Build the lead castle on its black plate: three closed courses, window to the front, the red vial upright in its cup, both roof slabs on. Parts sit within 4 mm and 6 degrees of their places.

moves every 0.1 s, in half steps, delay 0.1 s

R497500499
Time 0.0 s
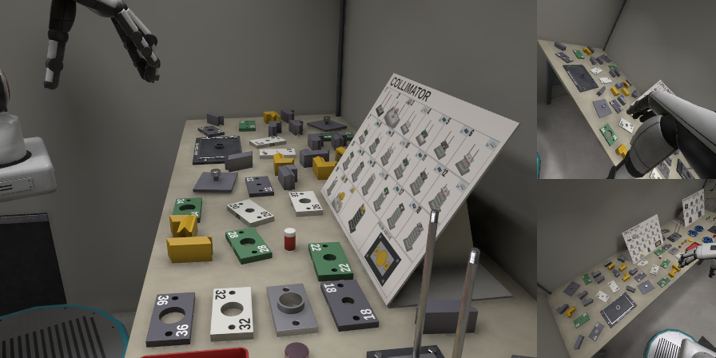C522 R428529456500600499587500550136t521485675i530648677m506649678r482650673l460647646e332457512

hold
Ri501500500m501500500r500485502l500497502
Ri503500500m502500500r501441491l502469509
Ri503500500m503500500r502417458l509424494
Rr503432425l510415454
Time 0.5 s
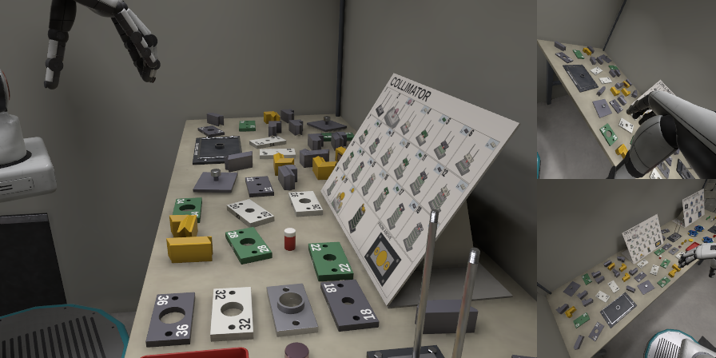C522 R428529456500600499587500550136t521485675i531648677m507649678r482624674l461637651e332457512

Rr502471436l506448436
Rr501495468l501487452
Rl500501483
Ri501498501r501500497l501502492
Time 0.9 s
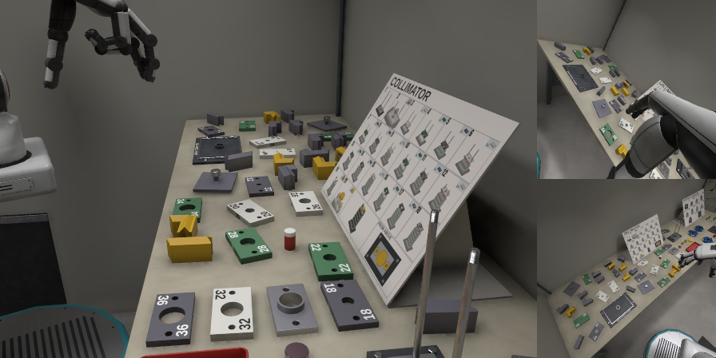C522 R428529456500600499587500550136t521484675i533648677m509649678r485557597l469554593e332457512

R500504504500498500500t500506501i501491501m500494500
R505508513499496498500t500511502i500486501m500488500
R517514529496492498500t500512501i500489500m500488500
R530522547496486498500t500512500i500490500m500488500
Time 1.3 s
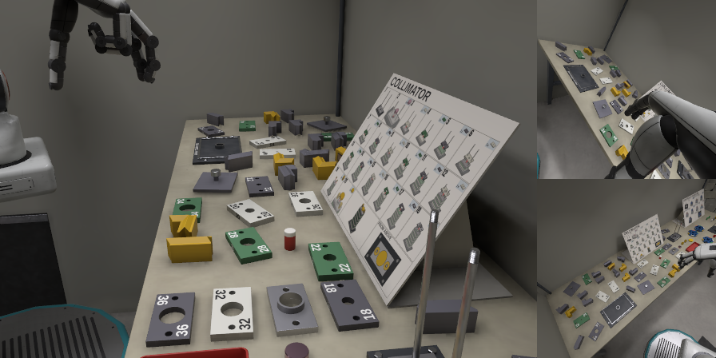C522 R429530457500600499586500551128t521491677i534638679m509643678r486557594l470556585e332457512

R542530564495480496500t500510500i500489500m500488500
R549534571494478494500t500511500m500488500
R553534578493478492500t500505500i500499500m500498500l500500499
R555534579495478491500t500518500i500494500m500493499r499501497l500500497
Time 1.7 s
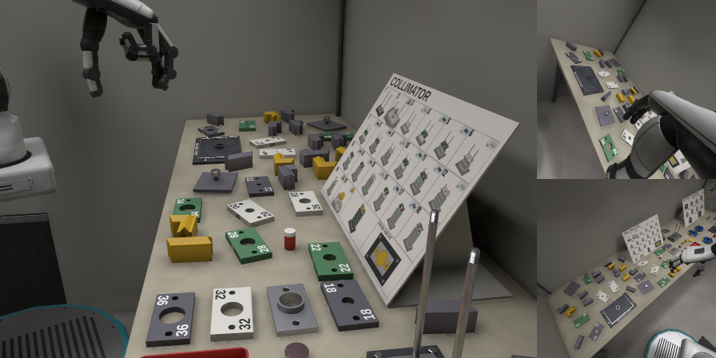C522 R438536470503600495578501562099t521505677i533624678m509626678r486557594l470556585e333457513

R553536578495476491500t500502500i500499500m500498500r499500500l501500500
R553538578495476491500t500508500i500495500m500494500r500500499l501500500
R554536580497476490500t500494500i500502500m500501501r500500502l500500502
R555534579497476490500m500501500l500500501
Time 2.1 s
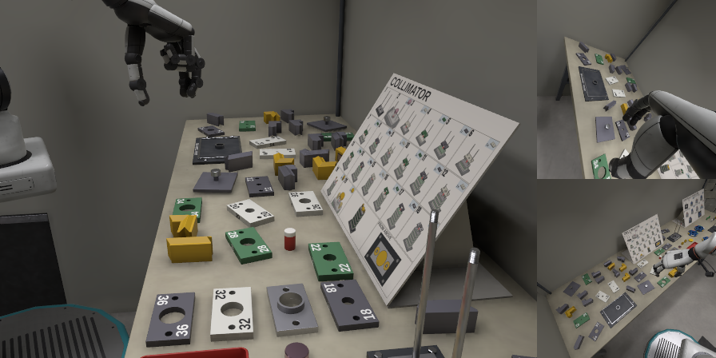C522 R453544489508599490565502576084t521515677i533621678m509621678r486557593l470556584e338457512

R555536579497476490500
R554536580498476489500
R553536578498476489500
R554536577497476488500
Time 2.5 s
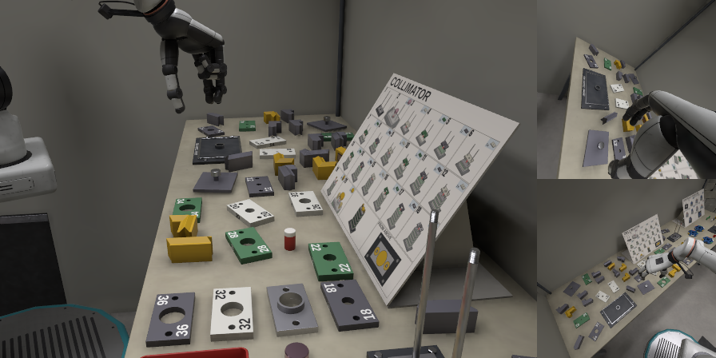C522 R466552507515598489550502587091t521510677i533623678m509623678r486557594l470556585e348459511

R554536577498476489500
R554536577500476488500
R554538577500476488500
R554538577500476488500
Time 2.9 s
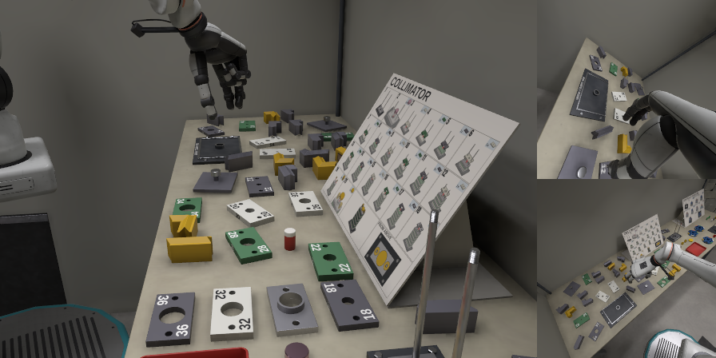C522 R477559522522597490535501594091t521510677i533623678m509623678r486557594l470556585e357461511

R555536574500476488500
R556536576500476488500
R556536576500478488500
R555536574502478487500
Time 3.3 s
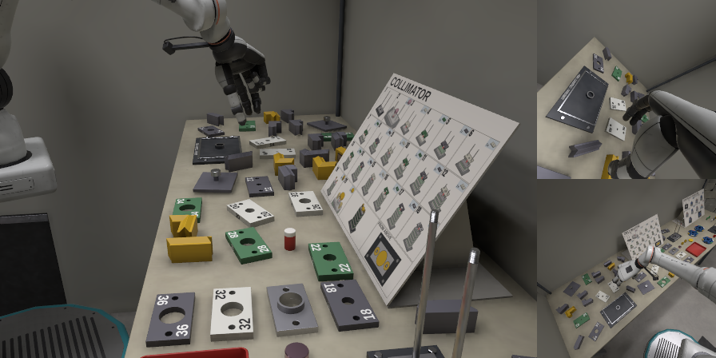C522 R490567539529595494518501598091t521510677i533623678m509623678r486557594l470556585e370467514

R555536574503476489500
R556538576503476489500
R550536570503478489500
R543536561501480490500
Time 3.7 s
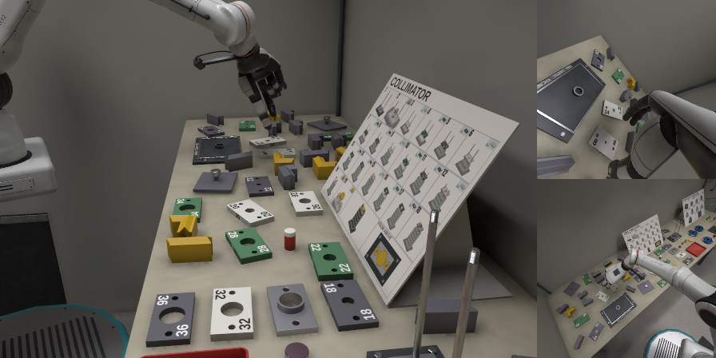C522 R504576558536593500498500600091t521510677i533623678m509623678r486557594l470556585e388480520

R531530542502486492500
R519524524503492494500
R508514509
hold
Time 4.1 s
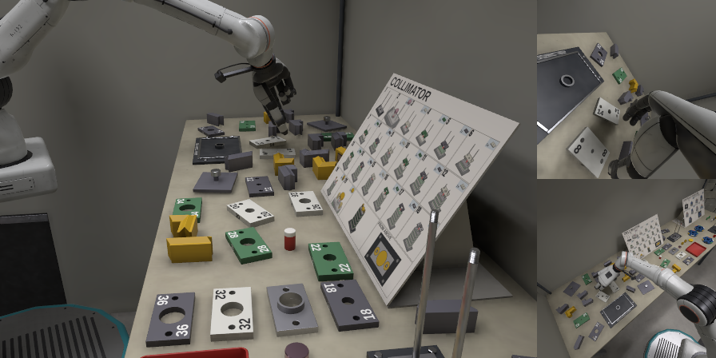C522 R511582567540592504489500599091t521510677i533623678m509623678r486557594l470556585e394486522

R497500499
hold
hold
hold
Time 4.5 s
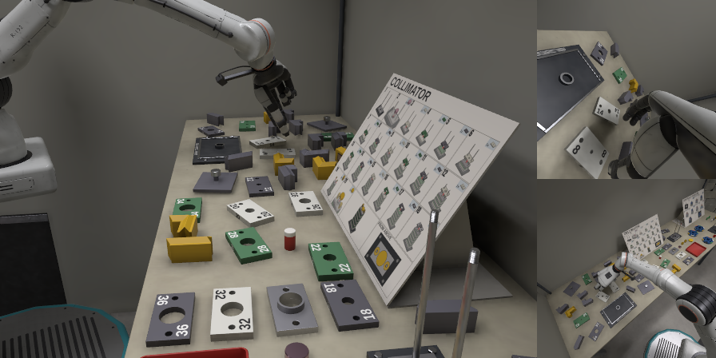C522 R511582567540591505489500599091t521510677i533623678m509623678r486557594l470556585e393486522

hold
R495500499
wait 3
B501499500
B504493500
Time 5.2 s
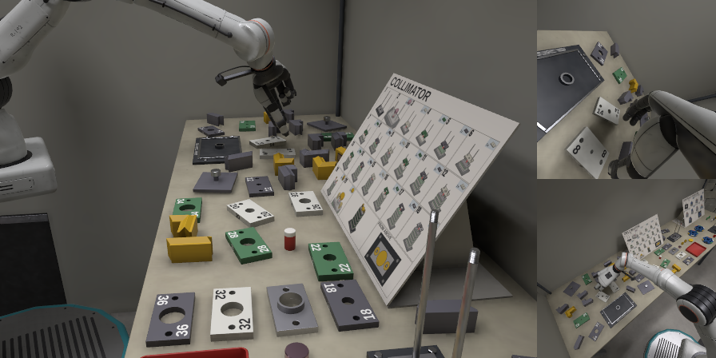C522 R511582567541591505489500599091t521510677i533623678m509623678r486557594l470556585e393485522

B511483500
B518472500
B525462500
B529455500
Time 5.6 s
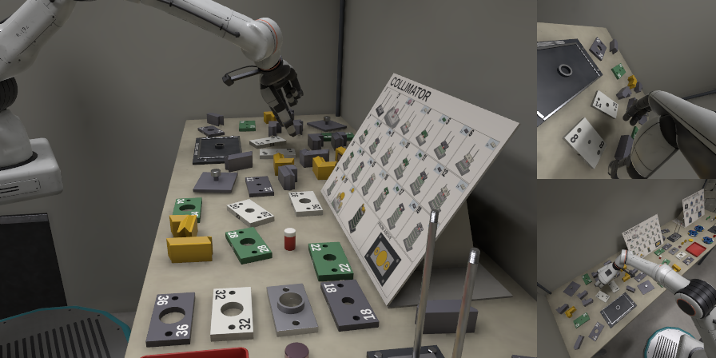C522 R520582562541591505489500599091t521510677i533623678m509623678r486557594l470556585e405486516

B532450500
B534448501
B534449501
B531452500
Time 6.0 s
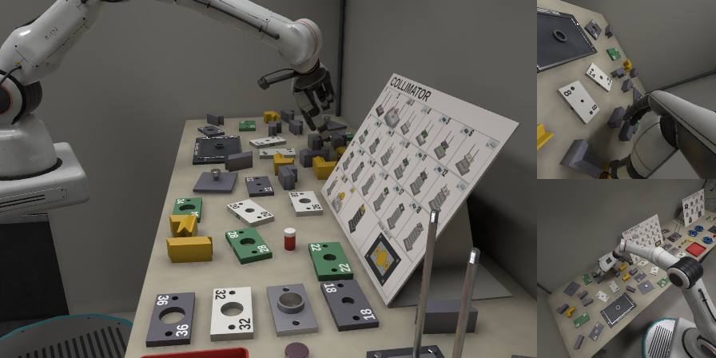C522 R543582550540591505489500599091t521510677i533623678m509623678r486557594l470556585e430486505

B527459500
B522467500
B515477500
B508487500
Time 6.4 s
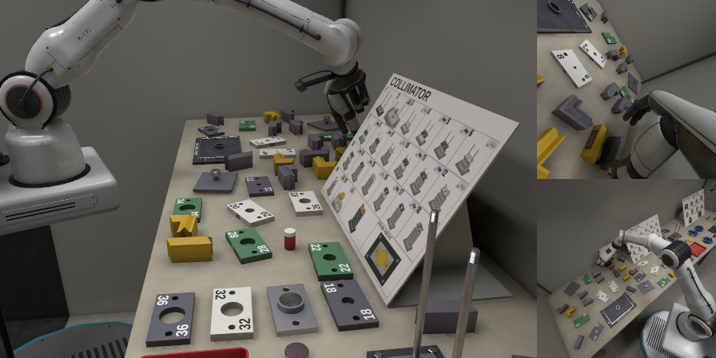C522 R559582542540591505489500599091t521510677i533623678m509623678r486557594l470556585e443486498

hold
hold
hold
hold
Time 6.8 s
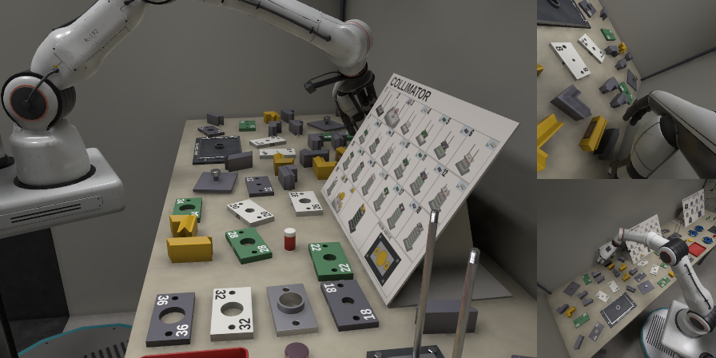C522 R563582540540591505489500599091t521510677i533623678m509623678r486557594l470556585e448488496

hold
hold
hold
R504508500499498498500t500503499i500496499m500495500
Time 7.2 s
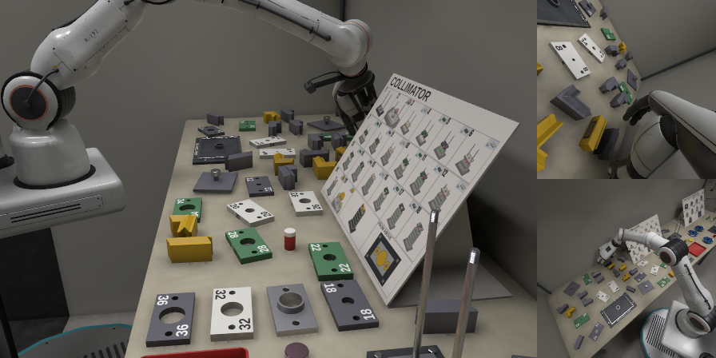C522 R563582540540591505489500599091t521510677i533623678m509623678r486557594l470556585e448488496

R509520499
R504540500497498499500t500504500i500495500m500495500
R499550498t500505500i500494500m500495500
R497546499t500505500m500495500
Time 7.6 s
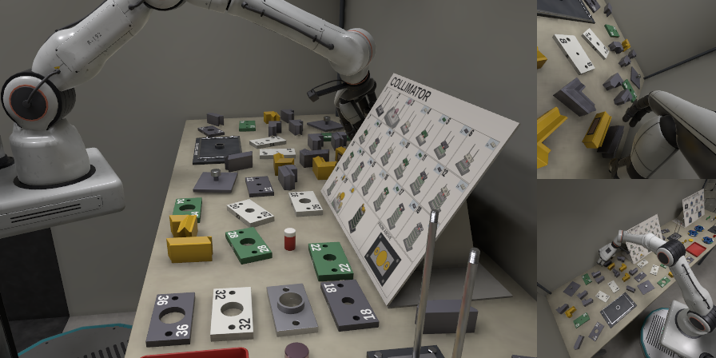C522 R564591540541591504487501599080t522515677i533617678m509617678r486557594l470556585e451492496

R497530499502500499500t500504500i500495500m500495500
R497512499t500504500i500495500m500495500
Rt500504500i500495500m500495500
Rt500504500i500495500m500495500
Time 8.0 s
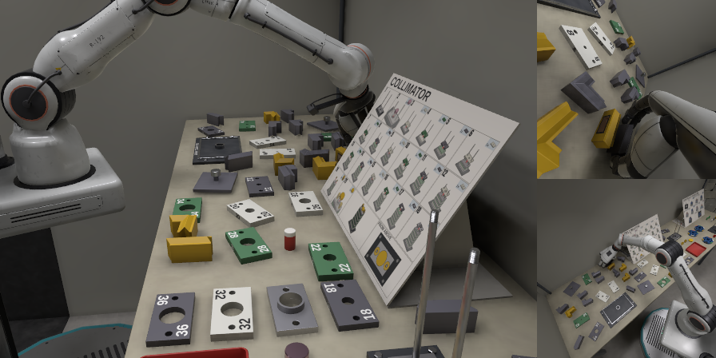C522 R564595540541591505487501599070t522520676i533611678m509611678r486557594l470556585e452493496

Rt500504500i500496500m500495500
Rt500504500i500496500m500495500
Rt500505500i500498500m500498500r500500499
Rt501520497i499492499m500492497r500500496l501500497
Rt502534493i499485497m500485495l501500496
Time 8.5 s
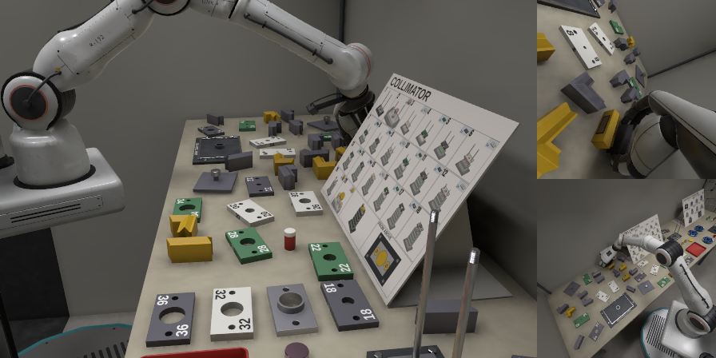C522 R564595540541591505487501599061t522524677i533606678m508606678r486557593l470556584e452493496

Rt502537492i498483497m500483495r500500496l501501496
Rt502538491i498480496m500481494r500500496l501501496
R498498501r500500496
Rr500501496l500501497
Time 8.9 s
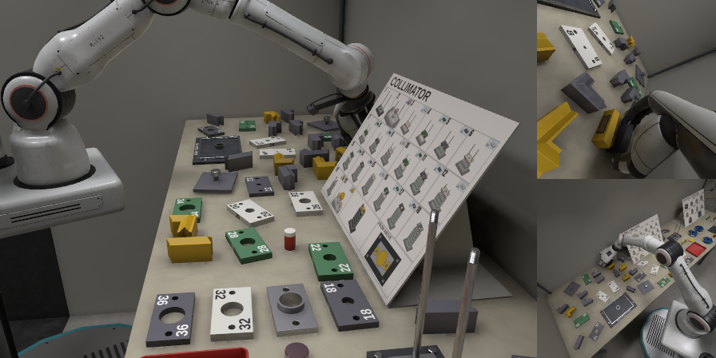C522 R564595540541591505487501599059t522525676i534605678m509605677r486557587l470557579e452493496

Rr500501496l500501497
hold
Rr500501496l500501497
hold
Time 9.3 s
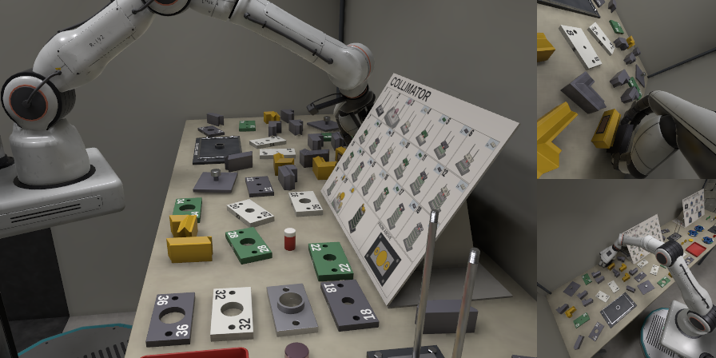C522 R564595540541591504487501599059t522525677i534605678m509605677r486558584l470558576e452493496

R497494499
R497484499m500481495r499502498l500501498
R497468499
R497446502
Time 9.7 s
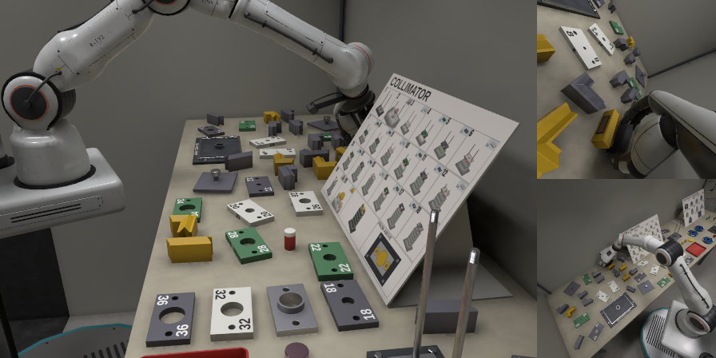C522 R564594540541591505487501599059t522525677i534605678m509605678r486560580l469559573e452493496

R481438507
R460438514
R440454524
R427472529
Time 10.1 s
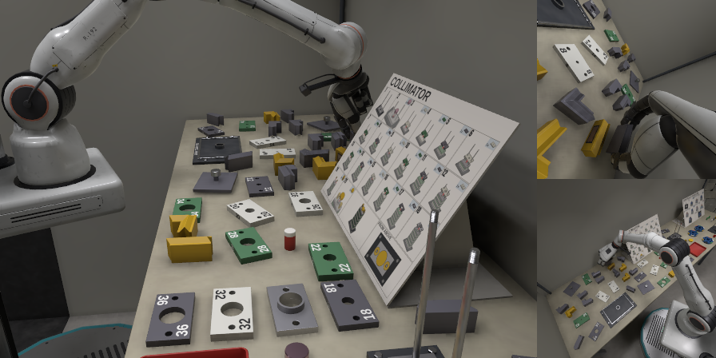C522 R557582543542591505487501599058t522525677i534605678m509605678r486560580l469559572e443483497

R414490534
R404494538
R398496539
R394498541
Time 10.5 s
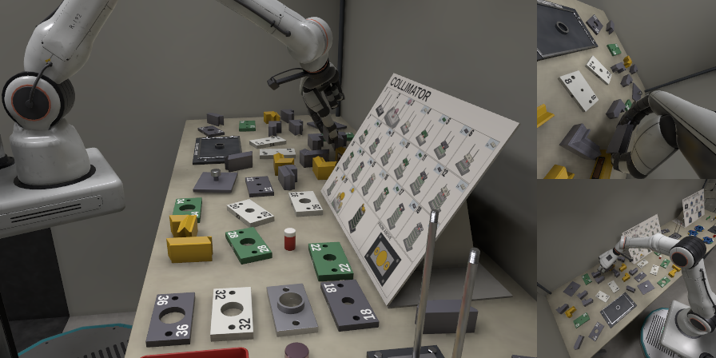C522 R537581551542591505487501599058t522525677i534605678m509605678r486560580l469559572e429471499

R399502541499502503500
R399502541
R396502540
R396502540
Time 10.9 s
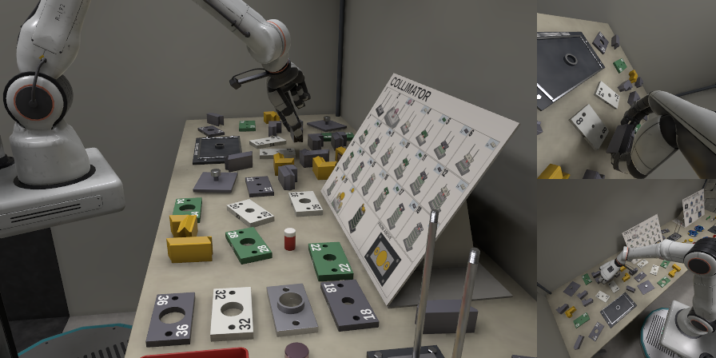C522 R514583560542591504489501599058t522525677i534605678m509605678r486560580l469559572e414464500

R399502538500500500500
R398502539
R396504540
R399504538
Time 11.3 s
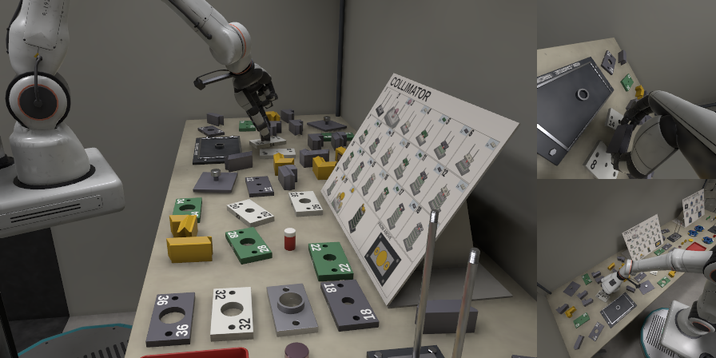C522 R495584568542591503489502599058t522525677i534605678m509605678r486560580l469559572e404460500

R413504533
R427506526
R447508520
R469508511
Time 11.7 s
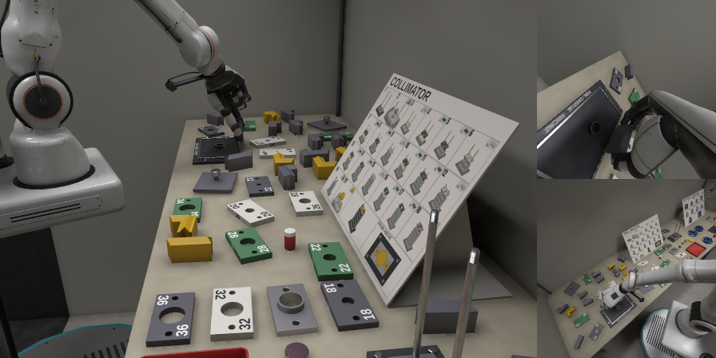C522 R476587575542591503489502599058t522525677i534605678m509605678r486560580l469559572e393458498

R486504504
hold
hold
hold
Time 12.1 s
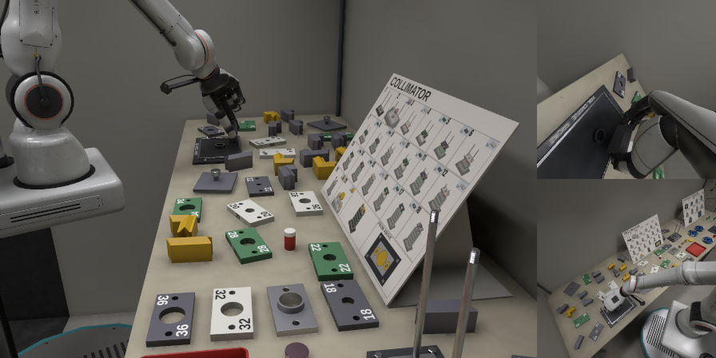C522 R474588576542591503489501599058t522525677i534605678m509605678r486560580l469559572e393458499

hold
hold
R499494498
hold
R499494498
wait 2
R499496498503502501500
R499498498
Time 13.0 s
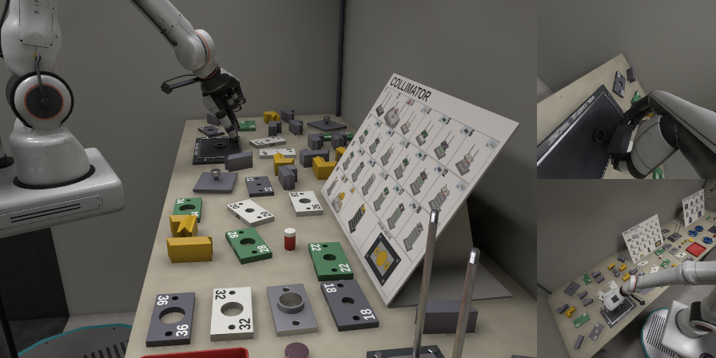C522 R475588576541591504489501599058t522525677i534605678m509605678r486560580l469559572e393458499

R500500496504504500500
R500504496505504501500
R498506497
R498506497
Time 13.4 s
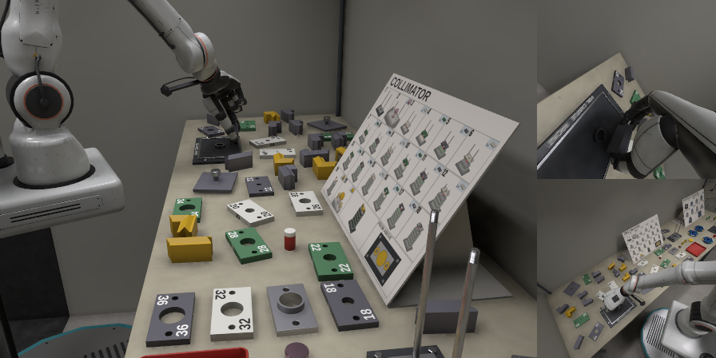C522 R475590576540591506491498600058t522525677i534605678m509605678r486560580l469559572e394458499

R498508497
R499510498
R499506498
hold
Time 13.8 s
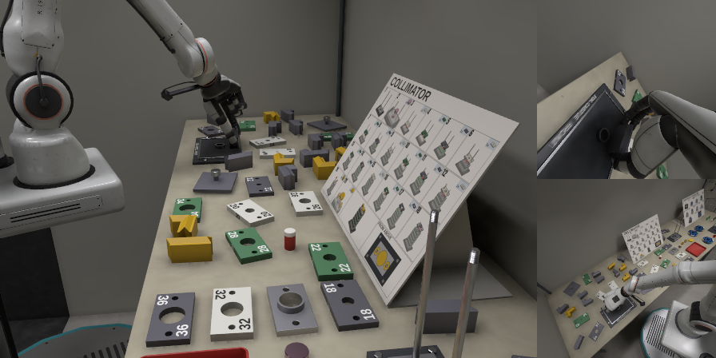C522 R475592576540591506491497600058t522525677i534605678m509605678r486560580l469559572e396458500

hold
R496498498
R496496498
R496496498
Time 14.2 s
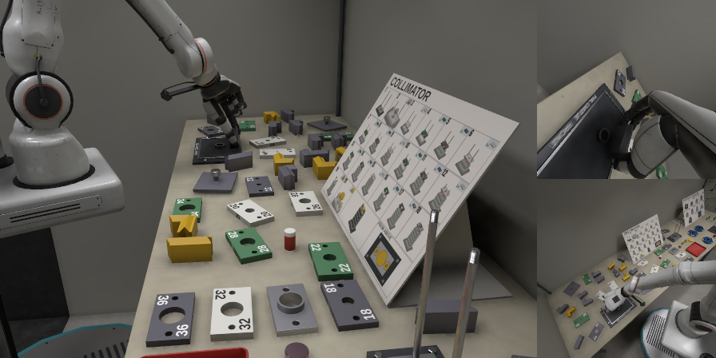C522 R474592576541591505491498600058t522525677i534605678m509605678r486560580l469559572e395458500

R497494499
R497496499
R497498499
R499498498
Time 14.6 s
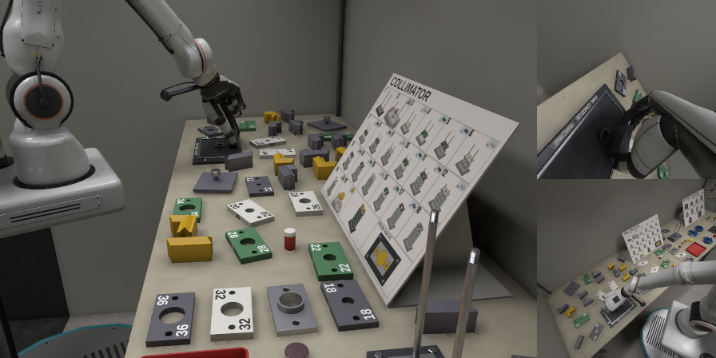C522 R474592576540591505491498600058t522525677i534605678m509605678r486560580l469559572e395458500

R501498497
hold
hold
R501502497t502529494i498486498m499485496
Rt501510499i499495500m500495499
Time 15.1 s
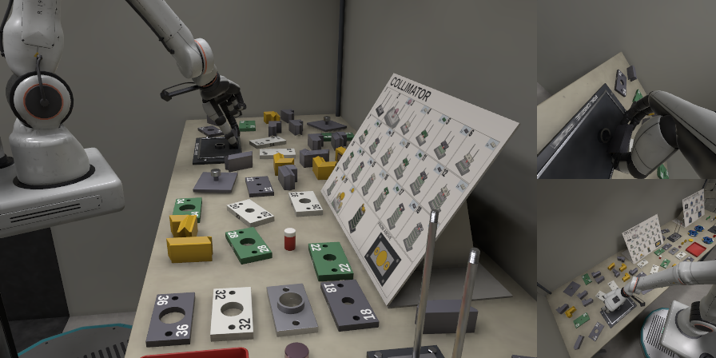C522 R474592576540591505491498600058t522525677i534605678m509605678r486560580l469559572e396458500

Rt500499500i500501500m501500500
Rt500498500m500501500
Rt500498500i500501500m500501500
R499500498t500498500i500502500m500502500
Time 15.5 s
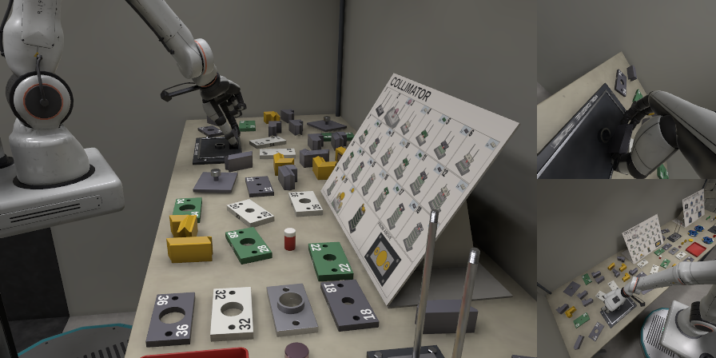C522 R475593576541591505491498600063t522523677i534607678m509607679r486560580l469559572e396458500

Rt500495500i500505500m500506499r500499502l500499502
Rt500492500i499510500m500510499r501496504
Rt500495500i499507500m500507499r500498508l501497507
Ri500503500m500503500r500499506l501499504
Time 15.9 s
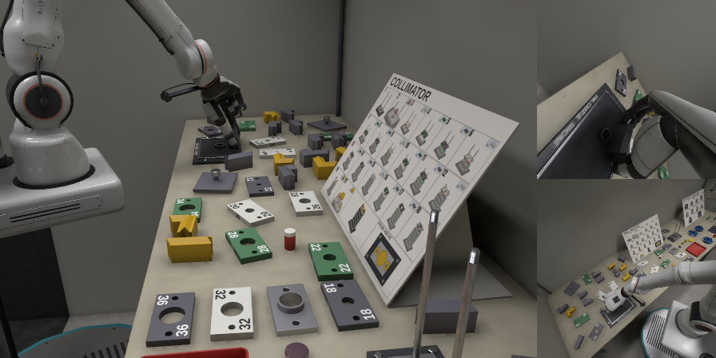C522 R475593576540591506491498600074t522518677i534613678m509614678r486558582l468559574e396458500

Rt500501500r500500504l501498507
R499490498r500500503l501499506
R499482498r500500503l501498504
R499468498r500500503l501500502
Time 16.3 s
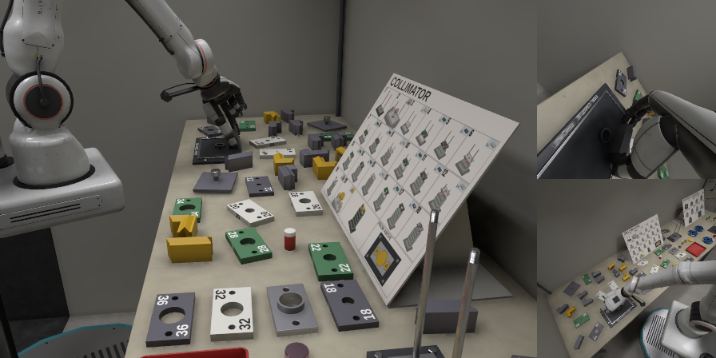C522 R474592576540591506491498600079t522517677i534616678m509617678r486557589l469556582e396458500

R499460498r500500503l500500501
R499466498r500500503
R500478500
R502490499
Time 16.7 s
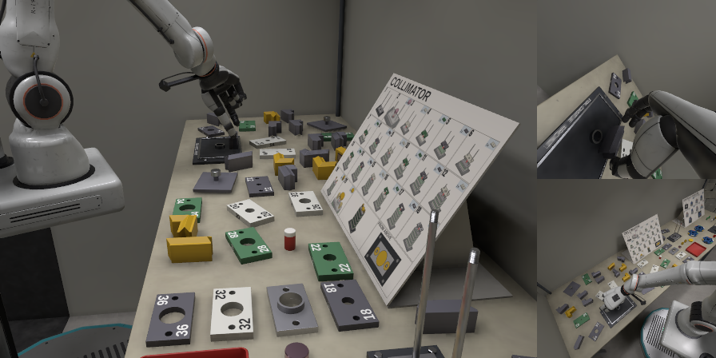C522 R474585576541591506491498600078t522517677i534616678m509617678r486557593l469555584e391457497

hold
R499500498
hold
R500498500t500503500i500497500m500497500
R508492502500502500500t500508500i500492500m500491500
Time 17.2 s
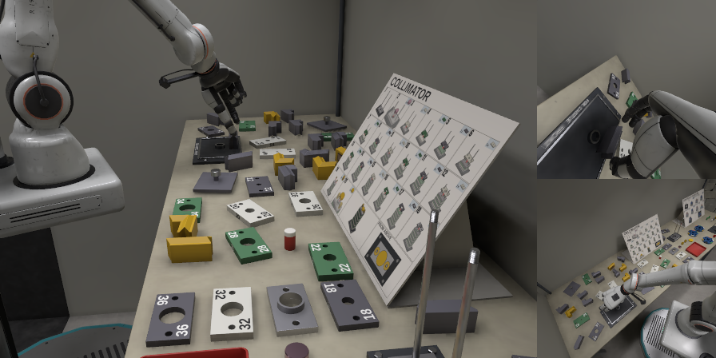C522 R474584576541591506491498600078t522517677i534616678m509617678r486557594l469555584e390457496

R519486505502504499500t500512500i500488500m500488500
R545484513501508497500t500511500i500488500m500488500
R569484520500510496500t500510500i500487500m500488500
R590488524500514496500t500509500i500487500m500488500
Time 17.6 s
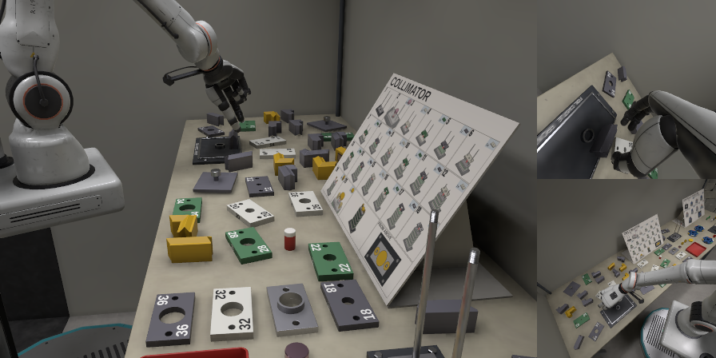C522 R482581578542591504496497600052t522529677i534602678m509603678r486557594l469555584e394458499

R600490520500516493500t499509500i500487500m500487500
R606492515500518493500t499510500i500488500m500488500
R606492507499520491500t500511500i500493500m500494500
R607494500499520491500t500500499i499498499
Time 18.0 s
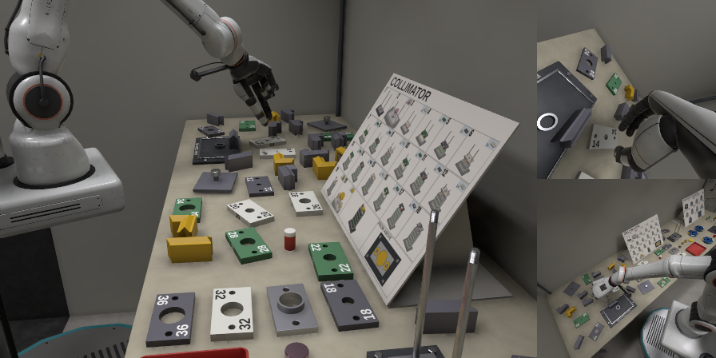C522 R504580582545589498508498600024t521541677i534586679m509587678r486557594l469555584e406462506

R608494490500522488500t501508498i499494498m500494498r500500498l501500499
R606494480500524488500t500502500i500499500m500498500r499500500l501500500
R601494471497524488500r500500501
R588494465497524488500t499501501l500500501
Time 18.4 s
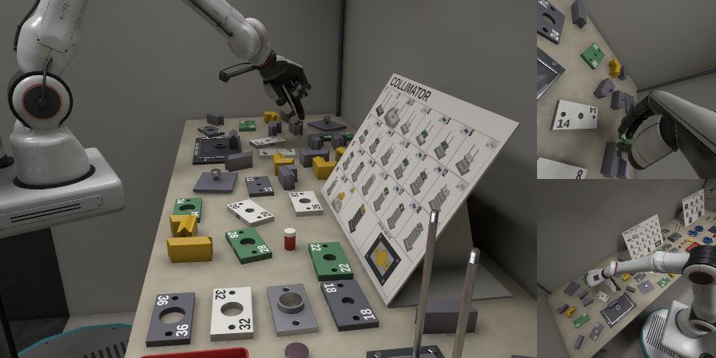C522 R528580579549587489525498597014t522547676i534582678m509583678r486557593l470555584e417467510

R575492461498522489500t500508498i499496499m499496498r500501498l500500499
R554492466497518490500t500502500i500501500m500501500r499500500l500500501
R534494475496514493500m500501500
R525496479497512495500r500500501l501500501
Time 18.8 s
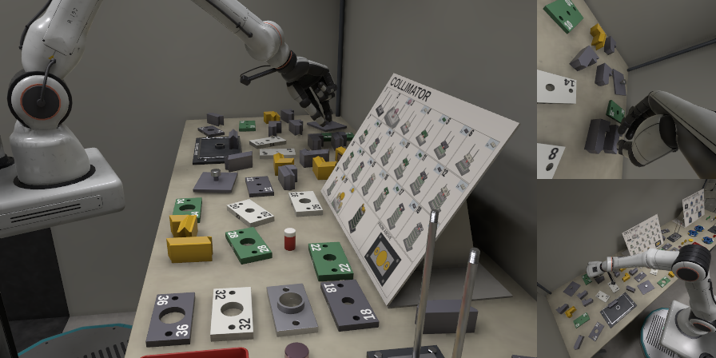C522 R542580571551584481538498593009t521552675i533581678m509582677r486557593l470555584e421469511

R519494482497508495500
R513496483498506497500
R510498485498506497500
R509500483498508497500
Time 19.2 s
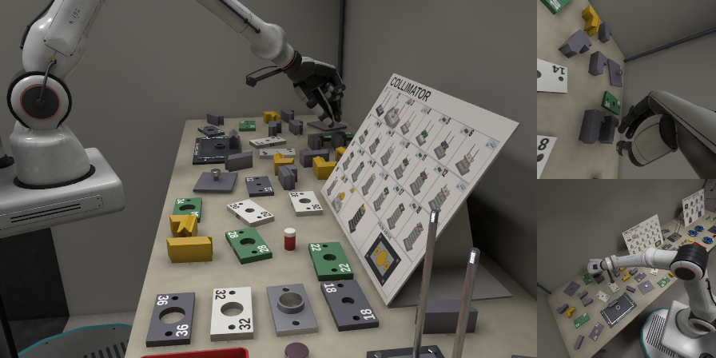C522 R547579567552582477544498590014t521549677i534584678m509584678r486557594l470555585e423470511

R509500483497508499500
R508500486497506499500
R508498486496506498500
R508498486496508498500
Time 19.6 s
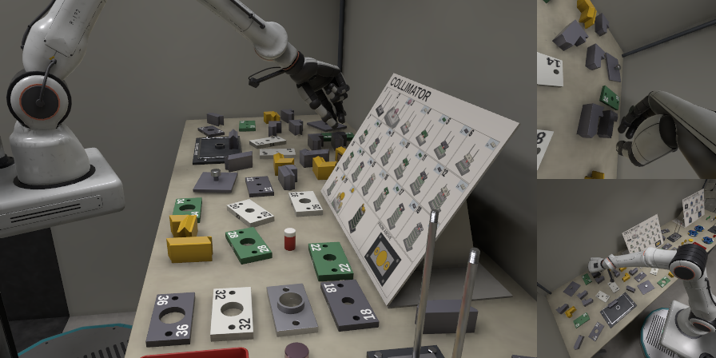C522 R549579564552582474547498588014t521549677i534584678m509584678r486557594l470555585e424471511

R510496482497510495500
R513496479497510495500
R514496473497510495500
R516496468497512495500
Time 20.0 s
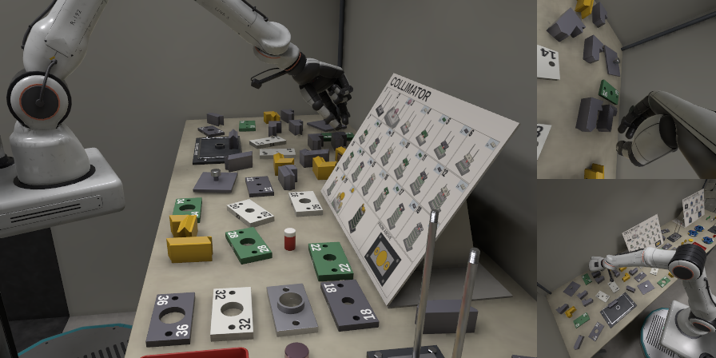C522 R551579561551580470552499586014t521549677i534584678m509584678r486557594l470555585e425471511

R518496459496514493500
R519496454496518493500
R519496438495524491500
R518496415492530491500
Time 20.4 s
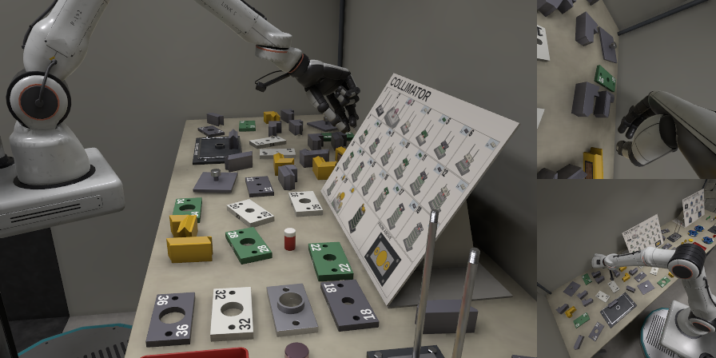C522 R555579551550578462562499579014t521549677i534584678m509584678r486557594l470555585e425471510

R512496402489534490500
R504498396488538491500
R497500395486540492500
R492500396485542490500
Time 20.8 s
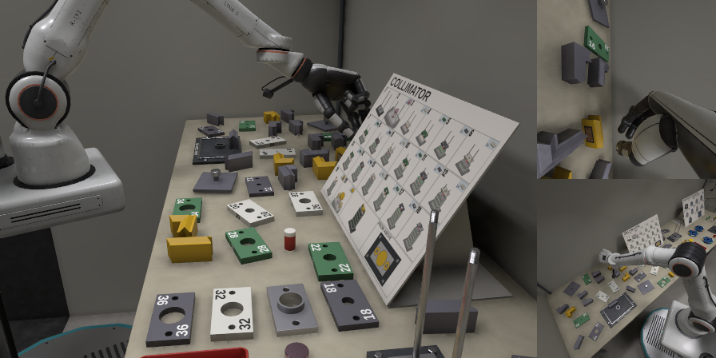C522 R557579529543572445580499560014t521549677i534584678m509584678r486557594l470555585e426471509

R491502401484542493500
R492506412484540496500
R496510433486532496500
R499512459490520499500
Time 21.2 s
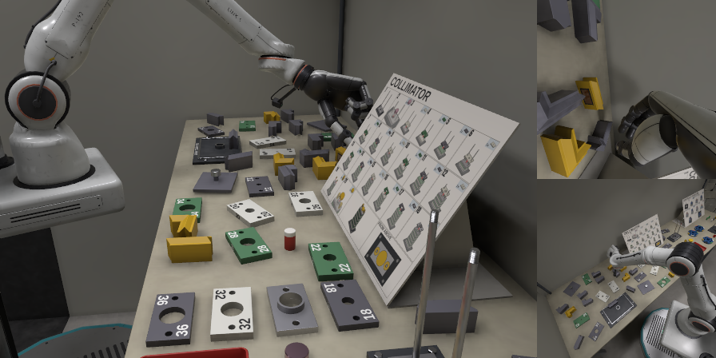C522 R556579508527564428594499534014t521549677i534584678m509584678r486557594l470555585e430474509

R498510480493510500500
R496504493
hold
hold
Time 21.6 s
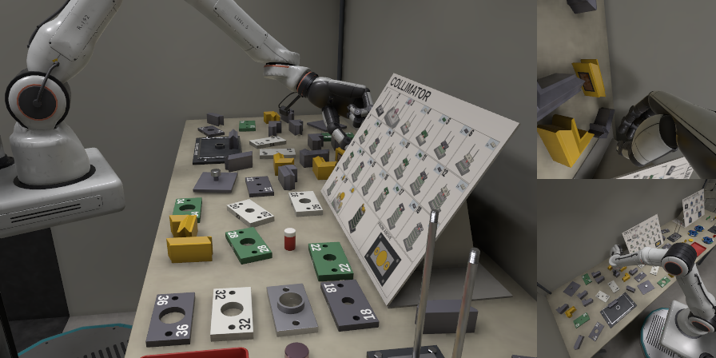C522 R556581504523561424596499528014t521549677i534584678m509584678r486557594l470555585e432476510

R499500498
R500508500
R500516500499500503500
R498522501
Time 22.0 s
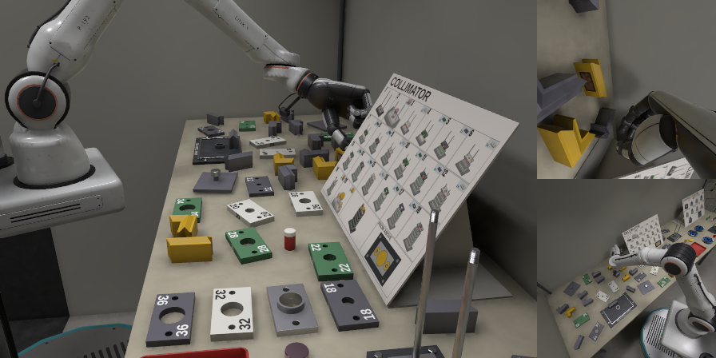C522 R556583504522561424596500528014t521549677i534584678m509584678r486557594l470555585e433477510

R497522499
R497518499
R497514499
hold
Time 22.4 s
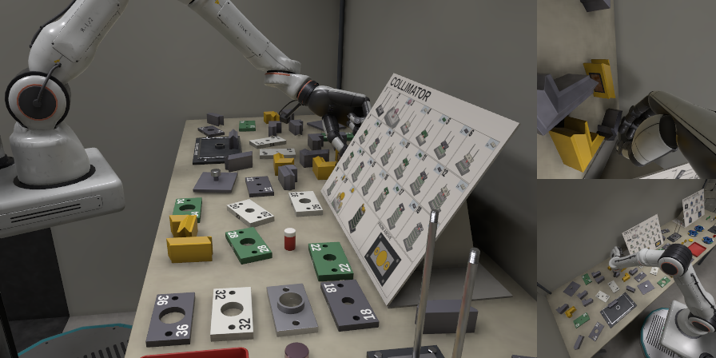C522 R556587504522561424596500528014t521549677i533584678m509584678r486557594l470555585e435479511

R497504499
R497504499
hold
R497504499
R497510499
R496516500
R493516509
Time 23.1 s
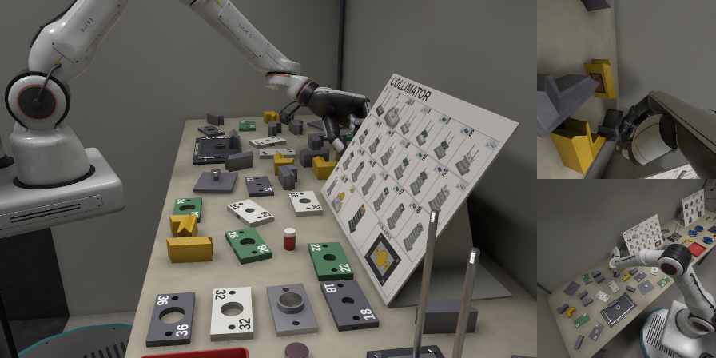C522 R556587504522561424596500528013t521549677i533582677m509584678r486557594l470555585e436479511

R490514518i502502501
R485514534i502503501
R483514542i503504502
R486514539i503505502
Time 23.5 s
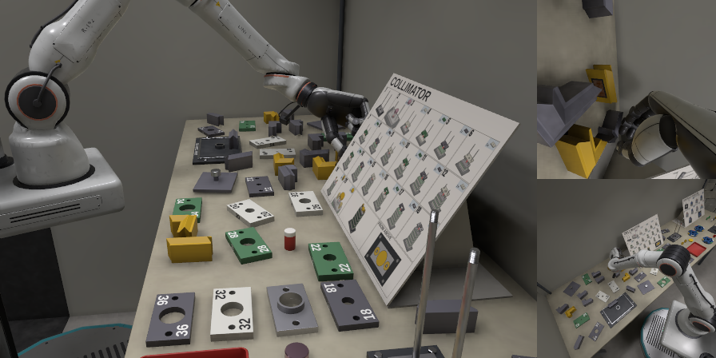C522 R555587507523561424596499528012t521549677i532581677m509584678r486557594l470555585e436479513

R488512528i503506502
R490500515i503507502
R494484506i503508502
R497468502501500502500i503507502
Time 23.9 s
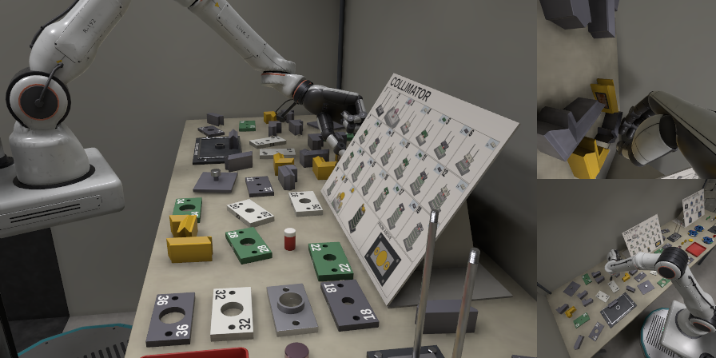C522 R553587513522561424596500528014t521549677i534584678m509584678r486557594l470555585e434479515

R498458501
R497472499i499498499
R499488498i498496499
Ri498496499
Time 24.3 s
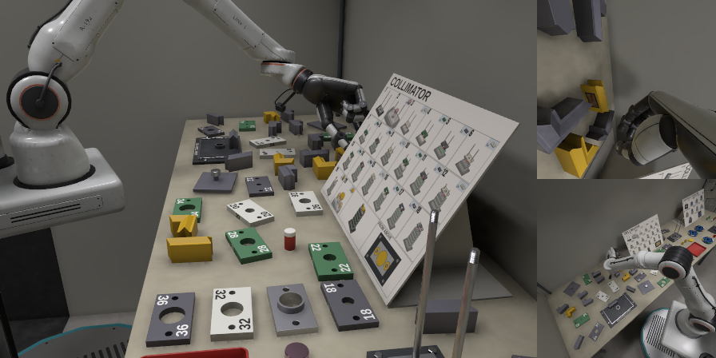C522 R553581514522561424596500528016t521549677i536588679m509584678r486557594l470555585e432477514

hold
hold
hold
R499492498503504501500t500494500i500505500m500506500
R502484499505510501500t500489500i500511500m500512500
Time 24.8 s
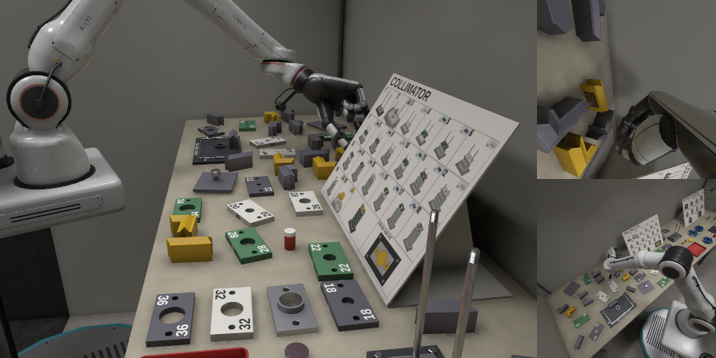C522 R553580514521561424596500527014t521549677i534584678m509584678r486557594l470555585e432477514

R507482500513520502500t500484500i500516500m500516500
R510486501520530502500t500486500i500514500m500513500
R511490503527538503500
R513494502529542502500
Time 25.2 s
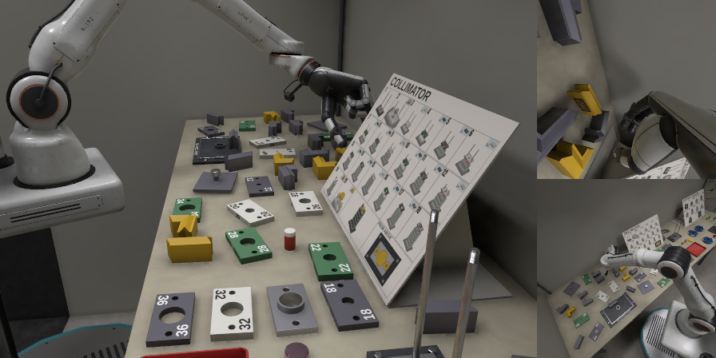C522 R554578514507570429600500509049t521532677i534602678m509602678r486557594l470555585e435480515

R513498502530544499500t500499500
R512500500529546494500
R511500498530546492500
R509500499529544490500
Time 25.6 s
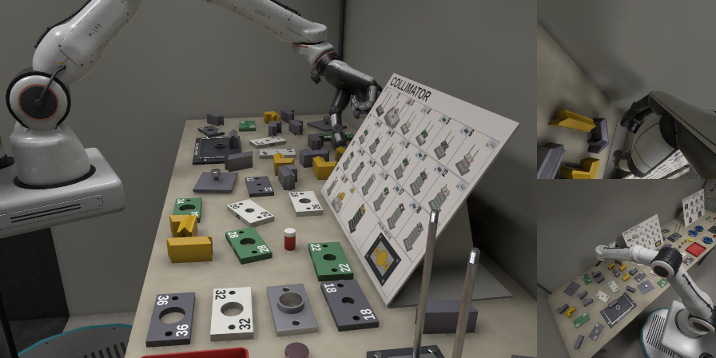C522 R556579516487585448597500475052t521530677i534603678m509603678r486557594l470555585e442486515

R509502499527546487500
R506506499526544485500
R505508497523540484500
R503508498520534486500
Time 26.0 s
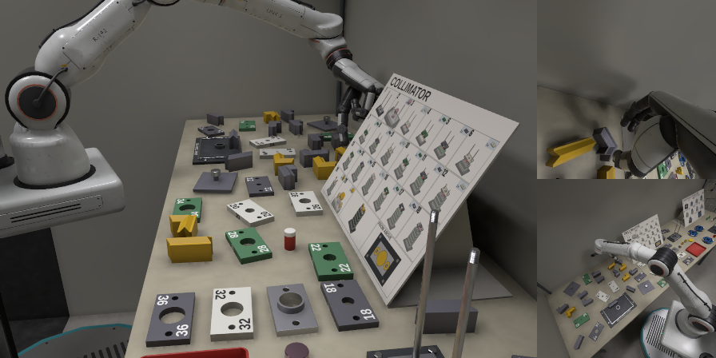C522 R558580517482594471585499447052t521530677i534603678m509603678r486557594l470555585e445489514

R502508499513522490500
R500508500506514494500
hold
hold
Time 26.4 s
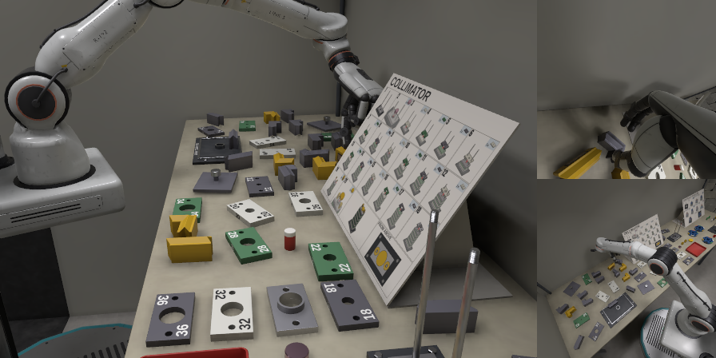C522 R559583517486598485572500431052t521530677i534603678m509603678r486557594l470555585e446490513

R499498498
hold
R497500499t500503500i500496500m500498500
R495508496501500497500t500505500i500494500m500495500
R494518494t500505500i500494500
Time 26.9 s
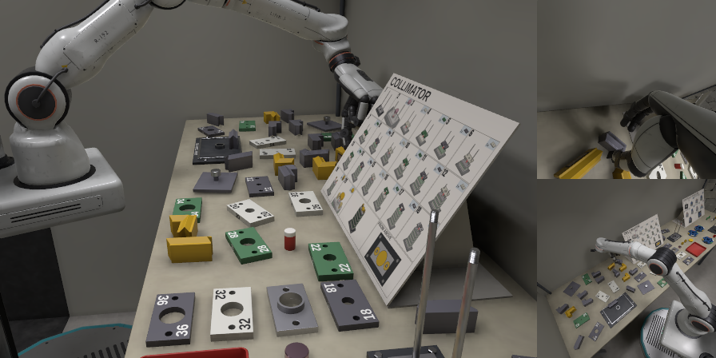C522 R559583517486598484573500431049t521531677i534601678m509602678r486557594l470555585e446490513

R496534493t500504500i500494500m500496500
R498546497t500504500i500494500m500496500
R498542497t500504500i500494500m500496500
R497528499t500504500i500494500m500496500
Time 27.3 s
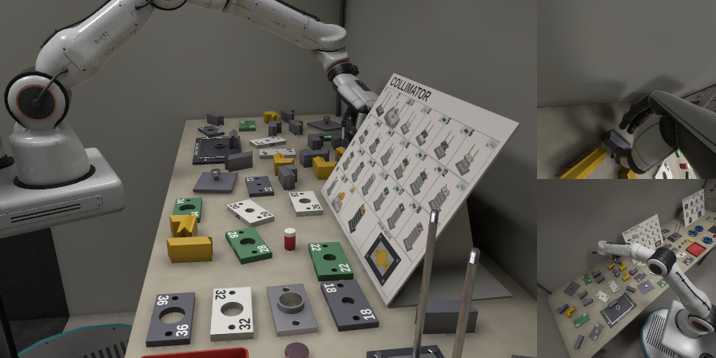C522 R558592516486598485573499431036t521537677i534593678m509596678r486557594l470555585e448492513

R497510499t500504500i500494500m500496500
Rt500504500i500494500m500496500
Rt500505500i500494500m500496500
Rt499500500i500497500m500495500
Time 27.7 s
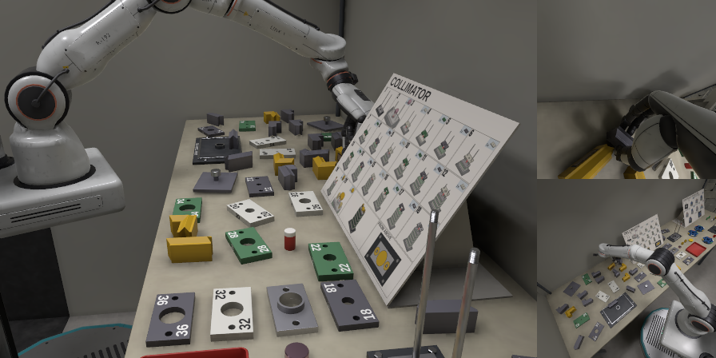C522 R558594516487598485573499431026t522541677i534586679m509591678r486557594l470555585e448493513

Rt500499500i499499499m500495500
Rm500495500
Rm500495500
Rt500509498i499495499m500498499r500500499l500500499
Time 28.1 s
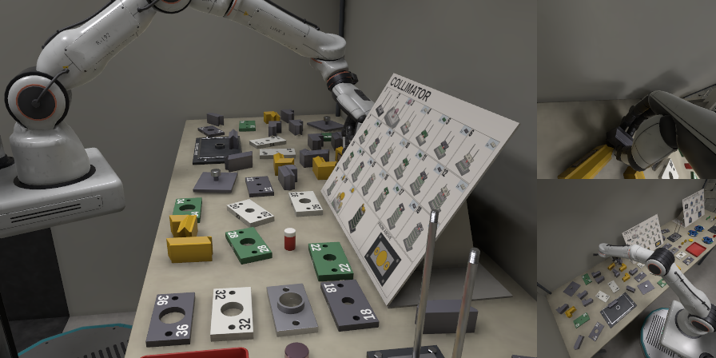C522 R558594516487598485573499431024t521540677i533585678m509585678r486557594l470555585e448493513

Rt502523494i498488497m499492496r500500496l500500497
Rt503535488i497482494m499486492l501500496
Rt504537487i497481493m499484492r500500496l501501496
Rt504537486i497480492m499483492r500500496l501501496
Rr500500496l501501496
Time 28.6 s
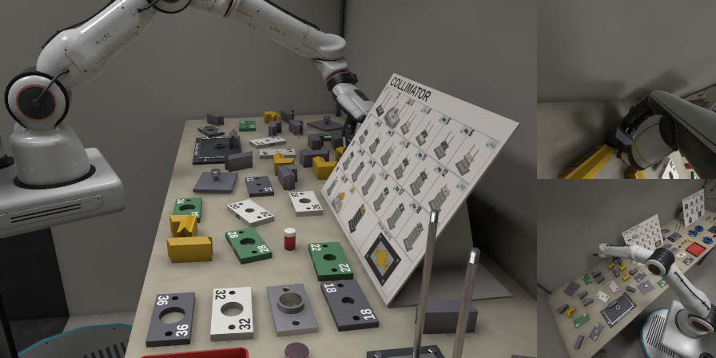C522 R558594516487598485573499431020t521543676i533584678m509585677r486557590l470556581e448492514

R500490500r500501496l501501497
R500478500r500501496l500501497
R500456500
R500436500r500501496l500501497
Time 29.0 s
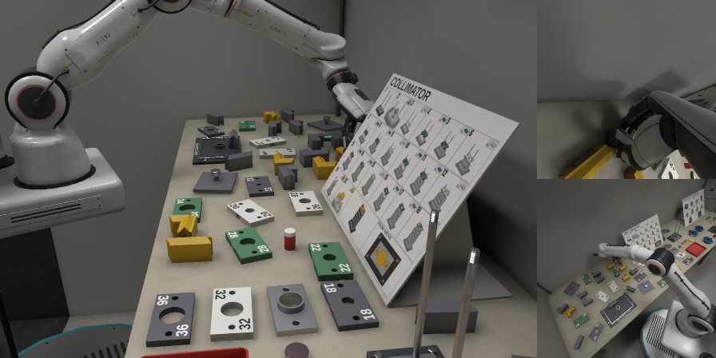C522 R558594516486598485573499431020t521543676i534584678m508585678r486558584l470557576e448492513

R498430501
R495442503501498502500
R482456508501494502500r499502498l500501499
R465470516500490500500
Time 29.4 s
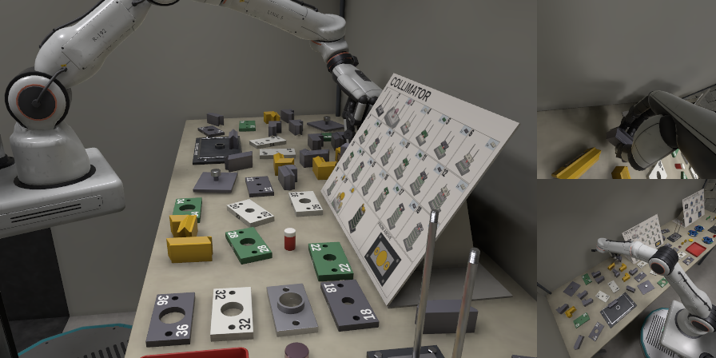C522 R558582517487598485573499432020t521543676i534584678m508585678r486558581l470558573e445488512

R443476529500484500500
R425480539498478501500
R414486543498474501500
R406492546499472503500
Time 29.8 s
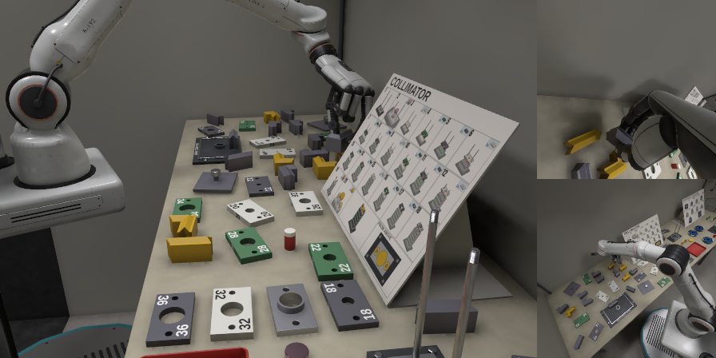C522 R547578523489598483581499441020t521543676i534584678m508585678r486560580l469559573e434478512

R404492547499472503500
R407492547499474503500
R405494548498474504500
R404494549498472504500
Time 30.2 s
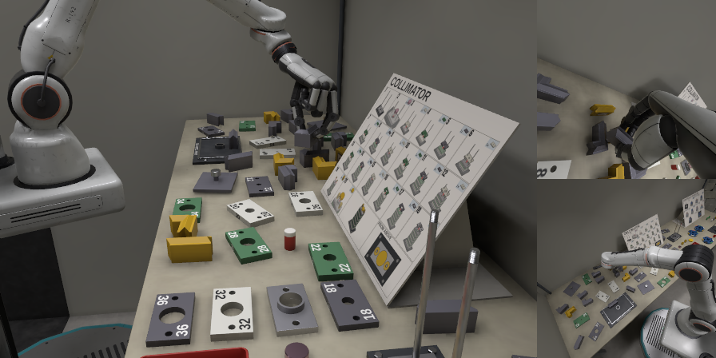C522 R524577534493598479592498462020t522543676i534584678m508585678r486560580l469559573e414465510

R405492548499472503500
R405492548500472504500
R407494547500472504500
R409494546499472503500
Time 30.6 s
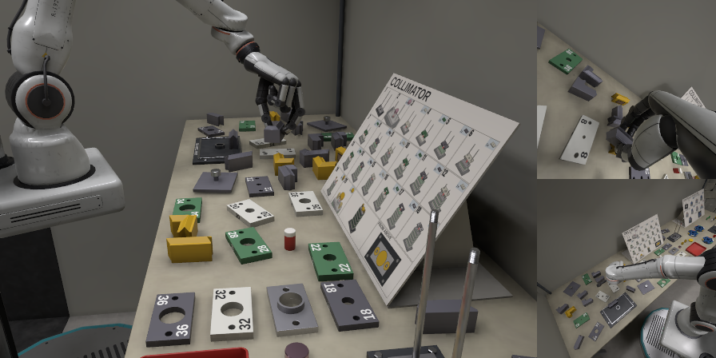C522 R506577543498597477598498481020t522543676i534584678m508585677r486560580l469559573e403461507

R411494545499474503500
R414494543500474504500
R426498536500478504500
R442500527499484503500
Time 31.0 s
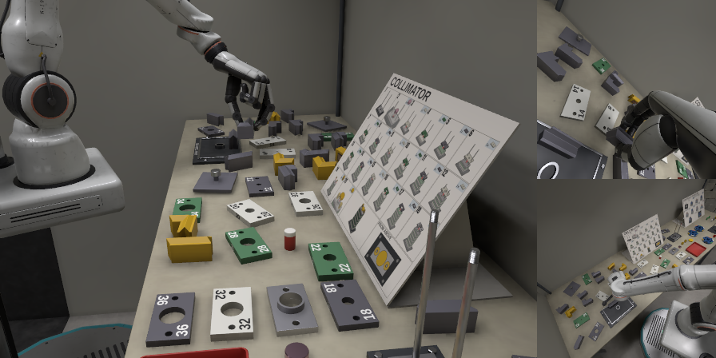C522 R485577555503597476600498504020t522543676i534584678m508585677r486560580l469559573e390457500

R464504518500490504500
R481504511500494504500
hold
hold
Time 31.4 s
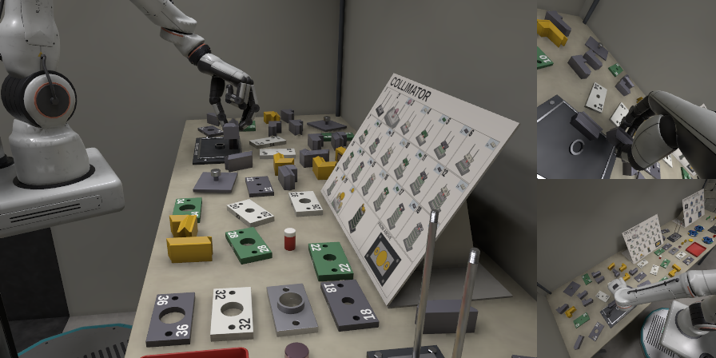C522 R478579558504597475599499511020t522543676i534584678m508585677r486560580l469559573e388457500

hold
R499494498
hold
R500500500503500501500
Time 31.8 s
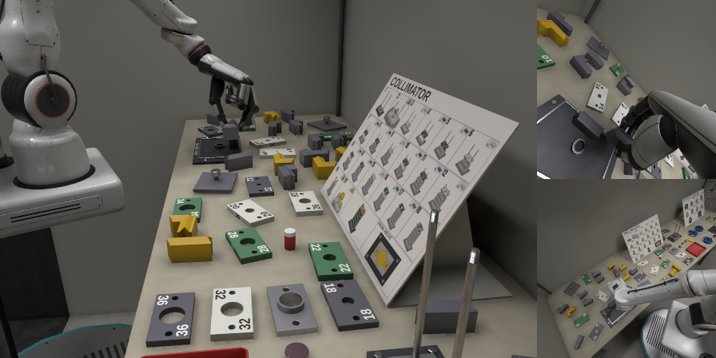C522 R478579558503597476599499511020t522543676i534584678m508585677r486560580l469559573e388457500

R502506499504500500500i496479492m499484493r500501499
R501522497
R499532498
R499534498
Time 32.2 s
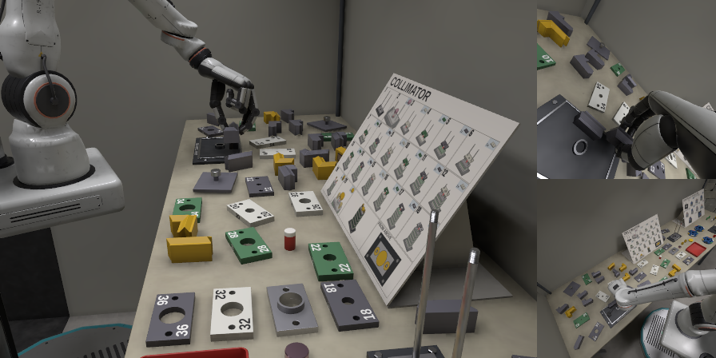C522 R478584558503597478599499511020t522543676i534584678m508585678r486561579l469559573e390458502

R500526500
R498514501
R499502505
R497496506
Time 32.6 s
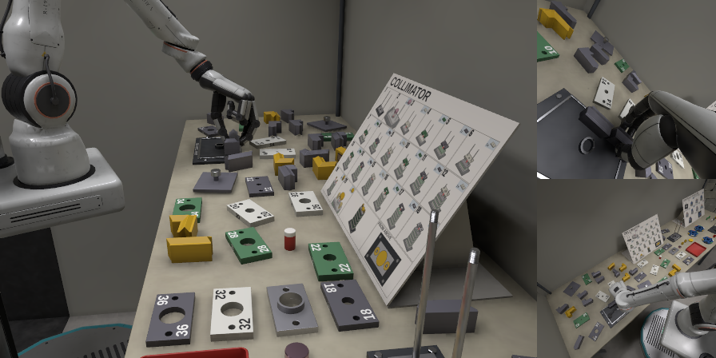C522 R478590559503597478599499511020t522543676i534584678m508585678r486561579l469559573e393459505

R499496505
R498498501
R499500498
R499502498
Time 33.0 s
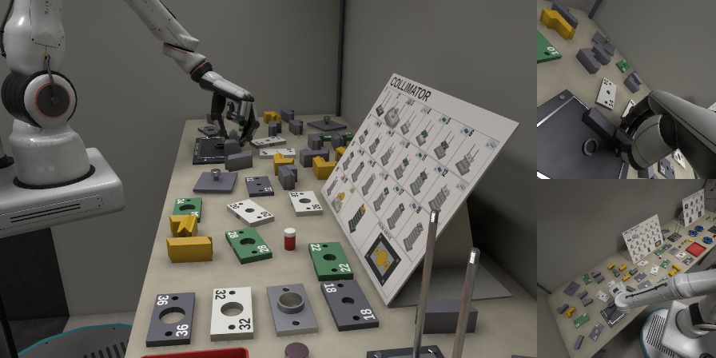C522 R478591560503597477599499511020t522543676i534584678m508584678r486561579l469559573e393459506

R499502498t503536487
R499500498
hold
hold
R499500498t501519495i498489497m500492497
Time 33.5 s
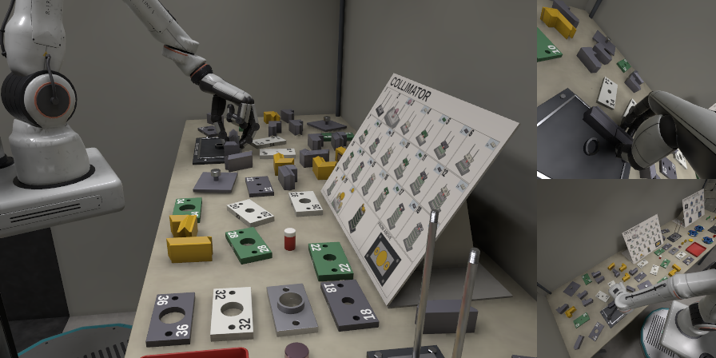C522 R478592560503597478599499511021t521542677i533584679m508585678r486561579l469559573e394459507

R499498498t500499500i500499500m500499500
Ri500501500m500501500
R498498497t500499500i500502500m500502500
Rt500499499i500502499m500502499
Rt500498500i500502500m500502500
Rt500494500i500511500m500509500r500500504l501498503
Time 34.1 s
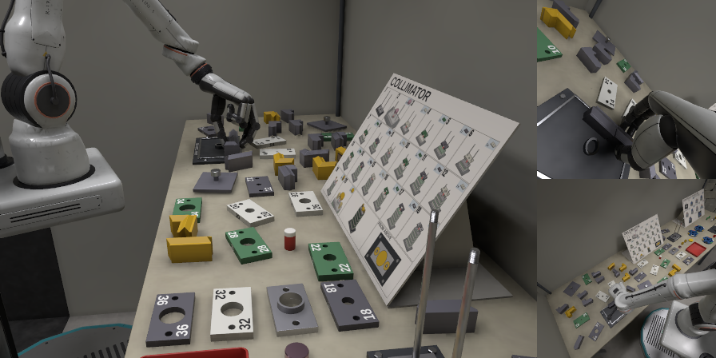C522 R478592560503597477599499511025t521540677i534586678m508587678r486561579l469559573e394459507

R501496497t500490500i500515500m500514500r500498505l501497505
R503484498502502499500t500486500i500517500m500517500r500497510l501497508
R509474499502506499500t500484500i500516500m501517500
R530462503507520500500t500483500i500516500m501517500r500500505l500500504
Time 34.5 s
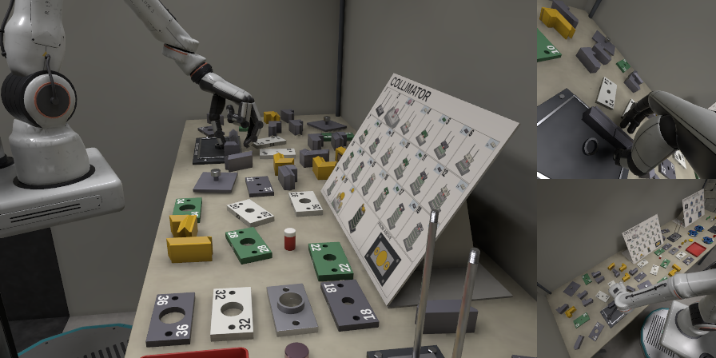C522 R478590560503598478600499510056t521527677i534604678m508604678r486558588l470556580e393459505

R554460505514534501500t500484500i500516500m500516500r500500503l500500503
R574466508518546499500t500491500r500500503
R582480510519552496500m500505500l501500502
R588490511521554492500r500500502
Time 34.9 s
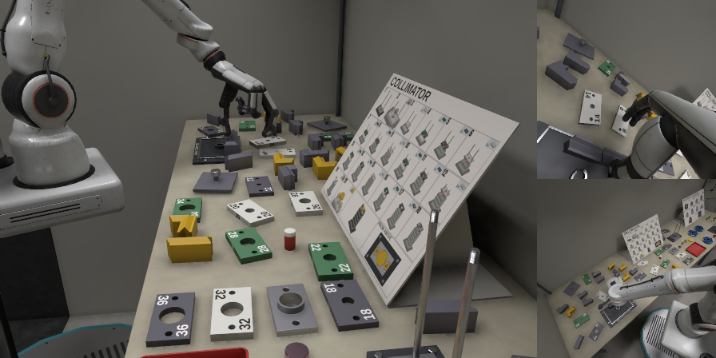C522 R491583562499599489598499481091t521510677i534622679m509622678r486558592l469556583e400461510

R583496512520554491500
R583496512519556489500
R580498511517554485500
R579498512516552484500
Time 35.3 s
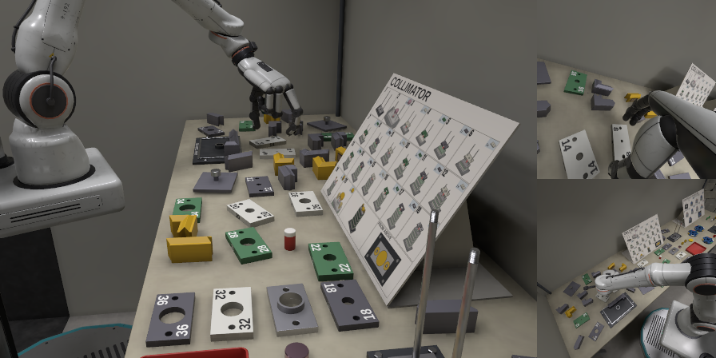C522 R510582566503600504582500442091t521510677i534623679m509623678r486558594l470556584e412468519

R580498514515552482500
R583496514512554481500
R580498514511554480500
R579500516510554478500
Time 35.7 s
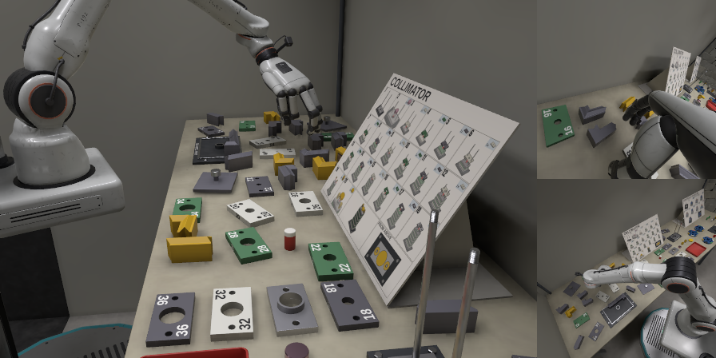C522 R529582569519598511551500414091t521510677i534623679m509623678r486558594l470556584e425479528

R577500517508552479500
R573502518505548481500
R562506515503540482500
R546510510501528486500
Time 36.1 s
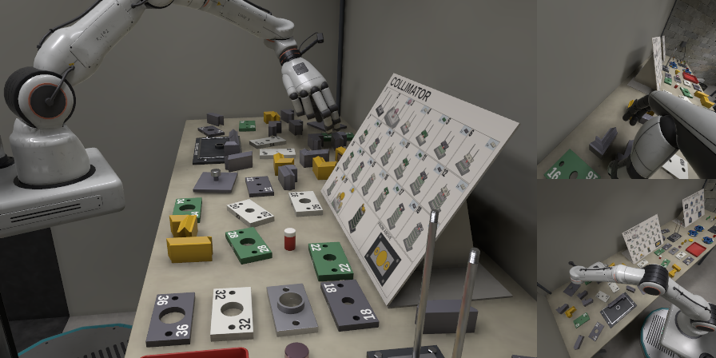C522 R546582573535593505515500401092t521510677i534623679m509623678r486558594l470556584e438498539

R526510505501516490500
R512506500501506495500
hold
hold
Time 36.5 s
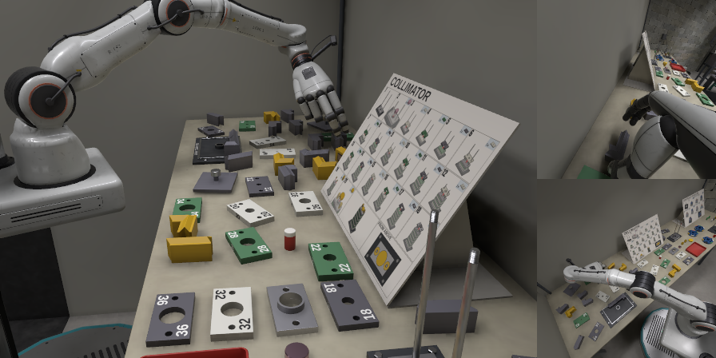C522 R552584574541591501503500400091t521510677i534623679m509623678r486558594l470556584e441506541

hold
R498508501500500500500t500502500m500498500
R497518502500502500500t500505500i500497500m500495500
R497534502m500495500
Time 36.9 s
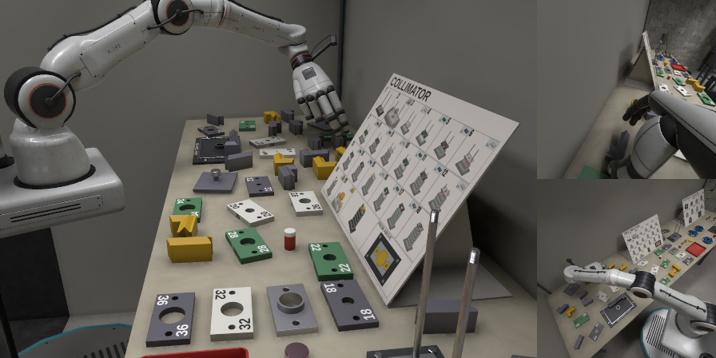C522 R551585574541591501503500400090t521511677i534623679m509622678r486558594l470556584e442507542

R498540501t500504500i500497500m500495500
R497536499t500504500i500496500m500495500
R499524498t500504500m500495500
Rt500504500i500496500m500495500
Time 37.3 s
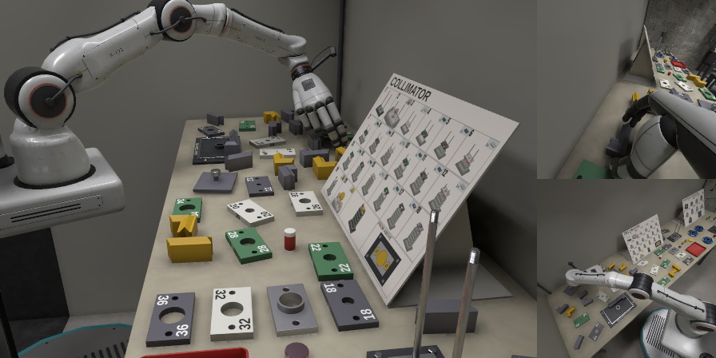C522 R551593575541591501503500400080t521516677i534619679m509616678r486558594l470556584e443509542

R498502497t500504500i500496500m500495500
Rt500504500i500495500m500499500
Rt500504500i500495500
Rt500504500i500494500
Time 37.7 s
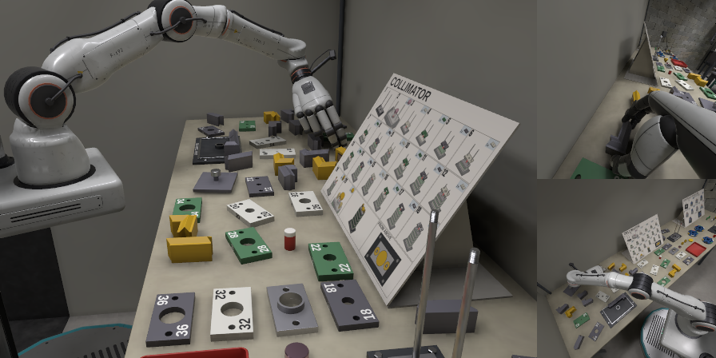C522 R551594575541591501503500400069t521521677i534612679m509611678r486558594l470556584e443510543

Rt500504500i500494500
Rt500504500i500499500
Rt500506499i499496499m500496499r500500499
Rt501520497i499489498m500489498r500500496l500500497
Rt502533492i498481496m500483495
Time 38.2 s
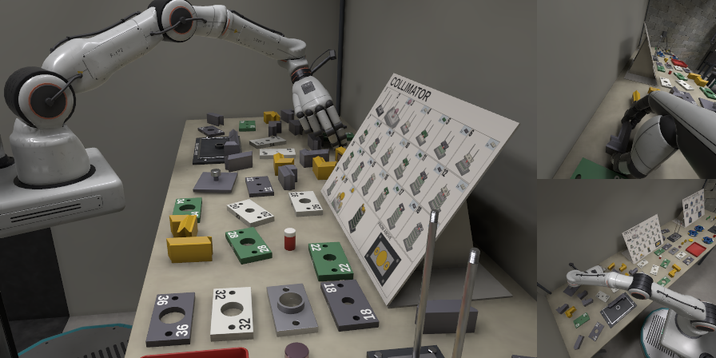C522 R551594575541591501503500400063t521525677i534610678m509610678r486558592l470556583e443510543

Rt503536491i498480496m500482495r500500496l501501496
Rt503537491i498479496m500481495r500500496l501501496
Rr500500496
Rr500501496l500501497
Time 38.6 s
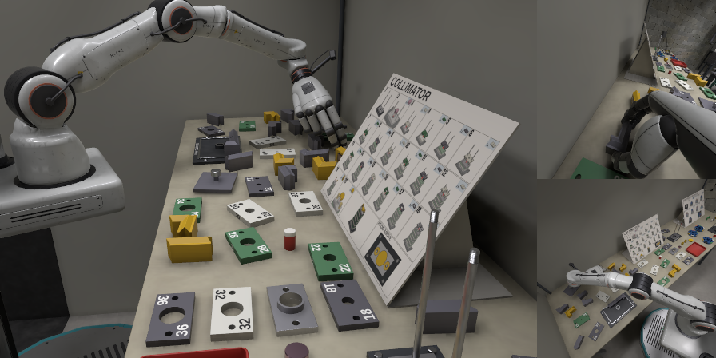C522 R551594575541591501503500400062t522526677i534609678m509610678r486557587l470557579e443510543

Rr499501496l500501497
hold
R499496498r500501496l500501497
hold
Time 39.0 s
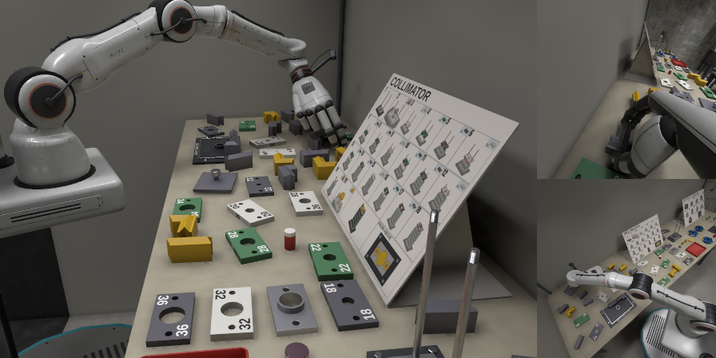C522 R551594575541591501503500400062t522526677i534609678m509610678r486558583l469558575e443510543

hold
R499486498r499502498l500501498
R498476497
R496456498
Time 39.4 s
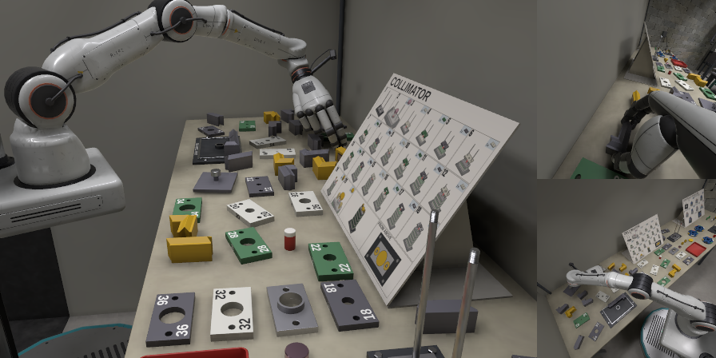C522 R551594575541591501503500400062t520526677i534608678m509609678r486560580l469559572e443510542

R493440500
R479444500
R462454502
R439468503499498498500t506537490r500501500
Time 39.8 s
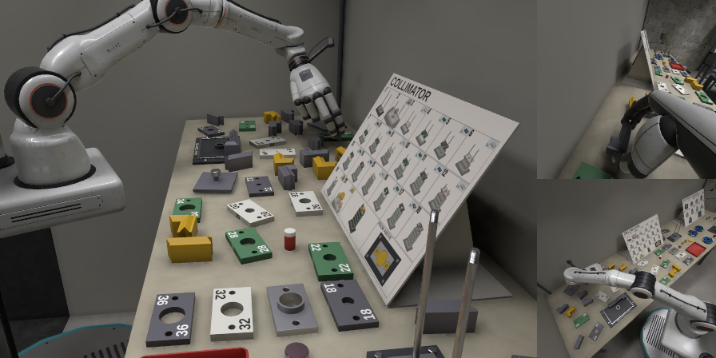C522 R547584575541591501503500400061t520526677i534608678m509610678r486560579l469560572e439502541

R422476506
R405484507500498500500
R398486508
R393488507498498501500
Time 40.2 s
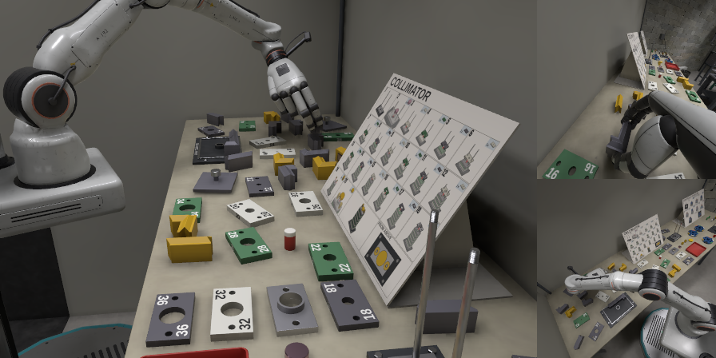C522 R528581577542591503505500400061t521526676i534608678m509609678r486561579l469560572e427487538

R393488507498498501500
R396488508
R393488507499498503500
R395488506
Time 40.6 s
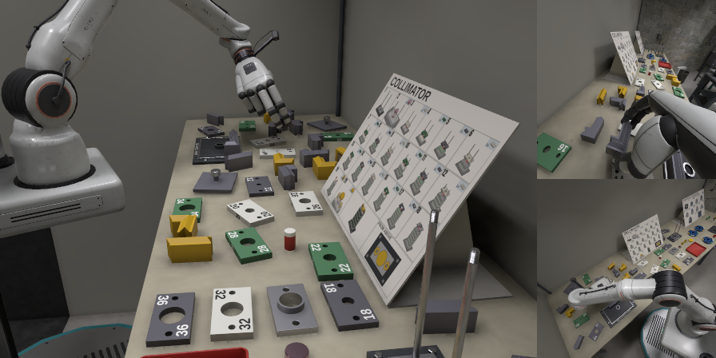C522 R505580579543590503508500400061t521526676i534608678m509609678r486561579l469560572e414477536

R393488507
R394488509500498500500
R398488508
R400492507499498503500t506537491
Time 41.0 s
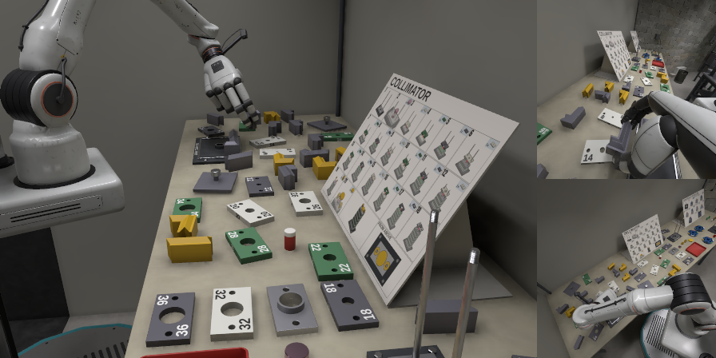C522 R482578581543590504510500400061t521526676i534608678m509609678r486561579l469560572e403471532

R409494507
R429494505
R444498503501500502500
R447508501501498502500
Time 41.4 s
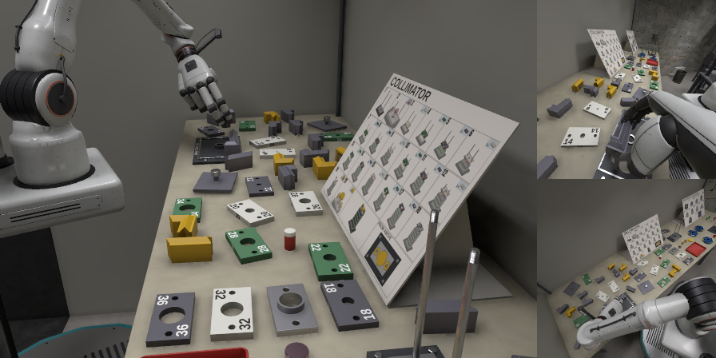C522 R465578583543590505511500401061t521526677i534608678m509609678r486561579l469560572e397468531

R445518502
R446524504
R451528503
R468522500500498500500
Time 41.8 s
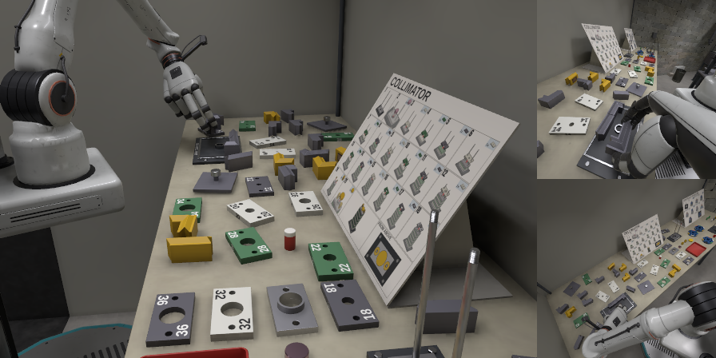C522 R454585584543590505511500401061t521526677i534608678m509609678r486561579l469560572e394468533

R485512497
R494502497
hold
R498494497
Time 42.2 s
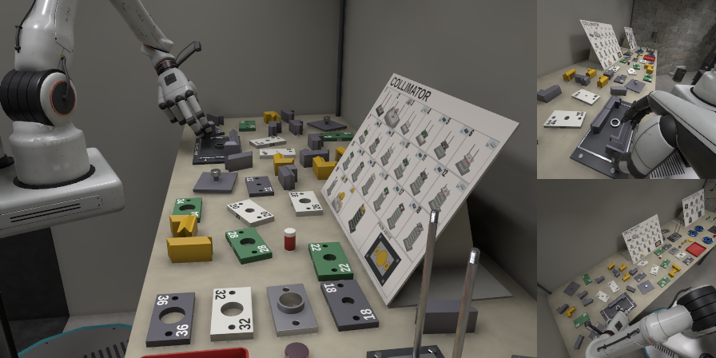C522 R452587584543590505512500401061t521526677i534608678m509609678r486561579l469560572e393469534

hold
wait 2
R498500501498500501500
R498508501497502502500
R498510501
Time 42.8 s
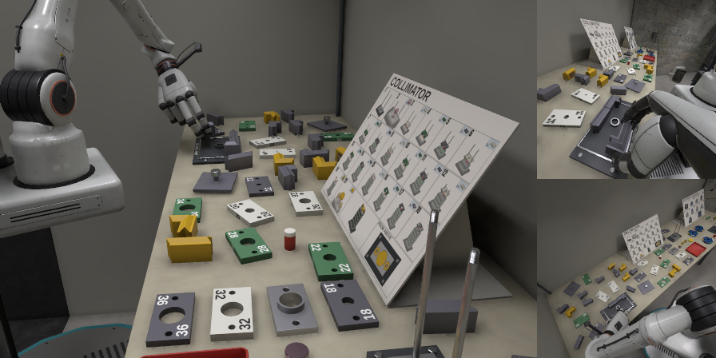C522 R452589584542591503512498401061t522526677i534608678m509609678r486561579l469560572e394470536

R500508500
R499508498
R498506497
R498502497
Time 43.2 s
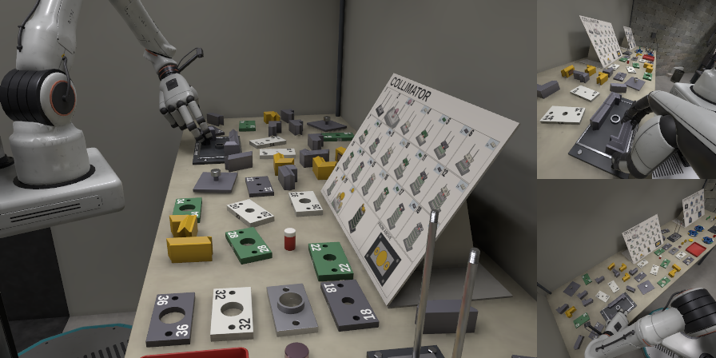C522 R452592585542591503511498401061t522526677i534608678m509609678r486561579l469560572e394471538

hold
hold
R499502498t502519497i498489499m500491498
Rt499500500i500499500m500499500
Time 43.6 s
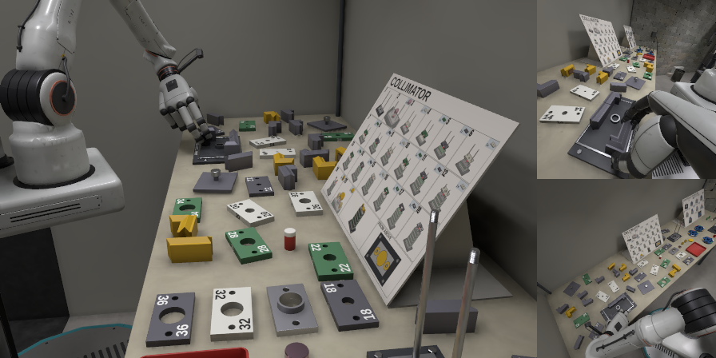C522 R452593585541591504511499401062t523526676i534609678m509609678r486561579l469560572e394471538

Rt499499500i500501500m500501500
Rt499498500i500501500m500502500
Rt500499500i500501500m500502500
Rt500498500i500502500m500503500
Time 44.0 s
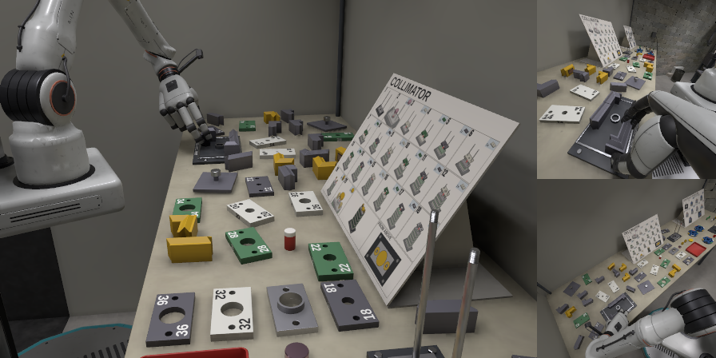C522 R452593585542591503511499401067t523524677i535611678m509611678r486561579l469560572e394472538

Rt500491500i499508500m500508500r500497504l501498505
Rt499493500i499508499m500506500r500496505l500498504
Ri499503500m500502500r500499507l501497508
Ri500498500m500498500r500499505l500499505
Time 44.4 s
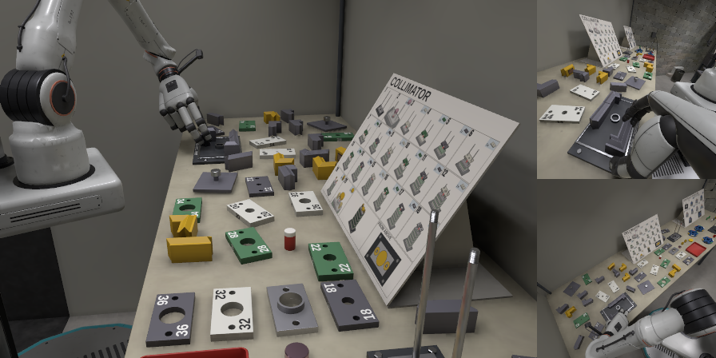C522 R452593585542591503511498401081t522516677i534619678m509618678r486558585l469557577e394472538

R501494497l500500504
R501486497r500500503l501500502
R499474498t500501500r500500503l501500502
R499462498r500500503l501500502
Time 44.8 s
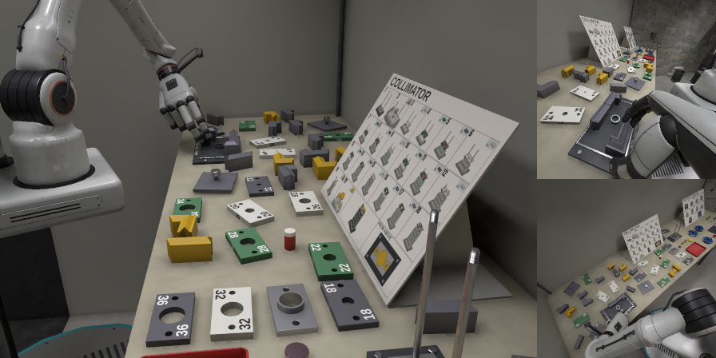C522 R452590585542591503511498401079t522516677i534616678m509616678r486558590l469556582e394471536

R499460498r500500503l500500502
R501472497r500500503
R501484497l501499501
Rl501499501
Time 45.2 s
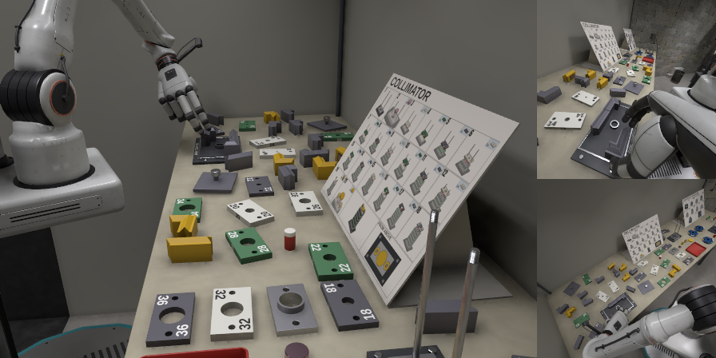C522 R452584585541591504511499401078t522517677i534616678m509616678r486557593l469556584e393469533

hold
R499498498
hold
R501494495498498501500t499506500i500494500m500494500
R506484487499498503500t499511500i500489500m500489500
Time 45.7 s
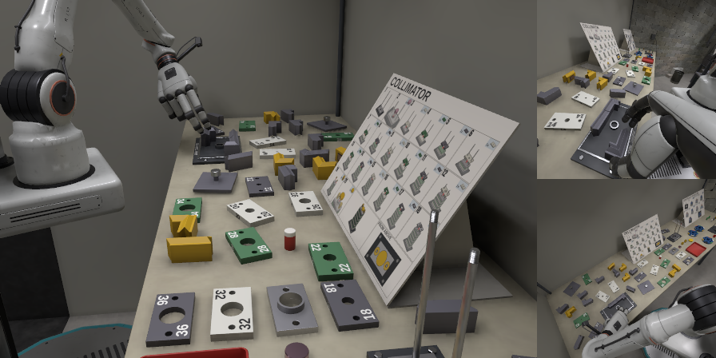C522 R452583584541591503512498401076t522518677i534615678m509615678r486557594l470555585e393469533

R519478468499494510500t500512500i500488500m500488500
R535480445499488519500t500504500i499498500m500498500
R548486423496484525500t501515497i499493498m500493498r500500497l500500497
R554492410495482531500t500502500i500498500m500498500r500499500l501500500
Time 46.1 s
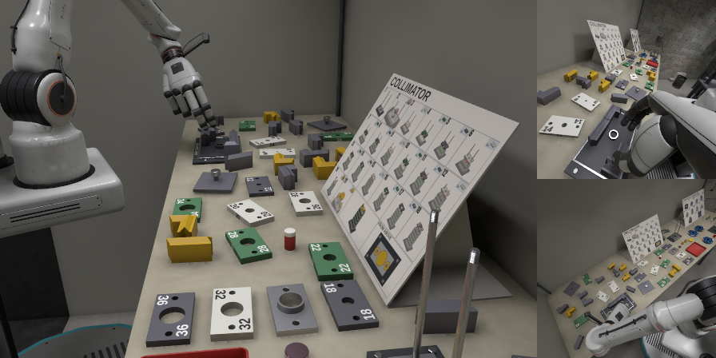C522 R459580574529596505520499402053t521530676i533605678m509605677r486557593l470556584e394464523

R558496406493480532500t501506499i500494499m500495499r500500499l500500499
R560498405490480531500t500495501i500501501m500502501r500500502l500500502
R562500404488480530500
R562502404488480530500m500502501
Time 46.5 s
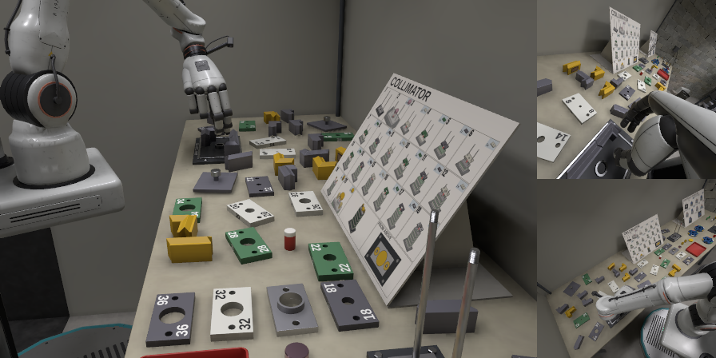C522 R471580553504600501536500407050t522532676i533602678m509603678r486557594l470555585e398461512

R558504408487480529500
R552506419486482524500
R541510435488486519500
R523510461492492510500
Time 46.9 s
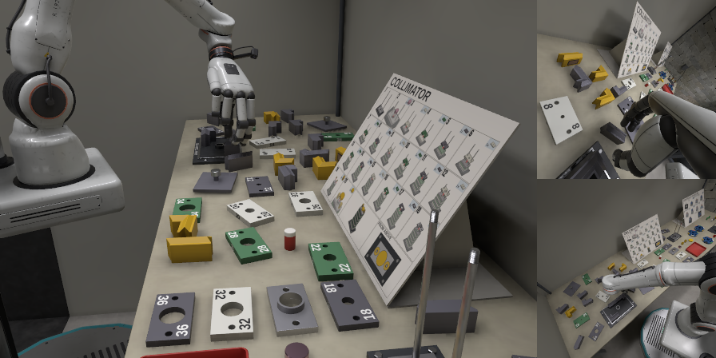C522 R481582535483598492548501412051t522531676i533603678m509603678r486557594l470555585e404462510

R512508481
R503504494
hold
hold
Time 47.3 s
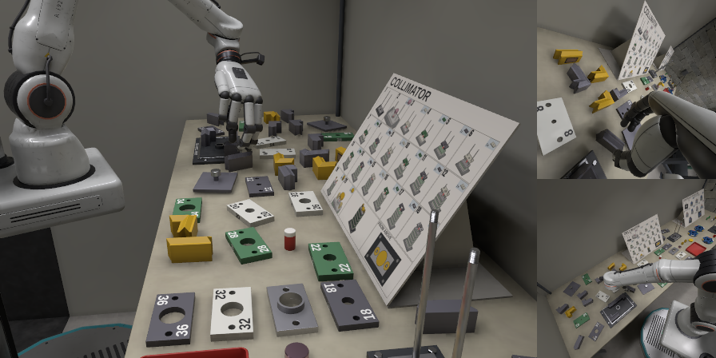C522 R483583532482598490549500413051t522531676i533603678m509603678r486557594l470555585e405462510

hold
hold
hold
R499500498
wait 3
R502508499t500505500i500494500m500495500
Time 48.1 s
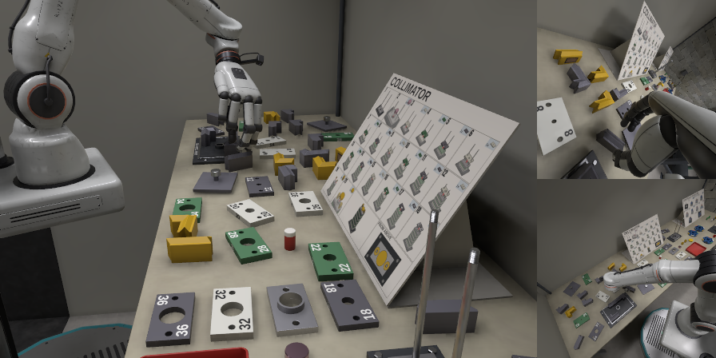C522 R483583532483598490549500413051t522531676i533603678m509603678r486557594l470555585e405462510

R503520498501498502500
R503536498i500494500m500495500
R501544497t500503500i500494500m500495500
R499540498500500500500t500503500i500494500m500495500
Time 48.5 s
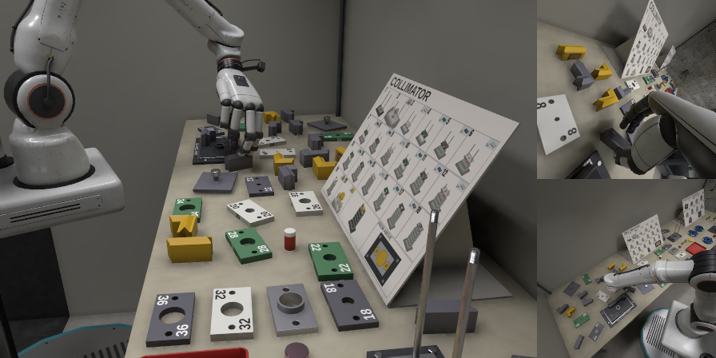C522 R483590532482598490550500413039t522536676i533595678m509597678r486557594l470555585e409464513

R499524498i500494500m500495500
R499510498t499503500i500494500m500495500
Rt499503500i500494500m500495500
Rt500504501i500494500m500495500
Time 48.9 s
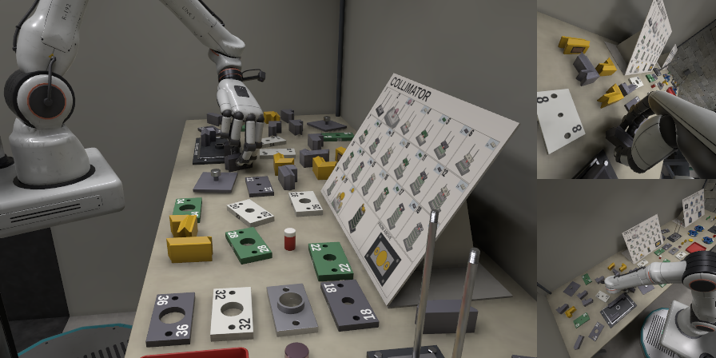C522 R483594532482598490550500413028t521539676i533588679m509590678r486557594l470555585e411465514

Rt500504500i500499499m500495499
Rt500505500i500500499m500494500
Rt500502499i500497499m500499499
Rt501514496i499490498m500494497r500500498l501500498
Rt503527491i498483495m499488494r500500496l501500496
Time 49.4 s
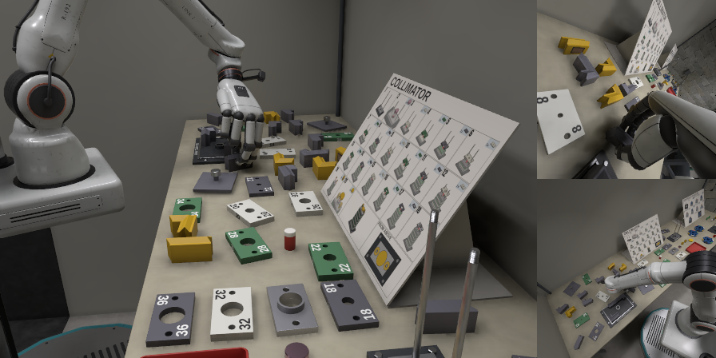C522 R483594532482598490550500413023t521542677i534586678m509587678r486557594l470555585e411465514

Rt504537486i496479492m499483492r500500496
Ri496480493r500500496l501501496
Rr500500496l501501496
Rt504535487r500500496
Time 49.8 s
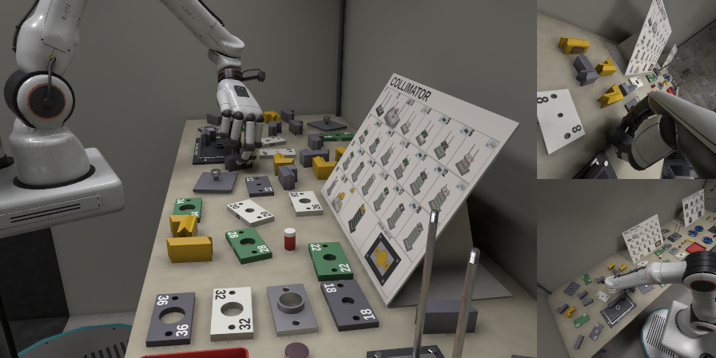C522 R483594532482598490550500413020t521544676i534585678m509586677r486557589l470556580e411465514

R500496500r500501496l500501497
R500488500r500501496l500501497
R499478498
R497464499500504500500r499501496l500501497
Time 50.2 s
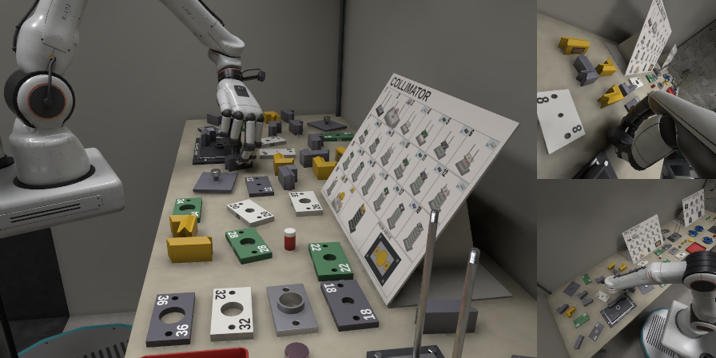C522 R483593532482598490550500413020t521544676i534585679m509586677r487557584l470558575e410465514

R495456503500508500500
R492456510500516500500
R487466514500526500500r500502499l500501499
R483474519500536500500
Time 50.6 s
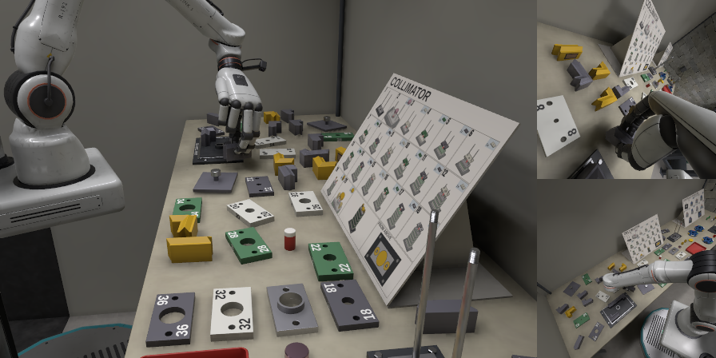C522 R482585534481598492542500409020t521544676i534585679m509586677r486558581l469559573e409464513

R480480521499544503500
R476482523501548502500i497480492r499502499
R476484523501548502500
R475482524501550502500
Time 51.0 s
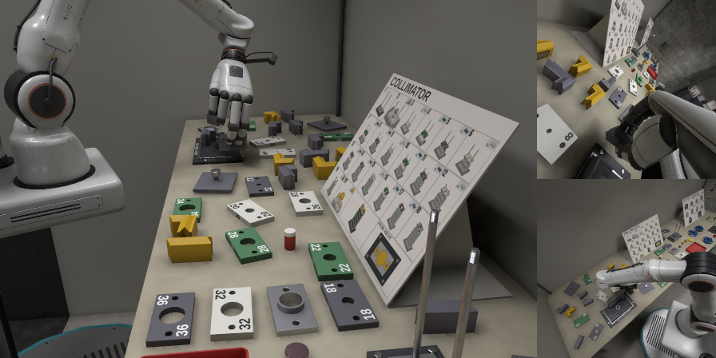C522 R477582540480598498510500400020t521544676i534585678m509586677r486561580l469559572e413467516

R476484523501550502500
R475486524501550502500
R473486525501550502500
R475486524501550502500
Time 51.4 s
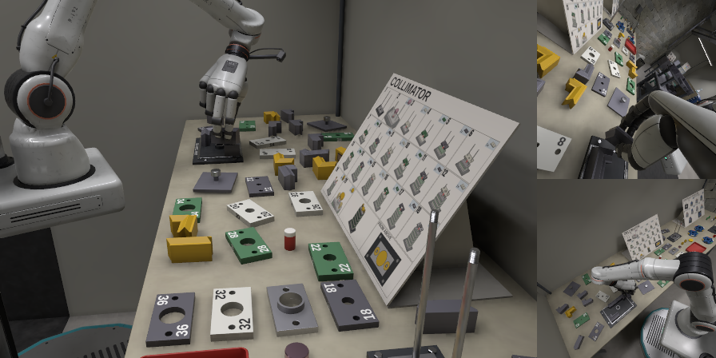C522 R473580545481598505476500403020t521544676i535585678m509586677r485561580l469560572e415468518

R475488524501550502500
R474490522501548502500
R474490522501548502500
R475490524503550501500
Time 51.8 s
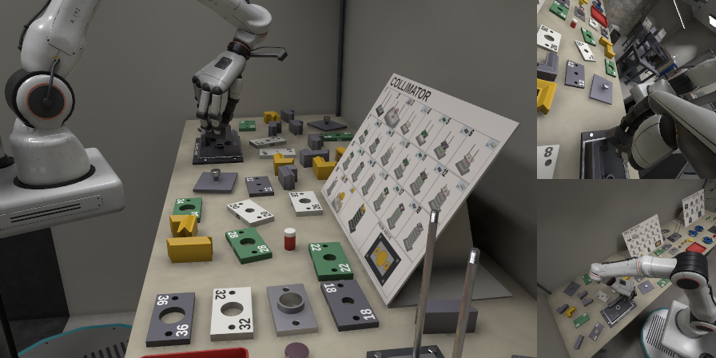C522 R466578552484598512438500421020t521544676i535585678m509586677r485561580l469560572e418469517

R475492524503550501500
R472492523503550501500
R472492523503550501500
R474492522503548501500
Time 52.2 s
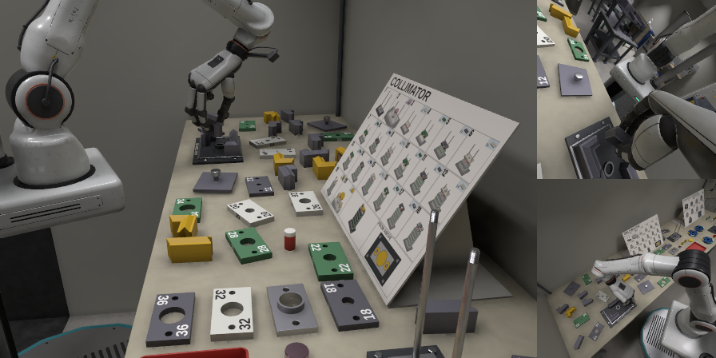C522 R461578558491598517414501450020t521544676i535584678m509586677r485561580l469560572e416468515

R475494521503546501500
R476498519503540501500
R481498516503532501500
R487500510503522501500
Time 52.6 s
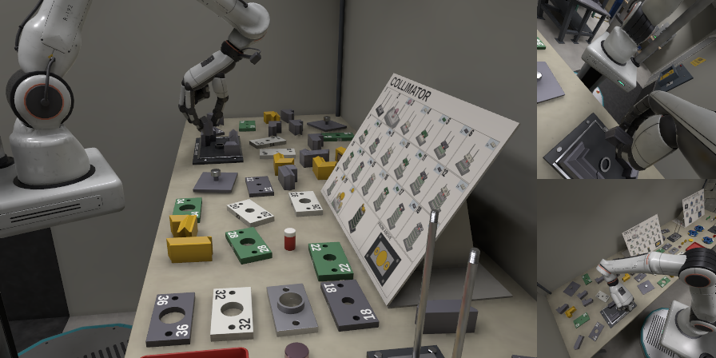C522 R457578563497598520402501480020t521544676i535584678m509586677r485561580l469560572e413466512

R492502502503512501500
R496500500503506501500t505536487
hold
R498494497
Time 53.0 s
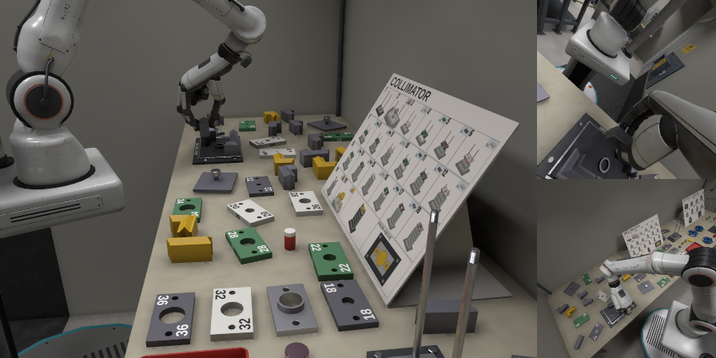C522 R455579565498598521401500488020t521544676i535585678m509586677r485561580l469560572e413465511

hold
hold
hold
R497500495503500498500
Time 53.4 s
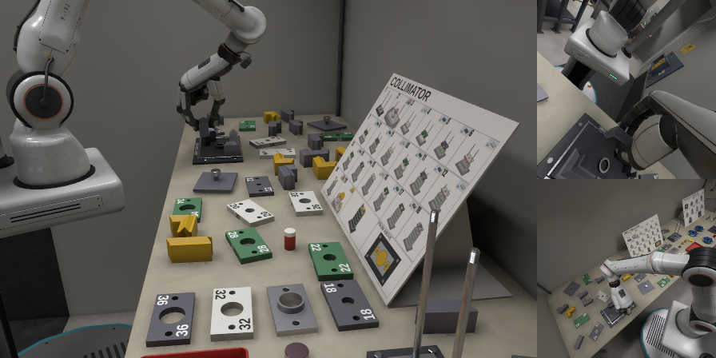C522 R455579564498598521401500488020t521544676i535585678m509586677r485561580l469560572e413465511

R496506493506500499500
R498520492506500499500
R499532494
R497534495
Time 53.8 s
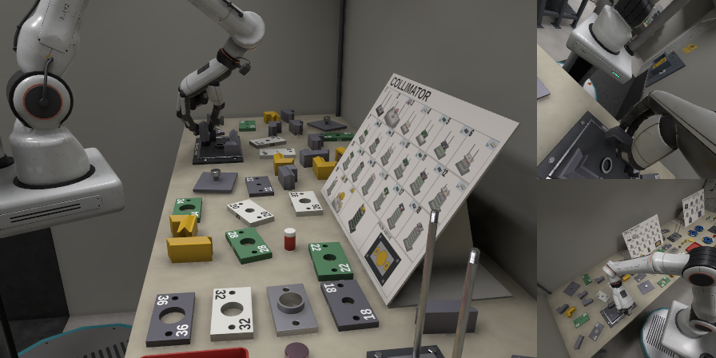C522 R455585564498597524401501488020t521544676i535585678m509586677r485561580l469560572e414466511

R497530499
R498518501
R498504504
R498496504
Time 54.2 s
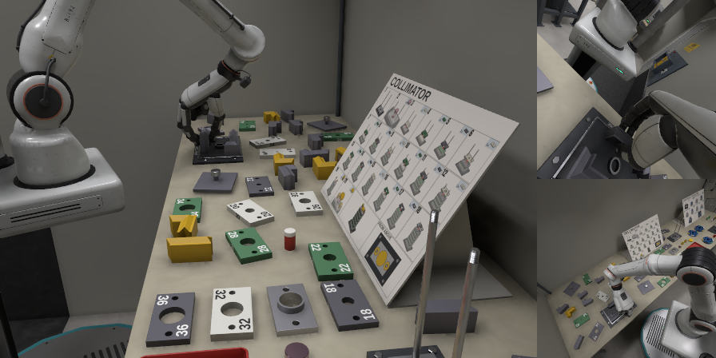C522 R455590564498597524401501488020t521544676i535585678m509586677r485561580l469560572e416467513

R497496502
R498498501
R499502498
R499504498t505536487i495479492
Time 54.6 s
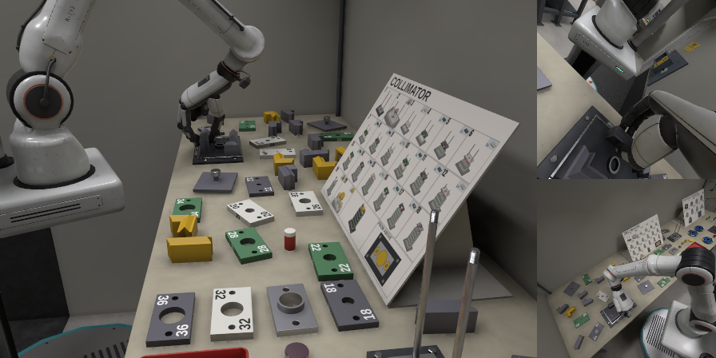C522 R455591565499597524401501488020t522544676i535585678m509586677r485561580l469560572e417468513

R498504497
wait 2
R499500498t504528491i498484495m499488495
R499498498t501510498i499495499m500496499
Rt500499500i500501500m500501500
R499498498t500499500m500501500
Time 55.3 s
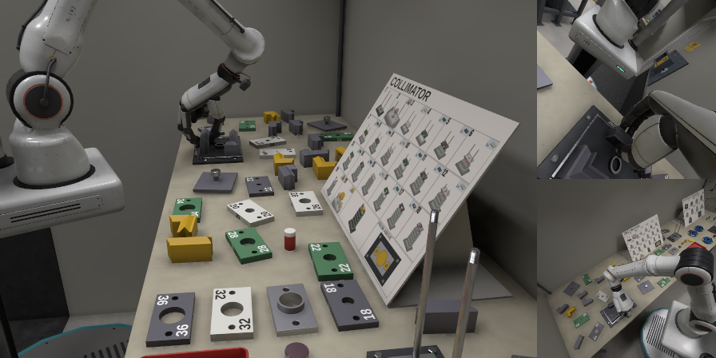C522 R455592565498597524401501488021t521543677i534585679m509586678r485561580l469560572e417468513

Rt500499499i500502499m500502499
Rt500499500i500502500m500502500
Rt500495500i500507500m500506500r500499502l500499502
R499494498t500490500i500512500m500511500r500500505l500500504
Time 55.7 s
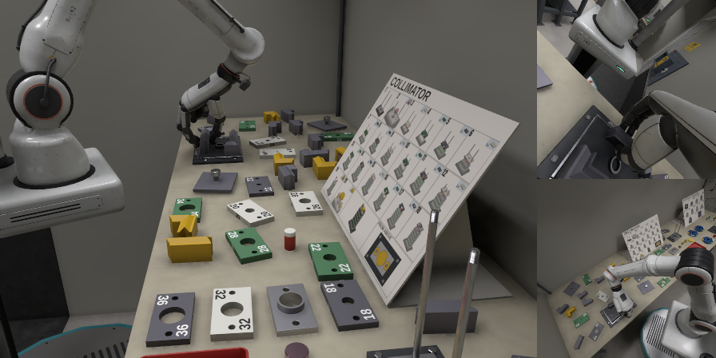C522 R455592565499597524401501488026t521541676i533588678m509588677r485561580l469560572e417468513

R501484497t500489500i500514500m500513500r500498505l500499505
R504474495t500493500r500497509l501497508
R513462483498500501500
R526456469496498500500r500499507l501499503
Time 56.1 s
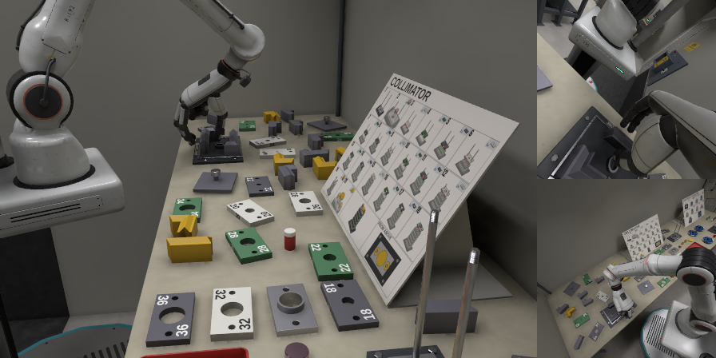C522 R456588564499597524401501488052t521530677i533603678m509602678r486558589l469557580e416467512

R541464455495498499500m500501500r500500503l501500502
R550482443493498500500r500500502l501500502
R558492433491498501500r500500501
R568496423490498499500t500501500
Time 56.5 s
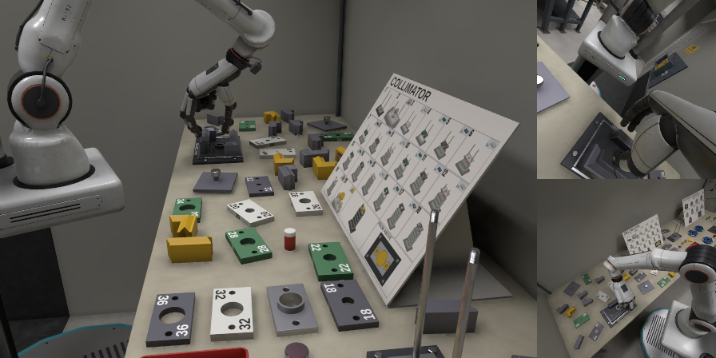C522 R465582554498598521401501487053t521529677i533603678m509603678r486557593l470556584e419467509

R572498421490496499500
R574498417490496499500
R573500418489498497500
R571500419486498496500
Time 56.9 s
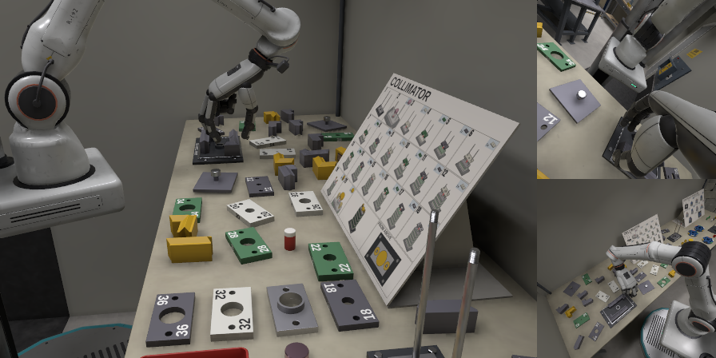C522 R481581536498599515401501484052t521530677i533603678m509603678r486557594l470556584e428472506

R573498418486496496500
R573498418489496497500
R572500421489496497500
R570500422489496497500
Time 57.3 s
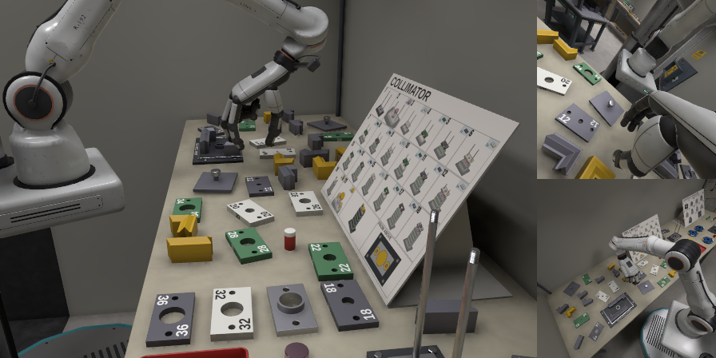C522 R497581518499600508402500482052t521530677i533603678m509603678r486557594l470556584e437478503

R566502427489498497500
R557506434491498496500
R538510454493498495500
R520512474
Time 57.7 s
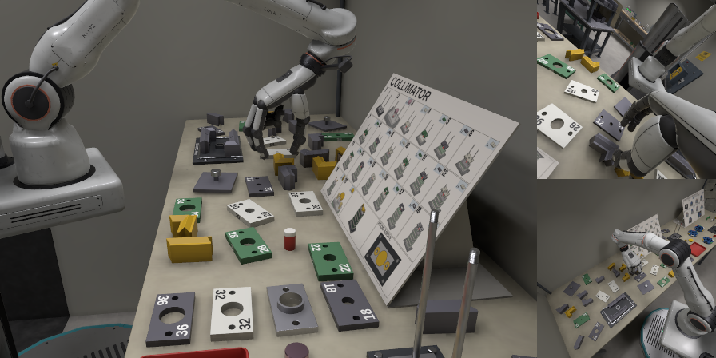C522 R510581505499600502402500480052t521530677i533603678m509603678r486557594l470556584e444484500

R508508490
hold
hold
hold
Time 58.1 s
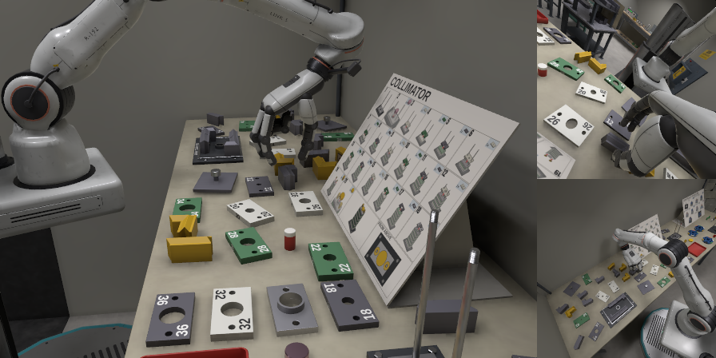C522 R513583501501600500402501480052t521530677i533603678m509603678r486557594l470556584e446486499

hold
hold
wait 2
R497506499t500505500i500494499m500495500
R496518500498498501500
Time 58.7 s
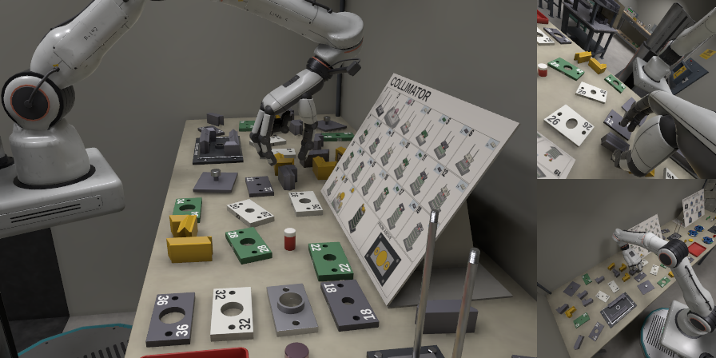C522 R513584501501600500402501480050t521531677i533602678m509602678r486557594l470556584e446486499

R497534499t500505500i500495500m500495500
R497544499t500504500i500496500m500495500
R497538499t500504500i500496500
R497524499t500504500i500495500m500495500
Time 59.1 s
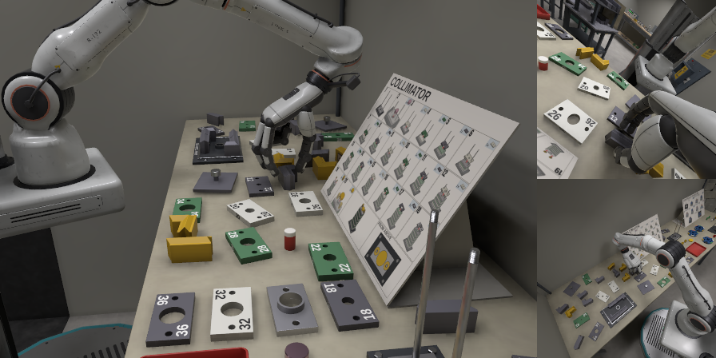C522 R512592501500600499402500479037t521537677i533595678m509595678r486557594l470556584e449489500

Rt500504500i500496500m500495500
Rt500504500i500496500m500495500
Rt500504500i500496500m500495500
Rt500504500i500496500m500495500
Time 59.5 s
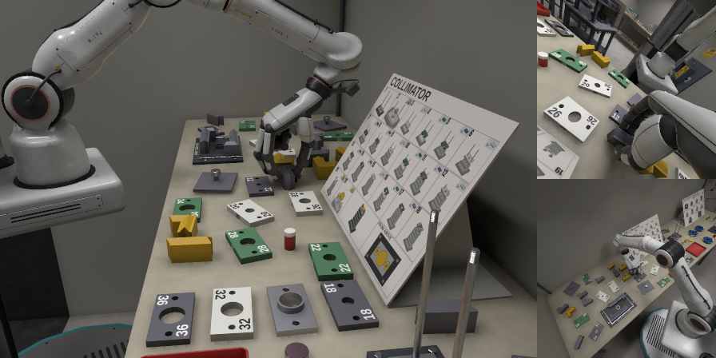C522 R512594501501600499402500479026t522542677i533590678m509589678r486557594l470556584e449489500

Rt500504500i500496500m500495500
Rt500499500i500499500m500501500
R498500501t501513496i499494498m500494497r500500498l500500499
Rt502527491i498488496m499488494r500500496l500500496
Rt503537486i497483494m499482492r500500496l501501496
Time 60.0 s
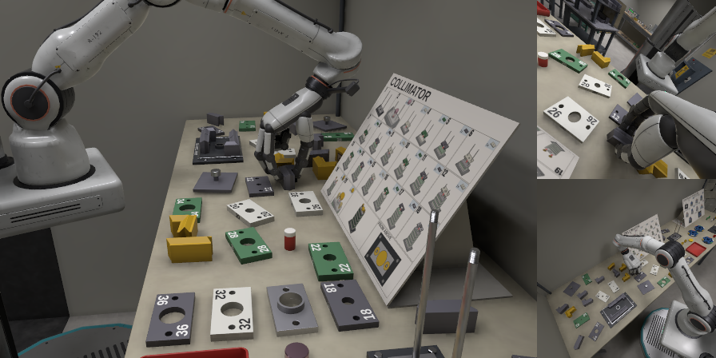C522 R512594501501600499402500479021t522544676i533587678m509587678r486557593l469556583e449489500

Rt503535487r500500496l501501496
R497498499i498483494r500500496l501501497
Rr500501496l501501497
R497496499r500501496l500501497
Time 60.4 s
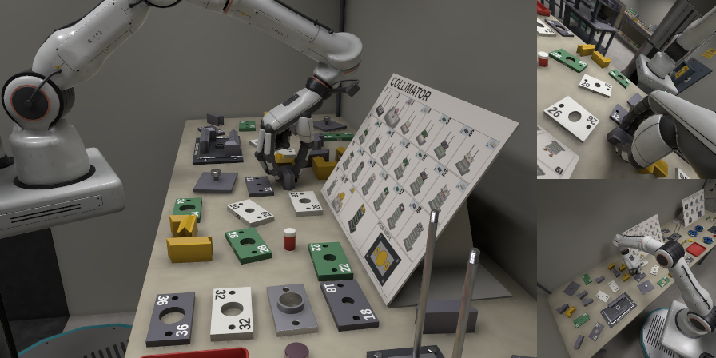C522 R512594501501600499402500479020t522546676i534587678m509586677r486557587l470557578e449489500

R497488499
R497476499r500501496l500501497
R498456501
R496440505502496499500r500501497l500501497
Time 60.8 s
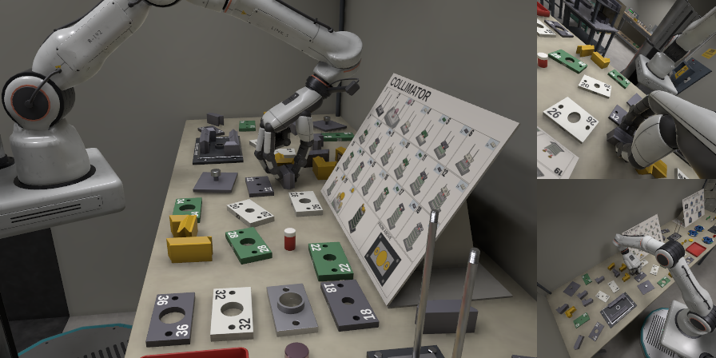C522 R512591501500600499402500479020t522546676i534587678m509587678r486558583l469559574e448488500

R485436514500488500500
R474448522500480500500r499502498
R466466529500474500500
R460478535501470502500
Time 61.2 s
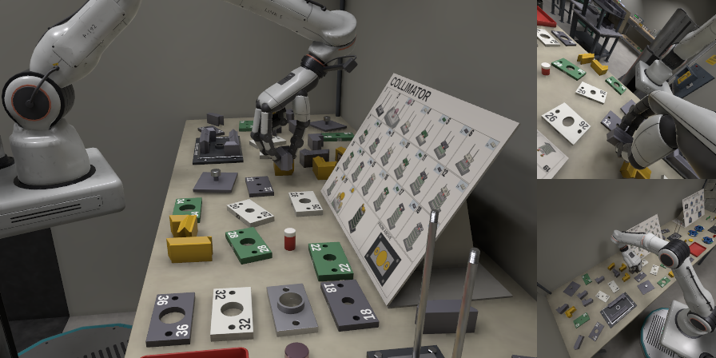C522 R509581505501600500405501468020t522546676i534587678m509587678r486560580l469559572e441481502

R452484544501462502500
R445488548501456502500
R439490554501452502500
R441488553499452503500
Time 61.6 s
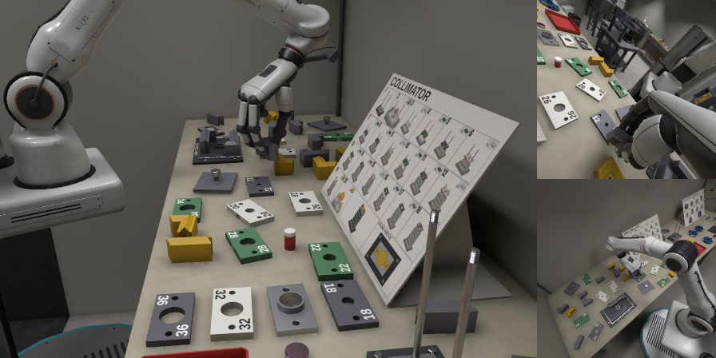C522 R498579515501600501419501441020t522546676i534587678m509587678r486560580l469559572e429473508

R441488553499452503500
R441490553501450502500
R441490553501452502500
R439488554502452503500
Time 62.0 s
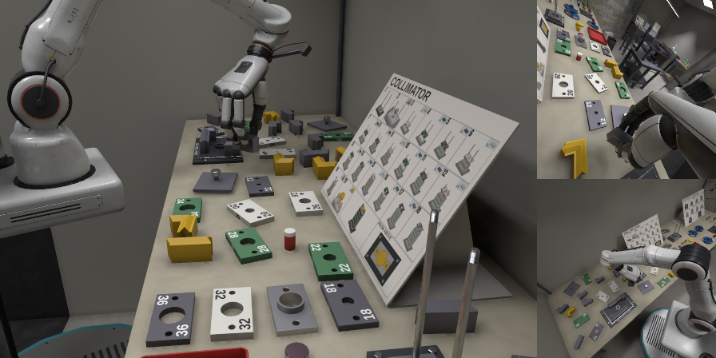C522 R485578527500600500447500415020t522546676i534587678m509587678r486560580l469559572e416467512

R439488554500452504500
R442488552499452503500
R442490552501452502500
R445492548502454503500
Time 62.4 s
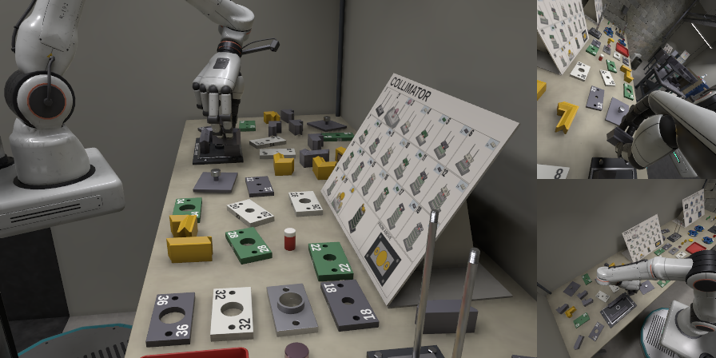C522 R474577538498600499477499403020t522546676i534587678m509587678r486560580l469559572e408464513

R453496542502462503500
R462498534502470503500
R475500521501480502500t504535486r500501499
R484502509501488502500
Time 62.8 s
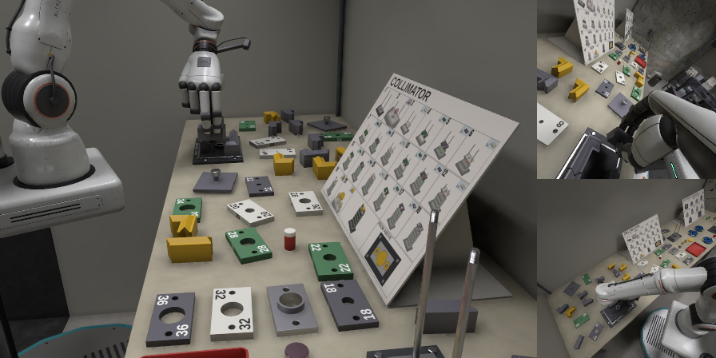C522 R463577547497600499507499400020t522546676i534587678m509587678r486560580l469559572e399461513

hold
R497494499
hold
hold
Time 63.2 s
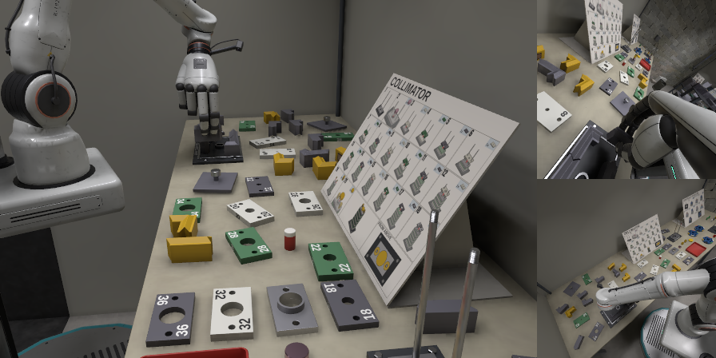C522 R461579549497600499513499401020t522546676i534587678m509587678r486561579l469559572e398461513

hold
hold
R500494496
hold
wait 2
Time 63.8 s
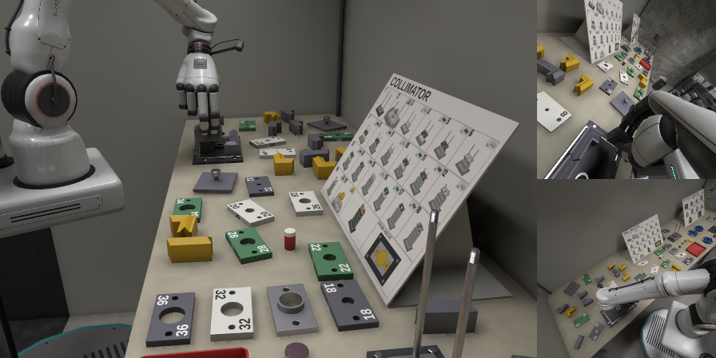C522 R462579549497600499512499401020t522546676i534587678m509587678r486561579l469559572e399461513

R502500499501500502500
R503510501
R502524499
R499534498
R498532497
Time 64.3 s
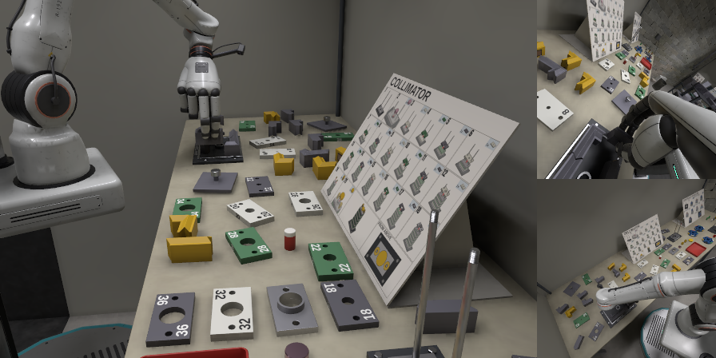C522 R462582549496600499513500401020t522546676i534587678m509587678r486561579l469559572e400462514

R499524498
R504514502
R509504507
R510496508
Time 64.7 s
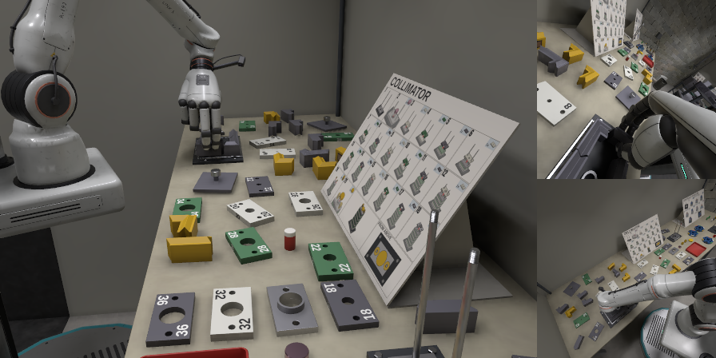C522 R462590550496600499512499401020t522546676i534587678m509587678r486561579l469559572e403464518

R507494508
R502498503
R500500500
R501502497
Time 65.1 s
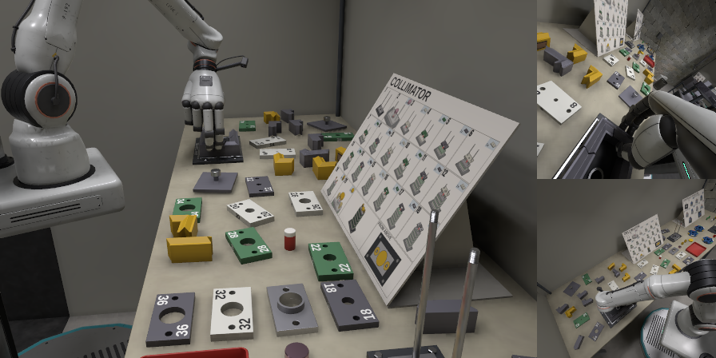C522 R464590551496600499512499401020t522546676i534587678m509587678r486561579l469559572e404465520

R501502497t505534487m498482492
hold
R499498498
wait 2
R499500498t502518495i498491497m500491496
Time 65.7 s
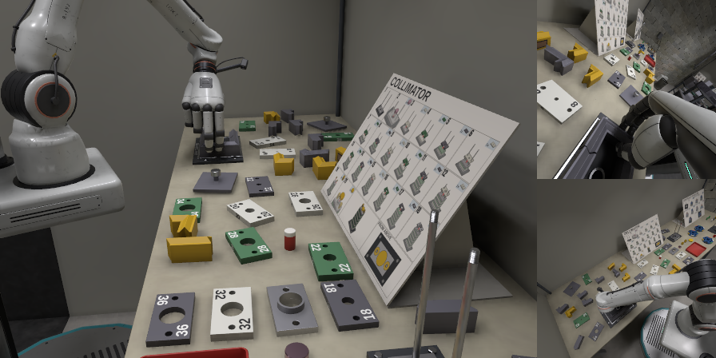C522 R464591551496600499513500401021t522545676i534587678m509587678r486561579l469559572e405465520

R499498498t499500500i500499500m500499500
Rt500499500i500501500m500501500
R499498498t500499500i500502500m500502500
Rt500499500i500502500
Rt500498500i500502500m500502500
R498496497t500491500i500508500m500508500r500498505l501498505
R498494497t500487500i500513500m500513500l500498504
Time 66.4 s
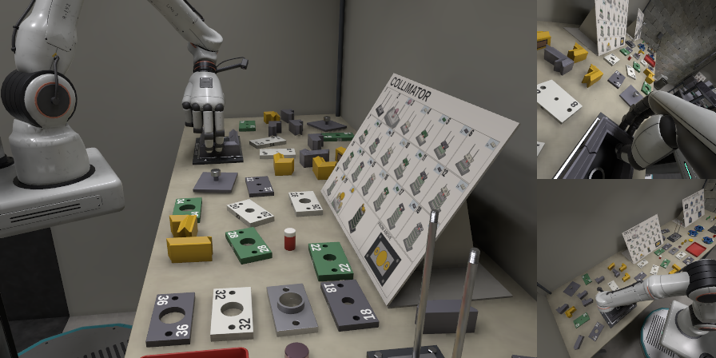C522 R464591551496600499513500401027t521542677i534591678m509591678r486561579l469559572e404465520

R499486498t500486500i500514500m500514500r500496506l501497508
R501476497r500498507l500499505
R505468497499502498500r500499506l501500504
R513464495499506498500r500501505l501500502
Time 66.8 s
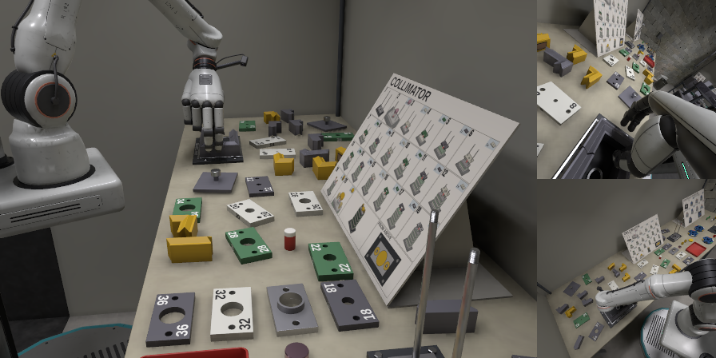C522 R464588551496600499512500401057t521527677i534606678m509606678r486557589l469556580e403464518

R536470490500512496500r500500503l501500502
R562480483500518493500r500500503l500500502
R582488478501524490500l500500502
R593494476500528488500
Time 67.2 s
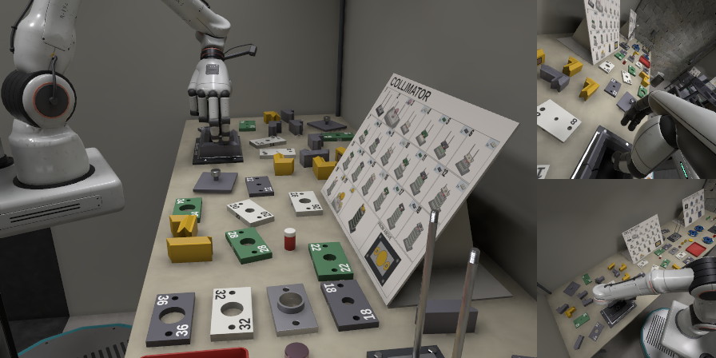C522 R474582549500600500502500400059t521526677i534606678m509606678r486557593l469556583e408466518

R599496475500530488500l501499501
R599498475497530488500
R599496475497530488500
R597498476496530486500
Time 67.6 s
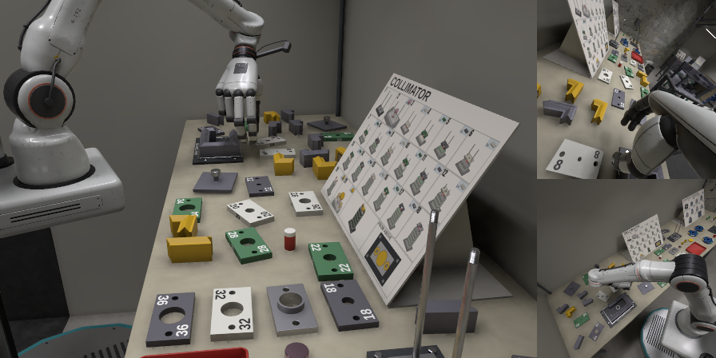C522 R493581544507600498481499402059t521526677i534606678m509606678r486557594l470555584e418471521

R595498477496530486500
R595500477496528486500
R587502479497524488500
R572504484498520489500
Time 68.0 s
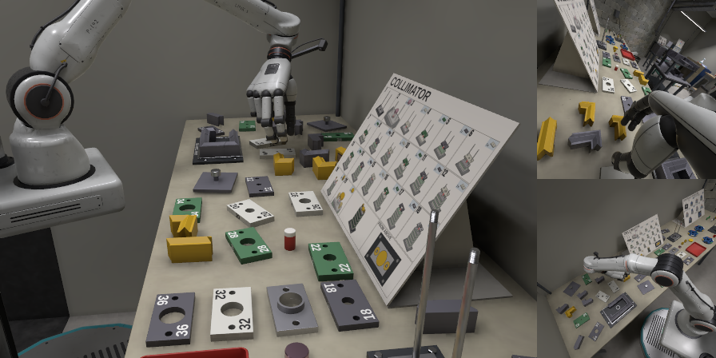C522 R518581539515599492457499410059t521526677i534606678m509606678r486557594l470555584e437486524

R549506488498514492500
R525508492499508494500
R510506497
hold
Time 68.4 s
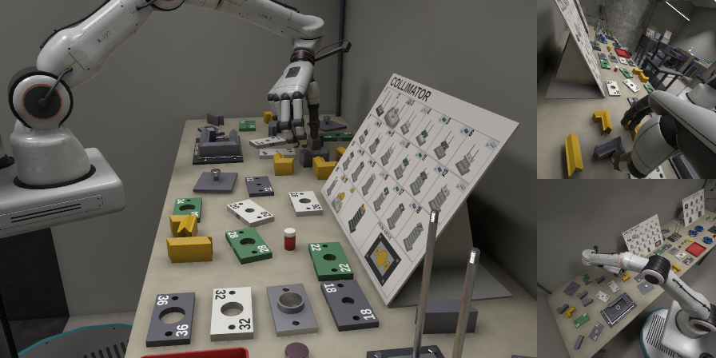C522 R527583536518598489448500415059t521526677i534606678m509606678r486557594l470555584e442492525

hold
hold
hold
R498498501
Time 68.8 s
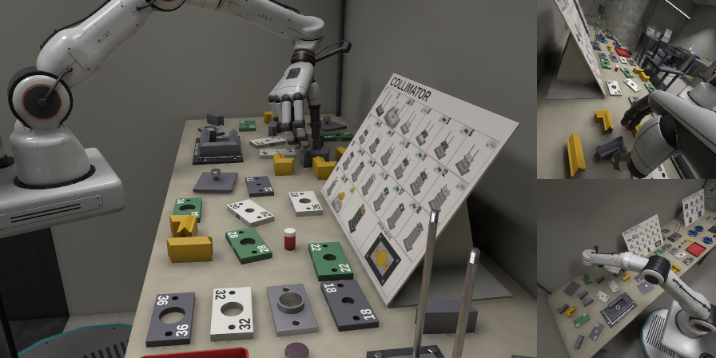C522 R528583536518598489448500414059t521526677i534606678m509606678r486557594l470555584e442492525

hold
R498498501
hold
hold
hold
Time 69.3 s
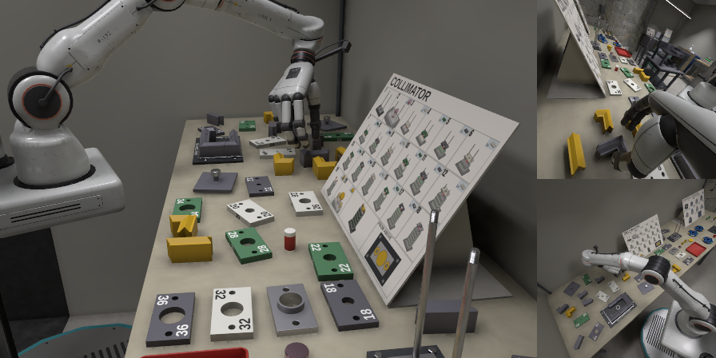C522 R528583537519598489448501414059t521526677i534606678m509606678r486557594l470555584e442492525

R499508498t500505500i500495500m500494500
R501520497498500501500
R501536497t500505500i500495500m500494500
R499546498t500504500i500495500m500494500
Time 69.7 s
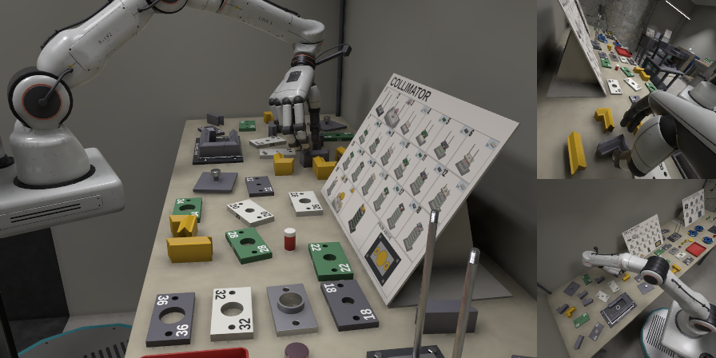C522 R528587536518598489448499414049t522531677i534601678m509600678r486557594l470555584e444494526

R497538499t500504500i500495500m500494500
R497522499t500504500i500495500m500494500
R497510499t500504500i500495500m500494500
Rt500504500i500495500m500494500
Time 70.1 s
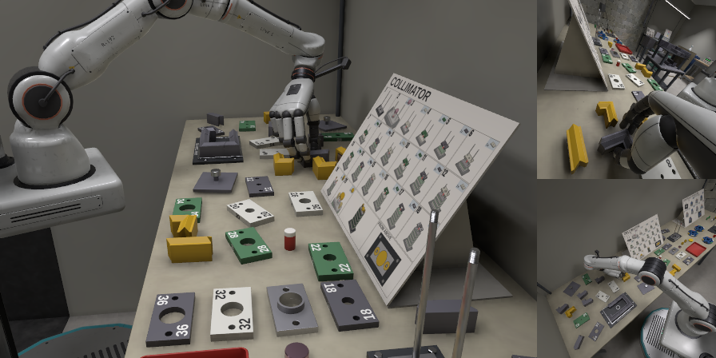C522 R528594536518598488448499414037t522536677i534595678m508593678r486557594l470555584e445496527

Rt500505500i500495500m500498500
Rt500505500i500495500m500500499
Rt499505500i499500500
Rt500505499i499497499m500495498
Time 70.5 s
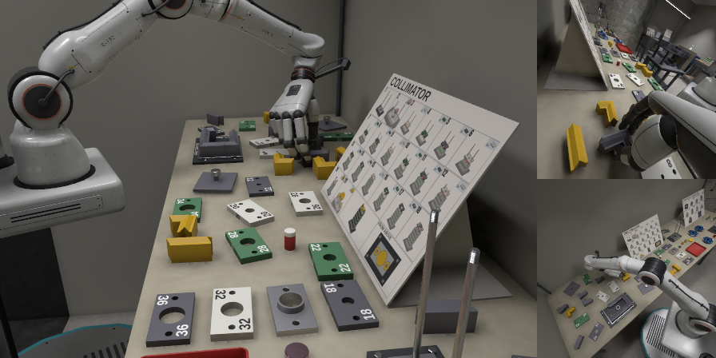C522 R528594536518598489448500414030t521541677i534592678m508592678r486557594l470555584e445496527

R499498498t501518495i498490497m500488496r500501497l500501497
Rt503531489i498482494m500482493r500500496l501500496
Rt504535487i497481494m499481492r500500496l501501496
Rt504535487m499480492r500500496l501501496
Ri497482494r500500496
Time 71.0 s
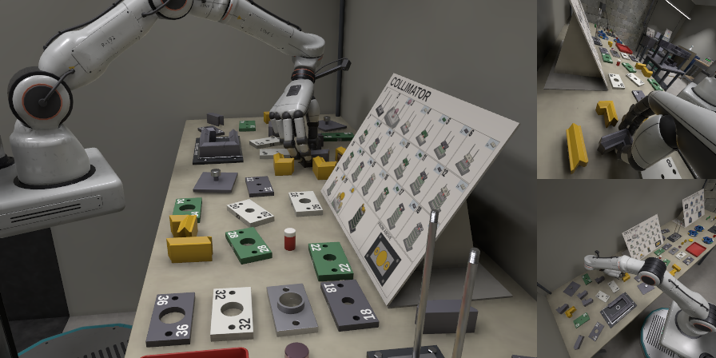C522 R528594536518598488448499414025t522543676i534589678m508590678r486557589l470557579e445496527

R499498498502500499500r500501496l500501497
Rr500501496l500501497
hold
Rt503534487r499501496l500501497
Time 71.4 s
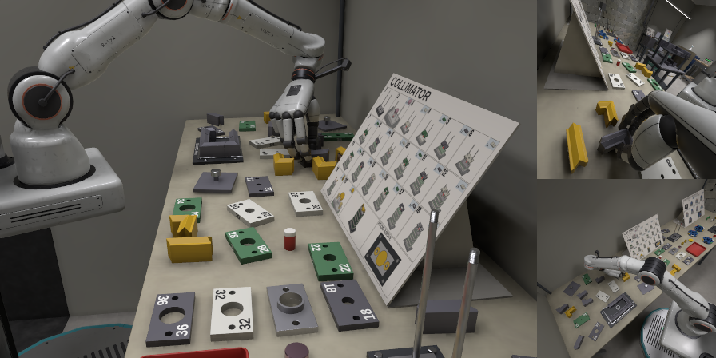C522 R528594536517598489448499414025t522543676i535589678m508589678r486558584l470558576e445496527

hold
hold
R501498497i496482494r500502498l500501498
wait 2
R501488497
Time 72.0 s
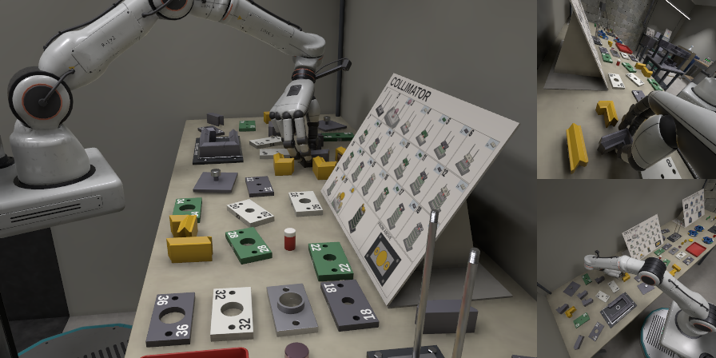C522 R528594536517598489448499415025t522543676i534589678m507589678r486560580l469560572e445496527

R501478497
R499462498501498497500
R497450499501494497500
R497452502501486497500
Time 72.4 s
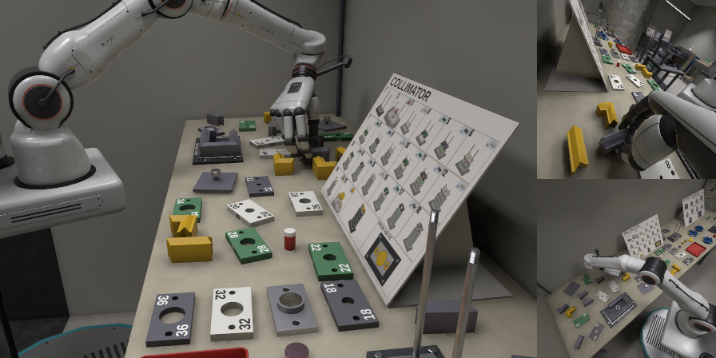C522 R528591536518598489449500414025t521544676i534589678m507589678r486560580l469560572e444495526

R498466504499478498500
R499476505500468500500
R499482510499460498500
R498482513499454498500
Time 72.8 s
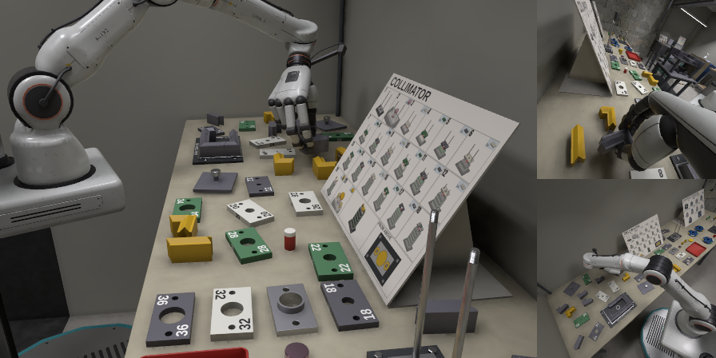C522 R528584538520598493467500406025t521544676i534590678m507590678r486560580l469560572e437486525

R496484516499452498500
R497484518501452497500
R496486521501452497500
R494488525501450497500
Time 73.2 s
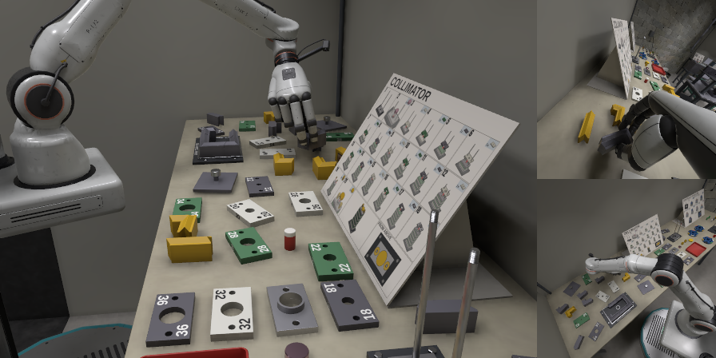C522 R528583541521598499499500400025t521544676i534590678m507590678r486560580l469560572e430479523

R493488527501450497500
R491486528502452499500
R489486532502452499500
R485488534501452497500i496480493r499501499
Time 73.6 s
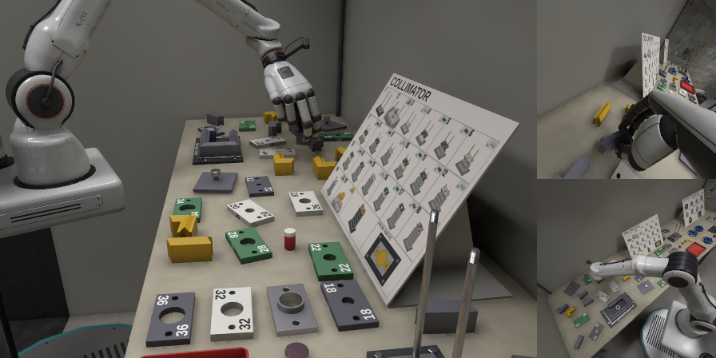C522 R527582549520598508541500409025t521544676i534590678m507590678r486560580l469560572e420471518

R483488535501452497500
R482486536502452499500
R480486537504450500500
R476488537504452500500
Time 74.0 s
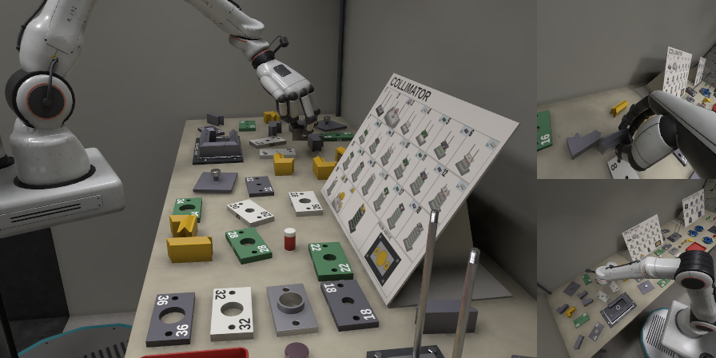C522 R523581557517598514568499426025t521544676i534589678m507589678r485561579l469560572e414467515

R473488537503452498500
R469488541503450498500
R468486540503452501500
R465486539503452501500
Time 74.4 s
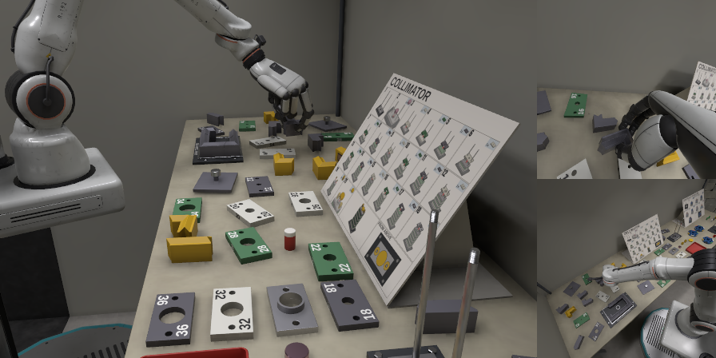C522 R516580567510597520592499461025t521544676i534589678m507589678r485561579l469560572e407463510

R463488540504452500500
R458490539505452501500
R455488538504452502500
R462486529503460501500
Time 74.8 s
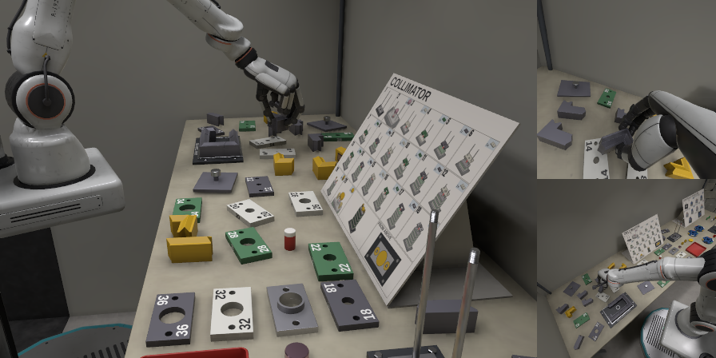C522 R508579576502597523600499493025t521544676i534589678m507589678r485561579l469560572e403461507

R467488524503468501500
R470492520504470502500
R473490518505474501500
R474490515504476502500
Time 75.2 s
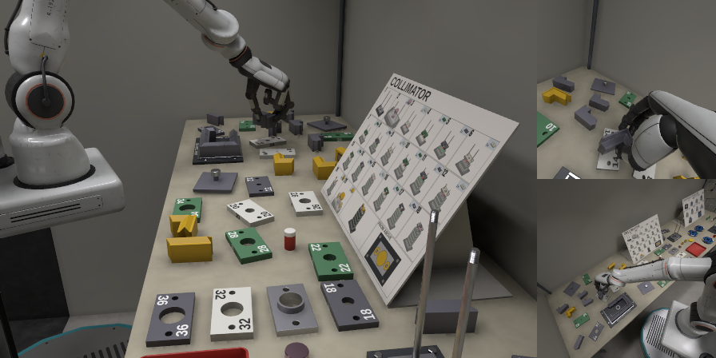C522 R500579582496597522597499522025t521544676i534589678m507589678r485561579l469560572e401460505

R471490517504476502500
R471490517504476502500
R471488517504474502500
R466488517504472502500
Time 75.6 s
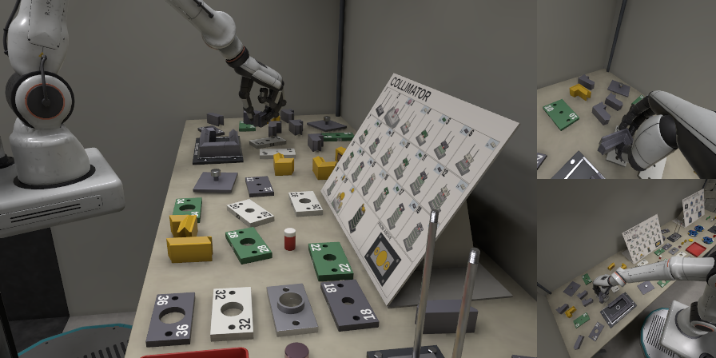C522 R493578585492597521592499540025t521544676i534589678m507589678r485561579l469560572e400460504

R460488519504470502500
R454488520504464502500
R448490521504458502500
R451492519505460504500
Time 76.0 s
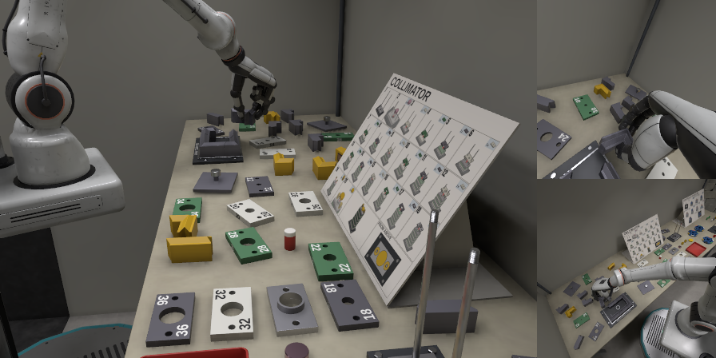C522 R484578589486597518578499562025t521544676i534589678m507589678r485561579l469560572e399459503

R460494514505468504500
R473498509503478505500
R481498504502488503500
R491496501
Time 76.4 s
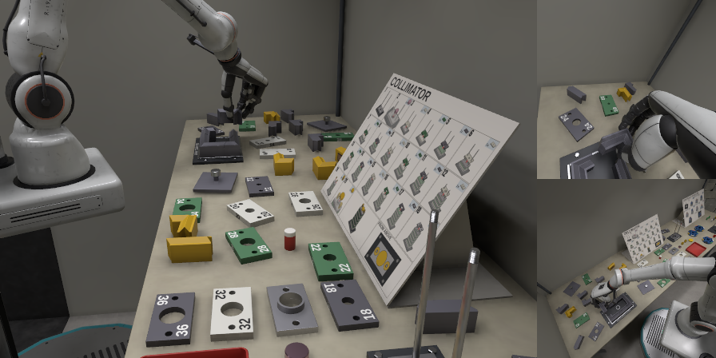C522 R476579592482597515563500577025t521544676i534589678m507589678r485561579l469560572e400460504

R497494499502498503500
R499492498502500503500
hold
hold
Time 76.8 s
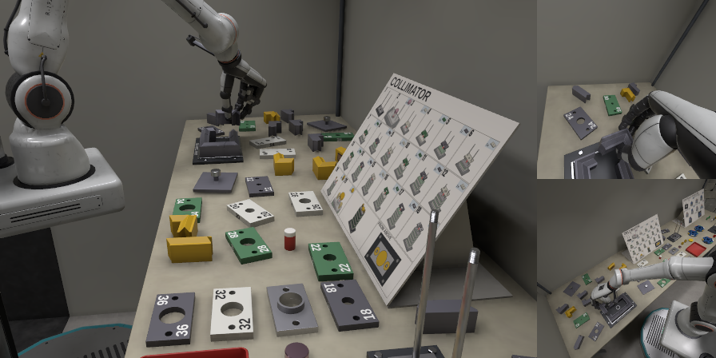C522 R475579592481597516563500578025t521544676i534589678m507589678r485561579l469560572e400460504

R499496498500500500500
R499498498498502497500
R496502498496502493500
R494504497496502493500
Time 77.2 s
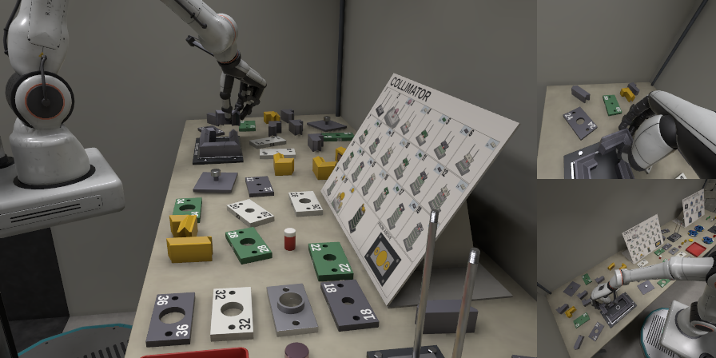C522 R476580592483597515563499577025t521544676i534589678m507589678r485561579l469560572e400460504

R496518498497502495500
R499530498
R498534497
R497526495
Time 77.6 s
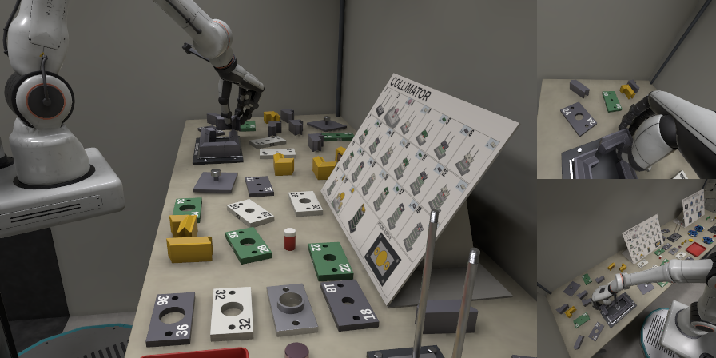C522 R475586592487598513564499577025t521544676i534589678m507589678r485561579l469560572e402461506

R495512491t505533488
R490502487
R490496487
R491496489
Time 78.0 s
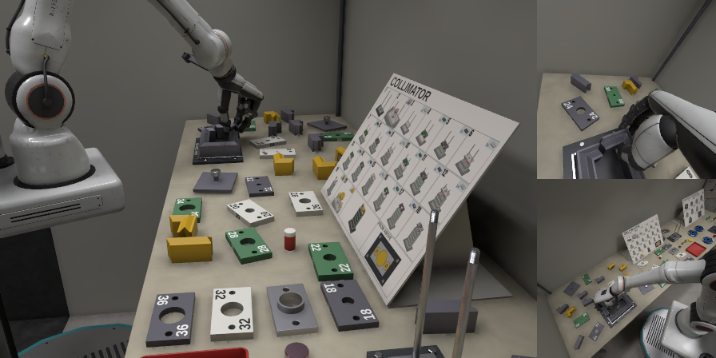C522 R474590590487598513564498577025t521543676i534589678m507589678r485561579l469560572e402461506

R496498493501500502500
R498500497
R498504497
R498504497
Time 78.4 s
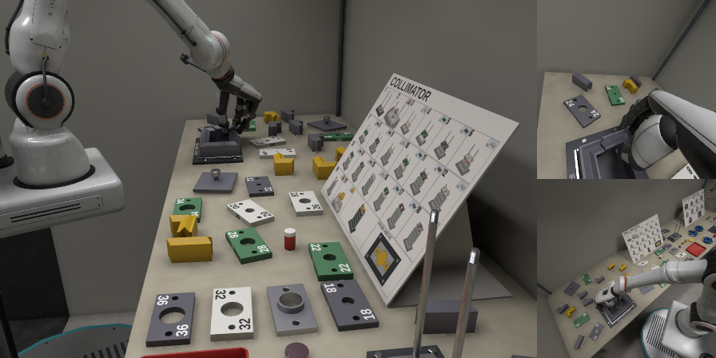C522 R473591590486598513564498577025t521543676i534589678m507589678r485561579l469560572e402461506

hold
hold
hold
hold
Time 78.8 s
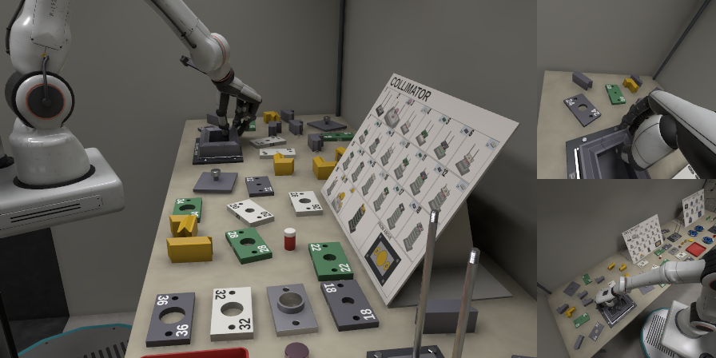C522 R473592590486598513564498577025t521543676i534589678m507589678r485561579l469560572e403461506

R499500498t502517495i498489497m501491496
R499498498t501500500i500499500m500499500
R499496498500500500500t500499500i500501500m500501500
Rt500499500i500502500m500502500
Rt500499500i500502500m500503500
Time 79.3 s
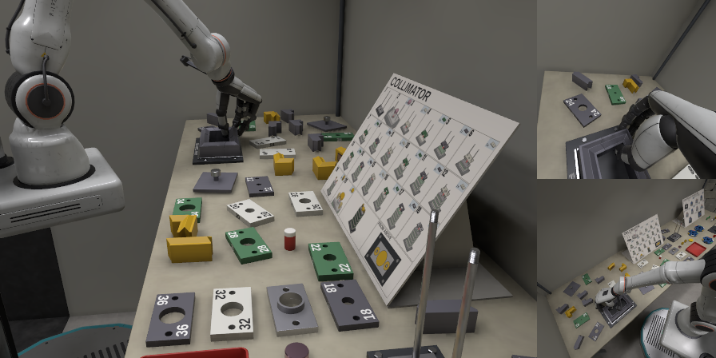C522 R473592590487598513564498577029t521540677i534591678m507590678r485561579l469560572e403461506

Rt500499500i500503500m500503500
Rt500493500i499508500m500509500r500498505l501498505
Rt501492500m501507500l500498504
Rr501496506l501497508
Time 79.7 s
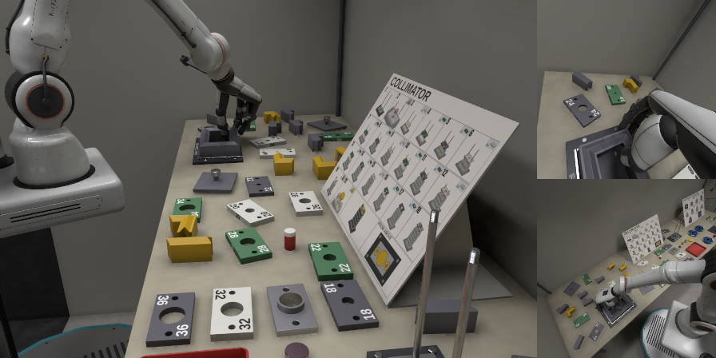C522 R473591590486598513564498577040t521536677i534597678m507597678r485559582l469558574e403461506

R499496498t500499500r500499507l500499505
R499484498r500499506l500501504
R501472497r500501505l501500502
R501462495r500500503l501500502
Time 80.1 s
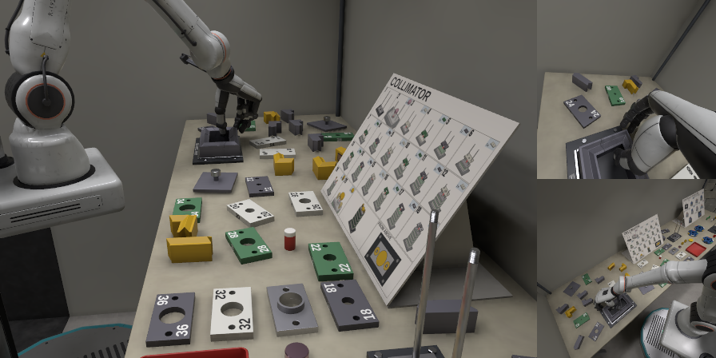C522 R473589590486598514564498577045t521533677i533600678m508599678r486557590l469557581e402461506

R502458487r500500503
R507464464l500499502
R514476436497500499500
R518486413497500499500
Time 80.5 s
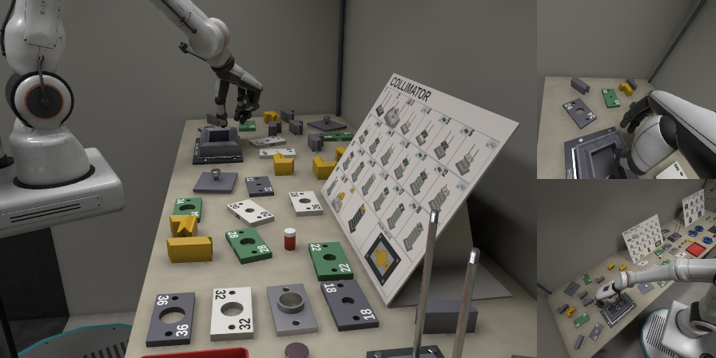C522 R475582584487598513564498577045t521533677i533600678m508600678r486557594l469556583e397459502

R522492399496500498500l501499501
R523496394
R522500392496498498500
R523500394
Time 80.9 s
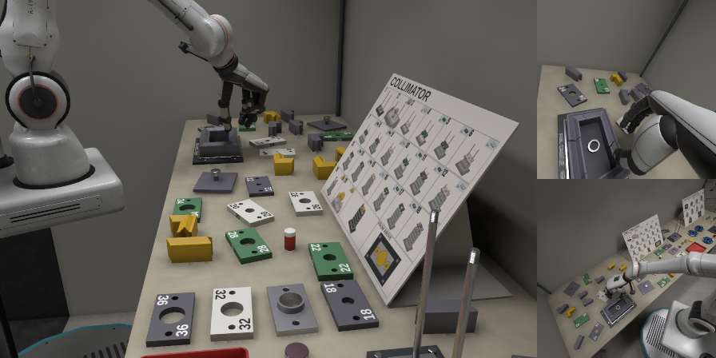C522 R481580560490599512564497577045t521533677i533600678m508600678r486557594l470555584e392457494

R524500391495500499500
R525500388495500499500
R523500394495500499500
R523500394495500499500
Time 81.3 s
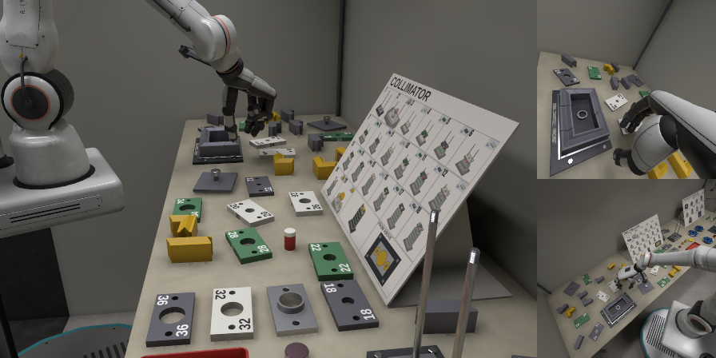C522 R486580536492599510564497577045t521533677i533600678m508600678r486557594l470555585e391457491

R525500393495498499500
R525498393495498499500
R524498391495500499500
R525500393495500499500
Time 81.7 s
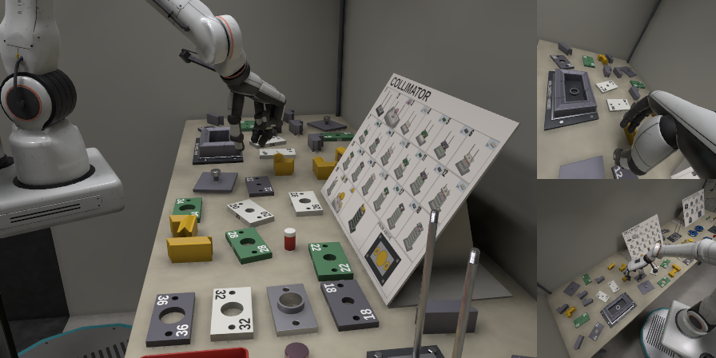C522 R492579512494599508564498577045t521533677i533600678m508600678r486557594l470555585e394458488

R524500391495500499500
R525500393495500499500
R523500394495500499500
R523500394495500499500
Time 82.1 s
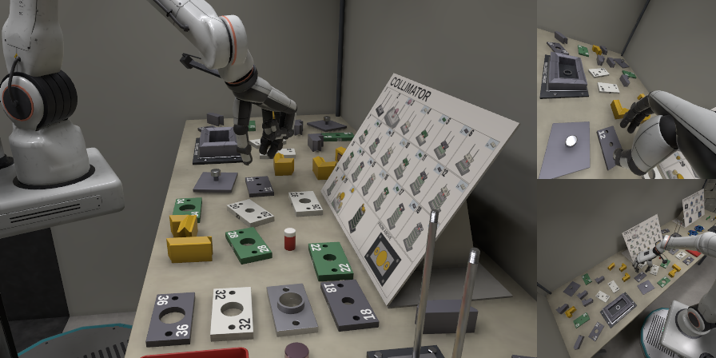C522 R497579489495600506564498577045t521533677i533600678m508600678r486557594l470555585e401459483

R525498393494500497500
R526498394
R525498393496498498500
R523500394496498498500
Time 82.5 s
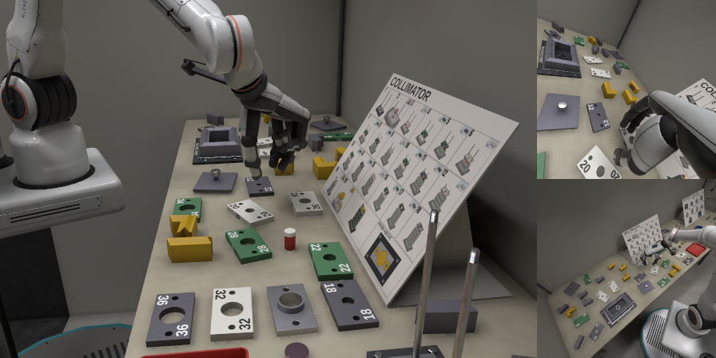C522 R503579465497600504563499577045t521533677i533600678m508600678r486557594l470555585e409463475

R523500394494500497500
R524498395
R524498395496500498500
R522502404496500498500
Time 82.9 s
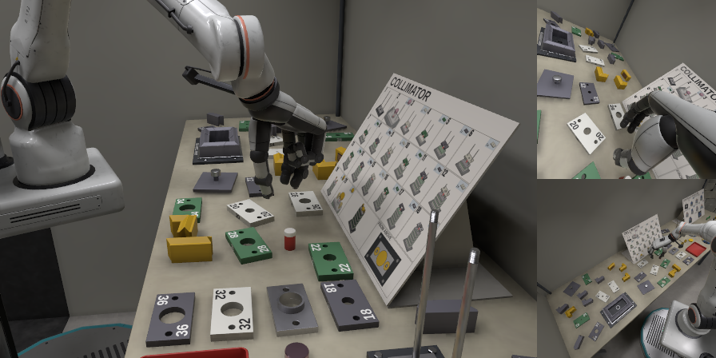C522 R509579441499600502563499578045t521533677i533600678m508600678r486557594l470555585e417468464

R518506420496500498500
R513508444496500498500
R507510468
R503506489
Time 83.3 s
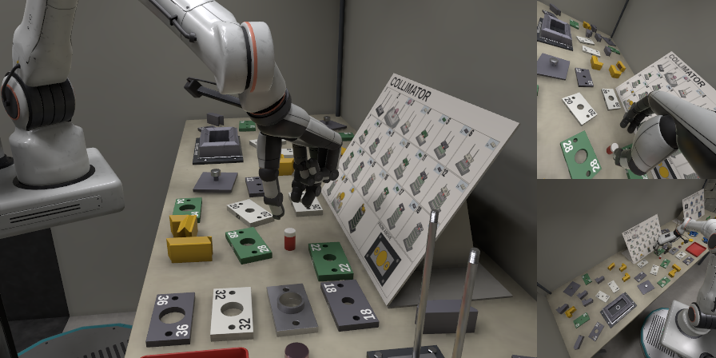C522 R512581428500600501563499578045t521533677i533600678m508600678r486557594l470555585e421474457

R500502500497500499500
hold
hold
hold
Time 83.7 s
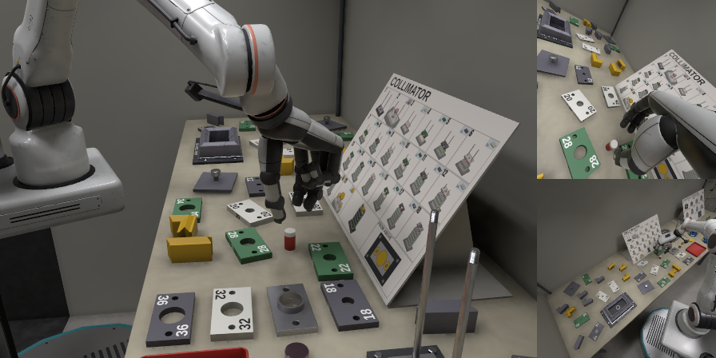C522 R512581427500600500563500578045t521533677i533600678m508600678r486557594l470555585e421474457

hold
R498498504
hold
R498498504
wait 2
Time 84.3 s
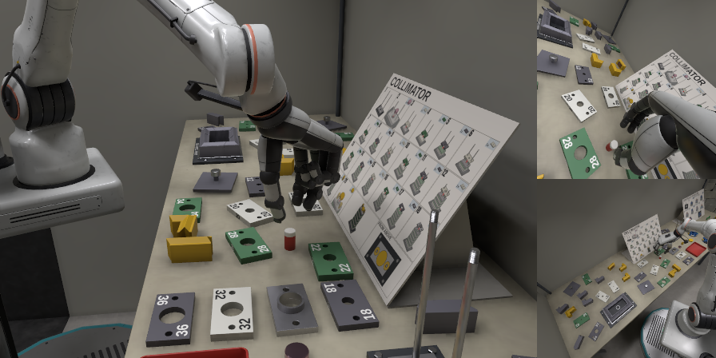C522 R512581428500600500563500578045t521533677i533600678m508600678r486557594l470555585e421473457

R495508499t500503500i500496500m501496500
R493518495497502499500t500505500i500494500m501494500
R494536497t500505500i500494500m500494500
R497546499t500504500i500494500m500494500
R498544501t500504500i500494500m500494500
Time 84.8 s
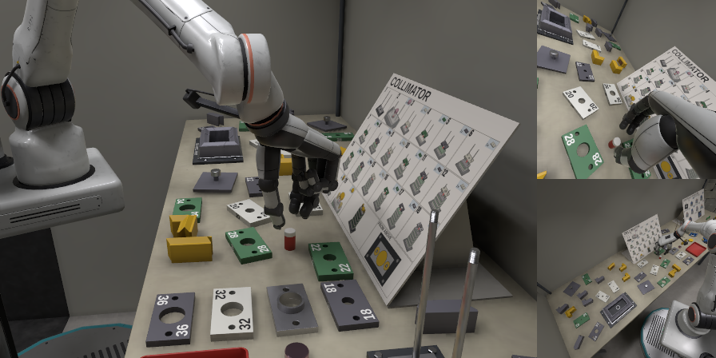C522 R511587427500600499564501577034t521538677i533594678m509593678r486557594l470555585e423475456

R498528501t500504500i500494500m500494500
R497512502t500504500i500494500m500494500
Rt500504500i500494500m500494500
Rt500504500i500494500m500494500
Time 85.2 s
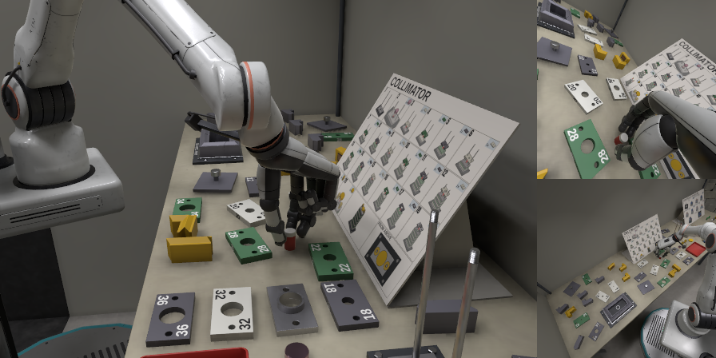C522 R511593427500600499564501577022t522543677i534586678m509585678r486557594l470555585e424476455

Rt500505500i500494500m500494500
Rt500505500i500493499m500494499
Rt499500500i500498499m500497499
Rt500504499i499498499r500500499
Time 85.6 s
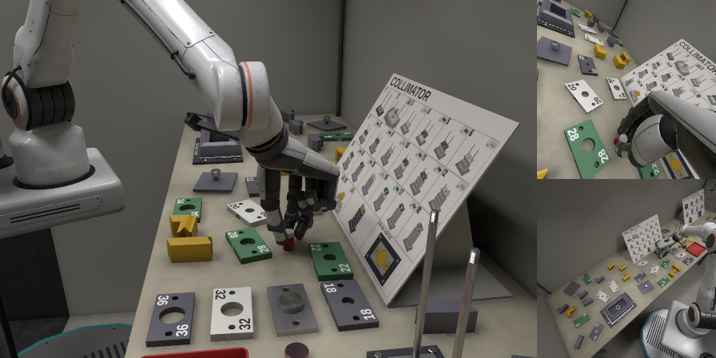C522 R511593427500600499564501577012t521546677i534579679m509579679r486557594l470555585e424476455

Rt501509497i499497499m499497498r500501496l500501497
Rt501512497i499495499m499496498r500500496l501501496
Ri499495498r500500496
R498496501i499493498m500495498r500500496l501501496
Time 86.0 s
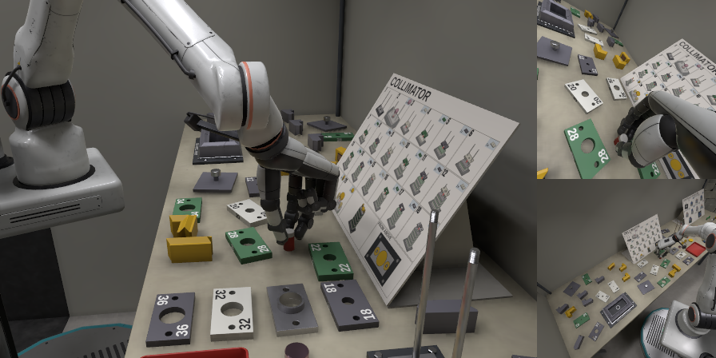C522 R511593427500600499564501577011t522548676i534580679m508579678r486557590l470556581e424476455

R499488503r500500496
R499478503i499494498r500501496l501501497
R498468504t501510497r500501496l500501497
R494464510500498500500
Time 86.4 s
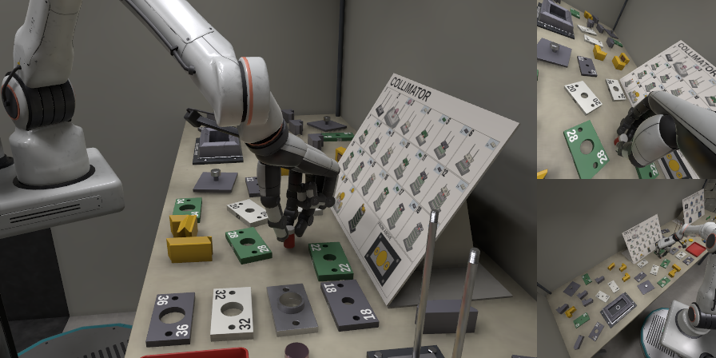C522 R511590427501600499564501577010t522547677i534579678m509579678r486557586l470557578e423475456

R490468531500496500500r499501496l500501497
R483476554500492500500
R475484577501488502500r500501497l500501497
R470488592501484502500
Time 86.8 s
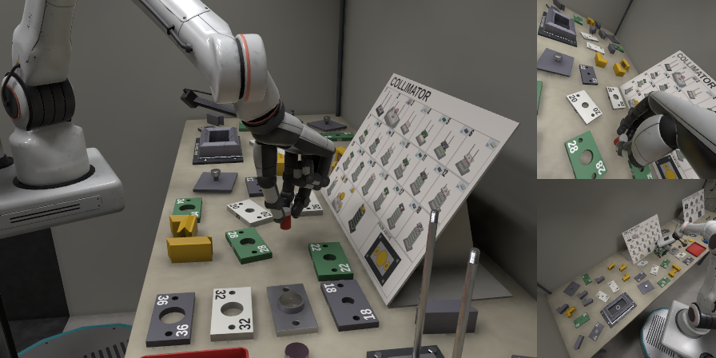C522 R508584435501600499560501580010t522547676i534579678m509579678r486559581l469559574e418470462

R466490604501482502500r500502499
R464492609503484501500
R466492608503484501500
R465494606501482502500
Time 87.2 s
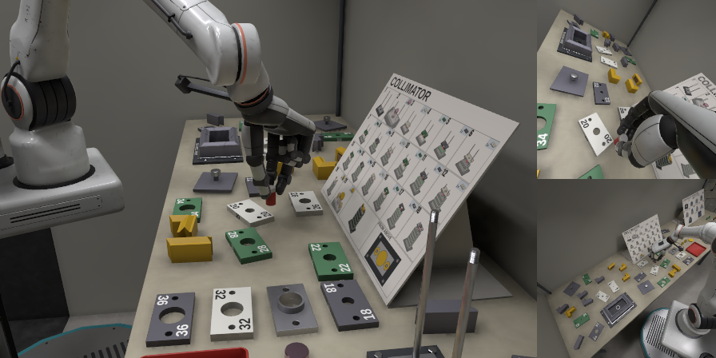C522 R501582458501600499550501587010t522547676i534579678m509579678r486560580l469559572e411464473

R465492606501482502500
R466492608503482501500
R465494606503484501500
R465494606503484501500
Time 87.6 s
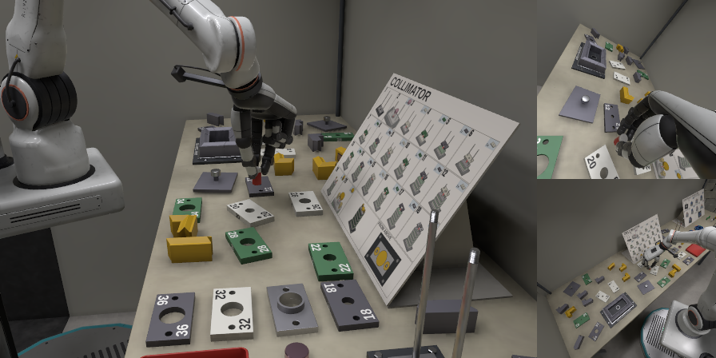C522 R494580481501600498538502593010t522547676i534579678m509579678r486560580l469559572e403460482

R467494605503482501500
R467492605503482501500
R465492606503484501500
R465494606503484501500
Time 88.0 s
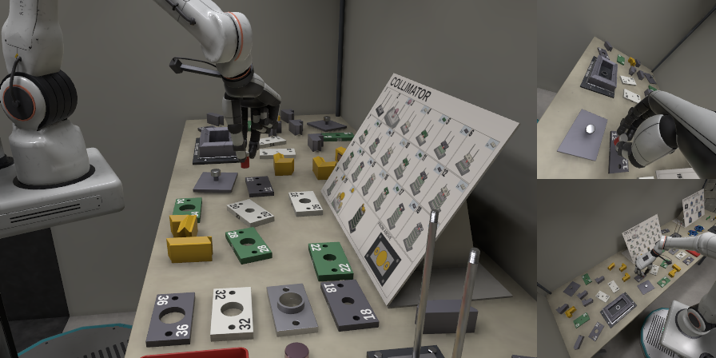C522 R487579504501600498526502597010t522548676i534579678m509579678r486560580l469559572e396458488

R467494605503482501500
R468492607504482500500
R467492605504484500500
R466494604503484501500
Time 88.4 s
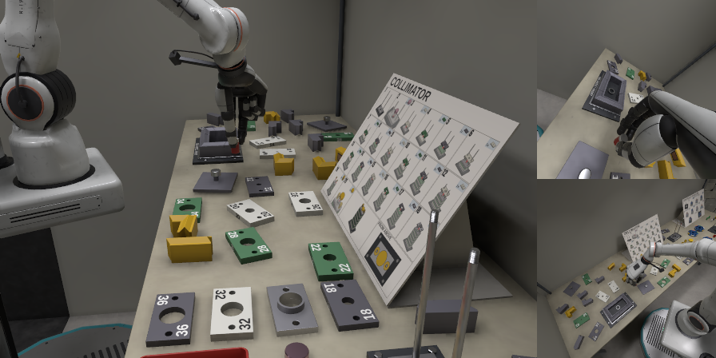C522 R479578527501600498513502599010t522548676i534579678m509579678r486560580l469559572e392457491

R466494604503484501500
R470494599504484500500
R474494582504486500500
R479500570504488500500
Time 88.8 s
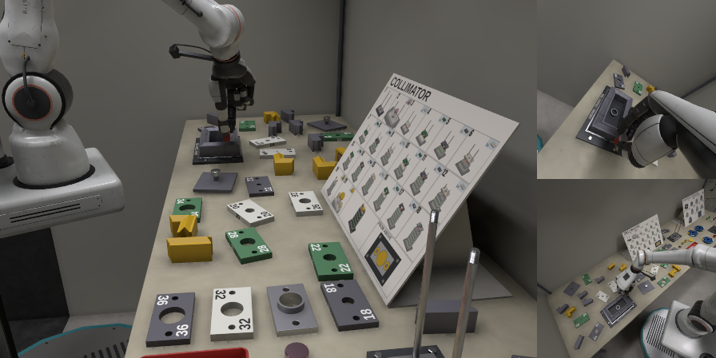C522 R473577547501600498502502600010t522548676i534579678m509579678r486560580l469559572e392457493

R480510565504490500500
R480520565503490501500
R481528562503490501500
R483528554504492500500
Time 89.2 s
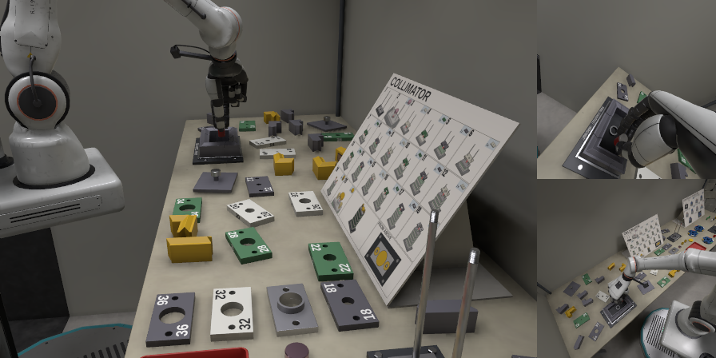C522 R468580564501600498492502600010t522548676i534579678m509579678r486560580l469559572e397458498

R489526537503494501500
R496518516
R499510505
hold
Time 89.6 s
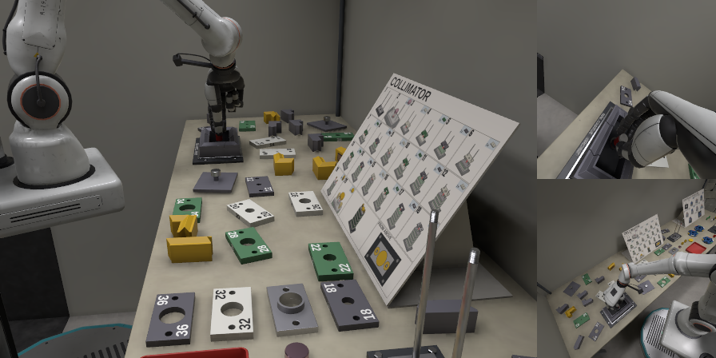C522 R465585571501600498489502599010t522548676i534579678m509579678r486560580l469559572e400459501

hold
R501498497502500499500
hold
hold
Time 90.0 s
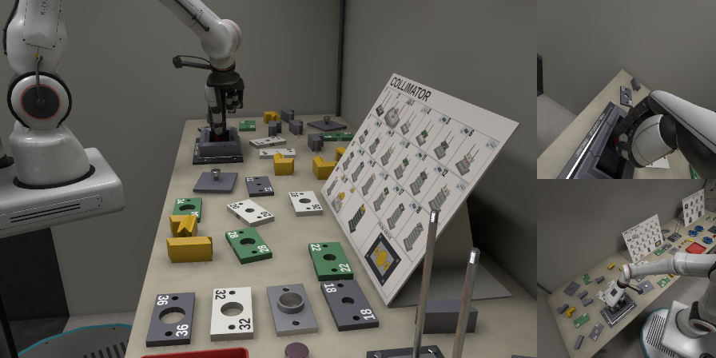C522 R465586571501600499489501599010t522548676i534579678m509579678r486560580l469559572e400459500

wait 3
R500500496
hold
hold
R499498498
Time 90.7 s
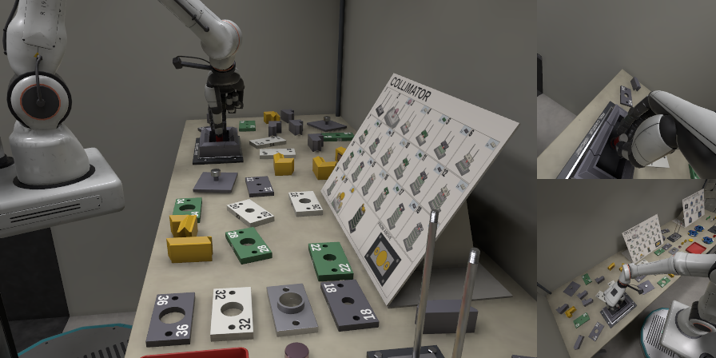C522 R466586571501600499489501599010t522548676i534579678m509579678r486560580l469559572e400459500

Ri498493497r499501499
R499502498
R499508498
R501512497
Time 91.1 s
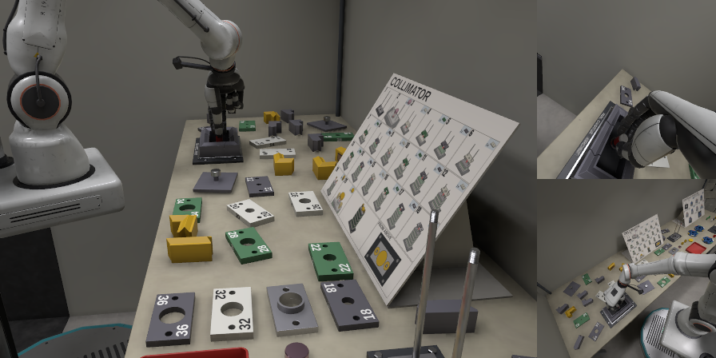C522 R466587571501600499489501599010t522547676i534579678m509579678r485561579l469559572e401459501

R501514497
R499512498
R499510498
R498510497
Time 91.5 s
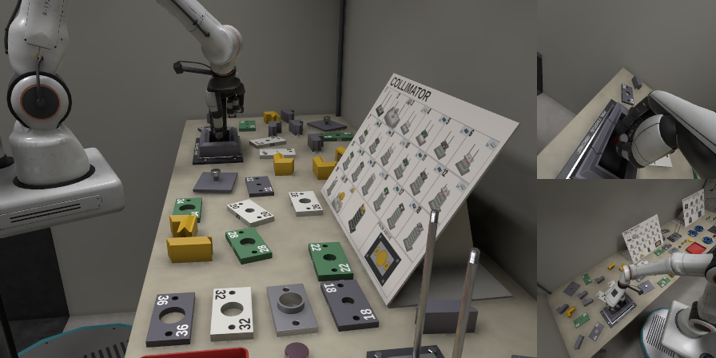C522 R466590571501600499489501599010t522547676i534579678m509579678r485561579l469559572e403460502

hold
hold
R499498498
hold
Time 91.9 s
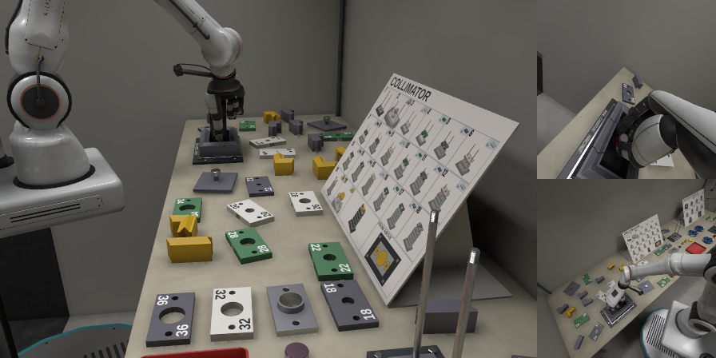C522 R466590570501600499489501599010t522547676i534579678m509579678r485561579l469559572e403460502

Rt500505499i499497499m500498499
R499496498t500501500i500500501m500499500
R499494498t500499500i500501500m500501500
Rt500499500i500501500m500502500
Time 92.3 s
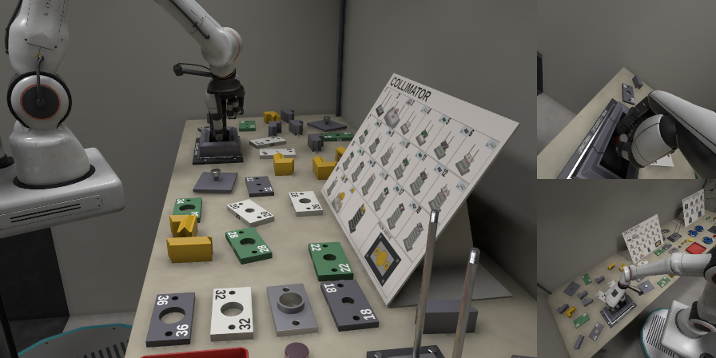C522 R466590570501600499489501599013t521546677i534580679m509580678r485561579l469559572e403460502

Rt500498499i500502499m500502499
Rt500497500i500503500m500503500
Rt500492500i500511500m500512500r500498505l501498505
Rt500488500i500516500m500516500l500498505
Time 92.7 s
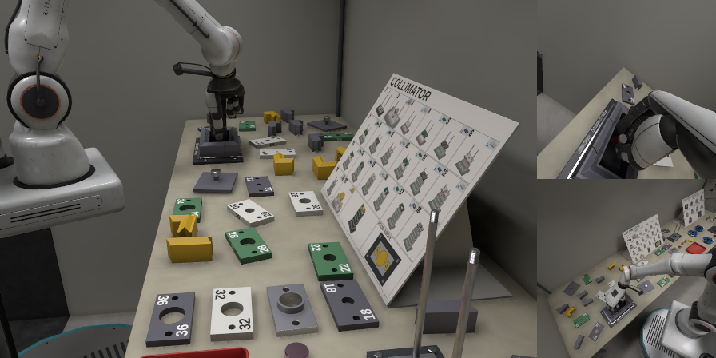C522 R466590570501600499489501599022t521542677i534585678m509585678r485560581l469558573e402460501

R499492498t500485500i500518500m500519500r501496506l501498508
R499480498t500486500i500515500m500515500r500498507l501499506
R499470494t500493500r500499506l500500504
R498464489500502500500t500498500r500501505l500500502
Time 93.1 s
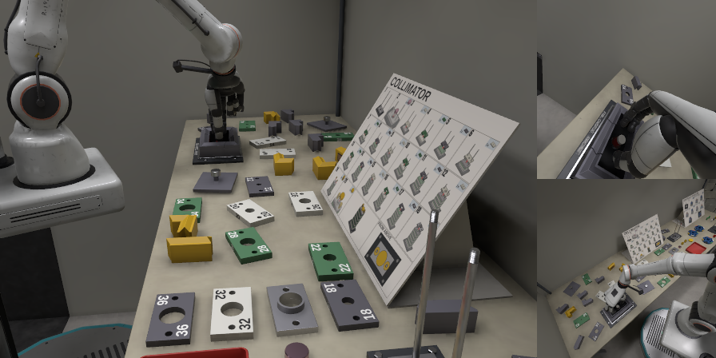C522 R466586570501600499489501599059t521525676i534605678m509606678r486557590l469556582e400459500

R499466470500506500500r500500503l501500502
R499474443498510501500r500500503l501500502
R497484416501516502500l501499502
R497492400501520502500
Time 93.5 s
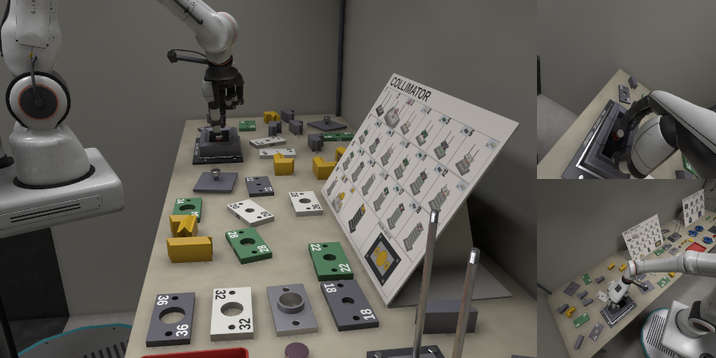C522 R465580559501600500496500600059t521526676i534606678m509607678r486557594l470556584e392457495

R496498391498520501500
R497500388496520500500
R496502391497520502500
R497502393497520502500
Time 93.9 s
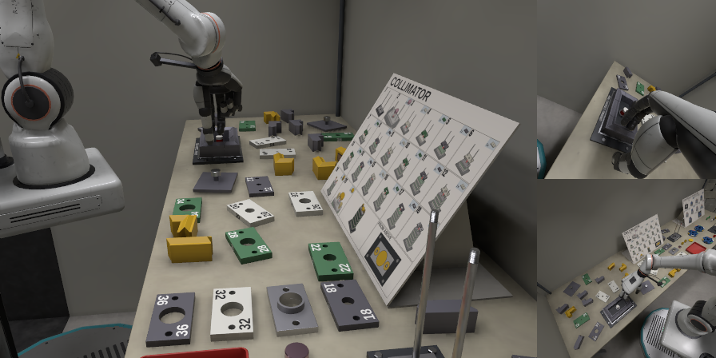C522 R465580535501600501512499599059t521526676i534606678m509607678r486557594l470555585e382456490

R498502390496522500500
R496502391496520500500
R498502390497520502500
R499502392497520502500
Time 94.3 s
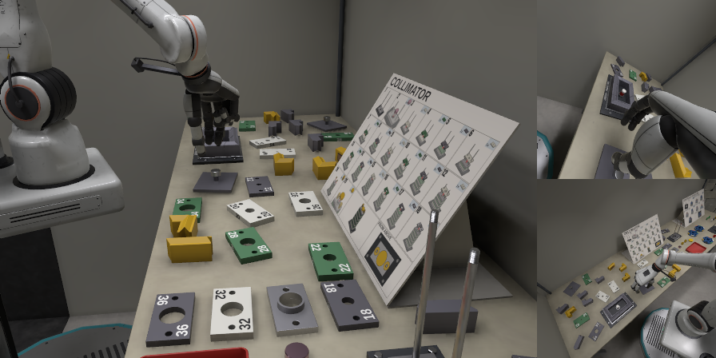C522 R464580511502600502528498596059t521526676i534606678m509607678r486557594l470555585e376456491

R498502390495520503500
R497500388495522503500
R499500387497522502500
R500502389496520500500
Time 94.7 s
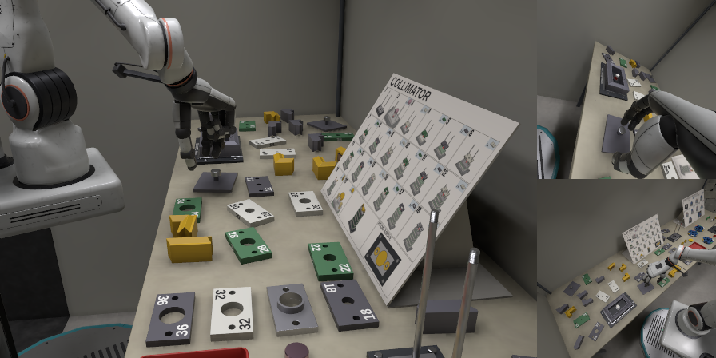C522 R464580490501600502542498591059t521526676i534606678m509607678r486557594l470555585e377456491

R499502392495520503500
R499502392495520503500
R498502390497520502500
R498502390497520502500
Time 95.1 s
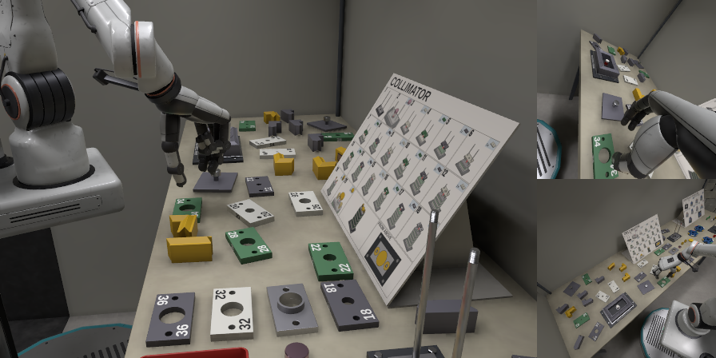C522 R464580463501600502557498582059t521526676i534606678m509607678r486557594l470555585e385457486

R499502396497520502500
R500506405496518500500
R498510425496514500500
R499512454497508502500
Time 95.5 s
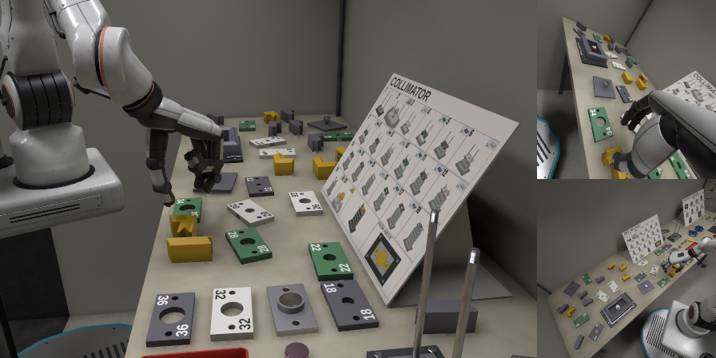C522 R463582443501600501568498574059t521526676i534606678m509607678r486557594l470555585e390458478

R500510477497504502500
R500504493496502500500
R500500500
hold
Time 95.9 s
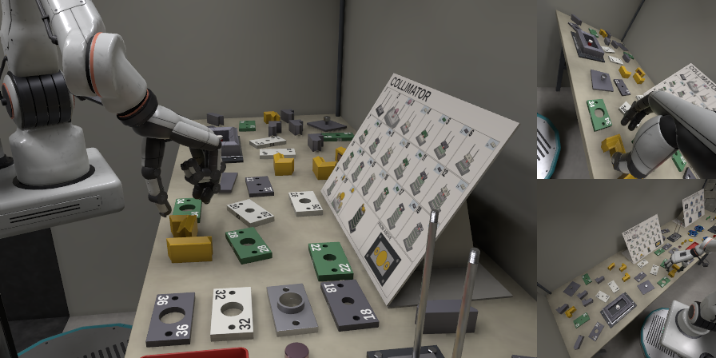C522 R463583440501600500569500572059t521526676i534606678m509607678r486557594l470555585e391458477

hold
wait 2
R502500503
hold
hold
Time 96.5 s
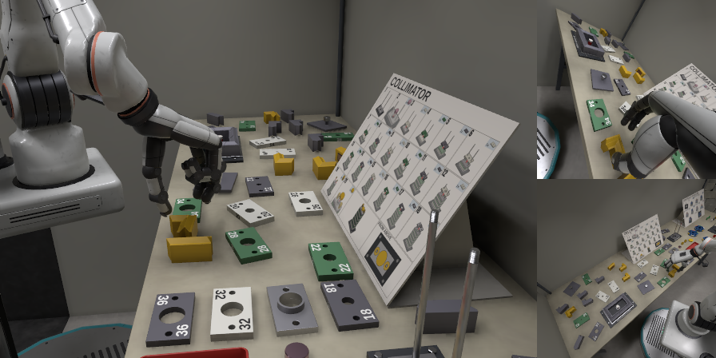C522 R463583440501600499569500572059t521526676i534606678m509607678r486557594l470555585e391458477

hold
R497508499t500505500i500495500m500495500
R497520499
R497536499t500505500i500495500m500495500
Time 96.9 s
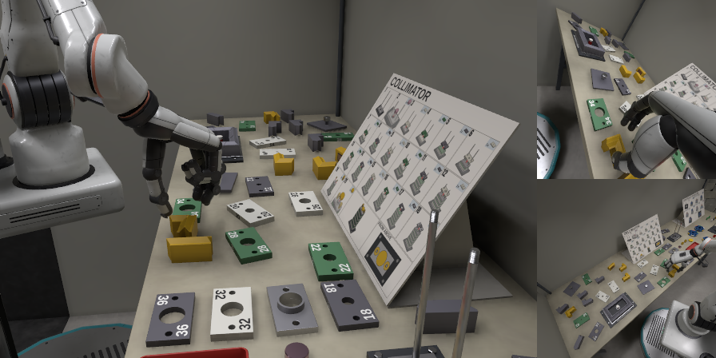C522 R463585440501600500569500572052t521529677i534603678m509603678r486557594l470555585e392458476

R498544501t500504500i500495500m500495500
R498540501t500504500i500495500m500495500
R498526501t500504500i500495500m500495500
R498512501t500504500i500495500m500495500
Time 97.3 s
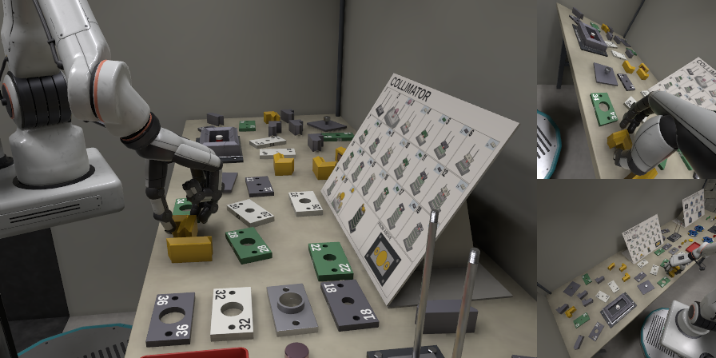C522 R463593440500600500569500572043t521534677i534597678m509598678r486557594l470555585e395459472

Rt500504500i500495500m500495500
R501498502t500504500i500495500m500495500
Rt500504500i500495500m500499500
Rt500504500i499500500m500501500
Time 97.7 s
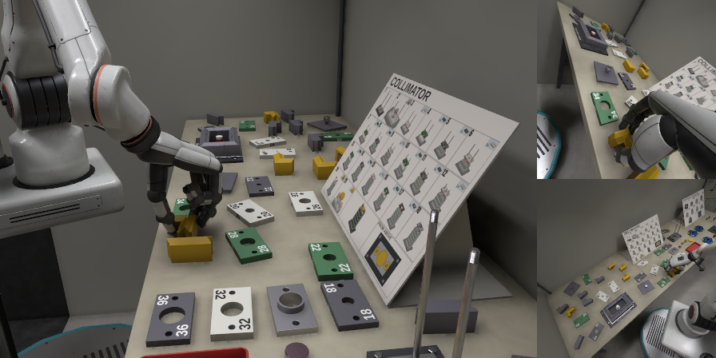C522 R463594440501600500569500572032t522539677i534591678m509592678r486557594l470555585e395460471

Rt500505500
Rt500505499i499495499m500496499
Rt501518495i499487497m500489496r500501496l500501497
Rt502525492i498483495m500486495r500500496l501500496
Rr500500496l501501496
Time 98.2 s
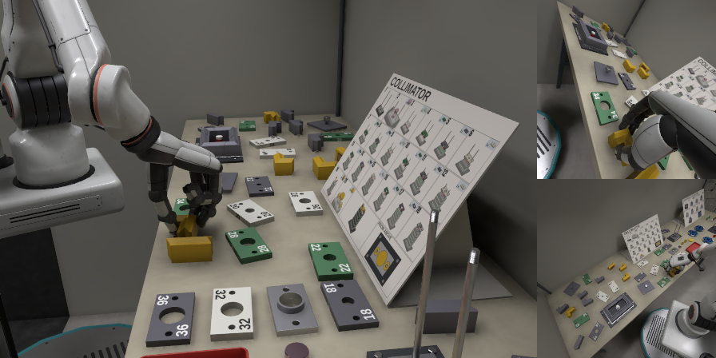C522 R463594440501600500569500572026t521543676i534590678m509591677r486557592l470556583e395460471

Rt503525492i497485495r500500496l501501496
Rm499488496r500500496
Rr500501496l500501497
Rr500501496l500501497
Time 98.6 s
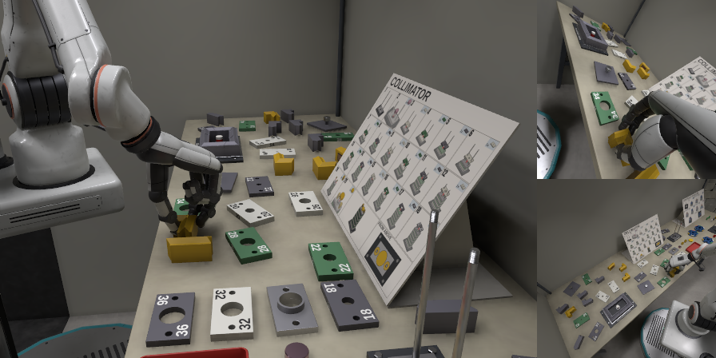C522 R463594440501600500569500572025t521543676i534589678m509590677r486557587l470557578e395460471

Rt503528491i497483495m500487495r500501496l500501497
R500490500t503531489i497481494m500486494r500501496l500501497
R500480500t504535487i497480493m500484493l500501497
R499466503t503532489i497482494m500486494r499501497
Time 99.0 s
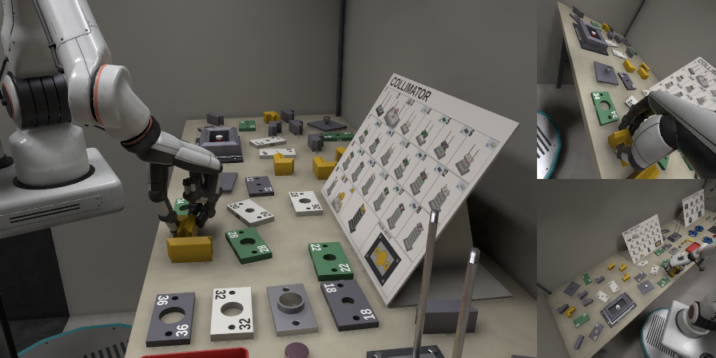C522 R463593440501600500569500572025t521543676i534589678m508589677r486558582l469559574e395460472

R500458507t504535487i496480493m500485493r499502498
R501456522
R504464542500498500500r500502499
R504472567
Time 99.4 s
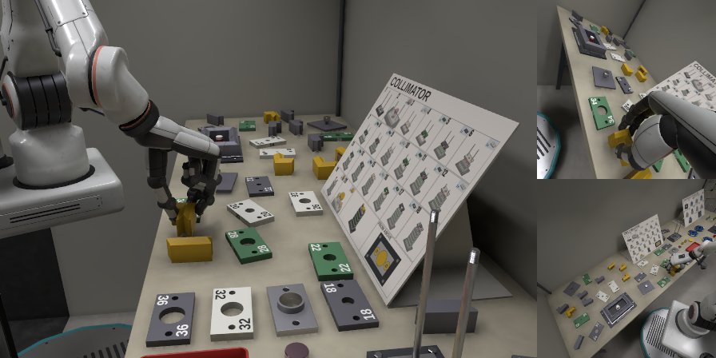C522 R463587442501600500569500572024t521543676i534589678m508589677r486560580l469559572e392458476

R504480586
R505484599500498500500
R506486605499498498500
R506488605499498498500
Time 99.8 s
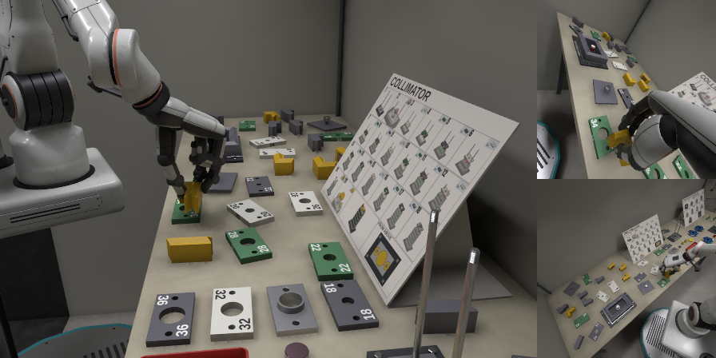C522 R464583462500600499568501573024t521544676i535588678m508589677r486561579l469559572e381456490

R504488606
R505488604
R506486605503498498500
R505486604
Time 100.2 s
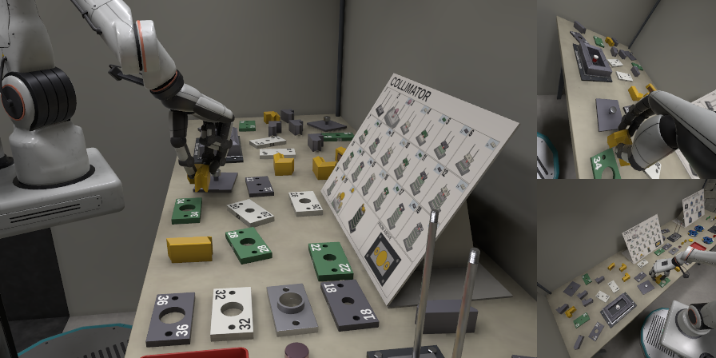C522 R466582482500600498568501574024t521544676i535588678m508589677r486561579l469559572e372457494

R505488604502498496500
R507488603501498497500
R508488604
R508486604502498496500
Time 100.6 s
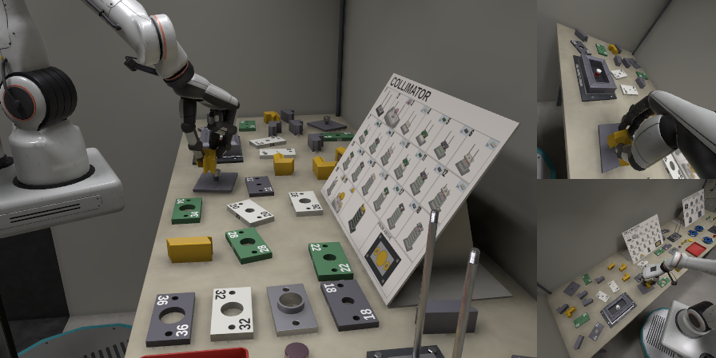C522 R467580508500600497566502575024t521544676i535588678m508589677r486561579l469559572e363458492

R505486604
R506486605
R508488604503498498500
R508488602
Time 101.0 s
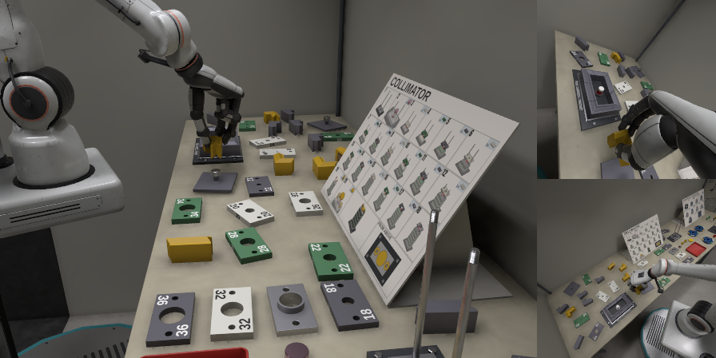C522 R468579529501600497566502575024t521544676i535588678m508589677r486561579l469559572e364458487

R507486603502498496500
R508486604502498496500
R509486606
R509486603503498498500
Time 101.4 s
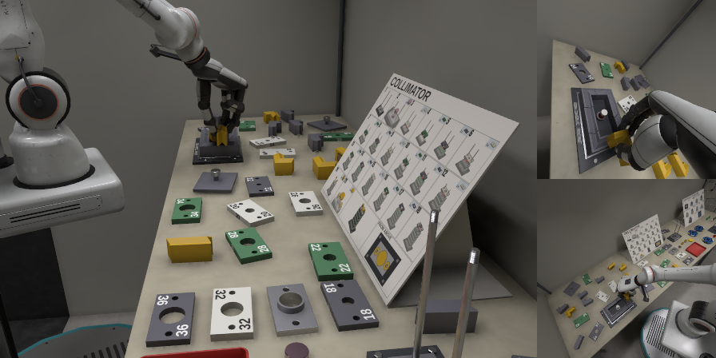C522 R470578554502600497564501576024t521544676i535588678m508589677r486561579l469559572e376457488

R508486604
R508486602503498498500
R508488597
R506492582501498497500
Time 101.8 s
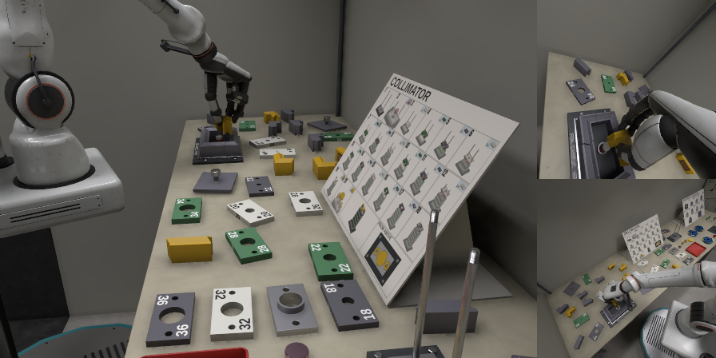C522 R471577577502600497563501577024t521544676i535588678m508589677r486561579l469559572e387457496

R505494564
R505496544
R504500523503500498500
hold
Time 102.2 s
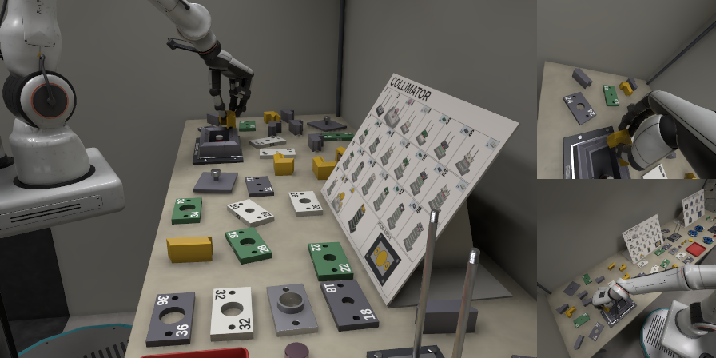C522 R472578590502600497563501578024t521544676i535588678m508589677r486561579l469559572e392458501

R502494499
hold
Ri496480493m500486495
hold
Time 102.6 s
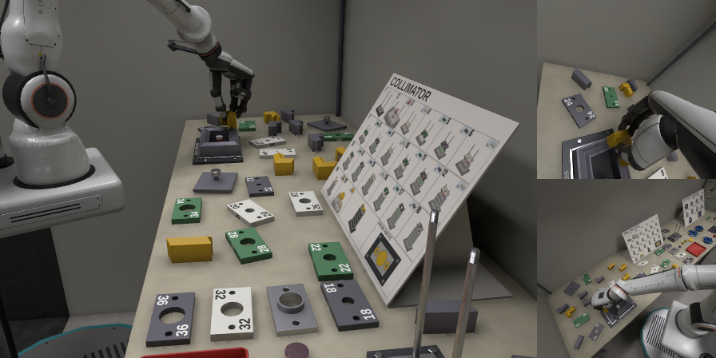C522 R472578590503600498563500578024t521544676i535588678m508589677r486561579l469559572e392458501

hold
R500492496
hold
R500492496
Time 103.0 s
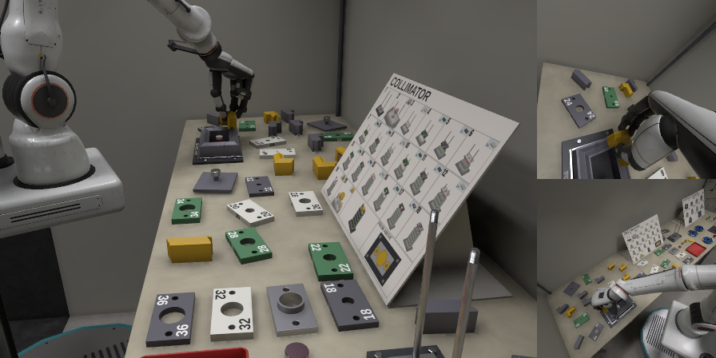C522 R472578590503600498563500578024t521544676i535588678m508589678r486561579l469559572e391458501

hold
hold
hold
R502494499498498501500
R502496499497498502500
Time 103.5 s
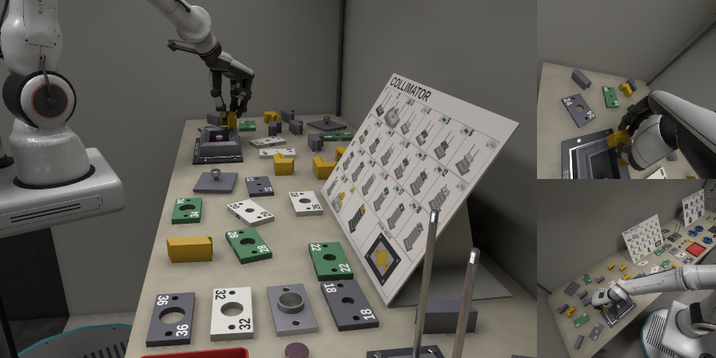C522 R473578590503600498562500578024t521544676i535588678m508589678r486561579l469559572e392458501

R502500499497498502500
R501502502497498502500
R503504501
R499504498
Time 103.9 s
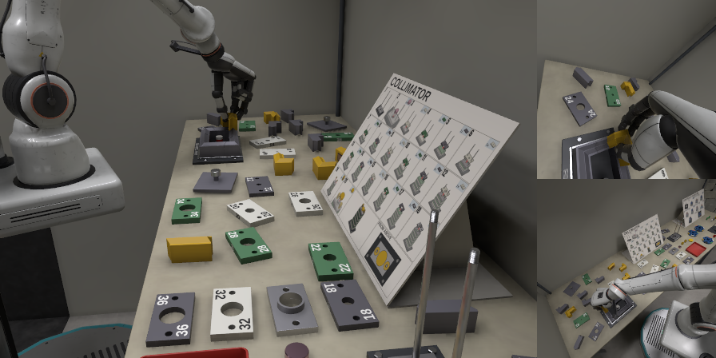C522 R473580591501600495561503579024t521544676i535588678m508589678r486561579l469559572e394458503

R498506497
R498506497
R501502497
R498502497
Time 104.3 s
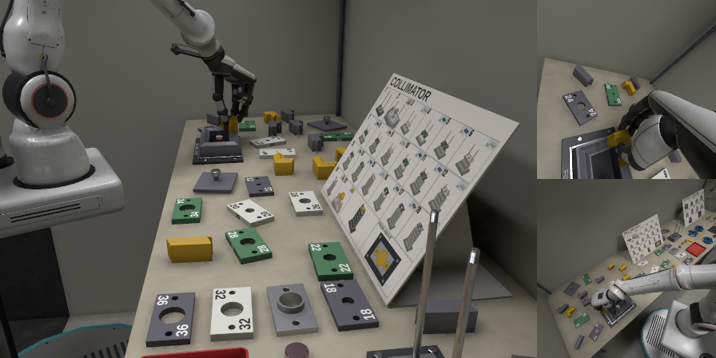C522 R473582591502600496561502579024t521544676i535588678m508589678r486561579l469559572e394459504

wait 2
Rt502518495i497489497m500493497
R499500498t500499500i500499500m500499500
Ri500501500m500501500
Rt500499500i500502500m500502500
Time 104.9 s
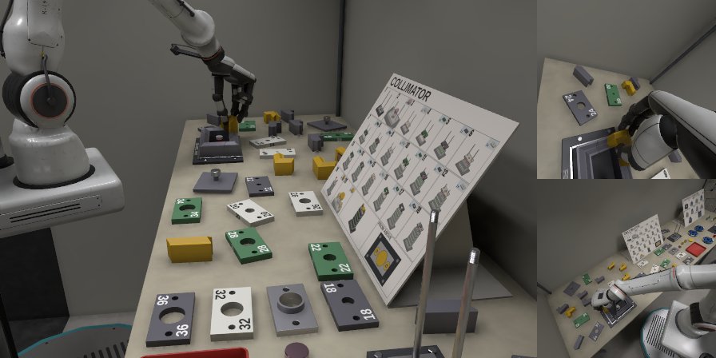C522 R473582591502600496561502579026t521541677i535589678m508589678r486561579l469559572e394459504

R499498498t500500499i500503500m500503500
Rt500499500i500503500m500503500
Rt500493500i499509500m500509500r500498505l501498504
Rt500491500m501508500l500498504
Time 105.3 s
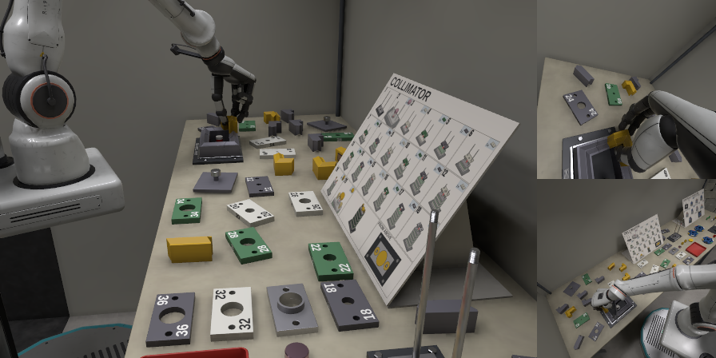C522 R473582591501600495561503579032t521539676i535593678m508593678r486561579l469559572e394459504

R499496498t500493500m501505500r500496506l501496505
R499494498t500499500r500498507l501498506
R499486498r500499506l501499505
R499476498r500501505l500501504
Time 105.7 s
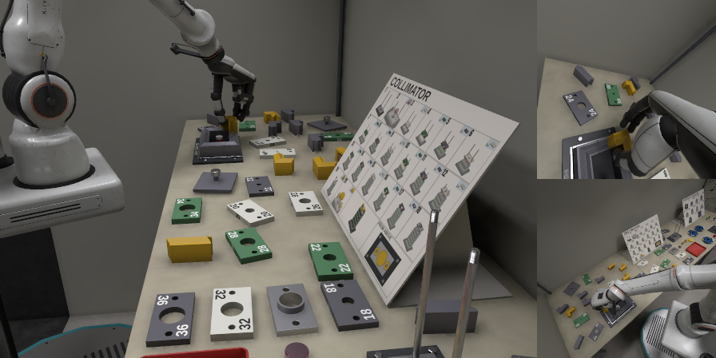C522 R473581591501600495561503579046t521532676i534600678m509600678r486557589l470555580e394458503

R503466501501502502500r500500503l501500503
R508462509502504503500r500500503
R521470527506512506500l500500502
R533486545510520508500
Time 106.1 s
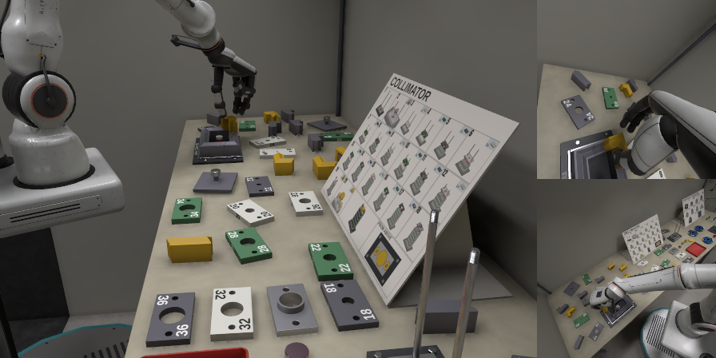C522 R474574593500600497564502577046t521533677i534600678m509600678r486557593l470555584e394458503

R546500563512526509500
R554508573515532510500
R557512578518534510500
R556512576519534509500
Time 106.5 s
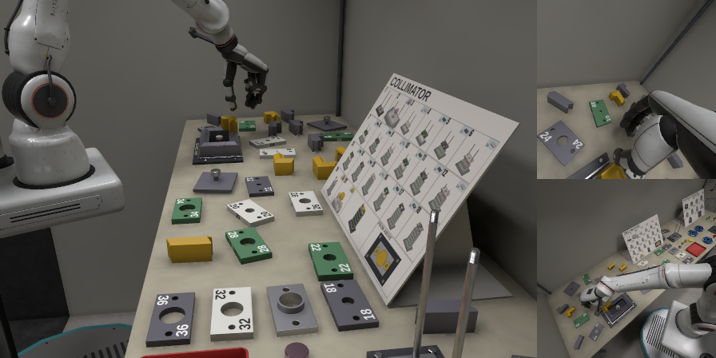C522 R484575608491599507578503562046t521533677i534600678m509600678r486557594l469555585e404463514

R556512576521536508500
R555514574522534506500
R553514575521534504500
R553514575522534501500
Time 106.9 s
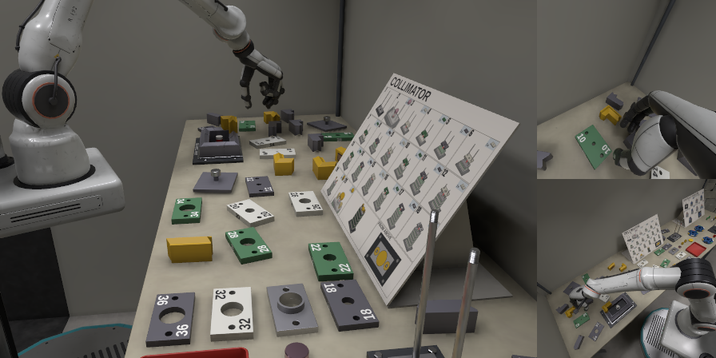C522 R496578626487596524591502541046t521533676i534600678m509600678r486557594l469555585e414471526

R547514565519530501500
R539516554518526499500
R526516536512518497500
R513512518508510498500
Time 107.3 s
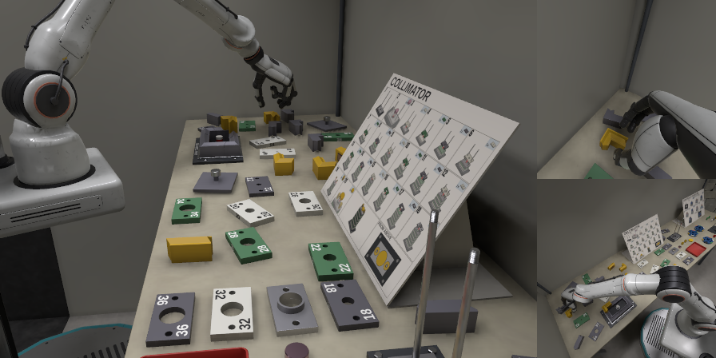C522 R505582641491592537598501521046t521533676i534600678m509600678r486557594l469555585e419479535

R506502506
R502498499
hold
hold
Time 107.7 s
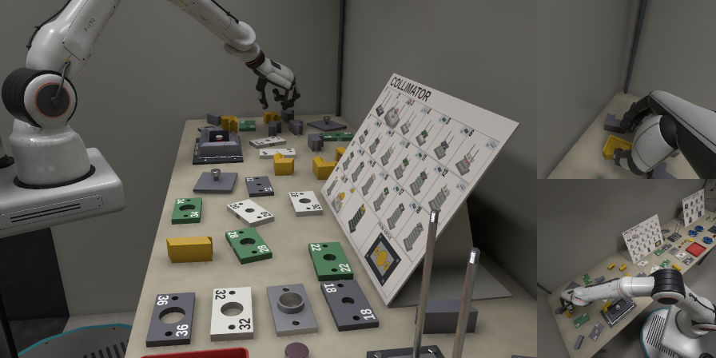C522 R507583643493591540598500519046t521533677i534600678m509600678r486557594l469555585e419480536

R500508496502502499500t500505500i500494500m500495500
R500518496
R500536496m500495500
R500542496t500502499i499497499m500499499
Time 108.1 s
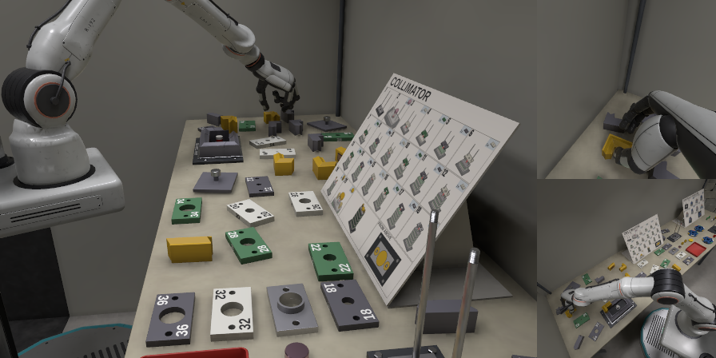C522 R507586642493591540598499518036t522537676i534595678m509595678r486557594l469555585e420481537

R500540496t501510498i499494499m500495499r500500497l501501497
R501522497t500501500i500499500m500499500r499500500l501500500
R499510498t500506499i500497499m500497499r500500498l500500498
Rt499496501i500503500m500502501r500500502l500500501
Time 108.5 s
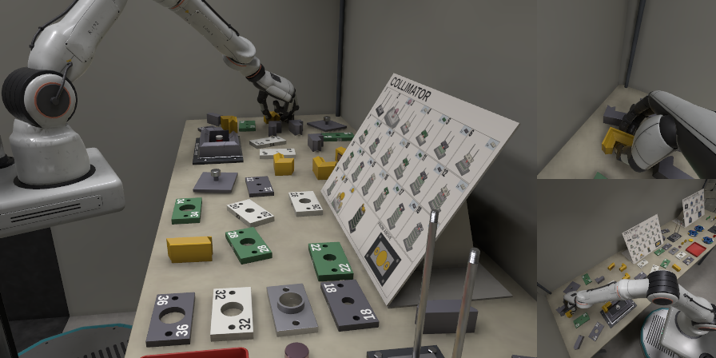C522 R507594642493591540598499518028t522542676i534591678m509592677r486557593l470556584e422483538

Rl500500501
Ri500503501
Rt500501500i500499500m500498500
Rt500505500i500496500m500495500
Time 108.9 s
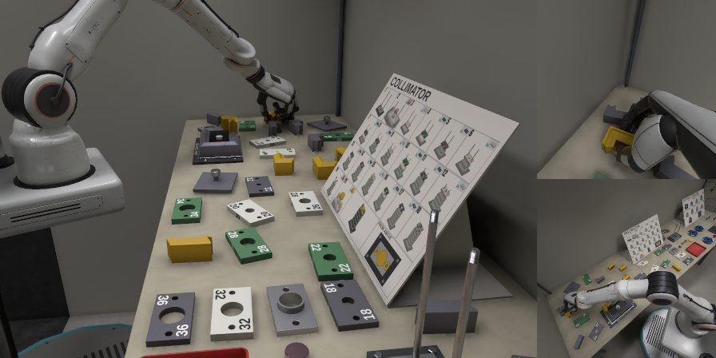C522 R507594642493591540598499518032t521540676i533593678m509593678r486557594l470556585e422483538

Ri500496500m500495500
Rt500504500i500496500m500495500
Rt500499500i500496500m500495500
Rt500498500i500496500m500499500
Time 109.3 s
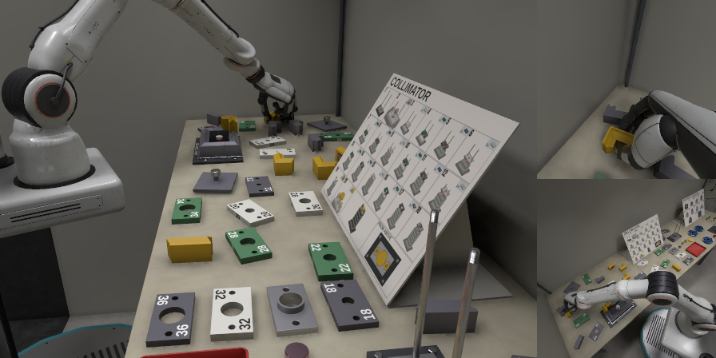C522 R507594642493591540598499518024t521542677i534588678m509587679r486557594l470556585e422483538

Rt501507498i500498499m500497498r500500499
Rt502521494i499492497m499491495r500500496l501500497
Rt503533489i498486495m499484493
Rt504535487i497483494m499483492r500500496l501501496
Rr500500496l501501496
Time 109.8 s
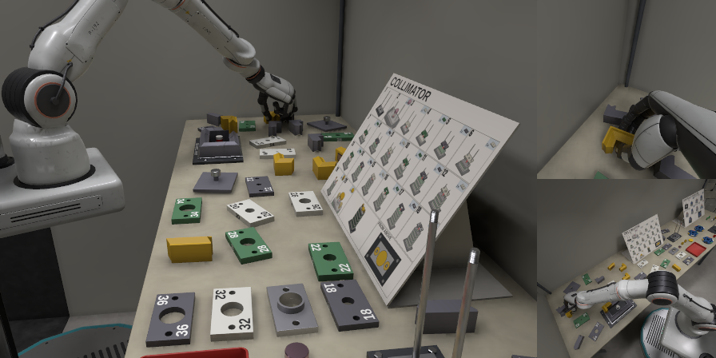C522 R507594642493591540598499518020t521545676i534587677m509587677r486557591l470556582e422483538

Rm499483492r500500496
Rr500501496l500501497
Rr500501496l500501497
hold
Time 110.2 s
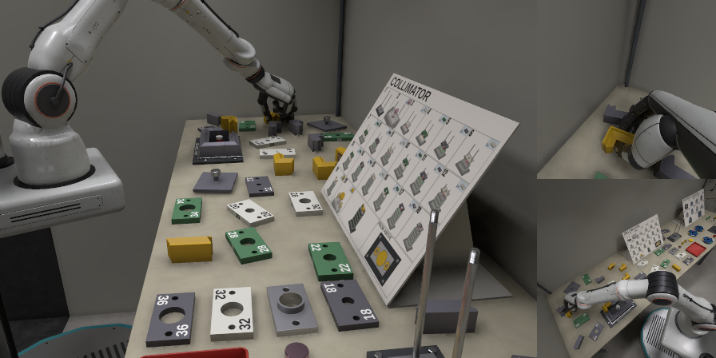C522 R507594642493591540598499518020t521546676i533587677m509587677r486557585l470557577e422483538

R501494497t503534487r499501496l500501497
R501488497
R501478497r499501497l500501497
R498462497r500502498l500501498
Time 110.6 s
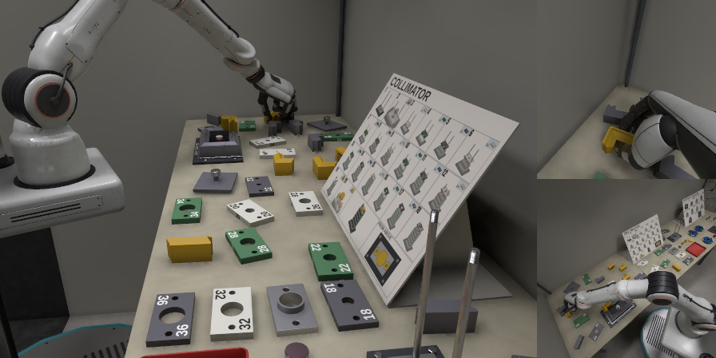C522 R507594642493591540598500518020t521546676i533587677m509587677r486558581l469559574e422483538

R497452495500498500500
R491452489500492500500
R487464482502486499500t505534487r499502499
R482474478503484501500
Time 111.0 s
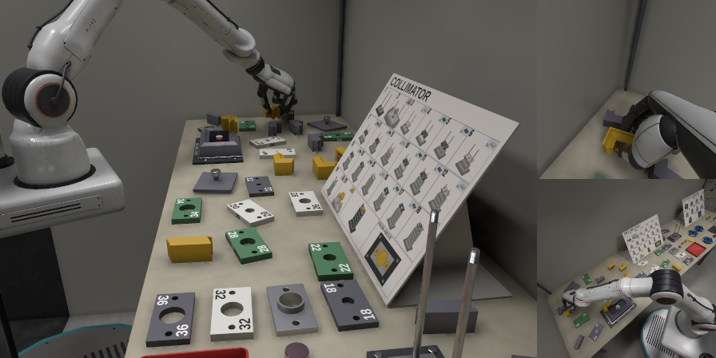C522 R506586641492592539598499522020t520546676i533586677m509587677r486560580l469559572e419479534

R480478474501482502500
R480480474501480502500
R479480475503482501500
R481482476504482502500
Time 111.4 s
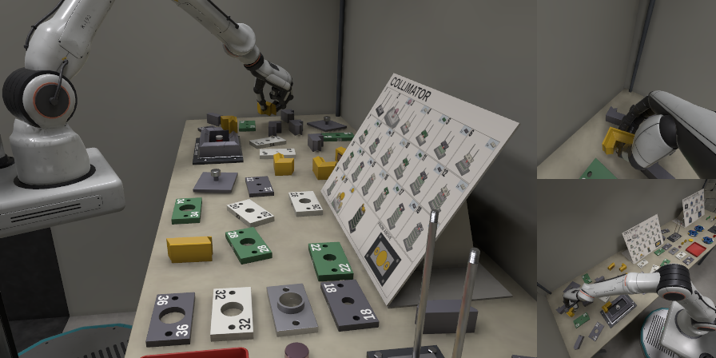C522 R501583636487592538594499535020t521546676i533586677m509587677r485561579l469560572e418475529

R480482474502480503500
R478482474501478502500
R473482470501476502500
R470480464502472503500
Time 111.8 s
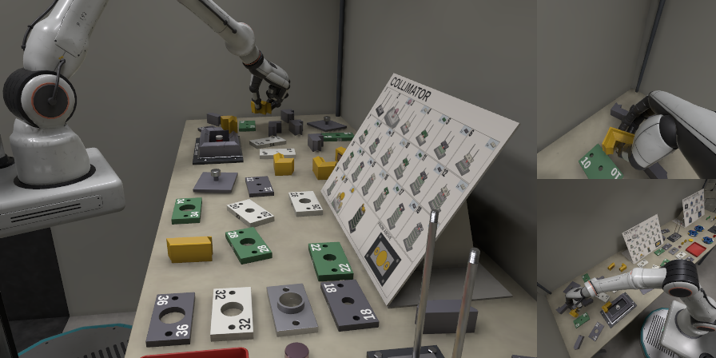C522 R496581631481591536587499548020t521546676i533586677m509587677r485561579l469560572e417472524

R466478457502466503500
R458474448504458502500
R451472443505452504500
R447472441503450505500
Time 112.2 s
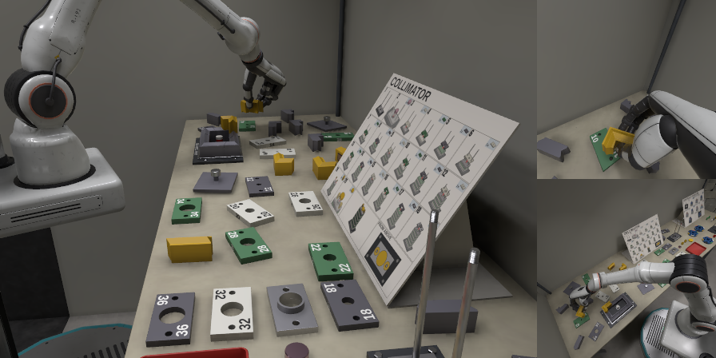C522 R488577621472591530571498570020t521546676i533586677m509587677r485561579l469560572e416468518

R447474441501450506500
R448476442500450507500
R447476441500450507500
R447476441500450507500
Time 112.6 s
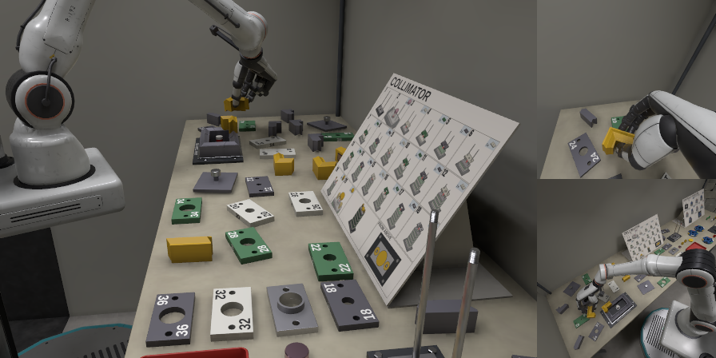C522 R476573608462591518541498591020t521545676i533586677m509587677r485561579l469560572e416467513

R447476441499450505500
R449478444497452506500
R452482449497456506500
R460490459497464506500
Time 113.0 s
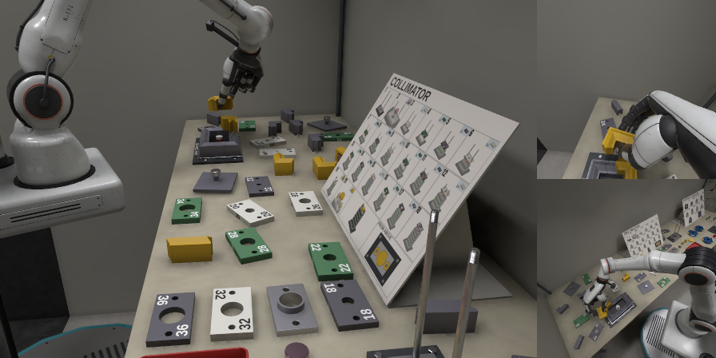C522 R466569597458591506510499599020t521545676i533586677m509587677r485561579l469560572e415467512

R471498471497474506500
R483504480497484506500
R491506489497492506500
R496502493
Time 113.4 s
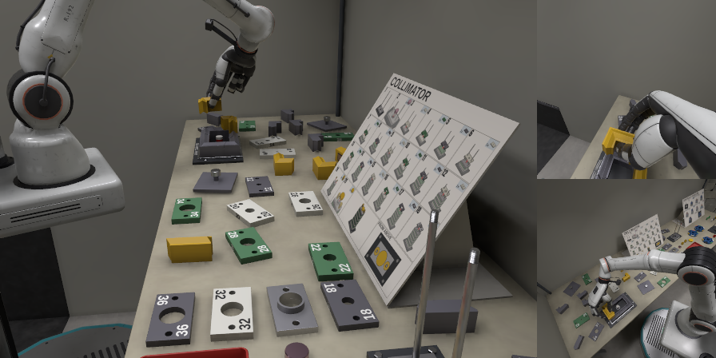C522 R460570590457590496489499599020t521545676i533586677m509587677r485561579l469560572e417467512

hold
hold
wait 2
R499494498
R497494499
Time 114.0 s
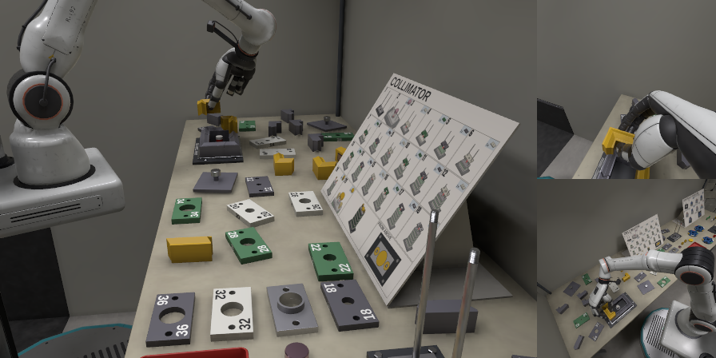C522 R459571590455589495489500599020t521545676i533586677m509587677r485561579l469560572e417468512

hold
R498494497
hold
Rt506535487m498483493
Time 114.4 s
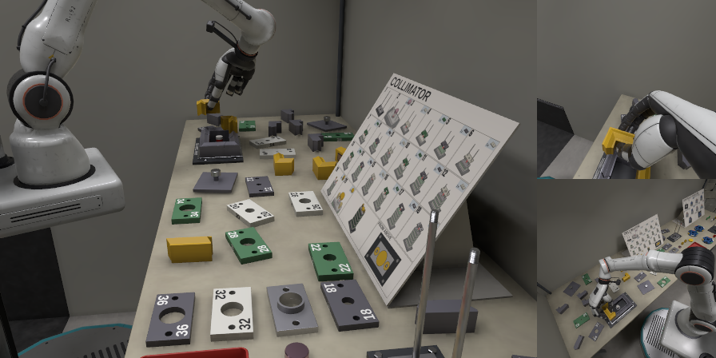C522 R459571590455589495489500599020t521545676i533586677m509587677r485561579l469560572e417468512

hold
R502498499499502503500
R502506499499502505500
R501522497499502505500
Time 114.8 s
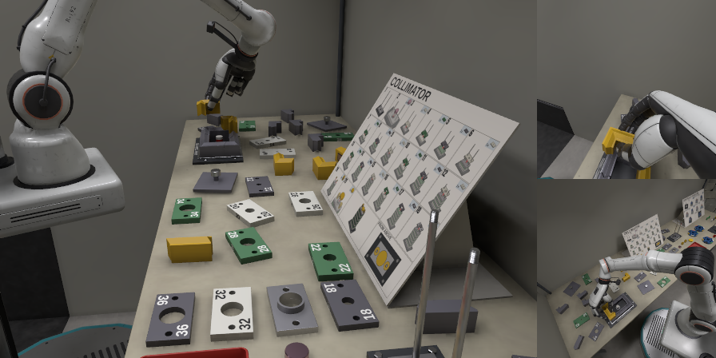C522 R459572590454588495490500599020t521545676i533586677m508586677r485561579l469560572e419468513

R501534497
R500538496
R501532497
R503518498
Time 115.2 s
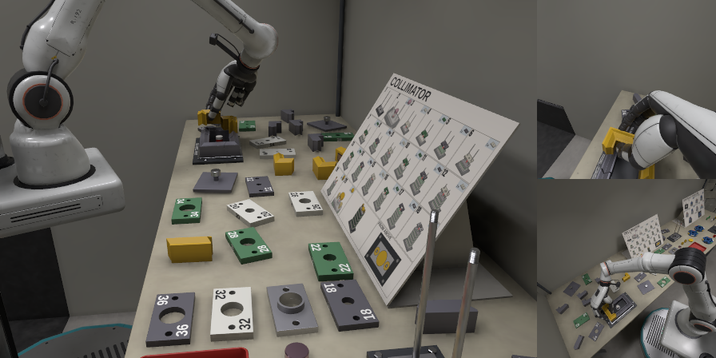C522 R459580590453588495490501600020t521545676i533586677m508586677r485561579l469560572e421470515

R506506499
R508500498
R505502497
R503502498
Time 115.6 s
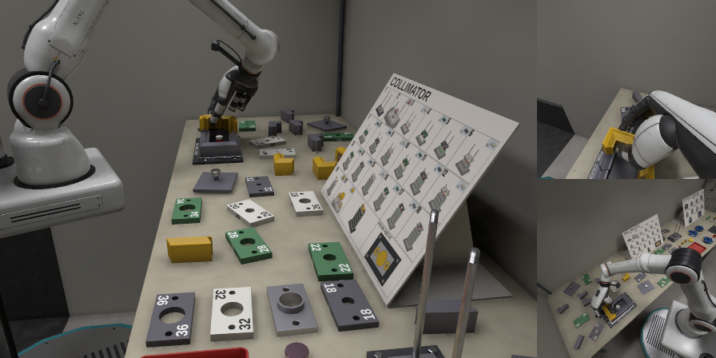C522 R460583590453588495490501600020t521545676i533586677m508586677r485561579l469560572e423472516

R502502499
hold
R501496497
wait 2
R498498497t503520494i499491497m500491496
R498496497t500502500i500499500m500499500
Rt500499500i500501500m500501500
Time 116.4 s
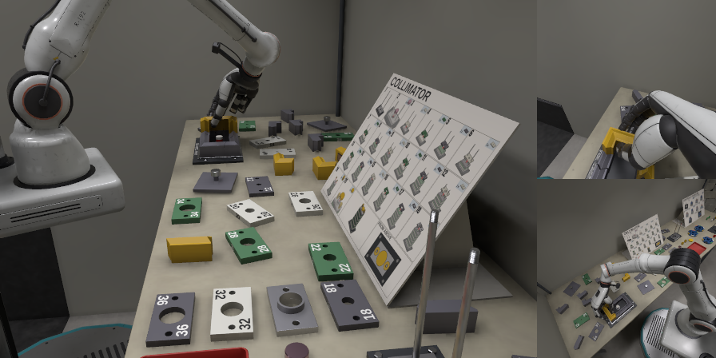C522 R461584590453588495490500600020t520545676i533586677m508587677r485561579l469560572e424473516

R499496498t500499500i500501500m500501500
Rt500499499i500502499m500501499
Rt500498500i500502500m500502500
R499498498t501492500i500508500m500508500r500499502l500499502
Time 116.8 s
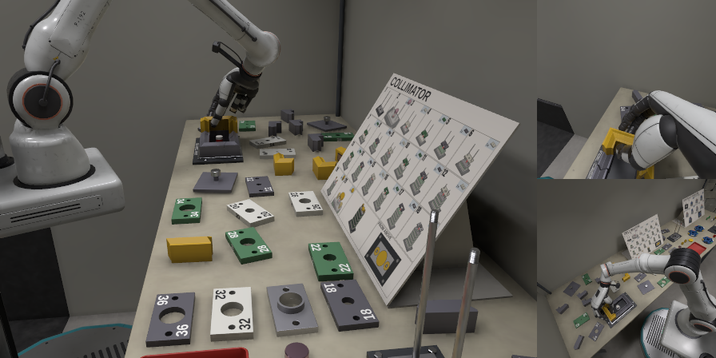C522 R461584590453588495490501600025t520543676i533589677m508589678r485561579l469560572e424473516

R499494498t501487500i500513500m501513500r500497509l501497507
R499486498t501489500i500511500m501511500r500498506l501498505
R499476498r501496506l501498508
R499462498t500499500r501497505l501499506
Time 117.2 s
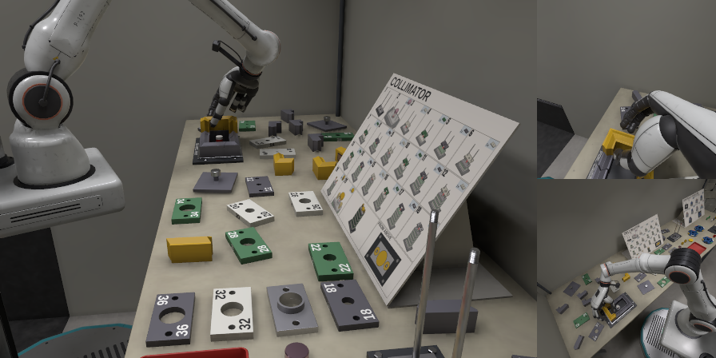C522 R461582590453588495490501600050t521530676i533602677m509602678r486558586l469557578e423472515

R504454495500502500500l501499505
R520460483501510497500r500500503
R538472471500518493500
R559486458499526491500r499501502l500500501
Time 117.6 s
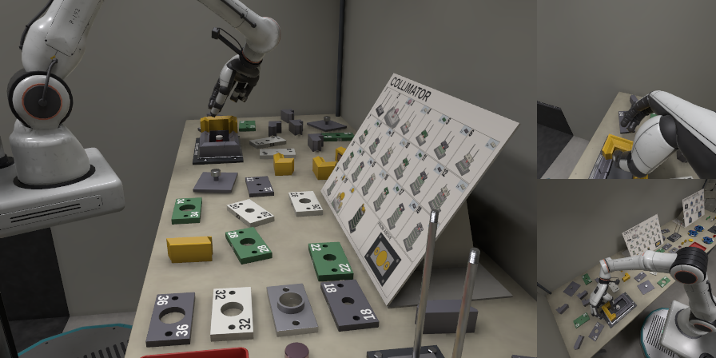C522 R463574589454589497494501600051t521530676i533602678m509603678r486555591l470556584e421469513

R575496449500534488500
R582504445499536487500r500501502
R583506444498538485500
R582506445495538484500
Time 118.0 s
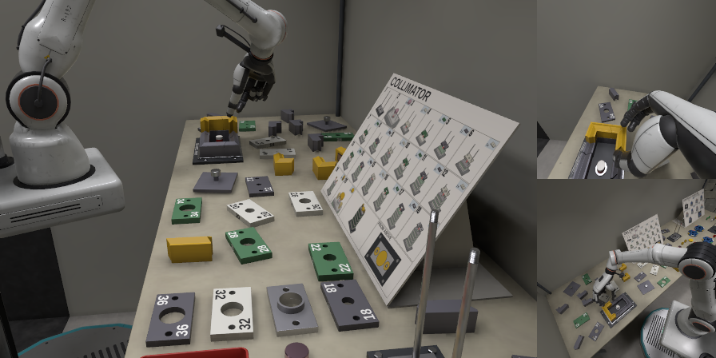C522 R481573578462592508521500598051t521530676i533602678m509603678r486557593l469556585e418466505

R582506445494536485500
R582506445494536485500
R583508447493538483500
R583508447491538484500
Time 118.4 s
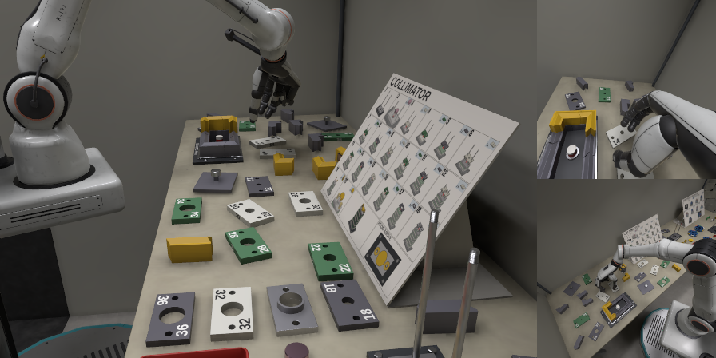C522 R501575566474596514548500588051t521530676i533602678m509603678r486557594l469556585e418465500

R583506447489538485500
R582506450489538485500
R584508449489538485500
R585508451488538488500
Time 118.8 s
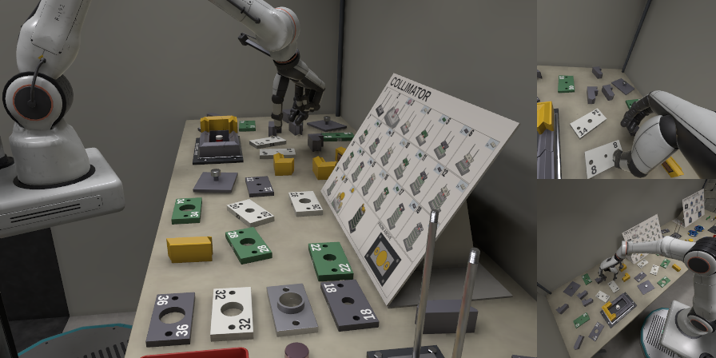C522 R517577557485598513569501573051t521530676i533602678m509603678r486557594l469556585e419466499

R585508451487538489500
R586508450486538487500
R583508452487536489500
R575510458487534489500
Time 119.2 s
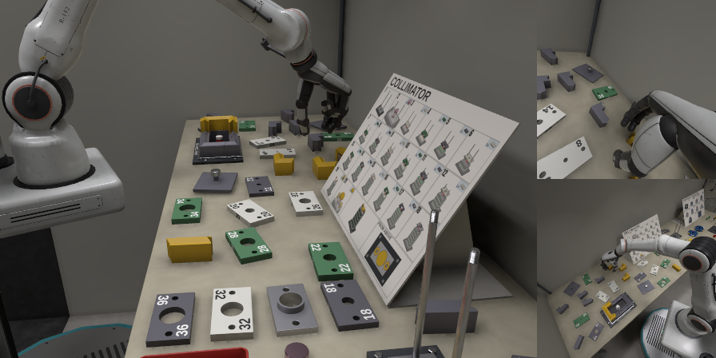C522 R539579544495600507588501547051t521530676i533602678m509603678r486557594l469556585e426470500

R563512465488528491500
R542512477490520494500
R522512487494510497500
R507508496495504496500
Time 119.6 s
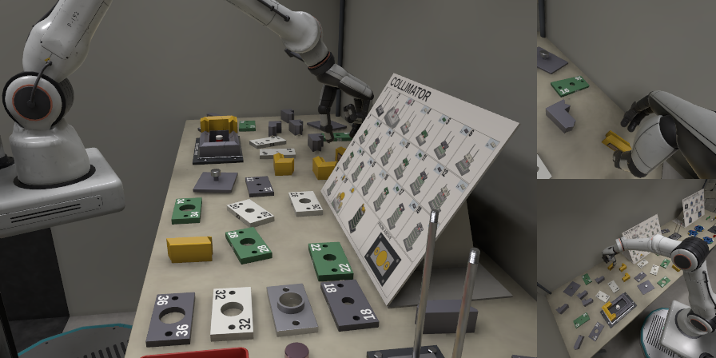C522 R551582537499600502595500531051t521530676i533603678m509603678r486557594l469556585e430473501

hold
R498498501
hold
R499500498t500502500i500499500m500497500
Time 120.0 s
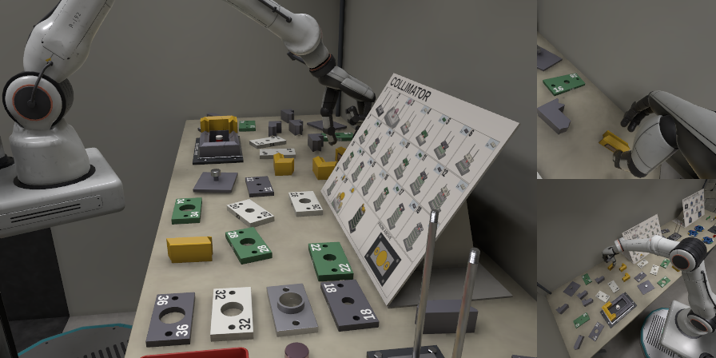C522 R553583537501600500596499529051t521530676i533603678m509603678r486557594l469556585e431473501

R499508498t500504500i500497500m500495500
R499518498m500495500
R497534499t500503500i500497500m500495500
R498544501499498498500t500503500i500497500m500495500
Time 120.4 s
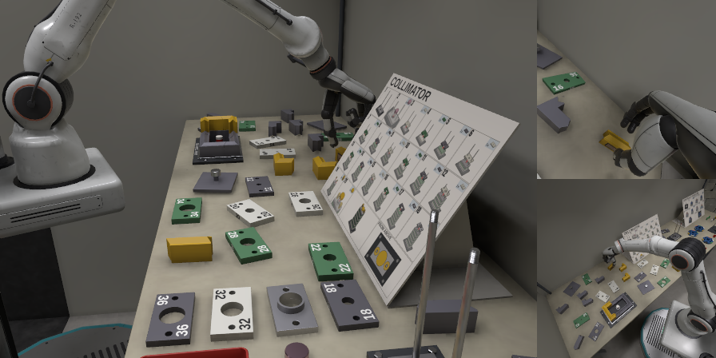C522 R553586536501600500596500529044t521534676i533600678m509598678r486557594l469556585e433474502

R498536501i500497500m500495500
R499524498t500503500i500497500m500495500
R499508498t500503500i500497500m500495500
Rt500503500i500497500m500495500
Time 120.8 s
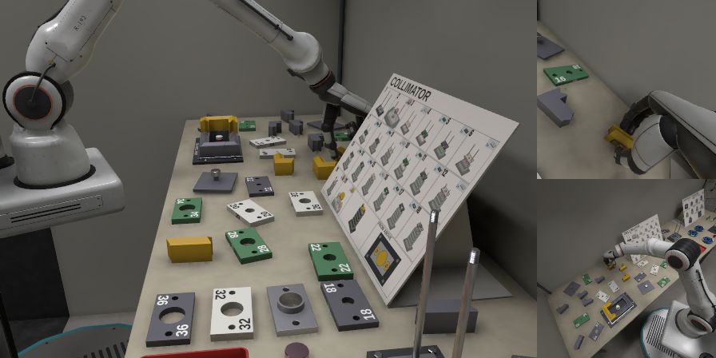C522 R553593536501600499595499530036t521537676i533596678m509591678r486557594l469556585e435476502

Rt500504500i500497500m500495500
Ri500497501m500499500
Rt500504500i500497500m500500499
Rt500504500i500496500
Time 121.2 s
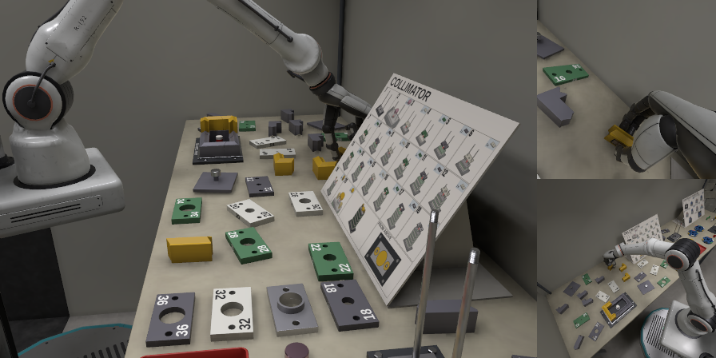C522 R553593537501600499595499530028t522541676i533592678m509589678r486557594l469556585e435476502

Rt500504500i500495500
Rt500504500
Rt500499500i501500500
Rt501512497i499494498m500494498r500501498l501500498
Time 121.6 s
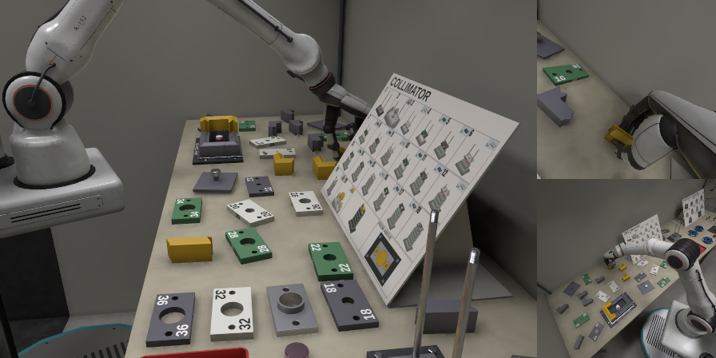C522 R553593537501600499595499530024t522544677i534589678m509589678r486557594l470556585e435476502

Rt502526491i498488495m499488495r500500496l501500496
Rt504535487i497483494m499483493r500500496
Rr500500496l501501496
Rt504534487i498483494r500500496l501501496
Rr500500496
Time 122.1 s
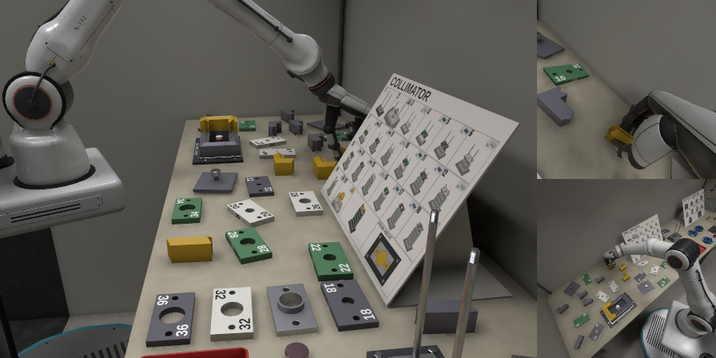C522 R553594537501600499595499530020t522546676i533588677m509587677r486557588l470556580e435476502

R500496500r499501496l500501497
Rr499501496l500501497
hold
R498496501r500501497l500501497
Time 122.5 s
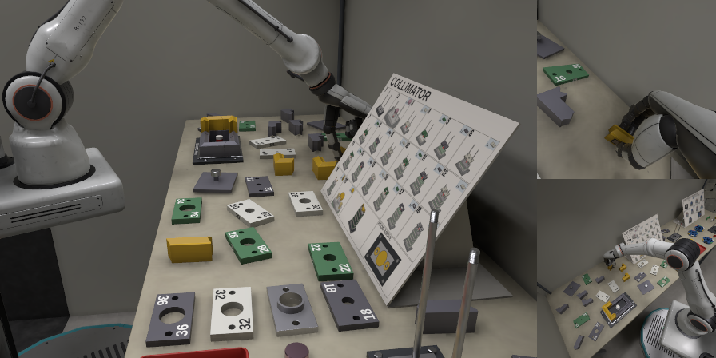C522 R553594537501600499595499530020t522546676i534587677m509587677r486557583l470558575e435476502

hold
R498492501
R497482499r499502498l500501499
R497470499
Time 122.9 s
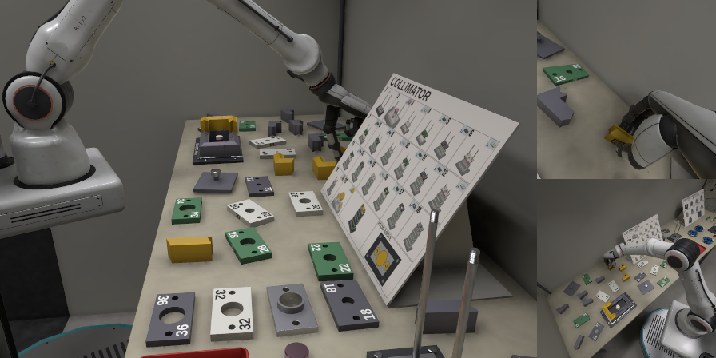C522 R553593537501600499595499530020t522546676i534587677m509588677r486558581l469559573e435476502

R497460499
R486454504m499483493r500502499
R468458512500502500500
R444464519500504500500
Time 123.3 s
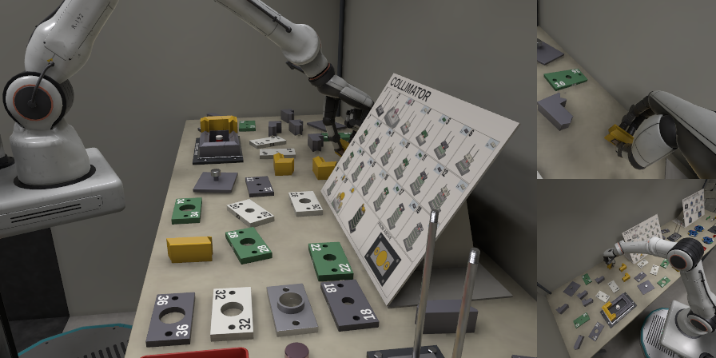C522 R552587537501600499595499530020t522547676i534588677m509588677r485560580l469560573e432474502

R425472526500504500500
R410474532501504502500
R405478532499504503500
R401480533499506503500
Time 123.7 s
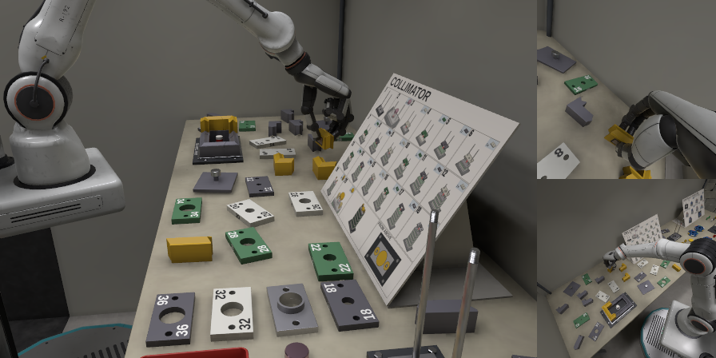C522 R534581543502600500596498526020t522546676i534587677m509587678r486561579l469560572e415464502

R400480535499506503500
R402478534498504501500
R402480534499504503500
R402480534499506503500
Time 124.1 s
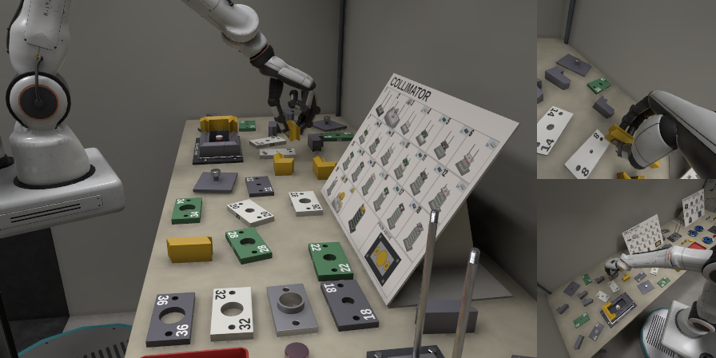C522 R512577551502600500597498523020t522546676i534587677m509587678r486561579l469560572e398459499

R404480533499506503500
R402480534499504503500
R402482534499504503500
R402482534500504504500
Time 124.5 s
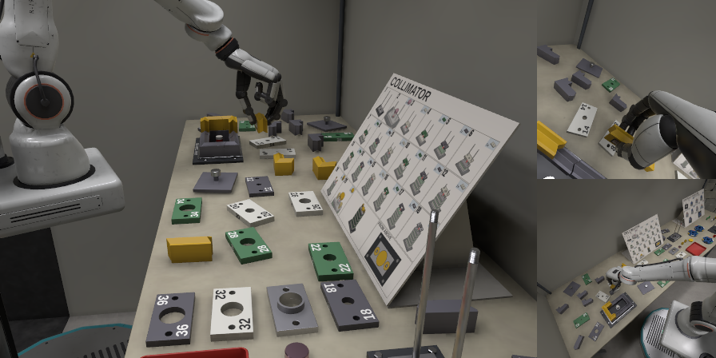C522 R491573558503600500598497518020t522546676i534587677m509587678r486561579l469560572e385457494

R399480534500506504500
R401480533
R404482533499504505500
R414488532499504505500
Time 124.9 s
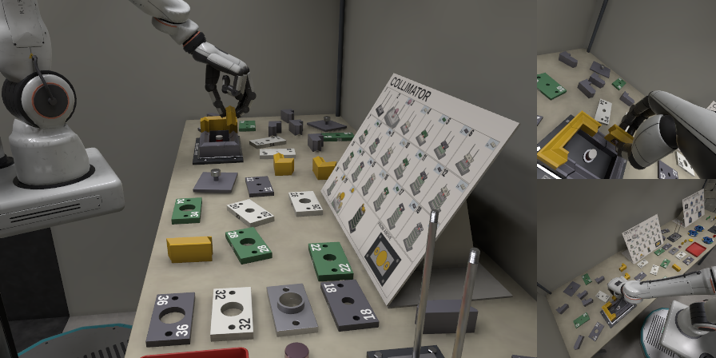C522 R470570566503600500599497514020t522546676i534587677m509587678r486561579l469560572e377457486

R429492525500504504500
R449498516
R470502508
R486504504
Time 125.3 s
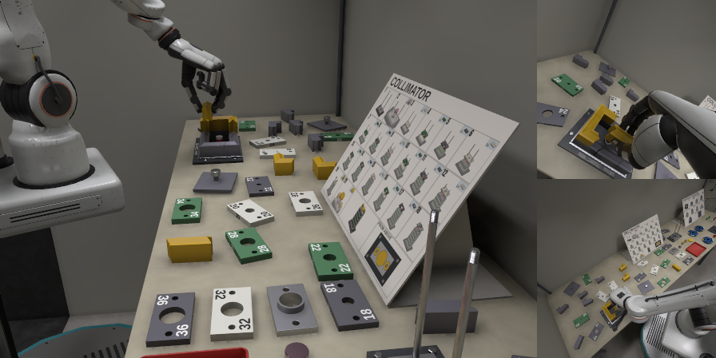C522 R456569571502600500599498512020t522546676i534587677m508587678r486561579l469560572e376457483

R497500502499500503500
hold
hold
hold
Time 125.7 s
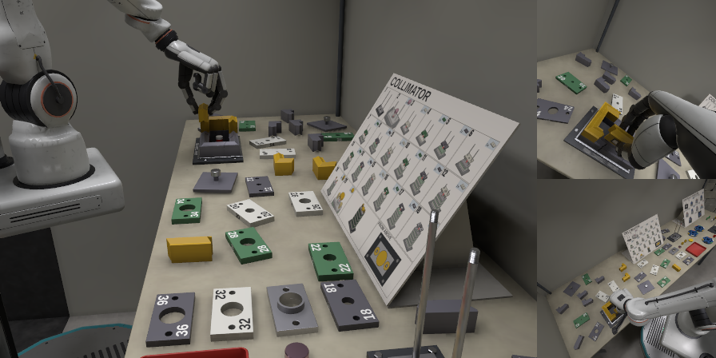C522 R455570571501600500599499512020t522546676i534587677m508587678r486561579l469560572e376457483

hold
hold
R499498498
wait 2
R501494497
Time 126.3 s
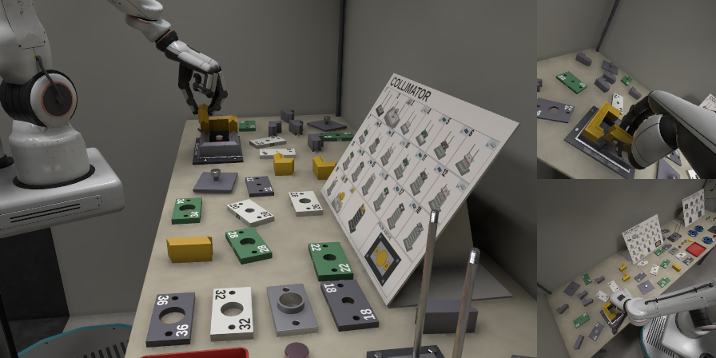C522 R455570571501600500599499512020t522546676i534587677m508587678r486561579l469560572e376457483

hold
R499496498
R499502498
R497510499503498501500
R499524498
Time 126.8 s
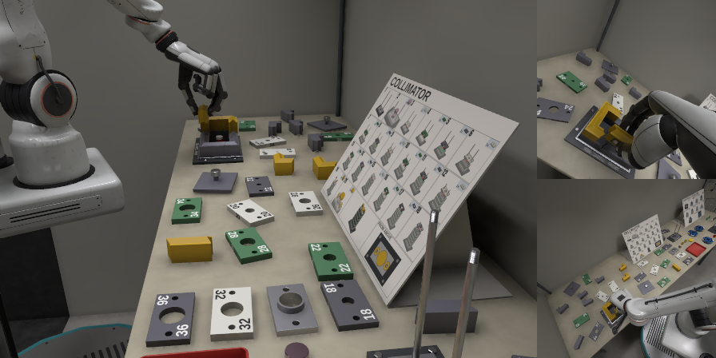C522 R454572571500600500599500512020t522546676i534587677m509587678r486561579l469560572e377457484

R499534498
R501536497
R499530498
R500516500
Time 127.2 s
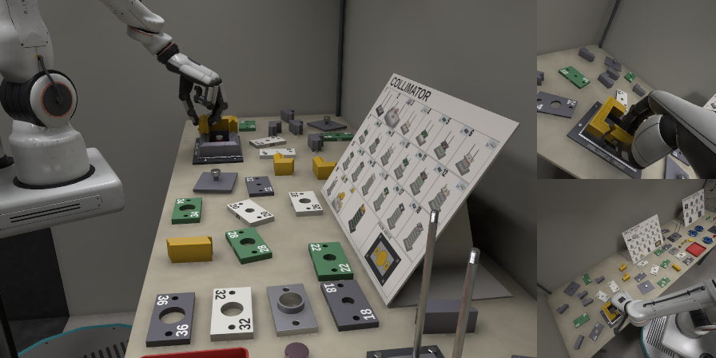C522 R454580571500600501599500513020t522546676i534587677m508587678r486561579l469560572e379456488

R499506503
R499502505
R499502505
R499504503
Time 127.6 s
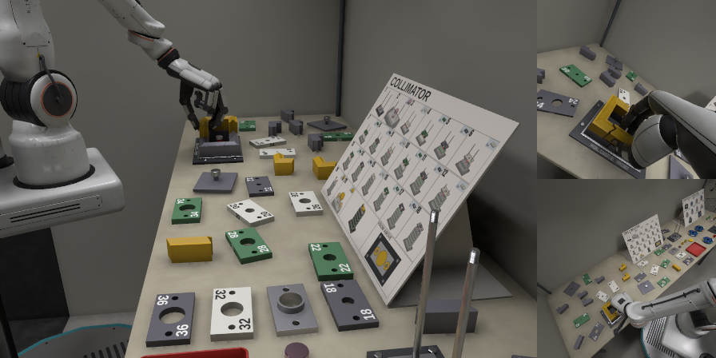C522 R454582573500600501599500513020t522546676i534587677m508587678r486561579l469560572e380456490

R500504500
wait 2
R501500497t501517495i498491498m500491497
Rt499500500i500499500m500499500
R500498496t500499500i500501500m500501500
Rt500499500i500502500m500502500
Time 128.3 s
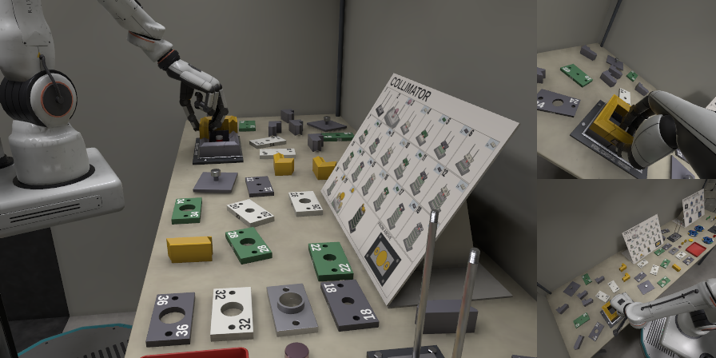C522 R454583573500600501599500513022t522544676i534588678m509588678r486561579l469560572e381456491

Rt500499500i500502500m500502500
Rt500498500i500502500m500502500
Rt500491500i500508500m500508500r500498505l501497503
R501496497t500487500i500513500m500513500l500498504
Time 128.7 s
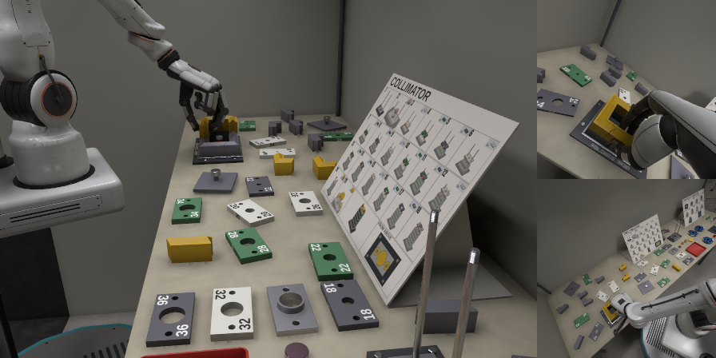C522 R454583572500600501599500513028t522542676i534591678m509591678r486561579l469560573e381456491

R501490490499504498500i500510500r500497509l501497508
R502484480499510498500r500499506l501499505
R502482455497524499500r500500505
R505484430496538500500r500500503l501500502
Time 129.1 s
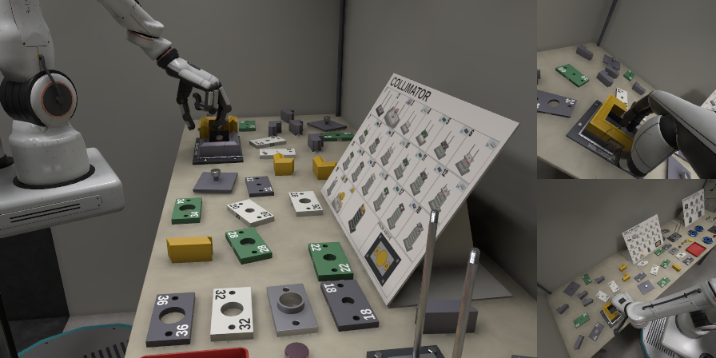C522 R455581570501600501600499509051t522531676i534603678m509603678r486558588l469556580e380456489

R508492407494548501500r500500503l501499503
R509498397492552502500r500500503l500500502
R510500394490550503500r500499502l500500503
R511502392490550503500r500499502
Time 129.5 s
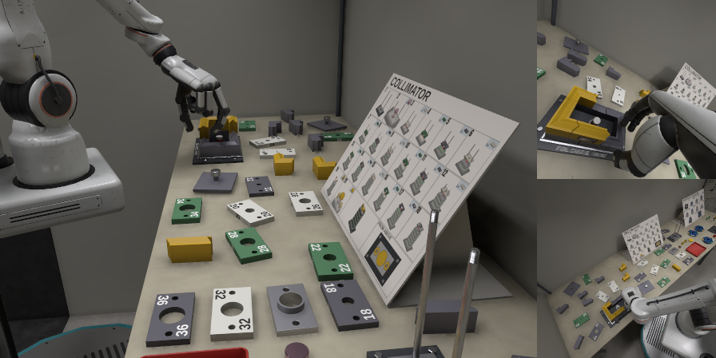C522 R456579552500600498597500476052t522530676i534603678m509603678r486558592l470555583e376457484

R511502392490548503500
R510502390490546503500
R510500394492544502500
R510502390492544502500
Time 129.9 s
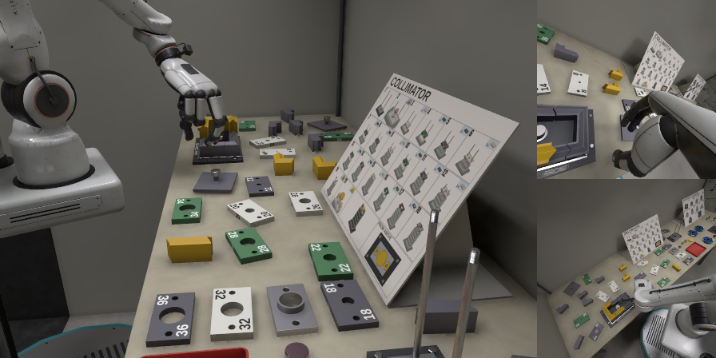C522 R458579528495600494582501443052t522530676i534603678m509603678r486557594l470556585e374457483

R511502392493540504500
R511502392493538504500
R511502392492534502500
R511502392492532502500
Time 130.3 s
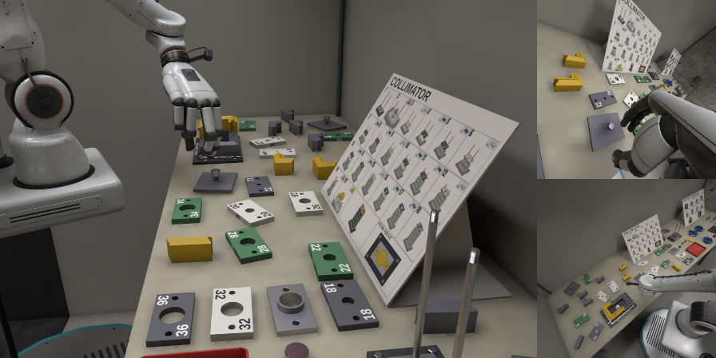C522 R461579502489599494558502419052t522530676i534603678m509603678r486557594l470556585e371457485

R510502390493532504500
R511500392493530504500
R511500392494528501500
R511502392494526501500
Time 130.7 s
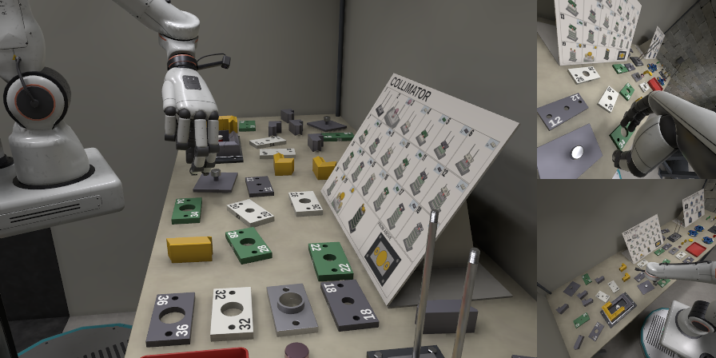C522 R463580478484599496538502408052t522530676i534603678m509603678r486557594l470556585e373457489

R511502392494522501500
R511502392494522501500
R510500390494520501500
R511500392494516501500
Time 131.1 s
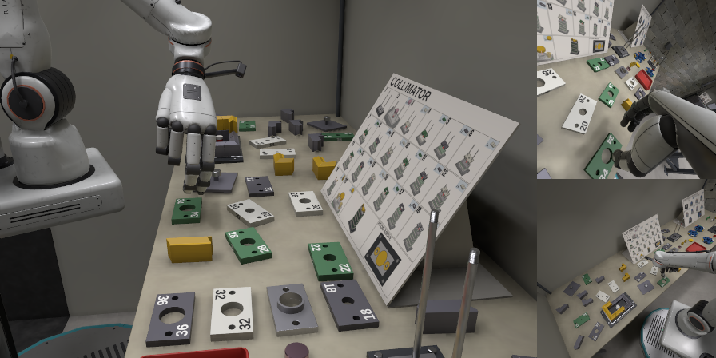C522 R465580454482598498521502402052t522530676i534603678m509603678r486557594l470556585e381456490

R511502392494514501500
R509502393494512501500
R509504400496510500500
R507508417496508500500
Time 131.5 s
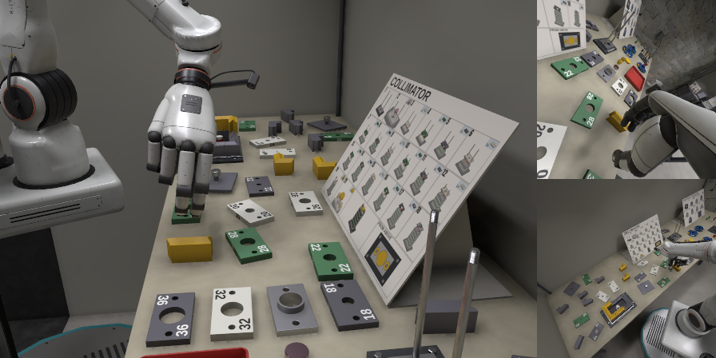C522 R468581431480598499511502401052t522530676i534603678m509603678r486557594l470556585e391457487

R505510441
R504510467
R502506487
R500502496
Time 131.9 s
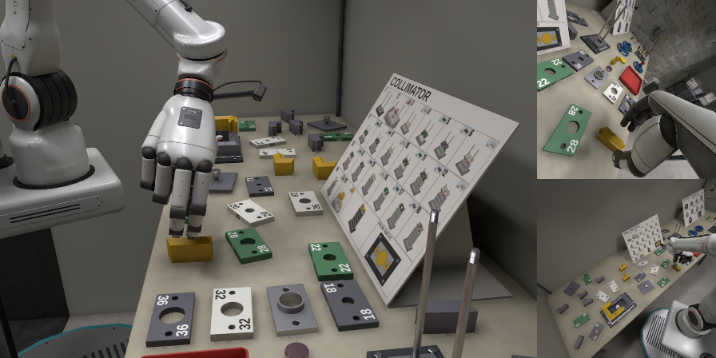C522 R469583420479598499508501400052t522530676i534603678m509603678r486557594l470556585e396458484

hold
hold
hold
R500500500500502500500
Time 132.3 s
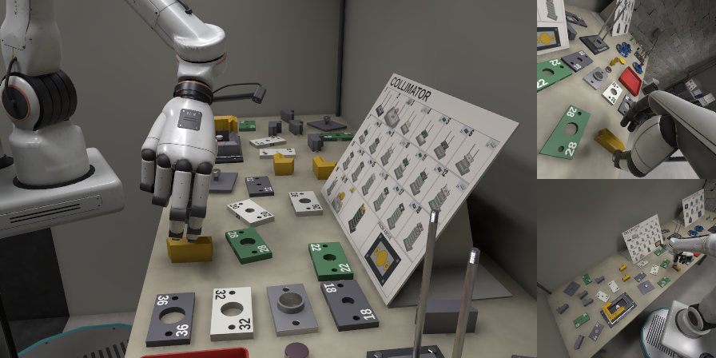C522 R469583420480598498509500400052t522530676i534603678m509603678r486557594l470556585e396458484

R501504502t500505500i500495500m500495500
R502512503
R502526503499500498500i500495500m500495500
R501544502t499503500i500495500m500495500
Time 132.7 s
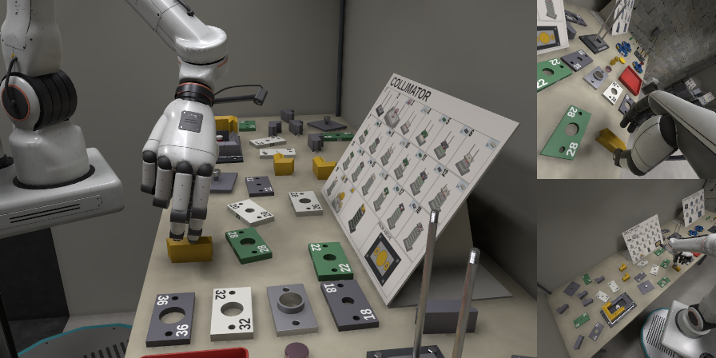C522 R469584420480598499508500400044t522534676i534599678m509599678r486557594l470556585e397458483

R501546502t499503500i500495500m500495500
R501532502t500504500i500495500m500495500
R498518501t500504500i500495500m500495500
Rt500504500i500495500m500495500
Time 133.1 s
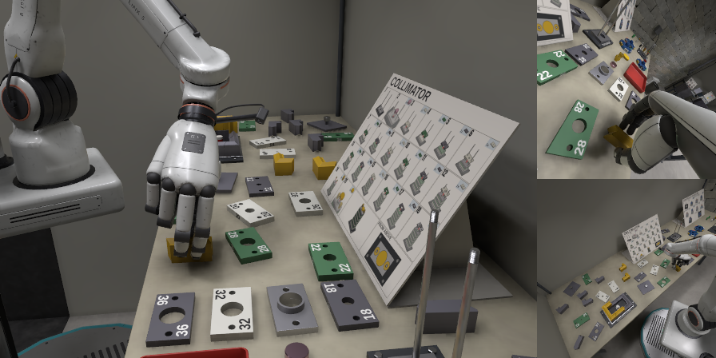C522 R470594420480598498508500400033t521538676i534592678m509593678r486557594l470556585e404460481

Rt500504500i500495500m500495500
Rt500504500i500495500m500495500
Rt500504500i500499500m500498500
Rt500504500m500500499
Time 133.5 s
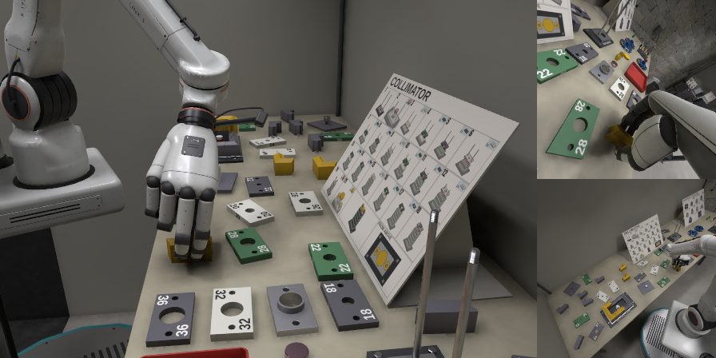C522 R469594420480598498508500400025t521542677i534588678m509588679r486557594l470556585e404460481

Rt500506498i499495498m500495498r500500499l501500499
Rt502520494i498488496m500488495r500500496l501500496
Rt503532488i497481494m499482492
Rt504535487i497481494m499482492r500500496l501501496
Rm499482492r500500496l501501496
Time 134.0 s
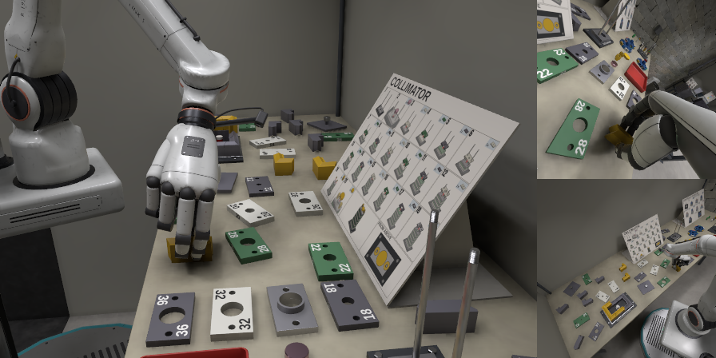C522 R469594420480598498508500400020t522545676i534586678m509586678r486557590l470556581e404460481

Ri497481493r500500496
Rr500501496l500501497
Rr500501496l500501497
R501498502
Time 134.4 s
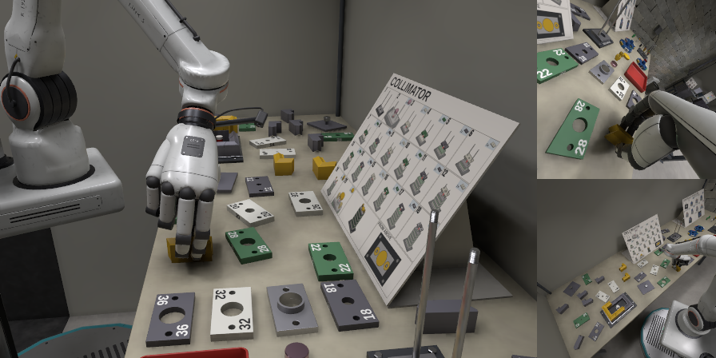C522 R469594420480598498507500400020t522545676i534586678m510586678r486557585l470557577e404460481

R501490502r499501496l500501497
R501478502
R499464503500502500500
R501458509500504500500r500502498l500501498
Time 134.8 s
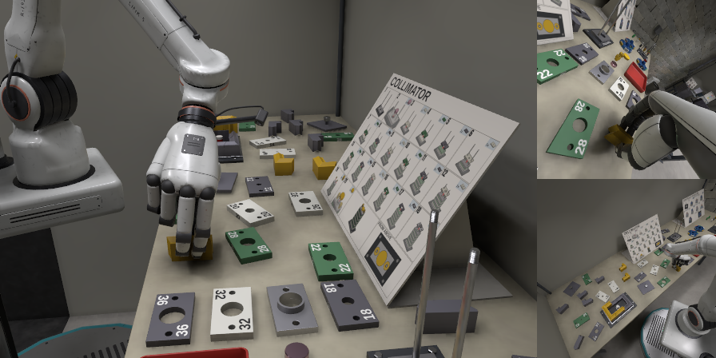C522 R469592420480598498507500400020t522545676i534585678m510586678r486558581l469559574e401459482

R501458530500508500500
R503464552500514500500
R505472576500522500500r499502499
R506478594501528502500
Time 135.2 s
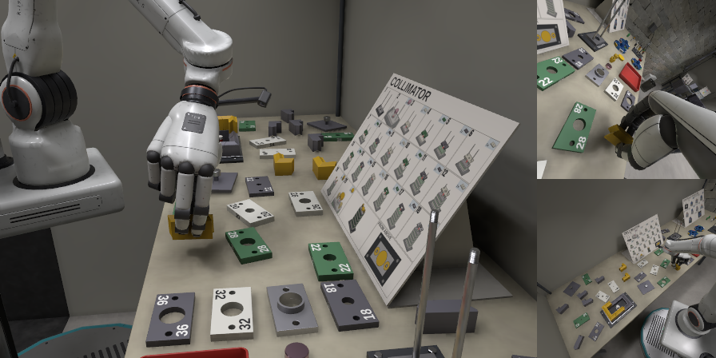C522 R470584428481598499499499400020t522545676i534585678m510586678r486560579l469560572e398458485

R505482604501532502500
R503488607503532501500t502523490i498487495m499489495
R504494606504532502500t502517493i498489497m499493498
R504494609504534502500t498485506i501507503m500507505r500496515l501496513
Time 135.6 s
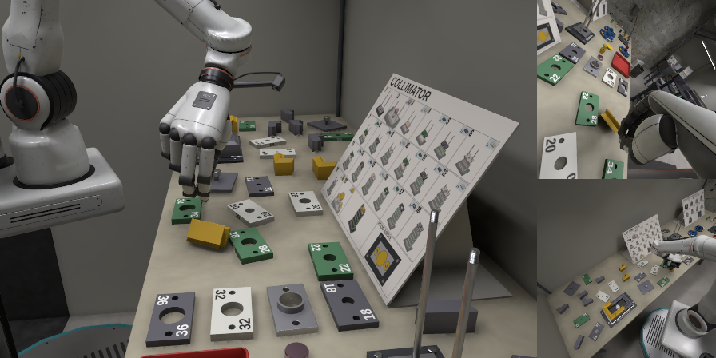C522 R471581448482598502478498402000t523563671i533576675m509573672r485561579l469560572e400459488

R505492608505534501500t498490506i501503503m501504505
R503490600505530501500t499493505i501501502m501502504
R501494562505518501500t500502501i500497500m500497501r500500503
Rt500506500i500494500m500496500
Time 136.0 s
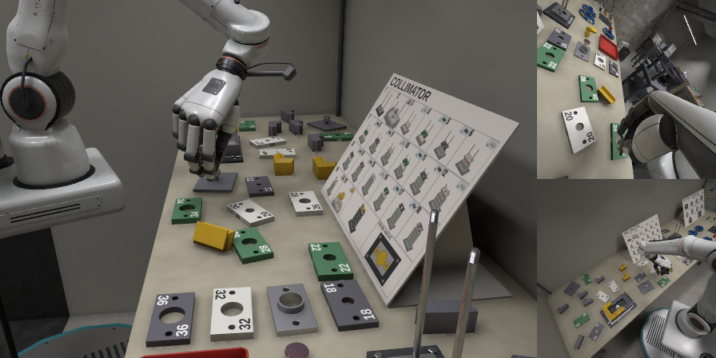C522 R472579472483598507455499411003t521553677i534579678m509577678r485557593l469555584e406460492

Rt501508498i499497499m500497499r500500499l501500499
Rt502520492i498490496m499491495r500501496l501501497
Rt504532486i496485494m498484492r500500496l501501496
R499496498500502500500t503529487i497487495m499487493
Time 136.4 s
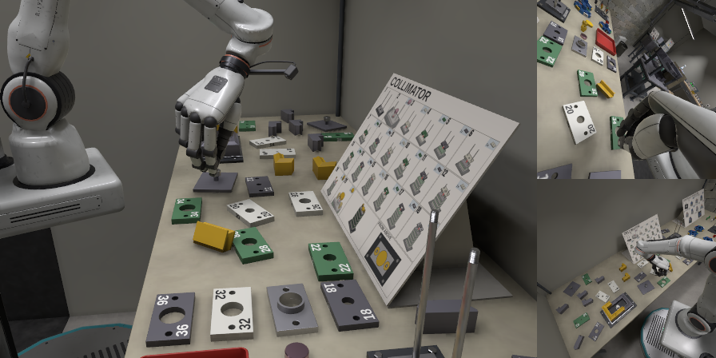C522 R472579474483598509453500412000t522562675i533574677m509573677r486558591l470556583e406460492

R499490494501506502500t501504497i500506500m501506499r500499500l501499500
R501486486503514505500t500472502i502527502m501529503r500500503l500500502
R503488470507528512500t499454503i502539503m499543502l500500503
R504494456512540516500t499458502i500528500m499534501r500500503l500500503
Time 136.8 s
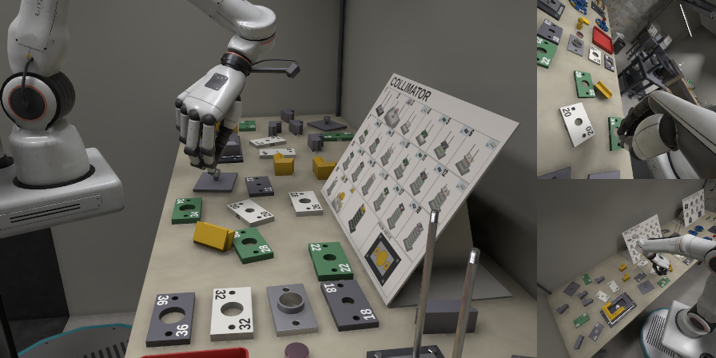C522 R472576472481597512446500416020t522549676i535591679m509591678r486557592l470556582e410462491

R506502448516546516500i499518498m499517499
R505506441519552517500
R502508441519552517500t500499500i500504500m501501500
R502508441521552513500
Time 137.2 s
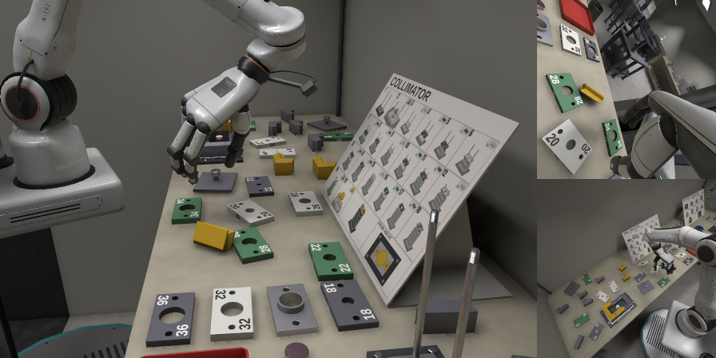C522 R473577461477592532419500441078t521517676i534616678m508616678r486557594l470556585e423468480

R501510442522552510500
R499510443523552507500
R498510441524552505500
R496510442525554504500
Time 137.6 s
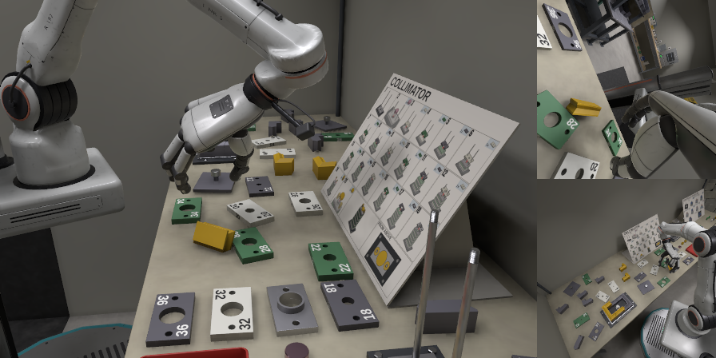C522 R474578451485584552404500472077t521517676i534616678m509616678r486557594l470556585e429474469

R494510443526554501500
R495510445526552497500
R494512446525552495500
R494514450523550491500
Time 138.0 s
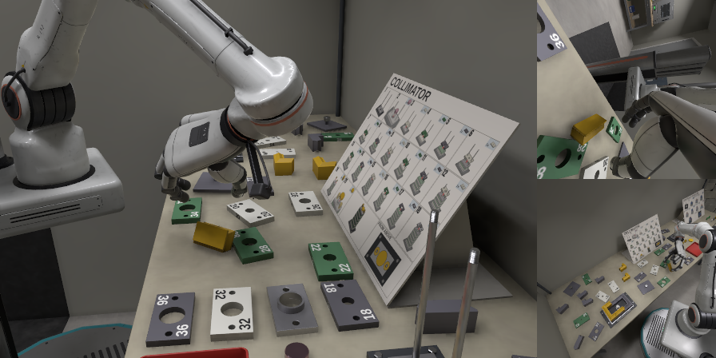C522 R475580438513570570402500518077t521518676i534616678m509616678r486557594l470556585e429484447

R493514456520546491500
R492514463516538491500
R496514477510526494500
R498510489505514497500
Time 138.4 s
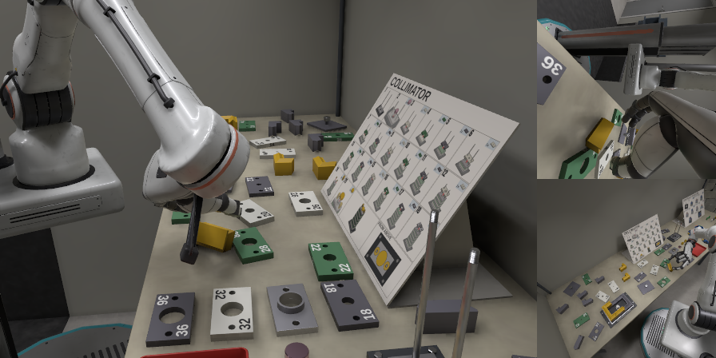C522 R475583429537560571411501546077t521518676i534616678m509616678r486557594l470556585e424487439

R498506497501506497500
hold
R499498503
R501498502498500501500
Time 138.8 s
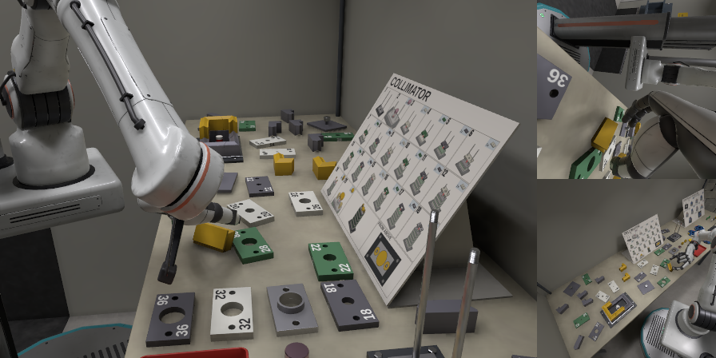C522 R475584427543557570415501552077t521518676i534616678m509616678r486557594l470556585e423488437

hold
hold
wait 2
R499498505
R497498506
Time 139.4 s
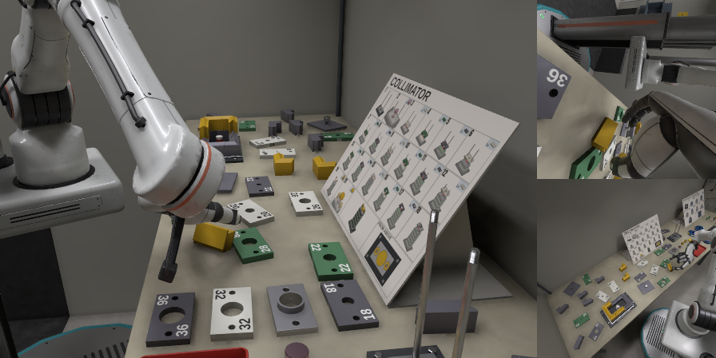C522 R476584427543557570415501552077t521518676i534616678m509616678r486557594l470556585e423488437

hold
hold
R498508501
R496522500
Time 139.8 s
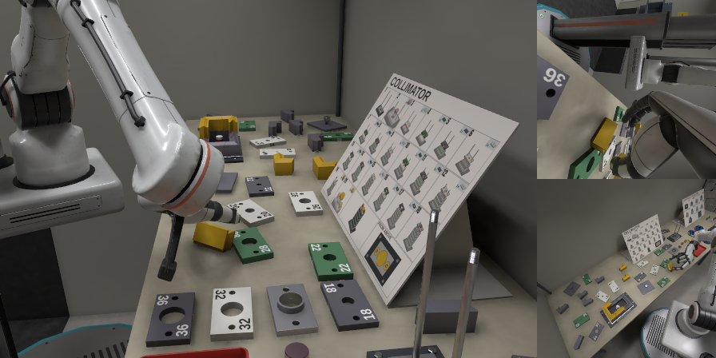C522 R475584428543557570415501552077t521518676i534616678m509616678r486557594l470556585e423488437

R497538502
R498548501
R498542501
R498526501
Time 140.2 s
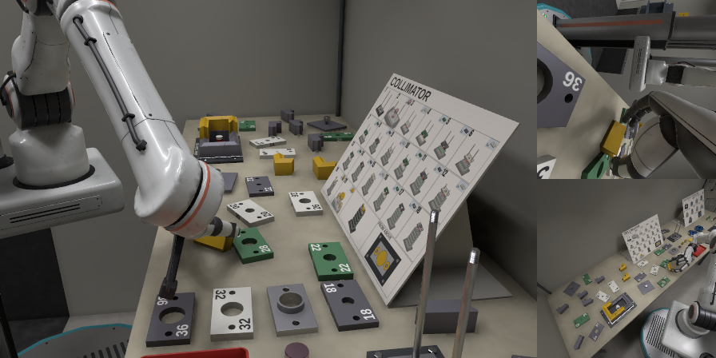C522 R475593428543557570414501552077t521518676i534616678m509616678r486557594l470556585e425493434

R498510501
hold
hold
Rt500504500i500497500m500497500
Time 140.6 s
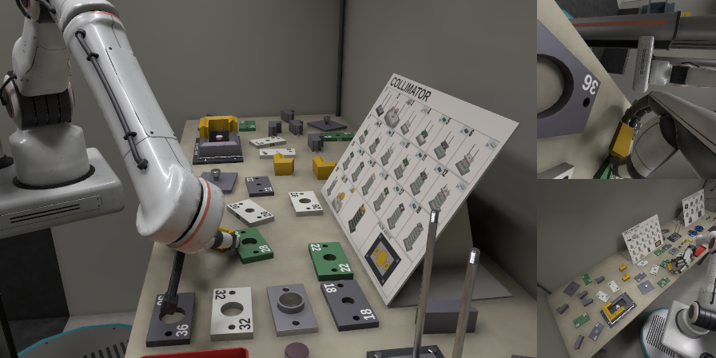C522 R475596428543557570415501552077t521518676i534616678m509616678r486557594l470556585e425493434

Rt500506500i500495500m500495500
Ri500495500m500495500
Rt500499500i500499500m500499500
Rt501513499i499494499m499493498r500501498l500500498
Rt502528496i498487498m499487497r500500496l501500496
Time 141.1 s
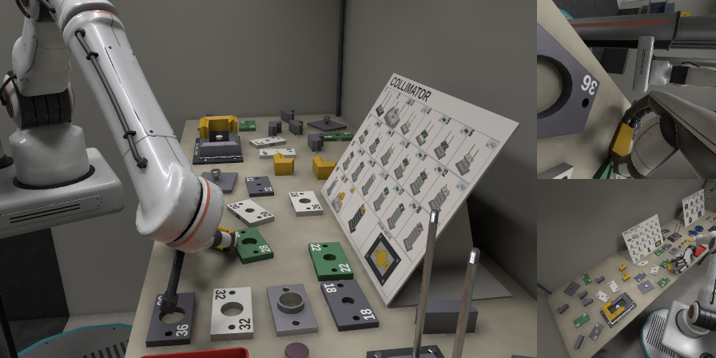C522 R475596428543557570415501552071t521520677i534612678m509614678r486557594l470556585e425493434

Rt503538492i498482497m499482495r500500496
Rt502534492i499482497r500500496l501501496
Rt501534492i499478497m500482496r500500496l501501496
R499496503r500501496
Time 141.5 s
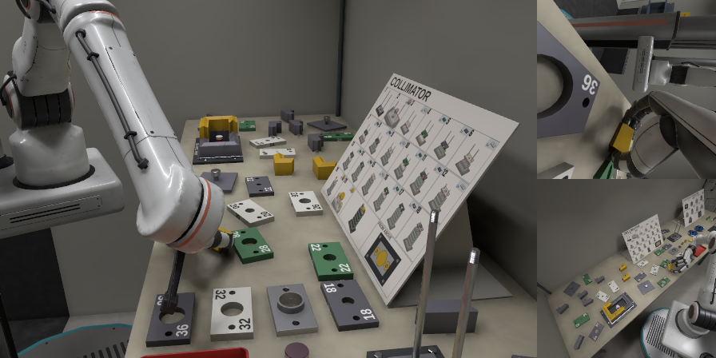C522 R475596428543557570415500552060t523528676i533610678m508609677r486557589l470557580e425493434

R499494503r500501496l500501497
R501488502t500534491r500501496l500501497
R501484502
R498478501i498479496m499482495r500501496l500501497
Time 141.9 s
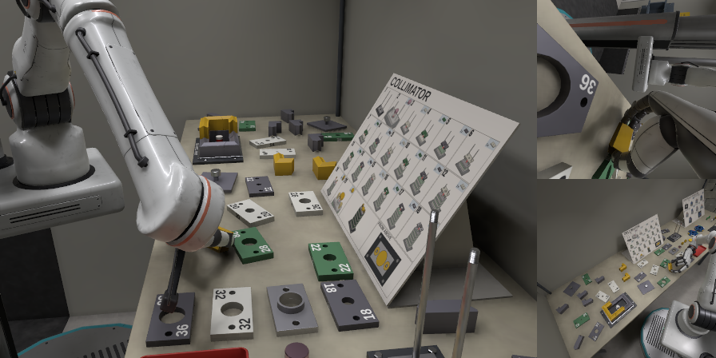C522 R475595428543557570415501552060t522528676i534610678m509609678r486558584l470558575e425492434

R498474501
R497466499497500502500
R496466498490500506500r499502499l500501499
R495472499481500511500
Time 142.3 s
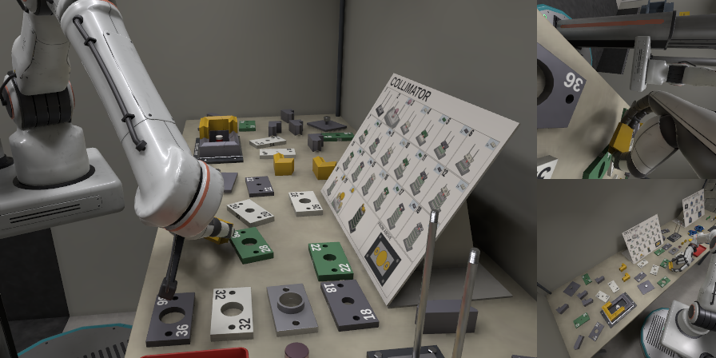C522 R475589428542560568415501552060t522528676i534610678m509609678r486558581l469559573e423488437

R494478497475500517500
R493482495468500521500r500502499
R493486495463500524500
R492490498461500525500
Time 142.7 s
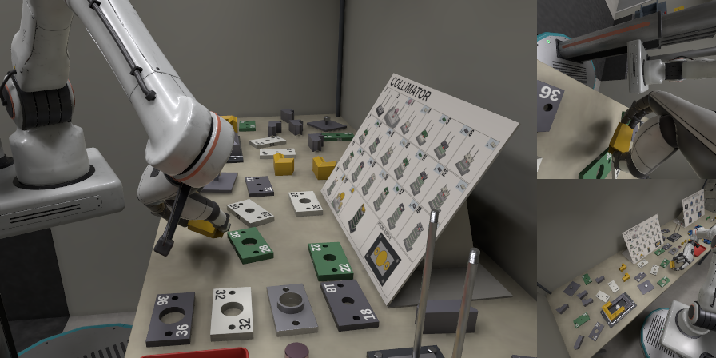C522 R473587426533578553415501552060t522528676i534610678m509609678r486561580l469560572e422480446

R491490496460500526500
R491492496460500526500
R494492497460500526500
R494494497461500525500
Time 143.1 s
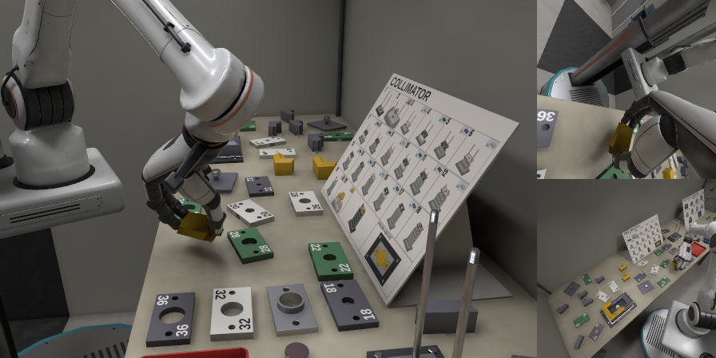C522 R471587423519594529415501552060t521528676i534610678m509609678r486561579l469560572e422476453

R494496497461500525500
R492502498466500522500
R495506499472500516500
R496514500479500512500
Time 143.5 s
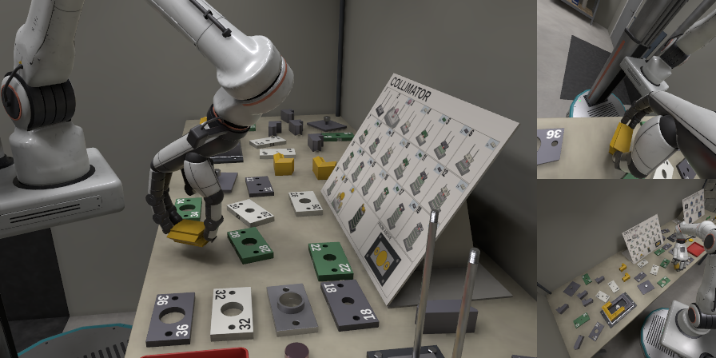C522 R469588420500600498415501552060t520528676i534610678m509609678r486561579l469560572e425474460

R497520502489500509500
R497522502
R498516501498500501500
hold
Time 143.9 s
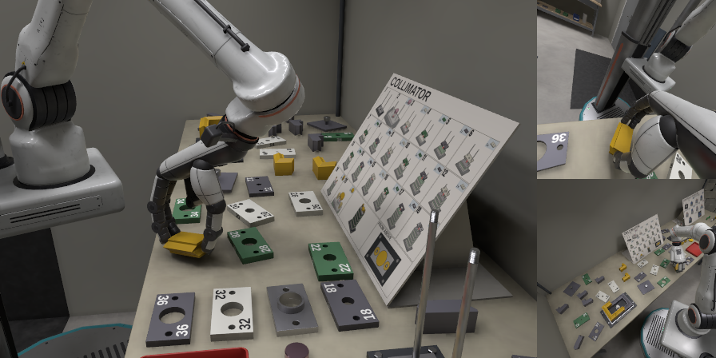C522 R468593420494599490415500552060t520528676i534609678m509609678r486561579l469560572e428476460

R497496502
R497494502
hold
hold
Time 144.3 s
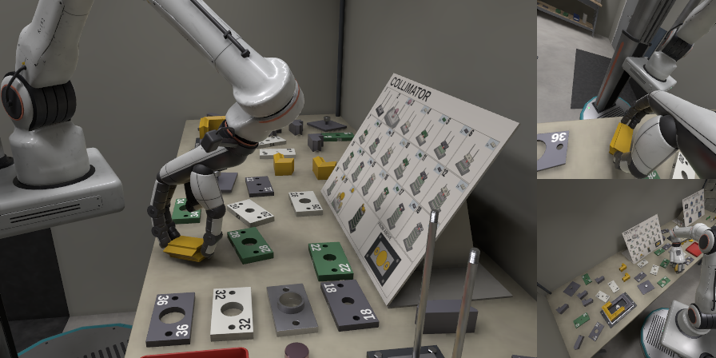C522 R468594420494599490415501552060t519528676i534609678m509609678r486561579l469560572e428476460

R500498500
R498504501t505534492
R498506501
R498506501
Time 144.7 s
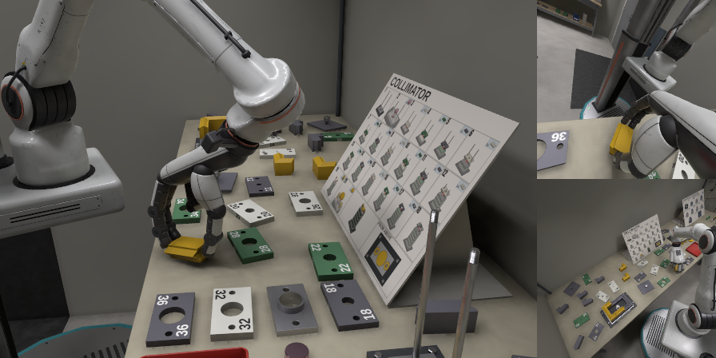C522 R468594420494599490415500552060t519528676i534609678m509609678r486561579l469560572e428477460

R498510501
R498512501
hold
hold
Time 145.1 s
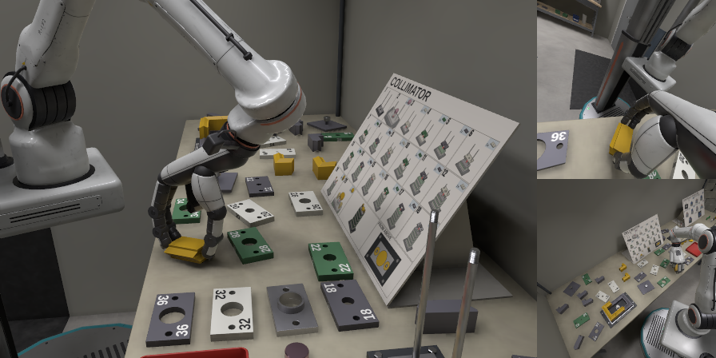C522 R468595420493599490415499552060t520528676i534609678m509609677r486561579l469560572e429477460

R498512501t502518497i499490499m500491498
R498510501t500501500i500500501m500499500
Rt500499500i500501500m500501500
Ri500502500m500502501
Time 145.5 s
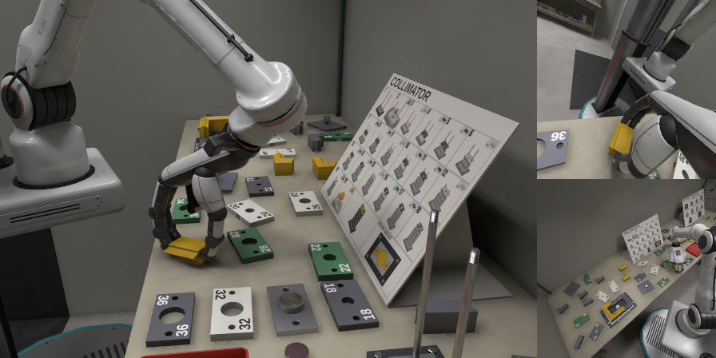C522 R468596420493599490415499552065t519524677i534610679m510610677r486561579l469560572e429478460

Rt500501499i500502499m500502500
Rt500501500i500502500m500501500
Rt501493500i500508500m499507500r500497504l501497503
Rt502491500i499511500m499511500r500496505l500498504
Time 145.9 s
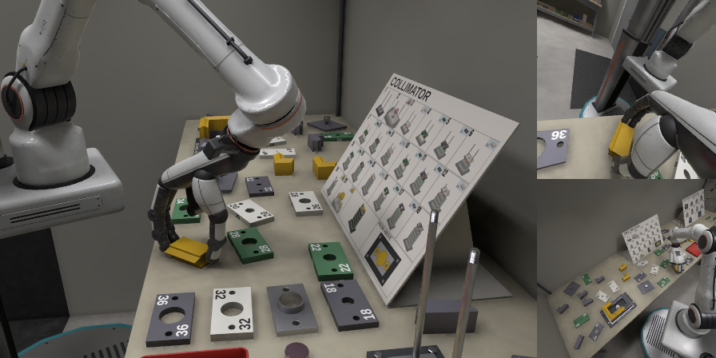C522 R468596420494599490415500552074t519520677i535615678m509615677r486560580l469559573e429478460

Rt503491500i499507500r500497508l501497508
Rt501497500i499500500m500501501r500499505l500499505
R498496501i500497500m500497501r500500503
R498484501t500502500m500496500r500500503l501500502
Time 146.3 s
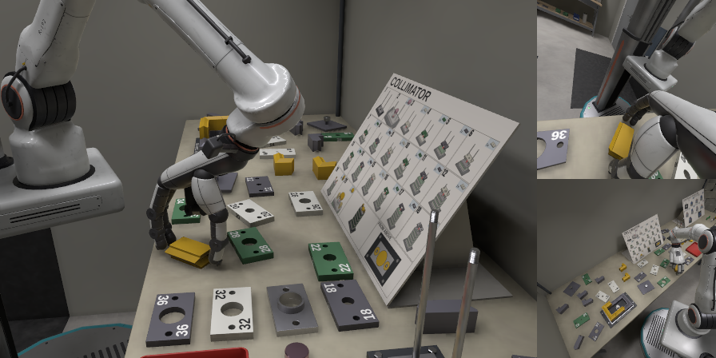C522 R468596420494599490415501552087t521512677i533620678m509621678r486557588l469556580e429477460

R498472501l501500502
R496466498500496500500r500500503l501500502
R491466489500490500500r500500503l500500503
R482472469498478501500r500500503
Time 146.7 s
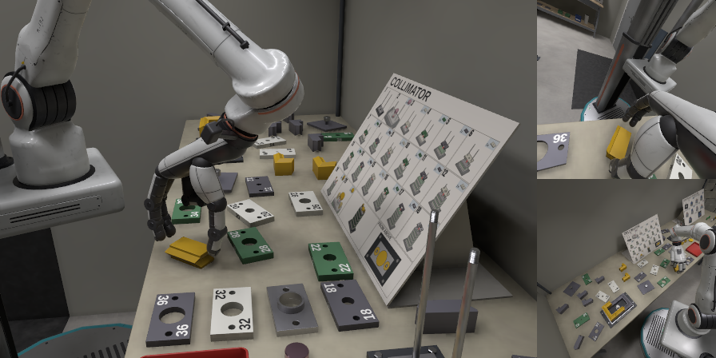C522 R468589419495599489413501549084t521514677i534619678m509619678r486557592l470556583e426475461

R472480449497464502500
R471484431494452501500
R474488420492446502500l501499500
R484490417492442502500
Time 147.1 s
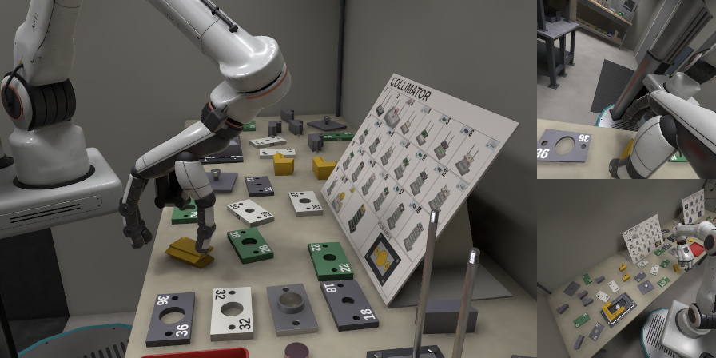C522 R462586404499599485402501517084t521514677i534619678m509619678r486557594l469556584e422472463

R494492418492440502500
R504492424491442501500
R511494428490442499500
R520494435489442497500
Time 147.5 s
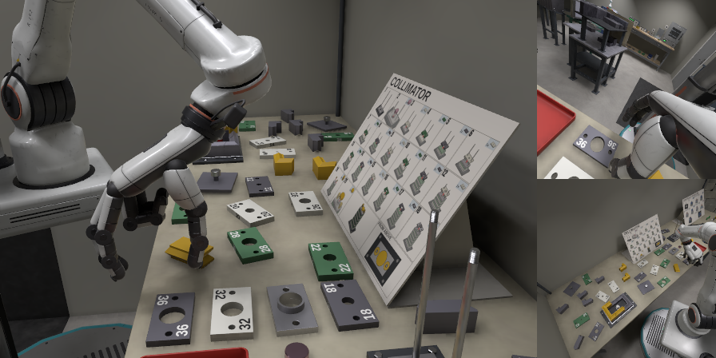C522 R463584387506598482404501473084t521514677i534619678m509619678r486557594l470555584e417469464

R527492440491440496500
R532492449492442498500
R538494457491442496500
R543496470491442493500
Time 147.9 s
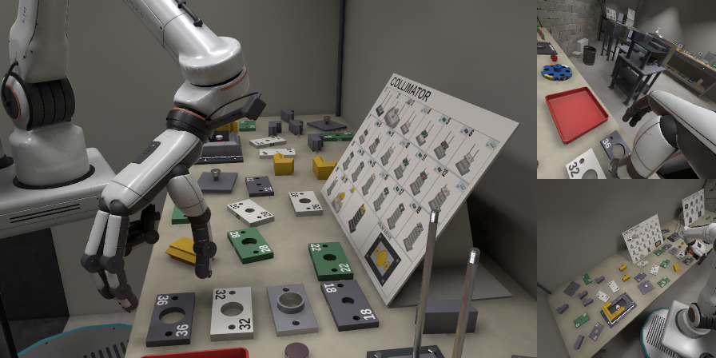C522 R470583376514597482422500438084t521514677i534619678m509619678r486557594l470555584e414467465

R545494478493442492500
R547496489496442493500
R548496500496440493500
R544498511495442491500
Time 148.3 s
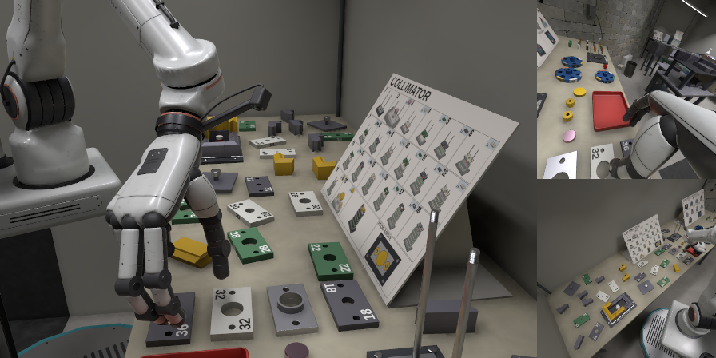C522 R482583372526596490462500408084t521514677i534619678m509619678r486557594l470555584e408464466

R543496521497442490500
R536496534498442492500
R531498542499444491500
R519498537500456493500
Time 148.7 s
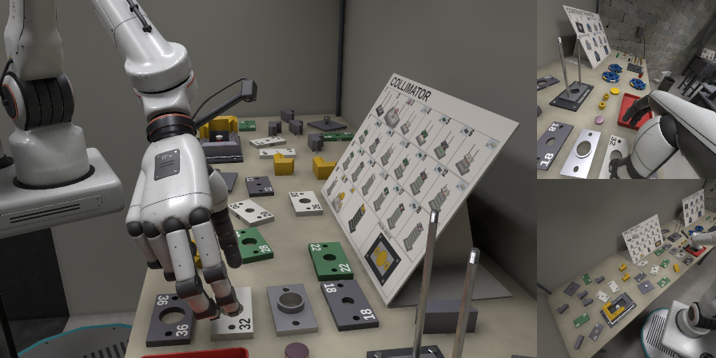C522 R491583379532595501505500400084t521514677i534619678m509619678r486557594l470555584e403462468

R509496527501470495500
R505498525501478495500
R504500523501482495500
R502500520502484496500
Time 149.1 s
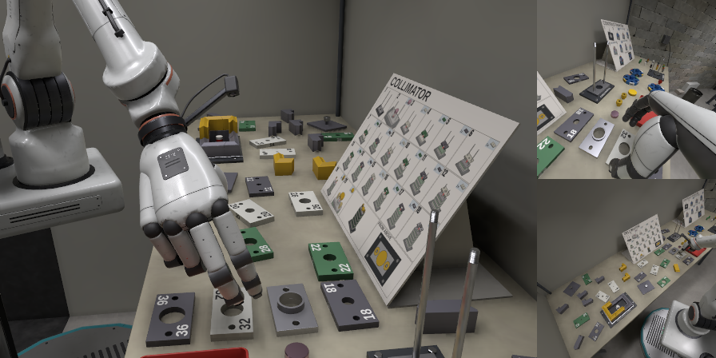C522 R492583384534594508523500403084t521514677i534619678m509619678r486557594l470555584e400461469

R502498515501488497500
R502500515501490497500
R502500515502490499500
R501500513502492499500
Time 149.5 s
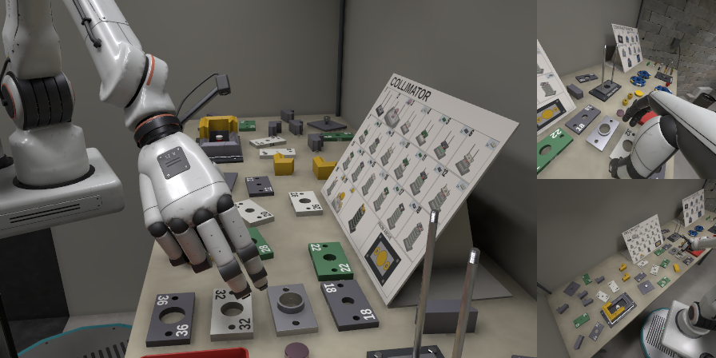C522 R492583387534593511531500405084t521514677i534619678m509619678r486557594l470555584e399461470

R501498513501492497500
R501498513501490497500
R499498514502488499500
R498498517501488497500
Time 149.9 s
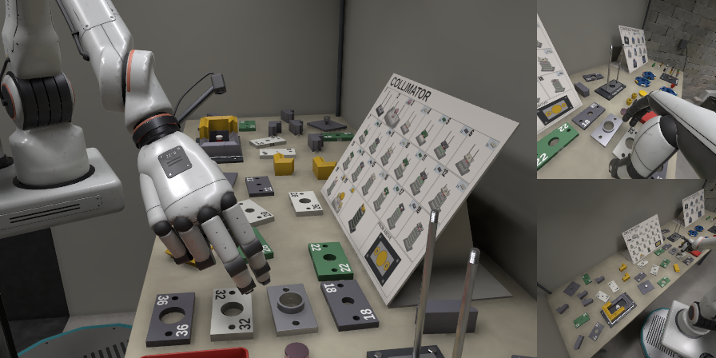C522 R492583390534593513537500407084t521514677i534619678m509619678r486557594l470555584e399461470

R497496523501484497500
R494496529501480497500
R490496534501474497500
R478498550502466496500
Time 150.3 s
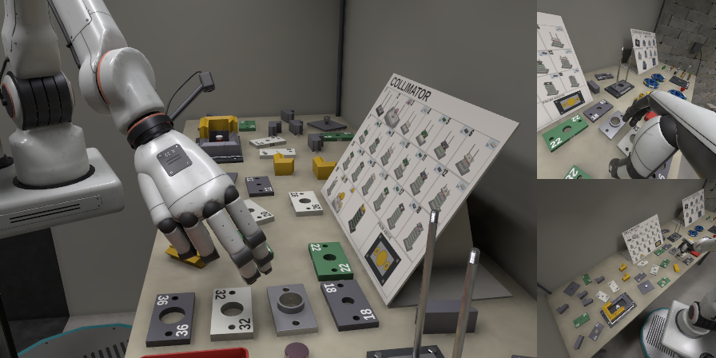C522 R491583395533593517548500412084t521514677i534619678m509619678r486557594l470555584e397460471

R465498562503458494500
R446498571503452494500
R433498572504454495500
R425502562505460497500
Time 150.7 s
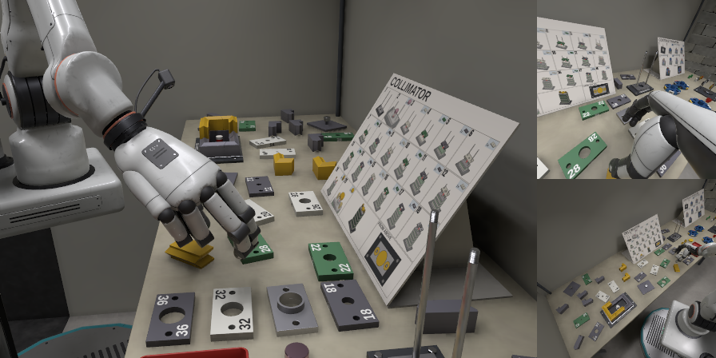C522 R480582411528592529575498434084t521514677i534619678m509619678r486557594l470555584e390458475

R424506549504468500500
R444512531505478501500
R466514517505488501500
R486512508
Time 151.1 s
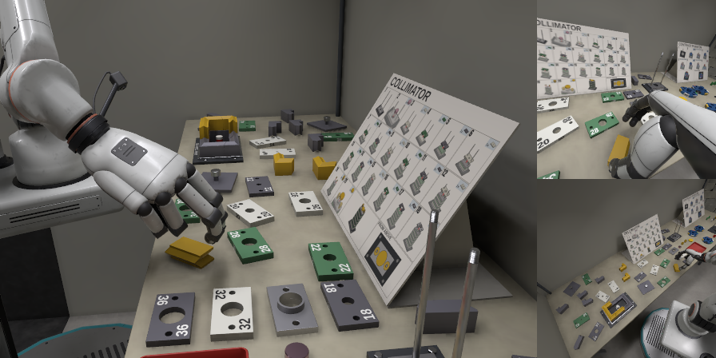C522 R467584418524591535585498447084t521514677i534619678m509619678r486557594l470555584e387458476

hold
hold
hold
R497510499
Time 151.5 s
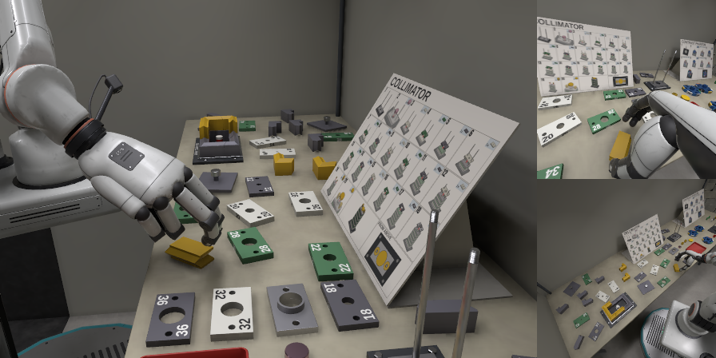C522 R467585418523591536585499448084t521514677i534619678m509619678r486557594l470555584e388458475

R494522497501500502500
R495540496
R499550498
R501546502498500501500
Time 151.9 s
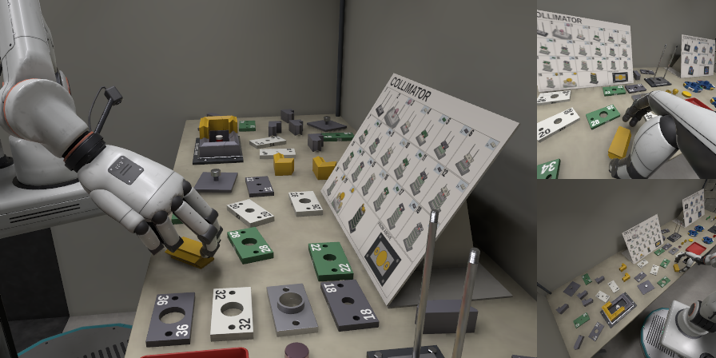C522 R466593417522590537586500448084t521514677i534619678m509619678r486557594l470555584e391460469

R499528503
R499512503
hold
R499504503
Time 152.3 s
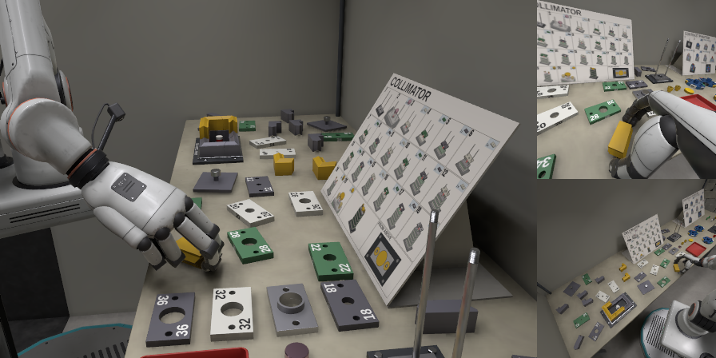C522 R466596417522591536585499448084t521514677i534619678m509619677r486557594l470555584e392460466

Rm499501501
Rt500503500i500497500m499498501
Rt500505500i500495500m499496501
Rt500505500i500495500m500496501
Rt500505500i500495500m500495500
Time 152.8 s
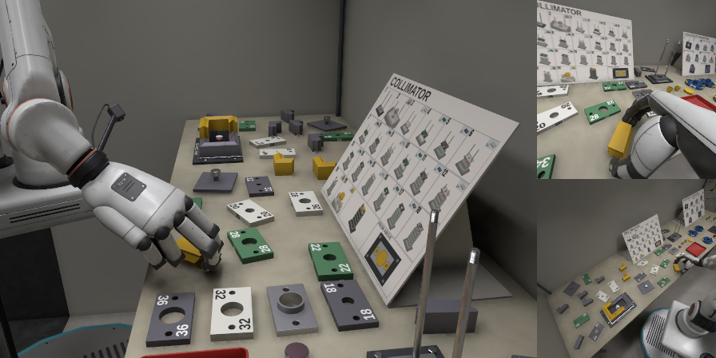C522 R466596417523591535585499448080t522516677i534616678m509618678r486557594l470555584e392460466

Rt500504500i500495500
R498504504t500499500i500495500m499495500
R498504504i500501500m499495500
Ri500501500
Rm499495501
hold
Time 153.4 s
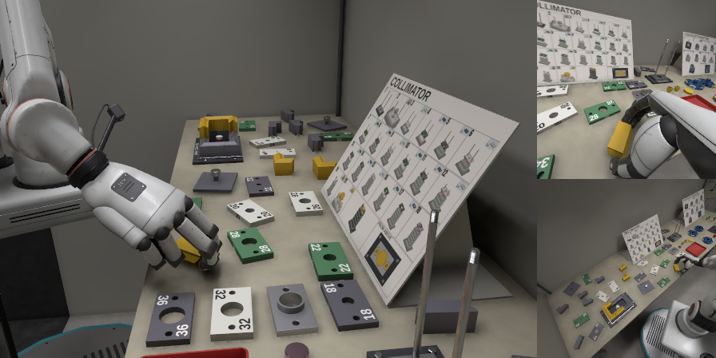C522 R466596417523591535585499448074t522517677i534613678m510612678r486557594l470555584e392460466

Rm499495500
Rm499495500
Rm499495500
Rm499495500
hold
Rm500495500
Rt500508500i499496500m500497500
Rt501523498i499489499m499491498r500501496l500501497
Rt502535494i498483498m499484496r500500496l501500496
Rt502537492i499482497m499482495r500500496l501501496
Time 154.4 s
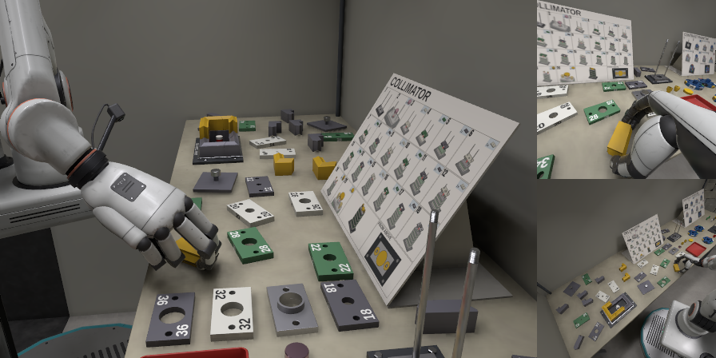C522 R466596417522591535585499448067t522521677i534612678m509607678r486558591l470556583e392460466

Rt502537491i498478496m499479494r500500496l501501496
Rt501536492r500500496
R500504504r500501496l500501497
R499502505r499501496l500501497
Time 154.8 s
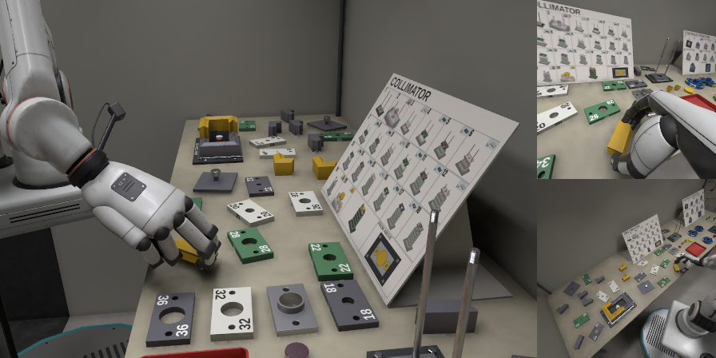C522 R466596417522591536585501448064t523524676i533611678m509607677r486557586l470557578e392460466

R499500505
R499494505t500535492i499479497r499501496l500501497
R499490505
R499484505
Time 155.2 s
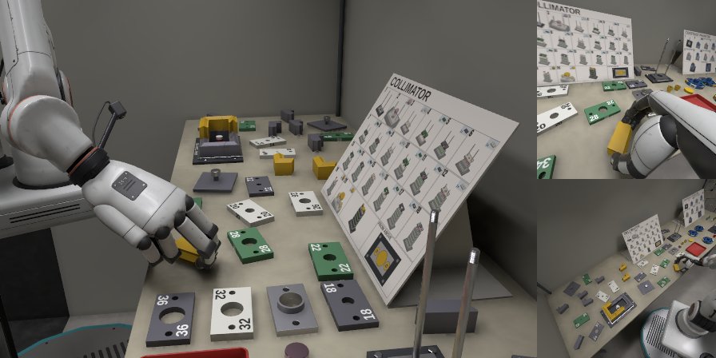C522 R466595417521591536585501448061t522525676i533609678m509606678r486558582l469558574e392460468

R501476502t501535492i498482497r500502498l500501498
R501468502496502500500
R502466503491506505500
R502468508484510512500
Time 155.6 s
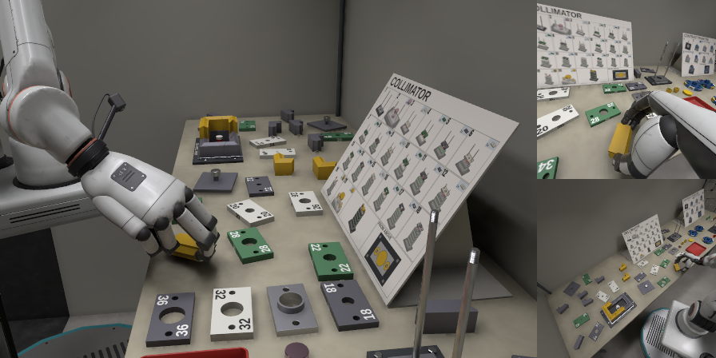C522 R466591418521592534585500447061t519525676i533608678m509606678r486560579l469559572e389458474

R505476509477512516500
R505484509475512517500
R505490509476512519500t505535492r500501500
R501494509479510519500
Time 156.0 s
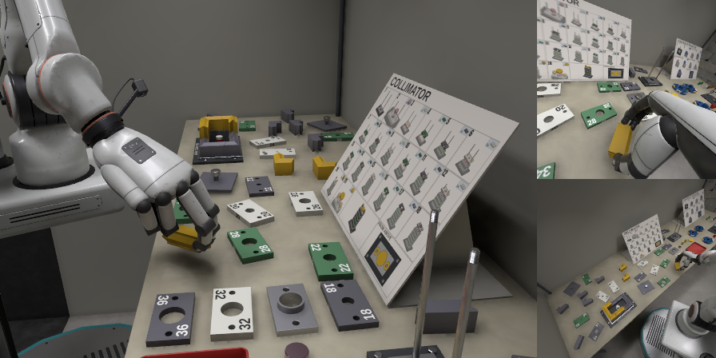C522 R467588418512598517579501439061t519525676i533608678m509606678r486560579l469559572e383457487

R501494506483508515500
R504494502486506508500
R503494501490504506500
R501494502494504506500
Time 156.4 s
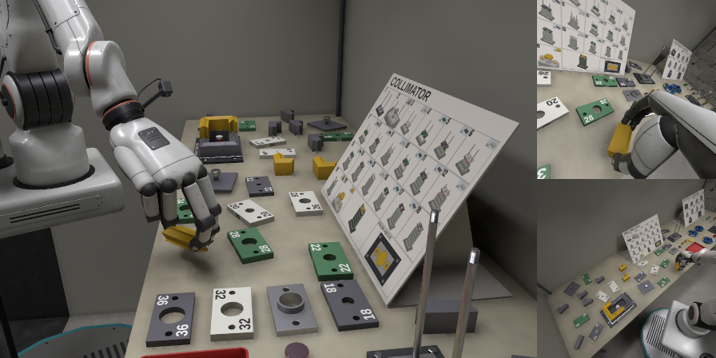C522 R467587419504600505576500434061t521524676i533608678m509605678r486561580l469559572e381456489

R501496502496504505500
R501496502496502505500
R502496503494502506500
R502494503494504506500
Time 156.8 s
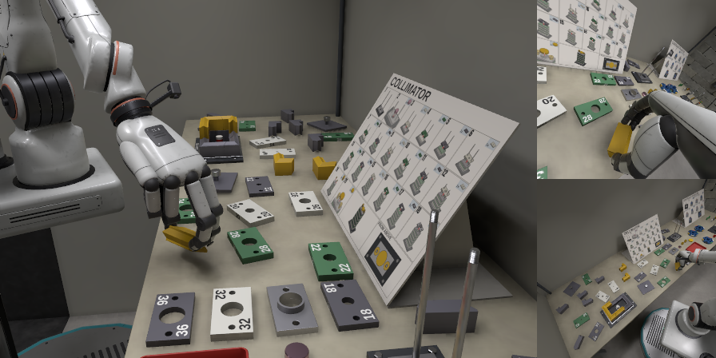C522 R467587419501600501574500433061t521524676i533608678m509605678r486561580l469559572e380456490

R501494502494504506500
R502494503492504507500
R504496502491506508500
R504496502491506508500
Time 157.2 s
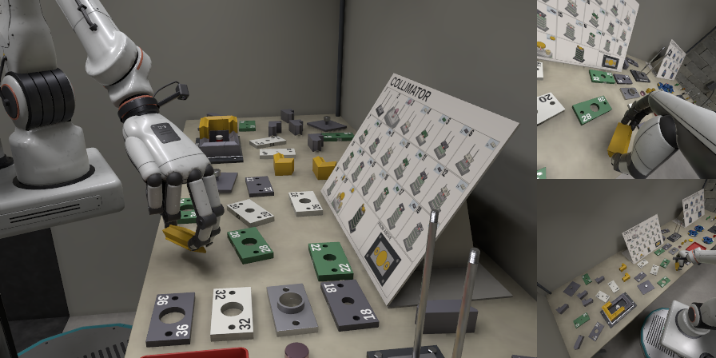C522 R468587419495600496572500431061t521524676i533608678m509605678r486561580l469559572e380456490

R505496504487508514500
R506496506481512523500
R510496506474514527500
R511496507473516532500
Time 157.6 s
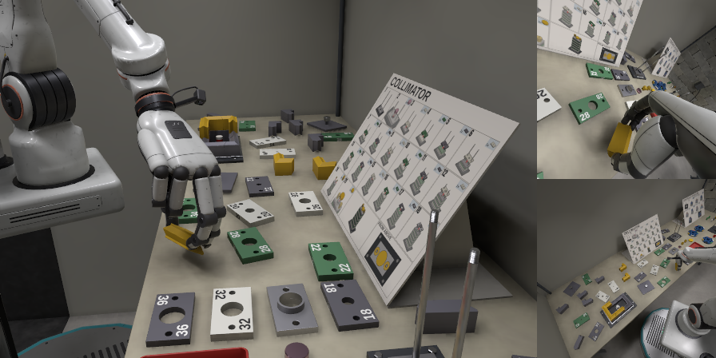C522 R468587419482597485566500425061t522524676i533608678m509605678r486561580l469559572e385457488

R514498508473520537500
R514500508474520538500
R512502509475520540500
R510502508476520542500
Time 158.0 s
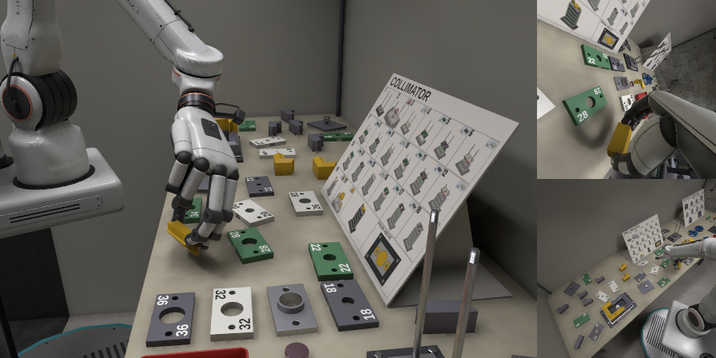C522 R469587420459587472556499417061t523524676i533608678m509605678r486561580l469559572e400459484

R509504507479520543500
R509506507481518543500
R507508505483518542500t500536492
R507512505486516539500
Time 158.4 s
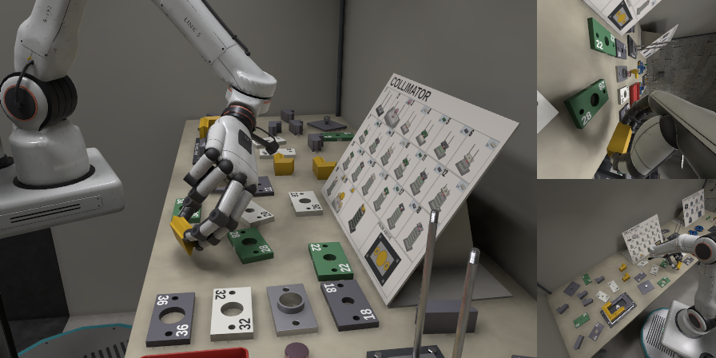C522 R471587421428562467541499409061t523524677i533608678m509605678r486561580l469559572e430472482

R504516502490514531500
R501522502493510520500
R501524502495504512500
R499522503t499536492
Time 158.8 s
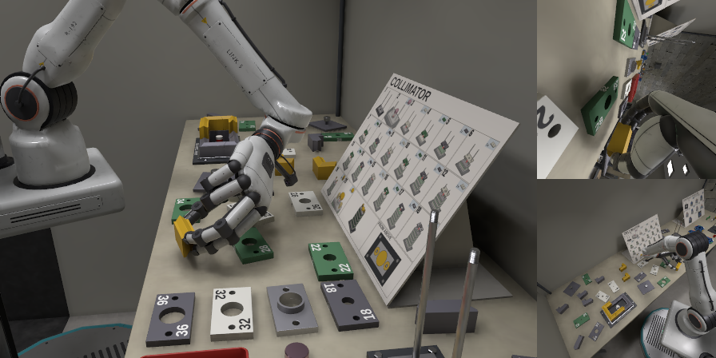C522 R471591421415544471532500405061t523524677i533608678m509605678r486561580l469559572e443483481

R498518501499500503500
hold
hold
hold
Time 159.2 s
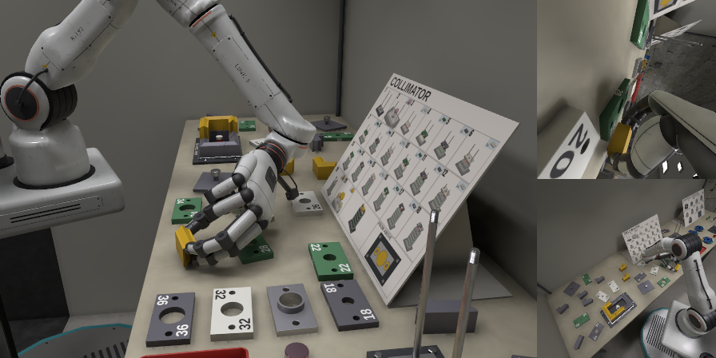C522 R471594421414542471532500405061t523524677i533608678m509605678r486561580l469559572e445485481

Rt498536492i499483497
hold
hold
hold
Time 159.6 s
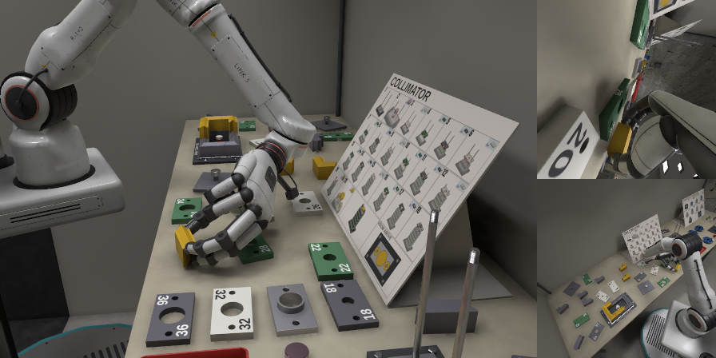C522 R471594421414542471532500405061t522524677i534608678m509605678r486561580l469559572e445485481

R497496499
hold
hold
hold
R498500501
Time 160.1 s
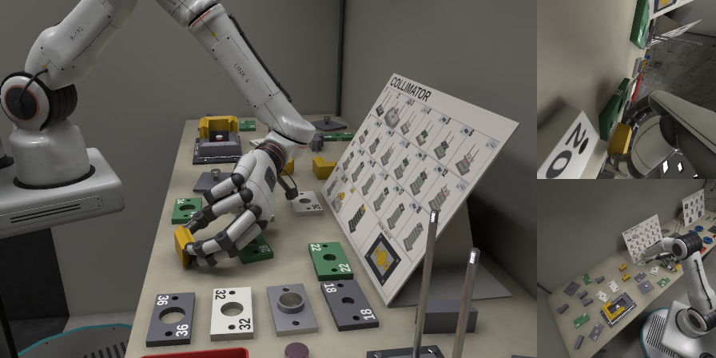C522 R471594421414542471532500405061t522524677i534608678m509605678r486561580l469559572e445485481

R498504501
R498504501
R498502501
R498502501
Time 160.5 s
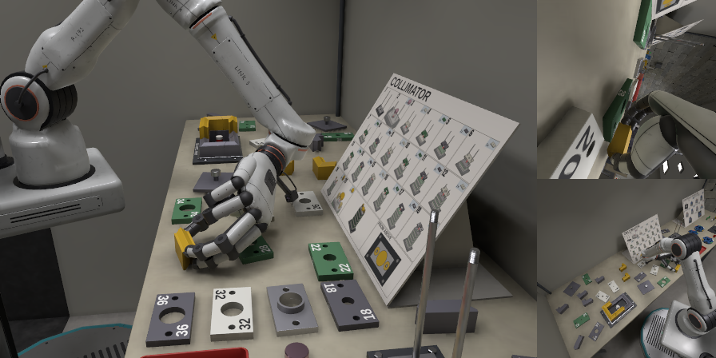C522 R471595421414542471532500405061t522524676i534608678m509605678r486561580l469559572e445485480

R499504503
R499504503
hold
hold
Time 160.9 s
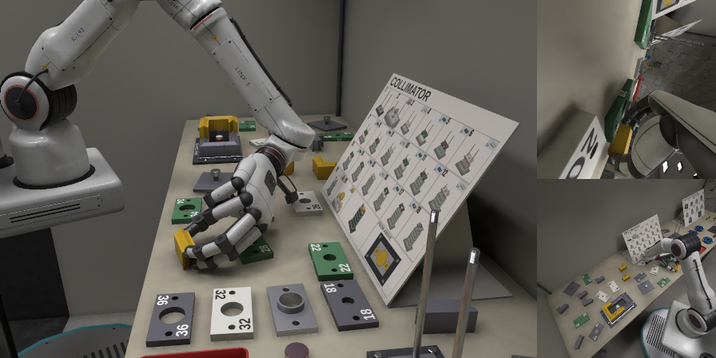C522 R471596421414542470532499405061t520524676i534608678m508605678r486561580l469559572e446486481

R498504501t501518497i499491499m500490497
Rt501500500i500500501m500499500
R498504501t500499500i500501500m500501500
Rt501499500i500501500m500502500
Rt501499500i500502500m500502500
Rt501498500i500502500m500503500
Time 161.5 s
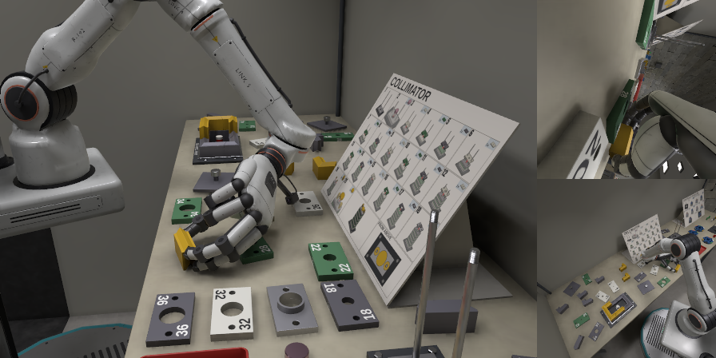C522 R471596421414542471532499405066t520522676i533610678m508607678r486561580l469559572e446486480

Rt501492500i500509500m500509500r500497504l501498505
Rt501491500i500513499m500511500r500495505
Rt501494500i501513499r500498508l501497508
Ri500506499r500499505l500499505
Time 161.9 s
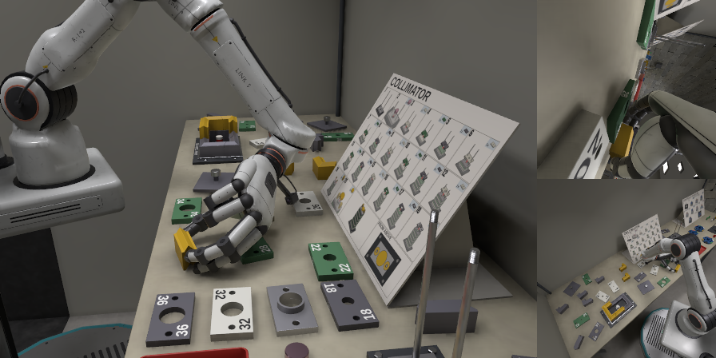C522 R471597421414542471532500405084t521514676i533621678m508618678r486557584l469557576e446486480

Ri500498500r500500504l500500504
Rr500500503l500500502
R498494501i500496501r500500503l501500502
R498488501r500500503l501500502
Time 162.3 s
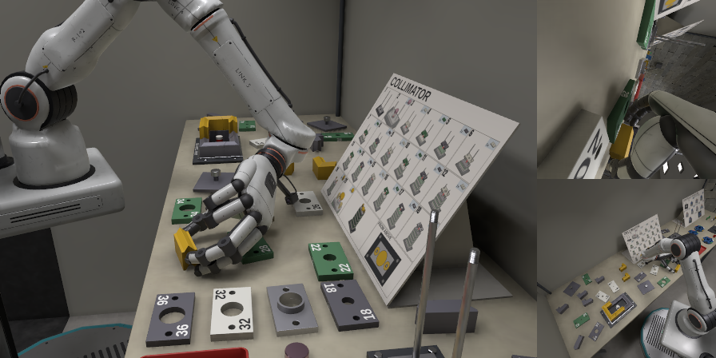C522 R471596421414542471532500405087t521513676i533622678m508619678r486557590l469556582e446486480

R498476501i500498500r500500503l501500502
R497462499l500499502
R497460499l500499501
R498470501
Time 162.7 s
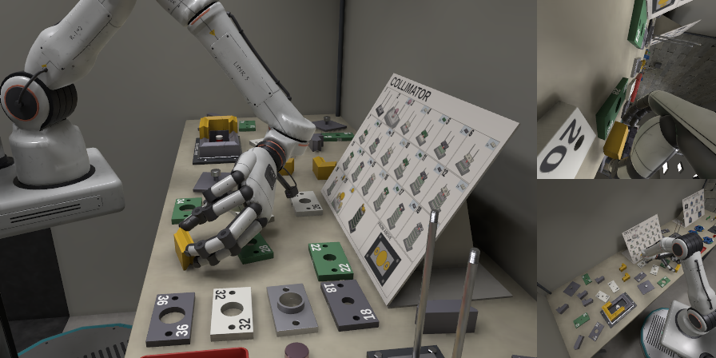C522 R471591421414542470533500405085t521513676i533619678m508619678r486557593l470556584e442482481

R498482501
hold
hold
hold
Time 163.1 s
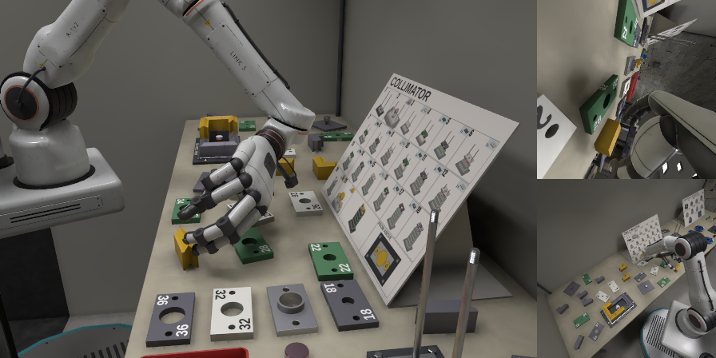C522 R471588421414542471532500405085t521513676i533619678m508619678r486557593l469555585e441481481

R498490501502502499500t500506500i500494500m501494500
R499480498501506497500t500512500i500489500m501489500
R498476497501516490500t500512500i500488500m500488500
R497478495503526485500t500511500i500490500m500494500
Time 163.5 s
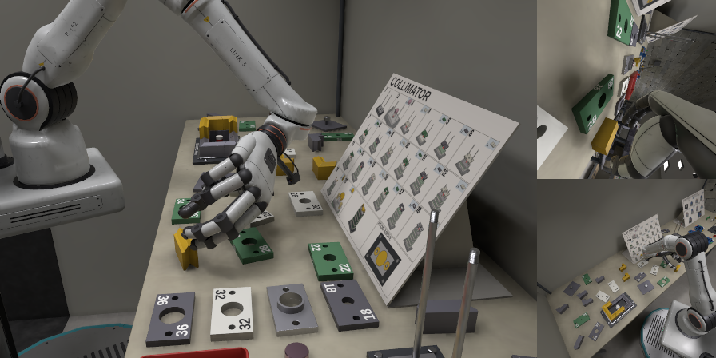C522 R471585421414544474529500404069t521521677i533611678m509611678r486557593l470555585e440481481

R495480491504536479500t500502500i500495500m500495500
R495482491504544475500t500502500i500497500m500496500
R494484490501546474500t500503500
R492486491498546473500t500507499i500496500m500497499r500500499l501500499
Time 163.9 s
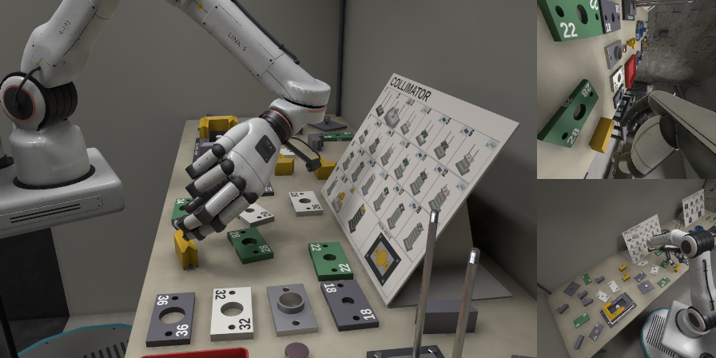C522 R470582420421561503496500400055t521528677i533603678m509603678r486557593l470555585e437479474

R490488492496546473500t500501500i501500500m500499500r500500501l501500500
R491490493494546474500t500500501i500501500r500500501
R490490494492548475500t500499500m500501500
R490490494488548475500
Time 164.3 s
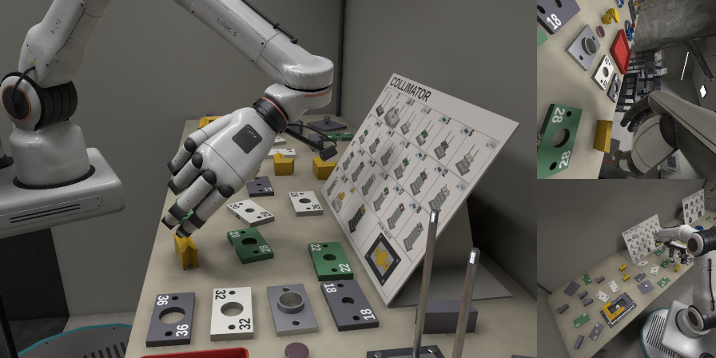C522 R470581420441576525461500408052t521530677i534603678m509603678r486557594l470555585e433477469

R488492495486548476500
R487492498484548477500
R488490500483546480500
R488492500482546481500
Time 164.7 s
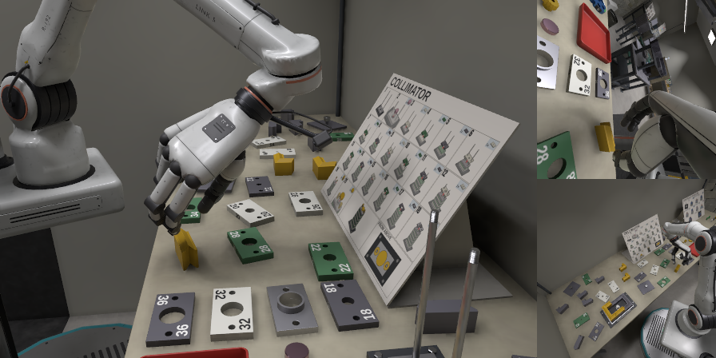C522 R469580419464587532434500425052t521530676i533603678m509603678r486557594l470555585e429474467

R490494499479546484500
R489494502479546487500
R492498502480542489500
R492500502481534491500
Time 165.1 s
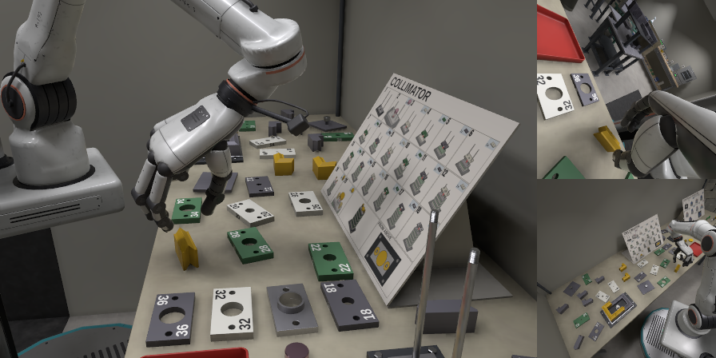C522 R468580419488596525410500456052t521530676i533603678m509603678r486557594l470555585e422470467

R495504503487524494500
R497506502494514497500
R498504501
hold
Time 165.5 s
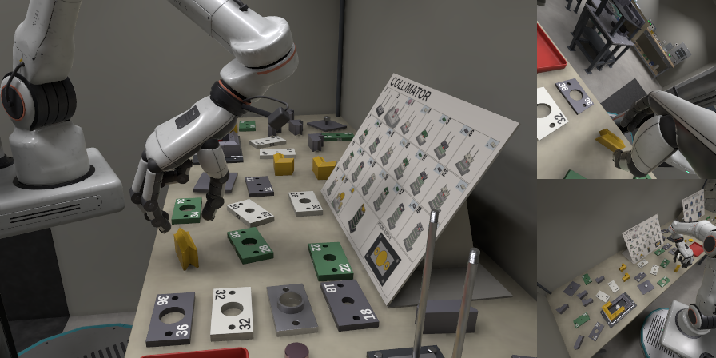C522 R468581419494598519405501468052t521530676i533603678m509603678r486557594l470555585e421470467

hold
hold
R497502502500496500500t500504500i500495500m500496500
R492508502498492501500
R490516503498492501500i500495500m500496500
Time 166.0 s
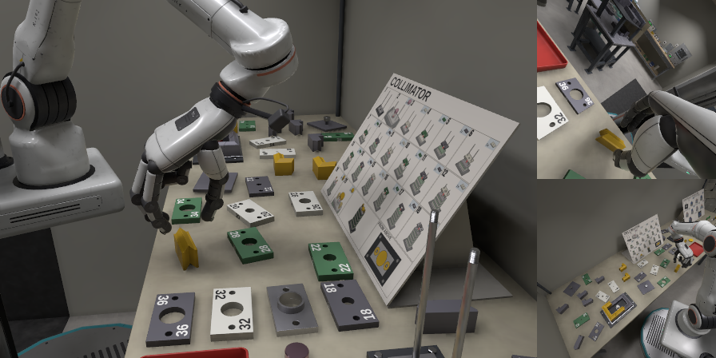C522 R467582419493598519406500465045t522533676i533599678m509600678r486557594l470555585e421470468

R492524502501492502500t500503500i500496500m500496500
R494540501
R497550502t500503500
R498544501t500505499i500497499m500497499r500500499l500500499
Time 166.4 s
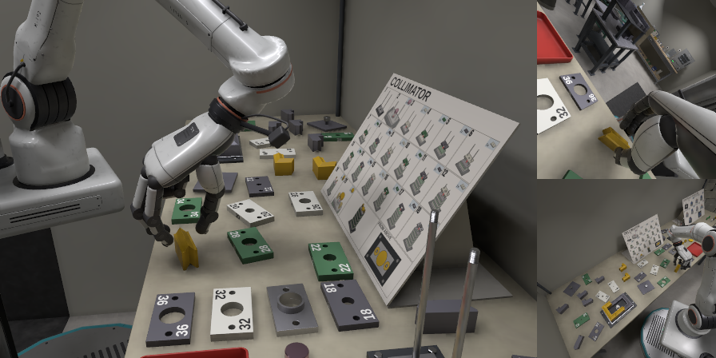C522 R466589419491598520408499462039t522536676i533596678m509596678r486557594l470555585e423471467

R500526500t500500501i501500500m500499500r499500500l499500500
R498510501499500498500t500502500i500498500m500499500r500500499l500500499
Rt501510498i499495499m500495499r500501497l500501497
R498498501t499500500i500501500m500501500r500501500l501500500
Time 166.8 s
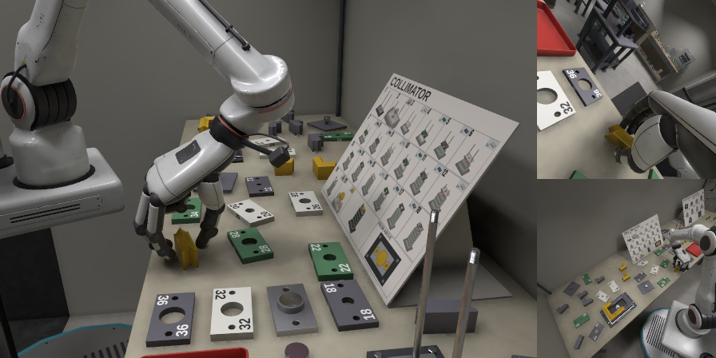C522 R466594419492598519408500462035t522538676i534594678m509595677r486557593l470555584e425473465

Rt499496501m500502501
Rt499495501i500500501m500499501r500500502
Rl500500501
Ri500496500m500495500
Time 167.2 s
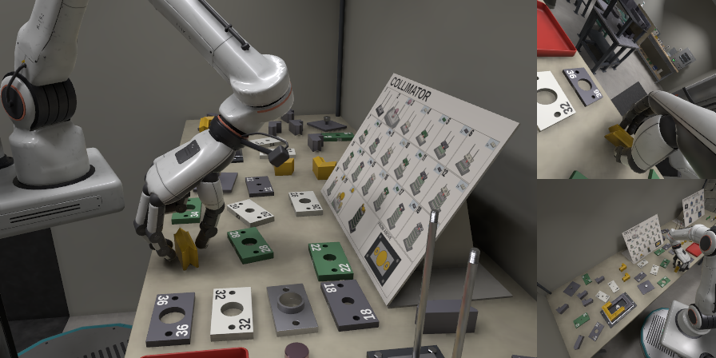C522 R466594419492598519408500462033t521538676i533593678m509592678r486557594l470555584e425473466

Ri500495500m500495500
Ri500495500m500495500
Ri500495500m500495500
Ri500495500m500499500
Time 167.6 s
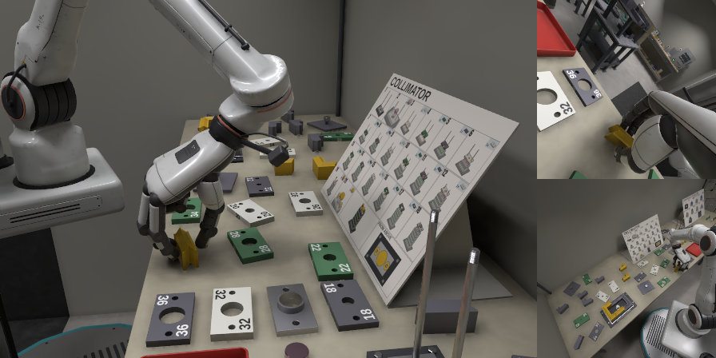C522 R466594419492598519408500462028t521538676i534587678m509587678r486557594l470555585e425473466

Rt501508498i500496498m500496498r500500499l500500499
Rt502521495i498491497m499491496r500500496l501500496
Rt503532490i497486494m499486493
Rt503533489i497485494m499485493r500500496l501501496
Rt503533489i498483494m499483493r500500496l501501496
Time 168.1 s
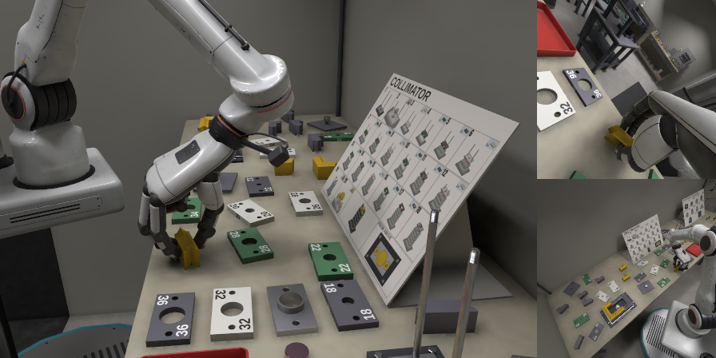C522 R467594419492598519408500462020t521544675i533585677m509585677r486557590l470556581e425473466

Rr500500496
Rr500501496l500501497
Rt503533488i497483494m499483492r500501496l500501497
R498498501
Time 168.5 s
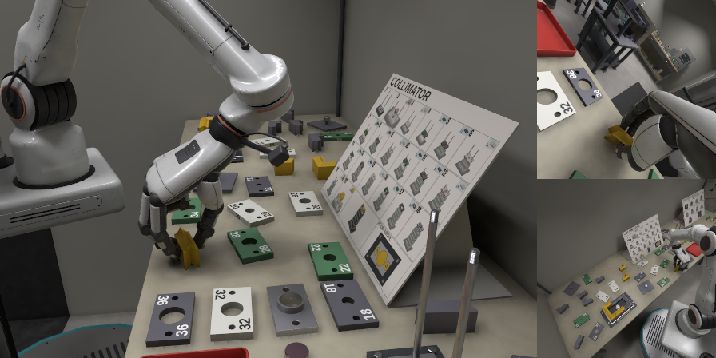C522 R466594419492598519408500462020t521544676i534584677m509585677r486558585l470557577e425473466

R498490501r499501496l500501497
R499478503
R500464504
R499458510r500502498l500501499
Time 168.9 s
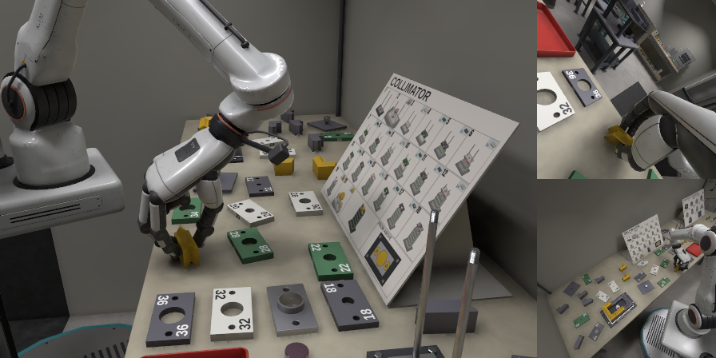C522 R467592419492598519408500462020t521544676i534584678m509585677r486558581l469558573e424471467

R501458530500502500500
R502464555
R504472579500504500500
R504478595500506500500
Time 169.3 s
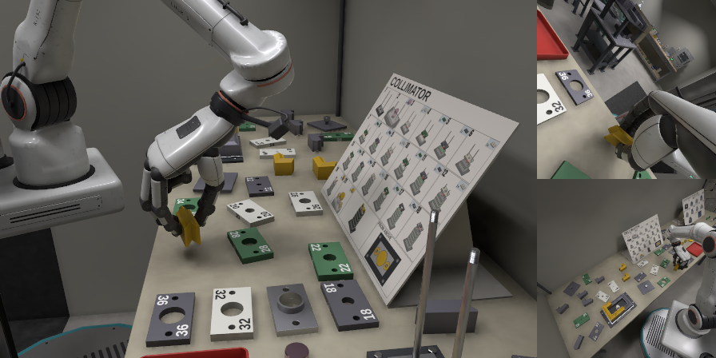C522 R467585428492598519407500463020t521544676i534584678m509585677r486560579l469559572e420468472

R505480608500506500500
R506482610502506499500
R506482610503506501500
R505482608503506501500
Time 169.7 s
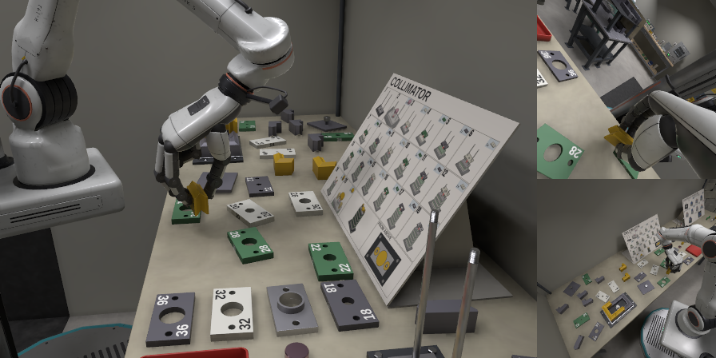C522 R468582448494598518406500467020t521544676i534584678m509585677r486560579l469559572e417465479

R506482610503506501500
R506482610504506500500
R505484608504506500500
R506484610504506500500
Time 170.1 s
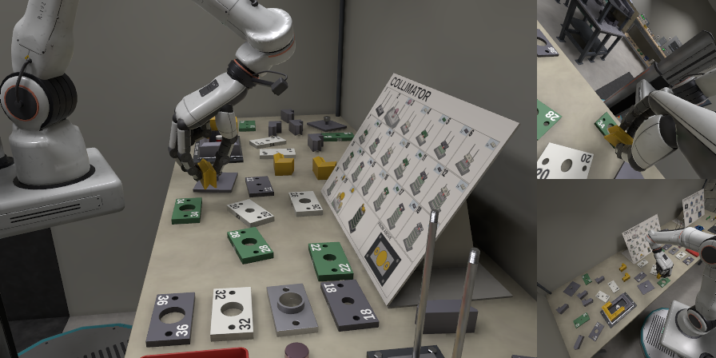C522 R470579475494598519404500471020t521544676i534584678m509585677r486560579l469559572e415463487

R506482610502506499500
R506480610502506499500
R505482608504506500500
R506482610504508500500
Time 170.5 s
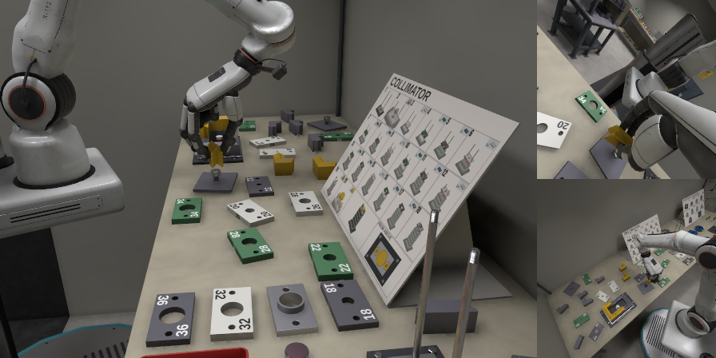C522 R471576499495598518403500475020t521544676i534584678m509585677r486560579l469559572e415463494

R508482609504508500500
R507482607504506500500
R505482608503506498500
R506482610503506498500
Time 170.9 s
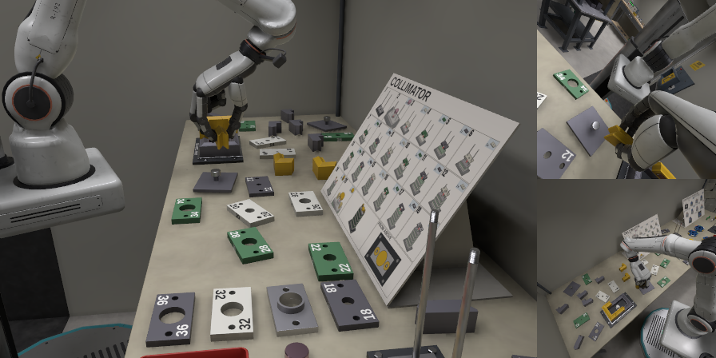C522 R473573520496598519402499479020t521544676i534584678m509585677r486560579l469559572e416465499

R508482609504506500500
R508482609504506500500
R507482607503506498500
R506484601503506498500
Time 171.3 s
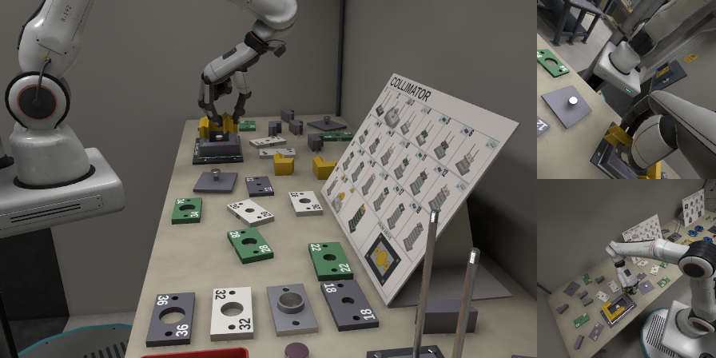C522 R474570547497598519401500484020t521544676i534584678m509585677r486560579l469559572e421468509

R507488587505506497500
R507494568505504497500
R505498544
R502502524504502500500
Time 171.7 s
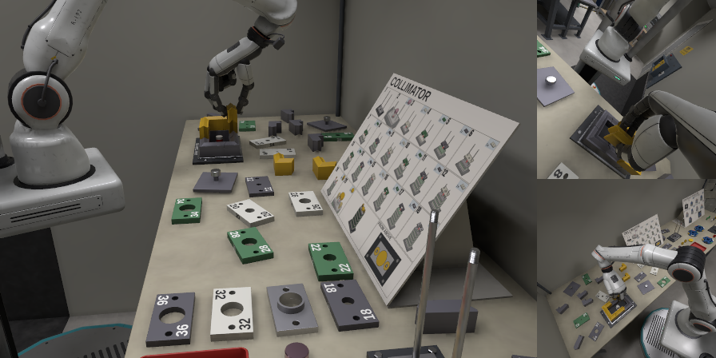C522 R476569564498598519401500487020t521544676i534584678m509585677r486560579l469559572e423471514

R501500509
hold
hold
hold
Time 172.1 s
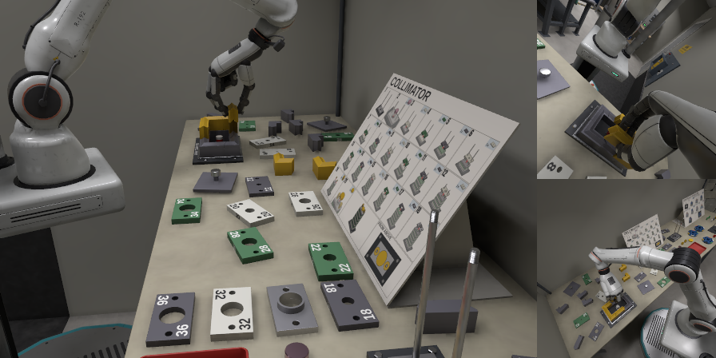C522 R476570568498598520401500488020t521544676i534584678m509585677r486560579l469559572e424472515

hold
hold
R500494496
R501494495
hold
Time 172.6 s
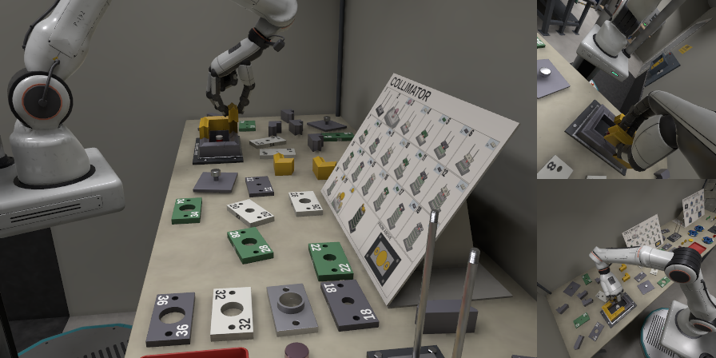C522 R476570568498598521401501488020t521544676i534584678m509585677r486560579l469559572e424472515

hold
hold
R497500495504502500500
R496510493
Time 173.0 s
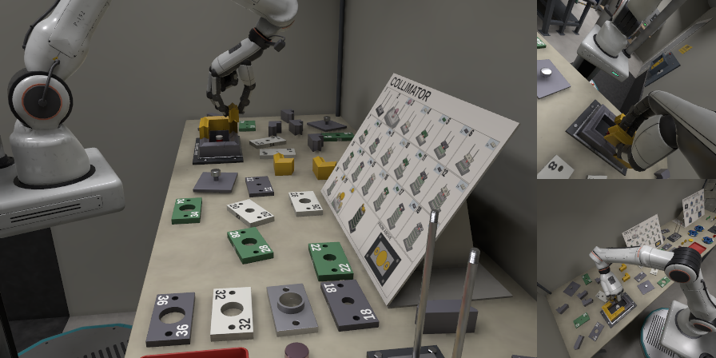C522 R476571567498598522401501489020t521544676i534584678m509585677r486560579l469559572e424472515

R496524493503502501500
R498536497
R498538497
R498532497502500499500
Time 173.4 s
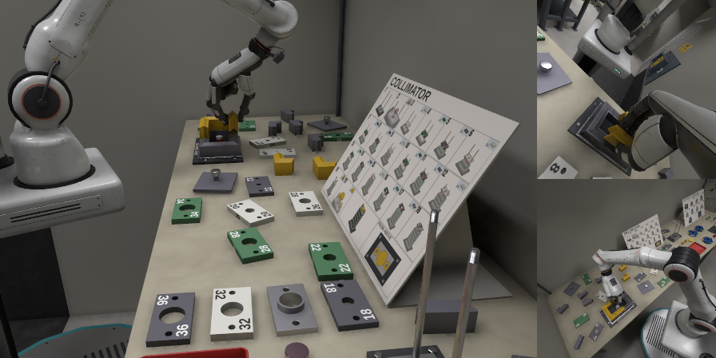C522 R476579567498597523401500490020t521544676i534584678m509585677r486560579l469559572e426474515

R498516501
R499504503
R498500504
R498502504
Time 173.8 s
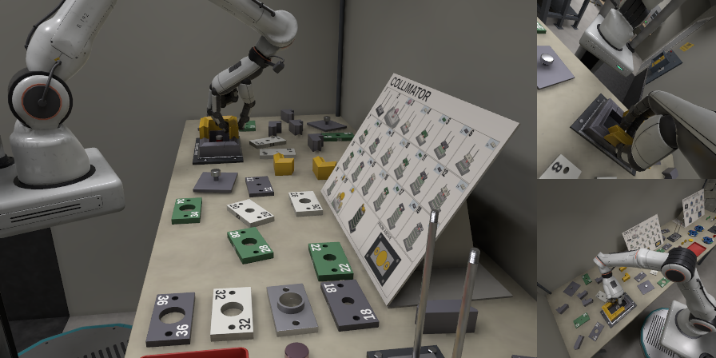C522 R476583568498597523401501489020t521544676i534584678m509585677r486560579l469559572e427475516

R498504501
R499502498
R499500498
hold
hold
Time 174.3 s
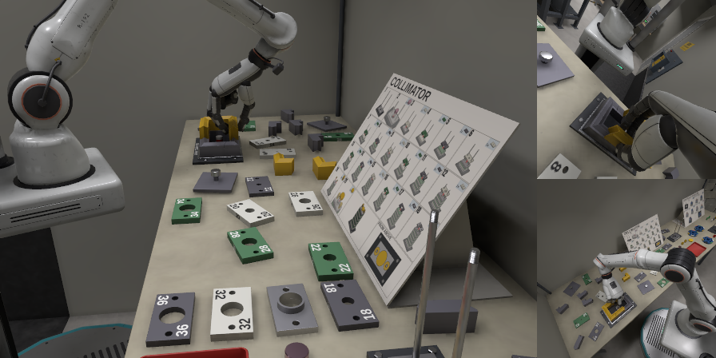C522 R476584568498597523401501489020t521543676i533584678m509585677r486560579l469559572e428475516

R499502498t501517495i498492497m500491496
R499500498t500499500i500499500m500499500
R499498498i500501500m500501500
Rt500499500i500502500m500502500
Rt500499500i500502500m500502500
Rt500498500i500502500m500503500
R499496498t500492500i500510500m500510500r500500504l501497503
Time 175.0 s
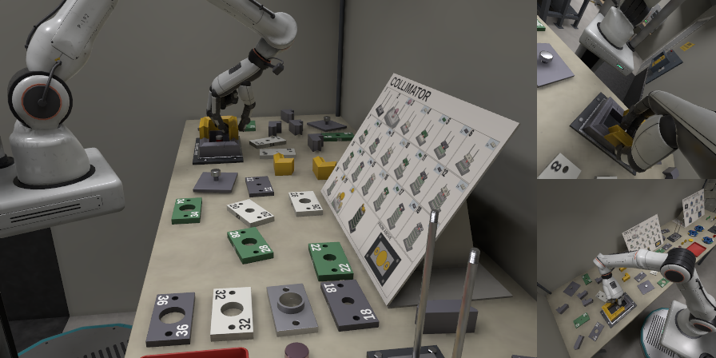C522 R476584568498597523401501489026t521541676i533587678m509588678r486560579l469559572e428475516

R499494498t500487500i500515500m500515500r500498505l501496505
R499486498t500491500r500498510l501497508
R499476498
R503466494i500502500r500499506l501499504
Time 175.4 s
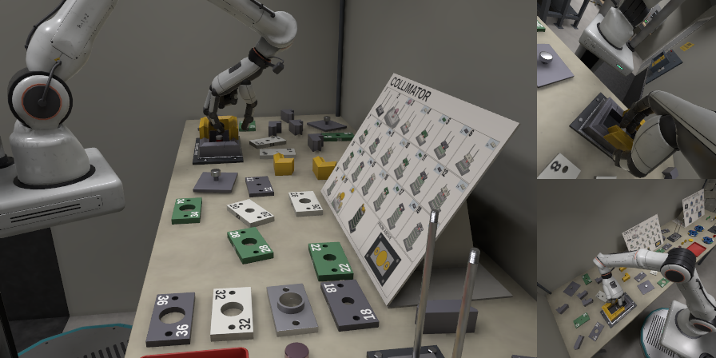C522 R476582568498597523401501489051t521529676i534602678m509602678r486558588l470555579e427474516

R508462486497500499500t500501500l500500503
R519470473496502500500r500500503
R530482460493502500500l500500502
R541494448491502501500l501500502
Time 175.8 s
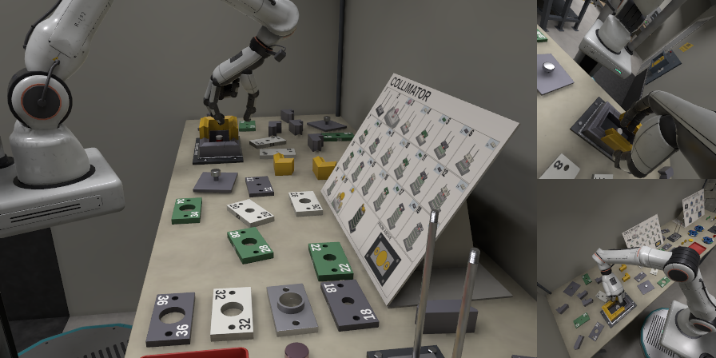C522 R479575564499598521400501490052t521530676i534603678m509603678r486557593l469555583e427473514

R544498444488502500500
R540502446490502499500
R536504451490502499500
R542510445490502499500
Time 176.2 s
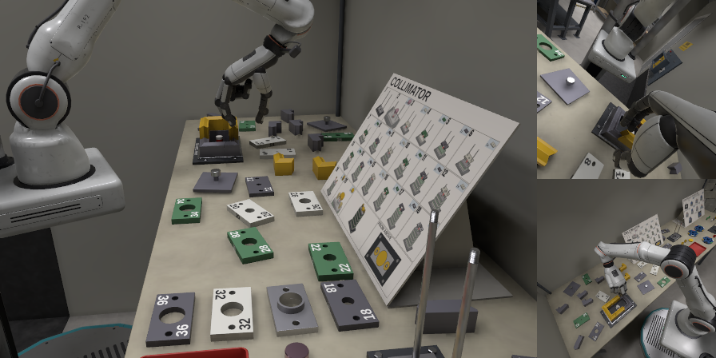C522 R487575554499599516400501491052t521530676i534603678m509603678r486558593l470555585e431476512

R552514435487502498500
R556518426487502498500
R556520426487502498500
R549520434487502498500
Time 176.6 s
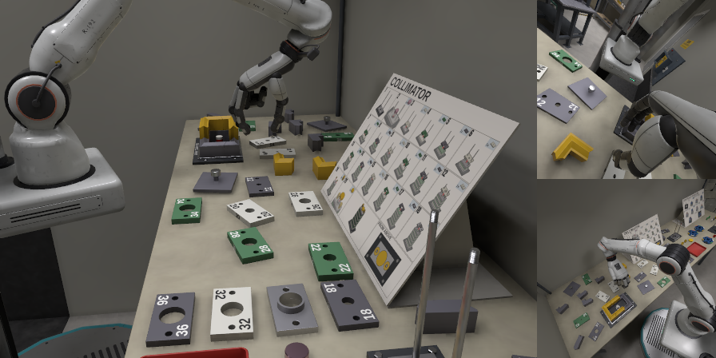C522 R498577540500600508400500493052t521530676i534603678m509603678r486558593l470555585e438481510

R542520445489500497500
R528516465492500498500
R514514480
R503508494
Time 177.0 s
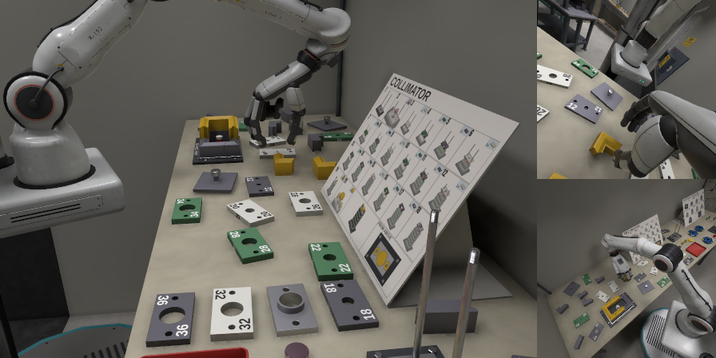C522 R508582528500600501400500494052t521530676i534603678m509603678r486558593l470555585e445487508

hold
hold
hold
hold
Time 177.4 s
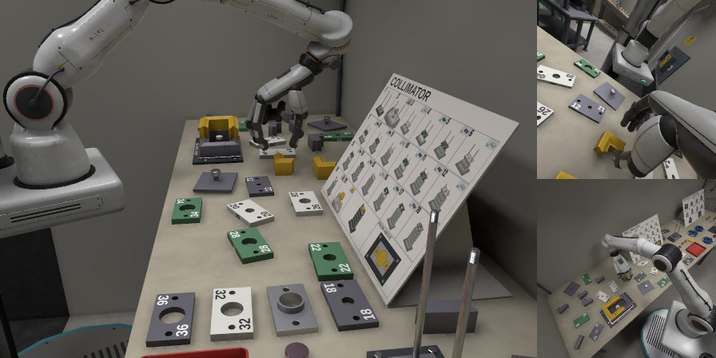C522 R508583527501600500400501494052t521530676i534603678m509603678r486558593l470555585e446488508

hold
hold
R498498501
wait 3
R497508499t500504500i500496500m500495500
R499520498500502500500
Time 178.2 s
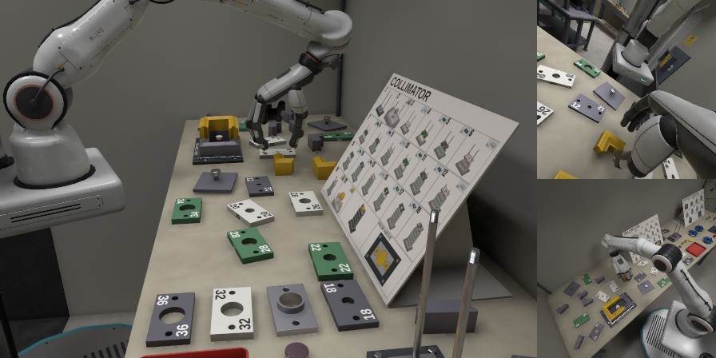C522 R508583527501600500400501494052t521530676i534603678m509603678r486558593l470555585e446488508

R498536497i500496500m500495500
R498546497t500503500i500496500m500495500
R497540499i500496500m500495500
R497524499t500503500i500496500m500495500
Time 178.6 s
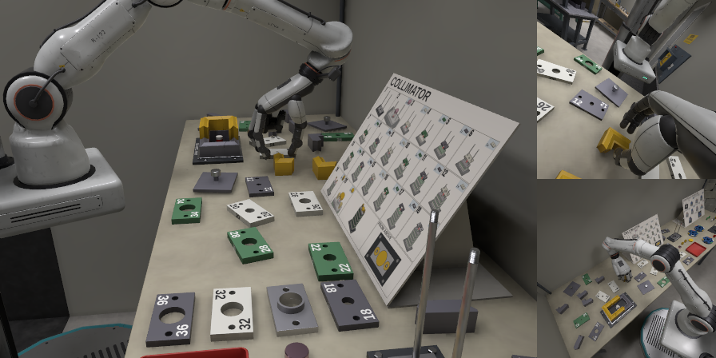C522 R508590527500600500400500495042t521534676i534598678m509597678r486558593l470555585e447490508

R497510499t500503500i500496500m500495500
Rt500503500i500496500m500495500
Rt500503500i500496500m500495500
Rt500503500i500496500m500495500
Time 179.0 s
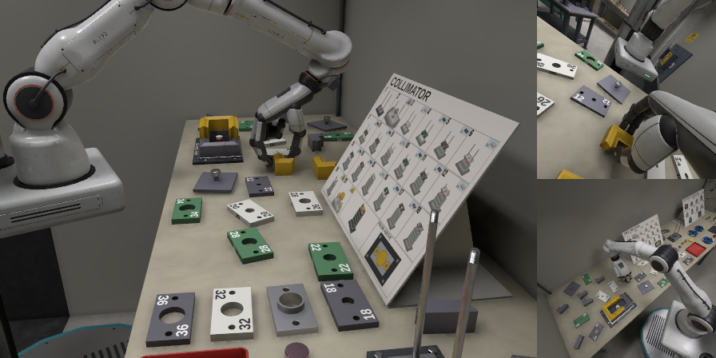C522 R508594527500600500400500495031t522538676i534592678m509589678r486558593l470555585e448491509

Rt500504500i500496500m500499500
Rt500504500i500495500
Rt500504500i500495500
Rt500504500i500501500
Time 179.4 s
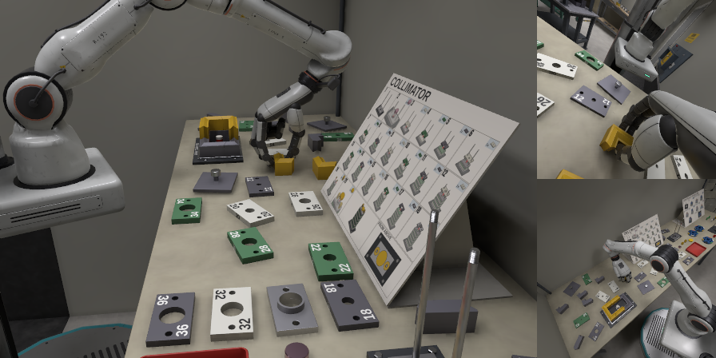C522 R508594527500600500400500495024t522542676i534587678m509588678r486558593l470555585e448491509

Rt500506498i499496498m500495498l500500499
Rt501519494i498489496m500489495r500500497l500501497
Rt503531489i497482494m499483493r500500496l501500496
Rt503534487i497481493m499482492r500500496l501501496
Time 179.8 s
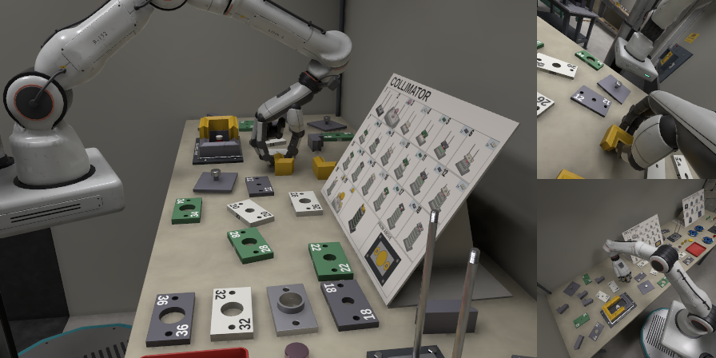C522 R508594527500600500400500495020t522545676i533586678m509587678r486558591l470556582e448491509

R499496498i497482494r500500496l501501496
R500488500r499500496l501501496
R498478501r499501496l500501497
R498464501r500501496l500501497
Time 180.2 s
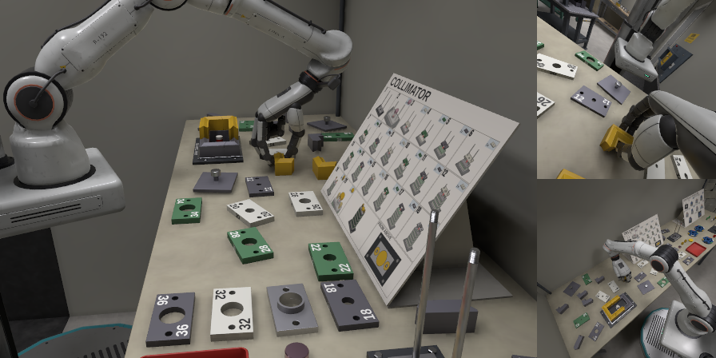C522 R508594527500600500400500495020t522545676i533586678m509586677r486558586l470557578e448491509

R494454501500496500500
R489452504500488500500t504534487r500501496l500501497
R481460511499478498500
R473470518497470499500
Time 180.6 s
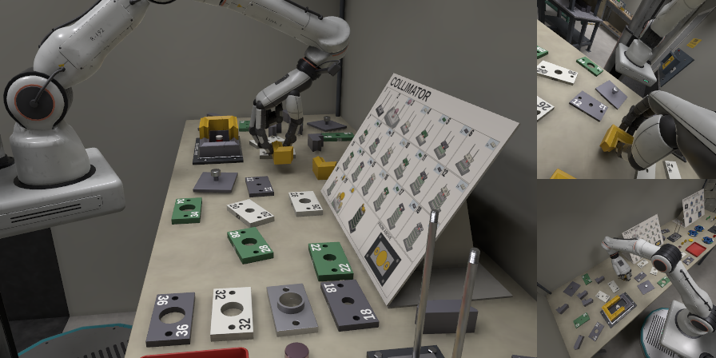C522 R507585528501600501401501488020t522545676i533586678m509586677r486559582l469558574e445488509

R468472521497462499500r499502498l500501499
R464472521497458499500
R461474520496454500500
R462476522496454500500
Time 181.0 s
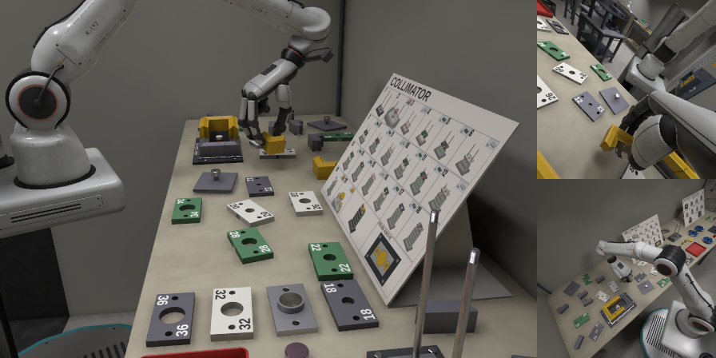C522 R499580533501600500411501455020t522545676i533586678m509586677r485560580l469559573e436480514

R463478524497454499500
R460478523497454499500
R461478520497454499500
R462476522497454499500
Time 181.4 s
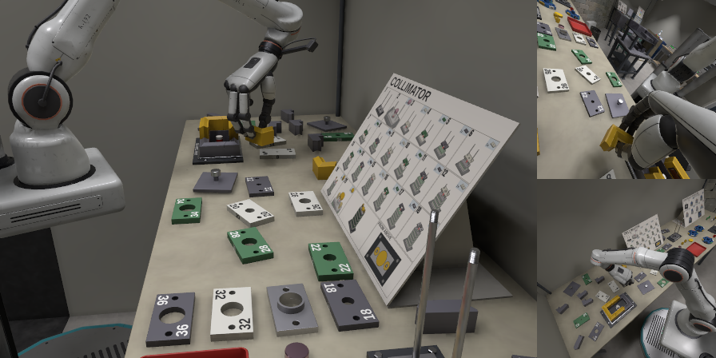C522 R491577538502600499432501426020t522545676i533586678m509586677r485560580l469559573e426474517

R462476522497454499500
R462478522497456499500
R461478520499454498500
R463478519499454498500
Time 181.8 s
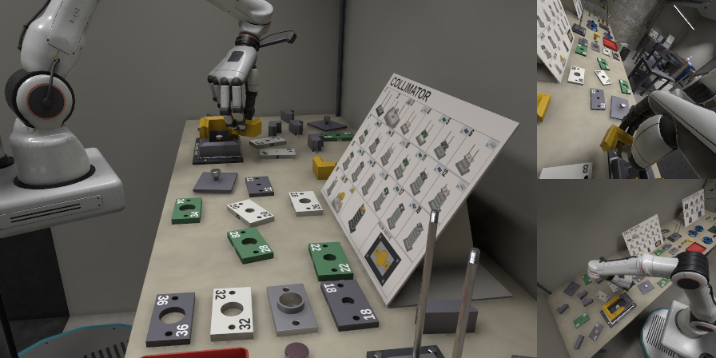C522 R483573543504600499463500407020t522545676i533586678m509586677r485560580l469559573e414468517

R461478520499456498500
R464478521499456498500
R465480520499458498500
R471486514501466497500
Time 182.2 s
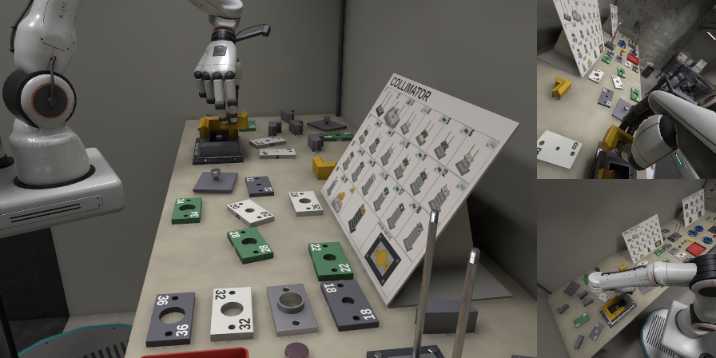C522 R476570548505600500492500400020t522545676i533586678m509586677r485560580l469559573e406464515

R477490511502474499500
R485494506500482500500
R490498503500490500500
R496498500502496499500
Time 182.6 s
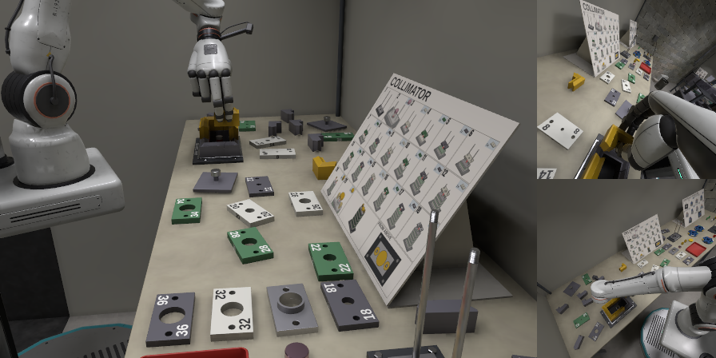C522 R472570551505600500510500401020t522545676i533586678m509586677r485560580l469559573e399461512

hold
hold
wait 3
R498494497
R500494496
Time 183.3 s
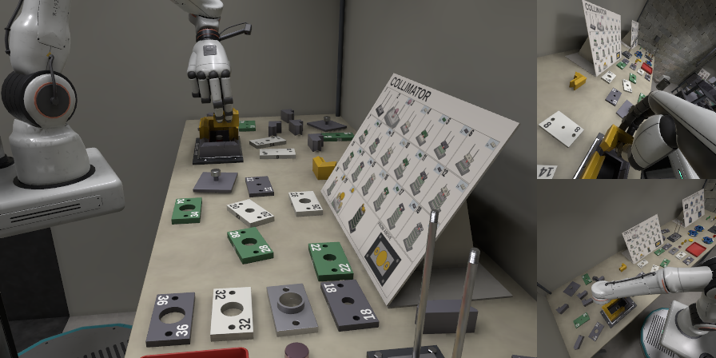C522 R472570551506600501511500401020t522545676i533586678m509586677r485560580l469559573e399461512

hold
hold
hold
R496500498499500498500t503534487m499484493r500501499
R494508497
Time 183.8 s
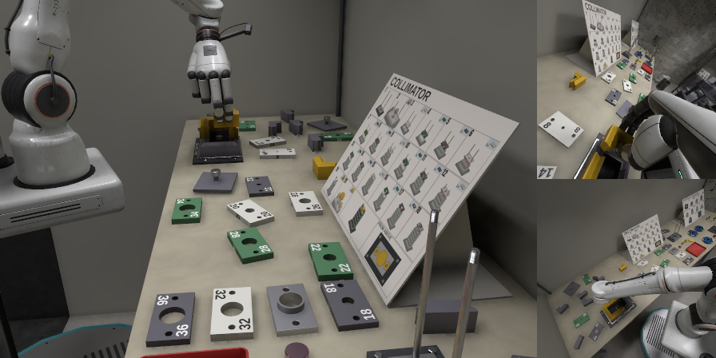C522 R472570551506600500511500401020t522545676i533586678m509586677r485561580l469559573e399461512

R496524498
R499534498501500497500
R498534497
R498524497
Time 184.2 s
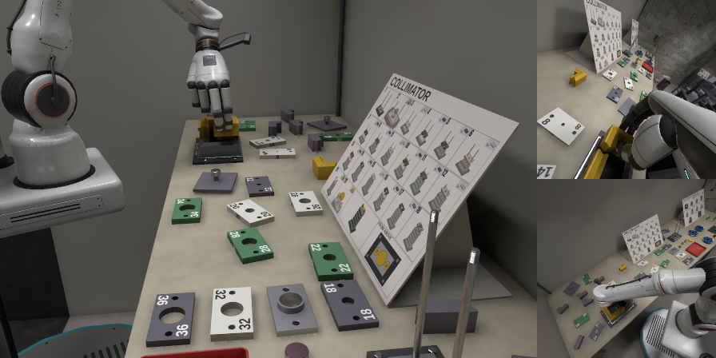C522 R471578551507600500511499401020t522545676i533586678m509586677r486561579l469559573e401462515

R500514500
R498506504
R499500505
R498500504
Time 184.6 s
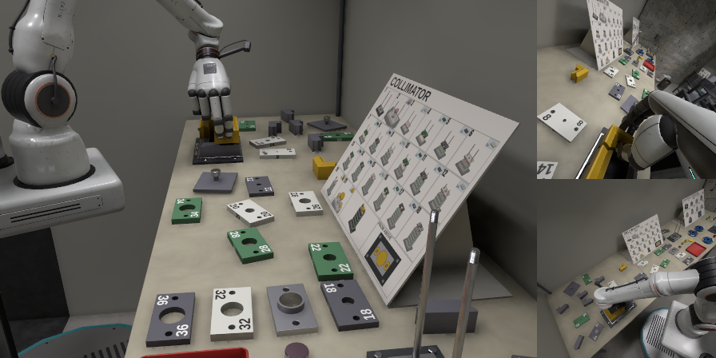C522 R471582551507600500511499401020t522545676i533586678m509586677r486561579l469559573e402463516

R498502501
R499502498
hold
hold
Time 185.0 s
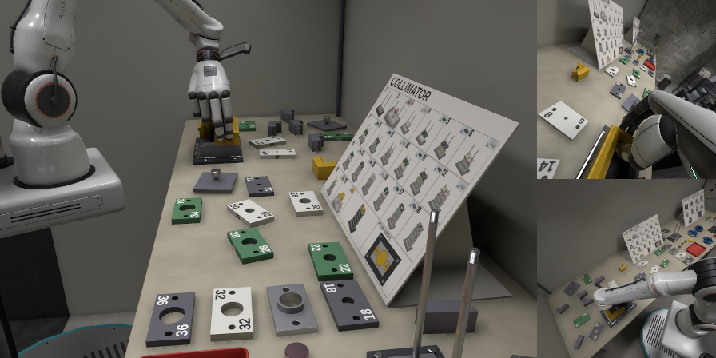C522 R471583552507600500511499401020t522545676i533586678m509586677r486561579l469559573e403464517

R498498497500500500500t502526491i499487495m499488495
R498496497t501509498i500495499m500496499
Rt500499500i500501500m500501500
Rt500499500i499501500m500501500
R499496498t500499500i499502500m500502500
Rt500499500i500502500m500502500
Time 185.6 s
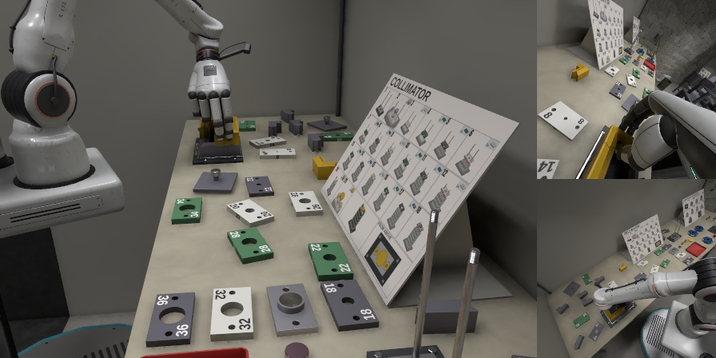C522 R471583552507600500511499401025t522542676i533588678m509588678r486561579l469559573e402463517

Rt500495500i500506500m500506500r500499502l500499502
R501494497t500489500i500511500m500511500l500500504
R501486497t500485500i500515500m500515500r500497508l501497507
R499476498t500489500i500512500m500512500r500498505l502496506
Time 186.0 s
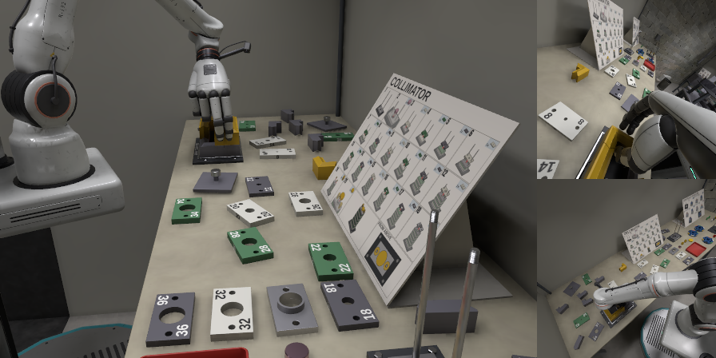C522 R471581552507600500511499401047t521532676i533599678m510600678r486559583l469558577e402463516

R499464498r500496506l501498506
R504456495500502500500r500498505l501499504
R521466485498508501500
R542480473499514503500m499500500r500500503l501500502
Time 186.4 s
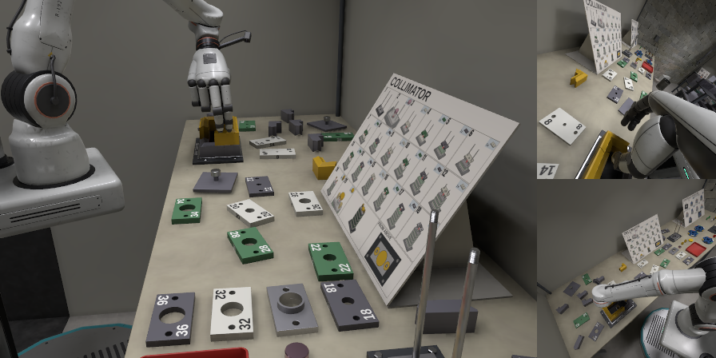C522 R472574551507600500510499401059t521526676i533606678m510606678r486556590l470555583e400462514

R565494460501522502500r500501502
R580504451501528502500r500501502
R587510447501530502500r500501502
R589512446499532503500
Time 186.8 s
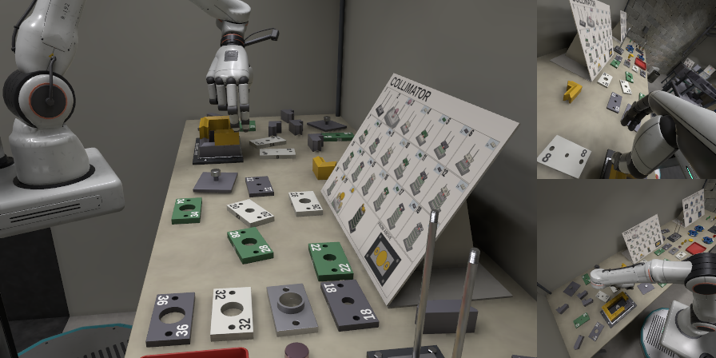C522 R487573542504600499492500400059t521526676i533606678m509606678r486557593l470555584e409465515

R590512445500532500500
R589512446500530500500
R589510443500530500500
R589512443502532499500
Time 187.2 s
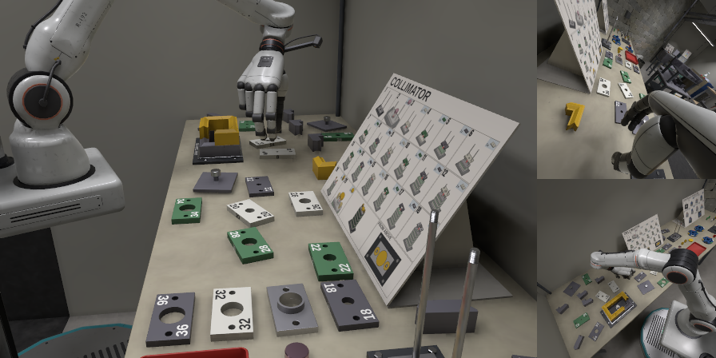C522 R510577529501600499465499406059t521526676i533606678m509606678r486557594l470555584e430477517

R589512446502532499500
R589514446502530499500
R580516451502526499500
R568516458502522499500
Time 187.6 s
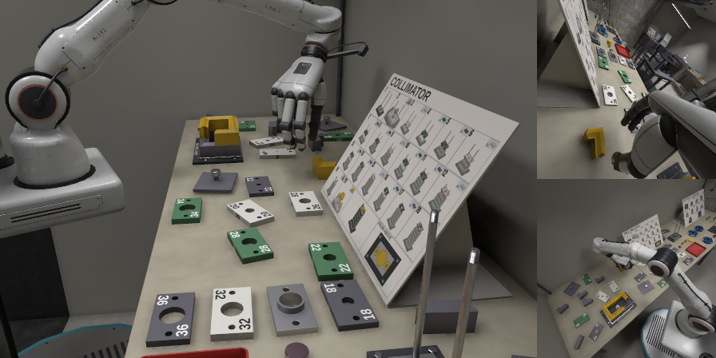C522 R527579519500600500446499416059t521526676i533606678m509606678r486557594l470555584e444488515

R545514474501514497500
R524512486501508497500
R509506495
hold
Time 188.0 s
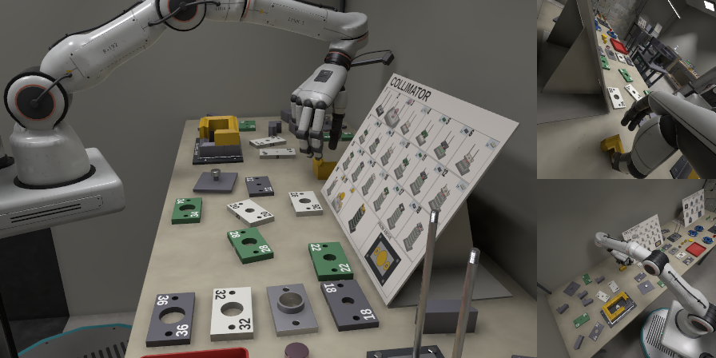C522 R536583513500600500437500422059t521526676i533606678m509606678r486557594l470555584e455502512

hold
hold
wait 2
R498498501
R498496504
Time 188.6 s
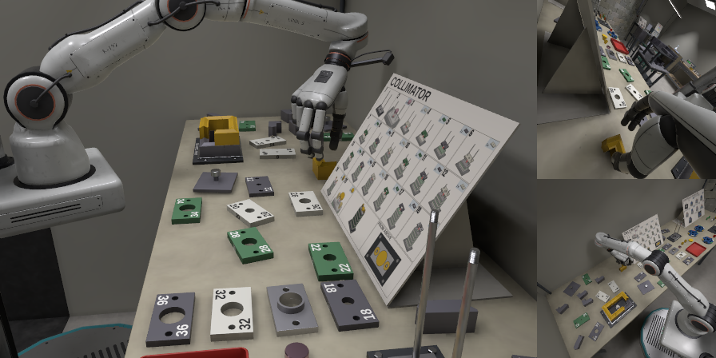C522 R536583513500600500438500422059t521526676i533606678m509606678r486557594l470555584e454501513

hold
R497498499
hold
hold
R499508498t500505500i501495500m500495500
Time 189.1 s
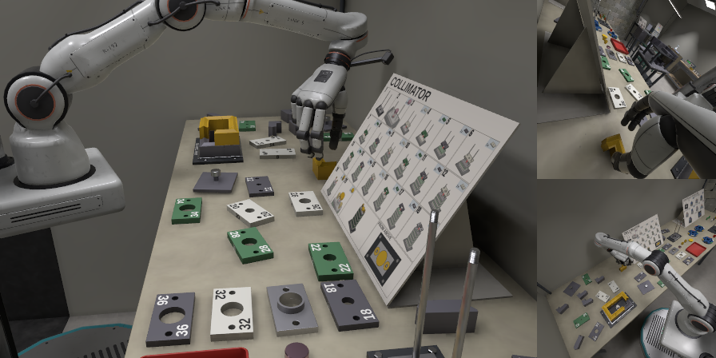C522 R536583514500600500438500422059t521526676i533606678m509606678r486557594l470555584e454501513

R499520498
R497536499498502501500i500495500m500495500
R497544499t500504500i500494500m500495500
R497540499499500498500i500494500m500495500
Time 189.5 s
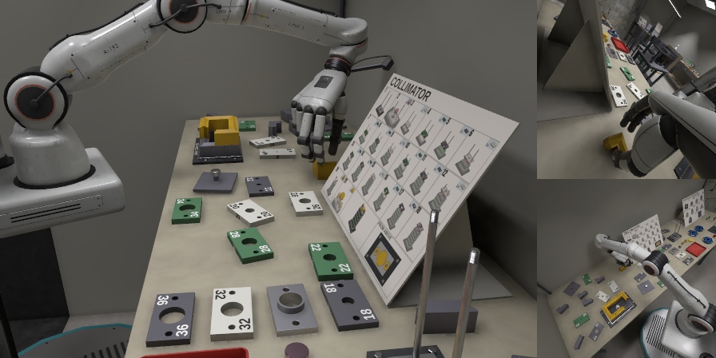C522 R536589514500600499437499422049t522530676i534600678m509601678r486557594l470555584e456504513

R499524498t500504500i500494500m500495500
R499508498t500504500i500494500m500495500
Rt500504500i500494500m500495500
Rt500504500i500494500m500495500
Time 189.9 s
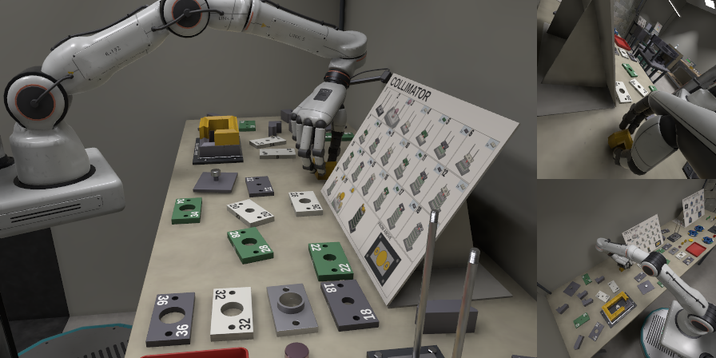C522 R536594514500600499437500422038t522535677i534593678m509595678r486557594l470555584e456505513

R498498501t499504500i500499500m500495500
Rt499504500m500500499
Rt500505500
Rt500505500
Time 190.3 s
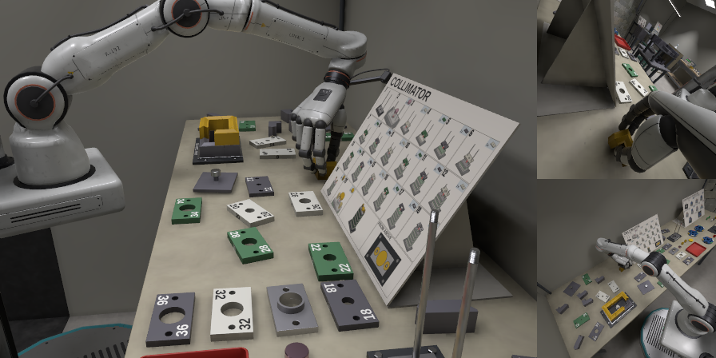C522 R536594514501600499437500422031t521540677i534591679m508593678r486557594l470555584e456505513

Rt501505499i499495499m500497499
Rt502518495i498488497m500490497r500501497l500500497
Rt503531489i497482494m500483494r500500496l501500496
Rt504535487i497480493m500483493r500500496
Rt504535487i497480493m499483493r500500496l501501496
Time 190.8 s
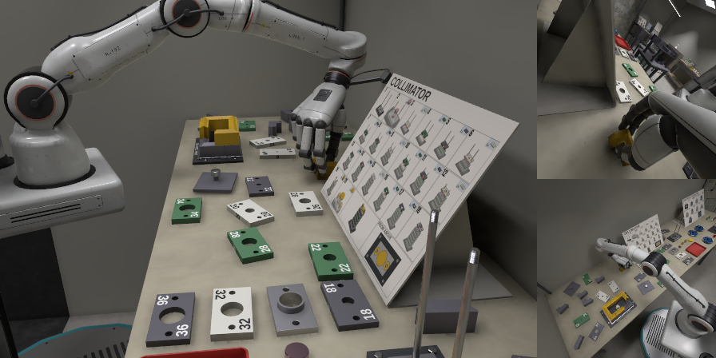C522 R536594514501600499437500422025t521544676i534589678m509590677r486557590l470556581e456505513

Rr500500496
Rr500501496l501501497
Rr500501496l500501497
hold
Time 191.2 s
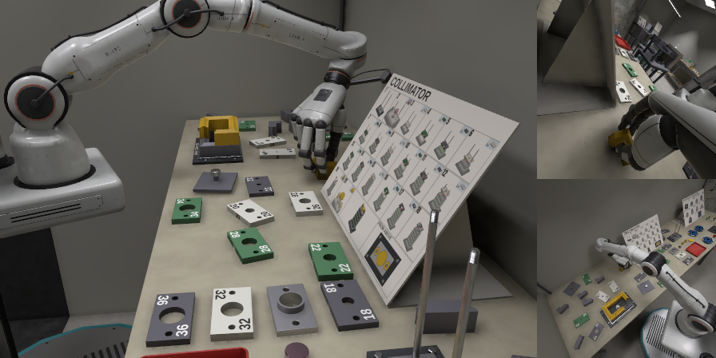C522 R536594514501600499437500422024t521544676i535589678m508590677r486557586l470557577e456505514

R498496497i496480493r499501496l500501497
hold
Rr499501497l500501498
hold
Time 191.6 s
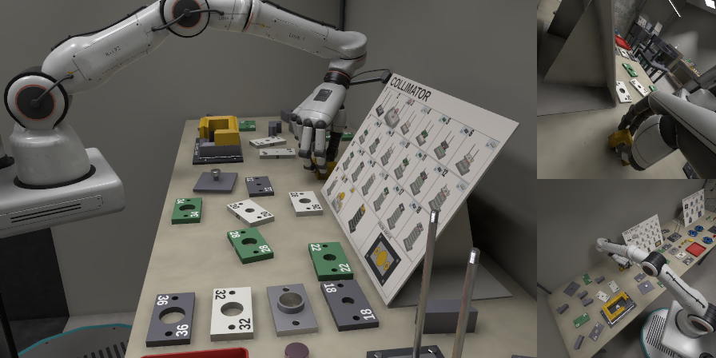C522 R536594514501600499437500422024t521544676i535588678m508589677r486558581l470558573e456505513

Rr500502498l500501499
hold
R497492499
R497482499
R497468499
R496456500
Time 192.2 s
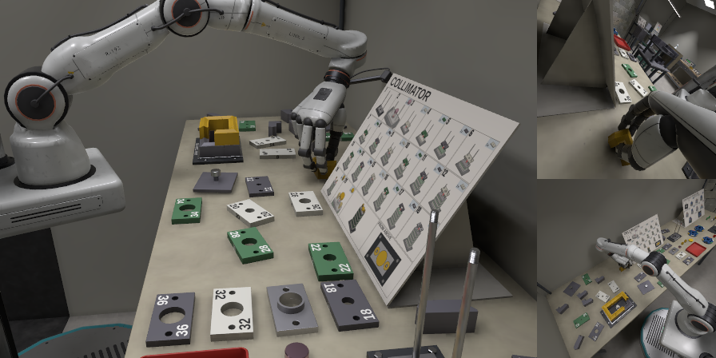C522 R536592513500600499437500422023t521544676i535588678m508589677r486560580l469559572e456504513

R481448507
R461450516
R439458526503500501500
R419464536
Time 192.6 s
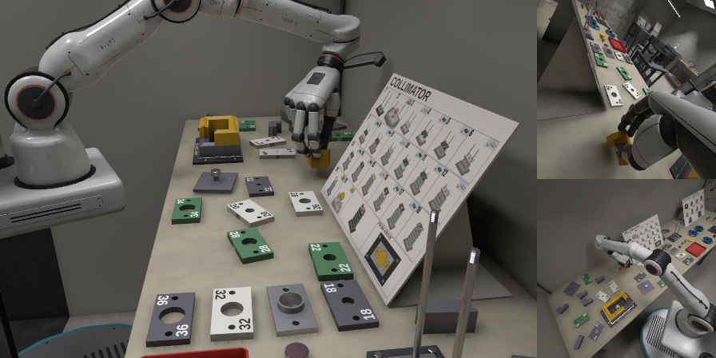C522 R530583516501600499438500422002t522558672i534581676m507583675r486560580l469559572e451497513

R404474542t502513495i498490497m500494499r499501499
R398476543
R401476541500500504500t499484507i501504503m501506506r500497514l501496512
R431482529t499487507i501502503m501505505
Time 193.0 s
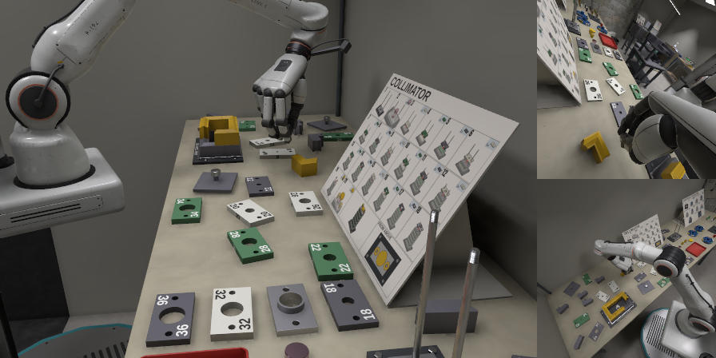C522 R508576526502600501438502422000t523564671i533578676m508576674r486559583l469558575e434478514

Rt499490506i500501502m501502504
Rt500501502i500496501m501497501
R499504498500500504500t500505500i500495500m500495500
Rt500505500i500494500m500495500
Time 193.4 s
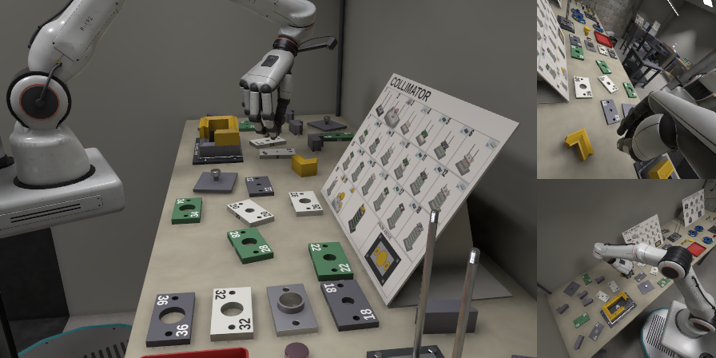C522 R505575528500600501438501422000t522557677i534577679m509577678r486557593l470555584e432478515

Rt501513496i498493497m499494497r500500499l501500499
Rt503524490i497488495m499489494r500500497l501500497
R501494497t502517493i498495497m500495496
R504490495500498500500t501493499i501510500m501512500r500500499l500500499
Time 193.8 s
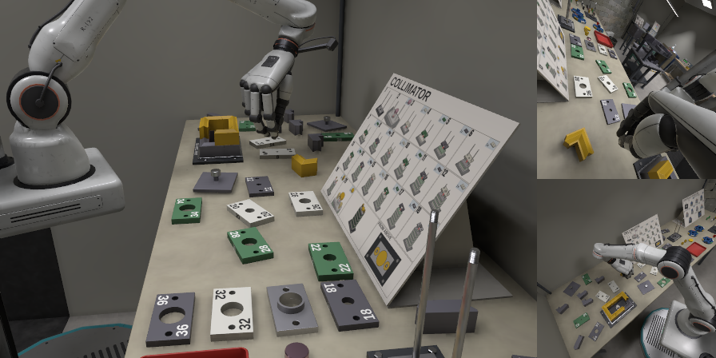C522 R505575528500600501438500422000t521562675i533574678m508573677r486557591l470555582e433478515

R516490491500494500500t500471502i501522501m500523501r500500502l500500502
R533498485500490500500t500471503i503529501m500528502r500500503
R550510478499484498500t499473501i500523500m500522501l500500502
R562522471499480498500
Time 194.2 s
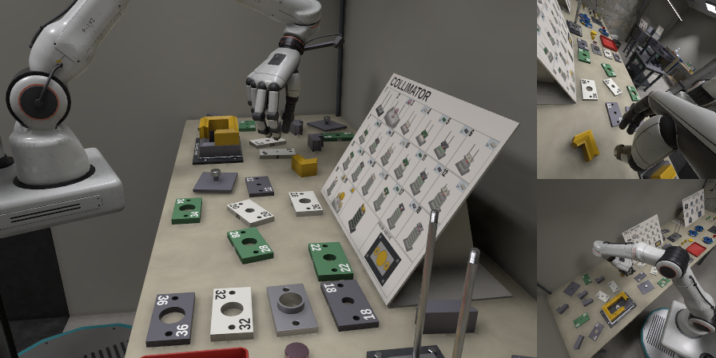C522 R512575525499600500444500417048t521534677i535603678m509603678r486557593l470555584e436480515

R562528471501480497500m500504500
R555528475501482497500
R537522483500488496500
R520518491498492497500
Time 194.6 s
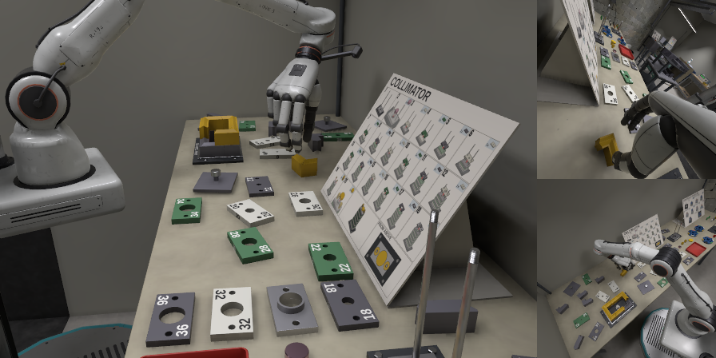C522 R523581520499600500454500411059t521527676i534607678m509607678r486557594l469555584e441485515

R507510496
hold
R499498498
R499498498502500499500
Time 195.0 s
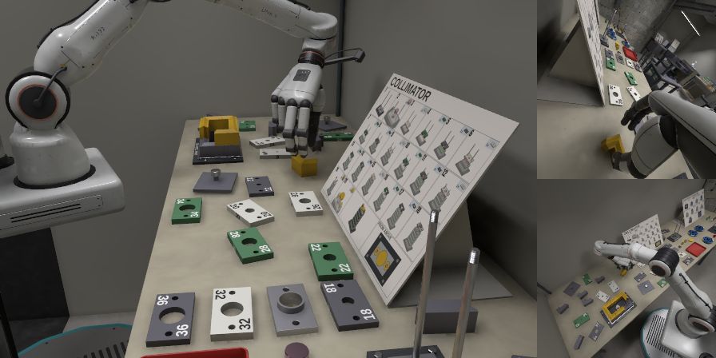C522 R525583519500600500456500410059t521527676i534607678m509607678r486557594l469555584e443487515

hold
Rt500501500
R497504499t500506500i500496500m500495500
R498514501t500505500
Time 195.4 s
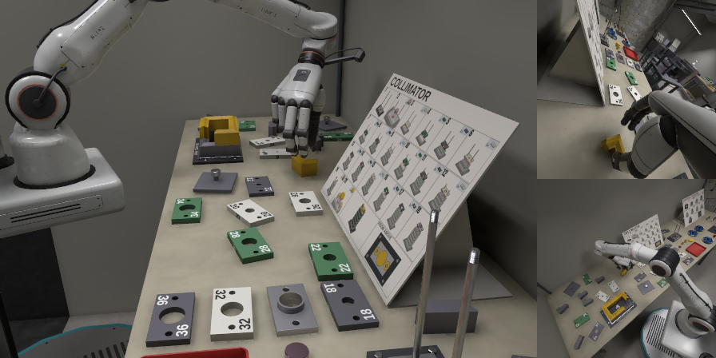C522 R525583519501600500456500410056t521529676i534606678m509606678r486557594l469555584e442487515

R498528501500498500500t500504500i500496500m500495500
R500542500t500503500i500496500m500495500
R499542498i500496500m500495500
R499530498t500503500i500496500m500495500
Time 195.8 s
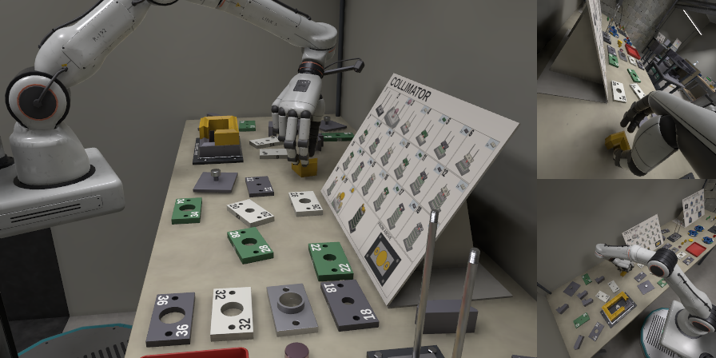C522 R525591519500600500457500410044t521533676i534600678m509598678r486557594l469555584e445489516

R497514499t500503500i500496500m500495500
R497504499t500503500i500496500m500495500
Rt500503500i500496500m500495500
Rt500503500i500496500m500499500
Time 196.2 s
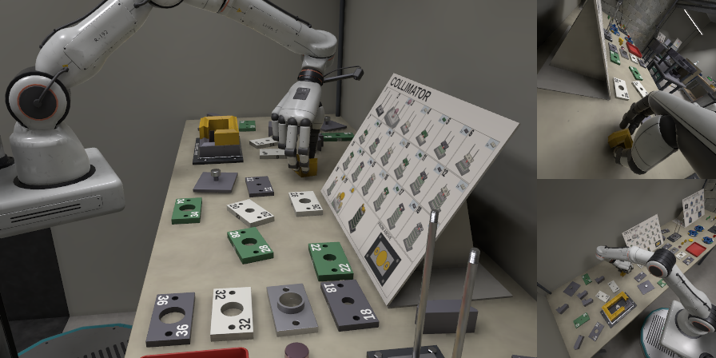C522 R525594519500600500457500410037t521536676i534596678m509593678r486557594l469555584e445490516

Rt500503500i500496500m500501500
Rt500504500i500496500
Rt500504500i500501500
Rt500504500
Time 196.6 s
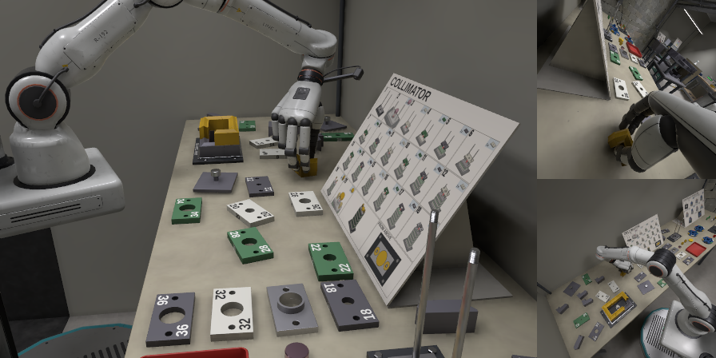C522 R525594519500600500457500410031t522541676i534593678m509594678r486557594l469555584e445490516

Rt500506499i499496499m500496499
Rt501518495i498489497m499490496r500500496l501501497
Rt502524492i498486496m499486495l501501496
R499498498m500488496r500500496
Rt502523493i498487497r500500496l501501496
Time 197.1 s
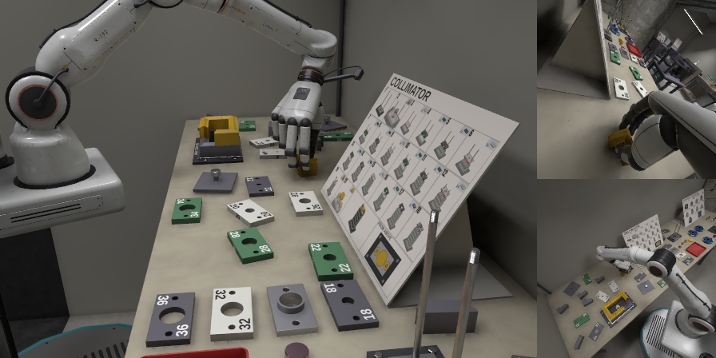C522 R525594519500600500457500410026t522544676i534591677m508591677r486557590l470556581e445490516

Rr500500496
Rt502524493r500501496l501501497
R499492498t502529490i498485495m499487495r500501496l500501497
R499484498t503532488i497483495m499486494r500501496l500501497
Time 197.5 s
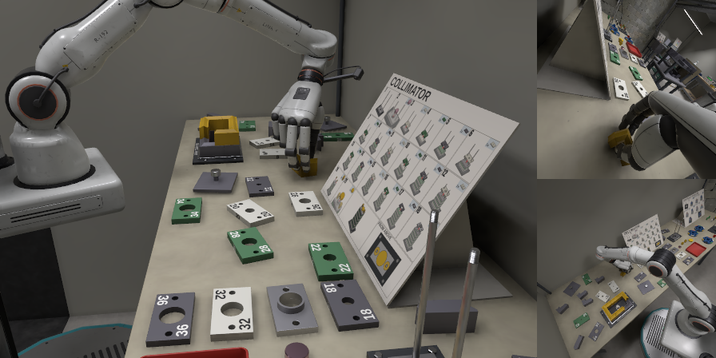C522 R525594519500600500457500410025t522544676i534591678m509590677r486558585l470557577e445490516

R497472499t503534487i497482494m500485493r500501496l500501497
R497458499l500501497
R487454505t503532488r499502498
R469450514500504500500r499502498l500501499
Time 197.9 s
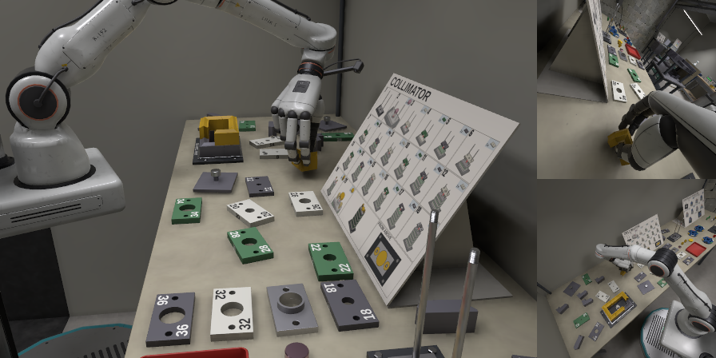C522 R524587520501600500457500410024t522545676i535590678m509590677r486559581l469559573e443487515

R446452522500506500500
R429456530500506500500
R416462535501508502500
R411462538501508502500
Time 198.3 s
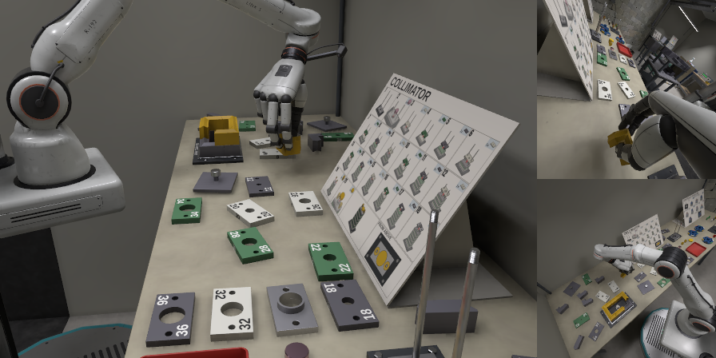C522 R512580525501600500454501411024t522545676i535590678m509590677r486560580l469560572e435480515

R408462540502508503500
R406462541500510504500
R409464539500510504500
R416468535502508503500
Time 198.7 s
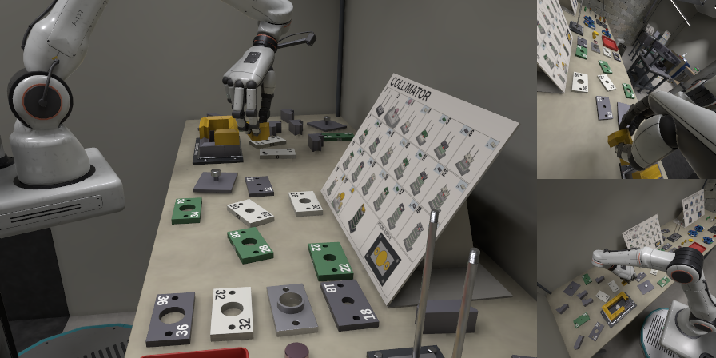C522 R490572535501600501447501415024t522545676i535590678m509590677r486560580l469560572e420470515

R418472534502508503500
R418480534500508504500
R415486536500508504500
R413490537502508503500
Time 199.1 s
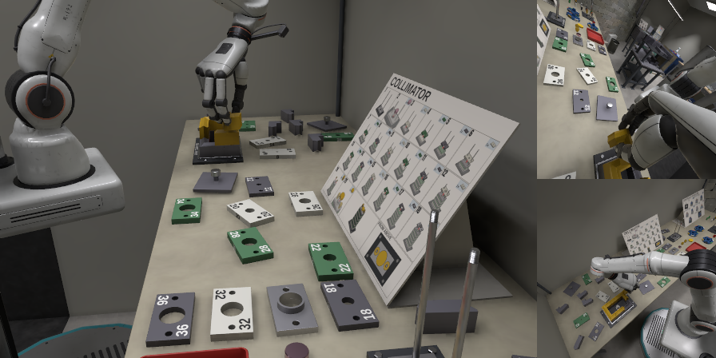C522 R474569541500600501443501418024t522545676i535590678m509590677r486560580l469560572e413466514

R421492535502508503500
R435496527502506503500
R453502518502504503500
R473504509
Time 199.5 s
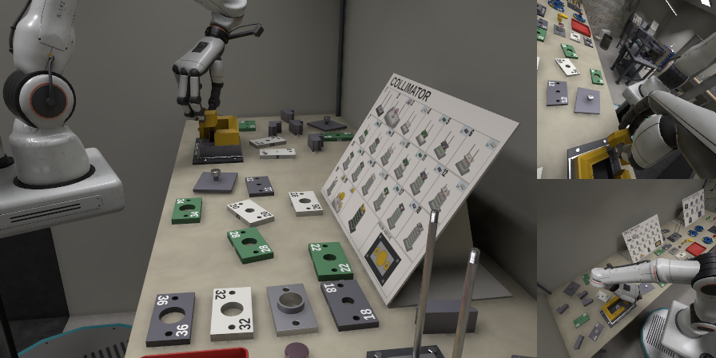C522 R458569549500600501439501421024t522545676i535590678m509590677r486560580l469560572e405463513

R488502503501502502500
hold
hold
hold
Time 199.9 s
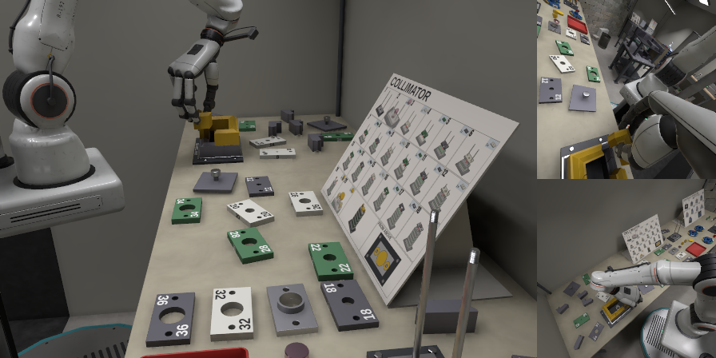C522 R456570550499600501438501421024t522545676i535590678m509590677r486560580l469560572e404463513

R499494498503500501500
R499496498
R501500497503502501500
R500508496504502500500
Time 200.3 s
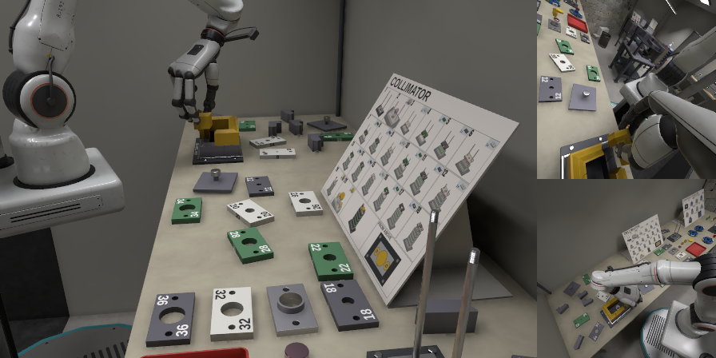C522 R456571550499600502438501422024t522545676i535590678m509590677r486560580l469560572e405463513

R500522496
R498532497
R499532498
R500524500
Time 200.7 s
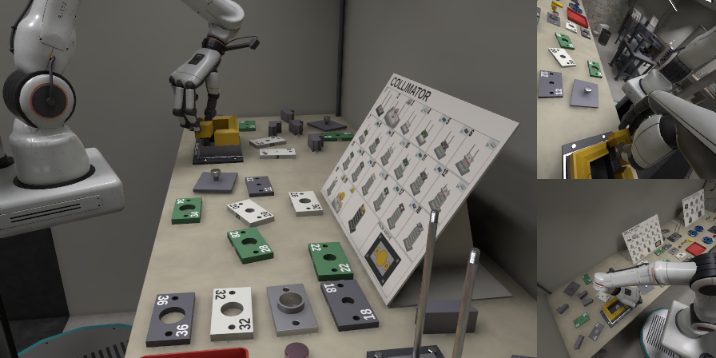C522 R456578550499600503438502422024t522545676i535590678m509590677r486560580l469560572e407464515

R504514502
R506506506
R507502508
R507502508
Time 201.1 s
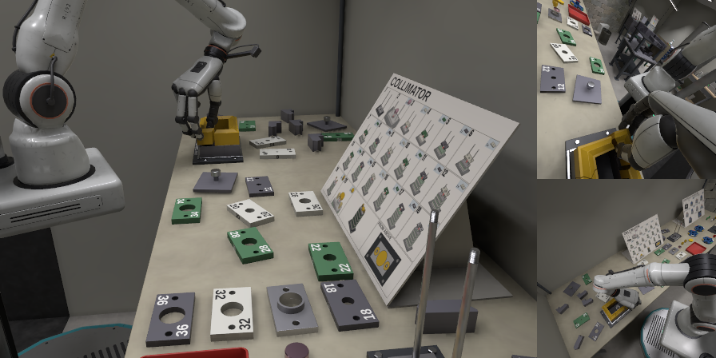C522 R458582551499600503438502422024t522545676i535590678m509590677r486560580l469560572e409466517

R504502502
R499502498
Ri496481494m499486495r500501499
R499498498
hold
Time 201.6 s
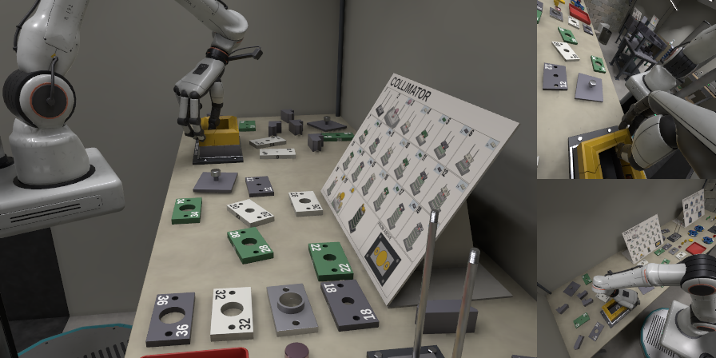C522 R458583552499600503438502422024t521545676i534590678m508590677r486561579l469560572e410466518

hold
R499502498t502524492i497487496m500490496
R499500498t501507498i499496499m500497499
Rt500499500i500501500m500501500
Rt500499500i500501500m500501500
Rt500499500i500502500m500502500
Rt500498500i500502500m500502500
R497498499499500498500t500493500i500506500m500507500r500499502l500499502
Rt500486500i499512500m501512500r500498506l501497504
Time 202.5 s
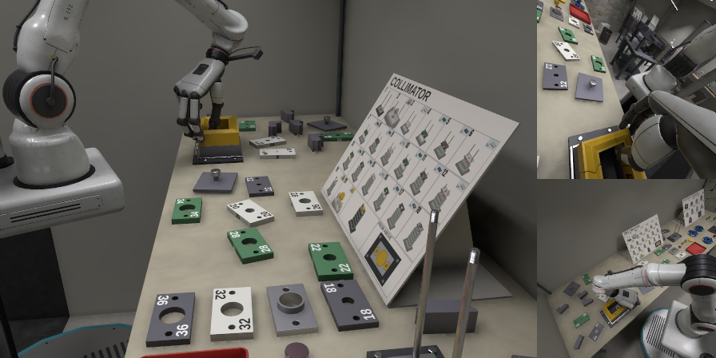C522 R458583552499600504438502422032t521541676i535594678m508593678r486561579l469560572e410466518

Rt500483500i499516500m501516500r500498505l501497508
Rt500483500i499516500m501517500r500498509l501499504
Rt500484500i500516500m500517500l500500502
R501500497t500484500i500516500m500516500r500499507l500500502
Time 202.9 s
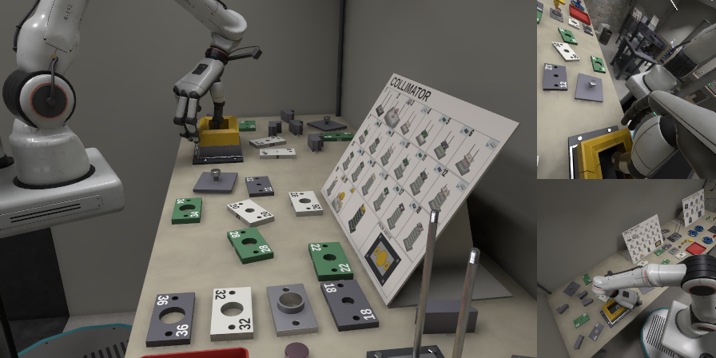C522 R458583552500600503438502422066t521523676i534611678m509610678r486558587l469557579e410466518

Rt500488500r500500503
Rr500500502l500500502
Rr500500501l500500502
Rl501500502
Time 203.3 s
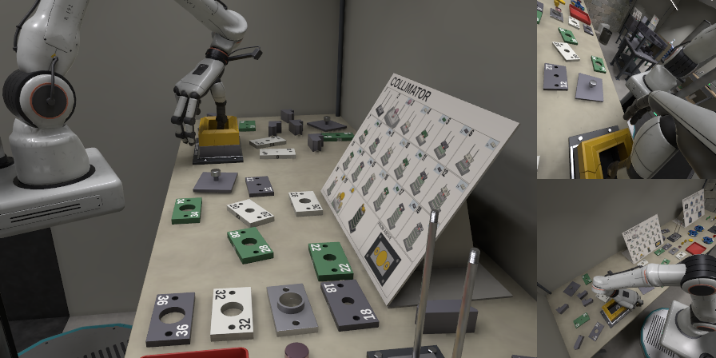C522 R458583552500600503438502422099t521506676i534626678m509626678r486557593l469557582e410466518

Rl501500502
R500492496l501499502
R500478496
R501468495
R503462489500498500500
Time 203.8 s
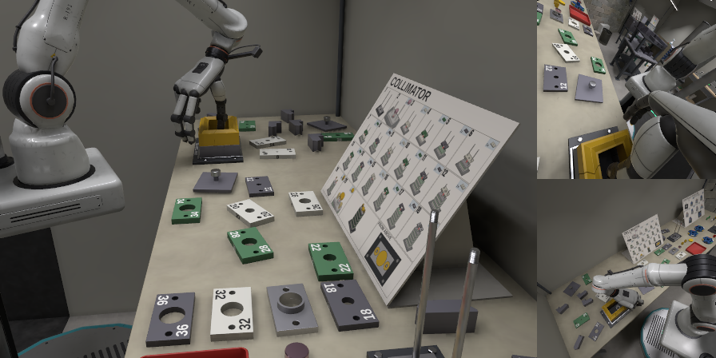C522 R458580552500600503438503422099t521506676i534626678m509626678r486557594l470556584e408465516

R514464469498492501500
R526468441498482501500
R537474420498476501500
R545478407498472501500
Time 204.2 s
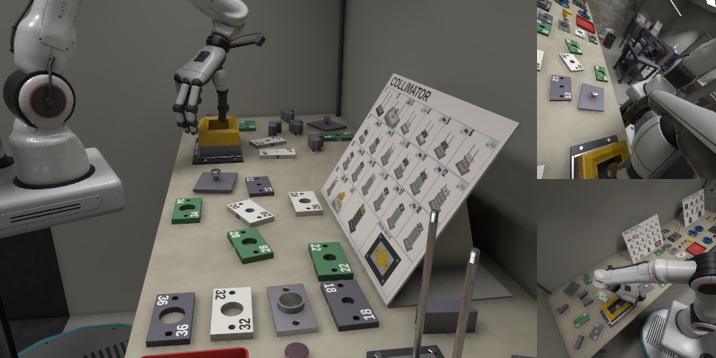C522 R462573545499600503443502418099t521506676i534626678m509626678r486557594l470556584e406463512

R549482402497470499500
R552484398496470498500
R549484402495470499500
R551484401495470499500
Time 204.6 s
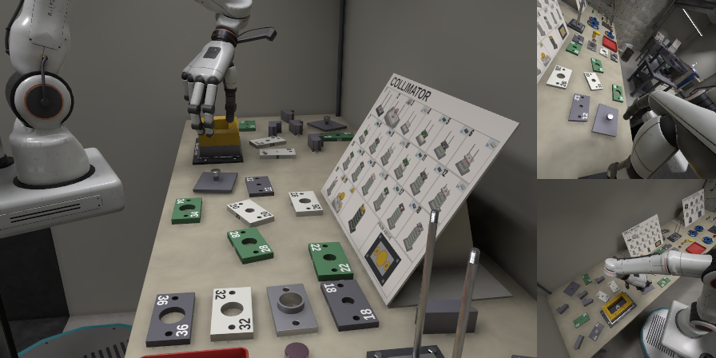C522 R474569522498600503465502406099t521506676i534626678m509626678r486557594l470556584e401460503

R552484402496470498500
R553484404496468498500
R551482405496468498500
R555482403495468496500
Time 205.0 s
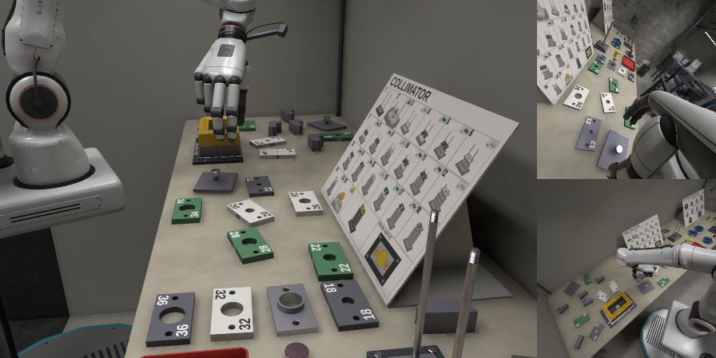C522 R485565501497600501489501401099t521506676i534626678m509626678r486557594l470556584e397458497

R555482403495468496500
R556482405494468497500
R556482405495468496500
R557482407495468496500
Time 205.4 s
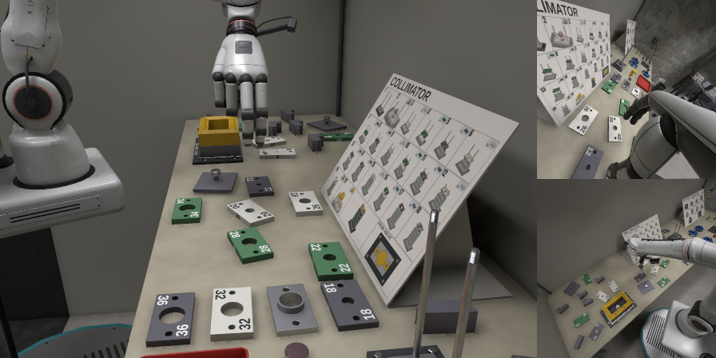C522 R497562480498600499513499401099t521506676i534626678m509626678r486557594l470556584e395458493

R557480407495468496500
R557480407497466495500
R557482407497466495500
R558480408497466495500
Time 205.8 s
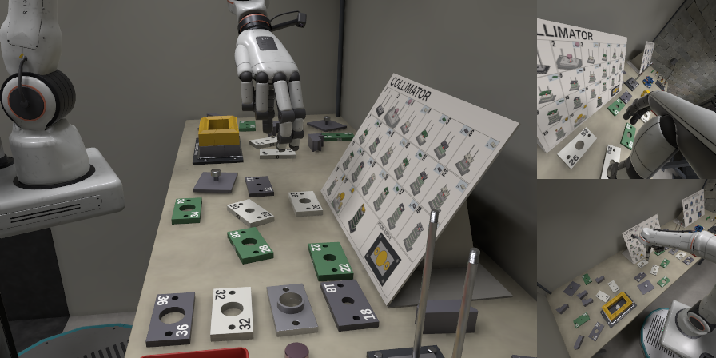C522 R510558459499600498538499407099t521506676i534626678m509626678r486557594l470556584e397458490

R558480406497464495500
R558478406496464493500
R557480407496464493500
R558480408497464495500
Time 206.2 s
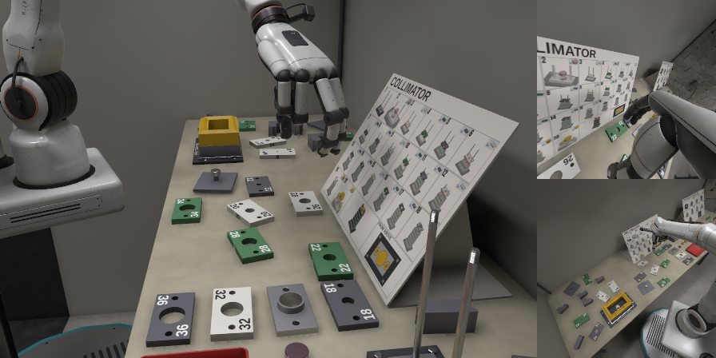C522 R523554439500600497561497421099t521506676i534626678m509626678r486557594l470556584e403459485

R558478408499464494500
R553478413498466492500
R549478413498468492500
R548480419498468492500
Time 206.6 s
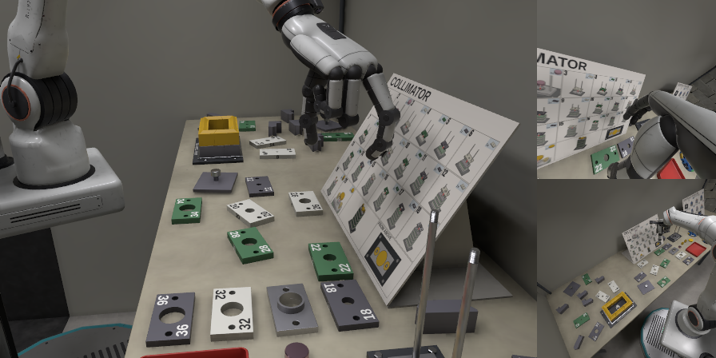C522 R535550420502600497580496440099t521506676i534626678m509626678r486557594l470556584e412464476

R548480419499468494500
R547480417500466493500
R549478413500464493500
R544480421500468493500
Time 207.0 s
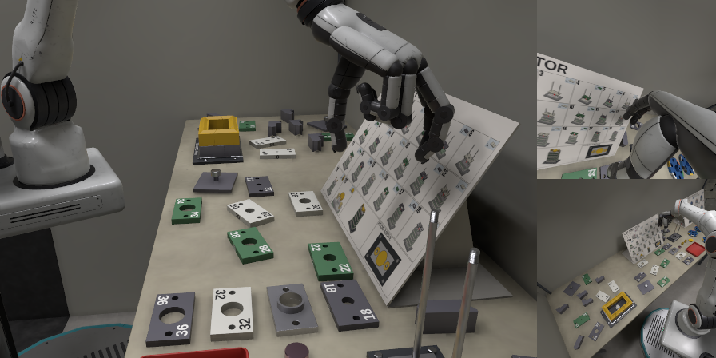C522 R545546401505600497593495463099t521506676i534626678m509626678r486557594l470556584e423473462

R540484430499470494500
R534488436499472494500
R531508442501476495500
R526534445501478495500
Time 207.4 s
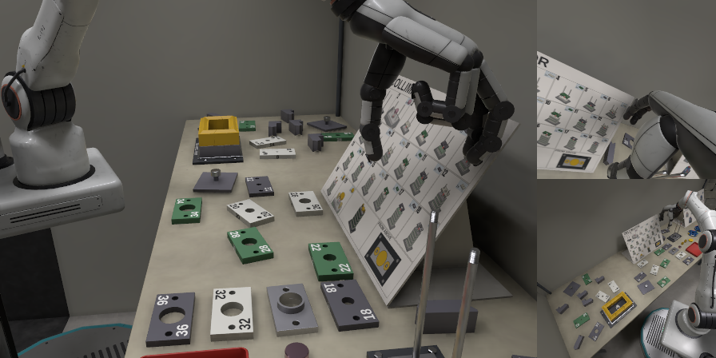C522 R554543386507600498599493485099t521506676i534626678m509626678r486557594l470556584e435489448

R521568457500482496500
R518592467501486497500
R514604476501490497500
R511608475501490497500
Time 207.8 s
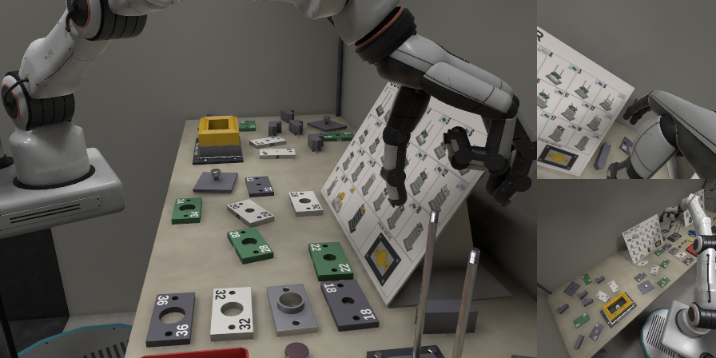C522 R559559378508600500600492498099t521506676i534626678m509626678r486557594l470556584e441506439

R508600482501492497500
R504588491
R501562497
R500538500499500498500
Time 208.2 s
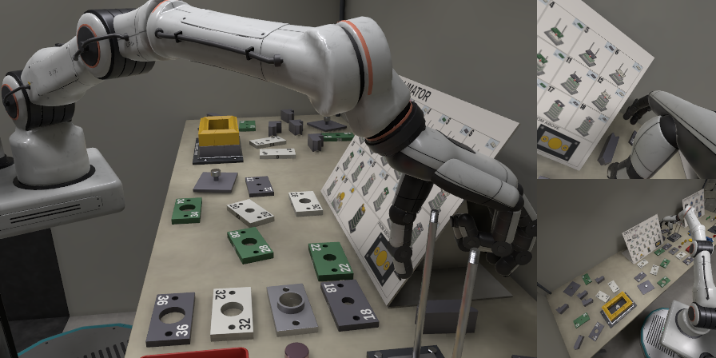C522 R560578374508600501600492503099t521506676i534626678m509626678r486557594l470556584e443514435

R498516501
hold
hold
hold
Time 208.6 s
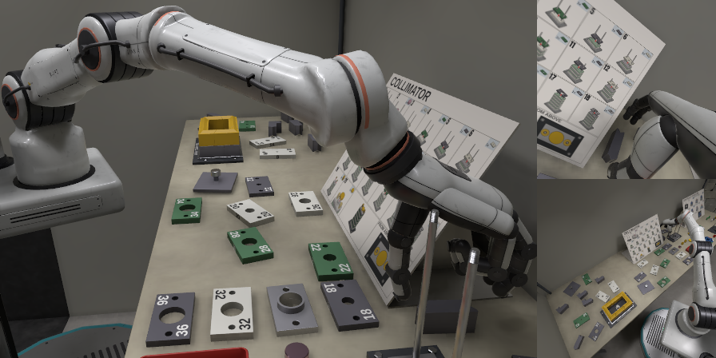C522 R560584374509600500600491503099t521506676i534626678m509626678r486557594l470556584e443515435

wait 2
R498498504
hold
R498498504
hold
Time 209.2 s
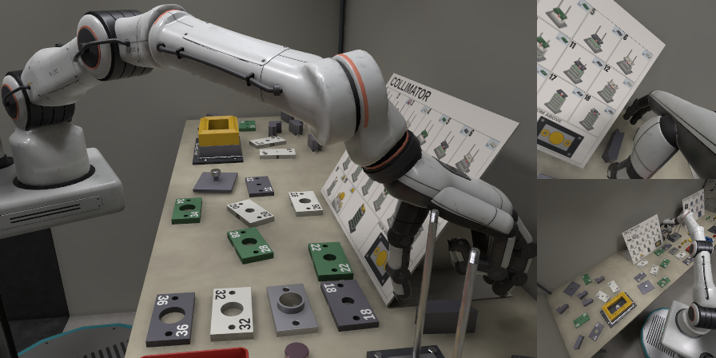C522 R560584374509600500600491503099t521506676i534626678m509626678r486557594l470556584e443514435

hold
R498506501t500506500i500495500m500495500
R498516501
R497532502t500506500i500495500m500495500
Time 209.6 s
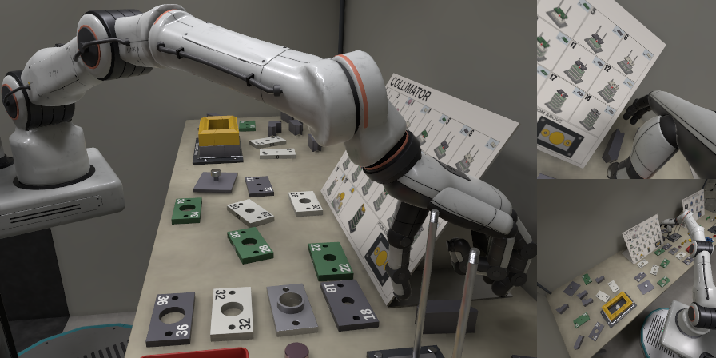C522 R560585374509600500600491503093t521509676i534624678m509624678r486557594l470556584e443515435

R497540502499500498500t500505500i500495500m500495500
R498536501t500505500i500495500m500495500
R497524499t500505500i500495500m500495500
R498510501t500504500i500495500m500495500
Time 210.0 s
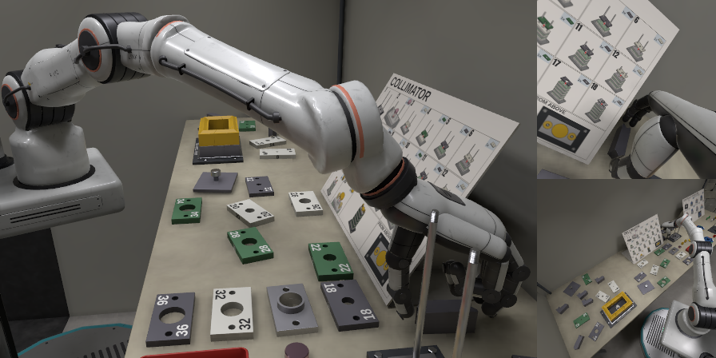C522 R560593374509600500600491503080t521516676i534617678m509617678r486557594l470556584e444516435

Rt500504500i500495500m500495500
R498496501t500504500i500495500m500495500
Rt500499500i500499500m501500500
Rt501513499i499494499m500494499r500500498l500500499
Rt502528496i499487498m500488497r500500496l500500496
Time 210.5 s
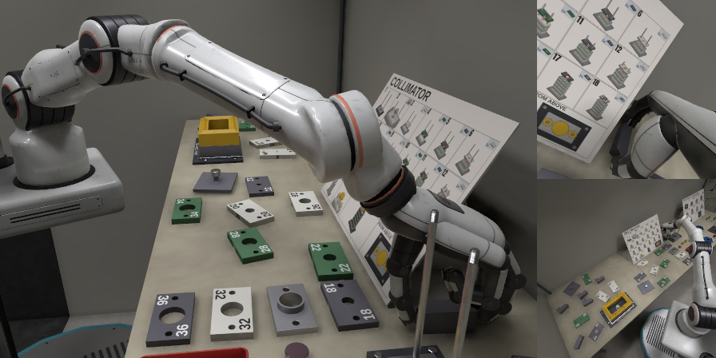C522 R560594374509600500600491503073t521518676i534612678m509613678r486557593l470556584e444516435

Rt503539492i498482497m499482495r500500496l501501496
Rt503537493r500500496l501501496
Rt503538492i499480497m499481495r500500496l501501497
Rr500500496l501501497
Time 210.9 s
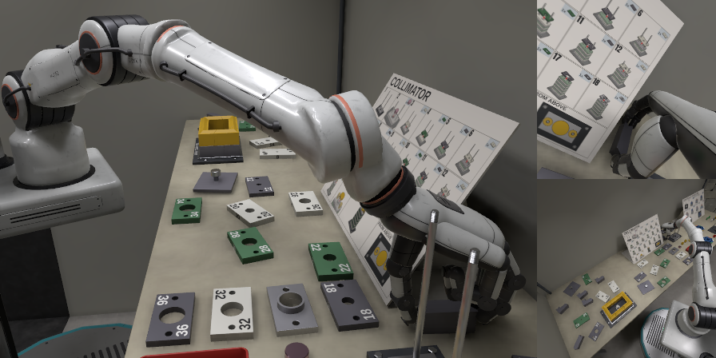C522 R560594374509600500600491503070t522521676i533612678m509612677r486557588l470557579e444516435

Ri499480497r500501496l500501497
Rr500501496l500501497
hold
Rr499501496l500501497
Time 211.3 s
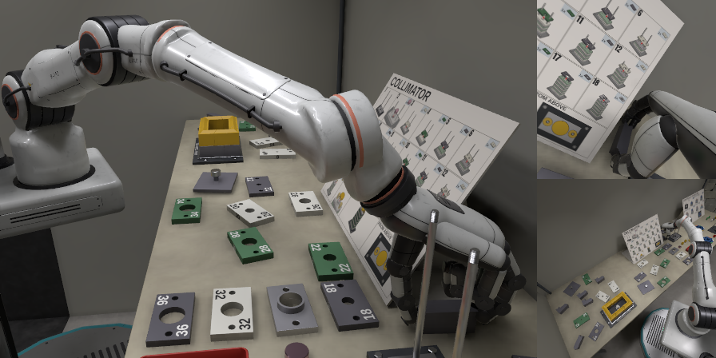C522 R560594374509600500600491503070t522521676i534612678m509612677r486558583l470558575e444517435

hold
hold
Rt502538492m500481496r500502499l500501499
R498494501
hold
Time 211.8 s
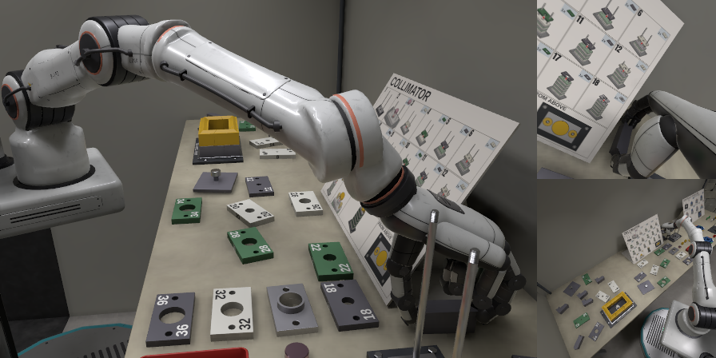C522 R560594374509600500600491503070t521521676i534612678m509612678r486559580l469560573e444517435

Rr499502499
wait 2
R498486501
R498472501
R498448501
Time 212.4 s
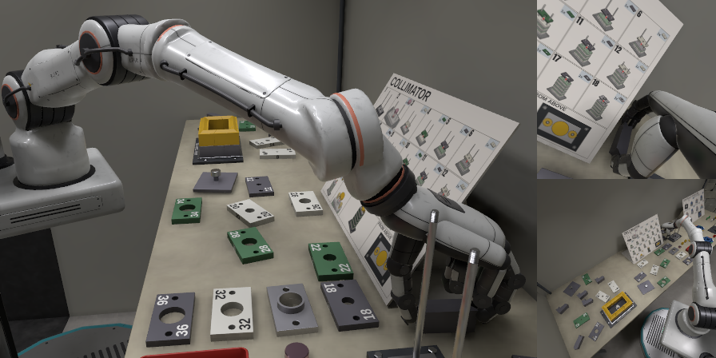C522 R560593374509600500600491503070t521520676i534611678m509611678r485561579l469560572e444516435

R498428501
R497406502
R498392504
R495390507
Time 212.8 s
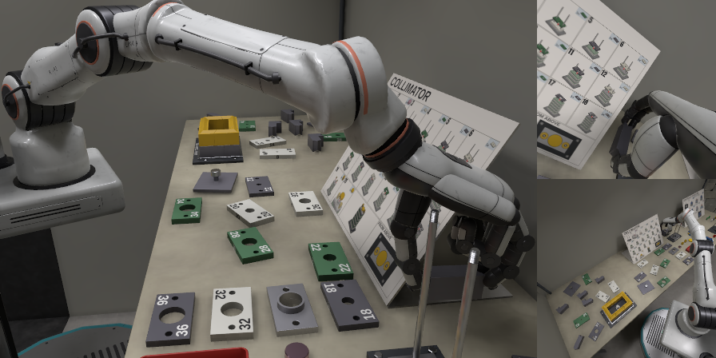C522 R560574374510600500599490503070t521520676i534611678m509611678r485561579l469560572e443512436

R491398512
R486396520500498500500
R482394529
R477412539501496502500
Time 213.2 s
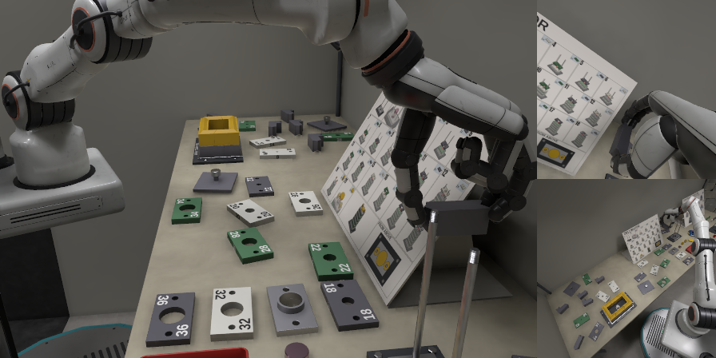C522 R558553378510599500599490503070t521520676i534611678m509611678r485561579l469560572e441505438

R472436547
R470464555500496500500t504539492m499481495
R465482562500496500500
R458496571501494502500
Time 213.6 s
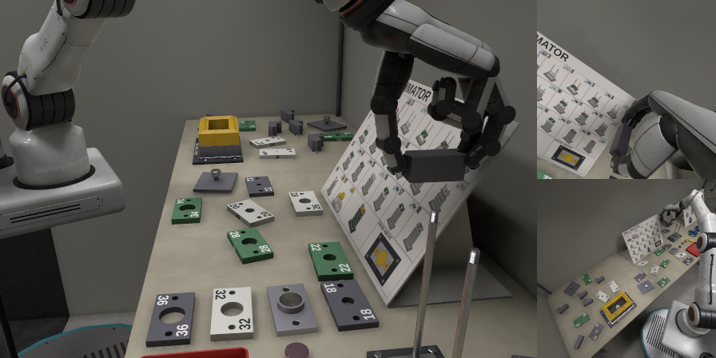C522 R552545389510600500599490506070t522520676i534611678m509611678r485561579l469560572e433488447

R452502584501492502500
R446504594500490500500
R445504600501488502500
R443506601501486502500
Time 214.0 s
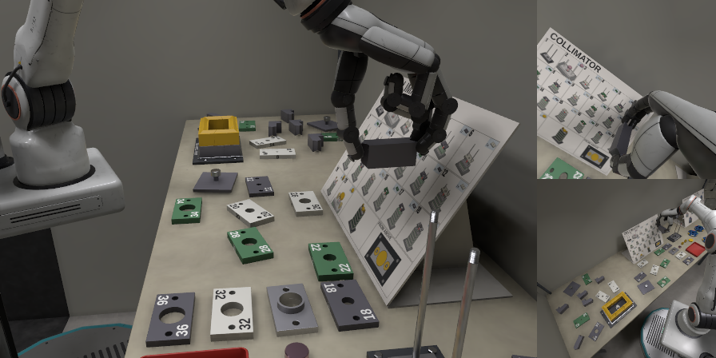C522 R543546406510599500599490512070t522520676i534611678m509611678r485561579l469560572e423475457

R442508603501486502500
R442508603502484503500
R444506602504482502500
R444506602504482502500
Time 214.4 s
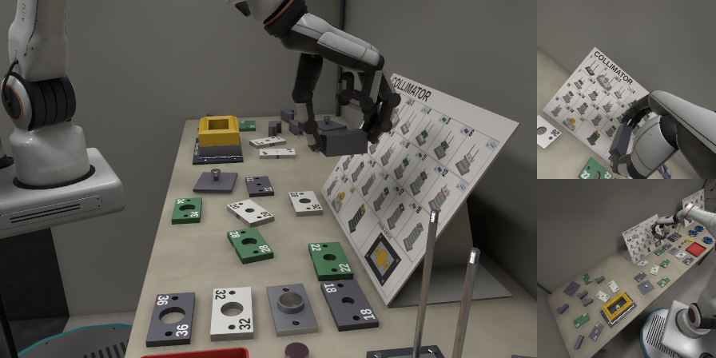C522 R529550431510599501597490524070t522520676i534611678m509611678r485561579l469560572e408463472

R444506602502480503500
R444506602501480502500
R442508603503478501500
R445508600504478502500
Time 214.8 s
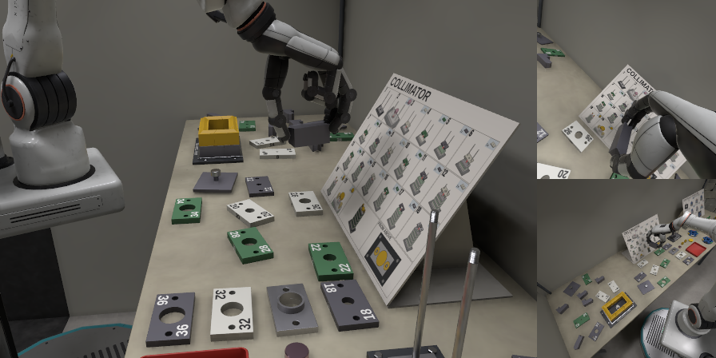C522 R517552453510599502592490538070t522520676i534611678m509611678r485561579l469560572e396458482

R446508601502476503500
R446506601502474503500
R444506602504474502500
R446506601504472502500
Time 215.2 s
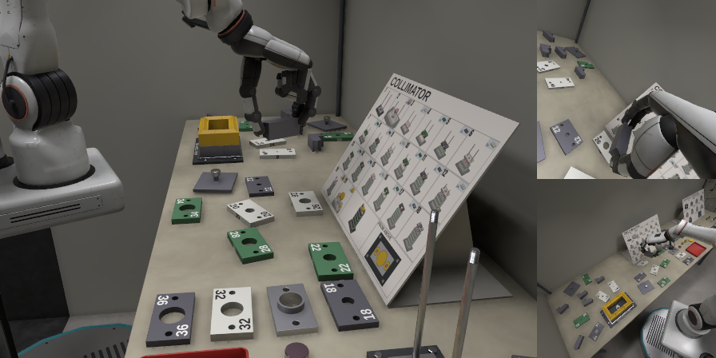C522 R506555472509600503585491552070t522520676i534611678m509611678r485561579l469560572e388457487

R446506599503472501500
R446508601503470501500t501539492
R445508600502468503500
R446506601502468503500
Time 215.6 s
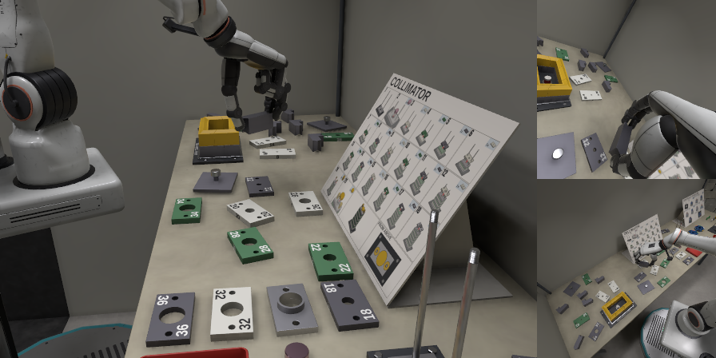C522 R492558497508600504570492571070t522520676i534611678m509611678r485561579l469560572e376456491

R447506600503468501500
R446506601504466502500
R446508601504464502500
R448506598504464502500
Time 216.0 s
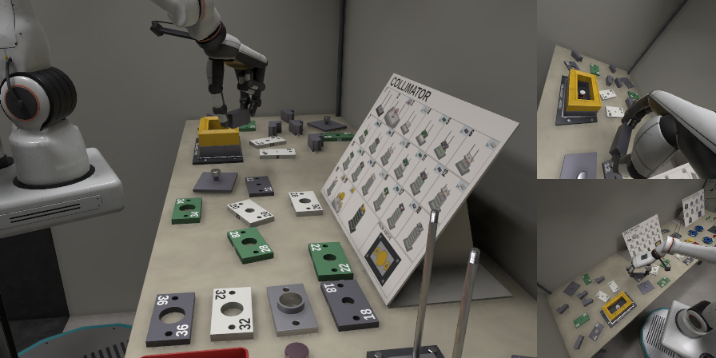C522 R482561517506600505553492585070t521520676i534611678m509611678r485561579l469560572e371457491

R446506599504462502500
R447506600503462501500
R446508601503460501500
R447506600504458502500
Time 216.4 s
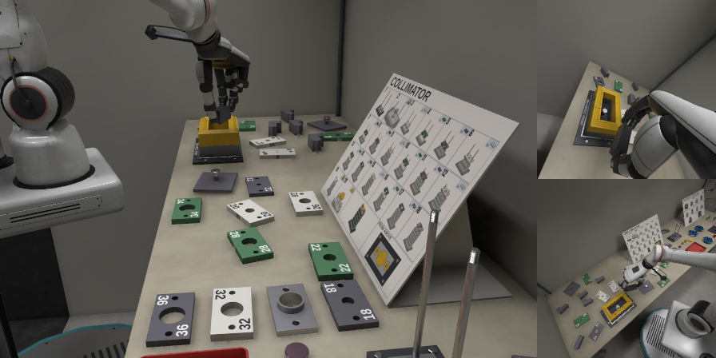C522 R470564538504600506527493596070t521520676i534611678m509611678r485561579l469560572e371457489

R448506598505458501500
R455508589505462501500
R464508572504470502500
R472508556504476502500
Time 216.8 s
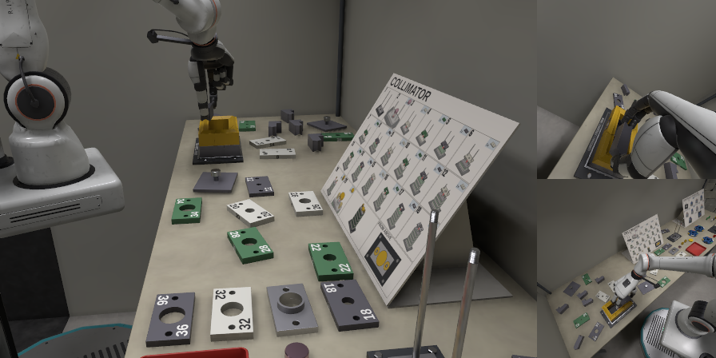C522 R458567560501600507495494600070t521520676i534611678m509611678r485561579l469560572e379456490

R482508533504484502500
R491504517504492502500
R499500505
hold
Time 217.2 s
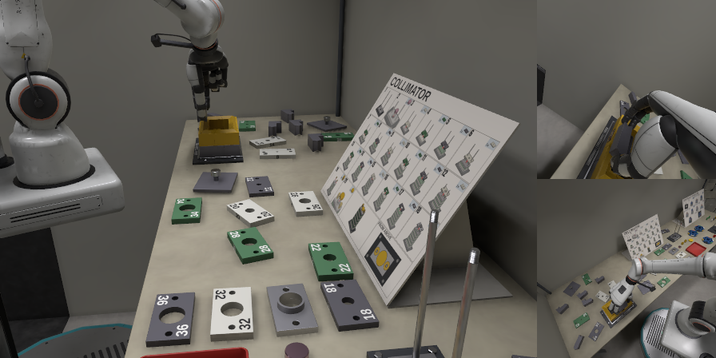C522 R455569566500600508487493599070t521520676i534611678m509611678r485561579l469560572e383456491

hold
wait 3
R501496497t503539492
hold
R501496497
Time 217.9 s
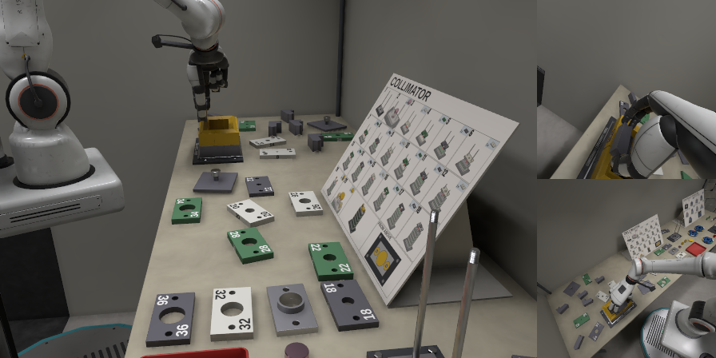C522 R455569565500600508487492599070t521520676i534611678m509611678r485561579l469560572e383456491

hold
hold
R499496498502500499500
R499498498503500498500
R498502497503502498500
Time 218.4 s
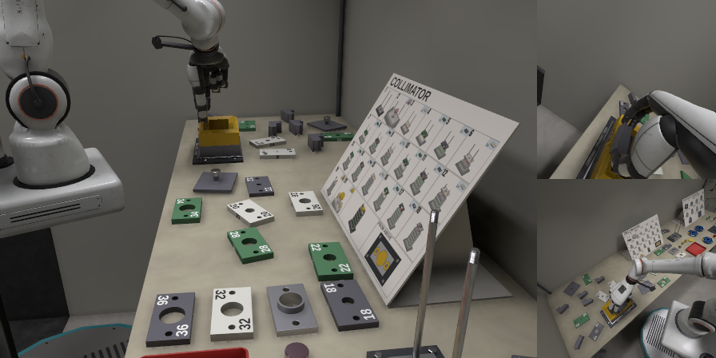C522 R456570565500600509487491599070t521520676i534611678m509611678r485561579l469560572e383456491

R498506497503502498500
R498508497
R499508498
R499508498
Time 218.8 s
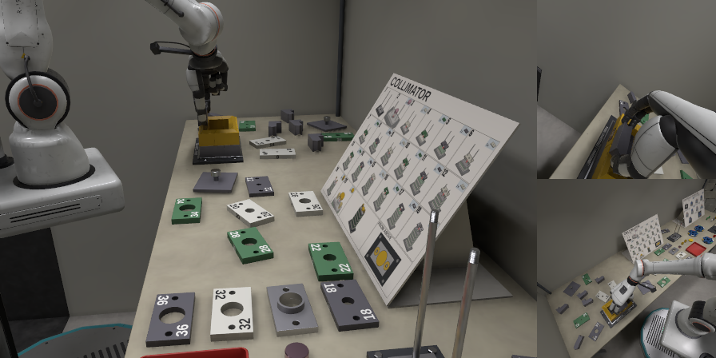C522 R455573565501599511488490599070t521520676i534611678m509611678r485561579l469560572e384456492

R499508498
R499504498
hold
hold
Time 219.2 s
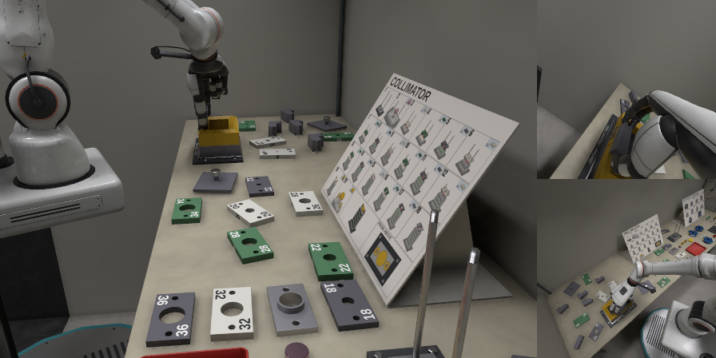C522 R455574565501599511488490599070t521520676i534611678m509611678r485561579l469560572e385457492

R499498498t503530495i499486498m499486496
Rt501510499i499495500m500495499
R499498498t500499500i500501500m500501500
Rt500499500i500501500m500501500
Rt500499500i500501500m500501500
Rt500498500i500502500m500502500
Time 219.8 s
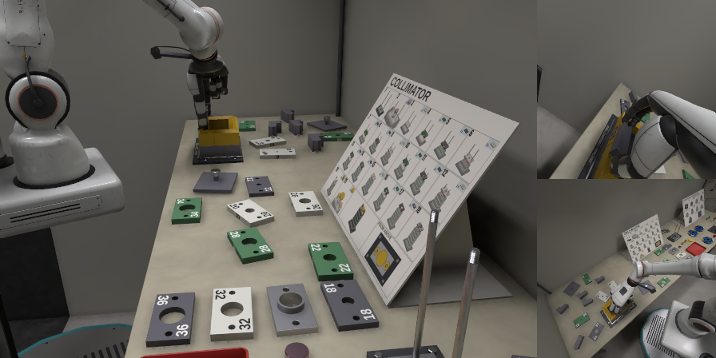C522 R455574565501599510488490599074t521518677i534613678m509613678r485561579l469560572e385457492

Rt500495500i500505500m500505500r500499502l500499502
Rt500493500i500508500m500508500l500500504
Rt500496500i500504500m500504500r500497508l501498505
Rt500499500r500498505l502497508
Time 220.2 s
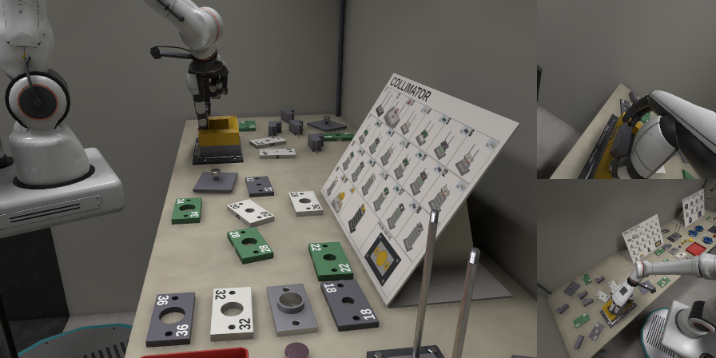C522 R455574565501599511488490599088t521512677i534620678m509620678r486559583l468559576e385457492

Rt500501500r501496506l501497506
R499492498r501498505l500500502
R499482498t500501500l500500503
R500468500r500500503
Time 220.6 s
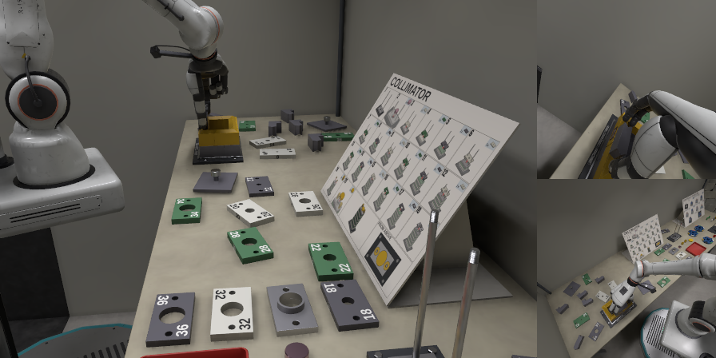C522 R455573565501599511488490599086t521512677i534620678m509620678r487556590l469557581e384457492

R500460500r499501502
R499466498r499501502l501499501
R499478498
R500488500
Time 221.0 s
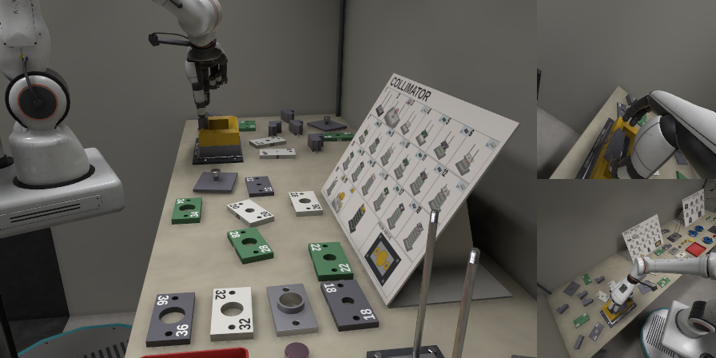C522 R455566565502599511488490599086t521513677i534620678m509620678r486557593l470556584e380456490

R500496500r500500501
hold
hold
R507498508500504500500t500503500i500497500m500497500
R514496520498508501500t500509500i500492500m500491500
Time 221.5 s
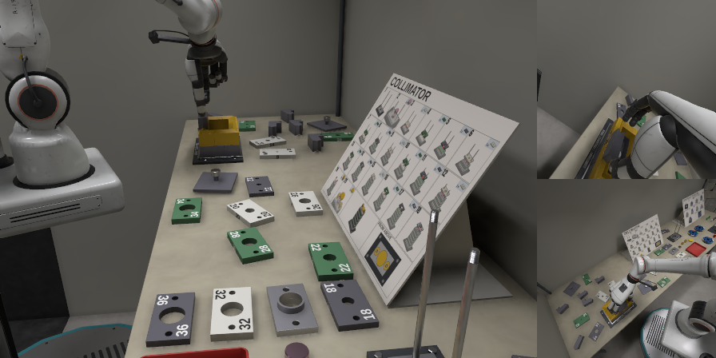C522 R455565565501599511488490599086t521513677i534620678m509620678r486557594l470555585e380456490

R528496539499516503500t500504500i500499500m500498500
R540498556499524503500t501515499i499493500m500493499r500501497l500500498
R546502563498526504500t500502500i500496500m500496500r500501500l501500500
R548504569499528503500t500503500i500495500m500495500r500500501l500500501
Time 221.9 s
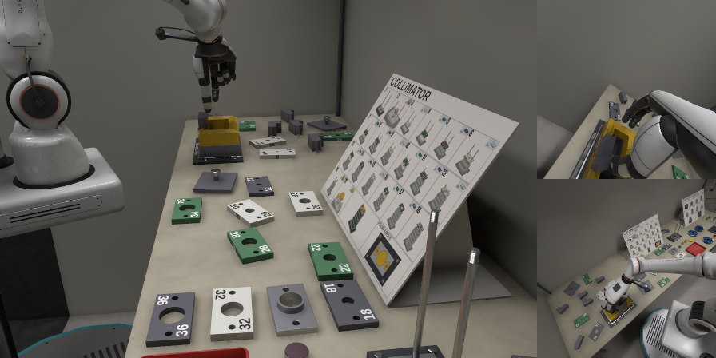C522 R462565575500600508503492600067t522524676i533613678m509612678r486557592l470555583e387457494

R553508575501532502500t500505500i500496500m500497500r500500501l500500501
R556512581502536503500t501520497i499491499m500492498r500501496l500501497
R559514581502536503500t500501500i500498500m500498500r500501500l501500500
R561514585502536503500t500493501i500502500m500502501r500500501
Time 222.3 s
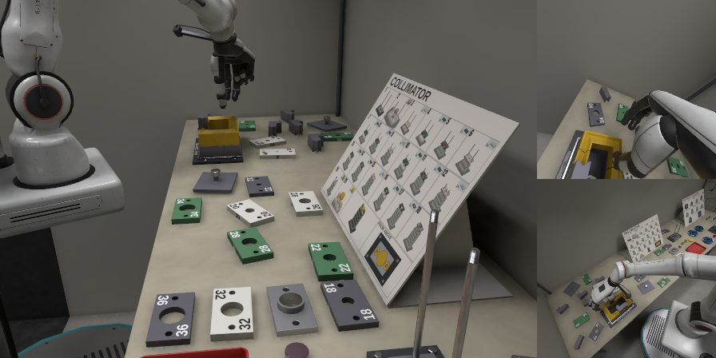C522 R472567590497600507524494597054t522532676i533606678m509607677r486557592l469556584e395458500

R561514585504536502500
R558514584504536502500
R557512582503536501500t500498500
R557512582503536501500
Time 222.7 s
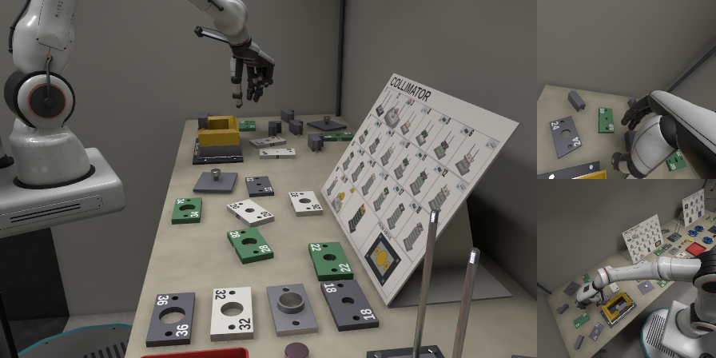C522 R487572611493599508552496585062t522525677i533608678m509608678r486557593l470555585e409465516

R556512581504536502500
R558512580505536501500
R558512580505534501500
R560512583505536501500
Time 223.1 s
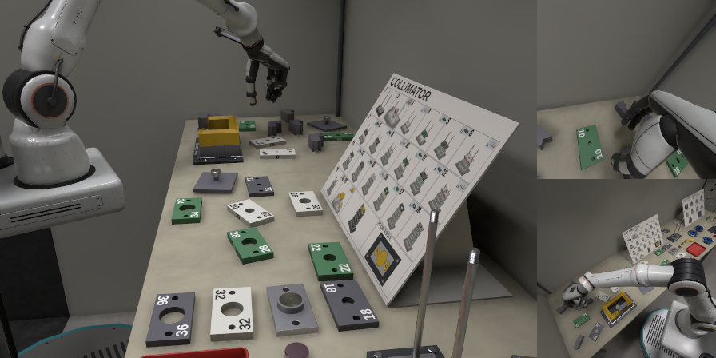C522 R498575627492599511571498571063t522524677i533608678m509608678r486557593l470555585e416472525

R560514583504536500500
R560516583504536500500
R554516573504534500500
R548516562504530500500
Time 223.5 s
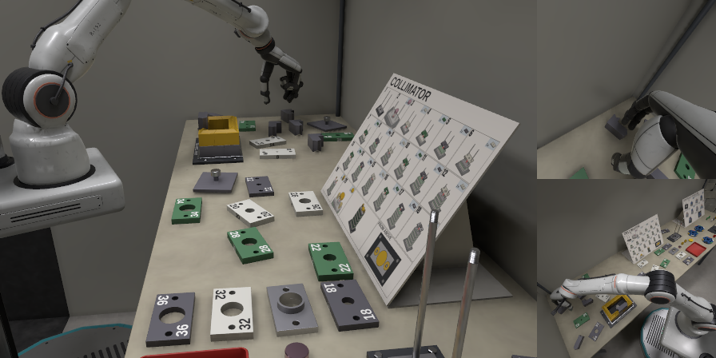C522 R511579646491598515587500550063t522524677i533608678m509608678r486557593l470555585e425487540

R533516545506522499500
R520514526503512498500
R510506508502506496500
hold
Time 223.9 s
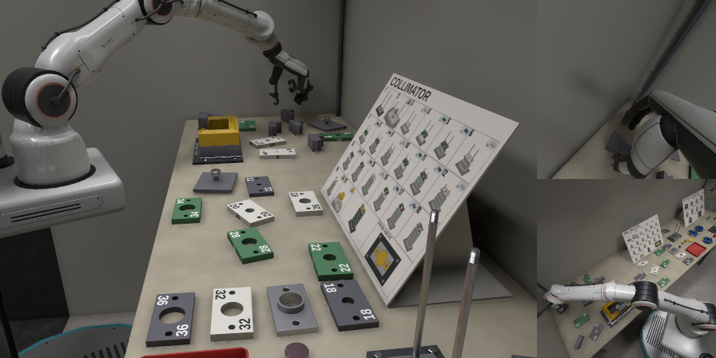C522 R519583657492598519594501535063t522524677i533608678m509608678r486557593l470555585e429501550

hold
hold
hold
hold
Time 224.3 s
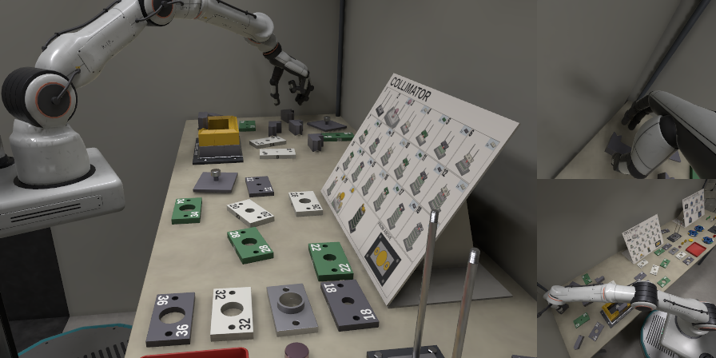C522 R519583657494598520594499534063t522524677i533608678m509608678r486557593l470555585e429501550

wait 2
R498506497t500505500i500496500m500495500
R497516495i500495500m500494500
R497532495t500505500m500494500
R498542497t500504500i500495500m500494500
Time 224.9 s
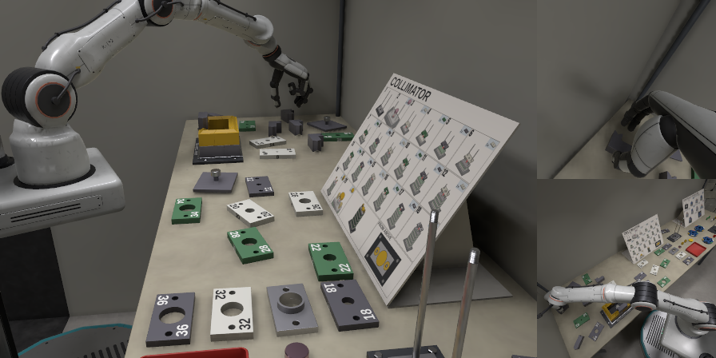C522 R519587657494598520594499534053t522529677i533604678m509603678r486557593l470555585e429501550

R501538497t500504500i500496500m500494500
R501524497t500504500i500495500m500494500
R500510496t500504500i500495500m500494500
Rt499504500i500496500m500494500
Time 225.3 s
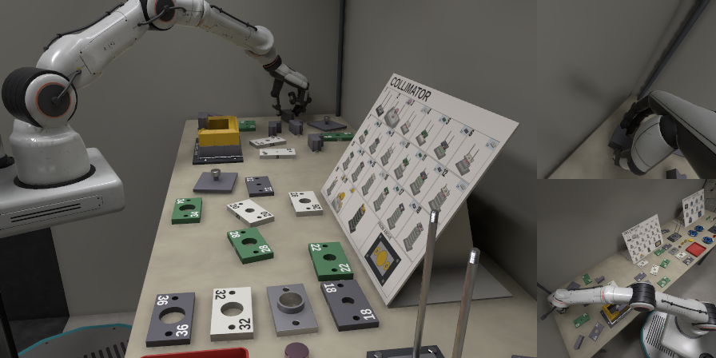C522 R519593657494598520594499534042t522533677i533598678m509595678r486557593l470555585e430503551

Rt499505500i500495500m500494500
Rt500505500i500495500m500494500
Rt500505500i500501500m500494500
Rt500500499i500501500m500494500
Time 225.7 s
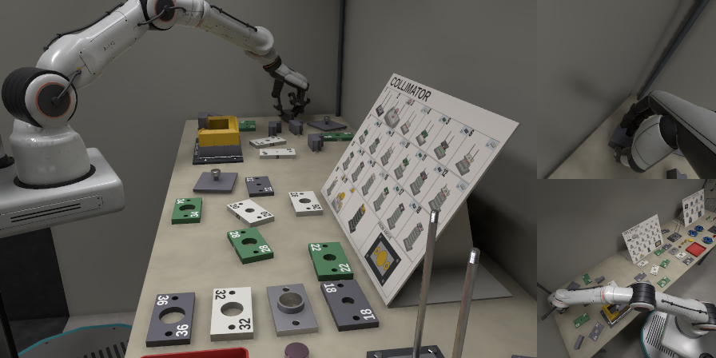C522 R519593657494598520594499534032t521538677i534595678m509588678r486557593l470555585e430503551

Rm500494500
Rt500499500m500494500
Rt501506499i500496499m500497498
Rt502520495i499490497m500491495r500500497l500501497
Rt503533490i498484495m499485492r500500496l501500496
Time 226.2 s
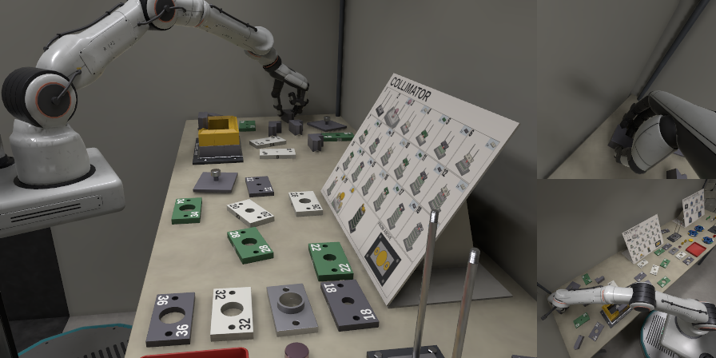C522 R519593657494598520594499534029t521539676i534595678m509582678r486557593l470555584e430503551

Rt503535488i498482495m499483491r500500496l501500496
Rt503535488m498483491r500500496l501501496
Rm498482491r500500496l501501496
R499494498r500501496
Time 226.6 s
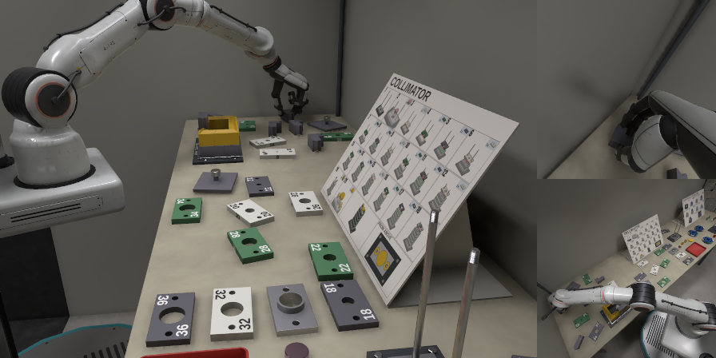C522 R519593657494598520594499534026t521541676i534594678m509582678r486557588l470556580e430503551

R499488498r500501496l500501497
R501476497
R500460496r499501496l500501497
R496448493
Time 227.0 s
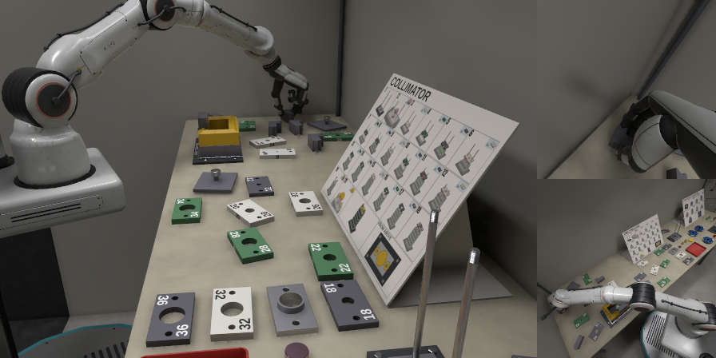C522 R519592657494598519594499534026t520541676i534593678m508582678r486558583l470558575e430502550

R481446479500502500500t505535488r499501497l500501498
R466452462
R449456444500504500500i497482495r500502499l500501499
R439462431498506501500
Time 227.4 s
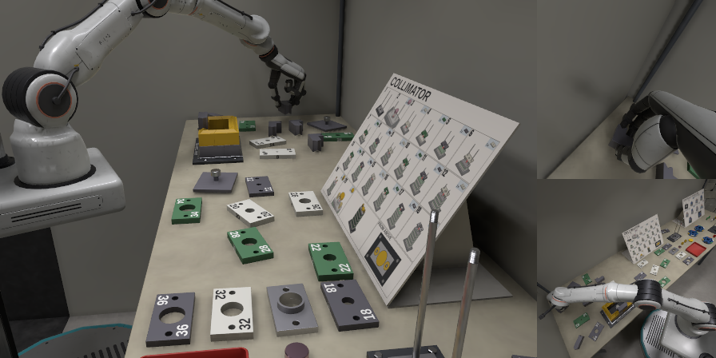C522 R515583653494598520594499533026t520541676i534593678m508582678r486559580l469559573e426494546

R431466425498508501500
R427466420498508501500
R428468421496506500500
R426468418494506501500
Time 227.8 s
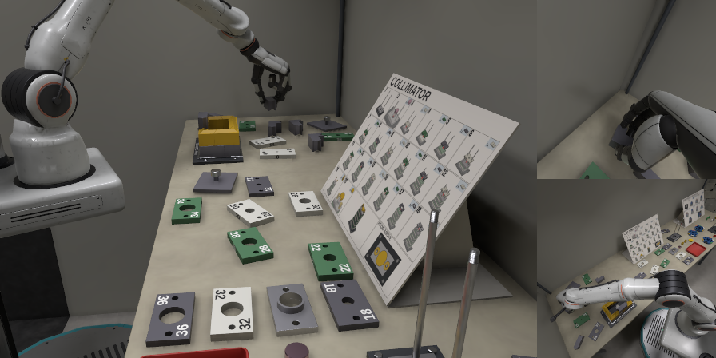C522 R499576636496598521596498527026t521541676i533594678m508582678r486560580l469559573e411472530

R426468421495508503500
R426468421497508502500m500483492r499501499
R428468421497506502500
R429470419495506503500
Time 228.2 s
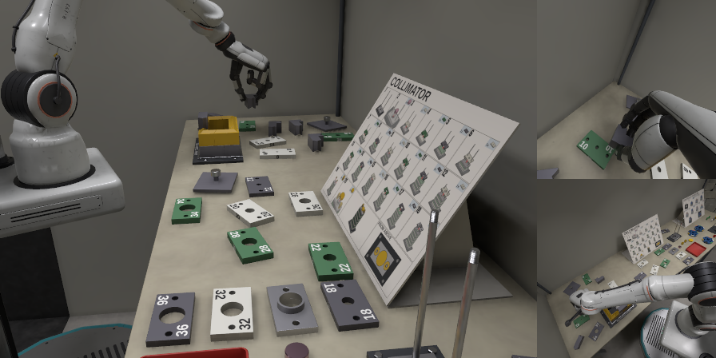C522 R483570619498598521598498522026t521541676i533594678m508582678r486561580l469559572e398462515

R427470420495508503500
R427470422497508502500
R430470423497506502500
R431472425495506503500
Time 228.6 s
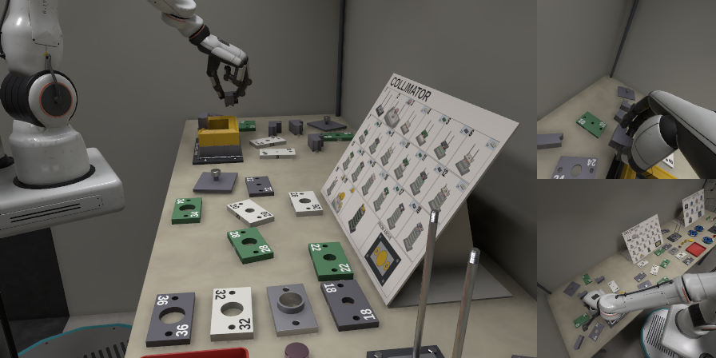C522 R467565602499598520599498516026t521541676i533594678m508582678r485561579l469559572e385457498

R441478435496506505500
R454486448498504504500
R471494466497502502500
R484498481497502502500
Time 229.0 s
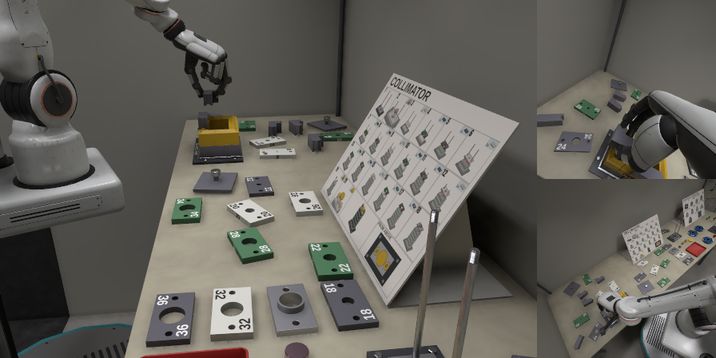C522 R456562589499598519599498512026t521541676i533594678m508582678r485561579l469559572e377457485

R493500492
hold
hold
hold
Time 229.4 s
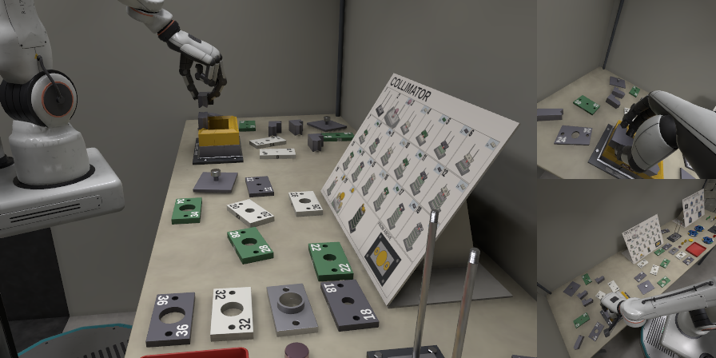C522 R454562587499598518599499512026t521541676i533594678m508582678r485561579l469559572e377457484

R499498498501498502500
R497506499
R497518499501498502500
R499528498
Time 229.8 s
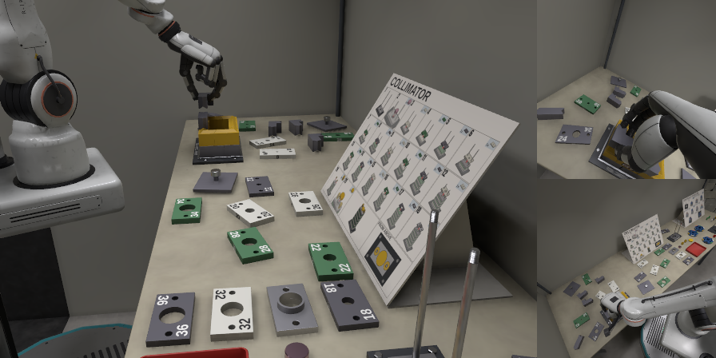C522 R454564588498598519599500513026t521541676i533594678m508582678r485561579l469559572e378457486

R500528496
R498520497
R500512496
R499508491
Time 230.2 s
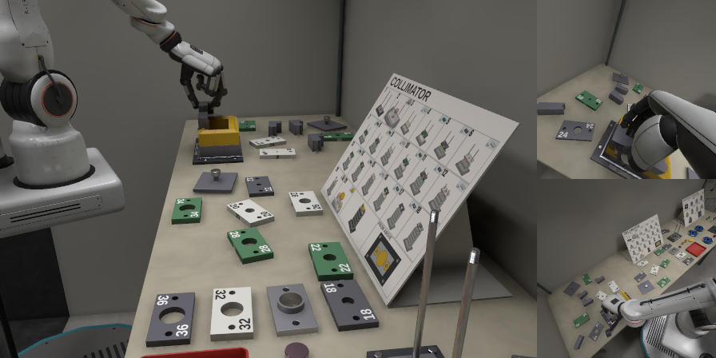C522 R454571588497598519599500513026t521541676i533594678m508582678r485561579l469559572e379456488

R501502490
R501500490
R501502495
R500502496
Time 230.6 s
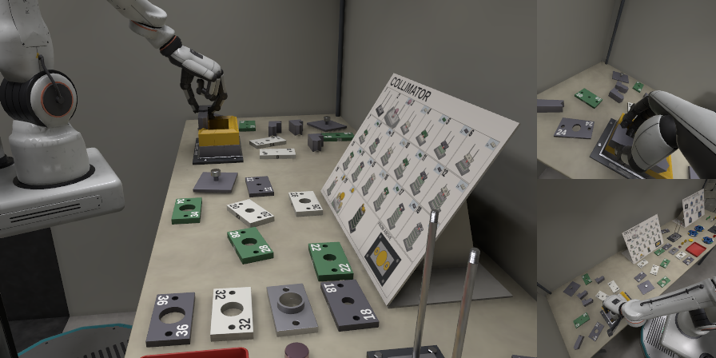C522 R454573586497598519599500513026t521541676i533594678m508582678r485561579l469559572e379456488

R499500498
hold
hold
R498500497t502527492i498486496m500488495
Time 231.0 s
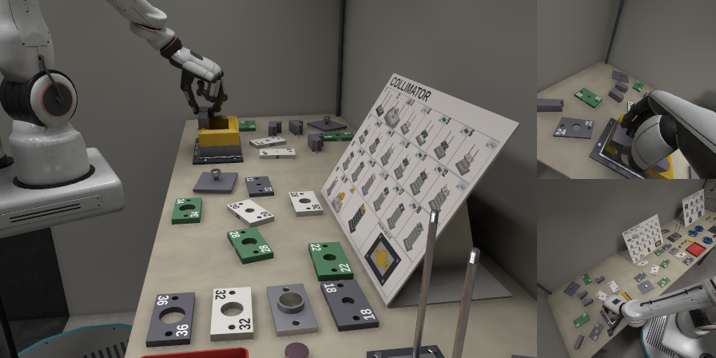C522 R454573586497598519599500513026t521541676i533594678m508582678r485561579l469559572e379456489

R498498497t501509498i499495499m500496498
R499496498500500500500t500499500i500501500m500501500
Rt500499500i500501500
Rt500499500i500502500m500501500
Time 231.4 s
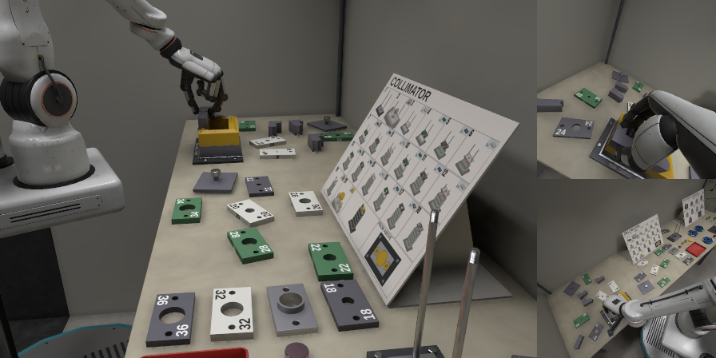C522 R454573586498598519599500513030t521539676i533596678m509584679r485561579l469559572e379456489

R500498496t500498500i500502500m500502500
Rt500495500i500505500m500507500r500499502l500499502
Rt501490500i500510500m500517499r501496504l500500504
Rt501494500i500507500r500498508l500499505
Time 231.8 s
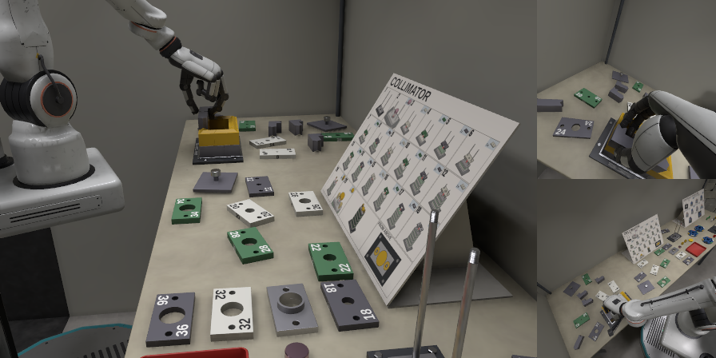C522 R454573586498598519599500513043t521533676i533602678m509592678r486559582l468559574e379456488

R502496499t500498500i500502499r500499505l501497508
R502486499t500501500i500497500r500500504
R501474497i500497500r500500503l501499503
R503464498r500500503l501500502
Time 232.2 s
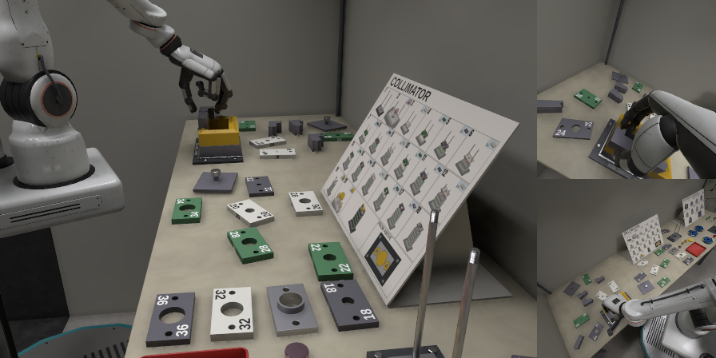C522 R454570586498598519599500513050t521531676i533603678m509602678r486558588l469556582e378456487

R512462505r500500503l501500502
R534474515503498501500r500500503
R558488524505496501500r500500503l501499501
R581502531508496502500
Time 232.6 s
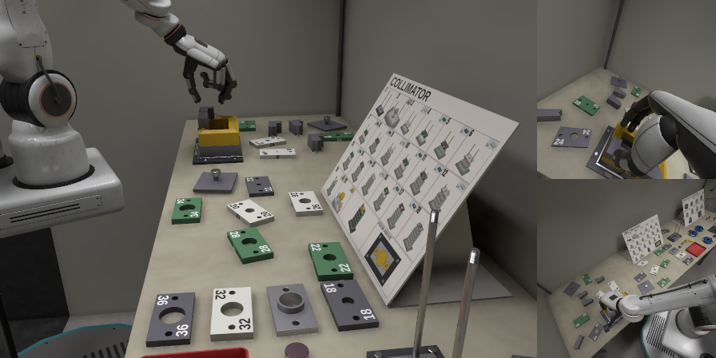C522 R461565589497598521599500515050t521531676i533602678m509602678r486557592l470556584e380456489

R593512536510496501500
R597520538511494498500r500500501
R597522538511494498500
R596522537511496498500
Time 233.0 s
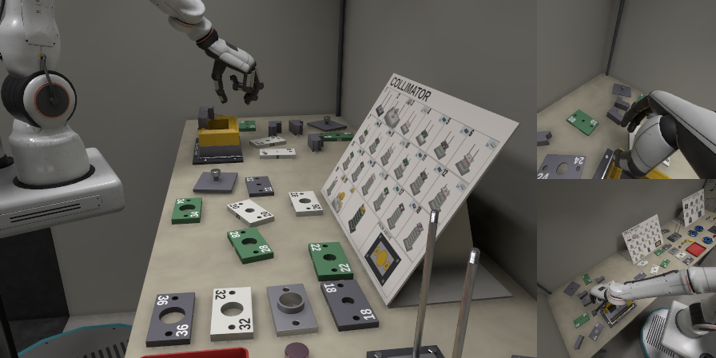C522 R481569598494596526598501519050t521531676i533602678m509602678r486557594l470555584e392458503

R597522536511496498500
R596522537512496500500
R598522537512496500500
R598524537512496497500
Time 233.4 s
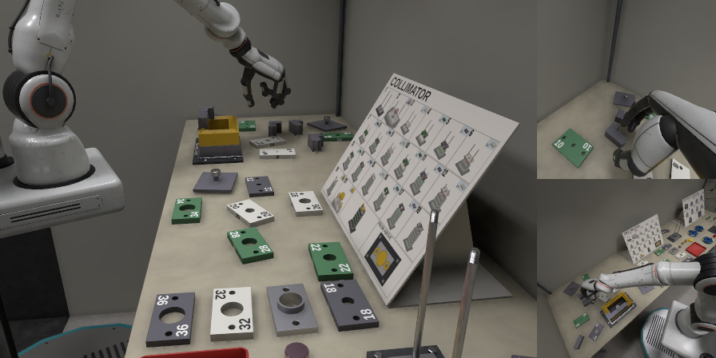C522 R500574607491594532597502523050t521531676i533602678m509602678r486557594l470555584e404463512

R595526535512496497500
R585526531511496498500
R572526528509498499500
R548520518508500498500
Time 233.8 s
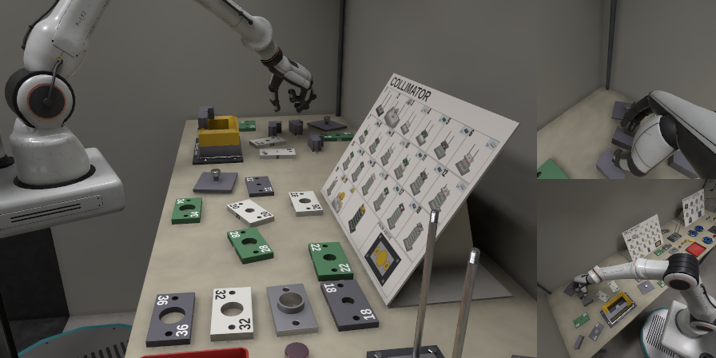C522 R521580615488592537596501527050t521531676i533602678m509602678r486557594l470555584e424475523

R527516510505500497500
R510508501
R502502499
hold
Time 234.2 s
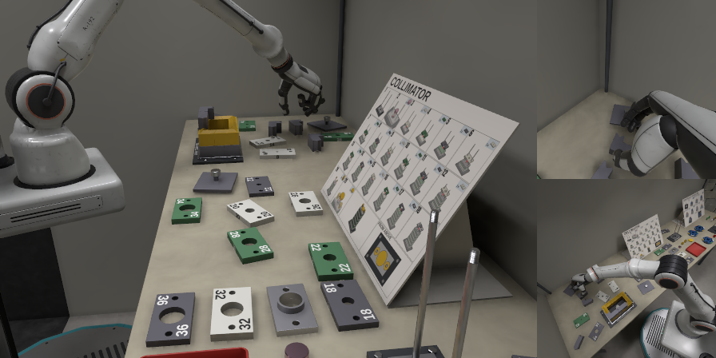C522 R525583617489591539596500528050t521531676i533602678m509602678r486557594l470555584e427478524

hold
hold
R499506498t500502500i500497500m500498500
R500518496502500499500t500504500i500498500
R500536496t501513498i500494499m500494499r500500497l500501497
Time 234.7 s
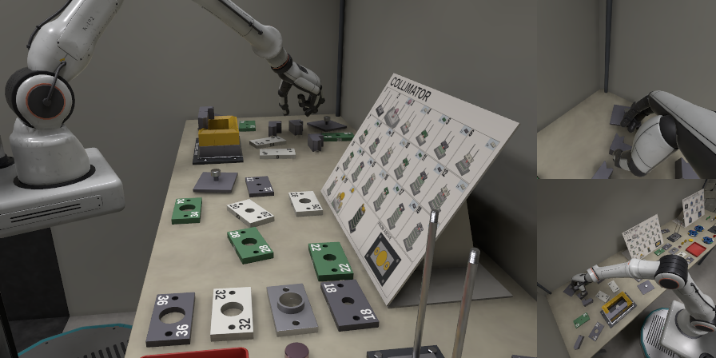C522 R525584617489591539596499527047t521532676i533600678m509601678r486557594l470555584e427478524

R501546497t500502500i500498500m500499500r500499500l500501500
R499540498t500497500i501500500r500500501l500500501
R499524498t499494501i500502500
R498510497i500501500
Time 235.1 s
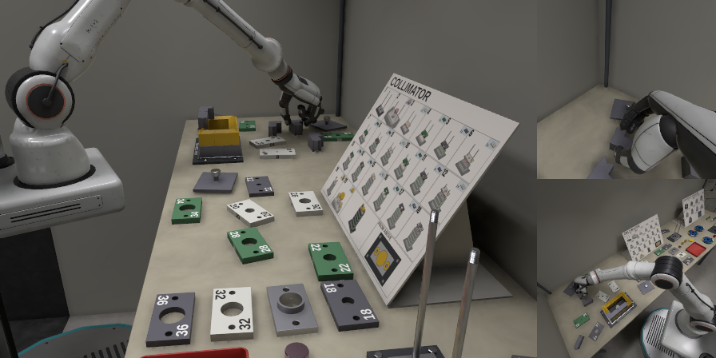C522 R525593617489591540596499527042t522535676i534598678m509599678r486557594l470556584e430481526

hold
R499498498
hold
hold
hold
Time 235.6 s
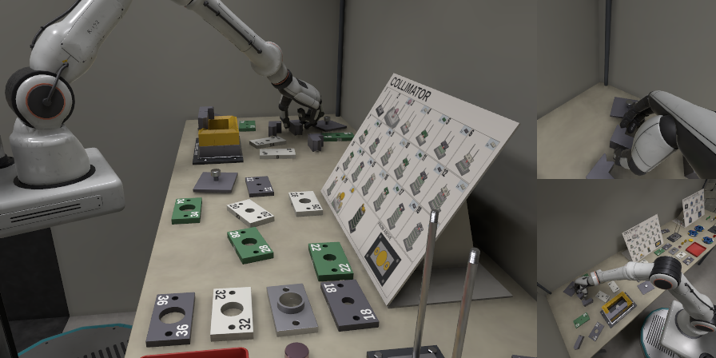C522 R525594617490591540596499527044t521534676i534599678m509599678r486557594l470555585e430481526

Rt500505500i500495500m500495500
hold
Rt500505500i500495500m500495500
Rt500499500i500501500m500495500
Ri500501500m500495500
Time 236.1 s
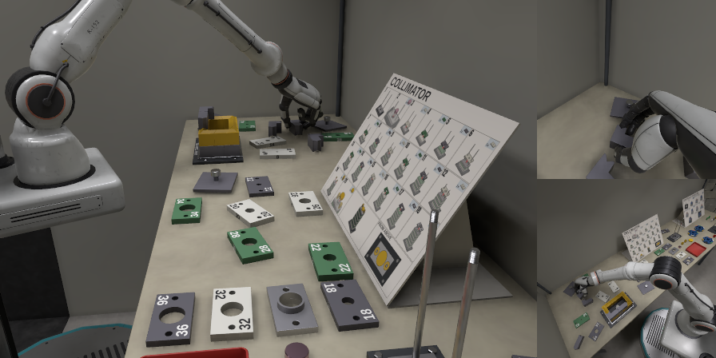C522 R525594617490591540596499527036t521537677i534595678m509593678r486557594l470555585e430481526

Rm500495500
Rm500495500
Rm500495500
Rm500495500
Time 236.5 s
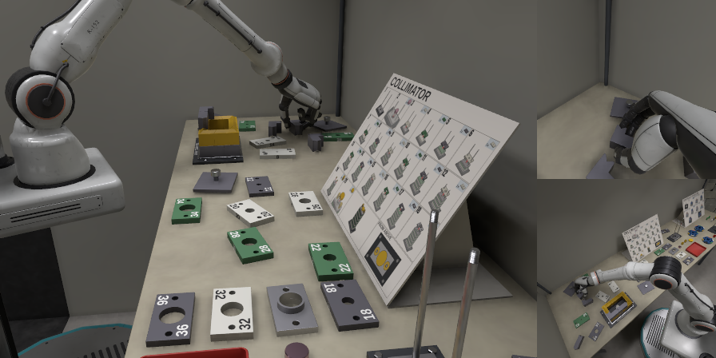C522 R525594617490591540596499527034t521536677i534596678m509586678r486557594l470555585e430481526

Rm500495500
Rm500495500
Rm500495500
Rt501513497i499493498m500495497r500500498l500500499
Rt502527493i498487497m499489494r500500496l501500496
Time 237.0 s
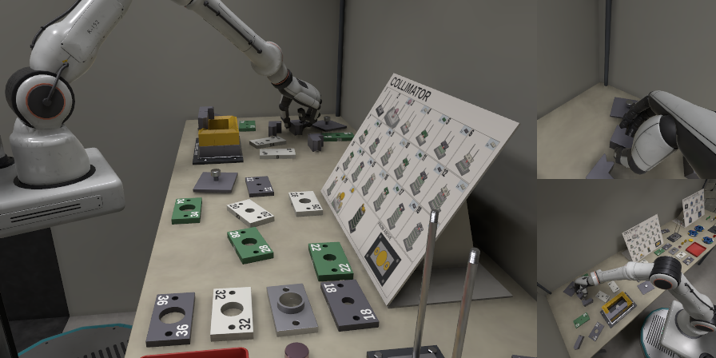C522 R525594617490591540596499527031t521536677i534596678m509581679r486557594l470555585e430481526

Rt504537488i498482495m499484491r500500496l501501496
Rr500500496l501501496
Rt504535488i498482495m499482491r500500496l501501496
Rr500500496
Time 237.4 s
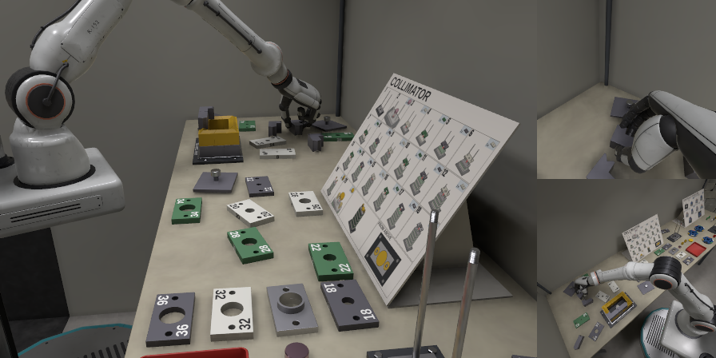C522 R525594617490591539596499528026t521540676i534593678m509581678r486557589l470556580e430481526

Rr500501496l500501497
Rt504535488r500501496l500501497
hold
R499492498r499501496l500501497
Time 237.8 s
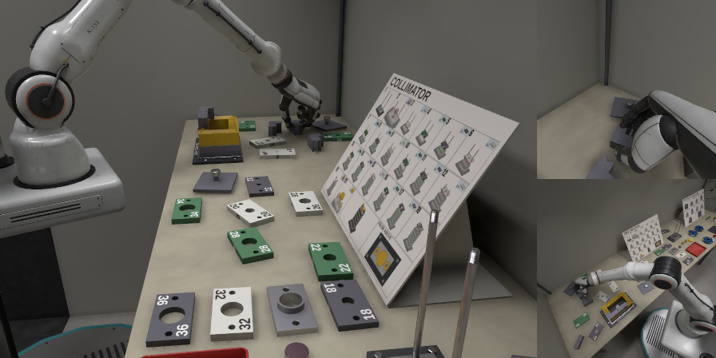C522 R525594617490591540596499527026t521540676i534593678m509581678r486558583l470558575e430481526

R499484498
R499470498
R501454497502502499500r500502499l500501499
R497454495500504500500
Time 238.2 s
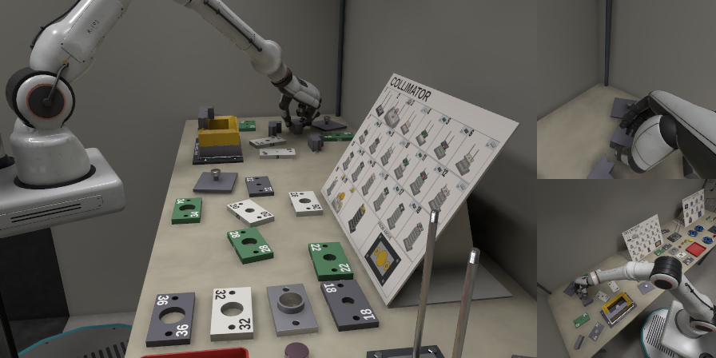C522 R525591617490591540596499527026t521540676i534593678m508581678r486558580l469559573e429480525

R490462492500508500500
R487470489499510498500r499502499
R483476487497514499500
R480480489498516501500
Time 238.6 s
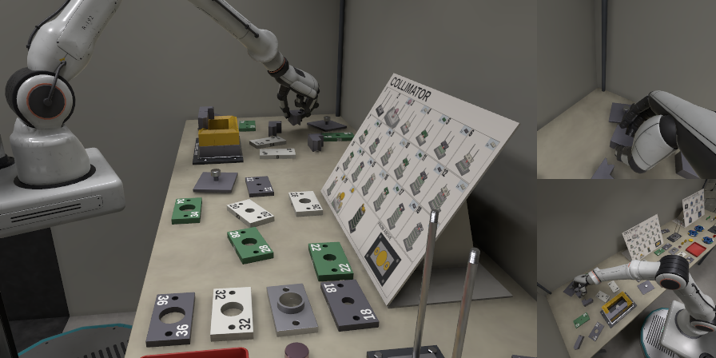C522 R523584616493591540598498521026t521540676i534593678m508581678r486561580l469560572e424475524

R480480489500516500500
R481482488500516500500
R477482488498520501500
R474482487498522501500
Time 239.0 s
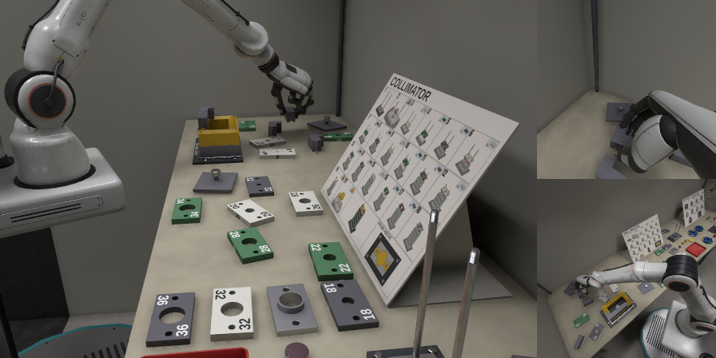C522 R519581614498591541600499508026t521540676i534593678m508581678r485561579l469560572e418472522

R470480485498524501500
R463480480498532501500
R454476476497538499500
R446474476497544499500
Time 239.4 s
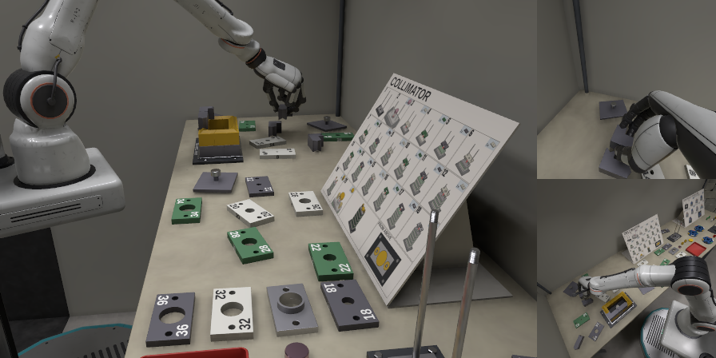C522 R513579611504591541600500490026t521540676i534593678m508581678r485561579l469560572e413469521

R444472472498548501500
R442474472498548501500m499483492
R442474472498548501500
R440476473498550504500
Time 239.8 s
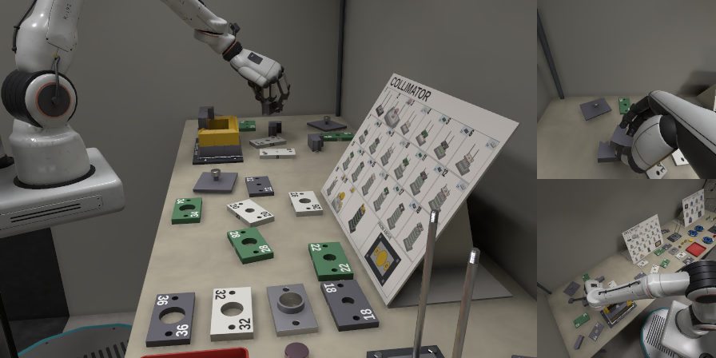C522 R501573605521591536588499453026t521540676i534593678m508581678r485561579l469560572e402465521

R443476473498548504500
R444476475498548504500
R444476475499548505500
R442478476499548505500
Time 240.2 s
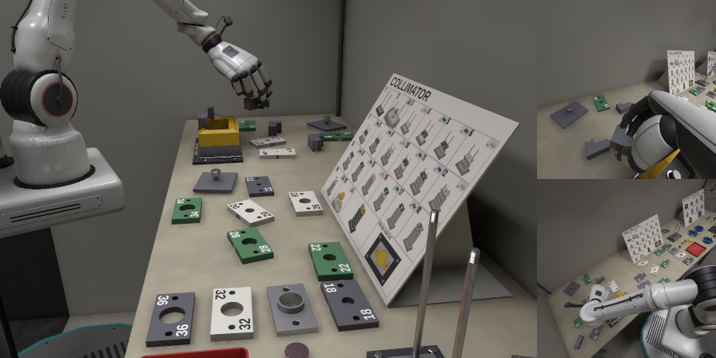C522 R491568599531591528568499427026t521540676i534593678m508581678r485561579l469560572e399465523

R441476474498548504500
R444478475498546504500
R449480476499546505500
R456488480499538505500
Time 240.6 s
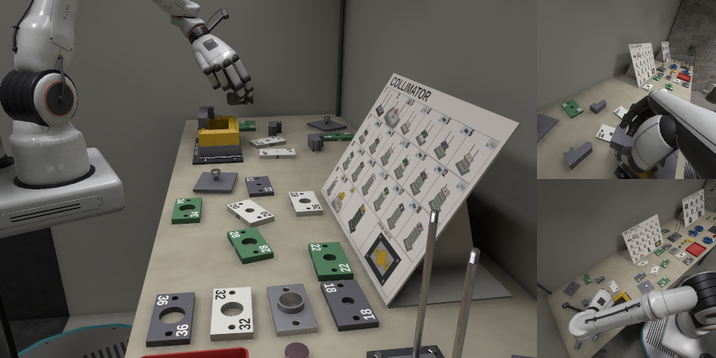C522 R478563593538591513534500406026t521540676i534593678m508581678r485561579l469560572e398467528

R463492484499530503500
R472498488499522503500
R483500491499512503500
R491500493499506503500
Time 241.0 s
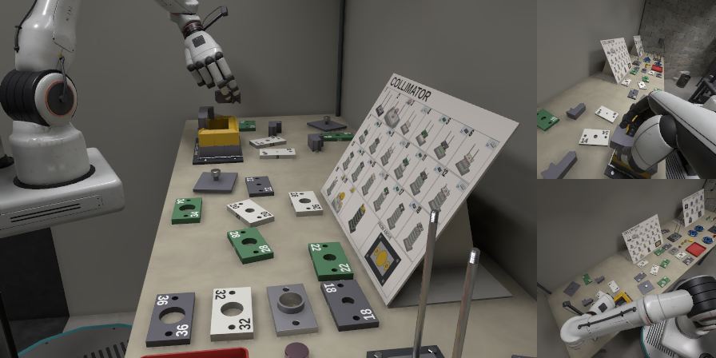C522 R472563590539592505514500401026t521540676i534593678m508581678r485561579l469560572e398468531

hold
hold
hold
hold
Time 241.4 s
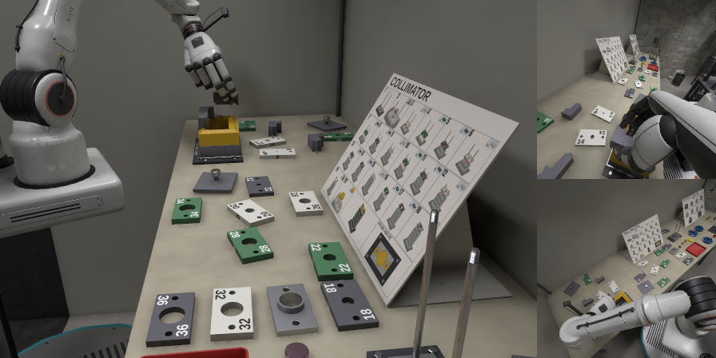C522 R472563590539592504512500401026t521540676i534593678m508581678r485561579l469560572e399468531

hold
R498496497
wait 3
R496498498502498499500
R495504499501498497500
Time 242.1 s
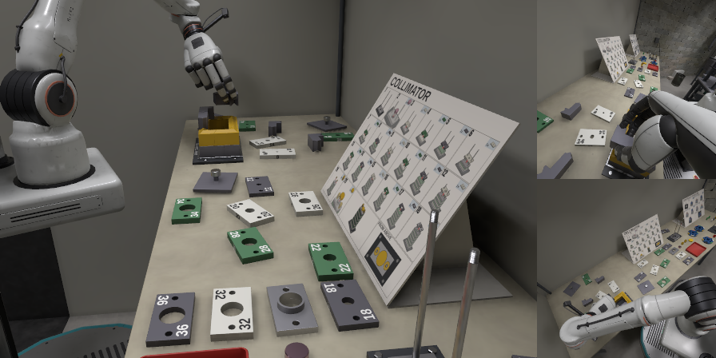C522 R472564590539592505512500401026t521540676i534593678m508581678r485561579l469560572e398468531

R496516498500498496500t505536488i497482494
R498526497
R498530497
R498524497
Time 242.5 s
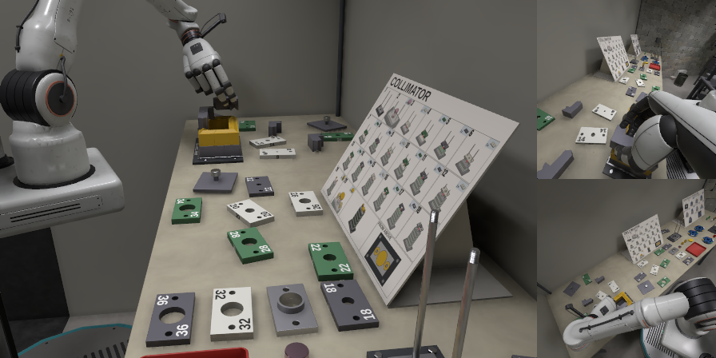C522 R471569590541591505513499401026t521540676i534593678m508581678r485561579l469560572e399470533

R495514496
R492506498
R491502496
R491500496
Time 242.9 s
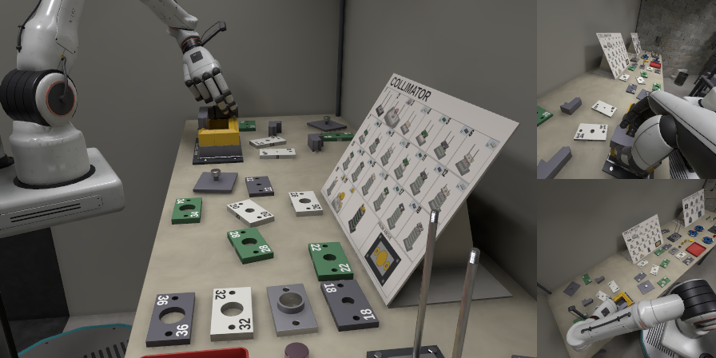C522 R470573590541591505514499401026t521540676i534593678m508581678r485561579l469560572e399470534

R494500497
R496502498
R498500497500500500500
hold
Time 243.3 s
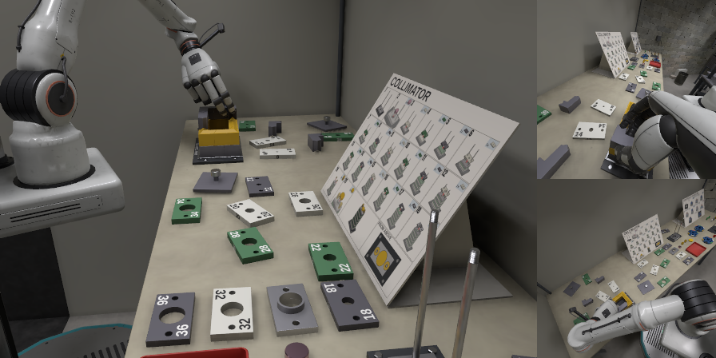C522 R470574590541591505514499401026t521540676i534593678m508581678r485561579l469560572e399470534

hold
R501502497t502518495i498490497m500492496
R501498497t499500500i500499500m500499500
Rt500499500i500501500m500501500
Rt500499500i500502500m500501500
Rt500499500i500502500m500502500
Rt500498500i500502500m500503500
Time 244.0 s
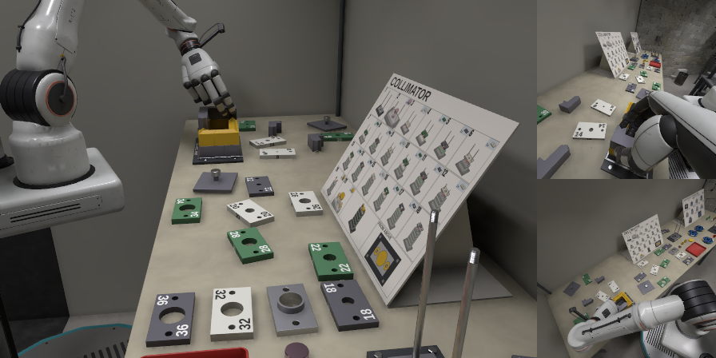C522 R470574590541591505514499401031t521537676i534596678m508583679r485561579l469560572e399470534

Rt501493500i500509500m500513499r500498505l501497503
R498496497t501490500i500511500m500520499l500498504
Rt500494500i500507500m500516500r500497509l501497508
R500494496t500499500i500501500r500499506l501500505
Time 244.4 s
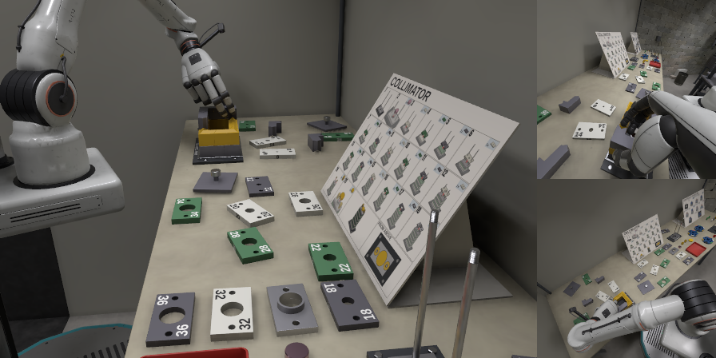C522 R470574590541591505513499401052t521529676i534605678m508599678r486559584l469557576e399470534

R501484497i500497500r500500505l501500503
R499472498r500500503l501500502
R498462501500498500500r500500503l500500502
R498456504501492502500r500500503l500500502
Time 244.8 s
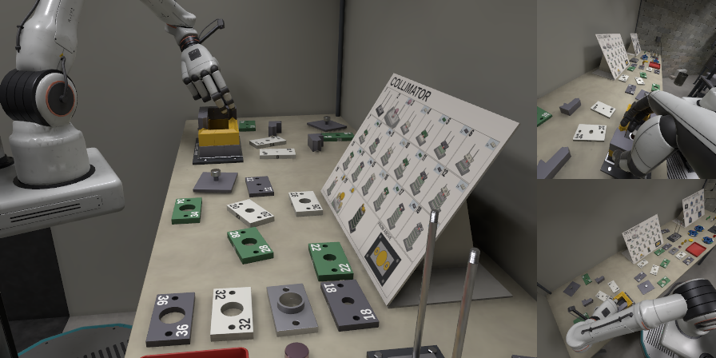C522 R470569590541591505514499401052t521530676i534603678m508603678r486558591l469556582e398469532

R495466515500480504500r500499502l500500502
R493482527499466505500
R490494538497454506500r500499501l501499501
R489498544496446509500l501499501
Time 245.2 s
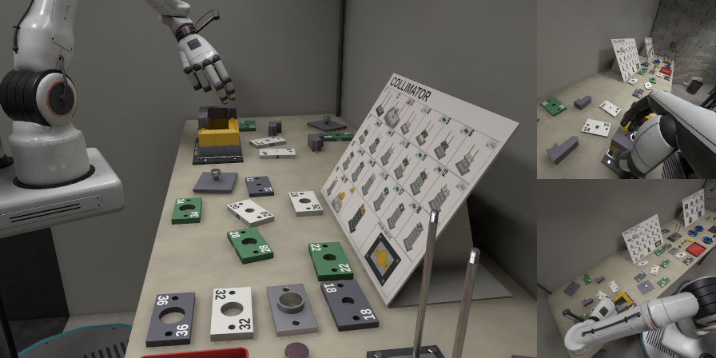C522 R468565595536593512533499405052t521530676i534603678m508603678r486557593l469556583e396467529

R488504547494442510500
R489506548494442510500
R489508548495444507500
R487510549495442507500
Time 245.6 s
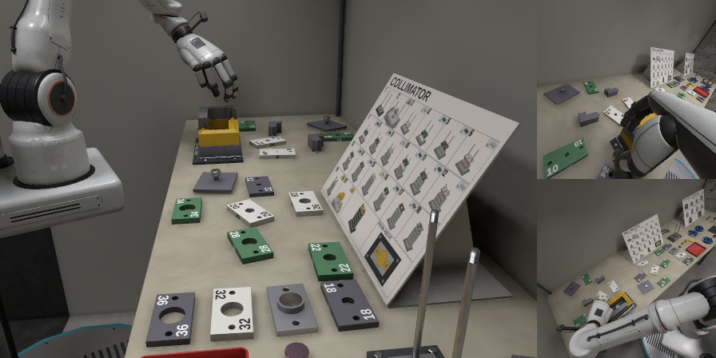C522 R465566608520596519573499431052t521530676i534603678m508603678r486557594l470555584e393464525

R487514549492442507500
R489514553492442507500
R486516552491442505500
R486516552493442504500
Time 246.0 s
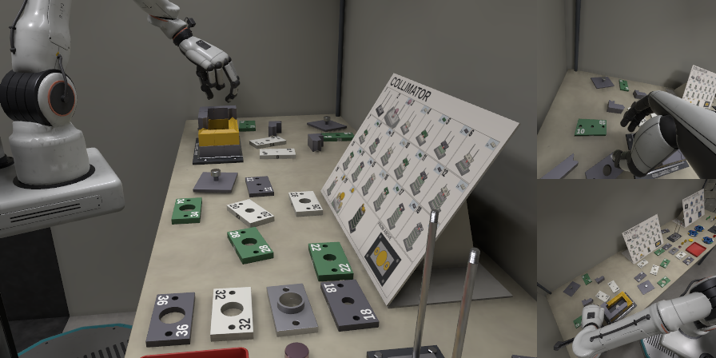C522 R461570620507598517595499469052t521530676i534603678m508603678r486557594l470555584e392464525

R486516552492442502500
R488516551492444502500
R486516552493442500500
R486516552493444500500
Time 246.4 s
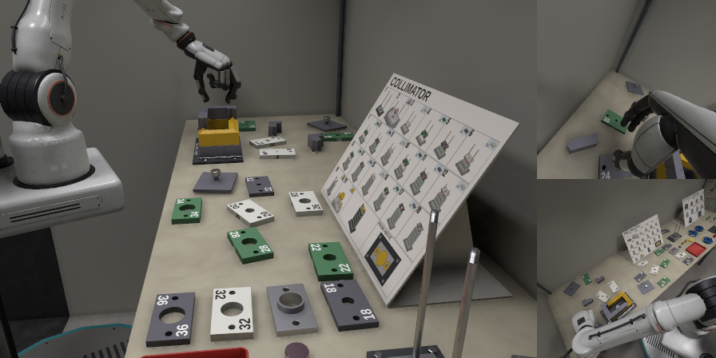C522 R457575631500599510599499513052t521530676i534603678m508603678r486557594l470555584e394466527

R485516553492444498500
R485518553494444497500
R486518548496448498500
R489518541496456498500
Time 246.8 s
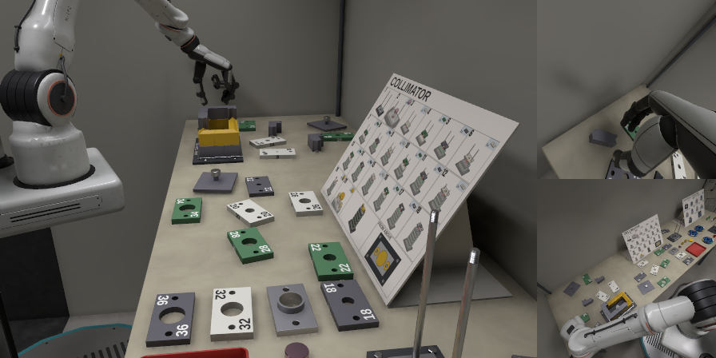C522 R454579643499600502585500552052t521530676i534603678m508603678r486557594l470555584e396469532

R492516530498468497500
R495514515501482497500
R498506504503492501500
hold
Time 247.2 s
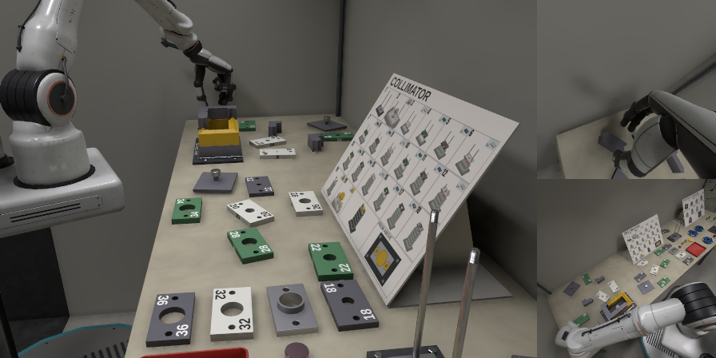C522 R453582647501600500575499566052t521530676i534603678m508603678r486557594l470555584e397470535

R501498497
hold
R499500498t500502500i500497500m501497500
R498508501500498500500t500505500i500495500m501495500
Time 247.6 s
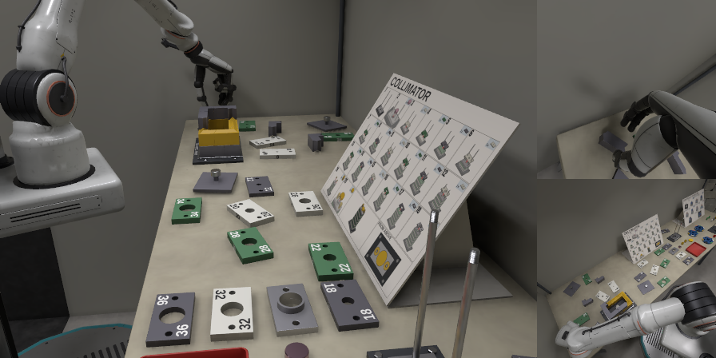C522 R453582647501600500575499566052t521530676i534603678m508603678r486557594l470555584e398471535

R497518502500496500500i500495500m500495500
R498534501t500504500i500495500m500495500
R499544498502498499500t500504500i500495500m500495500
R501540497i500495500m500495500
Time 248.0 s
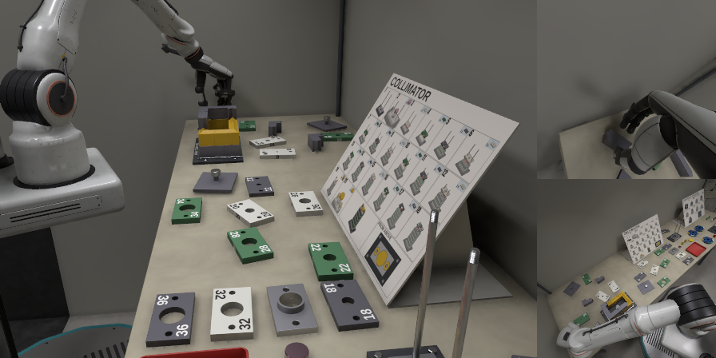C522 R452590648501600500574499568039t522536677i534595678m509596678r486557594l470555584e399473538

R499524498t500504500i500495500m500495500
R498510497t500504500i500495500m500495500
Rt500504500i500495500m500495500
R501496497t500504500i500495500m500494500
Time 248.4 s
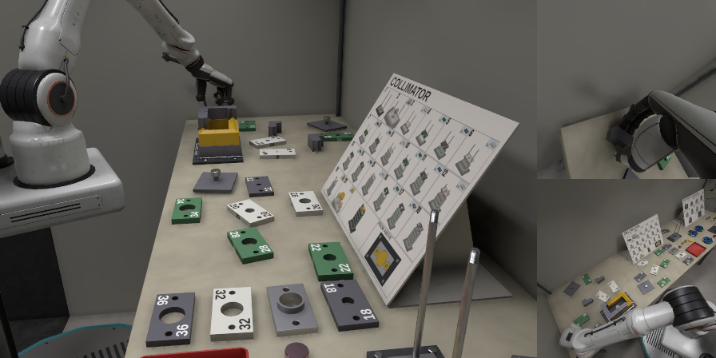C522 R452593648501600501573499568028t522540677i534590678m509589678r486557594l470555584e399474539

Rt500504500i500499500m500494500
Rt500504500m500500499
R498498497t500505499i499495499m500496498
Rt501519494i498488496m499489495r500501497l500501498
Rt503531489i497482494m499482493r500500496l501501496
Rt503535486i497481493m499481491r500500496
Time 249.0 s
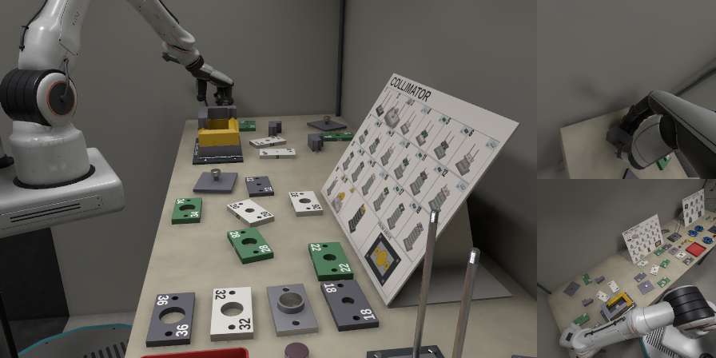C522 R453593648501600501573499568021t522545676i534587678m509586678r486557592l470556583e400474539

Rm499481492r500500496l501501496
Rr500500496l501501497
Rr500501496l501501497
Rr500501496l500501497
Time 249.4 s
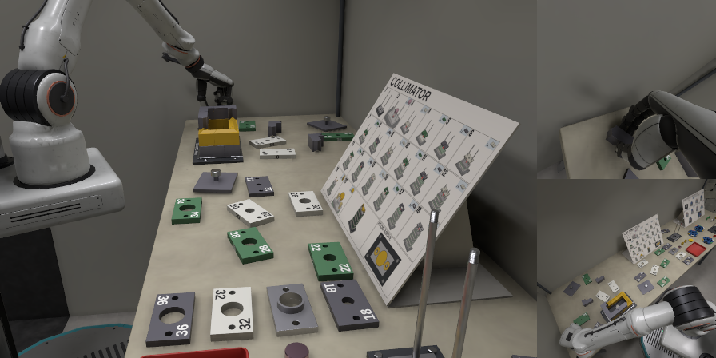C522 R453594648501600501573499568020t522545676i534586678m510586678r486557588l470557578e400474539

hold
Rr500501496l500501497
R499494498
Rr500501497l500501497
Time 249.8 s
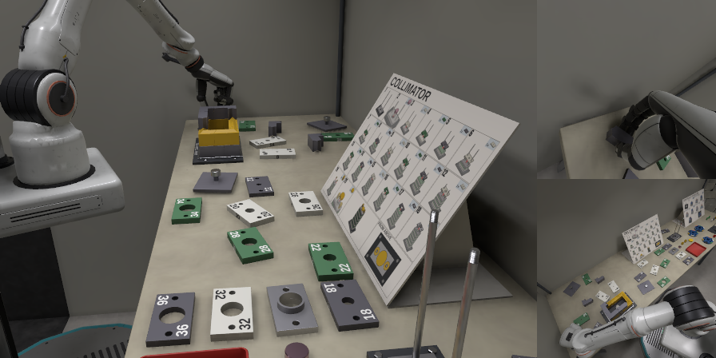C522 R453594648501600501573499568020t522545676i534586678m510586678r486558583l470559574e399474539

hold
Rr499502498
hold
R499490498
R499482498
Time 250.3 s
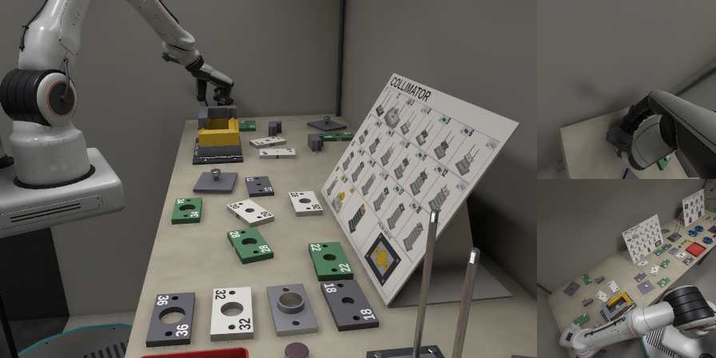C522 R453593648501600501573499568020t522545676i534586678m510586678r486560580l469559572e399474539

R501470497
R501458495
R504448484501504502500
R509446467500508500500
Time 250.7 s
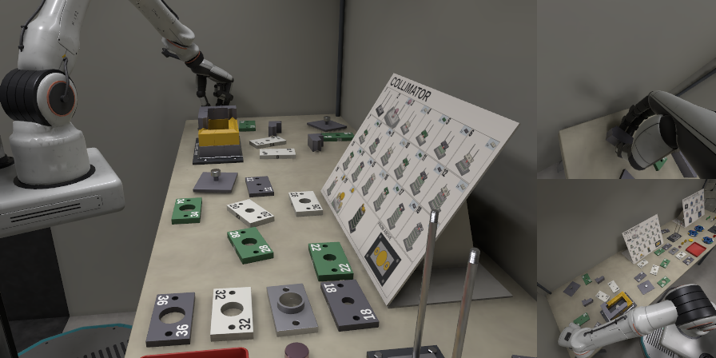C522 R453588648501600501574499568020t522545676i534586678m510586678r486560580l469559572e398471536

R514446445500512500500
R520446428498518501500
R525444416498520501500
R526444413498520501500
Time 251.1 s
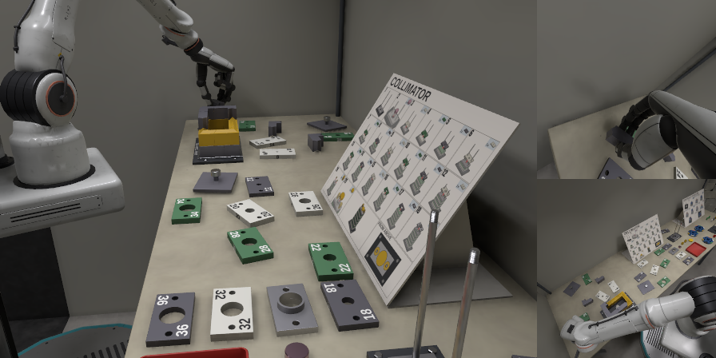C522 R456578637501600501580499560020t522545676i534586678m510586678r486560580l469559572e396466527

R526446410498522501500
R526446410497522499500
R527450408497522499500
R526458406498522501500
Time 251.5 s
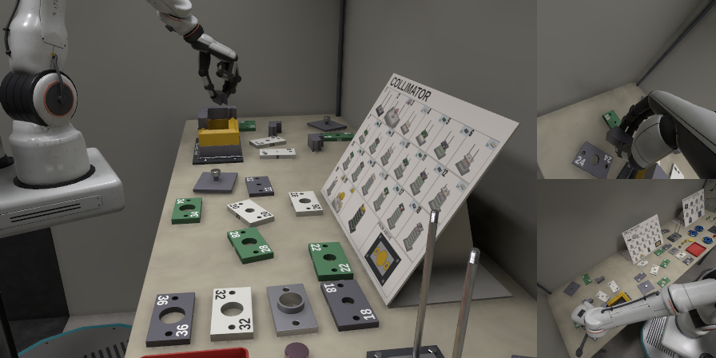C522 R463566616501600502589499545020t522545676i534586678m510586678r486560580l469559572e391459509

R527470403498524501500
R529480399496524500500
R530488401496524500500
R530492401497524499500
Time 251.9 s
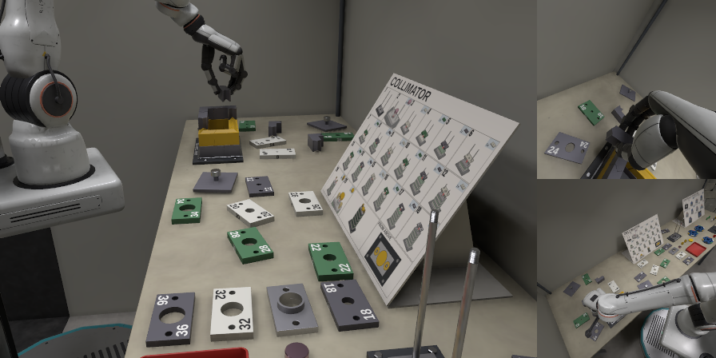C522 R469561595500600501596499529020t522545676i534586678m510586678r486560580l469559572e386457498

R525496411497522499500
R520498428497518499500
R516502449497512499500
R510504469497508499500
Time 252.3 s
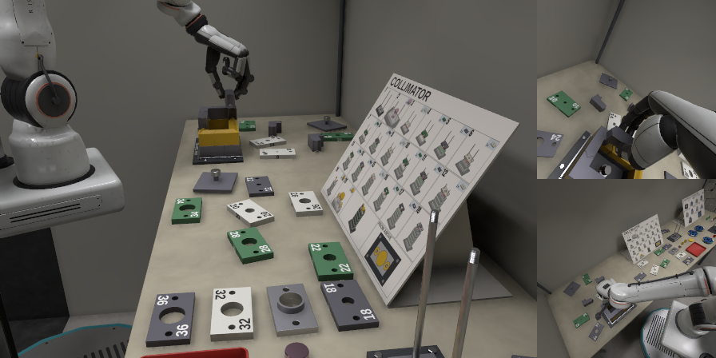C522 R475561578501600501599499514020t522545676i534586678m510586678r486560580l469559572e382456492

R504504484
hold
hold
hold
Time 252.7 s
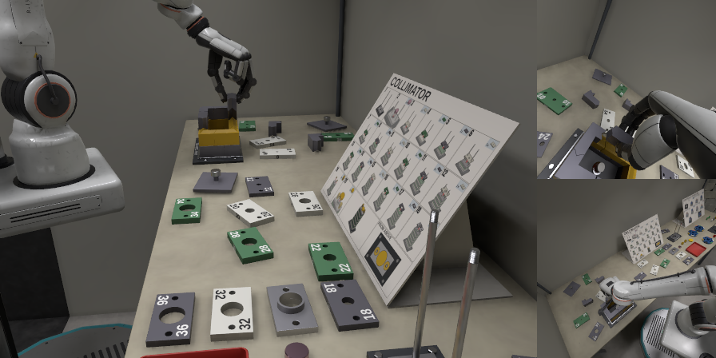C522 R476562575501600500599499512020t522545676i534586678m510586678r486560580l469559572e382456493

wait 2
R499496498
hold
R501496497
hold
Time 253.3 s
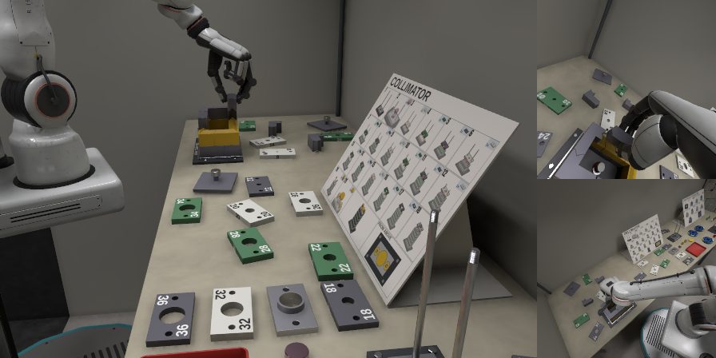C522 R476563575501600500599499512020t522545676i534586678m510586678r486560580l469559572e382456493

hold
hold
R499498498503498501500
R499504498504496500500
R498514497504496500500
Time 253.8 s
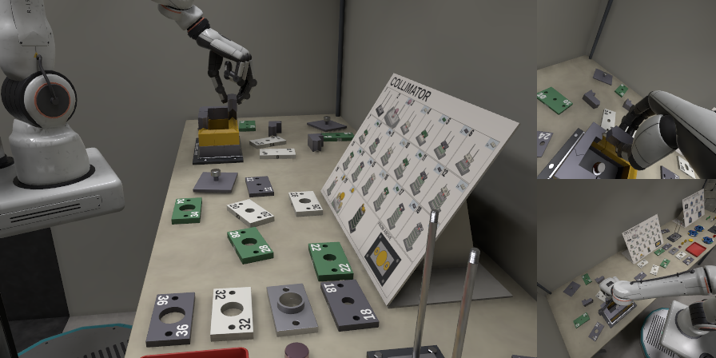C522 R476563575501600501599499513020t522545676i534586678m510586678r486560580l469559572e382456493

R498526497505496501500
R501532497t504534487m498480491r500501499
R501530497
R498518501
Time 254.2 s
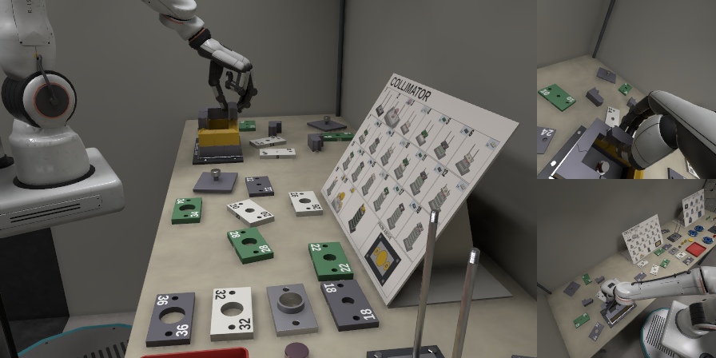C522 R476571575500600504599500515020t522545676i534586678m509586678r486561579l469559572e384457494

R498508504
R499502505
R498502504
R498502501
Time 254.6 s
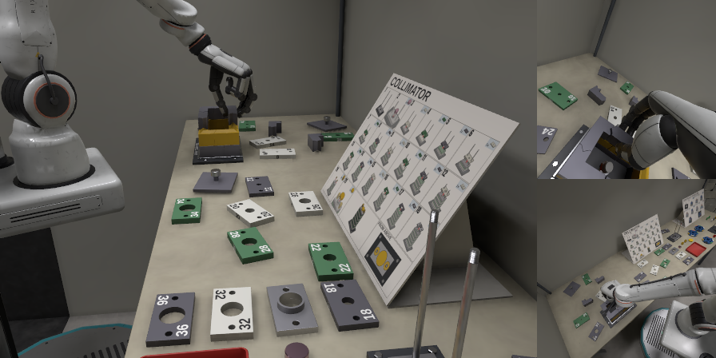C522 R476573576500600504599500515020t522545676i534586678m509585678r486561579l469559572e385457496

R498504501
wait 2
Rt502526491i498486496m499486494
R499498498t501509498i499495499m500495498
Rt500499500i500501500m500501500
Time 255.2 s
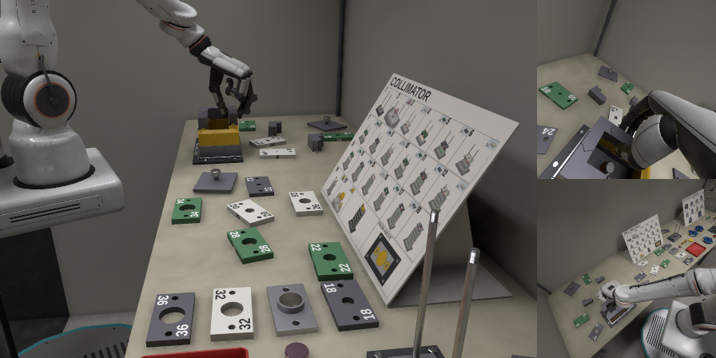C522 R476574576500600503599499515020t522545676i534586678m509585678r486561579l469559572e386457496

Rt500499500m500501500
Rt500499500i500502500m500502500
Rt500499500i500502500m500502500
R501498497t500495500i500506500m500507500r500499502l500499502
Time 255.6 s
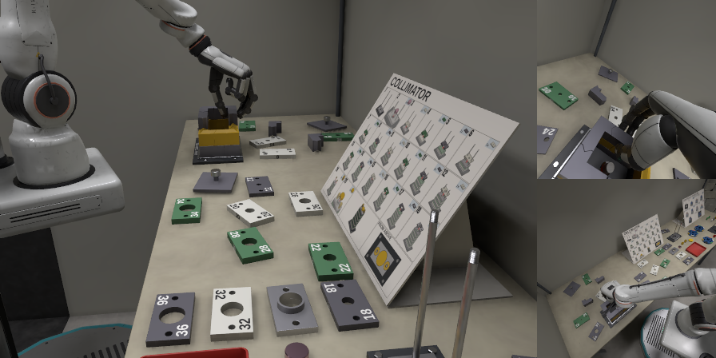C522 R476574576500600504599499515026t522542677i534589678m509588678r486561579l469559572e386457496

R501494497t500490500i500510500m500512500
R501484497t500486500i500514500m500515500r500497508l501497507
R502474496t499487500i500514500m500514500r500498506l501498505
R514468496l502497505
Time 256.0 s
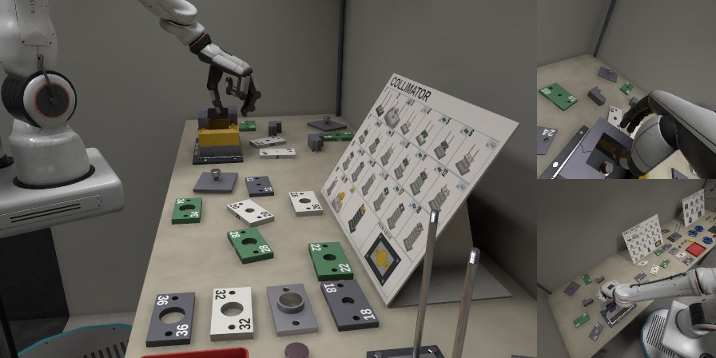C522 R476571576500600504599499515055t522528677i534604678m509605678r486558586l469556578e385457495

R529468497r500500503l501499506
R550480499
R566492498497500499500r500500503
R568500497r500500503l500500502
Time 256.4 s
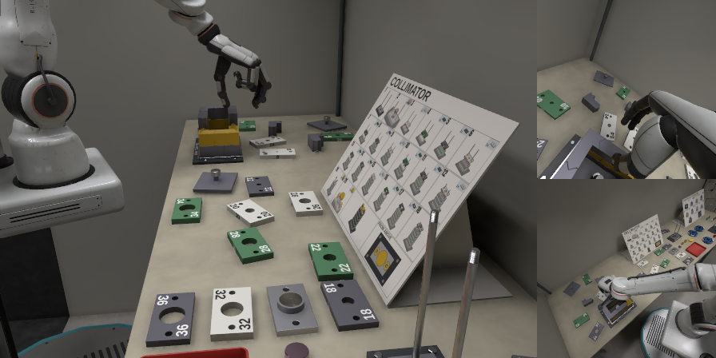C522 R486566576500600503599500515063t521524677i534608678m509609678r486558590l470555584e388457498

R563502498r500500503
R565508497r500500503
R571516495r500499502
R587526498
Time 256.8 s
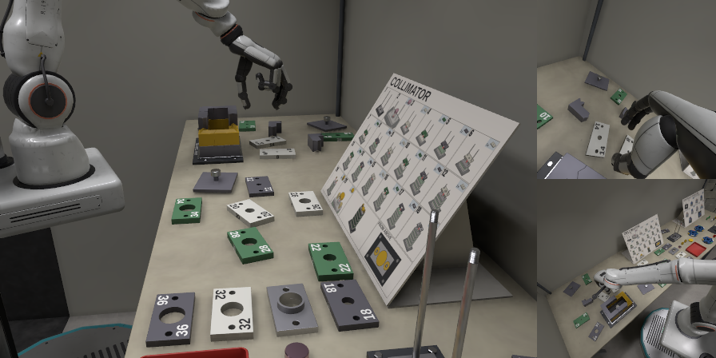C522 R501569576499600502599500515063t521524677i534608678m509609678r486557594l470555585e398459504

R600530497498500497500
R602532496
R602532496
R593532497
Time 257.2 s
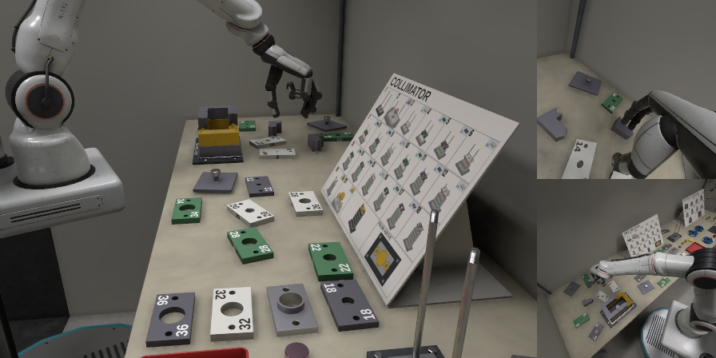C522 R520575576499600501599501515063t521524677i534609678m509609678r486557594l470555585e410464511

R579530496500500496500
R551524496
R529518497
R511508498
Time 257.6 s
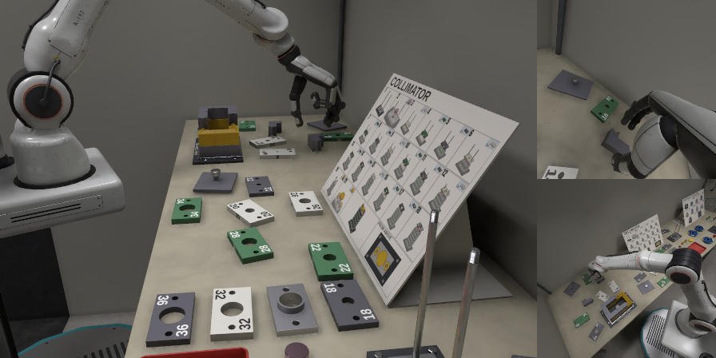C522 R536582575500600500599500516063t521524677i534609678m509609678r486557594l470555585e424473516

hold
R499498498
hold
R500500500t500503500i500496499m500496499
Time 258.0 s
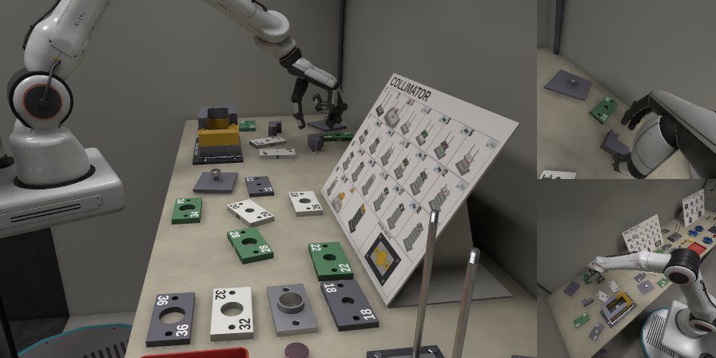C522 R536583575501600500599499515063t521524677i534609678m509609678r486557594l470555585e424473516

R498508501t500505500i500494500m500494500
R498518501499502498500
R497534499t500504500i500496500m500495500
R497546499t500504500i500494500m500494500
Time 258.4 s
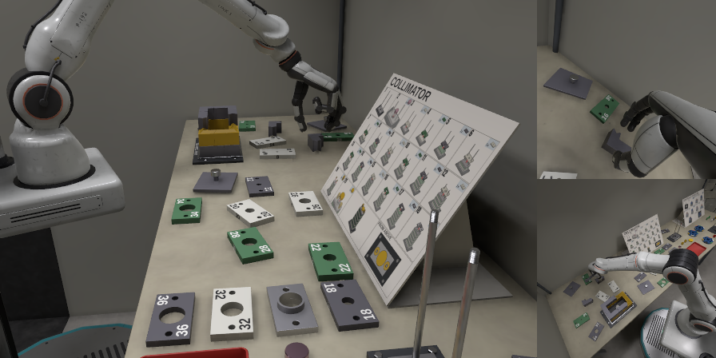C522 R536587576501600500599499515052t521529677i534602678m509602678r486557594l470555585e426474518

R499542498t500504500i500494500m500494500
R499526498t500504500i500495500m500494500
R499510498t500504500i500494500m500494500
Rt500504500i500494500m500494500
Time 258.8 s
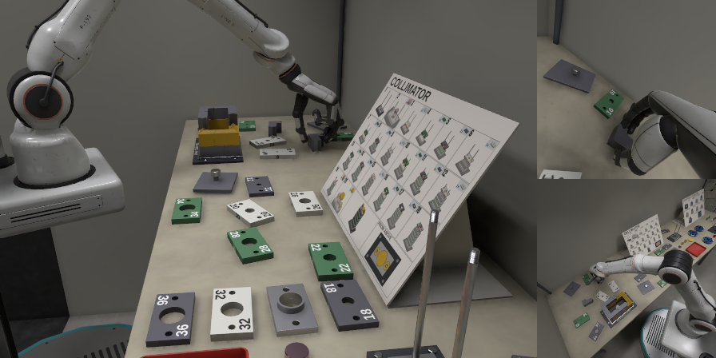C522 R536594576501600500599499515040t521534677i534595678m509594678r486557594l470555585e428476519

Rt500505500i500499500m500494500
Rt500505500m500494500
Rt500500499m500494500
Rt500499500m500494500
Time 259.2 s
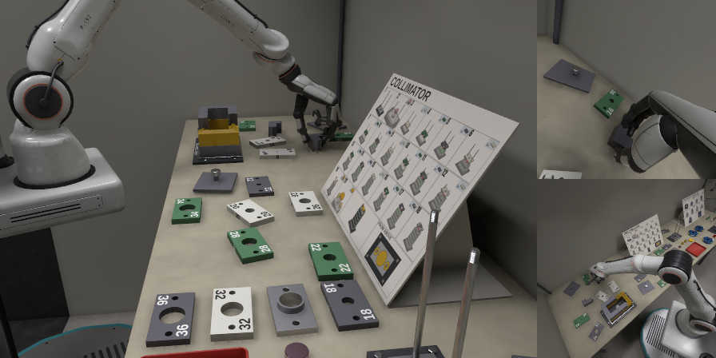C522 R536594576501600500599499515032t521537677i534595678m509586678r486557594l470555585e428476519

Rm500494500
Rm500494499
Rm500494500
Rt501514497i499493498m499494497r500501498l501501498
Rt502528492i498486496m498488493r500500496l501501496
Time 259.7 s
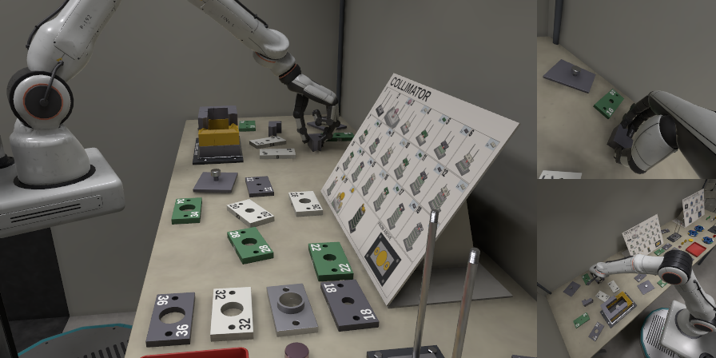C522 R537594576502600500599498515029t521537677i534593678m509581679r486557593l470555584e428476519

Rt504538487i498482495m498483490r500500496
Rr500500496l501501496
Ri498482495m499482491r500500496l501501496
R499496498r500500496
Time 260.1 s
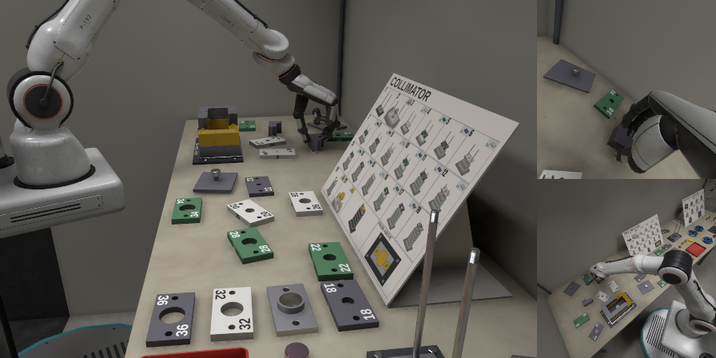C522 R536594576502600500599498515026t521539676i534592678m508580678r486557588l470557579e428476519

R499488498r500501496l500501497
R499478498r500501496l500501497
R499462498500502500500
R496450498500504500500t504536488r499501496l500501497
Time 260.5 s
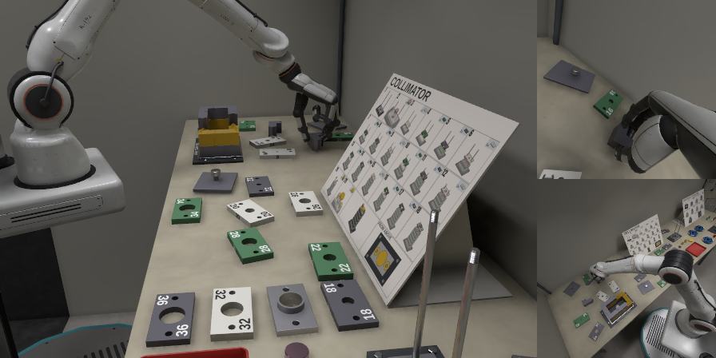C522 R536591575501600500599499514026t521539676i534592678m508581678r487558583l470558575e427475518

R489452497500512500500
R484460493500524500500
R476468491500534500500i497482494r500502499l500501499
R472474488498540501500
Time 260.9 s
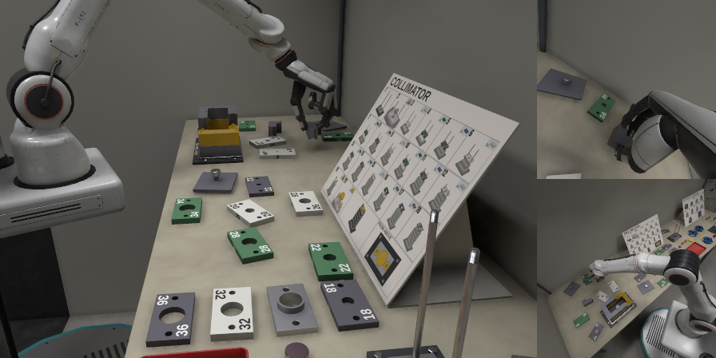C522 R534584575502600501600498501026t521540676i534592678m508581678r486559580l469559573e423473518

R468474489498546501500
R468476489498548501500t503536488r499502499
R468478489498548501500
R467478487498548501500
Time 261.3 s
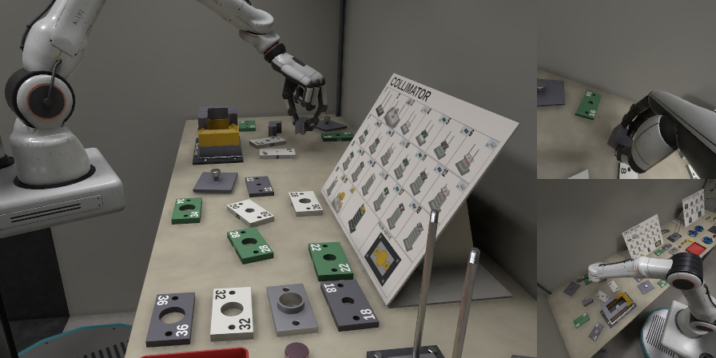C522 R527579572502600501594499467026t521540676i533592678m508581678r486561579l469560572e419471520

R467480487497548502500
R468478489497548502500
R468480489498548504500
R467480487499548503500
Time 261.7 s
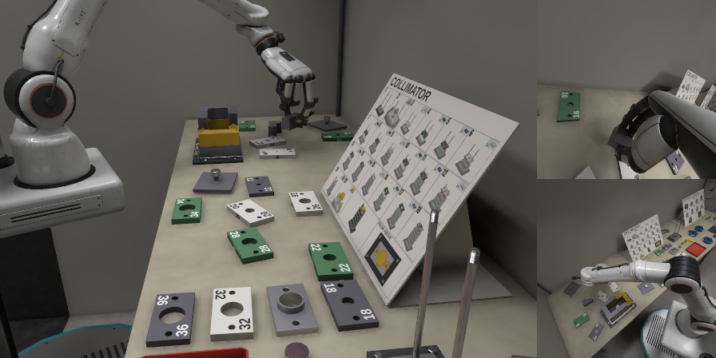C522 R519575570501600500573499432026t521540676i533592678m508581678r485561579l469560572e419473524

R467480487499548503500
R467480487499548503500
R467480487498548504500
R467480487498548504500
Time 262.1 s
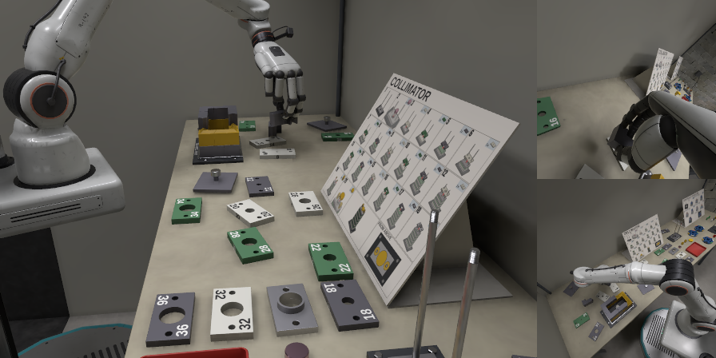C522 R513573567501600500548500412026t521540676i533592678m508581678r485561579l469560572e420474526

R467480487499548503500
R469480486499548503500
R469480486499548503500
R469482486499548503500
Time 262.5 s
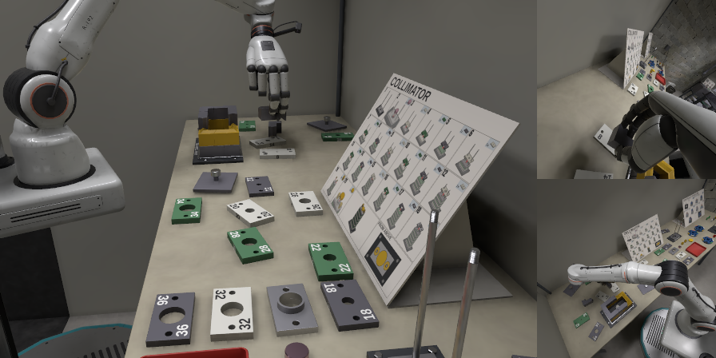C522 R505569565501600500509500400026t521540676i533592678m508581678r485561579l469560572e423478529

R467480487502550503500
R467480487502548503500
R468482484499550503500
R468482484499548503500
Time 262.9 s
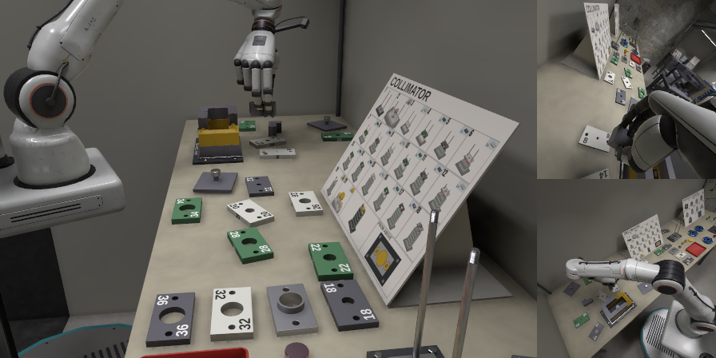C522 R499566563500600501477501403026t521540676i533592678m508581678r485561579l469560572e425479529

R466482485502548503500
R467482487502548503500
R468484484500548504500
R468488484500548504500
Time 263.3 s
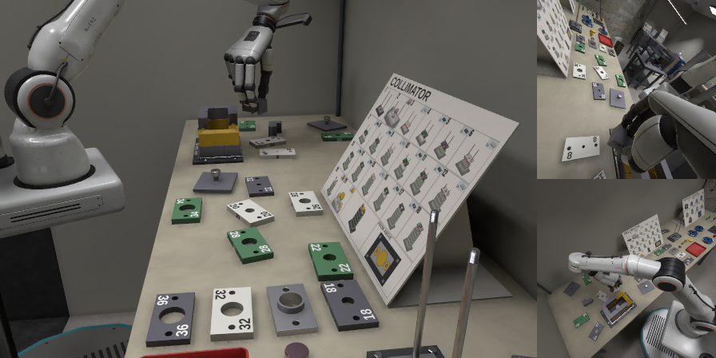C522 R492563560500600502440501420026t521540676i533592678m508581678r485561579l469560572e427479526

R466490485501550502500
R466490485501550502500
R466490485502548503500
R466492485502548503500
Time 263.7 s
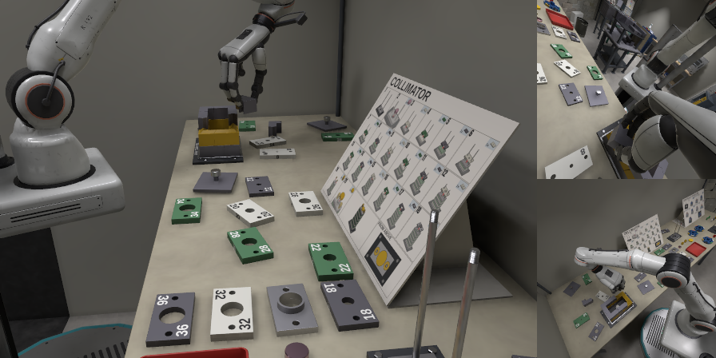C522 R485562557500600502415501448026t521540676i533592678m508581678r485561579l469560572e426476521

R466494485503546501500
R469494486503544501500
R474496487501538502500
R478498490502530503500
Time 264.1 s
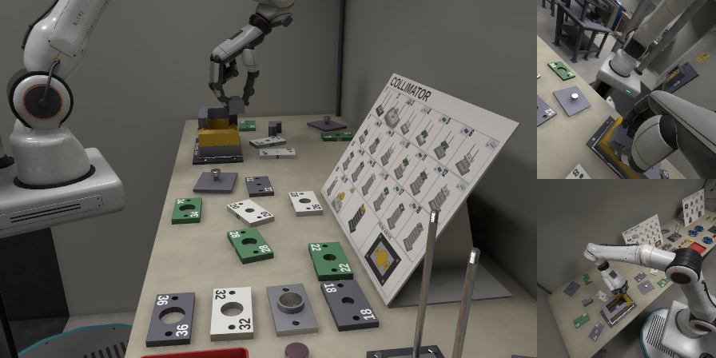C522 R479562555501600502403502475026t520540676i533592678m508581678r485561579l469560572e423472516

R484502493503520501500t502535488i498481494
R490502494503512501500
hold
hold
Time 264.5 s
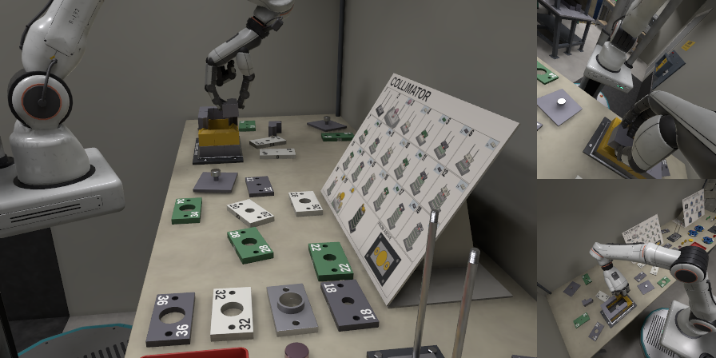C522 R476564554500600503401501489026t520540676i534592678m508581678r485561579l469560572e421470513

hold
hold
R498500497503500501500
R500508496503502501500
R500518496503502501500
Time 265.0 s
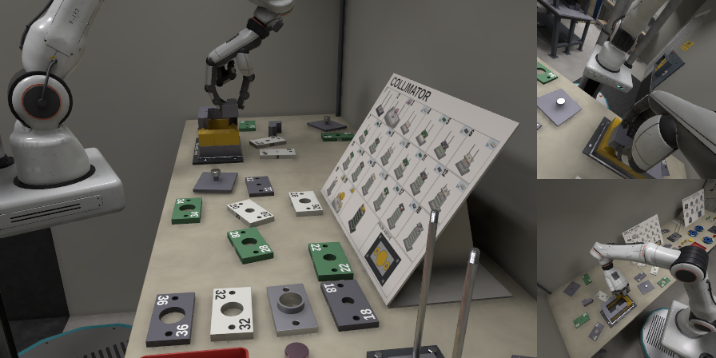C522 R476564554500600504401500489026t520540676i534592678m508581678r485561579l469560572e422470512

R498526497
R499526498
R499520498
R498512501
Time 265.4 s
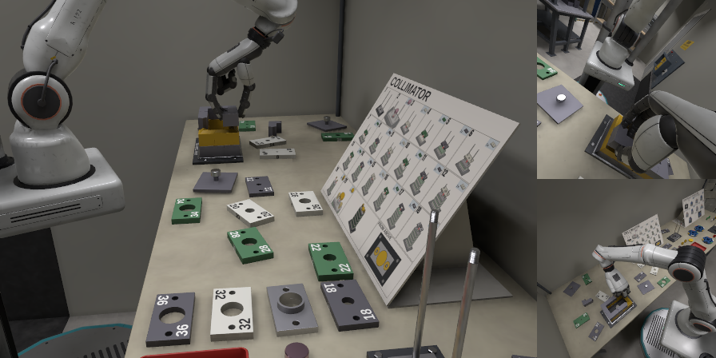C522 R476571554499600505400500490026t520540676i534592678m508581678r485561579l469560572e424471513

R498504504
R499500505
R498500504
R498502501
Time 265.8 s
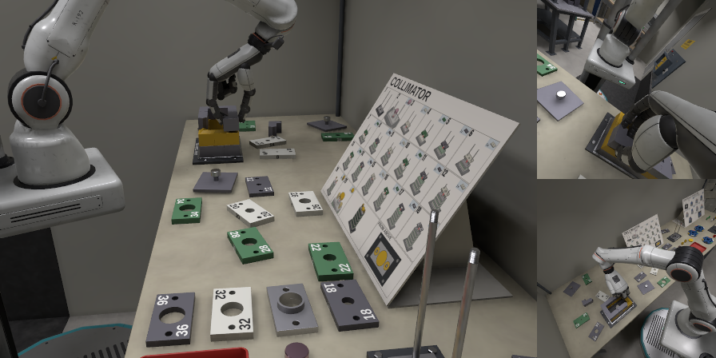C522 R476573555500600505401500490026t520540676i534592678m508581678r485561579l469560572e424472514

R497502499
R499500498
hold
Rt504535488i497481494m500482491
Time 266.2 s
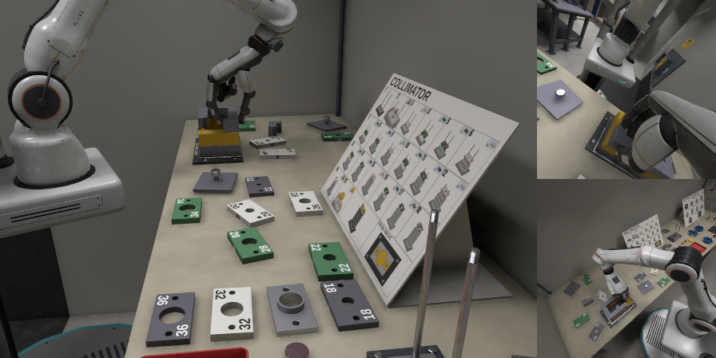C522 R476574555499600505401500490025t520540676i534592678m508581678r485561579l469560572e425472514

hold
R499502498t503527492i497486496m499486494
R499500498t501509498i499495499m499495498
R499496498t499500500i500501500m499501500
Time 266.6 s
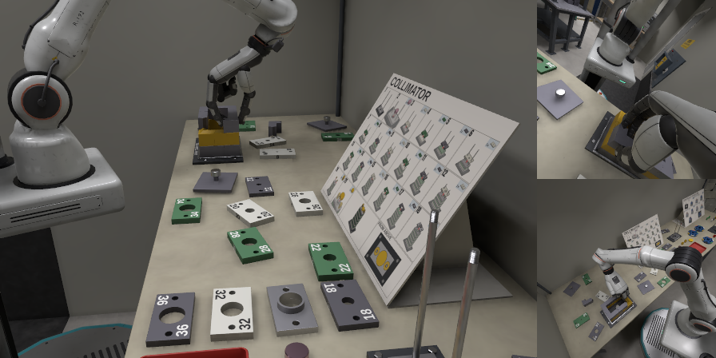C522 R476574555499600505401500490026t520539676i533592678m509581679r485561579l469560572e425472514

Rt500499500i501501500m499501500
Rt500499500i500502500m499502500
Rt500498500i500502500m500502500
Rt500495499i500505499m500507499r500499502l500499502
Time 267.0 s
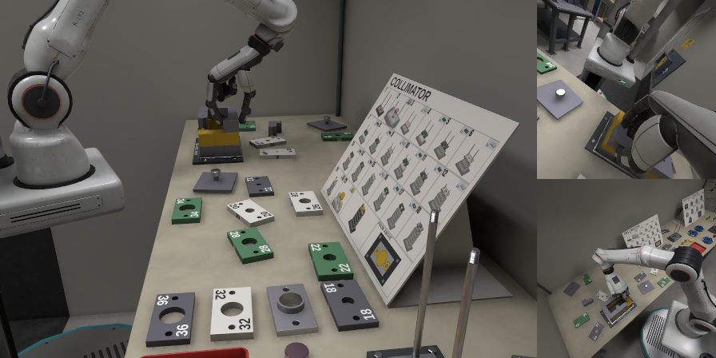C522 R476574555500600505401500490032t520537677i534595678m508584679r485561579l469560572e425472514

Rt501491500i500511500m500517499l500500504
Rm500518499r500497508l500498505
R497496499t501497500i500504500m501512500r500498505l502497508
R497494499i500499500r501496506
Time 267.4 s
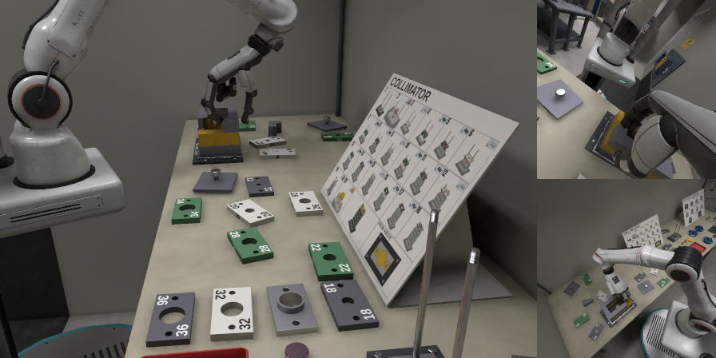C522 R476574555500600505401500490053t521529676i534605678m508601678r486559585l468558577e425472514

R499486498t501501500i500498500r501497505l501500503
R499476498l500500503
R501466502r500500503
R506462510502502499500
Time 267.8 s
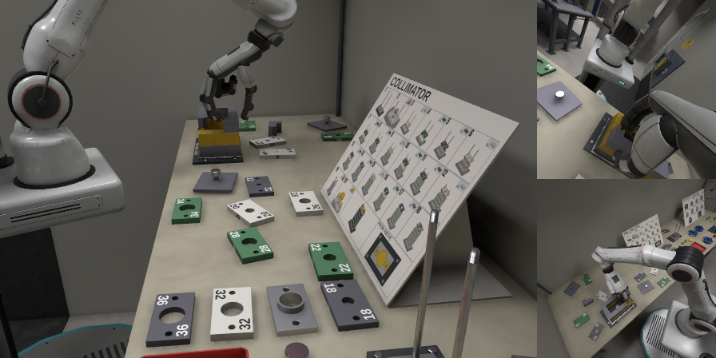C522 R476570555500600505401500490053t521529676i534603678m509603678r487555591l469556584e423471514

R516470532505502501500r499501502l501499501
R527482554510504501500
R539494570514504501500r500501501
R546500582519506501500r500501501
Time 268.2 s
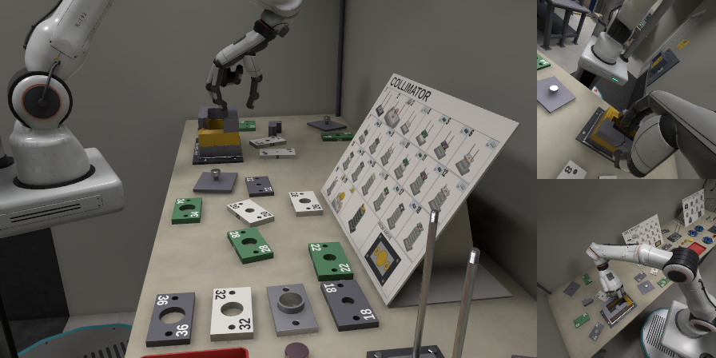C522 R482565567499599512400500492052t521530676i534603678m509603678r486556593l470556585e428476517

R547506588521506500500
R548510590520506498500
R546520587520506498500
R545532585521506497500
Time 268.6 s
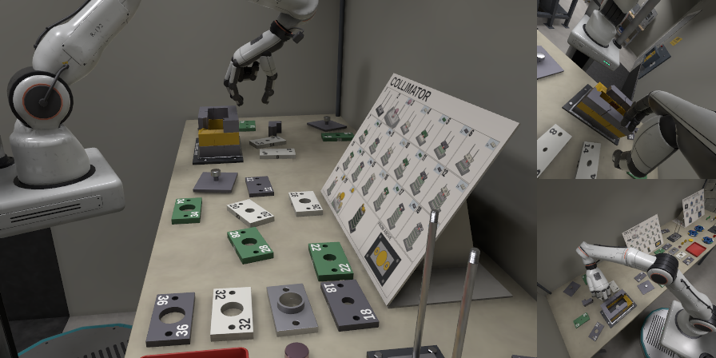C522 R492568587498597524400499497052t521530676i534603678m509603678r486557594l470555585e439488525

R544544579521504497500
R542548575520504495500
R538550568519506496500
R531544556517504497500
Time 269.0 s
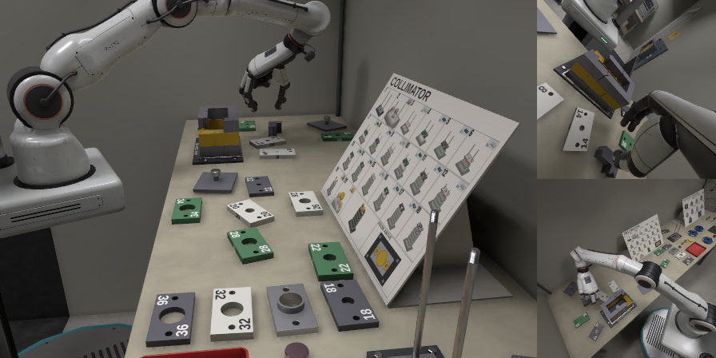C522 R501578605500594535400500500052t521530676i534603678m509603678r486557594l470555585e448505532

R521534536512502497500
R512524521509502495500
R505512509
R500500500503502498500
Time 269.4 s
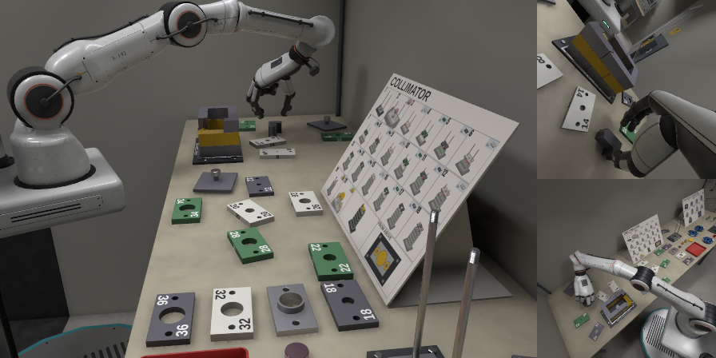C522 R504584611501592540400501501052t521530676i534603678m509603678r486557594l470555585e450512534

hold
R501498497
hold
R499500498t500502500i500497500m500497500
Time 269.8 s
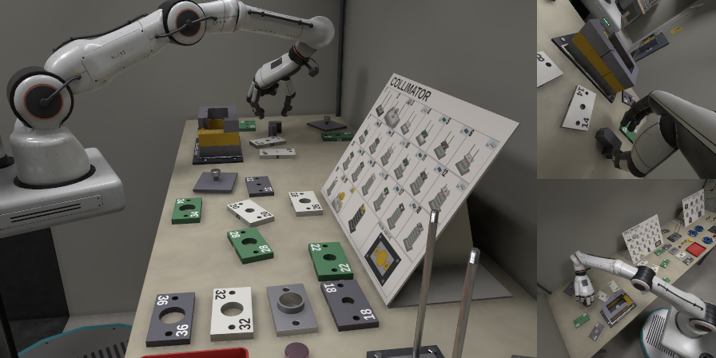C522 R505584611502591541400501502052t521530676i534603678m509603678r486557594l470555585e450511534

R499508498500498500500t500504500i500495500m500495500
R498518497t500504500i500495500m500495500
R496536498t500504500i500495500m500495500
R498546497t500503500i500495500m500495500
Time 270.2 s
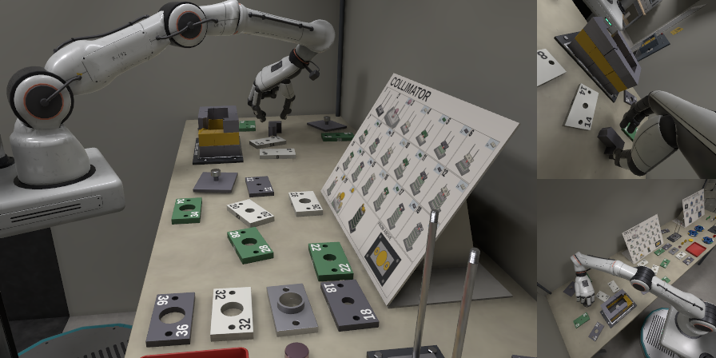C522 R505587610501591541400501501044t522533676i534598678m509598678r486557594l470555585e450512534

R499542498t500503500i500495500m500495500
R499526498t500503500i500495500m500495500
R499508498t499504500i500495500m500495500
Rt499504500i500495500m500495500
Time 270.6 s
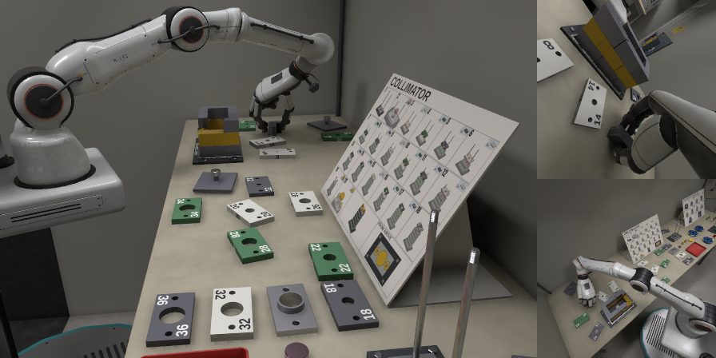C522 R504595611501591541400501501033t522537676i534592678m509592678r486557594l470555585e451515534

Rt500504500i500495500m500495500
Rt500504500i500499500m500499500
Rt501505499i499496499m500496499r500500499
Rt502519495i498490497m499490496r500501497l500501497
Rt503532489i497483494m499484492r500500496l501500496
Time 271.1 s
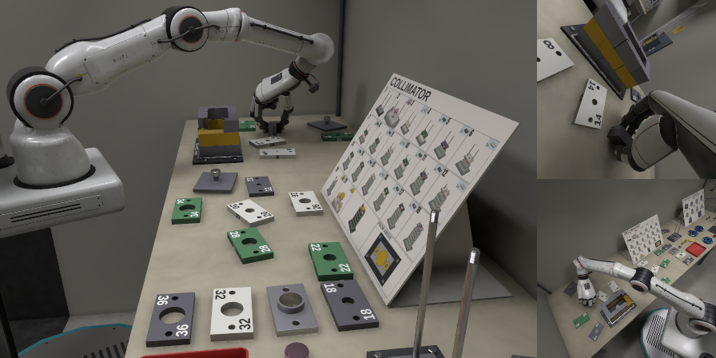C522 R504595611501591541400501501025t522542676i534588678m509588678r486557593l470555585e451515534

R499498498t503532488i497483494m499483492r500500496l501501496
Rt503533488i497482494m499482492r500500496l501501496
Rr500500496
Rr500501496l500501497
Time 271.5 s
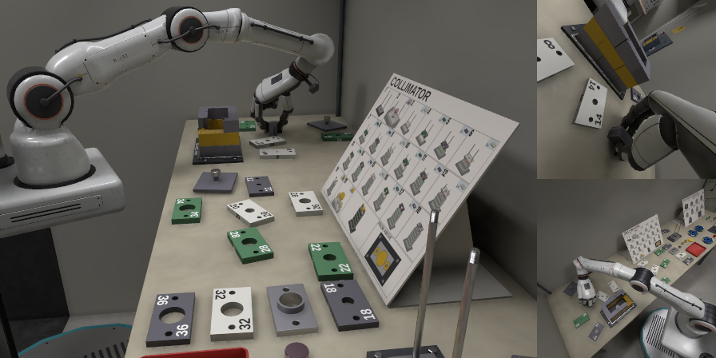C522 R505595611501591541400501501020t521545675i533586678m509586678r486557588l470557579e451515534

Rr500501496l500501497
R499496498
R499488498r499501496l500501497
R499478498
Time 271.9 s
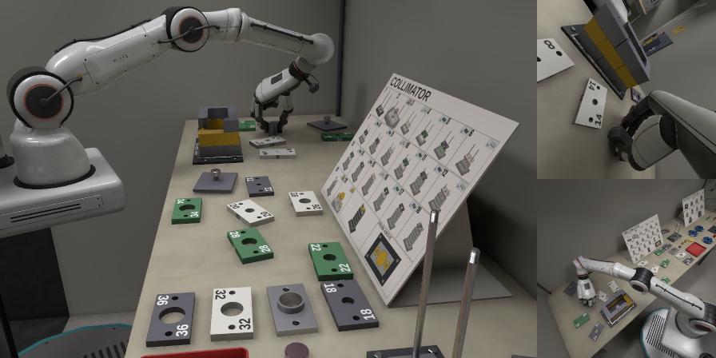C522 R505595610501591540400501501020t521545676i533586678m509586678r486558584l470558576e451515534

R498458497502498499500r499501497l500501497
R493442492502496499500r500502498
R482428481500486500500
R468428465500476500500
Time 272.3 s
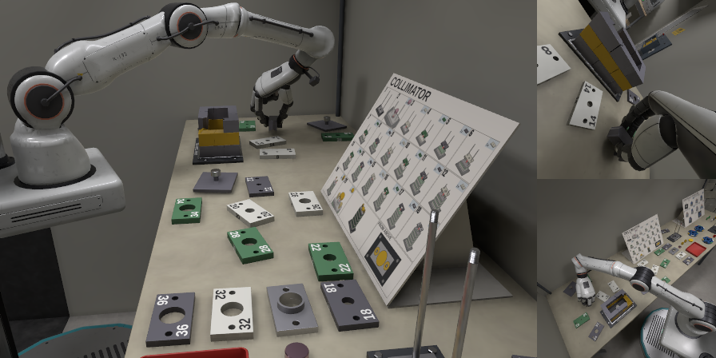C522 R504586610500591541400501498020t522545676i533586678m509586678r486559580l469559573e449510534

R455424455501466502500m499484493r499502499
R447424445501458502500
R447432441498454501500
R445438437497452502500
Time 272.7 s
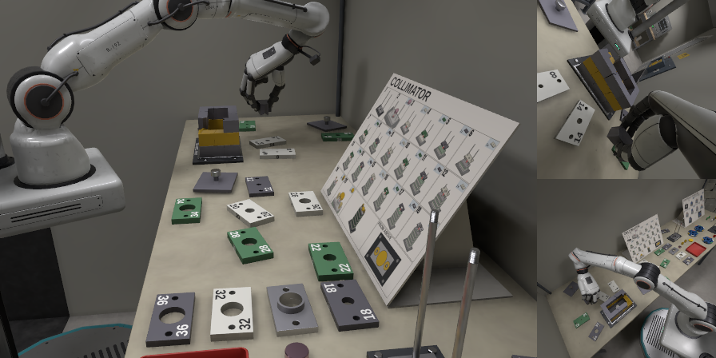C522 R494571600490591541404503472020t522545676i533586678m508585678r485561579l469559572e443497531

R448454438498452504500
R448470438498452504500
R449484437498450504500
R451492436497450502500
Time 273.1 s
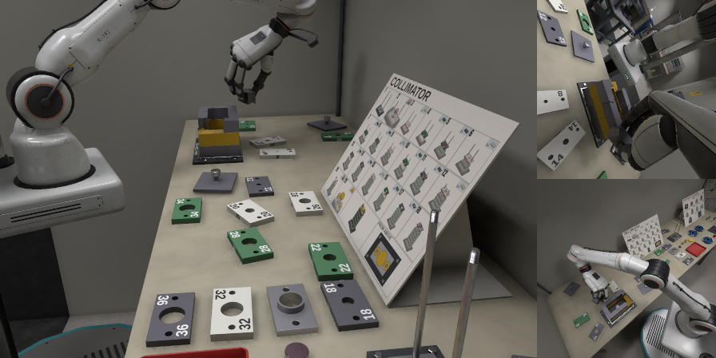C522 R483562586476590536420503440020t522545676i533586678m508585678r485561579l469559572e436487528

R454496434495450503500
R458498436495450503500
R463498436497450502500t501533487
R463498436497450502500
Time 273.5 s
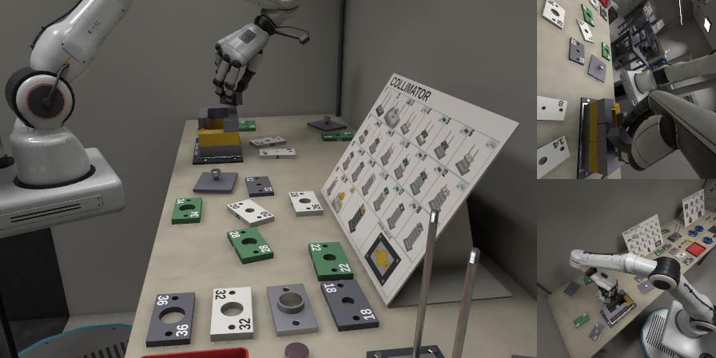C522 R475562574466591526443502418020t522545676i533586678m508585678r485561579l469559572e430481527

R466496439497450502500
R470496441497450502500
R474496443497450502500
R477498449497454502500
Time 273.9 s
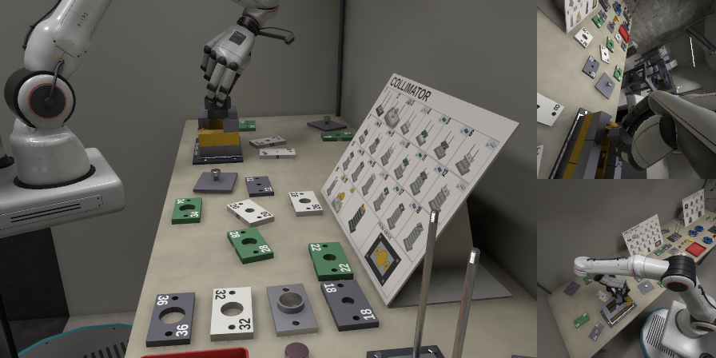C522 R467562559458590510482502402020t522545676i533586678m508586678r485561579l469559572e418471522

R482500457497460502500
R486502469498470501500
R492504479498480501500
R495504487498488501500
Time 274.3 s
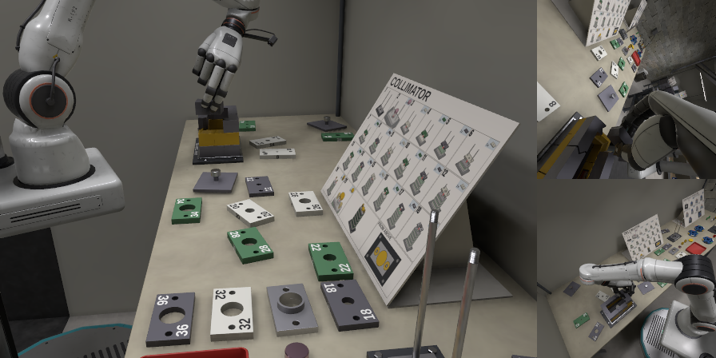C522 R464563551457590498506501400020t522545676i533586678m508586678r485561579l469559572e412468519

hold
hold
Rt500533487
hold
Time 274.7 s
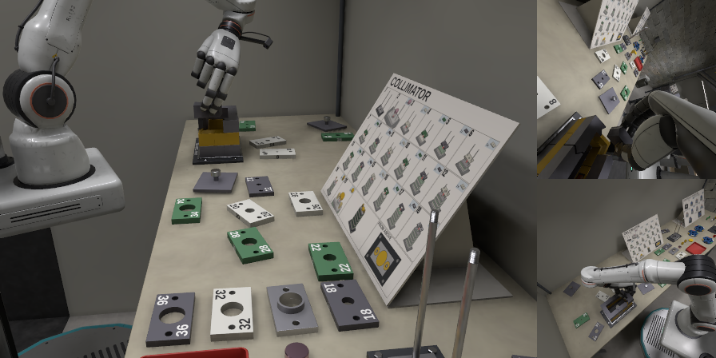C522 R463564550456590495512500401020t522545676i533586678m508586678r485561579l469559572e411467519

R500496496
R499500494498498501500
R498506492497498499500
R499518494497498499500
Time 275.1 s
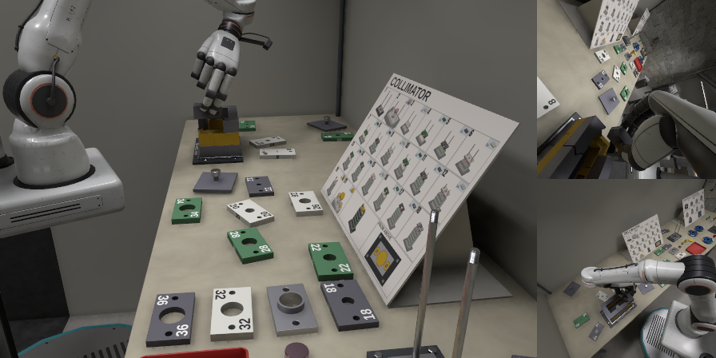C522 R463565549457590494513499401020t522545676i533586678m508586678r485561579l469559572e411467519

R500528496
R499530498
R501522497
R503512501
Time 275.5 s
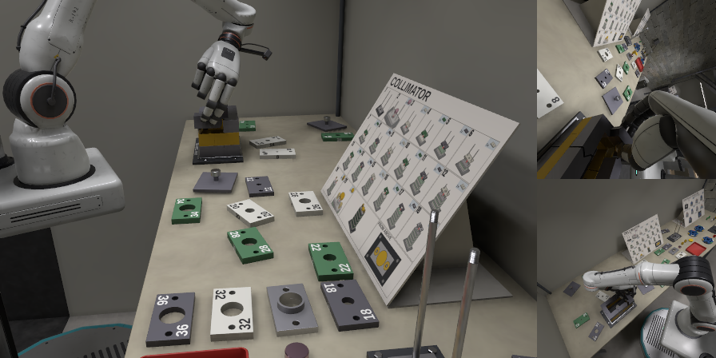C522 R463572549457590493513498401020t522545676i533586678m508586678r485561579l469559572e413469521

R507508505
R510506508t500532487m500484492
R508504509
R505502504
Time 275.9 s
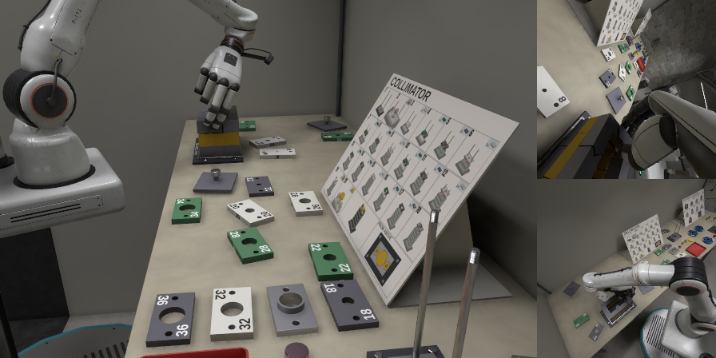C522 R464574550457590493513498401020t521545676i533586678m509586678r485561579l469559572e415470523

R500502500
hold
R501500497
hold
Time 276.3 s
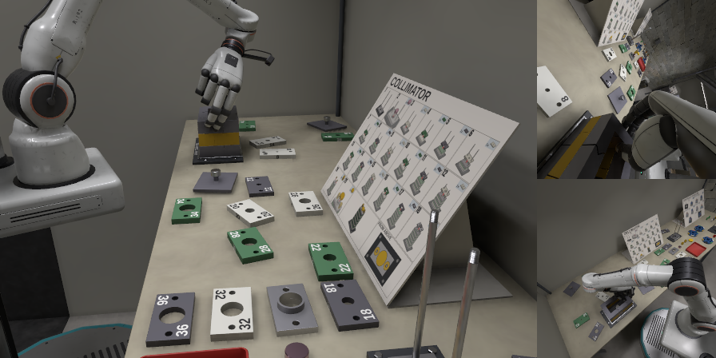C522 R465575551457590493513498401020t521545675i533586678m509586678r485561579l469559572e416471524

hold
R499502498t500517495i499491497m499492496
R499500498t501500500i501500500m500499500
R499498498t500499500i500501500m500501500
Rt500499500i500501500m500501500
Rt500499500i499502500m500502500
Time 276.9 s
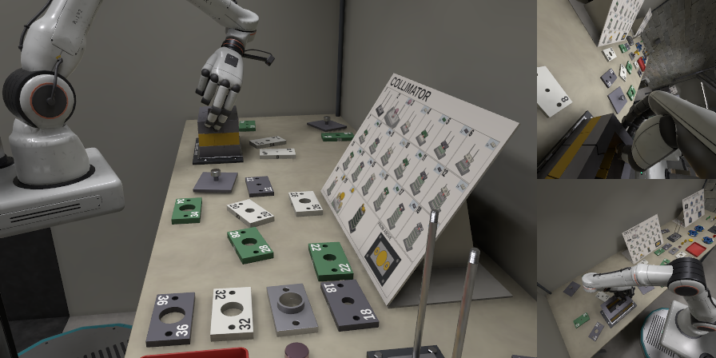C522 R465575551457590493513498401024t521543676i533588678m509588678r485561579l469559572e416471523

Rt500498500i500502500m500502500
Rt500491500i500510499m500510499r500498505l501498504
R499494498t500486501i501514500m500514500l500498504
R499486498t501490501m500512500r500497509l501497508
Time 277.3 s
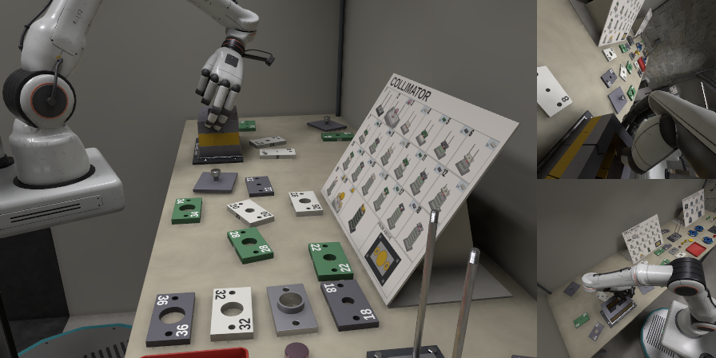C522 R465575551457590493513498401042t521534676i533597678m509598678r485559583l469558575e416471523

R499476498r500499506l500499505
R499464494i500502500r500500505l501500504
R500458488501500497500r500500503l501500502
R502466468502500492500r500500503l501500502
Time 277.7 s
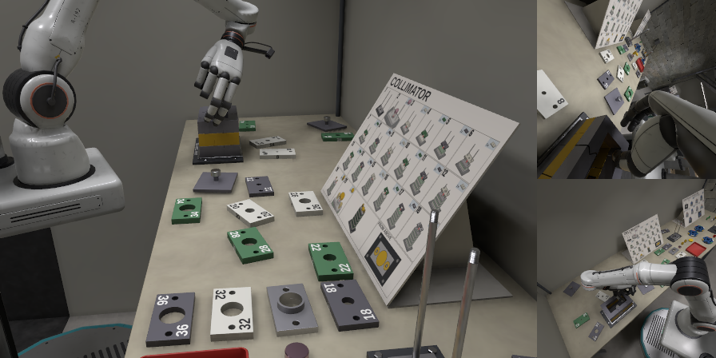C522 R465569551457590493513499401053t521529677i534603678m509604678r486558590l469557581e414470522

R503482445501500486500r500500503l500500502
R502498420502502480500r500500502l500500502
R504512407504500475500r500499502
R504524400503500473500l501499501
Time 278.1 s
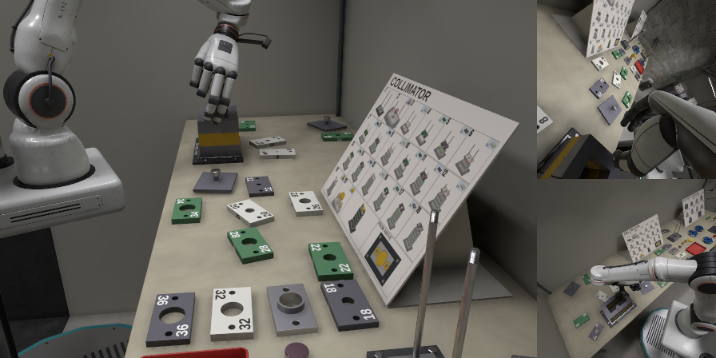C522 R467568535471596496513500401053t521529677i533604678m509604678r486558593l469556584e404462509

R504534405503500473500
R504540405503500473500
R503542410501502474500
R504542419500502477500
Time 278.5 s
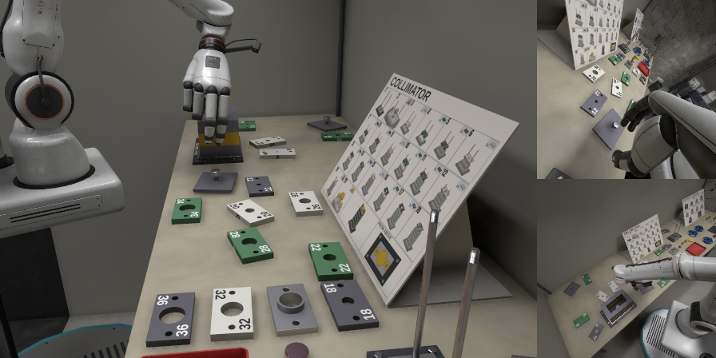C522 R469576515490599500512501401053t521529677i533604678m509604678r486557594l470555584e393458499

R503540433500500479500
R503528457499500487500
R500520477498500492500
R501510490
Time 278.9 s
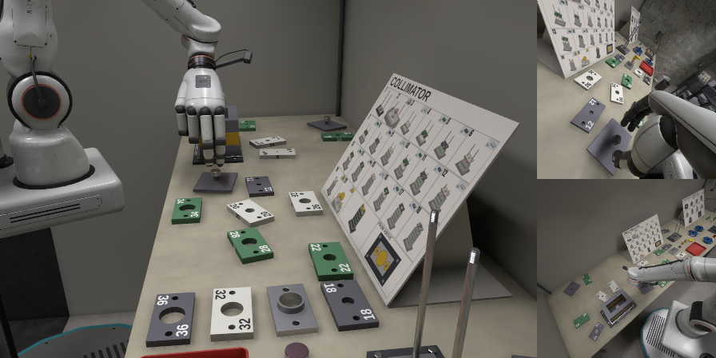C522 R470583505500600501512501401053t521529677i533604678m509604678r486557594l470555584e389457495

hold
hold
hold
R497508499t500503500i500497500m500497500
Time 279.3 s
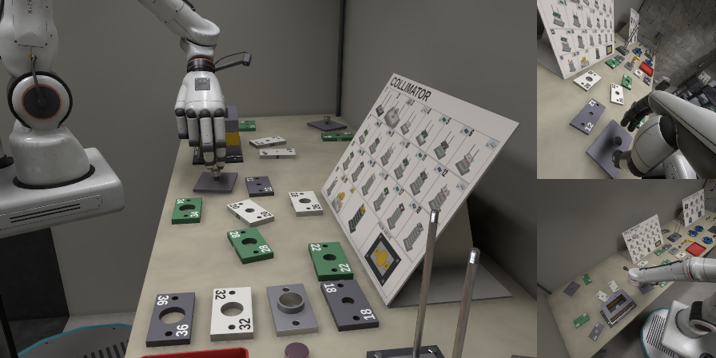C522 R470584504500600500512500401053t521529677i533604678m509604678r486557594l470555584e390457495

R497520499t500505500i500495500m500495500
R498536501499502498500t500505500i500495500m500495500
R500546500t500504500i500495500m500495500
R499538498t500504500i500495500m500495500
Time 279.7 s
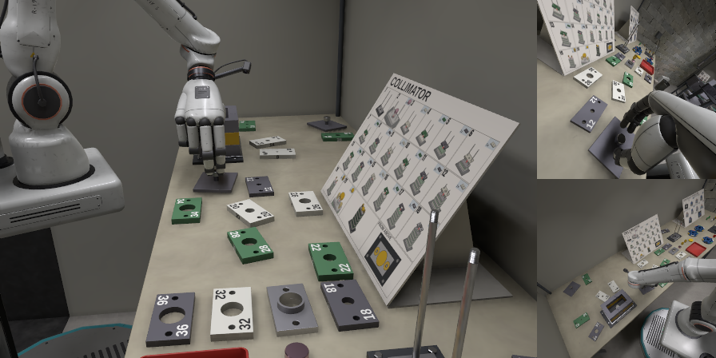C522 R470591505501600500511499401042t522535677i533598678m509598678r486557594l470555584e395458499

R499524498t500504500i500495500m500495500
R499510498t500504500i500495500m500495500
Rt500504500i500495500m500495500
Rt500505500i500495500m500495500
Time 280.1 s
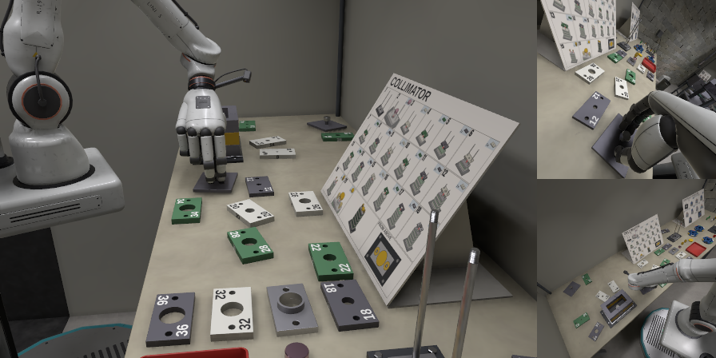C522 R470594505501600500511500401032t521538677i533591678m509591678r486557594l470555584e396458499

Rt500505500i500495500m500495500
Rt500506500i500494500m500495500
Rt500507500i500494500m500495500
Rt500508499i500499499m500500499
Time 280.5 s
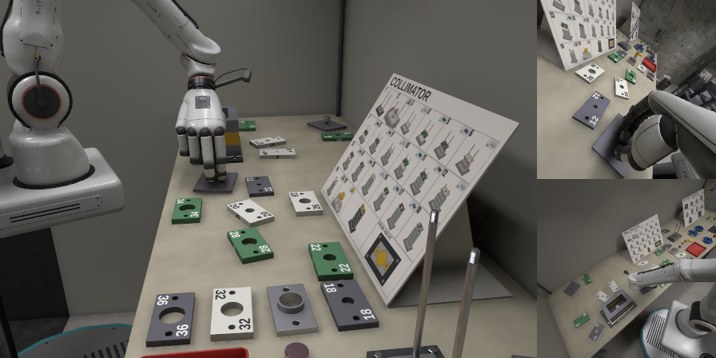C522 R470594505501600501511501401025t521540677i534586679m509587678r486557594l470555584e396458499

Rt500508499m500501499
Rt500508499
hold
Rt500507499i500501500
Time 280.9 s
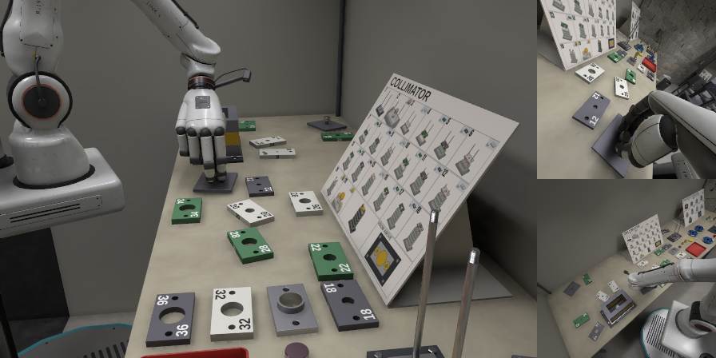C522 R470594505501600501511501401019t521547677i534587678m509587678r486557594l470555584e396458499

hold
Rt500506500
Rt501513496i499494498m500494498r500500498l500500499
R499502498t503526490i498487496m499488495r500500496l501500496
R499500498t504536484i497482494m499483492r500500496l501501496
R500496496r500500496l501501496
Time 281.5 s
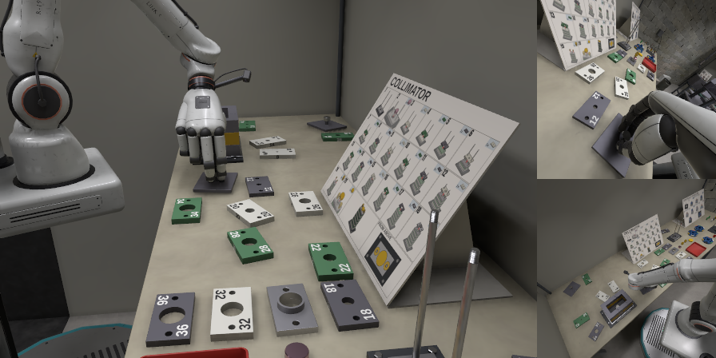C522 R470594505501600501511500401013t522551676i534586677m509586677r486557591l470555582e396458499

R500490496m499484493r500500496l501501496
R499482498r500501496
R500468500500498500500t503533486r500501496l500501497
R501458502500496500500i496482493r500501496l500501497
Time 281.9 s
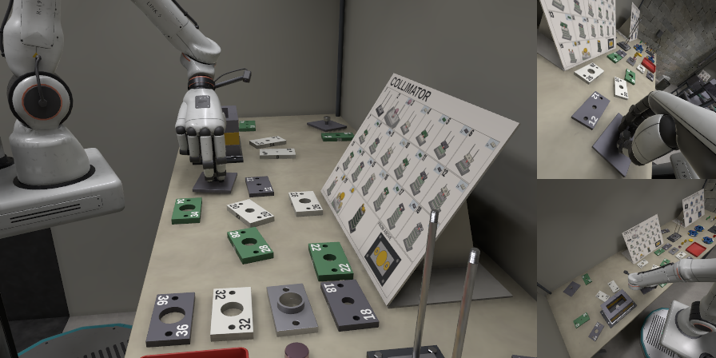C522 R470593505501600500511500401012t522553676i534587678m508585677r486557586l470557577e394458498

R499450510500490500500
R498450520500484500500r500501496l500501497
R497452527500478500500
R497456530500472500500
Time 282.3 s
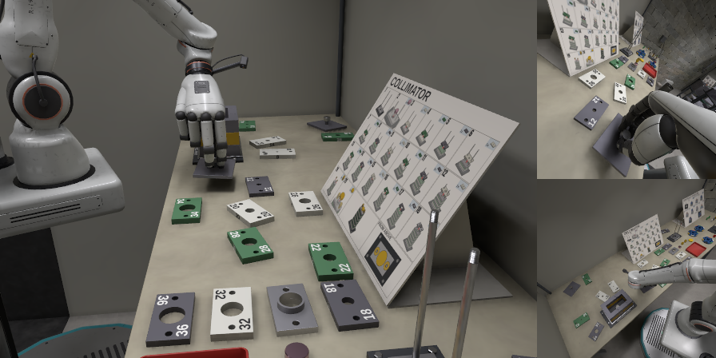C522 R470585507501600500519500402012t522553676i534587678m508585677r486558582l470558574e389457495

R497456534499466498500r499502499l500501499
R496456537500466500500
R497456539500466500500
R499458538500464500500i497481493r500502499
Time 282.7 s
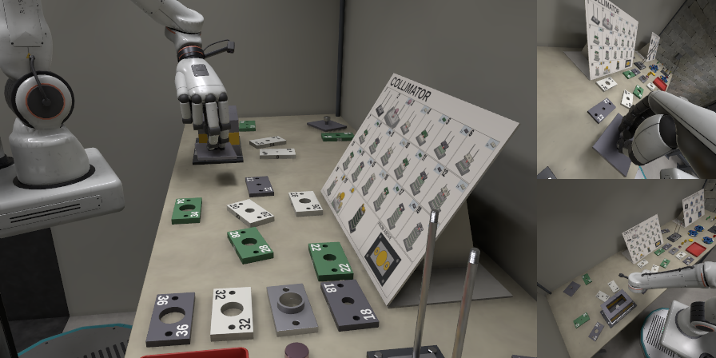C522 R469575516501600500544499410012t522553676i534587678m508585677r486560580l469559572e379456489

R499458538502464499500
R496458537503466501500
R496462537501464502500
R497466539502464499500
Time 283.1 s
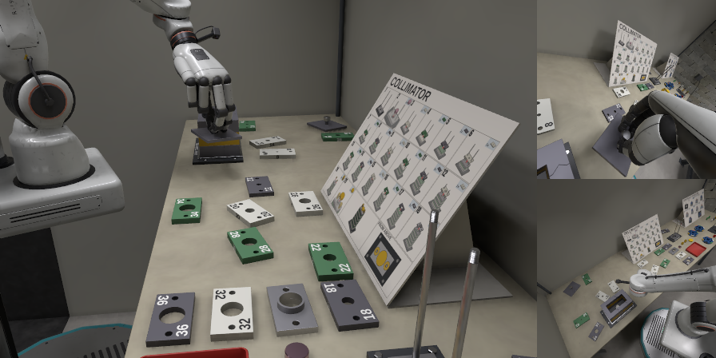C522 R469568523500600500564499423012t522553676i534586678m508585677r486561579l469559572e374457485

R497472539502466499500
R496476537502466499500
R498480536502466499500
R498482536502466499500
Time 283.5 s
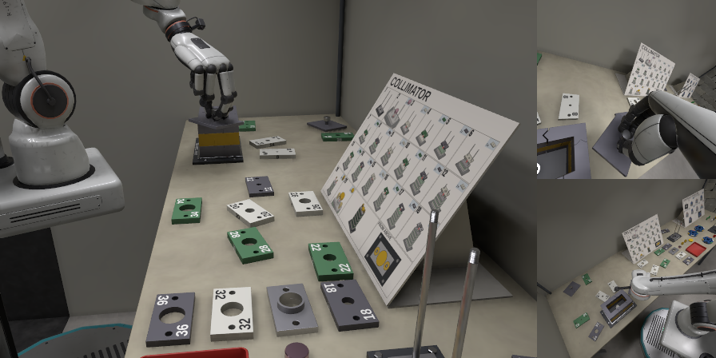C522 R468563533501600499585499447012t522553676i534586678m508585677r486561579l469559572e369458479

R497484539503464501500
R497486539503464501500
R496488537502464499500
R496490537502464499500
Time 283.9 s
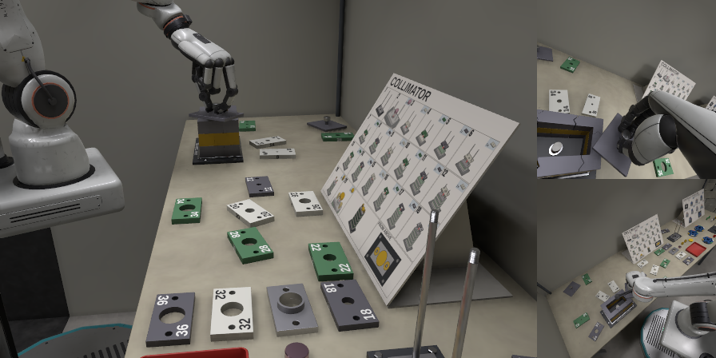C522 R467561542500600499596500471012t522553676i535586678m508585677r486561579l469559572e367458477

R497490539502466499500t502532487
R498488540502466499500
R497488539503466501500
R498490536503466501500
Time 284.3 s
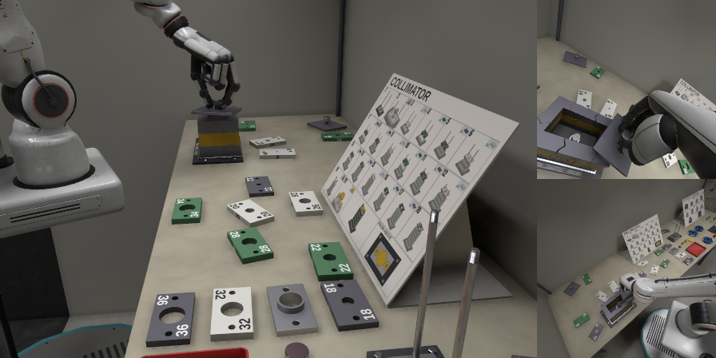C522 R466561549500600499600499495012t521553676i534586678m508585677r486561579l469559572e367458476

R499492533504468500500
R498494529504472500500
R499494522502478499500
R498496517502484499500
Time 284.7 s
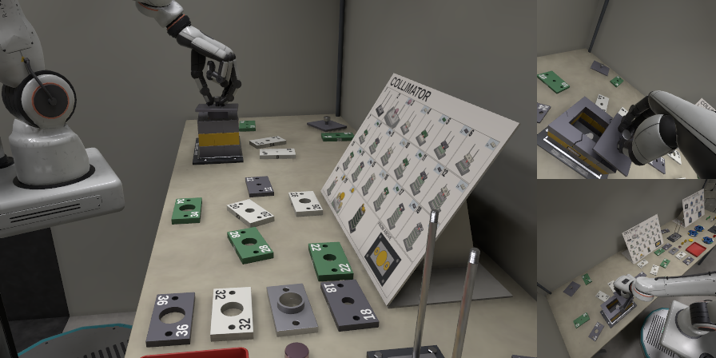C522 R466560558500600499598500521012t521553676i534586678m508585677r486561579l469559572e367458477

R498498513503490501500
R499498505503494501500
R501496502
hold
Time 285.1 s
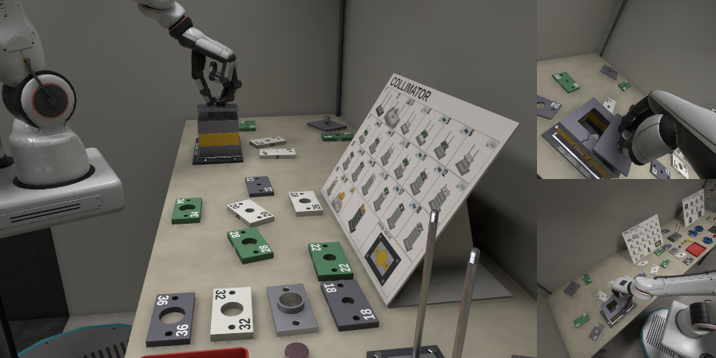C522 R466561560500600499596500528012t521553676i534586678m508585677r486561579l469559572e368458478

R499492498502500499500
R499492498
hold
hold
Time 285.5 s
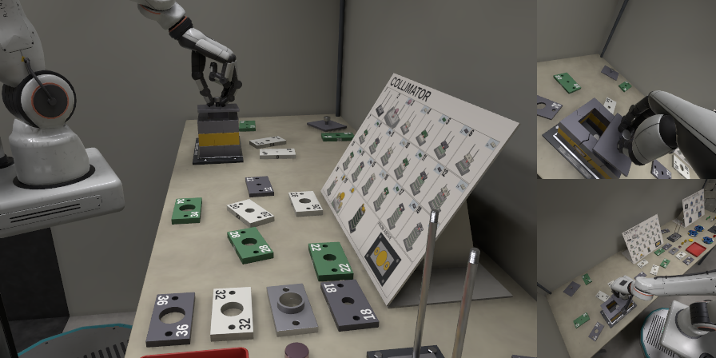C522 R466562560500600500596500528012t521553676i534586678m508585677r486561579l469559572e368458478

R499494498503502501500
R498494497504504502500
R498496497504508502500
R498496497506510503500i496480493
R496504498505506504500
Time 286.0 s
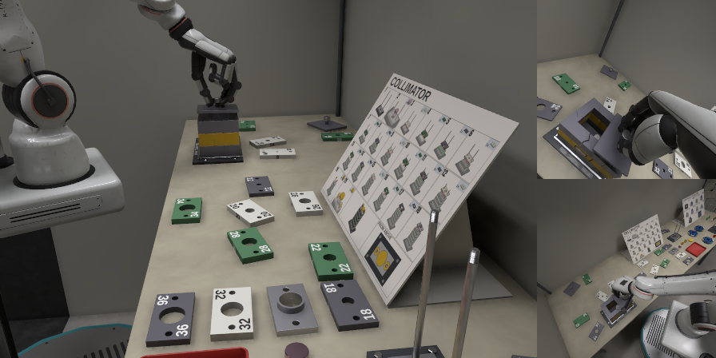C522 R465562560498600502597501524012t521553676i534586678m508585677r486561579l469559572e368458478

R498508497504504502500
R499508498
R499506498
R502502499499500498500
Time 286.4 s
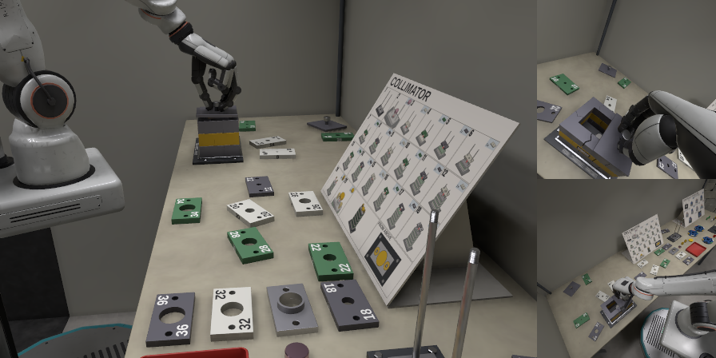C522 R465565560497600505598502521011t520552676i535585678m508585677r486561579l469559572e368458478

R505496497
R505494497
R505496497
R502496496500500496500
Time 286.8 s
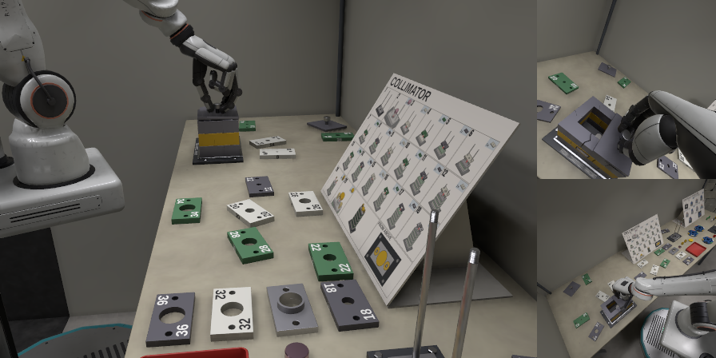C522 R466566560497600504598502521011t520552676i535585678m508585677r486561579l469559572e369458479

R499496494500500493500
R495498496502500492500
R494498497501500495500
R496498498501500497500t505533486
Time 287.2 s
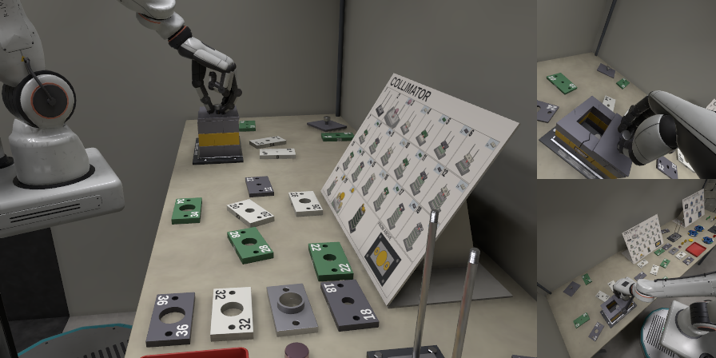C522 R466566559501600505598498521011t520552676i535585678m508584677r486561579l469559572e368458478

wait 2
R499502498t504525491i496485495m500489495
R499500498t501508497i499495498m500496498
R499498498t500499500i500501500m500501500
Rt500498500m500501500
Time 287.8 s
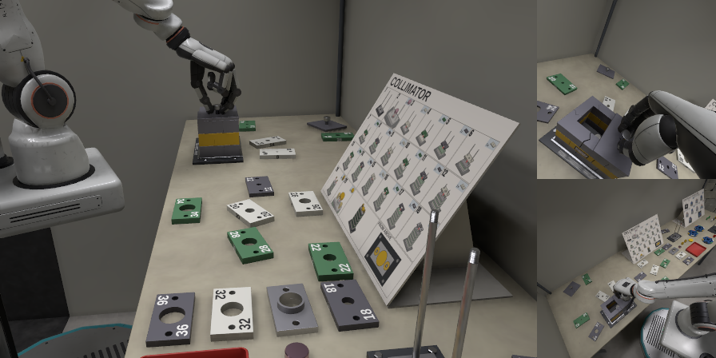C522 R465566559502600505598497521014t520551676i535587678m508586678r486561579l469559572e368458477

R499496498t500498500i500501500m500501500
Rt500498500i500502500m500502500
R499496498t500493500i500505500m500505500r500499502l500499502
R499492498t501488500i500511499m501512499r500500505
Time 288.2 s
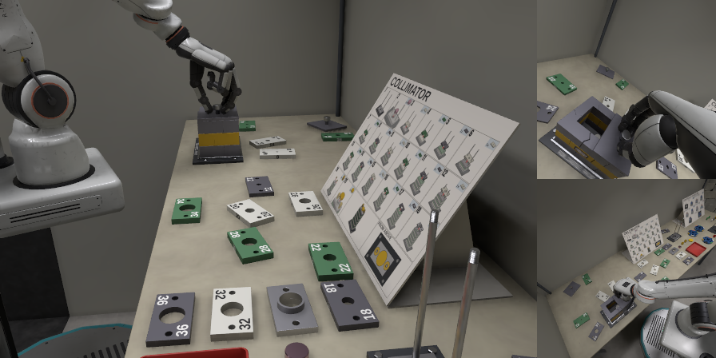C522 R465566559502600505598497521021t520547676i535590678m508589678r486561580l469559573e367458477

R499484498i499509500m501511500r500499506l501497507
R500474500t501493500i499503500m501504500r500495506l501499504
R503464501r500496506l501498507
R507458505r500499506l501499506
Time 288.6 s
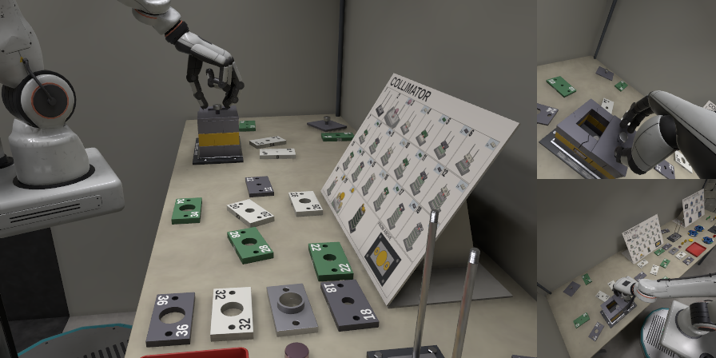C522 R465561559502600505598497521039t521537676i534597678m509598678r486556588l469557579e366459475

R526468520498496501500r500501505
R544488535498494501500r500500503
R564506550498494501500r500500502l500500501
R576516558500494500500
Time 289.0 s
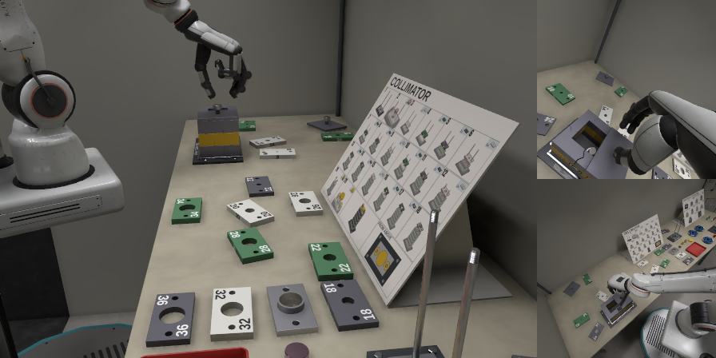C522 R474557567501600504597498525039t521536676i534597678m509597677r486557593l470556584e373457483

R581522564500492500500
R580524565501492497500
R582524565501492497500
R581522564501492497500
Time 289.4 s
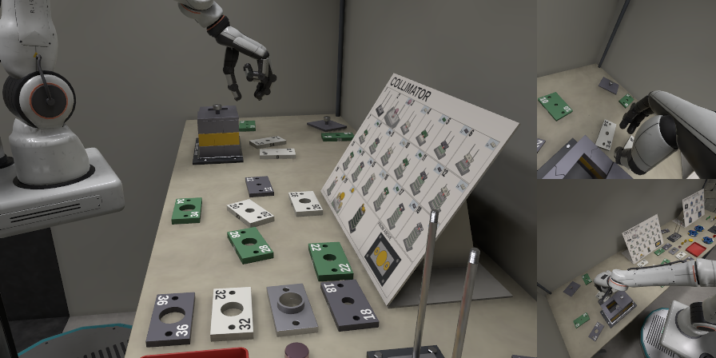C522 R492563581500600502595499531039t521536676i534597678m509597677r486557594l469556584e392458500

R581522564501492497500
R581522564502492496500
R581522564502492496500
R581522564502492496500
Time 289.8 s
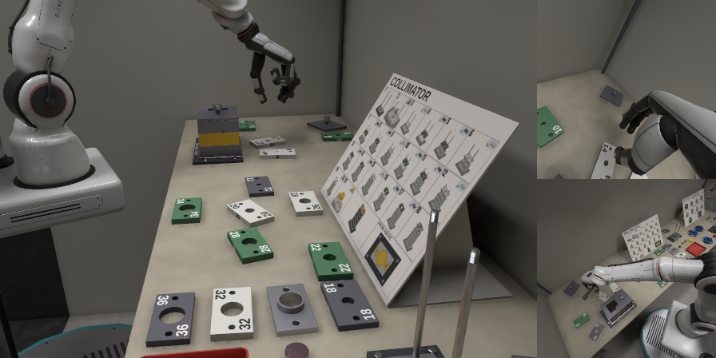C522 R509568596499600501593500537039t521536676i534597678m509597677r486557594l469556584e409465515

R581522564502492496500
R581522564502494496500
R582522565502494496500
R580522565502492496500
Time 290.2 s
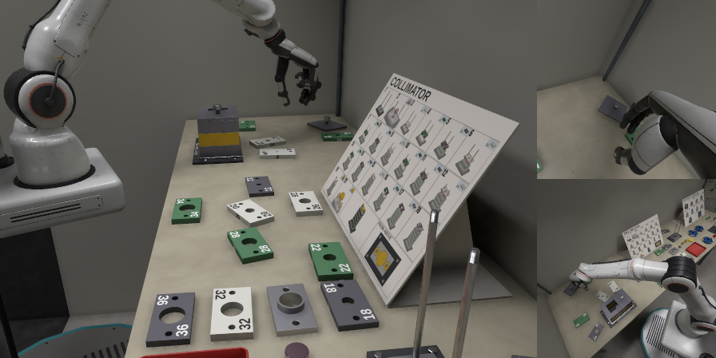C522 R527574610499600501591500542039t521536676i534597678m509597677r486557594l469556584e424478527

R575522561500492496500
R573520557501494495500
R568520553502494496500
R562522547502494496500
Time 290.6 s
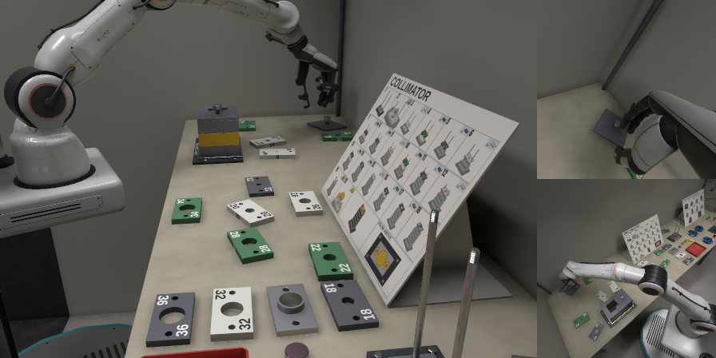C522 R541578622500600499588500547039t521536676i534597678m509597677r486557594l469556584e434491535

R547520537502496496500
R528516521
R515510510503498498500
hold
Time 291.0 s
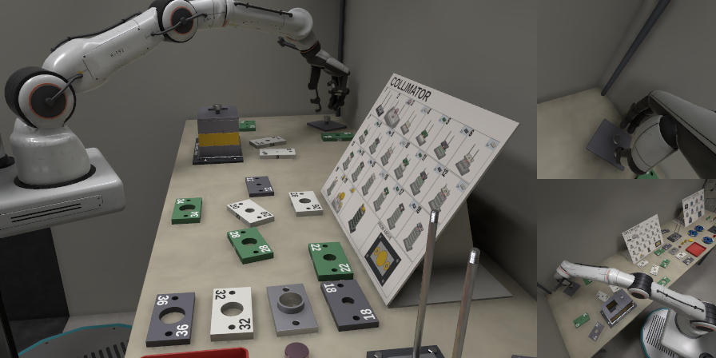C522 R550583629500600499587500549039t521536676i534597678m509597677r486557594l469556584e443510542

hold
hold
hold
R499506498
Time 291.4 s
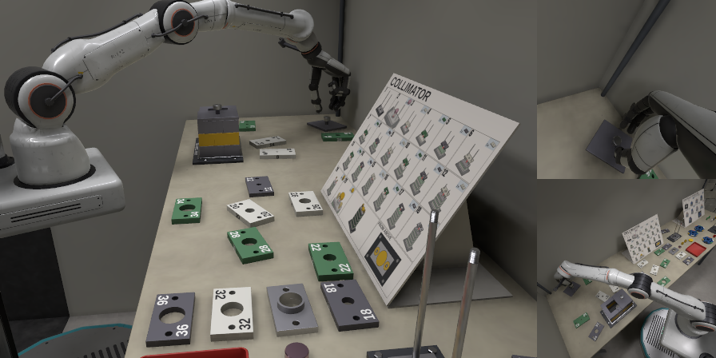C522 R550583629501600500587499550039t521536676i534597678m509597677r486557594l469556584e444511542

R497518499
R497536499
R497544499
R499540498
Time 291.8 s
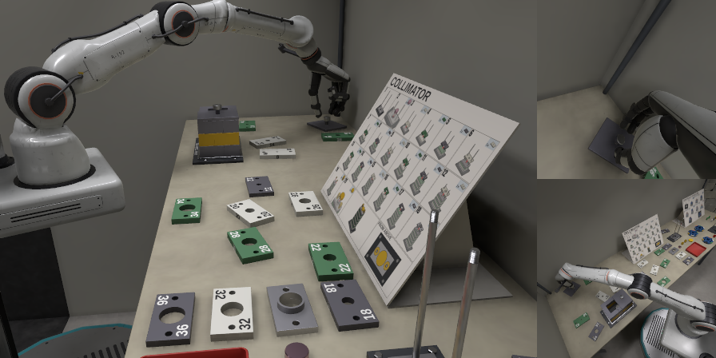C522 R550589630501600500587499550039t521536676i534597678m509597677r486557594l469556584e444512542

R499524498501500497500
R498510497
hold
hold
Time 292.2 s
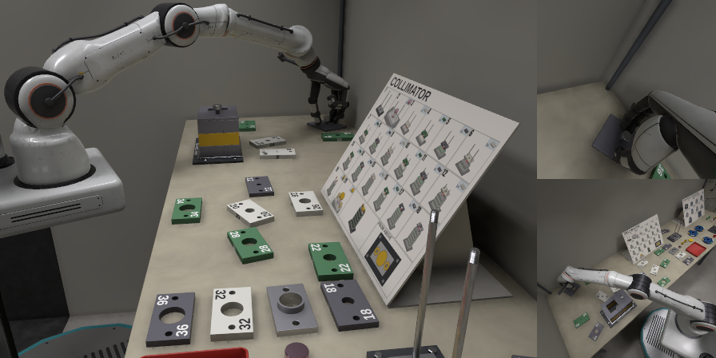C522 R550594630502600500587498550039t521536676i534597678m509597677r486557594l469556584e444513543

Rt500503500i500495500m500496500
hold
Ri500495500m500496500
Rt500503500i500495500m500496500
Ri500495500m500496500
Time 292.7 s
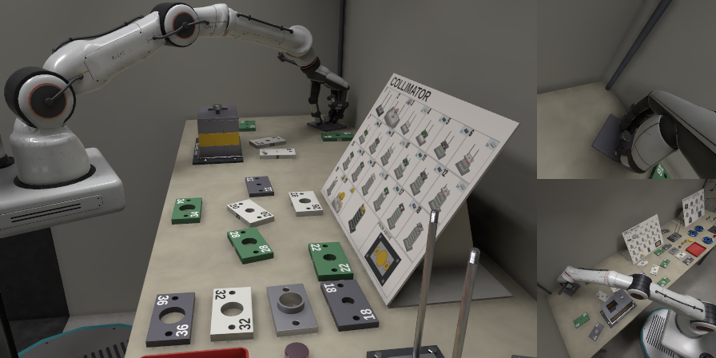C522 R550594630502600500587498550032t521539676i534591678m509593678r486557594l469556584e444513543

Rt500503500i500495500m500496500
Rt500503500i500495500m500496500
Ri500495500m500496500
Rt500503501i499500500m500496501
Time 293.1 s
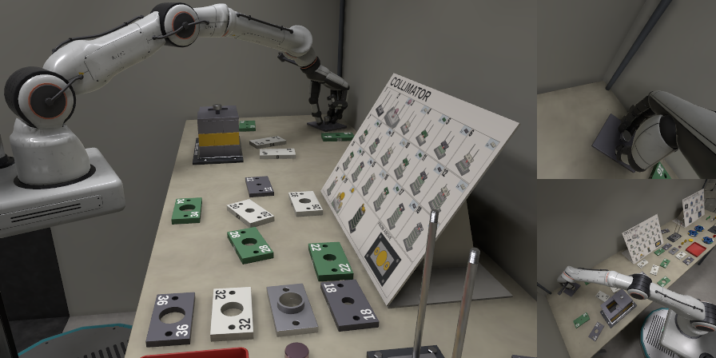C522 R550594630502600500587498550024t521542676i534586678m509588678r486557594l469556584e444513543

Rt500503500m500501500
Rt500504500
Rt500506500
hold
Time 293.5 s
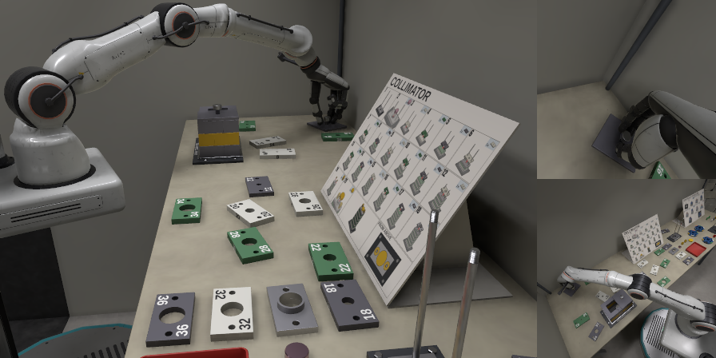C522 R550594630502600500587498550020t521546676i533586678m509588678r486557594l469556584e444513543

Rt500505500
Rt500506498i500496499m500497499
Rt502519493i499489496m500491496r500500497l501500497
Rt503531488i498483494m499485494r500500496l501501496
Rt504535485i497482493m499483492r500500496
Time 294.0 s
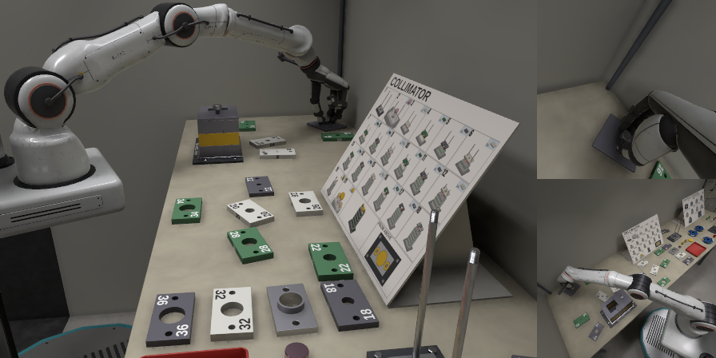C522 R550594630501600500587499550015t521550676i534585678m509587677r486557593l470556584e444513543

Rt504534486m499484493r500500496l501501496
Rr500500496
Ri496483494r500501496l501501497
Rr500501496l500501497
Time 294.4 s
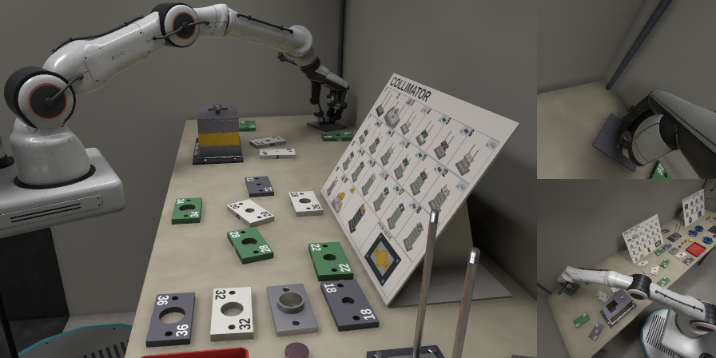C522 R550594630501600500587499550012t522552676i534584677m508586677r486557587l470557578e444513543

hold
Rr499501496l500501497
R502494499
Rr499501497l500501497
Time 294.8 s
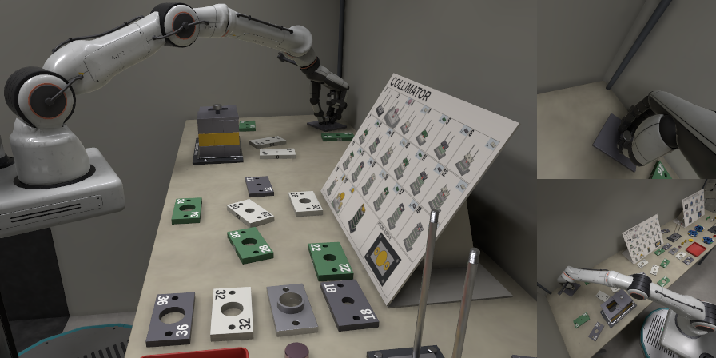C522 R550594630501600500587499550012t521552676i534584678m508586677r486558583l470558575e444513543

R501492497
R501488497r500502498
R501482497
R501472497
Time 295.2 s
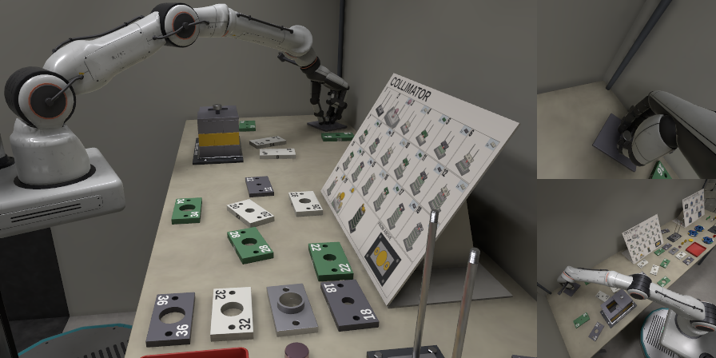C522 R550594630501600500587499550012t521552676i534584678m508586677r486560580l469559572e444513543

R499458498
R494450497502502499500
R483448491500508500500
R472454484500516500500
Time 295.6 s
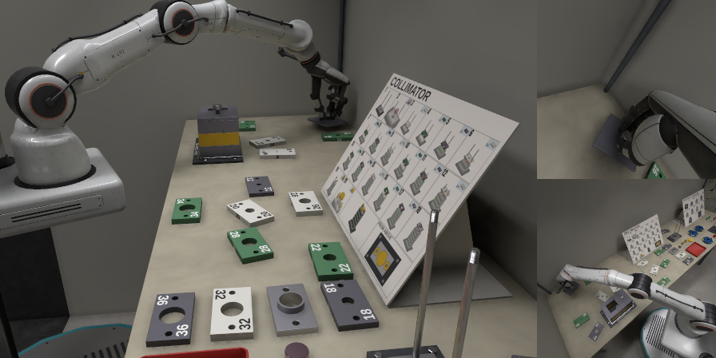C522 R550589629501600500587499549012t521552676i534584678m508586677r486560579l469559572e443510542

R465462479500524500500
R455466475500528500500
R449466472499532498500
R445466470497536499500
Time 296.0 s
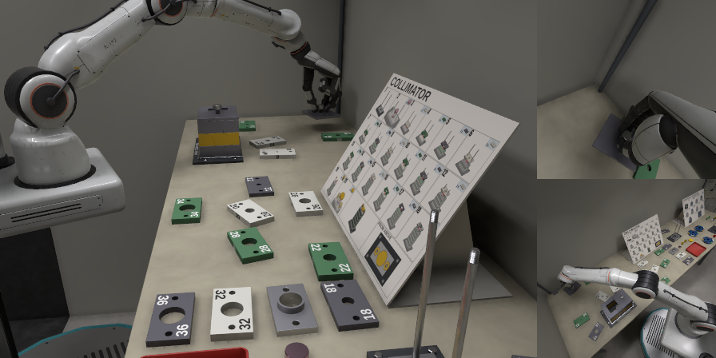C522 R541581625501600501595499531012t521552676i534584678m508586677r486560579l469559572e434494540

R443468471498536501500i496481493r499501500
R445470470498534501500
R445470470497534499500
R445470470496536500500
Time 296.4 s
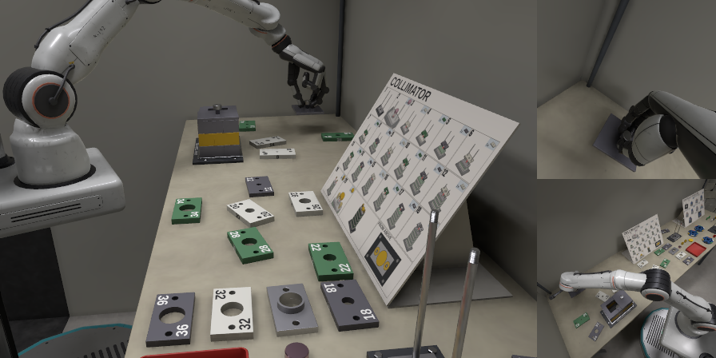C522 R531577619502600502600498508012t521552676i533584678m508586677r485561580l469559572e427487538

R445470470497536502500
R444470468497536502500
R444470468498536501500
R443470471498536501500
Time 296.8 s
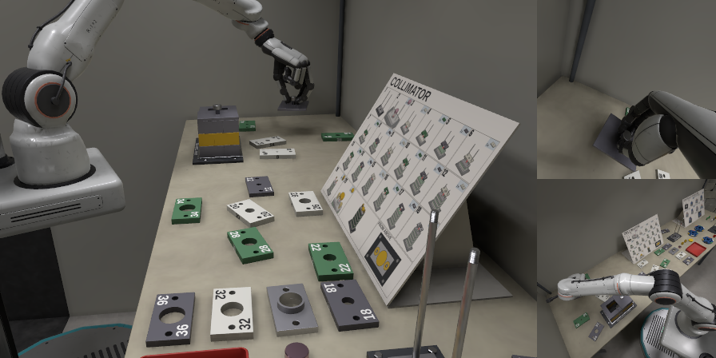C522 R517571612502600501597498478012t521552676i533584678m508586677r485561580l469559572e418479536

R445470470497536502500
R443472471497536502500
R445472470498536501500
R442472469498536504500
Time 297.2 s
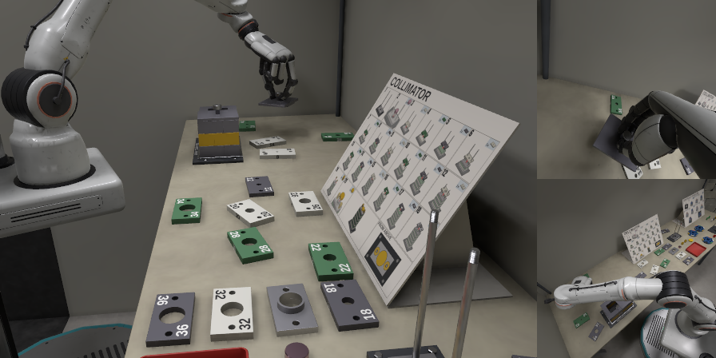C522 R506567606503600502588498452012t521552676i533584678m508586677r485561580l469559572e413476535

R444474468498536504500
R445476470497536502500
R445478470497536502500
R444480468498536501500
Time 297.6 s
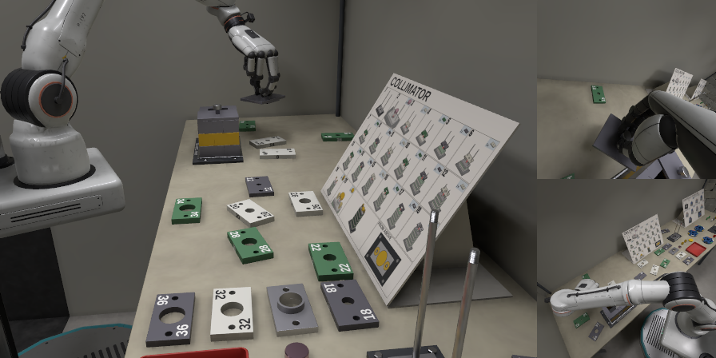C522 R494563600502600501571499430012t521552676i533584678m508586677r485561580l469559572e409474534

R444484468499536503500
R444486468498536504500
R445486470497534502500
R443488471497536502500
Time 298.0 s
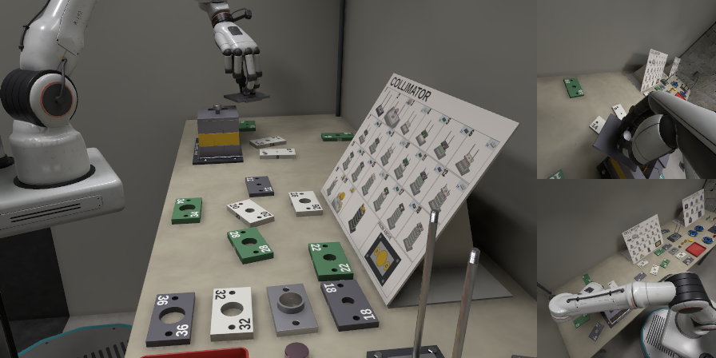C522 R483561594502600501553500415012t521552676i533584678m508586677r485561580l469559572e407472533

R445490470499536503500
R448490470499534503500
R453492472498530504500
R459496478498526504500
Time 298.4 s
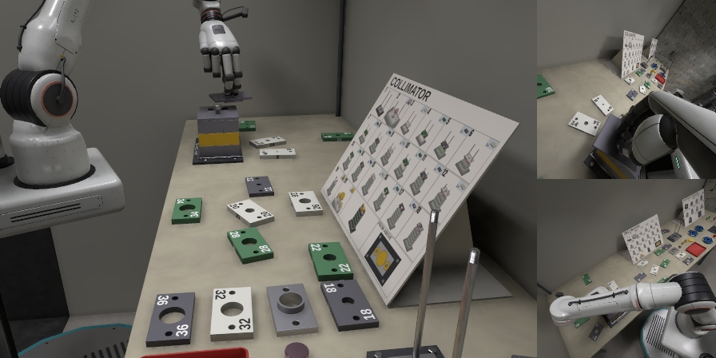C522 R470559588502600501527501404012t521552676i533584678m508586677r485561580l469559572e404470531

R468498481498522501500
R478500485498514501500
R485504490499508503500
R491502493499504503500
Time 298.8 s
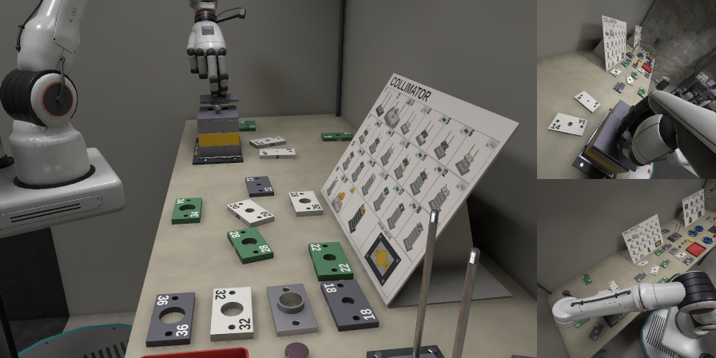C522 R465560585502600501514500401012t521552676i533584678m508586677r485561580l469559572e403469530

hold
hold
hold
hold
R500494496502500499500
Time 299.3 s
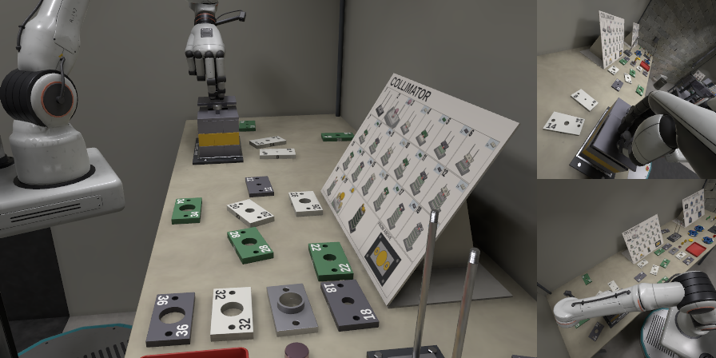C522 R464562584501600500512500401012t521552676i533584678m508586677r485561580l469559572e404469530

R500494496502502496500
R500494493506502494500
R500496493508502493500
R500502493506502494500
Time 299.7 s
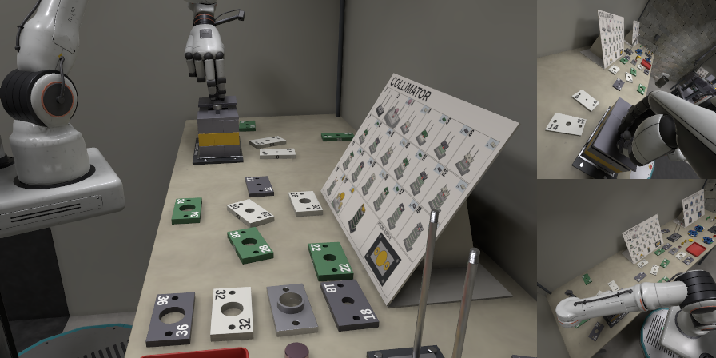C522 R464562584505600504511504401012t521552676i533584678m508586677r485561580l469559572e402468528

R500506496
R500506496502500499500
R500504496
R499500494497500499500t504532487i497480492
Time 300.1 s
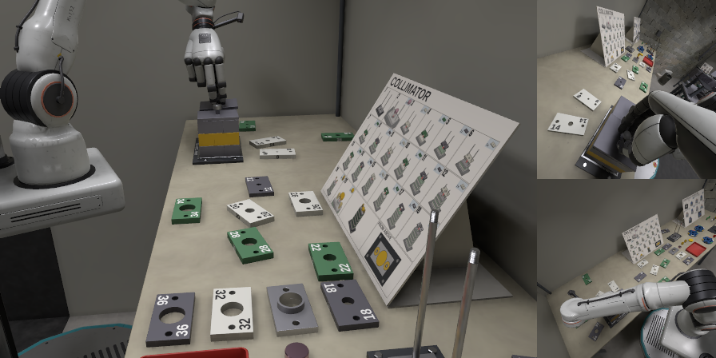C522 R465565584506600506510505401012t521552676i533584678m508586677r485561580l469559572e402468527

R498498497493500500500
R496496498493500500500
R495496499495500499500
R492494498
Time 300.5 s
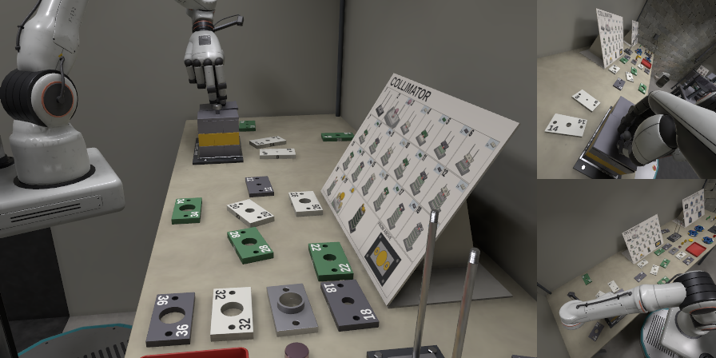C522 R464566583507600501510501401012t521552676i535583678m508586677r485561580l469559572e403469530

R492494498498500501500
R498496497498500504500
R502498499500500507500
R504498500500500507500
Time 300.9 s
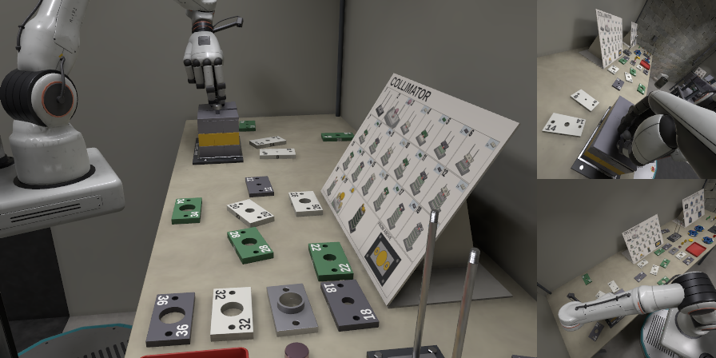C522 R464567584504600500510500401011t521552676i535583678m508586677r485561580l469559572e404470531

R503496498500500504500
R503496498499500503500
R501496497
R501496497
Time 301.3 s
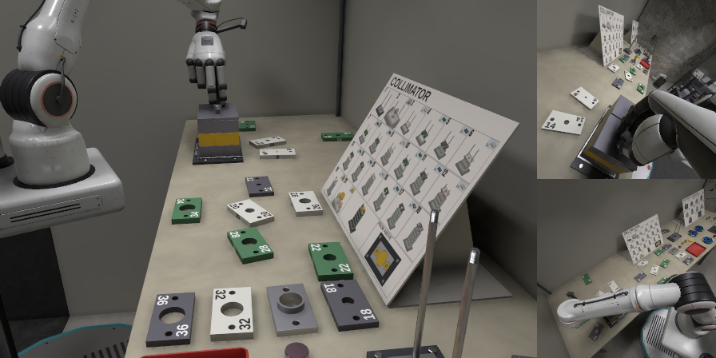C522 R464567584501600500510500401011t521552676i535583678m508586677r485561580l469559572e405471532

hold
R501502497t504525491i496486495m500488495
R501500497t501508497i498495498m500496498
R501498497500500500500t500499500i500501500m500501500
Rt500499500m500501500
R499496498t500498500i500502500m500501500
R498496497t500498500i500502500m500501500
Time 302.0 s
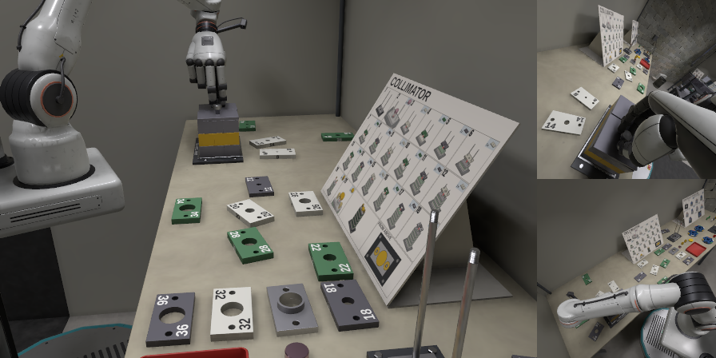C522 R464567584502600500510500400016t520550676i535585678m508589678r485561580l469559572e405470531

R498494497t501493500i500506500m500505500r500499502l500499502
Rt501488501i500512500m501512500r501496505
R499492498t501487501i499512500m501513500r500497509l501497507
R498486497t500491500m501507500r500499506l501499504
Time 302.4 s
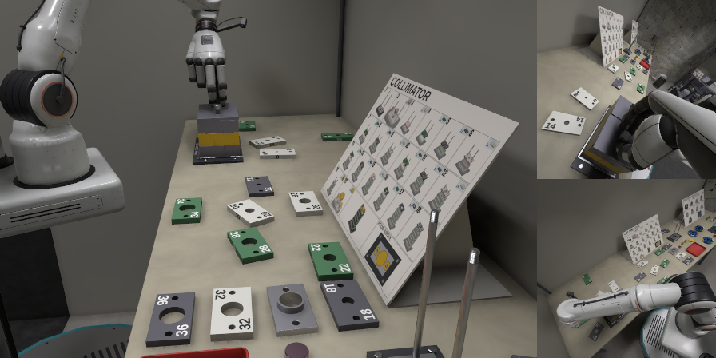C522 R464566584502600500510500401035t521540676i535595678m508598678r486558583l469558574e405470531

R498476497t500495500m501500500r500500504l501498507
R497462499r500500503l501499506
R493454504m500498500r500500503
R483452522r500500503
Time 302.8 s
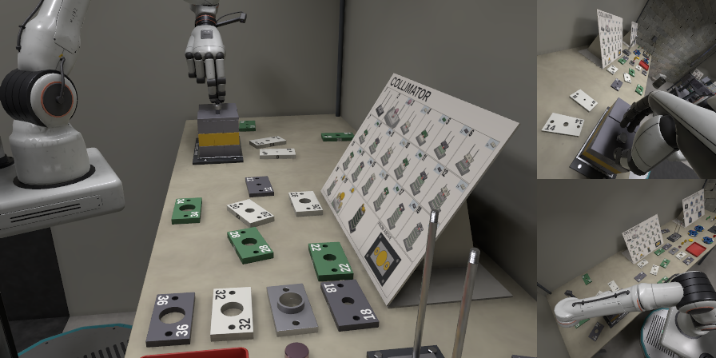C522 R464560584502600500510500401045t521533677i534600678m509600678r486557590l470555583e403469530

R470454543r500500503
R457458565l500500501
R452462572
R454468571
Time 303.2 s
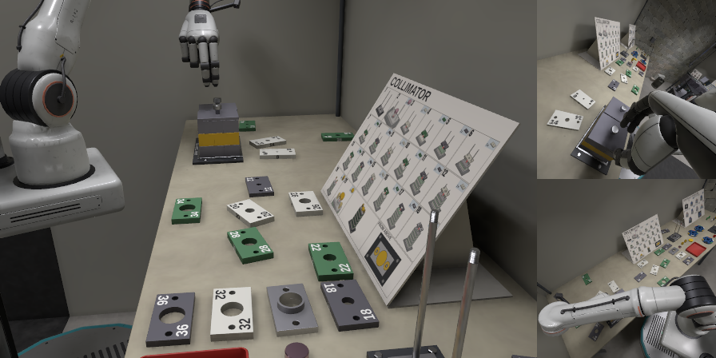C522 R458551593502600500510500401045t521533677i534600678m509600678r486557593l470556584e402471534

R460480558
R472492539
R483500522
R492502510
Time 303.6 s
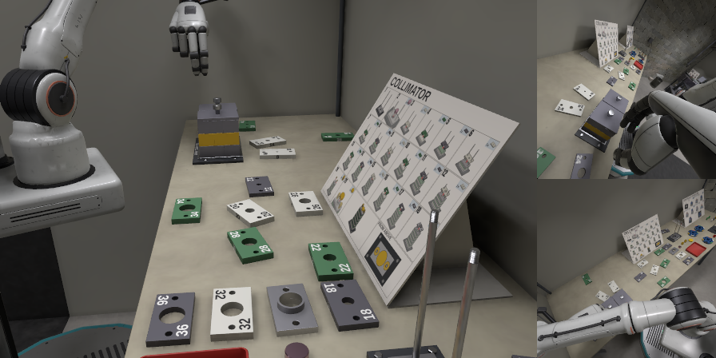C522 R449547606502600499510499400045t521533677i534600678m509600678r486557594l469556585e401477543

hold
hold
hold
hold
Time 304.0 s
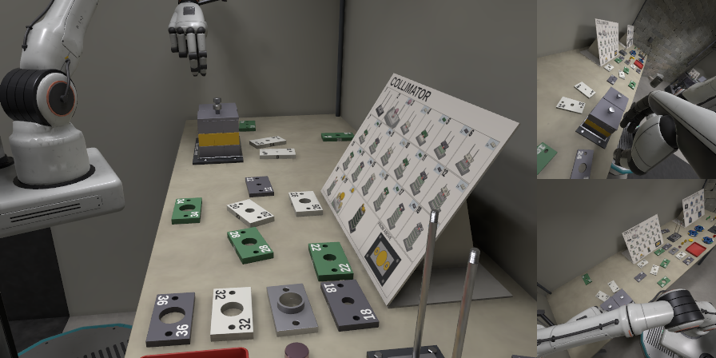C522 R449547607502600500510499401045t521533677i534600678m509600678r486557594l469556585e401477544

hold
hold
hold
hold
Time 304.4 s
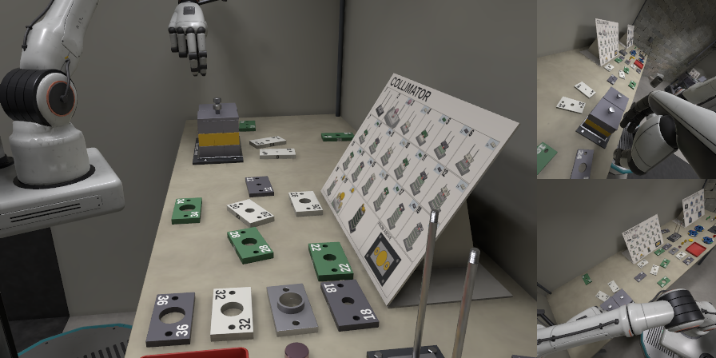C522 R449547607502600500510500401045t521533677i534600678m509600678r486557594l469556585e401477543

hold
hold
hold
hold
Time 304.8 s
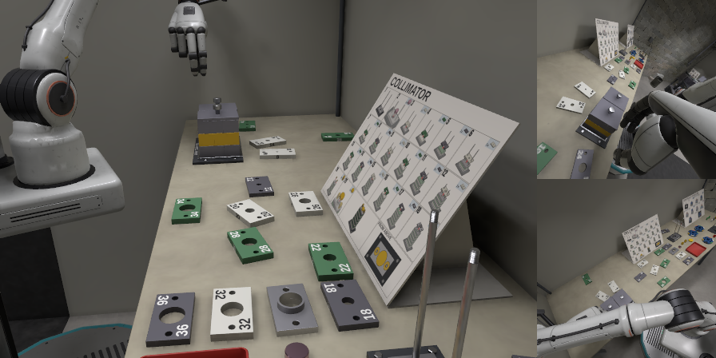C522 R449547607502600500510500401045t521533677i534600678m509600678r486557594l469556585e401477543

done
